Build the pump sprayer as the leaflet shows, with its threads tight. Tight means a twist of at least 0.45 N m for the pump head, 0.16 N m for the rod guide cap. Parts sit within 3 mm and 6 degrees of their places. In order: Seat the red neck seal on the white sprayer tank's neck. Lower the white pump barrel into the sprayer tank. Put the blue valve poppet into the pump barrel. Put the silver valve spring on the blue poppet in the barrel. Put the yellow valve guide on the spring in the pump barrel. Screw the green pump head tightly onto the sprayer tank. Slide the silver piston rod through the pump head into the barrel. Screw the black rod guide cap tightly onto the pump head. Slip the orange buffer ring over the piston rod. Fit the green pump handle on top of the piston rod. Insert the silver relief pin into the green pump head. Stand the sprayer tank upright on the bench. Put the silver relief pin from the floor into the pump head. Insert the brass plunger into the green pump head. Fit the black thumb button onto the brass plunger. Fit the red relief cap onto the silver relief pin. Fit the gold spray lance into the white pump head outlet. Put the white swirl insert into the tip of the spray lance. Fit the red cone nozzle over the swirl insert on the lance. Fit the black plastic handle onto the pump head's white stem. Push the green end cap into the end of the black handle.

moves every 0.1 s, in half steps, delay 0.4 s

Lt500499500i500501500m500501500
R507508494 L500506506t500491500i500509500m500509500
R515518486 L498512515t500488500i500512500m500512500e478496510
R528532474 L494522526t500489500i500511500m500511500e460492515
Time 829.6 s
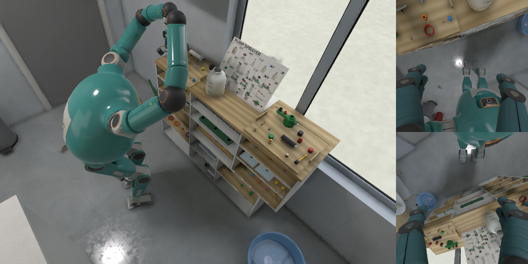C551 R482670469500600500466500594126t500425646i512574647m488574647e481648404 L468696545500600500534500406126t500575645i512426647m488426647e425673595

R538546463 L493530535t500492500i500511500m500511500e454498520
R544554455 L492536541t500494500i500511500m500511500e459512523
R546554453 L493536543t500494500i500511500m500511500e463518524
R544554453 L491538544t500494500i500511500m500511500
R542552456 L491536544t500493500i500504500m500504500
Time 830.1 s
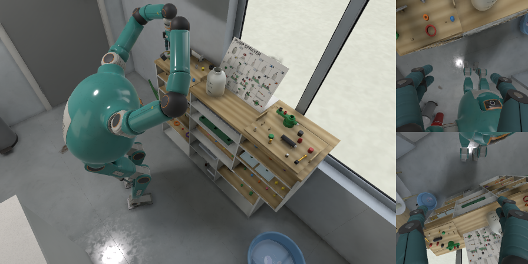C551 R486675465500600500466500594126t500425646i512574647m488574647e483651401 L467700550500600500534500406106t500562646i512439647m488439647e421672597

R542552456 L491536544t500492500i500504500m500504500
R542552456 L493536543t500492500i500503500m500503500
R542552456 L493536543t500499500i500504500m500504500
R544552455 L493538543t500487499i500514499m500514499
R544552455 L493538543t500498500i500501500m500501500
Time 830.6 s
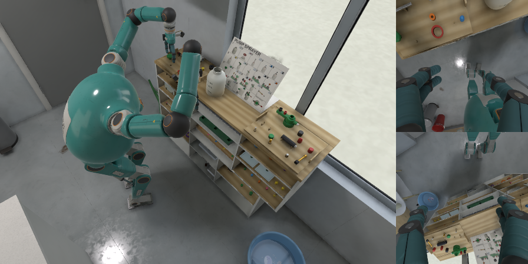C551 R497689454500600500466500594126t500425646i512574647m488574647e485662387 L465709560500600500534500406084t500554646i512453647m488453647e410677603

R544552455 L493536543t500498500i500501500m500501500
R544552455 L493536545t500503500i500494500m500494500
R542554456 L493536543
R543554458 L493536543
R545554457 L493538543i500499500m500499500
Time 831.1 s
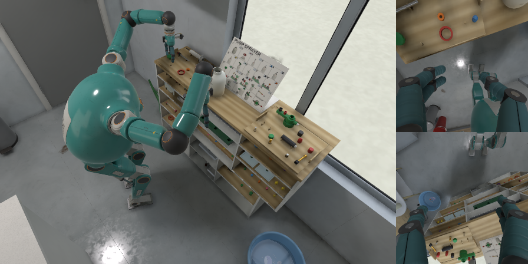C551 R510705440500600500466500594126t500425646i512574647m488574647e484672376 L463720574500600500534500406065t500543646i512461647m488461647e401682607

R544554455 L493538543
R542554456 L493538543
R535546462 L493532537
R529534470e492504492 L495524528
R518520481 L498514517
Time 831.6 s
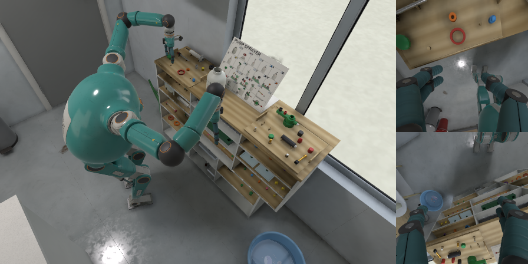C551 R521718429500600500466500594126t500425646i512574647m488574647e482679368 L462729585500600500534500406071t500545646i512457647m488457647e393686609

hold
hold
hold
hold
B504497504
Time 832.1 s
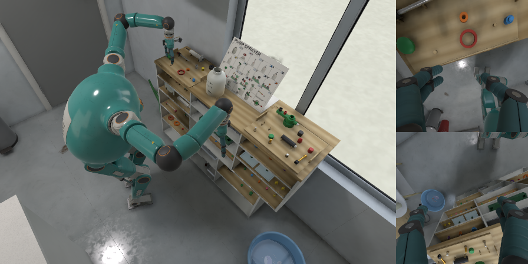C551 R529729419500600500466500594126t500425646i512574647m488574647e479682365 L460737593500600500534500406071t500545646i512457647m488457647e388688610

B509491510
B516485517
B522480522
B527476527
B531472532
B534470536
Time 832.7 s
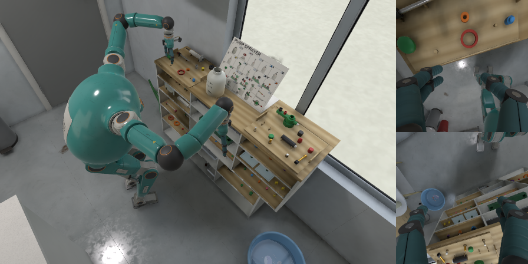C551 R531729421500600500465500594126t500425646i512574647m488574647e483682365 L460737594500600500536500407071t500545646i512457647m488457647e388688609

B537468538
B538467539
B539466540
B537467539
B535468537
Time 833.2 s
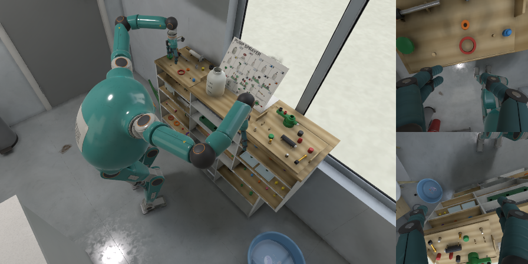C551 R556729429500600500454500589126t500425646i512574647m488574647e513682369 L466737593500600500546500411071t500545646i512457647m488457647e392688601

B533471534
B529475530
B524479525
L496500501 B519483520
B513488514
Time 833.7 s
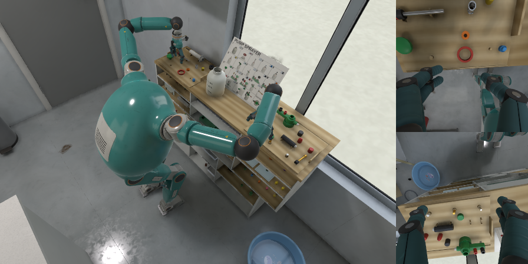C551 R586729446500600500442500581126t500425646i512574647m488574647e553682380 L473737594500600500558500419071t500545646i512457647m488457647e399688591

B506494507
hold
hold
hold
hold
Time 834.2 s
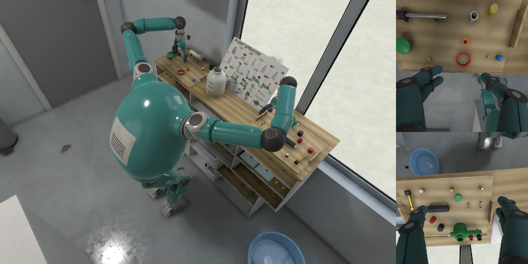C551 R603730457500600500435500576126t500425646i512574647m488574647e576682389 L477737596500600500565500424071t500545646i512457647m488457647e403688586

hold
hold
hold
L500516500t500497500i500503500m500503500
L502536501t500486498i500511499m500511499
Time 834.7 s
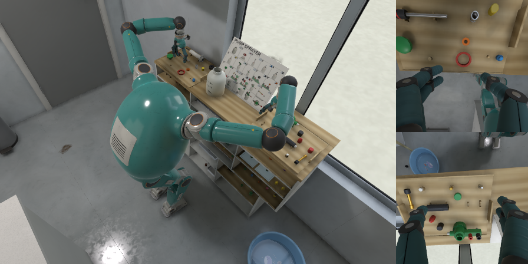C551 R603729458500600500434500576126t500425646i512574647m488574647e576682389 L477737596500600500566500425071t500545646i512457647m488457647e403688585

L504554501t500495500i500504500m500504500
L504566501t500502500i500499500m500499500
L504570499
L504566499
L502550499
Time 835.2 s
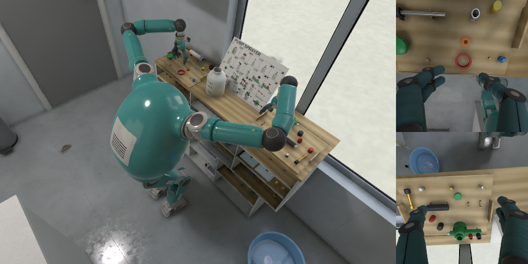C551 R604729458500600500434500576126t500425646i512574647m488574647e577682389 L477742596500600500566500425058t500537645i512462646m488462646e403688586

L500534500
L500526500
L500524500
L500520500
L500514500
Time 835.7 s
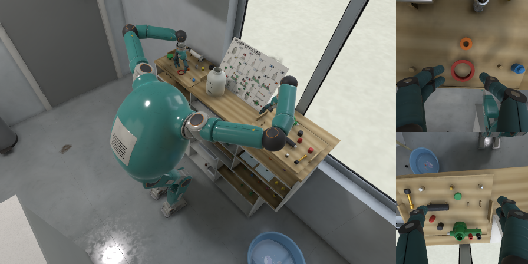C551 R604729458500600500434500576126t500425646i512574647m488574647e577682389 L478759596500600500566500425065t500542645i512460646m488460646e404692587

hold
L502502499
hold
hold
hold
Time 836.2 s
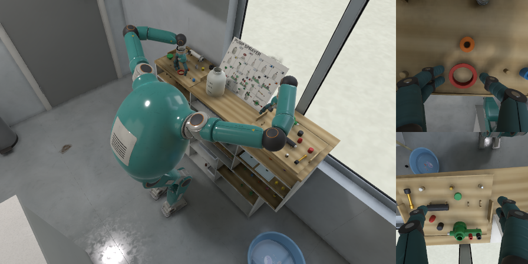C551 R604729458500600500434500576126t500425646i512574647m488574647e577682389 L478764596500600500566500425065t500542645i512460646m488460646e405693587

Lt500496500i500504500m500504500
Lt500495500i500505500m500505500
Lt500495500i500505500m500505500
Lt500495500i500505500m500505500
Lt500495500i500505500m500505500
Lt500495500i500505500m500505500
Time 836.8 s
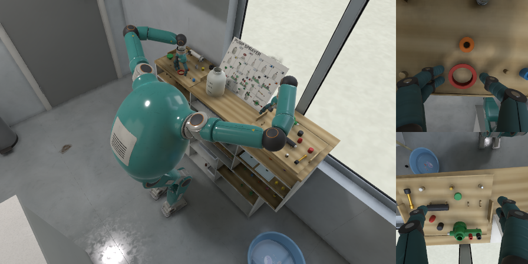C551 R604729458500600500434500576126t500425646i512574647m488574647e577682389 L478764596500600500566500425065t500541646i512460646m488460646e405694588

Lt500495500i500505500m500505500
Lt500500499i500505500m500500501
Lt500499500i500501500m500501500
Lt500493498i500503499m500504499
Lt500487498i500506499m500508499
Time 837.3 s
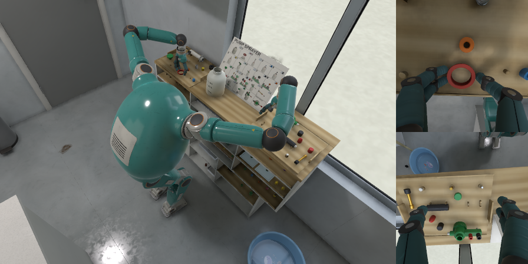C551 R604729458500600500434500576126t500425646i512574647m488574647e577682389 L478764596500600500566500425050t500534646i512467646m488466646e405694588

Lt500485497i500509498m500511498
Lt500487497i500510498
L500500500t500487497i500511498m500512498
L498490501
L499476498i500510498
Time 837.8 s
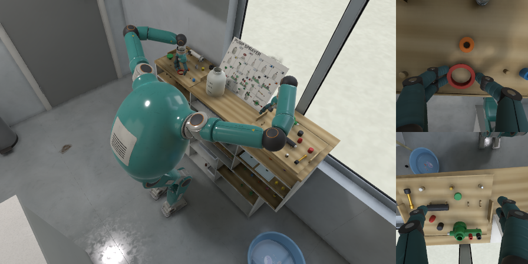C551 R604729458500600500434500576126t500425646i512574647m488574647e577682389 L478764596500600500566500425047t500532645i512468646m488467646e405694588

L501460498
L505450495
L513444486
L519444478
L527442470e524486504
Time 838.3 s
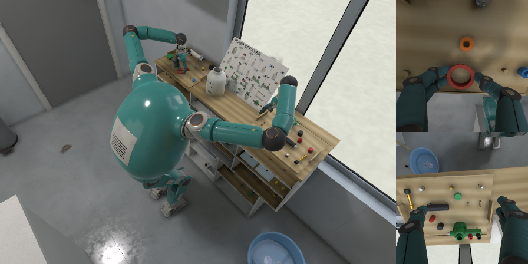C551 R604729458500600500434500576126t500425646i512574647m488574647e577682389 L478762596500600500566500425046t500531645i512469646m488467647e404693587

L532442465
L535440462
L535442462
L535446462
L537448461
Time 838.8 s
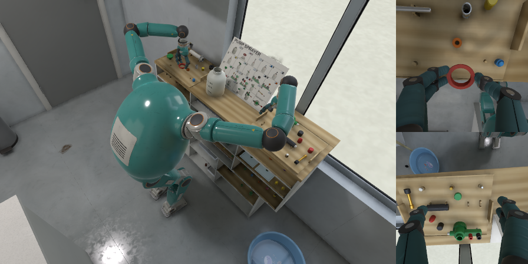C551 R603729458500600500434500575126t500425646i512574647m488574647e577682389 L482747591500600500566500425046t500531645i512469646m488467647e407690587

L541454460
L548460461
L552464462
L554466463
L556466461
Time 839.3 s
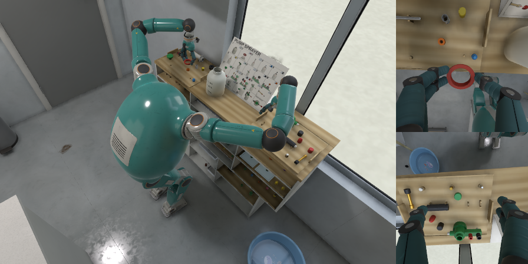C551 R603729458500600500434500576126t500425646i512574647m488574647e577683389 L492731580500600500566500425046t500531645i512469646m488467647e419687589

L553468459e563478490
L554474461e563478488
L558478462e564484485
L564486467e568488482
L566494468
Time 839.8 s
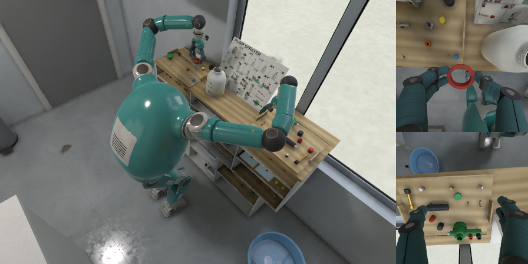C551 R604729458500600500434500576126t500425646i512574647m488574647e577683389 L506721569500600500566500425046t500531645i512469646m488467647e437683589

L568496468
L566504468
L557504473
L544508478
L526512487
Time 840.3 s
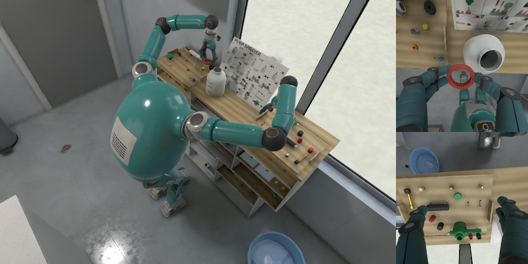C551 R604729458500600500434500576126t500425646i512574647m488574647e577682389 L522715559500600500566500425046t500531645i512469646m488467647e456678584

L509512496
hold
hold
hold
L500500500
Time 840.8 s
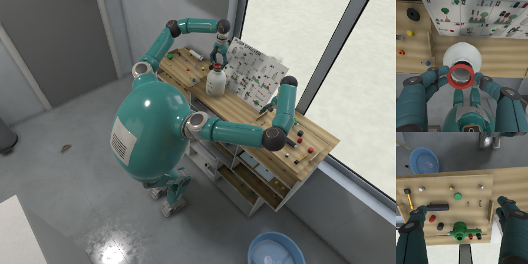C551 R604729458500600500434500576126t500425646i512574647m488574647e577682389 L536717552500600500566500425046t500531645i512469646m488467647e469679579

L500504500
L500508500
L500508500
L500508500
L500510500
L500510500
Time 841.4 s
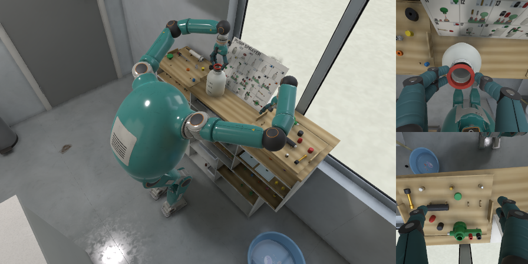C551 R604729458500600500434500576126t500425646i512574647m488574647e577682389 L536718552500600500566500425046t500531645i512469646m488467647e469679579

L500508500
L500508500
L500508500
L500510500
L500510500
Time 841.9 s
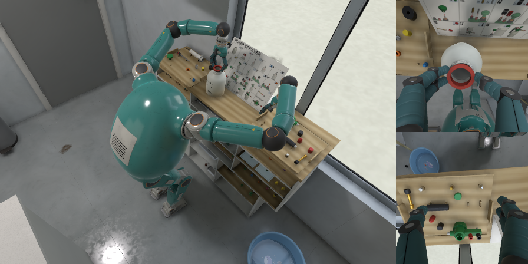C551 R604729458500600500434500576126t500425646i512574647m488574647e577682389 L536721552500600500566500425046t500531645i512469646m488467647e469681580

L500508500
hold
hold
Lt500494499i500504499m500506499
Lt500499500i500500501m500500501
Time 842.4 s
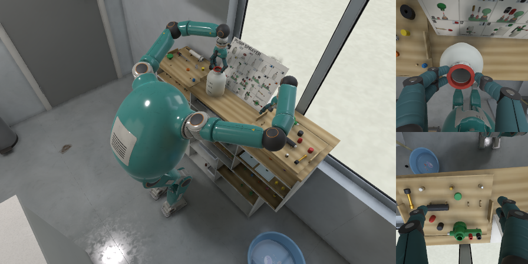C551 R604729458500600500434500576126t500425646i512574647m488574647e577682389 L536723552500600500566500425045t500531645i512470646m488467647e469682580

Lt500501500i500498500m500498500
Lt500503500i500497500m500497500
Lt500504500i500496500m500496500
L500502500t500507500i500494500m500494500
Lm500497500
Li500496500
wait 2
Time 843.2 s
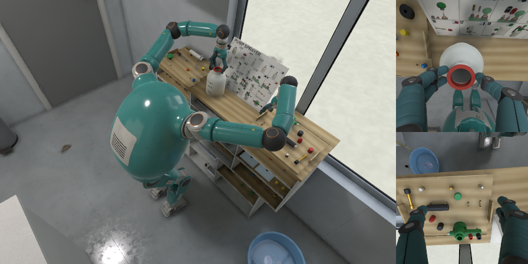C551 R604729458500600500434500576126t500425646i512574647m488574647e577682389 L536724552500600500566500425052t500534645i512467646m488464647e469682580

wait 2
L500490500
L499480502
L497472505500504500500
L492470510502508499500
L483478521504514499500e478484504
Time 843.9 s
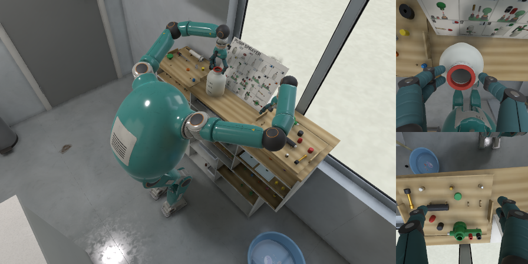C551 R604729458500600500434500576126t500425646i512574647m488574647e577682389 L536724552500600500566500425061t500540645i512461646m488461647e469682580

L473490532506520498500e465482509
L465498540506526500500e454484514
L460504546508530500500e451494517
L457508549508530500500e447506520
L457510550508532500500
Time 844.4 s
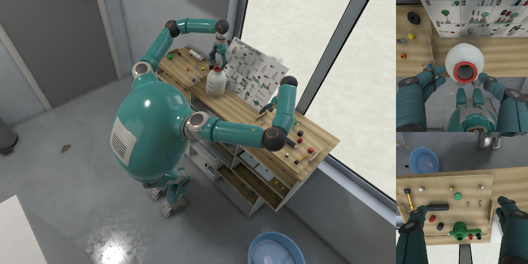C551 R604730458500600500434500575126t500425646i512574647m488574647e577682389 L534717555501600501561501421062t500540645i512461646m488461647e467679580

L460506552508532500500
L462512553508532500500
L467516554508532500500
L472518557508532500500
L474518559508532500500
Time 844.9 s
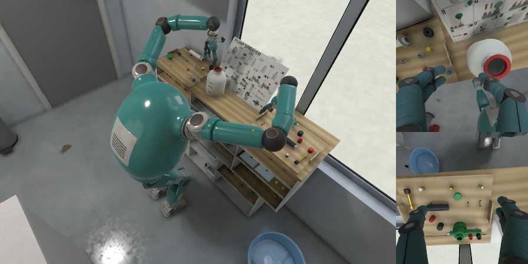C551 R604729458500600500434500575126t500425646i512574647m488574647e577682389 L524718568503600508537507407062t500540645i512461646m488461647e453678585

L474522559508532500500
L472522559508530500500
L474520559508530500500e455508503
L474520559508532500500e455506502
L475520560508532500500
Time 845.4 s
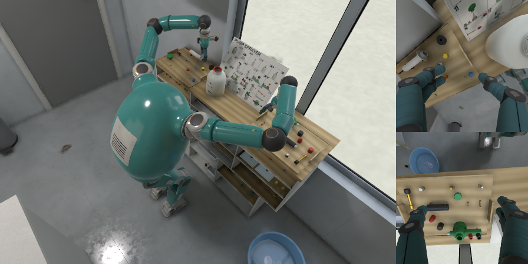C551 R604729458500600500434500576126t500425646i512574647m488574647e577682389 L516722582506599514510513401062t500540645i512461646m488461647e440683589

L475522560508532500500
L476522560508532500500
L474522559508532500500
L474522559510532497500
L478524558508530498500
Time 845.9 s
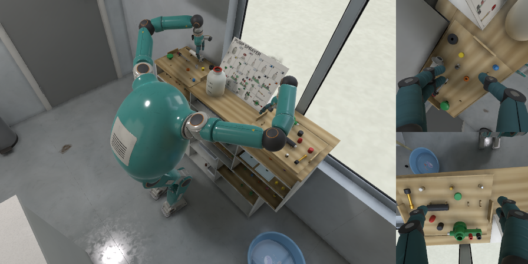C551 R604729458500600500434500576126t500425646i512574647m488574647e577682389 L508728600512597519477521405062t500540645i512461646m488461647e428686591

L481524555506526500500
L487526551506522500500
L492526550506520498500
L494528547506518498500
L496528547506516498500
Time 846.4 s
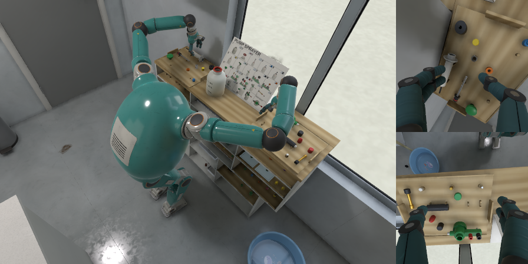C551 R603729458500600500434500576126t500425646i512574647m488574647e577682389 L502735616519596522451528418062t500540645i512461646m488461647e418690590

L496530547504514501500
L497528544504514501500
L498522538504512499500
L499516527504510499500
L499508513
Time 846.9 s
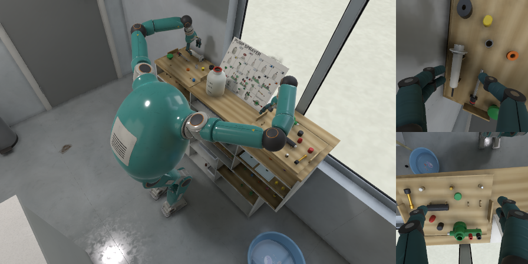C551 R603729458500600500434500576126t500425646i512574647m488574647e577682389 L499742630524594523436533430062t500540645i512461646m488461647e416693591

hold
L500500500
hold
L500502500t500496500i500504500m500504500
L502508501t500495500i500505500m500505500
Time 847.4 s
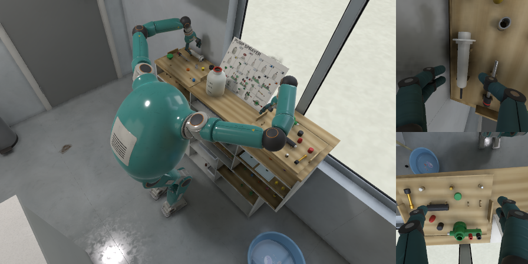C551 R603729458500600500434500576126t500425646i512574647m488574647e577682389 L499747639526594523430534438062t500540645i512461646m488461647e417695591

L505516503t500495500i500505500m500505500
L507526504t500495500i500505500m500505500
L508534508t500494499i500505499m500505499
L509536510t500498500i500502500m500503500
L508536508t500492498i500506499m500507498
L508528506t500501500i500500501m500500501
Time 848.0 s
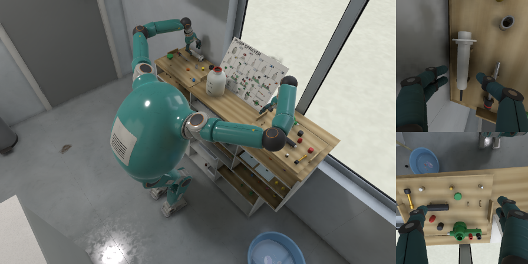C551 R604729458500600500434500576126t500425646i512574647m488574647e577682389 L500750639526594523430534438052t500535645i512466646m488466647e418696592

L505520505m500499501
Lt500504501m500497501
L500504500i500499500
hold
hold
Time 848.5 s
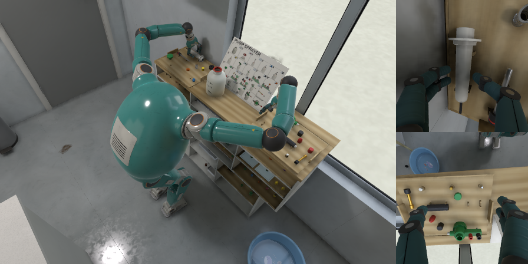C551 R604729458500600500434500576126t500425646i512574647m488574647e577682389 L502759641526594523430534438042t500529645i512471646m488471646e421700593

Lt500496500i500505500m500505500
Lm500506500
Lt500495500i500505500m500506500
Lt500495500i500505500m500506500
Lt500495500i500505500m500506500
Lt500495500i500505500m500506500
Lt500496500i500505500m500506500
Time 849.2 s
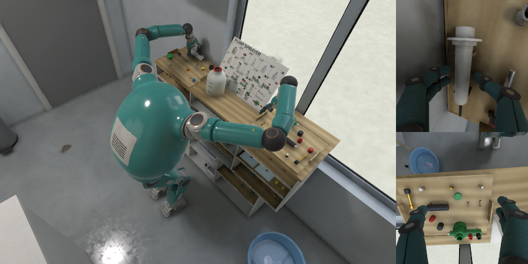C551 R604729458500600500434500576126t500425646i512574647m488574647e577682389 L502760641526594523430535438040t500530645i512472647m488472647e421700593

Lt500496500i500505500m500506500
Lt500501500i500505500m500501499
Lt500496499i500503499m500505498
Lt500485495i500510496m500513495
Lt500476490i500517493m500519493
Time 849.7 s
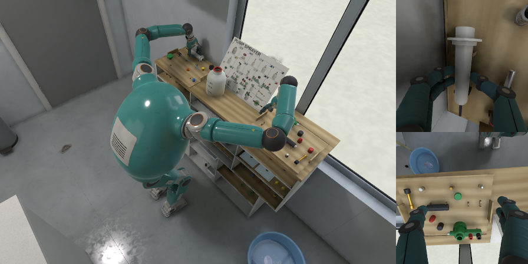C551 R604729458500600500434500576126t500425646i512574647m488574647e577682389 L502760641526594523430535438026t500523645i512479647m488480647e421700593

Lt500474488i500520492m500522491
L499498498t500474488
L499490498i500520492
L498478499
L497466497
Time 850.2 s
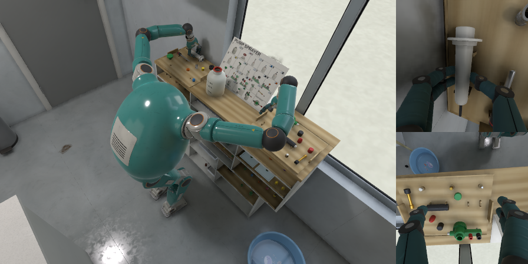C551 R604729458500600500434500576126t500425646i512574647m488574647e577682389 L502760641526594523430535438021t500520645i512482646m488482647e421700593

L498458494498500499500
L499454488492500494500
L499450480489500490500
L498450469484498486500
L500448461480498480500
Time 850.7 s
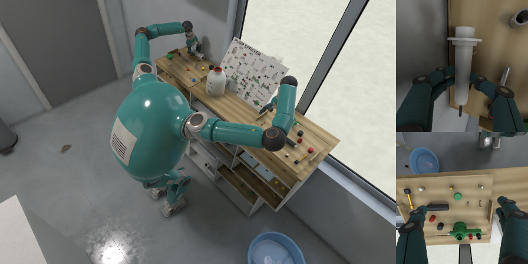C551 R603729458500600500434500576126t500425646i512574647m488574647e577682389 L502754641526594523430534438021t500520645i512482646m488482647e421699593

L501448456477500477500
L501446456475500476500
L501446456475498476500
L500448454475498476500
L502450452475500477500
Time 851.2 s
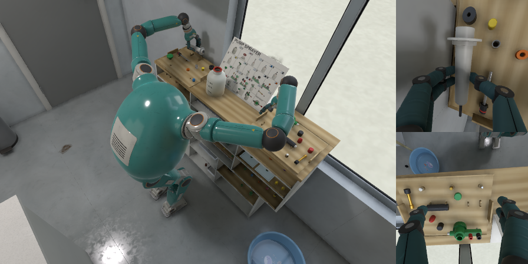C551 R604729458500600500434500576126t500425646i512574647m488574647e577682389 L502740633538592510435534432021t500520645i512482646m488482647e415695591

L506450451475500477500
L511452447475498477500
L513454447477498477500
L514456445477500477500
L518456442477500477500
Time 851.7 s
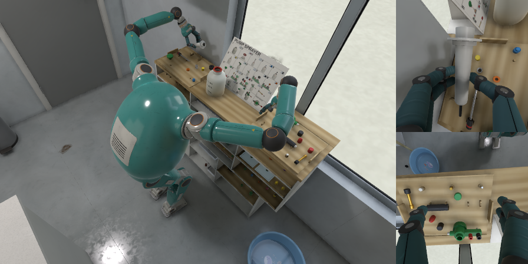C551 R603729458500600500434500576126t500425646i512574647m488574647e577682389 L503726619558581490443531424021t500520645i512482646m488482647e406692588

L518456442478500479500
L518456442478500479500
L518458442475500477500
L518458442475498477500
L518456444477498477500
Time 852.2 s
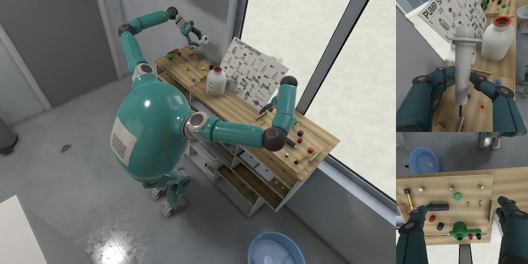C551 R604729458500600500434500576126t500425646i512574647m488574647e577682389 L507713603573563475450525417021t500520645i512482646m488482647e399690584

L520458443477500477500
L524466442478500479500
L528472441480500480500
L536480439483500482500
L542488439483498484500
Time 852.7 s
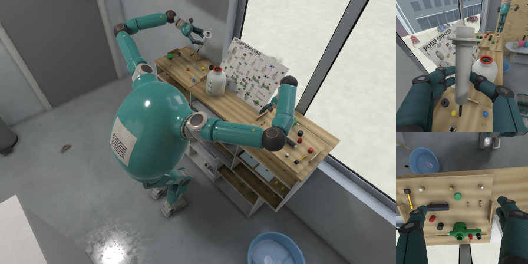C551 R603729458500600500434500576126t500425646i512574647m488574647e577682389 L512700587585540465456516412021t500520645i512482646m488482647e394688581

L544492441483498484500
L546494438486500485500e530508519
L546496438486500485500e537514521
L544496439486500485500e540528525
L537500451489500488500e538536525
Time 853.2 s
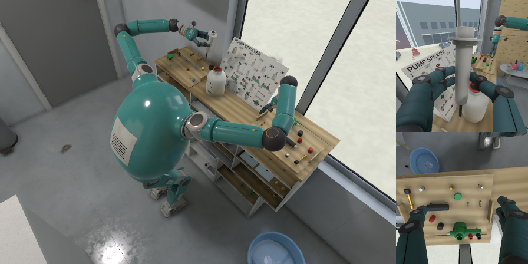C551 R604729458500600500434500576126t500425646i512574647m488574647e577682389 L522693570590518460459507409021t500520645i512482646m488482647e395688582

L524494467491498490500e530530519
L512496482e517518510
hold
hold
L500498500
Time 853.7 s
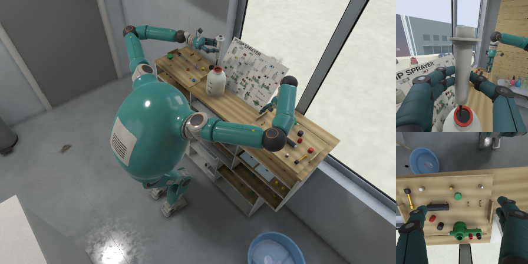C551 R604729458500600500434500576126t500425646i512574647m488574647e577682389 L533692555591502459459501409021t500520645i512482646m488482647e404694588

R499498502t500504500i500496500m500496500 L500502500
R492490510t500512500i500488500m500488500 L500508500
R483478521 L500514500
R469466533t500510499i500490499m500490499 L500520500
R461456539t500507500i500489500m500489500 L500528500
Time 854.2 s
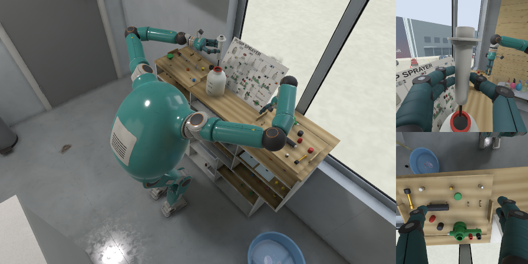C551 R603729458500600500434500576126t500425646i512573647m488573647e577682389 L534692553592500460460500408021t500520645i512482646m488482647e406696589

R460454544t500506500i500489500m500489500 L499530498e502534506
R462452545t500506500i500488500m500488500 L499530498
R460452546t500506500i500489500m500489500 L500532500
R460452546t500507500i500488500m500488500 L500530500
R462452545t500508500i500488500m500488500e498468546 L500532500
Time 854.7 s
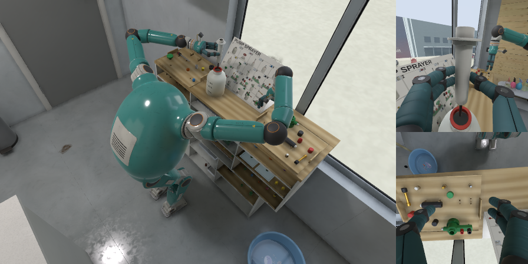C551 R596721466500600500434500576098t500441646i512556647m488555647e578679394 L534697553592500460460500408021t500520645i512482646m488482647e407700589

R462452545t500509500i500490500m500490500 L501532498e501536502
R461456548t500509500i500495500m500495500 L499532498e502540501
R459460548t500509500i500497500m500497500 L500532500
R459468550t500510500i500498500m500498500 L500532500
R458468554t500507499i500492499m500492499 L500524500
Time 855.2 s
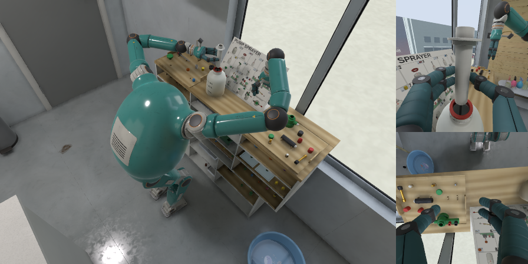C551 R586707479500600500434500576070t500451646i512538647m488538647e579672406 L534706553592500460460500408021t500520645i512482646m488482647e407708590

R459478558t500502500i500499500m500499500e486472557 L500526500
R459482563t500508499i500495499m500495499e483472560 L500518500e499524498
R459482565t500501500i500503500m500503500e481478563 Le499518498
R459482563e479482563
R458482561e477482562 L500500500
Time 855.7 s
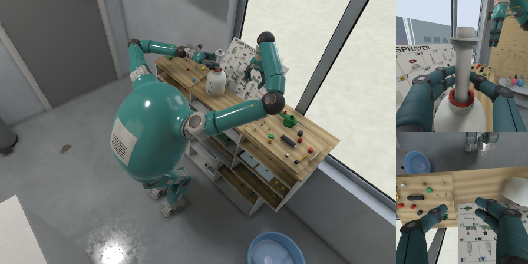C551 R575698493500600500434500576049t500465645i512531646m488531646e577665421 L534714553592500460460500408021t500520645i512482646m488482647e407717590

R456482561e473484563
R456482561e469486562
R458482561e467488562
R458480561e462488562
R459482563e459490563
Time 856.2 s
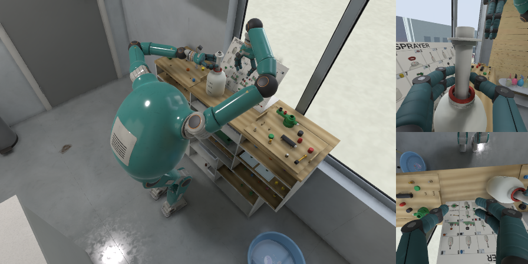C551 R563693511500600500434500576050t500466645i512533646m488533646e572659439 L534716553592500460460500408021t500520645i512482646m488482647e407721590

R460486560e456494561
R459488558e453496558
R462494553
R464496551
R467500548
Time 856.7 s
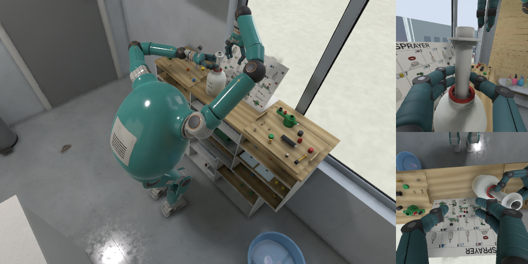C551 R553688526500600500435500576050t500466645i512533646m488533646e562656457 L534716553592500460460500408021t500520645i512482646m488482647e407721590

R469504545
R468506544
R470506543
R476504535
R482502525
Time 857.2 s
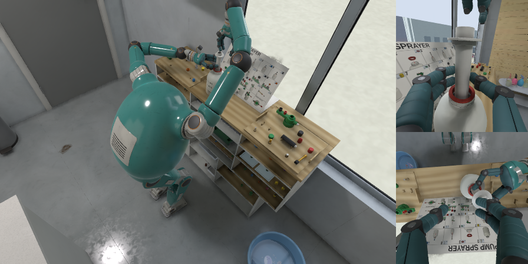C551 R542686542500600500435500576050t500466645i512533646m488533646e549656473 L534716553592500460460500408021t500520645i512482646m488482647e407721590

R491500513
hold
hold
R500506500t500504500i500496500m500496500
R499512502t500508498i500494499m500494499
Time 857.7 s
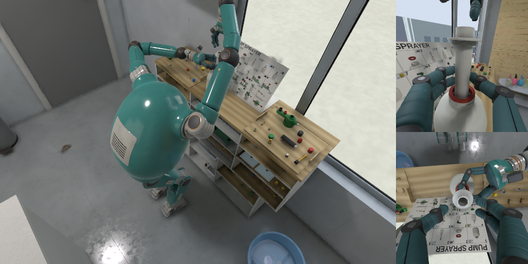C551 R535687552500600500434500576050t500466645i512533646m488533646e538660483 L534716553592500460460500408021t500520645i512482646m488482647e407721590

R499518502t500503500i500497500m500497500 Li500521491m500521492
R498522501t500510498i500493499m500493499e513498493
R500524500t500499501i500500501m500500501
R500522500
R500520500
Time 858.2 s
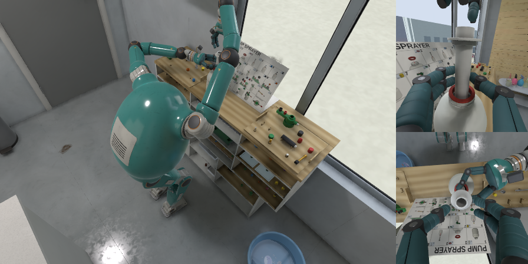C551 R535689552500600500434500575044t500469645i512530646m488530646e538660484 L534716553592500460460500408021t500520645i512482646m488482647e407721590

R500514500
Rt500499500
R500502500
hold
hold
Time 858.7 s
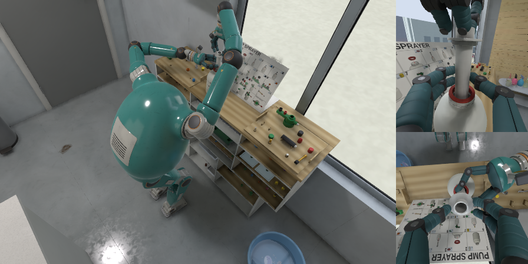C551 R535695552500600500434500576041t500471645i512528647m488528647e542661482 L534716553592500460460500408021t500520645i512482646m488482647e407721590

Rt500505500i500494500m500494500
hold
Rt500505500i500494500m500494500
Rt500505500i500494500m500494500
Rt500501500i500499500m500499500
Rt500508498i500493498m500493498
Rt500517494i500487495m500487495
Rt500522491i500483493m500483493
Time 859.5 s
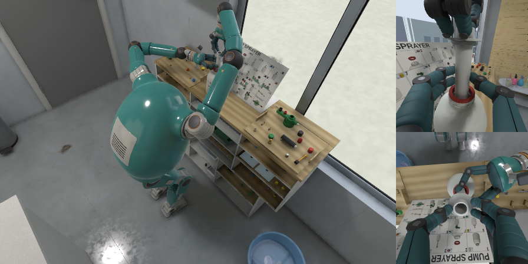C551 R535696552500600500434500576032t500474646i512523647m488523647e543661482 L534716553592500460460500408021t500520645i512482646m488482647e407721590

hold
Ri500483494m500483494
hold
hold
R500498500t500520493i500485495m500485495
Rt500511496i500492497m500492497
R500496500t500501499i500501499m500501499
Rt500497500i500504500m500504500
Ri500504500m500505500
Rm500504500
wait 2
Rt500504500i500496500m500496500
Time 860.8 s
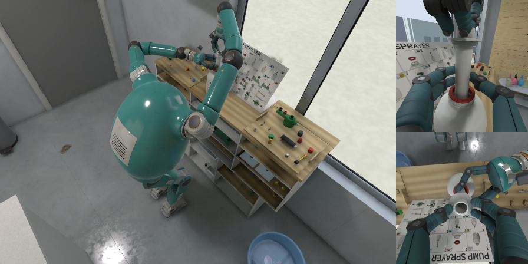C551 R535695552500600500434500576034t500474645i512525646m488525646e542661482 L534716553592500460460500408021t500520645i512482646m488482647e407721590

Rt500505500i500495500
Rt500505500i500495500m500495500
Rt500505500i500495500m500495500
Rt500505500i500495500m500495500
Rt500505500i500495500m500495500
Rt500499500i500495500m500495500
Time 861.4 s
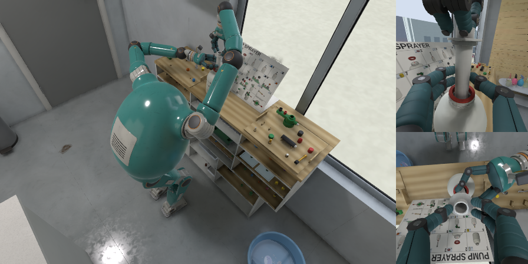C551 R535695552500600500434500576031t500476646i512523647m488524646e542661482 L534716553592500460460500408021t500520645i512482646m488482647e407721590

Ri500499500m500495500
Ri500500499m500495500
Rm500495500
Rt500506498i500496499m500498499
Rt500513496i500491498m500494497
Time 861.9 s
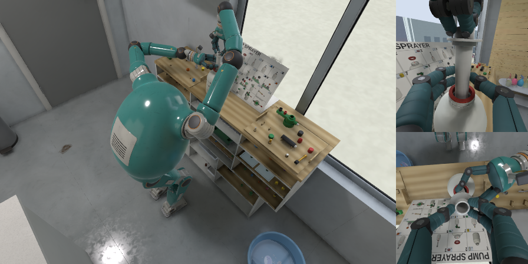C551 R535695552500600500434500576022t500478646i512518647m488517646e542661482 L534716553592500460460500408021t500520645i512482646m488482647e407721590

Rt500514495i500490497m500492496
Rt500516494i500488496m500489496 Lt500481492i500516494m500516495
Rt500515494 Lt500493498i500506499m500506499
Lt500501500i500499500m500499500
Lt500502500i500498500m500498500
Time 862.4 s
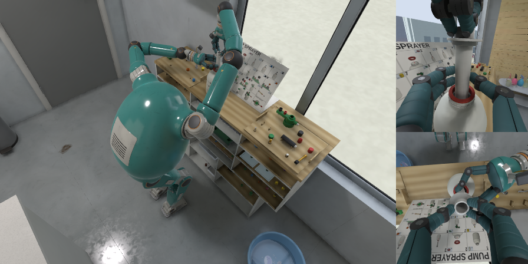C551 R535695552500600500434500576019t500479645i512517646m488515646e542661482 L534716553592500460460500408021t500520645i512482646m488482647e407721590

Lt500503499i500497499m500497499
Lt500503500i500496500m500496500
Lt500508500i500491500m500491499
Lt500505500
Li500495500
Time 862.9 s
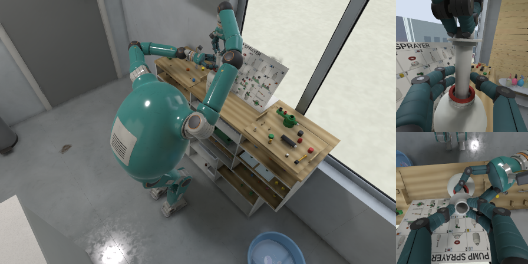C551 R535695552500600500434500576019t500480645i512516646m488515646e542661482 L534716553592500460460500408026t500523645i512480647m488480647e407721590

Lt500501500
hold
hold
L493500504
L485500506
L477500508
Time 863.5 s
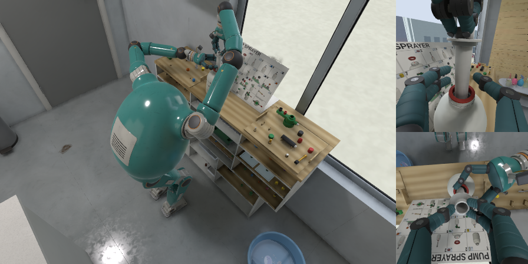C551 R535695552500600500434500576019t500480645i512516646m488515646e542661482 L534716553592500460460500408041t500529645i512471646m488471646e407721590

L472500511
R500506500 L468500513e469524483
R500514500 L468500513e469526483
R500522500 L469502514e469518483
R499528498 L473500513e473518484
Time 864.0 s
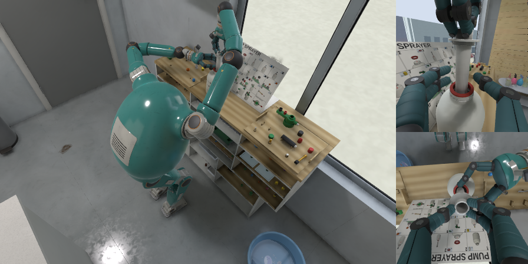C551 R535695552500600500434500576019t500480645i512516646m488515646e542661482 L530716554592500460460500408042t500530645i512471646m488471646e404721589

R499528498 L478498510
R502530499 L483500507
R502532499
R500530500 L498500501
R500530500
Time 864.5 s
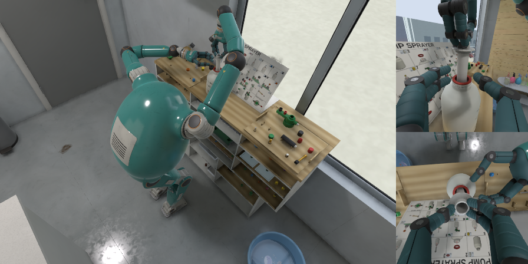C551 R535700552500600500434500575019t500480645i512516646m488515646e545662481 L522716558592500460460500408042t500530645i512471646m488471646e395727585

R500530500t500514495i500487495
R500530500
R500530500
R502524499
R502516499
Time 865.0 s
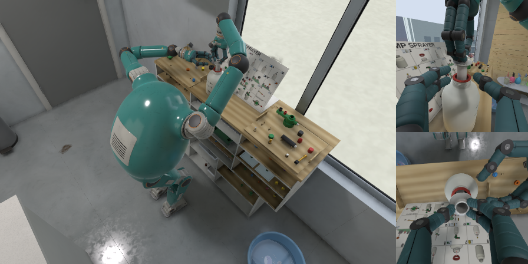C551 R535709552500600500434500576019t500480645i512516646m488515646e550665480 L520716559592500460460500408042t500530645i512471646m488471646e393728583

R500508500
hold
R500500500
hold
hold
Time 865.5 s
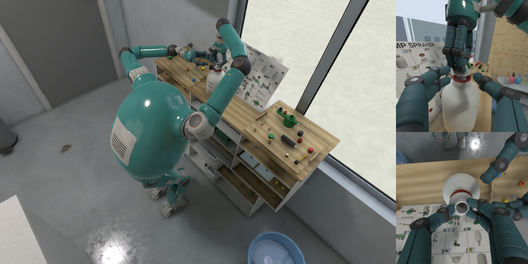C551 R535716552500600500434500575018t500480645i512516646m488515646e552668480 L520716559592500460460500408042t500530645i512471646m488471646e393728583

R500502500e495494497
R499504498
R499504498
R500504500
R500506500
R500506500
R500506500
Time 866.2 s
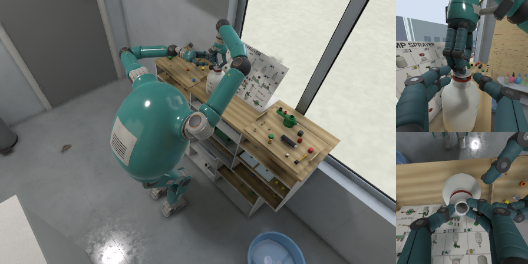C551 R535716552500600500434500576018t500480645i512516646m488515646e552667480 L520716559592500460460500408042t500530645i512471646m488471646e393728583

R500506500
R500504500
R500504500
R500506500
R502506499
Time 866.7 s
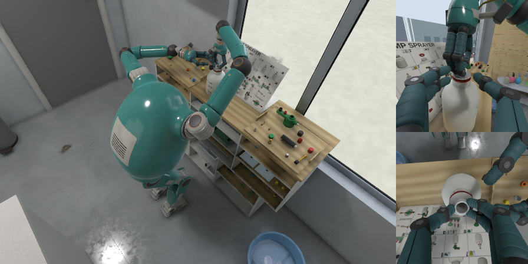C551 R535718552500600500434500575018t500480645i512516646m488515646e553668480 L520716559592500460460500408042t500530645i512471646m488471646e393728583

hold
hold
hold
R500502500
hold
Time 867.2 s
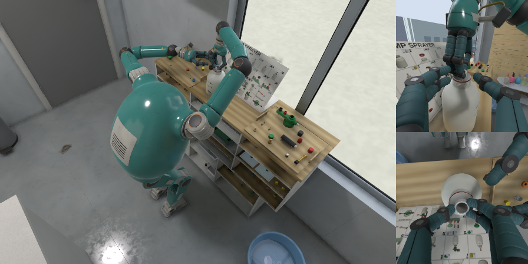C551 R535719552500600500434500576018t500480645i512516646m488514646e553668480 L520716559592500460460500408042t500530645i512471646m488471646e393728583

R500502500
R500504500
hold
R500500500i500487495m500489495
Rt500517494i500485494m500487495
hold
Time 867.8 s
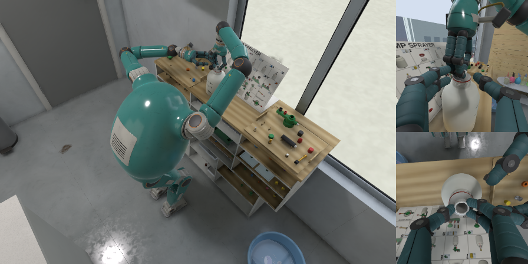C551 R535719552500600500434500576018t500480645i512516646m488514646e553668480 L520716559592500460460500408042t500530645i512471646m488471646e393728583

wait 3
Rt500516494i500486495m500488495
Rt500508498i500493498m500494498
Rt500499500i500501500m500501500
Rt500499500i500502500m500502500
Rt500498500i500503500m500503500
Rt500497500i500503500m500503500
Rt500494499i500507500m500509500
R498500501t500496499
Rt500498500i500505501
Rm500503500
hold
Ri500501500
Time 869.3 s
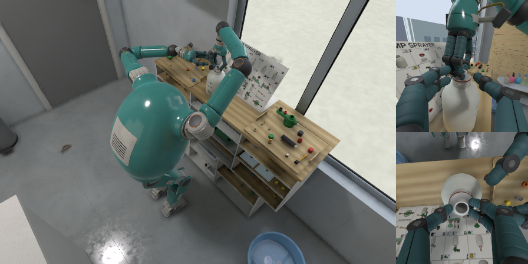C551 R535720552500600500434500576031t500473645i512522646m488521646e553668480 L520716559592500460460500408042t500530645i512471646m488471646e393728583

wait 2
R502490499 L495504503504500507500t500496500i500504500m500504500
R502480499 L488506509506500515500t500495499i500505499
R505472495500502500500 L481510513508500523500t500498500i500503500m500502500
R512468489500506500500 L476512519511500528500t500494499i500505499m500504499
R529474476500514500500 L476512519514500529500t500485496i500511497m500511497
R546486461500522500500 L476514519514500531500t500497500i500503500m500503500
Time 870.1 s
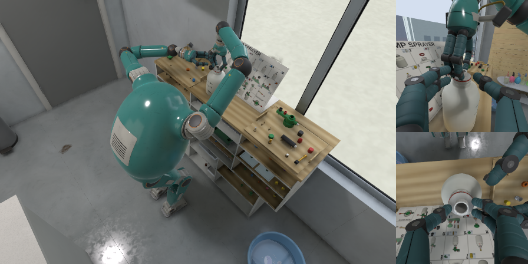C551 R535719552500600500434500576036t500472646i512526647m488525646e553668480 L520716559592502460460500408040t500529645i512472646m488472646e392726584

R560494451500530500500e542486448 L475514517513500532500t500506502i500496502m500497502
R564498446500534500500e541486442 L477512516513500532500i500493502
R564498444500532500500e542490439 L477514516514500531500m500497501
R567500441498532501500e540496440 L478516518514500531500
R568498443500534500500e536496441 L482518517514500531500
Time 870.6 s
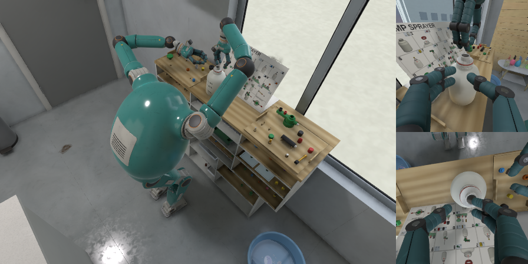C551 R541712547500600500442500582036t500472646i512526647m488525646e557665474 L513720564588530462460500408019t500517643i512482645m488481645e388705581

R566502445500534500500e533500444 L485524514513500532500
R567502449500532500500e527502445 L488524509513500532500
R572510450498532501500e526508450 L491528506513500532500
R572512452498532501500e523508455 L494528508514500531500
R573514456499532498500 L493530506514500531500
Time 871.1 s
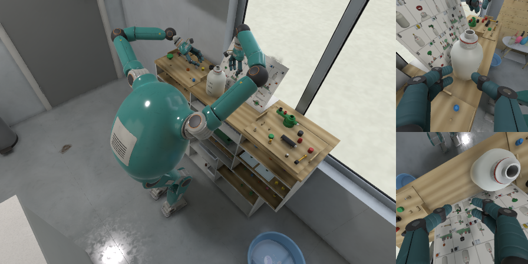C551 R559712531500600501471500596036t500472646i512526647m488525646e568663457 L507725569574559468460500408034t500526646i512475647m488476647e389694580

R574518458499534498500 L493532506513500532500
R574516458500534500500 L494530508513500532500
R574514458500532500500 L493530506514500531500
R575516455500532500500e512510466 L493530506514500531500
R575516455500532500500e508508469 L496530507514500531500e563466488
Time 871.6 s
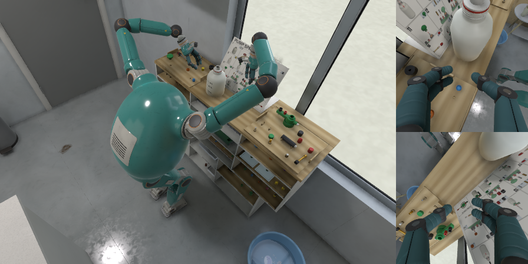C551 R577714518500600500499500600036t500472646i512526647m488525646e575665443 L504732571556580476460500408034t500526646i512475647m488475647e399677577

R575516455500532500500 L496530507514500529500e562478492
R575516455499534498500 L496532507511500528500e561486494
R576516457499534498500 L497534505511500526500e557494497
R574518458500532500500 L497538503510500522500e552504503
R568520461500528500500 L498540501509500518500e545510507
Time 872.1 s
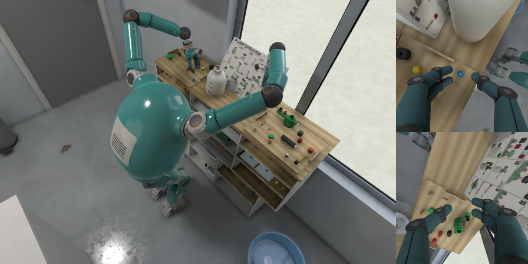C551 R599719505500600500533500594036t500472646i512526647m488525646e579669433 L502742573526596489460500408034t500526646i512475647m488475647e415663572

R560522470499522498500 L500534500505500513500e535510505
R555526479499518498500 L500524500502500508500e522510505
R548532485500514500500 L500512500
R543534491500510500500
R541534491499508498500
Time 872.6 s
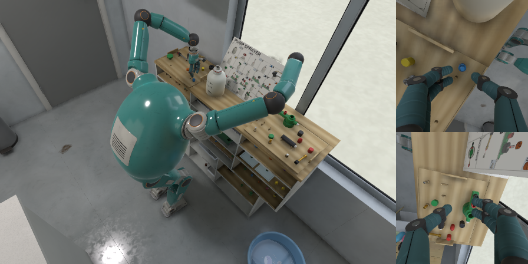C551 R619723493500600500560500580036t500472646i512526647m488525646e582673429 L500752575504600499460500408034t500526646i512475647m488475647e430663572

R541534491499508498500
R541534491500510500500
R541534491500510500500
R535528493499508498500
R525520493
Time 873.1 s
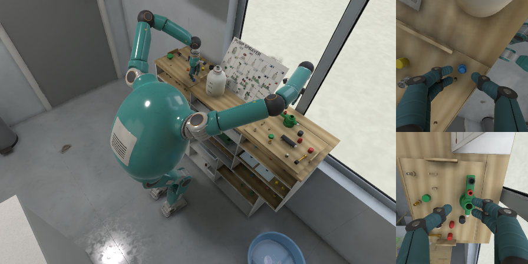C551 R633732488500600500570500572036t500472646i512526647m488525646e584679432 L500756575500600500460500408034t500526646i512475647m488475647e433664573

R512510497500502500500
hold
hold
L500506500
L498510501e500510508
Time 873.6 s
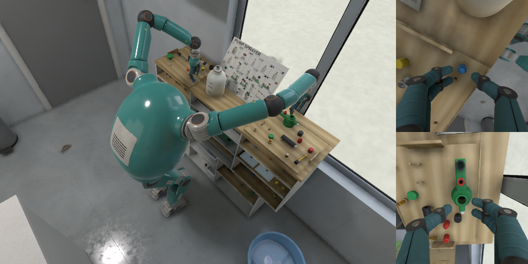C551 R642740486500600500575500566036t500472646i512526647m488525646e585685438 L500756575500600500460500408034t500526646i512475647m488475647e433664573

L498518499e499516513
L497522497502500499500e501516510
L497524497e503514510
L499522498e503514510
L500518500e503514510
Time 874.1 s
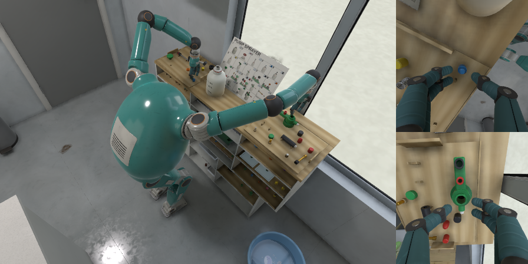C551 R643740486500600500575500566036t500472646i512526647m488525646e585686438 L500757575500600500460500408034t500526646i512475647m488475647e433665573

L498514501e500514508
hold
hold
hold
hold
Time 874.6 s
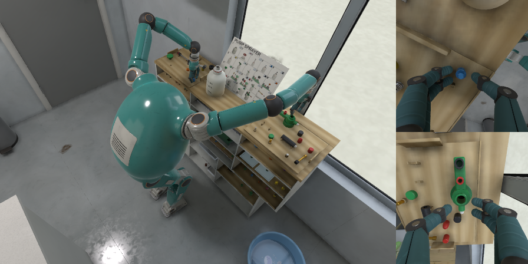C551 R643741486500600500575500566036t500472646i512526647m488525646e585686438 L499763574500600500460500409034t500526646i512475647m488475647e434669576

Lt500496500i500504500m500505500
Lt500495500i500505500m500506500
Lt500495500i500505500m500506500
Lt500495500i500505500m500506500
Lt500495500i500505500m500506500
Lt500495500i500505500m500506500
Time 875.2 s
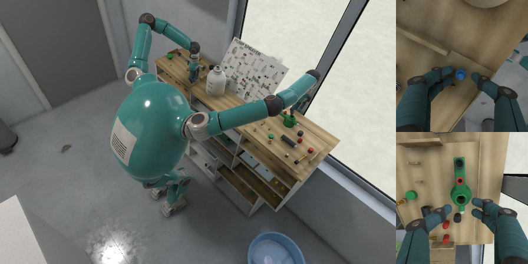C551 R643740486500600500575500566036t500472646i512526647m488525646e585686438 L499763574500600500460500408032t500525646i512476647m488476647e433670577

Lt500495500i500505500m500506500
Lt500495500i500505500m500506500
Lt500500499i500500499m500503500
Lt500496498i500503498m500503498
L500502500t500493497i500505498m500505497
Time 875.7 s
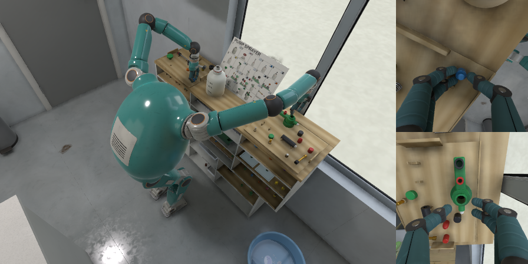C551 R643740486500600500575500566036t500472646i512526647m488525646e585686438 L499763574500600500460500408016t500517646i512483647m488486647e433670577

Lt500490496i500507498m500506497
hold
L500498500
L500490500t500492497i500507498
L500482500e489504505
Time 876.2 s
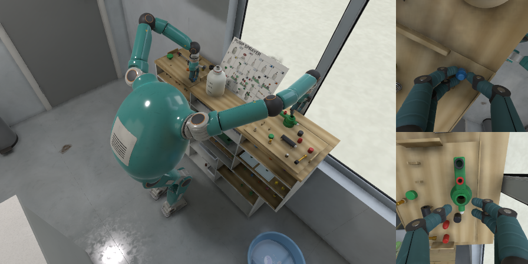C551 R643740486500600500575500566036t500472646i512526647m488525646e585686438 L499763574500600500460500408012t500516645i512485646m488489647e433670577

L498470501e481508507
L497458503e480502501
L495448503e479494497
L493440506e476490496
L488438509
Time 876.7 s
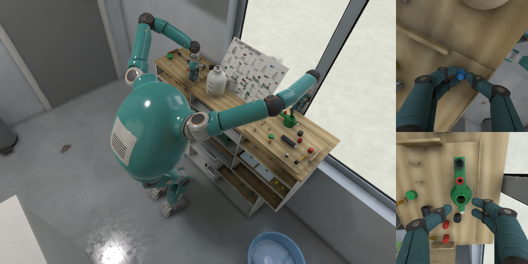C551 R643740486500600500575500566036t500472646i512526647m488525646e585686438 L499761574500600500460501409011t500515645i512485647m488489647e432670577

L486438510
L488446509
L491462506
L495480503
hold
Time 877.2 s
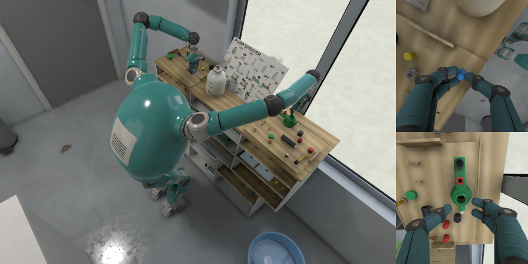C551 R643740486500600500575500566036t500472646i512526647m488525646e585686438 L497747576500600500460501408011t500515645i512485647m488489647e425669577

hold
hold
L497500503499502496500
L494498508497502488500
L488496511494502479500
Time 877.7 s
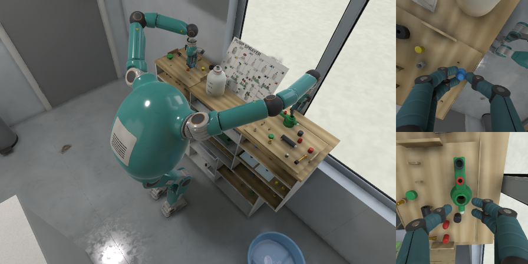C551 R643740486500600500575500566036t500472646i512526647m488525646e585686438 L495738577500600500460501409011t500515645i512485647m488489647e421667576

L485496514493502475500
L482494517495502472500
L481496515495502472500
L483496515493502473500
L486496516493502473500
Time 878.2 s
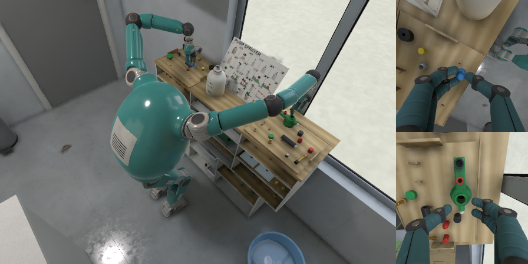C551 R643740486500600500575500566036t500472646i512526647m488525646e585686438 L494737579512599497458502409011t500515645i512485647m488489647e415671577

L486496516494502470500
L484496517494502470500
L484496517493502473500
L484496517493502475500
L487498512496502478500
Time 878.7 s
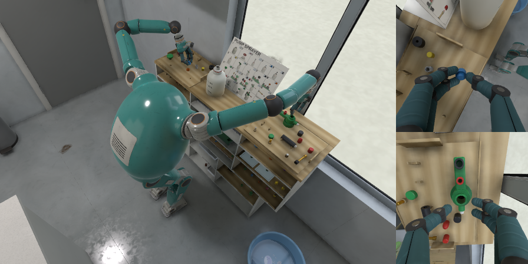C551 R643740486500600500575500566036t500472646i512526647m488525646e585686438 L490736584537592491458508410011t500515645i512485647m488489647e396683579

L491500506498500484500
L495500503498500492500
hold
hold
hold
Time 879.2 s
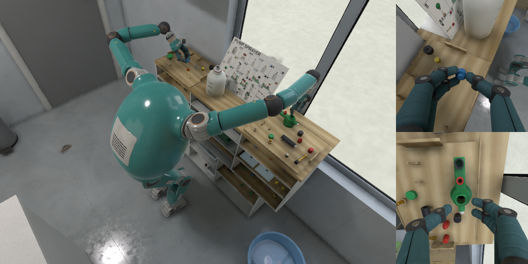C551 R643740486500600500575500566036t500472646i512526647m488525646e585686438 L486735587558580486459513410011t500515645i512485647m488489647e382698577

Le503508503
Le502522506
Le504530507
Le506534509
Le507538511
Le509536510
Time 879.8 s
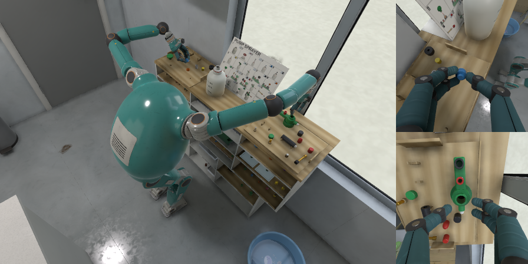C551 R643740486500600500575500566036t500472646i512526647m488525646e585686438 L486735588559579485459513410011t500515645i512485647m488489647e381701576

Re499502498 Le513544511
R500504500500500500500 Le518554512
Le520552511
Le523554510
Le530560511
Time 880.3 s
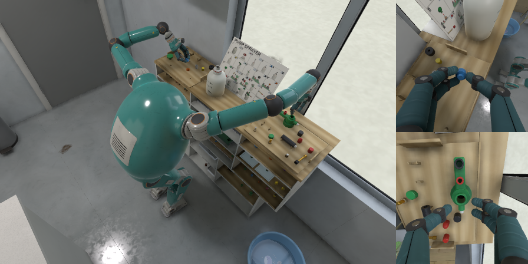C551 R643740486500600500575500566036t500472646i512526647m488525646e585685438 L486734588559579485459514410011t500515645i512485647m488489647e382710579

Le534558510
Le533552508
hold
hold
L500500500
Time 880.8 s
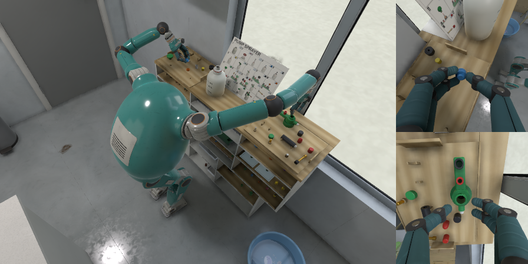C551 R643740486500600500575500566036t500472646i512526647m488525646e586686438 L486734588559579485459513410011t500515645i512485647m488489647e388726581

hold
hold
L510492491501500502500
L524482479502500506500
L539470469503500510500
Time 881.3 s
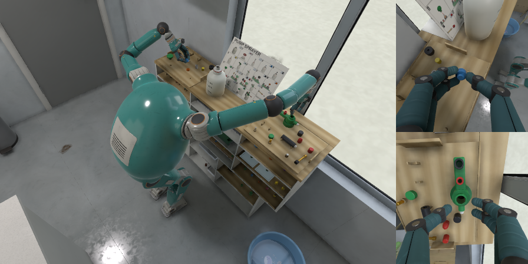C551 R643740486500600500575500566036t500472646i512526647m488525646e586686438 L486735588559579485459513410011t500515645i512485647m488489647e392732582

L549464460501500512500e541422529
L548464461501498512500e550424526
L545466466503498512500e560450525
L547466465503498512500e584478528
L552462462503500512500t500493498i500508497m500506498e598480526
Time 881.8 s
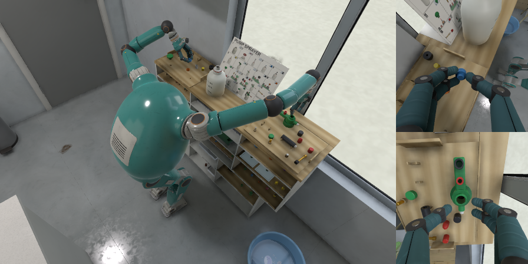C551 R643740486500600500575500566036t500472646i512526647m488525646e586686438 L492730582555583486459512410011t500515645i512485647m488489647e396724586

L553462457501500512500
L553462457503500512500
L553462457503500512500e602462502
L553464457504498514500e590446495
L552472462505498517500e583432486
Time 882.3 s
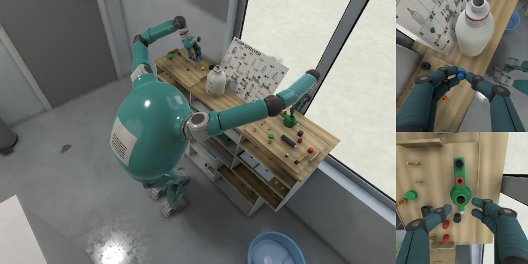C551 R643740486500600500575500566036t500472646i512526647m488525646e585686438 L505721572544589489458509409011t500515645i512485646m488489647e416711593

L553484465504498524500e586434480
Re498496501 L553486467505498526500e586434471
L552494470507498527500e583440464
L553494472507500527500e582444458
L551492472505500528500e580450452
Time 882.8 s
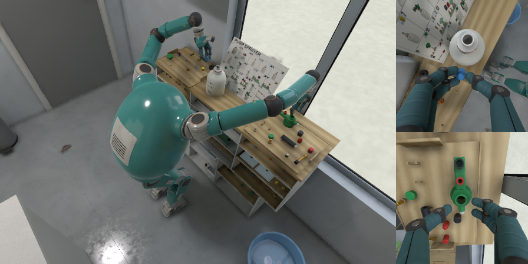C551 R643740486500600500575500566036t500472646i512526647m488525646e586686438 L519712561530595493458506409011t500515645i512486646m488489646e443699593

L540502479506498521500e560464460
L524518488503498512500e533486477
L509514496501500504500e510492491
L502514499e498494499
L500508500
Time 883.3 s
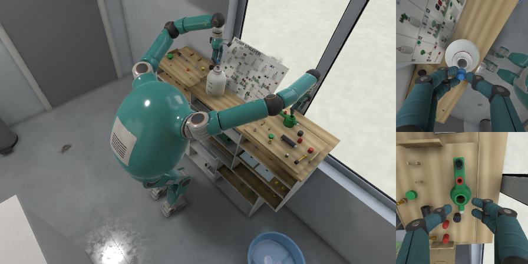C551 R643740486500600500575500566036t500472646i512526647m488525646e585685438 L533710552504600498459500409011t500515645i512486646m488489646e466682582

hold
hold
hold
hold
L499504498e498494499
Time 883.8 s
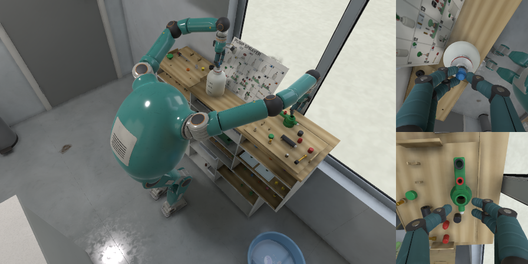C551 R643740486500600500575500566036t500472646i512526647m488525646e585686438 L535714552500600500459500409011t500515645i512486646m488489646e470680579

L499506498e496490499
L498504499e494490500
L498506501e494488500
L500508500e496492499
L499504498e495490497
L499508498e495492497
L500504500e497490497
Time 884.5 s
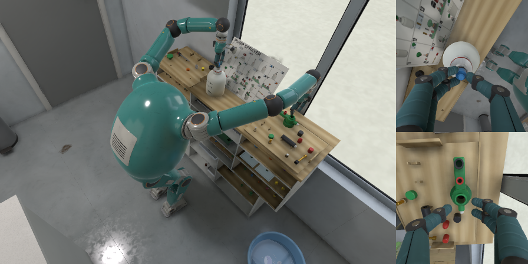C551 R643740486500600500575500566036t500472646i512526647m488525646e585685438 L535714551500600500459500409011t500515645i512486646m488489646e469678579

L500504500
L500506500
R500500500 L500500500
hold
hold
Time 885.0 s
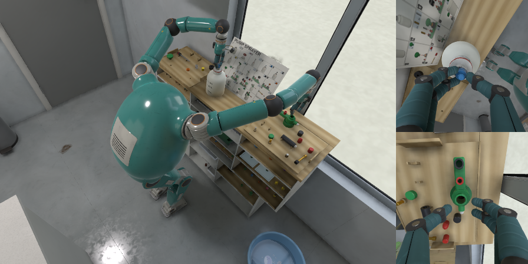C551 R643740486500600500575500566036t500472646i512526647m488525646e585686438 L535716551500600500459500409011t500515645i512486646m488489646e467676578

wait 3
Li500506498m500504498
L500498500t500497499i500503499m500502499
Lt500501500i500499500m500499500
Lt500502500i500498500m500498500
Lt500503500i500497500m500497500
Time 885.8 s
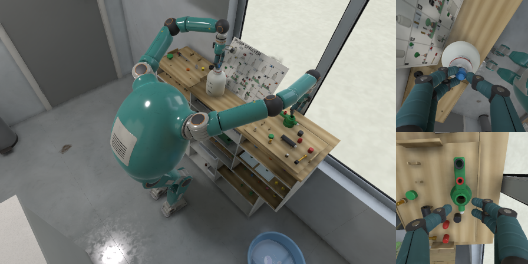C551 R643740486500600500575500566036t500472646i512526647m488525646e585685438 L535716551500600500459500409011t500515645i512486646m488490646e467676578

Lt500504500i500496500m500496500
Lt500509500i500491500m500488500
Lt500507500i500493500
hold
Lm500496500
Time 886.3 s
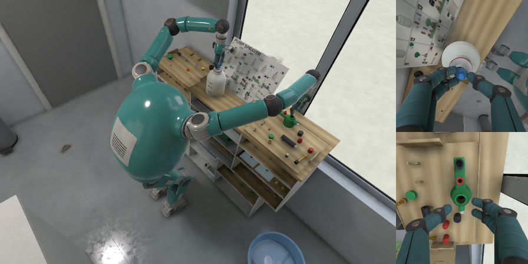C551 R643740486500600500575500566036t500472646i512526647m488525646e585685438 L535716551500600500459500409015t500518646i512483646m488487646e467676578

hold
L500496500
L498490501
L493486504
L484486508
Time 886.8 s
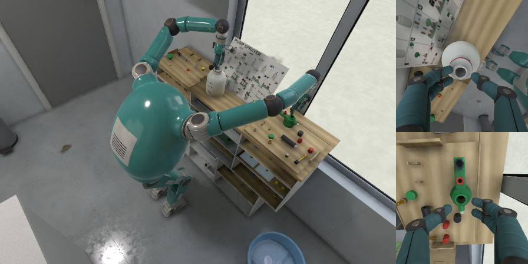C551 R643740486500600500575500566036t500472646i512526647m488525646e585685438 L535716551500600500459500409033t500526646i512475646m488475647e467676578

L471492514
L459500519
L454504522
L457504524
L465502517
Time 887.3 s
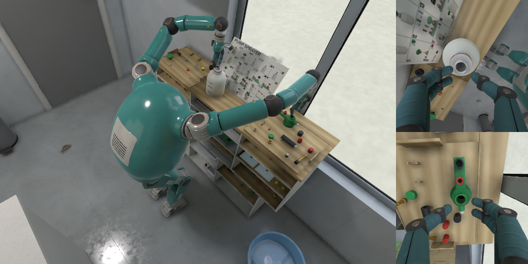C551 R643740486500600500575500566036t500472646i512526647m488525646e585685438 L532713552500600500459500409034t500526646i512475646m488475647e466675578

L476502510
L489502505
hold
hold
L493506514
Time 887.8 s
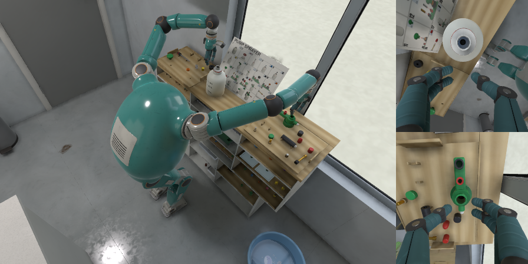C551 R643740486500600500575500566036t500472646i512526647m488525646e585685438 L521714558501600500459500409034t500526646i512475646m488475647e455676584

L485516529
L475526546e464510514
L470532558
L467534562
L468536560
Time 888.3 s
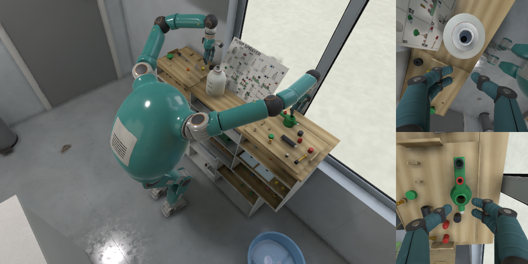C551 R643740486500600500575500566036t500472646i512526647m488525646e585685438 L519715560500600500459500409034t500526646i512475646m488475647e452677585

L468534560502500501500
L468536560
L475538562
L481538563
L488540563
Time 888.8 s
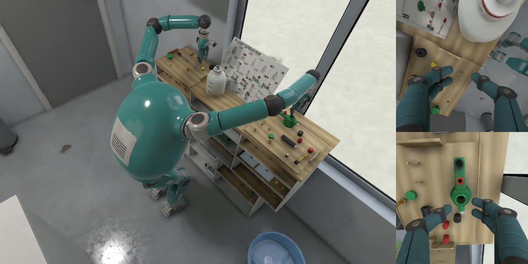C551 R643740486500600500575500566036t500472646i512526647m488525646e585685438 L511724576500600499459500409034t500526646i512475646m488475647e441682589

L492542562
L494542564e492512502
L494542564
L494542557
L495544551
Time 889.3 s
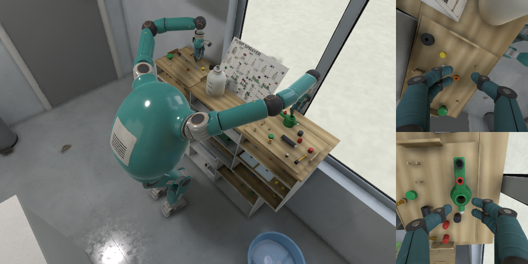C551 R643740486500600500575500566036t500472646i512526647m488525646e585685438 L506735593499600500459500409034t500526646i512475646m488475647e433688591

L496548540
L498544525
L499534513
L499524504
L500512500
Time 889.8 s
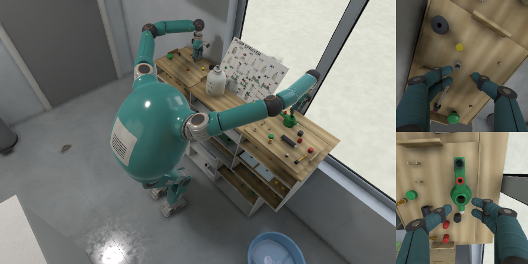C551 R643740486500600500575500566036t500472646i512526647m488525646e585686438 L504747609499600500459500409034t500526646i512475646m488475647e432692592

hold
hold
hold
hold
hold
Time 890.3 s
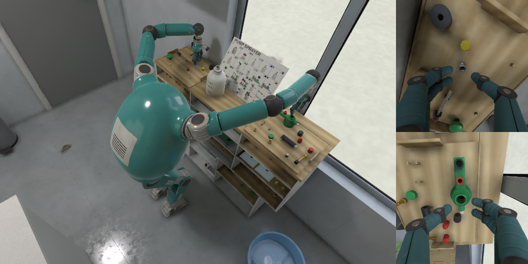C551 R643740486500600500575500566036t500472646i512526647m488525646e585686438 L504754612499600500459500409034t500526646i512475646m488475647e432695593

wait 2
L500504500
L499510498
L499516496
L499520498499498498500
L499522498
L499522498
L500518500
L500512500
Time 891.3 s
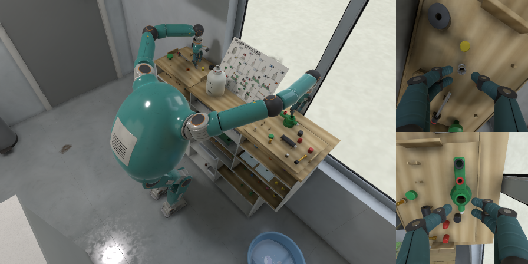C551 R643740486500600500575500566036t500472646i512526647m488525646e585686438 L504755611500600500459500409034t500526646i512475646m488475647e432696593

L500508500
hold
hold
hold
Lt500494500i500505500m500505500
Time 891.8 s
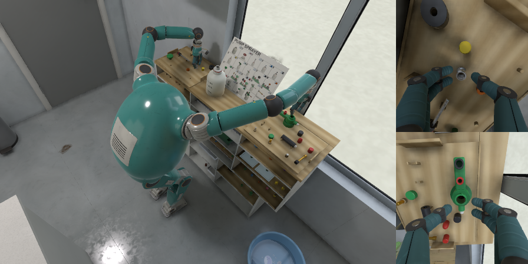C551 R643740486500600500575500566036t500472646i512526647m488525646e585686438 L504761611500600500460500408034t500526646i512475646m488475647e431698593

hold
Lt500494500i500505500m500505500
Lt500494500i500505500m500505500
Lt500494500i500505500m500505500
Lt500494500i500505500m500505500
Lt500494500i500505500m500505500
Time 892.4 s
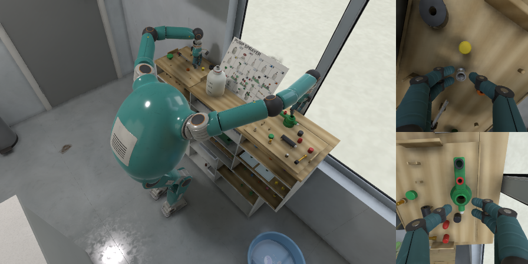C551 R643740486500600500575500566036t500472646i512526647m488525646e585686438 L504761611500600500460500408025t500521646i512479646m488479647e431698593

Lt500499500i500505500m500505500
Lt500497498i500502499m500502499
Lt500494497i500503498m500504498
Lt500490496i500505498m500505498
Li500506498m500506498
hold
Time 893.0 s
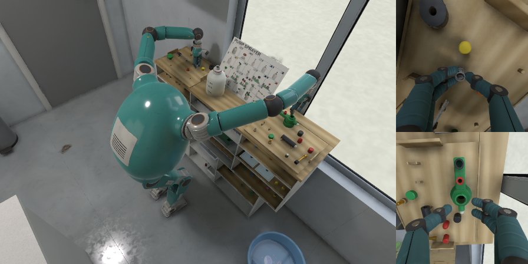C551 R643740486500600500575500566036t500472646i512526647m488525646e585686438 L504761611500600500460500408012t500514646i512485647m488485647e431698593

L500494500
L500482500
L499468498
L501456496499502502500
L503448487e507476496
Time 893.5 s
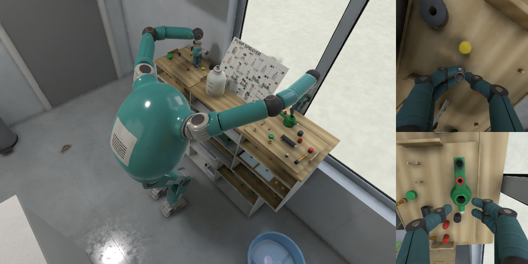C551 R643740486500600500575500566036t500472646i512526647m488525646e585686438 L504761611500600500460500408010t500513645i512485646m488485647e431698593

L506446474
L506446461
L506450453
L507446448
L509446448
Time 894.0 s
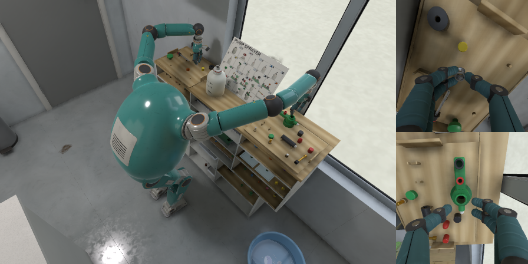C551 R643740486500600500575500566036t500472646i512526647m488525646e585685438 L504754610500600500459499409010t500513645i512485646m488485647e432695593

L509446446
L509446446
L511448447
L515450446e520474491
L521454447e528472489
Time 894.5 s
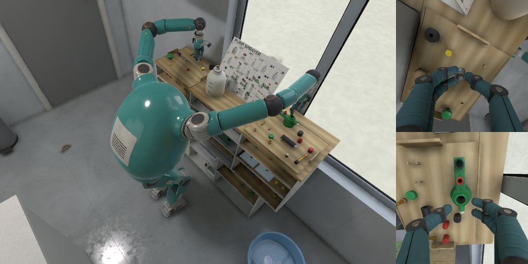C551 R643740486500600500575500566036t500472646i512526647m488525646e585685438 L506737597500600500459500409010t500513645i512485646m488485647e433689591

L530456449
L537458451
L539460451
L539460451
L536460449e546472480
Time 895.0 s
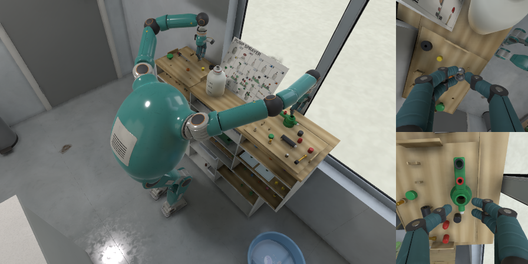C551 R643740486500600500575500566036t500472646i512526647m488525646e585686438 L510723582499600500459500409010t500512645i512485646m488485647e438682589

L538466449e542462472
L543474450e544464470
L546488449e551480472
L550498447e553490474
L546508455i500507497m500507497
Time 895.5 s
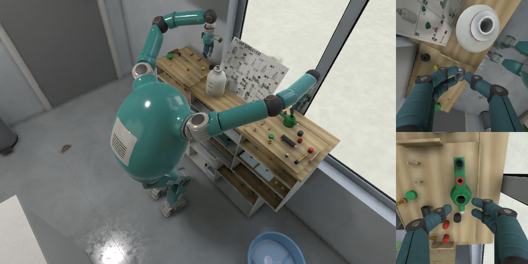C551 R643740486500600500575500566036t500472646i512526647m488525646e585685438 L520712568499600500459499409010t500512645i512485646m488485647e451676585

L536512464
L521514478
L508514492
L502510499
hold
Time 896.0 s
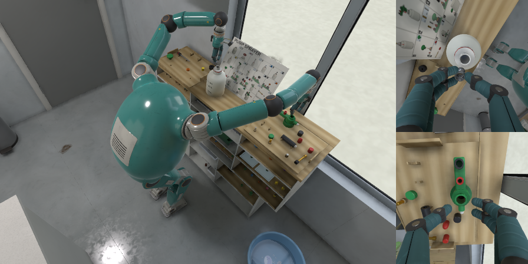C551 R643740486500600500575500566036t500472646i512526647m488525646e585686438 L532709554499600500459499409010t500512645i512486646m488485647e464671577

hold
hold
hold
hold
hold
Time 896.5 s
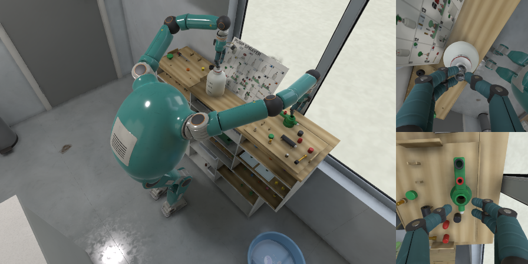C551 R643740486500600500575500566036t500472646i512526647m488525646e585686438 L535712551499600500459499409010t500513645i512486646m488486646e467672576

hold
L499502498
L499506498
L500508500
L500508500
L500508500
L498508501
L498508501
L500508500
L500508500
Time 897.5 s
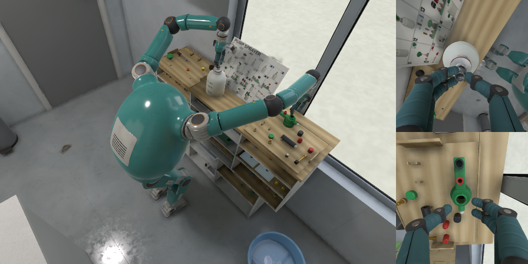C551 R643740486500600500575500566036t500472646i512526647m488525646e585686438 L535713551499600500459499409010t500513645i512486646m488486646e467672576

L500508500
hold
L500502500
hold
hold
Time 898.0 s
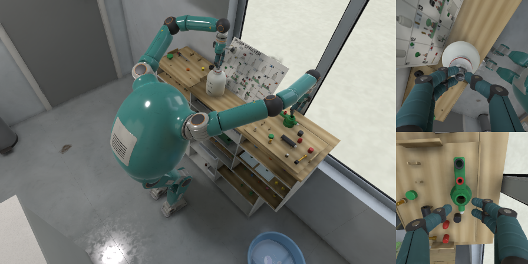C551 R643740486500600500575500566036t500472646i512526647m488525646e585686438 L535715551499600500459499409010t500513645i512486646m488486646e467673577

hold
Lt500496499i500503499m500503499
Lt500501500i500501500m500501500
Lt500501500i500499500m500499500
Lt500502500i500497500m500497500
Lt500503500i500496500m500496500
Lt500510499i500491500m500491500
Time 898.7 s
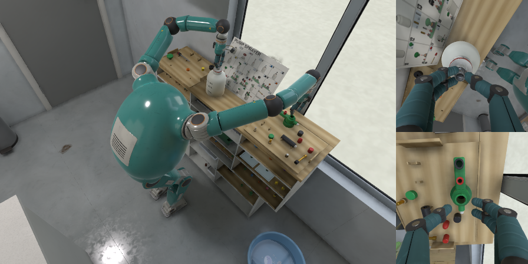C551 R643740486500600500575500566036t500472646i512526647m488525646e585686438 L535716551499600500459499409010t500513645i512486646m488485646e467674577

Lt500510499i500492500m500492500
hold
Lt500503500m500498500
hold
hold
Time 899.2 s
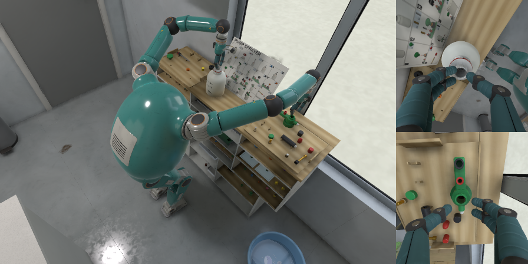C551 R643740486500600500575500566036t500472646i512526647m488525646e585686438 L535716551499600500459499409021t500519646i512481646m488480646e467674577

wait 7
L500494500
L498486501
L492484510501500498500
L482488525
L470498543
L461506556e452506523
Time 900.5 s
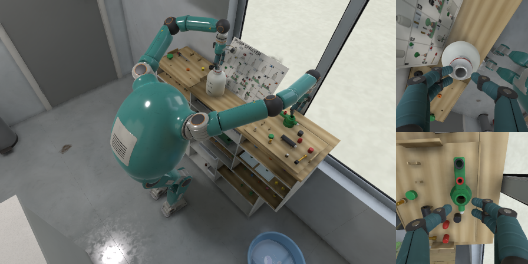C551 R643740486500600500575500566036t500472646i512526647m488525646e585686438 L535716551499600500459499409033t500526645i512475646m488475646e467674577

L460510562e450506523
L462512560e452512521
L466522561e458516519
L472534559
L480538557
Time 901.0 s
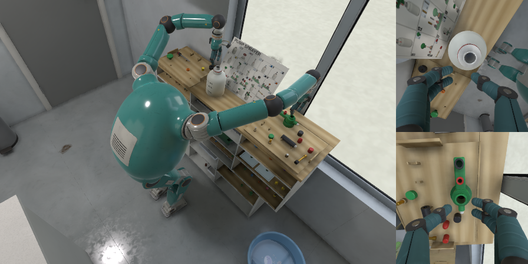C551 R643740486500600500575500566036t500472646i512526647m488525646e585686438 L529714560500600500459500409033t500526645i512475646m488475646e459674581

L482546558
L486546557
L486548557
L484546556
L484546558
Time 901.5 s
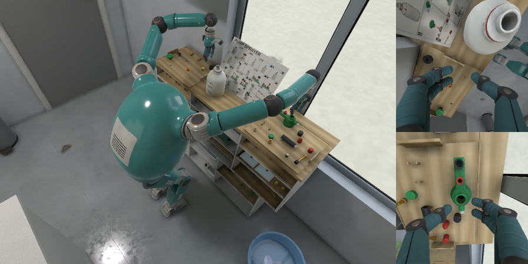C551 R643740486500600500575500566036t500472646i512526647m488525646e585686438 L520721576501600500459500409033t500526645i512475646m488475646e448679586

L486548555
L490550550
L494558541e495518505
L500564533e499518504
L503562526
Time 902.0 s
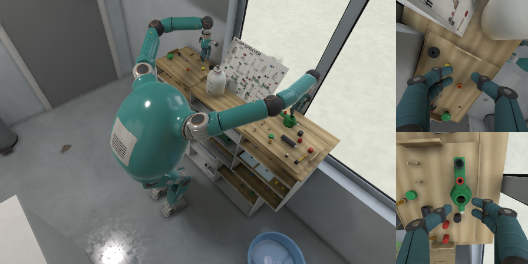C551 R643740486500600500575500566036t500472646i512526647m488525646e585686438 L516734592500600500459500409033t500526645i512475646m488475646e442686590

L503558520
L501548512
L502536506
L502528499
L500526500
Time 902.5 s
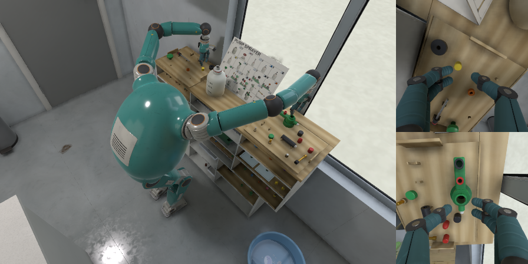C551 R643740486500600500575500566036t500472646i512526647m488525646e585686438 L515750603500600500459500409033t500526645i512475646m488475646e441692592

L500520500
L500514500
hold
hold
hold
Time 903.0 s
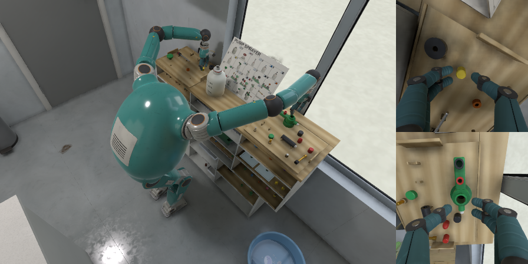C551 R643740486500600500575500566036t500472646i512526647m488525646e585686438 L516760605500600500459500409033t500526645i512475646m488475646e442696592

L500500500t500496500i500504500m500505500
hold
Lt500496500i500504500m500505500
Lt500496500i500504500m500505500
Lt500496500i500504500m500505500
Lt500496500i500504500m500505500
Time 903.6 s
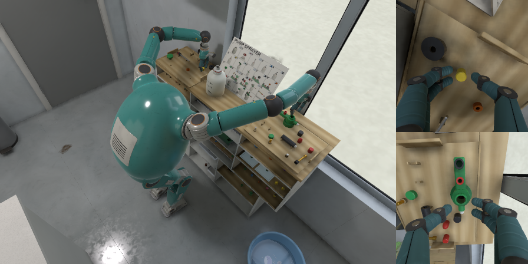C551 R643740486500600500575500566036t500472646i512526647m488525646e585686438 L516762605500600500459500409032t500525645i512476646m488476646e442697593

Lt500496500i500504500m500505500
Lt500496500i500504500m500505500
Lt500498500i500504500m500502500
Lt500501500i500504500m500499500
Li500504500
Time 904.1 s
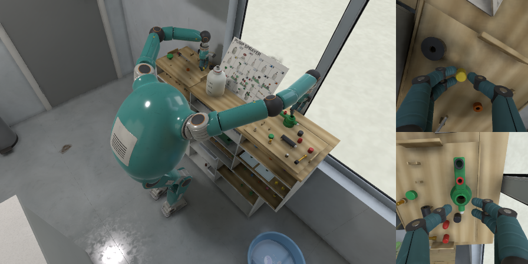C551 R643740486500600500575500566036t500472646i512526647m488525646e585686438 L516762605500600500459500409018t500518645i512482646m488484646e442697593

Lt500497499i500501500m500503499
Lt500492498i500502499m500506498
Lt500493498i500501499
Li500503498
L500494500i500504498m500506498
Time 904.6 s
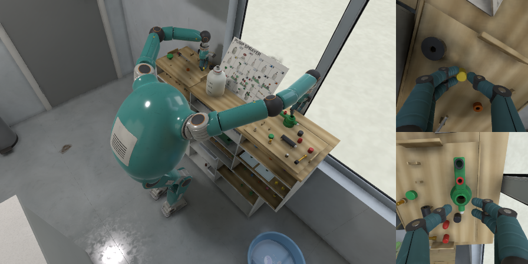C551 R643740486500600500575500566036t500472646i512526647m488525646e585686438 L516762605500600500459500409015t500518646i512487647m488485647e442697593

L499484498t500494498
L499468498
L499456498i500504499m500506498
L497448490501500502500
L494446479t500493498
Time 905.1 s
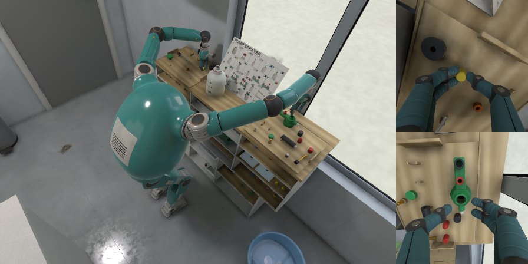C551 R643740486500600500575500566036t500472646i512526647m488525646e585686438 L516762605500600500459500409012t500515645i512487646m488486647e442697592

L490446470m500507498
L488444462i500505498e486470493
L485444458t500493497
L484444457498500501500
L485442458
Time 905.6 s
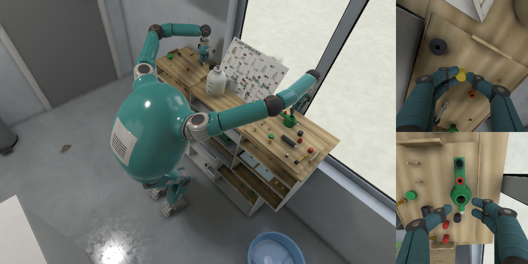C551 R643740486500600500575500566036t500472646i512526647m488525646e585686438 L515750602500600500459500409012t500515645i512487646m488486647e441692592

L485442458
L490444455
L496448453m500508497
L511452454t500492497
L525458452e532474489
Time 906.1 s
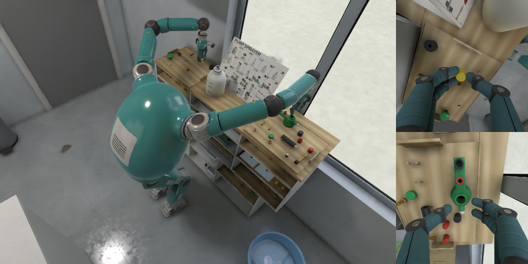C551 R643740486500600500575500566036t500472646i512526647m488525646e585686438 L511734591500600500459500409011t500515645i512487646m488487647e437685590

L535460452e542472487
L539462451e547476483
L539464451e549480481
L539464451e548480479
L541468450e548478479
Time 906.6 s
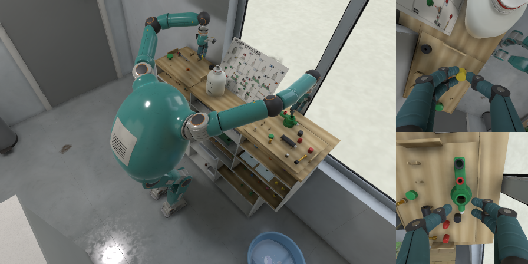C551 R643740486500600500575500566036t500472646i512526647m488525646e585685438 L511721580500600500459500409011t500515645i512487646m488487647e440679588

L543482451
L547492452
L549502452
L545506457
L533512467
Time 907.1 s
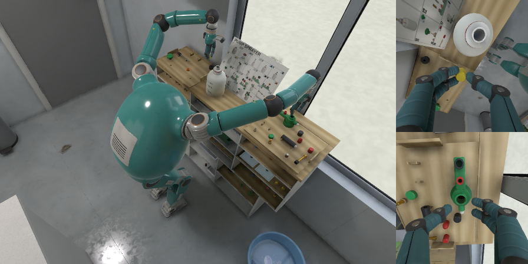C551 R643740486500600500575500566036t500472646i512526647m488525646e585686438 L522710565500600500459500409011t500515645i512487646m488487647e453673582

L520516480
L507514494
L500510500
hold
hold
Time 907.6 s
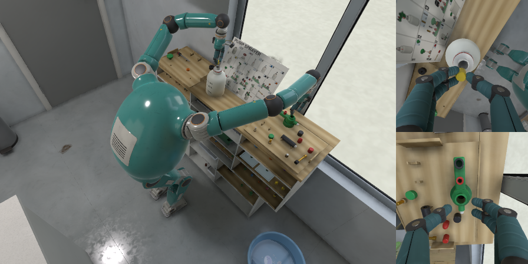C551 R643740486500600500575500566036t500472646i512526647m488525646e585685438 L534710552499600500459500409011t500515645i512487646m488487647e466672576

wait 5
L499502498
L501504496
L501504496
L501506498
L500506500
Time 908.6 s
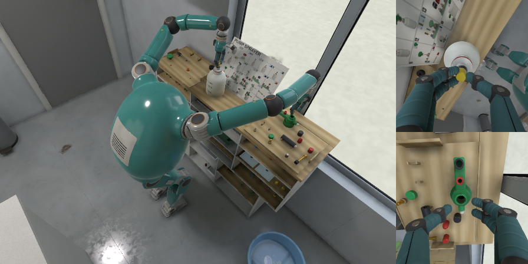C551 R643740486500600500575500566036t500472646i512526647m488525646e585685438 L535713552500600500459500409011t500515645i512487646m488487647e467673576

L500506500
L500506500
L500508500
L500508500
L500508500
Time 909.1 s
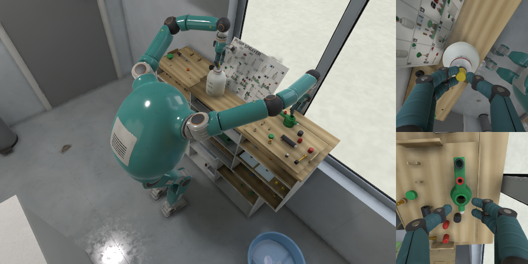C551 R643740486500600500575500566036t500472646i512526647m488525646e585685438 L535714551500600500459500409011t500515645i512487646m488487647e467673577

hold
hold
hold
Lt500496498i500503499m500504498
Lt500499500i500501500m500501500
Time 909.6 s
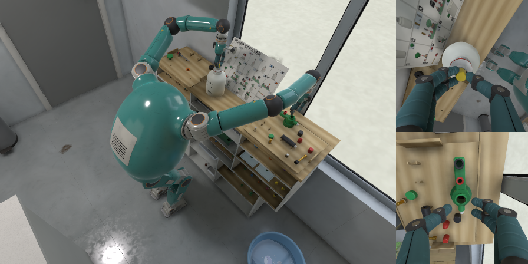C551 R643740486500600500575500566036t500472646i512526647m488525646e585685438 L535716551500600500459500409011t500515645i512487646m488487647e467674577

Lt500501500i500498500m500498500
Lt500503500i500497500m500497500
Lt500504500i500496500m500496500
Lt500508500i500492500m500491500
Lt500508500i500491500m500491500
hold
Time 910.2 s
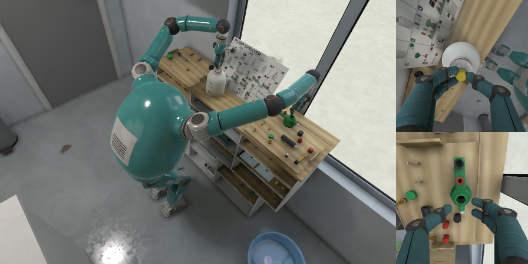C551 R643740486500600500575500566036t500472646i512526647m488525646e585685438 L535716551500600500459500409014t500516646i512486646m488485647e467674577

hold
hold
hold
hold
hold
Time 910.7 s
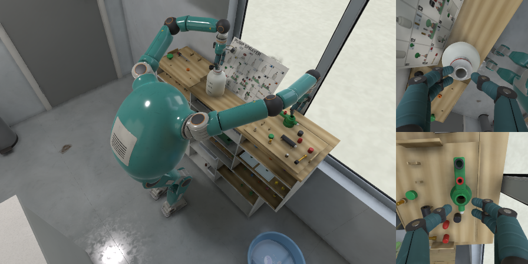C551 R643740486500600500575500566036t500472646i512526647m488525646e585685438 L535716551500600500459500409033t500526645i512476646m488475647e467674577

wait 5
L500496500t500508500i500491500m500492500
L498490501t500517500i500483500m500483500
L491486504t500523500i500476500m500477500
L480488509t500526500i500474500m500474500e478488504
L467494515t500528500i500474500m500473499
L458500519t500525500i500475500m500475499
L454502520m500483499
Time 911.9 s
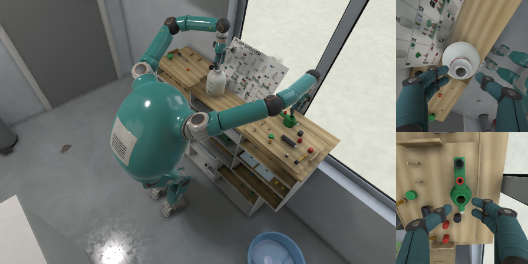C551 R643740486500600500575500566036t500472646i512526647m488525646e585685438 L535715551500600500459500409057t500538646i512464647m488464647e467674577

L458504519t500508499
L465502517
L474502513t500501500
L487500505
L496500501t500499500
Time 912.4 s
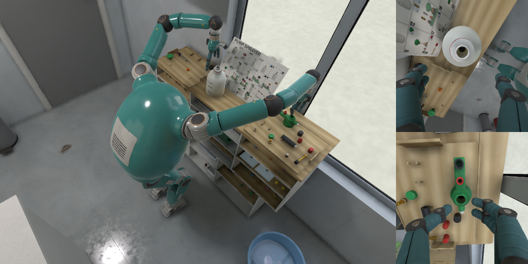C551 R643740486500600500575500566036t500472646i512526647m488525646e585685438 L525714556500600500459500409126t500574646i512427647m488427647e458673581

hold
hold
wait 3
Rt500492500i500509500m500509501 L500502500498500492500
Rt500487500i500513500m500514501 L502506501494500485500
Rt500489500m500512500 L501510502491500480500
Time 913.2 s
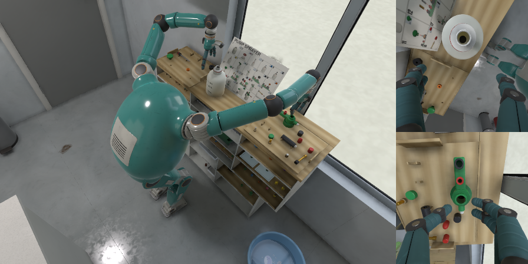C551 R643740486500600500575500566036t500472646i512526647m488525646e585686438 L520714558500600500459500409126t500575646i512426647m488426646e452674583

L501512502487500474500
R500506500 L502514501486502471500
R500512500 L502514501486502469500
R499518498 L502514501486500469500
R499522496 L502514501486500471500e438520508
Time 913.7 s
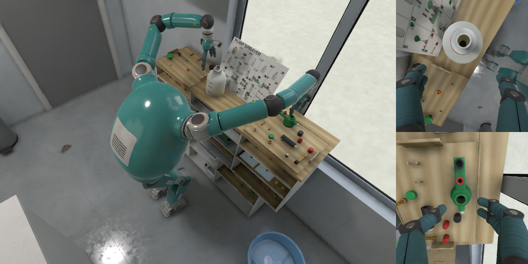C551 R643740486500600500575500566059t500461646i512537647m488538647e585686438 L521716558512599494459500409126t500575646i512426647m488426646e447676585

R499526498 L502514501486502471500e437518504
R500526500 L502514501486502471500
R500526500 L502516501486500469500
R500524500 L502514501486500469500
R498524499 L502514499486502471500
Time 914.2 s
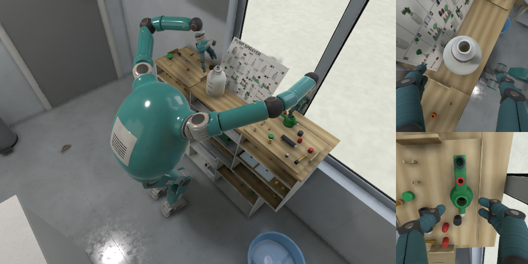C551 R643745485500600500575500566062t500460646i512538647m488539646e586687437 L522719558539590481458499409126t500575646i512426647m488426647e431683589

R499526498 L504516499486502471500
R500526500 L504518499486502471500
R500524500 L504518499486502469500
R502520499 L504516499486500469500
R502514499 L505518497486500471500
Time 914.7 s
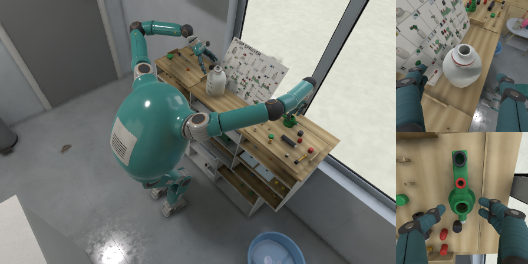C551 R642752485500600500575500566062t500460646i512538647m488539646e587689435 L523723558562572470457499410126t500575646i512426647m488426647e415689589

R500506500 L507518496486502471500
L507518496486502469500
L506520498486500469500
L508522498486500471500
L509518496490502476500
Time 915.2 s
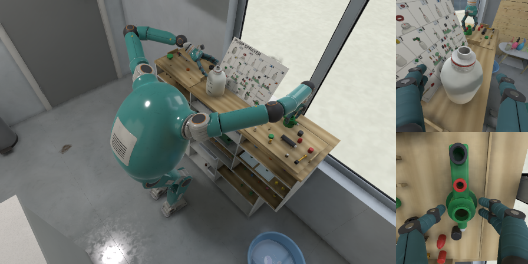C551 R643757485500600500575500566062t500460646i512538647m488539646e588692435 L525727557579547461456500410126t500575646i512426647m488426647e405693588

L505514497493502481500
L503510497493500483500
L504510499492500484500
L504510499492500484500
L502510499495500487500
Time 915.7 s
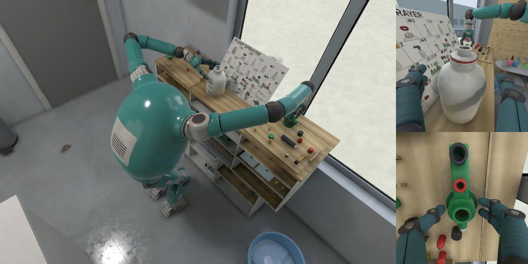C551 R643757485500600500575500566062t500460646i512538647m488539646e588692435 L527731556587520456455500411126t500575646i512426647m488426647e403706589

hold
hold
hold
hold
Rt500505500i500495500m500495500
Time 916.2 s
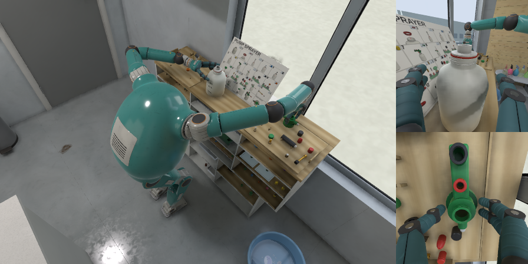C551 R643757485500600500575500566062t500460646i512538647m488539646e588692435 L528734556589506455455501411126t500575646i512426647m488426647e401727588

hold
Rt500505500i500495500m500495500
Rt500505500i500495500m500495500
Rt500505500i500495500m500495500
Rt500505500i500495500m500495500
Rt500506500i500495500m500495500
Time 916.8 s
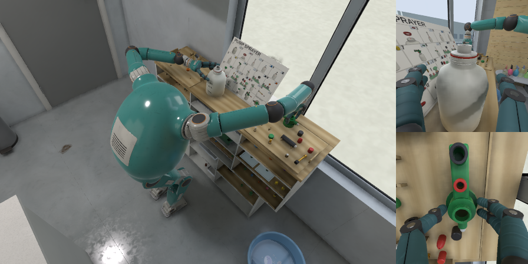C551 R643757485500600500575500566054t500464646i512535647m488535646e588692435 L528734556589506455455501411126t500575646i512426647m488426647e401728588

Rt500501500i500495500m500495500
Rt500501500i500499500m500499500
Rt500513496i500491497m500492498
Rt500527490i500481494m500482495
Rt500537483i500472490m500473490
hold
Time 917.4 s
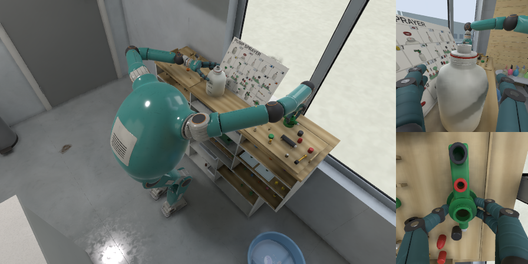C551 R643757485500600500575500566043t500469646i512529647m488529647e588692435 L528734556589506455455501411126t500575646i512426647m488426647e401728588

R500496500i500471489m500472490
R500484500
R498470501
R496454501500498500500 L500500500
R490444501500494500500e493470498
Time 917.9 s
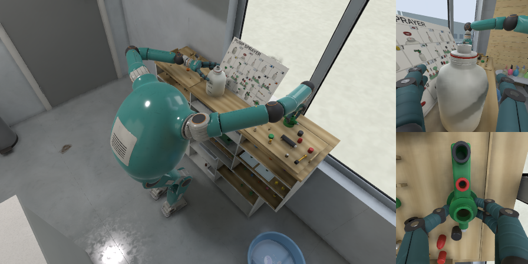C551 R642757485500600500575500566038t500473645i512528646m488527646e588692435 L528734556589506455455501411126t500575646i512426647m488426647e401727588

R481442499500486500500e491464488
R470442497500478500500
R458442497501470502500
R451440496501464502500
R449446501500460500500
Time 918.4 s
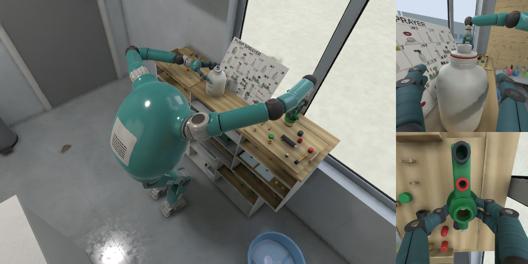C551 R641746485501600500573499568038t500473645i512528646m488527646e587688434 L528734556589506455455501411126t500575646i512426647m488426647e402728587

R446452508500456500500
R444460515499452502500
R445466519499450502500e490478494
R442470523500448500500
R440472524500446500500
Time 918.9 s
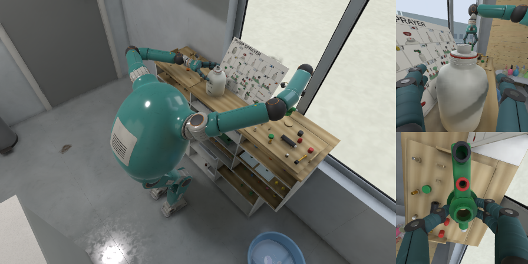C551 R629731485501600500547499588038t500473645i512528646m488527646e584679426 L528734556589506455455501411126t500575646i512426647m488426647e402728588

R442474522501446502500
R442472523501446502500
R442472523500446500500
R442474523500448500500e490482511
R440474524501446502500
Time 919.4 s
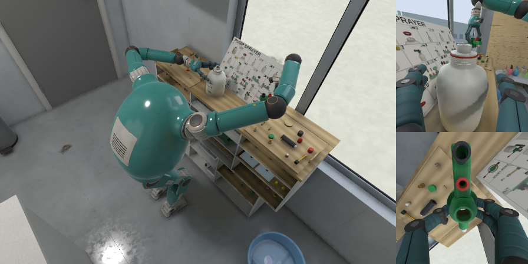C551 R613722491500600500499500600038t500473645i512528646m488527646e582674424 L528734556589506455455501411126t500575646i512426647m488426647e402728588

R442472523501446502500
R445474527500446500500
R448478530500446500500
R450482532500446500500e491488529
R453486533498448501500e490488532
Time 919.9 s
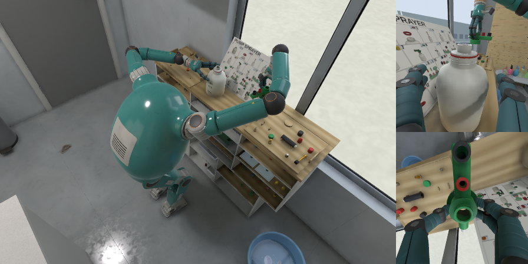C551 R596715498500600500449500586038t500473645i512528646m488527646e580670426 L528734556589506455455501411126t500575646i512426647m488426647e402728588

R453486535501446502500e491492536
R454488537501446502500e493494535
R453488535500446500500e491494537
R453486535500446500500e489494538
R455488534500446500500e487498538
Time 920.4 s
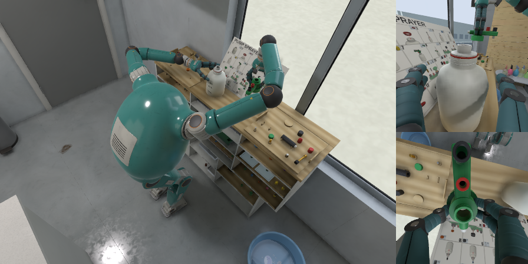C551 R582709506500600500413500550038t500473645i512528646m488527646e578667433 L528734556589506455455501411126t500575646i512426647m488426647e402728588

R456486536500448500500e485496539
R453486535500446500500e484496541
R453488535500446500500e483496539
R456492536500446500500e482500542
R456492538500446500500e480500542
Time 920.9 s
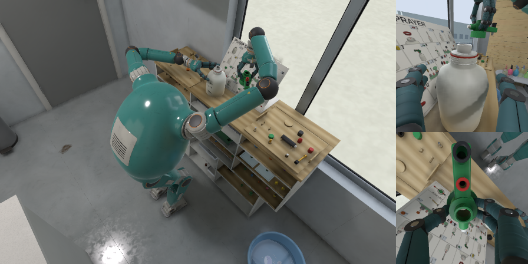C551 R570706516500600500400500500038t500473645i512528646m488527646e575666443 L528734556589506455455501411126t500575646i512426647m488426647e402728587

R457496540500446500500e479504545
R459498542502446499500e477504545
R461502541500448500500e476506543
R461500541500446500500e475506546
R462502543500446500500e472508544
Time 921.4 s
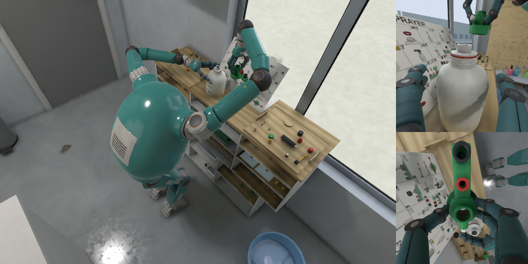C551 R558703527500600500414500450038t500473645i512528646m488527646e571665455 L528734556589506455455501411126t500575646i512426647m488426647e402728587

R462504543500446500500e469508545
R460502544502446499500t500534486i500470489e466508544
R460500544502446499500e464508543
R462502543500446500500e460508544
R465502540500450500500e459506540
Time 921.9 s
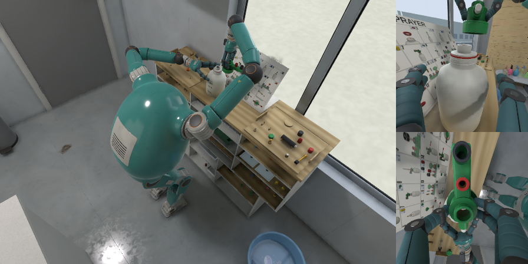C551 R547704539500600500450500413038t500473645i512528646m488527646e564667468 L528734556589506455455501411126t500575646i512426647m488426647e402728587

R473502532500462500500
R480500520502474499500
R492498508502488499500
hold
hold
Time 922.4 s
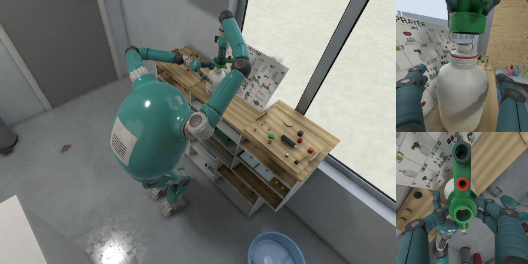C551 R537704550500600500497500400038t500473645i512528646m488527646e553669480 L528734556589506455455501411126t500575646i512426647m488426647e402728587

hold
R500504500
R500508500
R500512500
R500516500
R500518500
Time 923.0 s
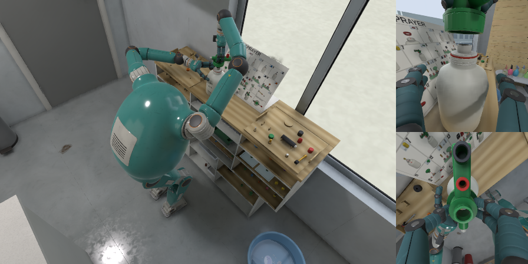C551 R535704552500600500505500400038t500473645i512528646m488527646e550670483 L528734556589506455455501411126t500575646i512426647m488426647e402728588

R500516500
R500512500
R500508500
R500504500
hold
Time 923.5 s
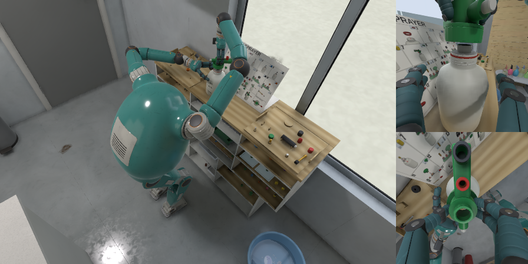C551 R535709552500600500505500400038t500473645i512528646m488527646e552672483 L528734556589506455455501411126t500575646i512426647m488426647e402728588

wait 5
R499502498
R499504498
R499506496
R499506496
R499506498
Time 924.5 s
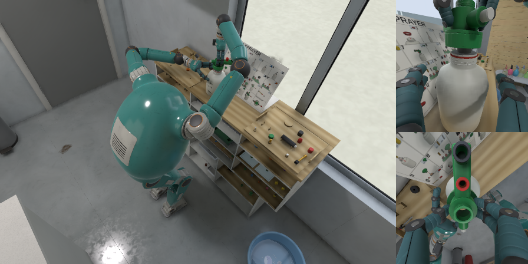C551 R535710552500600500505500400038t500473645i512528646m488527646e553673483 L528734556589506455455501411126t500575646i512426647m488426647e402728588

R500506500
R500508500
R500508500
R500506500
R500506500
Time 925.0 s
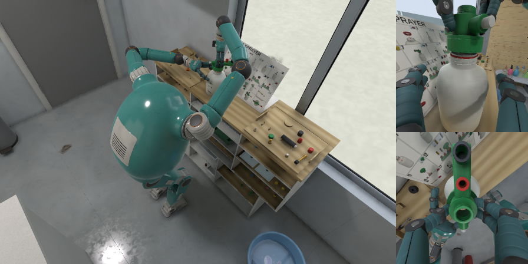C551 R535712552500600500505500400038t500473645i512528646m488527646e554674482 L528734556589506455455501411126t500575646i512426647m488426647e402728588

R500508500
R500508500
R500508500
R500508500
R500506500
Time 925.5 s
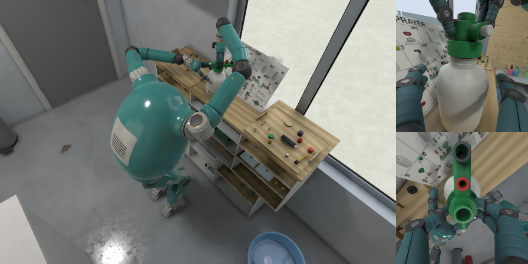C551 R535714552500600500505500400038t500473645i512528646m488527646e555675482 L528734556589506455455501411126t500575646i512426647m488426647e402728588

R500500500
hold
hold
hold
hold
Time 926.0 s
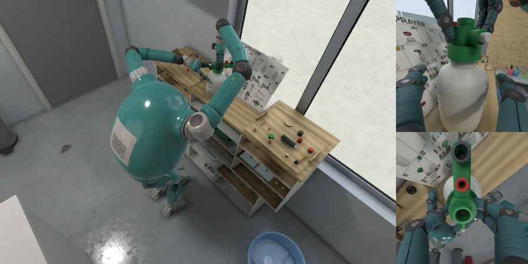C551 R535715552500600500505500400038t500472645i512528646m488527646e556675482 L528734556589506455455501411126t500575646i512426647m488426647e402728588

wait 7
L503508497
L505518497
L509528494
L512536491e511544495
L513538493e513550493
L513538493498500501500e512546491
L513538493e512542489
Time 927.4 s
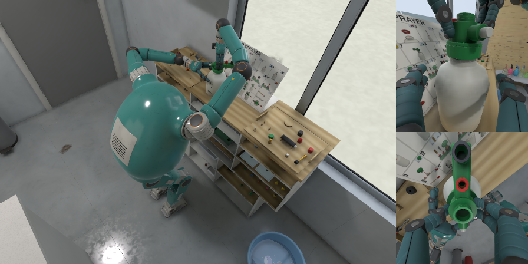C551 R535715552500600500505500400038t500472645i512528646m488527646e556675482 L529736555589506455455501411126t500575646i512426647m488426647e402729587

L511538493e511540487
L509532494e507534488
L505522497
L502512499
hold
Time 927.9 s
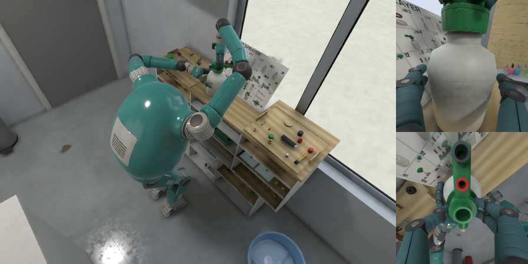C551 R535715552500600500505500400038t500472645i512528646m488527646e556675482 L532746553589505455455500411126t500575646i512426647m488426647e406741585

hold
hold
Lt500495500i500505500m500505500
hold
Lt500496500m500505500
Lt500497500i500503500m500504500
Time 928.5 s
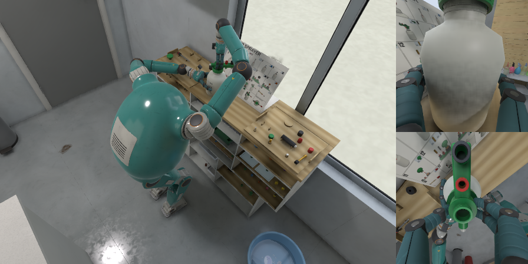C551 R535715552500600500505500400038t500472645i512528646m488527646e556675482 L533751552589505455455500411126t500575646i512426647m488426647e407747583

Lt500497500i500504500m500505500
Lt500497500m500499500
Li500498500m500499500
Lt500489502i500509502m500511502
Lt500475504i500521504m500523504
Lt500464502i500531503m500531503
hold
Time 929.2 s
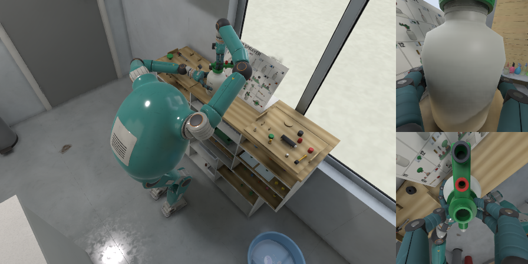C551 R535715552500600500505500400038t500472645i512528646m488527646e556675482 L533751552589505455455500411118t500567646i512433647m488432646e407747583

Lt500464501i500529502m500530502
Lt500463501
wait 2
R501500502500514500500
R502502501500538500500
R502502501502554501500
R502504499502560499500
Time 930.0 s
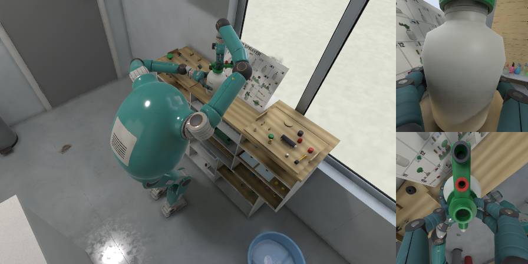C551 R535715552500600500505500400038t500472645i512528646m488527646e556675482 L533751552589505455455500411113t500565647i512435647m488435647e407747583

R502504499500562500500t500533486m500472489
R501504502500562500500
R502504501500562500500
R502504499500560500500
R502502499500560500500
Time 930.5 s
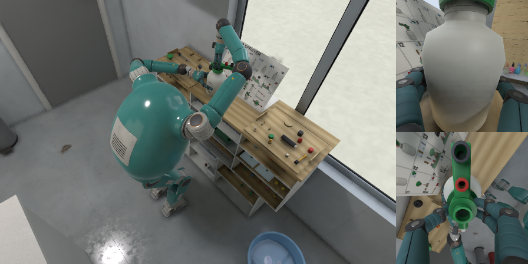C551 R535715552500600500469500405038t500472645i512528646m488527646e556675482 L533751552589505455455500411113t500565647i512435647m488435647e407747583

R502504499500562500500
R502504499500562500500
R502504499500562500500
R502502499500562500500 L500500500
R501502498500560500500
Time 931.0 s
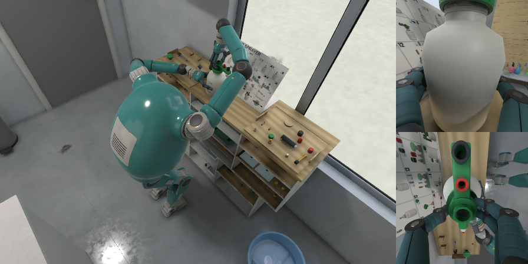C551 R535716552500600500422500437038t500472645i512528646m488527646e555674482 L533751552589505455455500411113t500565647i512435647m488435647e407747583

R499504498500560500500
R499504498500562500500
R499502498500562500500
R499502498500560500500
R500504500500560500500
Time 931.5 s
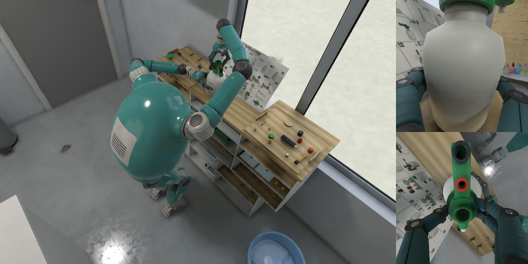C551 R536716552499600500400499490038t500472645i512528646m488527646e556674481 L533751552589505455455500411113t500565647i512435647m488435647e407747583

R500504500500562500500
R499502498500560500500
R498502499498560501500
R498504501498560501500
R498504501500560500500
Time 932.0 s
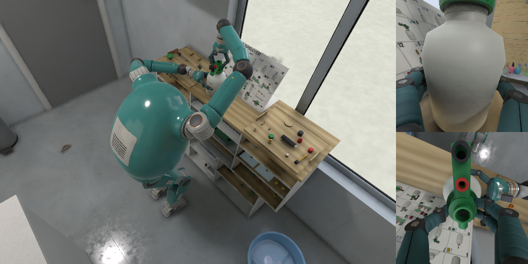C551 R536716551500600501412499547038t500472645i512528646m488527646e556673481 L533751552589505455454500411113t500565647i512436647m488435647e407747583

R498504501500548500500
hold
hold
R498504501500500500500
hold
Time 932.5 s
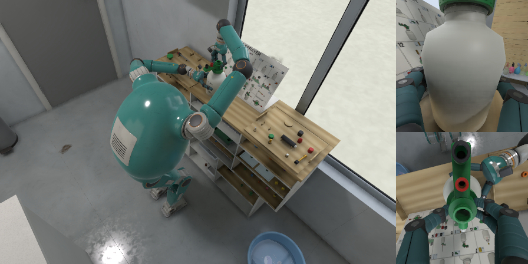C551 R536716551500600500452499587038t500472645i512528646m488527646e555672480 L533751552589505455454500411113t500565647i512436647m488435647e407747583

hold
R498502501500510500500
R498502501500528500500
R498504501500540500500
R498504501500544500500
R498502501500544500500
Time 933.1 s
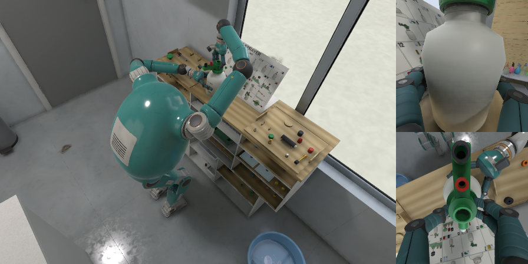C551 R536716551499600500462499593038t500472645i512528646m488527646e555671480 L533751552589505455455500411113t500565647i512436647m488435647e407747583

R498502501500544500500
R498504501500546500500
R498504501498546501500
R498504501498544501500
R498502501500544500500
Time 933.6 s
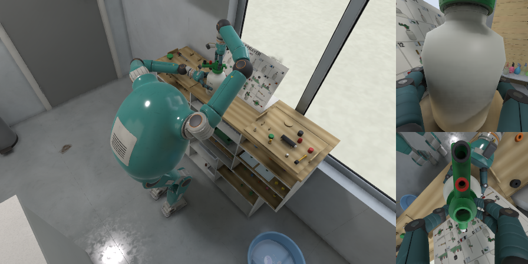C551 R535716551500600501499499600038t500472645i512528646m488527646e555670480 L533751552589505455455500411113t500565647i512436647m488435647e407747583

R498502501500546500500
R498504501500546500500
R499504502500544500500
R499502502500544500500
R499502502500546500500
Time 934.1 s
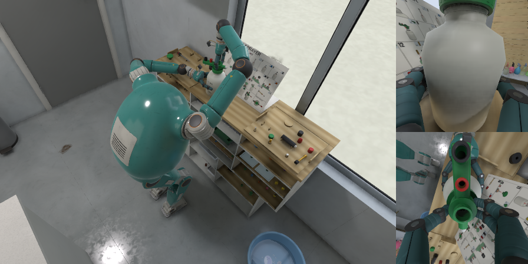C551 R535716551500600500537500593038t500472645i512528646m488527646e555669479 L533751552589505455455500411113t500565647i512436647m488435647e407747583

R499504502500546500500
R498504501498544501500
R498504501498544501500
R499502502500546500500
R499502502500544500500
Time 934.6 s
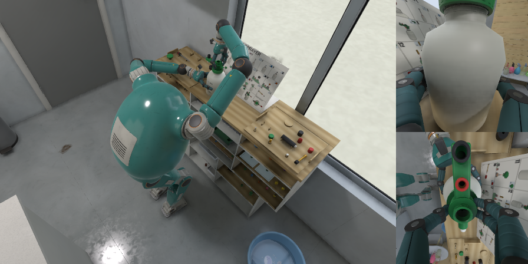C551 R535716551500600500576500565038t500472645i512528646m488526646e554668479 L533751552589505455455500411113t500565647i512435647m488435647e407747583

R499504502501544502500
R499502502501546502500
R499502502500546500500
R499504502500544500500
R499504502500544500500 Lt500464501i500530503
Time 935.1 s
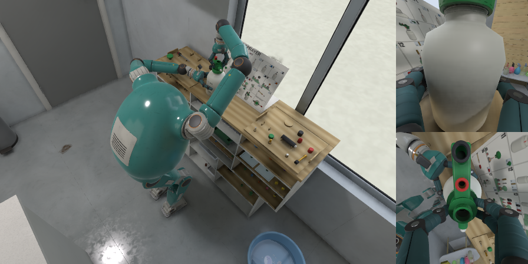C551 R535716551500600500596500528038t500472645i512528646m488527646e553667479 L533751552589505455455500411113t500565647i512435647m488435647e407747583

R501502502500546500500
R501502502501546502500
R499504502501544502500
R501502504500544500500
R499502504500546500500
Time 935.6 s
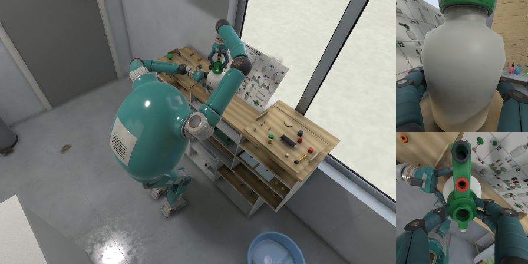C551 R535716551500600500599500485038t500472645i512528646m488527646e552666479 L533751552589505455455500411113t500565647i512435647m488435647e407747583

R501504504501546502500
R501504502501544502500
R501502502500544500500
R501502504500546500500
R501502504500536500500
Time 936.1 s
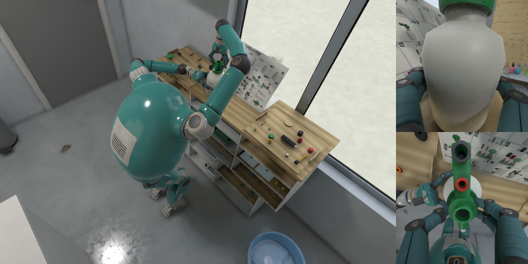C551 R535716551500600500586500448038t500472645i512528646m488527646e551665479 L533751552589505455455500411113t500565647i512435647m488435647e407747583

hold
hold
R501502502501500502500
hold
R500500500500500500500
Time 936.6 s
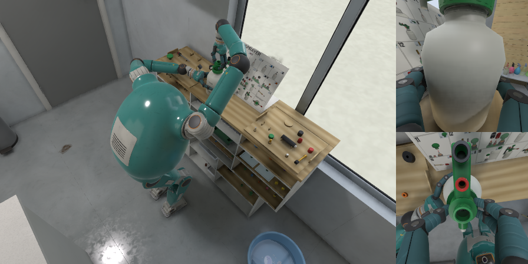C551 R535716551500600500558500418038t500472645i512528646m488527646e550664479 L533751552589505455455499411113t500565647i512435647m488435647e407747583

hold
hold
hold
R500500500
hold
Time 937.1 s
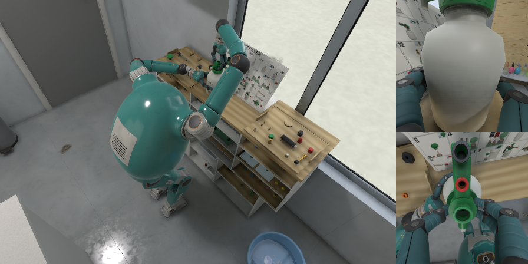C551 R535716551500600499557499418038t500472645i512528646m488527646e550664479 L533751552589505455455500411113t500565647i512435647m488435647e407747583

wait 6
R500500500t500528490i500476492m500478492
Rt500511497i500490498m500491498
Rt500499500i500501500m500501500
Rt500498500i500502500m500502500
Rt500497500i500503500m500503500
Rt500497500i500503500m500503500
Rt500492500i500508500m500509500
Ri500506500m500508500
Rm500505500
hold
Rt500499500i500501500
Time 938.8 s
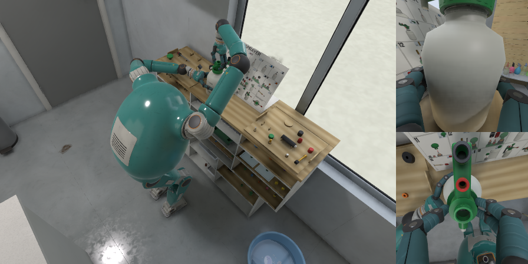C551 R535716551500600500558500418046t500468645i512532646m488530646e550663478 L533751552589505455455500411113t500565647i512435647m488435647e407747583

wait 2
R501490502
R501478502
R501466502
R502460499
R500462500
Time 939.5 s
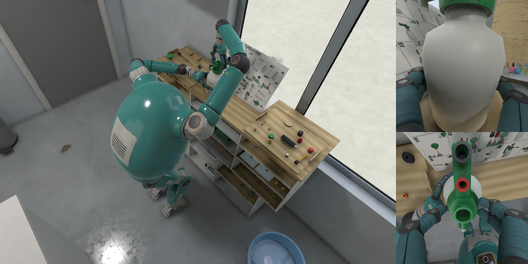C551 R535716551500600500558500418059t500461645i512538646m488537646e550664478 L533751552589505455455500411113t500565647i512435647m488435647e407747583

R500470500500492500500
R500484500500456500500
R500494500500418500500e505506503
R500500500500402500500e507508502
R500500500500398500500e507512502
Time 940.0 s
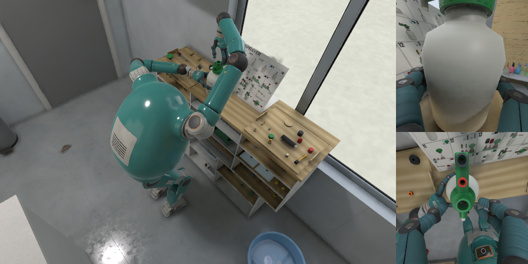C551 R535707552500600500558500419059t500461645i512538646m488537646e547662479 L533751552589505455455500411113t500565647i512435647m488436647e407747583

R500502500500396500500e509516504
R500500500500396500500e507514504
R500500500500398500500e507512504
R500500500500398500500e507512504
R500498500500396500500e505512505
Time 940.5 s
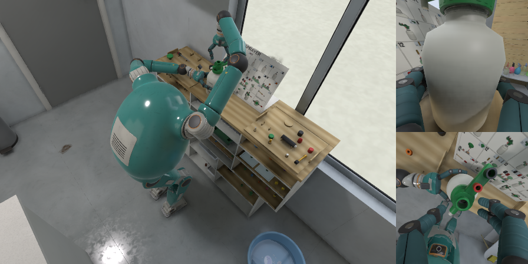C551 R535705551500600500599500486059t500461645i512538646m488537646e548663480 L533751552589505455455500411113t500565647i512436647m488436647e407747583

R500502500500396500500e505514505
R500500500500398500500e505512503
R500498500500398500500e503510503
R500500500500398500500e503510505
R500502500500398500500e503512505
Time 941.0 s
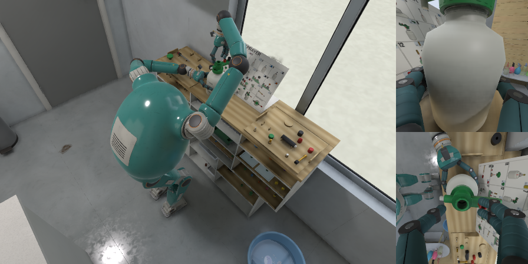C551 R535705551500600500574500568059t500461645i512538646m488537646e550667481 L533751552589505455455500411113t500565647i512436647m488436647e407747583

R500500500500396500500e503510505
R500502500500404500500e503510505
R501510498500440500500
R505524495
R503526497500498500500
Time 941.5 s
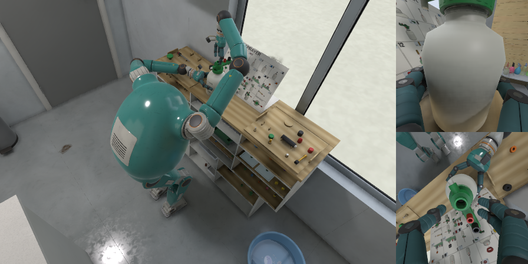C551 R535705552500600500476500597059t500461645i512538646m488537646e551670482 L533751552589505455455500411113t500565647i512436647m488436647e407747583

R502530499500500500500
R500530500
R500528500
R500522500
R500516500
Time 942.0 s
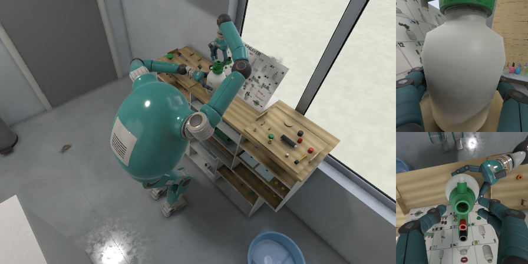C551 R535710551500600500442500582059t500461645i512538646m488537646e554673482 L533751552589505455455500411113t500565647i512436647m488436647e407747583

R498510501
hold
R500500500
hold
Rt500504500i500496500m500496500
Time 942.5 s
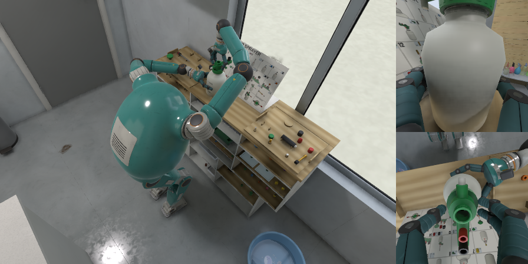C551 R535716551500600500442500582059t500461645i512538646m488537646e557677482 L533751552589505455455500411113t500565647i512436647m488436647e407747583

Rt500505500i500495500m500495500
Rt500505500
Rt500505500i500495500m500495500
Rt500505500i500495500m500496500
Rt500505500i500495500m500496500
Rt500501500i500495500m500496500
Rt500499500i500495500m500496500 Lt500465501i500531503
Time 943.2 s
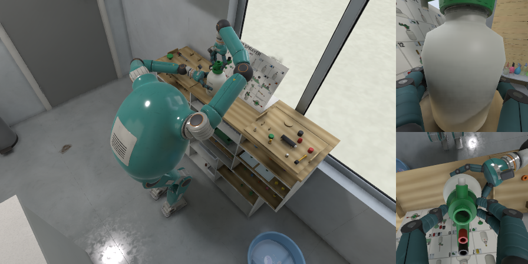C551 R535716551500600500442500582050t500466645i512533646m488533646e557677482 L533751552589505455455500411113t500565647i512436647m488436647e407747583

Rt500506498i500496499
Rt500521494i500487497m500487497
Rt500534486i500477492m500477492
Rt500536484i500473490m500474490
Rt500535484i500471490m500472490
R500500500500502500500
R500500500500514500500
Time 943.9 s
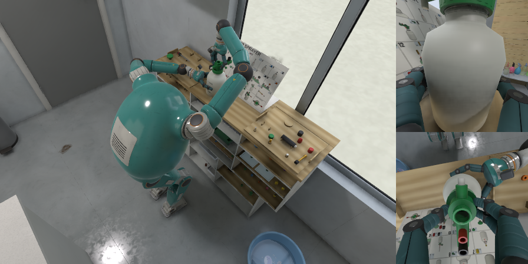C551 R535716551500600500442500582041t500470645i512528646m488528646e557677482 L533751552589505455455500411113t500566646i512436647m488436647e407747583

R500502500500526500500
R498504501500532500500
R498504501500532500500
R500506500500532500500
R500504500498532501500
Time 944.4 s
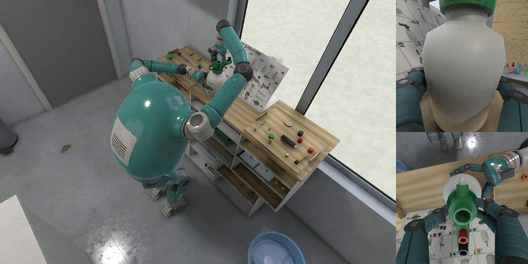C551 R535717551500600500446500584038t500472645i512528646m488527646e557677482 L533751552589505455455500411113t500566646i512436647m488436647e407747583

R498504501498532501500
R499504502500534500500
R500504500500534500500
R500504500498532501500
R499504502498532501500
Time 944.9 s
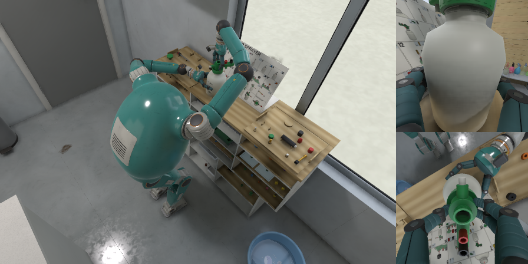C551 R535717551500600500473500596038t500472645i512528646m488527646e557677482 L533751552589505455455500411113t500566646i512436647m488436647e407747583

R499504502500532500500
R500504500499532498500
R500504500499532498500
R499504502500532500500
R501504502500532500500
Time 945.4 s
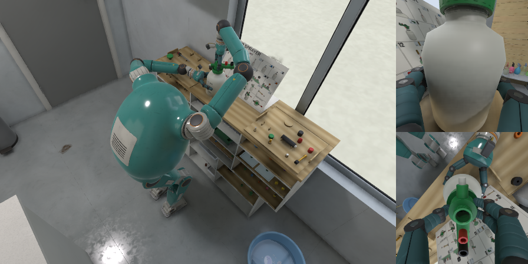C551 R535717551499600500504500600038t500472645i512527646m488527646e557676482 L533751552589505455455500411113t500566646i512436647m488436647e407747583

R501504502498532501500
R501504502498534501500
R501504502500534500500
R500504500500532500500
R500504500500532500500
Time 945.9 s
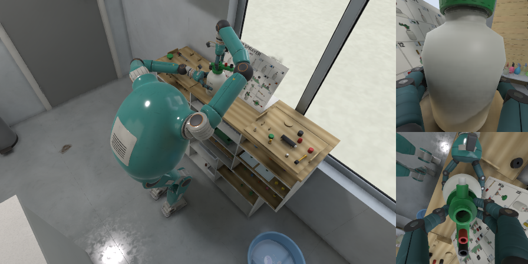C551 R535717551500600500533500594038t500472645i512527646m488527646e557676481 L533751552589505455455500411113t500566646i512436647m488436647e407747583

R501504502500532500500
R501504502500532500500
R501504502498532501500
R501504502498532501500
R501504502500532500500
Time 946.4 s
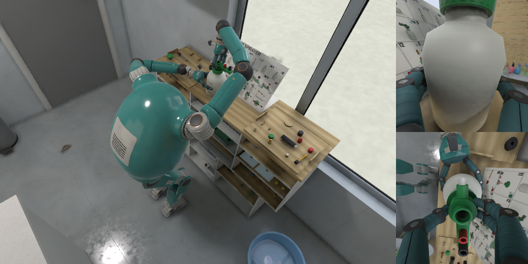C551 R535717551500600500560500580038t500472645i512528646m488527646e557675481 L533751552589505455455500411113t500566646i512436647m488436647e407747583

R501504502500534500500
R501504502500534500500
R501504502500532500500
R501504502500532500500
R501504502500532500500
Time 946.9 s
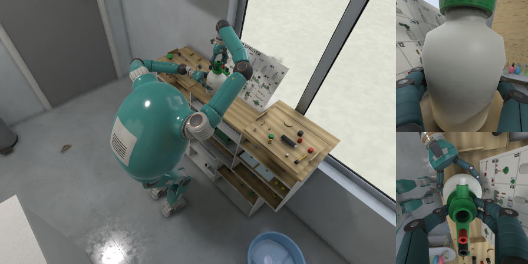C551 R535717551500600500581500558038t500472645i512527646m488527646e556674481 L533751552589505455455500411113t500566646i512436647m488436647e407747583

R501504502498532501500
R501504502498532501500
R501504502500532500500
R501504502500532500500
R502502501501534502500
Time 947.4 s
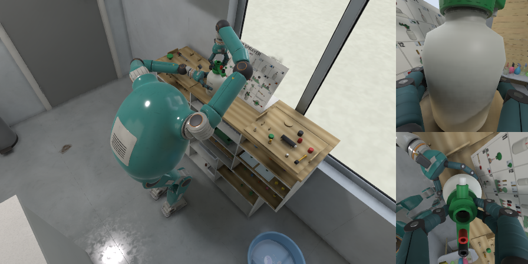C551 R535717551500600500595500531038t500472645i512528646m488527646e556674481 L533751552589505455455500411113t500566646i512436647m488436647e407747583

R501504502501534502500
R501504502500532500500
R501504502500532500500
R502504501500532500500
R502504501500532500500
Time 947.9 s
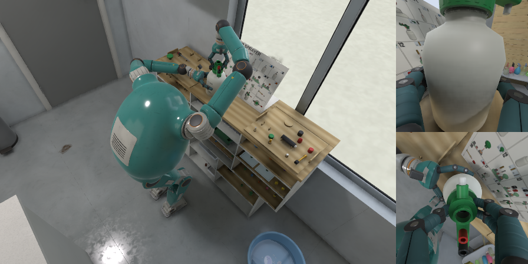C551 R535717551500600500600500501038t500472645i512528646m488527646e556673481 L533751552589505455455500411113t500566646i512436647m488436647e407747583

R501504502500532500500
R501504502500534500500
R502504501501534502500
R502504501501532502500
R502504501498532501500
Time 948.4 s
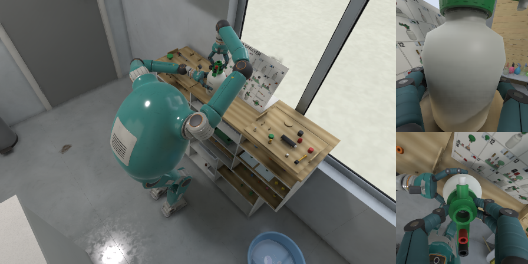C551 R535717551500600500596500471038t500472645i512528646m488527646e555672481 L533751552589505455455500411113t500566646i512436647m488436647e407747583

R501504502498532501500
R501504502500530500500
R502504501502520499500
hold
hold
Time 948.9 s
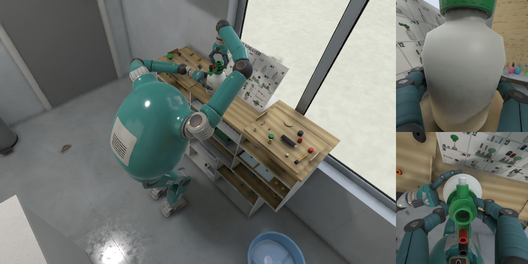C551 R535717551500600500582500443038t500472645i512528646m488527646e555672481 L533751552589505455455500411113t500566646i512436647m488436647e407747583

R500500500
hold
hold
hold
Rt500530488i500475491m500476492
Rt500513497i500489498m500490498
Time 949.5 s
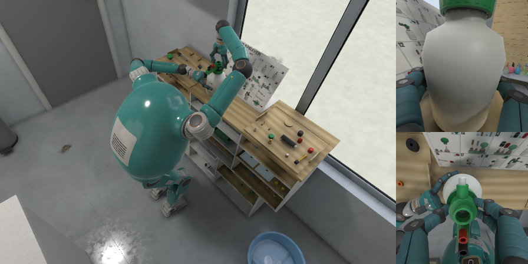C551 R535717551500600500573500432038t500472645i512528646m488527646e555671480 L533751552589505455455500411113t500566646i512436647m488436647e407747583

Rt500499500i500501500m500501500
Rt500498500i500502500m500502500
Rt500498500i500503500m500503500
Rt500497500i500503500m500503500
Rt500492500i500508500m500508500
Ri500507500
R500500500
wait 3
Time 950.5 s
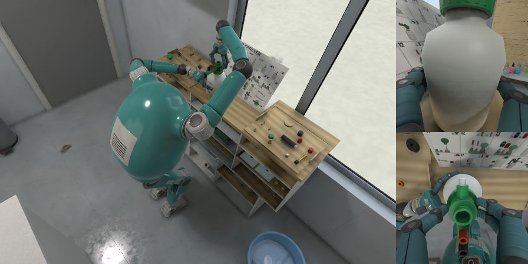C551 R535717551500600500573500432053t500464645i512535647m488534646e555671480 L533751552589505455455500411113t500566646i512436647m488436647e407747583

R500490500
R501478502
R501466502
R500460500
R499462498
R499468498498492501500
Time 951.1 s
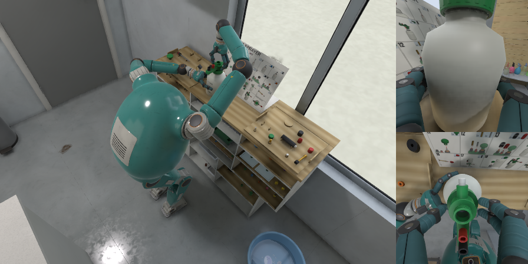C551 R535716551500600500573500432059t500461645i512538647m488538646e555671480 L533751552589505455455500411113t500566646i512436648m488436647e407747583

R500482500498456501500
R501496502500418500500
R502502499500402500500e505508503
R500502500500398500500e504506501
R500500500502398499500e502508501
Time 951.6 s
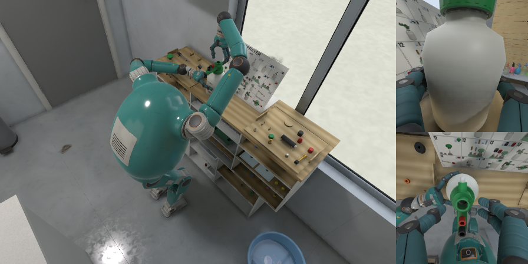C551 R535706551500600500578500437059t500461645i512538647m488538646e551668481 L533751552589505455455500411113t500566646i512436648m488436647e407747583

R500502500500396500500e503512503 Lm500527502
R500500500500398500500e503510505
R500496500500396500500e503506503
R500502500500396500500e503508503
R500500500500398500500e499496498
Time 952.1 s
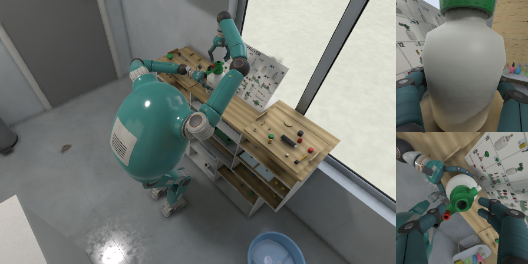C551 R535707551500600500597500526059t500461645i512538647m488538646e552670482 L533751552589505455455500411113t500566646i512436648m488436647e407747583

R500502500500398500500e498498499
R500500500500396500500e501504502
R500500500500398500500e500500500
R500498500500398500500e497492497
R500502500500398500500e500502500
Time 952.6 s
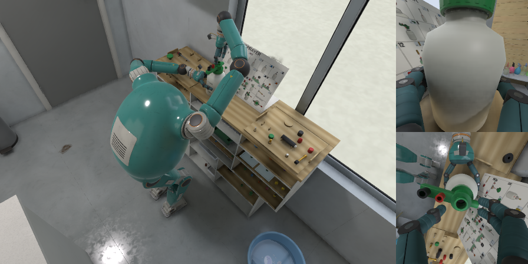C551 R535706551500600500532500595059t500461645i512538647m488538646e552672483 L533751552589505455455500411113t500566646i512436648m488436647e407747583

R500500500500404500500e502508501
R501512498500440500500
R501522496
R501528498
R502530499500500500500
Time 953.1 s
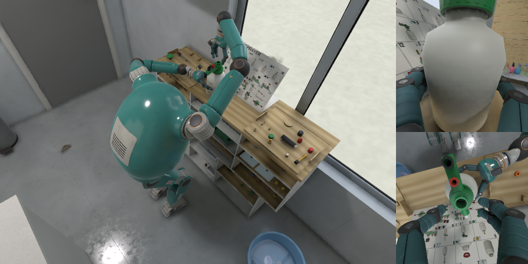C551 R535706552500600500440500580059t500461645i512538647m488538646e552672483 L533751552589505455455500411113t500566646i512436648m488436647e407747583

R500530500
R500526500
R500522500
R500516500
R500508500
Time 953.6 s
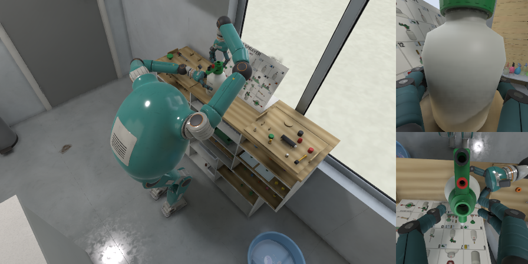C551 R536713551500600500427500568059t500461645i512538647m488538646e556675482 L533751552589505455455500411113t500566646i512436648m488436647e407747583

hold
hold
R500500500t500504500i500496500m500496500
Rt500505500i500495500m500495500
Ri500495500
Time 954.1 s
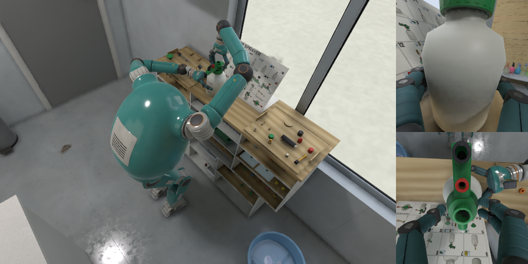C551 R536717551500600500427500568059t500461645i512538647m488538646e557678482 L533751552589505455455500411113t500566646i512436648m488436647e407747583

Rt500504500i500495500m500495500
Rt500504500i500495500m500495500
Rt500504500i500495500m500495500
Rt500504500i500495500m500495500
Rt500504500i500499500m500495500
Rt500501500i500499500m500499500
Rt500513496i500489497m500490497
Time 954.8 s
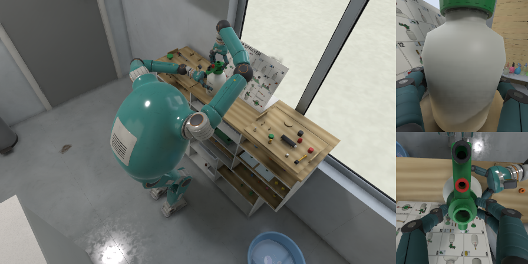C551 R536717551500600500427500568047t500467645i512531647m488531646e557678482 L533751552589505455455500411113t500566646i512436648m488436647e407747583

Rt500527490i500478493m500480493
Rt500535484i500471489m500473490
Rt500534485i500472490
R500500500500502500500t500534485i500471490m500473491
R500500500500514500500
R500502500500526500500
R499504498500532500500
R499504498500532500500
R500506500500532500500
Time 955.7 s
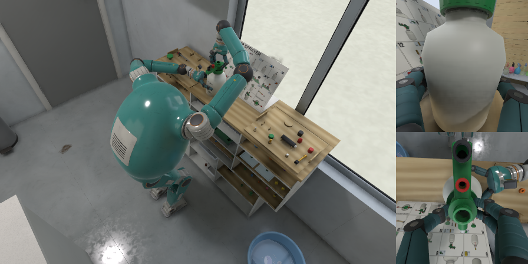C551 R536717551500600500427500568038t500472644i512528646m488526646e557678482 L533751552589505455455500411113t500566646i512436648m488436647e407747583

R498504501500532500500
R498504501498532501500
R500504500498532501500
R500504500500532500500
R498504501500532500500
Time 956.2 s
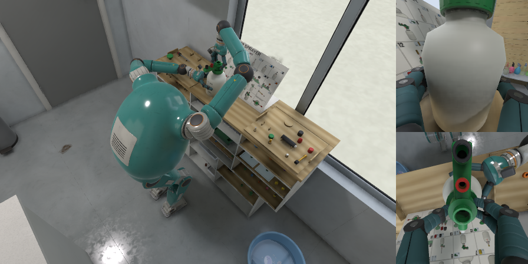C551 R536718551500600500448499586038t500472644i512528646m488526646e558678482 L533751552589505455455500411113t500566646i512436648m488436647e407747583

R498504501500534500500
R498504501500532500500
R500504500500532500500
R500504500498532501500
R498504501498532501500
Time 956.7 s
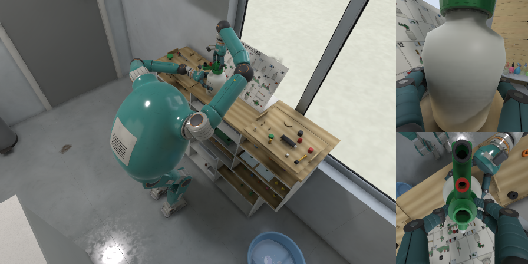C551 R536718551500600500473500596038t500472644i512527646m488526646e558678482 L533751552589505455455500411113t500566646i512436648m488436647e407747583

R498504501500532500500
R498504501500532500500
R500504500500532500500
R498504501500534500500
R498504501498534501500
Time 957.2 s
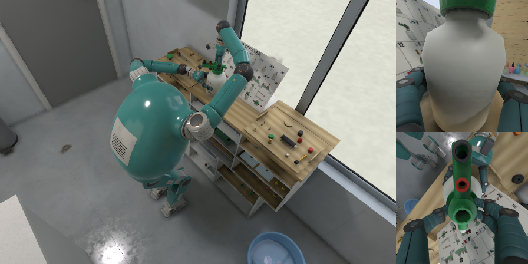C551 R535718551499600500507500600038t500472644i512527646m488526646e558677482 L533751552589505455455500411113t500566646i512436648m488436647e407747583

R498504501498532501500
R498504501500532500500
R498504501500532500500
R498504501500532500500
R498504501500532500500
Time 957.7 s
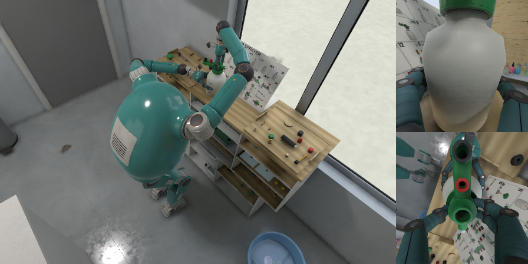C551 R535718551500600500537500593038t500472644i512527646m488526646e558677481 L533751552589505455455500411113t500566646i512436648m488436647e407747583

R498504501498532501500
R499504502498532501500
R499504502500532500500
R498504501500532500500
R500504500500532500500
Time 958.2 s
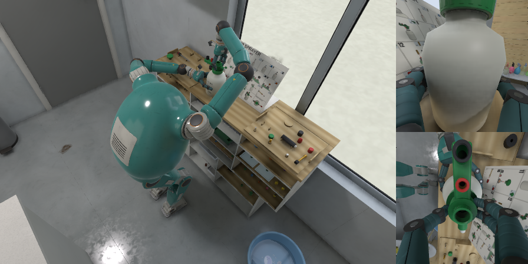C551 R535718551500600500563500578038t500472644i512528646m488526646e557676481 L533751552589505455454500411113t500566646i512436648m488436647e407747583

R499504502500532500500
R499504502500532500500
R498504501501532502500
R500504500501532502500
R501504502498532501500
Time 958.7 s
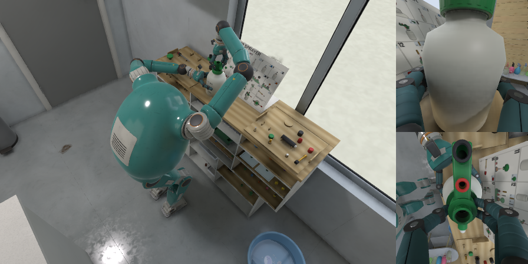C551 R535718551500600500583500555038t500472644i512527646m488526646e557675481 L533751552589505455455500411113t500566646i512436648m488436647e407747583

R499504502498532501500
R499504502500532500500
R501506502500532500500
R499504502500534500500
R499504502500534500500
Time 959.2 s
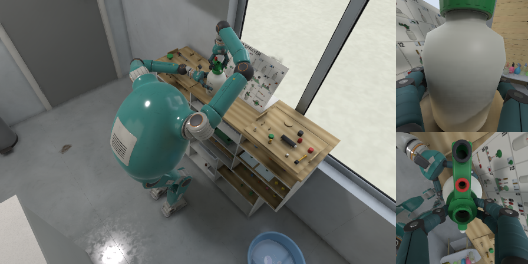C551 R535718551500600500596500528038t500472644i512527646m488526646e557675481 L533751552589505455455500411113t500566646i512436648m488436647e407747583

R499504502500532500500
R501504502501532502500
R501504502501532502500
R501506502500532500500
R499504502500532500500
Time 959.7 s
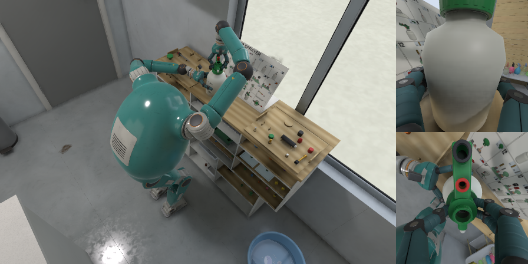C551 R535718551500600500600500497038t500472644i512528646m488526646e556674481 L533751552589505455455500411113t500566646i512436648m488436647e407747583

R499504502500532500500
R501504502500532500500
R501504502500530500500
R501504502500518500500
hold
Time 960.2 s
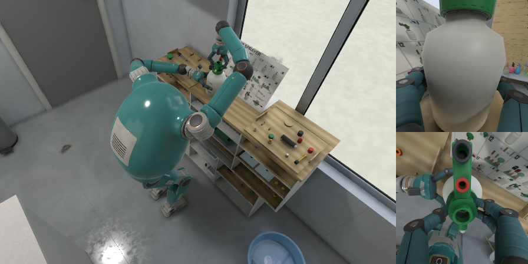C551 R535718551500600500595500467038t500472644i512528646m488526646e556673481 L533751552589505455455500411113t500566646i512436648m488436647e407747583

R501504502501502502500
hold
R501504502500502500500
R501504502500510500500
R501504502500520500500
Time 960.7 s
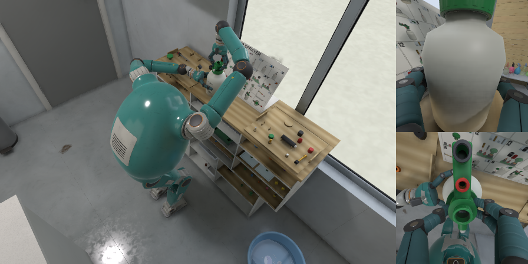C551 R535718551500600500586500449038t500472644i512528646m488526646e556673481 L533751552589505455455500411113t500566646i512436648m488436647e407747583

R501504502500524500500
R501504502500524500500
R501506502501524502500
R501504502501526502500
R501504502500526500500
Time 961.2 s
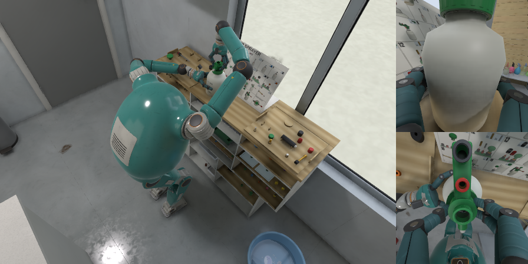C551 R535718551500600500582500442038t500472644i512528646m488526646e556673480 L533751552589505455455500411113t500566646i512436648m488436647e407747583

R501506502500524500500
R501504502500524500500
R501504502500524500500
R501504502500514500500
hold
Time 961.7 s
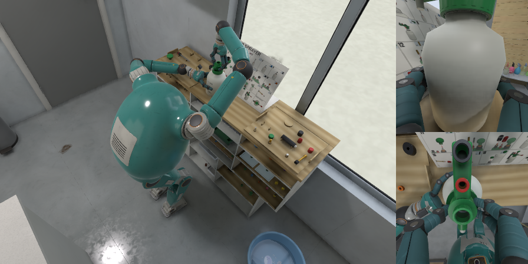C551 R535718551500600500566500425038t500472644i512528646m488526646e556672480 L533751552589505455455500411113t500566646i512436648m488436647e407747583

hold
R500500500
hold
hold
hold
Rt500521493i500482495m500483495
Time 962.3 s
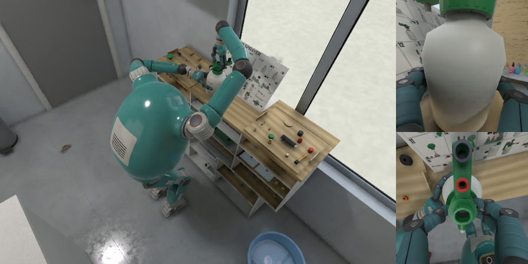C551 R535718551500600500554500416038t500472644i512528646m488526646e555672480 L533751552589505455455500411113t500566646i512436648m488436647e407747583

Rt500504499i500497499m500497499
Rt500499500i500501500m500501500
Rt500498500i500502500m500502500
Rt500497500i500503500m500503500
Rt500494500i500506500m500507500
Rt500491500i500508500m500509500
Rt500494500i500506500
Rt500497500
Rt500499501
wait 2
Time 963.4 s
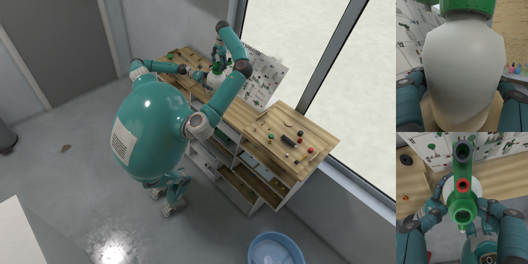C551 R535718551500600500554500416056t500463645i512536646m488536646e555672480 L533751552589505455455500411113t500566646i512436648m488436647e407747583

R501490502
R501480502
R500468500
R502460499
R502460499
R500468500500494500500
R498482501500458500500
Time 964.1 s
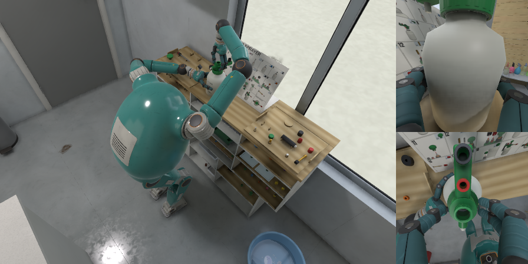C551 R535716551500600500554500416060t500461645i512538646m488538646e554671481 L533751552589505455455500411113t500566646i512436648m488436647e407747583

R498494501500418500500
R501500502500400500500e503508503
R502500499500398500500e502506501
R500500500500398500500e503508503
R500502500500396500500e505512503
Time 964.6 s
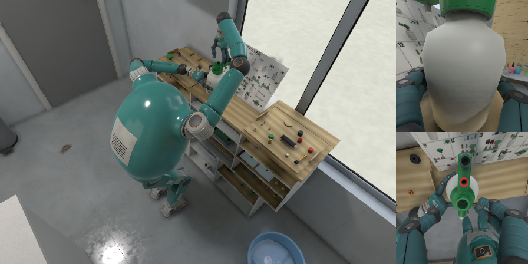C551 R535707551500600500565500424060t500461645i512538646m488538646e551668481 L533751552589505455455500411113t500566646i512436648m488436647e407747583

R500498500502396499500e503510503
R500502500500398500500e503512503
R500498500500398500500e501506502
R500498500500396500500e499494498
R500502500500398500500e500498500
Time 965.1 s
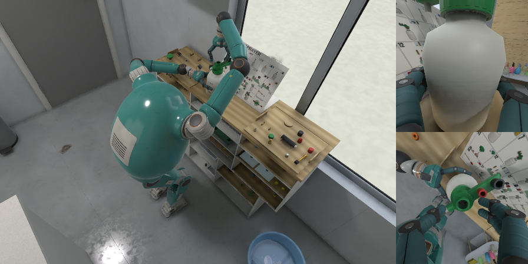C551 R535707551500600500599500510060t500461645i512538646m488538646e552671482 L533751552589505455455500411113t500566646i512436648m488436647e407747583

R500498500500396500500e501504502
R500504500500396500500e500502500
R500500500500396500500e499494496
R500498500500398500500
R500500500500404500500
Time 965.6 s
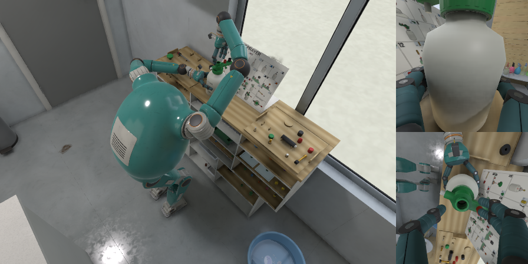C551 R535706551500600500547500588060t500461645i512538646m488538646e552672483 L533751552589505455455500411113t500566646i512436648m488436647e407747583

R502514499500440500500
R503522497
R503528497e515508494
R502532499e511508495
R500532500
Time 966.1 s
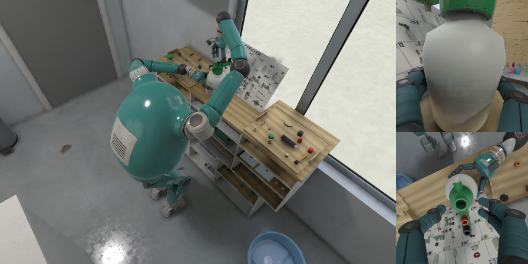C551 R535707551500600500455500589060t500461645i512538646m488538646e553673483 L533751552589505455455500411113t500566646i512436648m488436647e407747583

R498530501
R500522500500500500500
R500520500
R500510500
hold
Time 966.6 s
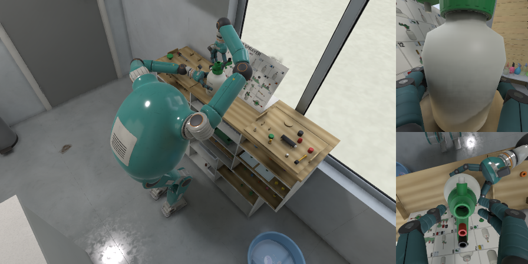C551 R535714551500600500447500585060t500461645i512538646m488538646e556677482 L533751552589505455455500411113t500566646i512436648m488436647e407747583

hold
Rt500505500i500495500m500495500
hold
Rt500505500i500495500
Rt500505500i500495500m500496500
Rt500505500i500495500m500496500
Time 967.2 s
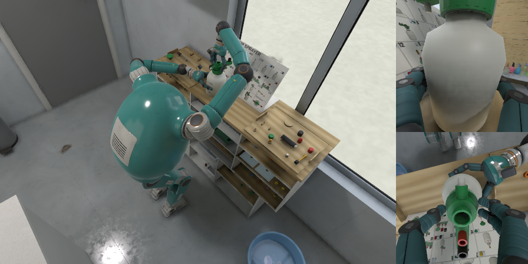C551 R535719551500600500447500585060t500461645i512538646m488538646e558678482 L533751552589505455455500411113t500566646i512436648m488436647e407747583

Rt500505500i500495500m500496500
Rt500501500i500499500m500500501
Rt500514496i500490498m500490498
Rt500527490i500479494m500480494
Rt500536484i500471491m500472491
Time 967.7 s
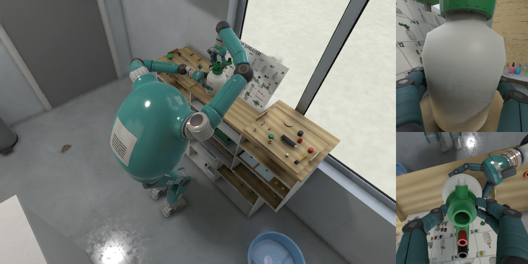C551 R535718551500600500447500585047t500468646i512532647m488532646e558678482 L533751552589505455455500411113t500566646i512436648m488436647e407747583

hold
Rt500519494i500485496m500485496
Rt500499500i500499500m500499500
R500498500t500498500i500501500m500501500
R500494500t500497500i500503500m500503500
R500494500t500496500i500505500m500505500
Ri500503500m500503500
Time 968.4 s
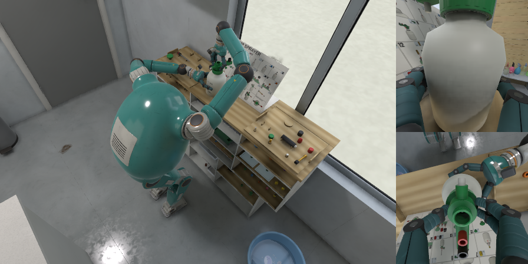C551 R535718551499600501447499585045t500470645i512532647m488532647e558678482 L533751552589505455455500411113t500566646i512436648m488436647e407747583

Rt500497500i500502500
Rt500498500
hold
Rt500505501i500495500m500495500
Rt500505500
Rt500505500i500495500m500495500
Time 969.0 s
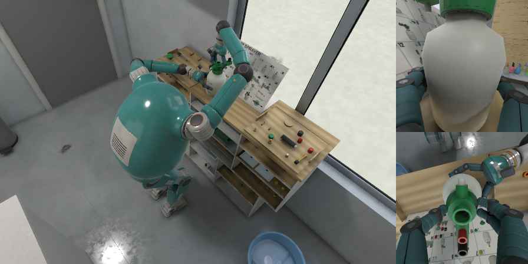C551 R535718551500600500447500585055t500464645i512536647m488535647e557678482 L533751552589505455455500411113t500566646i512436648m488436647e407747583

Rt500505500i500495500m500495500
Rt500501500i500495500m500495500
Rt500499500i500495500m500495500
Rt500507499i500495499m500496499
Rt500522494i500486496m500486496
Rt500534486i500477492m500477492
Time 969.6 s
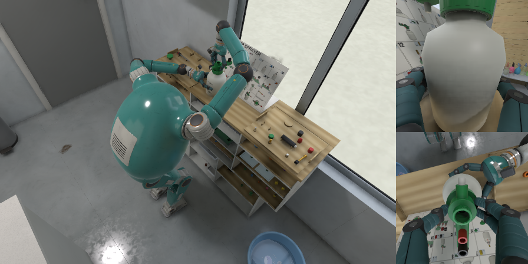C551 R535718551500600500447500585044t500469646i512530647m488530647e557678482 L533751552589505455455500411113t500566646i512436648m488436647e407747583

Rt500537483i500473490m500473490
Ri500471489m500472489
hold
Rm500472490
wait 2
R500500500500506500500
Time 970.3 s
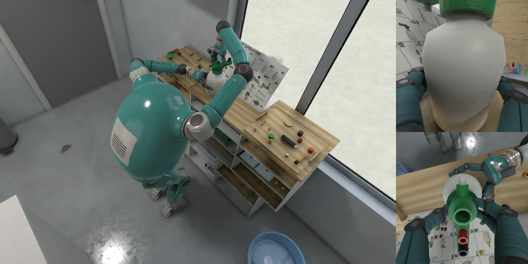C551 R535718551500600500447500585038t500472645i512527647m488527646e558678482 L533751552589505455455500411113t500566646i512436648m488436647e407747583

R500502500500518500500
R500502500500526500500
R500504500500528500500
R498504501500528500500
R498504501500528500500
R498504501498528501500
R500504500498528501500
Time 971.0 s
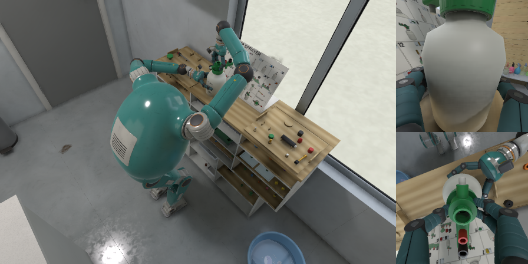C551 R535718551500600500459500591038t500472645i512527646m488527646e558678482 L533751552589505455455500411113t500566646i512436648m488436647e407747583

R498504501500526500500
R498504501500526500500
R498504501500528500500
R498504501498528501500
R498504501498528501500
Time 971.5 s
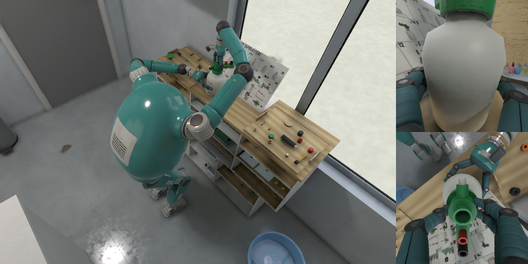C551 R535718551499600500484500599038t500472645i512527646m488527646e558678482 L533751552589505455454500411113t500566646i512436648m488436647e407747583

R498504501500528500500
R498504501500528500500
R500504500498528501500
R498504501498528501500
R498504501500526500500
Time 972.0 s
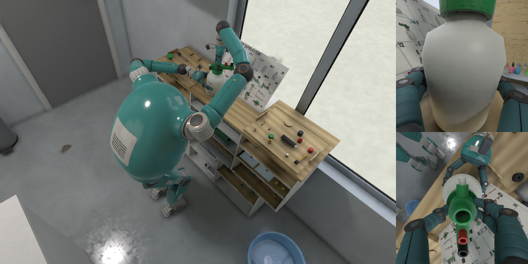C551 R535718551500600500510500599038t500472645i512527646m488527646e558677482 L533751552589505455454500411113t500566646i512436648m488436647e407747583

R498504501500528500500
R498504501498528501500
R499504502498528501500
R499504502500528500500
R498504501500528500500
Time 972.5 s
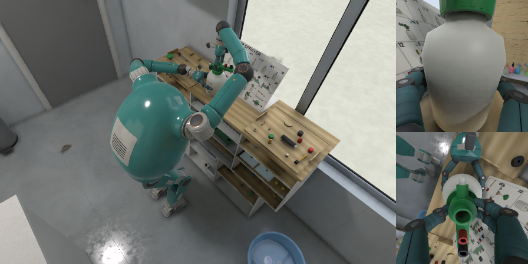C551 R535718551500600501535499594038t500472645i512527646m488527646e558677481 L533751552589505455454500411113t500566646i512436648m488436647e407747583

R498504501500528500500
R499504502498528501500
R499504502498526501500
R498504501500526500500
R498504501500528500500
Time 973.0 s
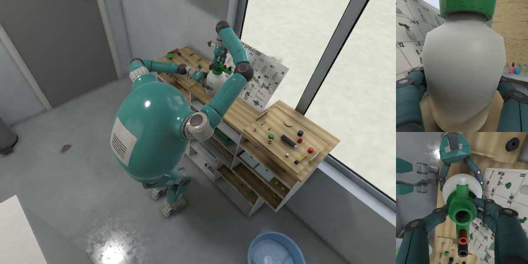C551 R535718551500600500559500581038t500472645i512527646m488527646e557676481 L533751552589505455455500411113t500566646i512436648m488436647e407747583

R498504501498528501500
R499504502499528502500
R499504502501528502500
R498504501500528500500
R498504501500528500500
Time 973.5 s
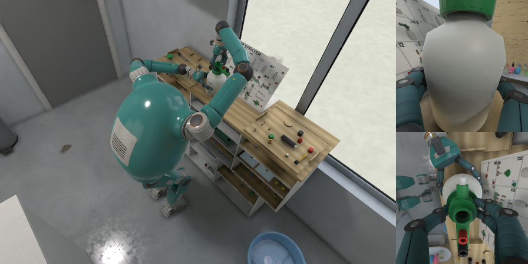C551 R535718551500600500577500563038t500472645i512527646m488527646e557676481 L533751552589505455455500411113t500566646i512436648m488436647e407747583

R499504502498528501500
R499504502498528501500
R499504502500528500500
R498504501501526502500
R500504500501526502500
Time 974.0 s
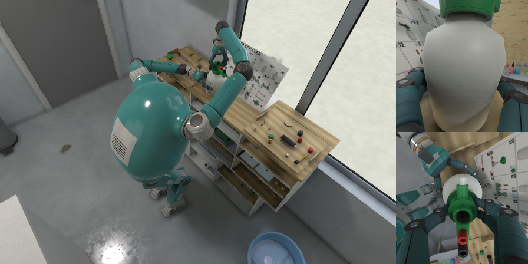C551 R535718551500600500591500541038t500472645i512527646m488527646e557675481 L533751552589505455455500411113t500566646i512436648m488436647e407747583

R499504502500528500500
R499504502500528500500
R499504502499528502500
R499504502499528502500
R499504502500528500500
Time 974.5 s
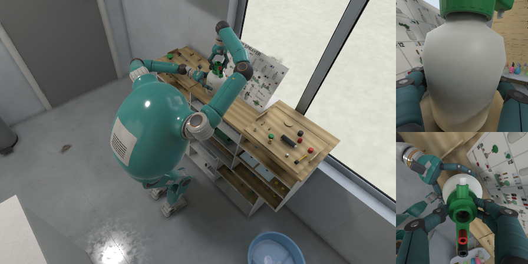C551 R535718551500600500599500516038t500472645i512527646m488527646e557675481 L533751552589505455455500411113t500566646i512436648m488436647e407747583

R499504502500528500500
R499504502501526502500
R499504502501526502500
R499504502500528500500
R499504502500528500500
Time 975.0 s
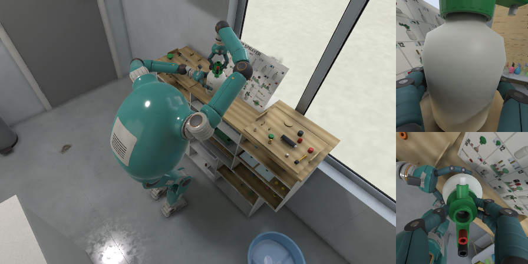C551 R535718551500600500599500490038t500472645i512527646m488527646e556674481 L533751552589505455455500411113t500566646i512436648m488436647e407747583

R499504502501522502500
hold
hold
hold
R499504502500506500500
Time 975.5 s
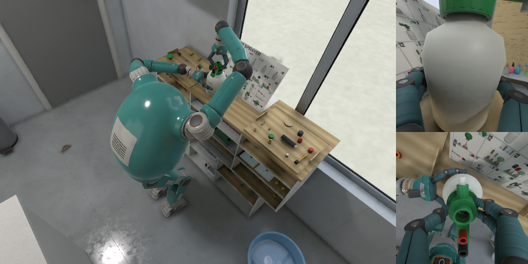C551 R535718551500600500594500465038t500472645i512528646m488527646e556673481 L533751552589505455455500411113t500566646i512436648m488436647e407747583

R501504502500518500500
R501504502501526502500
R501504502501528502500
R499504502501528502500
R499504502500528500500
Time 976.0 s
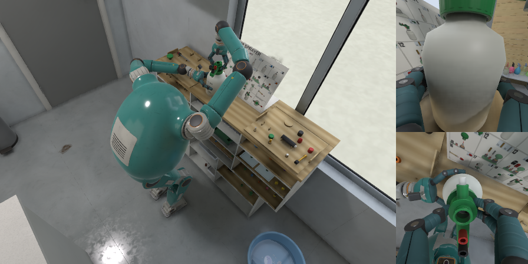C551 R535718551501600500591499460038t500472645i512528646m488527646e556673481 L533751552589505455455500411113t500566646i512436648m488436647e407747583

R501504502500528500500
R501504502501528502500
R501504502501528502500
R499504502500528500500
R499504504500526500500
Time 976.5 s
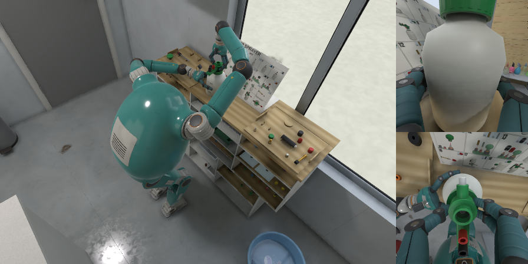C551 R535718551501600500578499437038t500472645i512528646m488527646e555673481 L533751552589505455455500411113t500566646i512436648m488436647e407747583

R501504504501526502500
R501504502501522502500
hold
hold
R500500500500500500500
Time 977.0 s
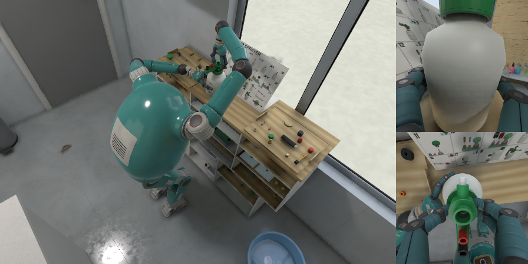C551 R535718551500600500559500420038t500472645i512528646m488527646e555672481 L533751552589505455455500411113t500566646i512436648m488436647e407747583

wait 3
Rt500530488i500474491m500476492
Rt500513496i500489497m500489497
Rt500499500i500501500m500501500
Rt500498500i500502500m500502500
Rt500497500i500502500m500502500
Rt500497500i500503500m500503500
Rt500491500i500508500m500509500
Rt500493500m500509500
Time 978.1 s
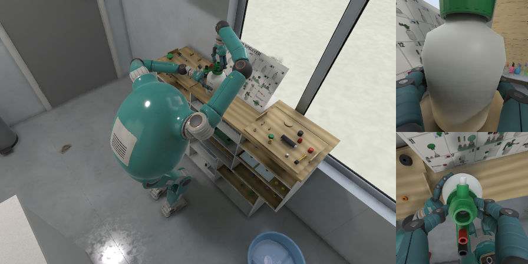C551 R535718551500600499554500416041t500471645i512529647m488528646e555672481 L533751552589505455455500411113t500566646i512436648m488436647e407747583

Ri500505500m500506500
Rm500502500
hold
hold
R500490500
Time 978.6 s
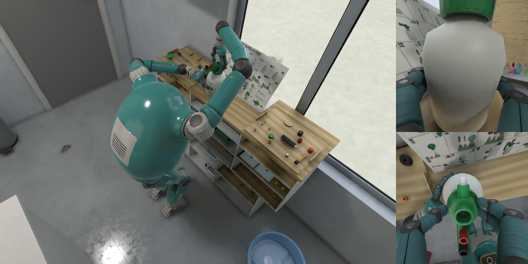C551 R535718551500600500554500416057t500463645i512536647m488536647e555672481 L533751552589505455455500411113t500566646i512436648m488436647e407747583

R501478502
R499466502t500499501
R500460500
R500460500
R500466500500494500500
R500480500500458500500
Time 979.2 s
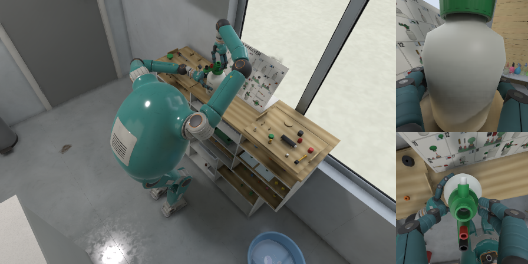C551 R535715552500600500553500416060t500462645i512538647m488538646e554671481 L533751552589505455455500411113t500566646i512436648m488436647e407747583

R500494500502418499500
R500500500500400500500e504508501
R502500499500398500500e502506501
R500500500500398500500e503508503
R500502500500396500500e503512505
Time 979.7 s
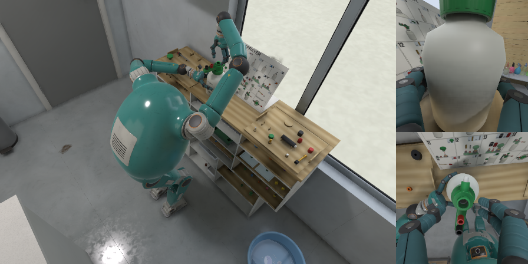C551 R535707552500600500571500429061t500461646i512538647m488538646e551669482 L533751552589505455455500411113t500566646i512436648m488436647e407747583

R498500501500396500500e503510503
R500502500500396500500e503512505
R500498500500396500500e501508504
R500500500500398500500e498498499
R500500500500398500500e499496498
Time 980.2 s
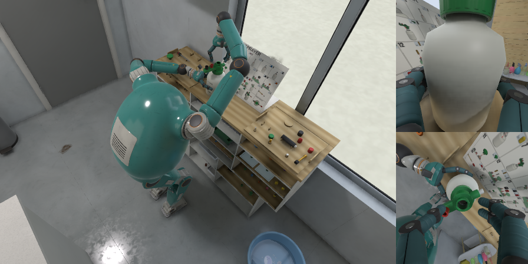C551 R535707552500600500598500519061t500461646i512538647m488538646e552671482 L533751552589505455455500411113t500566646i512436648m488436647e407747583

R500500500500396500500e501502502
R501500502500396500500e501506504
R500502500500398500500e499498498
R500500500500396500500e499494496
R500502500500404500500e502504499
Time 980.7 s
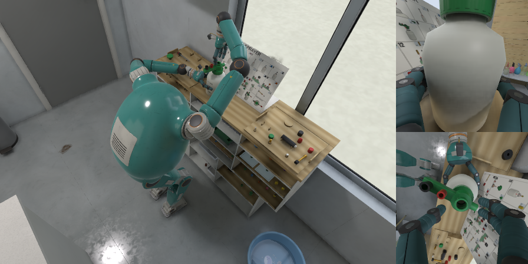C551 R535707552500600500538500592061t500461646i512538647m488538646e552672483 L533751552589505455455500411113t500566646i512436648m488436647e407747583

R501510498500442500500
R503524495500480500500
R503528497
R502530499
R500530500
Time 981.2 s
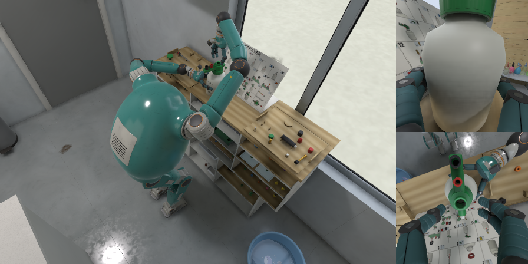C551 R535707552500600500450500586061t500461646i512538647m488538646e552672483 L533751552589505455455500411113t500566646i512436648m488436647e407747583

R500528500
R500522500
R500516500
R500508500
hold
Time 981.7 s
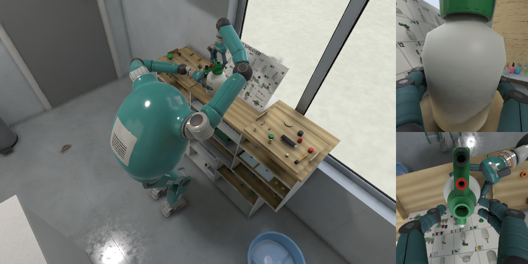C551 R535715551500600500447500585061t500461646i512538647m488538646e556677482 L533751552589505455455500411113t500566646i512436648m488436647e407747583

hold
Rt500504500i500496500m500496500
Rt500505500i500495500m500495500
Rt500505500i500495500m500495500
Rt500505500i500495500m500495500
Rt500506500i500495500m500495500
Rt500506500i500495500m500495500
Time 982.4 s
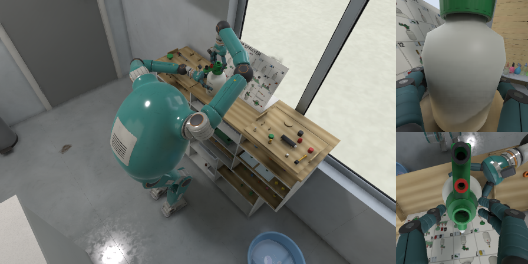C551 R535718551500600500447500585060t500461646i512538647m488538646e558678482 L533751552589505455455500411113t500566646i512436648m488436647e407747583

Rt500501500i500495500m500495500
Ri500495500m500495500
Ri500500499m500495500
Rt500510498i500495499m500496499
Rt500524492i500485496m500486496
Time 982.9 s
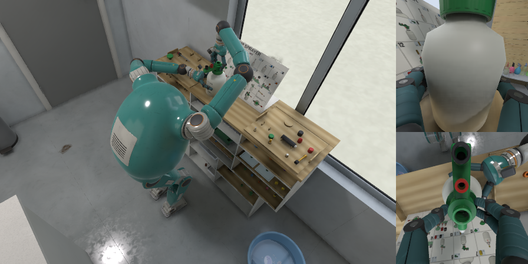C551 R535718551500600500447500585044t500469646i512530647m488530647e558678482 L533751552589505455455500411113t500566646i512436648m488436647e407747583

Rt500535485i500475492m500476492
Rt500537483i500472490m500473490
R500500500500502500500i500471489m500472489
R500500500500514500500
R500502500500526500500
R500504500498532501500i500471490
R500504500498532501500
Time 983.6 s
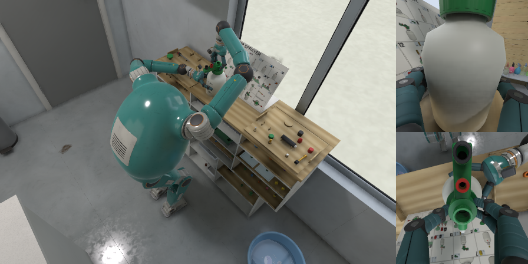C551 R535718551500600500447500585038t500472645i512528646m488527646e558679482 L533751552589505455455500411113t500566646i512436648m488436647e407747583

R499504502500532500500
R499504502500532500500
R500504500500532500500
R500504500500532500500
R501504502498532501500
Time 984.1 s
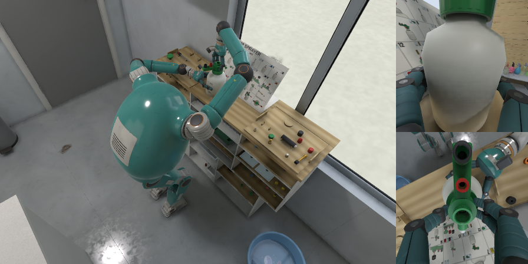C551 R535718551500600500466500594038t500472645i512527646m488526646e558678482 L533751552589505455455500411113t500566646i512436648m488436647e407747583

R499504502498534501500
R498504501499534498500
R500502500499532498500
R501502502500532500500
R501504502500532500500
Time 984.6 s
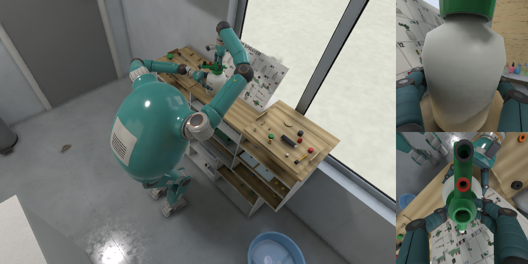C551 R535719551499600500496500600032t500475644i512525646m488523645e558678482 L533751552589505455455500411113t500566646i512436648m488436647e407747583

R500504500500534500500
R500504500500532500500
R501500502500492500500 L500500500500500500500t500463501i500530502m500526502
R501500502
hold
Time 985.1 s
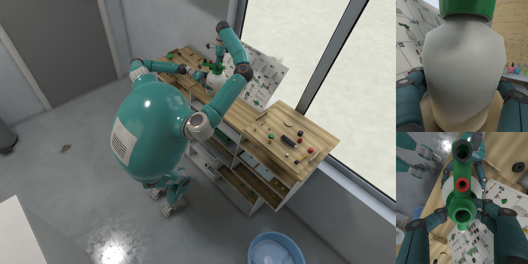C551 R535719551500600500526500597032t500475644i512524646m488523645e558677482 L533751552589505454454500411113t500566646i512436648m488436647e407747583

hold
hold
R500500500500502500500
R500500500500504500500
R500500500500504500500
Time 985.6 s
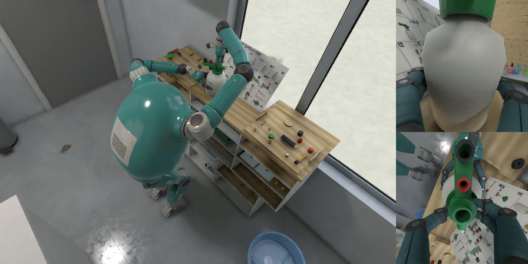C551 R535719551500600500529500596032t500475644i512525646m488523645e558678482 L533751552589505454454499411113t500566646i512436648m488436647e407747583

R500500500500504500500
R500500500498506501500
R501500502498506501500
R501500502500506500500
R500500500500506500500
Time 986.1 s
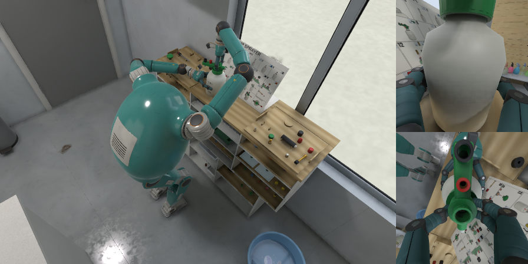C551 R535719551500600501531499595032t500475644i512525646m488523645e558678482 L533751552589505454454499411113t500566646i512436648m488436647e407747583

hold
R500500500500504500500
hold
R500500500500504500500
R501502502500506500500
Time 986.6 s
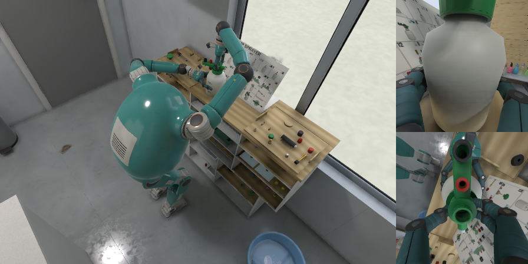C551 R535718551500600500534500594032t500475644i512525646m488523645e558678482 L533751552588505453453499412113t500566646i512436648m488436647e407747583

hold
hold
hold
R500500500500506500500
R500500500500508500500
hold
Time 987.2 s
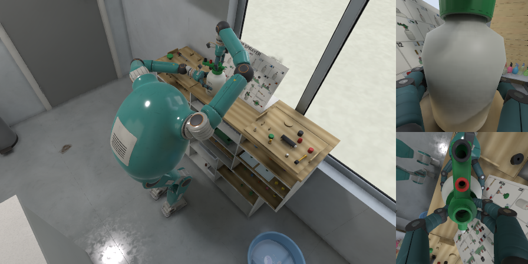C551 R535718551500600501536499593032t500475644i512524646m488523645e558678482 L533751552588505453453499412113t500566646i512436648m488436647e407747583

R501502502500506500500
R501502502500508500500
hold
hold
hold
hold
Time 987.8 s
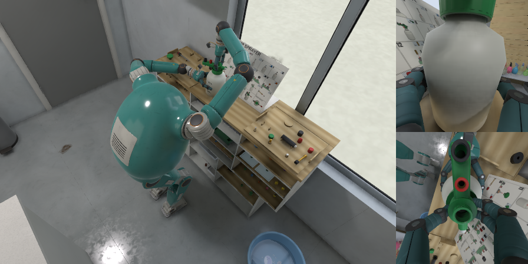C551 R535718551500600501538499593032t500475644i512524646m488523645e558678482 L533751552588505453453499412113t500566646i512436648m488436647e407747583

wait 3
Lt500470502i500524502m500521502
Lt500489502i500509502m500508502
Lt500501500i500499500m500499500
Lt500502500i500498500m500498500
Lt500502500i500497500m500497500
Lt500503500i500497500m500497500
R502500499 Lt500507500i500494500m500493500
Lt500506500
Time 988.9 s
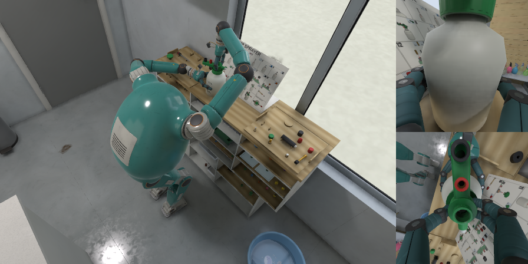C551 R535718551500600501539499592032t500475644i512524646m488523645e558678482 L533751552588505453452499412115t500567646i512435647m488435647e407747583

Lt500503500m500497500
Li500499500
hold
hold
L486498508
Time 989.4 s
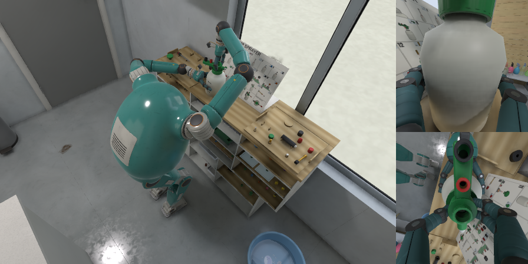C551 R535719551500600501541499591032t500475644i512525646m488523645e558678482 L533751552589505454454500411126t500575646i512427647m488426647e407747583

L469496516502500501500e470502487
L453494525503500503500e456504481
L442492532503500505500e448504476
L446490537509502510500e454492483
L458490538514504515500e470476496
L471488541517504518500
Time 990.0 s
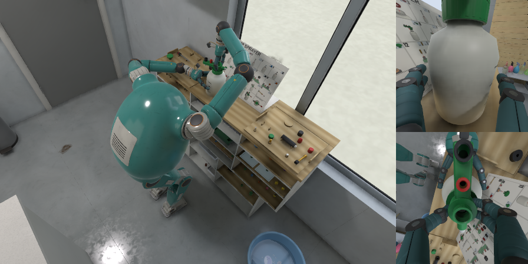C551 R535719551500600501541499591032t500475644i512525646m488523645e558678481 L529750555589507454454500411126t500576646i512426647m488426647e403747582

L480488542520502522500
R500496500 L483486544523504523500
R500492500 L483484544523504525500
R501488498 L483484546521504525500
R502486493500504500500 L483486544521504524500
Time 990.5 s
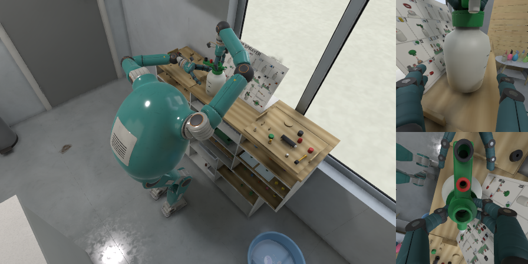C551 R535719551500600501541499591032t500475644i512525646m488523645e558678481 L517748565586523454452505412126t500576646i512426647m488426647e393741580

R509490485500512500500 L484488541523504523500
R515492478498516501500 L484486541523502525500
R518494473498520501500 L483486544523502525500
R518496473500520500500e522490474 L481490544523504525500
R518498475500520500500e521490472 L477494547523504525500
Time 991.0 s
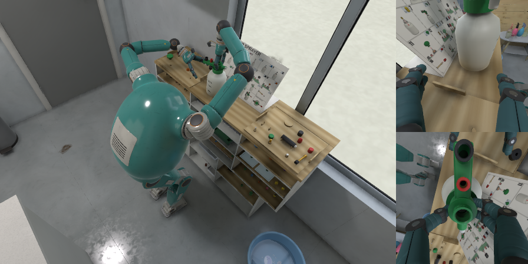C551 R536717550500600501543499590032t500475644i512525646m488523645e558677481 L512745578576551459447511416126t500576646i512426647m488426647e394721585

R518498475500520500500e520494474 L472498553523502523500
R518500473498520501500e520498474 L469504554521502524500
R518496473498522501500 L469506554521504525500
R518496475500522500500 L469506554523504525500
R518500475500520500500 L467508554523504525500
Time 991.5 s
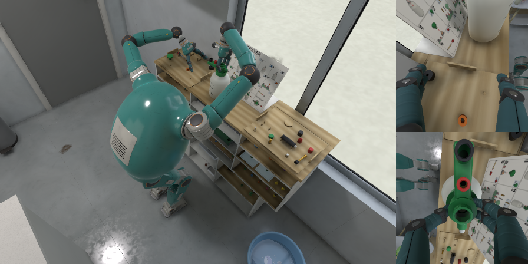C551 R541716543500600500559500581032t500475644i512525646m488523645e563675475 L506742591560575471441517421126t500576646i512426647m488426647e399710588

R518498473500520500500 L467508554523504525500
R516498475500518500500 L469508554523504525500
R510502483500512500500 L469508554523502525500
R506506490498508501500 L467508554523502523500
R503506495 L467512556520504520500
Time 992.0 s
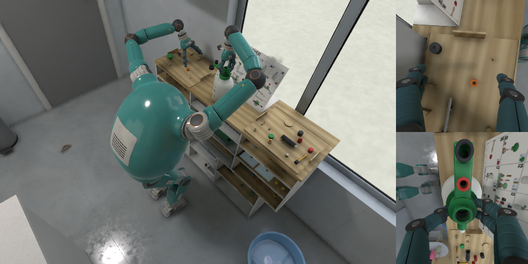C551 R546716535500600500574500567032t500475644i512525646m488523645e569674468 L497745607540591487434518427126t500576646i512426647m488426647e404708589

R501504498 L468516558515502517500
L468522560512502513500
L468526558509502510500
L473522546506500507500
L480516534505500505500
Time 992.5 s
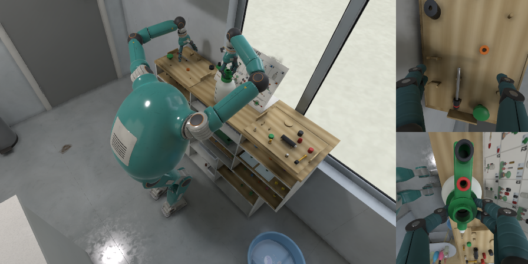C551 R548717532500600499580501560032t500475644i512525646m488523645e572675463 L488747621522598504429518432126t500576646i512426647m488426647e408708591

R498498501502500499500 L490508517
hold
L500500500
hold
hold
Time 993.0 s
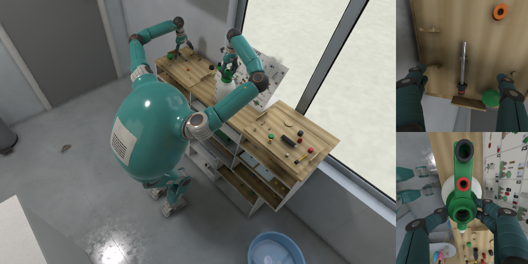C551 R548718532500600499580501560032t500475644i512525646m488523645e572675463 L480753635513599511426517434126t500576646i512426647m488426647e410709591

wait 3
R500500500
hold
R500502500
R500502500
R500502500
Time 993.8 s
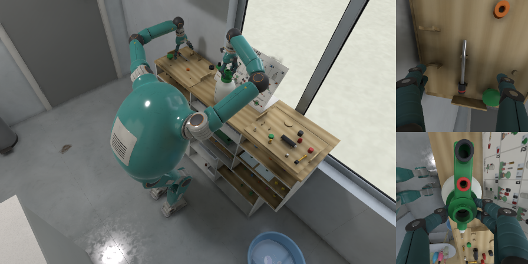C551 R548718532500600500580500560032t500475644i512525646m488523645e572675463 L480753636513599511426517434126t500576646i512426647m488426647e410709591

R500498500
hold
hold
hold
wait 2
R500500500
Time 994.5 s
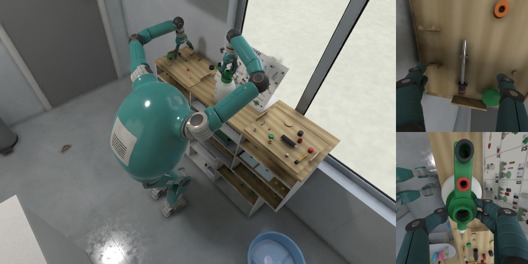C551 R548718532500600500580500560032t500475644i512525646m488523645e572675463 L480753636513599511426517434126t500576646i512426647m488426647e410709591

hold
R500502500
hold
hold
R500498500
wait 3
R500500500t500520493i500483495m500485496
Rt500504499i500497499m500497499
Rt500499500i500501500m500501500
Rt500498500i500502500m500502500
Rt500497500i500503500m500503500
Rt500494500i500506500m500507500
Rt500487500i500511500m500512500
Rt500486500
Rt500488500
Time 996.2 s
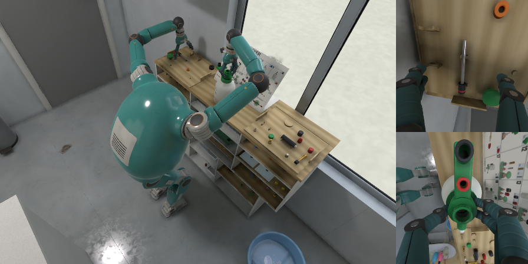C551 R548718532500600500580500560037t500472645i512527646m488525646e572675463 L480753636513599511426517434126t500576646i512426647m488426647e410709591

Rt500498501m500504501
Rt500502501
Rt500504500
Rt500502500
hold
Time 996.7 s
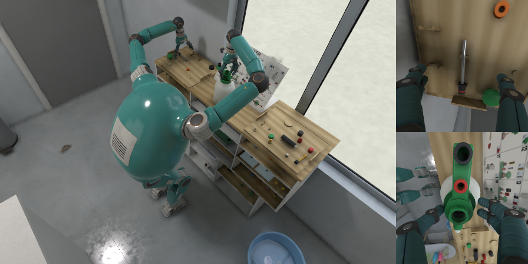C551 R548718532500600500580500560063t500457645i512538646m488537646e572675463 L480753636513599511426517434126t500576646i512426647m488426647e410709591

hold
R500490500 Lt500493500i500507500m500507500
R500478500 Lt500488500i500512500m500512500
R500462500 Lt500489499i500510499m500511499
R501454498501500502500 Lt500491499i500509499m500511499
R506462484507502504500 Lt500493500i500510500m500511500
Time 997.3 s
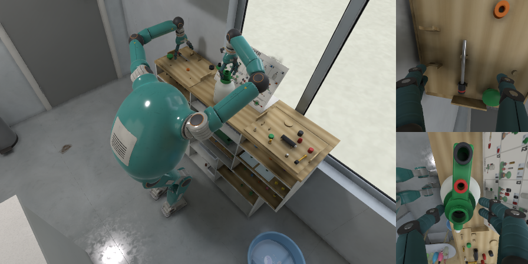C551 R548718532500600500580500560063t500459645i512538646m488539647e572675463 L480753636513599511426517434126t500575646i512426647m488427647e410709591

R515476469515502509500 Lt500494500i500511500m500513500
R523490453522502513500 Lt500494500i500511500m500513500
R526500441525504516500 Lt500493500i500511500m500512500
R525504438527504518500e547526386 Lt500493500i500511500m500512500
R525506440528504520500e537528381 Lt500492500i500512500m500512500
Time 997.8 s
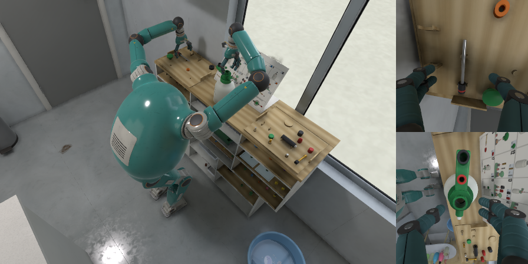C551 R549708530498600504580499560063t500459645i512538646m488539647e571672461 L480753636513599511426517434097t500559646i512444647m488446646e410709591

R526506441528504520500 L500504500t500491500i500512500m500512500
R523510446527502518500 L500508500t500491500i500512500m500512500
R517522462527502518500 L500514500t500491500i500512500m500512500
R509532479525504518500 L500516500t500489500i500512500m500511500
R505540488525504518500 L501518502t500488500i500511500m500505500
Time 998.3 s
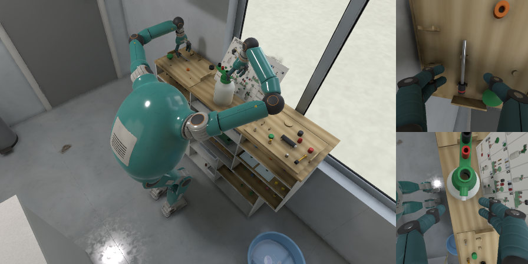C551 R555709515484594529582497557063t500459645i512538646m488539647e583678433 L480753636513599511426517434068t500548646i512461647m488465646e410709591

R504542491527504518500 L502518501t500488500i500506500m500504500
R504544493527504518500 L502518501t500488500i500504500
R504544493529502517500 L501518502t500497499i500504499m500504499
R504544493529502517500 L501520502t500488496i500511497m500511497
R504542491527504518500 L502518501t500497499i500502499m500501499
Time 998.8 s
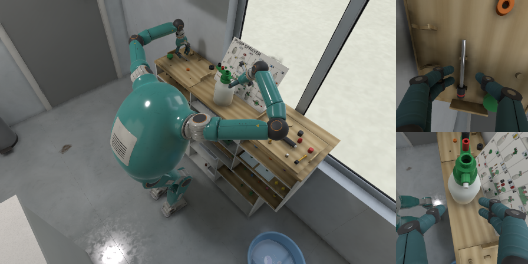C551 R558716507471580553585496553063t500459645i512538646m488539647e585688407 L480757636513599511426517434036t500532646i512479647m488479647e409710591

R504542493527504518500 L502514501t500488497i500507498m500506498
R503542495527504518500 L501510502t500501502i500494502m500495502
R498546501527504518500
R496548507527504518500 Lt500504502i500494501
R493548514527504516500
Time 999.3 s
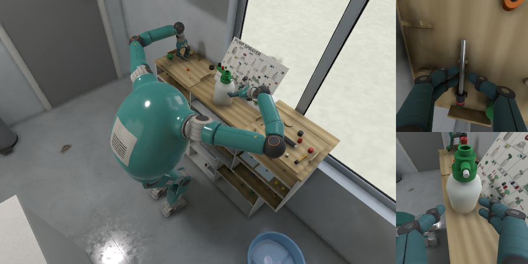C551 R559727506462557573587496549063t500459645i512538646m488539647e580695390 L481762636513599511426517435017t500520644i512486645m488485645e410712591

R491548521527502516500e511592503
R489550521527502516500e505626503
R489552521527504516500e490642501
R490544517522504515500e482628503
R493532512517504510500e478596504
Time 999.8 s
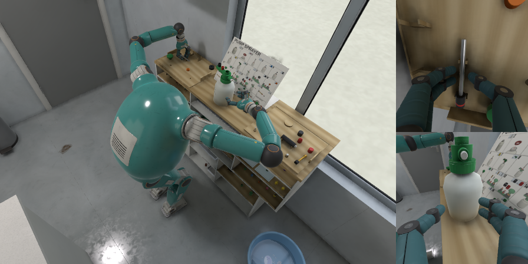C551 R558740508458530585589498545063t500459645i512538646m488539647e580704385 L481763636513599511426517434022t500520645i512481646m488482647e410713591

R496520507510502506500e484556502
Re494518502
R500504500
hold
hold
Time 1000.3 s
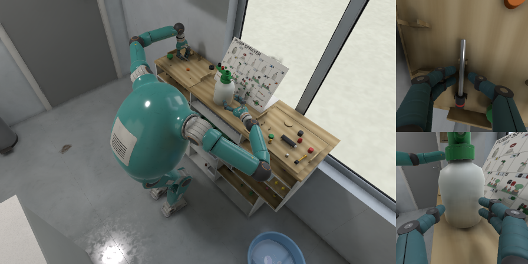C551 R555750513458506590591500542063t500459645i512538646m488539647e577737386 L481763636513599511426517434022t500520645i512481646m488482647e410713591

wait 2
Rt500494500i500508500m500507500 Lt500495500i500504500m500505500
Rt500485500i500516500m500515500
Rt500479500i500523500m500522500 Lt500495500i500504500m500505500
Rt500474500i500525500m500525500 Lt500495500i500504500m500505500
Rt500482501i500521500m500517500 Lt500495500i500504500m500505500
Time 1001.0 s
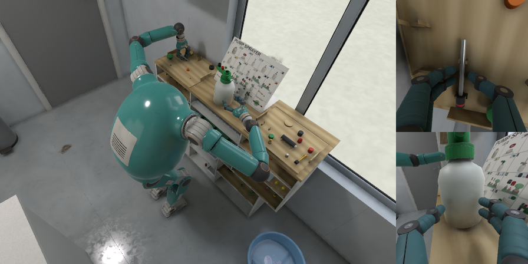C551 R555751513458506590591500542063t500459645i512539646m488540647e576739386 L481763636513599511426517434022t500520645i512481646m488482647e410713591

Rm500512499 Lt500495500i500504500m500506500
Rt500495499 Lt500501500i500504500m500501500
Lt500501500i500505500
Lt500496499i500501500m500504499
Lt500489496i500504498m500509497
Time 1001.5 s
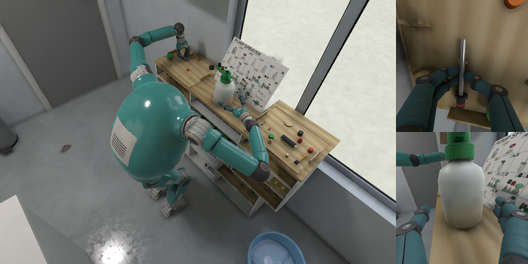C551 R555751513458506590591500542125t500429646i512572647m488570647e576739386 L481763636513599511426517434007t500512646i512487646m488489647e410713591

Rt500499500 Lt500484493i500508496m500513495
Lt500483492i500511495m500514494
Li500511495m500514494
hold
hold
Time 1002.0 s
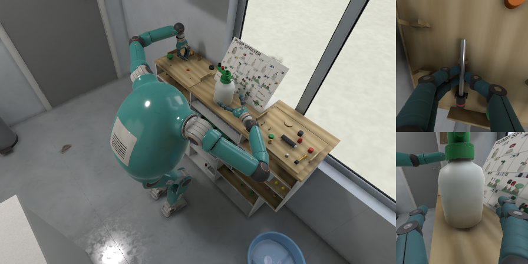C551 R555751513458506590591500542126t500425645i512574647m488574647e576739386 L481763636513599511426517434005t500511646i512489647m488490647e410713591

R497500505 L500490500
R493500512 L500480500
R491500519e503516518 L500468500
R490500523e502522522 L502458499499500498500
R488500526e502520524 L507452488494498493500
R488502526e502518524 L512450476488496485500
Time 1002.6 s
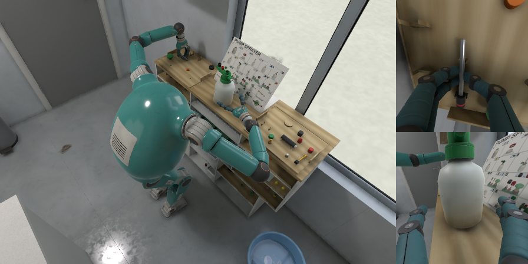C551 R555751513458506590591500542126t500425645i512574647m488574647e577739386 L481762636513599511426517435003t500510645i512490646m488490647e410713591

R490502525e502516524 L516450467482496480500
R490502525e505514526 L517448461479496475500
R488500526e505512526 L517446456478494473500
R488500526e507508525 L519448454478494473500
R488498526e509502527 L519446456478496473500
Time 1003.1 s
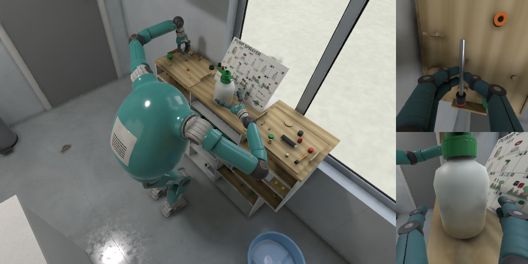C551 R552751520458506590590500543126t500425645i512574647m488574647e577744392 L483751633519598507428519433003t500510645i512490646m488490647e409709591

R488502524e509498525 L517450456478496473500
R491500521e508498521 L521448453478496473500
R493500514e504498515 L524448450479494475500
R498502507e502500508 L527450445479496475500
R501500502e501498502 L531448444479496475500
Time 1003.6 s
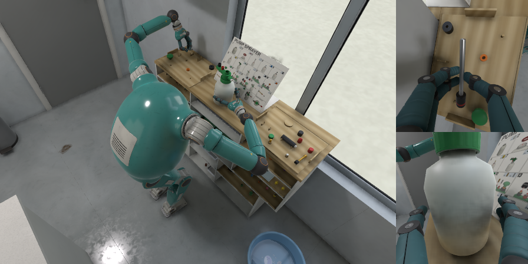C551 R549751527458505590591500543126t500425645i512574647m488574647e579747399 L488736621542590489437521425003t500510645i512490646m488490647e403705589

L533450444479496475500
L533448444479496475500
L531452444479496476500e485494490
L530450442481496476500e490532501
L530450442481494474500e493548506
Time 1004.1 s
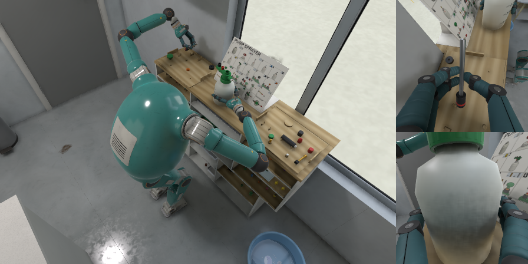C551 R548751530458506590591500542126t500425645i512574647m488574647e580747403 L495722606563574475445519419003t500510645i512490646m488490647e396699585

L529448445479494475500
L531448444479496475500
L533450444481496474500
L532452442481496476500
L534456441481496476500
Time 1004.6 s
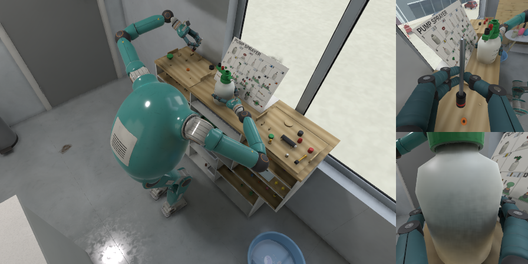C551 R548751530458506590591500542126t500425645i512574647m488574647e580747403 L504707590579551467453515413003t500510645i512490646m488491647e392701583

L541468437484496479500
L547482434488498485500
L549490433491498488500
L551492435491498490500e535482516
L552492437491498490500e547498523
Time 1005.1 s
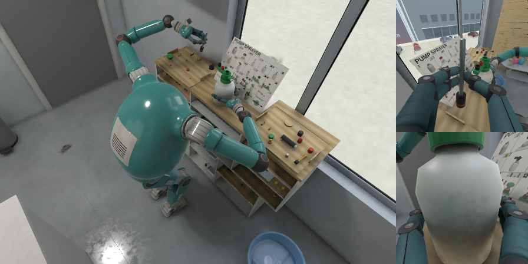C551 R548751530458506590591500542126t500425645i512574647m488574647e580746403 L513693574589525463460508409003t500510645i512490646m488491647e393706584

L550494439493498489500e554500523
L542496448494498491500e548490516
L531494461496498493500
L524498467497498495500
L522498467497500495500e534504512
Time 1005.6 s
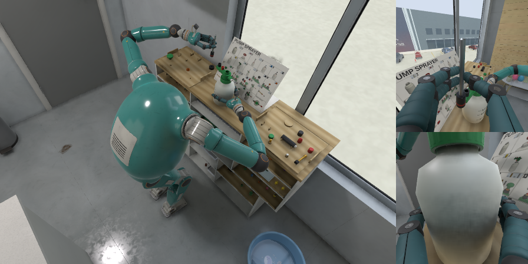C551 R548751530458506590591500542126t500425645i512574647m488574647e580746403 L525689557592512463463504407003t500510645i512490646m488491647e401702588

Re502500499 L528500464495500497500e555542521
L542506454495498497500
L548508448497498495500
L541512458
L524518473
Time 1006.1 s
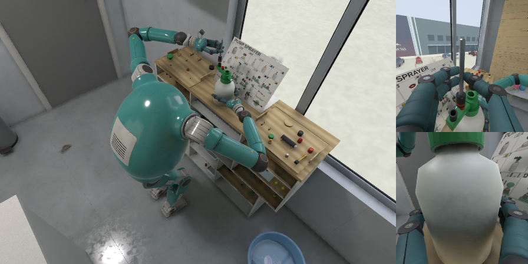C551 R548751530458506590591500542126t500425645i512574647m488574647e580746403 L535688544593503464464502407002t500510645i512490646m488491647e412699591

L510516489
L501512498
hold
hold
hold
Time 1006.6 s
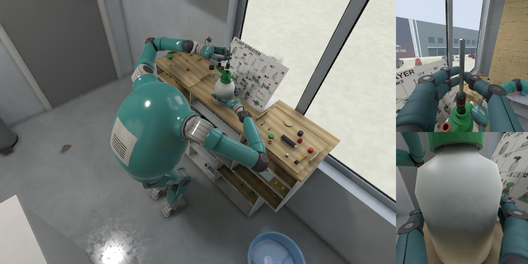C551 R548751530458506590591500542126t500425645i512574647m488574647e580746403 L546691532593500464464500407002t500509645i512490646m488491647e434717594

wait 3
Lt500486493i500511495m500515493
hold
hold
Rt500505500i500495500m500495500
hold
Rt500505500m500495500
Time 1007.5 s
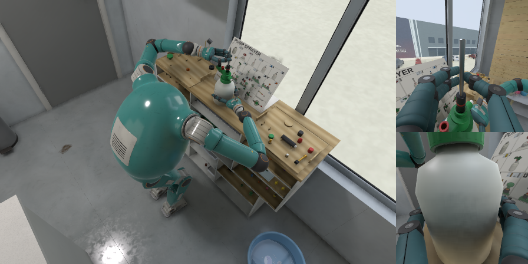C551 R548751530458506590591500542126t500425645i512574647m488574647e580746403 L546692532593500464464500407002t500510645i512490646m488491647e434718594

Rt500504500i500497500m500496500
Rt500504500i500496500m500495500
Rt500498500m500496500
Ri500497499m500501500
Rt500504501i500499500m500497500
Rt500520504i500489503m500486503
Rt500533503i500478504m500475503
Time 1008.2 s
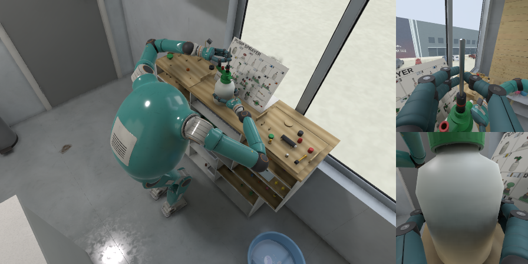C551 R548751530458506590591500542118t500431645i512566647m488566647e580746403 L546692532593500464464500407002t500510645i512490646m488491647e434718594

Rt500538502i500471503m500470503
hold
Rt500537501i500471502m500469502
hold
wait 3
L501502498502500501500
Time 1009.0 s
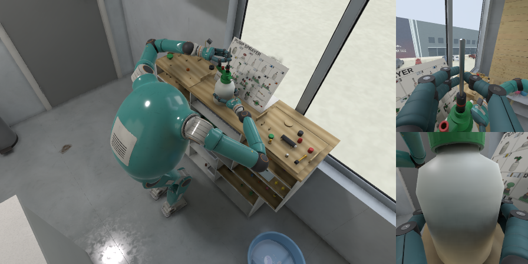C551 R548751530458506590591500542114t500434646i512564647m488564647e580747403 L546692532593500464464500407002t500510645i512490646m488491647e434718594

L501504498504500501500
L501506498504500501500
L499510498
L500512500
L500512500
L500512500
L500510500
L500510500
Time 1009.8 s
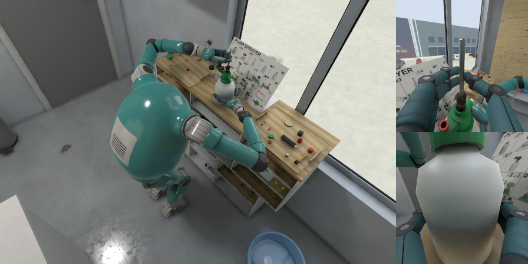C551 R548751530458506590591500542114t500434646i512564647m488564647e580747403 L546694532593501464464502407002t500510645i512490646m488491647e434718594

L500510500
L500512500
L500512500
L500510500
L500510500
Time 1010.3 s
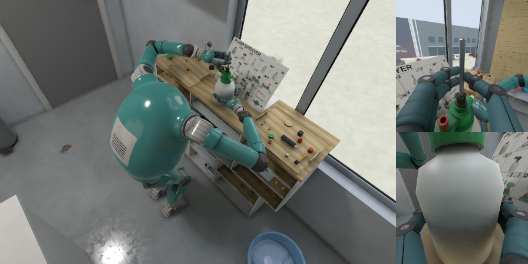C551 R548751530458506590591500542113t500434646i512564647m488564647e580747403 L546697532593501464464502407002t500510645i512490646m488491647e434721594

L500512500
L500512500
L499512498
L499512498
L500510500
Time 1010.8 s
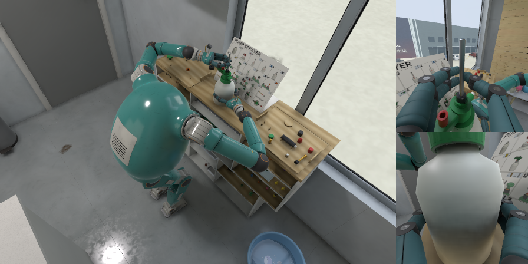C551 R548751530458506590591500542113t500434646i512564647m488564647e580747403 L546700532593501465464502407002t500510645i512490646m488491647e433723594

L500510500
L500510500
L500510500
L500494500
hold
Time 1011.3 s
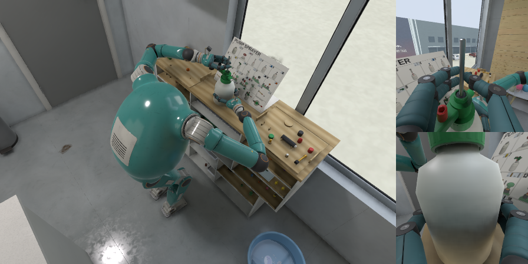C551 R548751530458506590591500542113t500434646i512564647m488564647e580747403 L546703532593501464464502407002t500510645i512490646m488491647e433726593

hold
hold
hold
hold
L500500500
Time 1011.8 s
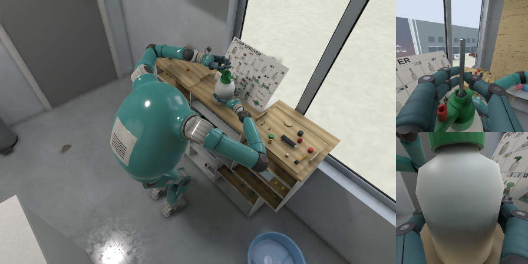C551 R548751530458506590591500542113t500434646i512564647m488564647e580747403 L546703532593501464464502407002t500510645i512490646m488491647e433726593

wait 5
L500502500
L500504500
L500504500
L500504500
L500504500
L500504500
L500504500
hold
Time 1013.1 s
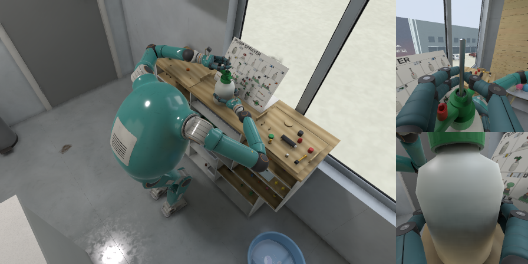C551 R548751530458506590591500542113t500434646i512564647m488564647e580747403 L546704532593501464464502407002t500510645i512490646m488491647e433727593

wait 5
Lt500491496i500507497m500509496
Lt500499500i500501500m500502500
Lt500501500i500499500m500499500
Lt500502500i500498500m500498500
Lt500503499i500497499m500497499
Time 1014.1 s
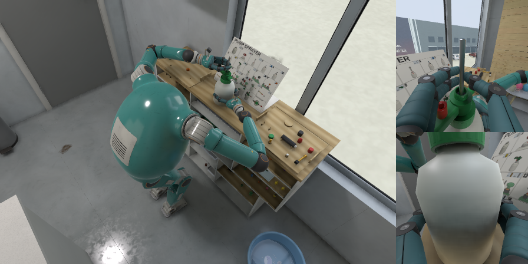C551 R548751530458506590591500542113t500434646i512564647m488564647e580747403 L546705532593501464464502407002t500510645i512490646m488491647e433728593

Lt500506500i500494500m500493500
Lt500514500i500485501m500485500
L500502500t500519500i500480501m500480500
Lt500515500i500485500
Lt500509500
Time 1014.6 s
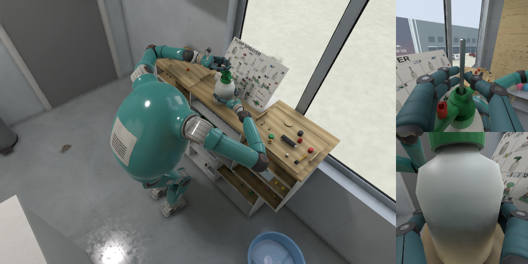C551 R548751530458506590591500542113t500434646i512564647m488564647e580747403 L546705532593501464464502407008t500513645i512488646m488488647e433728593

Ri500472502m500468502
hold
hold
hold
hold
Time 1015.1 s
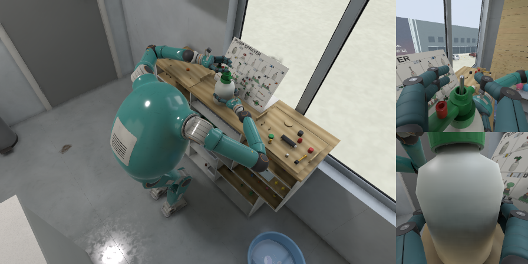C551 R548751530458506590591500542113t500434646i512564647m488564647e580747403 L546705532593501464464502407048t500533646i512468647m488468647e433728593

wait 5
L483490507t500503500i500497500m500497500
L466482513
L454480520499498504500
L449482526495496512500
L456490530491494521500
L463500532490494525500
L467504533489492528500
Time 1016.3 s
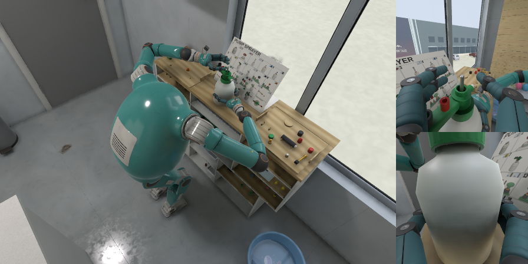C551 R548751530458506590591500542113t500434646i512564647m488564647e580746403 L541703534594502465465502406055t500536646i512465646m488465647e428725593

L470504535487490530500
L470506537486490533500
L470506537486490533500
L470508535485492531500
L469508533485492531500
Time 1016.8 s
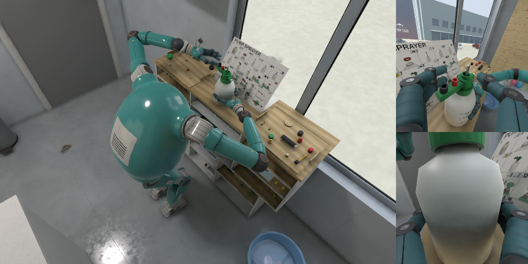C551 R548751530458506590591500542113t500434646i512564647m488564647e580747403 L530702543593519470472487405055t500537646i512464646m488464647e409703591

L475508529487488528500
L479512528486484524500
L484516527485478522500
L490518525487474520500
L493518522486474518500
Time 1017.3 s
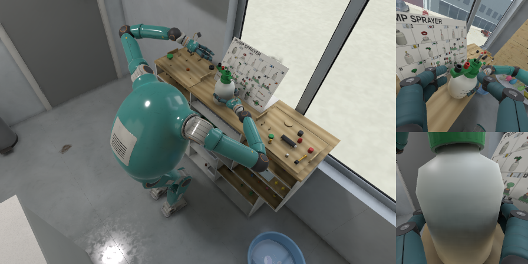C551 R548751530458506590591500542113t500434646i512564647m488564647e580747403 L522704553587542474488468406055t500537646i512464646m488464647e400693585

L493518522486474518500
L493518522486474518500
L493520522486474518500e512498505
L493520522486474518500
L493518522486474518500
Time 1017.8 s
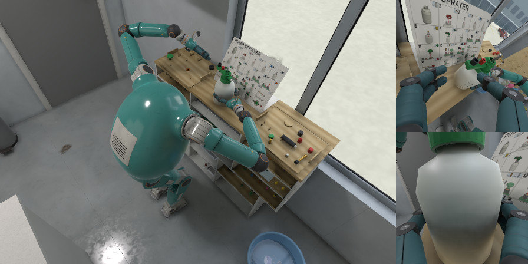C551 R548751530458506590591500542113t500434646i512564647m488564647e580747403 L518709560581557486516456412056t500537646i512464646m488464647e399691584

L493518522486474518500
L493518522486474518500
L495518522486474518500
L495518522486474518500
L493520522486474518500
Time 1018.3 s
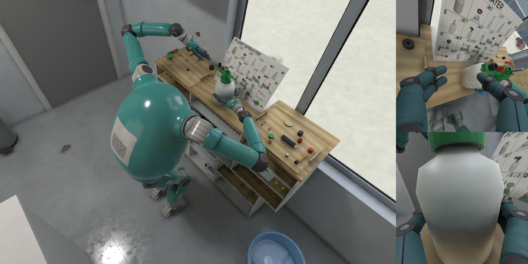C551 R548751530458506590591500542113t500434646i512564647m488564647e580747403 L516715566572569497544450426056t500537646i512464646m488464647e403692586

L494520524486474518500
L495518522486474518500
L495516522488474518500
L494514518490480515500
L497510511492486510500
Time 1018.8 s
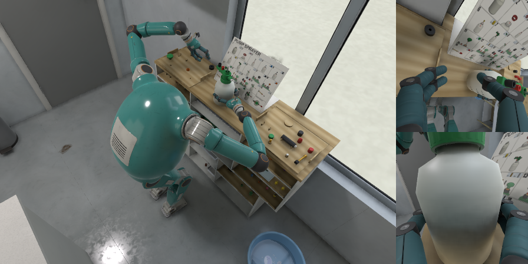C551 R548751530458506590591500542113t500434646i512564647m488564647e580746403 L514720573559581503569451447056t500537646i512464646m488464647e409694589

L498506507497492505500
hold
hold
hold
L503504503496492501500
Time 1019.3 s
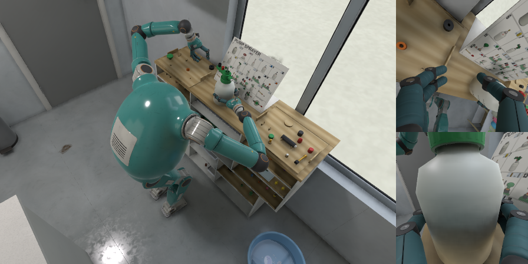C551 R548751530458506590591500542113t500434646i512564647m488564647e580746403 L513724578547588505584457466056t500537646i512464646m488464647e416695591

L504508507495484503500
L505510513493476504500
L504512515491470504500
L506514515489468505500
L507516517489466505500
L507516517488466503500
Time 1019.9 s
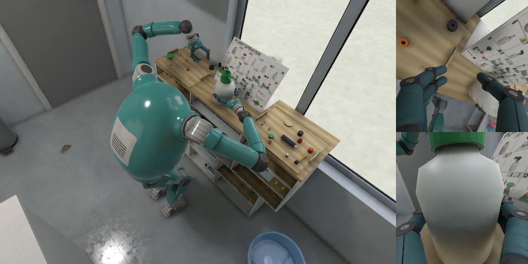C551 R548751530458506590591500542113t500434646i512564647m488564647e580747403 L513725579545589507587458475056t500537646i512464646m488464647e417696591

L506516515488466503500
L507516517489466505500
L507514517491466504500
L507516517489466505500
L507516517489468505500
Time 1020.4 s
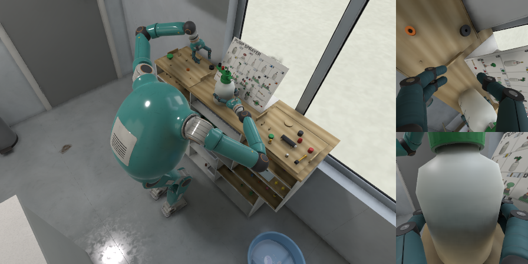C551 R548751530458506590591500542113t500434646i512564647m488564647e580747403 L515729583539591510592460504056t500537646i512464646m488464647e422697592

Ri500473502m500467502 L507516517489468505500
L507514517489466505500e519498501
L507514517489466505500
L507514517491466504500
L507518517489466505500
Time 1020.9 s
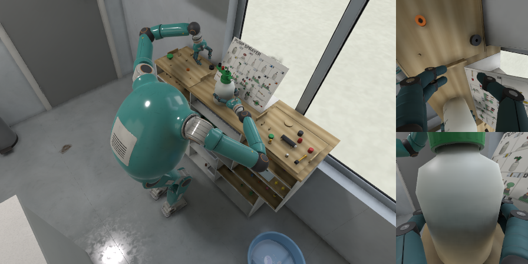C551 R548751530458506590591500542113t500434646i512564647m488564647e580747403 L516734588531594511587467537056t500537646i512464646m488464647e427699593

L507514517489466505500
L507514517489468505500
L507516517491468504500
L507516517491466504500
L508514514491466504500
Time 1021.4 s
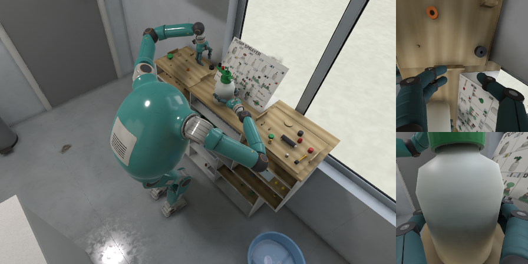C551 R548751530458506590591500542113t500434646i512564647m488564647e580747403 L518738593522597510569477569056t500537646i512464646m488464647e432700594

L510512514493466504500
L510512514495464503500
L510512516497464503500
L510512516497466503500
L510512514496466501500
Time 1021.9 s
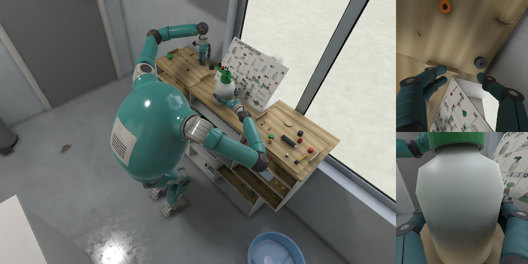C551 R548751530458506590591500542113t500434646i512564647m488564647e580746403 L520742597515599506544487589056t500537646i512464646m488464647e438702594

L510512516496464501500
L512512515495464503500
L512510515495466503500
L510510514497466503500
L510512514497466503500
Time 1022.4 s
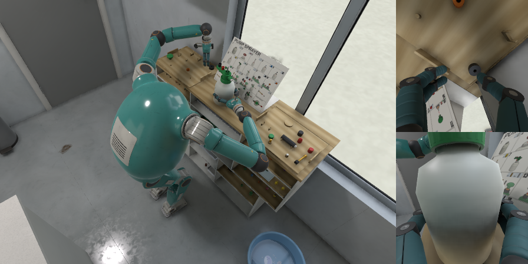C551 R548751530458506590591500542113t500434646i512564647m488564647e580746403 L522745601511599506515492599056t500537646i512464646m488464647e443704593

L512512515497464503500
L510512516497464503500
L510512514495466503500
L510512516495466503500
L510512516497464503500
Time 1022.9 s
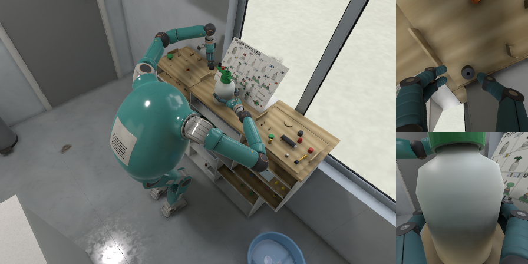C551 R548751530458506590591500542113t500434646i512564647m488564647e580746403 L526749605505600505479497598056t500537646i512464646m488464647e449705592

L510512514497466503500
L509510510497472503500
L506506509498480501500
L503502505500490500500
hold
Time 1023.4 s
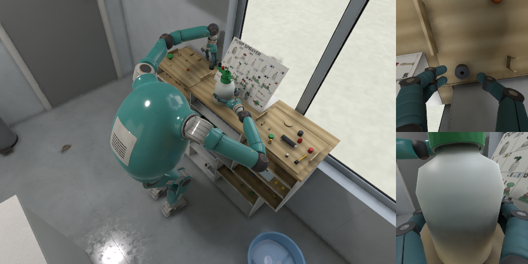C551 R548751530458506590591500542113t500434646i512564647m488564647e580746403 L528752610501600501447500585056t500537646i512464646m488464647e456706591

hold
hold
hold
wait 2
L500504500
L501508502
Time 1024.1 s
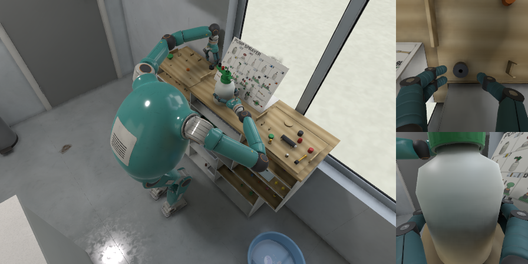C551 R548751530458506590591500542113t500434646i512564647m488564647e580746403 L530753611500600500437500578056t500537646i512464646m488464647e459707590

L502510501
L502510501
L502512501
L502512501
L502510501
L502510501
L502510501
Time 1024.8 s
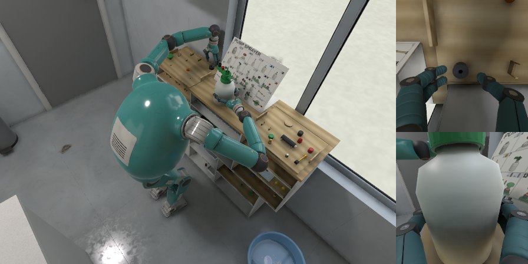C551 R548751530458506590591500542113t500434646i512564647m488564647e580746403 L530755611500600500437500578056t500537646i512464646m488464647e459708590

L502512501
L502512501
L502510501
L501510502
L500512500
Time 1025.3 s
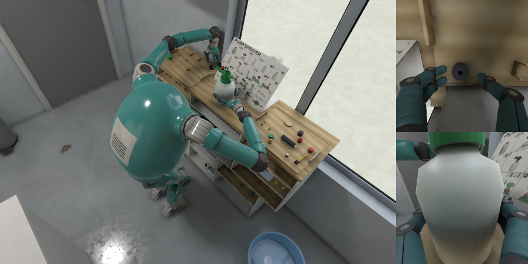C551 R548751530458506590591500542113t500434646i512564647m488564647e580746403 L531758612500600500437500578056t500537646i512464646m488464647e460709589

L500512500
L500510500
L500508500
hold
L500502500
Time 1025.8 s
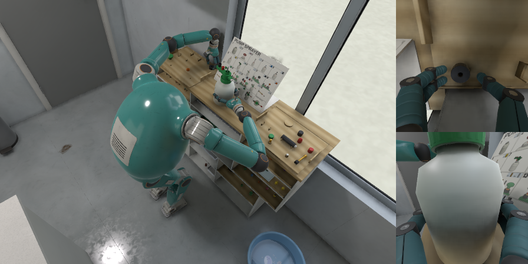C551 R548751530458506590591500542113t500434646i512564647m488564647e580746403 L531761612500600500437500578056t500537646i512464646m488464647e460711589

hold
hold
Rm500466502
Lt500495500i500505500m500505500
hold
Lt500495500i500505500m500505500
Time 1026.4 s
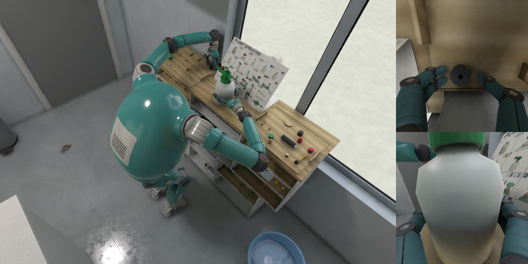C551 R548751530458506590591500542113t500434646i512564647m488564647e580746403 L531763612500600500437500578056t500537646i512464646m488464647e460712589

Lt500495500i500505500m500505500
Lt500495500i500505500m500506500
Lt500495500i500505500m500506500
Lt500495500i500505500m500506500
Lt500495500i500505500m500506500
Lt500495500i500505500m500506500
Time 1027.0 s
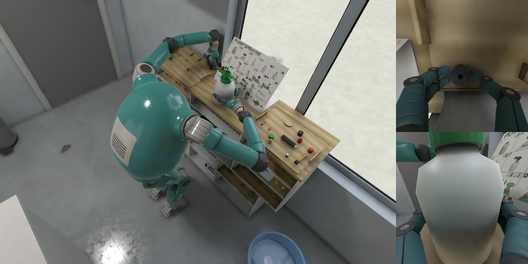C551 R548751530458506590591500542113t500434646i512564647m488564647e580746403 L531763612500600500437500578043t500530646i512471647m488471647e460712589

Lt500500499i500501500m500501500
Lt500494498i500504499m500505498
Lt500487496i500508498m500509497
Lt500482494i500512496m500513495
hold
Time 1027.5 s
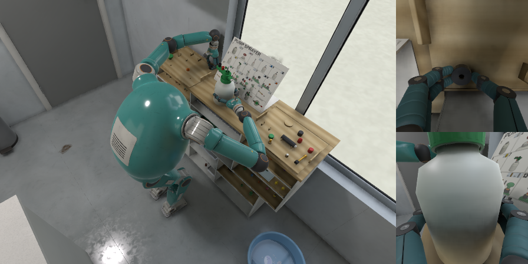C551 R548751530458506590591500542113t500434646i512564647m488564647e580746403 L531763612500600500437500578031t500525646i512476647m488477647e460712589

Li500513496m500514496
hold
hold
hold
hold
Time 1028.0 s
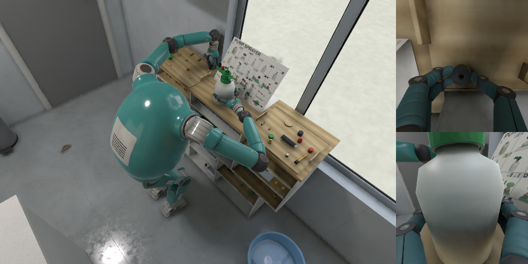C551 R548751530458506590591500542113t500434646i512564647m488564647e580746403 L531763612500600500437500578029t500523645i512477646m488478646e460712589

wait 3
L500490500
L499480498
L497468495
L495456489
L493448481
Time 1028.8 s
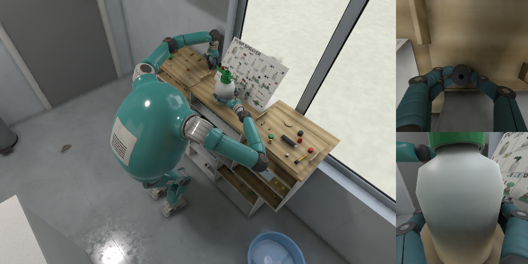C551 R548751530458506590591500542113t500434646i512564647m488564647e580746403 L531763612500600500437500578029t500523645i512477646m488478647e460712589

L491446475
L492442469
L490440463
L491438459e487462499
L491440457e487452497
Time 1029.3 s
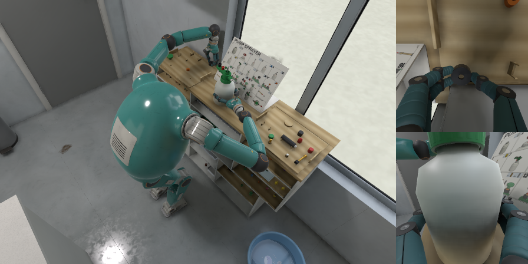C551 R548751530458506590591500542113t500434646i512564647m488564647e580746403 L530752609500600500437500578029t500523645i512477646m488478647e459707590

L494442454e495452495
Re502500501 L496444452e496452491
L499446449e497448488
L501444448e503450487
L501446448e502452485
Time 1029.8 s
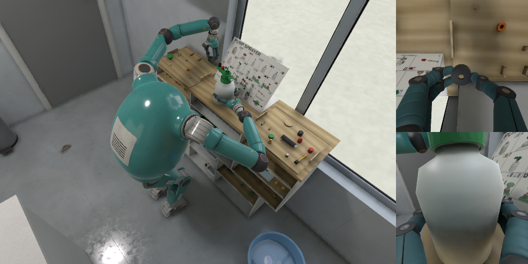C551 R548751530458506590591500542113t500434646i512564647m488564647e580746403 L527735598500600501437500578029t500523645i512477646m488478647e455698590

L501450448e504454482
L499450449e503454481
L500448446e503448479
L502446446e506448476
L506452445e509452473
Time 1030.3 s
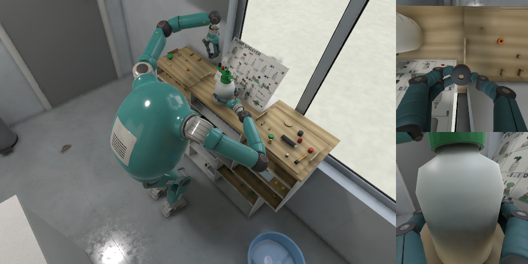C551 R548751530458506590591500542113t500434646i512564647m488564647e580746403 L527720584500600500437500578029t500523645i512477646m488478647e455684587

L512460443e517458471
L518458442e523464471
L522466441498500501500e530476472
L525470440
L529476439
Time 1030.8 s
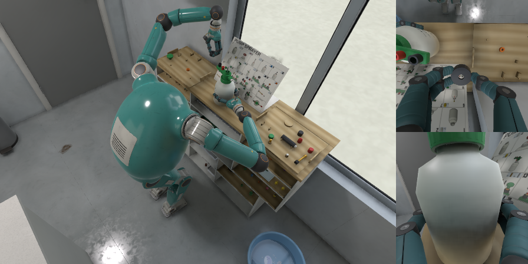C551 R548751530458506590591500542113t500434646i512564647m488564647e580747403 L527707569500600500437500578028t500523645i512477646m488478647e456671580

L533480438
L535490437
L538496438
L540500438
L540500438
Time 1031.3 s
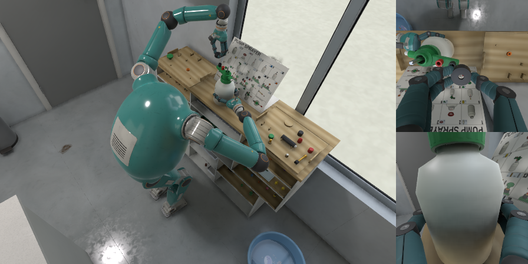C551 R548751530458506590591500542113t500434646i512564647m488564647e580746403 L534698552500600500437500578028t500523645i512477646m488478647e464663572

L532500450
L522500465
L512500482
hold
hold
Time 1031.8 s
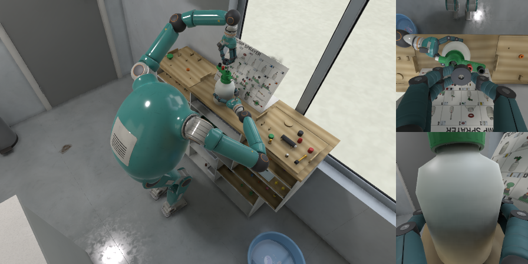C551 R548751530458506590591500542113t500434646i512564647m488564647e580746403 L544697535500600500437500578028t500523645i512477646m488478647e477661561

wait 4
L500502500
L500504500
L500506500
L500510500
L500512500
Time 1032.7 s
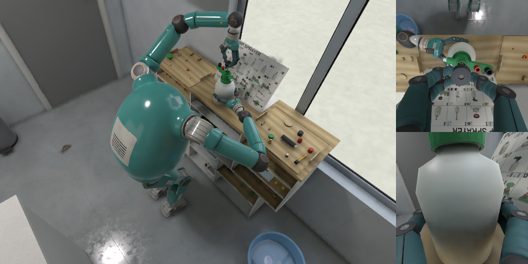C551 R548751530458506590591500542113t500434646i512564647m488564647e580746403 L546697532500600499437500578028t500523645i512477646m488478647e480661558

Rt500536501i500474502m500465502 L500510500
L501510502
L501510502
L500510500
L500510500
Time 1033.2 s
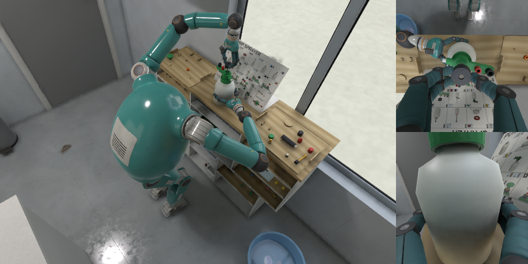C551 R548751530458506590591500542113t500434646i512564647m488564647e580746403 L546699531500600500437500578028t500523645i512477646m488478647e480662559

L500512500
L500512500
L500510500
L500510500
L500510500
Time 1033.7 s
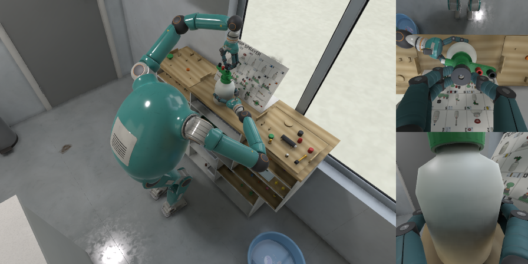C551 R548751530458506590591500542113t500434646i512564647m488564647e580746403 L547702532500600500437500578028t500523645i512477646m488478647e480663560

L501510502
L501510502
L502508499
L502506499
L500506500
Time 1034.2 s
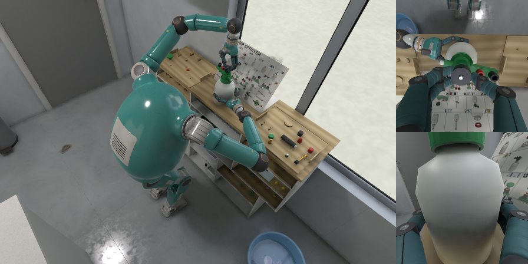C551 R548751530458506590591500542113t500434646i512564647m488564647e580746403 L547705532500600499437500578028t500523645i512477646m488478647e480664561

L500506500
L500504500
L500504500
L500504500
L500504500
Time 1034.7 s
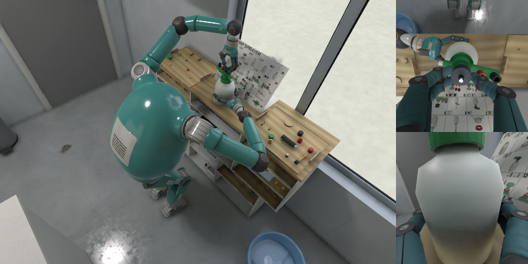C551 R548751530458506590591500542113t500434646i512564647m488564647e580746403 L547707532500600500437500578028t500523645i512477646m488478647e480665562

L500506500
L498506501
L498504501
L500506500
R500500500 L500500500
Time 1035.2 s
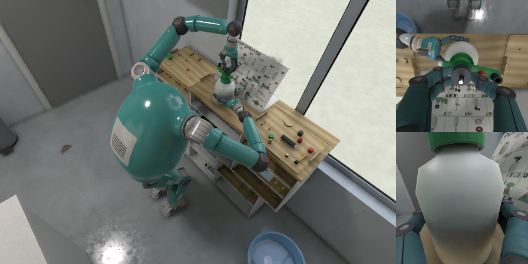C551 R548751530458506590591500542113t500434646i512564647m488564647e580746403 L547708532500600499437500578028t500523645i512477646m488478647e480665562

hold
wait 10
L501500502500520500500
L501502502500550500500
L501504502500566500500
L501504502502572499500
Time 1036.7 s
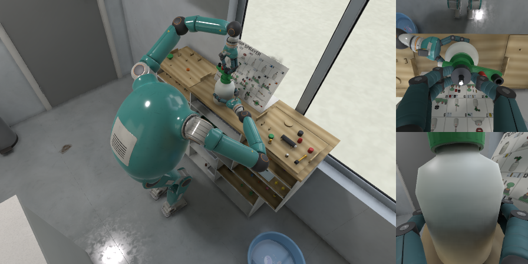C551 R548751530458506590591500542113t500434646i512564647m488564647e580746403 L547709532500600499437500578028t500523645i512477646m488478647e480665562

L501504502502574499500
L501502502500572500500
L501502502500572500500
L501504502500574500500
L500502500502572499500
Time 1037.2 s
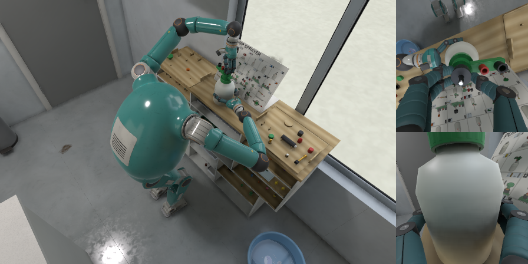C551 R548751530458506590591500542113t500434646i512564647m488564647e580746403 L547709532500600499477501597028t500523645i512477646m488478647e481668563

L501502502502572499500
L501502502500574500500
L501502502501574502500
L500504500502572499500
L502502499502572499500
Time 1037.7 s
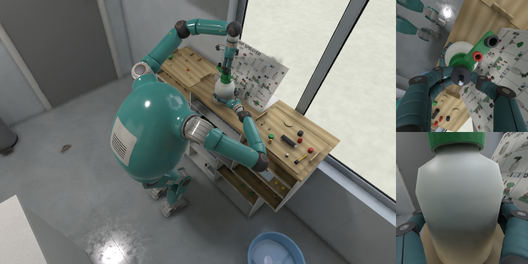C551 R548751530458506590591500542113t500433646i512564647m488564647e580746403 L547709532500600499545500590028t500523645i512477646m488478647e483672564

L501502502500572500500
L501502502500572500500
L501502502500572500500
L500502500500572500500
L500502500500572500500
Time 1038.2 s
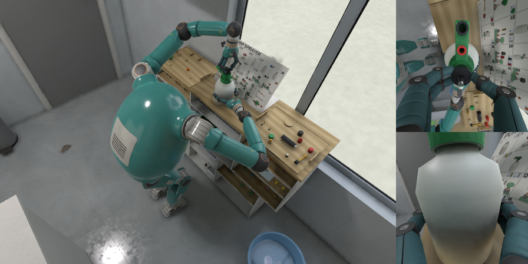C551 R548751530458506590591500542113t500434646i512564647m488564647e580746403 L547709532500600500592500540028t500523645i512477646m488478647e485675565

L500502500500574500500
L500502500500574500500
L502502499499572498500
L501502502499572498500
L501502502500572500500
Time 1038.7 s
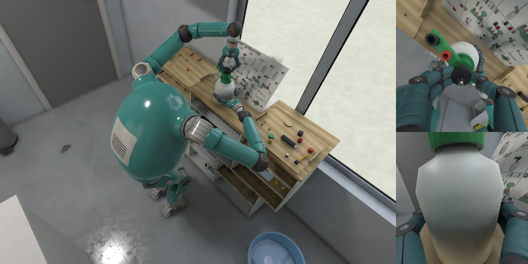C551 R548751530458506590591500542113t500434646i512564647m488564647e580746403 L547709532500600500596500473028t500523645i512478646m488478647e486678565

L500502500500572500500
L500502500500572500500
L500502500500574500500
L500502500499574498500
L500502500499572498500
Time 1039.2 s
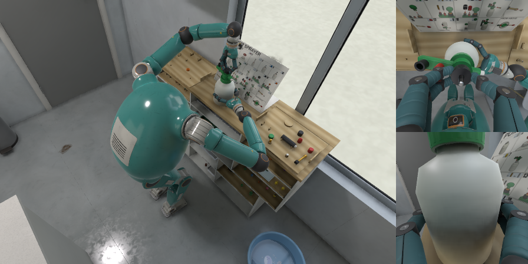C551 R548751530458506590591500542113t500434646i512564647m488564647e580746403 L547709532500600500556500417028t500523645i512478646m488478647e488681565

L501502502500572500500
L501502502500572500500
L500502500500572500500
L500502500500574500500
L501502502500574500500
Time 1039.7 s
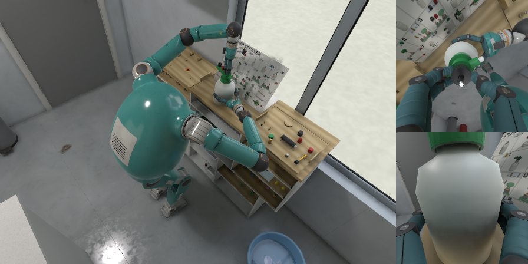C551 R548751530458506590591500542113t500434646i512564647m488564647e580746403 L547709531500600500490500400028t500523645i512478646m488478647e488683565

L501502502500572500500
L500502500500572500500
L500502500500572500500
L501502502500572500500
L501502502500572500500
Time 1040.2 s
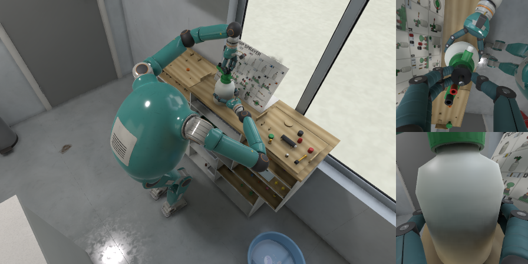C551 R548751530458506590591500542113t500434646i512564647m488564647e580746403 L547710531500600500429500430028t500523645i512478646m488478647e490685565

L501502502500572500500
L500502500500554500500
L500502500500524500500
hold
hold
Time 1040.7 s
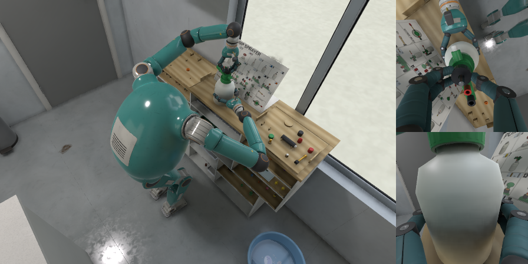C551 R548751530458506590591500542113t500434646i512564647m488564647e580746403 L547710532500600500400500491028t500523645i512478646m488478647e489685565

L500500500500500500500t500489497i500509497m500509497
Lt500497499i500503499m500503499
Lt500501500i500499500m500499500
Lt500502500i500498500m500498500
Lt500503500i500497500m500497500
Lt500504500i500496500m500495500
Lt500506500i500493500m500493500
Lt500504500i500496500
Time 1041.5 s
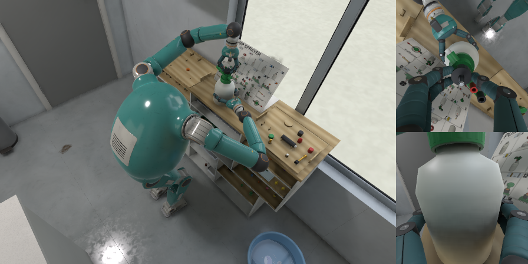C551 R548751530458506590591500542113t500434646i512564647m488564647e580746403 L547710532500600500401500516032t500525645i512476646m488477647e489686565

Lm500497500
hold
L500498500
L500492500
L500486500500490500500e491470496
L500490500501454502500e474442496
L500496500500418500500e463422491
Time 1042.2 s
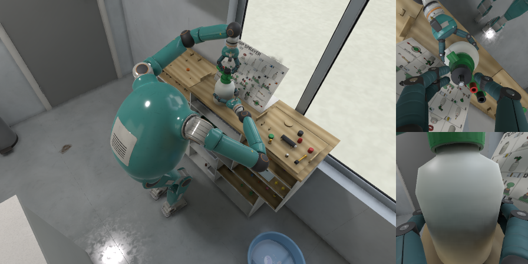C551 R548751530458506590591500542113t500434646i512564647m488564647e580746403 L547710532500600500401500516045t500531645i512470646m488470647e489686566

L501498502500402500500e464430489
L501500502498400501500e479460491
L502498499499400498500e488476495
Rt500537501i500476502 L500502500500400500500e491484496
L498498501500400500500e490482494
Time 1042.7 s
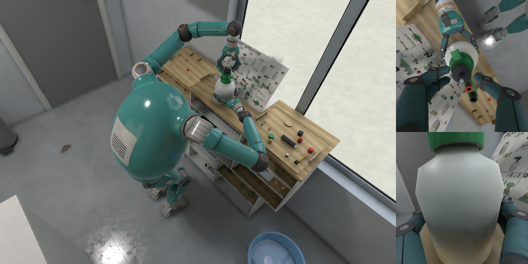C551 R548751530458506590591500542113t500433646i512564647m488564647e580746403 L547708531500600500402500483045t500531645i512470646m488470647e485674564

L500500500500400500500e490484494
L500500500500400500500e492482492
L500500500500400500500e492482492
L500500500500400500500e494486493
L500500500500398500500e495490495
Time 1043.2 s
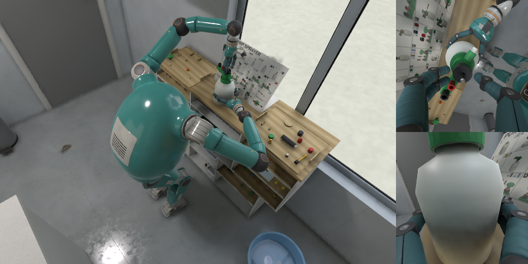C551 R548751530458506590591500542113t500434646i512564647m488564647e580746403 L547708532500600500458500409045t500531645i512470646m488470647e481666562

L500500500500400500500e494488493
L500500500500400500500e493482489
L500500500500400500500
L499500498500400500500
L500500500500402500500
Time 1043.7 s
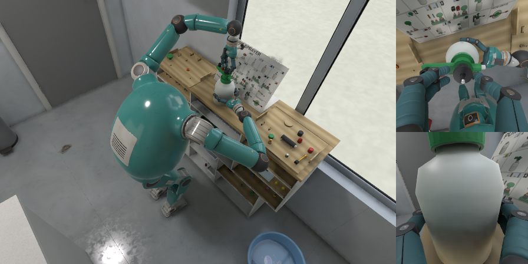C551 R548751530458506590591500542113t500434646i512564647m488564647e580746403 L547708532500600500550500413045t500531645i512470646m488470647e479662560

L500500500501400502500
L500500500501400502500
L500500500500400500500e496490493
L500498500500400500500e498500501
L500500500500400500500
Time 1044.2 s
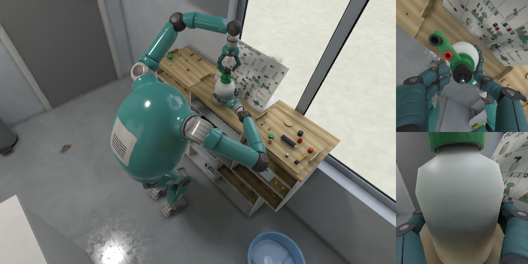C551 R548751530458506590591500542113t500434646i512564647m488564647e580746403 L547708532500600500600500490045t500531645i512470646m488470647e477657557

L500502500500400500500e500500500
L500500500500400500500e501502502
L501500502500398500500e500500500
L500500500500410500500e503504503
L500506500500446500500e504508507
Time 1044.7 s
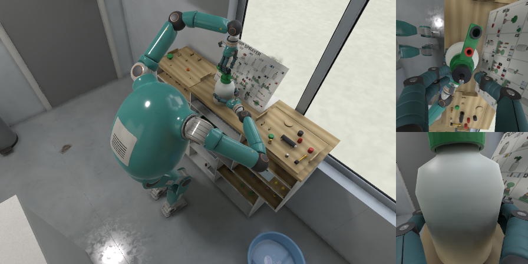C551 R548751530458506590591500542113t500434646i512564647m488564647e580746403 L547708532500600500565500576045t500531645i512470646m488470647e476655555

L500510500e503506505
L500510500500498500500
L500510500
hold
hold
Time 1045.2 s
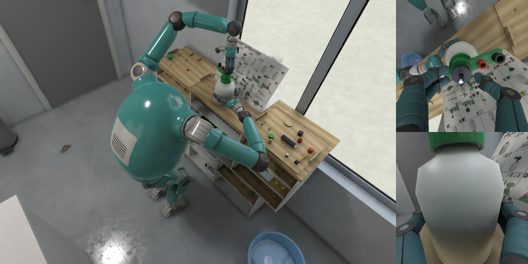C551 R548751530458506590591500542113t500434646i512564647m488564647e580746403 L547708532500600500491500600045t500531645i512470646m488470647e476656556

Lt500499500m500501500
Lt500495500i500505500m500506500
hold
Lt500495500m500506500
Lt500495500i500504500m500506500
Lt500495500i500504500m500501500
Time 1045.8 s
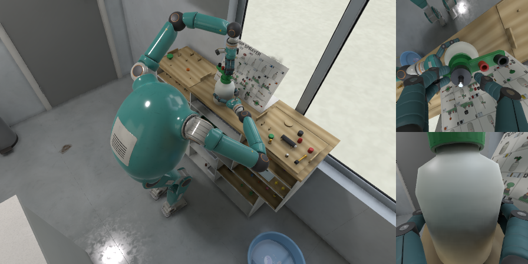C551 R548751530458506590591500542113t500434646i512564647m488564647e580746403 L547710532500600500490500599045t500531645i512470646m488470647e476657557

Lt500500499i500504500
Lt500496499i500502500m500505499
Lt500490497i500506498m500510497
Lt500484495i500511497m500514496
Lt500483494i500512496m500514495
Lm500515495
L500500500500520500500
L500502500500552500500m500514496
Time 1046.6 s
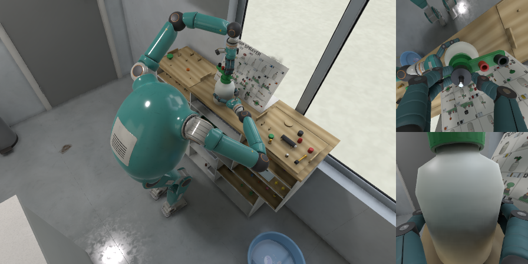C551 R548751530458506590591500542113t500434646i512564647m488564647e580746403 L547710532500600500490500599031t500524645i512477646m488476647e476657557

L500502500500570500500
L500504500500574500500
L502504499500576500500
L502502499500578500500
L500502500500576500500
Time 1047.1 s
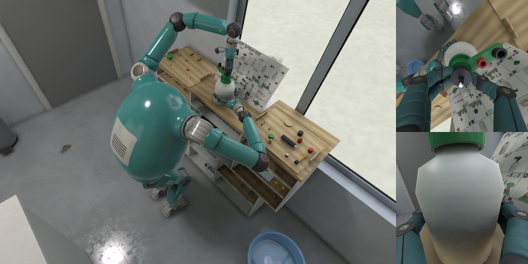C551 R548751530458506590591500542113t500434646i512564647m488564647e580746403 L547710532500600500515500599030t500523645i512477646m488477647e477658558

L500504500500576500500
L500504500500576500500
L502502499500576500500
L502502499500576500500
L500502500502578499500
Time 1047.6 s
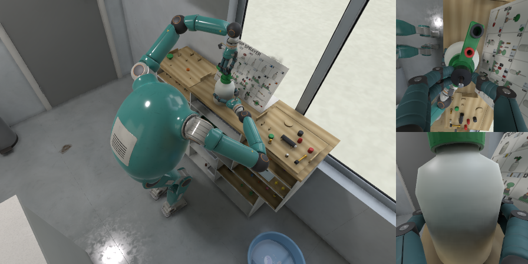C551 R548751530458506590591500542113t500434646i512564647m488564647e580746403 L547710532500600499577500564029t500523645i512477646m488477647e479663561

L500502500502578499500
L500504500500576500500
L500502500500576500500
L500502500500576500500
L500502500500576500500
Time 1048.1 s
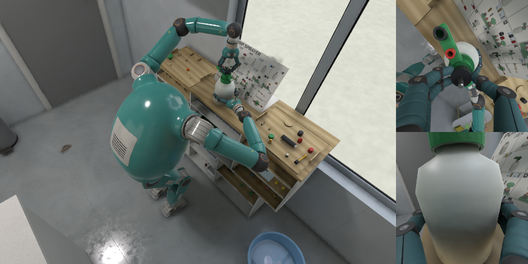C551 R548751530458506590591500542113t500434646i512564647m488564647e580746403 L547710532500600500600500496029t500523645i512478646m488477647e481667563

L500502500500576500500
L500502500500574500500
L500502500500576500500
L500504500500576500500
L500502500500576500500
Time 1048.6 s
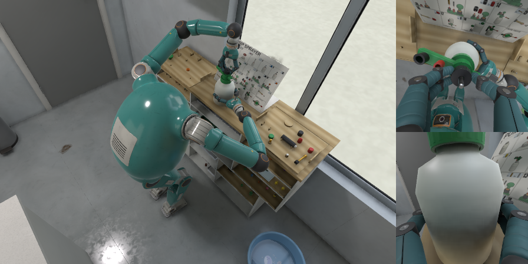C551 R548751530458506590591500542113t500434646i512564647m488564647e580746403 L547710531500600500572500431029t500523645i512478646m488477647e483672564

L498502501500576500500
L498502501500576500500
L500502500500576500500
L500502500500576500500
L500502500500576500500
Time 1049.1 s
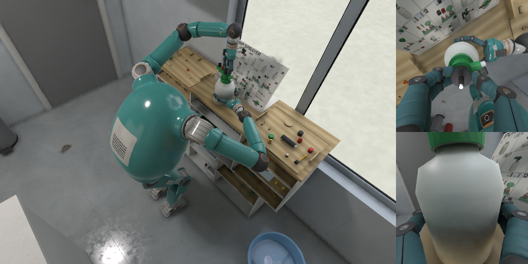C551 R548751530458506590591500542113t500434646i512564647m488564647e580746403 L547710531500600500508500400029t500523645i512478646m488477647e485675565

L498502501500576500500
L498502501500576500500
L501502502500578500500
L500502500500576500500
L500502500500576500500
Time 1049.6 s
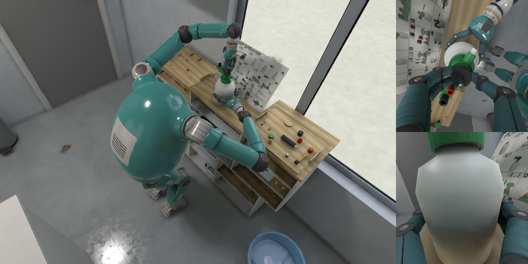C551 R548751530458506590591500542113t500434646i512564647m488564647e580746403 L547711531500600500440500420029t500523645i512478646m488477647e486679565

L501502502500576500500
L501502502500576500500
L500502500500576500500
L500502500500576500500
L501502502500556500500
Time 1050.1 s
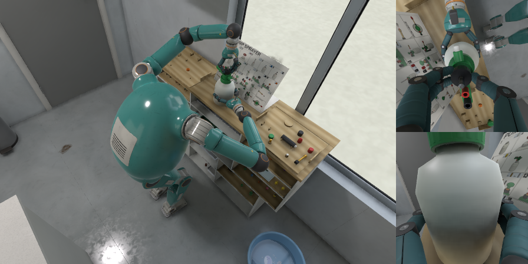C551 R548751530458506590591500542113t500434646i512564647m488564647e580746403 L547711531500600500402500481029t500523645i512478646m488477647e488682566

L500502500500524500500
L500502500501506502500
hold
L500500500500500500500t500485495i500510497
Lt500493498i500505499m500507499
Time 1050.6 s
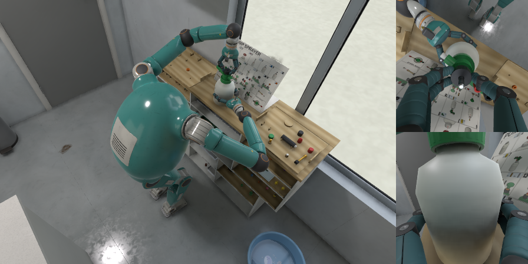C551 R548751530458506590591500542113t500434646i512564647m488564647e580746403 L547711531500600500408500540029t500523645i512478646m488477647e489685566

Lt500501500i500499500m500499500
Lt500502500i500498500m500498500
Lt500502500i500497500m500497500
Lt500503500i500497500m500497500
Lt500505500i500495500m500495500
hold
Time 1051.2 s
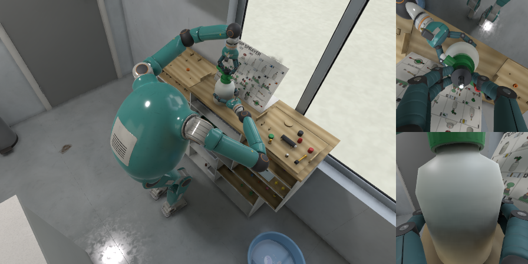C551 R548751530458506590591500542113t500434646i512564647m488564647e580746403 L547711531500600500409500541033t500525645i512476646m488475647e489685566

Lt500503500
hold
Li500499500
L500494500
L500484500e497482495
L500482500500474500500e484458494
L500490500500434500500e469434494
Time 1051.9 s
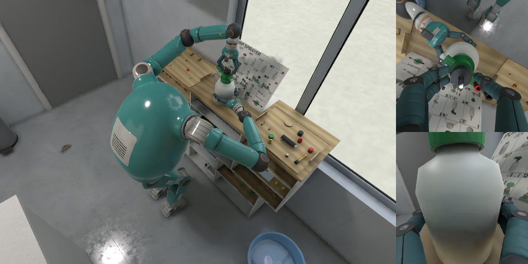C551 R548751530458506590591500542113t500434646i512564647m488564647e580746403 L547711531500600500409500541044t500531645i512470646m488470647e489685566

L500498500500410500500e466430490
L500500500500402500500e477452492
L500500500500400500500e486476495
L500500500500402500500e490484494
L500500500500404500500e490484494
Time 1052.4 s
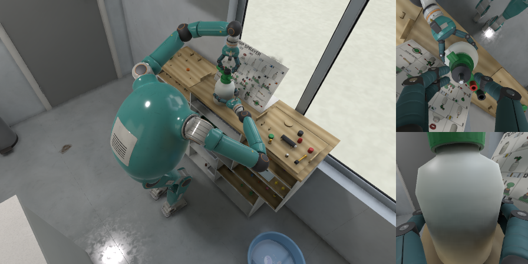C551 R548751530458506590591500542113t500434646i512564647m488564647e581746403 L547708531500600500400500510044t500531645i512470646m488469647e485676565

L500498500500402500500e490482494
L500498500499402498500e490482494
L500502500500402500500e490484494
L500500500500402500500e492482492
L500498500500402500500e494486493
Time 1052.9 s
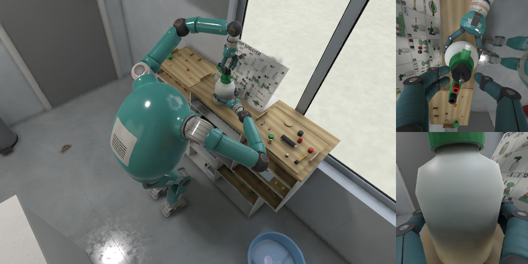C551 R548751530458506590591500542113t500434646i512564647m488564647e581746403 L547708531500600500433500426044t500531645i512470646m488469647e481667562

L500502500500402500500e497492497
L500500500500402500500e496488493
L500500500500402500500e493482489
L500500500500402500500e493482487
L500498500500402500500e493480487
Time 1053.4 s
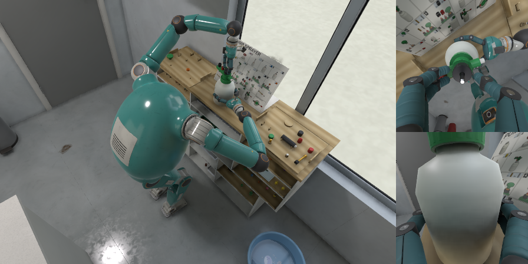C551 R548751530458506590591500542113t500434646i512564647m488564647e580746403 L547708531500600500520500402044t500531645i512470646m488469647e479663561

L500500500500402500500e495480487
L500500500500402500500e494480485
L500500500500402500500e497488490
L500500500501402502500e499496496
L500500500500402500500e499498498
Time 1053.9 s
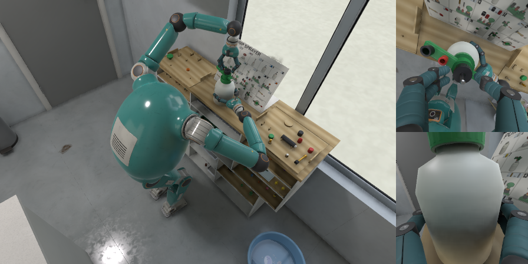C551 R548751530458506590591500542113t500434646i512564647m488564647e581746403 L547708531500600500591500458044t500531645i512470646m488469647e477659558

L500500500500402500500e500500500
L500500500500402500500e500500500
L500500500500402500500e499500498
L500500500500402500500e499498498
L500500500500402500500e500500500
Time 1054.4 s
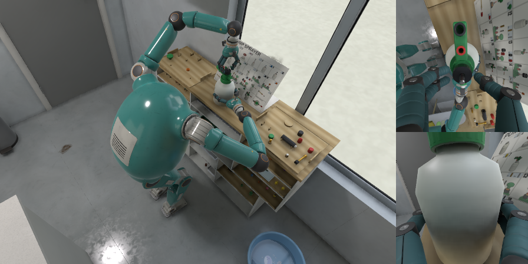C551 R548751530458506590591500542113t500434646i512564647m488564647e580746403 L547708531500600500592500540044t500531645i512470646m488469647e476656556

L500500500500402500500e500500500
L500504500500428500500
L500506500500466500500
L500510500
L498512501
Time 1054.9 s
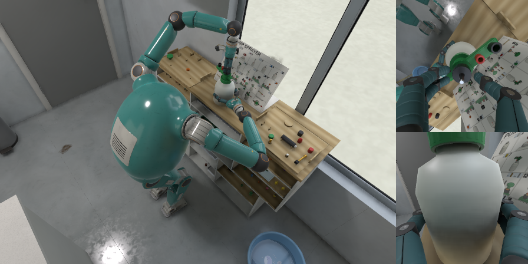C551 R548751530458506590591500542113t500434646i512564647m488564647e580746403 L547708531500600500514500599044t500531645i512470646m488469647e476655556

L498510501
hold
hold
Lm500502499
Lt500495500i500504500m500506499
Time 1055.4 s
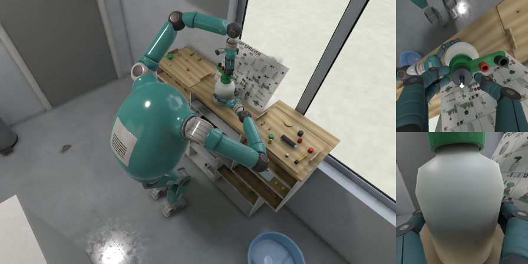C551 R548751530458506590591500542113t500434646i512564647m488564647e581746403 L546710531500600500489500599044t500531645i512470646m488469647e476655556

Lm500505500
Lt500495500i500504500m500504500
Lt500495500i500504500m500504500
Lt500495500i500504500m500505500
Lt500501500i500504500m500500501
Li500504501m500499500
Li500504501
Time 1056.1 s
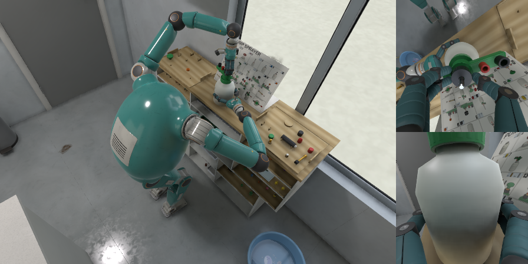C551 R548751530458506590591500542113t500434646i512564647m488564647e581746403 L546711531500600500489500599036t500527645i512473646m488475646e476656556

Lt500493498i500503499m500505498
Lt500486496i500507497m500510497
Lt500488497m500509498
L502500499500520500500t500487496i500509497m500511497
L502502499500552500500t500485495i500510497m500512497
L502502499500572500500
L500504500500576500500t500484495i500511497m500513497
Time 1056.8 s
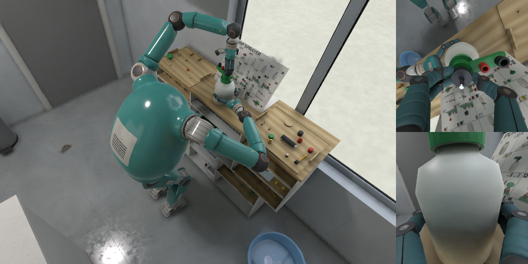C551 R548751530458506590591500542113t500434646i512564647m488564647e581746403 L546711531500600500490500599030t500524645i512478646m488476646e476656556

L500504500500576500500t500482494i500512496m500514496
L502502499500576500500t500480492i500514495m500516495
L502502499500576500500t500479492m500517495
L501502498500576500500
L501502498500576500500
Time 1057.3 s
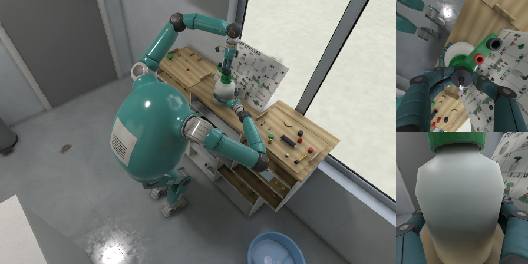C551 R548751530458506590591500542113t500434646i512564647m488564647e581746403 L547711531500600500543500590029t500524645i512479646m488477646e477659558

L501504498500576500500
Rt500538502m500466502 L500502500500576500500
L499502498500578500500
L499502498500578500500
L501502498500576500500
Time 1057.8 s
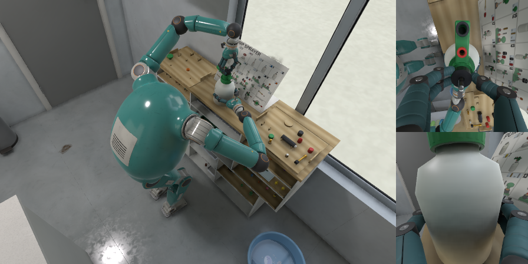C551 R548751530458506590591500542113t500434646i512564647m488564647e580746403 L547711531500600500592500539029t500524645i512479646m488477646e479664561

L499504498500576500500
L499502498500576500500
L499502498500576500500
L499502498500576500500
L499502498500576500500
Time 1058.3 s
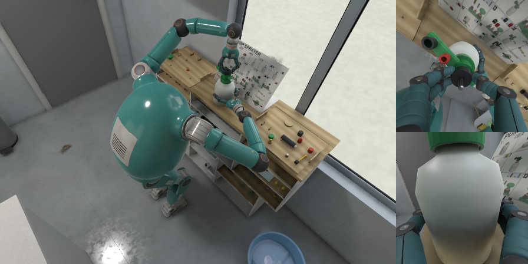C551 R548751530458506590591500542113t500434646i512564647m488564647e580746403 L547711531500600499595500468029t500524645i512479646m488477646e481668563

L498502499500576500500
L498502499500576500500
L498502499500576500500
L499502498500576500500
L499504498500576500500
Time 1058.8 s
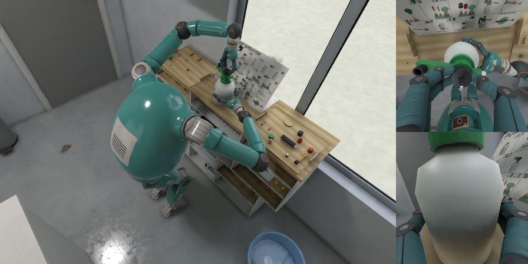C551 R548751530458506590591500542113t500433646i512564647m488564647e581746403 L547711531500600500549500413028t500524645i512479646m488477646e483673564

L498502499500578500500
L498502501500578500500
L498502501500576500500
L498502501500576500500
L498504501500576500500
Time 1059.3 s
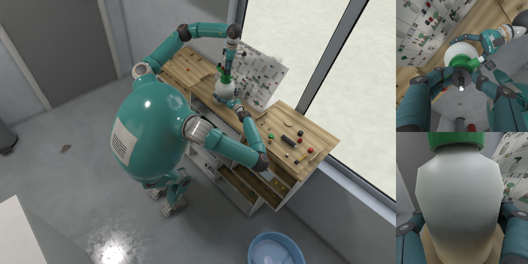C551 R548751530458506590591500542113t500433646i512564647m488564647e581746403 L547711531500600500480500402028t500523645i512479646m488477646e485677565

L498502501501576502500
L498502501501576502500
L498502501498576501500
L499502502500576500500i500513496m500518494
L499502502500576500500
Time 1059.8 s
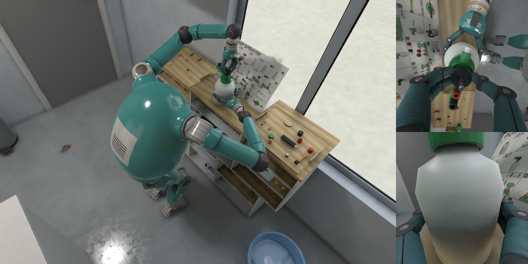C551 R548751530458506590591500542113t500433646i512564647m488564647e581746403 L547711531501600500424500435028t500523645i512479646m488477646e486680566

L499504502500576500500
L501502502500576500500
L501502502501556502500
L501502502501524502500
L500502500500506500500
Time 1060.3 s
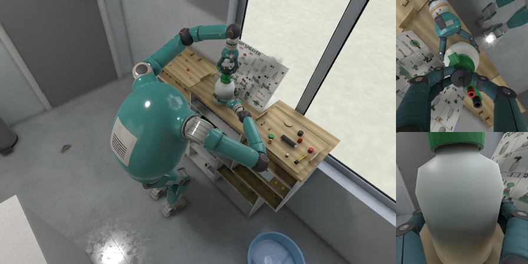C551 R548751530458506590591500542113t500433646i512564647m488564647e581746403 L546711531500600500400500509028t500523645i512479646m488477646e488683566

hold
L500500500t500481492i500512496m500517494
Lt500491497i500506499m500508498
Lt500501500i500500501m500500501
Lt500502500i500499500m500499500
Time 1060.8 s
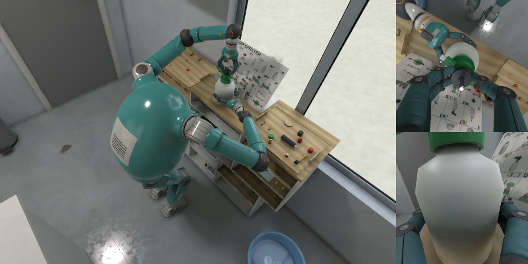C551 R548751530458506590591500542113t500433646i512564647m488564647e581746403 L546711531500600500409500542028t500523645i512479646m488477646e489685566

Lt500502500i500498499m500497500
Lt500503500i500496499m500496499
Lt500505500i500493500m500495500
Li500493500
hold
Li500498500
hold
L500496500
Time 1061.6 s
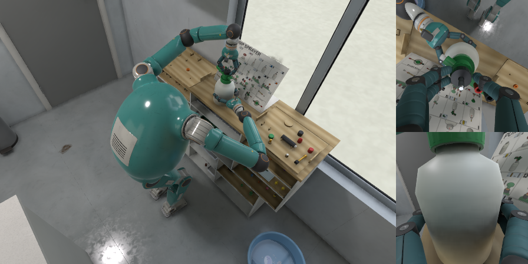C551 R548751530458506590591500542113t500433646i512564647m488564647e581746403 L546711531500600500409500541040t500529645i512473646m488471646e489685566

L500488500e497484497
L501484502e495478495
L502486506e493478496
L502494506500474500500e484466496
L501496502500434500500e476448494
L500500500500408500500e473444491
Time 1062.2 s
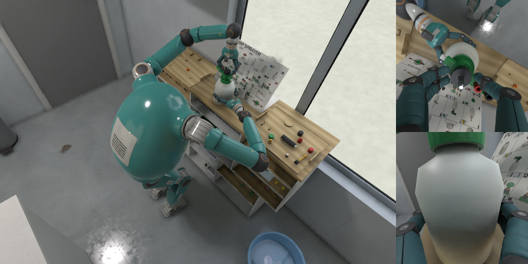C551 R548751530458506590591500542113t500433646i512564647m488564647e580746403 L546710531500600500409500541044t500531645i512470646m488470647e488683566

L500500500500402500500e479456491
L500500500500402500500e486474495
L500500500500402500500e491482496
L501500502500402500500e490484494
L500500500500402500500e490484494
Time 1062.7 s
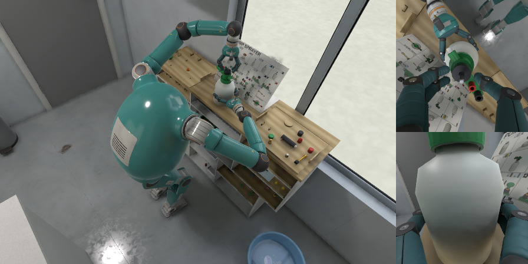C551 R548751530458506590591500542113t500433646i512564647m488564647e581746403 L547708532500600500400500500044t500531645i512470646m488470647e483672564

L500500500500402500500e490482494
L500500500500402500500e490482492
L500502500500402500500e492484492
L500500500500402500500e495490495
L500498500500402500500
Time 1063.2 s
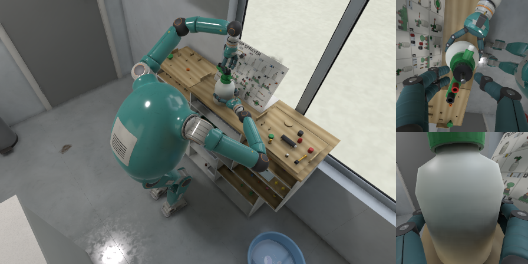C551 R548751530458506590591500542113t500433646i512564647m488564647e581746403 L547708532500600500440500420044t500531645i512470646m488470647e481666562

L500500500500402500500
L500500500500402500500
L500500500500402500500
L500500500500402500500e492478486
L500500500500402500500e491476482
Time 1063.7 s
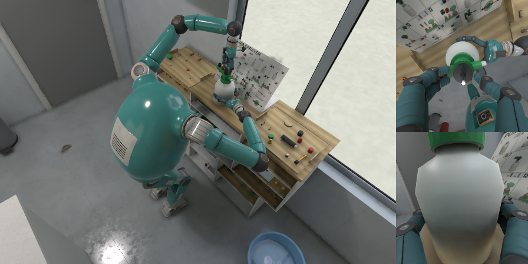C551 R548751530458506590591500542113t500433646i512564647m488564647e581746403 L547708532500600500529500404044t500531645i512470646m488470647e479662560

L499500498501402502500e493478483
L500500500501402502500e498492494
L500498500500402500500e497496497
L499502502500402500500e499502502
L500498500500402500500e499498498
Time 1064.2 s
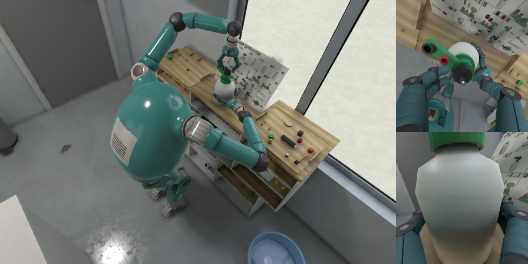C551 R548751530458506590591500542113t500433646i512564647m488564647e581747403 L547708532500600500594500467044t500531645i512470646m488470647e477657557

L500500500500402500500e502500499
L500500500500402500500e501498498
L500500500500404500500e499496496
L499500498500404500500e502502501
L500500500501402502500e502504501
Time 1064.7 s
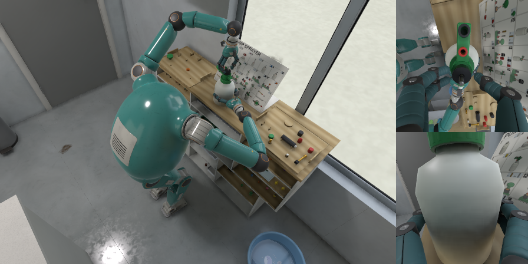C551 R548751530458506590591500542113t500433646i512564647m488564647e581746403 L547708532500600500583500556044t500531645i512470646m488470647e476656556

L501502502500428500500e503506503
L500508500500468500500e503510510
L500510500e503510510
L500510500
L500508500
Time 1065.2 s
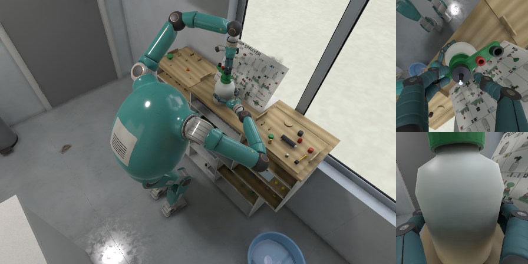C551 R548751530458506590591500542113t500433646i512564647m488564647e581746403 L547708532500600500504500600044t500531645i512470646m488470647e476656556

L500502500
hold
hold
Lt500496501i500504501m500505500
hold
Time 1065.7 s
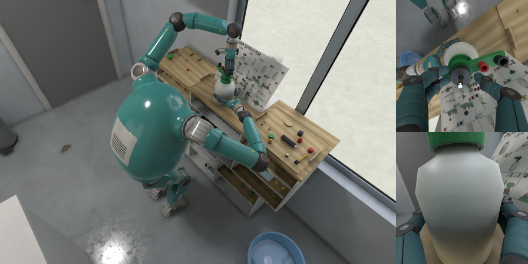C551 R548751530458506590591500542113t500433646i512564647m488564647e581746403 L547710532500600500490500599044t500531645i512470646m488470647e477658557

Lt500495500i500504500m500505500
Lt500494500i500505500m500505500
Lt500494500i500505500m500501500
Lt500495500i500505500
Lt500495498i500503499m500505499
Lt500487495i500509497m500512497
Lt500484494i500512496m500514496
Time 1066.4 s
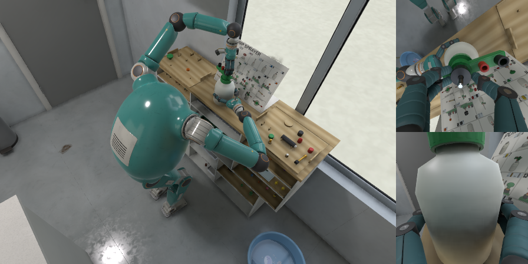C551 R548751530458506590591500542113t500433646i512564647m488564647e581746403 L547711532500600500490500599034t500525646i512474647m488475647e477658557

hold
Li500512497m500514496
L500500500
hold
L500500500500506500500
L500500500500526500500t500484494i500512496
L500502500500548500500t500483494m500514496
Rt500539501m500467502 L500502500500556500500i500513496m500515496
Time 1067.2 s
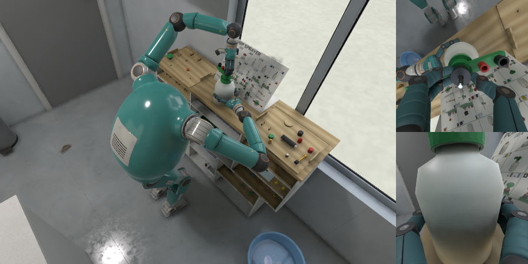C551 R548751530458506590591500542113t500433646i512564647m488564647e581746403 L547711532500600500490500599030t500523645i512477646m488476647e477658557

L500502500500558500500
L500504500500558500500
L500502500500556500500t500480493i500514496m500516495
L500502500500556500500t500478491i500516495m500518494
L502502499500556500500
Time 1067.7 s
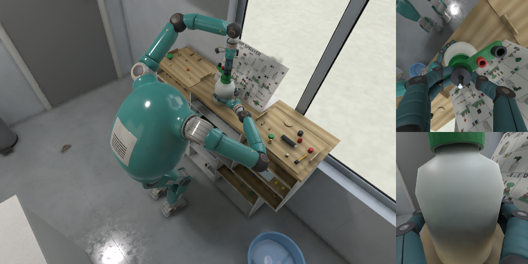C551 R548751530458506590591500542113t500433646i512564647m488564647e581746403 L547711532500600500520500598029t500523645i512477646m488476647e477660559

L500502500500556500500
L500502500500558500500
L500502500500558500500
L500502500500556500500
L500502500502556499500
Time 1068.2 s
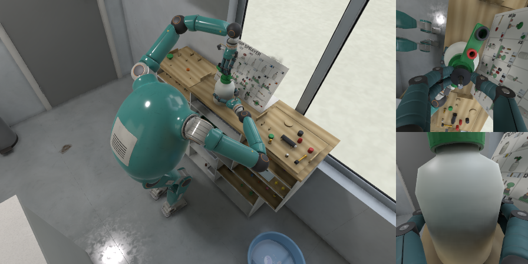C551 R548751530458506590591500542113t500433646i512564647m488564647e581746403 L547711532500600499567500574029t500522645i512477646m488476647e479663561

L500500500500558500500
L500502500500558500500
L500502500500556500500
L500502500500556500500
L500500500500558500500
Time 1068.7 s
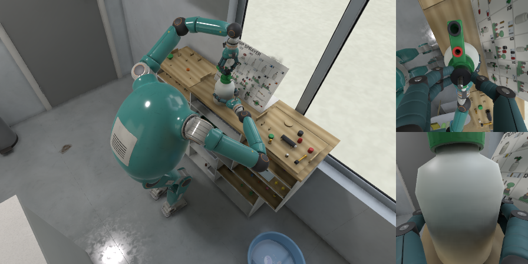C551 R548751530458506590591500542113t500433646i512564647m488564647e581746403 L547711532500600500594500533029t500522645i512477646m488476647e481667563

L500500500500558500500
L500502500500556500500
L500502500500556500500
L498502501500556500500
L498502501500556500500
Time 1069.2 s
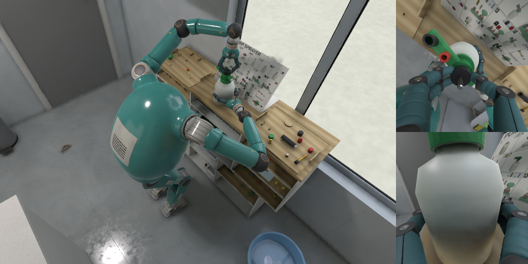C551 R548751530458506590591500542113t500433646i512564647m488564647e581746403 L547711532500600500597500474029t500523645i512478646m488476647e482670564

L500502500500558500500
L500502500500558500500
L500502500500554500500
L500502500500540500500
R500500500 L501500502500480500500
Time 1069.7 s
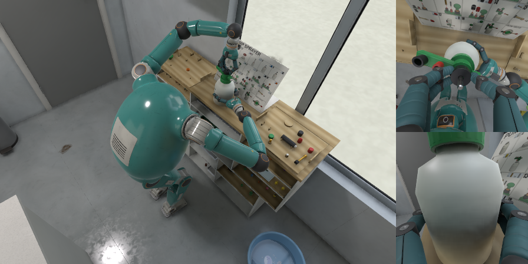C551 R547751530458506590591500542113t500433646i512564647m488564647e581746403 L547711531500600500569500428029t500523645i512478646m488476647e483673565

Lm500515495
hold
hold
hold
L502500499
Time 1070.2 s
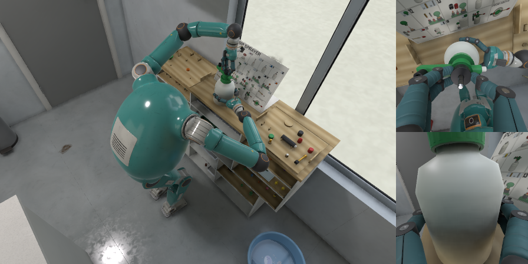C551 R548751530458506591591500542113t500434646i512564647m488564647e581746403 L547711531499600500546500411028t500523645i512477646m488478646e484675565

L502500499500500500500e495488497
L500500500500502500500e493484496
Le493488498
hold
hold
hold
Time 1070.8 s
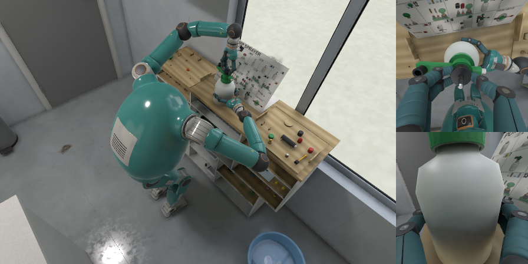C551 R548751530457506590590501543113t500434646i512564647m488564647e581746403 L547711531499600500550500413029t500523645i512477646m488478646e484674564

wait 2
L502500499500500500500
L502500499500502500500
hold
L501500502
L501500502500500500500
hold
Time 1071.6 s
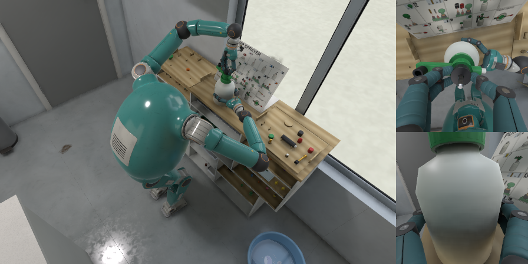C551 R548751530457506590590501543113t500434646i512564647m488564647e581746403 L547711531499600500549500413029t500523645i512477646m488478646e483672564

L500500500
hold
hold
L500500500500500500500
L500500500500502500500
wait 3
L501500502
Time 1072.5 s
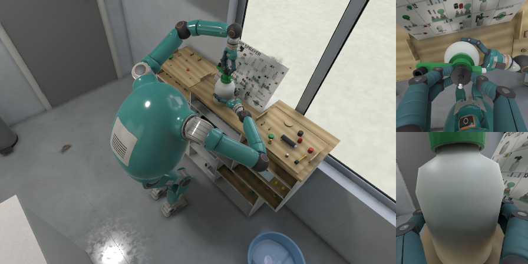C551 R548751530457506590590501543113t500434646i512564647m488564647e581746403 L547711531499600500547500412028t500523645i512477646m488478646e483672564

hold
L501500502500500500500
hold
L500500500
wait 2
Lt500484494i500513496m500511497
Lt500494498i500505499m500504499
Lt500501500i500499500m500499500
Lt500502500i500498500m500498500
Lt500502500i500497500m500497500
Lt500503500i500496500m500496500
Lt500505500i500496500m500495500
Lt500505500
Lt500503500
hold
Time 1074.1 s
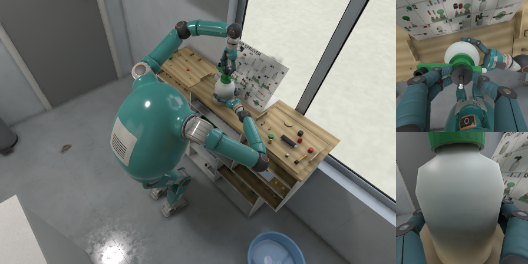C551 R548751530458506590590500543113t500434646i512564647m488564647e581746403 L547711531499600500546500411034t500526646i512474647m488475647e483672564

hold
L500494500t500499500
L500486500
L499486498
L498492499500508500500
L498496499500546500500e493488498
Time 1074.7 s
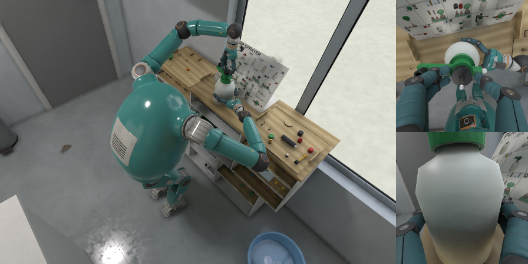C551 R548751530458506590591500542113t500434646i512564647m488564647e581746403 L547711531499600500546500411044t500531646i512471647m488471647e483672564

L500498500500584500500e496492499
L500498500498602501500e500502500
L500504500498596501500e498500501
L500506500499560498500e496498501
L500508500e497500503
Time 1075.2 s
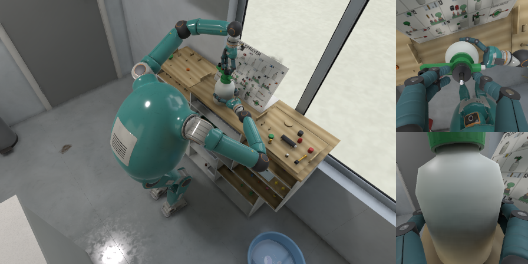C551 R548751530458506590591500542113t500434646i512564647m488564647e581746403 L547708531499600500533500405043t500530646i512471647m488470647e483670563

L501514502
L501512502500500500500
L500508500
hold
hold
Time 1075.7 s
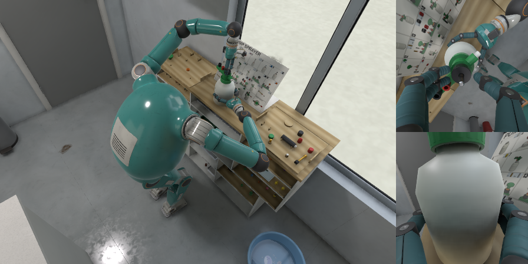C551 R548751530458506590591500542113t500434646i512564647m488564647e581747403 L547710531500600500468500405043t500530646i512471647m488470647e482670563

L500500500t500495500i500505500m500505500
hold
Lt500495500i500505500m500505500
Lt500495500i500505500m500505500
Lt500499500i500505500m500505500
Li500505500m500501500
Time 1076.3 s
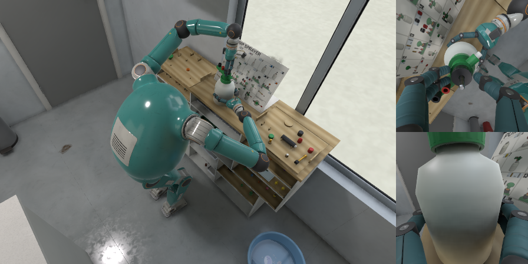C551 R548751530458506590591500542113t500434646i512564647m488564647e581746403 L547711531500600500468500405041t500529646i512471647m488471647e482671564

Lt500486495i500509497m500509497
Lt500472488i500518493m500519493
Lt500463481i500526488m500527489
Lt500465482
Li500527489m500527489
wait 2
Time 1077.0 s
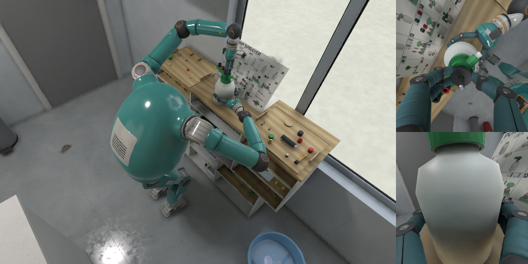C551 R548751530458506590591500542113t500434646i512564647m488564647e581746403 L547711531500600500468500405028t500523645i512478646m488478646e482671564

hold
hold
Rm500468502
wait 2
L500500500500502500500
L500500500500506500500
L500500500500506500500
L500500500500506500500
L500500500500506500500
L500500500500506500500
L500500500498506501500
hold
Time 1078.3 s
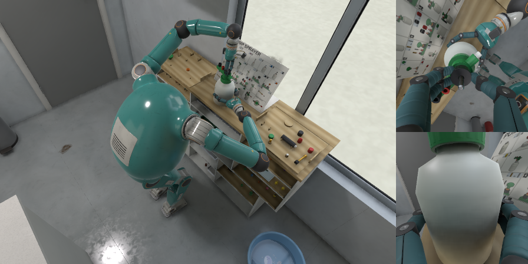C551 R548751530458506591591500542113t500434646i512564647m488564647e581746403 L547711531500600500466500406027t500522645i512478646m488478646e482671564

L500500500500504500500
hold
L499500498500504500500
hold
L500500500
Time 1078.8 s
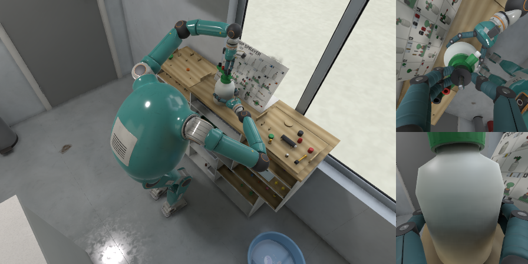C551 R548751530458506591591500542113t500434646i512564647m488564647e581746403 L547711531500600499463499407027t500523645i512478646m488478646e482672564

L500500500500504500500
hold
L500500500501504502500
hold
L500500500498504501500
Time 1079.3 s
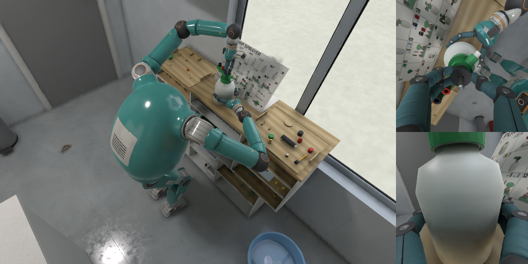C551 R548751530458506591591500542113t500434646i512564647m488564647e581746403 L547711531500600500461500408027t500522645i512478646m488478646e482672564

L500500500498506501500
L500500500500506500500
L500500500500508500500
L500500500500508500500
L500500500500508500500t500467483i500528488
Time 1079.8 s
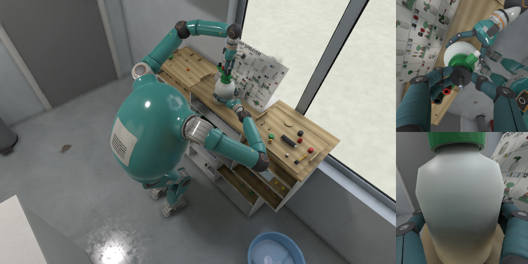C551 R548751530458506591591500542113t500434646i512564647m488564647e581746403 L547711531499600500459499409027t500522645i512478646m488478646e483672564

L500500500500508500500
L500500500500506500500
L500500500500506500500
L500500500498508501500
L500500500498508501500
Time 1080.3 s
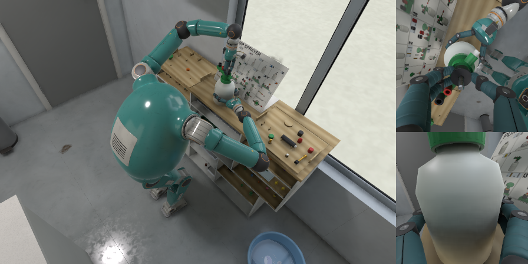C551 R548751530458506591591500542113t500434646i512564647m488564647e581746403 L547711531500600500454500411027t500523645i512478646m488478646e483672564

L500500500500508500500
L500500500500508500500
L500500500500508500500
L500500500500508500500
hold
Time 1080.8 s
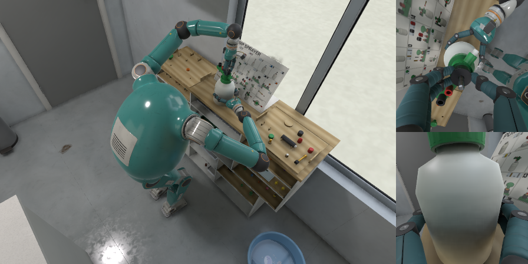C551 R548751530458506591591500542113t500434646i512564647m488564647e581746403 L547711531500600500450500413027t500523645i512478646m488478646e483672564

L500500500500506500500
L500500500500508500500
R500500500500500500500 L500500500500500500500
hold
hold
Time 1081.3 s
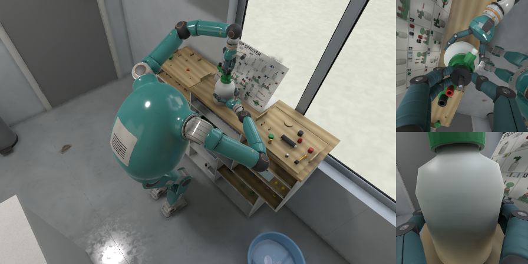C551 R548751530458506591591500542113t500434646i512564647m488564647e581746403 L547711531500600500446500416027t500523645i512478646m488478646e483673564

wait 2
Lt500468484i500526488m500526489
Lt500484494i500513495m500513496
Lt500501500i500500501m500500501
Lt500502500i500499500m500499500
Lt500502500i500498500m500497500
Lt500503500i500497500m500496500
Lt500504500i500494500m500495500
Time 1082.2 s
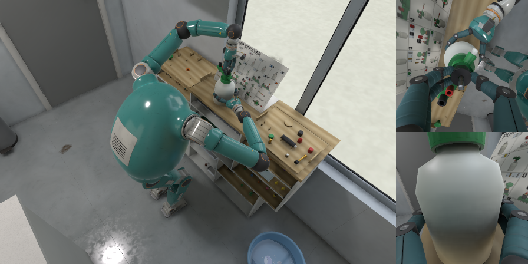C551 R548751530459506591591500541113t500434646i512564647m488564647e581746403 L547711531500600500446500416029t500523645i512478646m488478646e483673564

Lt500504500i500495500
Lt500502500i500497500
hold
hold
hold
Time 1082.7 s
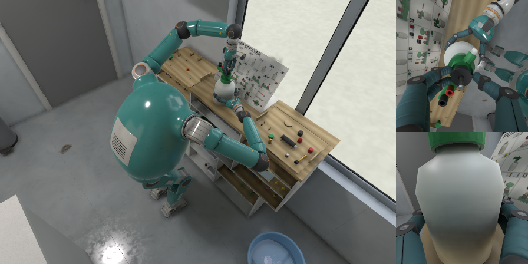C551 R548751530459506591591500541113t500434646i512564647m488564647e581746403 L547711531500600500445500416039t500529645i512473647m488472647e483673564

L500488500i500501500e498486499
L500476500t500492498i500507498m500507498e496478493
L500462500t500497500i500503500m500503500e494470485
L497460503t500490498i500508498m500508498e492470484
L488456509t500501501i500499501m500499501e483470492
L476468521t500503501
L465482534
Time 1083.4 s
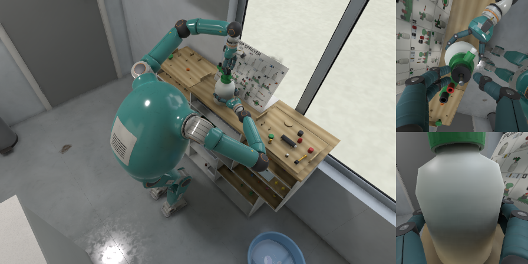C551 R548751531459506591591500541113t500434646i512564647m488564647e580746403 L547708531500600500445500416039t500528645i512473646m488473646e483670564

L455492543
L449502549
L445504550
L447510549
L451516548e443510536
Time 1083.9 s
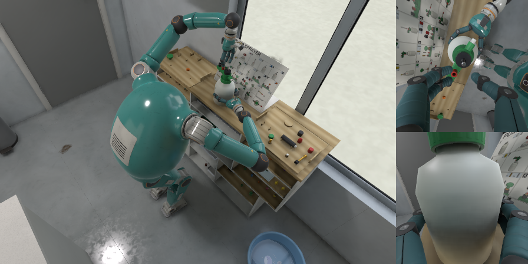C551 R548751530459506591591500542113t500434646i512564647m488564647e580746403 L543700535500600500445500416034t500526645i512475647m488475646e477664564

L454526547500504500500e445514533
L458536544500506500500e450520532
L462542543501506502500
L462546543500506500500
L464548543500506500500
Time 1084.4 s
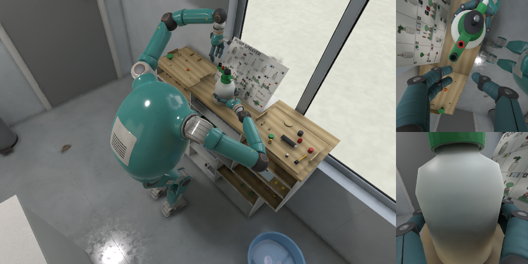C551 R548751530458506591591500542113t500434646i512564647m488564647e580746403 L528702549500600500445500416036t500527645i512474647m488474647e462667576

L464548543500508500500
L464548545500508500500
L464546545
L465544547501502502500
L467544548e455516510
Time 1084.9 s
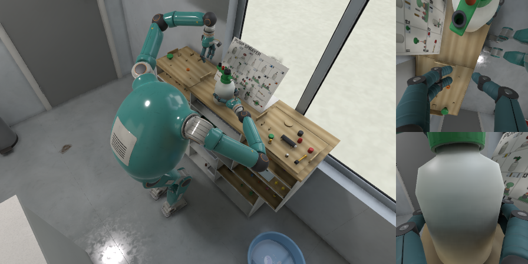C551 R548751530458506591591500542113t500434646i512564647m488564647e580746403 L517713562500600500441500420036t500527645i512474647m488474647e449674584

L468544552500502500500
L466542552
L468544552
L470542551
L468542552
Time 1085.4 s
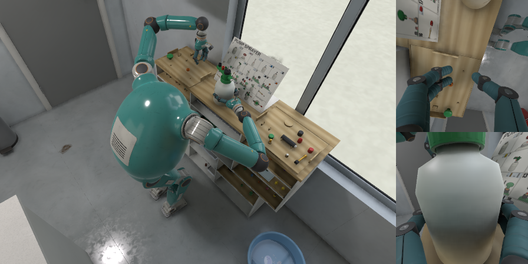C551 R548751530458506591591500542113t500434646i512564647m488564647e580746403 L508726574500600500437500422036t500527645i512474647m488474647e436681589

L468540552
L468544552
L470548549
L470552545
L473552538
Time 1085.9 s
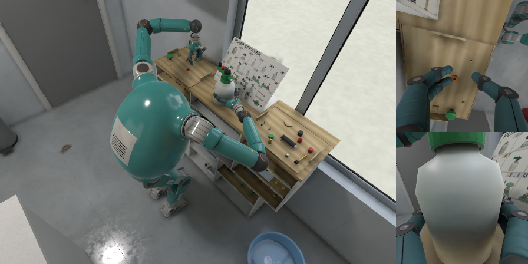C551 R548751530458506591591500542113t500434646i512564647m488564647e580746403 L499738589500600500437500423036t500527645i512474647m488474647e425686590

L478544526
L486534516
L494518508
L499506502
hold
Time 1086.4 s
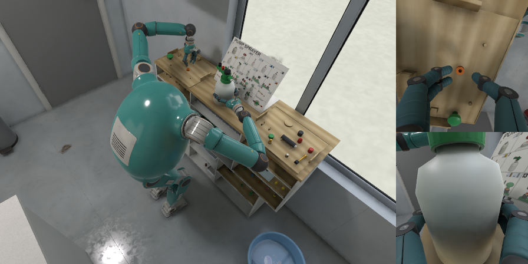C551 R548751530458506591591500542113t500434646i512564647m488564647e580746403 L491752602500600500437500423036t500527645i512474647m488474647e417691591

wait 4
L500502500t500499500i500501500m500501500
L500506500t500491498i500508498m500507498
L499510498t500497500i500504500m500503500
L499510498t500492498i500507498m500507498
L499510498t500481493i500515495m500515495
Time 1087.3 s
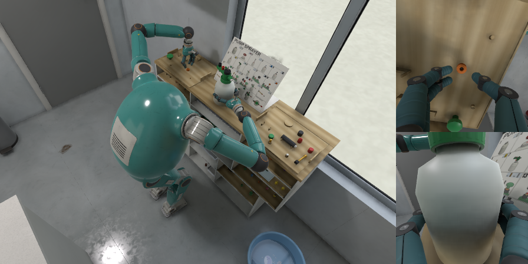C551 R548751530458506591591500542113t500434646i512564647m488564647e580746403 L489756604500600500437500423036t500527645i512474647m488474647e416692591

L500512500t500497500i500503500m500502500
L498512501t500507503i500494502m500495502
L498512499
L498510499
L500510500m500498501
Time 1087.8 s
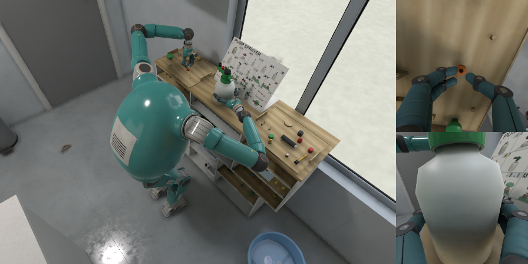C551 R548751530458506591591500542113t500434646i512564647m488564647e580746403 L489759604500600500437500423007t500511641i512487643m488486643e416693591

L500510500t500501500
L500510500
L500510500
L500508500
L500504500
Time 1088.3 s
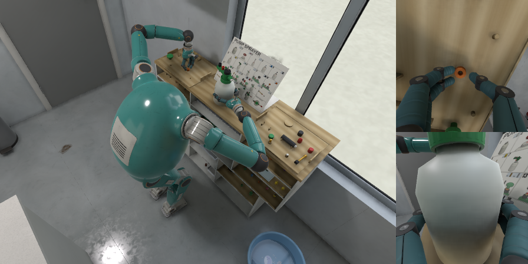C551 R548751530458506591591500542113t500434646i512564647m488564647e580746403 L489762604500600500437500423026t500522645i512479646m488479646e416694591

L500502500
hold
hold
Lm500501500
Lt500495500i500504500m500505500
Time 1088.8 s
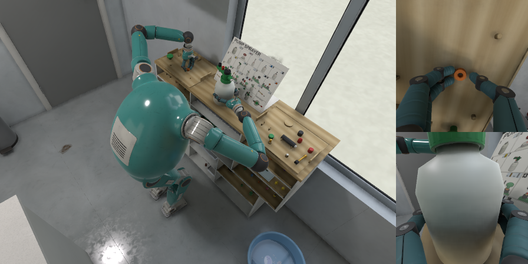C551 R548751530458506591591500542113t500434646i512564647m488564647e580746403 L489764604500600500437500423027t500522645i512479646m488478647e416694591

Lm500505500
Lt500495500i500504500m500505500
Lt500495500i500504500m500506500
Lt500501500i500504500m500506500
Lt500499499i500501500m500502499
Lt500495498i500502499m500503498
Lt500490497i500504499m500504498
Lt500490497i500505498m500506498
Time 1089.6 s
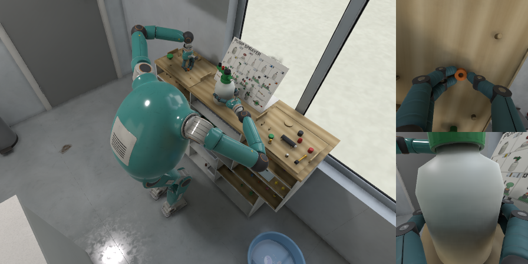C551 R548751530458506591591500542113t500434646i512564647m488564647e580746403 L489764604500600500437500423018t500517646i512482647m488483647e416694591

Li500506498
Li500507498m500507498
hold
hold
hold
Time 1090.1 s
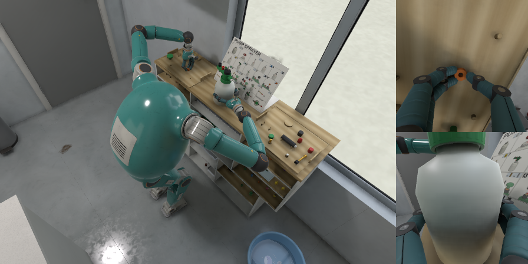C551 R548751530458506591591500542113t500434646i512564647m488564647e580746403 L489764604500600500437500423015t500516645i512483647m488485647e416694591

hold
L500492500
L500484500
L501474498
L505464495
Ri500475503m500469502 L511454487
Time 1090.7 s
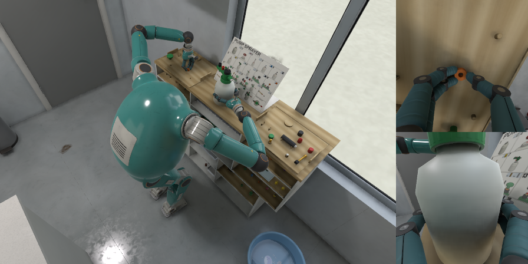C551 R548751530458506591591500542113t500434646i512564647m488564647e580746403 L489764604500600500437500423015t500516645i512484647m488485647e416694591

L517450477
L522446467
L527442462500504500500e525478500
L530444457498508501500
L531446455498512501500
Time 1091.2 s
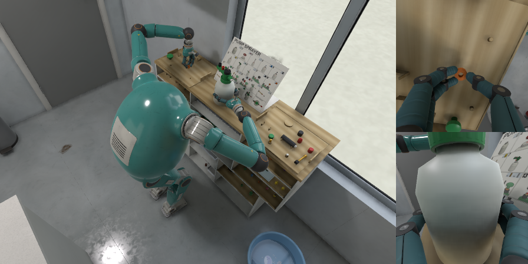C551 R548751530458506591591500542113t500434646i512564647m488564647e580746403 L490755602500600500437500422014t500516645i512484646m488485647e416692591

L533448452500516500500
L532448450500518500500
L530450451500520500500
L530448451500520500500
L530448451498520501500e544476493
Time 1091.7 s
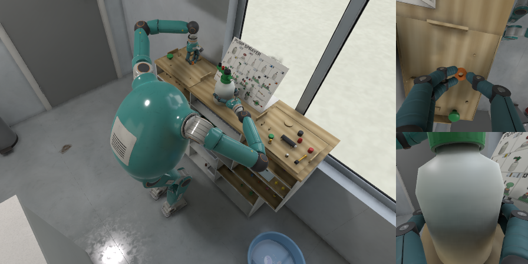C551 R548751530458506591591500542113t500434646i512564647m488564647e579746403 L497740591500600500433500426014t500516645i512484646m488485647e423688591

L532450450498518501500e545474490
L534450450500516500500e549476489
L535450452500512500500e550476487
L537450453500508500500e552474484
L539452452e555474481
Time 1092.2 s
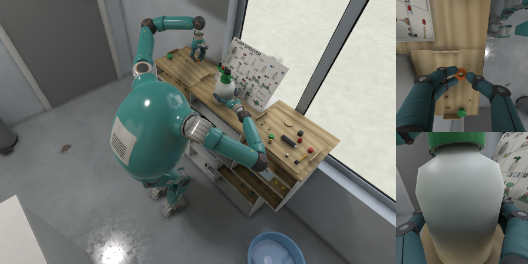C551 R548751530458506591591500542113t500434646i512564647m488564647e580746403 L506726577500600500420500440014t500516645i512484646m488486647e433683590

L542452454e553468474
L544454453e549458466
L544452453e549460464
L544454453e551466464
L545468451
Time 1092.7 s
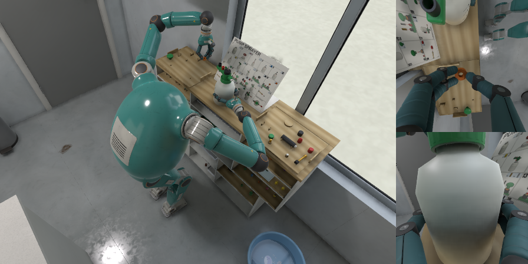C551 R548751530458506591591500542113t500434646i512564647m488564647e580746403 L516712564500600500414500448014t500516645i512484646m488486647e448676586

L548476448
L552488447
L556496446
L557500448
L554502446e552492453
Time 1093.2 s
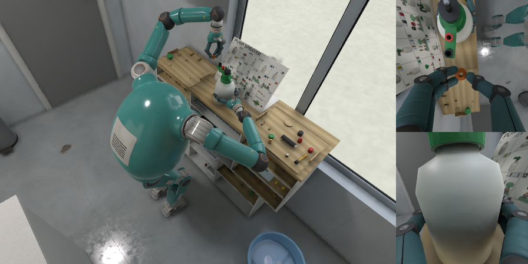C551 R548751530458506591591500542113t500434646i512564647m488564647e580746403 L528700550500600500414500448014t500516645i512484646m488486647e462666576

L544500455e539492461
L531498469e528496472
L515500486e513500486
hold
hold
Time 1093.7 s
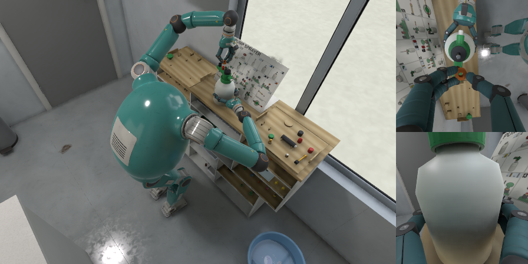C551 R548751530458506591591500542113t500434646i512564647m488564647e580746403 L542699536499600500415499448014t500516645i512484646m488486647e478664564

hold
hold
hold
hold
L500502500499500502500
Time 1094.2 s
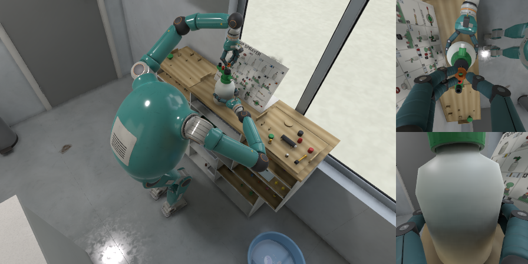C551 R548751530458506591591500542113t500434646i512564647m488564647e580746403 L547698531500600500415500448014t500516645i512484646m488486647e482664560

L500504500499500504500
L502504499498500507500
L502506501498500507500
L501508502498500507500
L500508500t500496499i500503499m500504499
L500500500500500500500t500500501i500500501m500501500
hold
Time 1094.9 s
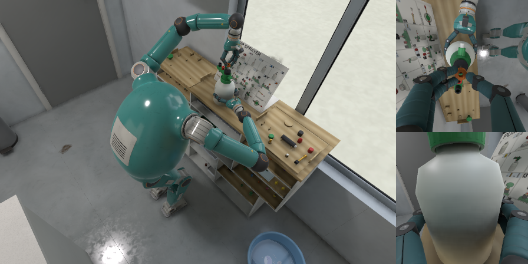C551 R548751530458506591591500542113t500434646i512564647m488564647e580746403 L547699531497600499415497448012t500515645i512485646m488486646e483664559

Lt500500501
Li500501499m500501500
Lt500499500i500502499
Lt500499500
hold
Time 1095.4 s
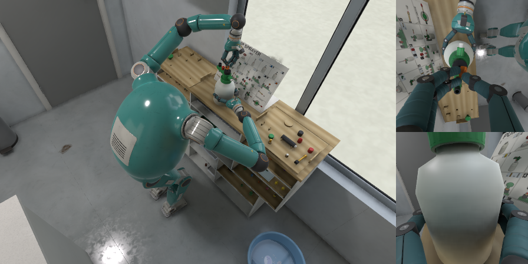C551 R548751530459506591591500542113t500434646i512564647m488564647e580746403 L546700531494600498415494448000t500508643i512489646m488492645e484665558

Lt500499500
hold
hold
Lm500501500
hold
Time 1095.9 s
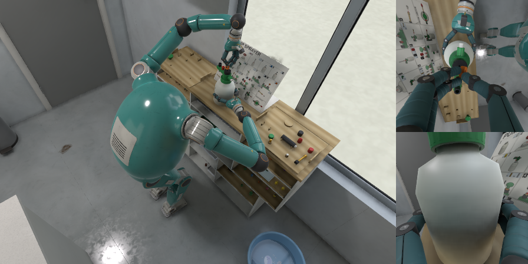C551 R548751530459506591591500542113t500434646i512564647m488564647e580746403 L546700531494600498415494448000t500508643i512491645m488493645e484665558

hold
Lt500499500
Li500501500
hold
hold
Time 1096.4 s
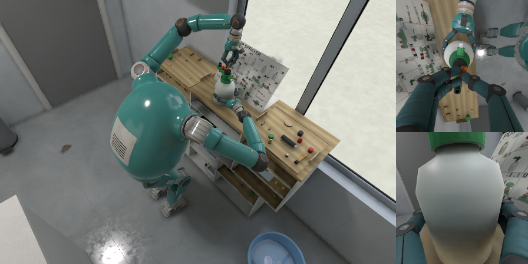C551 R548751530458506591591500542113t500434646i512564647m488564647e580746403 L546700531494600498415494448000t500507643i512491645m488493645e484665558

L502502501
hold
hold
L501502502
Le495492497
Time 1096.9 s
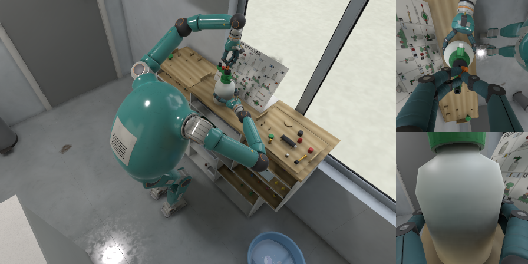C551 R548751530458506591591500542113t500434646i512564647m488564647e580746403 L546700531494600498415494448000t500506643i512492645m488494645e484665558

L502500501
hold
hold
hold
hold
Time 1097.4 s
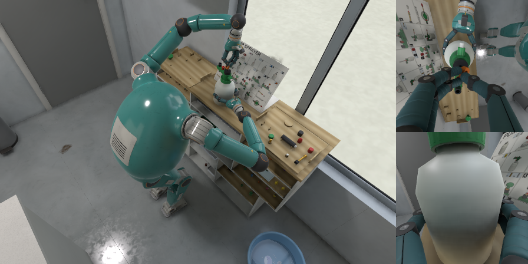C551 R548751530458506591591500542113t500434646i512564647m488564647e580746403 L547700532494600498415494448000t500506643i512492645m488494645e484664558

L500502500
hold
L501502502
hold
L502502501
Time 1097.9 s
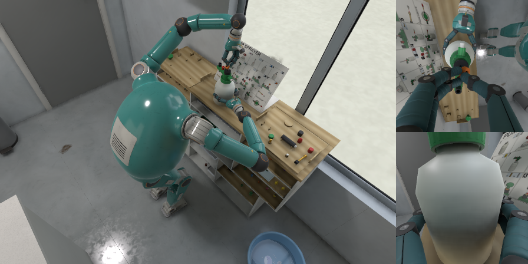C551 R548751530458506591591500542113t500434646i512564647m488564647e580746403 L547699532494600498415494448000t500506643i512492645m488494645e484664558

hold
hold
hold
hold
hold
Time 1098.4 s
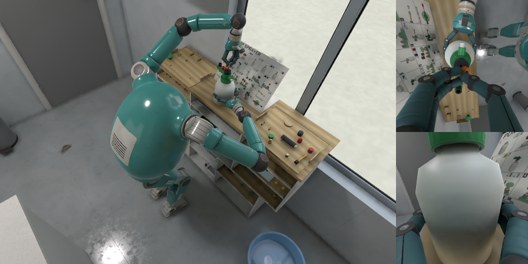C551 R548751530459506591591500542113t500434646i512564647m488564647e580746403 L547700532494600498415494448000t500506643i512492645m488494645e484664558

hold
hold
hold
L502502501
hold
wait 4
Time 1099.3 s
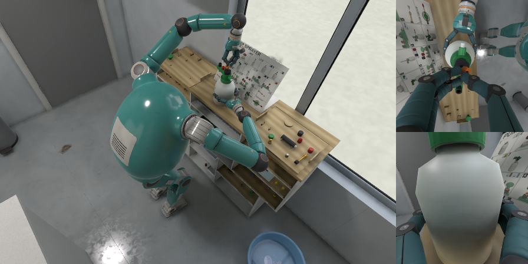C551 R548751530459506591591500542113t500434646i512564647m488564647e580746403 L547699532494600498415494448000t500506643i512492645m488494645e484664557

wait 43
L502502501501500498500
hold
L500502500501500498500t500499500
L500504500503500495500
L500502500503500495500
hold
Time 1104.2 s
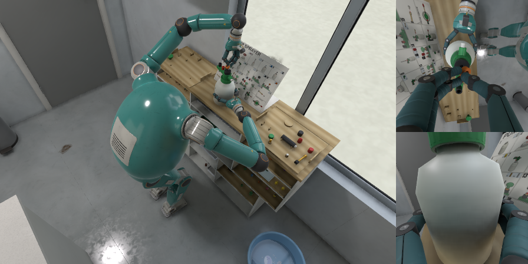C551 R548751530458506591591500542113t500434646i512564647m488564647e580746403 L548699532494600498415494448000t500506643i512492645m488494645e484664557

L502502499503500497500
L502502499503500495500m500501500
L500502500503500495500
hold
L502502499501500496500
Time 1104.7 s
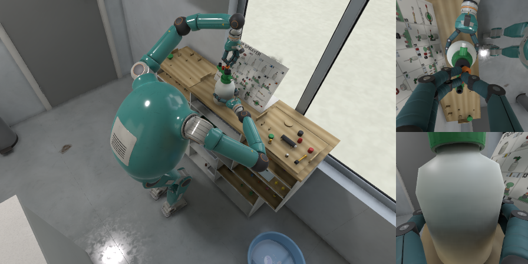C551 R548751530458506591591500542113t500434646i512564647m488564647e580746403 L547699532498600500415498448000t500506643i512492645m488494645e483664558

L502502499501500496500
L500502500503500497500
L499502498503500497500
L499502498503500495500
hold
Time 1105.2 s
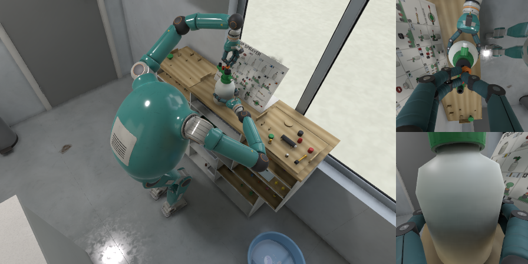C551 R548751530458506591591500542113t500434646i512564647m488564647e580746403 L547699532501600502415501448000t500506643i512492645m488494645e481663559

hold
Ri500473503m500470502
hold
hold
hold
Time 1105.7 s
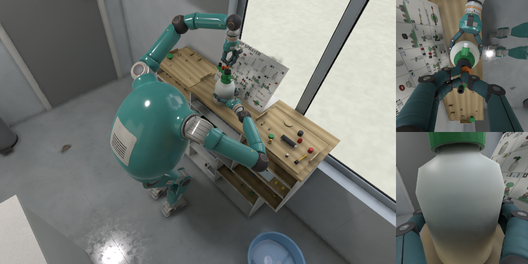C551 R548751530458506591591500542113t500434646i512564647m488564647e580746403 L547699532504600504415506448000t500506643i512492645m488494645e480662560

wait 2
L502502501501500498500
hold
L502502499501500498500
L502502499501500498500
L500502500501500498500
L500502500501500496500
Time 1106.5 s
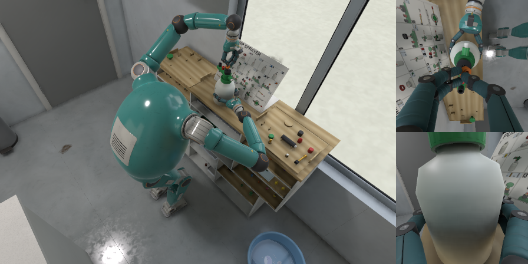C551 R548751530458506591591500542113t500434646i512564647m488564647e580746403 L547699532505600504415507448000t500506643i512492645m488494645e480662560

hold
L502502499503502497500
hold
L502504501501500498500
L501504502501500496500
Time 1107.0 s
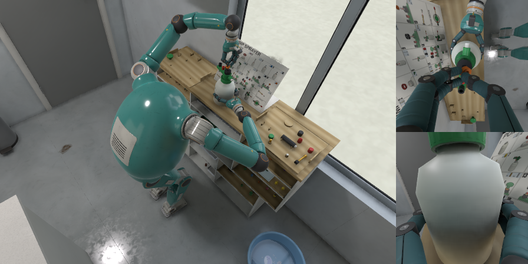C551 R548751530458506591591500542113t500434646i512564647m488564647e580746403 L547699532508600506415509448000t500506643i512492645m488494645e479662561

hold
hold
hold
hold
hold
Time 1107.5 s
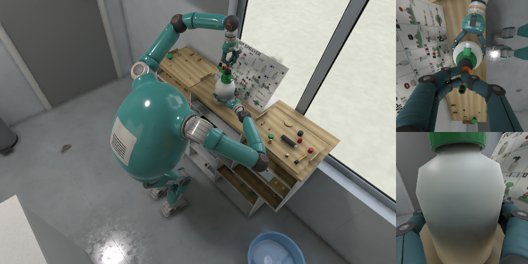C551 R548751530458506591591501542113t500434646i512564647m488564647e580746403 L547699532510599507415513449000t500506644i512492645m488495645e478662561

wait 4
L502502501
hold
L502502501t500499500i500501500
L502500499501500502500
hold
L502500499498500501500i500501500m500501500
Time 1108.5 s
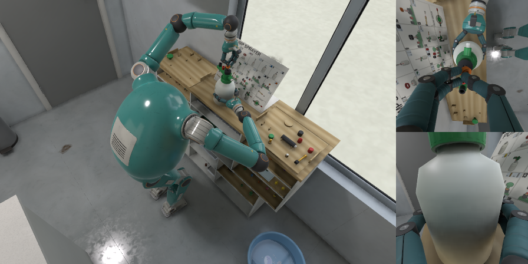C551 R548751530458506591591500542113t500434646i512564647m488564647e580746403 L548699532511599507415513449000t500506643i512492645m488495645e478662561

Lt500498499i500502500m500502500
L501500502t500497499m500503500
Lt500496498i500503499m500504499
Lt500496498
Li500503499
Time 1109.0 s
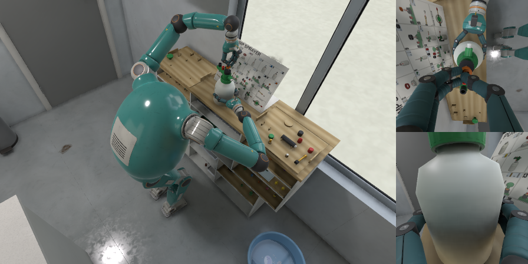C551 R548751530458506591591500542113t500434646i512564647m488564647e580746403 L548700532510599507415512449000t500506644i512493645m488494645e478662561

Lt500496499
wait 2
Lt500496498m500504498
Li500503499
Lt500496498
hold
L495494505t500506501i500494501m500495501
L488488511501498502500t500522502i500479502m500478502
L471488524499494504500t500533502i500474502m500471502
L454494537495490505500t500528501i500474501m500472501
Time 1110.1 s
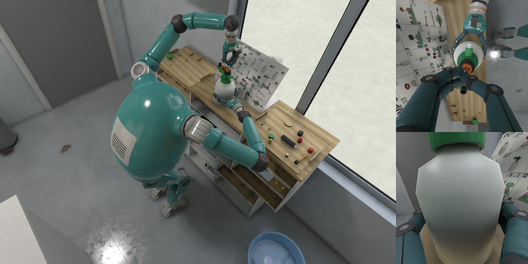C551 R548751530458506591591500542113t500434646i512564647m488564647e580746403 L548699532510599507415512449000t500504643i512495645m488496645e478662561

L438502547494486508500
L431508551492484508500m500492499e441504542
L431512551492482508500
L433518551494484508500
L437530552497486505500
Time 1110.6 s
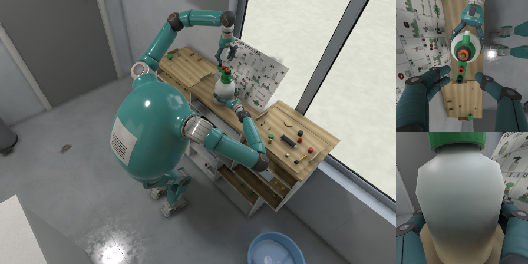C551 R548751530458506591591500542113t500434646i512564647m488564647e580746403 L540698539506600505418508444051t500536646i512468647m488467647e474662565

L441540551499486502500
L442546548499486502500e434522534
L442548548499488502500e433522528
L444546548501488502500e432524524
L445548550500488500500e433528522
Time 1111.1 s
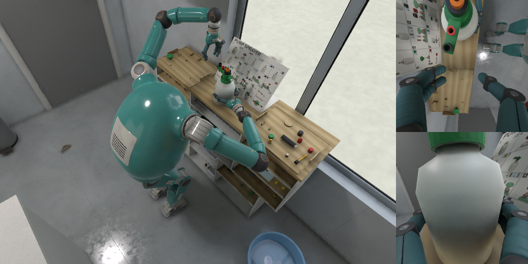C551 R548751530458506591591500542113t500434646i512564647m488564647e580746403 L522703553501600501427501432060t500539646i512463647m488462647e456666577

L446544554500490500500e432526518
L446540555500490500500
L447536559500492500500
L448532563500494500500
L449530565501494502500
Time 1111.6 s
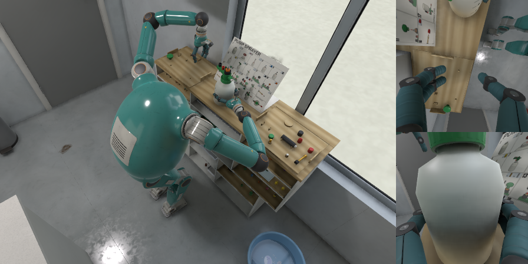C551 R548751530458506591591500542113t500434646i512564647m488564647e580746403 L506716567500600500435500424060t500539646i512463647m488462647e438673585

L449528565501494502500
L449528565500496500500
L449528567502496499500
L447530568502494499500
L448530570500494500500
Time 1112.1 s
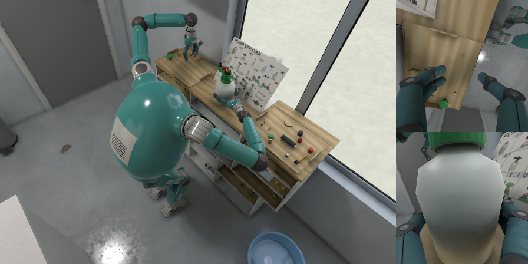C551 R548751530458506591591500542113t500434646i512564647m488564647e580746403 L492726584499600500441499419060t500539646i512463647m488462647e420680588

L449530567500494500500
L449528565501494502500
L449528565501496502500
L451530567502496499500
L451532567502496499500
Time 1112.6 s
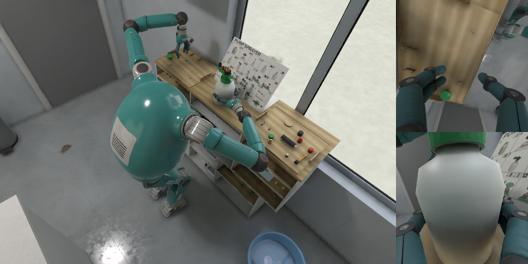C551 R548751530458506591591500542113t500434646i512564647m488564647e580746403 L478734603500600500445500417060t500539646i512463647m488462647e407685586

L451536567
L453538564
L454538560
L463532549
L476524533
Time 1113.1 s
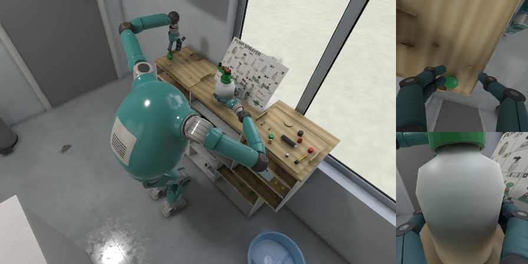C551 R548751530458506591591500542113t500434646i512564647m488564647e580746403 L464743622499600500448499414060t500539646i512463647m488462647e401687584

L488514518
L495504505
hold
hold
hold
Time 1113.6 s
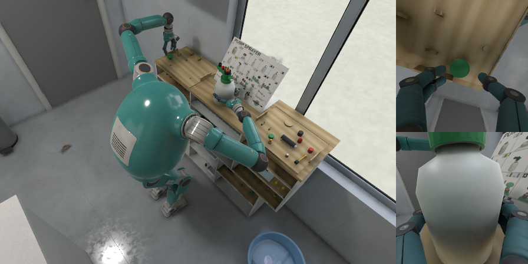C551 R548751530458506591591500542113t500434646i512564647m488564647e580746403 L455751635499600500448499414060t500539646i512463647m488462647e400690585

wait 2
L500502500
L502508499
L502512499
L500512500
L500512500
L500512500
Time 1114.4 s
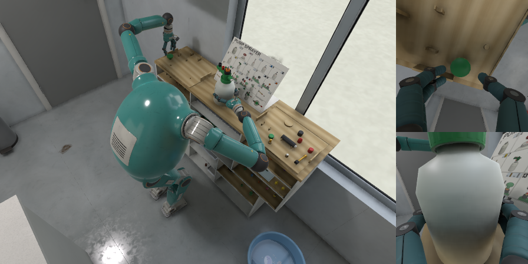C551 R548751530458506591591500542113t500434646i512564647m488564647e580746403 L455752635499600500448500414060t500539646i512463647m488462647e400690585

L501512502
L502512501
L502510501
L502510499
L500512500
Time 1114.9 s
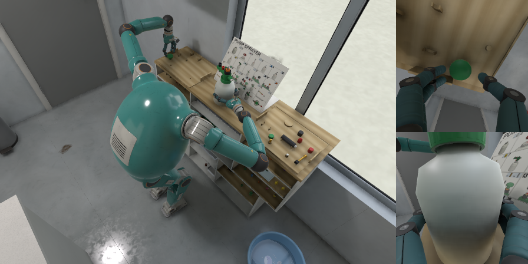C551 R548751530458506591591500542113t500434646i512564647m488564647e580746403 L455755635499600500448500414060t500539646i512463647m488462647e400690585

L500512500
L500510500
L500510500
L501510502
L500510500
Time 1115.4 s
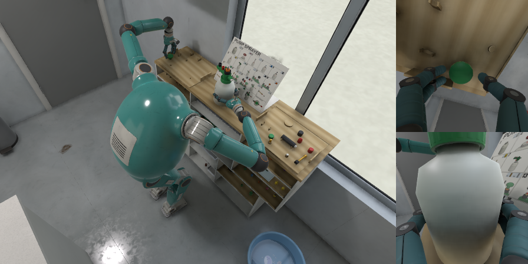C551 R548751530458506591591500542113t500434646i512564647m488564647e580746403 L455758636499600500448500414060t500539646i512463647m488462647e401691585

L500506500
hold
hold
Lt500497500i500504500m500503500
Lt500495500i500505500m500505500
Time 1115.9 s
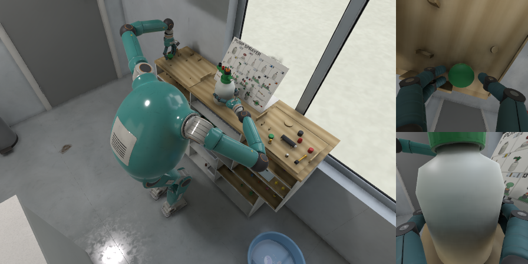C551 R548751530458506591591500542113t500434646i512564647m488564647e580746403 L455761636499600500448500414060t500539646i512463647m488462647e401691586

Lt500495500i500505500m500505500
Lt500495500i500505500m500505500
Lt500495500i500505500m500505500
Lt500495500i500506500m500505500
Lt500495500i500506500m500505500
Lt500499500i500501500m500505500
Lt500496499i500503499m500502499
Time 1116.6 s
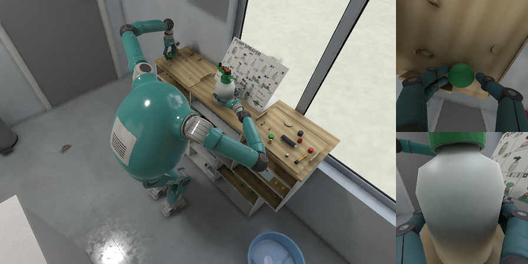C551 R548751530458506591591500542113t500434646i512564647m488564647e580746403 L455761636499600500448500414050t500534646i512468647m488467647e401691586

Lt500487496i500510497m500508498
Lt500479493i500516495m500514496
Lt500477492i500517495m500516495
Lt500478493i500518495m500517496
hold
Lm500516496
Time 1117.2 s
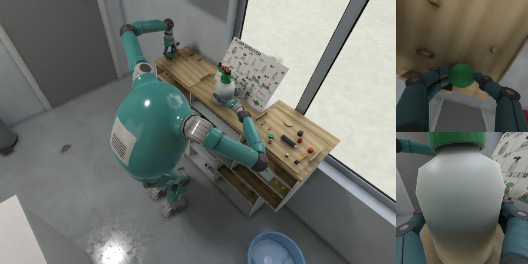C551 R548751530458506591591500542113t500434646i512564647m488564647e580746403 L455761636499600500448500414041t500530645i512472647m488472646e401691586

hold
hold
hold
L500494500
L500486500
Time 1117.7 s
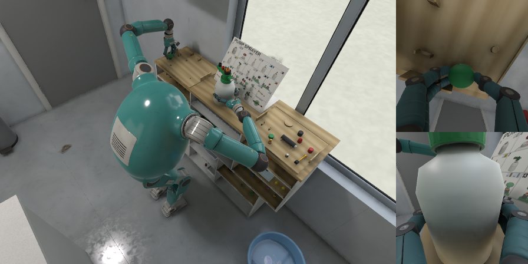C551 R548751530458506591591500542113t500434646i512564647m488564647e580746403 L455761636499600500448500414039t500529645i512472646m488472646e401691586

L500476500
L503468497
L509462487
L518458475
L529454461
L537452451
L543452443
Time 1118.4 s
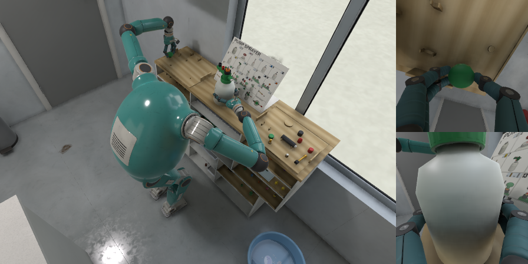C551 R548751530458506591591500542113t500434646i512564647m488564647e580746403 L455756635499600500448500414039t500529645i512472646m488472646e401691585

L544456439498502501500
L545462436498504501500
L547468434499506498500
L549470433499508498500
L547470434498510501500e524488506
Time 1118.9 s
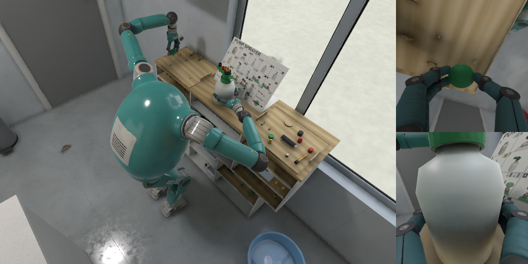C551 R548751530458506591591500542113t500434646i512564647m488564647e580746403 L462745626499600501448500414039t500529645i512472646m488472646e400688585

L547468434498508501500
L546468432500508500500
L546470432498508501500
L547468434498508501500
L547468436499508498500
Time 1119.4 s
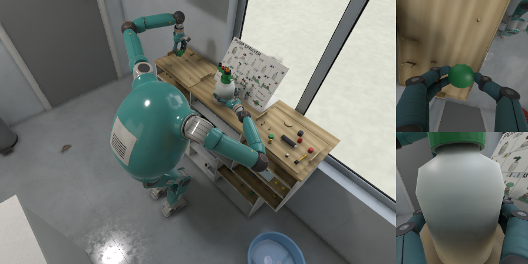C551 R548751530458506591591500542113t500434646i512564647m488564647e580746403 L476734606500600500443500418039t500529645i512472646m488472646e405686586

L547470434499508498500e547482504
L547470434498508501500e552478503
L547468436498508501500
L547466436500510500500
L548464440500510500500
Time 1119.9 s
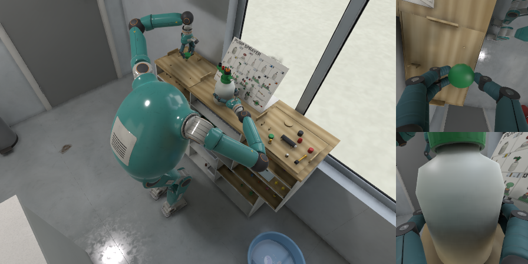C551 R548751530458506591591500542113t500434646i512564647m488564647e580746403 L489725587500600500437500422039t500529645i512472646m488472646e416683588

L552458445499512498500
L557456450499516498500e568474484
L558454454498518501500e571470479
L558450454500518500500e572470475
L559450456500518500500e563458465
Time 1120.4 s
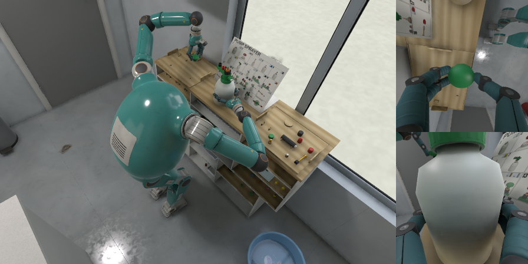C551 R548751530459506591591500542113t500434646i512564647m488564647e580746403 L502716569500600500430500428039t500529645i512472646m488472646e433678588

L557456456500518500500e560460461
L559460456499514498500e562470461
L560468453499510498500
L563482450500506500500
L565490448
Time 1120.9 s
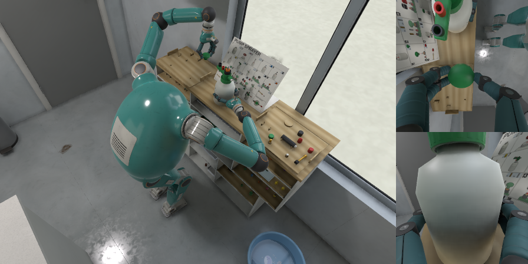C551 R548751531458506591591500542113t500434646i512564647m488564647e580746403 L518703556499600500420499441039t500528645i512472646m488472646e452669581

L568496445500502500500
L567496447
L555498457501500498500
L539500469e530492465
L519502487
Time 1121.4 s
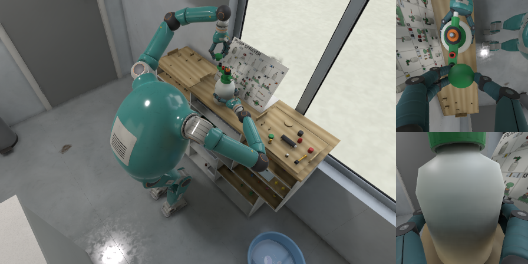C551 R548751530458506591591500542113t500434646i512564647m488564647e580746403 L535696542499600499415499448039t500528645i512472646m488472646e470664569

L505500497m500517495
hold
hold
hold
hold
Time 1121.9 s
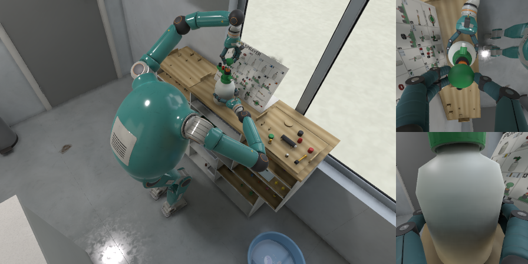C551 R548751530458506591591500542113t500434646i512564647m488564647e580746403 L547695532500600500415500448039t500528645i512472646m488472646e482662558

hold
L500502500
hold
L499504498
L499506498
L498506499
L498504499
L499504498
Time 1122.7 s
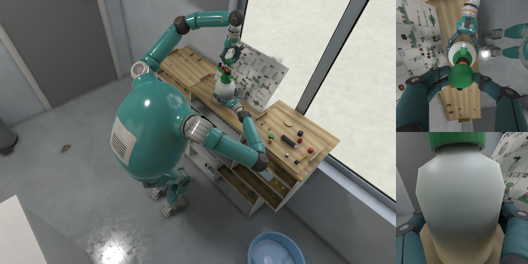C551 R548751530458506591591500542113t500434646i512564647m488564647e580746403 L547695532500600500415500448039t500528645i512472646m488472646e482662558

L500504500
hold
hold
hold
hold
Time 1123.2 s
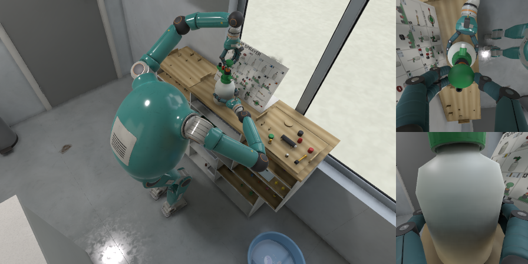C551 R548751530458506591591500542113t500434646i512564647m488564647e580746403 L547697531500600500415500448039t500528645i512472646m488472646e482663559

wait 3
Lt500470488i500525491m500524491
Lt500466486i500528490m500527490
L498502501t500466485i500529490m500528490
L498504499
L499504498t500466485
L502504499
L500506500
hold
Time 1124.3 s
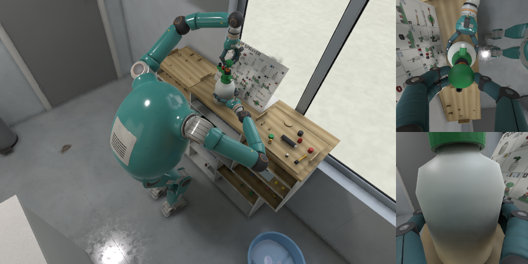C551 R548751530458506591591500542113t500434646i512564647m488564647e580746403 L547697532500600500415500448038t500528645i512473646m488473646e482663559

L500504500
L500504500
L500504500
L500504500
L500504500
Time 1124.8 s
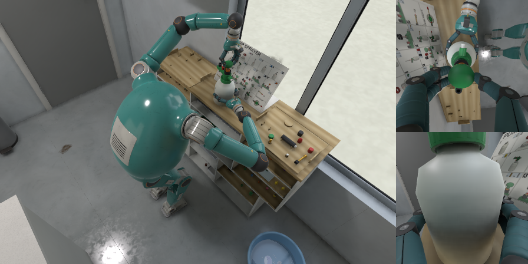C551 R548751530458506591591500542113t500434646i512564647m488564647e580746403 L547699531500600500415500448038t500528645i512473646m488473646e482664560

L500504500
L500504500
L500504500
L500504500
L500504500
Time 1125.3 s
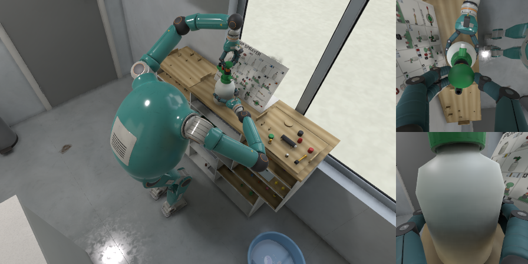C551 R548751530458506591591500542113t500434646i512564647m488564647e580746403 L547700531500600500415500448038t500528645i512473646m488473646e482664560

L500504500
L500504500
L500506500
L500508500
L500508500
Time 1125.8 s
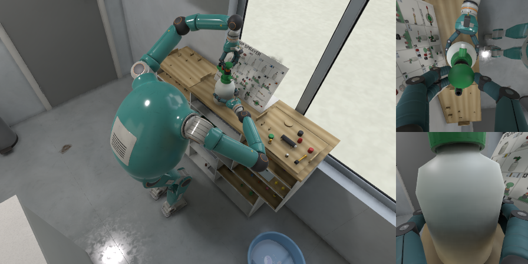C551 R548751530458506591591500542113t500434646i512564647m488564647e580746403 L547701531500600500415500448038t500528645i512473646m488473646e481665561

L501508502
L501510502
L500500500500500500500
L500500500
hold
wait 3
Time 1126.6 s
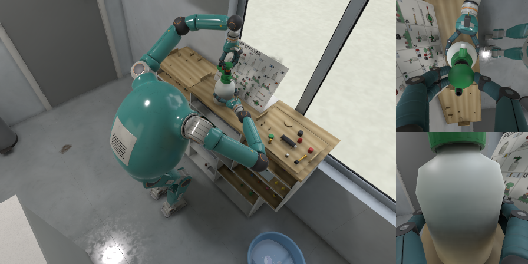C551 R548751530458506591591500542113t500434646i512564647m488564647e580746403 L547701531501600500415501448038t500528645i512473646m488473646e481665561

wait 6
L500502500
L500504500
hold
L500506500
L500508500
L501508502499500502500
L501510502
L500512500
L500514500
hold
L501514502
hold
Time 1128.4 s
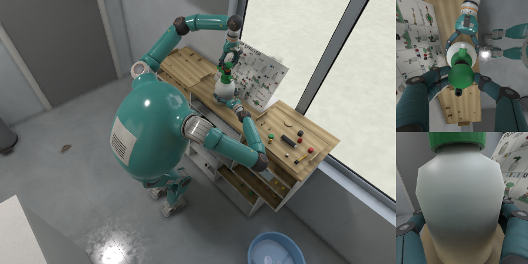C551 R548751530458506591591500542113t500434646i512564647m488564647e580746403 L547701531500600499415500448038t500528645i512473646m488473646e481665561

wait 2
L501510502
L500506500
L502504499
L502500499
L500496500
L500492500500500500500
L500490500
L500490500
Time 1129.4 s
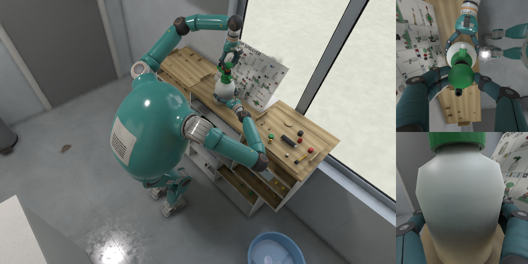C551 R548751530458506591591500542113t500434646i512564647m488564647e580746403 L547701531500600500415500448038t500528645i512473646m488473646e482665561

L500490500
L499490498
hold
hold
hold
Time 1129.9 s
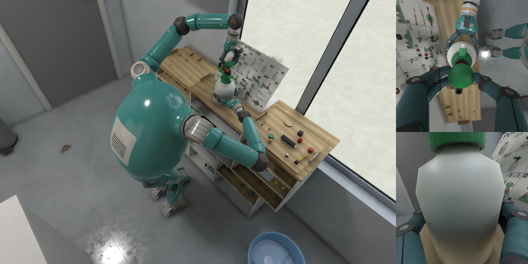C551 R548751530458506591591500542113t500434646i512564647m488564647e580746403 L547699531500600500415500448038t500528645i512473646m488473646e482664560

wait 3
L499496502
L499492502
L500490500
L501490498
L500490500
L500492500
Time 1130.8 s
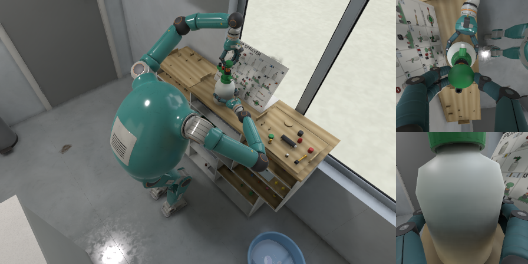C551 R548751530458506591591500542113t500434646i512564647m488564647e580746403 L547698531500600500415500448038t500528645i512473646m488473646e482664560

L500496500
hold
hold
hold
L500506500
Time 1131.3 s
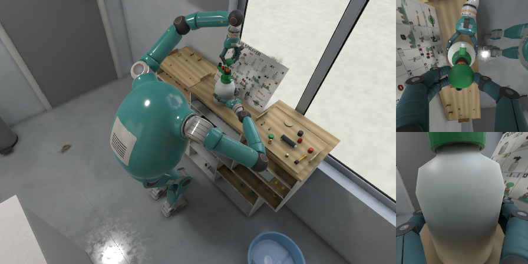C551 R548751530458506591591500542113t500434646i512564647m488564647e580746403 L547695531500600500415500448038t500528645i512473646m488473646e482663559

L500510500
L499512502
L500512500
L500510500
L500510500
L500512500
L500512500
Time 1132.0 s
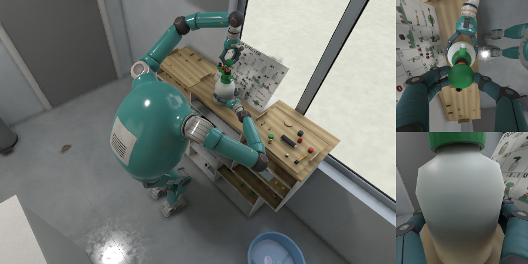C551 R548751530458506591591500542113t500434646i512564647m488564647e580746403 L547696531500600500415500448038t500528645i512473646m488473646e482663559

L500508500
L500504500
L499504498
L500504500
L500504500
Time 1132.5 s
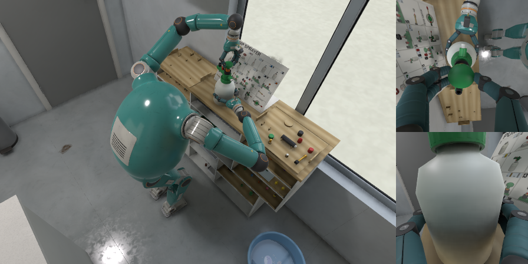C551 R548751530458506591591500542113t500434646i512564647m488564647e580746403 L547700531500600500415500448038t500528645i512473646m488473646e482665561

L500504500
L500500500
hold
hold
hold
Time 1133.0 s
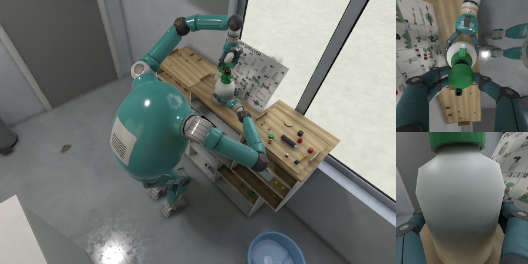C551 R548751530458506591591500542113t500434646i512564647m488564647e580746403 L547701532500600500415500448038t500528645i512473646m488473646e482665561

hold
hold
Lt500470488i500527491m500526491
Lt500486496i500512497m500512497
Rm500469502 Lt500501500i500499500m500499500
Lt500501500i500498500m500498500
Lt500502500i500497500m500497500
Lt500503500i500497500m500497500
Lt500510500i500490500m500491500
Li500491500
Lt500506500i500494500
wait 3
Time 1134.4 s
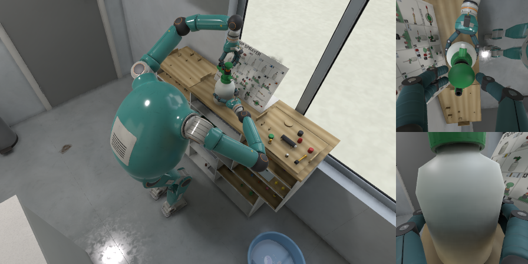C551 R548751530458506591591500542113t500434646i512564647m488564647e580746403 L547701531500600500415500448050t500534645i512467647m488467646e482665561

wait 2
L500488500t500504500i500496500m500496500
L498476501
L493472504500494500500
L486472510500488500500
L475480517500480500500
L466492521500472500500
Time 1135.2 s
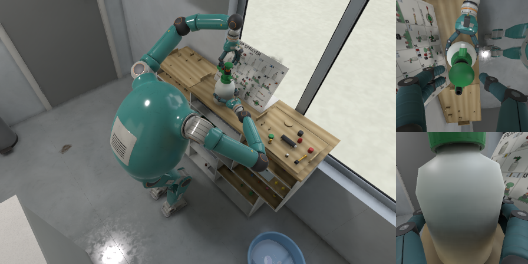C551 R548751530458506591591500542113t500434646i512564647m488564647e580746403 L547700532500600500415500448063t500541645i512461647m488461646e482665561

L462498527500468500500
L460502527500466500500
L458504528501466502500
L458504528501466502500
L458504530500466500500e453494525
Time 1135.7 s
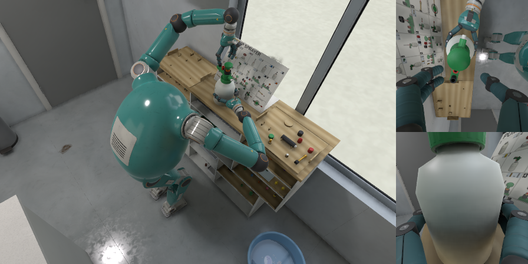C551 R548751530458506591591500542113t500434646i512564647m488564647e580746403 L541694536500600500425500433069t500544645i512458647m488458646e477662563

L458508530500466500500
L457514532500466500500
L457520534500466500500
L457526534500464500500
L455530534501466502500
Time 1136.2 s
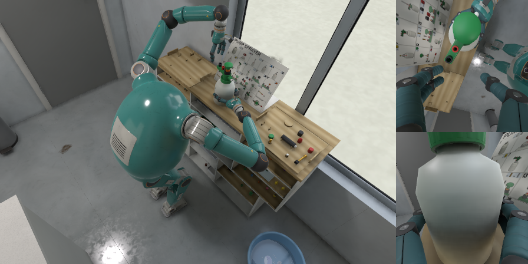C551 R548751530458506591591500542113t500434646i512564647m488564647e580746403 L529695544501600500451500413069t500544645i512458647m488458646e465662571

L455532534501466502500
L457534534498466501500e445512519
L456534536498466501500
L454534537500466500500
L455534534500466500500
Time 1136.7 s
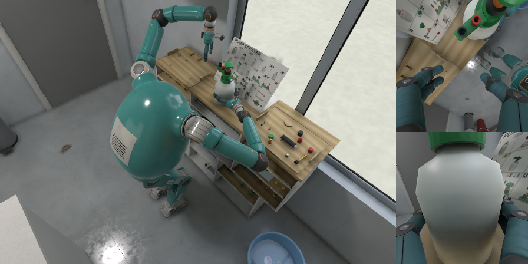C551 R548751530458506591591500542113t500434646i512564647m488564647e579746403 L517702553500600501482501402069t500544645i512458647m488458646e451664579

L455534534500466500500
L456534536500466500500
L458534536501466502500
L458534536501464502500
L459532533500466500500e448514499
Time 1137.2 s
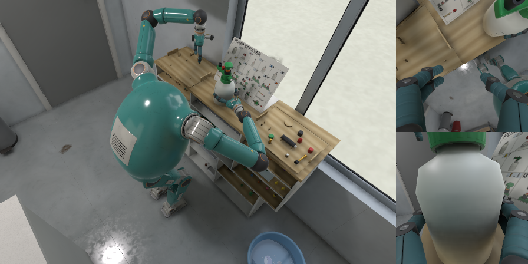C551 R548751530458506591591500542113t500434646i512564647m488564647e580746403 L505712563500600500515500401069t500544645i512458647m488458646e436669584

L466526528500474500500
L474518519500482500500
L486510510500490500500
hold
hold
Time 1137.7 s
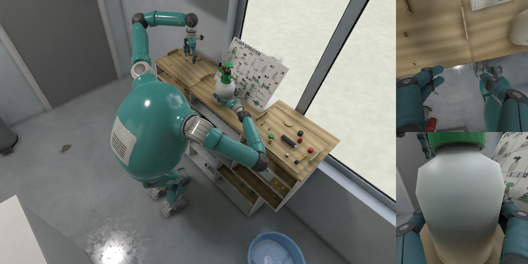C551 R548751530458506591591500542113t500434646i512564647m488564647e580746403 L494720572500600500544500410069t500544645i512458647m488458646e422674586

Rt500529503i500480503m500476503
Rt500510502i500493502m500492502
Rt500499500i500501500m500501500
Rt500498500i500502500m500502500
Rt500497500i500503500m500503500
Rt500497500i500504500m500504500
Rt500493500i500506500m500506500
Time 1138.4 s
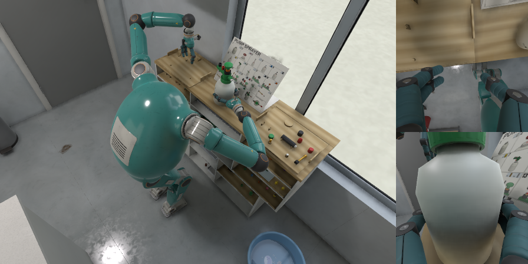C551 R548751530459506591591500542114t500434646i512565647m488565647e580746403 L491723575500600500552500414069t500544645i512458647m488458646e417676585

Rt500495500m500505500
hold
Ri500501500
hold
hold
R507498488
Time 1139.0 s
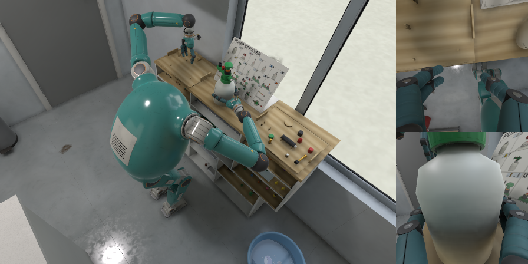C551 R548751530458506591591500542126t500425645i512574647m488574647e580746403 L491723575500600500552500414069t500544645i512458647m488458646e417676585

R513496472
R519496456 L500500500
R525494446
R526492443
R526490443499500498500e476496446
R531488446494498493500e485476452
R533486452488496487500
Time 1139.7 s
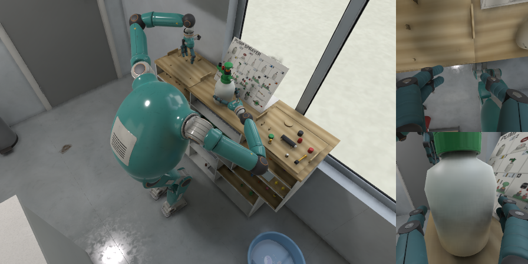C551 R550750525459506591591500541126t500425645i512574646m488574647e578746397 L491723575500600500552500414069t500544645i512458647m488458646e417676585

R536482457485496481500
R537478461480496478500
R538476463477494475500
R540476463476494473500
R540478463477494475500
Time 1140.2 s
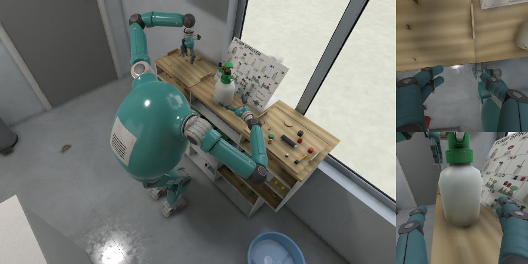C551 R558748509458512590590497543126t500425645i512574646m488574647e574740383 L491723575500600500552500414069t500544645i512458647m488458646e417675585

R538476463477494475500
R538476463477494475500
R538476463477494475500
R537482461477492475500
R535486462475492476500
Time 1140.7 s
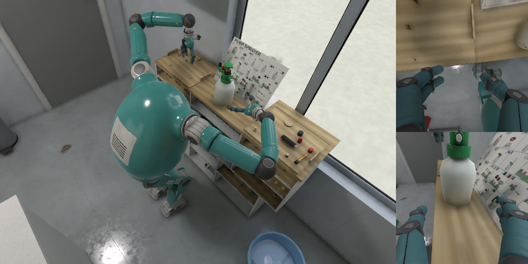C551 R569742498460540582586487549126t500425645i512574646m488574647e576715378 L491723575500600500552500414069t500544645i512458647m488458646e417675585

R533492460475490477500
R533498460474488478500
R534500458474488478500
R532500458474488478500
R531502459474488478500
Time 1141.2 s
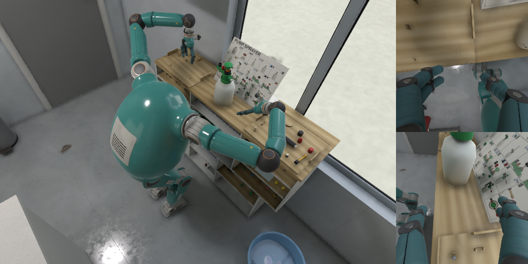C551 R579737487468566568579479558126t500425645i512574646m488574647e574700377 L491723575500600500552500414069t500544645i512458647m488458646e417675585

R531502459474488480500
R531500459474488480500
R529500461474490480500
R525500469479492483500
R517502477484494488500
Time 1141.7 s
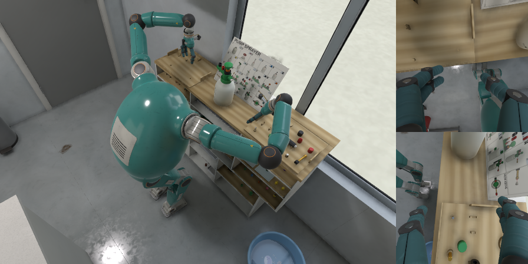C551 R588737475477586545567480572126t500425645i512574646m488574647e576699380 L491723575500600500552500414069t500544645i512458647m488458646e417675585

R509500487492496494500
hold
hold
hold
hold
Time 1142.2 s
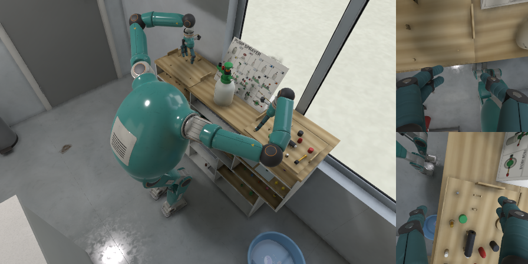C551 R596738465489596525558486581126t500425645i512574646m488574647e578699382 L491723575500600500552500414069t500544645i512458647m488458646e417675585

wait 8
R503506495496506499500t500509500i500491500m500492500
R507512488494512500500t500512500i500488500m500488500
R512518482491516498500t500511500i500489500m500489500
R515522479489522499500t500508500i500489500m500489500
R517524479489524499500t500507500i500489500m500489500
R519524478489526497500t500506500i500489500m500489500
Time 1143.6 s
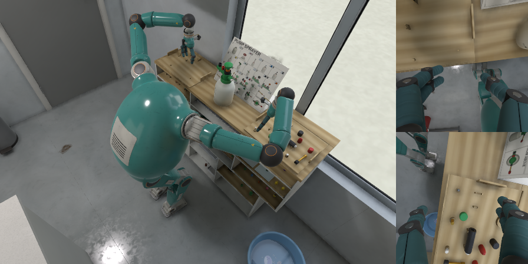C551 R596738464490597523558487580126t500427646i512572647m488572647e578699383 L491723575500600500552500414069t500544645i512458647m488458646e417675585

R517524477489526497500t500506500i500489500m500489500
R515524478489524497500t500507500i500489500m500489500
R517522477489524499500t500507500i500489500m500489500
R519522478489524499500t500508500i500489500m500489500
R519524478487524497500t500509500i500488500m500488500
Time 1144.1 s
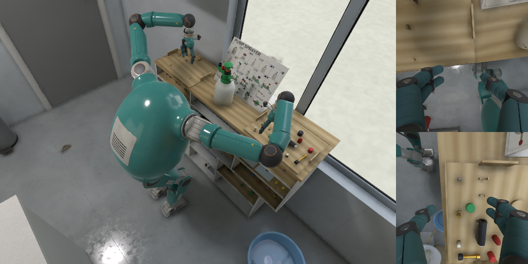C551 R601744459495599515573493568093t500442646i512553647m488553647e577698381 L491723575500600500552500414069t500544645i512458647m488458646e417675585

R515524479487524499500t500509500i500488500m500488500
R512518482491520498500t500509500i500488500m500488500
R511514487493514498500t500510500i500488500m500488500
Rt500511500i500494500m500494500
Rt500512499i500495499m500495499
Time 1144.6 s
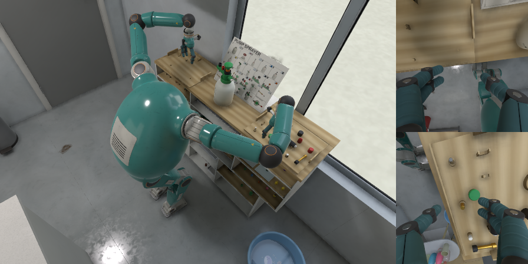C551 R605751452499600505587498549066t500453646i512536647m488536647e577699381 L491723575500600500552500414069t500544645i512458647m488458646e417675585

R500500500t500513499
Rt500502499i500496499m500496499
Rt500504499i500494499m500494499
Rt500501500i500501500m500501500
Rt500506499i500499500m500499500
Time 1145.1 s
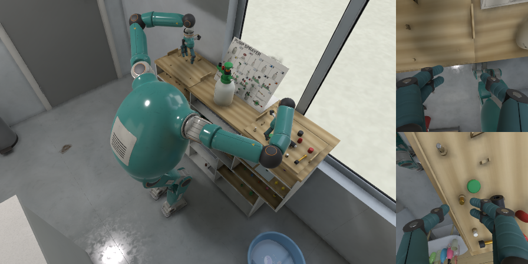C551 R608754449500600500592500539036t500469646i512522647m488522647e577700381 L491723575500600500552500414069t500544645i512458647m488458646e417675585

Rt500502501i500502501m500502501
Rt500501500i500499500m500499500
Rt500505499i500496499m500496499
Rt500501500i500501500m500501500
R500492500
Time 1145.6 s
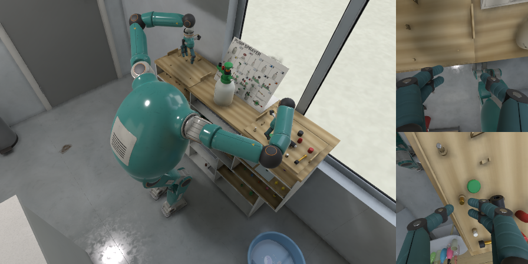C551 R608754449500600500592500539025t500477645i512519646m488519646e577700381 L491723575500600500552500414069t500544645i512458647m488458646e417675585

R500486500
R500488500
R500496500
hold
hold
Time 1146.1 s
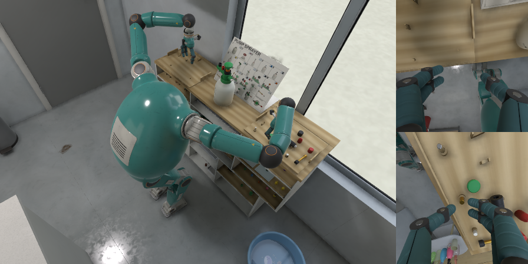C551 R608753449500600500592500539023t500480645i512519646m488519646e577700381 L491723575500600500552500414069t500544645i512458647m488458646e417675585

Rt500497501i500503501m500503501
Rt500486504i500515504m500515504
Rt500464505i500535504m500530504
Rt500455501i500537502m500543501
Rt500464497i500536497m500533498
Ri500523495m500521496
Rt500490496i500514496m500513496
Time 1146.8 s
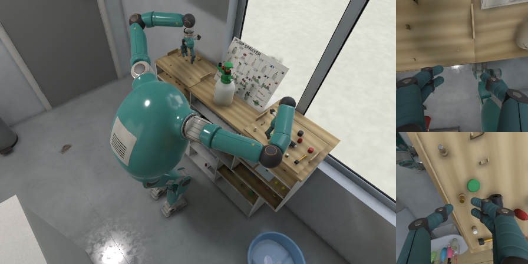C551 R608752449500600500592500539033t500475647i512524648m488524648e577700381 L491723575500600500552500414069t500544645i512458647m488458646e417675585

Rt500494498
Rt500496498
Rt500508500i500491500m500492500
R500502500t500513500i500488500m500488500
R500504500t500512500i500489500m500489500
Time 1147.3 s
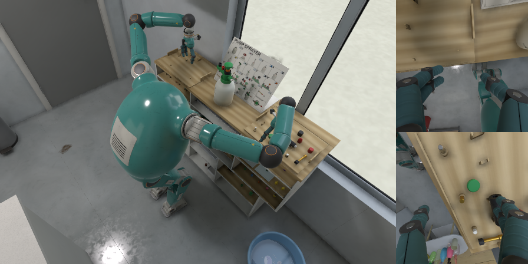C551 R608752449500600500592500539126t500427646i512572647m488571647e577700381 L491723575500600500552500414069t500544645i512458647m488458646e417675585

R500506500t500509499i500490499m500490499
R500506500t500506500i500489500m500489500
R500504500t500505500i500489500m500489500
R500504500t500506500i500488500m500488500
R500504500t500507500i500488500m500489500
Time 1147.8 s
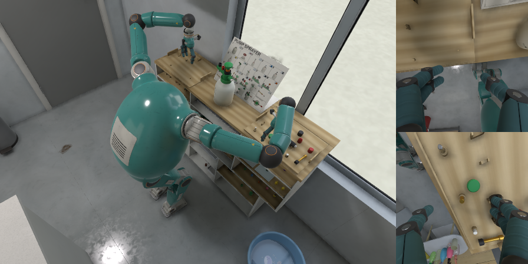C551 R608752449500600500592500539106t500438646i512561647m488561647e577700381 L491723575500600500552500414069t500544645i512458647m488458646e417675585

R500504500t500508500i500488500m500488500
Rt500509500i500488500m500488500
Rt500509500i500488500m500488500
Rt500509500i500488500m500488500
Rt500509500i500488500m500488500
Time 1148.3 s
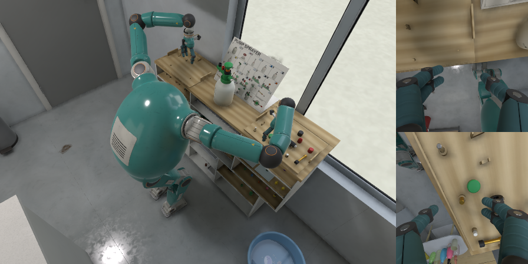C551 R608753449500600500592500539079t500447646i512543647m488543647e577700381 L491723575500600500552500414069t500544645i512458647m488458646e417675585

Rt500511500i500493500m500489500
Rt500512500i500495500m500494500
Rt500513500i500496500m500496500
Ri500499500m500499500
Rt500503499i500495499m500496499
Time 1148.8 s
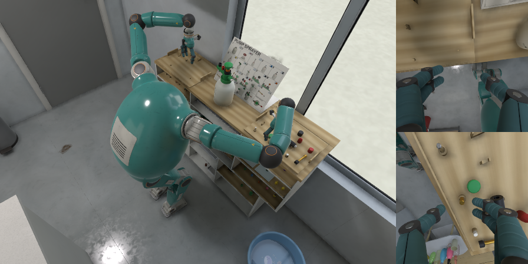C551 R608754449500600500592500539047t500461646i512525647m488525647e577700381 L491723575500600500552500414069t500544645i512458647m488458646e417675585

Rt500504500i500499500m500499500
R497500503500498500500t500506500i500496500m500497500
R494500508500492500500t500505500
R488502516500482500500t500502500i500499500
R483502521500474500500t500505498i500496499m500495499e507506511
R480502526500470500500t500502500i500499500m500499500
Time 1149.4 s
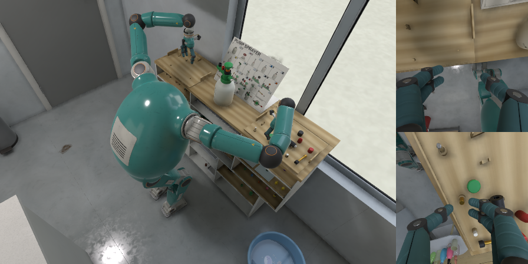C551 R608754449500600500592500539027t500475646i512520646m488519646e577700381 L491723575500600500552500414069t500544645i512458647m488458646e417675585

R479502528500468500500
R478502526500468500500m500502500
R479502524500470500500
R480502526502470499500
R478504526501470502500
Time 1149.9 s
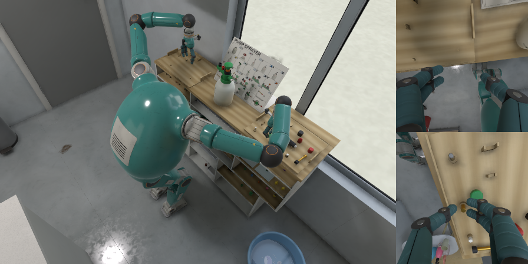C551 R604754454500600499583500556016t500482645i512516646m488515646e579702384 L491723575500600500551500414069t500544645i512458647m488458646e417676586

R478504526501470502500
R478504526500468500500
R480502526500468500500
R480502526500470500500
R481502524500474500500
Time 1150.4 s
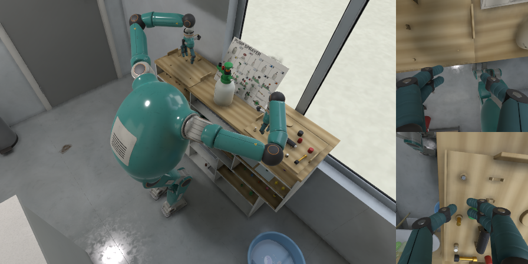C551 R598755461500600500563500578018t500482646i512517647m488517646e582707389 L491723575500600500552500414069t500544645i512458647m488458646e417676586

R486502518500478500500
R490502511500486500500
hold
hold
hold
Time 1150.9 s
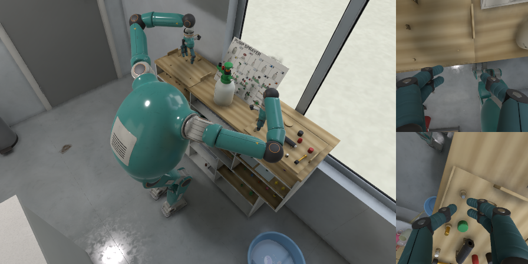C551 R593755468500600500541500591018t500482646i512517647m488517646e585711395 L491723575500600500552500414069t500544645i512458647m488458646e417676586

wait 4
Rt500502500i500499500
R500504500t500505498i500496499m500497499
R500508500t500502500i500499500m500499500
R500510500t500504498i500497499m500497499
R500510500t500499500i500501500m500501500
R500510500t500503499i500497499m500498499
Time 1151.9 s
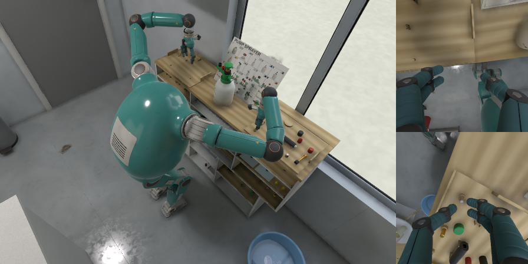C551 R591756470500600500533500595018t500482646i512517647m488517646e585712397 L491723575500600500552500414069t500544645i512458647m488458646e417676586

R500512500t500506498i500495498m500495499
R500512500t500509497i500493498m500493498
R500510500t500497502i500502502m500502502
R500508500t500493503i500504502m500503502
R500506500t500492503i500504502
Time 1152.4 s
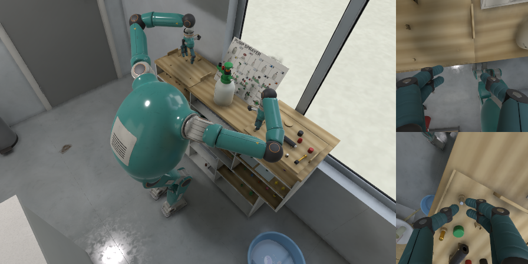C551 R591758470500600500533500594012t500486644i512514646m488515646e585713396 L491723575500600500552500414069t500544645i512458647m488458646e417676586

Rt500497501
Ri500501500
Rt500501500
hold
hold
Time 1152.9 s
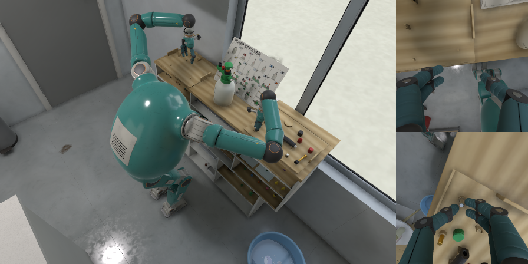C551 R591761469500600500533500595012t500485645i512514647m488514647e585714396 L491723575500600500552500414069t500544645i512458647m488458646e417676586

Rt500505500i500496500m500496500
Rt500506500i500495500m500495500
Rt500506500i500495500m500495500
Rt500506500i500495500m500495500
Rt500501500i500499500m500495500
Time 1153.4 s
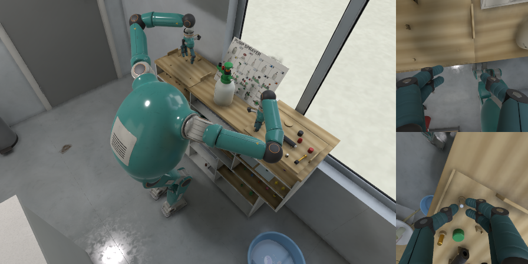C551 R591761470500600500533500595012t500485646i512514647m488514647e585714396 L491723575500600500552500414069t500544645i512458647m488458646e417676586

Rt500502499i500498499m500499499
Rt500505497i500495497m500498498
Rt500508496i500493497m500497498
hold
Ri500493497
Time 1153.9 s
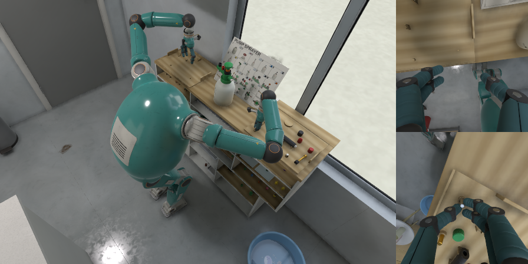C551 R591761469500600500533500594001t500491646i512511647m488507647e585714396 L491723575500600500552500414069t500544645i512458647m488458646e417676586

hold
hold
Rt500509496i500490496m500496498
Rt500512494i500487495m500493497
R500496500t500512494
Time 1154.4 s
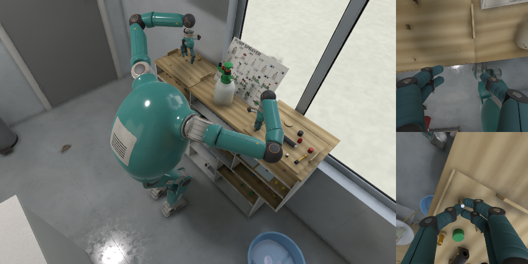C551 R591761470500600500533500594000t500493645i512510647m488504645e585714396 L491723575500600500552500414069t500544645i512458647m488458646e417676586

R500492500i500486494
R500490500
R501490502
R501492502
R500492500
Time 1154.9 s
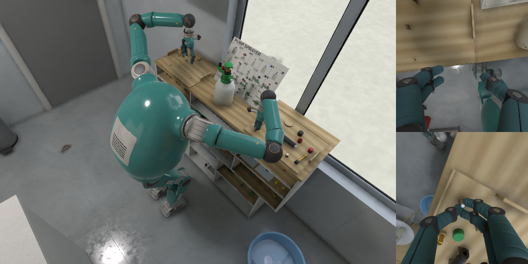C551 R591760470500600500533500595000t500494644i512510647m488502644e585714396 L491723575500600500552500414069t500544645i512458647m488458646e417676586

R499486498
R499480498
R500478500
R500478500
R500486500
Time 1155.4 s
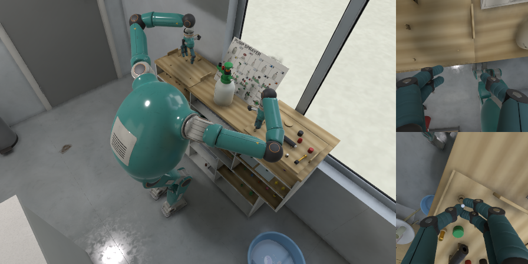C551 R591758470500600500533500594000t500494644i512510647m488502644e585713397 L491723575500600500552500414069t500544645i512458647m488458646e417676586

hold
hold
hold
hold
hold
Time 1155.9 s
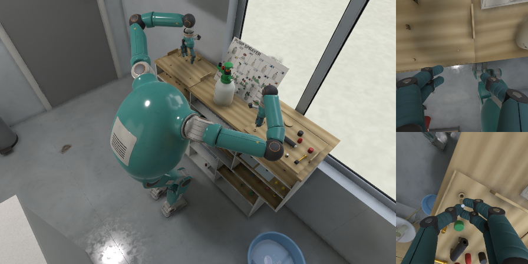C551 R591753470500600500533500594000t500494644i512510647m488502644e586711397 L491723575500600500552500414069t500544645i512458647m488458646e417676586

hold
R495490505500492500500
R488478511500484500500e503482510
R482464519500476500500e505470517
R479454522500470500500e507470525
R476454525500466500500e506468530
R476450525500466500500e503462528 Le500500500
R476450525500466500500e503458528
R476456525501466502500e504470530
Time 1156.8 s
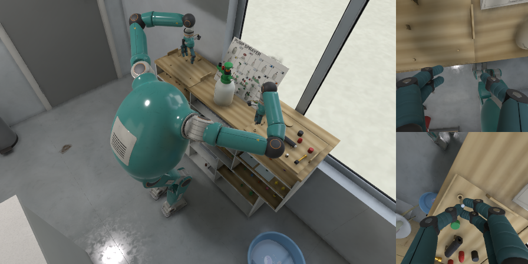C551 R589748472500600500522500598000t500494644i512510647m488502644e586708400 L491723575500600500552500414069t500544645i512458647m488458646e417675585

R478450526501466502500t500511495i500485493e502466531 Le498498499
R476454525500466500500e498462533
R472450528500466500500e496456532
R469452531500466500500e495454535
R465454532500466500500e493456537
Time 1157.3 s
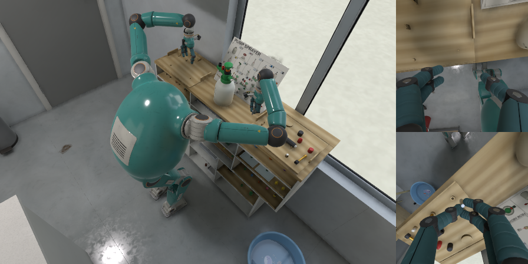C551 R583735479500600501490499599000t500494644i512510647m488502644e588698408 L491723575500600500552500414069t500544645i512458647m488458646e417675585

R460454535502466499500e492460541
R456458538500466500500e489460546
R457454540500466500500e486454547
R455452541500466500500e481454546
R455456541501466502500e479456547
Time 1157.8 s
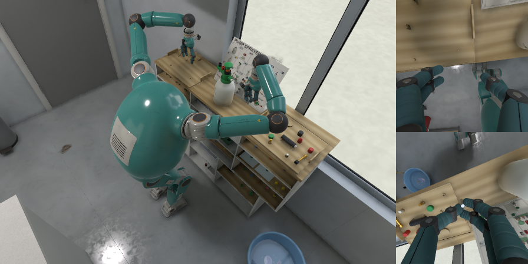C551 R575721487500600500458500591000t500494645i512510646m488502644e587687417 L491723575500600500552500414069t500544645i512458647m488458646e417675585

R457456540500466500500e477458547
R457454540502466499500e474456544
R455460543501466502500e471460547
R456462545501468502500e472470553
R457472549501468504500e474478557
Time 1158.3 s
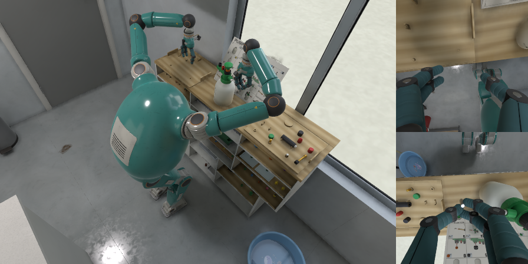C551 R562709498500600500431500572000t500494645i512510646m488502644e582675431 L491723575500600500552500414069t500544645i512458647m488458646e417676585

R458480554500468506500e469476554
R459488558500470506500e468484558
R458492561500472508500e469496562
R462496562500472508500
R469496562500474508500
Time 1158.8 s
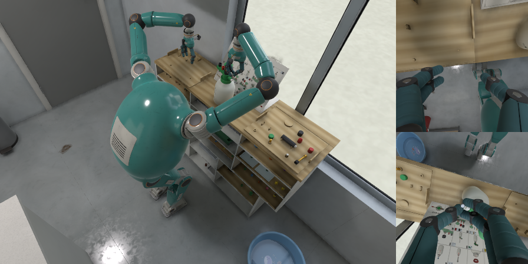C551 R550698511498600500411498546000t500494645i512510646m488502644e575665444 L491723575500600500552500414069t500544645i512458647m488458646e417675585

R479500561500478506500
R493506562499484504500
R507512558501490504500
R518518551
R518524537
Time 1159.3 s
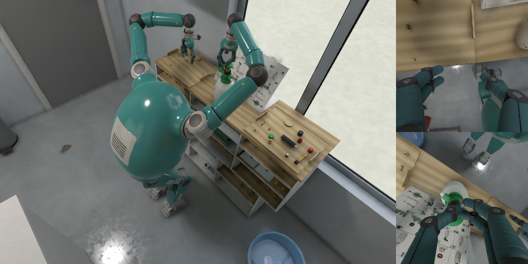C551 R540696528491600498403492521000t500494645i512510646m488502644e566664462 L491723575500600500552500414069t500544645i512458647m488458646e417675585

R512524524e491508515
R507522511e499504504
R501516502e506504498
hold
hold
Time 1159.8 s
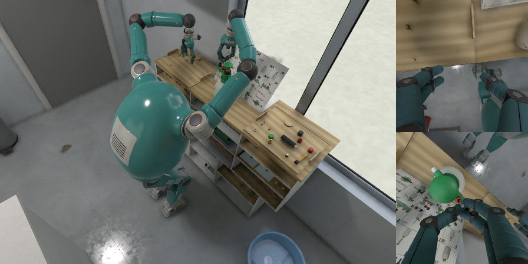C551 R541699541488599496401488512000t500494645i512510646m488502644e559669475 L491723575500600500552500414069t500544645i512458647m488458646e417675585

Rt500510496i500484493
hold
hold
hold
hold
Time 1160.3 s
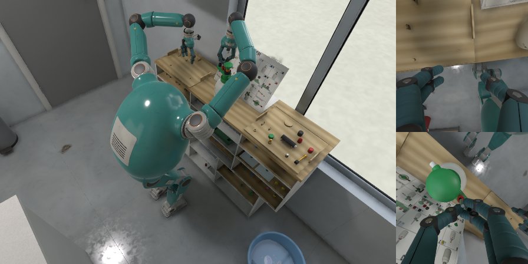C551 R542703543488599497401489512000t500494645i512510646m488502644e559669475 L491723575500600500552500414069t500544645i512458647m488458646e417676585

hold
R502502501
R502504501
hold
R500504500
R500504500
R500504500
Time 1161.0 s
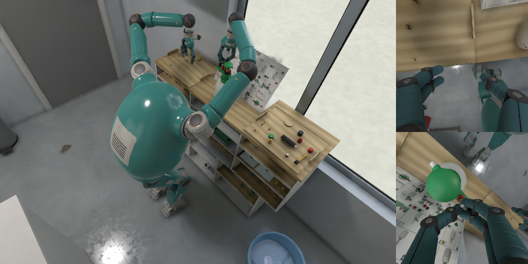C551 R543703543488599497401489512000t500494645i512509646m488502644e560669475 L491723575500600500552500414069t500544645i512458647m488458646e417676585

R500504500
R500504500
R500504500
R500504500
R500504500
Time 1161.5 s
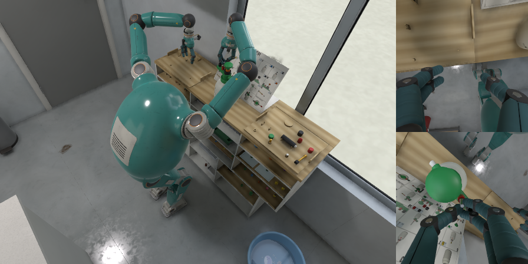C551 R543705543488599497401489513000t500494645i512509646m488502644e560670475 L491723575500600500552500414069t500544645i512458647m488458646e417676585

R500504500
R500506500
R500508500
R500504500
R500504500
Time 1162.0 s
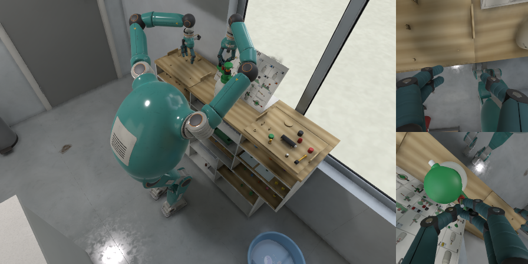C551 R543706543488599497401489512000t500494645i512509646m488502644e560671475 L491723575500600500552500414069t500544645i512458647m488458646e417676585

R500504500
R500504500
R500504500
R500506500
R500506500
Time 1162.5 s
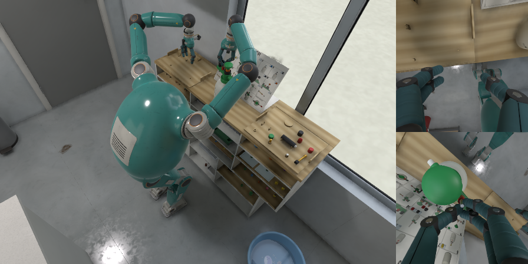C551 R543707543488599497401489513000t500494645i512509646m488502644e561671475 L491723575500600500552500414069t500544645i512458647m488458646e417676585

R500504500
R500504500
R500504500
R500504500
R500506500
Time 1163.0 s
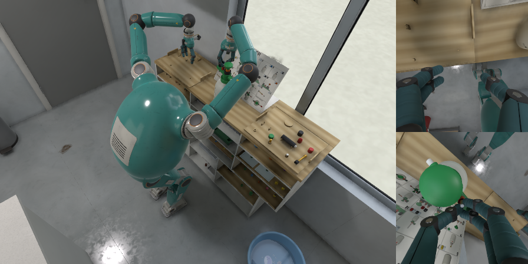C551 R543708543488599497401489512000t500494645i512509646m488502644e561672475 L491723575500600500552500414069t500544645i512458647m488458646e417676585

R500500500
hold
hold
hold
hold
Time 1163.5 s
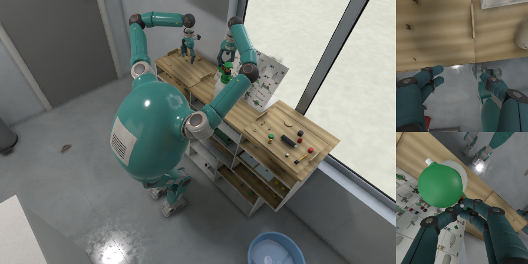C551 R542709543488599497401489512000t500494645i512509646m488502644e562672475 L491723575500600500552500414069t500544645i512458647m488458646e417676585

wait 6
Rt500512494i500483492m500494497
Rt500517491i500480490m500491495
R502502499
R502504499m500491496
hold
hold
R500506500
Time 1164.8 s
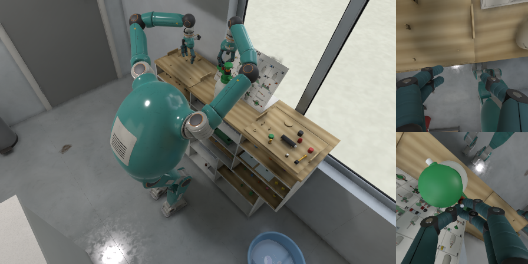C551 R543709543488599497401489512000t500494645i512509646m488501643e562672475 L491723575500600500552500414069t500544645i512458647m488458646e417676585

hold
R500508500
R500508500498500499500
R500510500
hold
R502512499500500500500
R500500500
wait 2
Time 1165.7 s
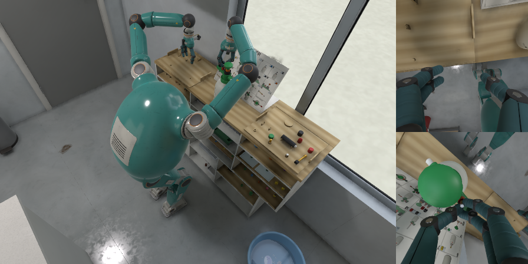C551 R542709543489599496401489513000t500494645i512509646m488500644e561672475 L491723575500600500552500414069t500544645i512458647m488458646e417676585

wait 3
Rt500509496i500489496m500496498
Rt500499500i500499500m500499500
Rt500498500i500501500m500501500
Rt500498500i500503500m500503500
Rt500497500i500504500m500504500
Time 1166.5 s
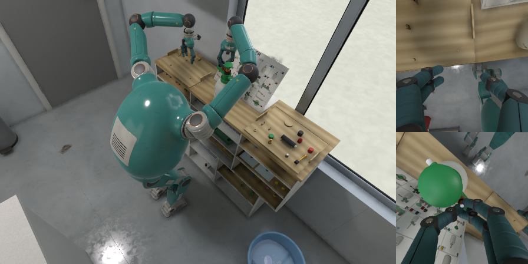C551 R542709543489599496401489513000t500494645i512509646m488500644e561672475 L491723575500600500552500414069t500544645i512458647m488458646e417676585

Rt500495500i500504500m500507501
Rm500508502
Ri500500499m500507502
Ri500499500m500505502
Rm500503501
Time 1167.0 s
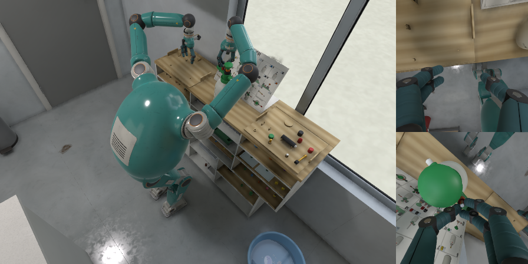C551 R542709543489599496401489513000t500490646i512512647m488502644e561672475 L491723575500600500552500414069t500544645i512458647m488458646e417676585

Rm500502500
Rm500502500
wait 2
R500496500t500497500i500503500m500505501
R500488500m500506501
R500480500i500502500m500504501
R498472499m500501500
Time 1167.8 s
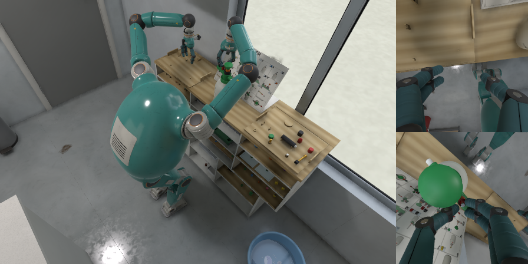C551 R543709543489599496401489513010t500486646i512513647m488512646e561672475 L491723575500600500552500414069t500544645i512458647m488458646e417676585

R494464493
R490460484500502500500
R496466468499508498500
R504474451501514496500
R514488434500518494500e539480436
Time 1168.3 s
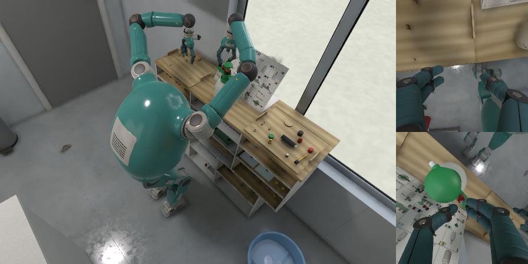C551 R542704543489599496401489513016t500483646i512516647m488517647e560671476 L491723575500600500552500414069t500544645i512458647m488458646e417676585

R523498422500524492500e544484422
R528504418500526492500t500499500e545490418
R530508418500526494500e541496419
R529508420500526494500
R531514422500522494500
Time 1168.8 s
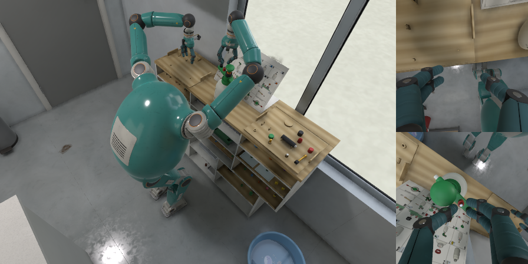C551 R543697531492600498403493524016t500484646i512516647m488516647e564665466 L491723575500600500552500414069t500544645i512458647m488458646e417675585

R537520430501516496500
R543532437499510498500
R548540446e524522436
R551544451e521524437
R551548451e517528438
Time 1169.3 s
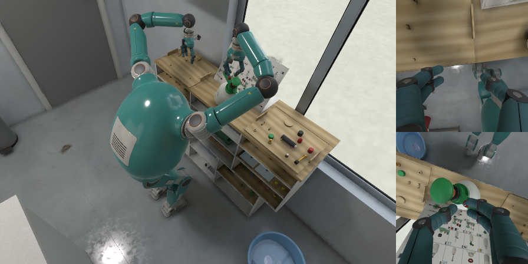C551 R551700508499600501411499545016t500483646i512516647m488516647e575665443 L491723575500600500552500414069t500544645i512458647m488458646e417676585

R551548449
R550544447
R553544449
R551546451
R551548449
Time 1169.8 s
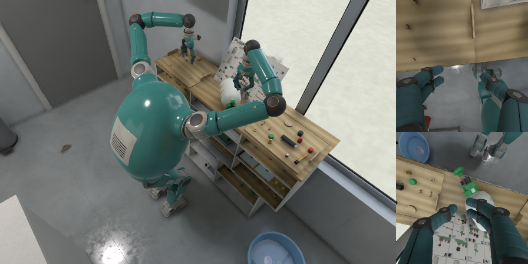C551 R565711493500600501412499548016t500483646i512515647m488516647e581672424 L491723575500600500552500414069t500544645i512458647m488458646e417676585

R550546447
R550546447e491516442
R551546449
R551548451
R550554454
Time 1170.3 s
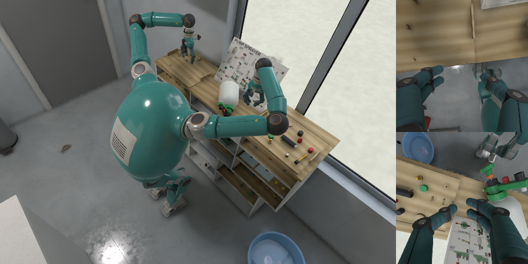C551 R579724479500600500412499548016t500483646i512516647m488516647e583680407 L491723575500600500552500414069t500544645i512458647m488458646e417676585

R548554456
R548554456
R550554456
R552554455
R549552458
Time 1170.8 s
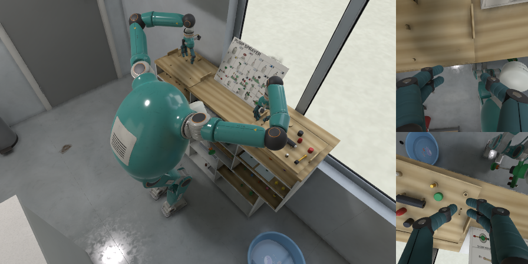C551 R593738465499600500412499548016t500483646i512516647m488516647e580685393 L491723575500600500552500414069t500544645i512458647m488458646e417675585

R541542467
R527530476
R513516486
hold
hold
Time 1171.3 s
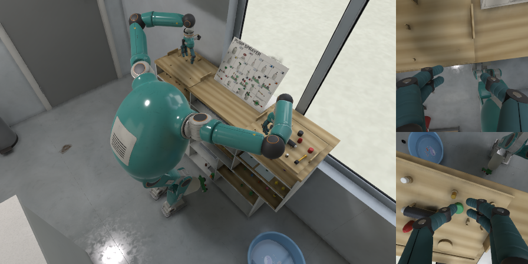C551 R606753453499600500412499548016t500483646i512516647m488516647e577689385 L491723575500600500552500414069t500544645i512458647m488458646e417675585

hold
R500500500
hold
hold
hold
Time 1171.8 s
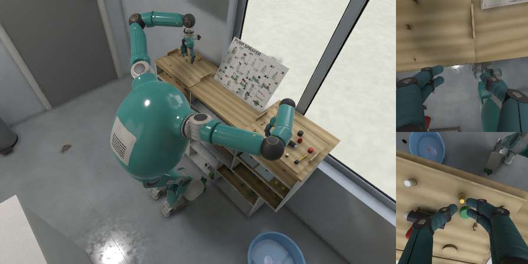C551 R609756451500600500412499548016t500483646i512516647m488516647e576689384 L491723575500600500552500414069t500544645i512458647m488458646e417675585

hold
hold
hold
hold
hold
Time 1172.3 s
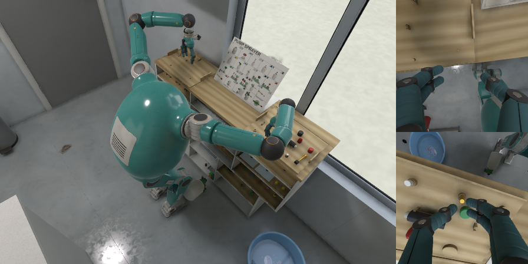C551 R609756451500600500412500548016t500483646i512516647m488516647e576689384 L491723575500600500552500414069t500544645i512458647m488458646e417675585

hold
hold
hold
hold
hold
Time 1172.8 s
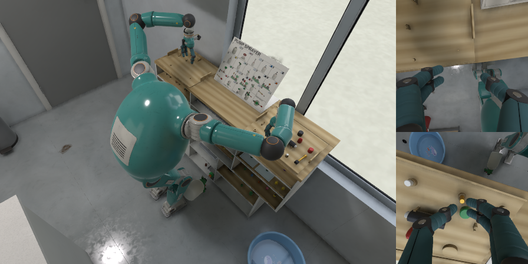C551 R609756451500600500412500548016t500483646i512516647m488516647e576689384 L491723575500600500552500414069t500544645i512458647m488458646e417675585

hold
hold
hold
hold
hold
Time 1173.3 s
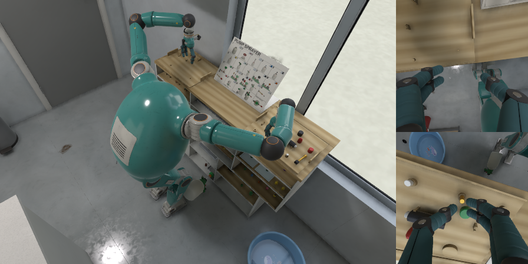C551 R609756451500600500412500548016t500483646i512516647m488516647e576689384 L491723575500600500552500414069t500544645i512458647m488458646e417675585

hold
hold
hold
hold
hold
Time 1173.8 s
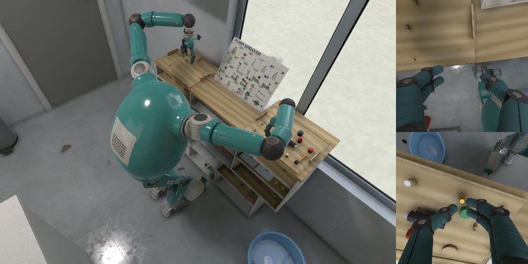C551 R609756451500600500412500548016t500483646i512516647m488516647e576689384 L491723575500600500552500414069t500544645i512458647m488458646e417675585

hold
hold
hold
hold
hold
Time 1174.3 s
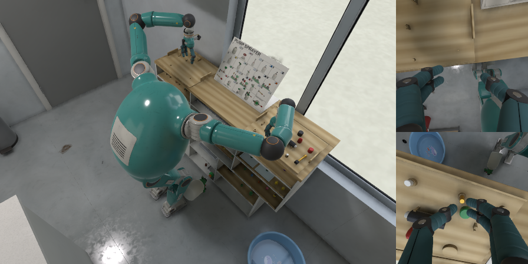C551 R609756451500600500412500548016t500483646i512516647m488516647e576689384 L491723575500600500552500414069t500544645i512458647m488458646e417675585

hold
hold
hold
hold
hold
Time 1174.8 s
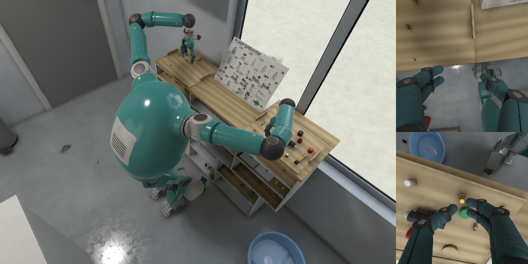C551 R609756451500600500412500548016t500483646i512516647m488516647e576689384 L491723575500600500552500414069t500544645i512458647m488458646e417675585

hold
hold
hold
hold
hold
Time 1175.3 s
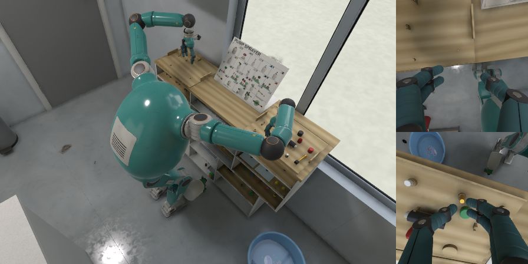C551 R609756451500600500412500548016t500483646i512516647m488516647e576689384 L491723575500600500552500414069t500544645i512458647m488458646e417675585

hold
hold
hold
R500498500
R500490500
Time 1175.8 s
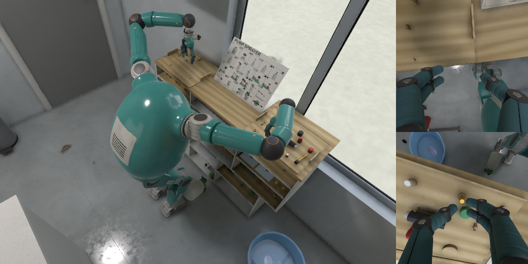C551 R609756451500600500412500548016t500483646i512516647m488516647e576689384 L491723575500600500552500414069t500544645i512458647m488458646e417675585

R500482500
R501472502500502500500
R499466502500506500500
R497470503500512500500
R496476501500518500500
R495478503500524500500
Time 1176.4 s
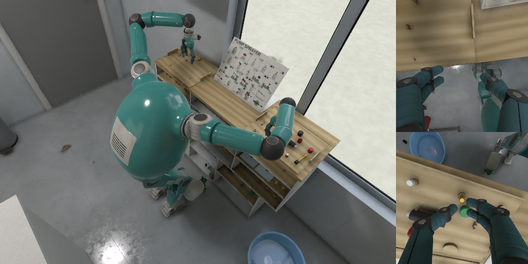C551 R609754451500600500412500548016t500483646i512516647m488516647e576689384 L491723575500600500552500414069t500544645i512458647m488458646e417675585

R493482504498528501500
R491486504498528501500
R490486503500528500500
R490484503500528500500
R492484502500530500500
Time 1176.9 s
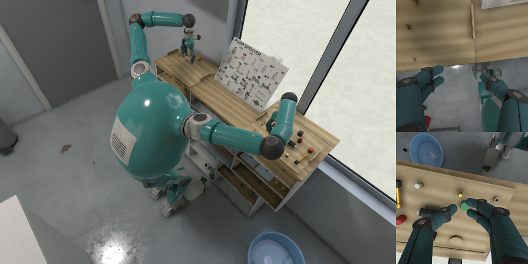C551 R608746451500600501420500560016t500483646i512516647m488516647e576688384 L491723575500600500552500414069t500544645i512458647m488458646e417675585

R491484504500530500500
R491484504500528500500
R491486504500528500500
R491486504500530500500
R493484504500530500500
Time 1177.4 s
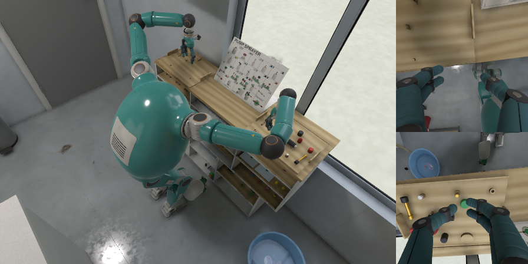C551 R605742452500600500439500580016t500483646i512516647m488516647e576687384 L491723575500600500552500414069t500544645i512458647m488458646e417675585

R493484504500528500500
R493484504500528500500
R493484504500528500500
R493484506500528500500
R493486504500528500500
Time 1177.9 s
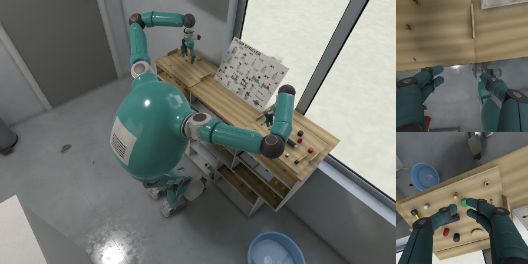C551 R603737453500600500464500593016t500483646i512516647m488516647e576687384 L491723575500600500552500414069t500544645i512458647m488458646e417675585

R492488502500524500500
R494492502500516500500
R499496502500508500500
hold
hold
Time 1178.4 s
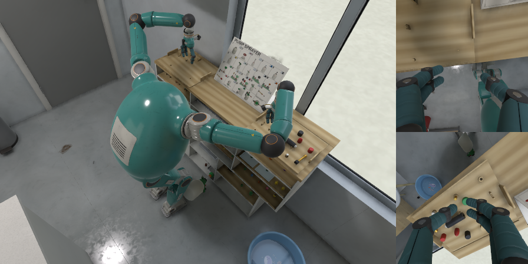C551 R601733455500600500490500600016t500483646i512516647m488516647e576686385 L491723575500600500552500414069t500544645i512458647m488458646e417675585

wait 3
B498500500
B497500500
B496500500
B496500500
B495500500
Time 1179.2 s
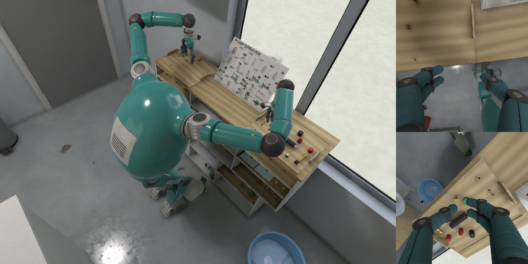C551 R600732455500600500498500600016t500483646i512516647m488516647e576686385 L491723575500600500552500414069t500544645i512458647m488458646e417675585

B494500500
B493500500
B493500500
B492500500
B491500500
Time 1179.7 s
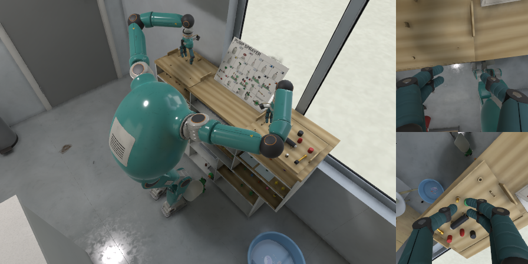C551 R599732454500600500498500600016t500483646i512516647m488516647e574686384 L489723573500600500552500414069t500544645i512458647m488458646e416675584

B490500500
B489500500
B489500500
B488500500
R500500500 B488500500
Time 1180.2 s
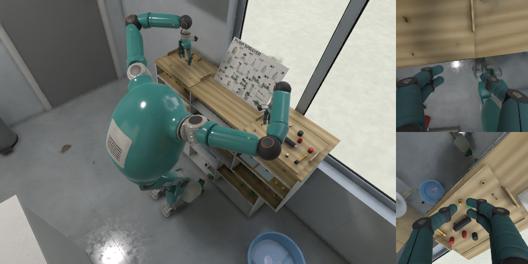C551 R596732451500600500498500600016t500483646i512516647m488516647e571686381 L486723571500600500552500414069t500544645i512458647m488458646e412675581

B487500500
B486500500
B486500500
B486500500
B485500500
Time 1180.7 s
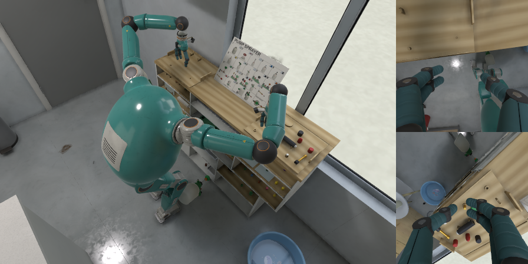C551 R591732446500600500498500600016t500483646i512516647m488516647e566686377 L481723566500600500552500414069t500544645i512458647m488458646e408675577

B485500500
B484500500
B484500500
B484500500
B483500500
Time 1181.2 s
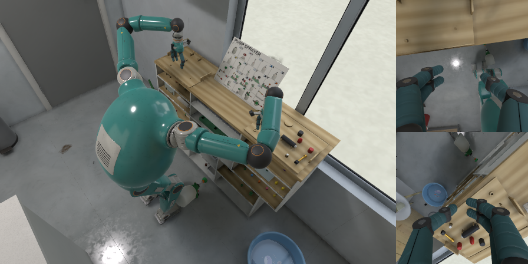C551 R585732441500600500498500600016t500483646i512516647m488516647e560686372 L475723561500600500552500414069t500544645i512458647m488458646e402675572

B483500500
B483500500
B483500500
B483500500
B483500500
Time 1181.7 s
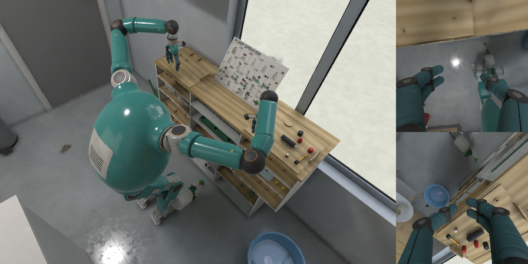C551 R578732435500600500498500600016t500483646i512516647m488516647e554686366 L468723555500600500552500414069t500544645i512458647m488458646e395675566

B483500500
B483500500
B483500500
B483500500
B484500500
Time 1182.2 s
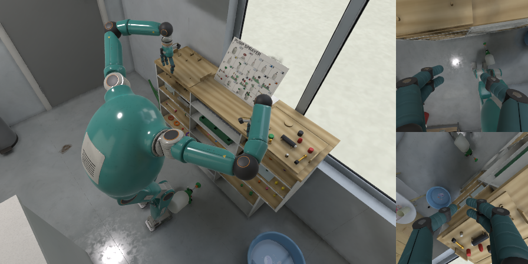C551 R571732429500600500498500600016t500483646i512516647m488516647e546686360 L461723549500600500552500414069t500544645i512458647m488458646e388675560

B484500500
B484500500
B484500500
B484500500
B485500500
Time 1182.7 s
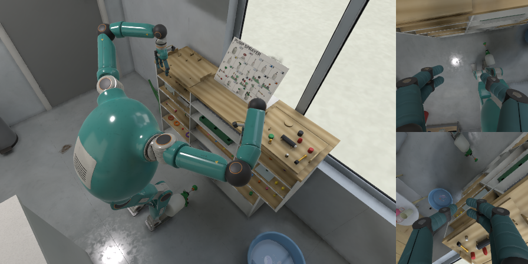C551 R564732423500600500498500600016t500483646i512516647m488516647e539686353 L454723543500600500552500414069t500544645i512458647m488458646e381675554

B486500500
B486500500
B487500500
B487500500
B488500500
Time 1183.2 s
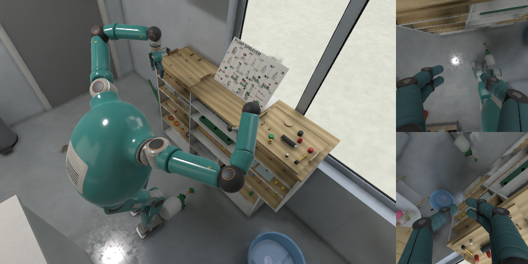C551 R557732417500600500498500600016t500483646i512516647m488516647e533686348 L447723537500600500552500414069t500544645i512458647m488458646e374675548

B488500500
B489500500
B490500500
B490500500
B491500500
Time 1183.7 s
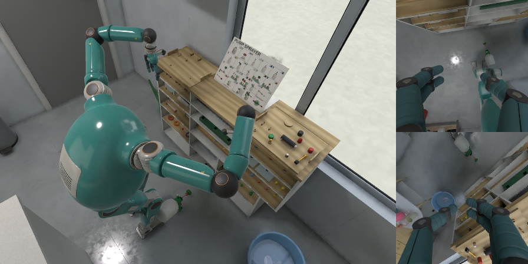C551 R552732412500600500498500600016t500483646i512516647m488516647e527686343 L442723532500600500552500414069t500544645i512458647m488458646e369675543

B492500500
B492500500
B493500500
B494500500
B495500500
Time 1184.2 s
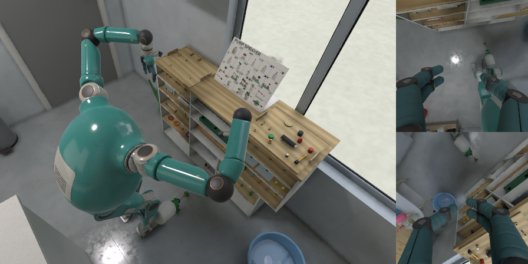C551 R547732409500600500498500600016t500483646i512516647m488516647e523686339 L438723529500600500552500414069t500544645i512458647m488458646e364675539

B496500500
B497500500
hold
B499500500
hold
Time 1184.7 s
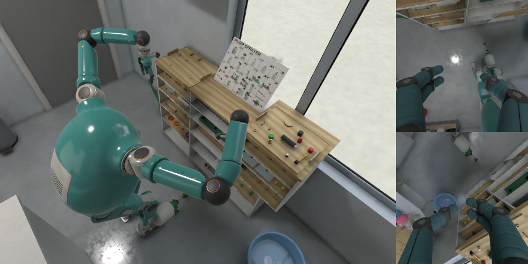C551 R545732406500600500498500600016t500483646i512516647m488516647e520686337 L435723527500600500552500414069t500544645i512458647m488458646e362675537

hold
hold
R500510500e504516501 L500510500e507528511
R501530502498500501500e509544504 L502528501498500501500e514568523
R500546500499500502500e512564505 L501546502499500502500e517594526
R500548500e511570501 L501550502e519598526
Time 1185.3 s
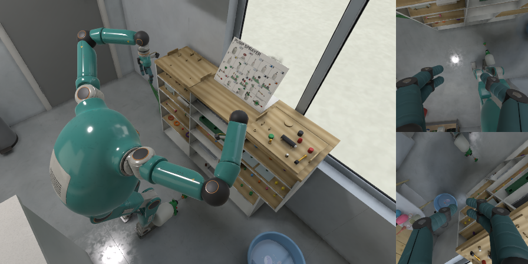C551 R544732406500600500498500600016t500483646i512516647m488516647e520686336 L434723526500600500552500414069t500544645i512458647m488458646e361675536

R499546498e508560500 L500546500e516592523
R500540500e506552500 L499538498e517582518
R500526500e507550502 L499528498e519576516
R500512500501500498500e507546504 L500514500501500498500e522566513
R500502500e505526503 L500502500e515538509
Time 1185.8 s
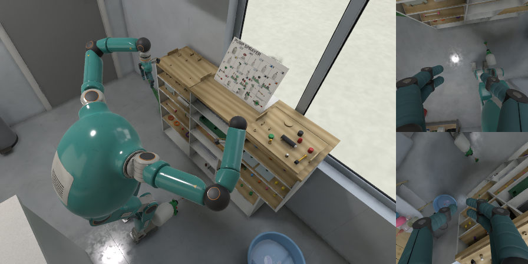C551 R544742406499600499498501600016t500483646i512516647m488516647e522698337 L434733526499600499551500414069t500544645i512458647m488458646e364693542

Re502506501
hold
hold
hold
hold
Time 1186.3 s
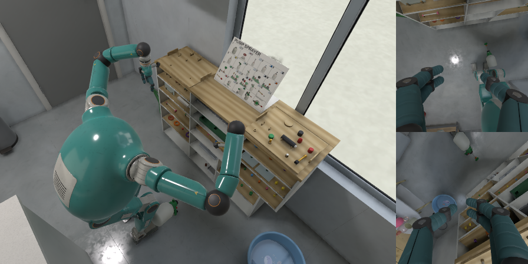C551 R544747406501600500498500600016t500483646i512516647m488516647e523710337 L434738526501600500551500414069t500544645i512458647m488458646e369711545

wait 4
R500504500e501508502 L500504500e505510503
R500516500e503522503 L500516500e512530505
R500530500498500501500e505538505 L501532502499500502500e512546507
R500544500e505548505 L502542501e510550506
R500552500e504550501 L502550499e503552505
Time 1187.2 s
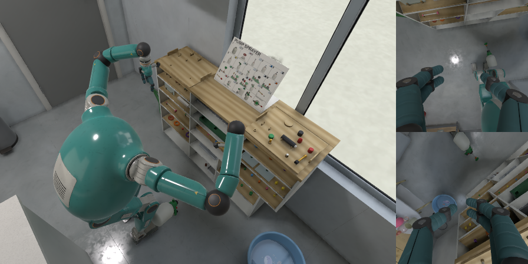C551 R544747406501600500498500600016t500483646i512516647m488516647e523710337 L434738526500600500551500414069t500544645i512458647m488458646e369711545

R502556499e501544498 L500554500e497550505
R502550499e501540498 L498552501e497546505
R500538500e502534499 L500540500e499538504
R501532502e500526500 L502532499e501530504
R500534500e500528500 L500534500e503536503
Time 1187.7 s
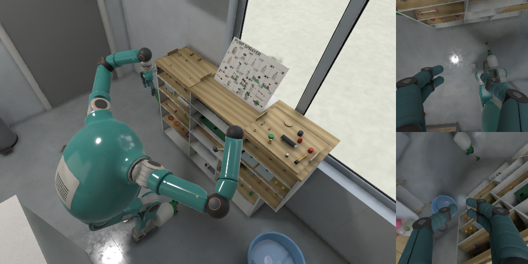C551 R544757406500600499498501600016t500483646i512516647m488516647e525720337 L435747526499600499551500414069t500544645i512458647m488458646e371723547

R500536500e499530498 L500536500e502538506
R500536500e499528498 L500536500e502536506
R500534500e498524499 L500534500e501536504
R500536500e493518496 L500536500e502538506
R500536500e488510495 L500536500e504542507
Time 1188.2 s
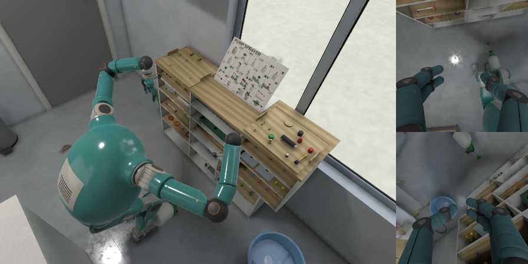C551 R544768406500600499498501600016t500483646i512516647m488516647e525729337 L434759526499600499551500414069t500544645i512458647m488458646e371733548

R499526498e482496496 L500526500e506538507
Re482482496 L498510499501500498500e503518503
Re489482497 L498500499
R500498500502500499500e495490497
Re499500498
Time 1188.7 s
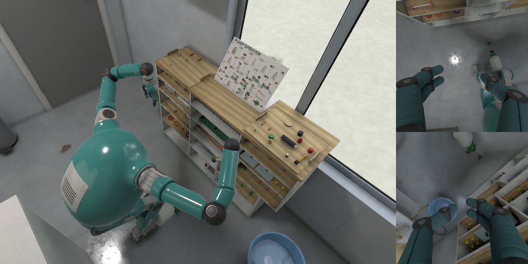C551 R544778406500600499498501600016t500483646i512516647m488516647e523735336 L434769526499600499551500414069t500544645i512458647m488458646e372744549

hold
hold
hold
hold
hold
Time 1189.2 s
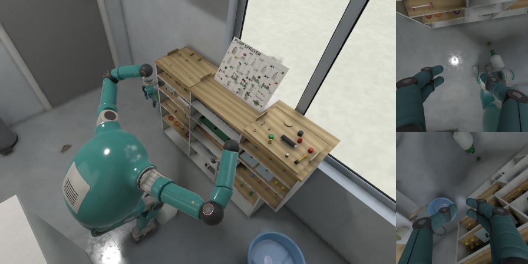C551 R544779406501600500498500600016t500483646i512516647m488516647e521732335 L434770526501600500551500414069t500544645i512458647m488458646e372746550

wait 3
Rt500496502i500505502m500505502
Rt500480506i500521505m500521505
Rt500463505i500537504m500536504
Rt500451498i500548498m500548498
Ri500538495m500538495
Rt500478494i500523495m500523495
hold
hold
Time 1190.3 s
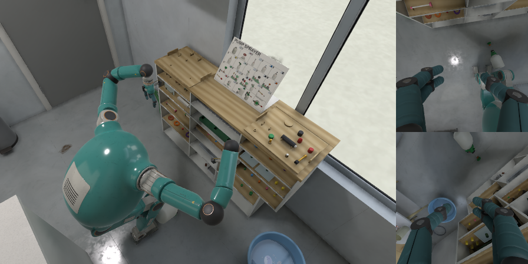C551 R544779406501600500498500600055t500463651i512535652m488535652e521732336 L434770526501600500551500414069t500544645i512458647m488458646e372746550

hold
R495512503500508500500
R488526509500516500500
R483540513500526500500
R478552518500534500500
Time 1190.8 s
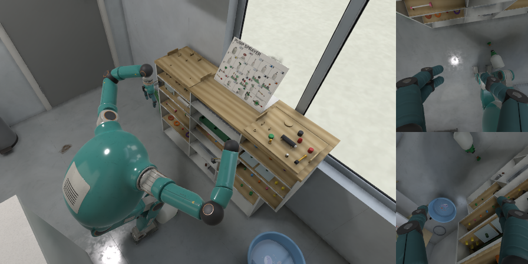C551 R544779406501600500498500600126t500426646i512573647m488573647e521732336 L434770526501600500551500414069t500544645i512458647m488458646e372746550

R476556521500536500500e523546508
R476556521500536500500e519540509
R475554521500536500500e520542511
R474558519501536502500e518546514
R474558519502536499500e516550514
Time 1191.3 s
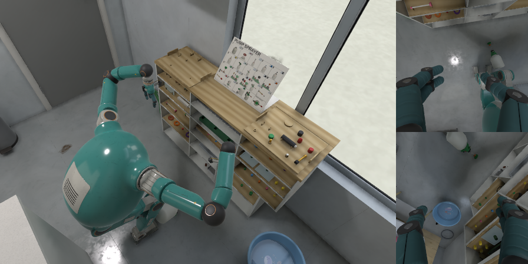C551 R540788408501600499517500599126t500425645i512573647m488573647e524738336 L434770526501600500551500414069t500544645i512458647m488458646e372746550

R475558521502536499500e515550517
R476556521500536500500
R476558521500538500500 L500500500
R476556521500538500500
R474558519500536500500
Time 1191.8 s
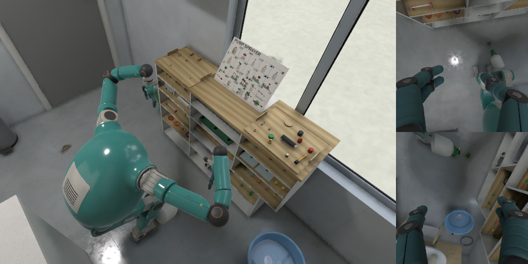C551 R533804414500600500549500587126t500425645i512573647m488573647e529751340 L434770526500600500551500414069t500544645i512458647m488458646e372746550

R474558519500536500500
R474556519502536499500
R474556517500536500500
R472556518498536501500
R468558519494534502500
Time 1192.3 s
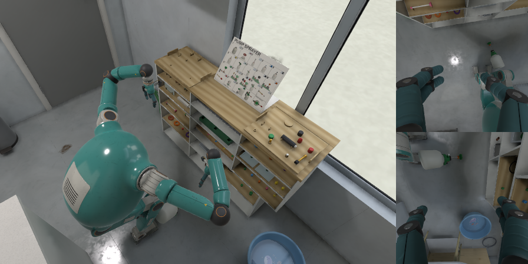C551 R527819420500600499576500565126t500425645i512573647m488573647e532765346 L434770526501600500551500414069t500544645i512458647m488458646e372746550

R463562518490532501500
R460566515485532500500
R456568512484532502500
R454570512482530503500
R454570512482530503500e487550551
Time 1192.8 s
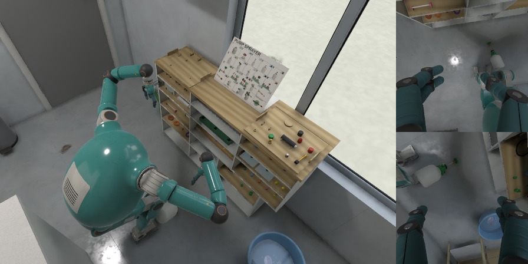C551 R519835425499600497594502535126t500425645i512573647m488573647e533780353 L434770526501600500551500414069t500544645i512458647m488458646e372746550

R454568514482530503500e488536551
R456568512482530503500e481542546
R456570512482532503500e472550543
R454570512482532503500
R454570512482530503500
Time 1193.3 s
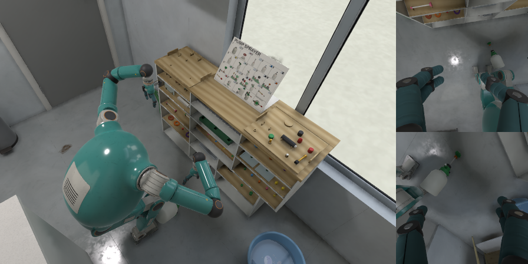C551 R507854429494598482600507505126t500425645i512573647m488573647e530797367 L434770526501600500551500414069t500544645i512458647m488458646e372746550

R455570510482530503500
R456570512482530503500
R454568512482530503500
R456568512482530501500
R455570510484530500500
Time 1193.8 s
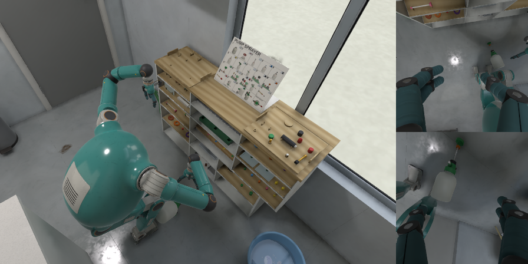C551 R494874432484593468596508474126t500425645i512573647m488573647e522811379 L434770526501600500551500414069t500544645i512458647m488458646e372746550

R457572503486526502500
R459574492490520501500
R461578479496512501500e465524501
R467576467498504501500
R475562469
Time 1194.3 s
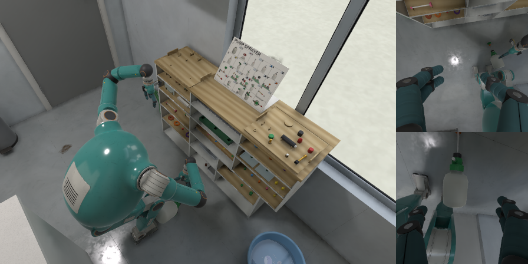C551 R481893435471586458584503447126t500425645i512573647m488573647e510823388 L434770526501600500551500414069t500544645i512458647m488458646e372746550

R484544477
R491524488
hold
hold
hold
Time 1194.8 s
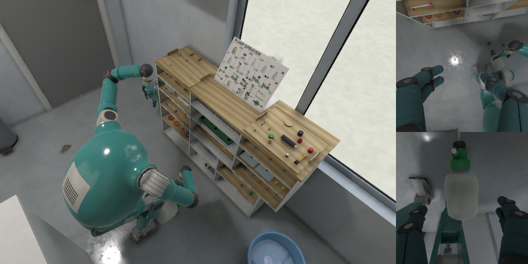C551 R471913429466583456579500438126t500425645i512573647m488573647e500829389 L434770526501600500551500414069t500544645i512458647m488458646e372746550

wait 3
R500502500
R498506499
R497510497
R497510495
R495510495
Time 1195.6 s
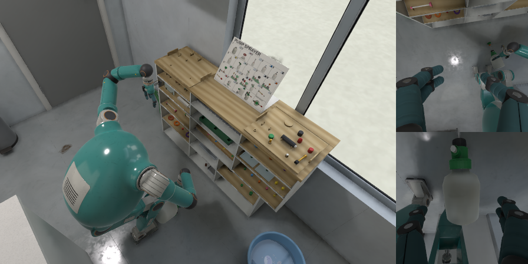C551 R470916427466583456579500439126t500425645i512573647m488573647e498830388 L434770526501600500551500414069t500544645i512458647m488458646e372746550

R495510495
R497510497
R497510497
R497510495
R497510495
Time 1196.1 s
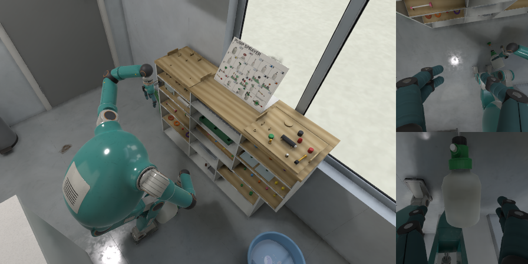C551 R469918426466583456579500438126t500425645i512573647m488573647e497831388 L434770526501600500551500414069t500544645i512458647m488458646e372746550

R497510497
R495510495
R495510495
R497510495
R497510497
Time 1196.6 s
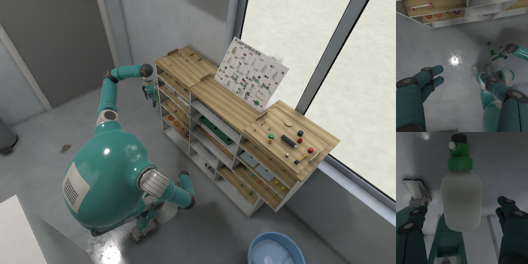C551 R468921425466583456579500439126t500425645i512573647m488573647e496832388 L434770526501600500551500414069t500544645i512458647m488458646e372746550

R495508497
R495508497
R497510495
R497510495
R497510497
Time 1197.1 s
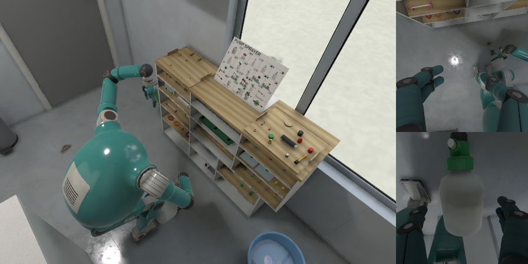C551 R467924424466583456579500438126t500425645i512573647m488573647e494832389 L434770526501600500551500414069t500544645i512458647m488458646e372746550

R497510497
R497508497
R497508495
R497510495
R497510495
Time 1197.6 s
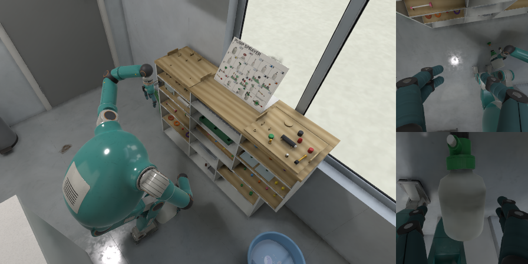C551 R466926423466583456579500439126t500425645i512573647m488573647e493833389 L434770526501600500551500414069t500544645i512458647m488458646e372746550

R495508497
R495510495
R497510495
R497510495
R497510495
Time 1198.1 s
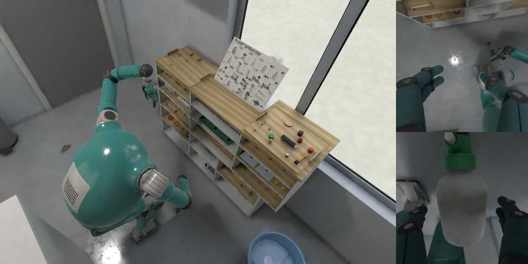C551 R465929422466583456579500439126t500425645i512573647m488573647e491834389 L434770526501600500551500414069t500544645i512458647m488458646e372746550

R497510495
R497508495
R497508495
R497510495
R497510497
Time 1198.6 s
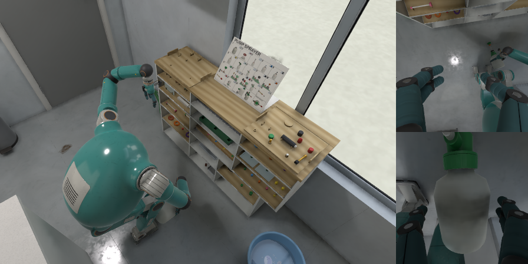C551 R464932420466583456579500439126t500425645i512573647m488573647e490834389 L434770526501600500551500414069t500544645i512458647m488458646e372746550

R497510497
R497510495
R497510495
R497510495
R497510495
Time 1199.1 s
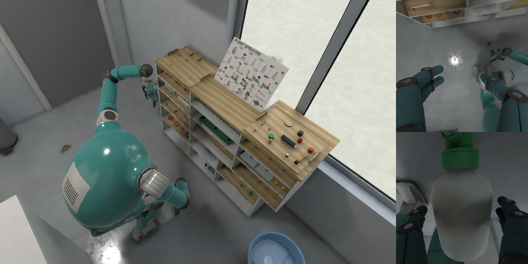C551 R463934419466583456579500438126t500425645i512573647m488573647e488835390 L434770526501600500551500414069t500544645i512458647m488458646e372746550

R495510495
R495510497
R497510495
R497508495
R497508495
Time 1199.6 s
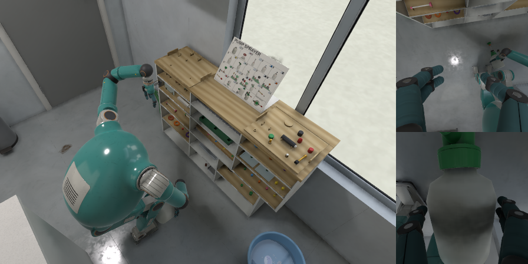C551 R462937418466583456579500438126t500425645i512573647m488573647e486836390 L434770526501600500551500414069t500544645i512458647m488458646e372746550

R497506497
hold
hold
Rt500502500i500499500m500499500
Rt500506500i500496500m500495500
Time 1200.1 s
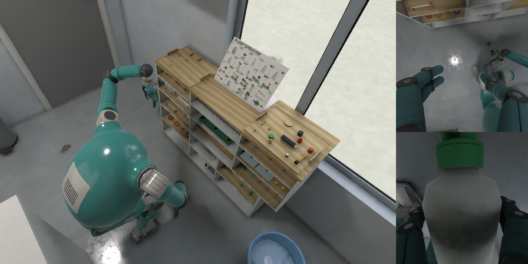C551 R461940416466583456579500439126t500425645i512573647m488573647e484836391 L434770526501600500551500414069t500544645i512458647m488458646e372746550

Ri500496500
Rt500505500i500496500m500496500
Rt500504500i500496499m500496499
Ri500496500m500496500
Rt500501500i500499500m500501500
Rt500509503i500493502m500493502
Rt500526504i500480504m500480504
Rt500541502i500468504m500468503
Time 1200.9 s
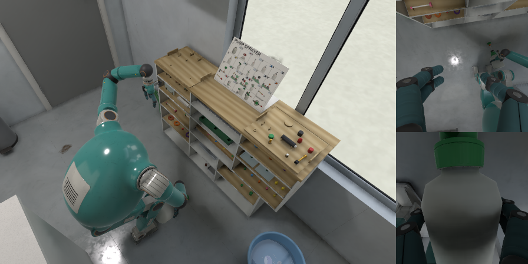C551 R461940416466583456579500439117t500432645i512567647m488567646e484836391 L434770526501600500551500414069t500544645i512458647m488458646e372746550

Rt500541501i500467503m500467503
Rt500541500i500466502m500466502
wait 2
R502498501
R505494505
R508490508
R507484511
R509480512
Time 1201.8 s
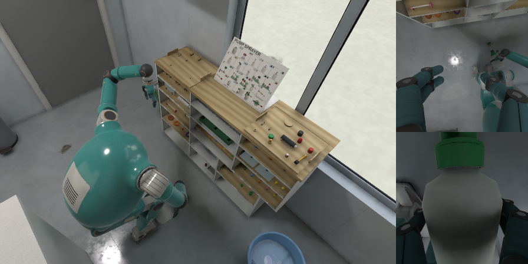C551 R461940416466583457579500439113t500436646i512566647m488565647e484836391 L434770526501600500551500414069t500544645i512458647m488458646e372746550

R512478515
R516470521
R519464524
R522462527
R520462528
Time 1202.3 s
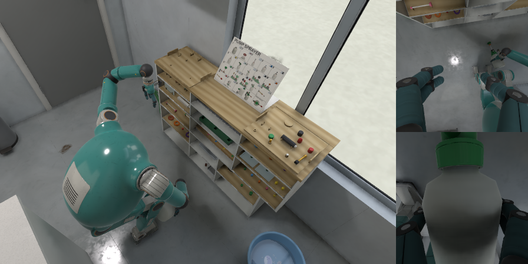C551 R463936419466583456579500438113t500436646i512566647m488565647e486836391 L434770526501600500551500414069t500544645i512458647m488458646e372746550

R518462528
R519464526
R516470521
R510478516
R504488509
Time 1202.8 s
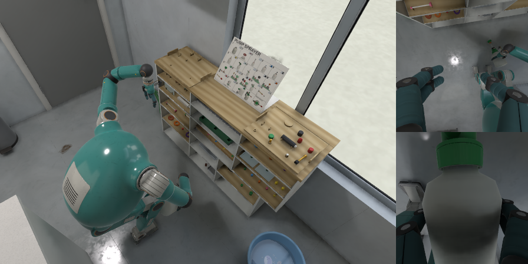C551 R468927426466583456579500439113t500436646i512566647m488565647e491833391 L434770526501600500551500414069t500544645i512458647m488458646e372746550

hold
hold
hold
R500498500502500499500
hold
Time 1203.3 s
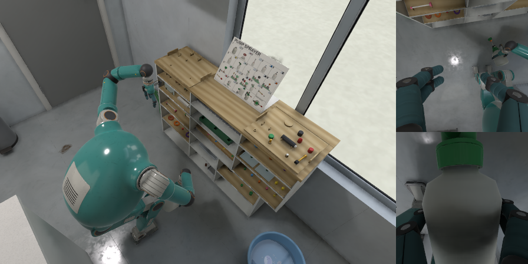C551 R471921430466583456579500439113t500436646i512566647m488565647e495832393 L434770526501600500551500414069t500544645i512458647m488458646e372746550

hold
hold
R511484501507500494500
R522468505512500491500
R533454506517502485500e544482453
R539442506522502482500
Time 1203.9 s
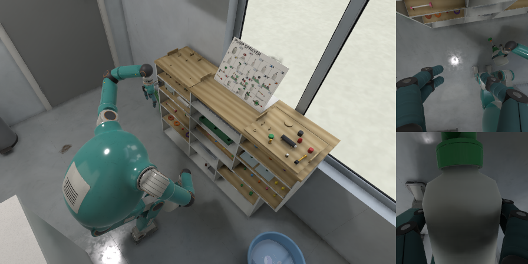C551 R471921430466583457579500439113t500436646i512566647m488565647e495832392 L434770526501600500551500414069t500544645i512458647m488458646e372746550

R543436505524500481500
R543434507524500481500
R543434507526500481500
R545434507526500481500
R543434505525498483500
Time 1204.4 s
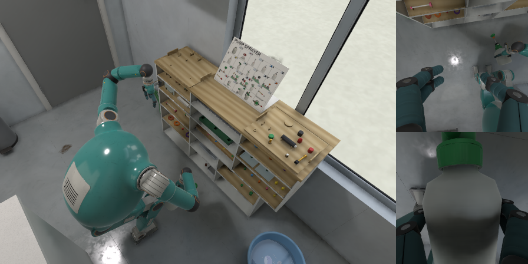C551 R478912431475591468578500438113t500435646i512566647m488565647e503828382 L434770526501600500551500414069t500544645i512458647m488458646e372746550

R539434508525498483500e531464459
R533436508525496485500e527464462
R528438511526494487500e523466461
R518442512527490493500e519468462
R512440513530488494500e519466462
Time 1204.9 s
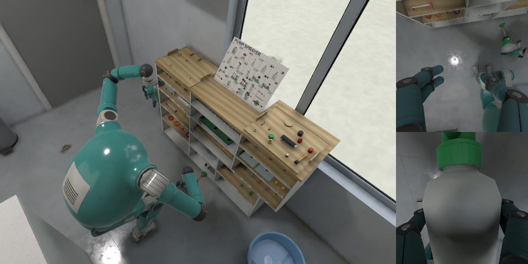C551 R490894433492599490579500438113t500436646i512566647m488565647e512820368 L434770526501600500551500414069t500544645i512458647m488458646e372746550

R510440514528486497500e517464461
R510440514528486497500e513462463
R508442514528486497500e511462462
R505442513530486496500e511460462
R508442514530486496500e511458464
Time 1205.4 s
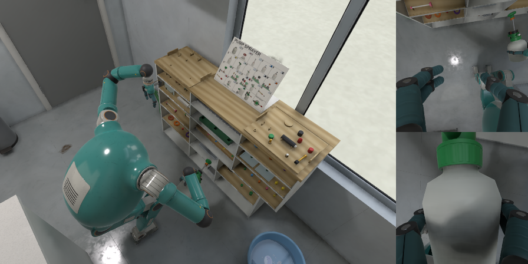C551 R497879436501599512582506444113t500436647i512565647m488565647e518811357 L434770526501600500551500414069t500544645i512458647m488458646e372746550

R508442514528486497500e509456464
R508440514528484497500e508452467
R507440513528484497500e505450465
R506440515530486496500e506450467
R507442517530486496500
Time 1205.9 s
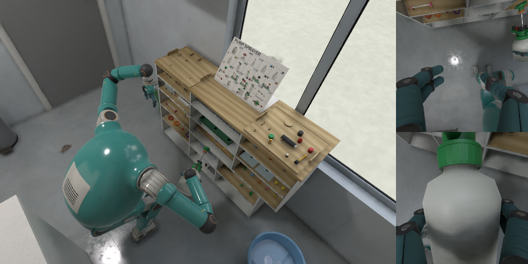C551 R499862441501592540590517460113t500436647i512566647m488565647e522800347 L434770526501600500551500414069t500544645i512458647m488458646e372747550

R503442520528486497500
R500442523528486497500t500540500i500465502
R497444528528486497500
R494446531530486496500
R492448533530486496500
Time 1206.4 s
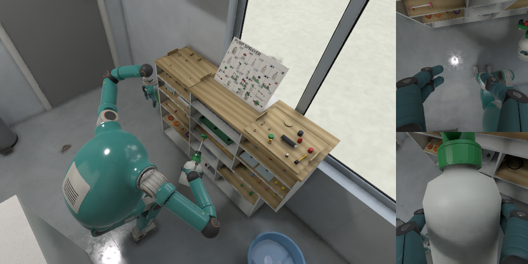C551 R501845446496578562595522479113t500436647i512566647m488565647e524787338 L434770526500600500551500414069t500544645i512458647m488458646e372747550

R492446533528486497500
R492446533528486497500
R492448533529484499500
R494446533529484499500
R496446532528486497500
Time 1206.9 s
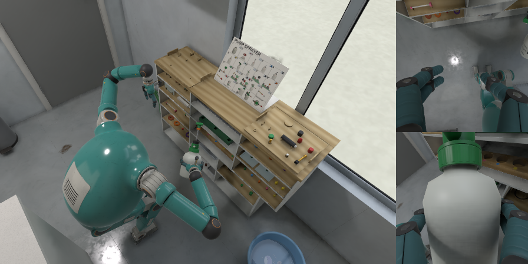C551 R500831453490562578597522496113t500436646i512565647m488565647e524781336 L434770526501600500551500414069t500544645i512458647m488458646e372746550

R494446533528486497500
R494446533528486497500
R492444533528486497500
R488442532526488497500
R488436532524488498500
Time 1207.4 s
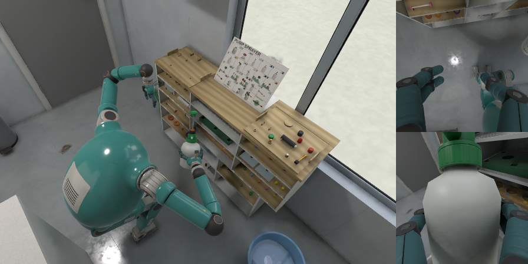C551 R498815463478538590597517517113t500436646i512565647m488565647e527778339 L434770526500600500551500414069t500544645i512458647m488458646e372746550

R488434532522488498500
R488432534522488498500
R486434533522488498500
R488448526518492499500
R492462519512494499500
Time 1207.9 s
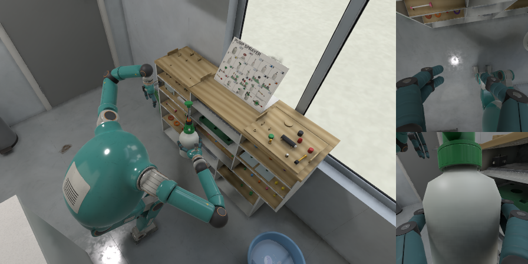C551 R495798473467516593594508532113t500436646i512565647m488565647e532773347 L434770526500600500551500414069t500544645i512458647m488458646e372746550

R498480509
hold
hold
R500498500502500501500
hold
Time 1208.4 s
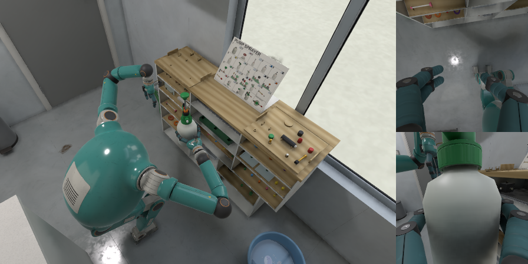C551 R492783480458501591591500542113t500435646i512565647m488565647e536770356 L434770526500600500551500414069t500544645i512458647m488458646e372746550

R500498500500500500500
hold
hold
R498496501 L500496500
R498486501e498492499 L500488500e499486498
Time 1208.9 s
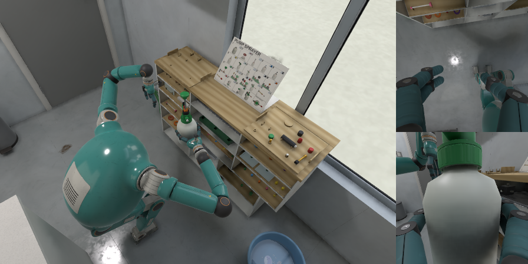C551 R492782481458500591591500542113t500435646i512565647m488565647e536770357 L434770526501600500551500414069t500544645i512458647m488458646e372746550

R499474498e495476497 L499476498e497474497
R499462498502500499500e495460497 L498466499e497464495
R500456500e496452499 L498458499e498460494
R500448500e496444499 L500450500e500456494
R500448500e496444499 L500450500e503454495
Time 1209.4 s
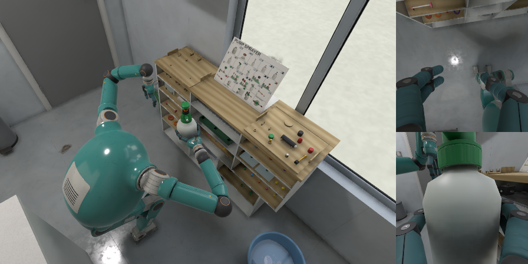C551 R492781481458500591591500542113t500435646i512565647m488565647e536769357 L434769526500600500551500414069t500544645i512458647m488458646e372745550

R500450500e496448499 L500452500e498454494
R500454500e496452499 L500456500e497454495
R500458500e496454499 L500458500e497456495
R500456500e496452499 L500456500e498456494
R500454500e496450499 L500454500502500499500e499456496
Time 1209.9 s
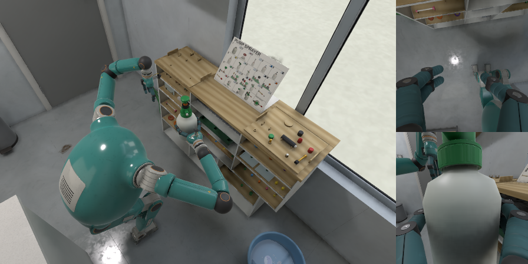C551 R492768481458500591591499542113t500435646i512565647m488565647e535755356 L434757526501600500551500414069t500544645i512458647m488458646e372734548

R500454500t500539500i500464502e496452501 L500456500e498456494
R500458500e498456501 L500460500e499458496
R500464500e498462501 L500466500e497466497
R500466500e498466499 L500468500e499468496
R500466500e496466499 L500468500e499468496
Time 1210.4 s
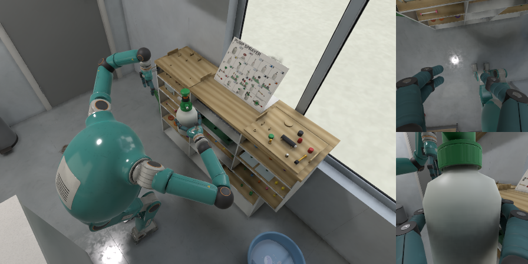C551 R492757481458500591591499542113t500435646i512565647m488565647e534742356 L434745526501600500551500414069t500544645i512458647m488458646e372721547

R500462500e496460499 L499464498e497462497
R500456500e496452499 L499456498e497456495
R500454500e496450499 L500454500e498456494
R500460500e496454499 L501460502e498460494
R500470500e494462502 L501470502e495462495
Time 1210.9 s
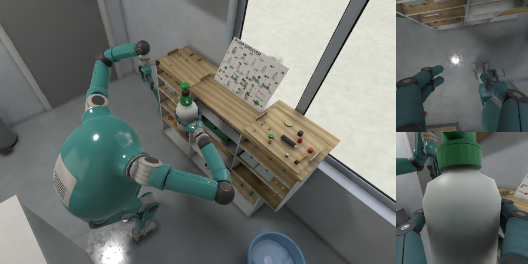C551 R492746481458500591591499542113t500435646i512565647m488565647e533731356 L434734526501600501552500414069t500544645i512458647m488458646e371711546

R500482500e494472502 L500484500498500501500e493472496
R500494500e498488501
R500502500498500501500
L500498500
R500492500
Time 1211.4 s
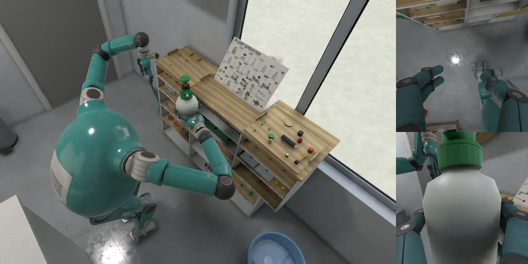C551 R492735481458500591591499542113t500435646i512565647m488565647e532719356 L434723526501600501551500414069t500544645i512458647m488458646e370700544

hold
hold
B508500500
B521500500
B536500500
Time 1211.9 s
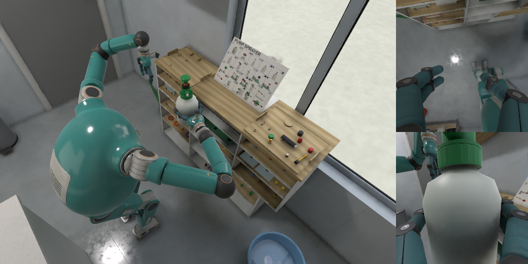C551 R492735481458500591591500542113t500435646i512565647m488565647e531717357 L434723526500600500551500414069t500544645i512458647m488458646e370699544

L508504506 B548500500
B554500500
B554500500
B548500500
B537500500
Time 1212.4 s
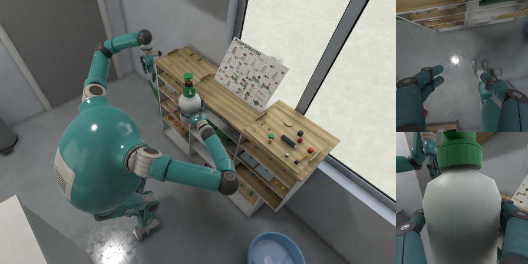C551 R498734486458500591591499542113t500435646i512565647m488565647e538717362 L440722531501600500551500414069t500544645i512458647m488458646e376699550

B522500500
hold
hold
hold
hold
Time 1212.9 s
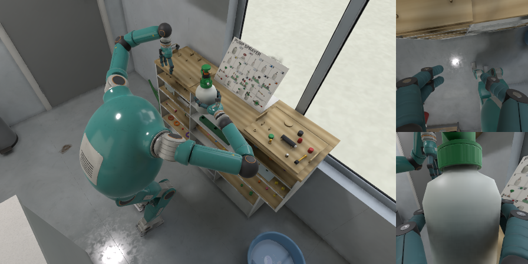C551 R518735504458500591591500542113t500435646i512565647m488565647e558717380 L460723548500600499551500414069t500544645i512458647m488458646e397699567

hold
hold
hold
hold
hold
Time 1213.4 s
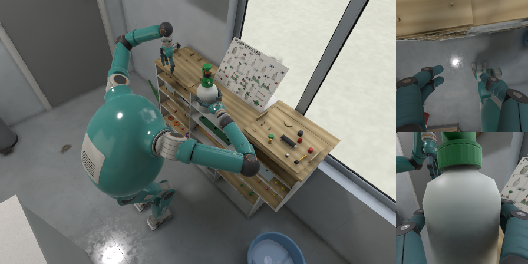C551 R520735505458500591591500542113t500435646i512565647m488565647e559717381 L462723550500600500551500414069t500544645i512458647m488458646e398699568

R508500508
R516502514502502501500
R525502524505502503500
R531504531507502502500
R532504535507504502500
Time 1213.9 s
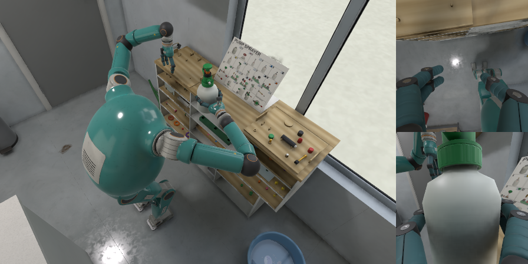C551 R520735505458500591591500542113t500435646i512565647m488565647e559717381 L462723550500600500551500414069t500544645i512458647m488458646e398699569

R532504535505504503500
R534504535505504503500
R536506534505504503500
R533510533505502503500
R533510533504502501500
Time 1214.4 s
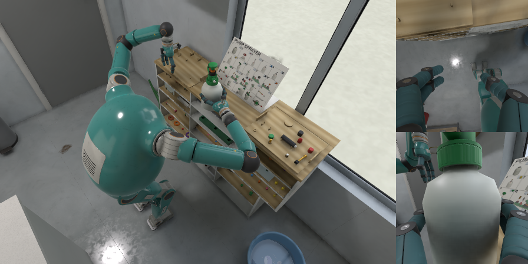C551 R527736512460496591592500540113t500435646i512565647m488565647e560720387 L462723550500600500551500414069t500544645i512458647m488458646e398699569

R533512533504504501500
R531514533
R531514533504502501500
R531514533504502501500
R526514526502502501500
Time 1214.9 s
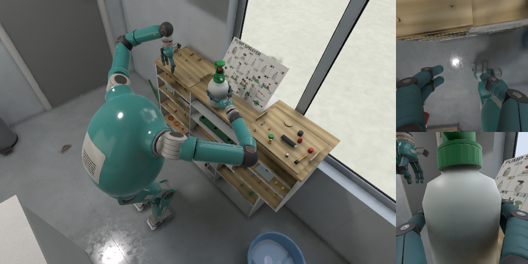C551 R537738522462491592592500538113t500435646i512565647m488565647e561722396 L462723550500600500551500414069t500544645i512458647m488458646e398699569

R517508518502502501500
R508502508
hold
hold
hold
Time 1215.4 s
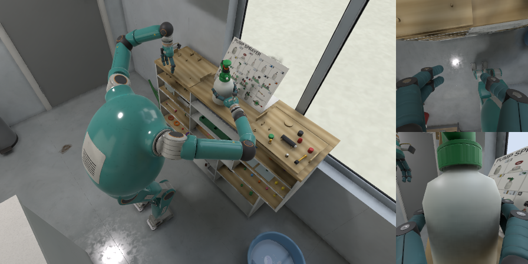C551 R545743530464488592593500537113t500435646i512565647m488565647e560726406 L462723550500600500551500414069t500544645i512458647m488458646e398699569

hold
R500500500
R500502500
R500504500
R500506500
R500506500
R500506500
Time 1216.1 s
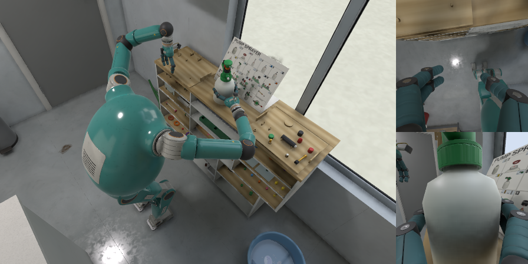C551 R547743531464487592593500536113t500435646i512565647m488565647e560727407 L462723550500600500551500414069t500544645i512458647m488458646e398699569

R500506500
R500506500
R500504500
R500504500
R500508500
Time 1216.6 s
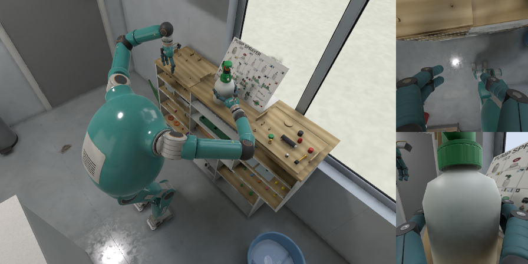C551 R547745531464487592593500536113t500435646i512565647m488565647e560728407 L462723550500600500551500414069t500544645i512458647m488458646e398699569

R500510500
R500498500t500538500i500463502m500465502
hold
hold
hold
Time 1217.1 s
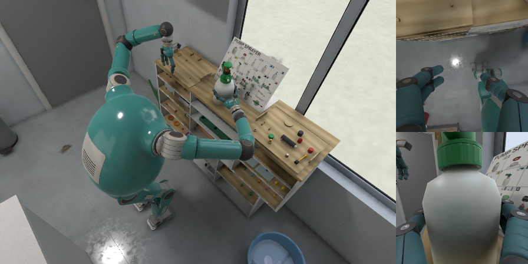C551 R547746531464486592593500536113t500435646i512565647m488565647e559729407 L462723550500600500551500414069t500544645i512458647m488458646e398699569

hold
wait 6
L516498498503504495500t500496500i500503500m500503500e504492501
L534498497503508489500t500495500i500505500m500505500e510484499
Re500498500 L555496496506512484500t500495500i500505500e516480498
L571496496507514480500t500495500i500505500m500505500e522476496
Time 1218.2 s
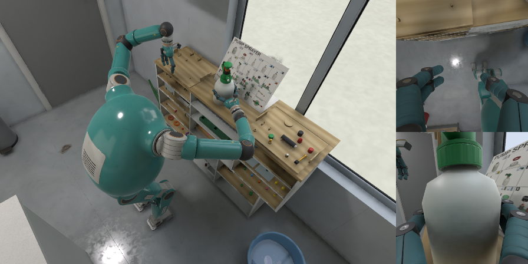C551 R547746531464487592593500536113t500435646i512565647m488565647e559728407 L462723550500600500551500414069t500544645i512458647m488458646e398699569

L577496494508516475500t500495500i500505500m500505500e524482498
L575492495508516475500t500495500i500505500m500505500e527496499
L576494497508516475500t500496500i500505500m500505500
R498502499 L576496497510516475500t500496500i500505500m500505500
L578490496510516475500t500496500i500505500m500504500
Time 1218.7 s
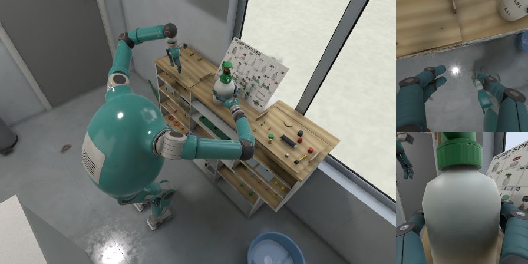C551 R547746531464487592593500536113t500435646i512565647m488565647e560728407 L476722549514599504542498410057t500537645i512463647m488463646e402695568

R500500500 L578496496508516475500t500496500i500505500m500504500
L576498497508516475500t500496500i500505500m500504500
L576496497508516477500t500496500i500505500m500504500
L578496498509514479500t500496500i500505500m500504500
L579498500508512481500t500496500i500505500m500504500
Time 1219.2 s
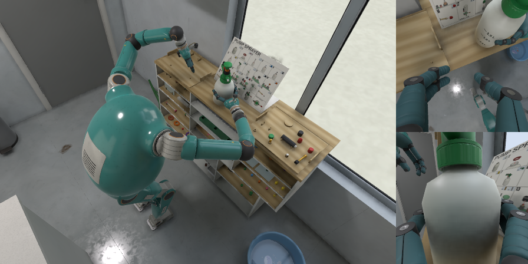C551 R546746531464487592593500536113t500435646i512565647m488564647e560729407 L498720548537593507527497404044t500531645i512471647m488470646e412696568

L579502502505508486500t500496500i500505500m500504500
L576504505502504491500t500496500i500505500m500504500
L564504506501502496500t500496500i500505500m500504500
L545504505t500496500i500505500m500504500
L524500504t500496500i500505500m500504500
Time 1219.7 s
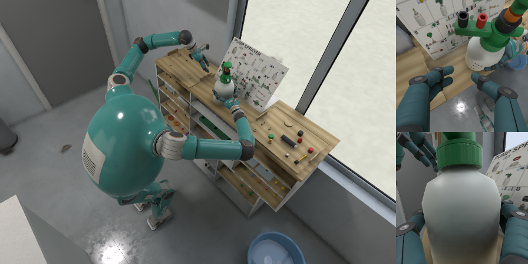C551 R546746531464487592593500536113t500435646i512565647m488564647e560729407 L520719547555583507513500401031t500525645i512478647m488476646e423700567

Lt500496500i500505500m500504500
Lt500496501i500505500m500504501
Lt500496501i500505500m500504501
Lt500496500i500503500m500505500
Lt500495500m500506500
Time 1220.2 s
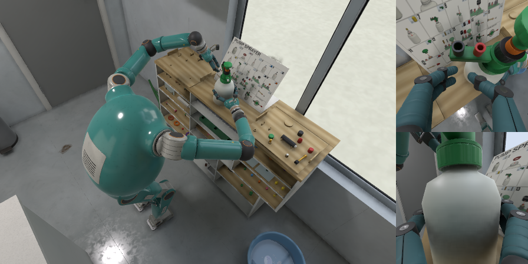C551 R546746531464487592593500536113t500435646i512565647m488564647e560729407 L533720548557582507512500401018t500519645i512485647m488482646e434701563

Lt500491497i500507498m500507498
Lt500498500i500501500m500503500
Li500499500
Lt500502501
hold
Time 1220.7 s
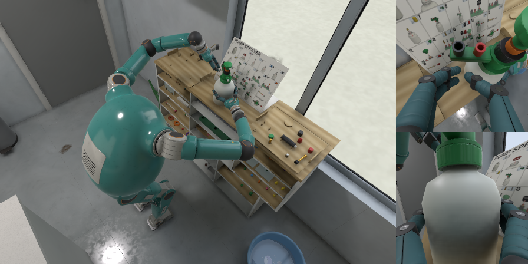C551 R546746531464487592593500536113t500435646i512565647m488564647e560729407 L533720548557582507512500401006t500512646i512490647m488489647e434701563

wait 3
L502500499
L504500501
L504500501
L504500501
L504500501
L504500499
L504500499
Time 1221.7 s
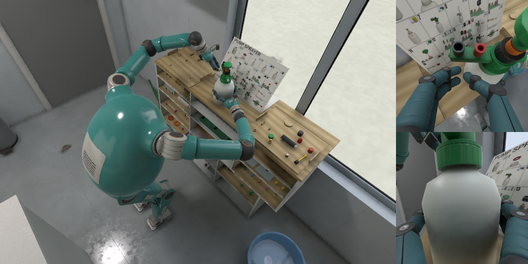C551 R546746531464487592593500536113t500435646i512565647m488564647e560729407 L533720548557582507512500401003t500510645i512491646m488491647e434701563

L504500499
L504500501
L504500501
L504500501
L504500501
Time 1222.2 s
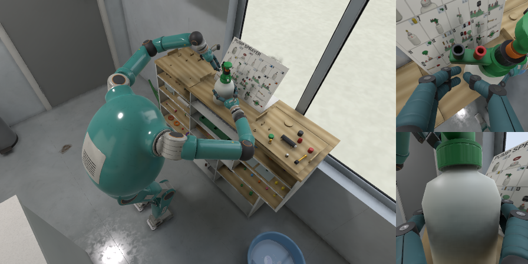C551 R546746531464487592593500536113t500435646i512565647m488564647e560729407 L534720549557582507512500401003t500510645i512491646m488491647e435701563

L504500501
L507500502
hold
L506500500i500499501
L506500500
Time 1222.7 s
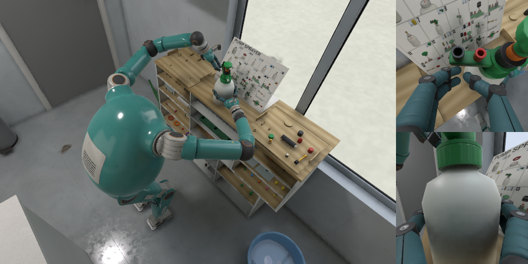C551 R547746531464487593593500536113t500435646i512565647m488564647e560729407 L535720549557582507512500401003t500510645i512491646m488491647e436701562

L506500500
L508500500
L508500500i500498502
L508500500i500497502
L508502500
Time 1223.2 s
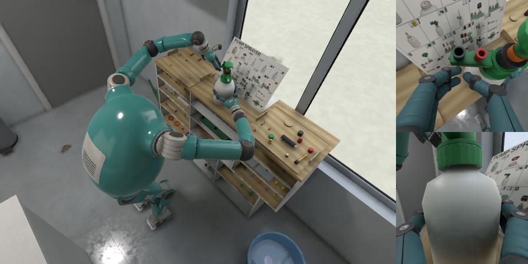C551 R547746531465487593594501535113t500435646i512565647m488565647e560729407 L536720549557582507512500401002t500510645i512492646m488491647e437701562

L508502500i500496502
L508502500
R500500500500500500500 L500502500
Li500495502
hold
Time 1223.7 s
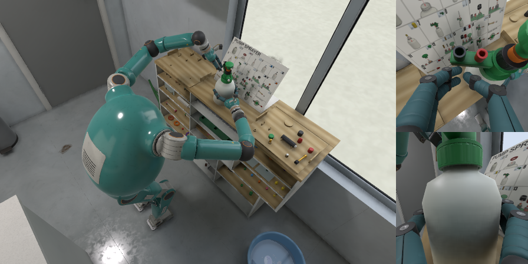C551 R547746531466487593594501534113t500435646i512565647m488565647e560729407 L537720549557582507512500401002t500510645i512492646m488491647e438701562

hold
L502500499
hold
hold
Li500498500
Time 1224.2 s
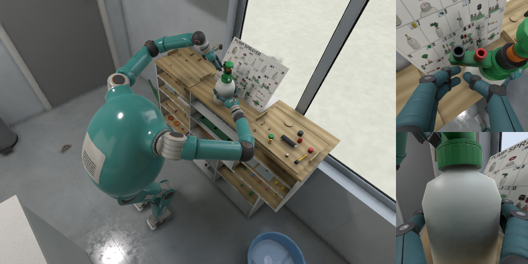C551 R547746531467487593594502533113t500435646i512565647m488565647e560729406 L537720549557582507512500401003t500510645i512490647m488491647e438701562

L501500498
hold
Rm500467502
Li500499500
L502500501
Li500500501
Li500500501
L504500499
hold
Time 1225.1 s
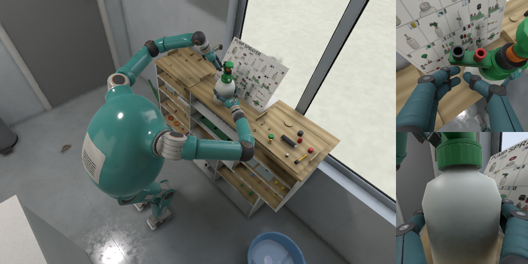C551 R547746531467487593594502534113t500435646i512565647m488565647e560729406 L538720549557582507512500401004t500510645i512489647m488491647e438701562

L504502501
R498500501
hold
hold
hold
hold
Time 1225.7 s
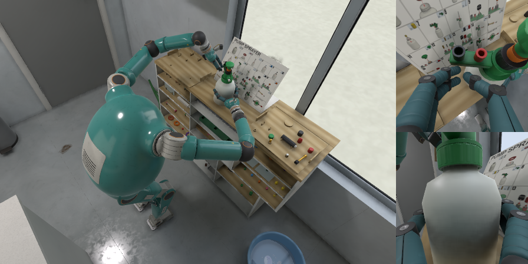C551 R548746531467487594594502533113t500435646i512565647m488565647e560729406 L538720549557582507512500401003t500510645i512490647m488491647e438701561

hold
Li500500501
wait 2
L504502499
Li500499500
L506502498
L506502500498502499500
hold
L504504501500500500500
hold
L504502499
hold
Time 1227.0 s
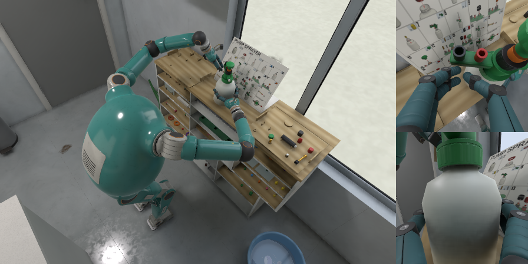C551 R548745531468487594594502533113t500435646i512565647m488565647e560729406 L539720549557582507512500401003t500510645i512490646m488491647e438701561

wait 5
L506502500
Li500499501
hold
L506502500
hold
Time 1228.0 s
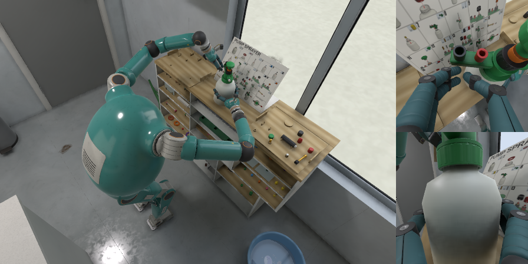C551 R548745531468487594594503533113t500435646i512565647m488565647e560729406 L539720549557582507512500401003t500510645i512491646m488491647e438701561

Li500498502
hold
Li500497502
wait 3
Li500496502
hold
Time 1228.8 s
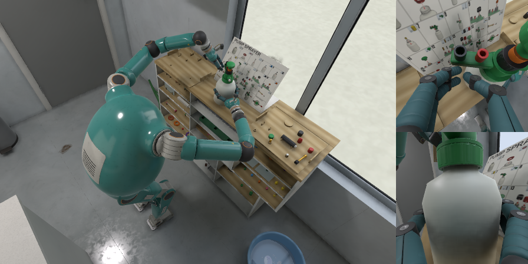C551 R548745531468487594595503532113t500435646i512565647m488565647e560729406 L539720549557582507512500401003t500510645i512491647m488491647e439701561

hold
L499504498t500508500i500487501m500492500
L498504499t500509500i500485501m500491500
L492504500i500485501
L486500502i500487501
L479500499501500502500m500499500
L474500496i500497500
L459500494i500505500
L445500494498498501500i500507500
L434500494497494503500i500507500
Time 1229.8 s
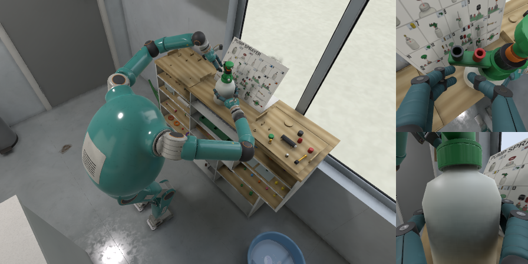C551 R547746531467487593594502533113t500435646i512565647m488565647e560729406 L537720549557582507512500401022t500519645i512478647m488482647e437702562

L433500497496490507500
L436502500494484510500
L443502503493480512500
L445502504491478515500
L445500504491476515500
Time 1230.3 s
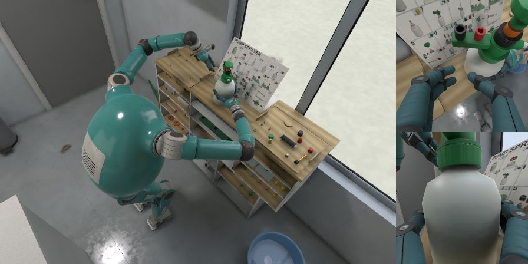C551 R547746531466487593594501534113t500435646i512565647m488565647e560729407 L525720548556582507514499401021t500519645i512480647m488482647e427701566

L445500504491476515500
L446502506491476515500
L444502506491476515500
L444502506491476513500
L443502505491474513500
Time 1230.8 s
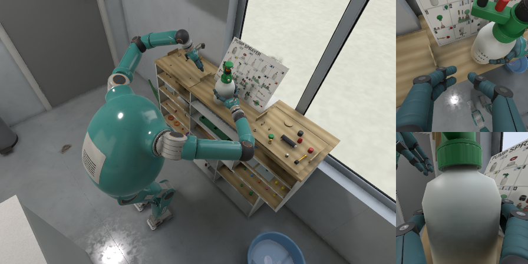C551 R547746531466487593594501534113t500435646i512565647m488565647e560729407 L510721549546588511530496405020t500519645i512482647m488482647e418699567

L445502504491474515500
L445502504491476515500
L445504504491476515500
L446504506491476515500e468486498
L448502505491478515500e463472493
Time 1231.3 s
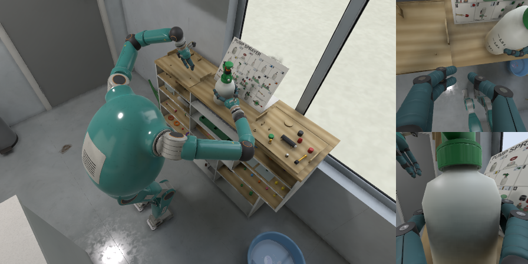C551 R547746531466487593594501534113t500435646i512565647m488565647e560729407 L492721550530594513555494417020t500519645i512482647m488482647e411696568

L455502503493482512500
L468502502496486507500
L484500502497492505500
L496502501499498502500
hold
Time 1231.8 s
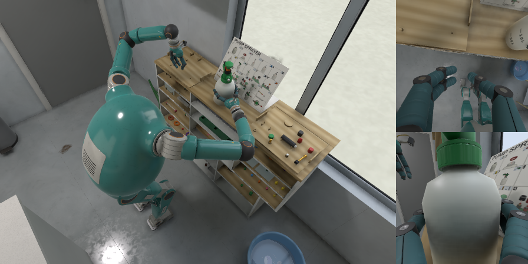C551 R547746531466487593594501534113t500435646i512565647m488565647e560729407 L477722552515598510573496432020t500519645i512482647m488482647e402692567

hold
hold
hold
hold
hold
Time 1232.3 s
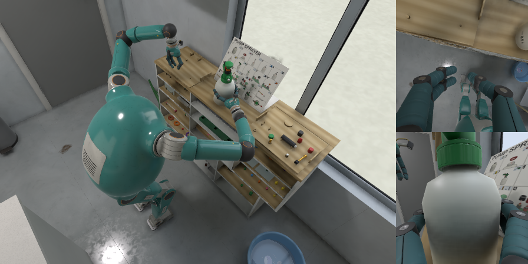C551 R547746531466487593594501534113t500435646i512565647m488565647e560729406 L473722552510599509577498437020t500519645i512482647m488482647e400691567

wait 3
R500500500
R500502500
hold
hold
R500502500t500520503i500482503m500483503
Rt500501500i500500501m500500501
Rt500499500i500501500m500501500
Rt500498500i500502500m500502500
Rt500497500i500503500m500503500
Rt500492500i500505500m500506500
Rt500492500i500505500m500505500
Rt500496500m500503500
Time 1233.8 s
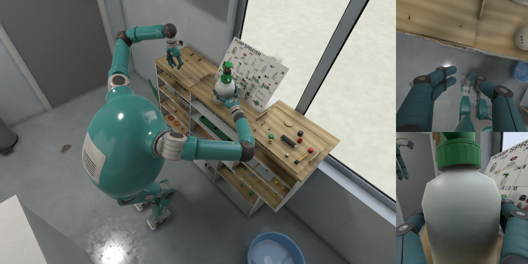C551 R547746531466487593594501534118t500432645i512567647m488567647e560730406 L473722552510599509577498437020t500519645i512482647m488482647e400691567

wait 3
Ri500500499
hold
hold
Ri500501500
hold
hold
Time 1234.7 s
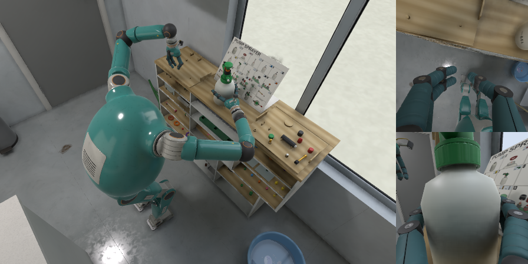C551 R547746531466487593594501534126t500424645i512573647m488574647e560730406 L473722552510599509577498437020t500519645i512482647m488482647e400691567

R503500495498500499500e498488499 Le496490499
R503498489e500480494
R506494482495498497500e505474486 L500500500
R508498477491498496500
R514488474492498494500
R513490470492498494500
R514490465491500496500
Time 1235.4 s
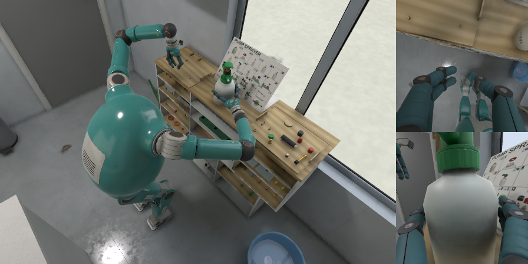C551 R548746530466488593594501534126t500424645i512574647m488574647e560727406 L473722552510599509577498437020t500519645i512482647m488482647e399689567

R515488463491500496500
R516490459491502496500
R515490457491504498500
R517490456493506498500
R517488456493506498500
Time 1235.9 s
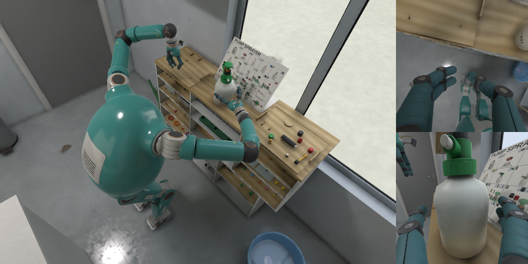C551 R551743521465498594594500535126t500424645i512574647m488574647e561719399 L473722552510599509577498437020t500519645i512482647m488482647e399690567

R513492463493506498500
R510494475
R505496486
R501498496500500500500
R500500500
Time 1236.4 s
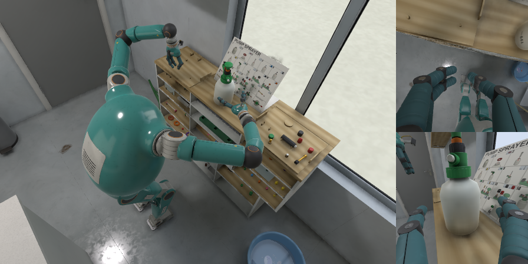C551 R556741509470506595595500530126t500424645i512574647m488574647e561710387 L473722552510599509577498437020t500519645i512482647m488482647e399690567

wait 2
B497500500
B487500500
B472500500
B459500500
B449500500
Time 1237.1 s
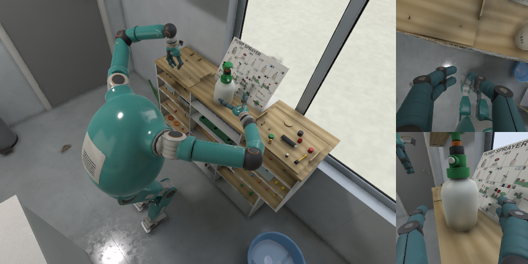C551 R557740507471507595596500529126t500424645i512574647m488574647e560708383 L473722552510599509577498437020t500519645i512482647m488482647e399690567

B443500501
B441500501
B442500500
B448500500
B457500500
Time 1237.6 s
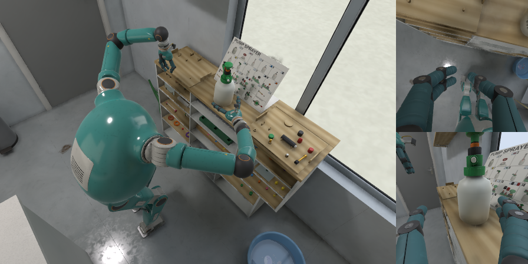C551 R544740496470507595596500530126t500424645i512574647m488574647e548708372 L460722541510599509577498437020t500519645i512482647m488482647e387690556

B469500500
B483500500
R505504505
hold
B501502500
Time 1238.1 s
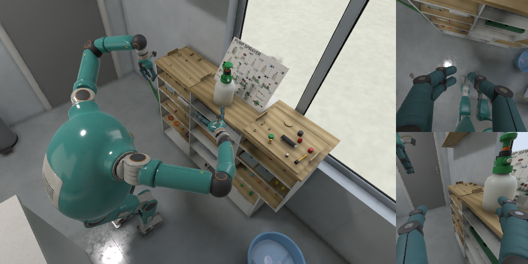C551 R521740476470507595596500530126t500424645i512574647m488574647e525708353 L437722521510599509577498437020t500519645i512482647m488482647e364690536

B499503500
B497504500
B497504500
B497505500
B497505500
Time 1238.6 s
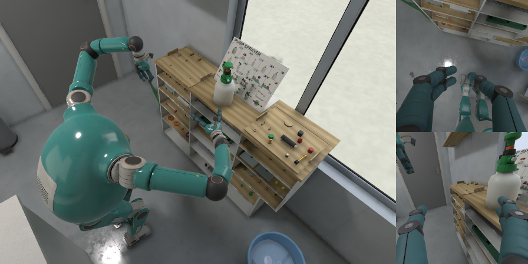C551 R519741474470507595596500530126t500424645i512574647m488574647e522708350 L434722519510599509577498437020t500519645i512482647m488482647e361690534

B496506500
B496507500
B496508500
B496508500
B495509500
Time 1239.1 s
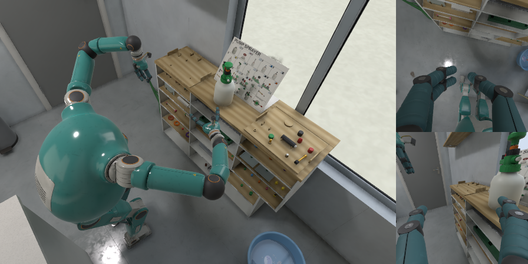C551 R516740475470507595596500530126t500424645i512574647m488574647e519708351 L432722520510599509577498437020t500519645i512482647m488482647e358690535

B495509500
B495509500
B495509500
B495509500
B496509500
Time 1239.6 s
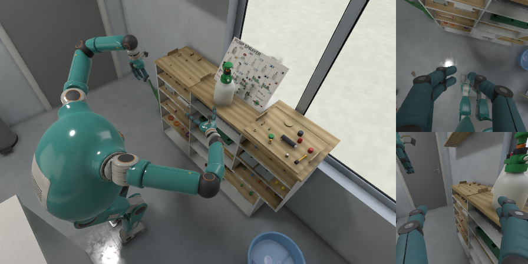C551 R511740477470507595596500530126t500424645i512574647m488574647e514708353 L427722522510599509577498437020t500519645i512482647m488482647e353690536

B496509500
B495509500
B495509500
B495509500
B496508500
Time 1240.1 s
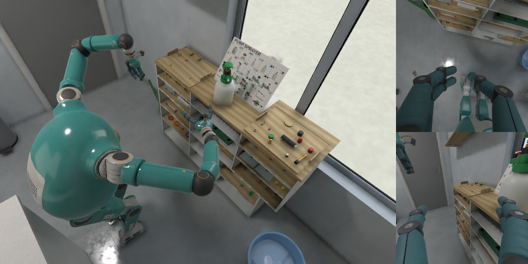C551 R505740479470507595596500530126t500424645i512574647m488574647e509708355 L421722524510599509577498437020t500519645i512482647m488482647e348690538

B496508500
B496507500
B497506500
B497505500
B497505500
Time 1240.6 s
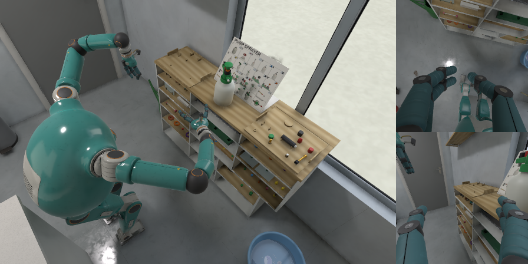C551 R500740481470507595596500530126t500424645i512574647m488574647e504708357 L416722526510599509577498437020t500519645i512482647m488482647e343690540

B498504500
B499503500
B499503500
hold
hold
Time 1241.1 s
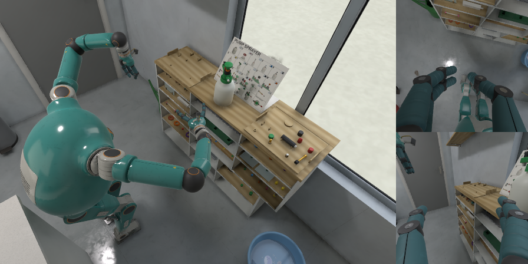C551 R497740482470507595596500530126t500424645i512574647m488574647e500708358 L413722527510599509577498437020t500519645i512482647m488482647e339690542

hold
hold
hold
hold
hold
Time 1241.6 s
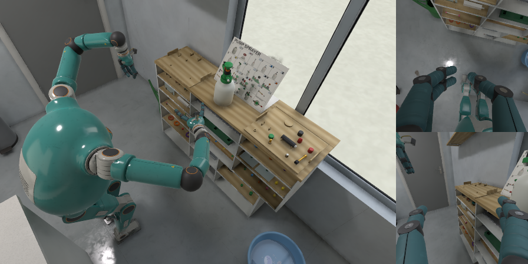C551 R495740483470507595596500530126t500424645i512574647m488574647e499708359 L411722528510599509577498437020t500519645i512482647m488482647e338690542

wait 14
B500501500
B500505500
B500511500
B500518500
B500523500
B500528500
B500531500
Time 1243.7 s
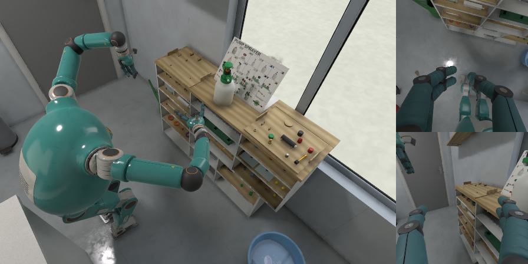C551 R495740483470507595596500530126t500424645i512574647m488574647e499708359 L411722528510599509577498437020t500519645i512482647m488482647e338690543

B500533500
B500534500
B500534500
B500531500
B500528501
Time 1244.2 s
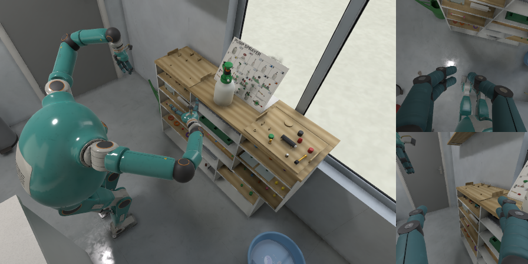C551 R487740493470507595596500530126t500424645i512574647m488574647e490708369 L402722538510599509577498437020t500519645i512482647m488482647e329690553

B500523501
B500518500
B500512500
B500506500
B498503500
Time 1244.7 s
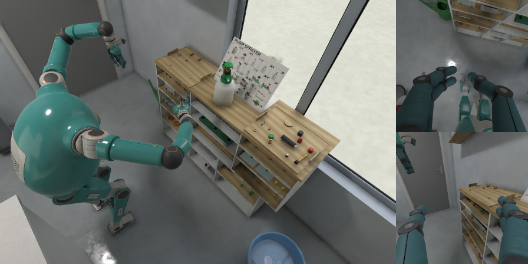C551 R474740507470507595595500530126t500424645i512574647m488574647e478708383 L390722552510599509578498437020t500519645i512482647m488482647e317690566

B494507500
B488514500
B482521500
B477526500
B474529500
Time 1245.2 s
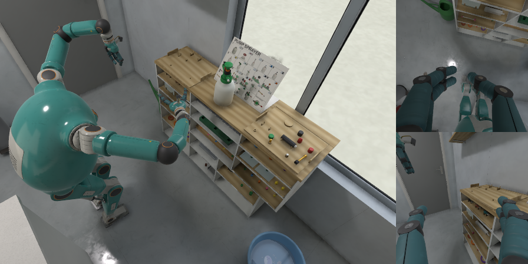C551 R471740511470507595595500530126t500424645i512574647m488574647e474708387 L386722556510599509578498437020t500519645i512482647m488482647e313690571

B472532500
B471534500
B471534500
B472532500
B474530500
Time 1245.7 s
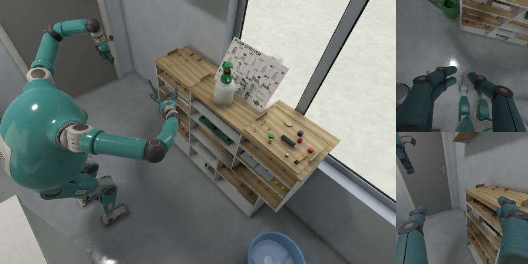C551 R455740513470507595595500530126t500424645i512574647m488574647e459708389 L371722558510599509578498437020t500519645i512482647m488482647e298690572

B477526500
B482521500
B487514500
B492508500
hold
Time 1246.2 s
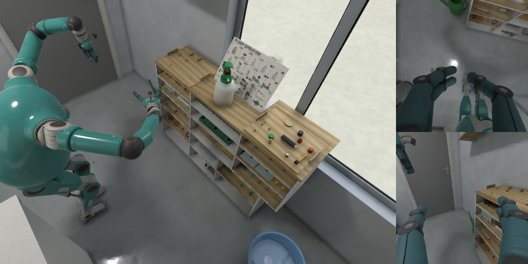C551 R431740516470507595595500530126t500424645i512574647m488574647e435708393 L347722561510599509578498437020t500519645i512482647m488482647e274690576

hold
hold
hold
hold
hold
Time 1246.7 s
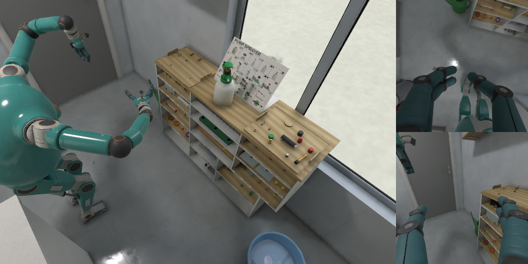C551 R422740517470507595595500530126t500424645i512574647m488574647e426708394 L337722562510599509578498437020t500519645i512482647m488482647e264690577

hold
hold
R500504500 L500504500
R500512500e502514499 L500512500e505518503
R500520500e501524498 L500520500e507532504
R500526500e503532497 L500526500e510540508
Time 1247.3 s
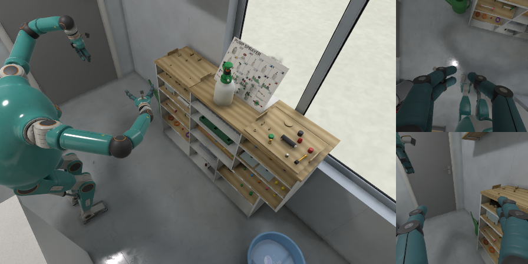C551 R422740517470507595595500530126t500424645i512574647m488574647e426708394 L338722563510599509578498437020t500519645i512482647m488482647e265690577

R500528500500500500500e503534497 L502528501500500500500e510542508
R500540500e503544497 L501538502e510550508
R500542500e504546499 L500542500e506550507
R500548500e504548499 L500546500e506552507
R500544500e504546499 L500544500e506550507
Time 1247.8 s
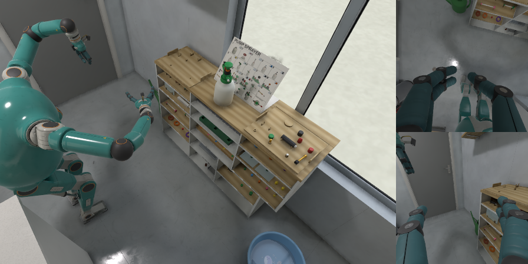C551 R422745517470507595595500530126t500424645i512574647m488574647e426713393 L338727563510599509577498437020t500519645i512482647m488482647e266696578

R500538500e503542497 L500538500e505546505
R500538500e503542497 L500538500e505546505
R500542500e504546499 L500542500e506550507
R500542500e504544499 L500544500e506548507
R500542500e504542499 L500542500e505546505
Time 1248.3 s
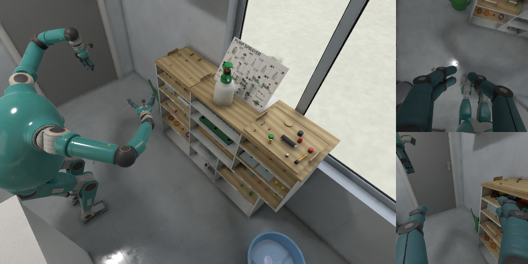C551 R422758517470507595595501530126t500424645i512574647m488574647e428726393 L338740563510599509577498437020t500519645i512482647m488482647e267710580

R500542500e504544499 L500542500e506548507
R502540501e504542499 L500540500e506546507
R502538501e504540499 L500538500e505544505
R500540500e504542499 L500540500e505544505
R498540501e504542499 L500540500498500501500e506544507
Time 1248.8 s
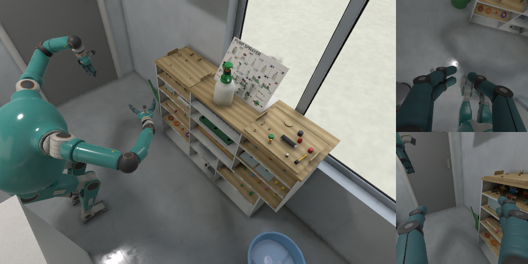C551 R422768517470507595595501530126t500424645i512574647m488574647e428738393 L338750563510599509578498437020t500519645i512482647m488482647e269723581

R500540500e504542499 L501540502e506544507
R500540500e504540499 L501540502e506544507
R500538500e504538499 L500536500e506540507
R500532500e504534499 L500532500e508536506
R500534500e506536498 L500534500e508538506
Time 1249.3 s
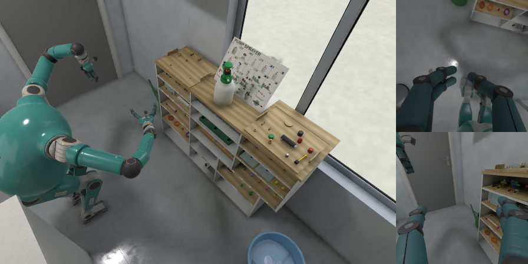C551 R422780518470507595595500530126t500424645i512574647m488574647e430749392 L338762563510599508578498437020t500519645i512482647m488482647e270736583

R500540500e506542498 L502542499e508546508
R502542499e506546498 L502542499e510550508
R502538501e506542498 L500538500e508544508
R500540500e506544500 L500540500e508546508
R498542501e506544498 L501540502e508546508
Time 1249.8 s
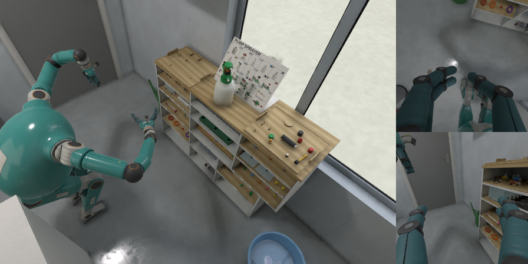C551 R422791517470507595595500530126t500424645i512574647m488574647e431760392 L338772563510599508578498437020t500519645i512482647m488482647e272747585

R500538500e506540498 L501538502e506540507
R500536500e506540498 L500538500e504538507
R500536500e506540498 L500538500e506538507
R500536500e506540498 L500536500e504536507
R500536500e506540498 L500536500e504536507
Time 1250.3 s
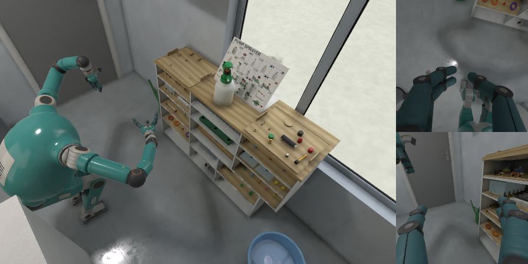C551 R422802518470507595595501530126t500424645i512574647m488574647e432772392 L339783563510599508578498437020t500519645i512482647m488482647e274760587

R500536500e506540498 L500536500e506536507
R500534500e506540498 L500536500e504536507
R500540500e506544498 L498540499e504540507
R500540500e506542498 L498540499e504542507
R500536500e506538498 L500536500502500499500e506538507
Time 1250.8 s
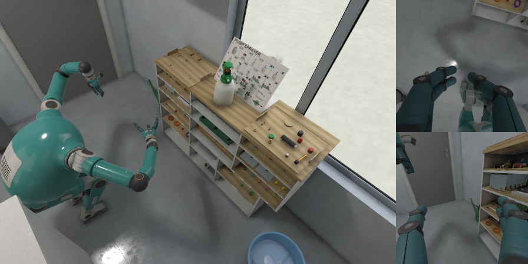C551 R422812518470507595595500530126t500424645i512574647m488574647e434783391 L339794563510599508578498437020t500519645i512482647m488482647e275771589

R500534500e506538498 L500534500e508540508
R499532498e503536497 L499532498e508540508
R499524498e503530497 L499526498e505532505
R498518501 L498520501e502520506
R498512501 L498512501e501512502
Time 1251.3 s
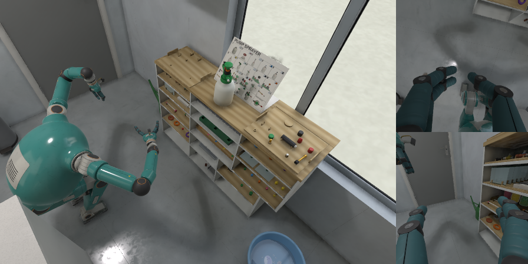C551 R422822518470507595595500530126t500424645i512574647m488574647e436794391 L338804563510599509578498437020t500519645i512482647m488482647e276781591

Le501506502
hold
hold
L506520509t500505500i500495500m500495500e487500499
R500502500 L516542521501500498500e477506500
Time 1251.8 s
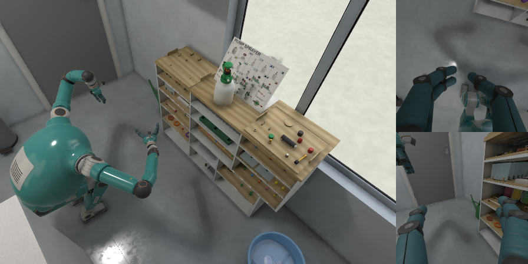C551 R422827517470507595595500530126t500424645i512574647m488574647e436801390 L338809563510599509578498437020t500519645i512482647m488482647e277788592

L523562531503498495500
L527576538
L530584542501498498500
L531586546503498495500
L530584544503498495500
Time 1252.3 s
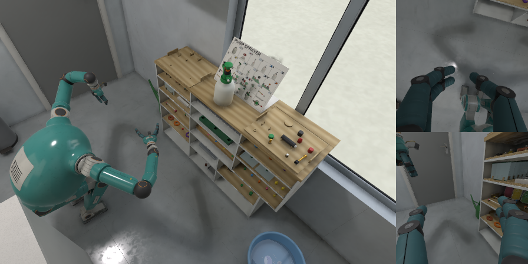C551 R422828517470507595595500530126t500424645i512574647m488574647e436801390 L340816566511599510578498437028t500523645i512478647m488478647e275789592

L527584540503498495500
L524586535503498495500
L516586531503498497500
L508588523503498497500
L499590513e484520496
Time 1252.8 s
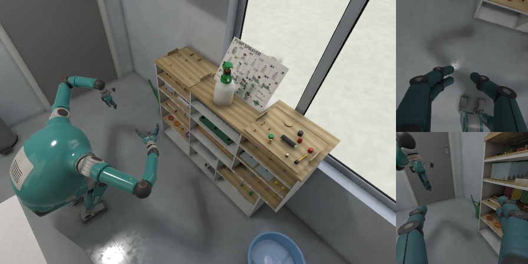C551 R422828517470507595595500530126t500424645i512574647m488574647e436801390 L348836576513599511579497438030t500524645i512477647m488477647e271797592

L488590503501498498500
L478592495501496498500
L473592491
L468590490499498498500
R500500500 L468590488
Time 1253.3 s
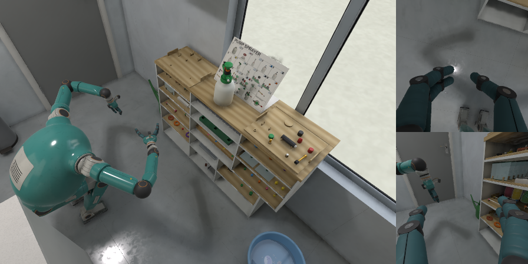C551 R422827517470507595595500530126t500424645i512574647m488574647e436801390 L351863584515598513580496440030t500524645i512477647m488477647e269805592

L468592488500498500500
L470592487500496500500
L470592487e490534492
L467588484498498501500
L461584479
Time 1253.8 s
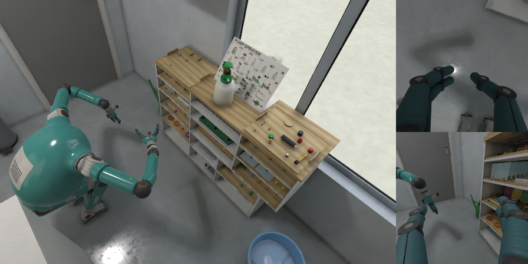C551 R422828517470507595595500530126t500424645i512574647m488574647e436801390 L343889581516598514581495442030t500524645i512477647m488477647e263812590

L453580471498498501500
L448576466497496503500
L444570461
L443564455497498503500
L440562454495498505500
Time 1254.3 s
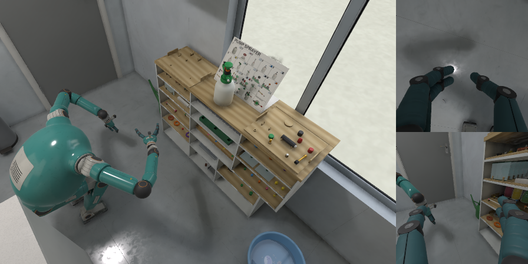C551 R422828517470507595595500530126t500424645i512574647m488574647e436801390 L335911577515598513582495443030t500524645i512477647m488477647e260822587

L438562454495498505500e481526482
L438562454495498505500e480526480
L438560454495498505500e479528476
L438558454495496505500e477530475
L439556456e477530475
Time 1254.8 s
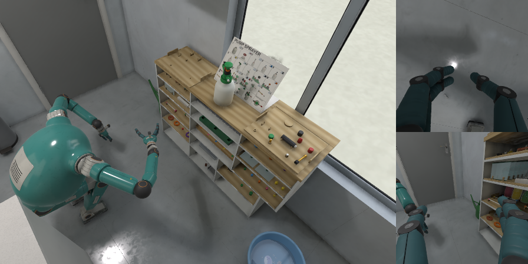C551 R422828517470507595595500530126t500424645i512574647m488574647e436801390 L317932565511599510584496446030t500524645i512477647m488477647e254831582

L443554457497498503500e479528475
L446550458495498505500
L448546460495500505500
L451542463495500505500
L456540466495500505500
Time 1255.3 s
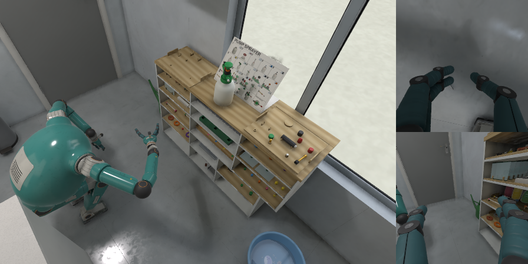C551 R422828517470507595595500530126t500424645i512574647m488574647e436801390 L300948552507600506585497448030t500524645i512477647m488477647e248839576

L461536469495500505500
L467528476
L475520482499500502500e484512477
L487510489
hold
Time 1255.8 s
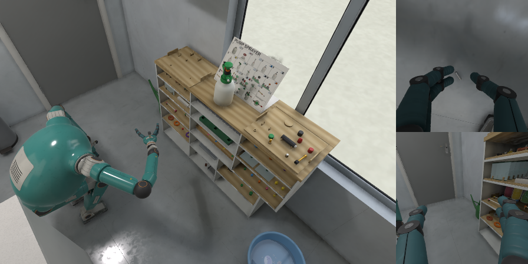C551 R422828517470507595595500530126t500424645i512574647m488574647e436801390 L286961542502600501586499448030t500524645i512477647m488477647e243846569

hold
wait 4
L500506500t500495500i500506499m500506499
L500512500500502500500
L500520500500506500500t500495500i500506500m500505500
L500524500500506500500t500499500i500501500m500501500
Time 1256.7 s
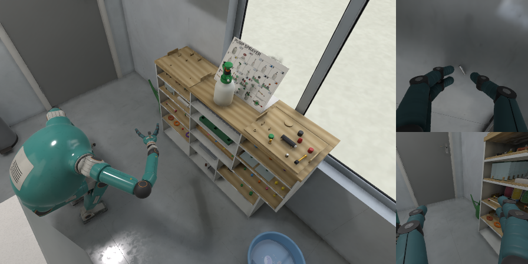C551 R422828517470507595595500530126t500424645i512574647m488574647e436801390 L282964539500600500586500448030t500524645i512477647m488477647e241849564

L500526500500506500500t500491497i500507498m500507498
L501526502500506500500t500498500i500501500m500502500
L500522500t500492497i500507498m500506498
L498514501500502500500t500502501i500499501m500498501
L500508500i500498501m500498501
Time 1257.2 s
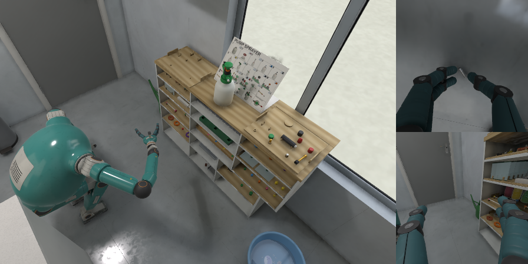C551 R422828517470507595595500530126t500424645i512574647m488574647e436801390 L282969539500600500584500445019t500519645i512483647m488483646e242851563

L500502500500502500500t500504502
hold
hold
hold
L500502500
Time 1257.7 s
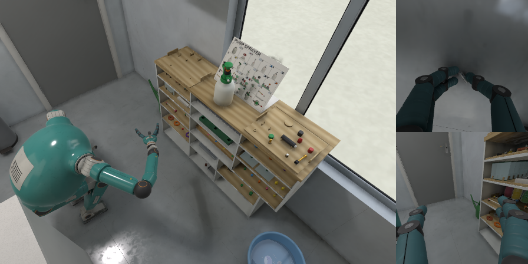C551 R422828517470507595595500530126t500424645i512574647m488574647e436801390 L282973539500600500582500443012t500515644i512486646m488485646e244854562

L500504500
L500504500
L500504500
L500504500
L500504500
L500504500
L500504500
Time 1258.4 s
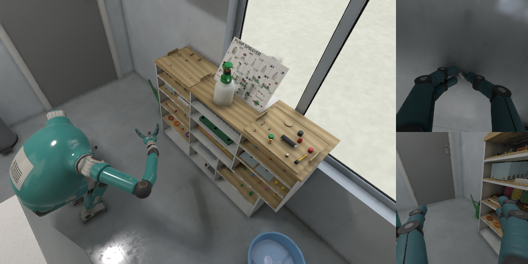C551 R422828517470507595595500530126t500424645i512574647m488574647e436801390 L282974539500600500582500443015t500517645i512485647m488484646e244855561

L502504499
L502504499
L500504500
L500504500
L502504499
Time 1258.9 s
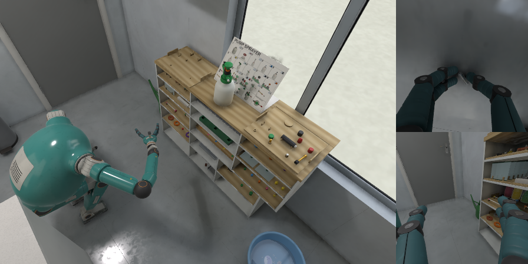C551 R422828517470507595595500530126t500424645i512574647m488574647e436801390 L282975539500600500582500443015t500517645i512485647m488484646e244855561

L502506499
L500500500
hold
hold
hold
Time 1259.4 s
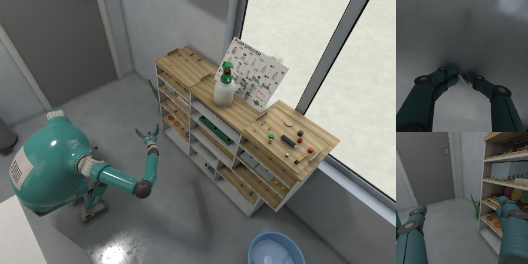C551 R422828517470507595595500530126t500424645i512574647m488574647e436801390 L282976539500600500582500443015t500517645i512484647m488484646e245856560

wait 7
Lt500495500i500505500m500505500
hold
L502500499t500495500i500506500m500505500
Lt500495500i500506500m500505500
Lt500495500i500506500m500505500
Lt500495500i500506500m500505500
Lt500499499i500502499m500501499
Lt500497498i500502498m500503498
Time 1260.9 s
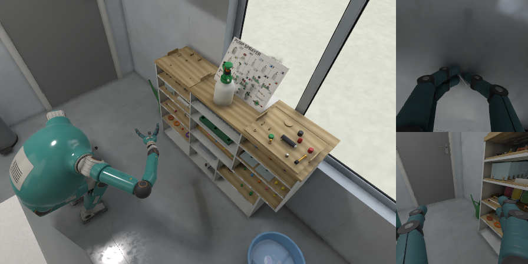C551 R422828517470507595595500530126t500424645i512574647m488574647e436801390 L282976539500600500582500443007t500512645i512488647m488489647e245856560

Lt500496498i500503498m500504498
hold
hold
hold
Lt500497499
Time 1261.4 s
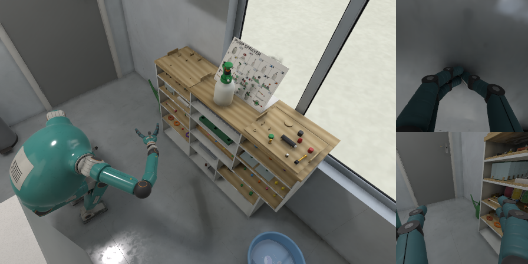C551 R422828517470507595595500530126t500424645i512574647m488574647e436801390 L282976539500600500582500443000t500508645i512494646m488492647e245856560

hold
hold
Lm500504499
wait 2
L500498500
L500494500
L500492500
L500492500t500497499i500502500
L498494501i500503499
Lt500496498m500503499
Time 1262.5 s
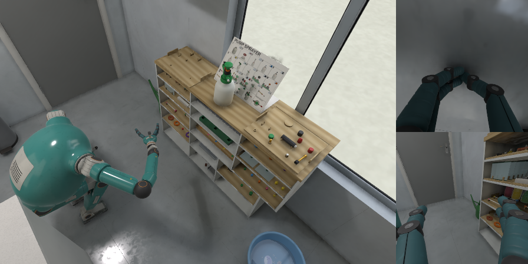C551 R422828517470507595595500530126t500424645i512574647m488574647e436801390 L282975539500600500582500443000t500506644i512496645m488494646e244856561

Lt500496498
Li500503499
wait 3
L500494500
L500486500
L500484500
L499486498
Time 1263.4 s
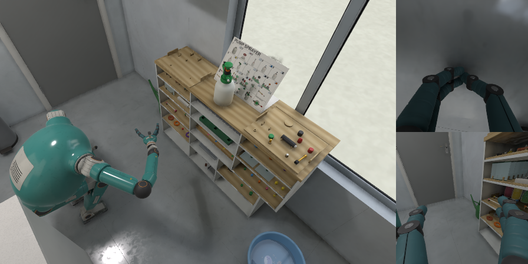C551 R422828517470507595595500530126t500424645i512574647m488574647e436801390 L282974539500600500582500443000t500505644i512496646m488496646e244855561

hold
L501496502
hold
hold
Lm500502499
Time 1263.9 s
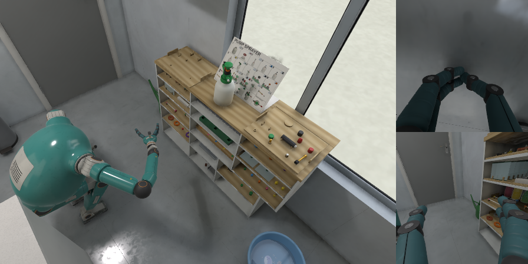C551 R422828517470507595595500530126t500424645i512574647m488574647e436801390 L282970539500600500582500443000t500505644i512496646m488496646e243853562

Lt500506503i500493503m500492503
Lt500527508i500480506m500480506
Lt500553506i500452505m500456506
Lt500554501i500438498m500446500
Lt500537496m500459497
Lt500523494m500474495
Lt500513496i500490497m500484496
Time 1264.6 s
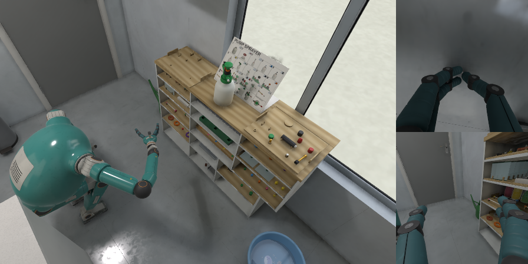C551 R422828517470507595595500530126t500424645i512574647m488574647e436801390 L282970539500600500582500443008t500513648i512489649m488488649e243852563

Lt500509497m500490497
Lt500499498i500503499m500500498
Lt500488499i500512500m500510499
Lm500511499
Lt500489499i500511499m500511499
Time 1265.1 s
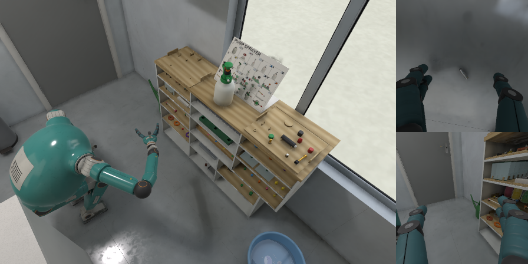C551 R422828517470507595595500530126t500424645i512574647m488574647e436801390 L282970539500600500582500443126t500572647i512428647m488431648e243852563

Lt500492500i500510500m500511500
Lt500494500i500511500m500512500
Lt500495500i500512500m500513500
Lt500494500i500511498m500512496
Lt500493500i500511493m500512490
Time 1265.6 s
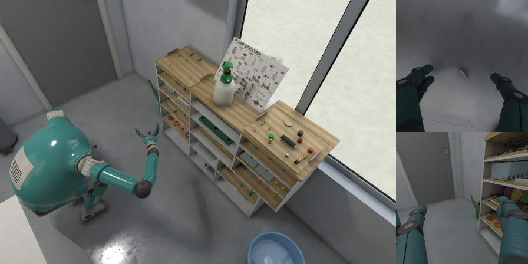C551 R422828517470507595595500530126t500424645i512574647m488574647e436801390 L282970539500600500582500443105t500562646i512440647m488440646e243852562

Lt500492500i500512487m500513485
Lt500491497i500512486m500511488
Lt500490493i500511491m500510494
Lt500491490i500510496m500510498
Lt500487487i500510499m500511500
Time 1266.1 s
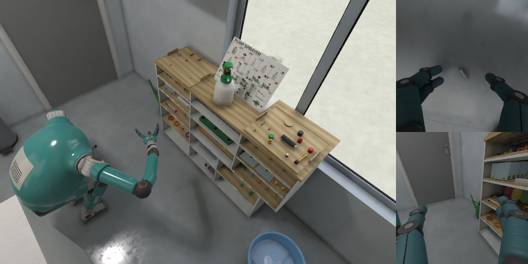C551 R422828517470507595595500530126t500424645i512574647m488574647e436801390 L282970539500600500582500443076t500552646i512458644m488460642e243852562

Lt500489490i500506499m500505499
Lt500492495i500505500m500505500
Lt500495498i500504500
Lt500495500m500502500
Lt500492500
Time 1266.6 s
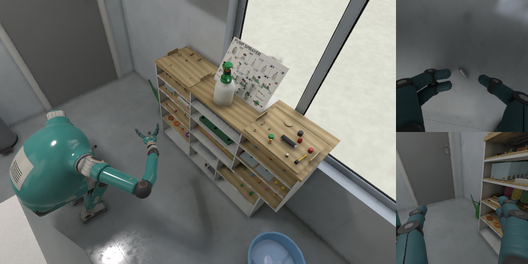C551 R422828517470507595595500530126t500424645i512574647m488574647e436801390 L282970539500600500582500443042t500536635i512476631m488477631e243852562

Lt500496499m500501499
Lt500496499i500502499m500503499
Lt500501500i500501500m500501500
Lt500499500i500502500m500501500
Lt500498501i500499501m500498501
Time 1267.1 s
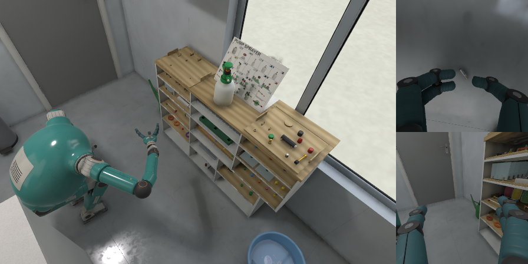C551 R422828517470507595595500530126t500424645i512574647m488574647e436801390 L282970539500600500582500443025t500524630i512481631m488482631e243852562

Li500499500
hold
Lt500499500
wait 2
L500506500500498500500
L501512498500496500500
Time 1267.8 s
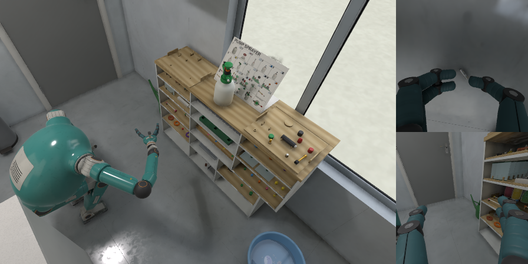C551 R422828517470507595595500530126t500424645i512574647m488574647e436801390 L282970539500600500582500443020t500519630i512482630m488482631e243852562

L501518498500494500500
L501522498500492500500
L502520499
L500516500500498500500
L500514500
L500512500
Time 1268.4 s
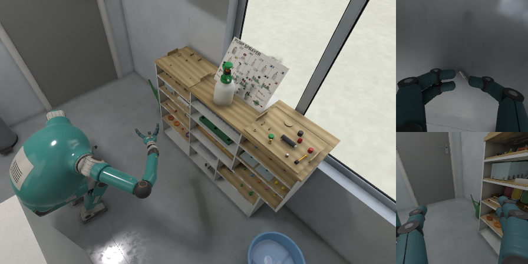C551 R422828517470507595595500530126t500424645i512574647m488574647e436801390 L282972539500600500583500445020t500519630i512482630m488482631e243854561

L500510500
L500506500
L500504500
hold
hold
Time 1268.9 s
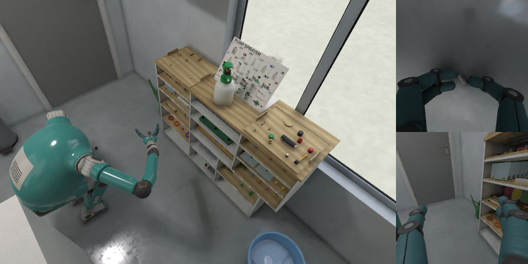C551 R422828517470507595595500530126t500424645i512574647m488574647e436801390 L282977539500600500585500447020t500519630i512482630m488482631e244857559

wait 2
L500502500
L500504500
L500504500
L500504500
L500504500
L500504500
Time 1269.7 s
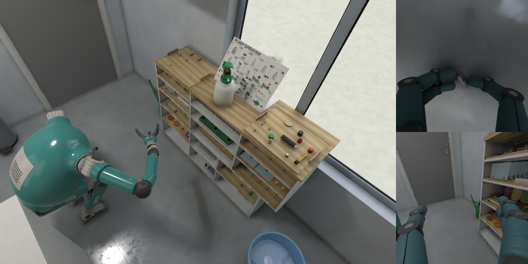C551 R422828517470507595595500530126t500424645i512574647m488574647e436801390 L282978539500600500585500447020t500519630i512482630m488482631e245858558

L500504500
L500504500
L500504500500498500500
L500504500
L500504500
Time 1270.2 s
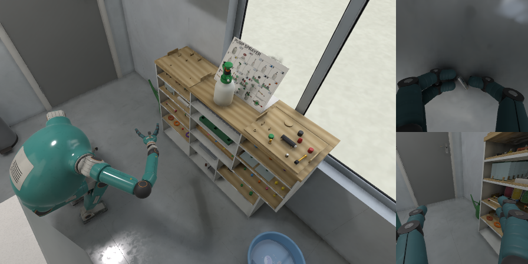C551 R422828517470507595595500530126t500424645i512574647m488574647e436801390 L282979538500600500585500447020t500519630i512482630m488482631e245859558

L500500500
hold
hold
hold
Lm500501500
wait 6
Lt500497500i500503500m500503500
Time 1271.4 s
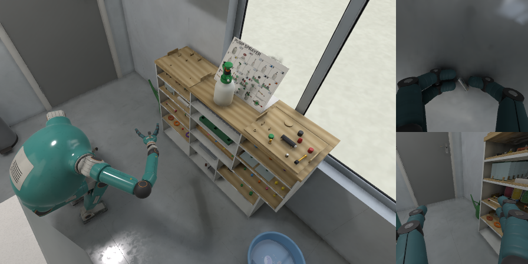C551 R422828517470507595595500530126t500424645i512574647m488574647e436801390 L282980539500600500585500448020t500519630i512482630m488482631e245859557

Lt500495500i500505500m500505500
Lm500505500
L500502500t500496500i500505500m500505500
Lt500497500i500505500m500505500
L500502500t500497500i500505500m500505500
Lt500497500i500505500m500505500
Lt500496500i500505500m500505500
Lt500496500i500505500m500504500
Lt500500499i500500499m500501500
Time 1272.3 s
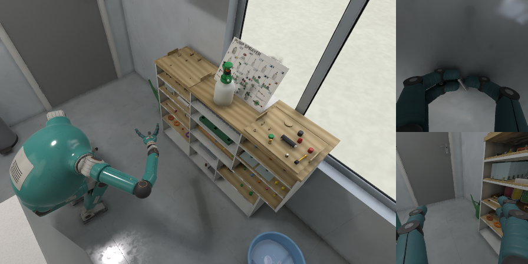C551 R422828517470507595595500530126t500424645i512574647m488574647e436801390 L282980538500600500585500448008t500513629i512488630m488489630e245859557

Lt500499498i500500499m500502498
hold
Lt500497499i500502500m500503499
hold
hold
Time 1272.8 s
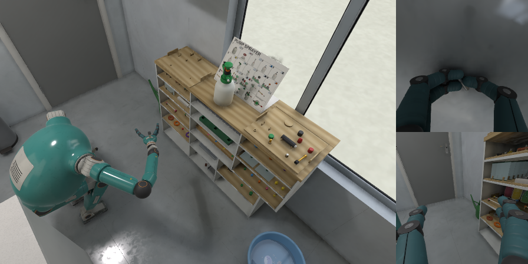C551 R422828517470507595595500530126t500424645i512574647m488574647e436801390 L282980539500600500585500448000t500510630i512494630m488493631e245859557

hold
Lt500497499i500501499
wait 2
L500498500
L500494500
L500492500
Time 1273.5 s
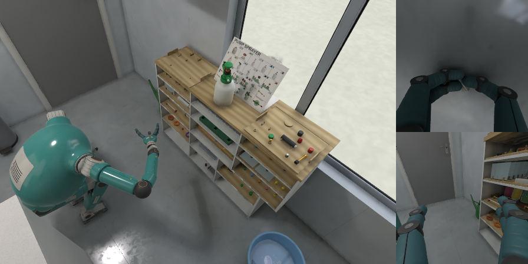C551 R422828517470507595595500530126t500424645i512574647m488574647e436801390 L282980539500600500585500448000t500510629i512495630m488493630e245859557

L500492500
hold
hold
hold
hold
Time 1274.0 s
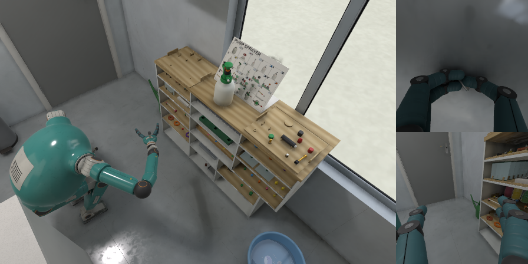C551 R422828517470507595595500530126t500424645i512574647m488574647e436801390 L282979538500600500585500448000t500509629i512496629m488493631e245859558

hold
Lm500505498
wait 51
Lt500498499m500505496
L500496500
L500494500
L500490500
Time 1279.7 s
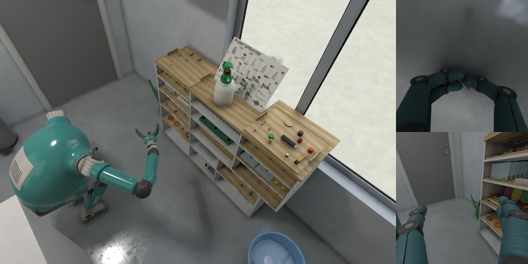C551 R422828517470507595595500530126t500424645i512574647m488574647e436801390 L282979538500600500585500448000t500510630i512496629m488493631e245858558

L500486500
L503482503
L505478505
L508474508
L516470512
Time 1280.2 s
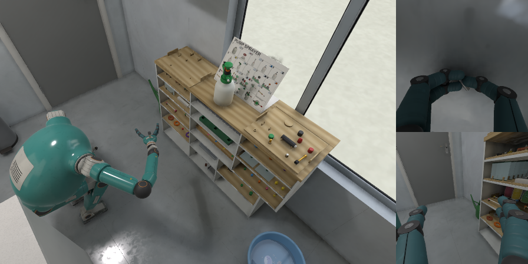C551 R422828517470507595595500530126t500424645i512574647m488574647e436801390 L282977538500600500585500448000t500510629i512496629m488493631e244858558

L521466517
L524464521
L525460523
L526460522
L527460524
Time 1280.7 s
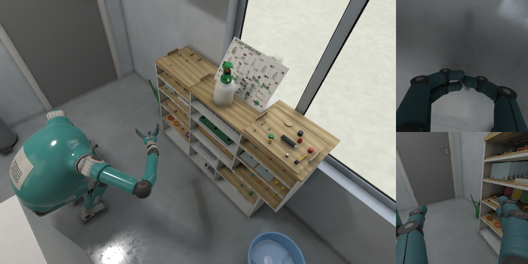C551 R422828517470507595595500530126t500424645i512574647m488574647e436801390 L285970541500600500585500448000t500510629i512496629m488493631e243854562

L527460524
L524464521
L519472518e514480521
L509484510
L505494505
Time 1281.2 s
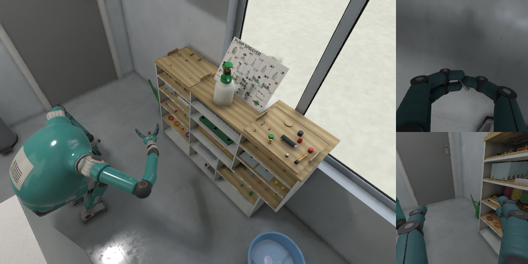C551 R422828517470507595595500530126t500424645i512574647m488574647e436801390 L292959547500600500585500448000t500510629i512496629m488493631e245847568

hold
hold
hold
R500498500 L500498500
R500494500 L500494500e495498495
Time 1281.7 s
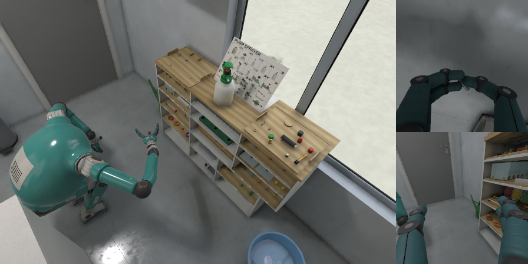C551 R422828517470507595595500530126t500424645i512574647m488574647e436801390 L296953550500600500585500448000t500510629i512496629m488493631e247843573

R500486500e498490499 L498488501e490492492
R499478498e498484499 L498480499e489486490
R499472498e496476499 L500472500e489478488
R500464500e496468499 L502464501e491472488
R498456501e496462499 L501458502e491466488
R498450501e493458498 L500452500e489460490
R500444500e493452498 L502446501e489456490
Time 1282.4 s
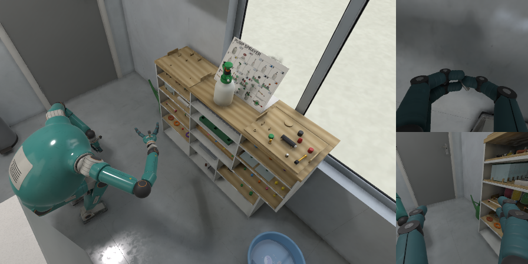C551 R422825517470507595595501530126t500424645i512574647m488574647e436799390 L295951550500600500585500448000t500510629i512496629m488493631e245841571

R500450500e493454498 L500450500e491458490
R500456500501500498500e494458500 L500458500e493460489
R500456500e494458500 L501458502e495460489
R500456500500500500500e494456500 L502456501e495460489
R499458498e494456500 L502458499e495460489
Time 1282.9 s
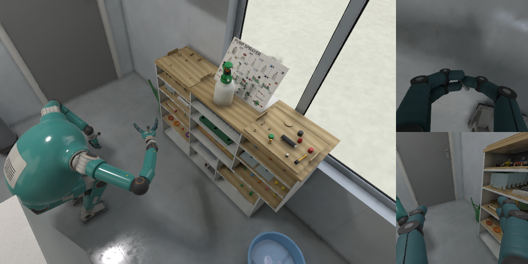C551 R422812517470507595595500530126t500424645i512574647m488574647e434788390 L296938550500600500585500448000t500510629i512496629m488493631e242831569

R500462500e494458500 L500462500e497462488
R500462500e494458502 L500460500e495460489
R500458500e494458502 L500458500502500499500e496460491
R502458499e494458500 L500460500e496460491
R500462500e494460502 L500462500e497462490
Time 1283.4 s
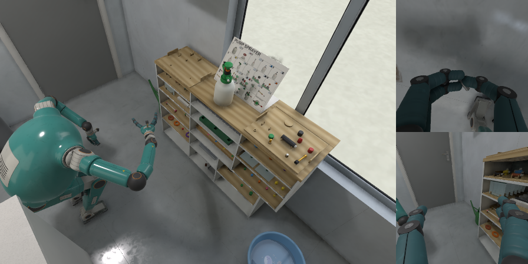C551 R422799517470507595595499530126t500424645i512574647m488574647e432776389 L296926551500600500585500448000t500510629i512496629m488493631e241820566

R500460500e494458502 L500458500e496460491
R500460500e494458502 L500460500e496460493
R500462500e494460502 L500462500e498462492
R501460502e494458502 L500460500e496460493
R500460500e494458502 L500460500e496460493
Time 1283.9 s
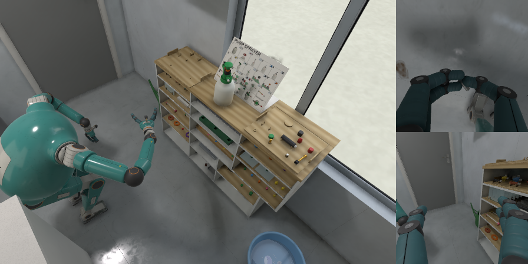C551 R422788517470507595595500530126t500424645i512574647m488574647e431764390 L296915551500600501585500448000t500510629i512496629m488493631e240809563

R500458500e496458501 L500458500e497460495
R502462499e496460501 L500460500e497462495
R501460502e496460501 L500460500e497462495
R500462500e496462501 L500462500498500501500e497464495
R500464500e496462501 L500464500e497466495
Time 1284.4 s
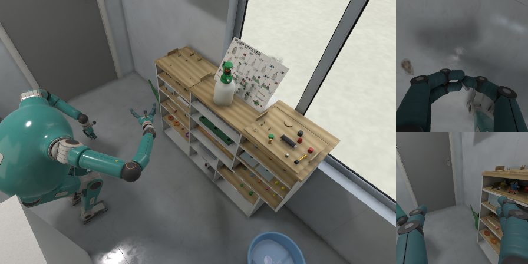C551 R422777517470507595595499530126t500424645i512574647m488574647e429752390 L296903551500600501585500448000t500510629i512496629m488493631e239798561

R500462500e496462501 L500462500e497464497
R500458500e496462501 L500460500e497462497
R500460500e496462501 L500460500e497462497
R500462500e496460501 L500462500e497464497
R500464500e496462501 L500464500e497464497
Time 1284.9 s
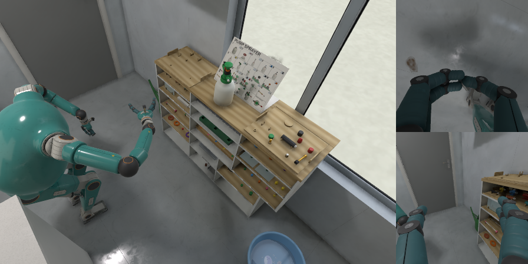C551 R422766517470507595595500530126t500424645i512574647m488574647e428742390 L296892551500600500585500448000t500510629i512496629m488493631e238788559

R501462502e496462501 L500462500e497464497
R502464499e496462501 L500462500e497464495
R500460500e496460501 L500460500e497462495
R500456500e496456501 L500456500e497460497
R500460500e496458501 L499460498e497462495
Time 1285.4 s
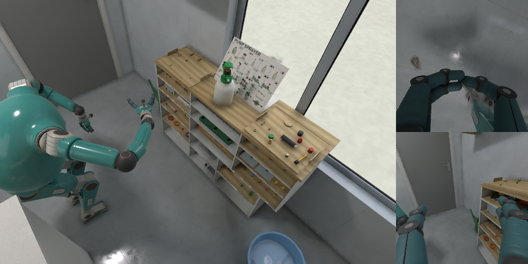C551 R422755517470507595595500530126t500424645i512574647m488574647e427731391 L296882551500600500585500448000t500510629i512496629m488493631e237778558

R500466500e496462501 L499466498e498466492
R500476500e495468503 L498474499e501468489
R500484500e497476503 L498480499e502476491
R500490500 L498488499e498488494
R500500500499500502500
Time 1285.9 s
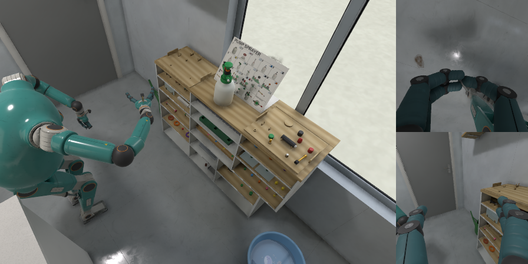C551 R422744517470507595595500530126t500424645i512574647m488574647e426720391 L296870551500600500585500448000t500510629i512496629m488493631e236767557

L500498500500500500500
hold
hold
hold
L501498502
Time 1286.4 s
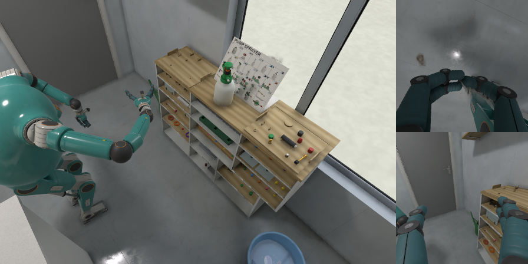C551 R422741517470507595595500530126t500424645i512574647m488574647e425714392 L295866550500600500585500448000t500510629i512496629m488493631e236762555

L503498503
L507496504500502500500
L512492507502504499500
L518490512502506501500
L525488518504506501500e522494515
L532484520504508501500e528490520
L540478525506510500500e532490520
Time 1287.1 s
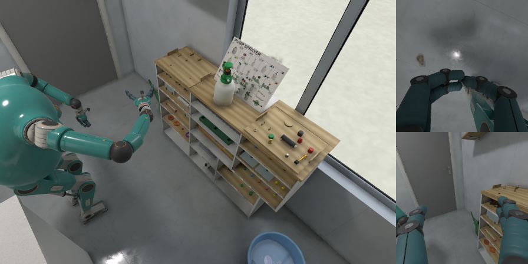C551 R422740517470507595595501530126t500424645i512574647m488574647e426714392 L296866550500600500585500447000t500510629i512496629m488493631e237762555

L546474527506512500500e535488522
L551470530508516500500e540484525
L556464533510518499500e542480526
L563456535510520497500e546476527
L569450536512522497500e549470529
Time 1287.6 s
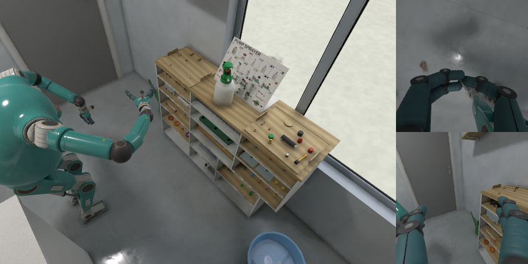C551 R422740517470507595595501530126t500424645i512574647m488574647e426714392 L304862555500600504581503441000t500510629i512496629m488493631e243761559

L572444537514526498500e551466530
L574434538515530496500e551458530
L578424537517532493500e547450531
L581414534521536492500e547442529
L583404532522540490500e541432529
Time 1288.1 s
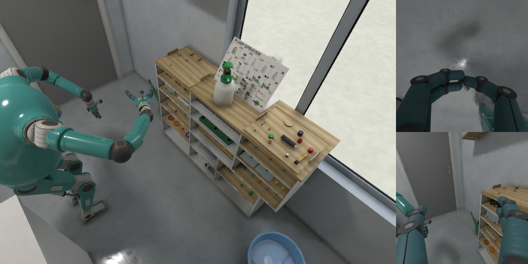C551 R422740517470507595595501530126t500424645i512574647m488574647e425714392 L320851564503599513569508428000t500510629i512496629m488493631e255755566

L583390532523544486500e530420527
L577384525524548481500e517414525
L573370520527552476500e502404522
L568362513526556473500e486398518
L560356509524558467500e468396511
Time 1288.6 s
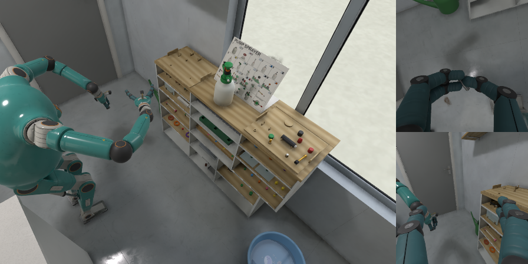C551 R422740517470507595595501530126t500424645i512574647m488574647e425714392 L343829575516595528543519412000t500510629i512496629m488493631e269740574

L546358502519556464500e452402500
L534364495515552463500e447414493
L523378492512546466500e446432489
Re501500502 L513390488508540467500e446446485
L508386490505536465500e448452483
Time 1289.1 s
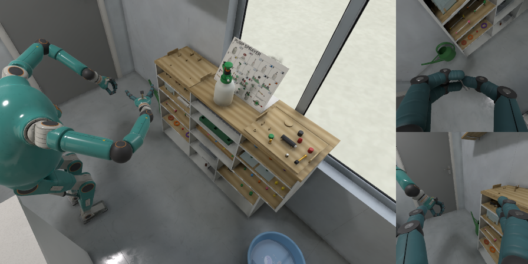C551 R422741517470507595595501530126t500424645i512574647m488574647e426714392 L363793579554578532503536407000t500510629i512496629m488493631e268714579

L500396484502536468500e450466482
L495394483500534469500
L489398480499532471500
L484400477497530472500
L479404475495530472500
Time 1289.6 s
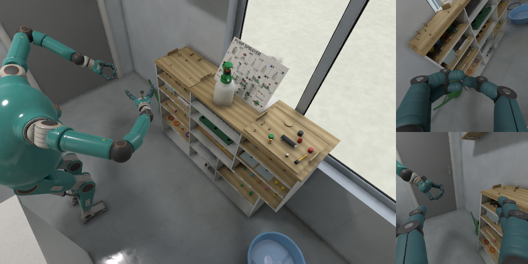C551 R422741517470507595595501530126t500424645i512574647m488574647e425714392 L370758576585552509479549415000t500510629i512496629m488493630e253695576

L474410474495528474500
L472412472496526476500
L467418469494524479500
L465428470493520481500
L468438471492518486500
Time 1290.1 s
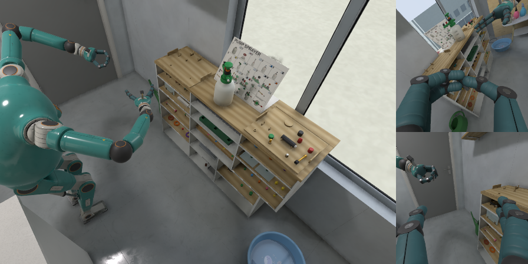C551 R422740517470507595595501530126t500424645i512574647m488574647e426714392 L367732570594530484470555422000t500509629i512496629m488494630e241690572

L471448475495516487500
L474458478495514489500
L476468481496512493500
L482476486497508495500
L487482489498506494500
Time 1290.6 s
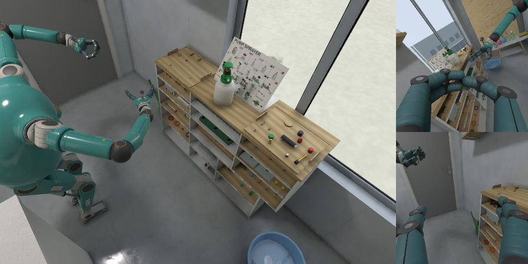C551 R422740517470507595595501530126t500424645i512574647m488574647e426714392 L357708561592508461463557426000t500509629i512496629m488494630e232688567

L492488494499504496500
hold
hold
L500500500
hold
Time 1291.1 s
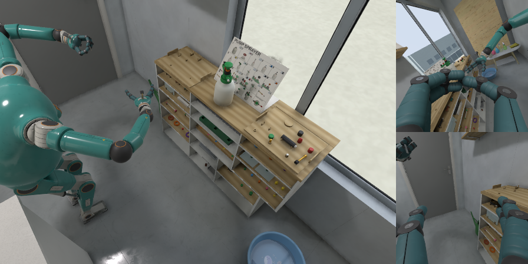C551 R422740517470507595595501530126t500424645i512574647m488574647e426714392 L351699556588500452461557428000t500509629i512496629m488494630e228688565

R502498501501502498500
R503494505
R504490507503504495500
R505484511504506491500e501494504
R507482513504506491500e502490506
R510478514505508488500e502492506
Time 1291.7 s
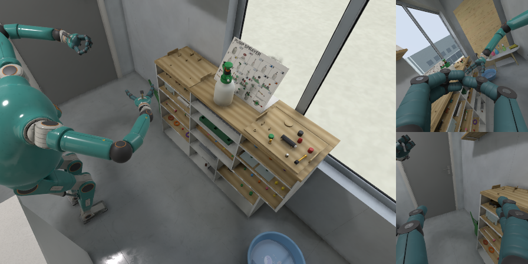C551 R422740517471507595596500529126t500424645i512574647m488574647e426714391 L351699556588500452461557428000t500509629i512496629m488494630e228688565

R510476516505510486500e501494504
R509474518504510484500e502494506
R509472518504512482500e502492508
R509472518503512481500e502492506
R509470518501512479500e500490508
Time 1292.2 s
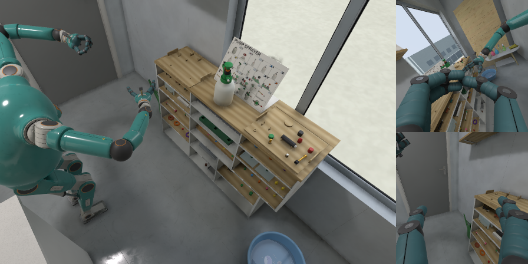C551 R425735521477505597597490523126t500424645i512574647m488574647e426713393 L351699556588500452461557428000t500509629i512496629m488494630e228688565

R505474517498510478500e500490508
R502478516495510474500e503490510 L500502500
R498482515493508473500e503490510
R493480512490506471500e500486508
R490480511488504470500e501484510
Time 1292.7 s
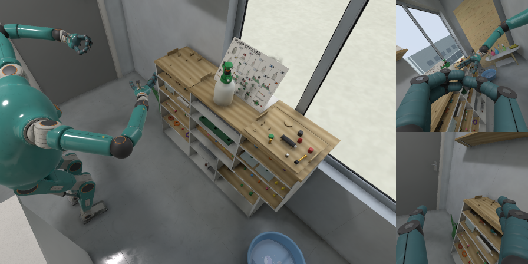C551 R427727526489506599595472512126t500424645i512574647m488574647e426710395 L351698556588500452461558428000t500509629i512496629m488494630e228688565

R485492506484500469500e501486510
R480496501479494468500e500486508
R478494495478490462500e500480506
R477508490475488461500e500484506
R479506485475484459500e499482504
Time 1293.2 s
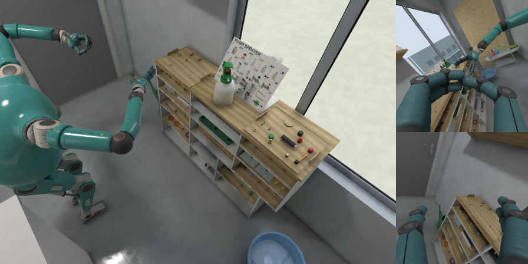C551 R426723530498518598585449511126t500424645i512574647m488574647e427707397 L351699556588500452460557428000t500509629i512496629m488494630e228688565

R484508477474480455500e498480501
R490518470473476453500e498484494
R497516464473472453500e497484490
R503518458471470452500e497486490
R513514453471470452500
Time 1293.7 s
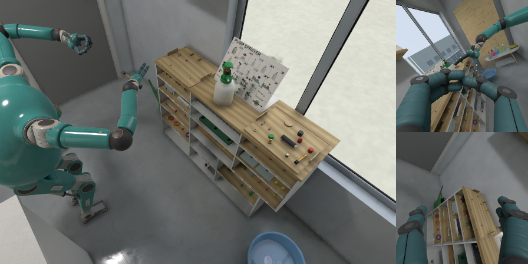C551 R420724527497540591559427534126t500424645i512574647m488574647e426702399 L351699556588500452461557428000t500509629i512496629m488494630e228688565

R519522447471468452500
R525520444471464454500
R527516439470464456500
R531514436468462459500
R532514434469460463500
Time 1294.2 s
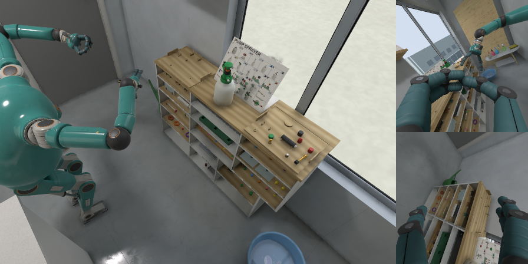C551 R421730515498565576511424564126t500424645i512574647m488574647e426698396 L351699556588500452461557428000t500509629i512496629m488494630e228688565

R530512432468460465500
R529508430469460469500
R525504431471458475500
R522502432472458479500
R518502433472458480500
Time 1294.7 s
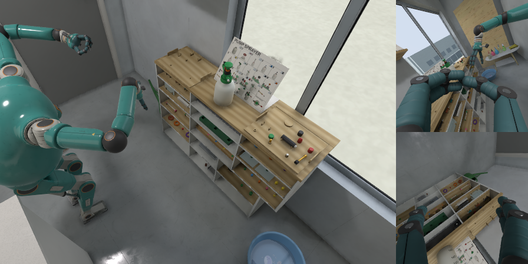C551 R429734497504583555459451577126t500424645i512574647m488574647e424695391 L351699556588500452461557428000t500509629i512496629m488494630e228688565

R514500434473460484500
R510498437474462488500
R509496442475464492500
R509494446478464495500
R505494449481466497500
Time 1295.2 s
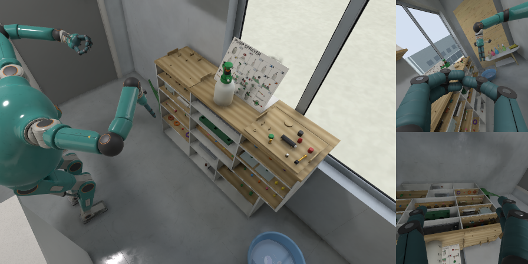C551 R434736479506594535426481564126t500424645i512574647m488574647e422692385 L351699556588500452461557428000t500509629i512496629m488494630e228688565

R504494451481470499500
R503492458484472500500
R502492462485474500500
R500494467488478501500
R499494471490482503500
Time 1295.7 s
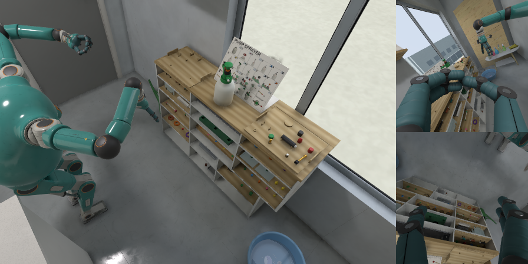C551 R437734461504599514406499534126t500424645i512574647m488574647e420691381 L351699556588500452461557428000t500509629i512496629m488494630e228688565

R500494477492486502500
R501496481494488500500
R501498487496490501500
R500498492496494501500
hold
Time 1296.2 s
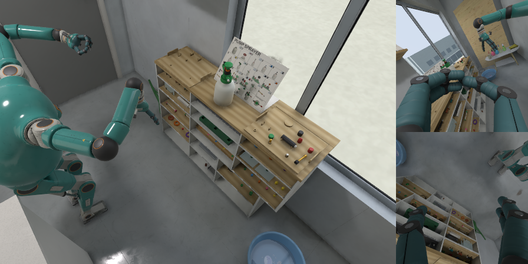C551 R437732451501600503401500513126t500424645i512574647m488574647e419690379 L351699556588500452461557428000t500509629i512496629m488494630e228688565

hold
hold
B501499500
B503496500
B507493500
B510489500
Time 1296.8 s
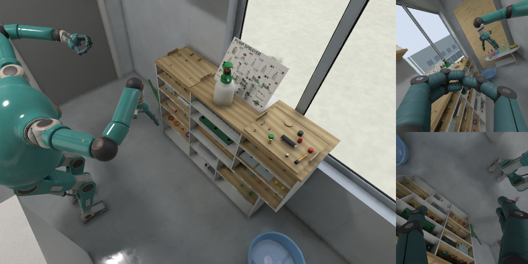C551 R437732449500600500400500507126t500424645i512574647m488574647e418690378 L351699556588500452461557428000t500509629i512496629m488494630e228688565

B513486500
B515483500
B518480500
B521477500
B524475500
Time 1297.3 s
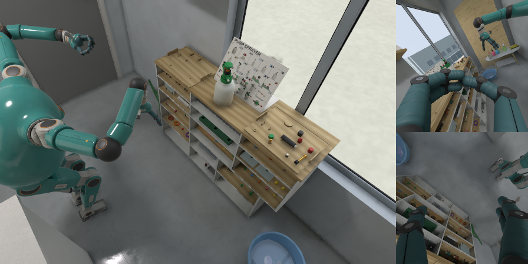C551 R442732448500600500400500507126t500424645i512574647m488574647e422690378 L356699555588500452461557428000t500509629i512496629m488494630e232688564

B526472500
B527470500
B529468500
B531466500
B532465500
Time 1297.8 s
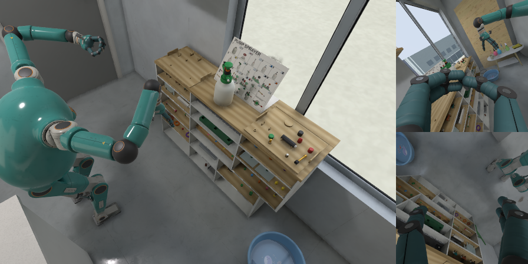C551 R458732446500600500400500507126t500424645i512574647m488574647e438690376 L372699554588500452461557428000t500509629i512496629m488494630e247688563

B533463500
B534462500
B535462500
B535462500
B535462500
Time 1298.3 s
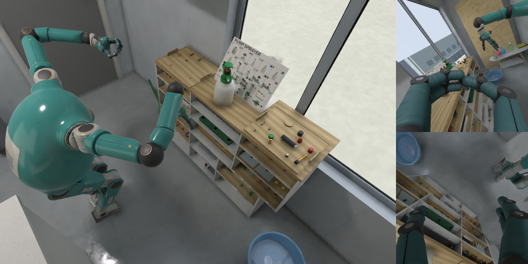C551 R483732444500600500400500507126t500424645i512574647m488574647e462690373 L397699551588500452461557428000t500509629i512496629m488494630e272688560

B535462500
B534463500
B533463500
B532464500
B531466500
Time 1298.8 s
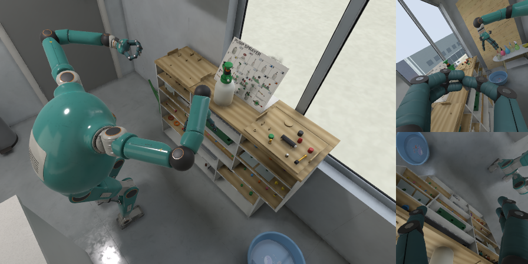C551 R512732440500600500400500507126t500424645i512574647m488574647e490690370 L426699548588500452461557428000t500509629i512496629m488494630e300688557

B530468500
B528470500
B526472500
B523474500
B521477500
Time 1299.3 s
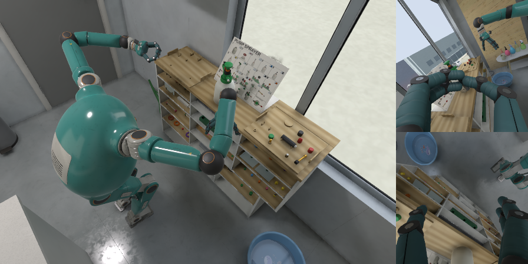C551 R538732437500600500400500507126t500424645i512574647m488574647e517690367 L452699544588500452461557428000t500509629i512496629m488494630e327688553

B518480500
B515483500
R498500501 B513486500
B510489500
B507493500
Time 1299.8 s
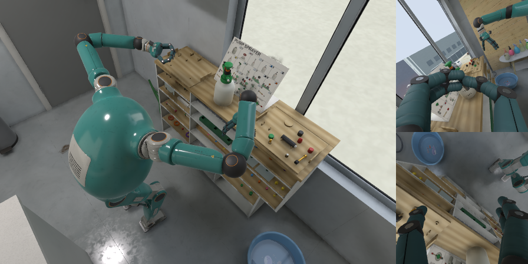C551 R558732435500600500400500507126t500424645i512574647m488574647e538690365 L472699542588500452461557428000t500509629i512496629m488494630e347688551

B503496500
B504498500
B512496500
B525491500
B538486500
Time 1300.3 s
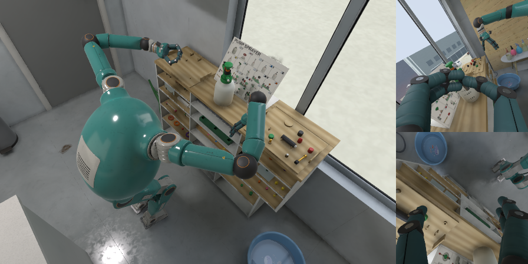C551 R566732434500600500400500507126t500424645i512574647m488574647e547690364 L480699541588500452460557428000t500509629i512496629m488494630e357688550

B549483500
B554481500
B554481500
B550482500
B542485500
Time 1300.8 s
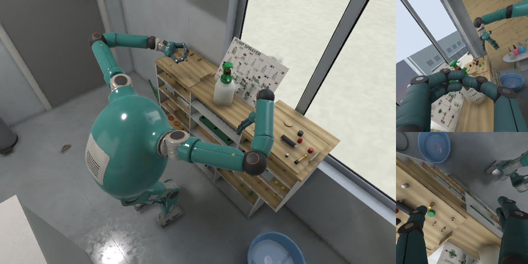C551 R578732439500600500400500507126t500424645i512574647m488574647e557690367 L492698546588500452461557428000t500509629i512496629m488494630e367688554

B531488500
B518493500
hold
hold
hold
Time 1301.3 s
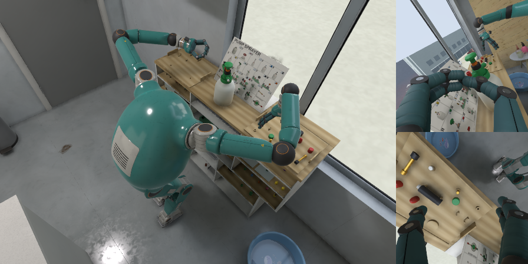C551 R604732449500600500400500507126t500424645i512574647m488574647e585690378 L518699556588500452460557428000t500509629i512496629m488494630e395688565

hold
hold
hold
hold
L507500496500504500500
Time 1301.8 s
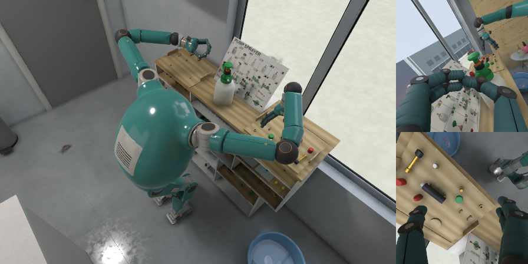C551 R607732450500600500400500507126t500424645i512574647m488574647e589690380 L521698558588500452461557428000t500509629i512496629m488494630e399688567

L518500491501508498500
L530502488501510498500
L535502485503514497500
L536502480503516497500
L536500480503514495500
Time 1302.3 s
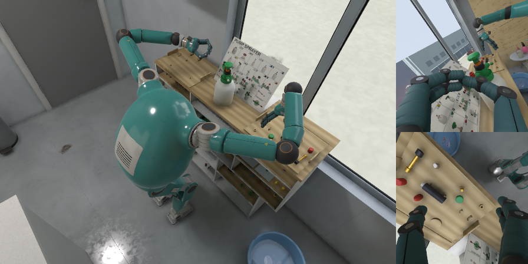C551 R608732451500600500400500507126t500424645i512574647m488574647e589690380 L523699557587500450459558429000t500509629i512496629m488494630e400688567

L537500482503514495500
L539502482501516498500
L535504483501514498500
L529506484501508498500
L521506484501504498500
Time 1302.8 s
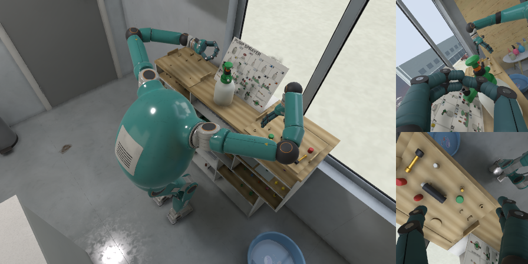C551 R608732451500600500400500507126t500424645i512574647m488574647e589690380 L532699552579498439453561437000t500509629i512496629m488494630e412689573

L515508486
L513510486500500500500
L513510486
L513508488
L513508488
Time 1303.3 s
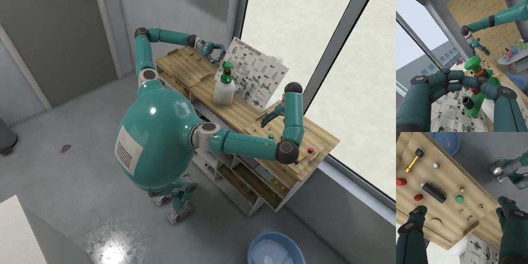C551 R608732451500600500400500507126t500424645i512574647m488574647e589690380 L540700547573497432448563442000t500509629i512496629m488494630e424691577

L513510488
L514512490
L510508491
L509504494
L505502497
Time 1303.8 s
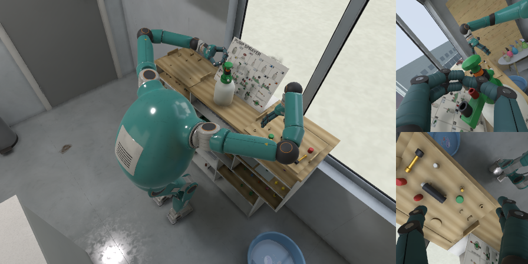C551 R608732451500600500400500507126t500424645i512574647m488574647e589690380 L544703544573497432448563442000t500509629i512496629m488494630e427692578

hold
hold
hold
hold
hold
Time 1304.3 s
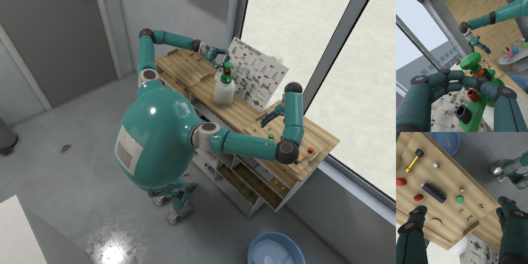C551 R608732451500600500400500507126t500424645i512574647m488574647e589690380 L546704542573498432448563442000t500509629i512496629m488494630e430693579

hold
L499502498
hold
L500504500
L500504500
L500504500
L500504500
L500504500
L500506500
hold
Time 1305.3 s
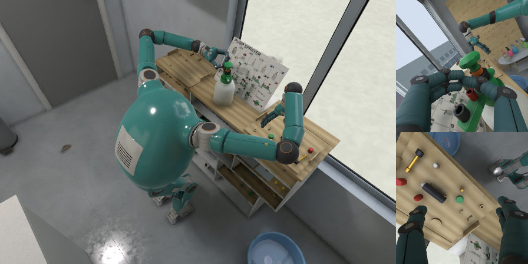C551 R608732451500600500400500507126t500424645i512574647m488574647e589690380 L546705542573497432448563442000t500509629i512496629m488494630e430693579

L500504500
L500504500
L500504500e504494499
L500504500
L499504498
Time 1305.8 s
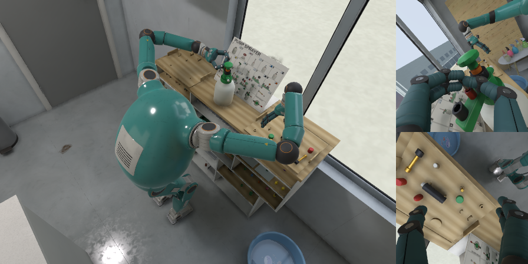C551 R608732451500600500400500507126t500424645i512574647m488574647e589690380 L546706542573497432448563442000t500509629i512496629m488494630e430694579

L500506500
hold
L500504500
L500504500
L500504500
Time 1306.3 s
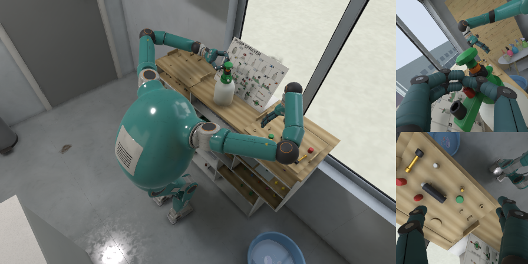C551 R608732451500600500400500507126t500424645i512574647m488574647e589690380 L546708542573497432448563442000t500509629i512496629m488494630e430693579

L498504501
L498504501
L500502500
hold
hold
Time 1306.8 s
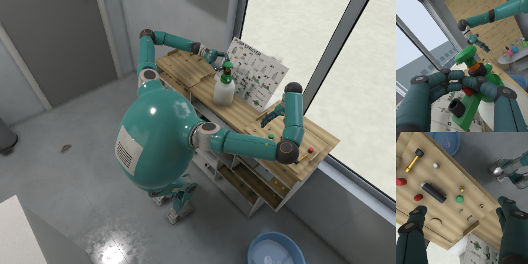C551 R608732451500600500400500507126t500424645i512574647m488574647e589690380 L546709542573497432448563442000t500509629i512496629m488494630e430694579

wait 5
Lm500504498
L500498500t500499500m500501499
Lt500501500i500499500m500499500
L500498500t500502500i500498500m500498500
Lt500504500i500496500m500497500
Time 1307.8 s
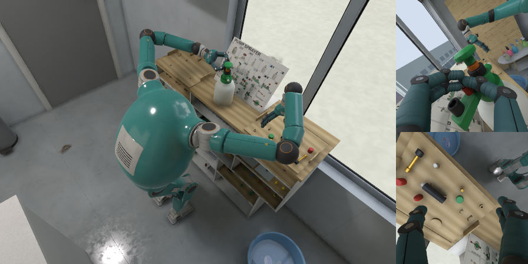C551 R608732451500600500400500507126t500424645i512574647m488574647e589690380 L546709542573498432448563442000t500509629i512496629m488494630e430694579

Lt500505500i500495500m500496500
Lt500508500i500490501m500492500
Lt500506500i500491501m500493500
Lt500503500i500493501
hold
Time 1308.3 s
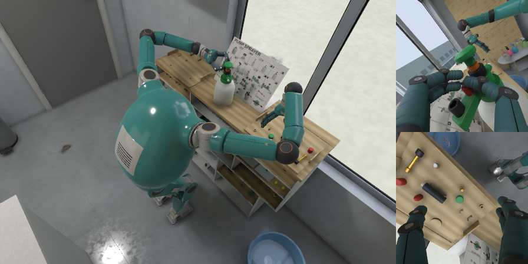C551 R608732451500600500400500507126t500424645i512574647m488574647e589690380 L546709542573498432448563442003t500512630i512493629m488491631e430694579

hold
hold
R500506500t500505500i500496500m500496500 L499500502
R500512500t500513500i500488500m500488500 L495498505
R500518500t500512500i500489500 L492496508
R500524500t500510499i500490499m500490499 L488494509501502502500
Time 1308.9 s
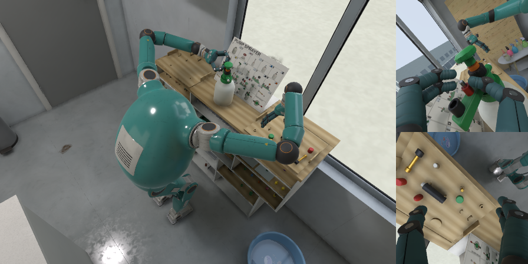C551 R608732451500600500400500507126t500424645i512574647m488574647e589690380 L546709542573497432448563442018t500519630i512483630m488483631e430694579

R500526500t500507500i500489500m500490500 L488494509
R499524498t500506500i500489500m500489500 L488494511500500500500
R499524498t500505500i500488500m500489500 L482492517
R498524501t500506500i500489500m500489500 L475486523
R498526501t500507500i500489500m500489500 L470480528
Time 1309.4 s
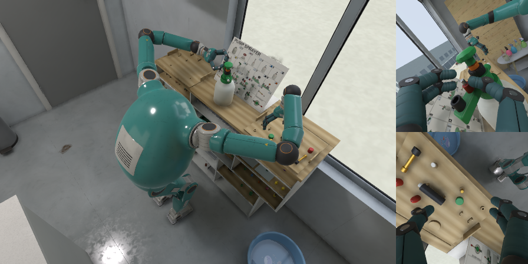C551 R608736451500600500400500507103t500439645i512559647m488559647e589691380 L544708544573498431447562442018t500519630i512483630m488483631e429693579

R500526500t500508500i500488500m500488500 L466478530
R500524500t500509500i500488500m500488500 L462482527500496500500
R500524500t500509500i500488500m500488500 L457484524500490500500
R500524500t500509500i500488500m500488500 L454486520500488500500
R500526500t500510500i500488500m500487500 L454488520500486500500
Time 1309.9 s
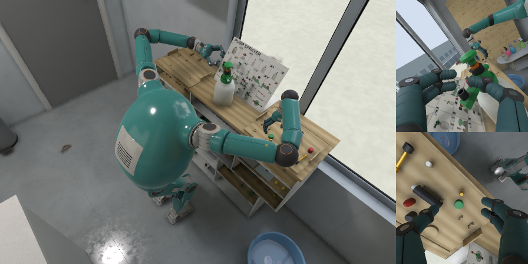C551 R608743451500600500400500507077t500449646i512542647m488542647e589692379 L538704550573498432448563442018t500519630i512483630m488483631e423692577

R500526500t500512500i500493500m500489500 L454490520500486500500
R500524500t500512500i500494500m500494500 L453490519500486500500
R500520500t500512500i500496500m500497500 L453488519500486500500
R500514500t500503500i500498500m500498500 L455488518500486500500
Rt500509497i500491497m500492497 L462490514500488500500
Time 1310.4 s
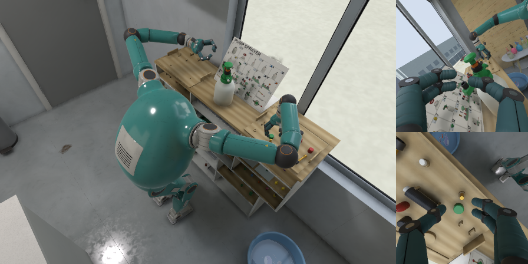C551 R608750451500600500400500507044t500463646i512524647m488524647e590694378 L526700556580498440454562437018t500519630i512483630m488483631e409690572

Rt500504500i500499500m500499500 L474494511500492500500
R500500500t500508498i500495498m500495498 L487496505
Rt500517494i500488496m500489496 L496500501
Rt500501500i500500501m500501500
Rt500495503i500506502m500507502
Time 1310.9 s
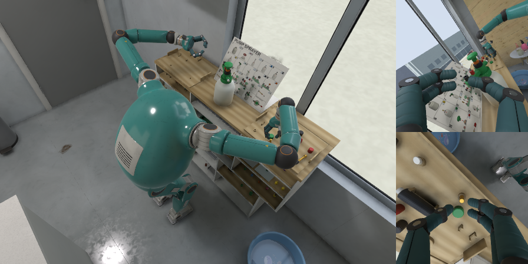C551 R608754451500600500400500507022t500477644i512517646m488516646e590695378 L514697561587498450462563432018t500519630i512483630m488483631e395688564

hold
hold
hold
R500504500
R500508500
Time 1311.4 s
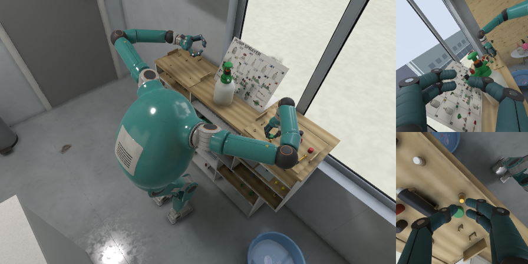C551 R608754451500600500400500507017t500482645i512516646m488516646e590695378 L513697562587498451463563431018t500519630i512483630m488483631e394688563

R500510500
R500512500
R500514500
R500514500
R501514502
R501514502
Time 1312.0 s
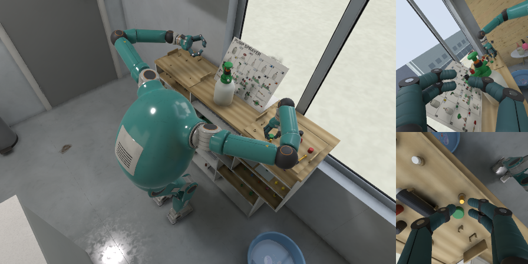C551 R608756451500600500400500507022t500480646i512519646m488519646e590695378 L513697562587498451463563431018t500519630i512483630m488483631e394688563

R502512499
R499508498
R500504500
hold
hold
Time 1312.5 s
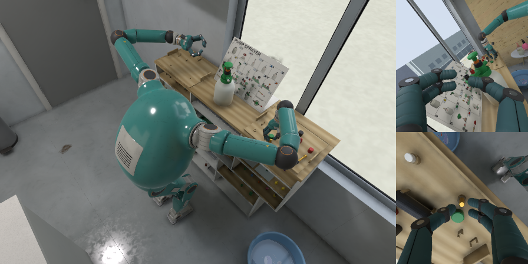C551 R608759451500600500400500507022t500480646i512519646m488519646e590696378 L513697562587498451463563432018t500519630i512483630m488483631e394688563

hold
Rt500506500i500496500m500496500
hold
Rt500506500i500495500m500495500
Rt500506500i500495500m500495500
Rt500506500i500495500m500495500
Rt500506500i500495500m500495500
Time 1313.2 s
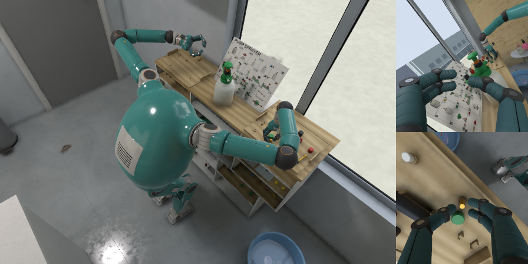C551 R608761451500600500400500507020t500481646i512518646m488518646e590697378 L513697562587498451463563432018t500519630i512483630m488483631e394688563

Rt500501500i500500499m500495500
Ri500500499m500495500
Rm500495500
Rt500504499i500498500m500500499
Rt500507497i500496499m500499499
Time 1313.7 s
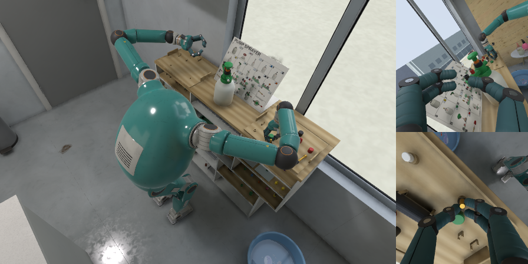C551 R608761451500600500400500507005t500490646i512512647m488511646e590697378 L513697562587498451463563432018t500519630i512483630m488483631e394688563

Rt500505498m500500499
hold
Ri500495498
hold
hold
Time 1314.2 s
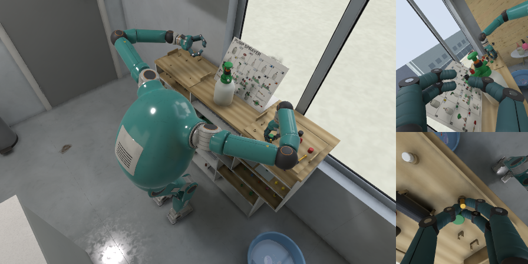C551 R608761451500600500400500507002t500491646i512513647m488506646e590697378 L513697562587498451463563432018t500519630i512483630m488483631e394688563

Rt500506497i500492497m500497499
Rt500508497i500491497m500496499
hold
Ri500490497
Rt500508497i500489496m500498499
Rm500497499
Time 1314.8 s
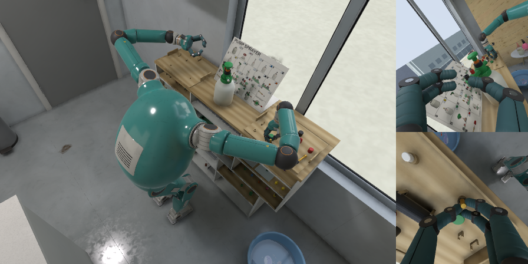C551 R608761451500600500400500507000t500492645i512513647m488506645e590697378 L513697562587498451463563432018t500519630i512483630m488483631e394688563

Rt500509496
Ri500488496
Ri500488495m500497498
R500498500t500510495i500487495
R500494500m500496498
R500488500
R500486500i500486495
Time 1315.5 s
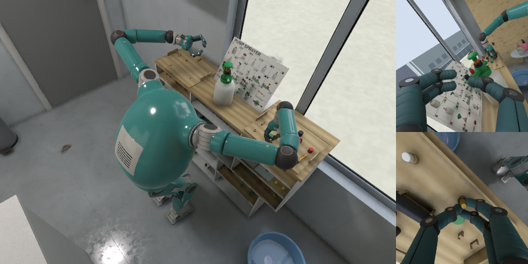C551 R608761451500600500400500507000t500493645i512513647m488503645e590697378 L513697562587498451463563432018t500519630i512483630m488483631e394688563

R500484500t500510495i500486494
R500484500t500511495
R500478500m500496498
R500472500i500485494
R500464500
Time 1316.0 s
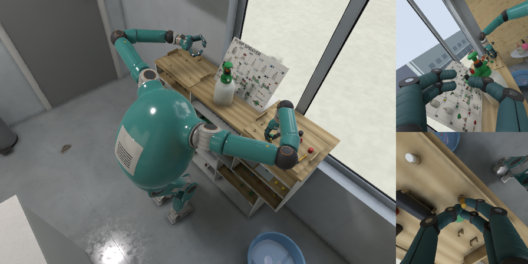C551 R608758451500600500400500507000t500493645i512513647m488502644e590696378 L513697562587498451463563432018t500519630i512483630m488483631e394688563

R500460500m500495498
R493456506t500512495e500484508
R484454517
R475452529t500512494i500484493
R465452538t500513494m500495498
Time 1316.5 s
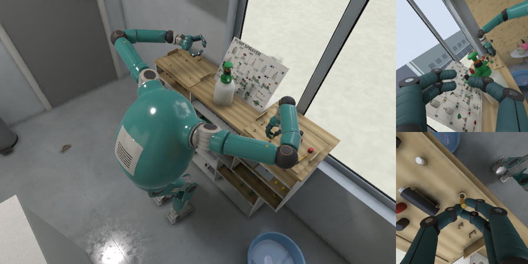C551 R608751451500600500400500507000t500493645i512513647m488502644e590695378 L513697562587498451463563432018t500519630i512483630m488483631e394688563

R461450541i500483493
R463452539
R469460531
R479472522
R489486513
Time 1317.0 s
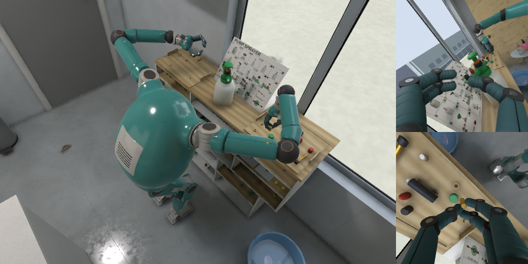C551 R602738457500600500400500507000t500494645i512513647m488501644e591692384 L513697562587498451463563431018t500519630i512483630m488483631e394688563

hold
hold
hold
B501502500
B507509500
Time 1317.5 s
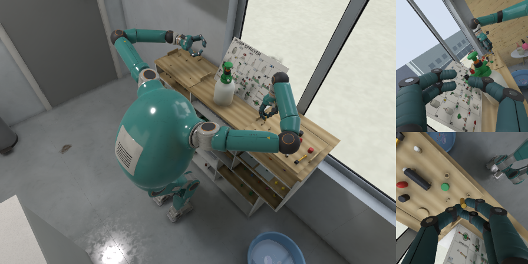C551 R595729464500600500400500507000t500494645i512513647m488501644e594690392 L513697562587498451463563431018t500519630i512483630m488483631e394688563

B514517500
B518523500
B518523500
B514518500
B507509500
hold
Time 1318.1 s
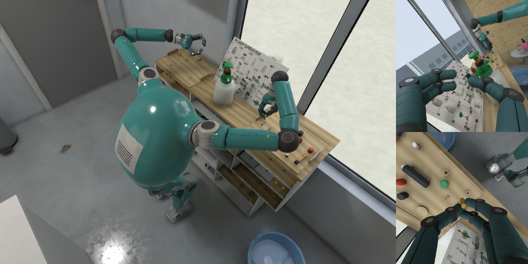C551 R595729468500600500400500507000t500494645i512513647m488501644e594690397 L513697566587498451463563432018t500519630i512483630m488483631e393688567

R500500494
hold
hold
hold
hold
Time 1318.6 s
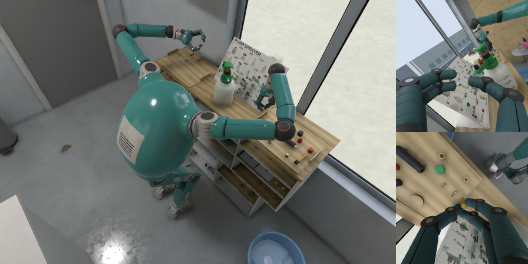C551 R595729479500600500400500507000t500494645i512513647m488501644e593690407 L512697577587498451463562431018t500519630i512483630m488483631e393688577

hold
R492486510
R485468522502500499500
R476450535
R470440545504498499500t500512494i500482492m500495497e501470549
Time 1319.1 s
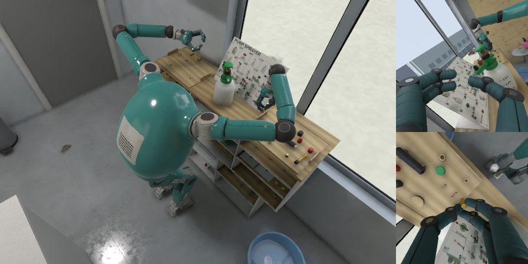C551 R595729478500600500400500507000t500494645i512513647m488501644e593690406 L512697576587498451463563432018t500519630i512483630m488483631e393688577

R467434548503498497500e495456551
R467432548503500497500e488448551
R468434550504500499500e482444548
R468436550504498499500e480446549
R465442555504498499500e476446550
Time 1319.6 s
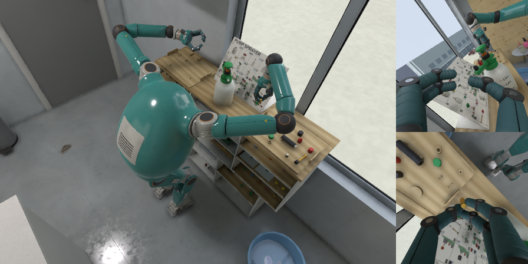C551 R589718487501600502400501506000t500494645i512513647m488501644e594687415 L512697576587498451463563432018t500519630i512483630m488483631e393688577

R463452564506498498500e475454554
R462462568506498498500e477468562
R459464571508498498500
R459466571508498498500
R458466569506496498500
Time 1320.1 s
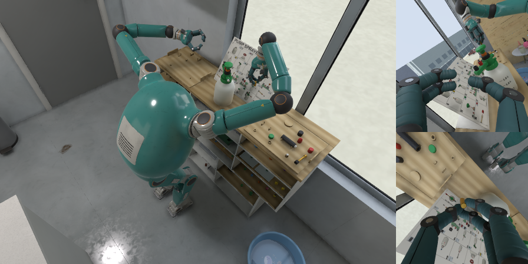C551 R580701502502600505400502505000t500494645i512513647m488501644e589672429 L512697576587498451463563432018t500519630i512483630m488483631e393688577

R456470569506496498500
R455476572506498498500e461478564
R455488572e457482565
R451500573500500500500e454492570
R449508573498500501500e451500573
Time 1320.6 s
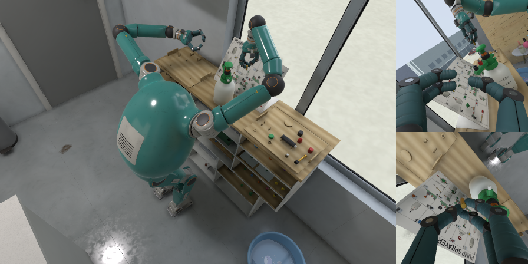C551 R569691521504599511400503502000t500494645i512513647m488501644e582665447 L512697576587498451463563432018t500519630i512483630m488483631e393688577

R448508571499500502500e446500570
R455510564499500502500t500511495e446504564
R461514556497500503500e449508557
R473522538493500506500
R485532521490500509500
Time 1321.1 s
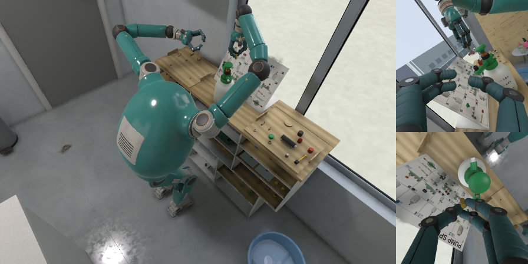C551 R555689542503599511400503502000t500494645i512513647m488501644e570661467 L512697576587498451463563431018t500519630i512483630m488483631e393688577

R494540510490500511500
R495538505490498511500
R493530504490498509500
R493520504493500506500
R497510503
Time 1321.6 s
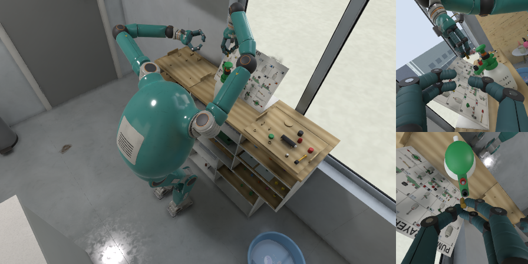C551 R548694553498600505400498502000t500493646i512513647m488501644e558665481 L512697576587498451463563432018t500519630i512483630m488483631e393688577

hold
hold
hold
R500500500498500501500
hold
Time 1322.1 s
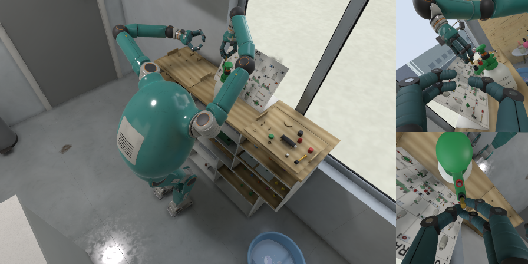C551 R546702554491600498400491502000t500493646i512513647m488501644e558670485 L512697576587498451463563432018t500519630i512483630m488483631e393688577

hold
Ri500482491
hold
hold
R500502500
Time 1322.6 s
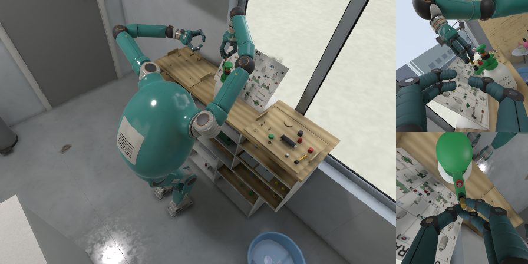C551 R546702554491600498400491502000t500493646i512513647m488501644e558670485 L512697576587498451463563431018t500519630i512483630m488483631e393688577

R502506499
R502508499
R500508500
R500508500
R500506500
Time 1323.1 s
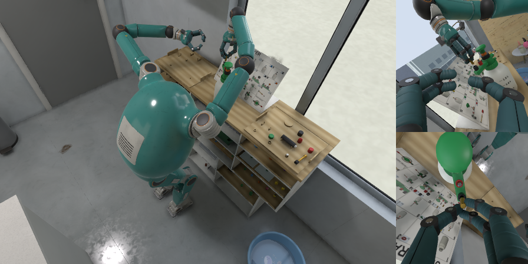C551 R546702554491600498400491502000t500493646i512512646m488501644e558670485 L512697576587498451463563432018t500519630i512483630m488483631e393688577

R500504500
R498506501
R498506501
R500504500
R502504499
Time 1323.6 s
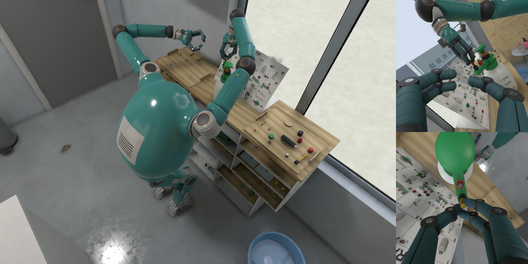C551 R546704553491600498400491502000t500493646i512512646m488501644e559671485 L512697576587498451463563432018t500519630i512483630m488483631e393688577

R500506500
R500506500
R500506500
R500506500
R500506500
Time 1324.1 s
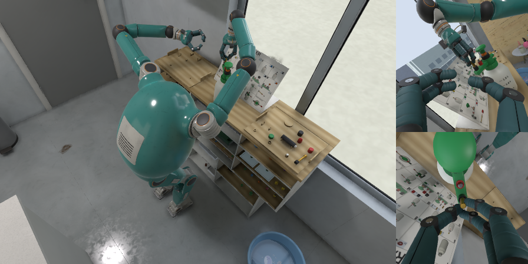C551 R546705553491600498400491502000t500493646i512512646m488501644e560671485 L512697576587498451463563432018t500519630i512483630m488483631e393688577

R500506500
R502504499
R502504499
R500506500
hold
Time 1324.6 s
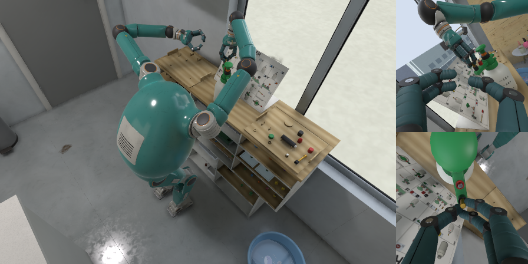C551 R546707554491600498400491502000t500493646i512512646m488501644e561672485 L512697576587498451463563432018t500519630i512483630m488483631e393688577

hold
R500500500
hold
hold
hold
hold
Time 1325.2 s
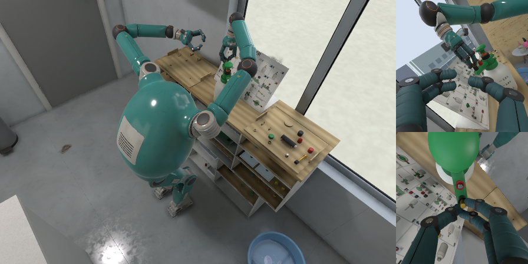C551 R546708554491600498400491502000t500493646i512512646m488501644e561673484 L512697576587498451463563432018t500519630i512483630m488483631e393688577

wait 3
Rt500506497i500490496m500497499
Rt500501500i500499500m500499500
Rt500499500i500501500m500501500
Rt500498500i500502500m500503500
Rt500497499i500503499m500504499
Rt500491499i500506499m500509500
Rt500488500i500510500m500514502
Rt500491500i500507500m500513502
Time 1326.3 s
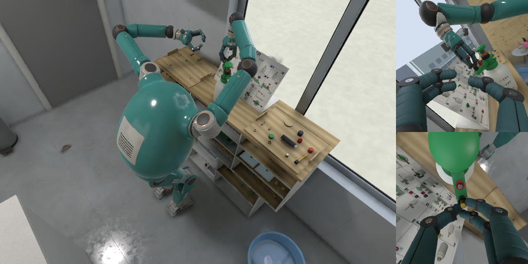C551 R546708554491600498400491502000t500491646i512514647m488502644e561673484 L512697576587498451463563432018t500519630i512483630m488483631e393688577

Ri500501500m500509502
Ri500497500m500505501
Ri500497500
hold
hold
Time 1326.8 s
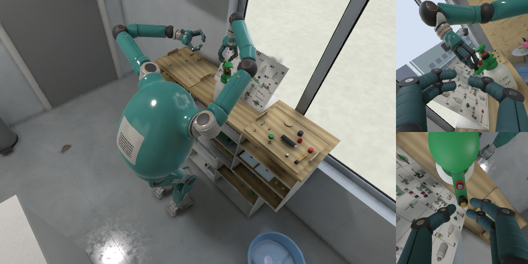C551 R546708554491600498400491502023t500479646i512523646m488516646e561673484 L512697576587498451463563432018t500519630i512483630m488483631e393688577

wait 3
R500494500t500492500i500508500m500508500
R500488500t500490500i500510500m500511500
R500480500502500499500e491484498
R500476500
R502472499503500497500
R504468499507500496500
R508462498514500492500
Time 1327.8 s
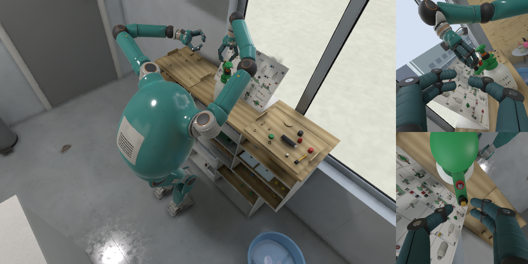C551 R546707554491600498400491502036t500473646i512525646m488525646e561672485 L512697576587498451463563432018t500519630i512483630m488483631e393688577

R509458496519500487500
R511456493519500487500
R517458487517500487500
R537468469512500491500e531478453
R557478450505498495500e543486443
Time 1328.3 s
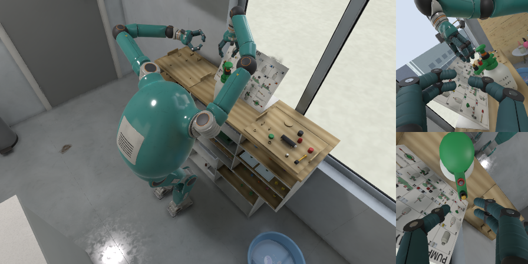C551 R547699554495600504400495501044t500469646i512530646m488530646e560667482 L512697576587498451463563431018t500519630i512483630m488483631e393688577

R567486439e546496440
R570490436499498498500e546500440
R570494436497498497500e542504441
R568498437497496497500e539506442
R569514439496496499500
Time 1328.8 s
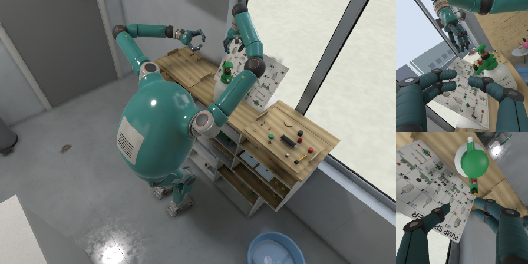C551 R556689547505598517400505501044t500469646i512530646m488530646e567661470 L512697576587498451463563432018t500519630i512483630m488483631e393688577

R567528441494498502500
R567536441494498502500
R567538441494498502500
R565538441494498502500e526522443
R565538441494498502500e523518444
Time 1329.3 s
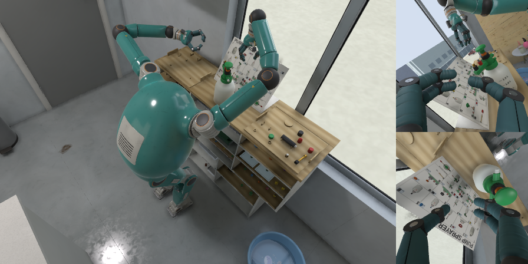C551 R575689529507599516400507498044t500469646i512530646m488530646e579664453 L512697576587498451463563431018t500519630i512483630m488483631e393688577

R567538441494498502500
R568540443494498502500
R566546445
R565550450496498499500
R566554454496498499500
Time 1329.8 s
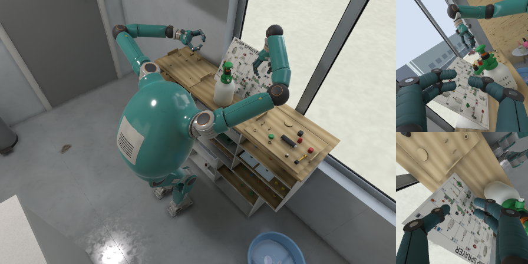C551 R593699512505599511400505496044t500469646i512530646m488530646e588671437 L512697576587498451463563432018t500519630i512483630m488483631e393688577

R564554454496498501500e507522463
R563554455e505520465
R563554455498500501500e506524469
R563556455496498501500e506524474
R564556454e505522478
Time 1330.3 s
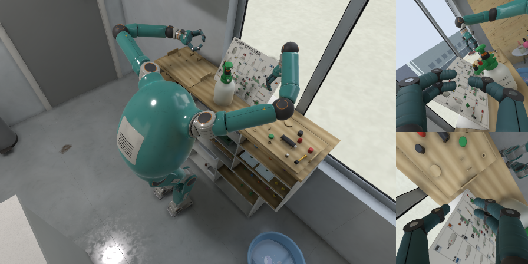C551 R611712497504600507400504494044t500469646i512530646m488530646e592679425 L512697576587498451463563431018t500519630i512483630m488483631e393687577

R564558454498498501500e506524482
R564558452496498501500e505524486
R564556454e506522492
R563558457498498501500e505524497
R563556457498498501500e507524504
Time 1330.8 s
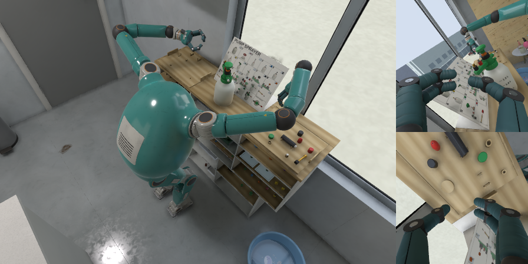C551 R629727484502600504400503492044t500469646i512530646m488530646e594685417 L512697576587498451463563431018t500519630i512483630m488483631e393688577

R559556458496498501500e507526511
R549542466e505518511
R535532474
R518514489
R505506497
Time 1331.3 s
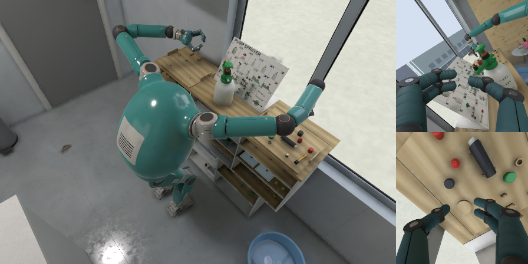C551 R646744471500600502400500490044t500469646i512530646m488530646e595692416 L512697576587498451463562431018t500519630i512483630m488483631e393688577

hold
hold
hold
hold
hold
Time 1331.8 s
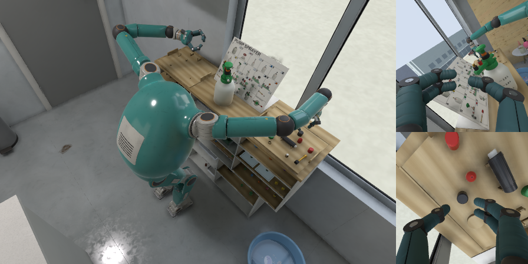C551 R654751466500600501401500489044t500469646i512530646m488530646e596695418 L512697576587498451463563431018t500519630i512483630m488483631e393688577

R500506500
R500512500498500501500
R499520498
R499526498
R501526498
R500524500
R500522500
R500520500
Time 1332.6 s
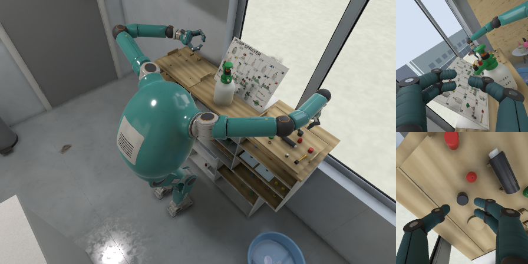C551 R654753465500600500401500489044t500469646i512530646m488530646e596696418 L512697576587498451463563432018t500519630i512483630m488483631e393688577

R500518500
R500514500
R500510500
R500508500
hold
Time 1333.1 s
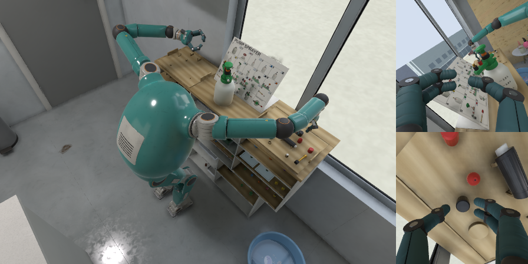C551 R654760465500600500401500490044t500469646i512530646m488530646e597699417 L512697576587498451463563432018t500519630i512483630m488483631e393688577

R500502500
hold
hold
Rt500504500i500496500m500496500
Rt500505500
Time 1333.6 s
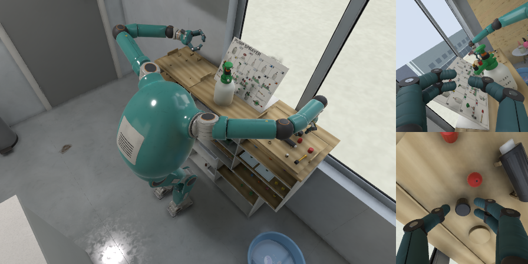C551 R654762465500600500401500490044t500469646i512530646m488530646e597700417 L512697576587498451463563432018t500519630i512483630m488483631e393688577

Rt500505500i500496500m500496500
Rt500505500i500496500m500496500
Rt500505500i500496500m500496500
Rt500505500i500496500m500496500
Rt500505500i500496500m500496500
Rt500505500i500496500m500496500
Rt500505500i500496500m500496500
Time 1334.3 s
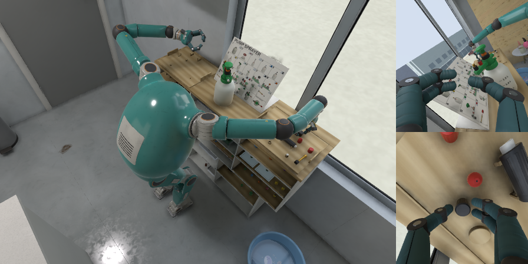C551 R654763465500600500401500489032t500476646i512525646m488525646e597700417 L512697576587498451463563432018t500519630i512483630m488483631e393688577

Rt500501500i500496500m500496500
Rt500504498i500498499m500498499
Rt500512495i500492497m500492497
Rt500520491i500487495m500487495
Rt500521491i500484495m500485495
Ri500484494
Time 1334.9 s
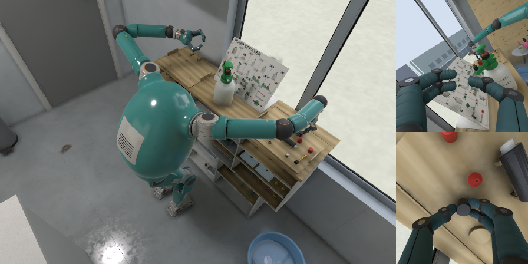C551 R654762465500600500401500489021t500481646i512520647m488520647e597700417 L512697576587498451463563432018t500519630i512483630m488483631e393688577

hold
Rm500484494
hold
hold
R500492500
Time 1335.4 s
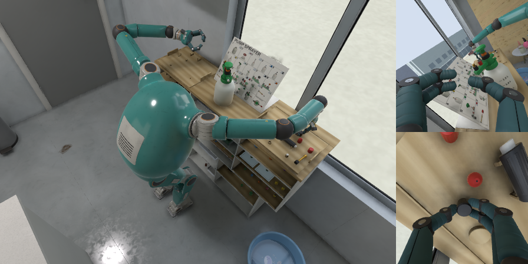C551 R654762465500600500401500490018t500484645i512519646m488519646e597700417 L512697576587498451463563432018t500519630i512483630m488483631e393688577

R500484500
R500476500
R499468502
R488460509
R474454519
R456446530e495468497
R444440539
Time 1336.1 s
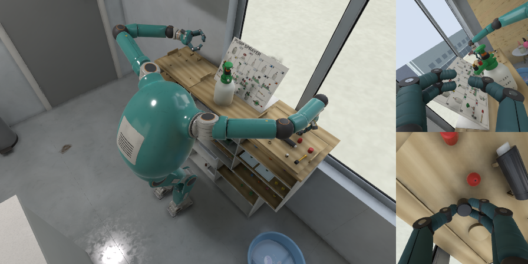C551 R654759465500600500401500489018t500484645i512519646m488519646e597699417 L512697576587498451463563432018t500519630i512483630m488483631e393688577

R437436545
R436438546
R436436548
R436436546
R436438546502500501500
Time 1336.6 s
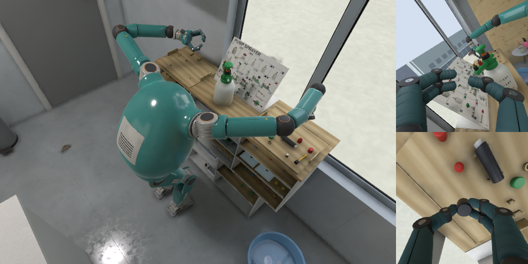C551 R645746472500600500401500489018t500484645i512519646m488519646e595692416 L512697576587498451463563432018t500519630i512483630m488483631e393688577

R436438546504500499500e492470519
R437438545504500499500e491468521
R436438546504500499500e493472527
R436438546504500499500e491472529
R437438545504500499500e490472532
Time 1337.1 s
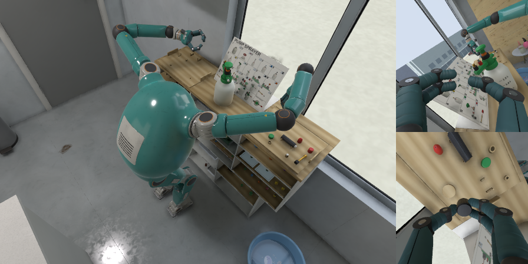C551 R628728485501600501401501490018t500484645i512519646m488519646e594686419 L512697576587498451463563432018t500519630i512483630m488483631e393688577

R437438545504500499500e487470537
R437440545506500498500
R435448550506500498500
R432452555506500498500
R432460557506500498500
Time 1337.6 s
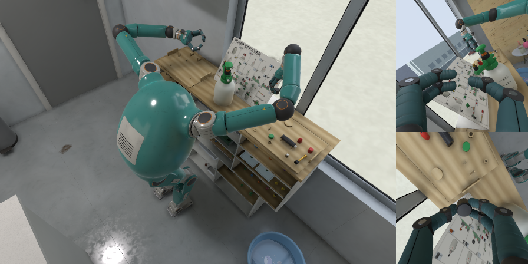C551 R610711497503600504401503490018t500484645i512519646m488519646e592678427 L512697576587498451463563431018t500519630i512483630m488483631e393687577

R431464560506500498500e474472552
R431468561506500498500e471470553
R429468562506500498500e469472556
R429468562506498498500e465474557
R431472561506498498500t500518492i500483494
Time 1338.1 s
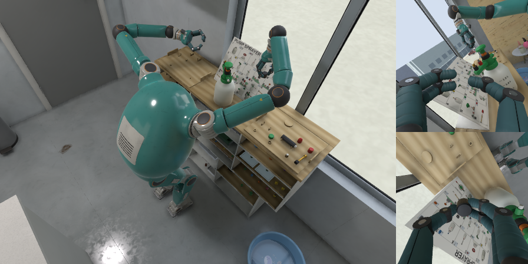C551 R592697512505599510401506490018t500484645i512519646m488519646e587670439 L512697576587498451463563432018t500519630i512483630m488483631e393688577

R427482562
R426494565501500502500
R425504567499500504500e451492567
R425510567499500504500e446494564
R431512560499500502500
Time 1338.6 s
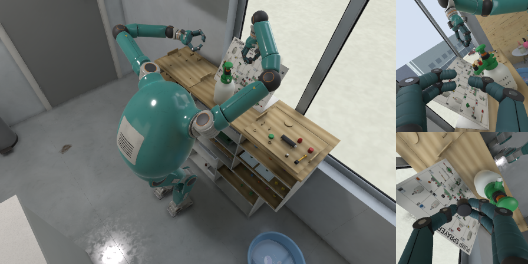C551 R573688530506599514401508490018t500484645i512519646m488519646e578663455 L512697576587498451463562431018t500519630i512483630m488483631e393688577

R443518550497500503500
R461524533493500504500
R481534513488500503500
R491538504488500503500
R493538504488500503500
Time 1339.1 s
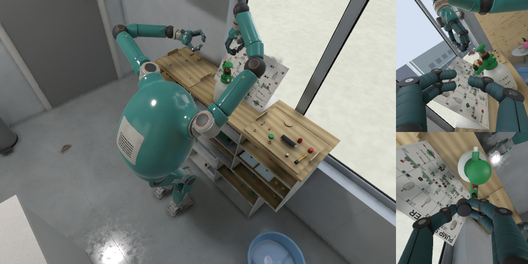C551 R553689548504599513401505490018t500484645i512519646m488519646e565662473 L512697576587498451463562431018t500519630i512483630m488483631e393688577

R492532502490500503500
R496522501492500502500
R498512501
hold
hold
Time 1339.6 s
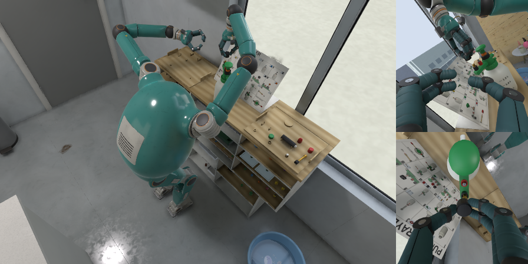C551 R547698552501600503401501490018t500484645i512519646m488519646e559666482 L513697576587498451463563432018t500519630i512483630m488483631e393688577

hold
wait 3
R501500498
R501502498499500504500
R502506499500500506500
R502506499500500506500
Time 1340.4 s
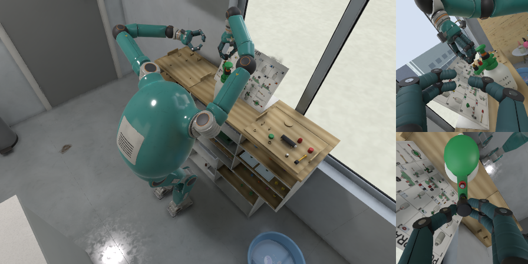C551 R546701552500600500401500490018t500484645i512519646m488519646e559668483 L512697576587498451463563432018t500519630i512483630m488483631e393688577

R501506498499500504500
R501506498
R502506499
R502504499
R500506500e501496498
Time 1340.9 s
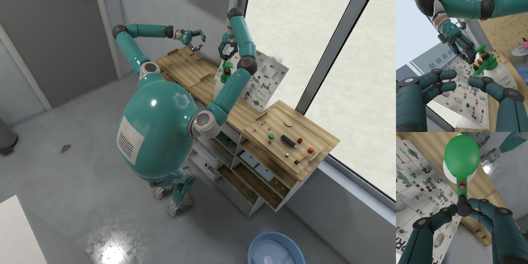C551 R546702552495600500401495490018t500484645i512519646m488519646e560669483 L512697576587498451463563431018t500519630i512483630m488483631e393688577

R500506500e501496498
R500504500e501500498
R500506500
R500504500
R500504500
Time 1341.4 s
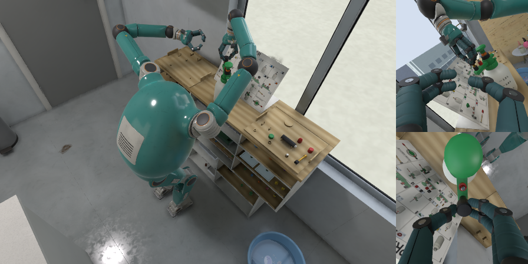C551 R546703552495600499401495490018t500484645i512519646m488519646e561669482 L512697576587498451463563432018t500519630i512483630m488483631e393688577

R500506500
R500506500
R500506500
R500504500
R500504500
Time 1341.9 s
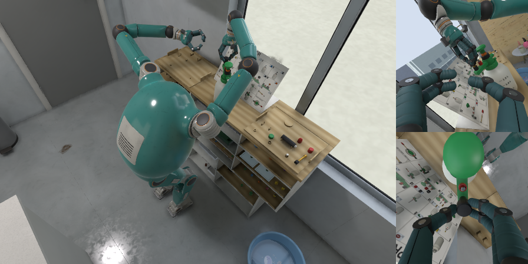C551 R546705552495600499401495490018t500484645i512519646m488519646e562670482 L512697576587498451463563432018t500519630i512483630m488483631e393688577

R500504500
R500506500t500517493i500483493
R500506500
R500506500
R500506500
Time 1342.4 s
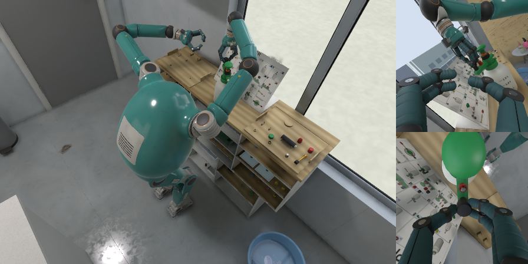C551 R546706552495600499401495490018t500484645i512519646m488519646e562670482 L512697576587498451463563432018t500519630i512483630m488483631e393688577

R500506500
R502506499
R502504499
R500504500
R500506500
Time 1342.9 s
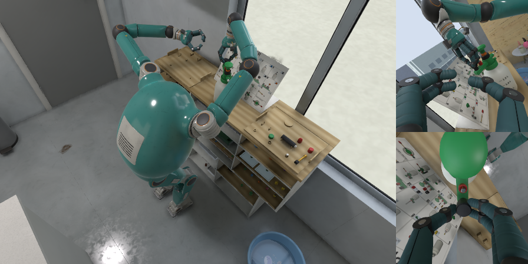C551 R546708552495600499401495490018t500484645i512518646m488518646e563671482 L512697576587498451463563432018t500519630i512483630m488483631e393688577

R500506500
R500504500
R500500500
hold
hold
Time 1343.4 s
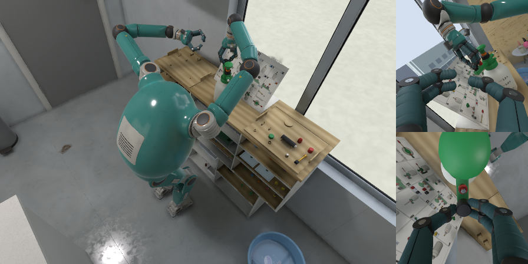C551 R546709552495600499401495490018t500484645i512518646m488518646e564672482 L512697576587498451463563432018t500519630i512483630m488483631e393688577

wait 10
R500502500
hold
R500504500
hold
R500506500
Rt500518492i500485494
hold
hold
hold
hold
hold
hold
hold
hold
hold
R500504500
hold
R501502498
hold
R500502500
R500500500
hold
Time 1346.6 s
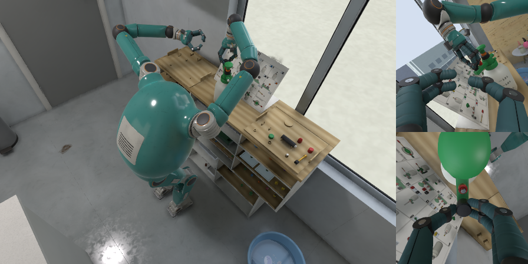C551 R546709552495600500401495490018t500484645i512518645m488518646e564672482 L512697576587498451463563432018t500519630i512483630m488483631e393688577

R500498500
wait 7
R500500500
hold
hold
Rt500509497i500492498m500492498
Rt500499500i500499500m500499500
R500502500t500498500i500501500m500501500
Rt500498500i500502500m500502500
Rt500497500i500504500m500504500
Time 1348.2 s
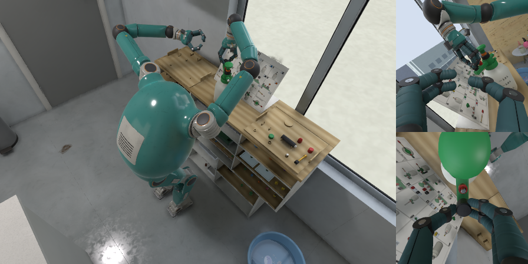C551 R547709552495600499401495490018t500484645i512518646m488518646e564672482 L512697576587498451463563432018t500519630i512483630m488483631e393688577

Rt500490500i500508500m500509500
Rt500489500i500510500m500509500
Rt500492500i500505500m500505500
Rt500497500i500502500
hold
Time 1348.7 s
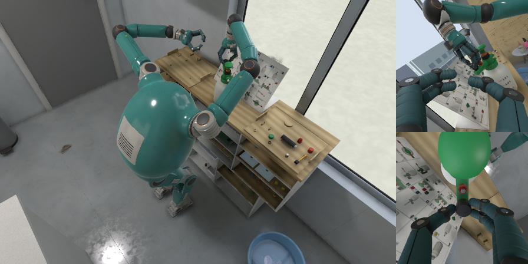C551 R547709552495600499401495490024t500480645i512521646m488521646e564672482 L512697576587498451463563432018t500519630i512483630m488483631e393688577

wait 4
R500494500
R500488500
R500480500
R500474500
R502470499504500499500
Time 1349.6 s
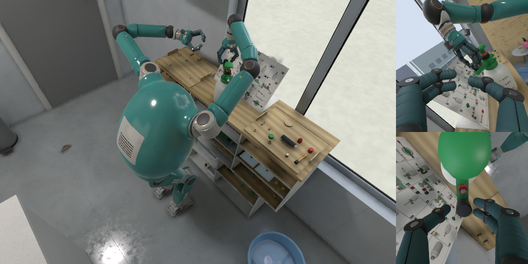C551 R547709552495600499401495490042t500470645i512529646m488529646e564672482 L512697576587498451463563432018t500519630i512483630m488483631e393688577

R504468499508500498500
R506460498511500495500
R508456498516500492500
R511454495518500491500
R520456489516500492500e514472465
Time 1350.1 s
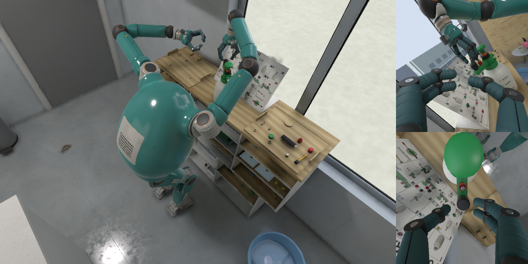C551 R547703552496600501401496490042t500470645i512529646m488529646e562670482 L512697576587498451463563431018t500519630i512483630m488483631e393688577

R540468471511500493500e527478454
R560478451505500495500
R571484440501500496500
R576486435499498496500
R575492433498498499500e541504437
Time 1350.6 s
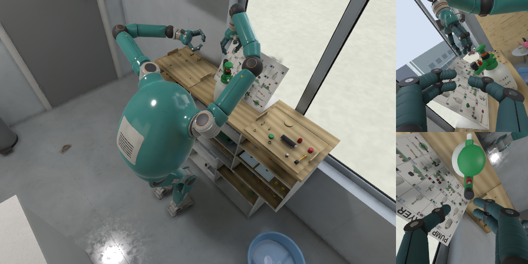C551 R551691550503599516401505490042t500470645i512529646m488529646e564663475 L512697576587498451463563432018t500519630i512483630m488483631e393688577

R573502433496498499500e539508436
R571518432496498499500e541516437
R567530433496496501500e541524435
R570538434494496502500e537528436
R570538434494496502500e533528438
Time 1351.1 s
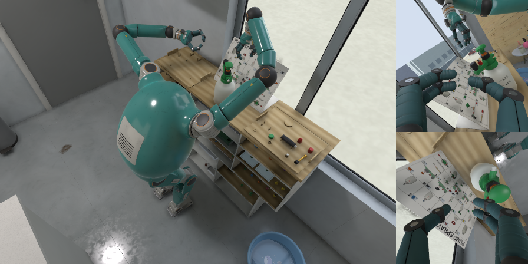C551 R571687532506598516401508489042t500470645i512529646m488529646e576663459 L512697576587498451463562431018t500519630i512483630m488483631e393688577

R568538435494496502500e527526439
R568538435494498502500
R570538434494498500500
R568538435496496499500
R568542435496496501500
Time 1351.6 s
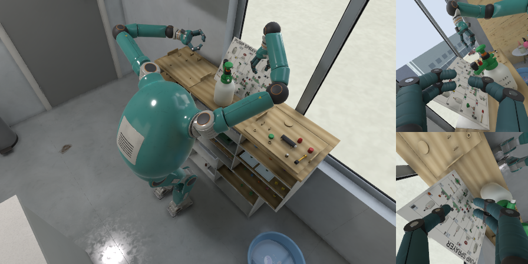C551 R590696514505599512401507485042t500470645i512529646m488529646e587669440 L512697576587498451463563432018t500519630i512483630m488483631e393688577

R566544435496496501500e508522444
R563546434496496501500e504518445
R561548434496496501500
R561550434496496501500
R561550434496496501500
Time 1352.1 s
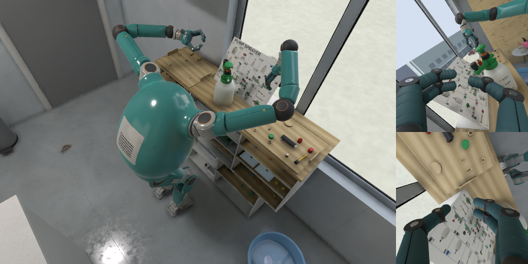C551 R608707495504600508402505481042t500470645i512529646m488529646e592678424 L512697576587498451463563432018t500519630i512483630m488483631e393688577

R559550435498496501500
R559550433498496501500
R558552431
R561552432498498501500e494512470
R561552434496496501500e497510480
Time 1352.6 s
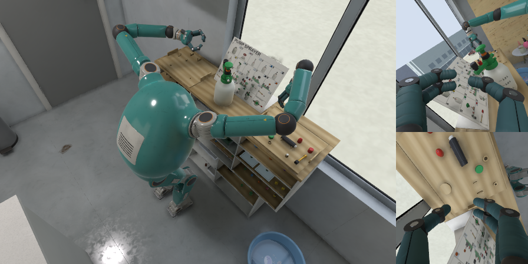C551 R625721476502600505403503477042t500470645i512529646m488529646e592684410 L512697576587498451463563431018t500519630i512483630m488483631e393688577

R559550435496496499500
R559552435498496499500
R559554435498496501500
R559548435496496501500
R556548438496496501500
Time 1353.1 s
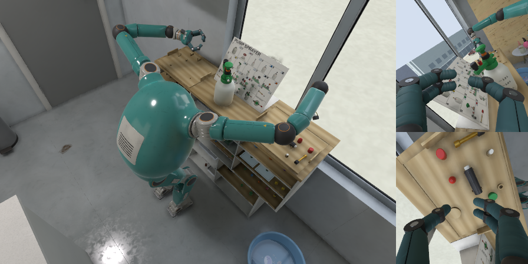C551 R641735458501600503404501473042t500470645i512529646m488529646e591689402 L512697576587498451463563432018t500519630i512483630m488483631e393688577

R546540449
R534528462498498499500
R518514481
R505504495
hold
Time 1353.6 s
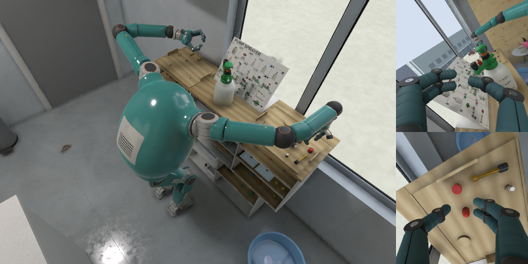C551 R657749439499600501405499470042t500470645i512529646m488529646e593694402 L512697576587498451463563431018t500519630i512483630m488483631e393687577

hold
hold
hold
hold
R501504502t500502500i500499500m500499500
R501512502t500509498i500494499m500494499
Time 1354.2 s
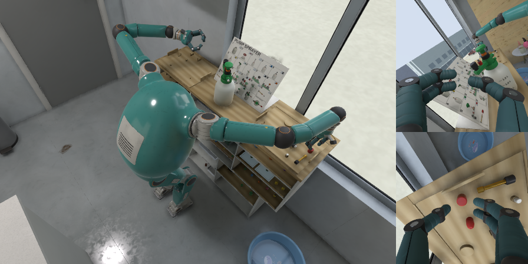C551 R660752436500600500405500469042t500470645i512529646m488529646e593696403 L512697576587498451463563432018t500519630i512483630m488483631e393687577

R501518502t500503499i500498500m500498500
R501522504t500510497i500492498m500492498
R501524504502500499500t500497501i500501501m500501501e501502502
R501524504
R501520502
R501516502
R500516500
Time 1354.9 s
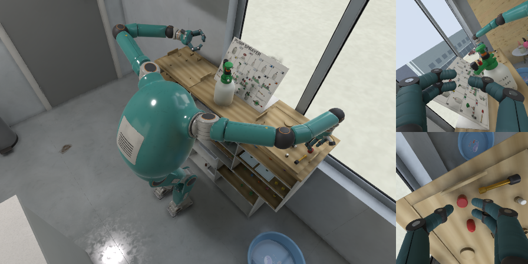C551 R661755436500600500405500469031t500477644i512525646m488525646e594698403 L512697576587498451463563432018t500519630i512483630m488483631e393687577

R500514500
R499510498
R500508500
hold
hold
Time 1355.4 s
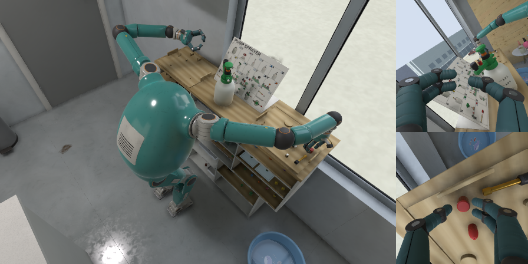C551 R661761437500600500405500469036t500473645i512526647m488526647e594699403 L512697576587498451463563432018t500519630i512483630m488483631e393688577

hold
Rt500505500i500495500m500495500
hold
Ri500495500m500495500
Rt500505500i500495500m500495500
Ri500495500m500495500
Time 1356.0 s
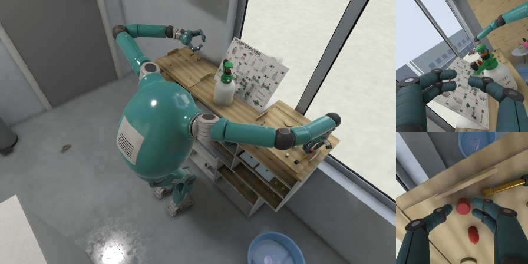C551 R661763437500600500405500469036t500473645i512526647m488526647e594699403 L512697576587498451463563432018t500519630i512483630m488483631e393688577

Rt500504500i500494500m500495500
Rt500504500i500494500m500495500
Rt500499500i500499500m500495500
Rt500499500i500500499m500494500
Rm500494500
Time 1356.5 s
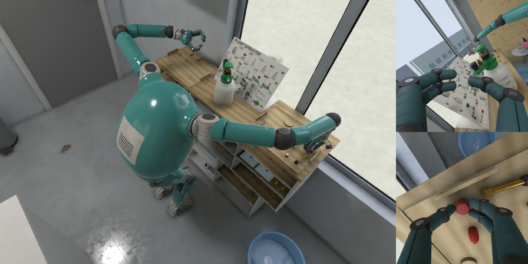C551 R661763437500600500405500469022t500480645i512519647m488519647e594699403 L512697576587498451463563432018t500519630i512483630m488483631e393688577

Ri500498499m500499499
Rt500508497i500493498m500496497
Rt500512496i500491498m500494497
Rt500512495i500491497m500493497
Rt500513495i500490496m500491497
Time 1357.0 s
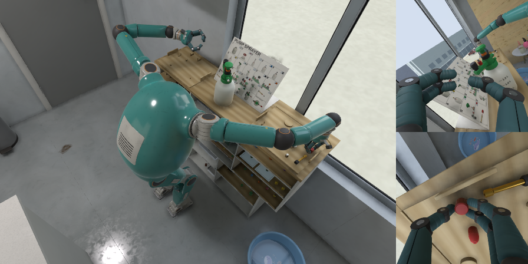C551 R661763437500600500405500469019t500479646i512517647m488512647e594699403 L512697576587498451463563432018t500519630i512483630m488483631e393688577

Rt500514494i500487495m500489496
Rt500514495
R500496500m500490496
R500488500
R502480499
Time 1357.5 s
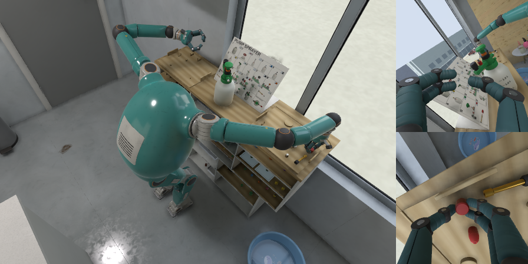C551 R661763437500600500405500469015t500482645i512516647m488512646e594699403 L512697576587498451463563432018t500519630i512483630m488483631e393688577

R500472500500498500500
R495466505
R490460511
R476454525498502501500
R456448545
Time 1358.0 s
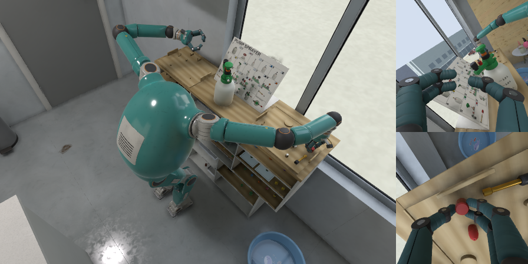C551 R661760437500600500405500469014t500482645i512516646m488511646e594699403 L512697576587498451463563432018t500519630i512483630m488483631e393688577

R445446558500502500500
R440444561e493472496
R438442562501502502500
R440442561501504502500
R440444561m500491497
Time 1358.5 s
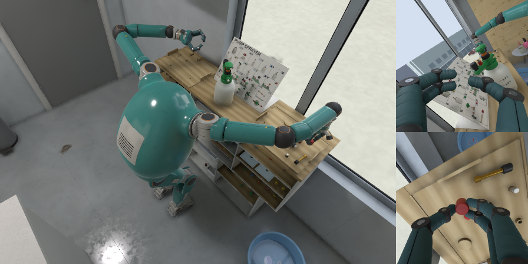C551 R655749443500600500405500469014t500482645i512516646m488511646e593694402 L512697576587498451463563432018t500519630i512483630m488483631e393688577

R438444562502502499500
R438446562504502499500
R437446560504502499500t500513495e500478523
R437448560504502499500e499476527
R439448559e500478533
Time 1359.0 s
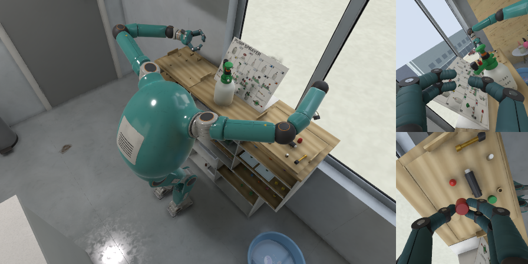C551 R639733460500600500404500472014t500482645i512516646m488511646e592688403 L512697576587498451463562431018t500519630i512483630m488483631e393687577

R439446559504502501500e499478537
R439446557504502499500
R438448556504502499500
R437444560
R438448562504500499500
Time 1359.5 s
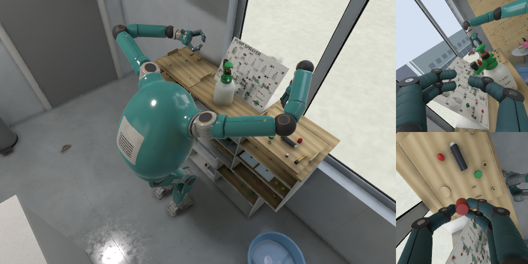C551 R622718477502600503404503473014t500482645i512516646m488511646e592683410 L512697576587498451463563432018t500519630i512483630m488483631e393688577

R438452564504502499500e487466553
R434458563504502499500e480456549
R430464566506500498500e478460549
R429468566e479470555
R430470566504500499500e478474559
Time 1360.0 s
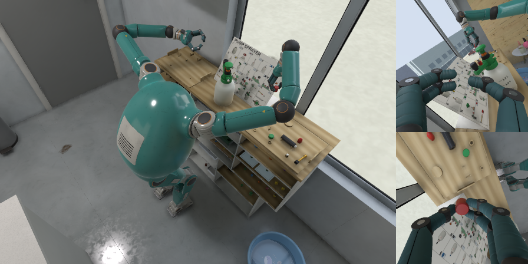C551 R605703493504600507403505475014t500482645i512516646m488511646e591676423 L512697576587498451463563432018t500519630i512483630m488483631e393688577

R431470568506500498500e475474560
R429472568506500498500e469476564
R427472567e465476563
R427476562504500501500e460478562
R430482558e461482556
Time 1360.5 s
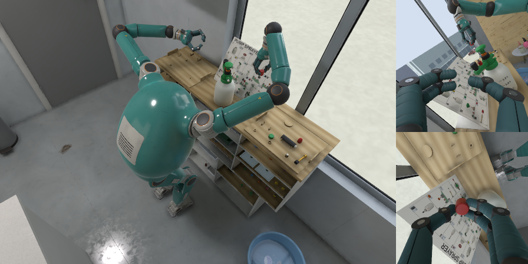C551 R586693512505599510403508476014t500482645i512516646m488511646e585666438 L512697576587498451463563432018t500519630i512483630m488483631e393688577

R434494548501500502500
R435498542499498502500
R436506542497500503500
R440506540497500503500
R445508535495500503500e462496543
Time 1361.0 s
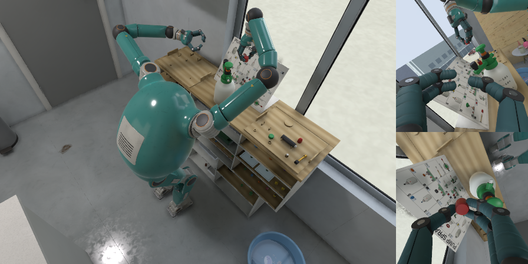C551 R566686530506599513403509476014t500482645i512516646m488511646e575660456 L512698576587498451463562431018t500519630i512483630m488483631e393688577

R459514525493500504500e468498535
R477524514491500504500i500486494
R491528506490500503500
R497522503492500502500
R498514501494500502500
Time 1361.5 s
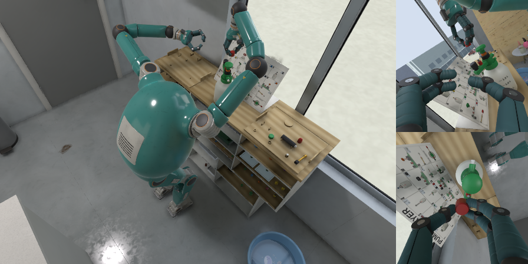C551 R549687541503599510403505476014t500482645i512516646m488511646e565659469 L512697576587498451463563431018t500519630i512483630m488483631e393688577

hold
hold
hold
hold
hold
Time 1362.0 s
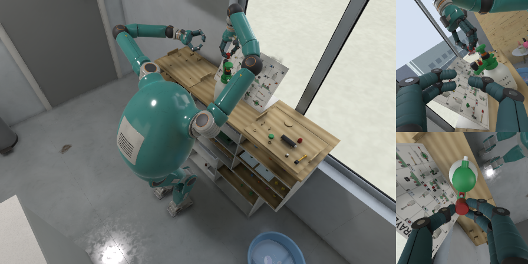C551 R546693543500600502403501476014t500482645i512515646m488511646e563661474 L512697576587498451463563432018t500519630i512483630m488483631e393688577

R500502500501502502500
R502506501499506504500
R503510503497508505500
R503510503497510505500
R501510502
R500510500498502501500
R500510500
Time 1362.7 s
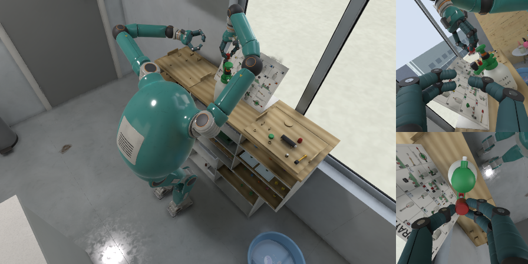C551 R546694543499600502403499478014t500482645i512515646m488511646e563662475 L512697576587498451463563432018t500519630i512483630m488483631e393688577

R500510500
R500510500
R500510500
R500510500
R500510500
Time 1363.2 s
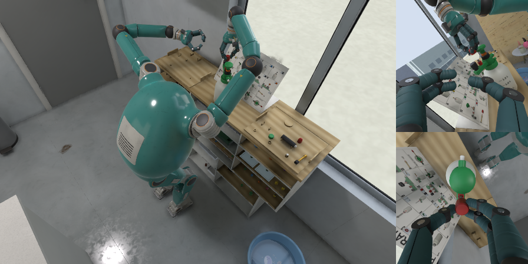C551 R546696544497600500402497482014t500482645i512515646m488511646e564664475 L512697576587498451463563432018t500519630i512483630m488483631e393688577

R500512500
R502512499
R502510499
R500510500
R498508501
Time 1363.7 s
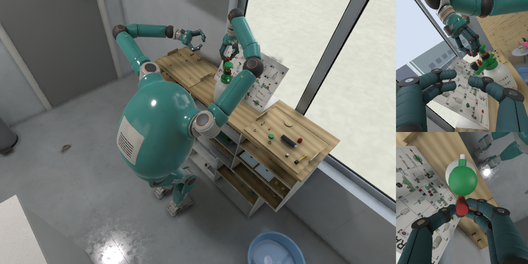C551 R546699544497600500402497482014t500482645i512515646m488511646e565665475 L512697576587498451463563432018t500519630i512483630m488483631e393688577

hold
R500500500
hold
hold
hold
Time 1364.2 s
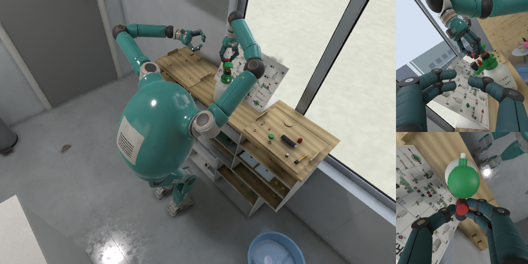C551 R546702544497600500402497482014t500482645i512515646m488511646e567666475 L512697576587498451463563432018t500519630i512483630m488483631e393688577

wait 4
R500502500
R500504500
R500508500
R500508500
R500508500e503498495
R500510500e503498495
R500510500
R500510500
R500508500
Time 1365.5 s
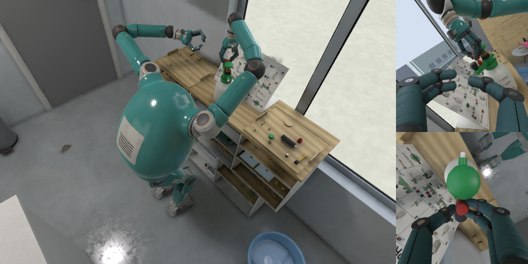C551 R546704544497600500402497482014t500482645i512515646m488511646e567667475 L512697576587498451463563432018t500519630i512483630m488483631e393688577

R500508500
R500506500
R500506500
hold
R500504500
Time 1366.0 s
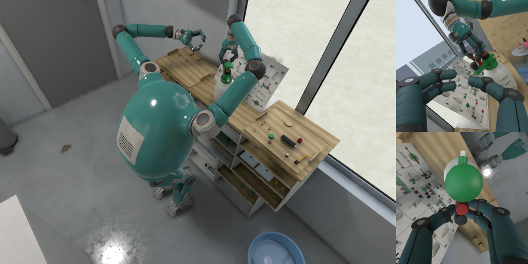C551 R546706544497600500402497482014t500482645i512515646m488511646e568667474 L512697576587498451463563431018t500519630i512483630m488483631e393688577

hold
R500504500501502502500
hold
R500502500500500500500
R500502500
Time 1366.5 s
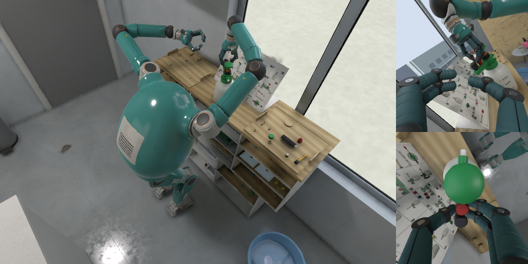C551 R546708544497600500402497482014t500482645i512515646m488511646e569668474 L512697576587498451463563432018t500519630i512483630m488483631e393688577

R500504500
R502504499
R502504499
hold
R500504500
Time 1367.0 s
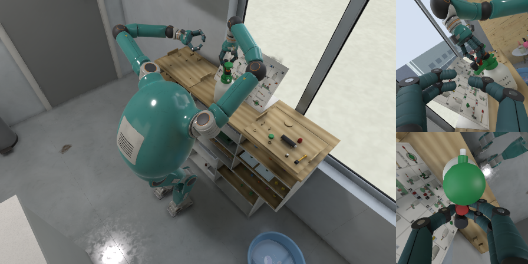C551 R546708544496600500402496483014t500482645i512515646m488511646e569668474 L512697576587498451463563432018t500519630i512483630m488483631e393688577

hold
R500506500i500486494m500490496
Rt500516494i500484493m500489495
R500506500t500518492i500483492m500487494
R500508500500500500500t500519492i500482492
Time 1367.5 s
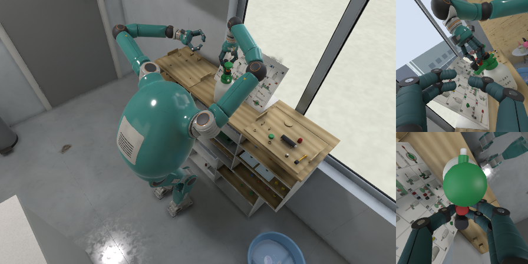C551 R546709544496600500402496483014t500482645i512515646m488511646e569669474 L512697576587498451463563432018t500519630i512483630m488483631e393688577

hold
R502508499
hold
hold
hold
hold
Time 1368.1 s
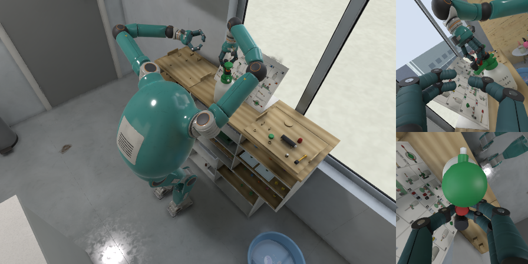C551 R546709544496600500402497483013t500482645i512515646m488510646e570669474 L512697576587498451463563432018t500519630i512483630m488483631e393688577

hold
hold
hold
hold
R500506500
hold
R500504500
R500502500
hold
R500500500
hold
Rt500516494i500484494m500489496
Rt500513495i500487495m500492497
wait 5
R500500500
R500498500
hold
R500498500
hold
hold
Rt500515494i500485494m500490496
Rt500517493i500483493m500488495
Rt500519492i500482492m500487494
hold
hold
hold
hold
R500500500
hold
Rt500516494i500483493m500489496
Rt500513495i500486494m500492497
hold
Rt500513495
Rt500510497i500490496m500494498
Rt500503499i500496499m500498499
Rt500499500i500501500m500501500
Rt500498500i500502500m500502500
Rt500497500i500503500m500503500
Rt500496500i500504500m500504500
Rt500490500i500511500m500517500
Rt500493500i500509500m500515500
Rm500510500
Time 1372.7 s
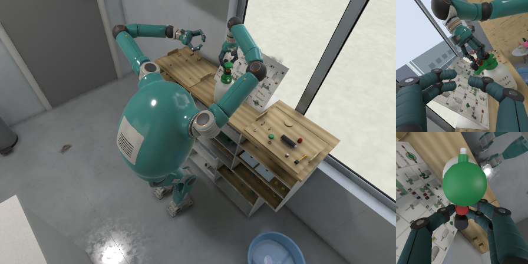C551 R546709544496600500402496483018t500480645i512517646m488512647e569669474 L512697576587498451463563432018t500519630i512483630m488483631e393688577

hold
hold
hold
hold
hold
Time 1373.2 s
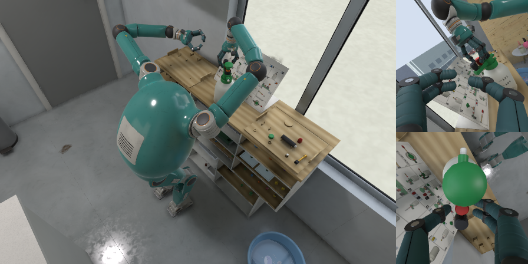C551 R546709544496600500402496483040t500471645i512528646m488528647e569669474 L512697576587498451463563432018t500519630i512483630m488483631e393688577

R500492500
R500482500
R500476500
R500476500
R500476500
R500476500
R500472500501500498500e485482498
R501468502503500495500e481478499
R499466502503500495500e482480503
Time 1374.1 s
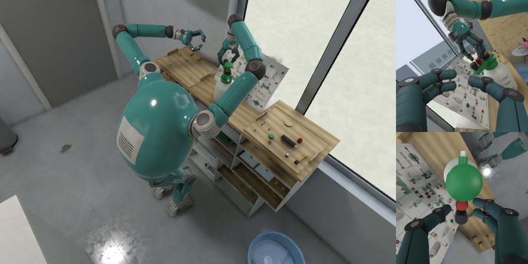C551 R546705544496600500402496483040t500471645i512528646m488528647e568667475 L512697576587498451463563432018t500519630i512483630m488483631e393688577

R499468502503500495500
R501482502
R501496502499500498500
R500500500
hold
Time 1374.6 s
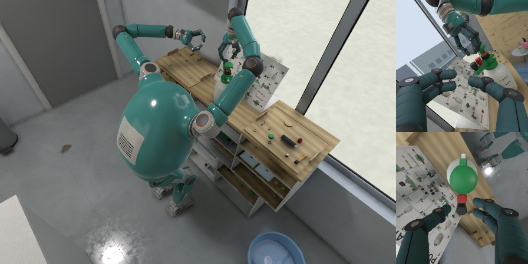C551 R546696544499600502402499483040t500471645i512528646m488528647e564663475 L512697576587498451463563432018t500519630i512483630m488483631e393688577

R500498500t500504500i500496500m500496500
R502490499504500499500t500505500i500495500m500495500
R505480497508502498500t500505500m500495500
R510468491512504497500t500505500i500496500m500495500
R519464485514506496500t500503499i500498499m500498499
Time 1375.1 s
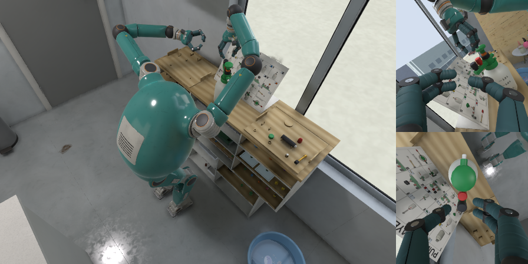C551 R546694544501600502402501483040t500471645i512528646m488528647e563662475 L512697576587498451463563432018t500519630i512483630m488483631e393688577

R541472467512510497500t500509497i500493498m500493498
R561482449508514498500t500503500i500498500m500498500e543492435
R573488438504518499500t500508498i500494499m500493499e545496428
R571492434504520501500t500496501i500501501m500501501e543502429
R567504433502518501500t500496501m500502501e543510429
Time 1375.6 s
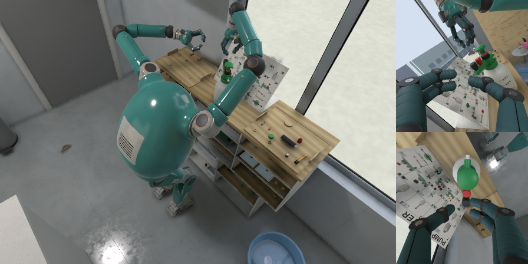C551 R550687542504599511401505487026t500479645i512521646m488521646e565659470 L512697576587498451463563432018t500519630i512483630m488483631e393688577

R567518431498518501500e541516429
R564528429497520503500t500498501e539518430
R562538430497520503500e535524429
R558538431497518503500e529526430
R558538429495518503500e526528433
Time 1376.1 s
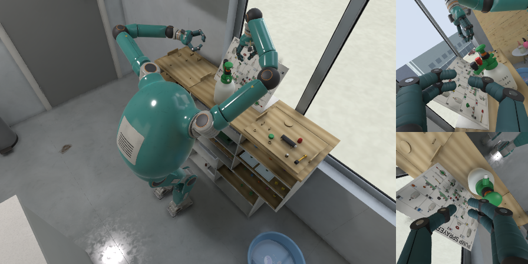C551 R569686524506599514400506504021t500480645i512519646m488519646e577659451 L512697576587498451463563432018t500519630i512483630m488483631e393688577

R558536429495520503500e521526430
R560538428497520503500e515526432
R560536428497520503500e511526433
R558536429497520503500e508528436
R556540429497518503500e504526437
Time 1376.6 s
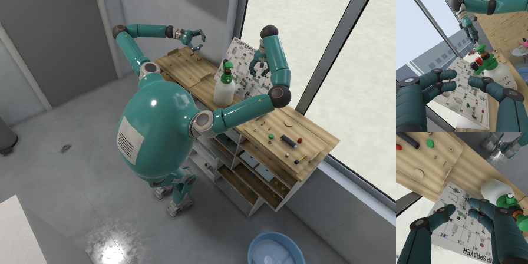C551 R585696504505599510402503522023t500479645i512519646m488520647e586666431 L512697576587498451463563432018t500519630i512483630m488483631e393688577

R553544428497518503500
R552546430497518503500
R551552433497516503500
R550552431498516501500
R548550432498518501500
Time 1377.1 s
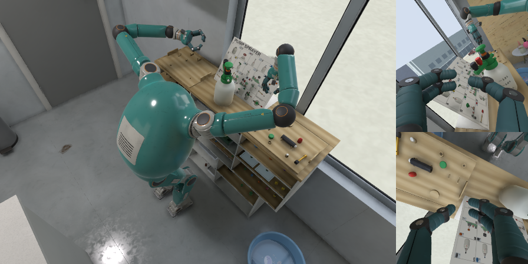C551 R601707484504600507408501540023t500479645i512519646m488520647e588673412 L512697576587498451463563432018t500519630i512483630m488483631e393688577

R548550432499518502500
R551550433499516502500
R551552433498516501500
R550552431498516501500
R550552429498518501500
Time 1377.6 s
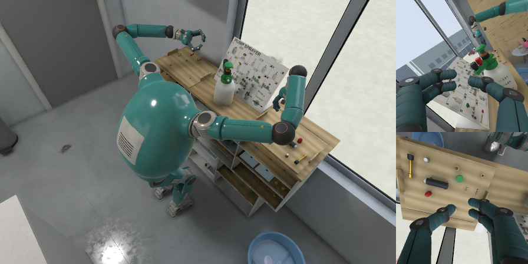C551 R615721464503600504416500554023t500479645i512519646m488520647e587681396 L512697576587498451463563432018t500519630i512483630m488483631e393688577

R550552431498518501500
R550550431498516501500
R550550431496516501500
R548550432498518501500
R547548434498516501500
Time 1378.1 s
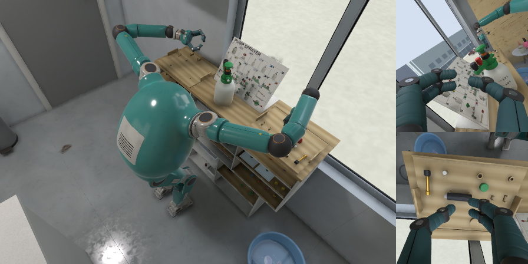C551 R628735445502600503426499567023t500479645i512519646m488520647e583686385 L512697576587498451463563432018t500519630i512483630m488483631e393688577

R539538444498512501500
R527528462498510501500
R513516480
hold
R500500500
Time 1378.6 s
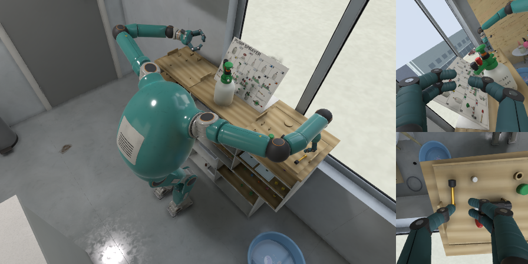C551 R641749426500600501437500578023t500479645i512519646m488520647e581689382 L512697576587498451463563432018t500519630i512483630m488483631e393688577

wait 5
L505496503499498498500
L512488505499494496500
L517480510497490497500
L524474512497488495500
L529468517494484493500
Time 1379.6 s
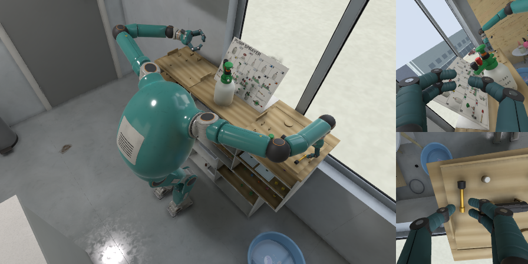C551 R644752422500600500440500580023t500479645i512519646m488520647e581690382 L512697576587498451463563432018t500519630i512483630m488483631e393688577

L534462520492480494500
L537460523490476494500
L538460525489474497500
L538462525487474499500
L538466525486472502500
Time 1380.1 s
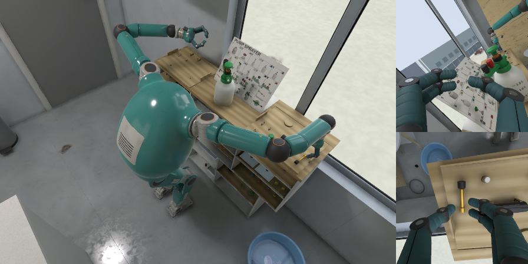C551 R644752422500600500440500580023t500479645i512519646m488520647e581690382 L518691579591493460472562426018t500519630i512483630m488483631e395688578

L535476524483472507500
L532484519482472511500
L528496511482474517500
L525508500479478524500
L518518491480482528500
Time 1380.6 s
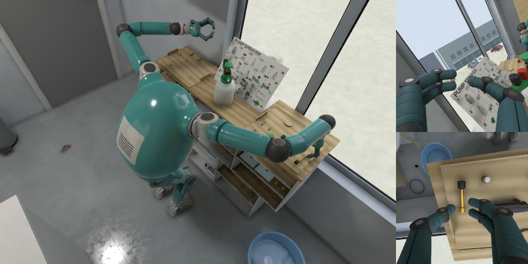C551 R644752422500600500440500580023t500479645i512519646m488520647e581690382 L529681587598488484492553416018t500519630i512483630m488483631e398687581

L510530477482488534500e521500511
L501542463483492539500e521502511
L493552448485498545500e521498511
L482550439487504547500e523496510
L471554429490510550500
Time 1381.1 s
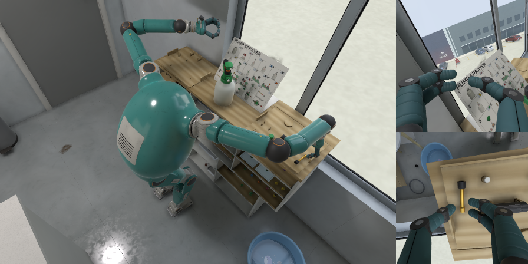C551 R644752422500600500440500580023t500479645i512519646m488520647e581690382 L536681589600506506503537407018t500519630i512483630m488483631e404686583

L458554426493514552500
L447550423494518549500
L438546423496522549500
L434538429500526548500e523500508
L429530436501526543500e523502508
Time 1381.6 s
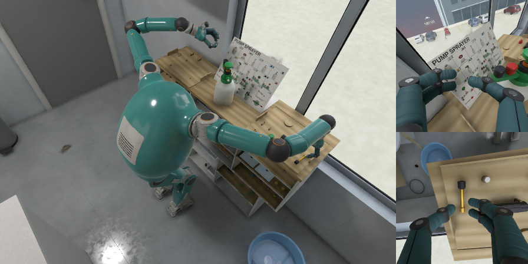C551 R644752422500600500440500580023t500479645i512519646m488520647e581689382 L532696574588547503490525404018t500519630i512483630m488483631e410685586

L427526443502526541500
L432518454503526536500
R500502500 L436514461502524532500
L443510472503520526500
L453508479504518522500
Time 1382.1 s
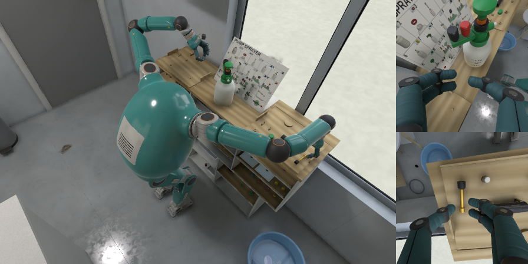C551 R644752422500600500440500580023t500479645i512519646m488520647e581690382 L514708553558580487462513409018t500519630i512483630m488483631e414685587

L463504485503514518500
L477502490501510512500
L488500495500506506500
hold
hold
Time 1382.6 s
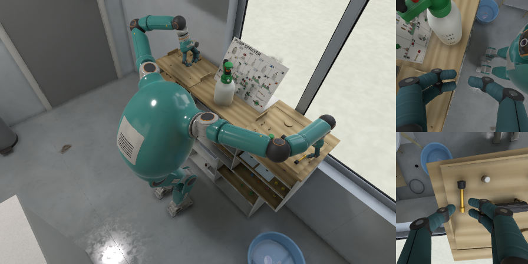C551 R644752422500600500440500580023t500479645i512519646m488520647e581689382 L498712544532593481443504418018t500519630i512483630m488483631e417684588

L500500500
Lt500502503i500497503m500497503
Lt500515512i500484512m500484512
Lt500533517i500463518m500463517
Lt500546513i500454513m500453513
Lt500538504i500461503m500461503
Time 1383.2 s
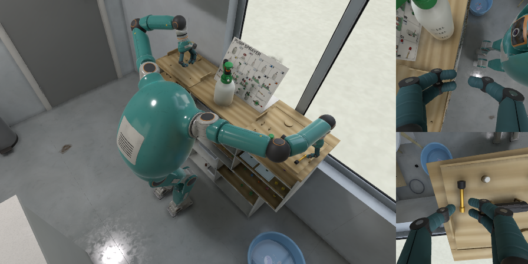C551 R644752422500600500440500580023t500479645i512519646m488520647e581689382 L493712542524595480437500422018t500519630i512483630m488483631e418683588

Lt500525498i500478498m500478498
Li500490498
Lm500496499
Lt500500499i500501500m500500499
L508500506500504500500t500490500i500510500m500509500
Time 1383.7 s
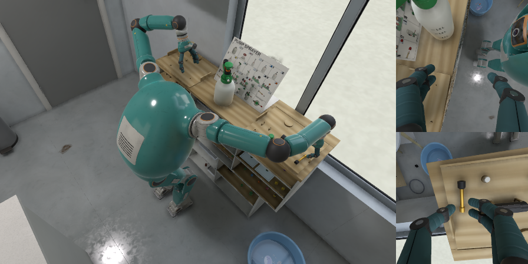C551 R644752422500600500440500580023t500479645i512519646m488520647e581689382 L493712542524595480437500422100t500559648i512441649m488441649e418683588

L520502513502508499500t500488500i500512500m500512500
L535504522502516501500t500488500i500511500m500511500
L547504531502522501500t500492500i500511500m500511500
L555504537502526501500t500494500i500511500m500511500
L557504537502526501500t500495500i500511500m500511500
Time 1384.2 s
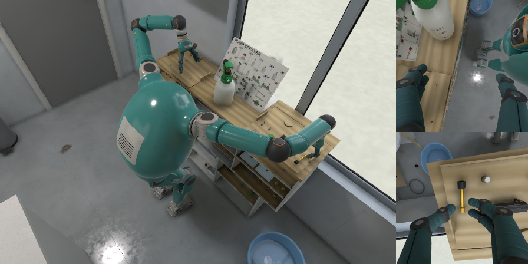C551 R644752422500600500440500580023t500479645i512519646m488520647e581689382 L493712543524595480436500423125t500572646i512430647m488430647e419684588

L559504536502526501500t500494500i500511500m500511500
L559504536502526501500t500493500i500511500m500511500
L557504537502526499500t500492500i500511500m500511500
L557506535502528499500t500491500i500504500m500505500
L559506534504528501500t500491500i500505500m500505500
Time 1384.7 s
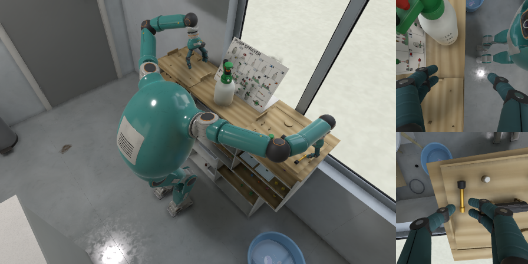C551 R644752422500600500440500580023t500479645i512519646m488520647e581689382 L506713551518596477422500438091t500557646i512449647m488449647e433687592

L560504532504530501500t500491500
L558504530504530501500t500492500e563500488
L557504528504530501500t500499499i500505499m500504499e556486483
L555504519502526499500t500497500i500501500m500501500e549482481
L551504505498520499500t500497499i500502499m500503499
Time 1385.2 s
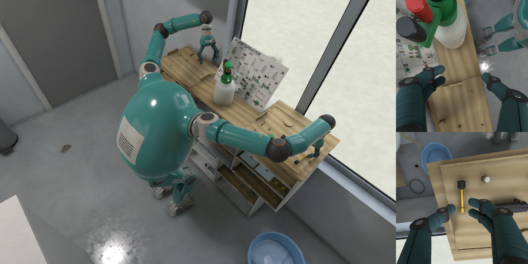C551 R644752422500600500440500580023t500479645i512519646m488520647e581689382 L522715561510596475408500460067t500545646i512461647m488461647e452691593

L547508496495516497500t500498500i500499500m500499500
L543502489495514497500
L533504483495510497500
L521504478496504499500
L512504474498502501500
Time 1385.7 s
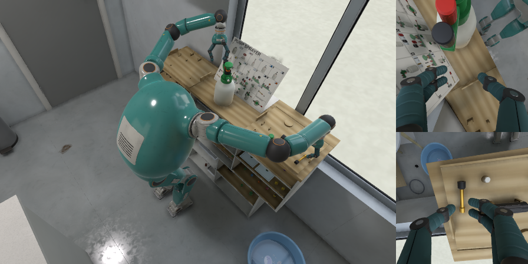C551 R644752422500600500440500580023t500479645i512519646m488520647e581690382 L538716566503596474401499485056t500538646i512465647m488465647e468690588

L505504472
L503502472
L501502473
L501502471
L503504470
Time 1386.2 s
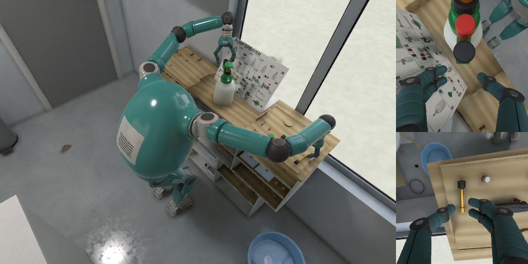C551 R644752422500600500440500580023t500479645i512519646m488520647e581689382 L545717561502595470400500494056t500537646i512464646m488464646e476691585

L502504475
L501502481
L501500487
hold
hold
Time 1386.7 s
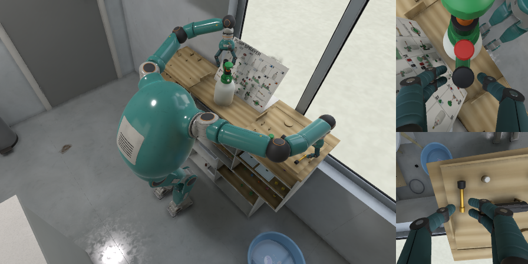C551 R644752422500600500440500580023t500479645i512519646m488520647e581689382 L546718553502595470400500494056t500537646i512464646m488464646e477691584

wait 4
Lt500495500i500505500m500505500
Lt500488500i500512500m500512500
L498502501t500499500i500501500m500501500
Lt500495499i500504499m500504499
L500500500t500495500i500504500m500504500
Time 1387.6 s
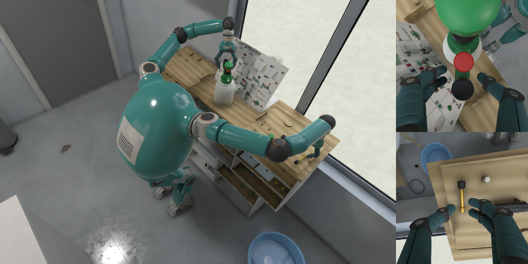C551 R644752422500600500440500580023t500479645i512519646m488520647e581689382 L546718550502595470400500493056t500537646i512464646m488464646e478691584

Lt500495500i500505500m500505500
Lt500496500i500504500m500504500
Li500502500m500502500
Lt500494498i500504499m500504499
Lt500498500i500501500m500501500
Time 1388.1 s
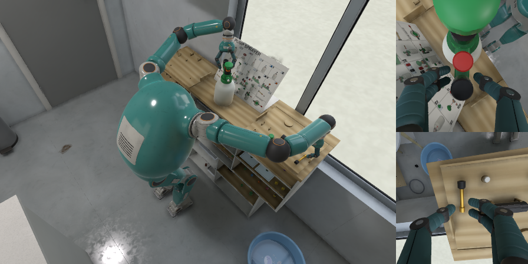C551 R644752422500600500440500580023t500479645i512519646m488520647e581689382 L546718550502595470400500493043t500530645i512471646m488470646e478691584

L500502500t500501500
hold
hold
L498500501499500498500
hold
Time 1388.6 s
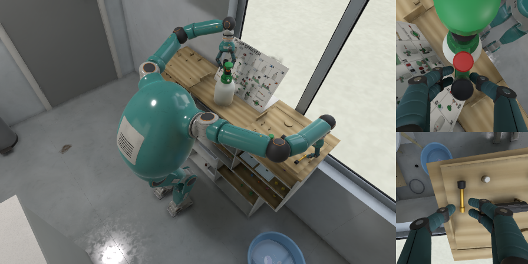C551 R644752422500600500440500580023t500479645i512519646m488520647e581689382 L546718550502595470400500493029t500523645i512477646m488476646e478691584

L500500500
hold
hold
hold
Lt500496500i500504500m500504500
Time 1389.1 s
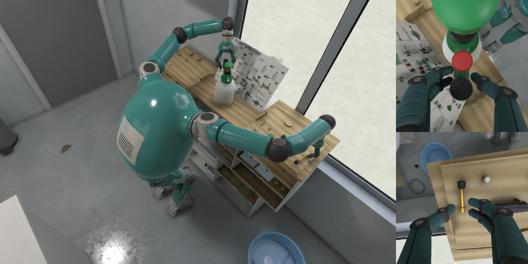C551 R644752422500600500440500580023t500479645i512519646m488520647e581689382 L546718550503595469400501493032t500525645i512476646m488476646e477692584

hold
Li500504500m500504500
Lt500496500i500504500m500504500
Li500499500m500504500
Lt500500501i500501500m500501500
Lt500489496i500510497m500509497
Lt500478490i500519493m500517493
Lt500473486i500523491m500522491
hold
Lt500473486i500523491m500522491
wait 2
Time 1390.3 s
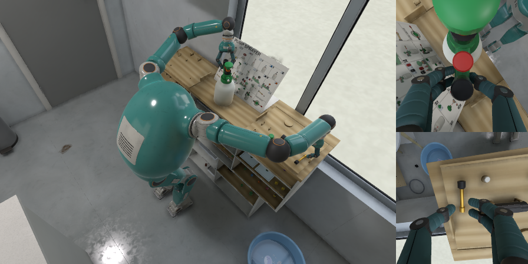C551 R644752422500600500440500580023t500479645i512519646m488520647e581689382 L546718550503595469400501494020t500519645i512481646m488482646e477692584

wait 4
R500502500 L498498501500496500500
R500506500 L496500499500494500500
R500510500 L491500498498490501500
R500514500 L489500499499486502500
R500514500500502500500 L489498499501484502500
R500514500 L489498499500484500500
R498514501 L489498497500484500500
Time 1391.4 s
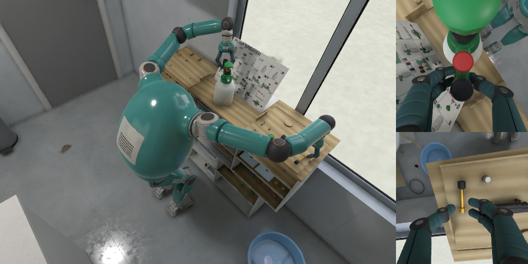C551 R644752422500600500440500580023t500479645i512519646m488520647e581690382 L545719550504595470400501491020t500519645i512482646m488482646e476692585

R498514501 L489498497500484500500
R500514500 L491498496500484500500
R500514500502502499500 L491498498500484500500
R500512500 L491498498500484500500
R500512500 L489500497500486500500e483492505
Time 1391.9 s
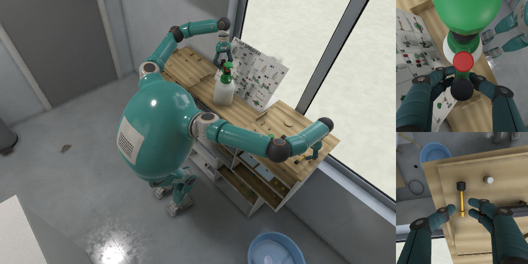C551 R644756423500600500441500580023t500479645i512519646m488520647e582690382 L542718549508595470403500475020t500519645i512482646m488482646e472692587

R500514500 L489500497501484502500e483492505
R500514500 L491498496499484502500e486494504
R500512500500502500500 L493498496498484501500
R500508500 L491500496500486500500
L493500496500488500500
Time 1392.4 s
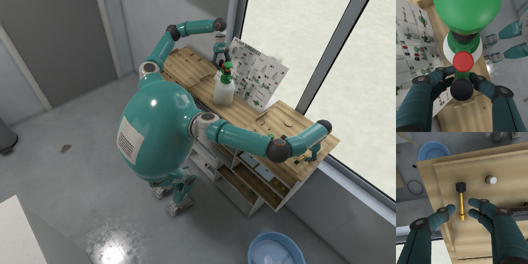C551 R644760423500600501441500581023t500479645i512519646m488520647e582690382 L540718549512595472407501463020t500519645i512482646m488482646e467691589

L495498497500490500500
hold
hold
R500500500
hold
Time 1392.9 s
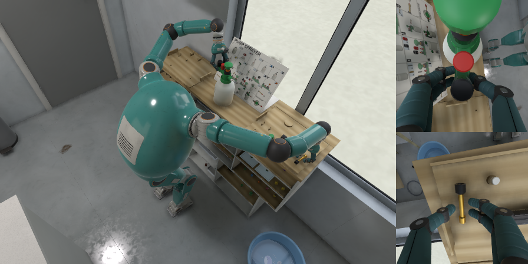C551 R644762423500600500442500581023t500479645i512519646m488520647e582690382 L538718548516595473413500450020t500519645i512482646m488482646e464690590

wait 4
R500502500
R500504500
R500506500
hold
R500504500
R500504500
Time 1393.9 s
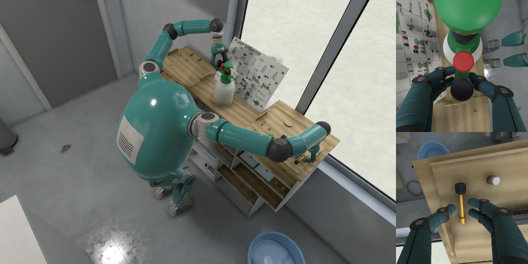C551 R644762423500600501442500581023t500479645i512519646m488520647e582690382 L537718547516595474414500448020t500519645i512482646m488482646e463690590

R500504500
R500504500
R500504500
R500504500
R500500500 L500500500
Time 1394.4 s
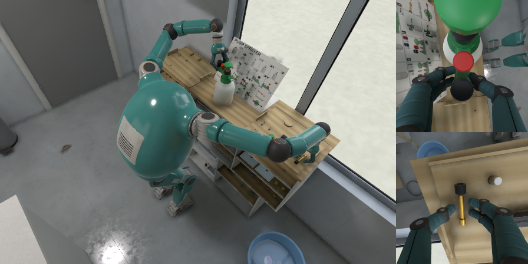C551 R644764423500600501442500581023t500479645i512519646m488520647e582690382 L537718547516595474414500448020t500519645i512482646m488482646e463690590

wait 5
Rt500505500i500496500m500495500
hold
Rt500505500m500495500
Rt500505500i500496500m500495500
Rt500505500i500496500m500495500
Rt500505500i500496500m500495500
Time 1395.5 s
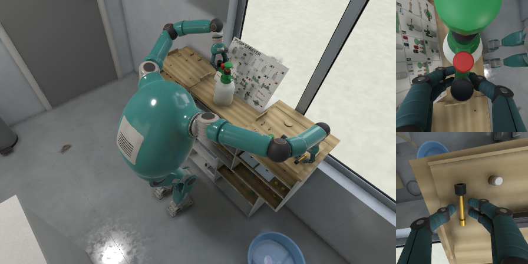C551 R644764423500600501442500581019t500481645i512518646m488518647e583691383 L537718547516595474414500448020t500519645i512482646m488482646e463690590

Rt500505500i500496500m500494500
Rt500499500i500496501m500500499
Rt500503498i500499499m500496498
Rt500511495i500494497m500491496
Rt500518491i500489494m500486494
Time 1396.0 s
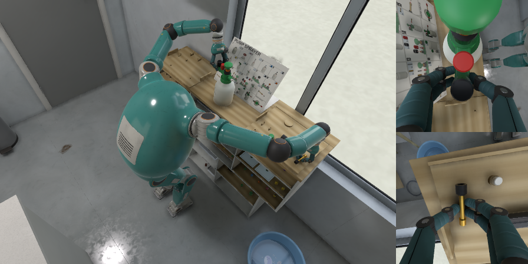C551 R644764423500600501442500581008t500488646i512513646m488512647e583691383 L537718547516595474414500448020t500519645i512482646m488482646e463690590

Rt500520490i500487494m500485493
Rt500518491i500487494
R500498500
R500492500m500485494
R500484500
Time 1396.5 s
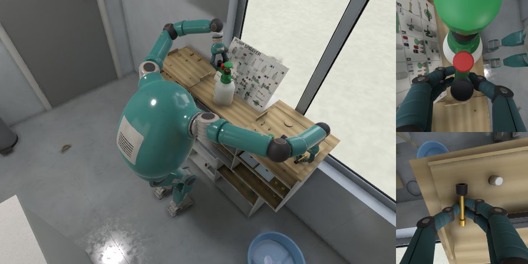C551 R644764423500600501442500581005t500489645i512511646m488510646e583691383 L537718547516595474414500448020t500519645i512482646m488482646e463690590

R500478500
R499474502
R497472503498502501500
R490466509498506501500
R475456523500512500500
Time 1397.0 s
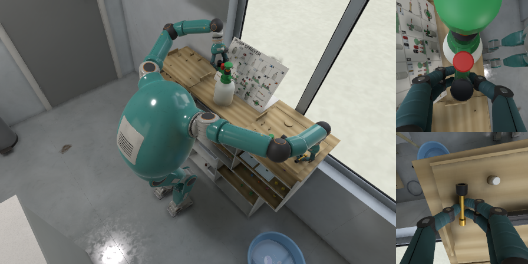C551 R644762423500600501442500581004t500490645i512511646m488510647e582690382 L537718547516595474414500448020t500519645i512482646m488482646e463690590

R462446535500520500500
R455440541500524500500
R453440543500526500500
R452446544500528500500
R450456544499530502500
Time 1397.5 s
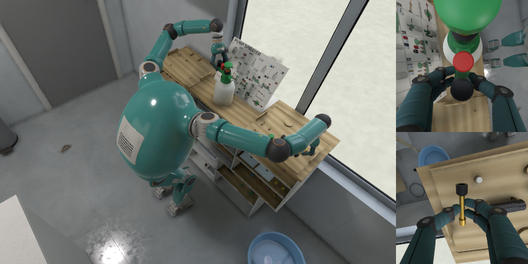C551 R640752426500600500448500585004t500490645i512511646m488510647e581689381 L537718547516595474414500448020t500519645i512482646m488482646e463690590

R448464547501534502500
R447470549500536500500
R446474547501536502500
R446474547501536502500
R446472547500536500500
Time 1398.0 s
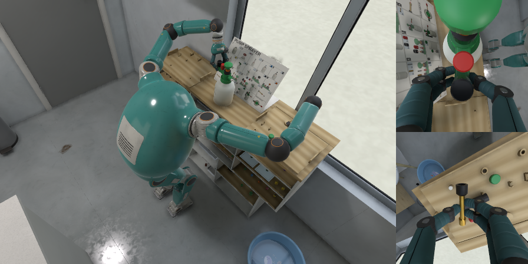C551 R627737439500600499473501596004t500490645i512511646m488510647e580686381 L537718547516595474414500448020t500519645i512482646m488482646e463690590

R447474549500536500500
R447474549501536502500
R447474549501536502500e512484530
R448474547501536502500
R448472547500536500500
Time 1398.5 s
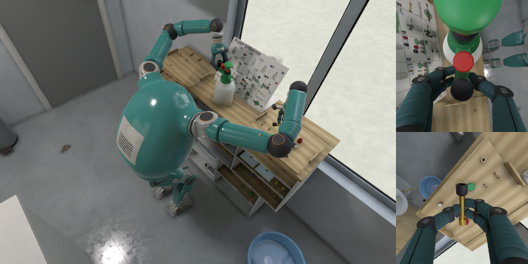C551 R613730451501600499503501600004t500490645i512511646m488510647e582685384 L537718547516595474414500448020t500519645i512482646m488482646e463690590

R448474547500536500500
R449474549502536499500
R445480552500534500500
R444486556500532500500
R444494564500532500500e509478564
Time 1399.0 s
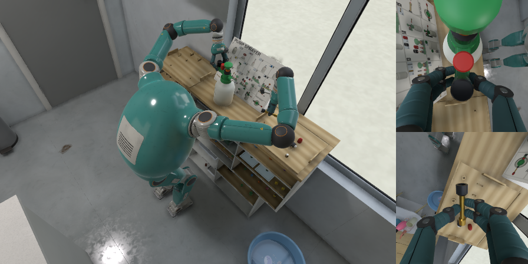C551 R597722466500600499540501592004t500490645i512511646m488510647e586682393 L537718547516595474414500448020t500519645i512482646m488482646e463689590

R443498567500532500500
R441498567498532499500
R441500567499530498500
R444500564499528498500
R451500558500524500500t500517492i500486494m500485493
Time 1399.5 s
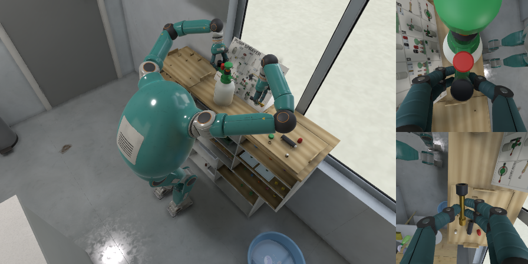C551 R582718481501600499567500575004t500490645i512511646m488510647e589677408 L537719547516595474414500448020t500519645i512482646m488482646e463690590

R463500549500514500500e489484554
R473500538500506500500e490486542
R478498533
R481500532
R484502525
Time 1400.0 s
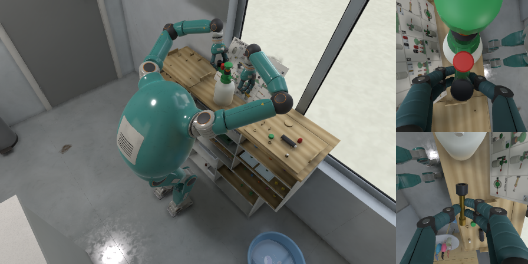C551 R569718498502600497582500557004t500490645i512511646m488510647e590672429 L537718547516595474414500448020t500519645i512482646m488482646e464690590

R490500515
hold
hold
R500500500
hold
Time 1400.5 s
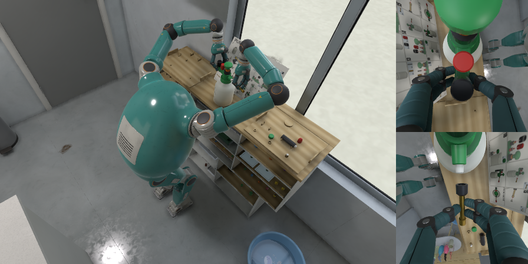C551 R562718507502600497584500554004t500490645i512511646m488510647e587670440 L537718548516595474414500448020t500519645i512482646m488482646e463690590

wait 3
R499500502
R499498502
R497498503499498498500
R497498503
R495498505498498499500
R497498505
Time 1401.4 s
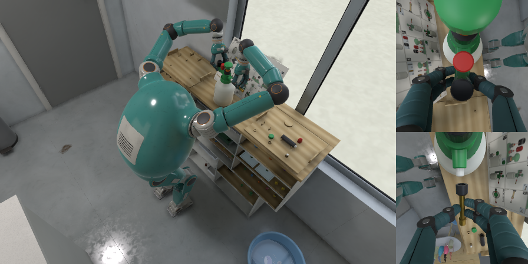C551 R562718508502600497584500554004t500490645i512511646m488510647e587670441 L537718547516595474414500448020t500519645i512482646m488482646e463690590

R497498503498498501500
hold
R498498501
hold
hold
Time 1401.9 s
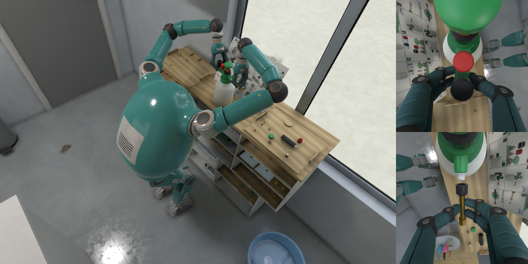C551 R561718509503600496583500556004t500490645i512511646m488510647e586670443 L537718547516595474414500448020t500519645i512482646m488482646e463690590

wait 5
R499500502
R497500505499500498500
R497500505
R499500504
R499500502
R499500502
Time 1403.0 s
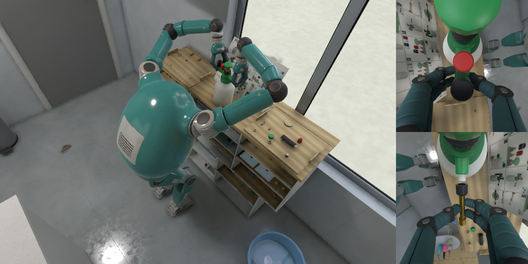C551 R560717510503600495583500556004t500490645i512511646m488510647e586670443 L537718547516595474414500448020t500519645i512482646m488482646e463690590

R497500503
R497500505
hold
R499500502
R497500503
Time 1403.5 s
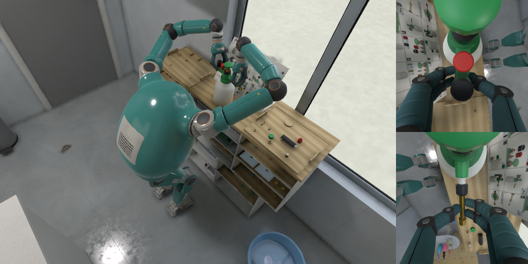C551 R560717510504600495583500556004t500490645i512511646m488510647e586669445 L537718547516595474414500448020t500519645i512482646m488482646e463690590

R497500505
hold
R499500502 Lt500474487i500523490
R499500502
R497500505t500516492i500485493
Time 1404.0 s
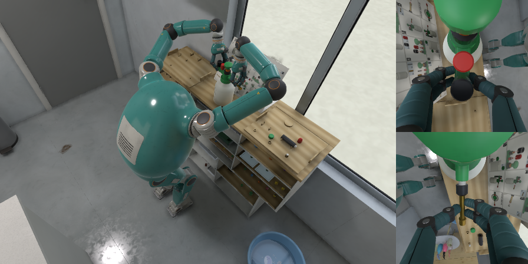C551 R559717512504600495583500556004t500490645i512511646m488510647e585669446 L537718547516595474414500448020t500519645i512482646m488482646e463690590

hold
R499500502
R497500503
R497500505
R495498505
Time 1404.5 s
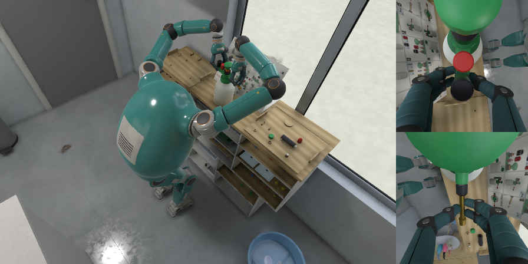C551 R559717513504600495583500556004t500490645i512511646m488510647e585669447 L537718547516595474414500448020t500519645i512482646m488482646e463690590

R495500505
R496500507
hold
R496500507
R496500507
R500500500500500500500 L500500500500500500500
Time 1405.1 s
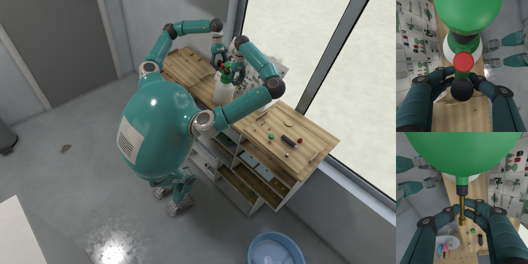C551 R558717513504600495583500556004t500490645i512511646m488510646e585669448 L537719548516595474414500448020t500519645i512482646m488482646e463690590

hold
hold
hold
hold
hold
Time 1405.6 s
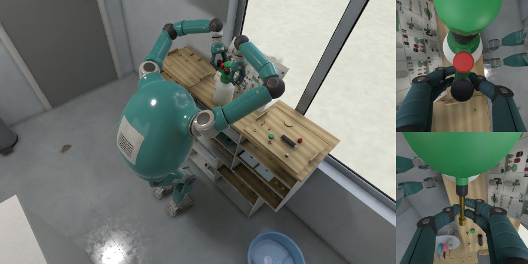C551 R558717513504600494583500556004t500490645i512511646m488510646e585669449 L537718548516595474415500448020t500519645i512482646m488482646e463690590

hold
hold
R500500500502498501500
hold
R500500500500500500500
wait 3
R499500498
R501500498
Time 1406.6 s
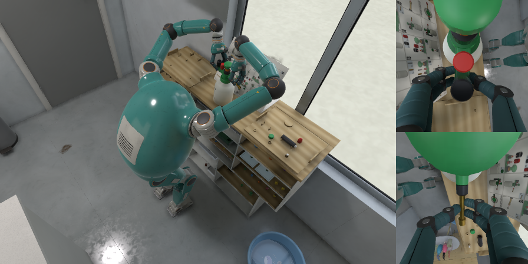C551 R558717513503600495583500556004t500490645i512511646m488510646e585669448 L537718548516595474415500448020t500519645i512482646m488482646e463690590

R501500496
R503500495
hold
R503500495
R503500495
R505500495
R505500495
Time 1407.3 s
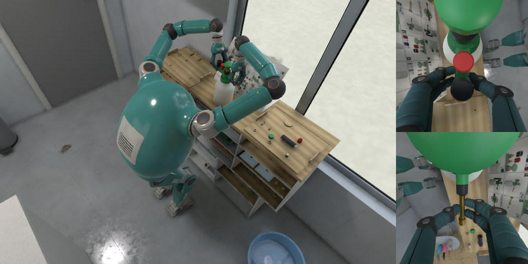C551 R558717513503600495583500556004t500490645i512511646m488510646e585669447 L537718548516595474414500448020t500519645i512482646m488482646e463690590

hold
R503500495
hold
hold
hold
hold
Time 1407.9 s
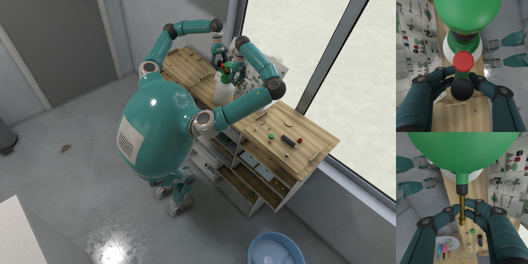C551 R559717512503600496583500556004t500490645i512511646m488510646e585669447 L537718547516595474414500448020t500519645i512482646m488482646e463690590

hold
hold
R501500498
R500500500
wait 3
Rt500512495i500488495m500489496
Rt500504499i500496499m500496499
Rt500499500i500501500m500501500
Rt500498500i500502500m500502500
Rt500497499i500503499m500503499
Rt500496500i500504500m500504500
Rt500491500i500508500m500509500
Rt500493500i500506500
Rt500495500i500504500m500505500
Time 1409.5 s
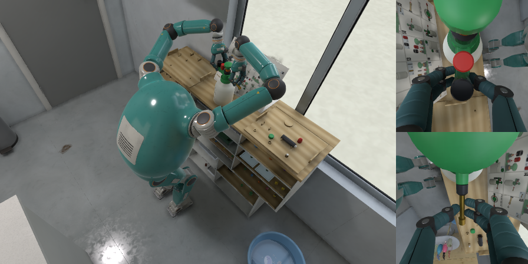C551 R559717513503600495583500556008t500487645i512513646m488512647e585669447 L537719548516595474414500448020t500519645i512482646m488482646e463690590

hold
Ri500501501
hold
hold
hold
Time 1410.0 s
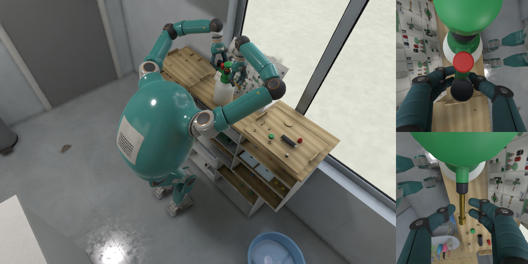C551 R559717512503600495583500556025t500478645i512520646m488521647e585669447 L537719548516595474414500448020t500519645i512482646m488482646e463690590

R500494500t500501500i500499500m500499500
R501486498
R503478495
R504474493
R510474485
R518476475502502501500
R530480455503504503500
R539486436505504503500
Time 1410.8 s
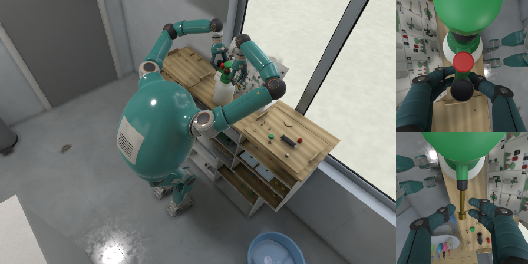C551 R559714512504600495583500556024t500479645i512521647m488520647e585669447 L537719548516595474415500448020t500519645i512482646m488482646e463690590

R545492428505504505500
R546496430505504505500e510512413
R549510435e506514420
R552526439
R553534441
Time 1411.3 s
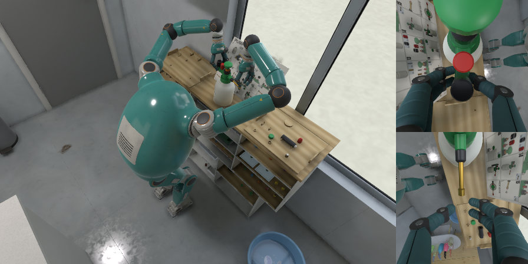C551 R566709500501600499584500554024t500479645i512520647m488520647e587669434 L537719548516595474415500448020t500519645i512482646m488482646e463690590

R551532441
R553532441
R553532441
R551532443
R551532443
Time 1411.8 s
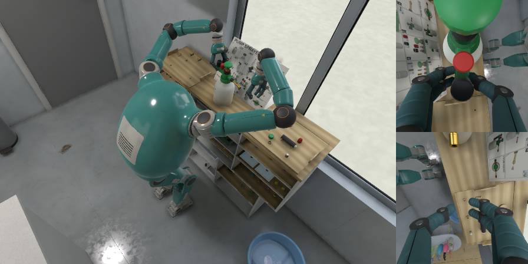C551 R579713484500600501585500553024t500479645i512520647m488520647e589674412 L537719548516595474415500448020t500519645i512482646m488482646e463689590

R553532443
R551530441
R551532441
R551534441
R549540442
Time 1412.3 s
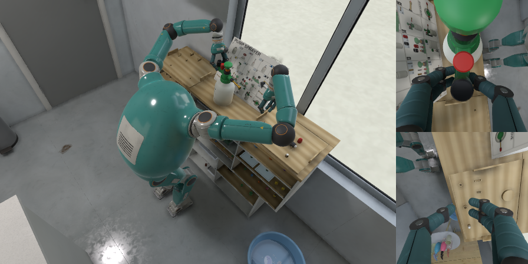C551 R594723466499600500585500553024t500479645i512520647m488520647e586681395 L537719548516595474415500448020t500519645i512482646m488482646e463689590

R545546445
R546548447
R546548449
R545550449
R545550449
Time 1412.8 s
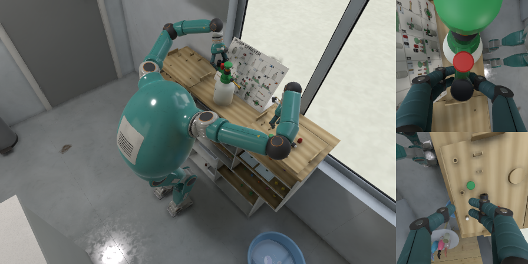C551 R608733449499600500585500553024t500479645i512520647m488520647e580685382 L537719548516595474415500448020t500519645i512482646m488482646e463689590

R544550447
R543548450
R534538458
R523528471
R512514484
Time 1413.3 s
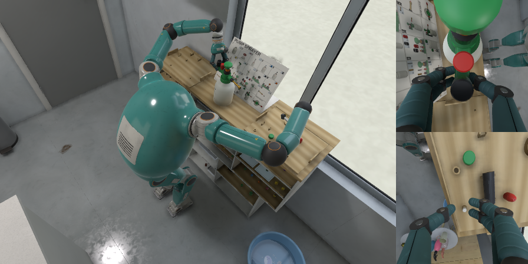C551 R620747435499600500585500553024t500479645i512520647m488520647e576686375 L537719548516595474415500448020t500519645i512482646m488482646e463689590

hold
hold
hold
hold
hold
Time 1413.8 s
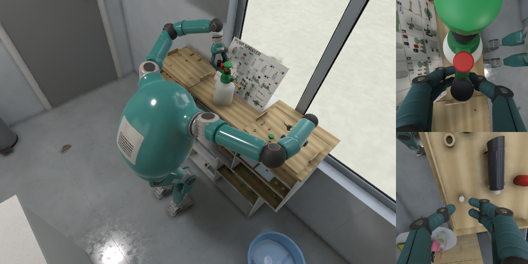C551 R627755426500600500585500553024t500479645i512520647m488520647e575687374 L537719548516595474415500448020t500519645i512482646m488482646e463689590

hold
R500510500
R498522501
R498526501
R499524498
R499514498
R500504500
hold
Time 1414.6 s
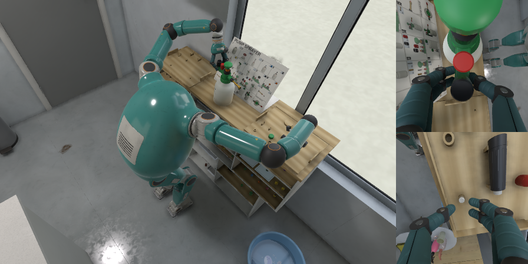C551 R627757426500600500585500553024t500479645i512520647m488520647e575687374 L537719548516595474414500448020t500519645i512482646m488482646e463689590

hold
R500502500
R501504502
R501506502
R500508500
R500508500
R500506500
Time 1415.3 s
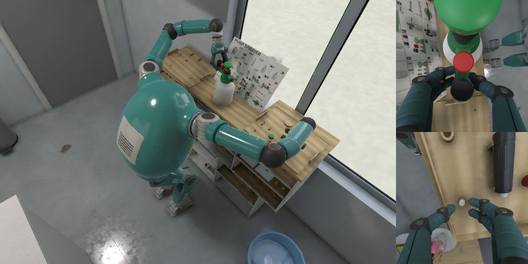C551 R627760426500600500585500553024t500479645i512520647m488520647e575687374 L537719548516595474414500448020t500519645i512482646m488482646e463689590

R500506500
R500508500
R500506500
R500502500499500498500
hold
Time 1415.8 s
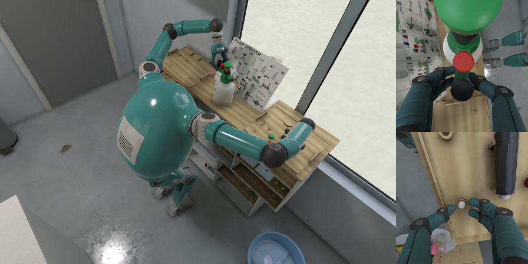C551 R627762426500600500585500553024t500479645i512520647m488520647e575688374 L537719548516595474414500448020t500519645i512482646m488482646e463689590

hold
Rt500504500i500495500m500496500
Rm500495500
Rt500505500i500494500m500495500
Rt500504500i500494500m500495500
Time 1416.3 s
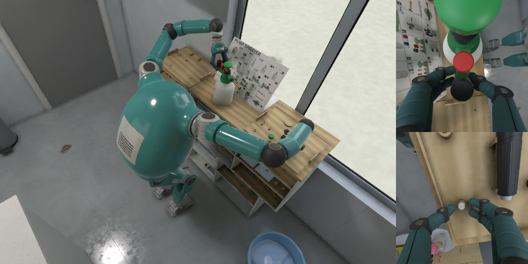C551 R627763426501600500585499553024t500479645i512520647m488520647e575688374 L537719548516595474415500448020t500519645i512482646m488482646e463689590

Rt500504500i500494500m500495500
Rt500504500i500494500m500495500
Rt500504500i500494500m500495500
Rt500499500i500499499m500495500
Rt500499500m500495500
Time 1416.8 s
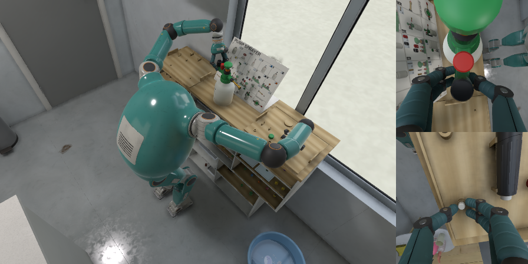C551 R627763426501600500585500553012t500485645i512513647m488514647e575688374 L537719548516595474414500448020t500519645i512482646m488482646e463689590

Rt500503499i500495498m500499499
Rt500507498i500493498m500498498
Rt500509497i500491498m500497498
hold
hold
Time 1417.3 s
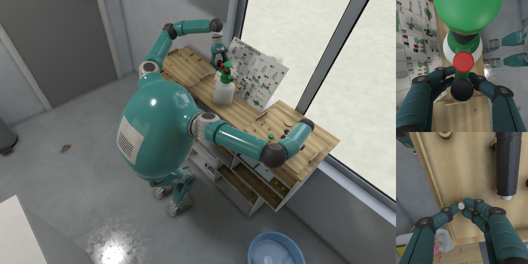C551 R627763426501600500585499553006t500486646i512511647m488507647e575688374 L537719548516595474414500448020t500519645i512482646m488482646e463689590

Ri500490496
hold
hold
hold
R500496500
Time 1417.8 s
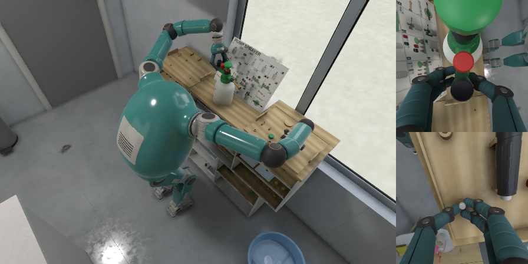C551 R627763426501600500585500553001t500489645i512511648m488504645e575688374 L537719548516595474415500448020t500519645i512482646m488482646e463689590

R500492500
R500490500
R500488500
R500488500
R501486502
R501480502
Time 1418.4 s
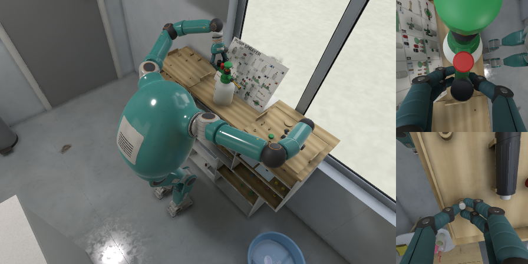C551 R627762426501600500585500553001t500489645i512511648m488504645e575687374 L537719548516595474414500448020t500519645i512482646m488482646e463689590

R500476500
R500472500
R500472500
R500484500
hold
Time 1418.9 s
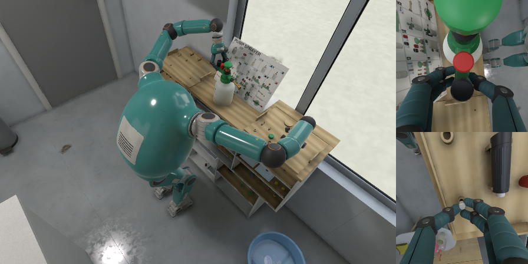C551 R627758426501600500585499553001t500489645i512511648m488504645e575687374 L537719548516595474414500448020t500519645i512482646m488482646e463689590

R500500500
hold
hold
hold
hold
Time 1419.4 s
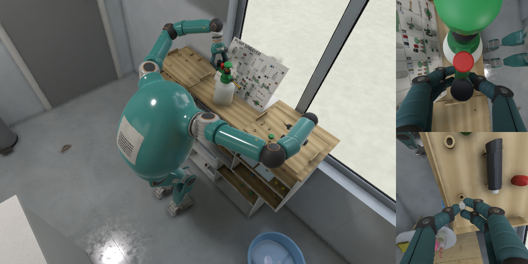C551 R627753426501600500585499553001t500489645i512511648m488504645e574687374 L537719548516595474415500448020t500519645i512482646m488482646e463689590

R497488503502500501500
R493472506505500503500
R490456509505500505500
R486446510508500506500
R485442512510500508500
R485442512510500508500
R487442514510500508500
R487446512508500506500
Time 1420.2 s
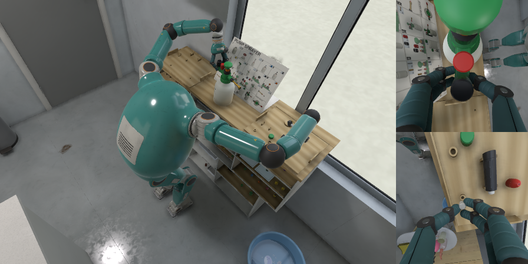C551 R625746428498600504585500553001t500489645i512511648m488504645e574686373 L537719548516595474415500448020t500519645i512482646m488482646e463689590

R487456512507500504500
R490468509505500505500
R495482503
hold
R500500500
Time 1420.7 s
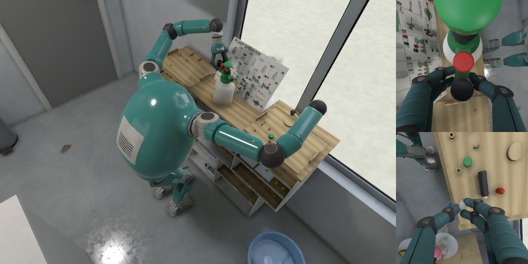C551 R621730431492599513585500553001t500489645i512511648m488504645e573685373 L537719548516595474414500448020t500519645i512482646m488482646e463689590

hold
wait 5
Re496490501
hold
hold
Re494490502
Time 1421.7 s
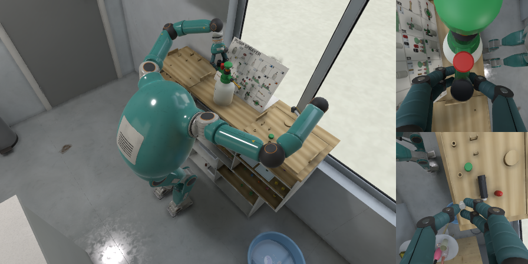C551 R620727432490599514585500553001t500489645i512511648m488504645e573685373 L537719548516595474414500448020t500519645i512482646m488482646e463689590

hold
Re494486502
hold
Re494486502
hold
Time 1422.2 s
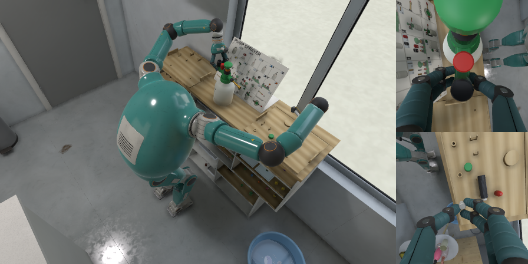C551 R620727432490599514585501553001t500489645i512511648m488504645e572683373 L537719548516595474414500448020t500519645i512482646m488482646e463689590

Re493484504
Re491480504
R492500508502500499500t500505498i500489495
R479496524504500501500
R463496539505500503500
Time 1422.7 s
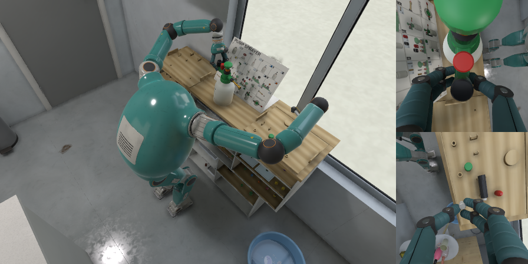C551 R620727432491598514585500553001t500489645i512511648m488504645e571680374 L537719548516595474414500448020t500519645i512482646m488482646e463689590

R450494554505500503500
R444492562505500503500
R443494565507500504500
R444494564507502504500
R444492564507502504500
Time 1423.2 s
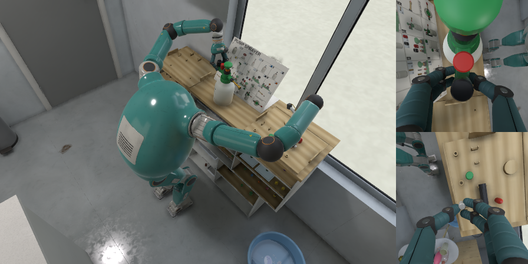C551 R614726439489598517585500553001t500489645i512510647m488504645e569677374 L537719548516595474414500448020t500519645i512482646m488482646e463689590

R444494564507500504500
R443494565507500504500
R443494565507500504500
R444494564507500504500
R443494565507500504500
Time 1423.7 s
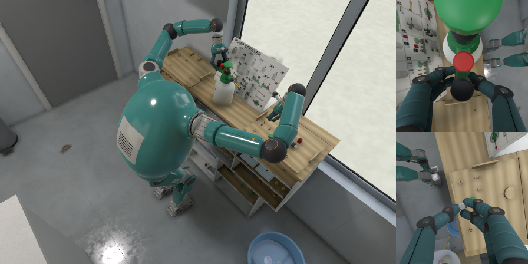C551 R598724457487596523585499552001t500489645i512510647m488504645e575682376 L537718548516595474415500448020t500519645i512482646m488482646e463689590

R443494565507500504500
R447496559508502506500
R452496552510502508500
R465496538517502508500
R480498526521502511500
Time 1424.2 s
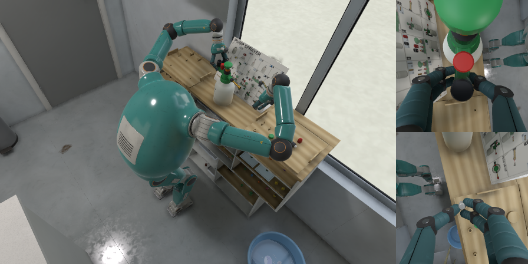C551 R583723475484594529585499552001t500489645i512510647m488504645e587697388 L537718548516595474414500448020t500519645i512482646m488482646e463689590

R489500513527502516500
R494500508529502517500
R497500505529502515500
R498500507529502515500
R498502507529502515500
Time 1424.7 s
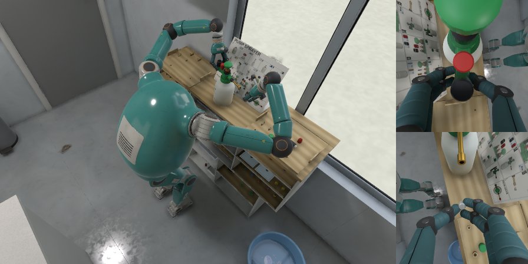C551 R573722487477587543586498550001t500489645i512510647m488504645e592702396 L537719548516595474414500448020t500519645i512482646m488482646e463689590

R496502507529502515500e486546469
R496502507529502517500e493578481
R498502507529502517500
R500500506529502515500
R498502507527504516500
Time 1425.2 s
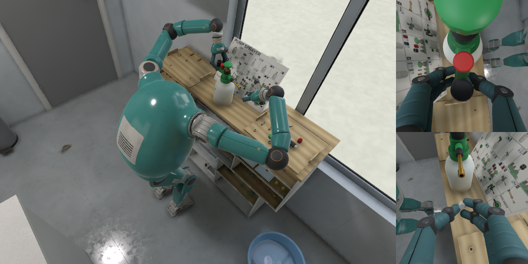C551 R571721489467569565588497548001t500489645i512510647m488504645e584703381 L537719548516595474414500448020t500519645i512482646m488482646e463689590

R496504507527504518500
R496502507529502517500
R498502507529502515500
R496502507529502515500
R496502507529502515500
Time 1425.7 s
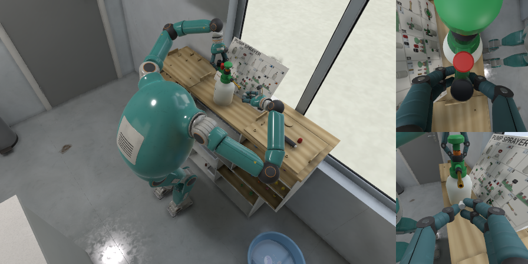C551 R571721491460542581589498545001t500489645i512510647m488504645e581725377 L537719548516595474415500448020t500519645i512482646m488482646e463690590

R496504507527502516500
R496502507524502514500
R498502507517502510500
R499502502510502506500
R498500501
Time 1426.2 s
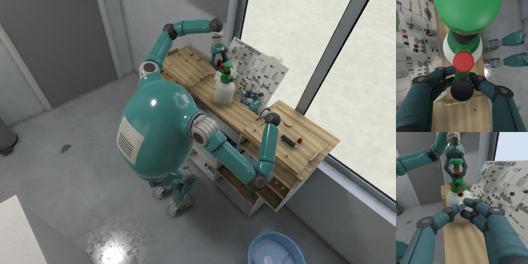C551 R570721493458512590591499542001t500489645i512510647m488504645e574747378 L537719548516595474415500448020t500519645i512482646m488482646e463690590

Li500524489m500521492
hold
hold
hold
hold
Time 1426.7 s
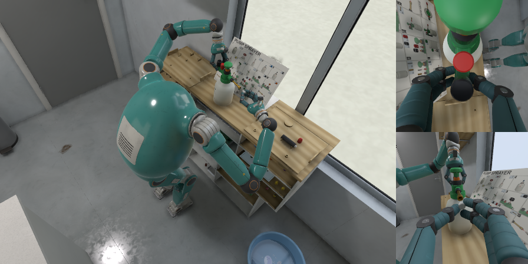C551 R569721494459499591591500541001t500489645i512510647m488504645e569758381 L537718548516595474415500448020t500519645i512482646m488482646e463690590

R499500502
R496500507
R492502510
R493502512
R493500514
R491500515
R493502512
R496502507
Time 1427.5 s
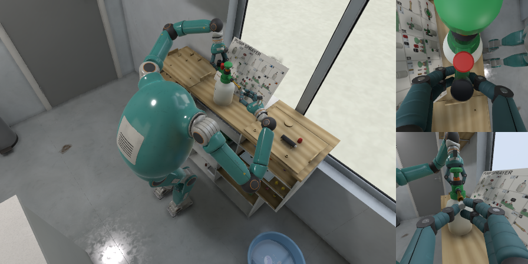C551 R568721496459499591591500541001t500489645i512510647m488504645e569757381 L537719548516595474415500448020t500519645i512482646m488482646e463690590

R499500504
hold
R500500500
hold
hold
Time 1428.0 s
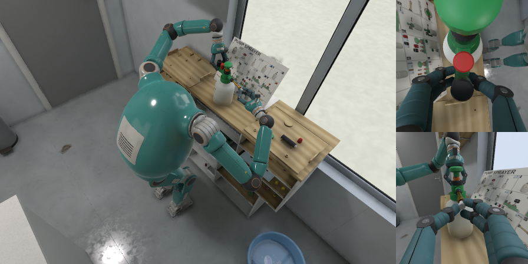C551 R566721499459499591591500541001t500489645i512510647m488504645e571757383 L537719548516595474415500448020t500519645i512482646m488482646e463690590

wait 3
R498498501
hold
R497500503
R497500505
R497500505
hold
R499500502
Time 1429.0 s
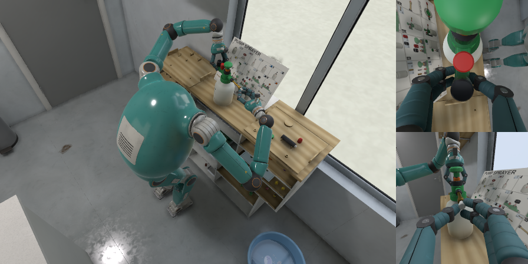C551 R566721499459499591591500541001t500489645i512510647m488504645e571757383 L537719548516595474415500448020t500519645i512482646m488482646e463690590

R497500505
R497500505
R497500505
hold
R499500502
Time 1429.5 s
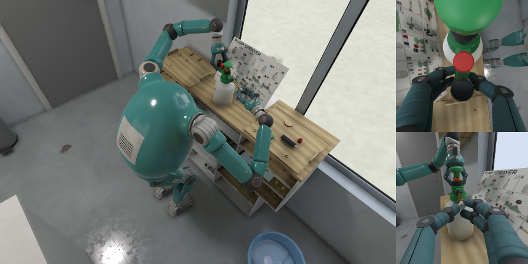C551 R565721500459499591591500541001t500489645i512510647m488504645e572757384 L537719548516595474415500448020t500519645i512482646m488482646e463690590

R499500502
R497500503
R497500503
Ri500491497
R499500502
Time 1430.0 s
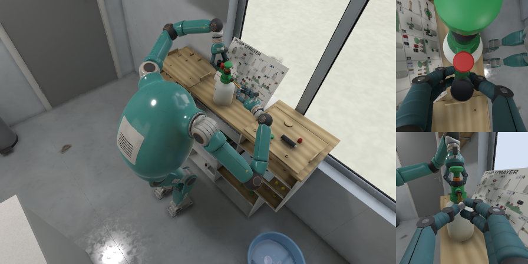C551 R565721502459499591591500541001t500489645i512510647m488504645e572756384 L537719548516595474415500448020t500519645i512482646m488482646e463690590

hold
hold
hold
hold
hold
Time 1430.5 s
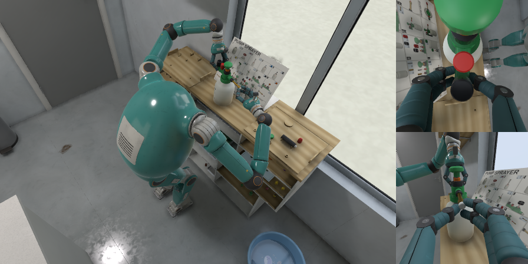C551 R564721502459499591591500541001t500489645i512510647m488504645e573756385 L537719548516595474415500448020t500519645i512482646m488482646e463690590

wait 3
Rt500503499i500495498
Rt500499500i500499500
Rt500498500i500502500m500502500
Rt500497500i500503500m500503500
Rm500503500
hold
Rt500501500i500502500m500502500
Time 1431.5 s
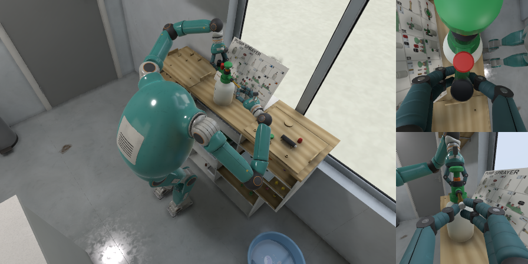C551 R564721502459499591591500541002t500488645i512511648m488504645e573756385 L537719548516595474415500448020t500519645i512482646m488482646e463690590

R500500500t500501500i500501499m500505501
R501500498i500500499
R503500495m500504501
R506500492
R508500490
R507500488
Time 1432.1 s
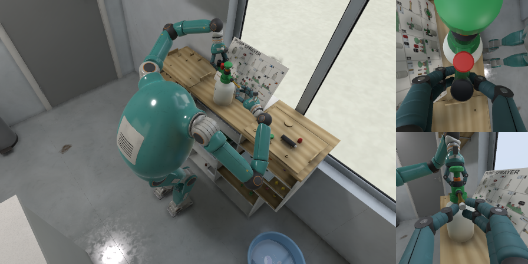C551 R564721502459499591591500541008t500486645i512514647m488508645e573756385 L537719548516595474414500448020t500519645i512482646m488482646e463690590

R507502486t500499500m500501501
R501504487
R495506489
R489506490
R488506495
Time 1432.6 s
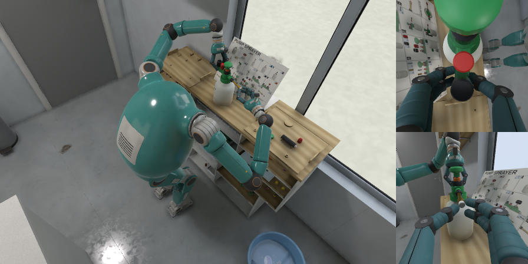C551 R566721500459499591591500541009t500487645i512513647m488512646e571757384 L537719548516595474414500448020t500519645i512482646m488482646e463690590

R494504500
R498502501
hold
hold
hold
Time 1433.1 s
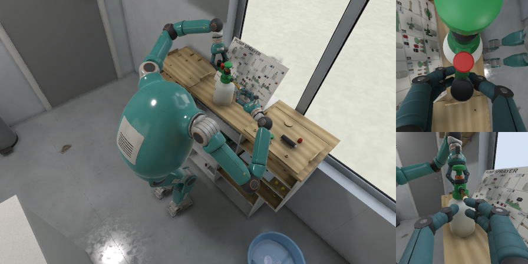C551 R564722497459499591591500541011t500486645i512513647m488513647e569758381 L537718548516595474415500448020t500519645i512482646m488482646e463690590

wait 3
R498500501
hold
R498500501
R499500502
R499500502
R499500502
R497500503
R497500503
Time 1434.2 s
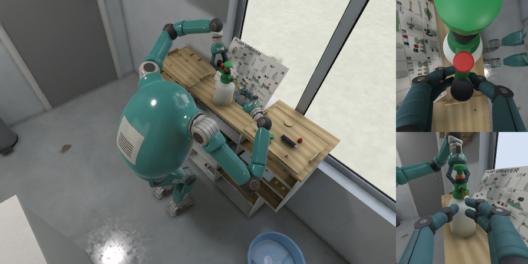C551 R563722498459499591591500541011t500486645i512513647m488513647e569758381 L537719548516595474415500448020t500519645i512482646m488482646e463690590

R497500503
R497502505i500500501
R497502505
R497500505
R495500505
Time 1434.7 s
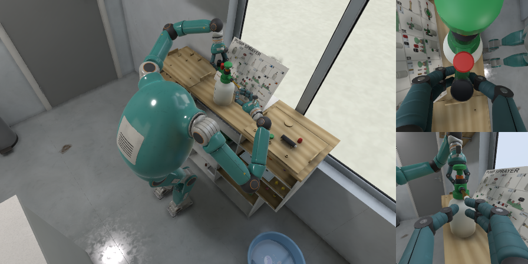C551 R563722498459499591591500541010t500486645i512513646m488513647e569758381 L537719548516595474414500448020t500519645i512482646m488482646e463690590

R500500500 L500500500
Ri500503502
hold
hold
Ri500501500
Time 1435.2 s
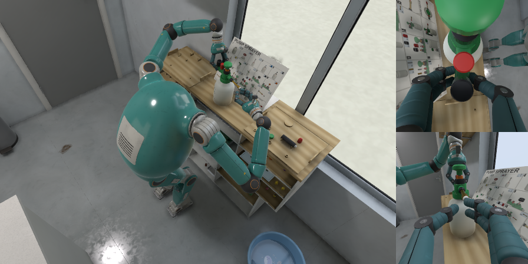C551 R563722498459499591591500541009t500486645i512511646m488513647e569758381 L537719548516595474414500448020t500519645i512482646m488482646e463690590

hold
R501500498t500495500i500507500m500505500
R510500483t500487500i500517500m500513500
R521502470499498498500i500514500
R532502465496494491500i500507500
R541504467492490484500m500504500
R543506474489486480500
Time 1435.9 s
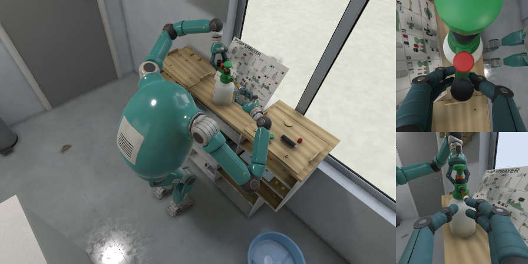C551 R564722498459499591591500541016t500483645i512516647m488515647e569758381 L537718548516595474414500448020t500519645i512482646m488482646e463690590

R542508481486484477500
R541508481485484475500
R541508481488484476500
R542506481488484476500
R545506482485484475500
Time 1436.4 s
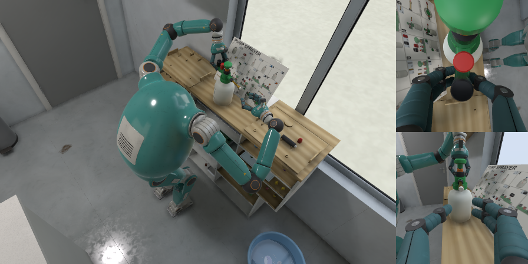C551 R573724489452511587587492549036t500473645i512526647m488526647e570755380 L537718548516595474414500448020t500519645i512482646m488482646e463690590

R543508483485484475500
R541508481485484475500
R541506481485484475500
R541506483487484474500
R541508483487484474500
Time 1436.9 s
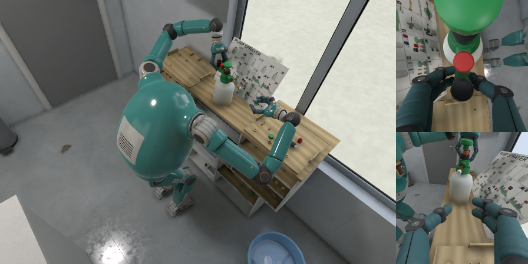C551 R585726483444534576575481564037t500473645i512526647m488526647e580744384 L537718548516595474414500448020t500519645i512482646m488482646e463690590

R542508481485484475500
R546508480485484475500
R548510479485484475500e518460522
R550512479485484475500e514448515
R554512478485484475500e512442513
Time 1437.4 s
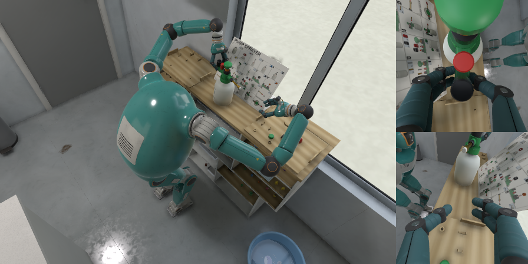C551 R595729478444554563560474576037t500473645i512526647m488526647e587733390 L537718548516595474414500448020t500519645i512482646m488482646e463690590

R557512479487484474500e510444514
R557514479487484474500e511452518
R557512479487484474500e509456518
R557512479485484475500e508460521
R557512479485484475500e506464521
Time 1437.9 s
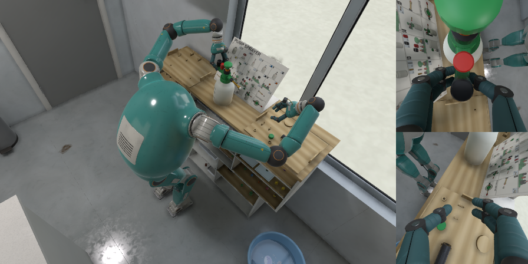C551 R610732471451576543539474589037t500473645i512526647m488526647e591720395 L537718548516595474414500448020t500519645i512482646m488482646e463690590

R555514479487484474500e505470519
R555514479487484474500e505480519
R556516477485484475500e506488521
R557514479485484475500e503486518
R555512479487486474500e501484510
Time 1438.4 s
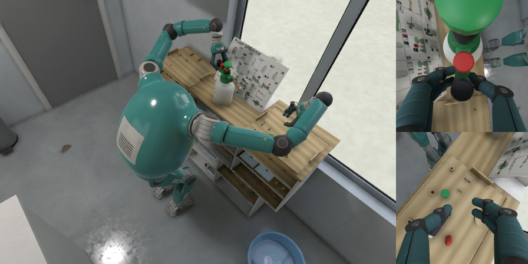C551 R626736464465590526519480596037t500473645i512526647m488526647e594708401 L537718548516595474414500448020t500519645i512482646m488482646e463690590

R550520479487486474500
R546530480488486476500
R538548480491488480500
R526560481492490484500
R516554483495492489500
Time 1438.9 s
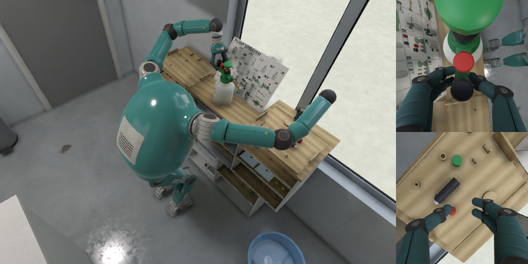C551 R640740458483598511502490599037t500473645i512526647m488526647e595704406 L537719548516595474414500448020t500519645i512482646m488482646e463690590

R510540489496496493500
R505520495
hold
hold
hold
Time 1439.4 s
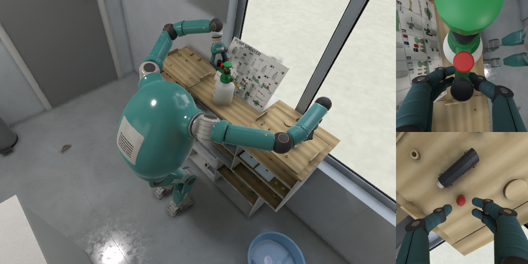C551 R650754452499600501490499599037t500473645i512526647m488526647e595707404 L537719548516595474414500448020t500519645i512482646m488482646e463690590

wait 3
R500506500
R500512500
R498518499500498500500
R498520499
R499522498 Li500523490m500522491
R500522500
R500518500
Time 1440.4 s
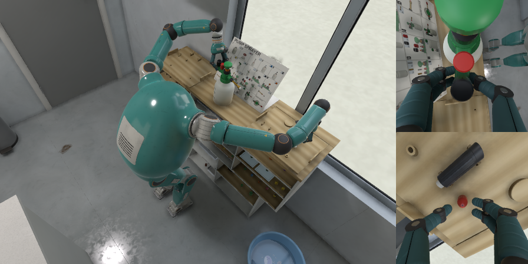C551 R650757452500600500490500599037t500473645i512526647m488526647e595708403 L537719548516595474414500448020t500519645i512482646m488482646e463690590

R500512500
R500508500
hold
R500500500
hold
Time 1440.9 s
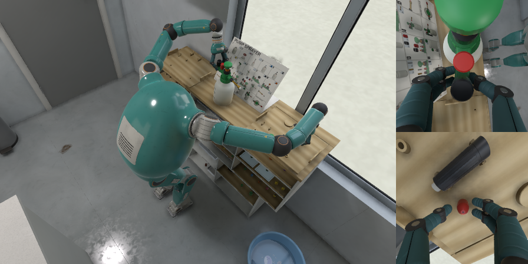C551 R650762452500600500489500599037t500473645i512526647m488526647e594710402 L537719548516595474414500448020t500519645i512482646m488482646e463690590

hold
Rt500505500i500494500m500495500
hold
Ri500494500m500495500
Rt500504500i500494500m500495500
Rt500504500i500494500m500495500
Rt500504500i500494500m500495500
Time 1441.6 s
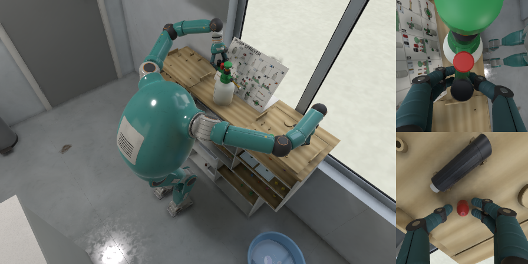C551 R650763452500600500489500599032t500475645i512524647m488524647e594710402 L537719548516595474414500448020t500519645i512482646m488482646e463690590

Rt500504501i500494500m500494500
Rt500504501i500494500m500494500
Rt500499500i500499500m500494500
Rt500506498i500495498m500496499
Rt500514494i500490495m500491496
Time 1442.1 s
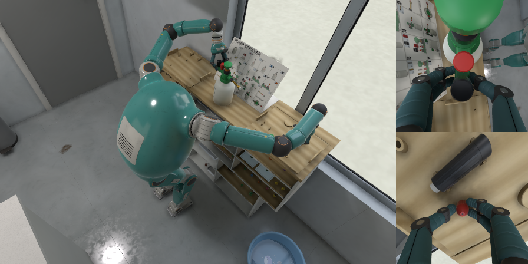C551 R650763452500600500489500599018t500481645i512515647m488517647e594710402 L537719548516595474414500448020t500519645i512482646m488482646e463690590

Rt500521491i500486494m500487494
Rt500516493i500489495m500490495
Rm500489495
Ri500488495
Rt500515493m500488494
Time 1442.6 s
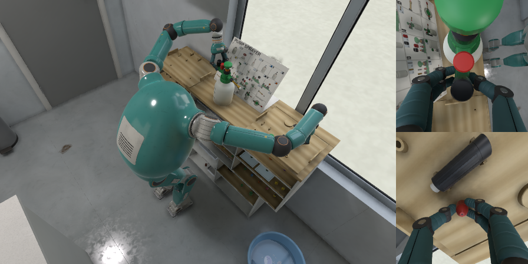C551 R650763452500600500489500599013t500483646i512512647m488513647e594710402 L537719548516595474414500448020t500519645i512482646m488482646e463690590

Rt500516493
Rm500487495
Ri500487495
Rt500517493m500486495
Rt500517492
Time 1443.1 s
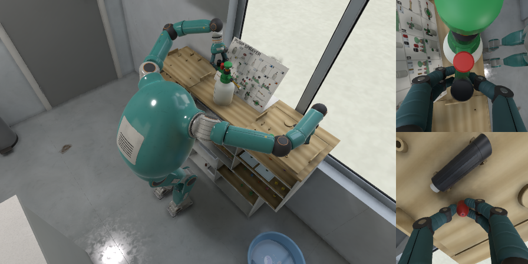C551 R650763452500600500489500599012t500484645i512512646m488514646e594710402 L537719548516595474414500448020t500519645i512482646m488482646e463690590

Ri500486494
Rt500518492m500485494
R500490500i500485494
R500472500m500484493
R498452501t500519491
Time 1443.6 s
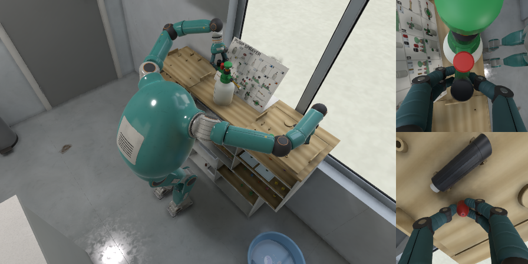C551 R650763452500600500489500599012t500484645i512512646m488514646e594710402 L537719548516595474414500448020t500519645i512482646m488482646e463690590

R493436504502502501500i500484493
R478436510504506507500
R459446519506508515500
R445458527509510520500e497484497
R435470527510512522500
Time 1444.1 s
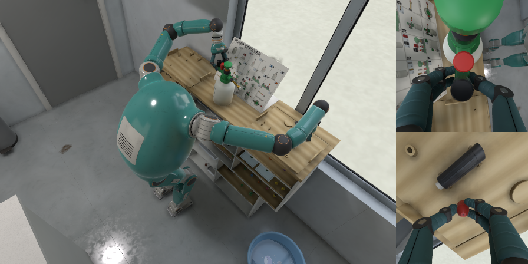C551 R649755452500600500489500599012t500484645i512512646m488514646e594708402 L537719548516595474414500448020t500519645i512482646m488482646e463690590

R429472529510514524500
R427474529511514526500
R427474529511514526500
R429476529513514526500
R429476529513514526500
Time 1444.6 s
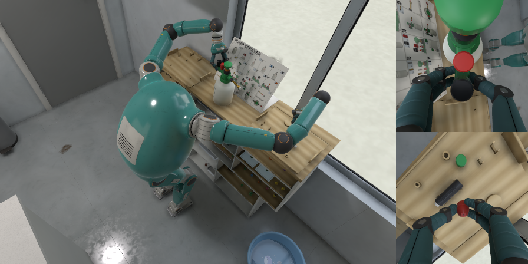C551 R635743458485598509499491600012t500484645i512512646m488514646e594704402 L537719548516595474414500448020t500519645i512482646m488482646e463690590

R429474529513514526500
R430472531513516526500
R428474531511516526500e491488480
R426474532511514526500
R428474531513514526500
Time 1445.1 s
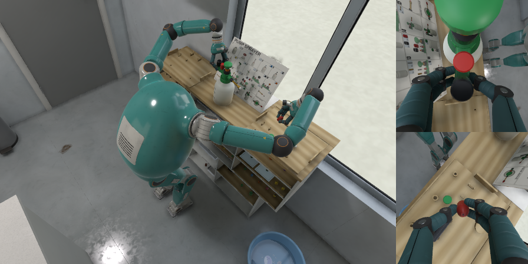C551 R615736467465591523516482597012t500484645i512512646m488514646e592703397 L537719548516595474414500448020t500519645i512482646m488482646e463690590

R431478530513514526500
R435478529513514526500
R447482526513514526500
R460486521513516526500
R470490518513516526500i500486494m500483492
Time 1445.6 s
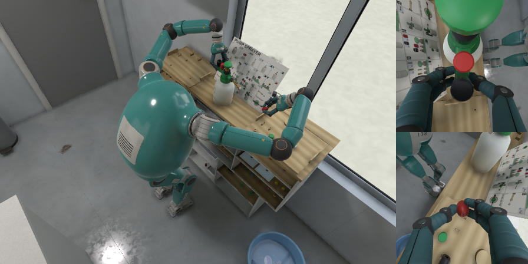C551 R594728476449577538534477591012t500484645i512512646m488514646e589701391 L537719548516595474414500448020t500519645i512482646m488482646e463690590

R478494518513514526500
R482496517513514526500
R481496515513516526500
R483498515512514524500e489502482
R485498512509512520500e496532486
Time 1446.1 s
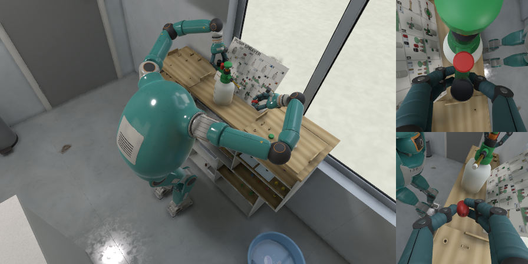C551 R582723483440558554552477582011t500484645i512512646m488514646e586699385 L537719548516595474414500448020t500519645i512482646m488482646e463690590

R487498512509510518500e498546486
R487498512509512520500e496548485
R483496515512514524500e496554485
R481496515513514526500e495560487
R482494517513516526500e490562486
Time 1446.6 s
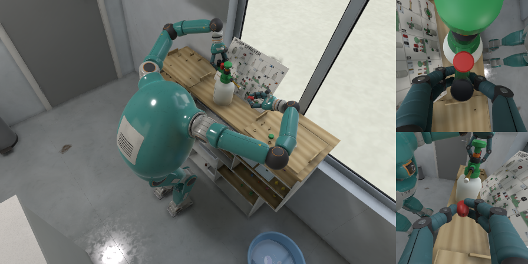C551 R577722488437538568567482572011t500484645i512512646m488514646e583701380 L537719548516595474414500448020t500519645i512482646m488482646e463690590

R482498517513516526500e489570488
R481498515513514526500e487574491
R483498515510514524500e486568495
R487494512508510516500e487550497
R489498507505506511500e491532498
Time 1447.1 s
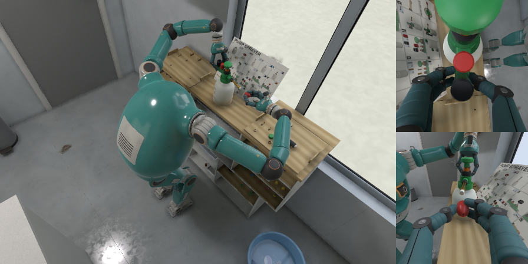C551 R573720492441516579579491561011t500484645i512512646m488514646e582716376 L537718548516595474415501448020t500519645i512482646m488482646e463690590

hold
hold
hold
hold
hold
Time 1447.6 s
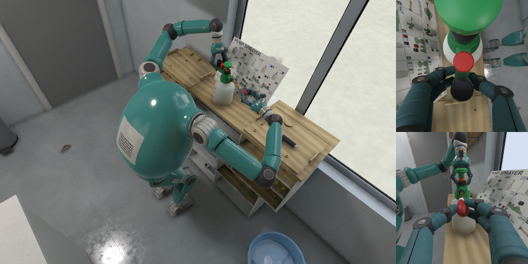C551 R569720495448500585585500552011t500484645i512511646m488514646e578731375 L537719548516595474415500448020t500519645i512482646m488482646e463690590

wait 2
R499500502
R496500507e500512506
R492500510e501518510
R490500511e503516510
R492500510500502500500e502514508
R496498507e502510508
hold
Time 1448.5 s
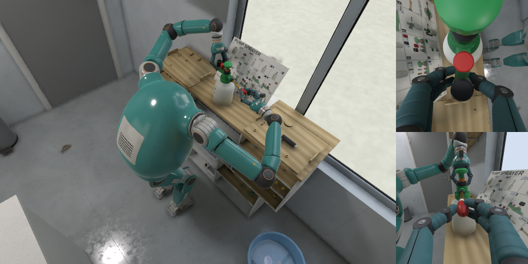C551 R568719496447500585585500553011t500484645i512511646m488514646e578732376 L537718548516595474415500448020t500519645i512482646m488482646e463690590

R498500501
hold
hold
hold
hold
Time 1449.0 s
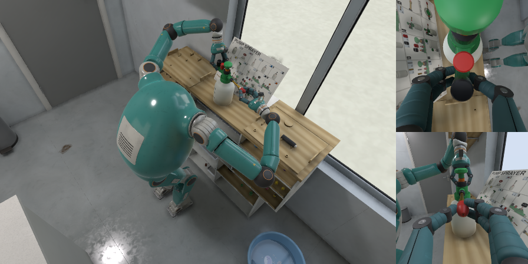C551 R567719498448500585585500552011t500484645i512511646m488514646e579735378 L537719548516595474415500448020t500519645i512482646m488482646e463690590

hold
R498500501
R496500501500504500500e496506499
R495498503e496512499
R495498505500502500500e499512504
R497500505e500512506
R497502505e500512506
R495500505e500514508
R497500505e500514508
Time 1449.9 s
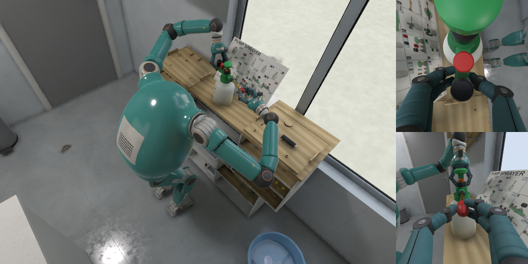C551 R566719499450500586586500550011t500484645i512511646m488514646e578737378 L537719548516595474415500448020t500519645i512482646m488482646e463690590

R499498504e500512506
R499500504e500512506
R497500505e500512506
Re500512506
R497498503
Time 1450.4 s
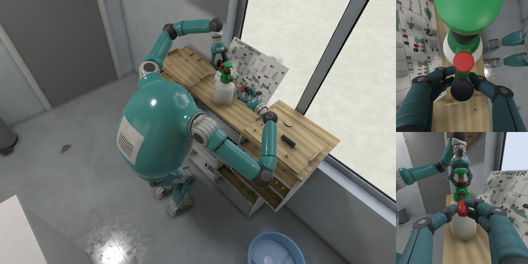C551 R566719500450500587587500550011t500484645i512511646m488514646e578740380 L537719548516595474415500448020t500519645i512482646m488482646e463690590

R497500505
R497500505
R497500505
R497500505
R498500507
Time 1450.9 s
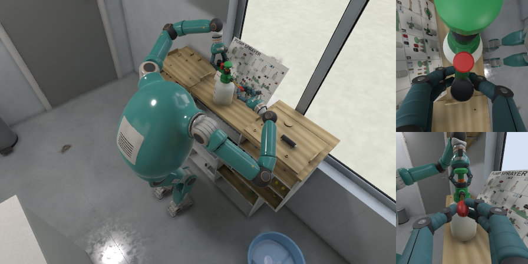C551 R565719501450500587587500550011t500484645i512511646m488514646e578743381 L537719548516595474415500448020t500519645i512482646m488482646e463690590

R496500507
R495502505
R495502505
hold
R496500507
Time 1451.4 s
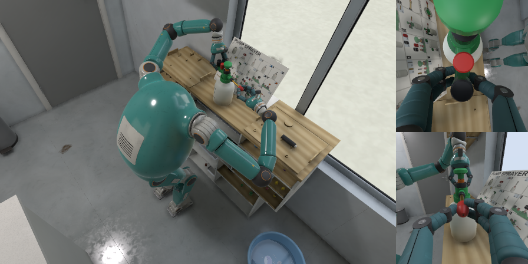C551 R565719502450500587587500550011t500484645i512511646m488514646e579743382 L537719549516595474415500448020t500519645i512482646m488482646e463690590

R494500508
R500500500 L500500500500500500500
hold
R500500500
hold
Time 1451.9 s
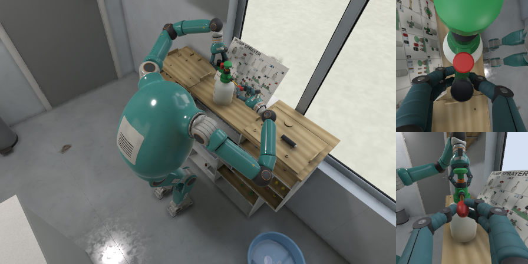C551 R564719503450500587587500550011t500484645i512511646m488514646e579743383 L537719549516595475415500448020t500519645i512482646m488482646e463690590

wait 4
R498500501
R496502501
hold
R499500502 L501500498
R497500505
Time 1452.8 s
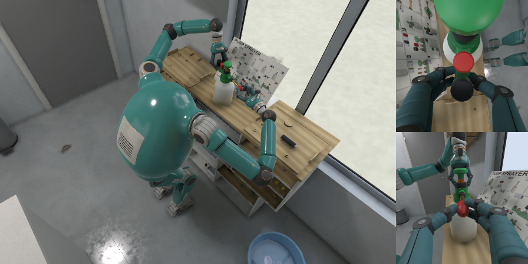C551 R564719503450500587587500550011t500484645i512511646m488514646e579743383 L537719549516595475415500448020t500519645i512482646m488482646e463690590

hold
R497500505
L503500495
R495500505
R495502505
R496502507
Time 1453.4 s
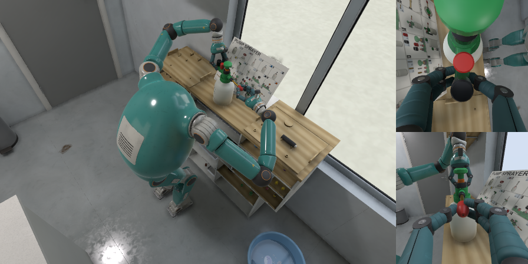C551 R564719503450500587587500550011t500484645i512511646m488514646e579743383 L537719549516595475415500448020t500519645i512482646m488482646e463690590

R496500507 L503500495i500522491m500523490
R495500505
R495500505 L505500495
R495500505
R495500505
L504500493
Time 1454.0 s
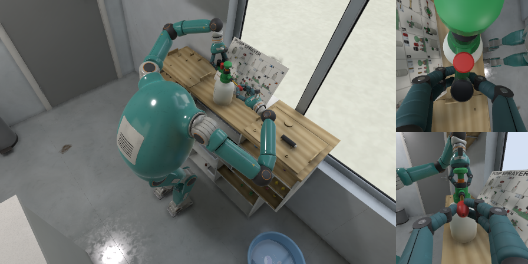C551 R564719503450500587587500550011t500484645i512511646m488514646e579743383 L537719549516595475415500448020t500519645i512482646m488482646e463690590

R495500505
R496500507
R494500508
hold
R494500508500500500500 L504500491
R492500508
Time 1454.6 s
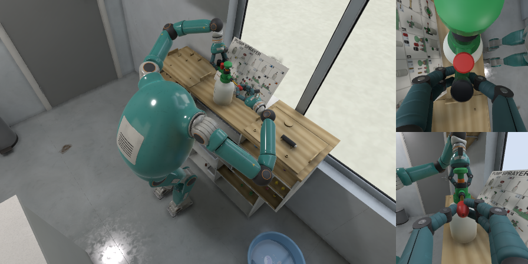C551 R564719504450500587587500550011t500484645i512511646m488514646e580743383 L537719549516596475415500448020t500519645i512482646m488482646e463690590

R500500500 L500500500500500500500
R499500498
hold
hold
hold
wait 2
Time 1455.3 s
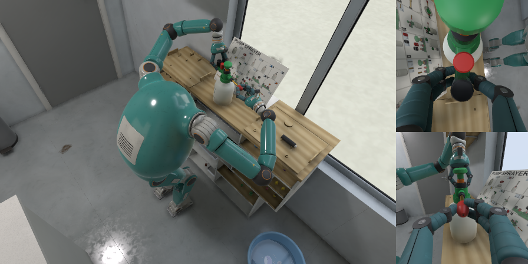C551 R564719504450500587587500550011t500484644i512511646m488514646e580743383 L537719549516596475415500447020t500519645i512482646m488482646e463690590

R498502501
L500500500498502499500
R498500499
L500500500500500500500
R499500498
R501500498
hold
R501500498
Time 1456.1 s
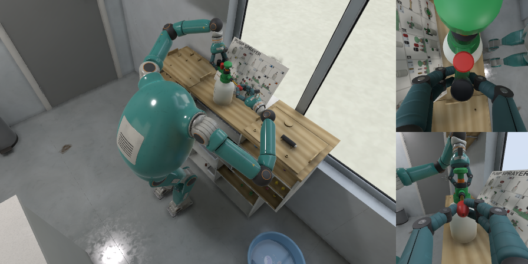C551 R564719504450500587587500550011t500484644i512511646m488514646e579743383 L537719549516595474414500448020t500519645i512482646m488482646e463690590

hold
R503500497
R503500497
R503500495
R503500495
R503500495
R505500495
R500500500 L500500500
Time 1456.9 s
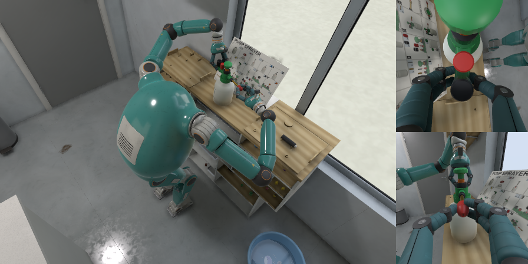C551 R564719503450500587587500550011t500484645i512511646m488514646e579743383 L537718549516595474414501448020t500519645i512482646m488482646e463690590

hold
hold
hold
hold
Ri500487495m500482492
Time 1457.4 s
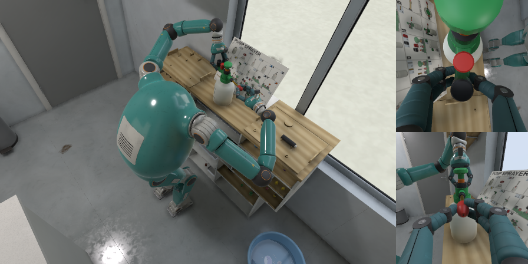C551 R564719503450500587587500550011t500484644i512511646m488514646e579743383 L537719548516595475415500448020t500519645i512482646m488482646e463690590

Rt500517493i500488496m500483493
R502500499t500508497i500495498m500492497
Rt500499500i500500499m500501500
Rt500499500i500502500m500502500
Rt500498500i500503500m500503500
Rt500497500i500504500m500503500
Rt500490500i500513500m500510500
Rt500487500i500518500m500513500
Rt500491500i500513500m500510500
Ri500506500
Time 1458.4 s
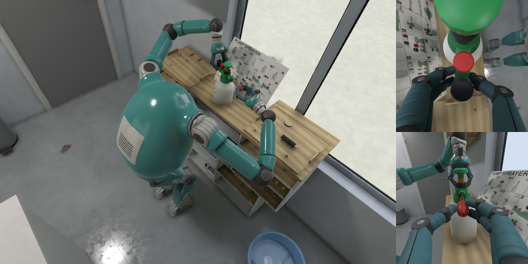C551 R564719503450500587587500550017t500481645i512514646m488517646e579743383 L537719548516595475415501448020t500519645i512482646m488482646e463690590

hold
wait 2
R504500493
R510500483
R517500471
R525502460
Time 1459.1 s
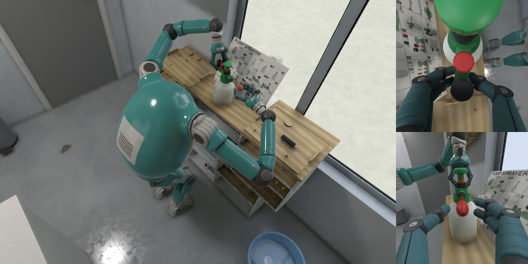C551 R564719503450500587587500550044t500469645i512530646m488530646e579743383 L537719548516595475415501448020t500519645i512482646m488482646e463690590

R530502457498500499500e477520483
R531502459495498495500e484512486
R534506464487498489500e500480484
R536508470478498485500
R537506474475496482500
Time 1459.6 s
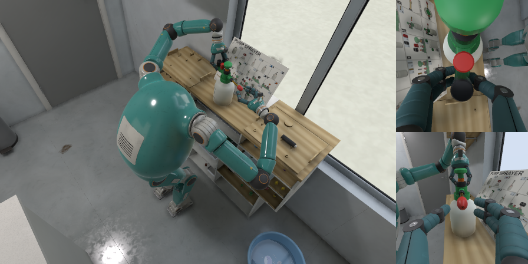C551 R568719497450500587587500550044t500469645i512530646m488530646e576744379 L537719548516595474415501448020t500519645i512482646m488482646e463690590

R537506476474496480500
R537508476472496480500
R535510476472498480500
R535510476472498480500
R535510476472496480500
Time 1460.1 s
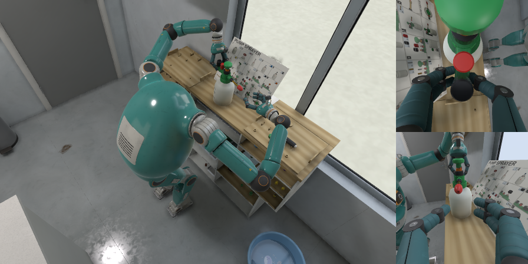C551 R577721487450518584586498551044t500469645i512530646m488530646e576738375 L537718548516595475415501448020t500519645i512482646m488482646e463690590

R535510476472496479500
R537510476472498479500
R538510478472498480500e506430509
R540510477472496480500e506430515
R545514474472496480500
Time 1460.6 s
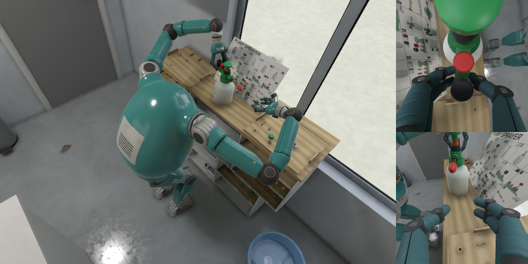C551 R587725480453548574584497555044t500469645i512530646m488530646e580721375 L537719548516595475415501448020t500519645i512482646m488482646e463690590

R550520470472498480500
R554518469474498478500
R554522469474496480500
R554524471472496480500e517506526
R554524471472498479500
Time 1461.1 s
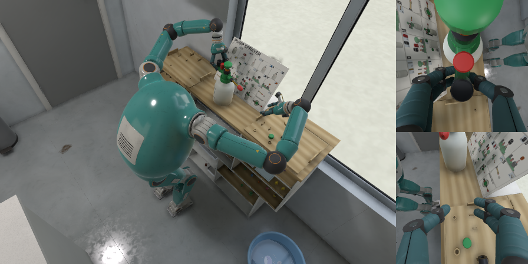C551 R598729472463574556581497558044t500469645i512530646m488530646e582704378 L537719548516595474415501448020t500519645i512482646m488482646e463690590

R553522472472498480500
R554522471472498480500
R554524471472496479500
R553526472472496479500
R546538471476498481500
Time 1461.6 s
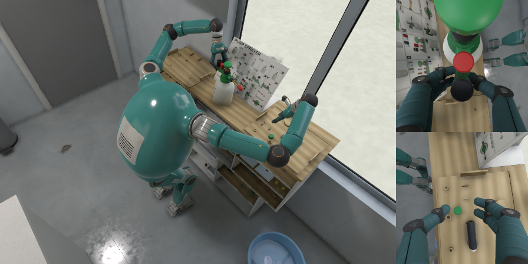C551 R613735463477591533579497562044t500469645i512530646m488530646e586702384 L537718548516595475415501448020t500519645i512482646m488482646e463690590

R538554471479498485500
R527556476485498490500
R516548483490498492500
R508528492
hold
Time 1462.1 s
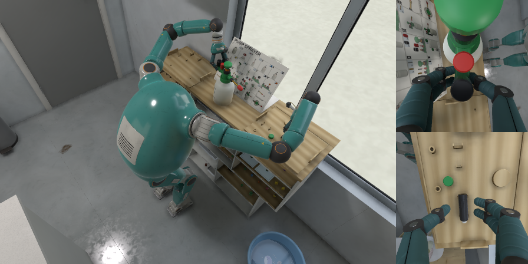C551 R628743454494599509577499564044t500469645i512530646m488530646e590706391 L537719548516595475415501448020t500519645i512482646m488482646e463690590

R500502500
hold
hold
hold
hold
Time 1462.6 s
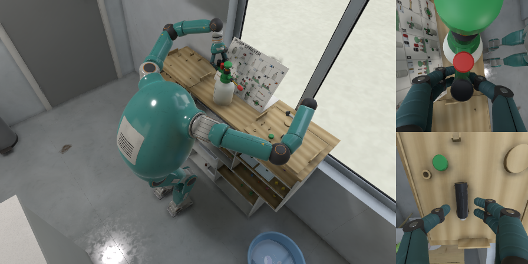C551 R633753450500600500576500565044t500469645i512530646m488530646e590709390 L537718548516595475415501448020t500519645i512482646m488482646e463690590

R500504500 L497500497500494500500
R500510500 L493500496500488500500
R499516498 L488500493500480500500
R499518498 L485500490500472500500
R500520500 L484500486500468500500
R500520500 L483500484500466500500
R500520500 L485500481498464501500e479480499
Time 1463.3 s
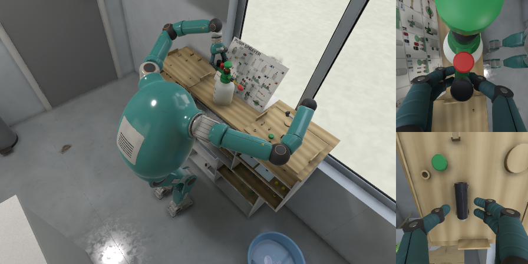C551 R633754450500600500576500565044t500469645i512530646m488530646e590709390 L536719548517595475416501445020t500519645i512482646m488482646e462690590

R500520500499500498500 L487500481498464501500e483480498
R501518502 L487500481500464500500
R500512500 L486500479500464500500
R500506500 L490500478500464500500
L492500477500464500500
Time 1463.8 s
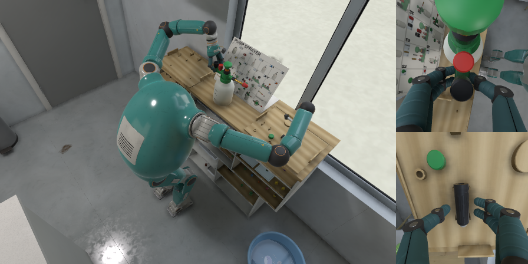C551 R633759450500600500576500565044t500469645i512530646m488530646e589710389 L532719544524595481437501422020t500519645i512482646m488482646e457687591

L494500477498464501500
L494500477498464501500
L496500476500464500500
L498500478500464500500
L500500475500464500500
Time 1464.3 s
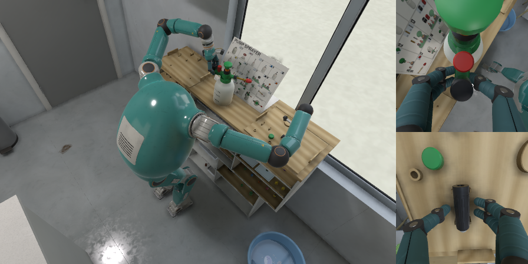C551 R632762450500600500576500565044t500469645i512530646m488530646e589711389 L529719538529595491468501405020t500519645i512482646m488482646e456682589

L500500477500464500500
L502500477498464501500e526472481
L504500476498464501500
L506500476500464500500
L507500478500464500500
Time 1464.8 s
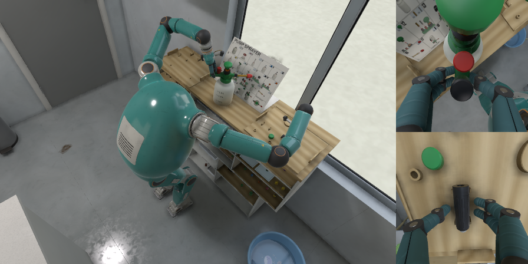C551 R632762450500600500576500565044t500469645i512530646m488530646e589711389 L528719533531595500498501400020t500519645i512482646m488482646e461677586

L509500479500464500500
L509500479500464500500
L511500479500464500500
L513500480500462500500
L516500481498464499500
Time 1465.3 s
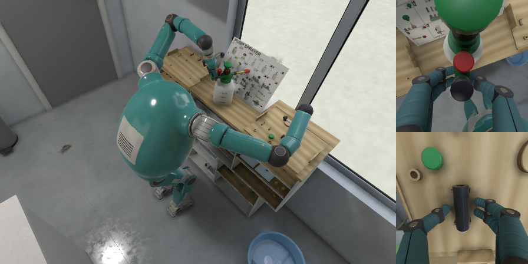C551 R633762450500600500576500565044t500469645i512530646m488530646e589711389 L529719526528595511535500406020t500519645i512482646m488482646e469671580

L516500481499464498500e527480468
L516500483500464500500e526480464
L519500485500464500500
L521500486500464500500
L521500486500464500500
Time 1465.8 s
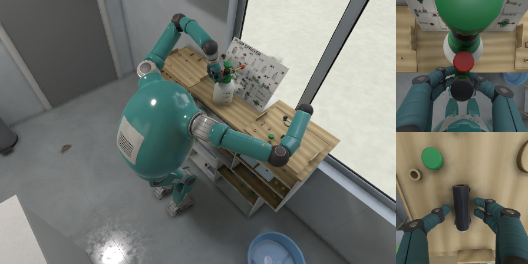C551 R633762450500600500576500565044t500469645i512530646m488530646e589711389 L532719521523595520565500424020t500519645i512482646m488482646e479666572

L520500489500464500500
L522500488499466498500
L523500492499464498500
L523500494500464500500
L523500494500464500500
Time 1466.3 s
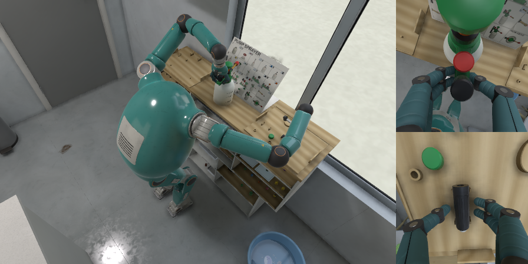C551 R633762450501600500576500565044t500469645i512530646m488530646e589711389 L537719517514595527587501451020t500519645i512482646m488482646e487662563

L524500496499464498500
L524502498499464498500
L523502500500464500500
L523502500500464500500
L524502504500466500500
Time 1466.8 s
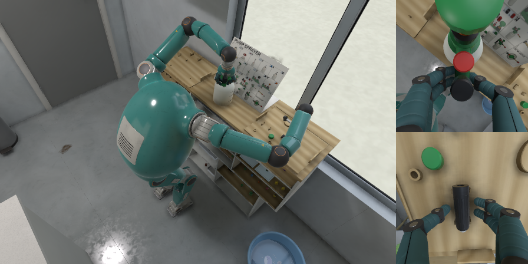C551 R633762450501600500576500565044t500469645i512530646m488530646e589711389 L543719514505595530599501483020t500519645i512482646m488482646e493662555

L522502505500468500500
L520502505499472498500
L516502504499478498500
L511502503500484500500
L505502503500492500500
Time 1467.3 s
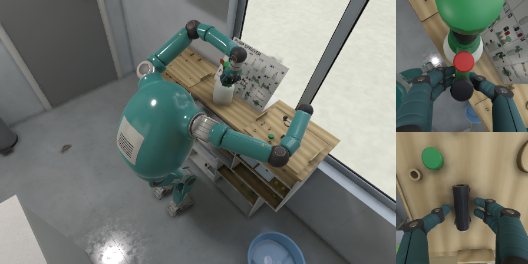C551 R632762450501600500576500565044t500469645i512530646m488530646e589711389 L549719514494595530598501518020t500519645i512482646m488482646e498663548

hold
L501502502
hold
hold
hold
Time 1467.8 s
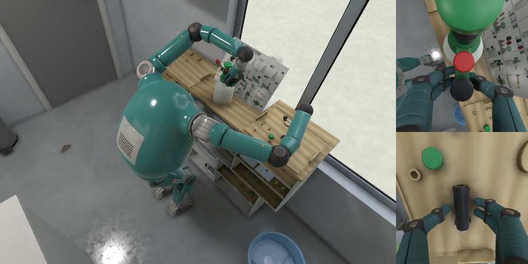C551 R633762450500600500576500565044t500469645i512530646m488530646e589711389 L553719515489595528594501535020t500519645i512482646m488482646e501664545

hold
Rt500502500i500498500m500498500
Rt500504500i500495500m500495500
Rt500504500
Rt500504500i500495500m500495500
Rt500504500i500495500m500495500
Rt500504500i500495500m500496500
Rt500504500i500495500m500496500
Rt500504500i500495500m500496500
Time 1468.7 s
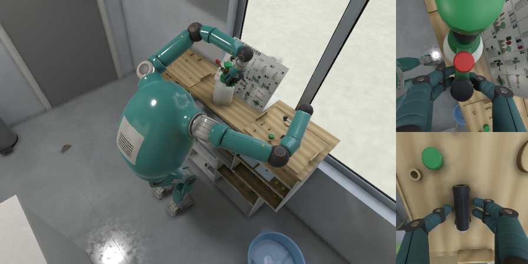C551 R632762450500600500576500565037t500473645i512526646m488526646e589711389 L553719515489595528594500535020t500519645i512482646m488482646e501664545

Rt500504500i500499500m500496500
Rt500503499i500497499m500498499
Rt500515494i500488496m500489496
Rt500525488i500479492m500480492
Rt500529485i500476490m500477490
Rt500529485m500477490
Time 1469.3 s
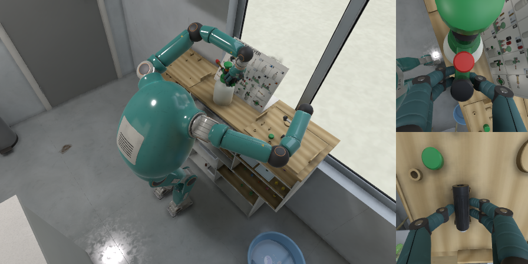C551 R633762450501600500576500565025t500478646i512520647m488520647e589711389 L553719515489595528594500535020t500519645i512482646m488482646e501664545

Ri500476490
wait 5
R500480500
R499460502
R492446508502502501500
R479442516505502503500
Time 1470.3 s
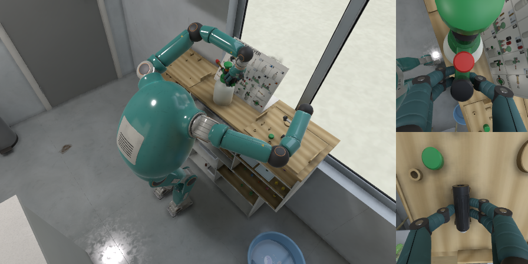C551 R632762450500600500576500565021t500480644i512519646m488519646e589711389 L553719515489595528594500535020t500519645i512482646m488482646e501664545

R462452527508502506500
R448468537510502508500
R437478545511502510500
R432482549513502509500e500494500
R432484549515502509500 Le497494497
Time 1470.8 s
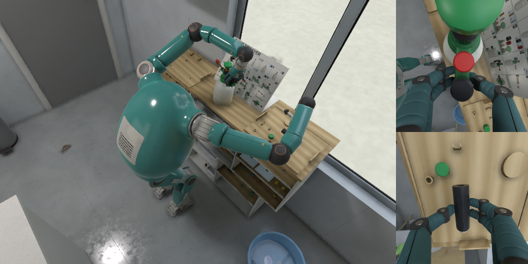C551 R629750452499600503577499564021t500480644i512519646m488519646e590708390 L553719515489595528594500535020t500519645i512482646m488482646e501664545

R432484549515502510500
R432484549513502511500
R434484548513502511500
R432484549515502510500
R432484549515502510500
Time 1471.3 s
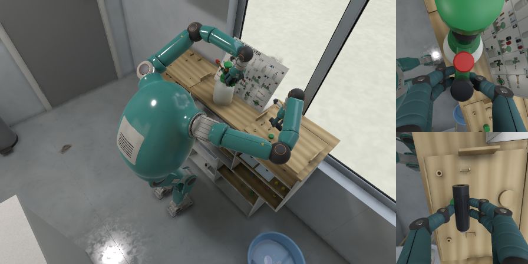C551 R611744466492599515578497563021t500480644i512519646m488519646e589706390 L553719515489595528594500535020t500519645i512482646m488482646e500663545

R437484545515502510500
R443488542518502512500
R453492533520504513500
R463496524523504517500
R472500518525504518500
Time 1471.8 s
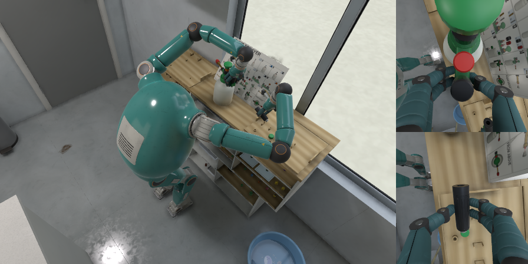C551 R593740479483595528579496561021t500480644i512519646m488519646e591709393 L553719515489595528594500535020t500519645i512482646m488482646e500663545

R476502512527504518500
R478502512527504518500
R478504512527504518500
R476504512528504520500
R474504513528504520500
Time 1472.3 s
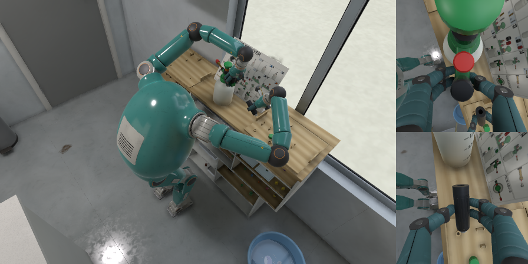C551 R581738487472583548582495557021t500480644i512519646m488519646e590712390 L553719515489595528594500535020t500519645i512482646m488482646e500663545

R476504512527504518500
R476502512527504518500
R476504512527504518500
R476504512527504518500
R476504512527504518500e470564489
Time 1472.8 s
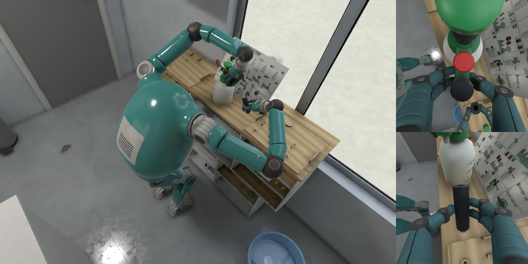C551 R575738491463565567585495552021t500481644i512519646m488519646e584720381 L553719515489595528594500535020t500519645i512482646m488482646e500663545

R474504513527504518500
R474506513528504520500
R474506513526506520500
R475502515525506518500
R474502519525504516500
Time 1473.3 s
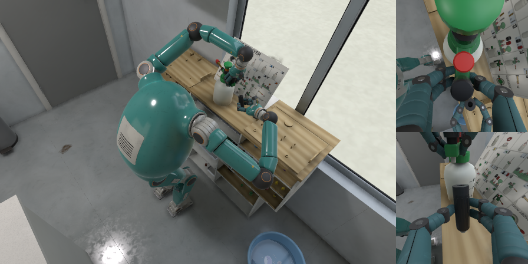C551 R568738495457535583588496547021t500481644i512519646m488519646e578737377 L553719515489595528594500535020t500519645i512482646m488482646e500663545

R473504530522502513500
R473502540515502510500
R478500543
R483502539502500501500
R492502523
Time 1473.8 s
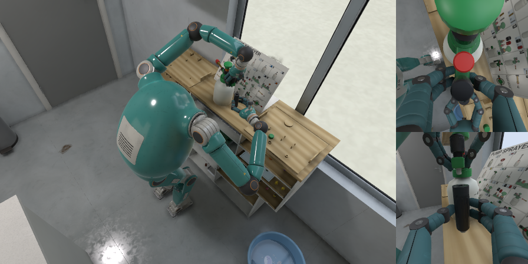C551 R560739500457506590590500543021t500481644i512519646m488519646e567757378 L553719515489595528594500535020t500519645i512482646m488482646e500663545

hold
Rt500528487i500476489
hold
hold
hold
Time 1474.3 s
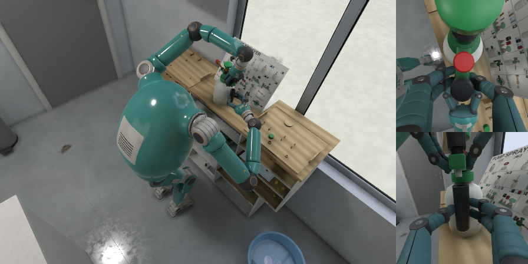C551 R556739509458500591591501542021t500481644i512519646m488519646e568763386 L553719515489595528594500535020t500519645i512482646m488482646e500663545

hold
Lt500486495i500511496m500512495
Lt500499500i500501500m500501500
Lt500501500i500499500m500499500
Lt500502500i500498500m500498500
Lt500503500i500497500m500497500
Li500497500
Lm500498500
Lt500502500i500498500m500498500
hold
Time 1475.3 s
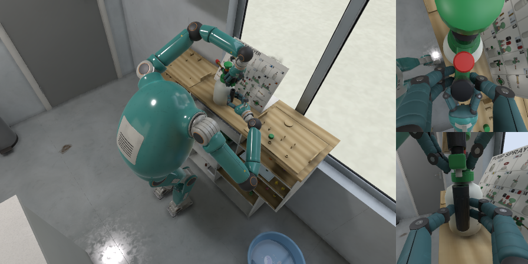C551 R556739509458500591591501542021t500480644i512519646m488519646e568763386 L553719515489595528594500535025t500521645i512480646m488479646e500663545

hold
L500498500498500499500t500501500i500499500m500499500
L500496500491500496500
L499496502486500495500
L499496504486500495500
L499496502486500493500
L500496500486500493500
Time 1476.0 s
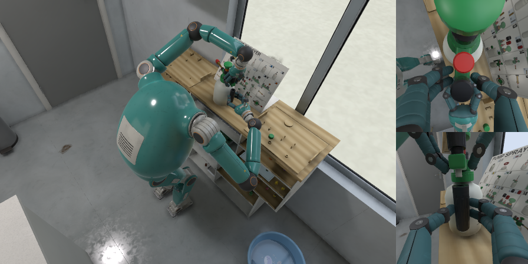C551 R556739509458500591591501542021t500480644i512519646m488519646e568763386 L553719515490596526594500535032t500525645i512476646m488476646e500663545

L501498502489500497500
hold
L500500500
hold
hold
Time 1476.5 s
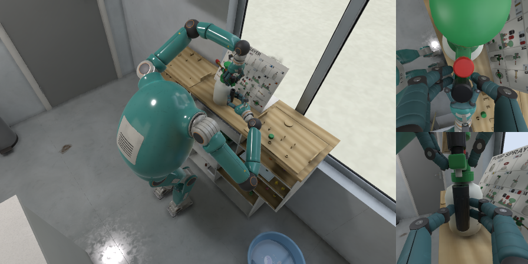C551 R556739509458500591591501542021t500480644i512519646m488519646e568763386 L553718515495599513594500535032t500525645i512476646m488476646e496663552

hold
L500498500t500496500i500505500m500504500
L500496500
Lt500496500i500505500m500504500
Lt500496500i500505500m500504500
Lt500496500i500501500m500504500
Lt500499500m500501500
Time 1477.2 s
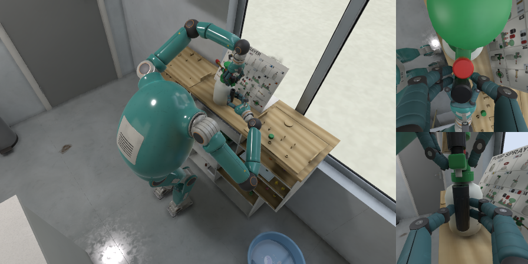C551 R556739509458500591591501542021t500480644i512519646m488519646e568763386 L553717515495599512594500535031t500524645i512477646m488476646e496664553

Lt500487495i500511496m500510497
Lt500475488i500521491m500520492
Lt500467481i500528487m500527487
Lm500526488
Lm500526488
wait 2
R499498502
R495496505
R492496508
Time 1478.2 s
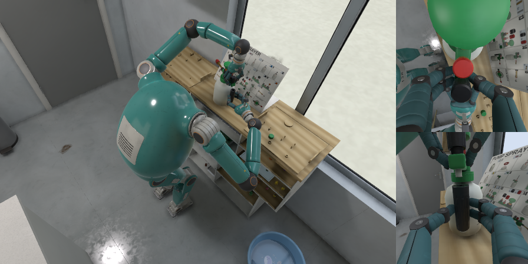C551 R556739509458500591591501542021t500480644i512519646m488519646e568763386 L553717515495599512594501535020t500518644i512482646m488482646e496664553

R492496508
R494494508
R494494508
R495494505
R497494503
hold
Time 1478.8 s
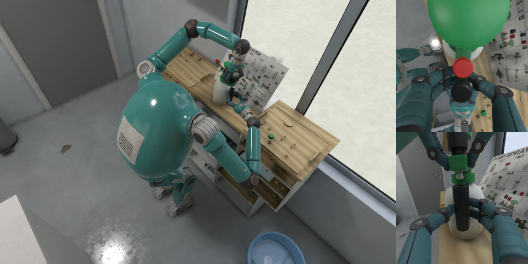C551 R555738511458500591591501542021t500480644i512519646m488519646e569762388 L553717515495599512594501535020t500518644i512482646m488482646e496664553

R500498500
hold
hold
hold
hold
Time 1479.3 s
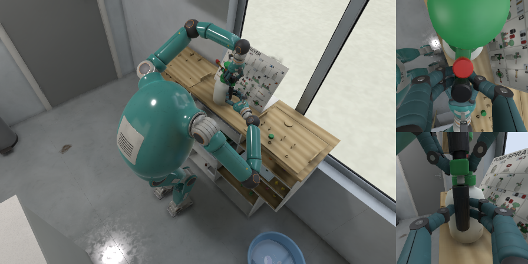C551 R554737512458500591591501542021t500480644i512519646m488519646e571761389 L553717515495599512594501535020t500518644i512482646m488482646e496664553

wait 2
R501498502
hold
R502496499
R502496499
R500494500
hold
R500494500
R500494500
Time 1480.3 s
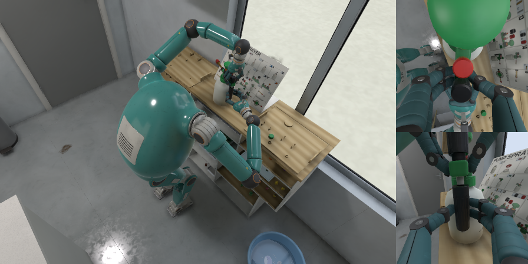C551 R554736512458500591591501542021t500480644i512519646m488519646e571761389 L553717515495599512594501535020t500518644i512482646m488482646e496664553

R500494500
R500496500
R500496500
R500496500
R500496500
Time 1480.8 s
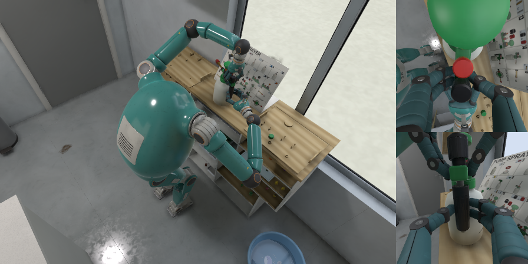C551 R554735512458500591591501542021t500480644i512518646m488519646e572760389 L553717516495599512594501535020t500518644i512482646m488482646e496664553

R500496500
hold
R500496500
R500496500
R500496500
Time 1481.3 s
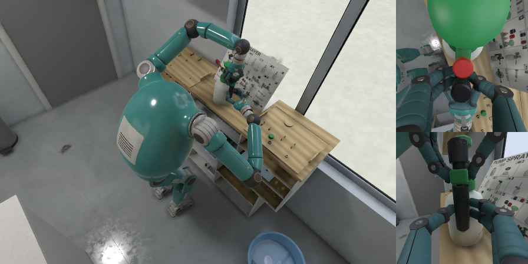C551 R554733512458500591591501542021t500480644i512518646m488519646e573759389 L553717515495599512594501535020t500518644i512482646m488482646e496664553

R500496500
R500494500
hold
R500494500
R500500500 L500500500
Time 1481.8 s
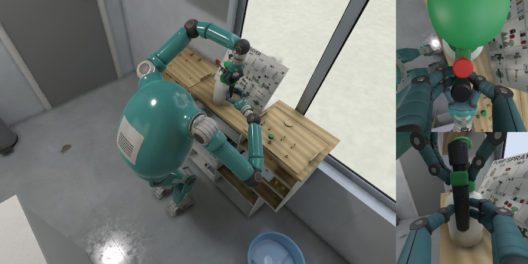C551 R554733512458500591591501542021t500480644i512518646m488519646e573759389 L553717516495599512594501535019t500518644i512482646m488482646e496664553

hold
hold
hold
hold
hold
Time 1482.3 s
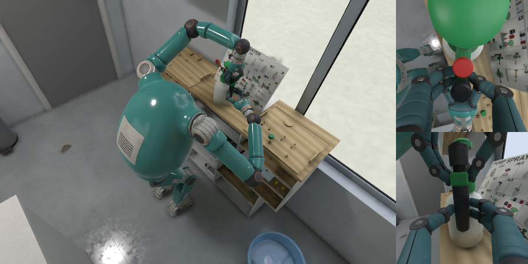C551 R554732512458500591591500542021t500480644i512518646m488519646e573759389 L553717516495599512594501535019t500518644i512482646m488482646e496664553

hold
hold
R498502501
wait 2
R500502500 Lt500469483m500527487
R501504502
hold
R500504500
hold
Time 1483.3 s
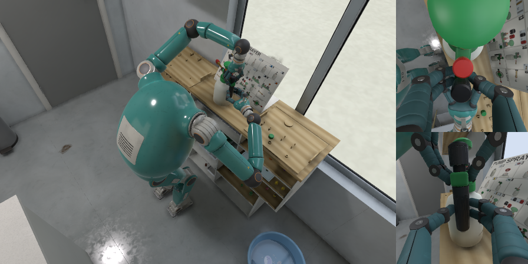C551 R554732512458500591591501542021t500480644i512518646m488519646e573759389 L553717516495599512594501535019t500518644i512482646m488482646e496664553

R500500500 L500500500
hold
hold
hold
hold
hold
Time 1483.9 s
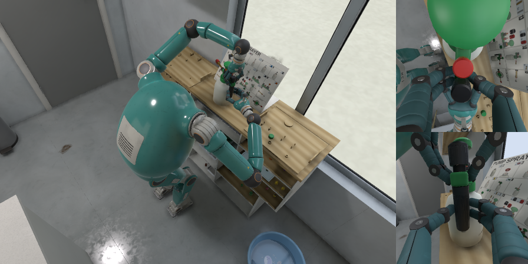C551 R554733512458500591591501542021t500480644i512518646m488519646e573759389 L553717516495599512594500535019t500518644i512482646m488482646e496664553

Rt500524489i500479491m500481493
Rt500510497i500491497m500492498
Rt500499500i500501500m500501500
Rt500498500i500502500m500502500
Rt500497500i500503500m500503500
Rt500497500i500503500m500503500
Rt500493500i500507500m500507500
hold
Ri500505500
hold
Rm500501500
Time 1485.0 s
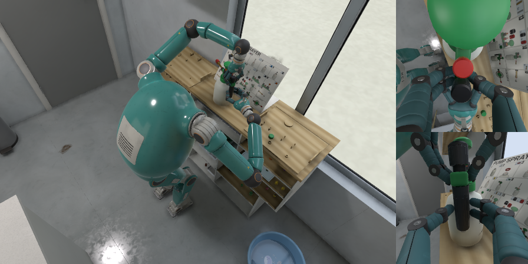C551 R554733512458500591591501542028t500477645i512522646m488522646e573759389 L553717516495599512594501535019t500518644i512482646m488482646e496664553

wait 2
R504500491
R509500479
R514498467
R520498458
R523500455498500499500
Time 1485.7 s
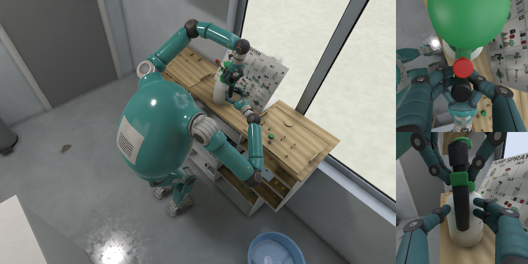C551 R554733512458500591591501542041t500470645i512529646m488528646e573759389 L553717516495599512594501535019t500518644i512482646m488482646e496664553

R526502456495500497500
R528500464488500495500
R528500472479500491500
R529500478474502488500
R532502479472502487500
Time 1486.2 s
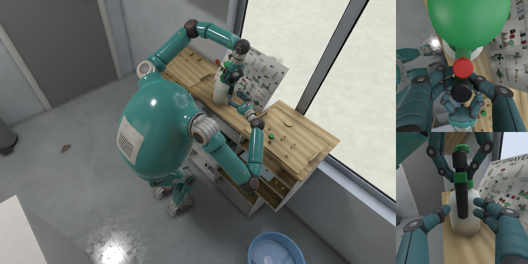C551 R559733503458501591591501542041t500470645i512529646m488528646e568759382 L553717516495599512594501535019t500518644i512482646m488482646e496664553

R530502480470500487500
R528500480470500487500
R530500482470502487500
R530502482470502487500
R528502482469500485500
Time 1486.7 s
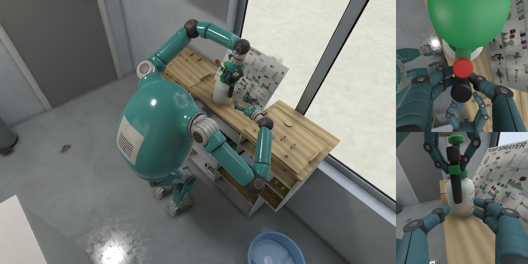C551 R567733494460522589591501541041t500470645i512529646m488528646e572745374 L553717516495599512594501535019t500518644i512482646m488482646e496664553

R528502482469500485500
R530502482470502487500e512418507
R530502482470502487500
R530504482469500485500
R530506482470500487500
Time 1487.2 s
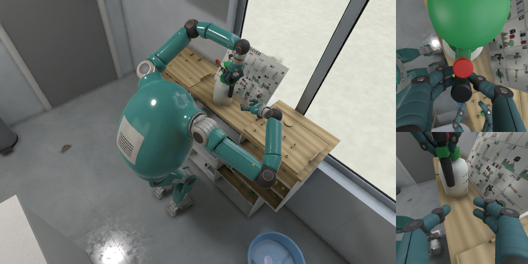C551 R575734489465551578592502540041t500470645i512529646m488528646e578725373 L553717516495599512594501535019t500518644i512482646m488482646e496664553

R534506479470502487500e503432518
R536510472469502485500
R537512469469502485500
R540512471470500487500
R538518471470500487500
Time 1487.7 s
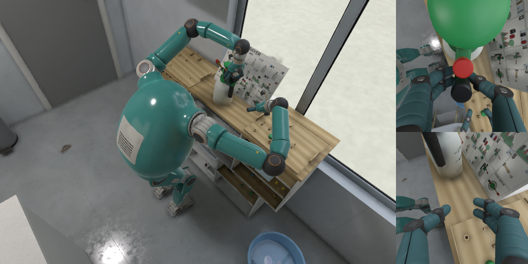C551 R583736483473575560592502539041t500470645i512529646m488528646e581704376 L553717515495599512594501535019t500518644i512482646m488482646e496663553

R538518471469502485500
R537516469469502485500
R538516471470500487500
R538518471470500487500
R536522470472502487500
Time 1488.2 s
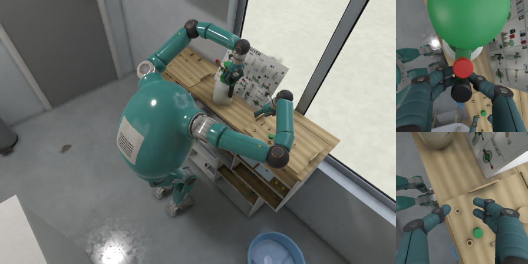C551 R594740474484592536593502537041t500470645i512529646m488528646e585701382 L553717516495599512594501535019t500518644i512482646m488482646e496664553

R533536469479500489500
R531552469484500494500
R526554473490500494500
R518544481495500497500
R510524489498500499500
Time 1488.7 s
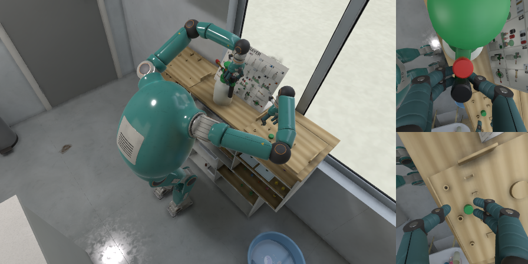C551 R605745465496600509593500536041t500470645i512529646m488528646e589705390 L553717516495599512594501535019t500518644i512482646m488482646e496664553

hold
hold
hold
hold
hold
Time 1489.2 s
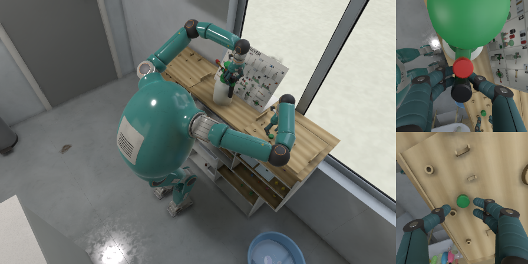C551 R611757459500600500593500536041t500470645i512529646m488528646e589707388 L553717516495599512594500535019t500518644i512482646m488482646e496664553

hold
R500502500
R500506500
R498510501
R498512501
R500512500
R500512500
R500512500
R500512500
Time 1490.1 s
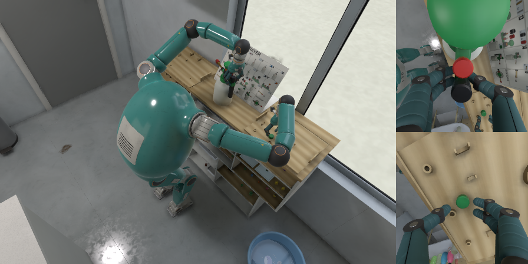C551 R611758459500600500593500536041t500470645i512529646m488528646e589708388 L553717516495599512594500535019t500518644i512482646m488482646e496664553

R500510500
R500510500
R500510500
hold
R500504500
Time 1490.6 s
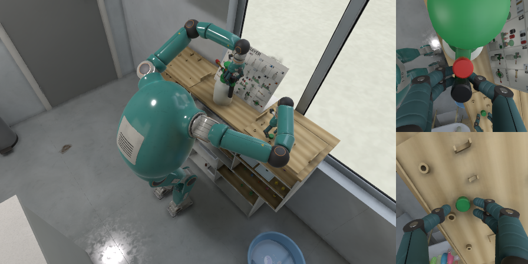C551 R611761459500600500593500536041t500470645i512529646m488528646e588709388 L553717516495599512594500535019t500518644i512482646m488482646e496664553

R500504500
R500504500
hold
R500502500
R500502500
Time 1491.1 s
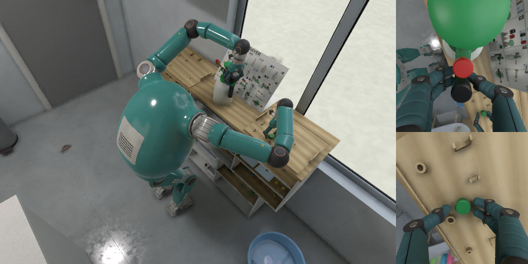C551 R611763459500600500593500536041t500470645i512529646m488528646e588710387 L553717516495599512594500535019t500518644i512482646m488482646e496664553

R500502500
hold
hold
Rt500504500i500496500m500496500
hold
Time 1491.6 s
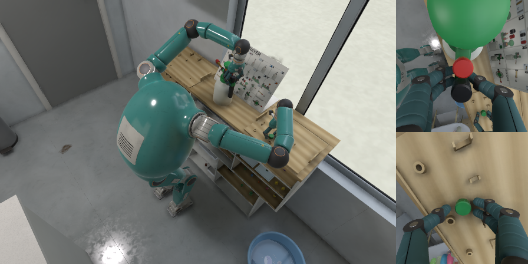C551 R611764459500600500593500536041t500470645i512529646m488528646e588710387 L553717516495599512594500535019t500518644i512482646m488482646e496664553

Ri500496500m500496500 Li500527488m500528486
Rt500504500i500496500m500496500
Rt500504501i500496501m500496501
Ri500496501m500496501
Rt500504500i500495500m500495500
Rt500505500i500494500m500494500
Rt500505500i500494500m500494500
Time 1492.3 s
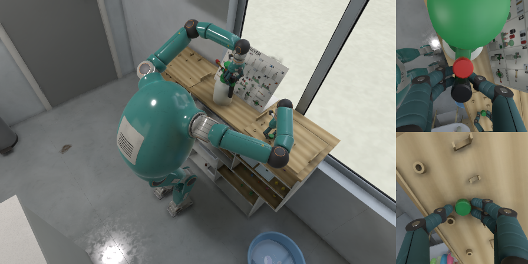C551 R611764459500600500593500536032t500475645i512525646m488524646e588710387 L553717516495599512594500535019t500518644i512482646m488482646e496664553

Rt500502499i500498499m500498499
Rt500512495i500491496m500490496
Rt500522490i500483493m500483493
Rt500526487i500480492m500480492
Rt500525488
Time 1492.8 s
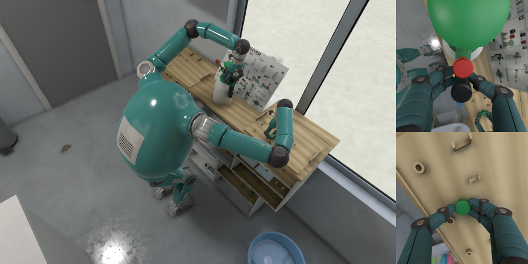C551 R611764459500600500593500536023t500479646i512520648m488519648e588710387 L553717516495599512594500535019t500518644i512482646m488482646e496664553

Ri500480492m500480492
hold
hold
hold
hold
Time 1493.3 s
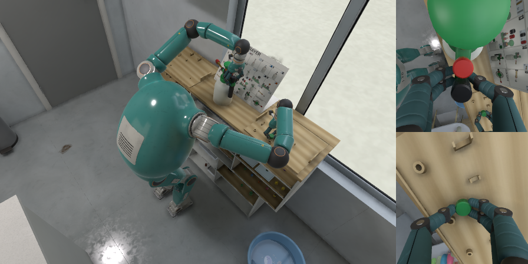C551 R611764459500600500593500536019t500482644i512519646m488518646e588710387 L553717516495599512594500535019t500518644i512482646m488482646e496664553

hold
R500496500 L498494507496500499500
R500490500 L494490516493500498500
R500482500 L491486521490500494500
R498478501 L490486523488500495500
R498478501 L489486528486500495500
R500478500 L489484530486500493500
R500478500 L487486530484500494500
R500478500 L487486530484500494500
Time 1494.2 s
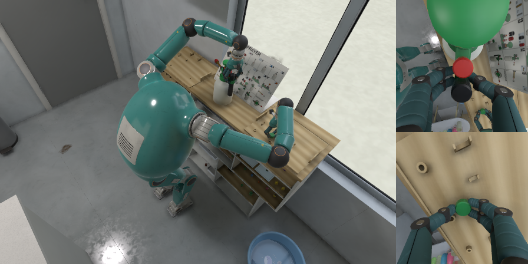C551 R611762459500600500593500536019t500482644i512519646m488518646e588709387 L551715519497600506594500535019t500518644i512482646m488482646e493664557

R500478500 L487486530486500493500
R500476500 L487488530486500495500
R500480500 L488486532486500495500
R500488500 L488484532486500493500
R500494500 L487482530486500493500
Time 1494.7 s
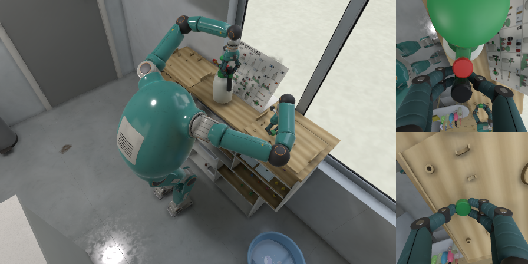C551 R611755459500600500593500536019t500482644i512519646m488518646e588707388 L548712527503600492594500535019t500518644i512482646m488482646e484667568

L488480526486500495500
L491478521484500496500
L495476514484500494500
L501474504481500492500
L505476495483500492500
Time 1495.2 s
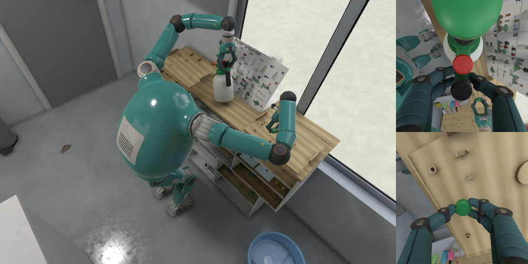C551 R611752459500600500593500536019t500482644i512519646m488518646e589706388 L545708535508597478594500535019t500518644i512482646m488482646e475670577

L503484495491500496500
hold
R500500500 L499496498
hold
hold
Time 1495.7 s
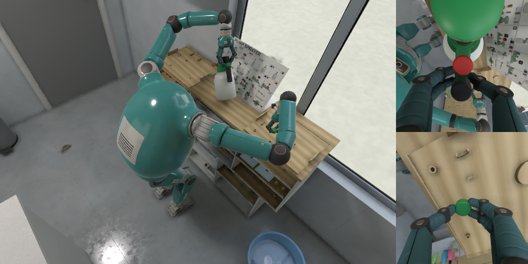C551 R611752459500600500593500536019t500482644i512519646m488518646e589706388 L545702536514592463594500535019t500518644i512482646m488482646e470673581

hold
hold
Lt500470484
L501496498498500499500
L504490491495500497500
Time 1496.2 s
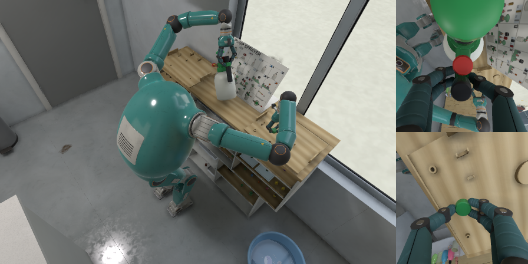C551 R611752459500600500593500536019t500482644i512519646m488518646e589706388 L545702536514592463594500535019t500518644i512482646m488482646e470673581

L506484484493500496500
L510480475491500496500e503494495
L513480472489500497500e507494494
L513478470488500495500
L515478469488500495500
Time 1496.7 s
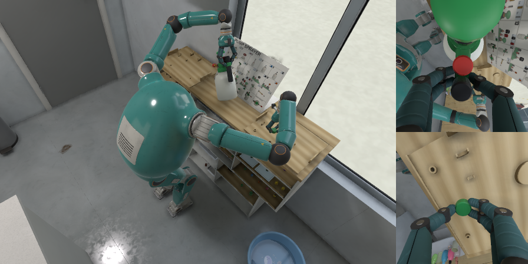C551 R611752459500600500593500536019t500482644i512519646m488518646e589706388 L546701535515590460594500535019t500518644i512482646m488482646e470674581

L513478470491500496500
L513474472491500496500
L513474472488500495500
L513476472488500495500
L514476474491500496500
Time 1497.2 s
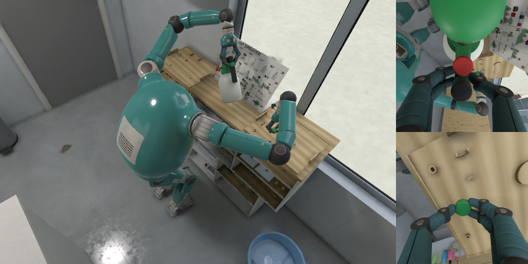C551 R611752459500600500593500536019t500482644i512519646m488518646e589706388 L550696526519585451594500535019t500518644i512482646m488482646e473673580

L514472474491500496500
L513474472488500495500
L512476476490500494500
L510482483493500496500
L505486488
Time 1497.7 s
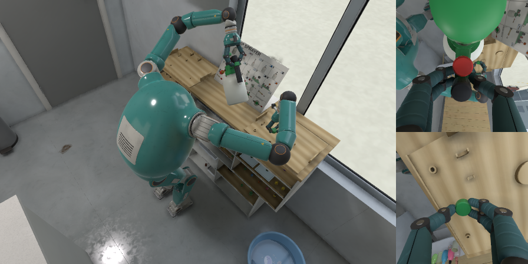C551 R611752459500600500593500536019t500482644i512519646m488518646e589706388 L553689518522579443594500535019t500518644i512482646m488482646e476673578

L501494496498500501500
L500496500498500501500
hold
L498498501
hold
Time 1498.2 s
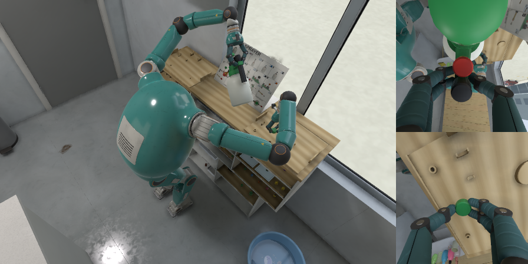C551 R611752459500600500593500536019t500482644i512519646m488518646e589706388 L556684513524574437594499535019t500518644i512482646m488482646e479672576

hold
hold
hold
hold
R499490511507500502500
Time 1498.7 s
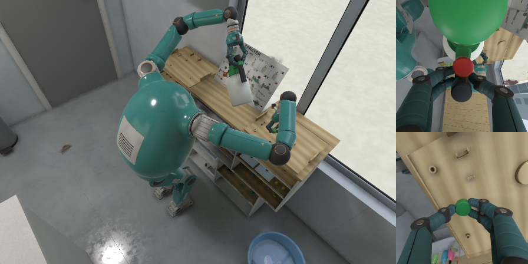C551 R611752459500600500593500536019t500482644i512519646m488518646e589706388 L556685513524574437594500535019t500518644i512482646m488482646e479673576

R496478524514500505500
R496466538522498507500
R494460549529498507500
R495456551531498508500
R493454552531498508500
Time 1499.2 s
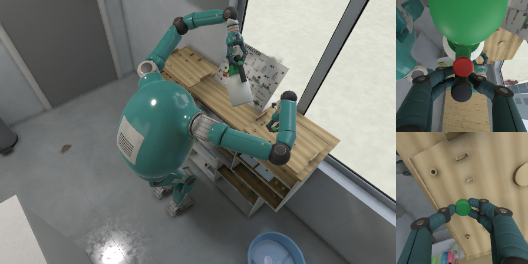C551 R611751460499600502593500536019t500482644i512519646m488518646e589706388 L556685513524574437594500535019t500518644i512482646m488482646e479673576

R493454552531498508500
R493456552532498510500e504504507
R494456549532498510500 Le498496499
R492458539531498508500
R487460528533498508500
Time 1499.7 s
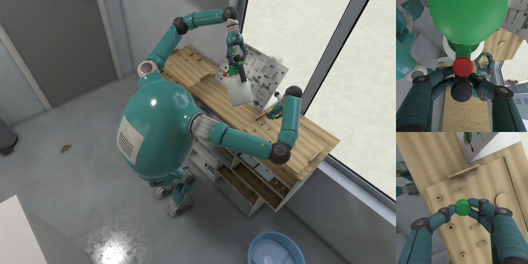C551 R609739475492595530593496537019t500482644i512519646m488518646e590707390 L556685513524574437594500535019t500518644i512482646m488482646e479673576

R484466517532498510500
R483466507532498510500
R484466502531498508500
R482466503533498508500
R480466503533498508500 Li500528487m500527487
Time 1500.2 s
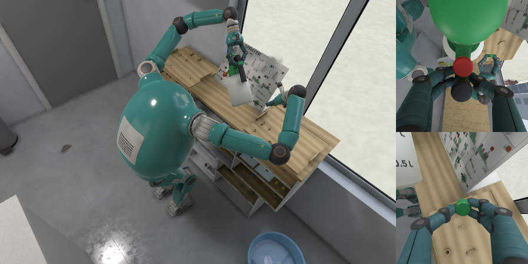C551 R606727486483581556593493537019t500482644i512519646m488517646e590708390 L556685513524574437594500535019t500518644i512482646m488482646e479672576

R480468503532498510500
R480468503532498510500
R482468503531498508500
R482468503531498508500
R480468503532498510500
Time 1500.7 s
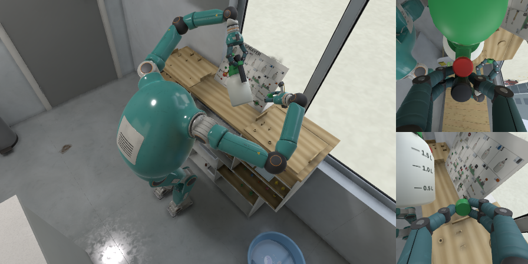C551 R602718488477561576593489536019t500482644i512519646m488517646e585711381 L556685513524574437594500535019t500518644i512482646m488482646e479672576

R478472502532498510500
R474476494531498508500t500523489m500479491
R471482485531498508500
R468486481531498508500
R465488478532496510500
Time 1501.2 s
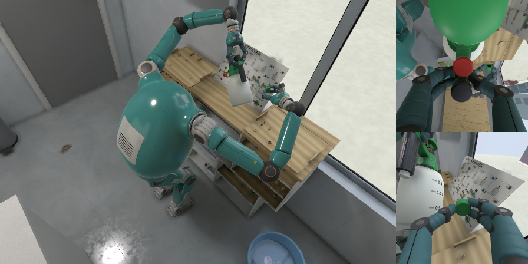C551 R596707489472531591593486534019t500482644i512519646m488517646e582726379 L556685513524574437594500535019t500518644i512482646m488482646e479672576

R465490478532496510500
R465492478531498508500
R465490476531498508500
R465490476531498508500
R465490478531498508500
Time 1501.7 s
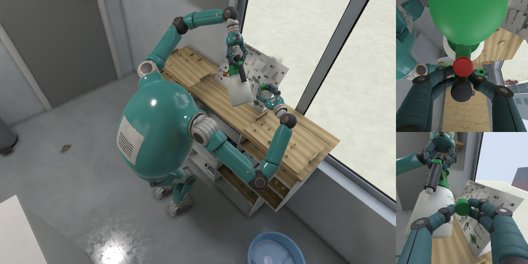C551 R587702485468500595594484531019t500482644i512519646m488517646e575746379 L556685513524574437594500535019t500518644i512482646m488482646e479672576

R465490478533498508500
R466492482531496508500
R466498490529496509500
R467508509529496509500
R468518527527498507500
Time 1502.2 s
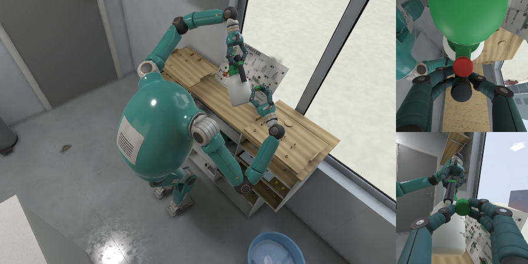C551 R578699478469470590595483527019t500482644i512519646m488517646e563766383 L556685513524574437594500535019t500518644i512482646m488482646e479672576

R474522536520498505500
R484520533513498503500
R492512519507500502500
R498504507
hold
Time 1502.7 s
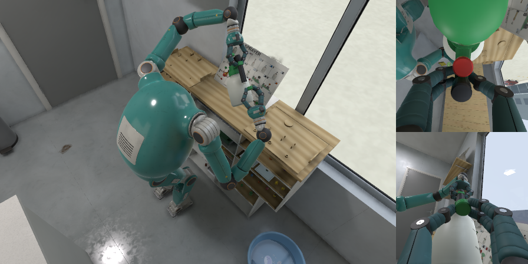C551 R570699479470446579595483525019t500482644i512519646m488517646e548783396 L556685513524574437594500535019t500518644i512482646m488482646e479672576

hold
hold
hold
R499500498
hold
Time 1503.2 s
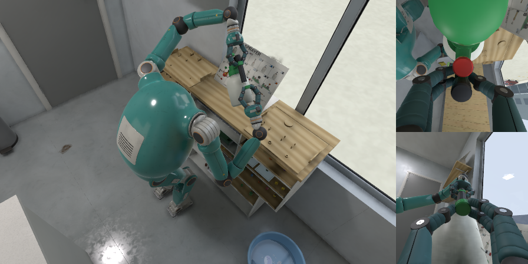C551 R567702484471441575596483524019t500482644i512519646m488517646e543787403 L556685513524574437594500535019t500518644i512482646m488482646e479672576

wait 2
R499502502
R495504505
R494504510
R495506512
R495506512
R492504510
R494502510
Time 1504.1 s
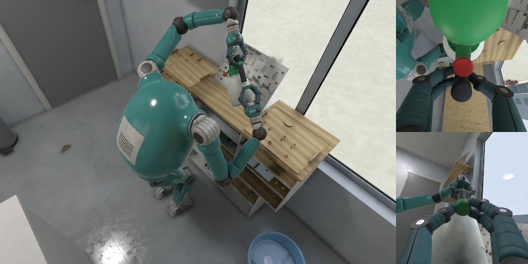C551 R567702484471441575596483524019t500482644i512519646m488517646e543787403 L556685513524574437594500535019t500518644i512482646m488482646e479672576

R496500507
hold
hold
R500500500
hold
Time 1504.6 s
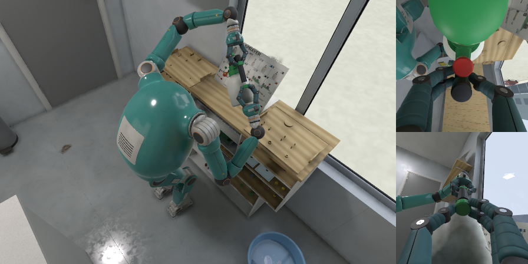C551 R566704487471441575596483524019t500482644i512519646m488517646e542788404 L556685513524574437594500535019t500518644i512482646m488482646e479672576

hold
hold
Li500528486
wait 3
R500498500
R501496502
R499496502
R499498502
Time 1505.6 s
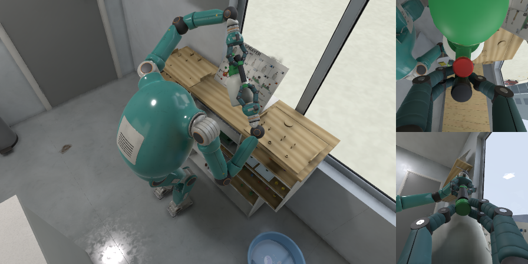C551 R565704488471441575596483524019t500482644i512519646m488517646e542788405 L556685513524574437594500535019t500518644i512482646m488482646e479672576

R499498502
R499496502
R499496502
R497498503
R497498503
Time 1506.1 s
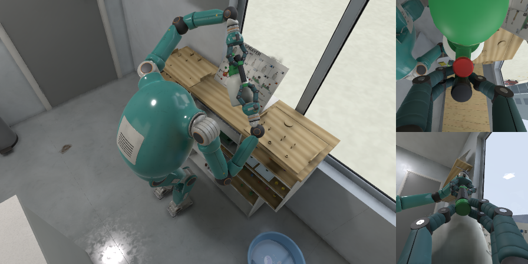C551 R565703488471441575596483524019t500482644i512519646m488517646e543787405 L556685513524574437594500535019t500518644i512482646m488482646e479672576

hold
R499498502
R499498502
R499496502
hold
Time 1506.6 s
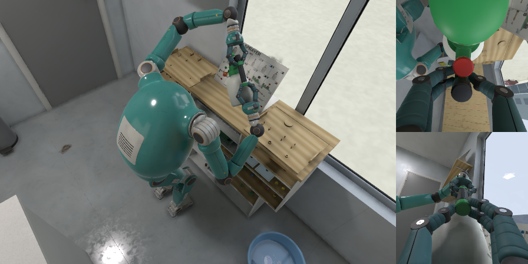C551 R565702489471441575596483524019t500482644i512519646m488517646e544787405 L556685513524574437594500535019t500518644i512482646m488482646e479672576

R499498502
R499498502
hold
R499498502
R497496503
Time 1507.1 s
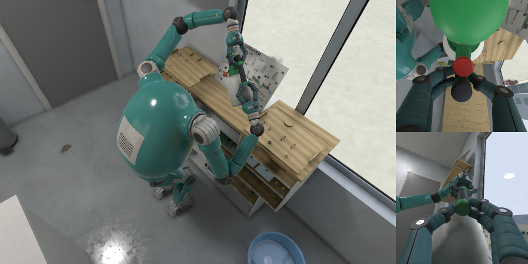C551 R565702490471441575596483524019t500482644i512519646m488517646e544787406 L556685513524574437594500535019t500518644i512482646m488482646e479672576

hold
R497496503
hold
R497496505
hold
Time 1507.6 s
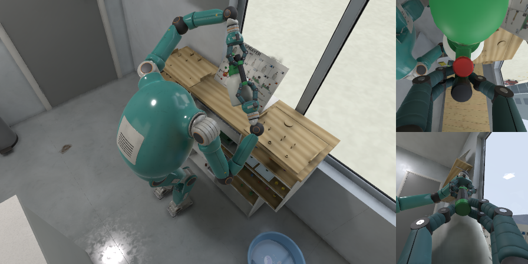C551 R565701490471441575596483524019t500482644i512518646m488517646e545787406 L556684513524574437594500535019t500518644i512482646m488482646e479672576

R499500498 L500498500
hold
hold
hold
hold
hold
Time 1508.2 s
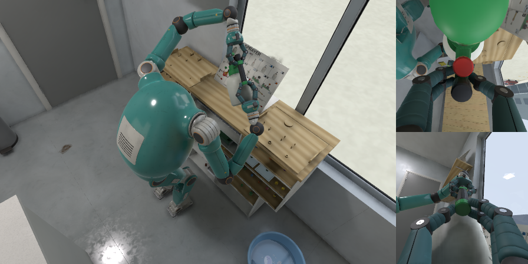C551 R565701490471441575596483524019t500482644i512518646m488517646e545787406 L556684514524574437594500535019t500518644i512482646m488482646e479672576

hold
R499500502
L499500498
R499498502
hold
R497496503
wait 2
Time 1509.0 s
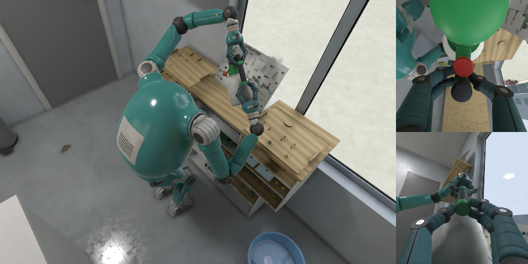C551 R565701490471441575596483524019t500482644i512518646m488517646e545787406 L556684514524574437594500535019t500518644i512482646m488482646e479672576

R497496503 L501500496
R497496505
hold
L500502494
hold
R495494505
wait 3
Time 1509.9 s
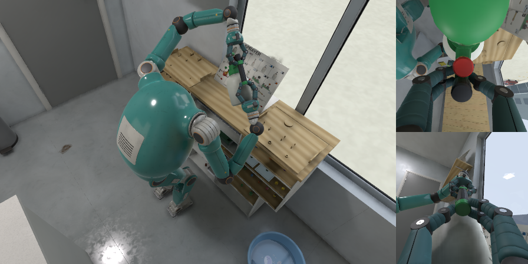C551 R565701491471441575596483524019t500482644i512518646m488517646e545787406 L556684514524574437594500535019t500518644i512482646m488482646e479672576

R495496505 L502504493
hold
R495494505
L502504491
R496494507
R494494508
L502506491
R500500500500500500500 L500498500500500500500
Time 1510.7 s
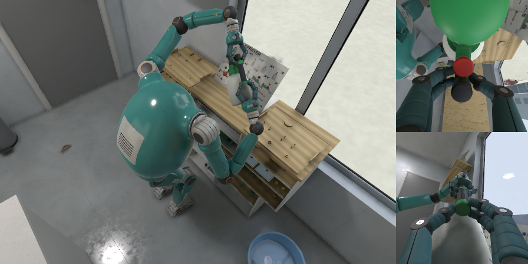C551 R565701491471441575596483524019t500482644i512518645m488517646e545787406 L556684514524574437594500535019t500518644i512482646m488482646e479672576

hold
hold
hold
hold
hold
hold
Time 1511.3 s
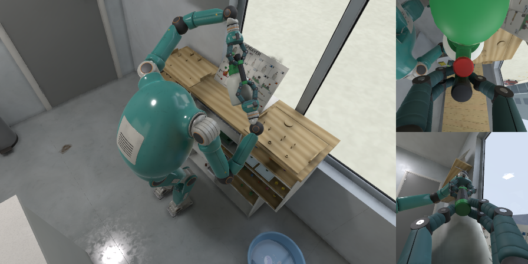C551 R565701491471440575596483523019t500482644i512518646m488517646e545787406 L556684514524574437594500535019t500519644i512482646m488482646e479672576

hold
hold
R499500498
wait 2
R500502500
R499502498
hold
R499502498
R501502498
hold
Li500528486m500526488
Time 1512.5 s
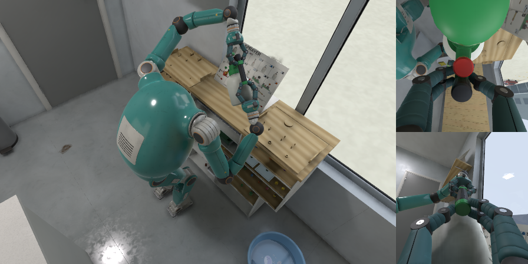C551 R565701491471440575596483523019t500482644i512518646m488517646e545787406 L556684514524574437594500535019t500519644i512482646m488482646e479672576

R501502496
hold
R501502496
hold
R501504496
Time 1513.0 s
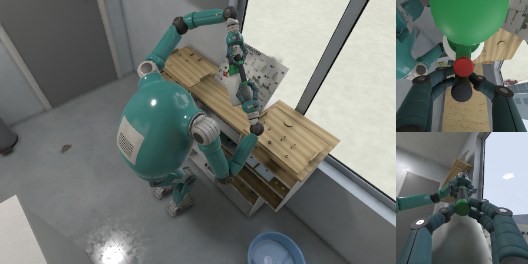C551 R565701490471440575596483523019t500482644i512518646m488517646e545787406 L556684514524574437594500535019t500519645i512482646m488482646e479672576

hold
R500500500 L500498500
R500498500
hold
hold
hold
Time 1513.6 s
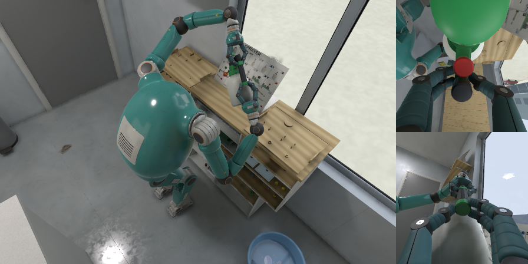C551 R565702490471441575596483523019t500482644i512518646m488517646e544787406 L556685513524574437594500535019t500519645i512482646m488482646e479672576

hold
Rt500518493i500485495m500484494
Rt500506498i500495499m500495498
Rt500499500i500501500m500501500
Rt500498500i500502500m500502500
Rt500498500i500503500m500503500
Rt500497500i500504500m500504500
Rt500487500i500513500m500514500
Rt500489500i500511500
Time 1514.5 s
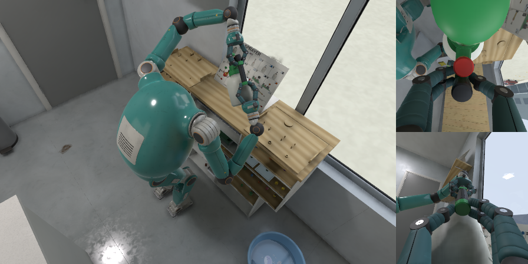C551 R565702490471441575596483524023t500479645i512520646m488519646e544787406 L556684513524574437594500535019t500519645i512482646m488482646e479672576

Rt500492500m500509500
Ri500503500
hold
hold
Rt500499500
hold
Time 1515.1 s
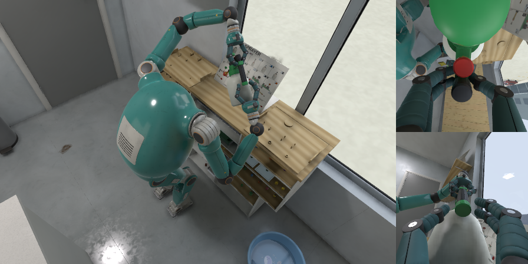C551 R565701490471441575596483524048t500467645i512532646m488532646e544787406 L556685513524574437594500535019t500519645i512482646m488482646e479672576

hold
R502502493
R505504488
R508506481
R512508474
R514508467
R517506462
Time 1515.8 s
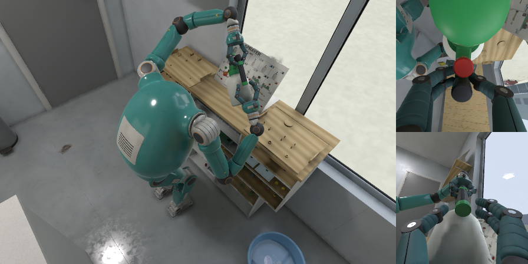C551 R565702489471441575596483524050t500466645i512533646m488533646e544787406 L556685513524574437594500535019t500519645i512482646m488482646e479672576

R520504451
R524500442
R528498441494500500500
R531500446485502500500
R533500452478502502500
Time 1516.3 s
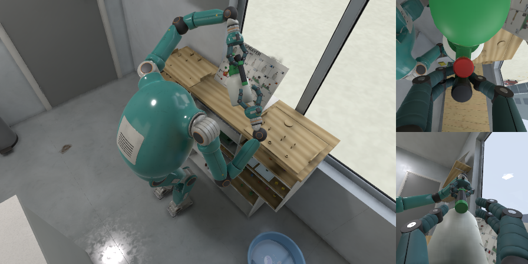C551 R569703482471441575596483523050t500466645i512533646m488533646e542787402 L556685513524574437594500535019t500519645i512482646m488482646e479672576

R534500456474502503500
R534500458471502501500
R535500460471502501500
R534500458471504501500
R534500458471504501500
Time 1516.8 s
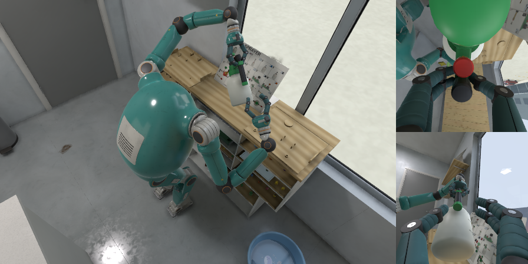C551 R576704467472449581596486524050t500466645i512533646m488533646e544782389 L556685513524574437594500535019t500519645i512482646m488482646e479672576

R534500458471502501500
R535500460473502501500e518438452
R527500470477502500500e513448463
R519500478484502500500
R509500487492502500500
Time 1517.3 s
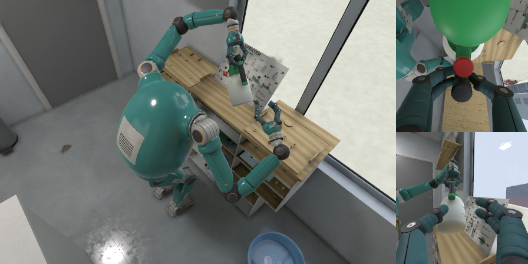C551 R586705455476473593597495524050t500466645i512533646m488533646e550767372 L556685513524574437594500535019t500519645i512482646m488482646e479672576

hold
hold
hold
L496502507502500501500
L491506515505500503500
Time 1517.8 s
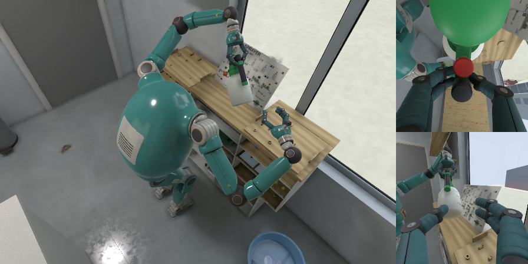C551 R593705448477490597597500523050t500466645i512533646m488533646e553756364 L556685513524574437594500535019t500519645i512482646m488482646e479672576

L489512521509500504500
R500498500 L487516528511500503500
L485518529511500503500
L485518531512500505500
L485518529512502505500
L485518529512500505500
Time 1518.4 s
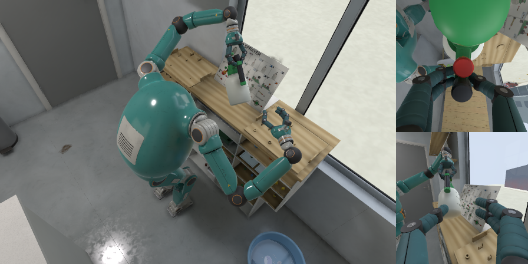C551 R593705448477490597597500523050t500466645i512533646m488533646e552756364 L555687516523577440594500535019t500519645i512482646m488482646e478672576

L485520531514500505500
L487518530514500505500
L487520528512500505500
L486520526512500505500
L486522526514500507500
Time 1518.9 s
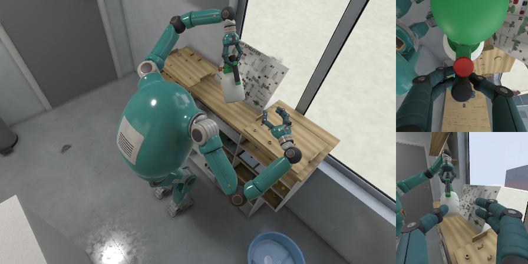C551 R593705448477490597597500523050t500466645i512533646m488533646e553756364 L551693525519584449594500535019t500519645i512482646m488482646e475672578

L486522526514500507500
L486522526514500505500
L488522526512500505500
L489516521509500504500
L492510517509500502500
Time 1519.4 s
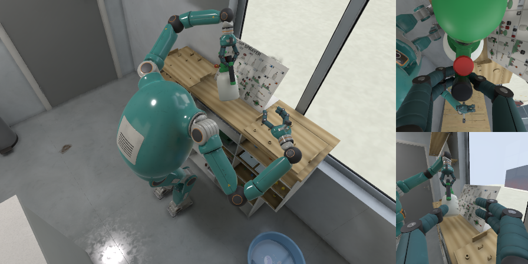C551 R593705448477490597597500523050t500466645i512533646m488533646e553756364 L547699533515590459594500535019t500519645i512482646m488482646e472672580

L496504509
hold
hold
hold
hold
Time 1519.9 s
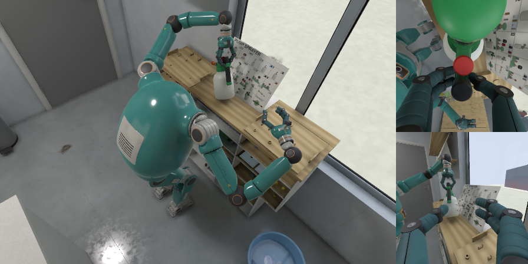C551 R593705448477490597597500523050t500466645i512533646m488533646e553756364 L545705539512594468594500535019t500519645i512482646m488482646e470673581

L499498498
L499500498
L500504500
L498504501
L498502501
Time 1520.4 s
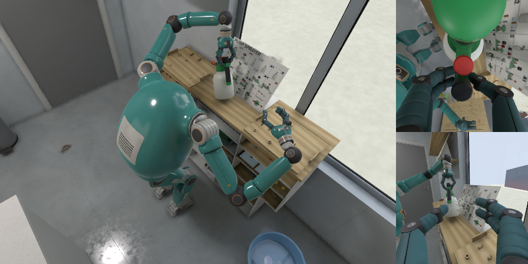C551 R593705448477490597597500523050t500466645i512533646m488533646e553756364 L544705540512594469594500535019t500519645i512482646m488482646e470673581

L500502500
L500502500
L500500500
L500500500
L498502501
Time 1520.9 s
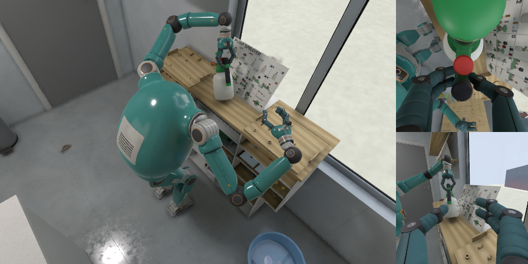C551 R593705448477490597597500523050t500466645i512533646m488533646e553756364 L544707540512594469594500535019t500519645i512482646m488482646e470674581

L498502501
L500500500
L500500500
L500502500
L500502500
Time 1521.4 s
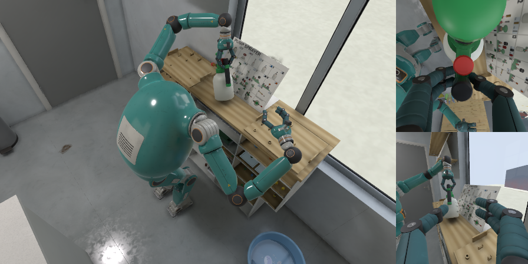C551 R593705448477490597597500523050t500466645i512533646m488533646e553756364 L544708539512594469594500535019t500519645i512482646m488482646e470674582

L500496500
hold
hold
hold
hold
hold
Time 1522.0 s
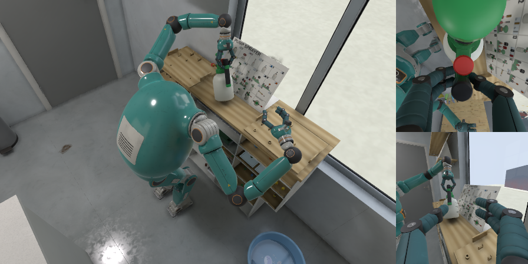C551 R593705448477490597597500523050t500466645i512533646m488533646e553756364 L544709540512594469594500535019t500519645i512482646m488482646e470675582

L501498496502500501500
L503498489505500503500
L506498482509500504500
L508500477512500505500
L511502472512500505500
L513502470514500505500
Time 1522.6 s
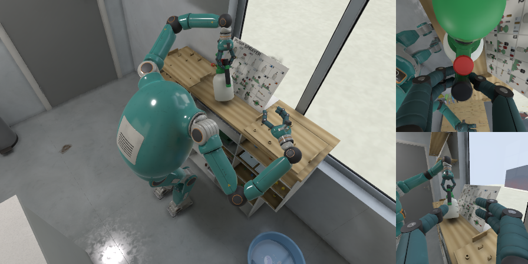C551 R593705448477490597597500523050t500466645i512533646m488533646e553756364 L545709539511595470594500535019t500519645i512482646m488482646e470674582

L512504468516500506500
L512506466514500507500
L512510466514500507500
L512510468516500506500
L512512468516500506500
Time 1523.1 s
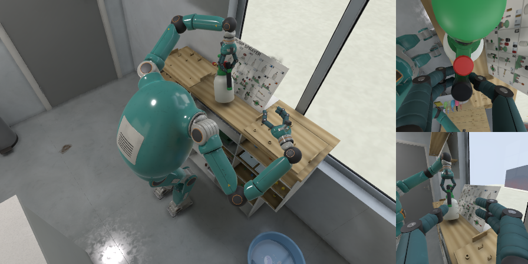C551 R593705448477490597597500523050t500466645i512533646m488533646e553756364 L547709533508597479594500535019t500519645i512482646m488482646e477671576

L512512468514500507500
L513514470514500505500
L511514472514500505500
L510514475514500507500
L510516475512500505500
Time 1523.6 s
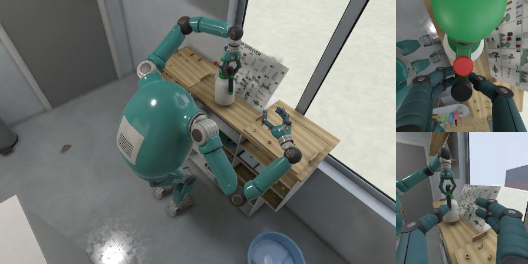C551 R593705448477490597597500523050t500466645i512533646m488533646e553756364 L551711523502600494594500535019t500519644i512482646m488482646e486667567

L510516477511500503500
L509510479511500503500
L506508482509500504500
L507508486507500502500
L505506488505500503500
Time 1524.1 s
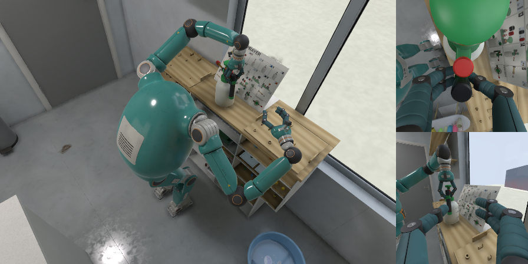C551 R593705448477490597597500523050t500466645i512533646m488533646e553756364 L553715515497600506594500535019t500519645i512482646m488482646e495665557

L504504491
L503502495502500501500
L501502496
hold
hold
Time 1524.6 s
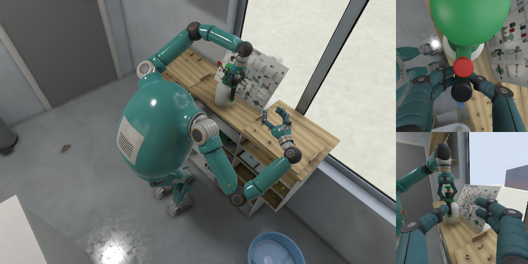C551 R593705448477490597597500523050t500466645i512533646m488533646e553756364 L555717511494599514594501535019t500519645i512482646m488482646e499665549

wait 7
Lt500484494i500515494m500513495
Lt500500501i500501500m500501500
Lt500501500i500499500m500499500
Lt500502500i500497500m500497500
Lt500503499i500497500m500497500
Lt500508500i500491500m500492500
Lt500517500i500484500m500484500
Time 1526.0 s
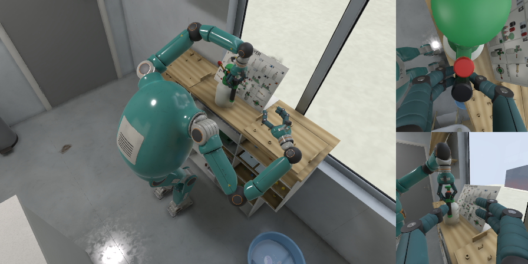C551 R593705448477490597597500523050t500466645i512533646m488533646e553756364 L555717510494599515594501535022t500520645i512481646m488481646e500665548

Lt500522500i500478500m500478500
Lt500517500
Li500489500
hold
Li500498500m500498500
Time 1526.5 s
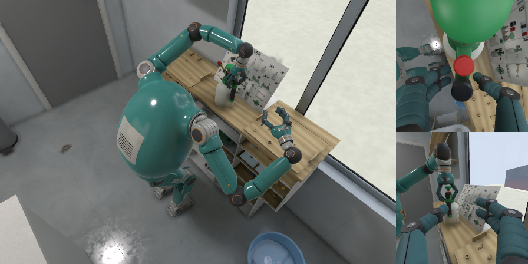C551 R593705448477490597597500523050t500466645i512533646m488533646e553756364 L555718510494599514594501535048t500533645i512469647m488469646e500665548

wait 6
L500494500
L499484498
L501470498
L503458495
L501452496
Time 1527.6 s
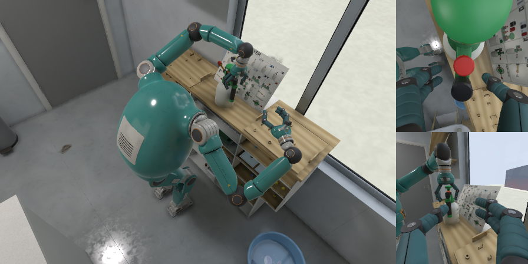C551 R593705448477490597597500523050t500466645i512533646m488533646e553756364 L555718510494599514594501535075t500546645i512455647m488455646e500665548

L501450496
L501450498
L501448496
L498450494
L494452493498500499500
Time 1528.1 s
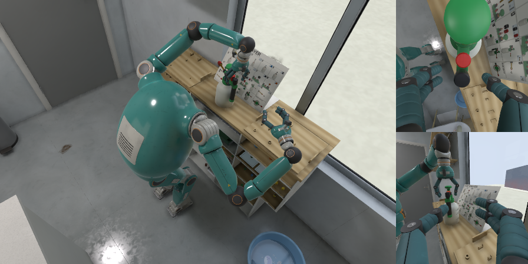C551 R593705448477490597597500523050t500466645i512533646m488533646e553756364 L556710510494599514594501535075t500546645i512455647m488455646e500662545

L484456494493500498500
L471458493490500494500
L461462492486500493500e464476528
L454466489484500494500
L448470493484500494500
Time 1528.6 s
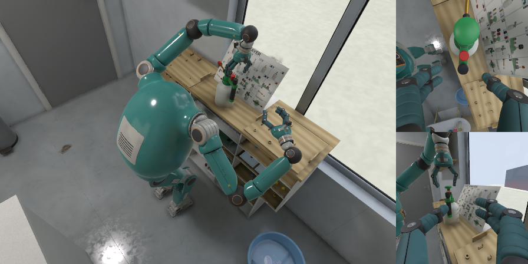C551 R593705448477490597597500523050t500466645i512533646m488533646e553756364 L555695508494599514594501535075t500546645i512455647m488455646e498657540

L446478500484500494500
L444486506484500496500
L441492511484500496500
L440496514486500495500
L440498516486500495500
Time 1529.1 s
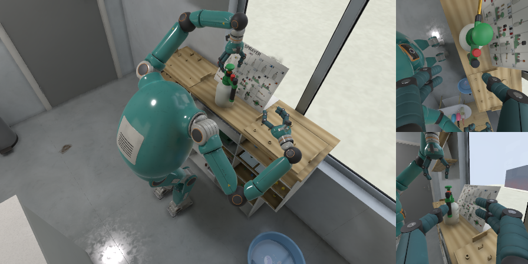C551 R593705448477490597597500523050t500466645i512533646m488533646e553756364 L546685506499600502594500535075t500546645i512455647m488455646e489652548

L448498514487500497500
L459498511491500498500
L477498506494500500500
L490498501
hold
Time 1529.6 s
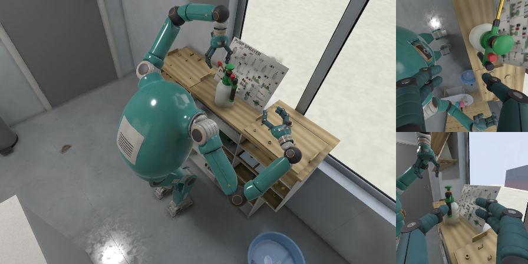C551 R593705448477490597597500523050t500466645i512533646m488533646e553756364 L528682508506599487594499535075t500546645i512455647m488455646e475653563

hold
hold
hold
hold
hold
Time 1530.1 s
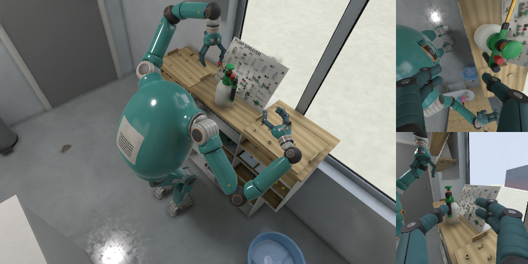C551 R593705448477490597597500523050t500466645i512533646m488533646e553756364 L522682510507598482594500535075t500546645i512455647m488455646e469654568

hold
hold
hold
hold
hold
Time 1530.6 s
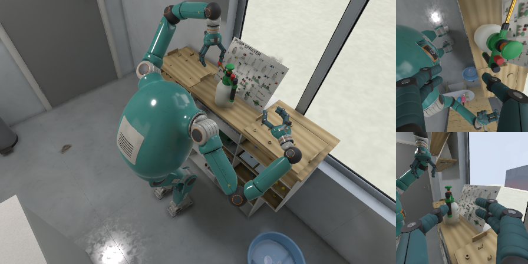C551 R593705448477490597597500523050t500466645i512533646m488533646e553756364 L522682510506598482594500535075t500546645i512455647m488455646e469654568

hold
hold
hold
hold
hold
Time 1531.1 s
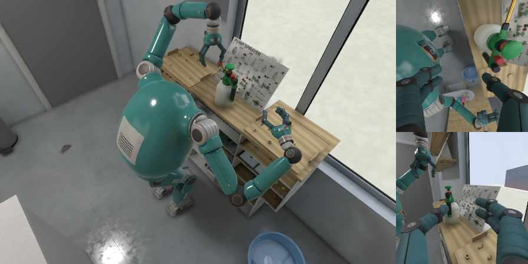C551 R593705448477490597597500523050t500466645i512533646m488533646e553756364 L522682510506598482594500535075t500546645i512455647m488455646e469654568

done
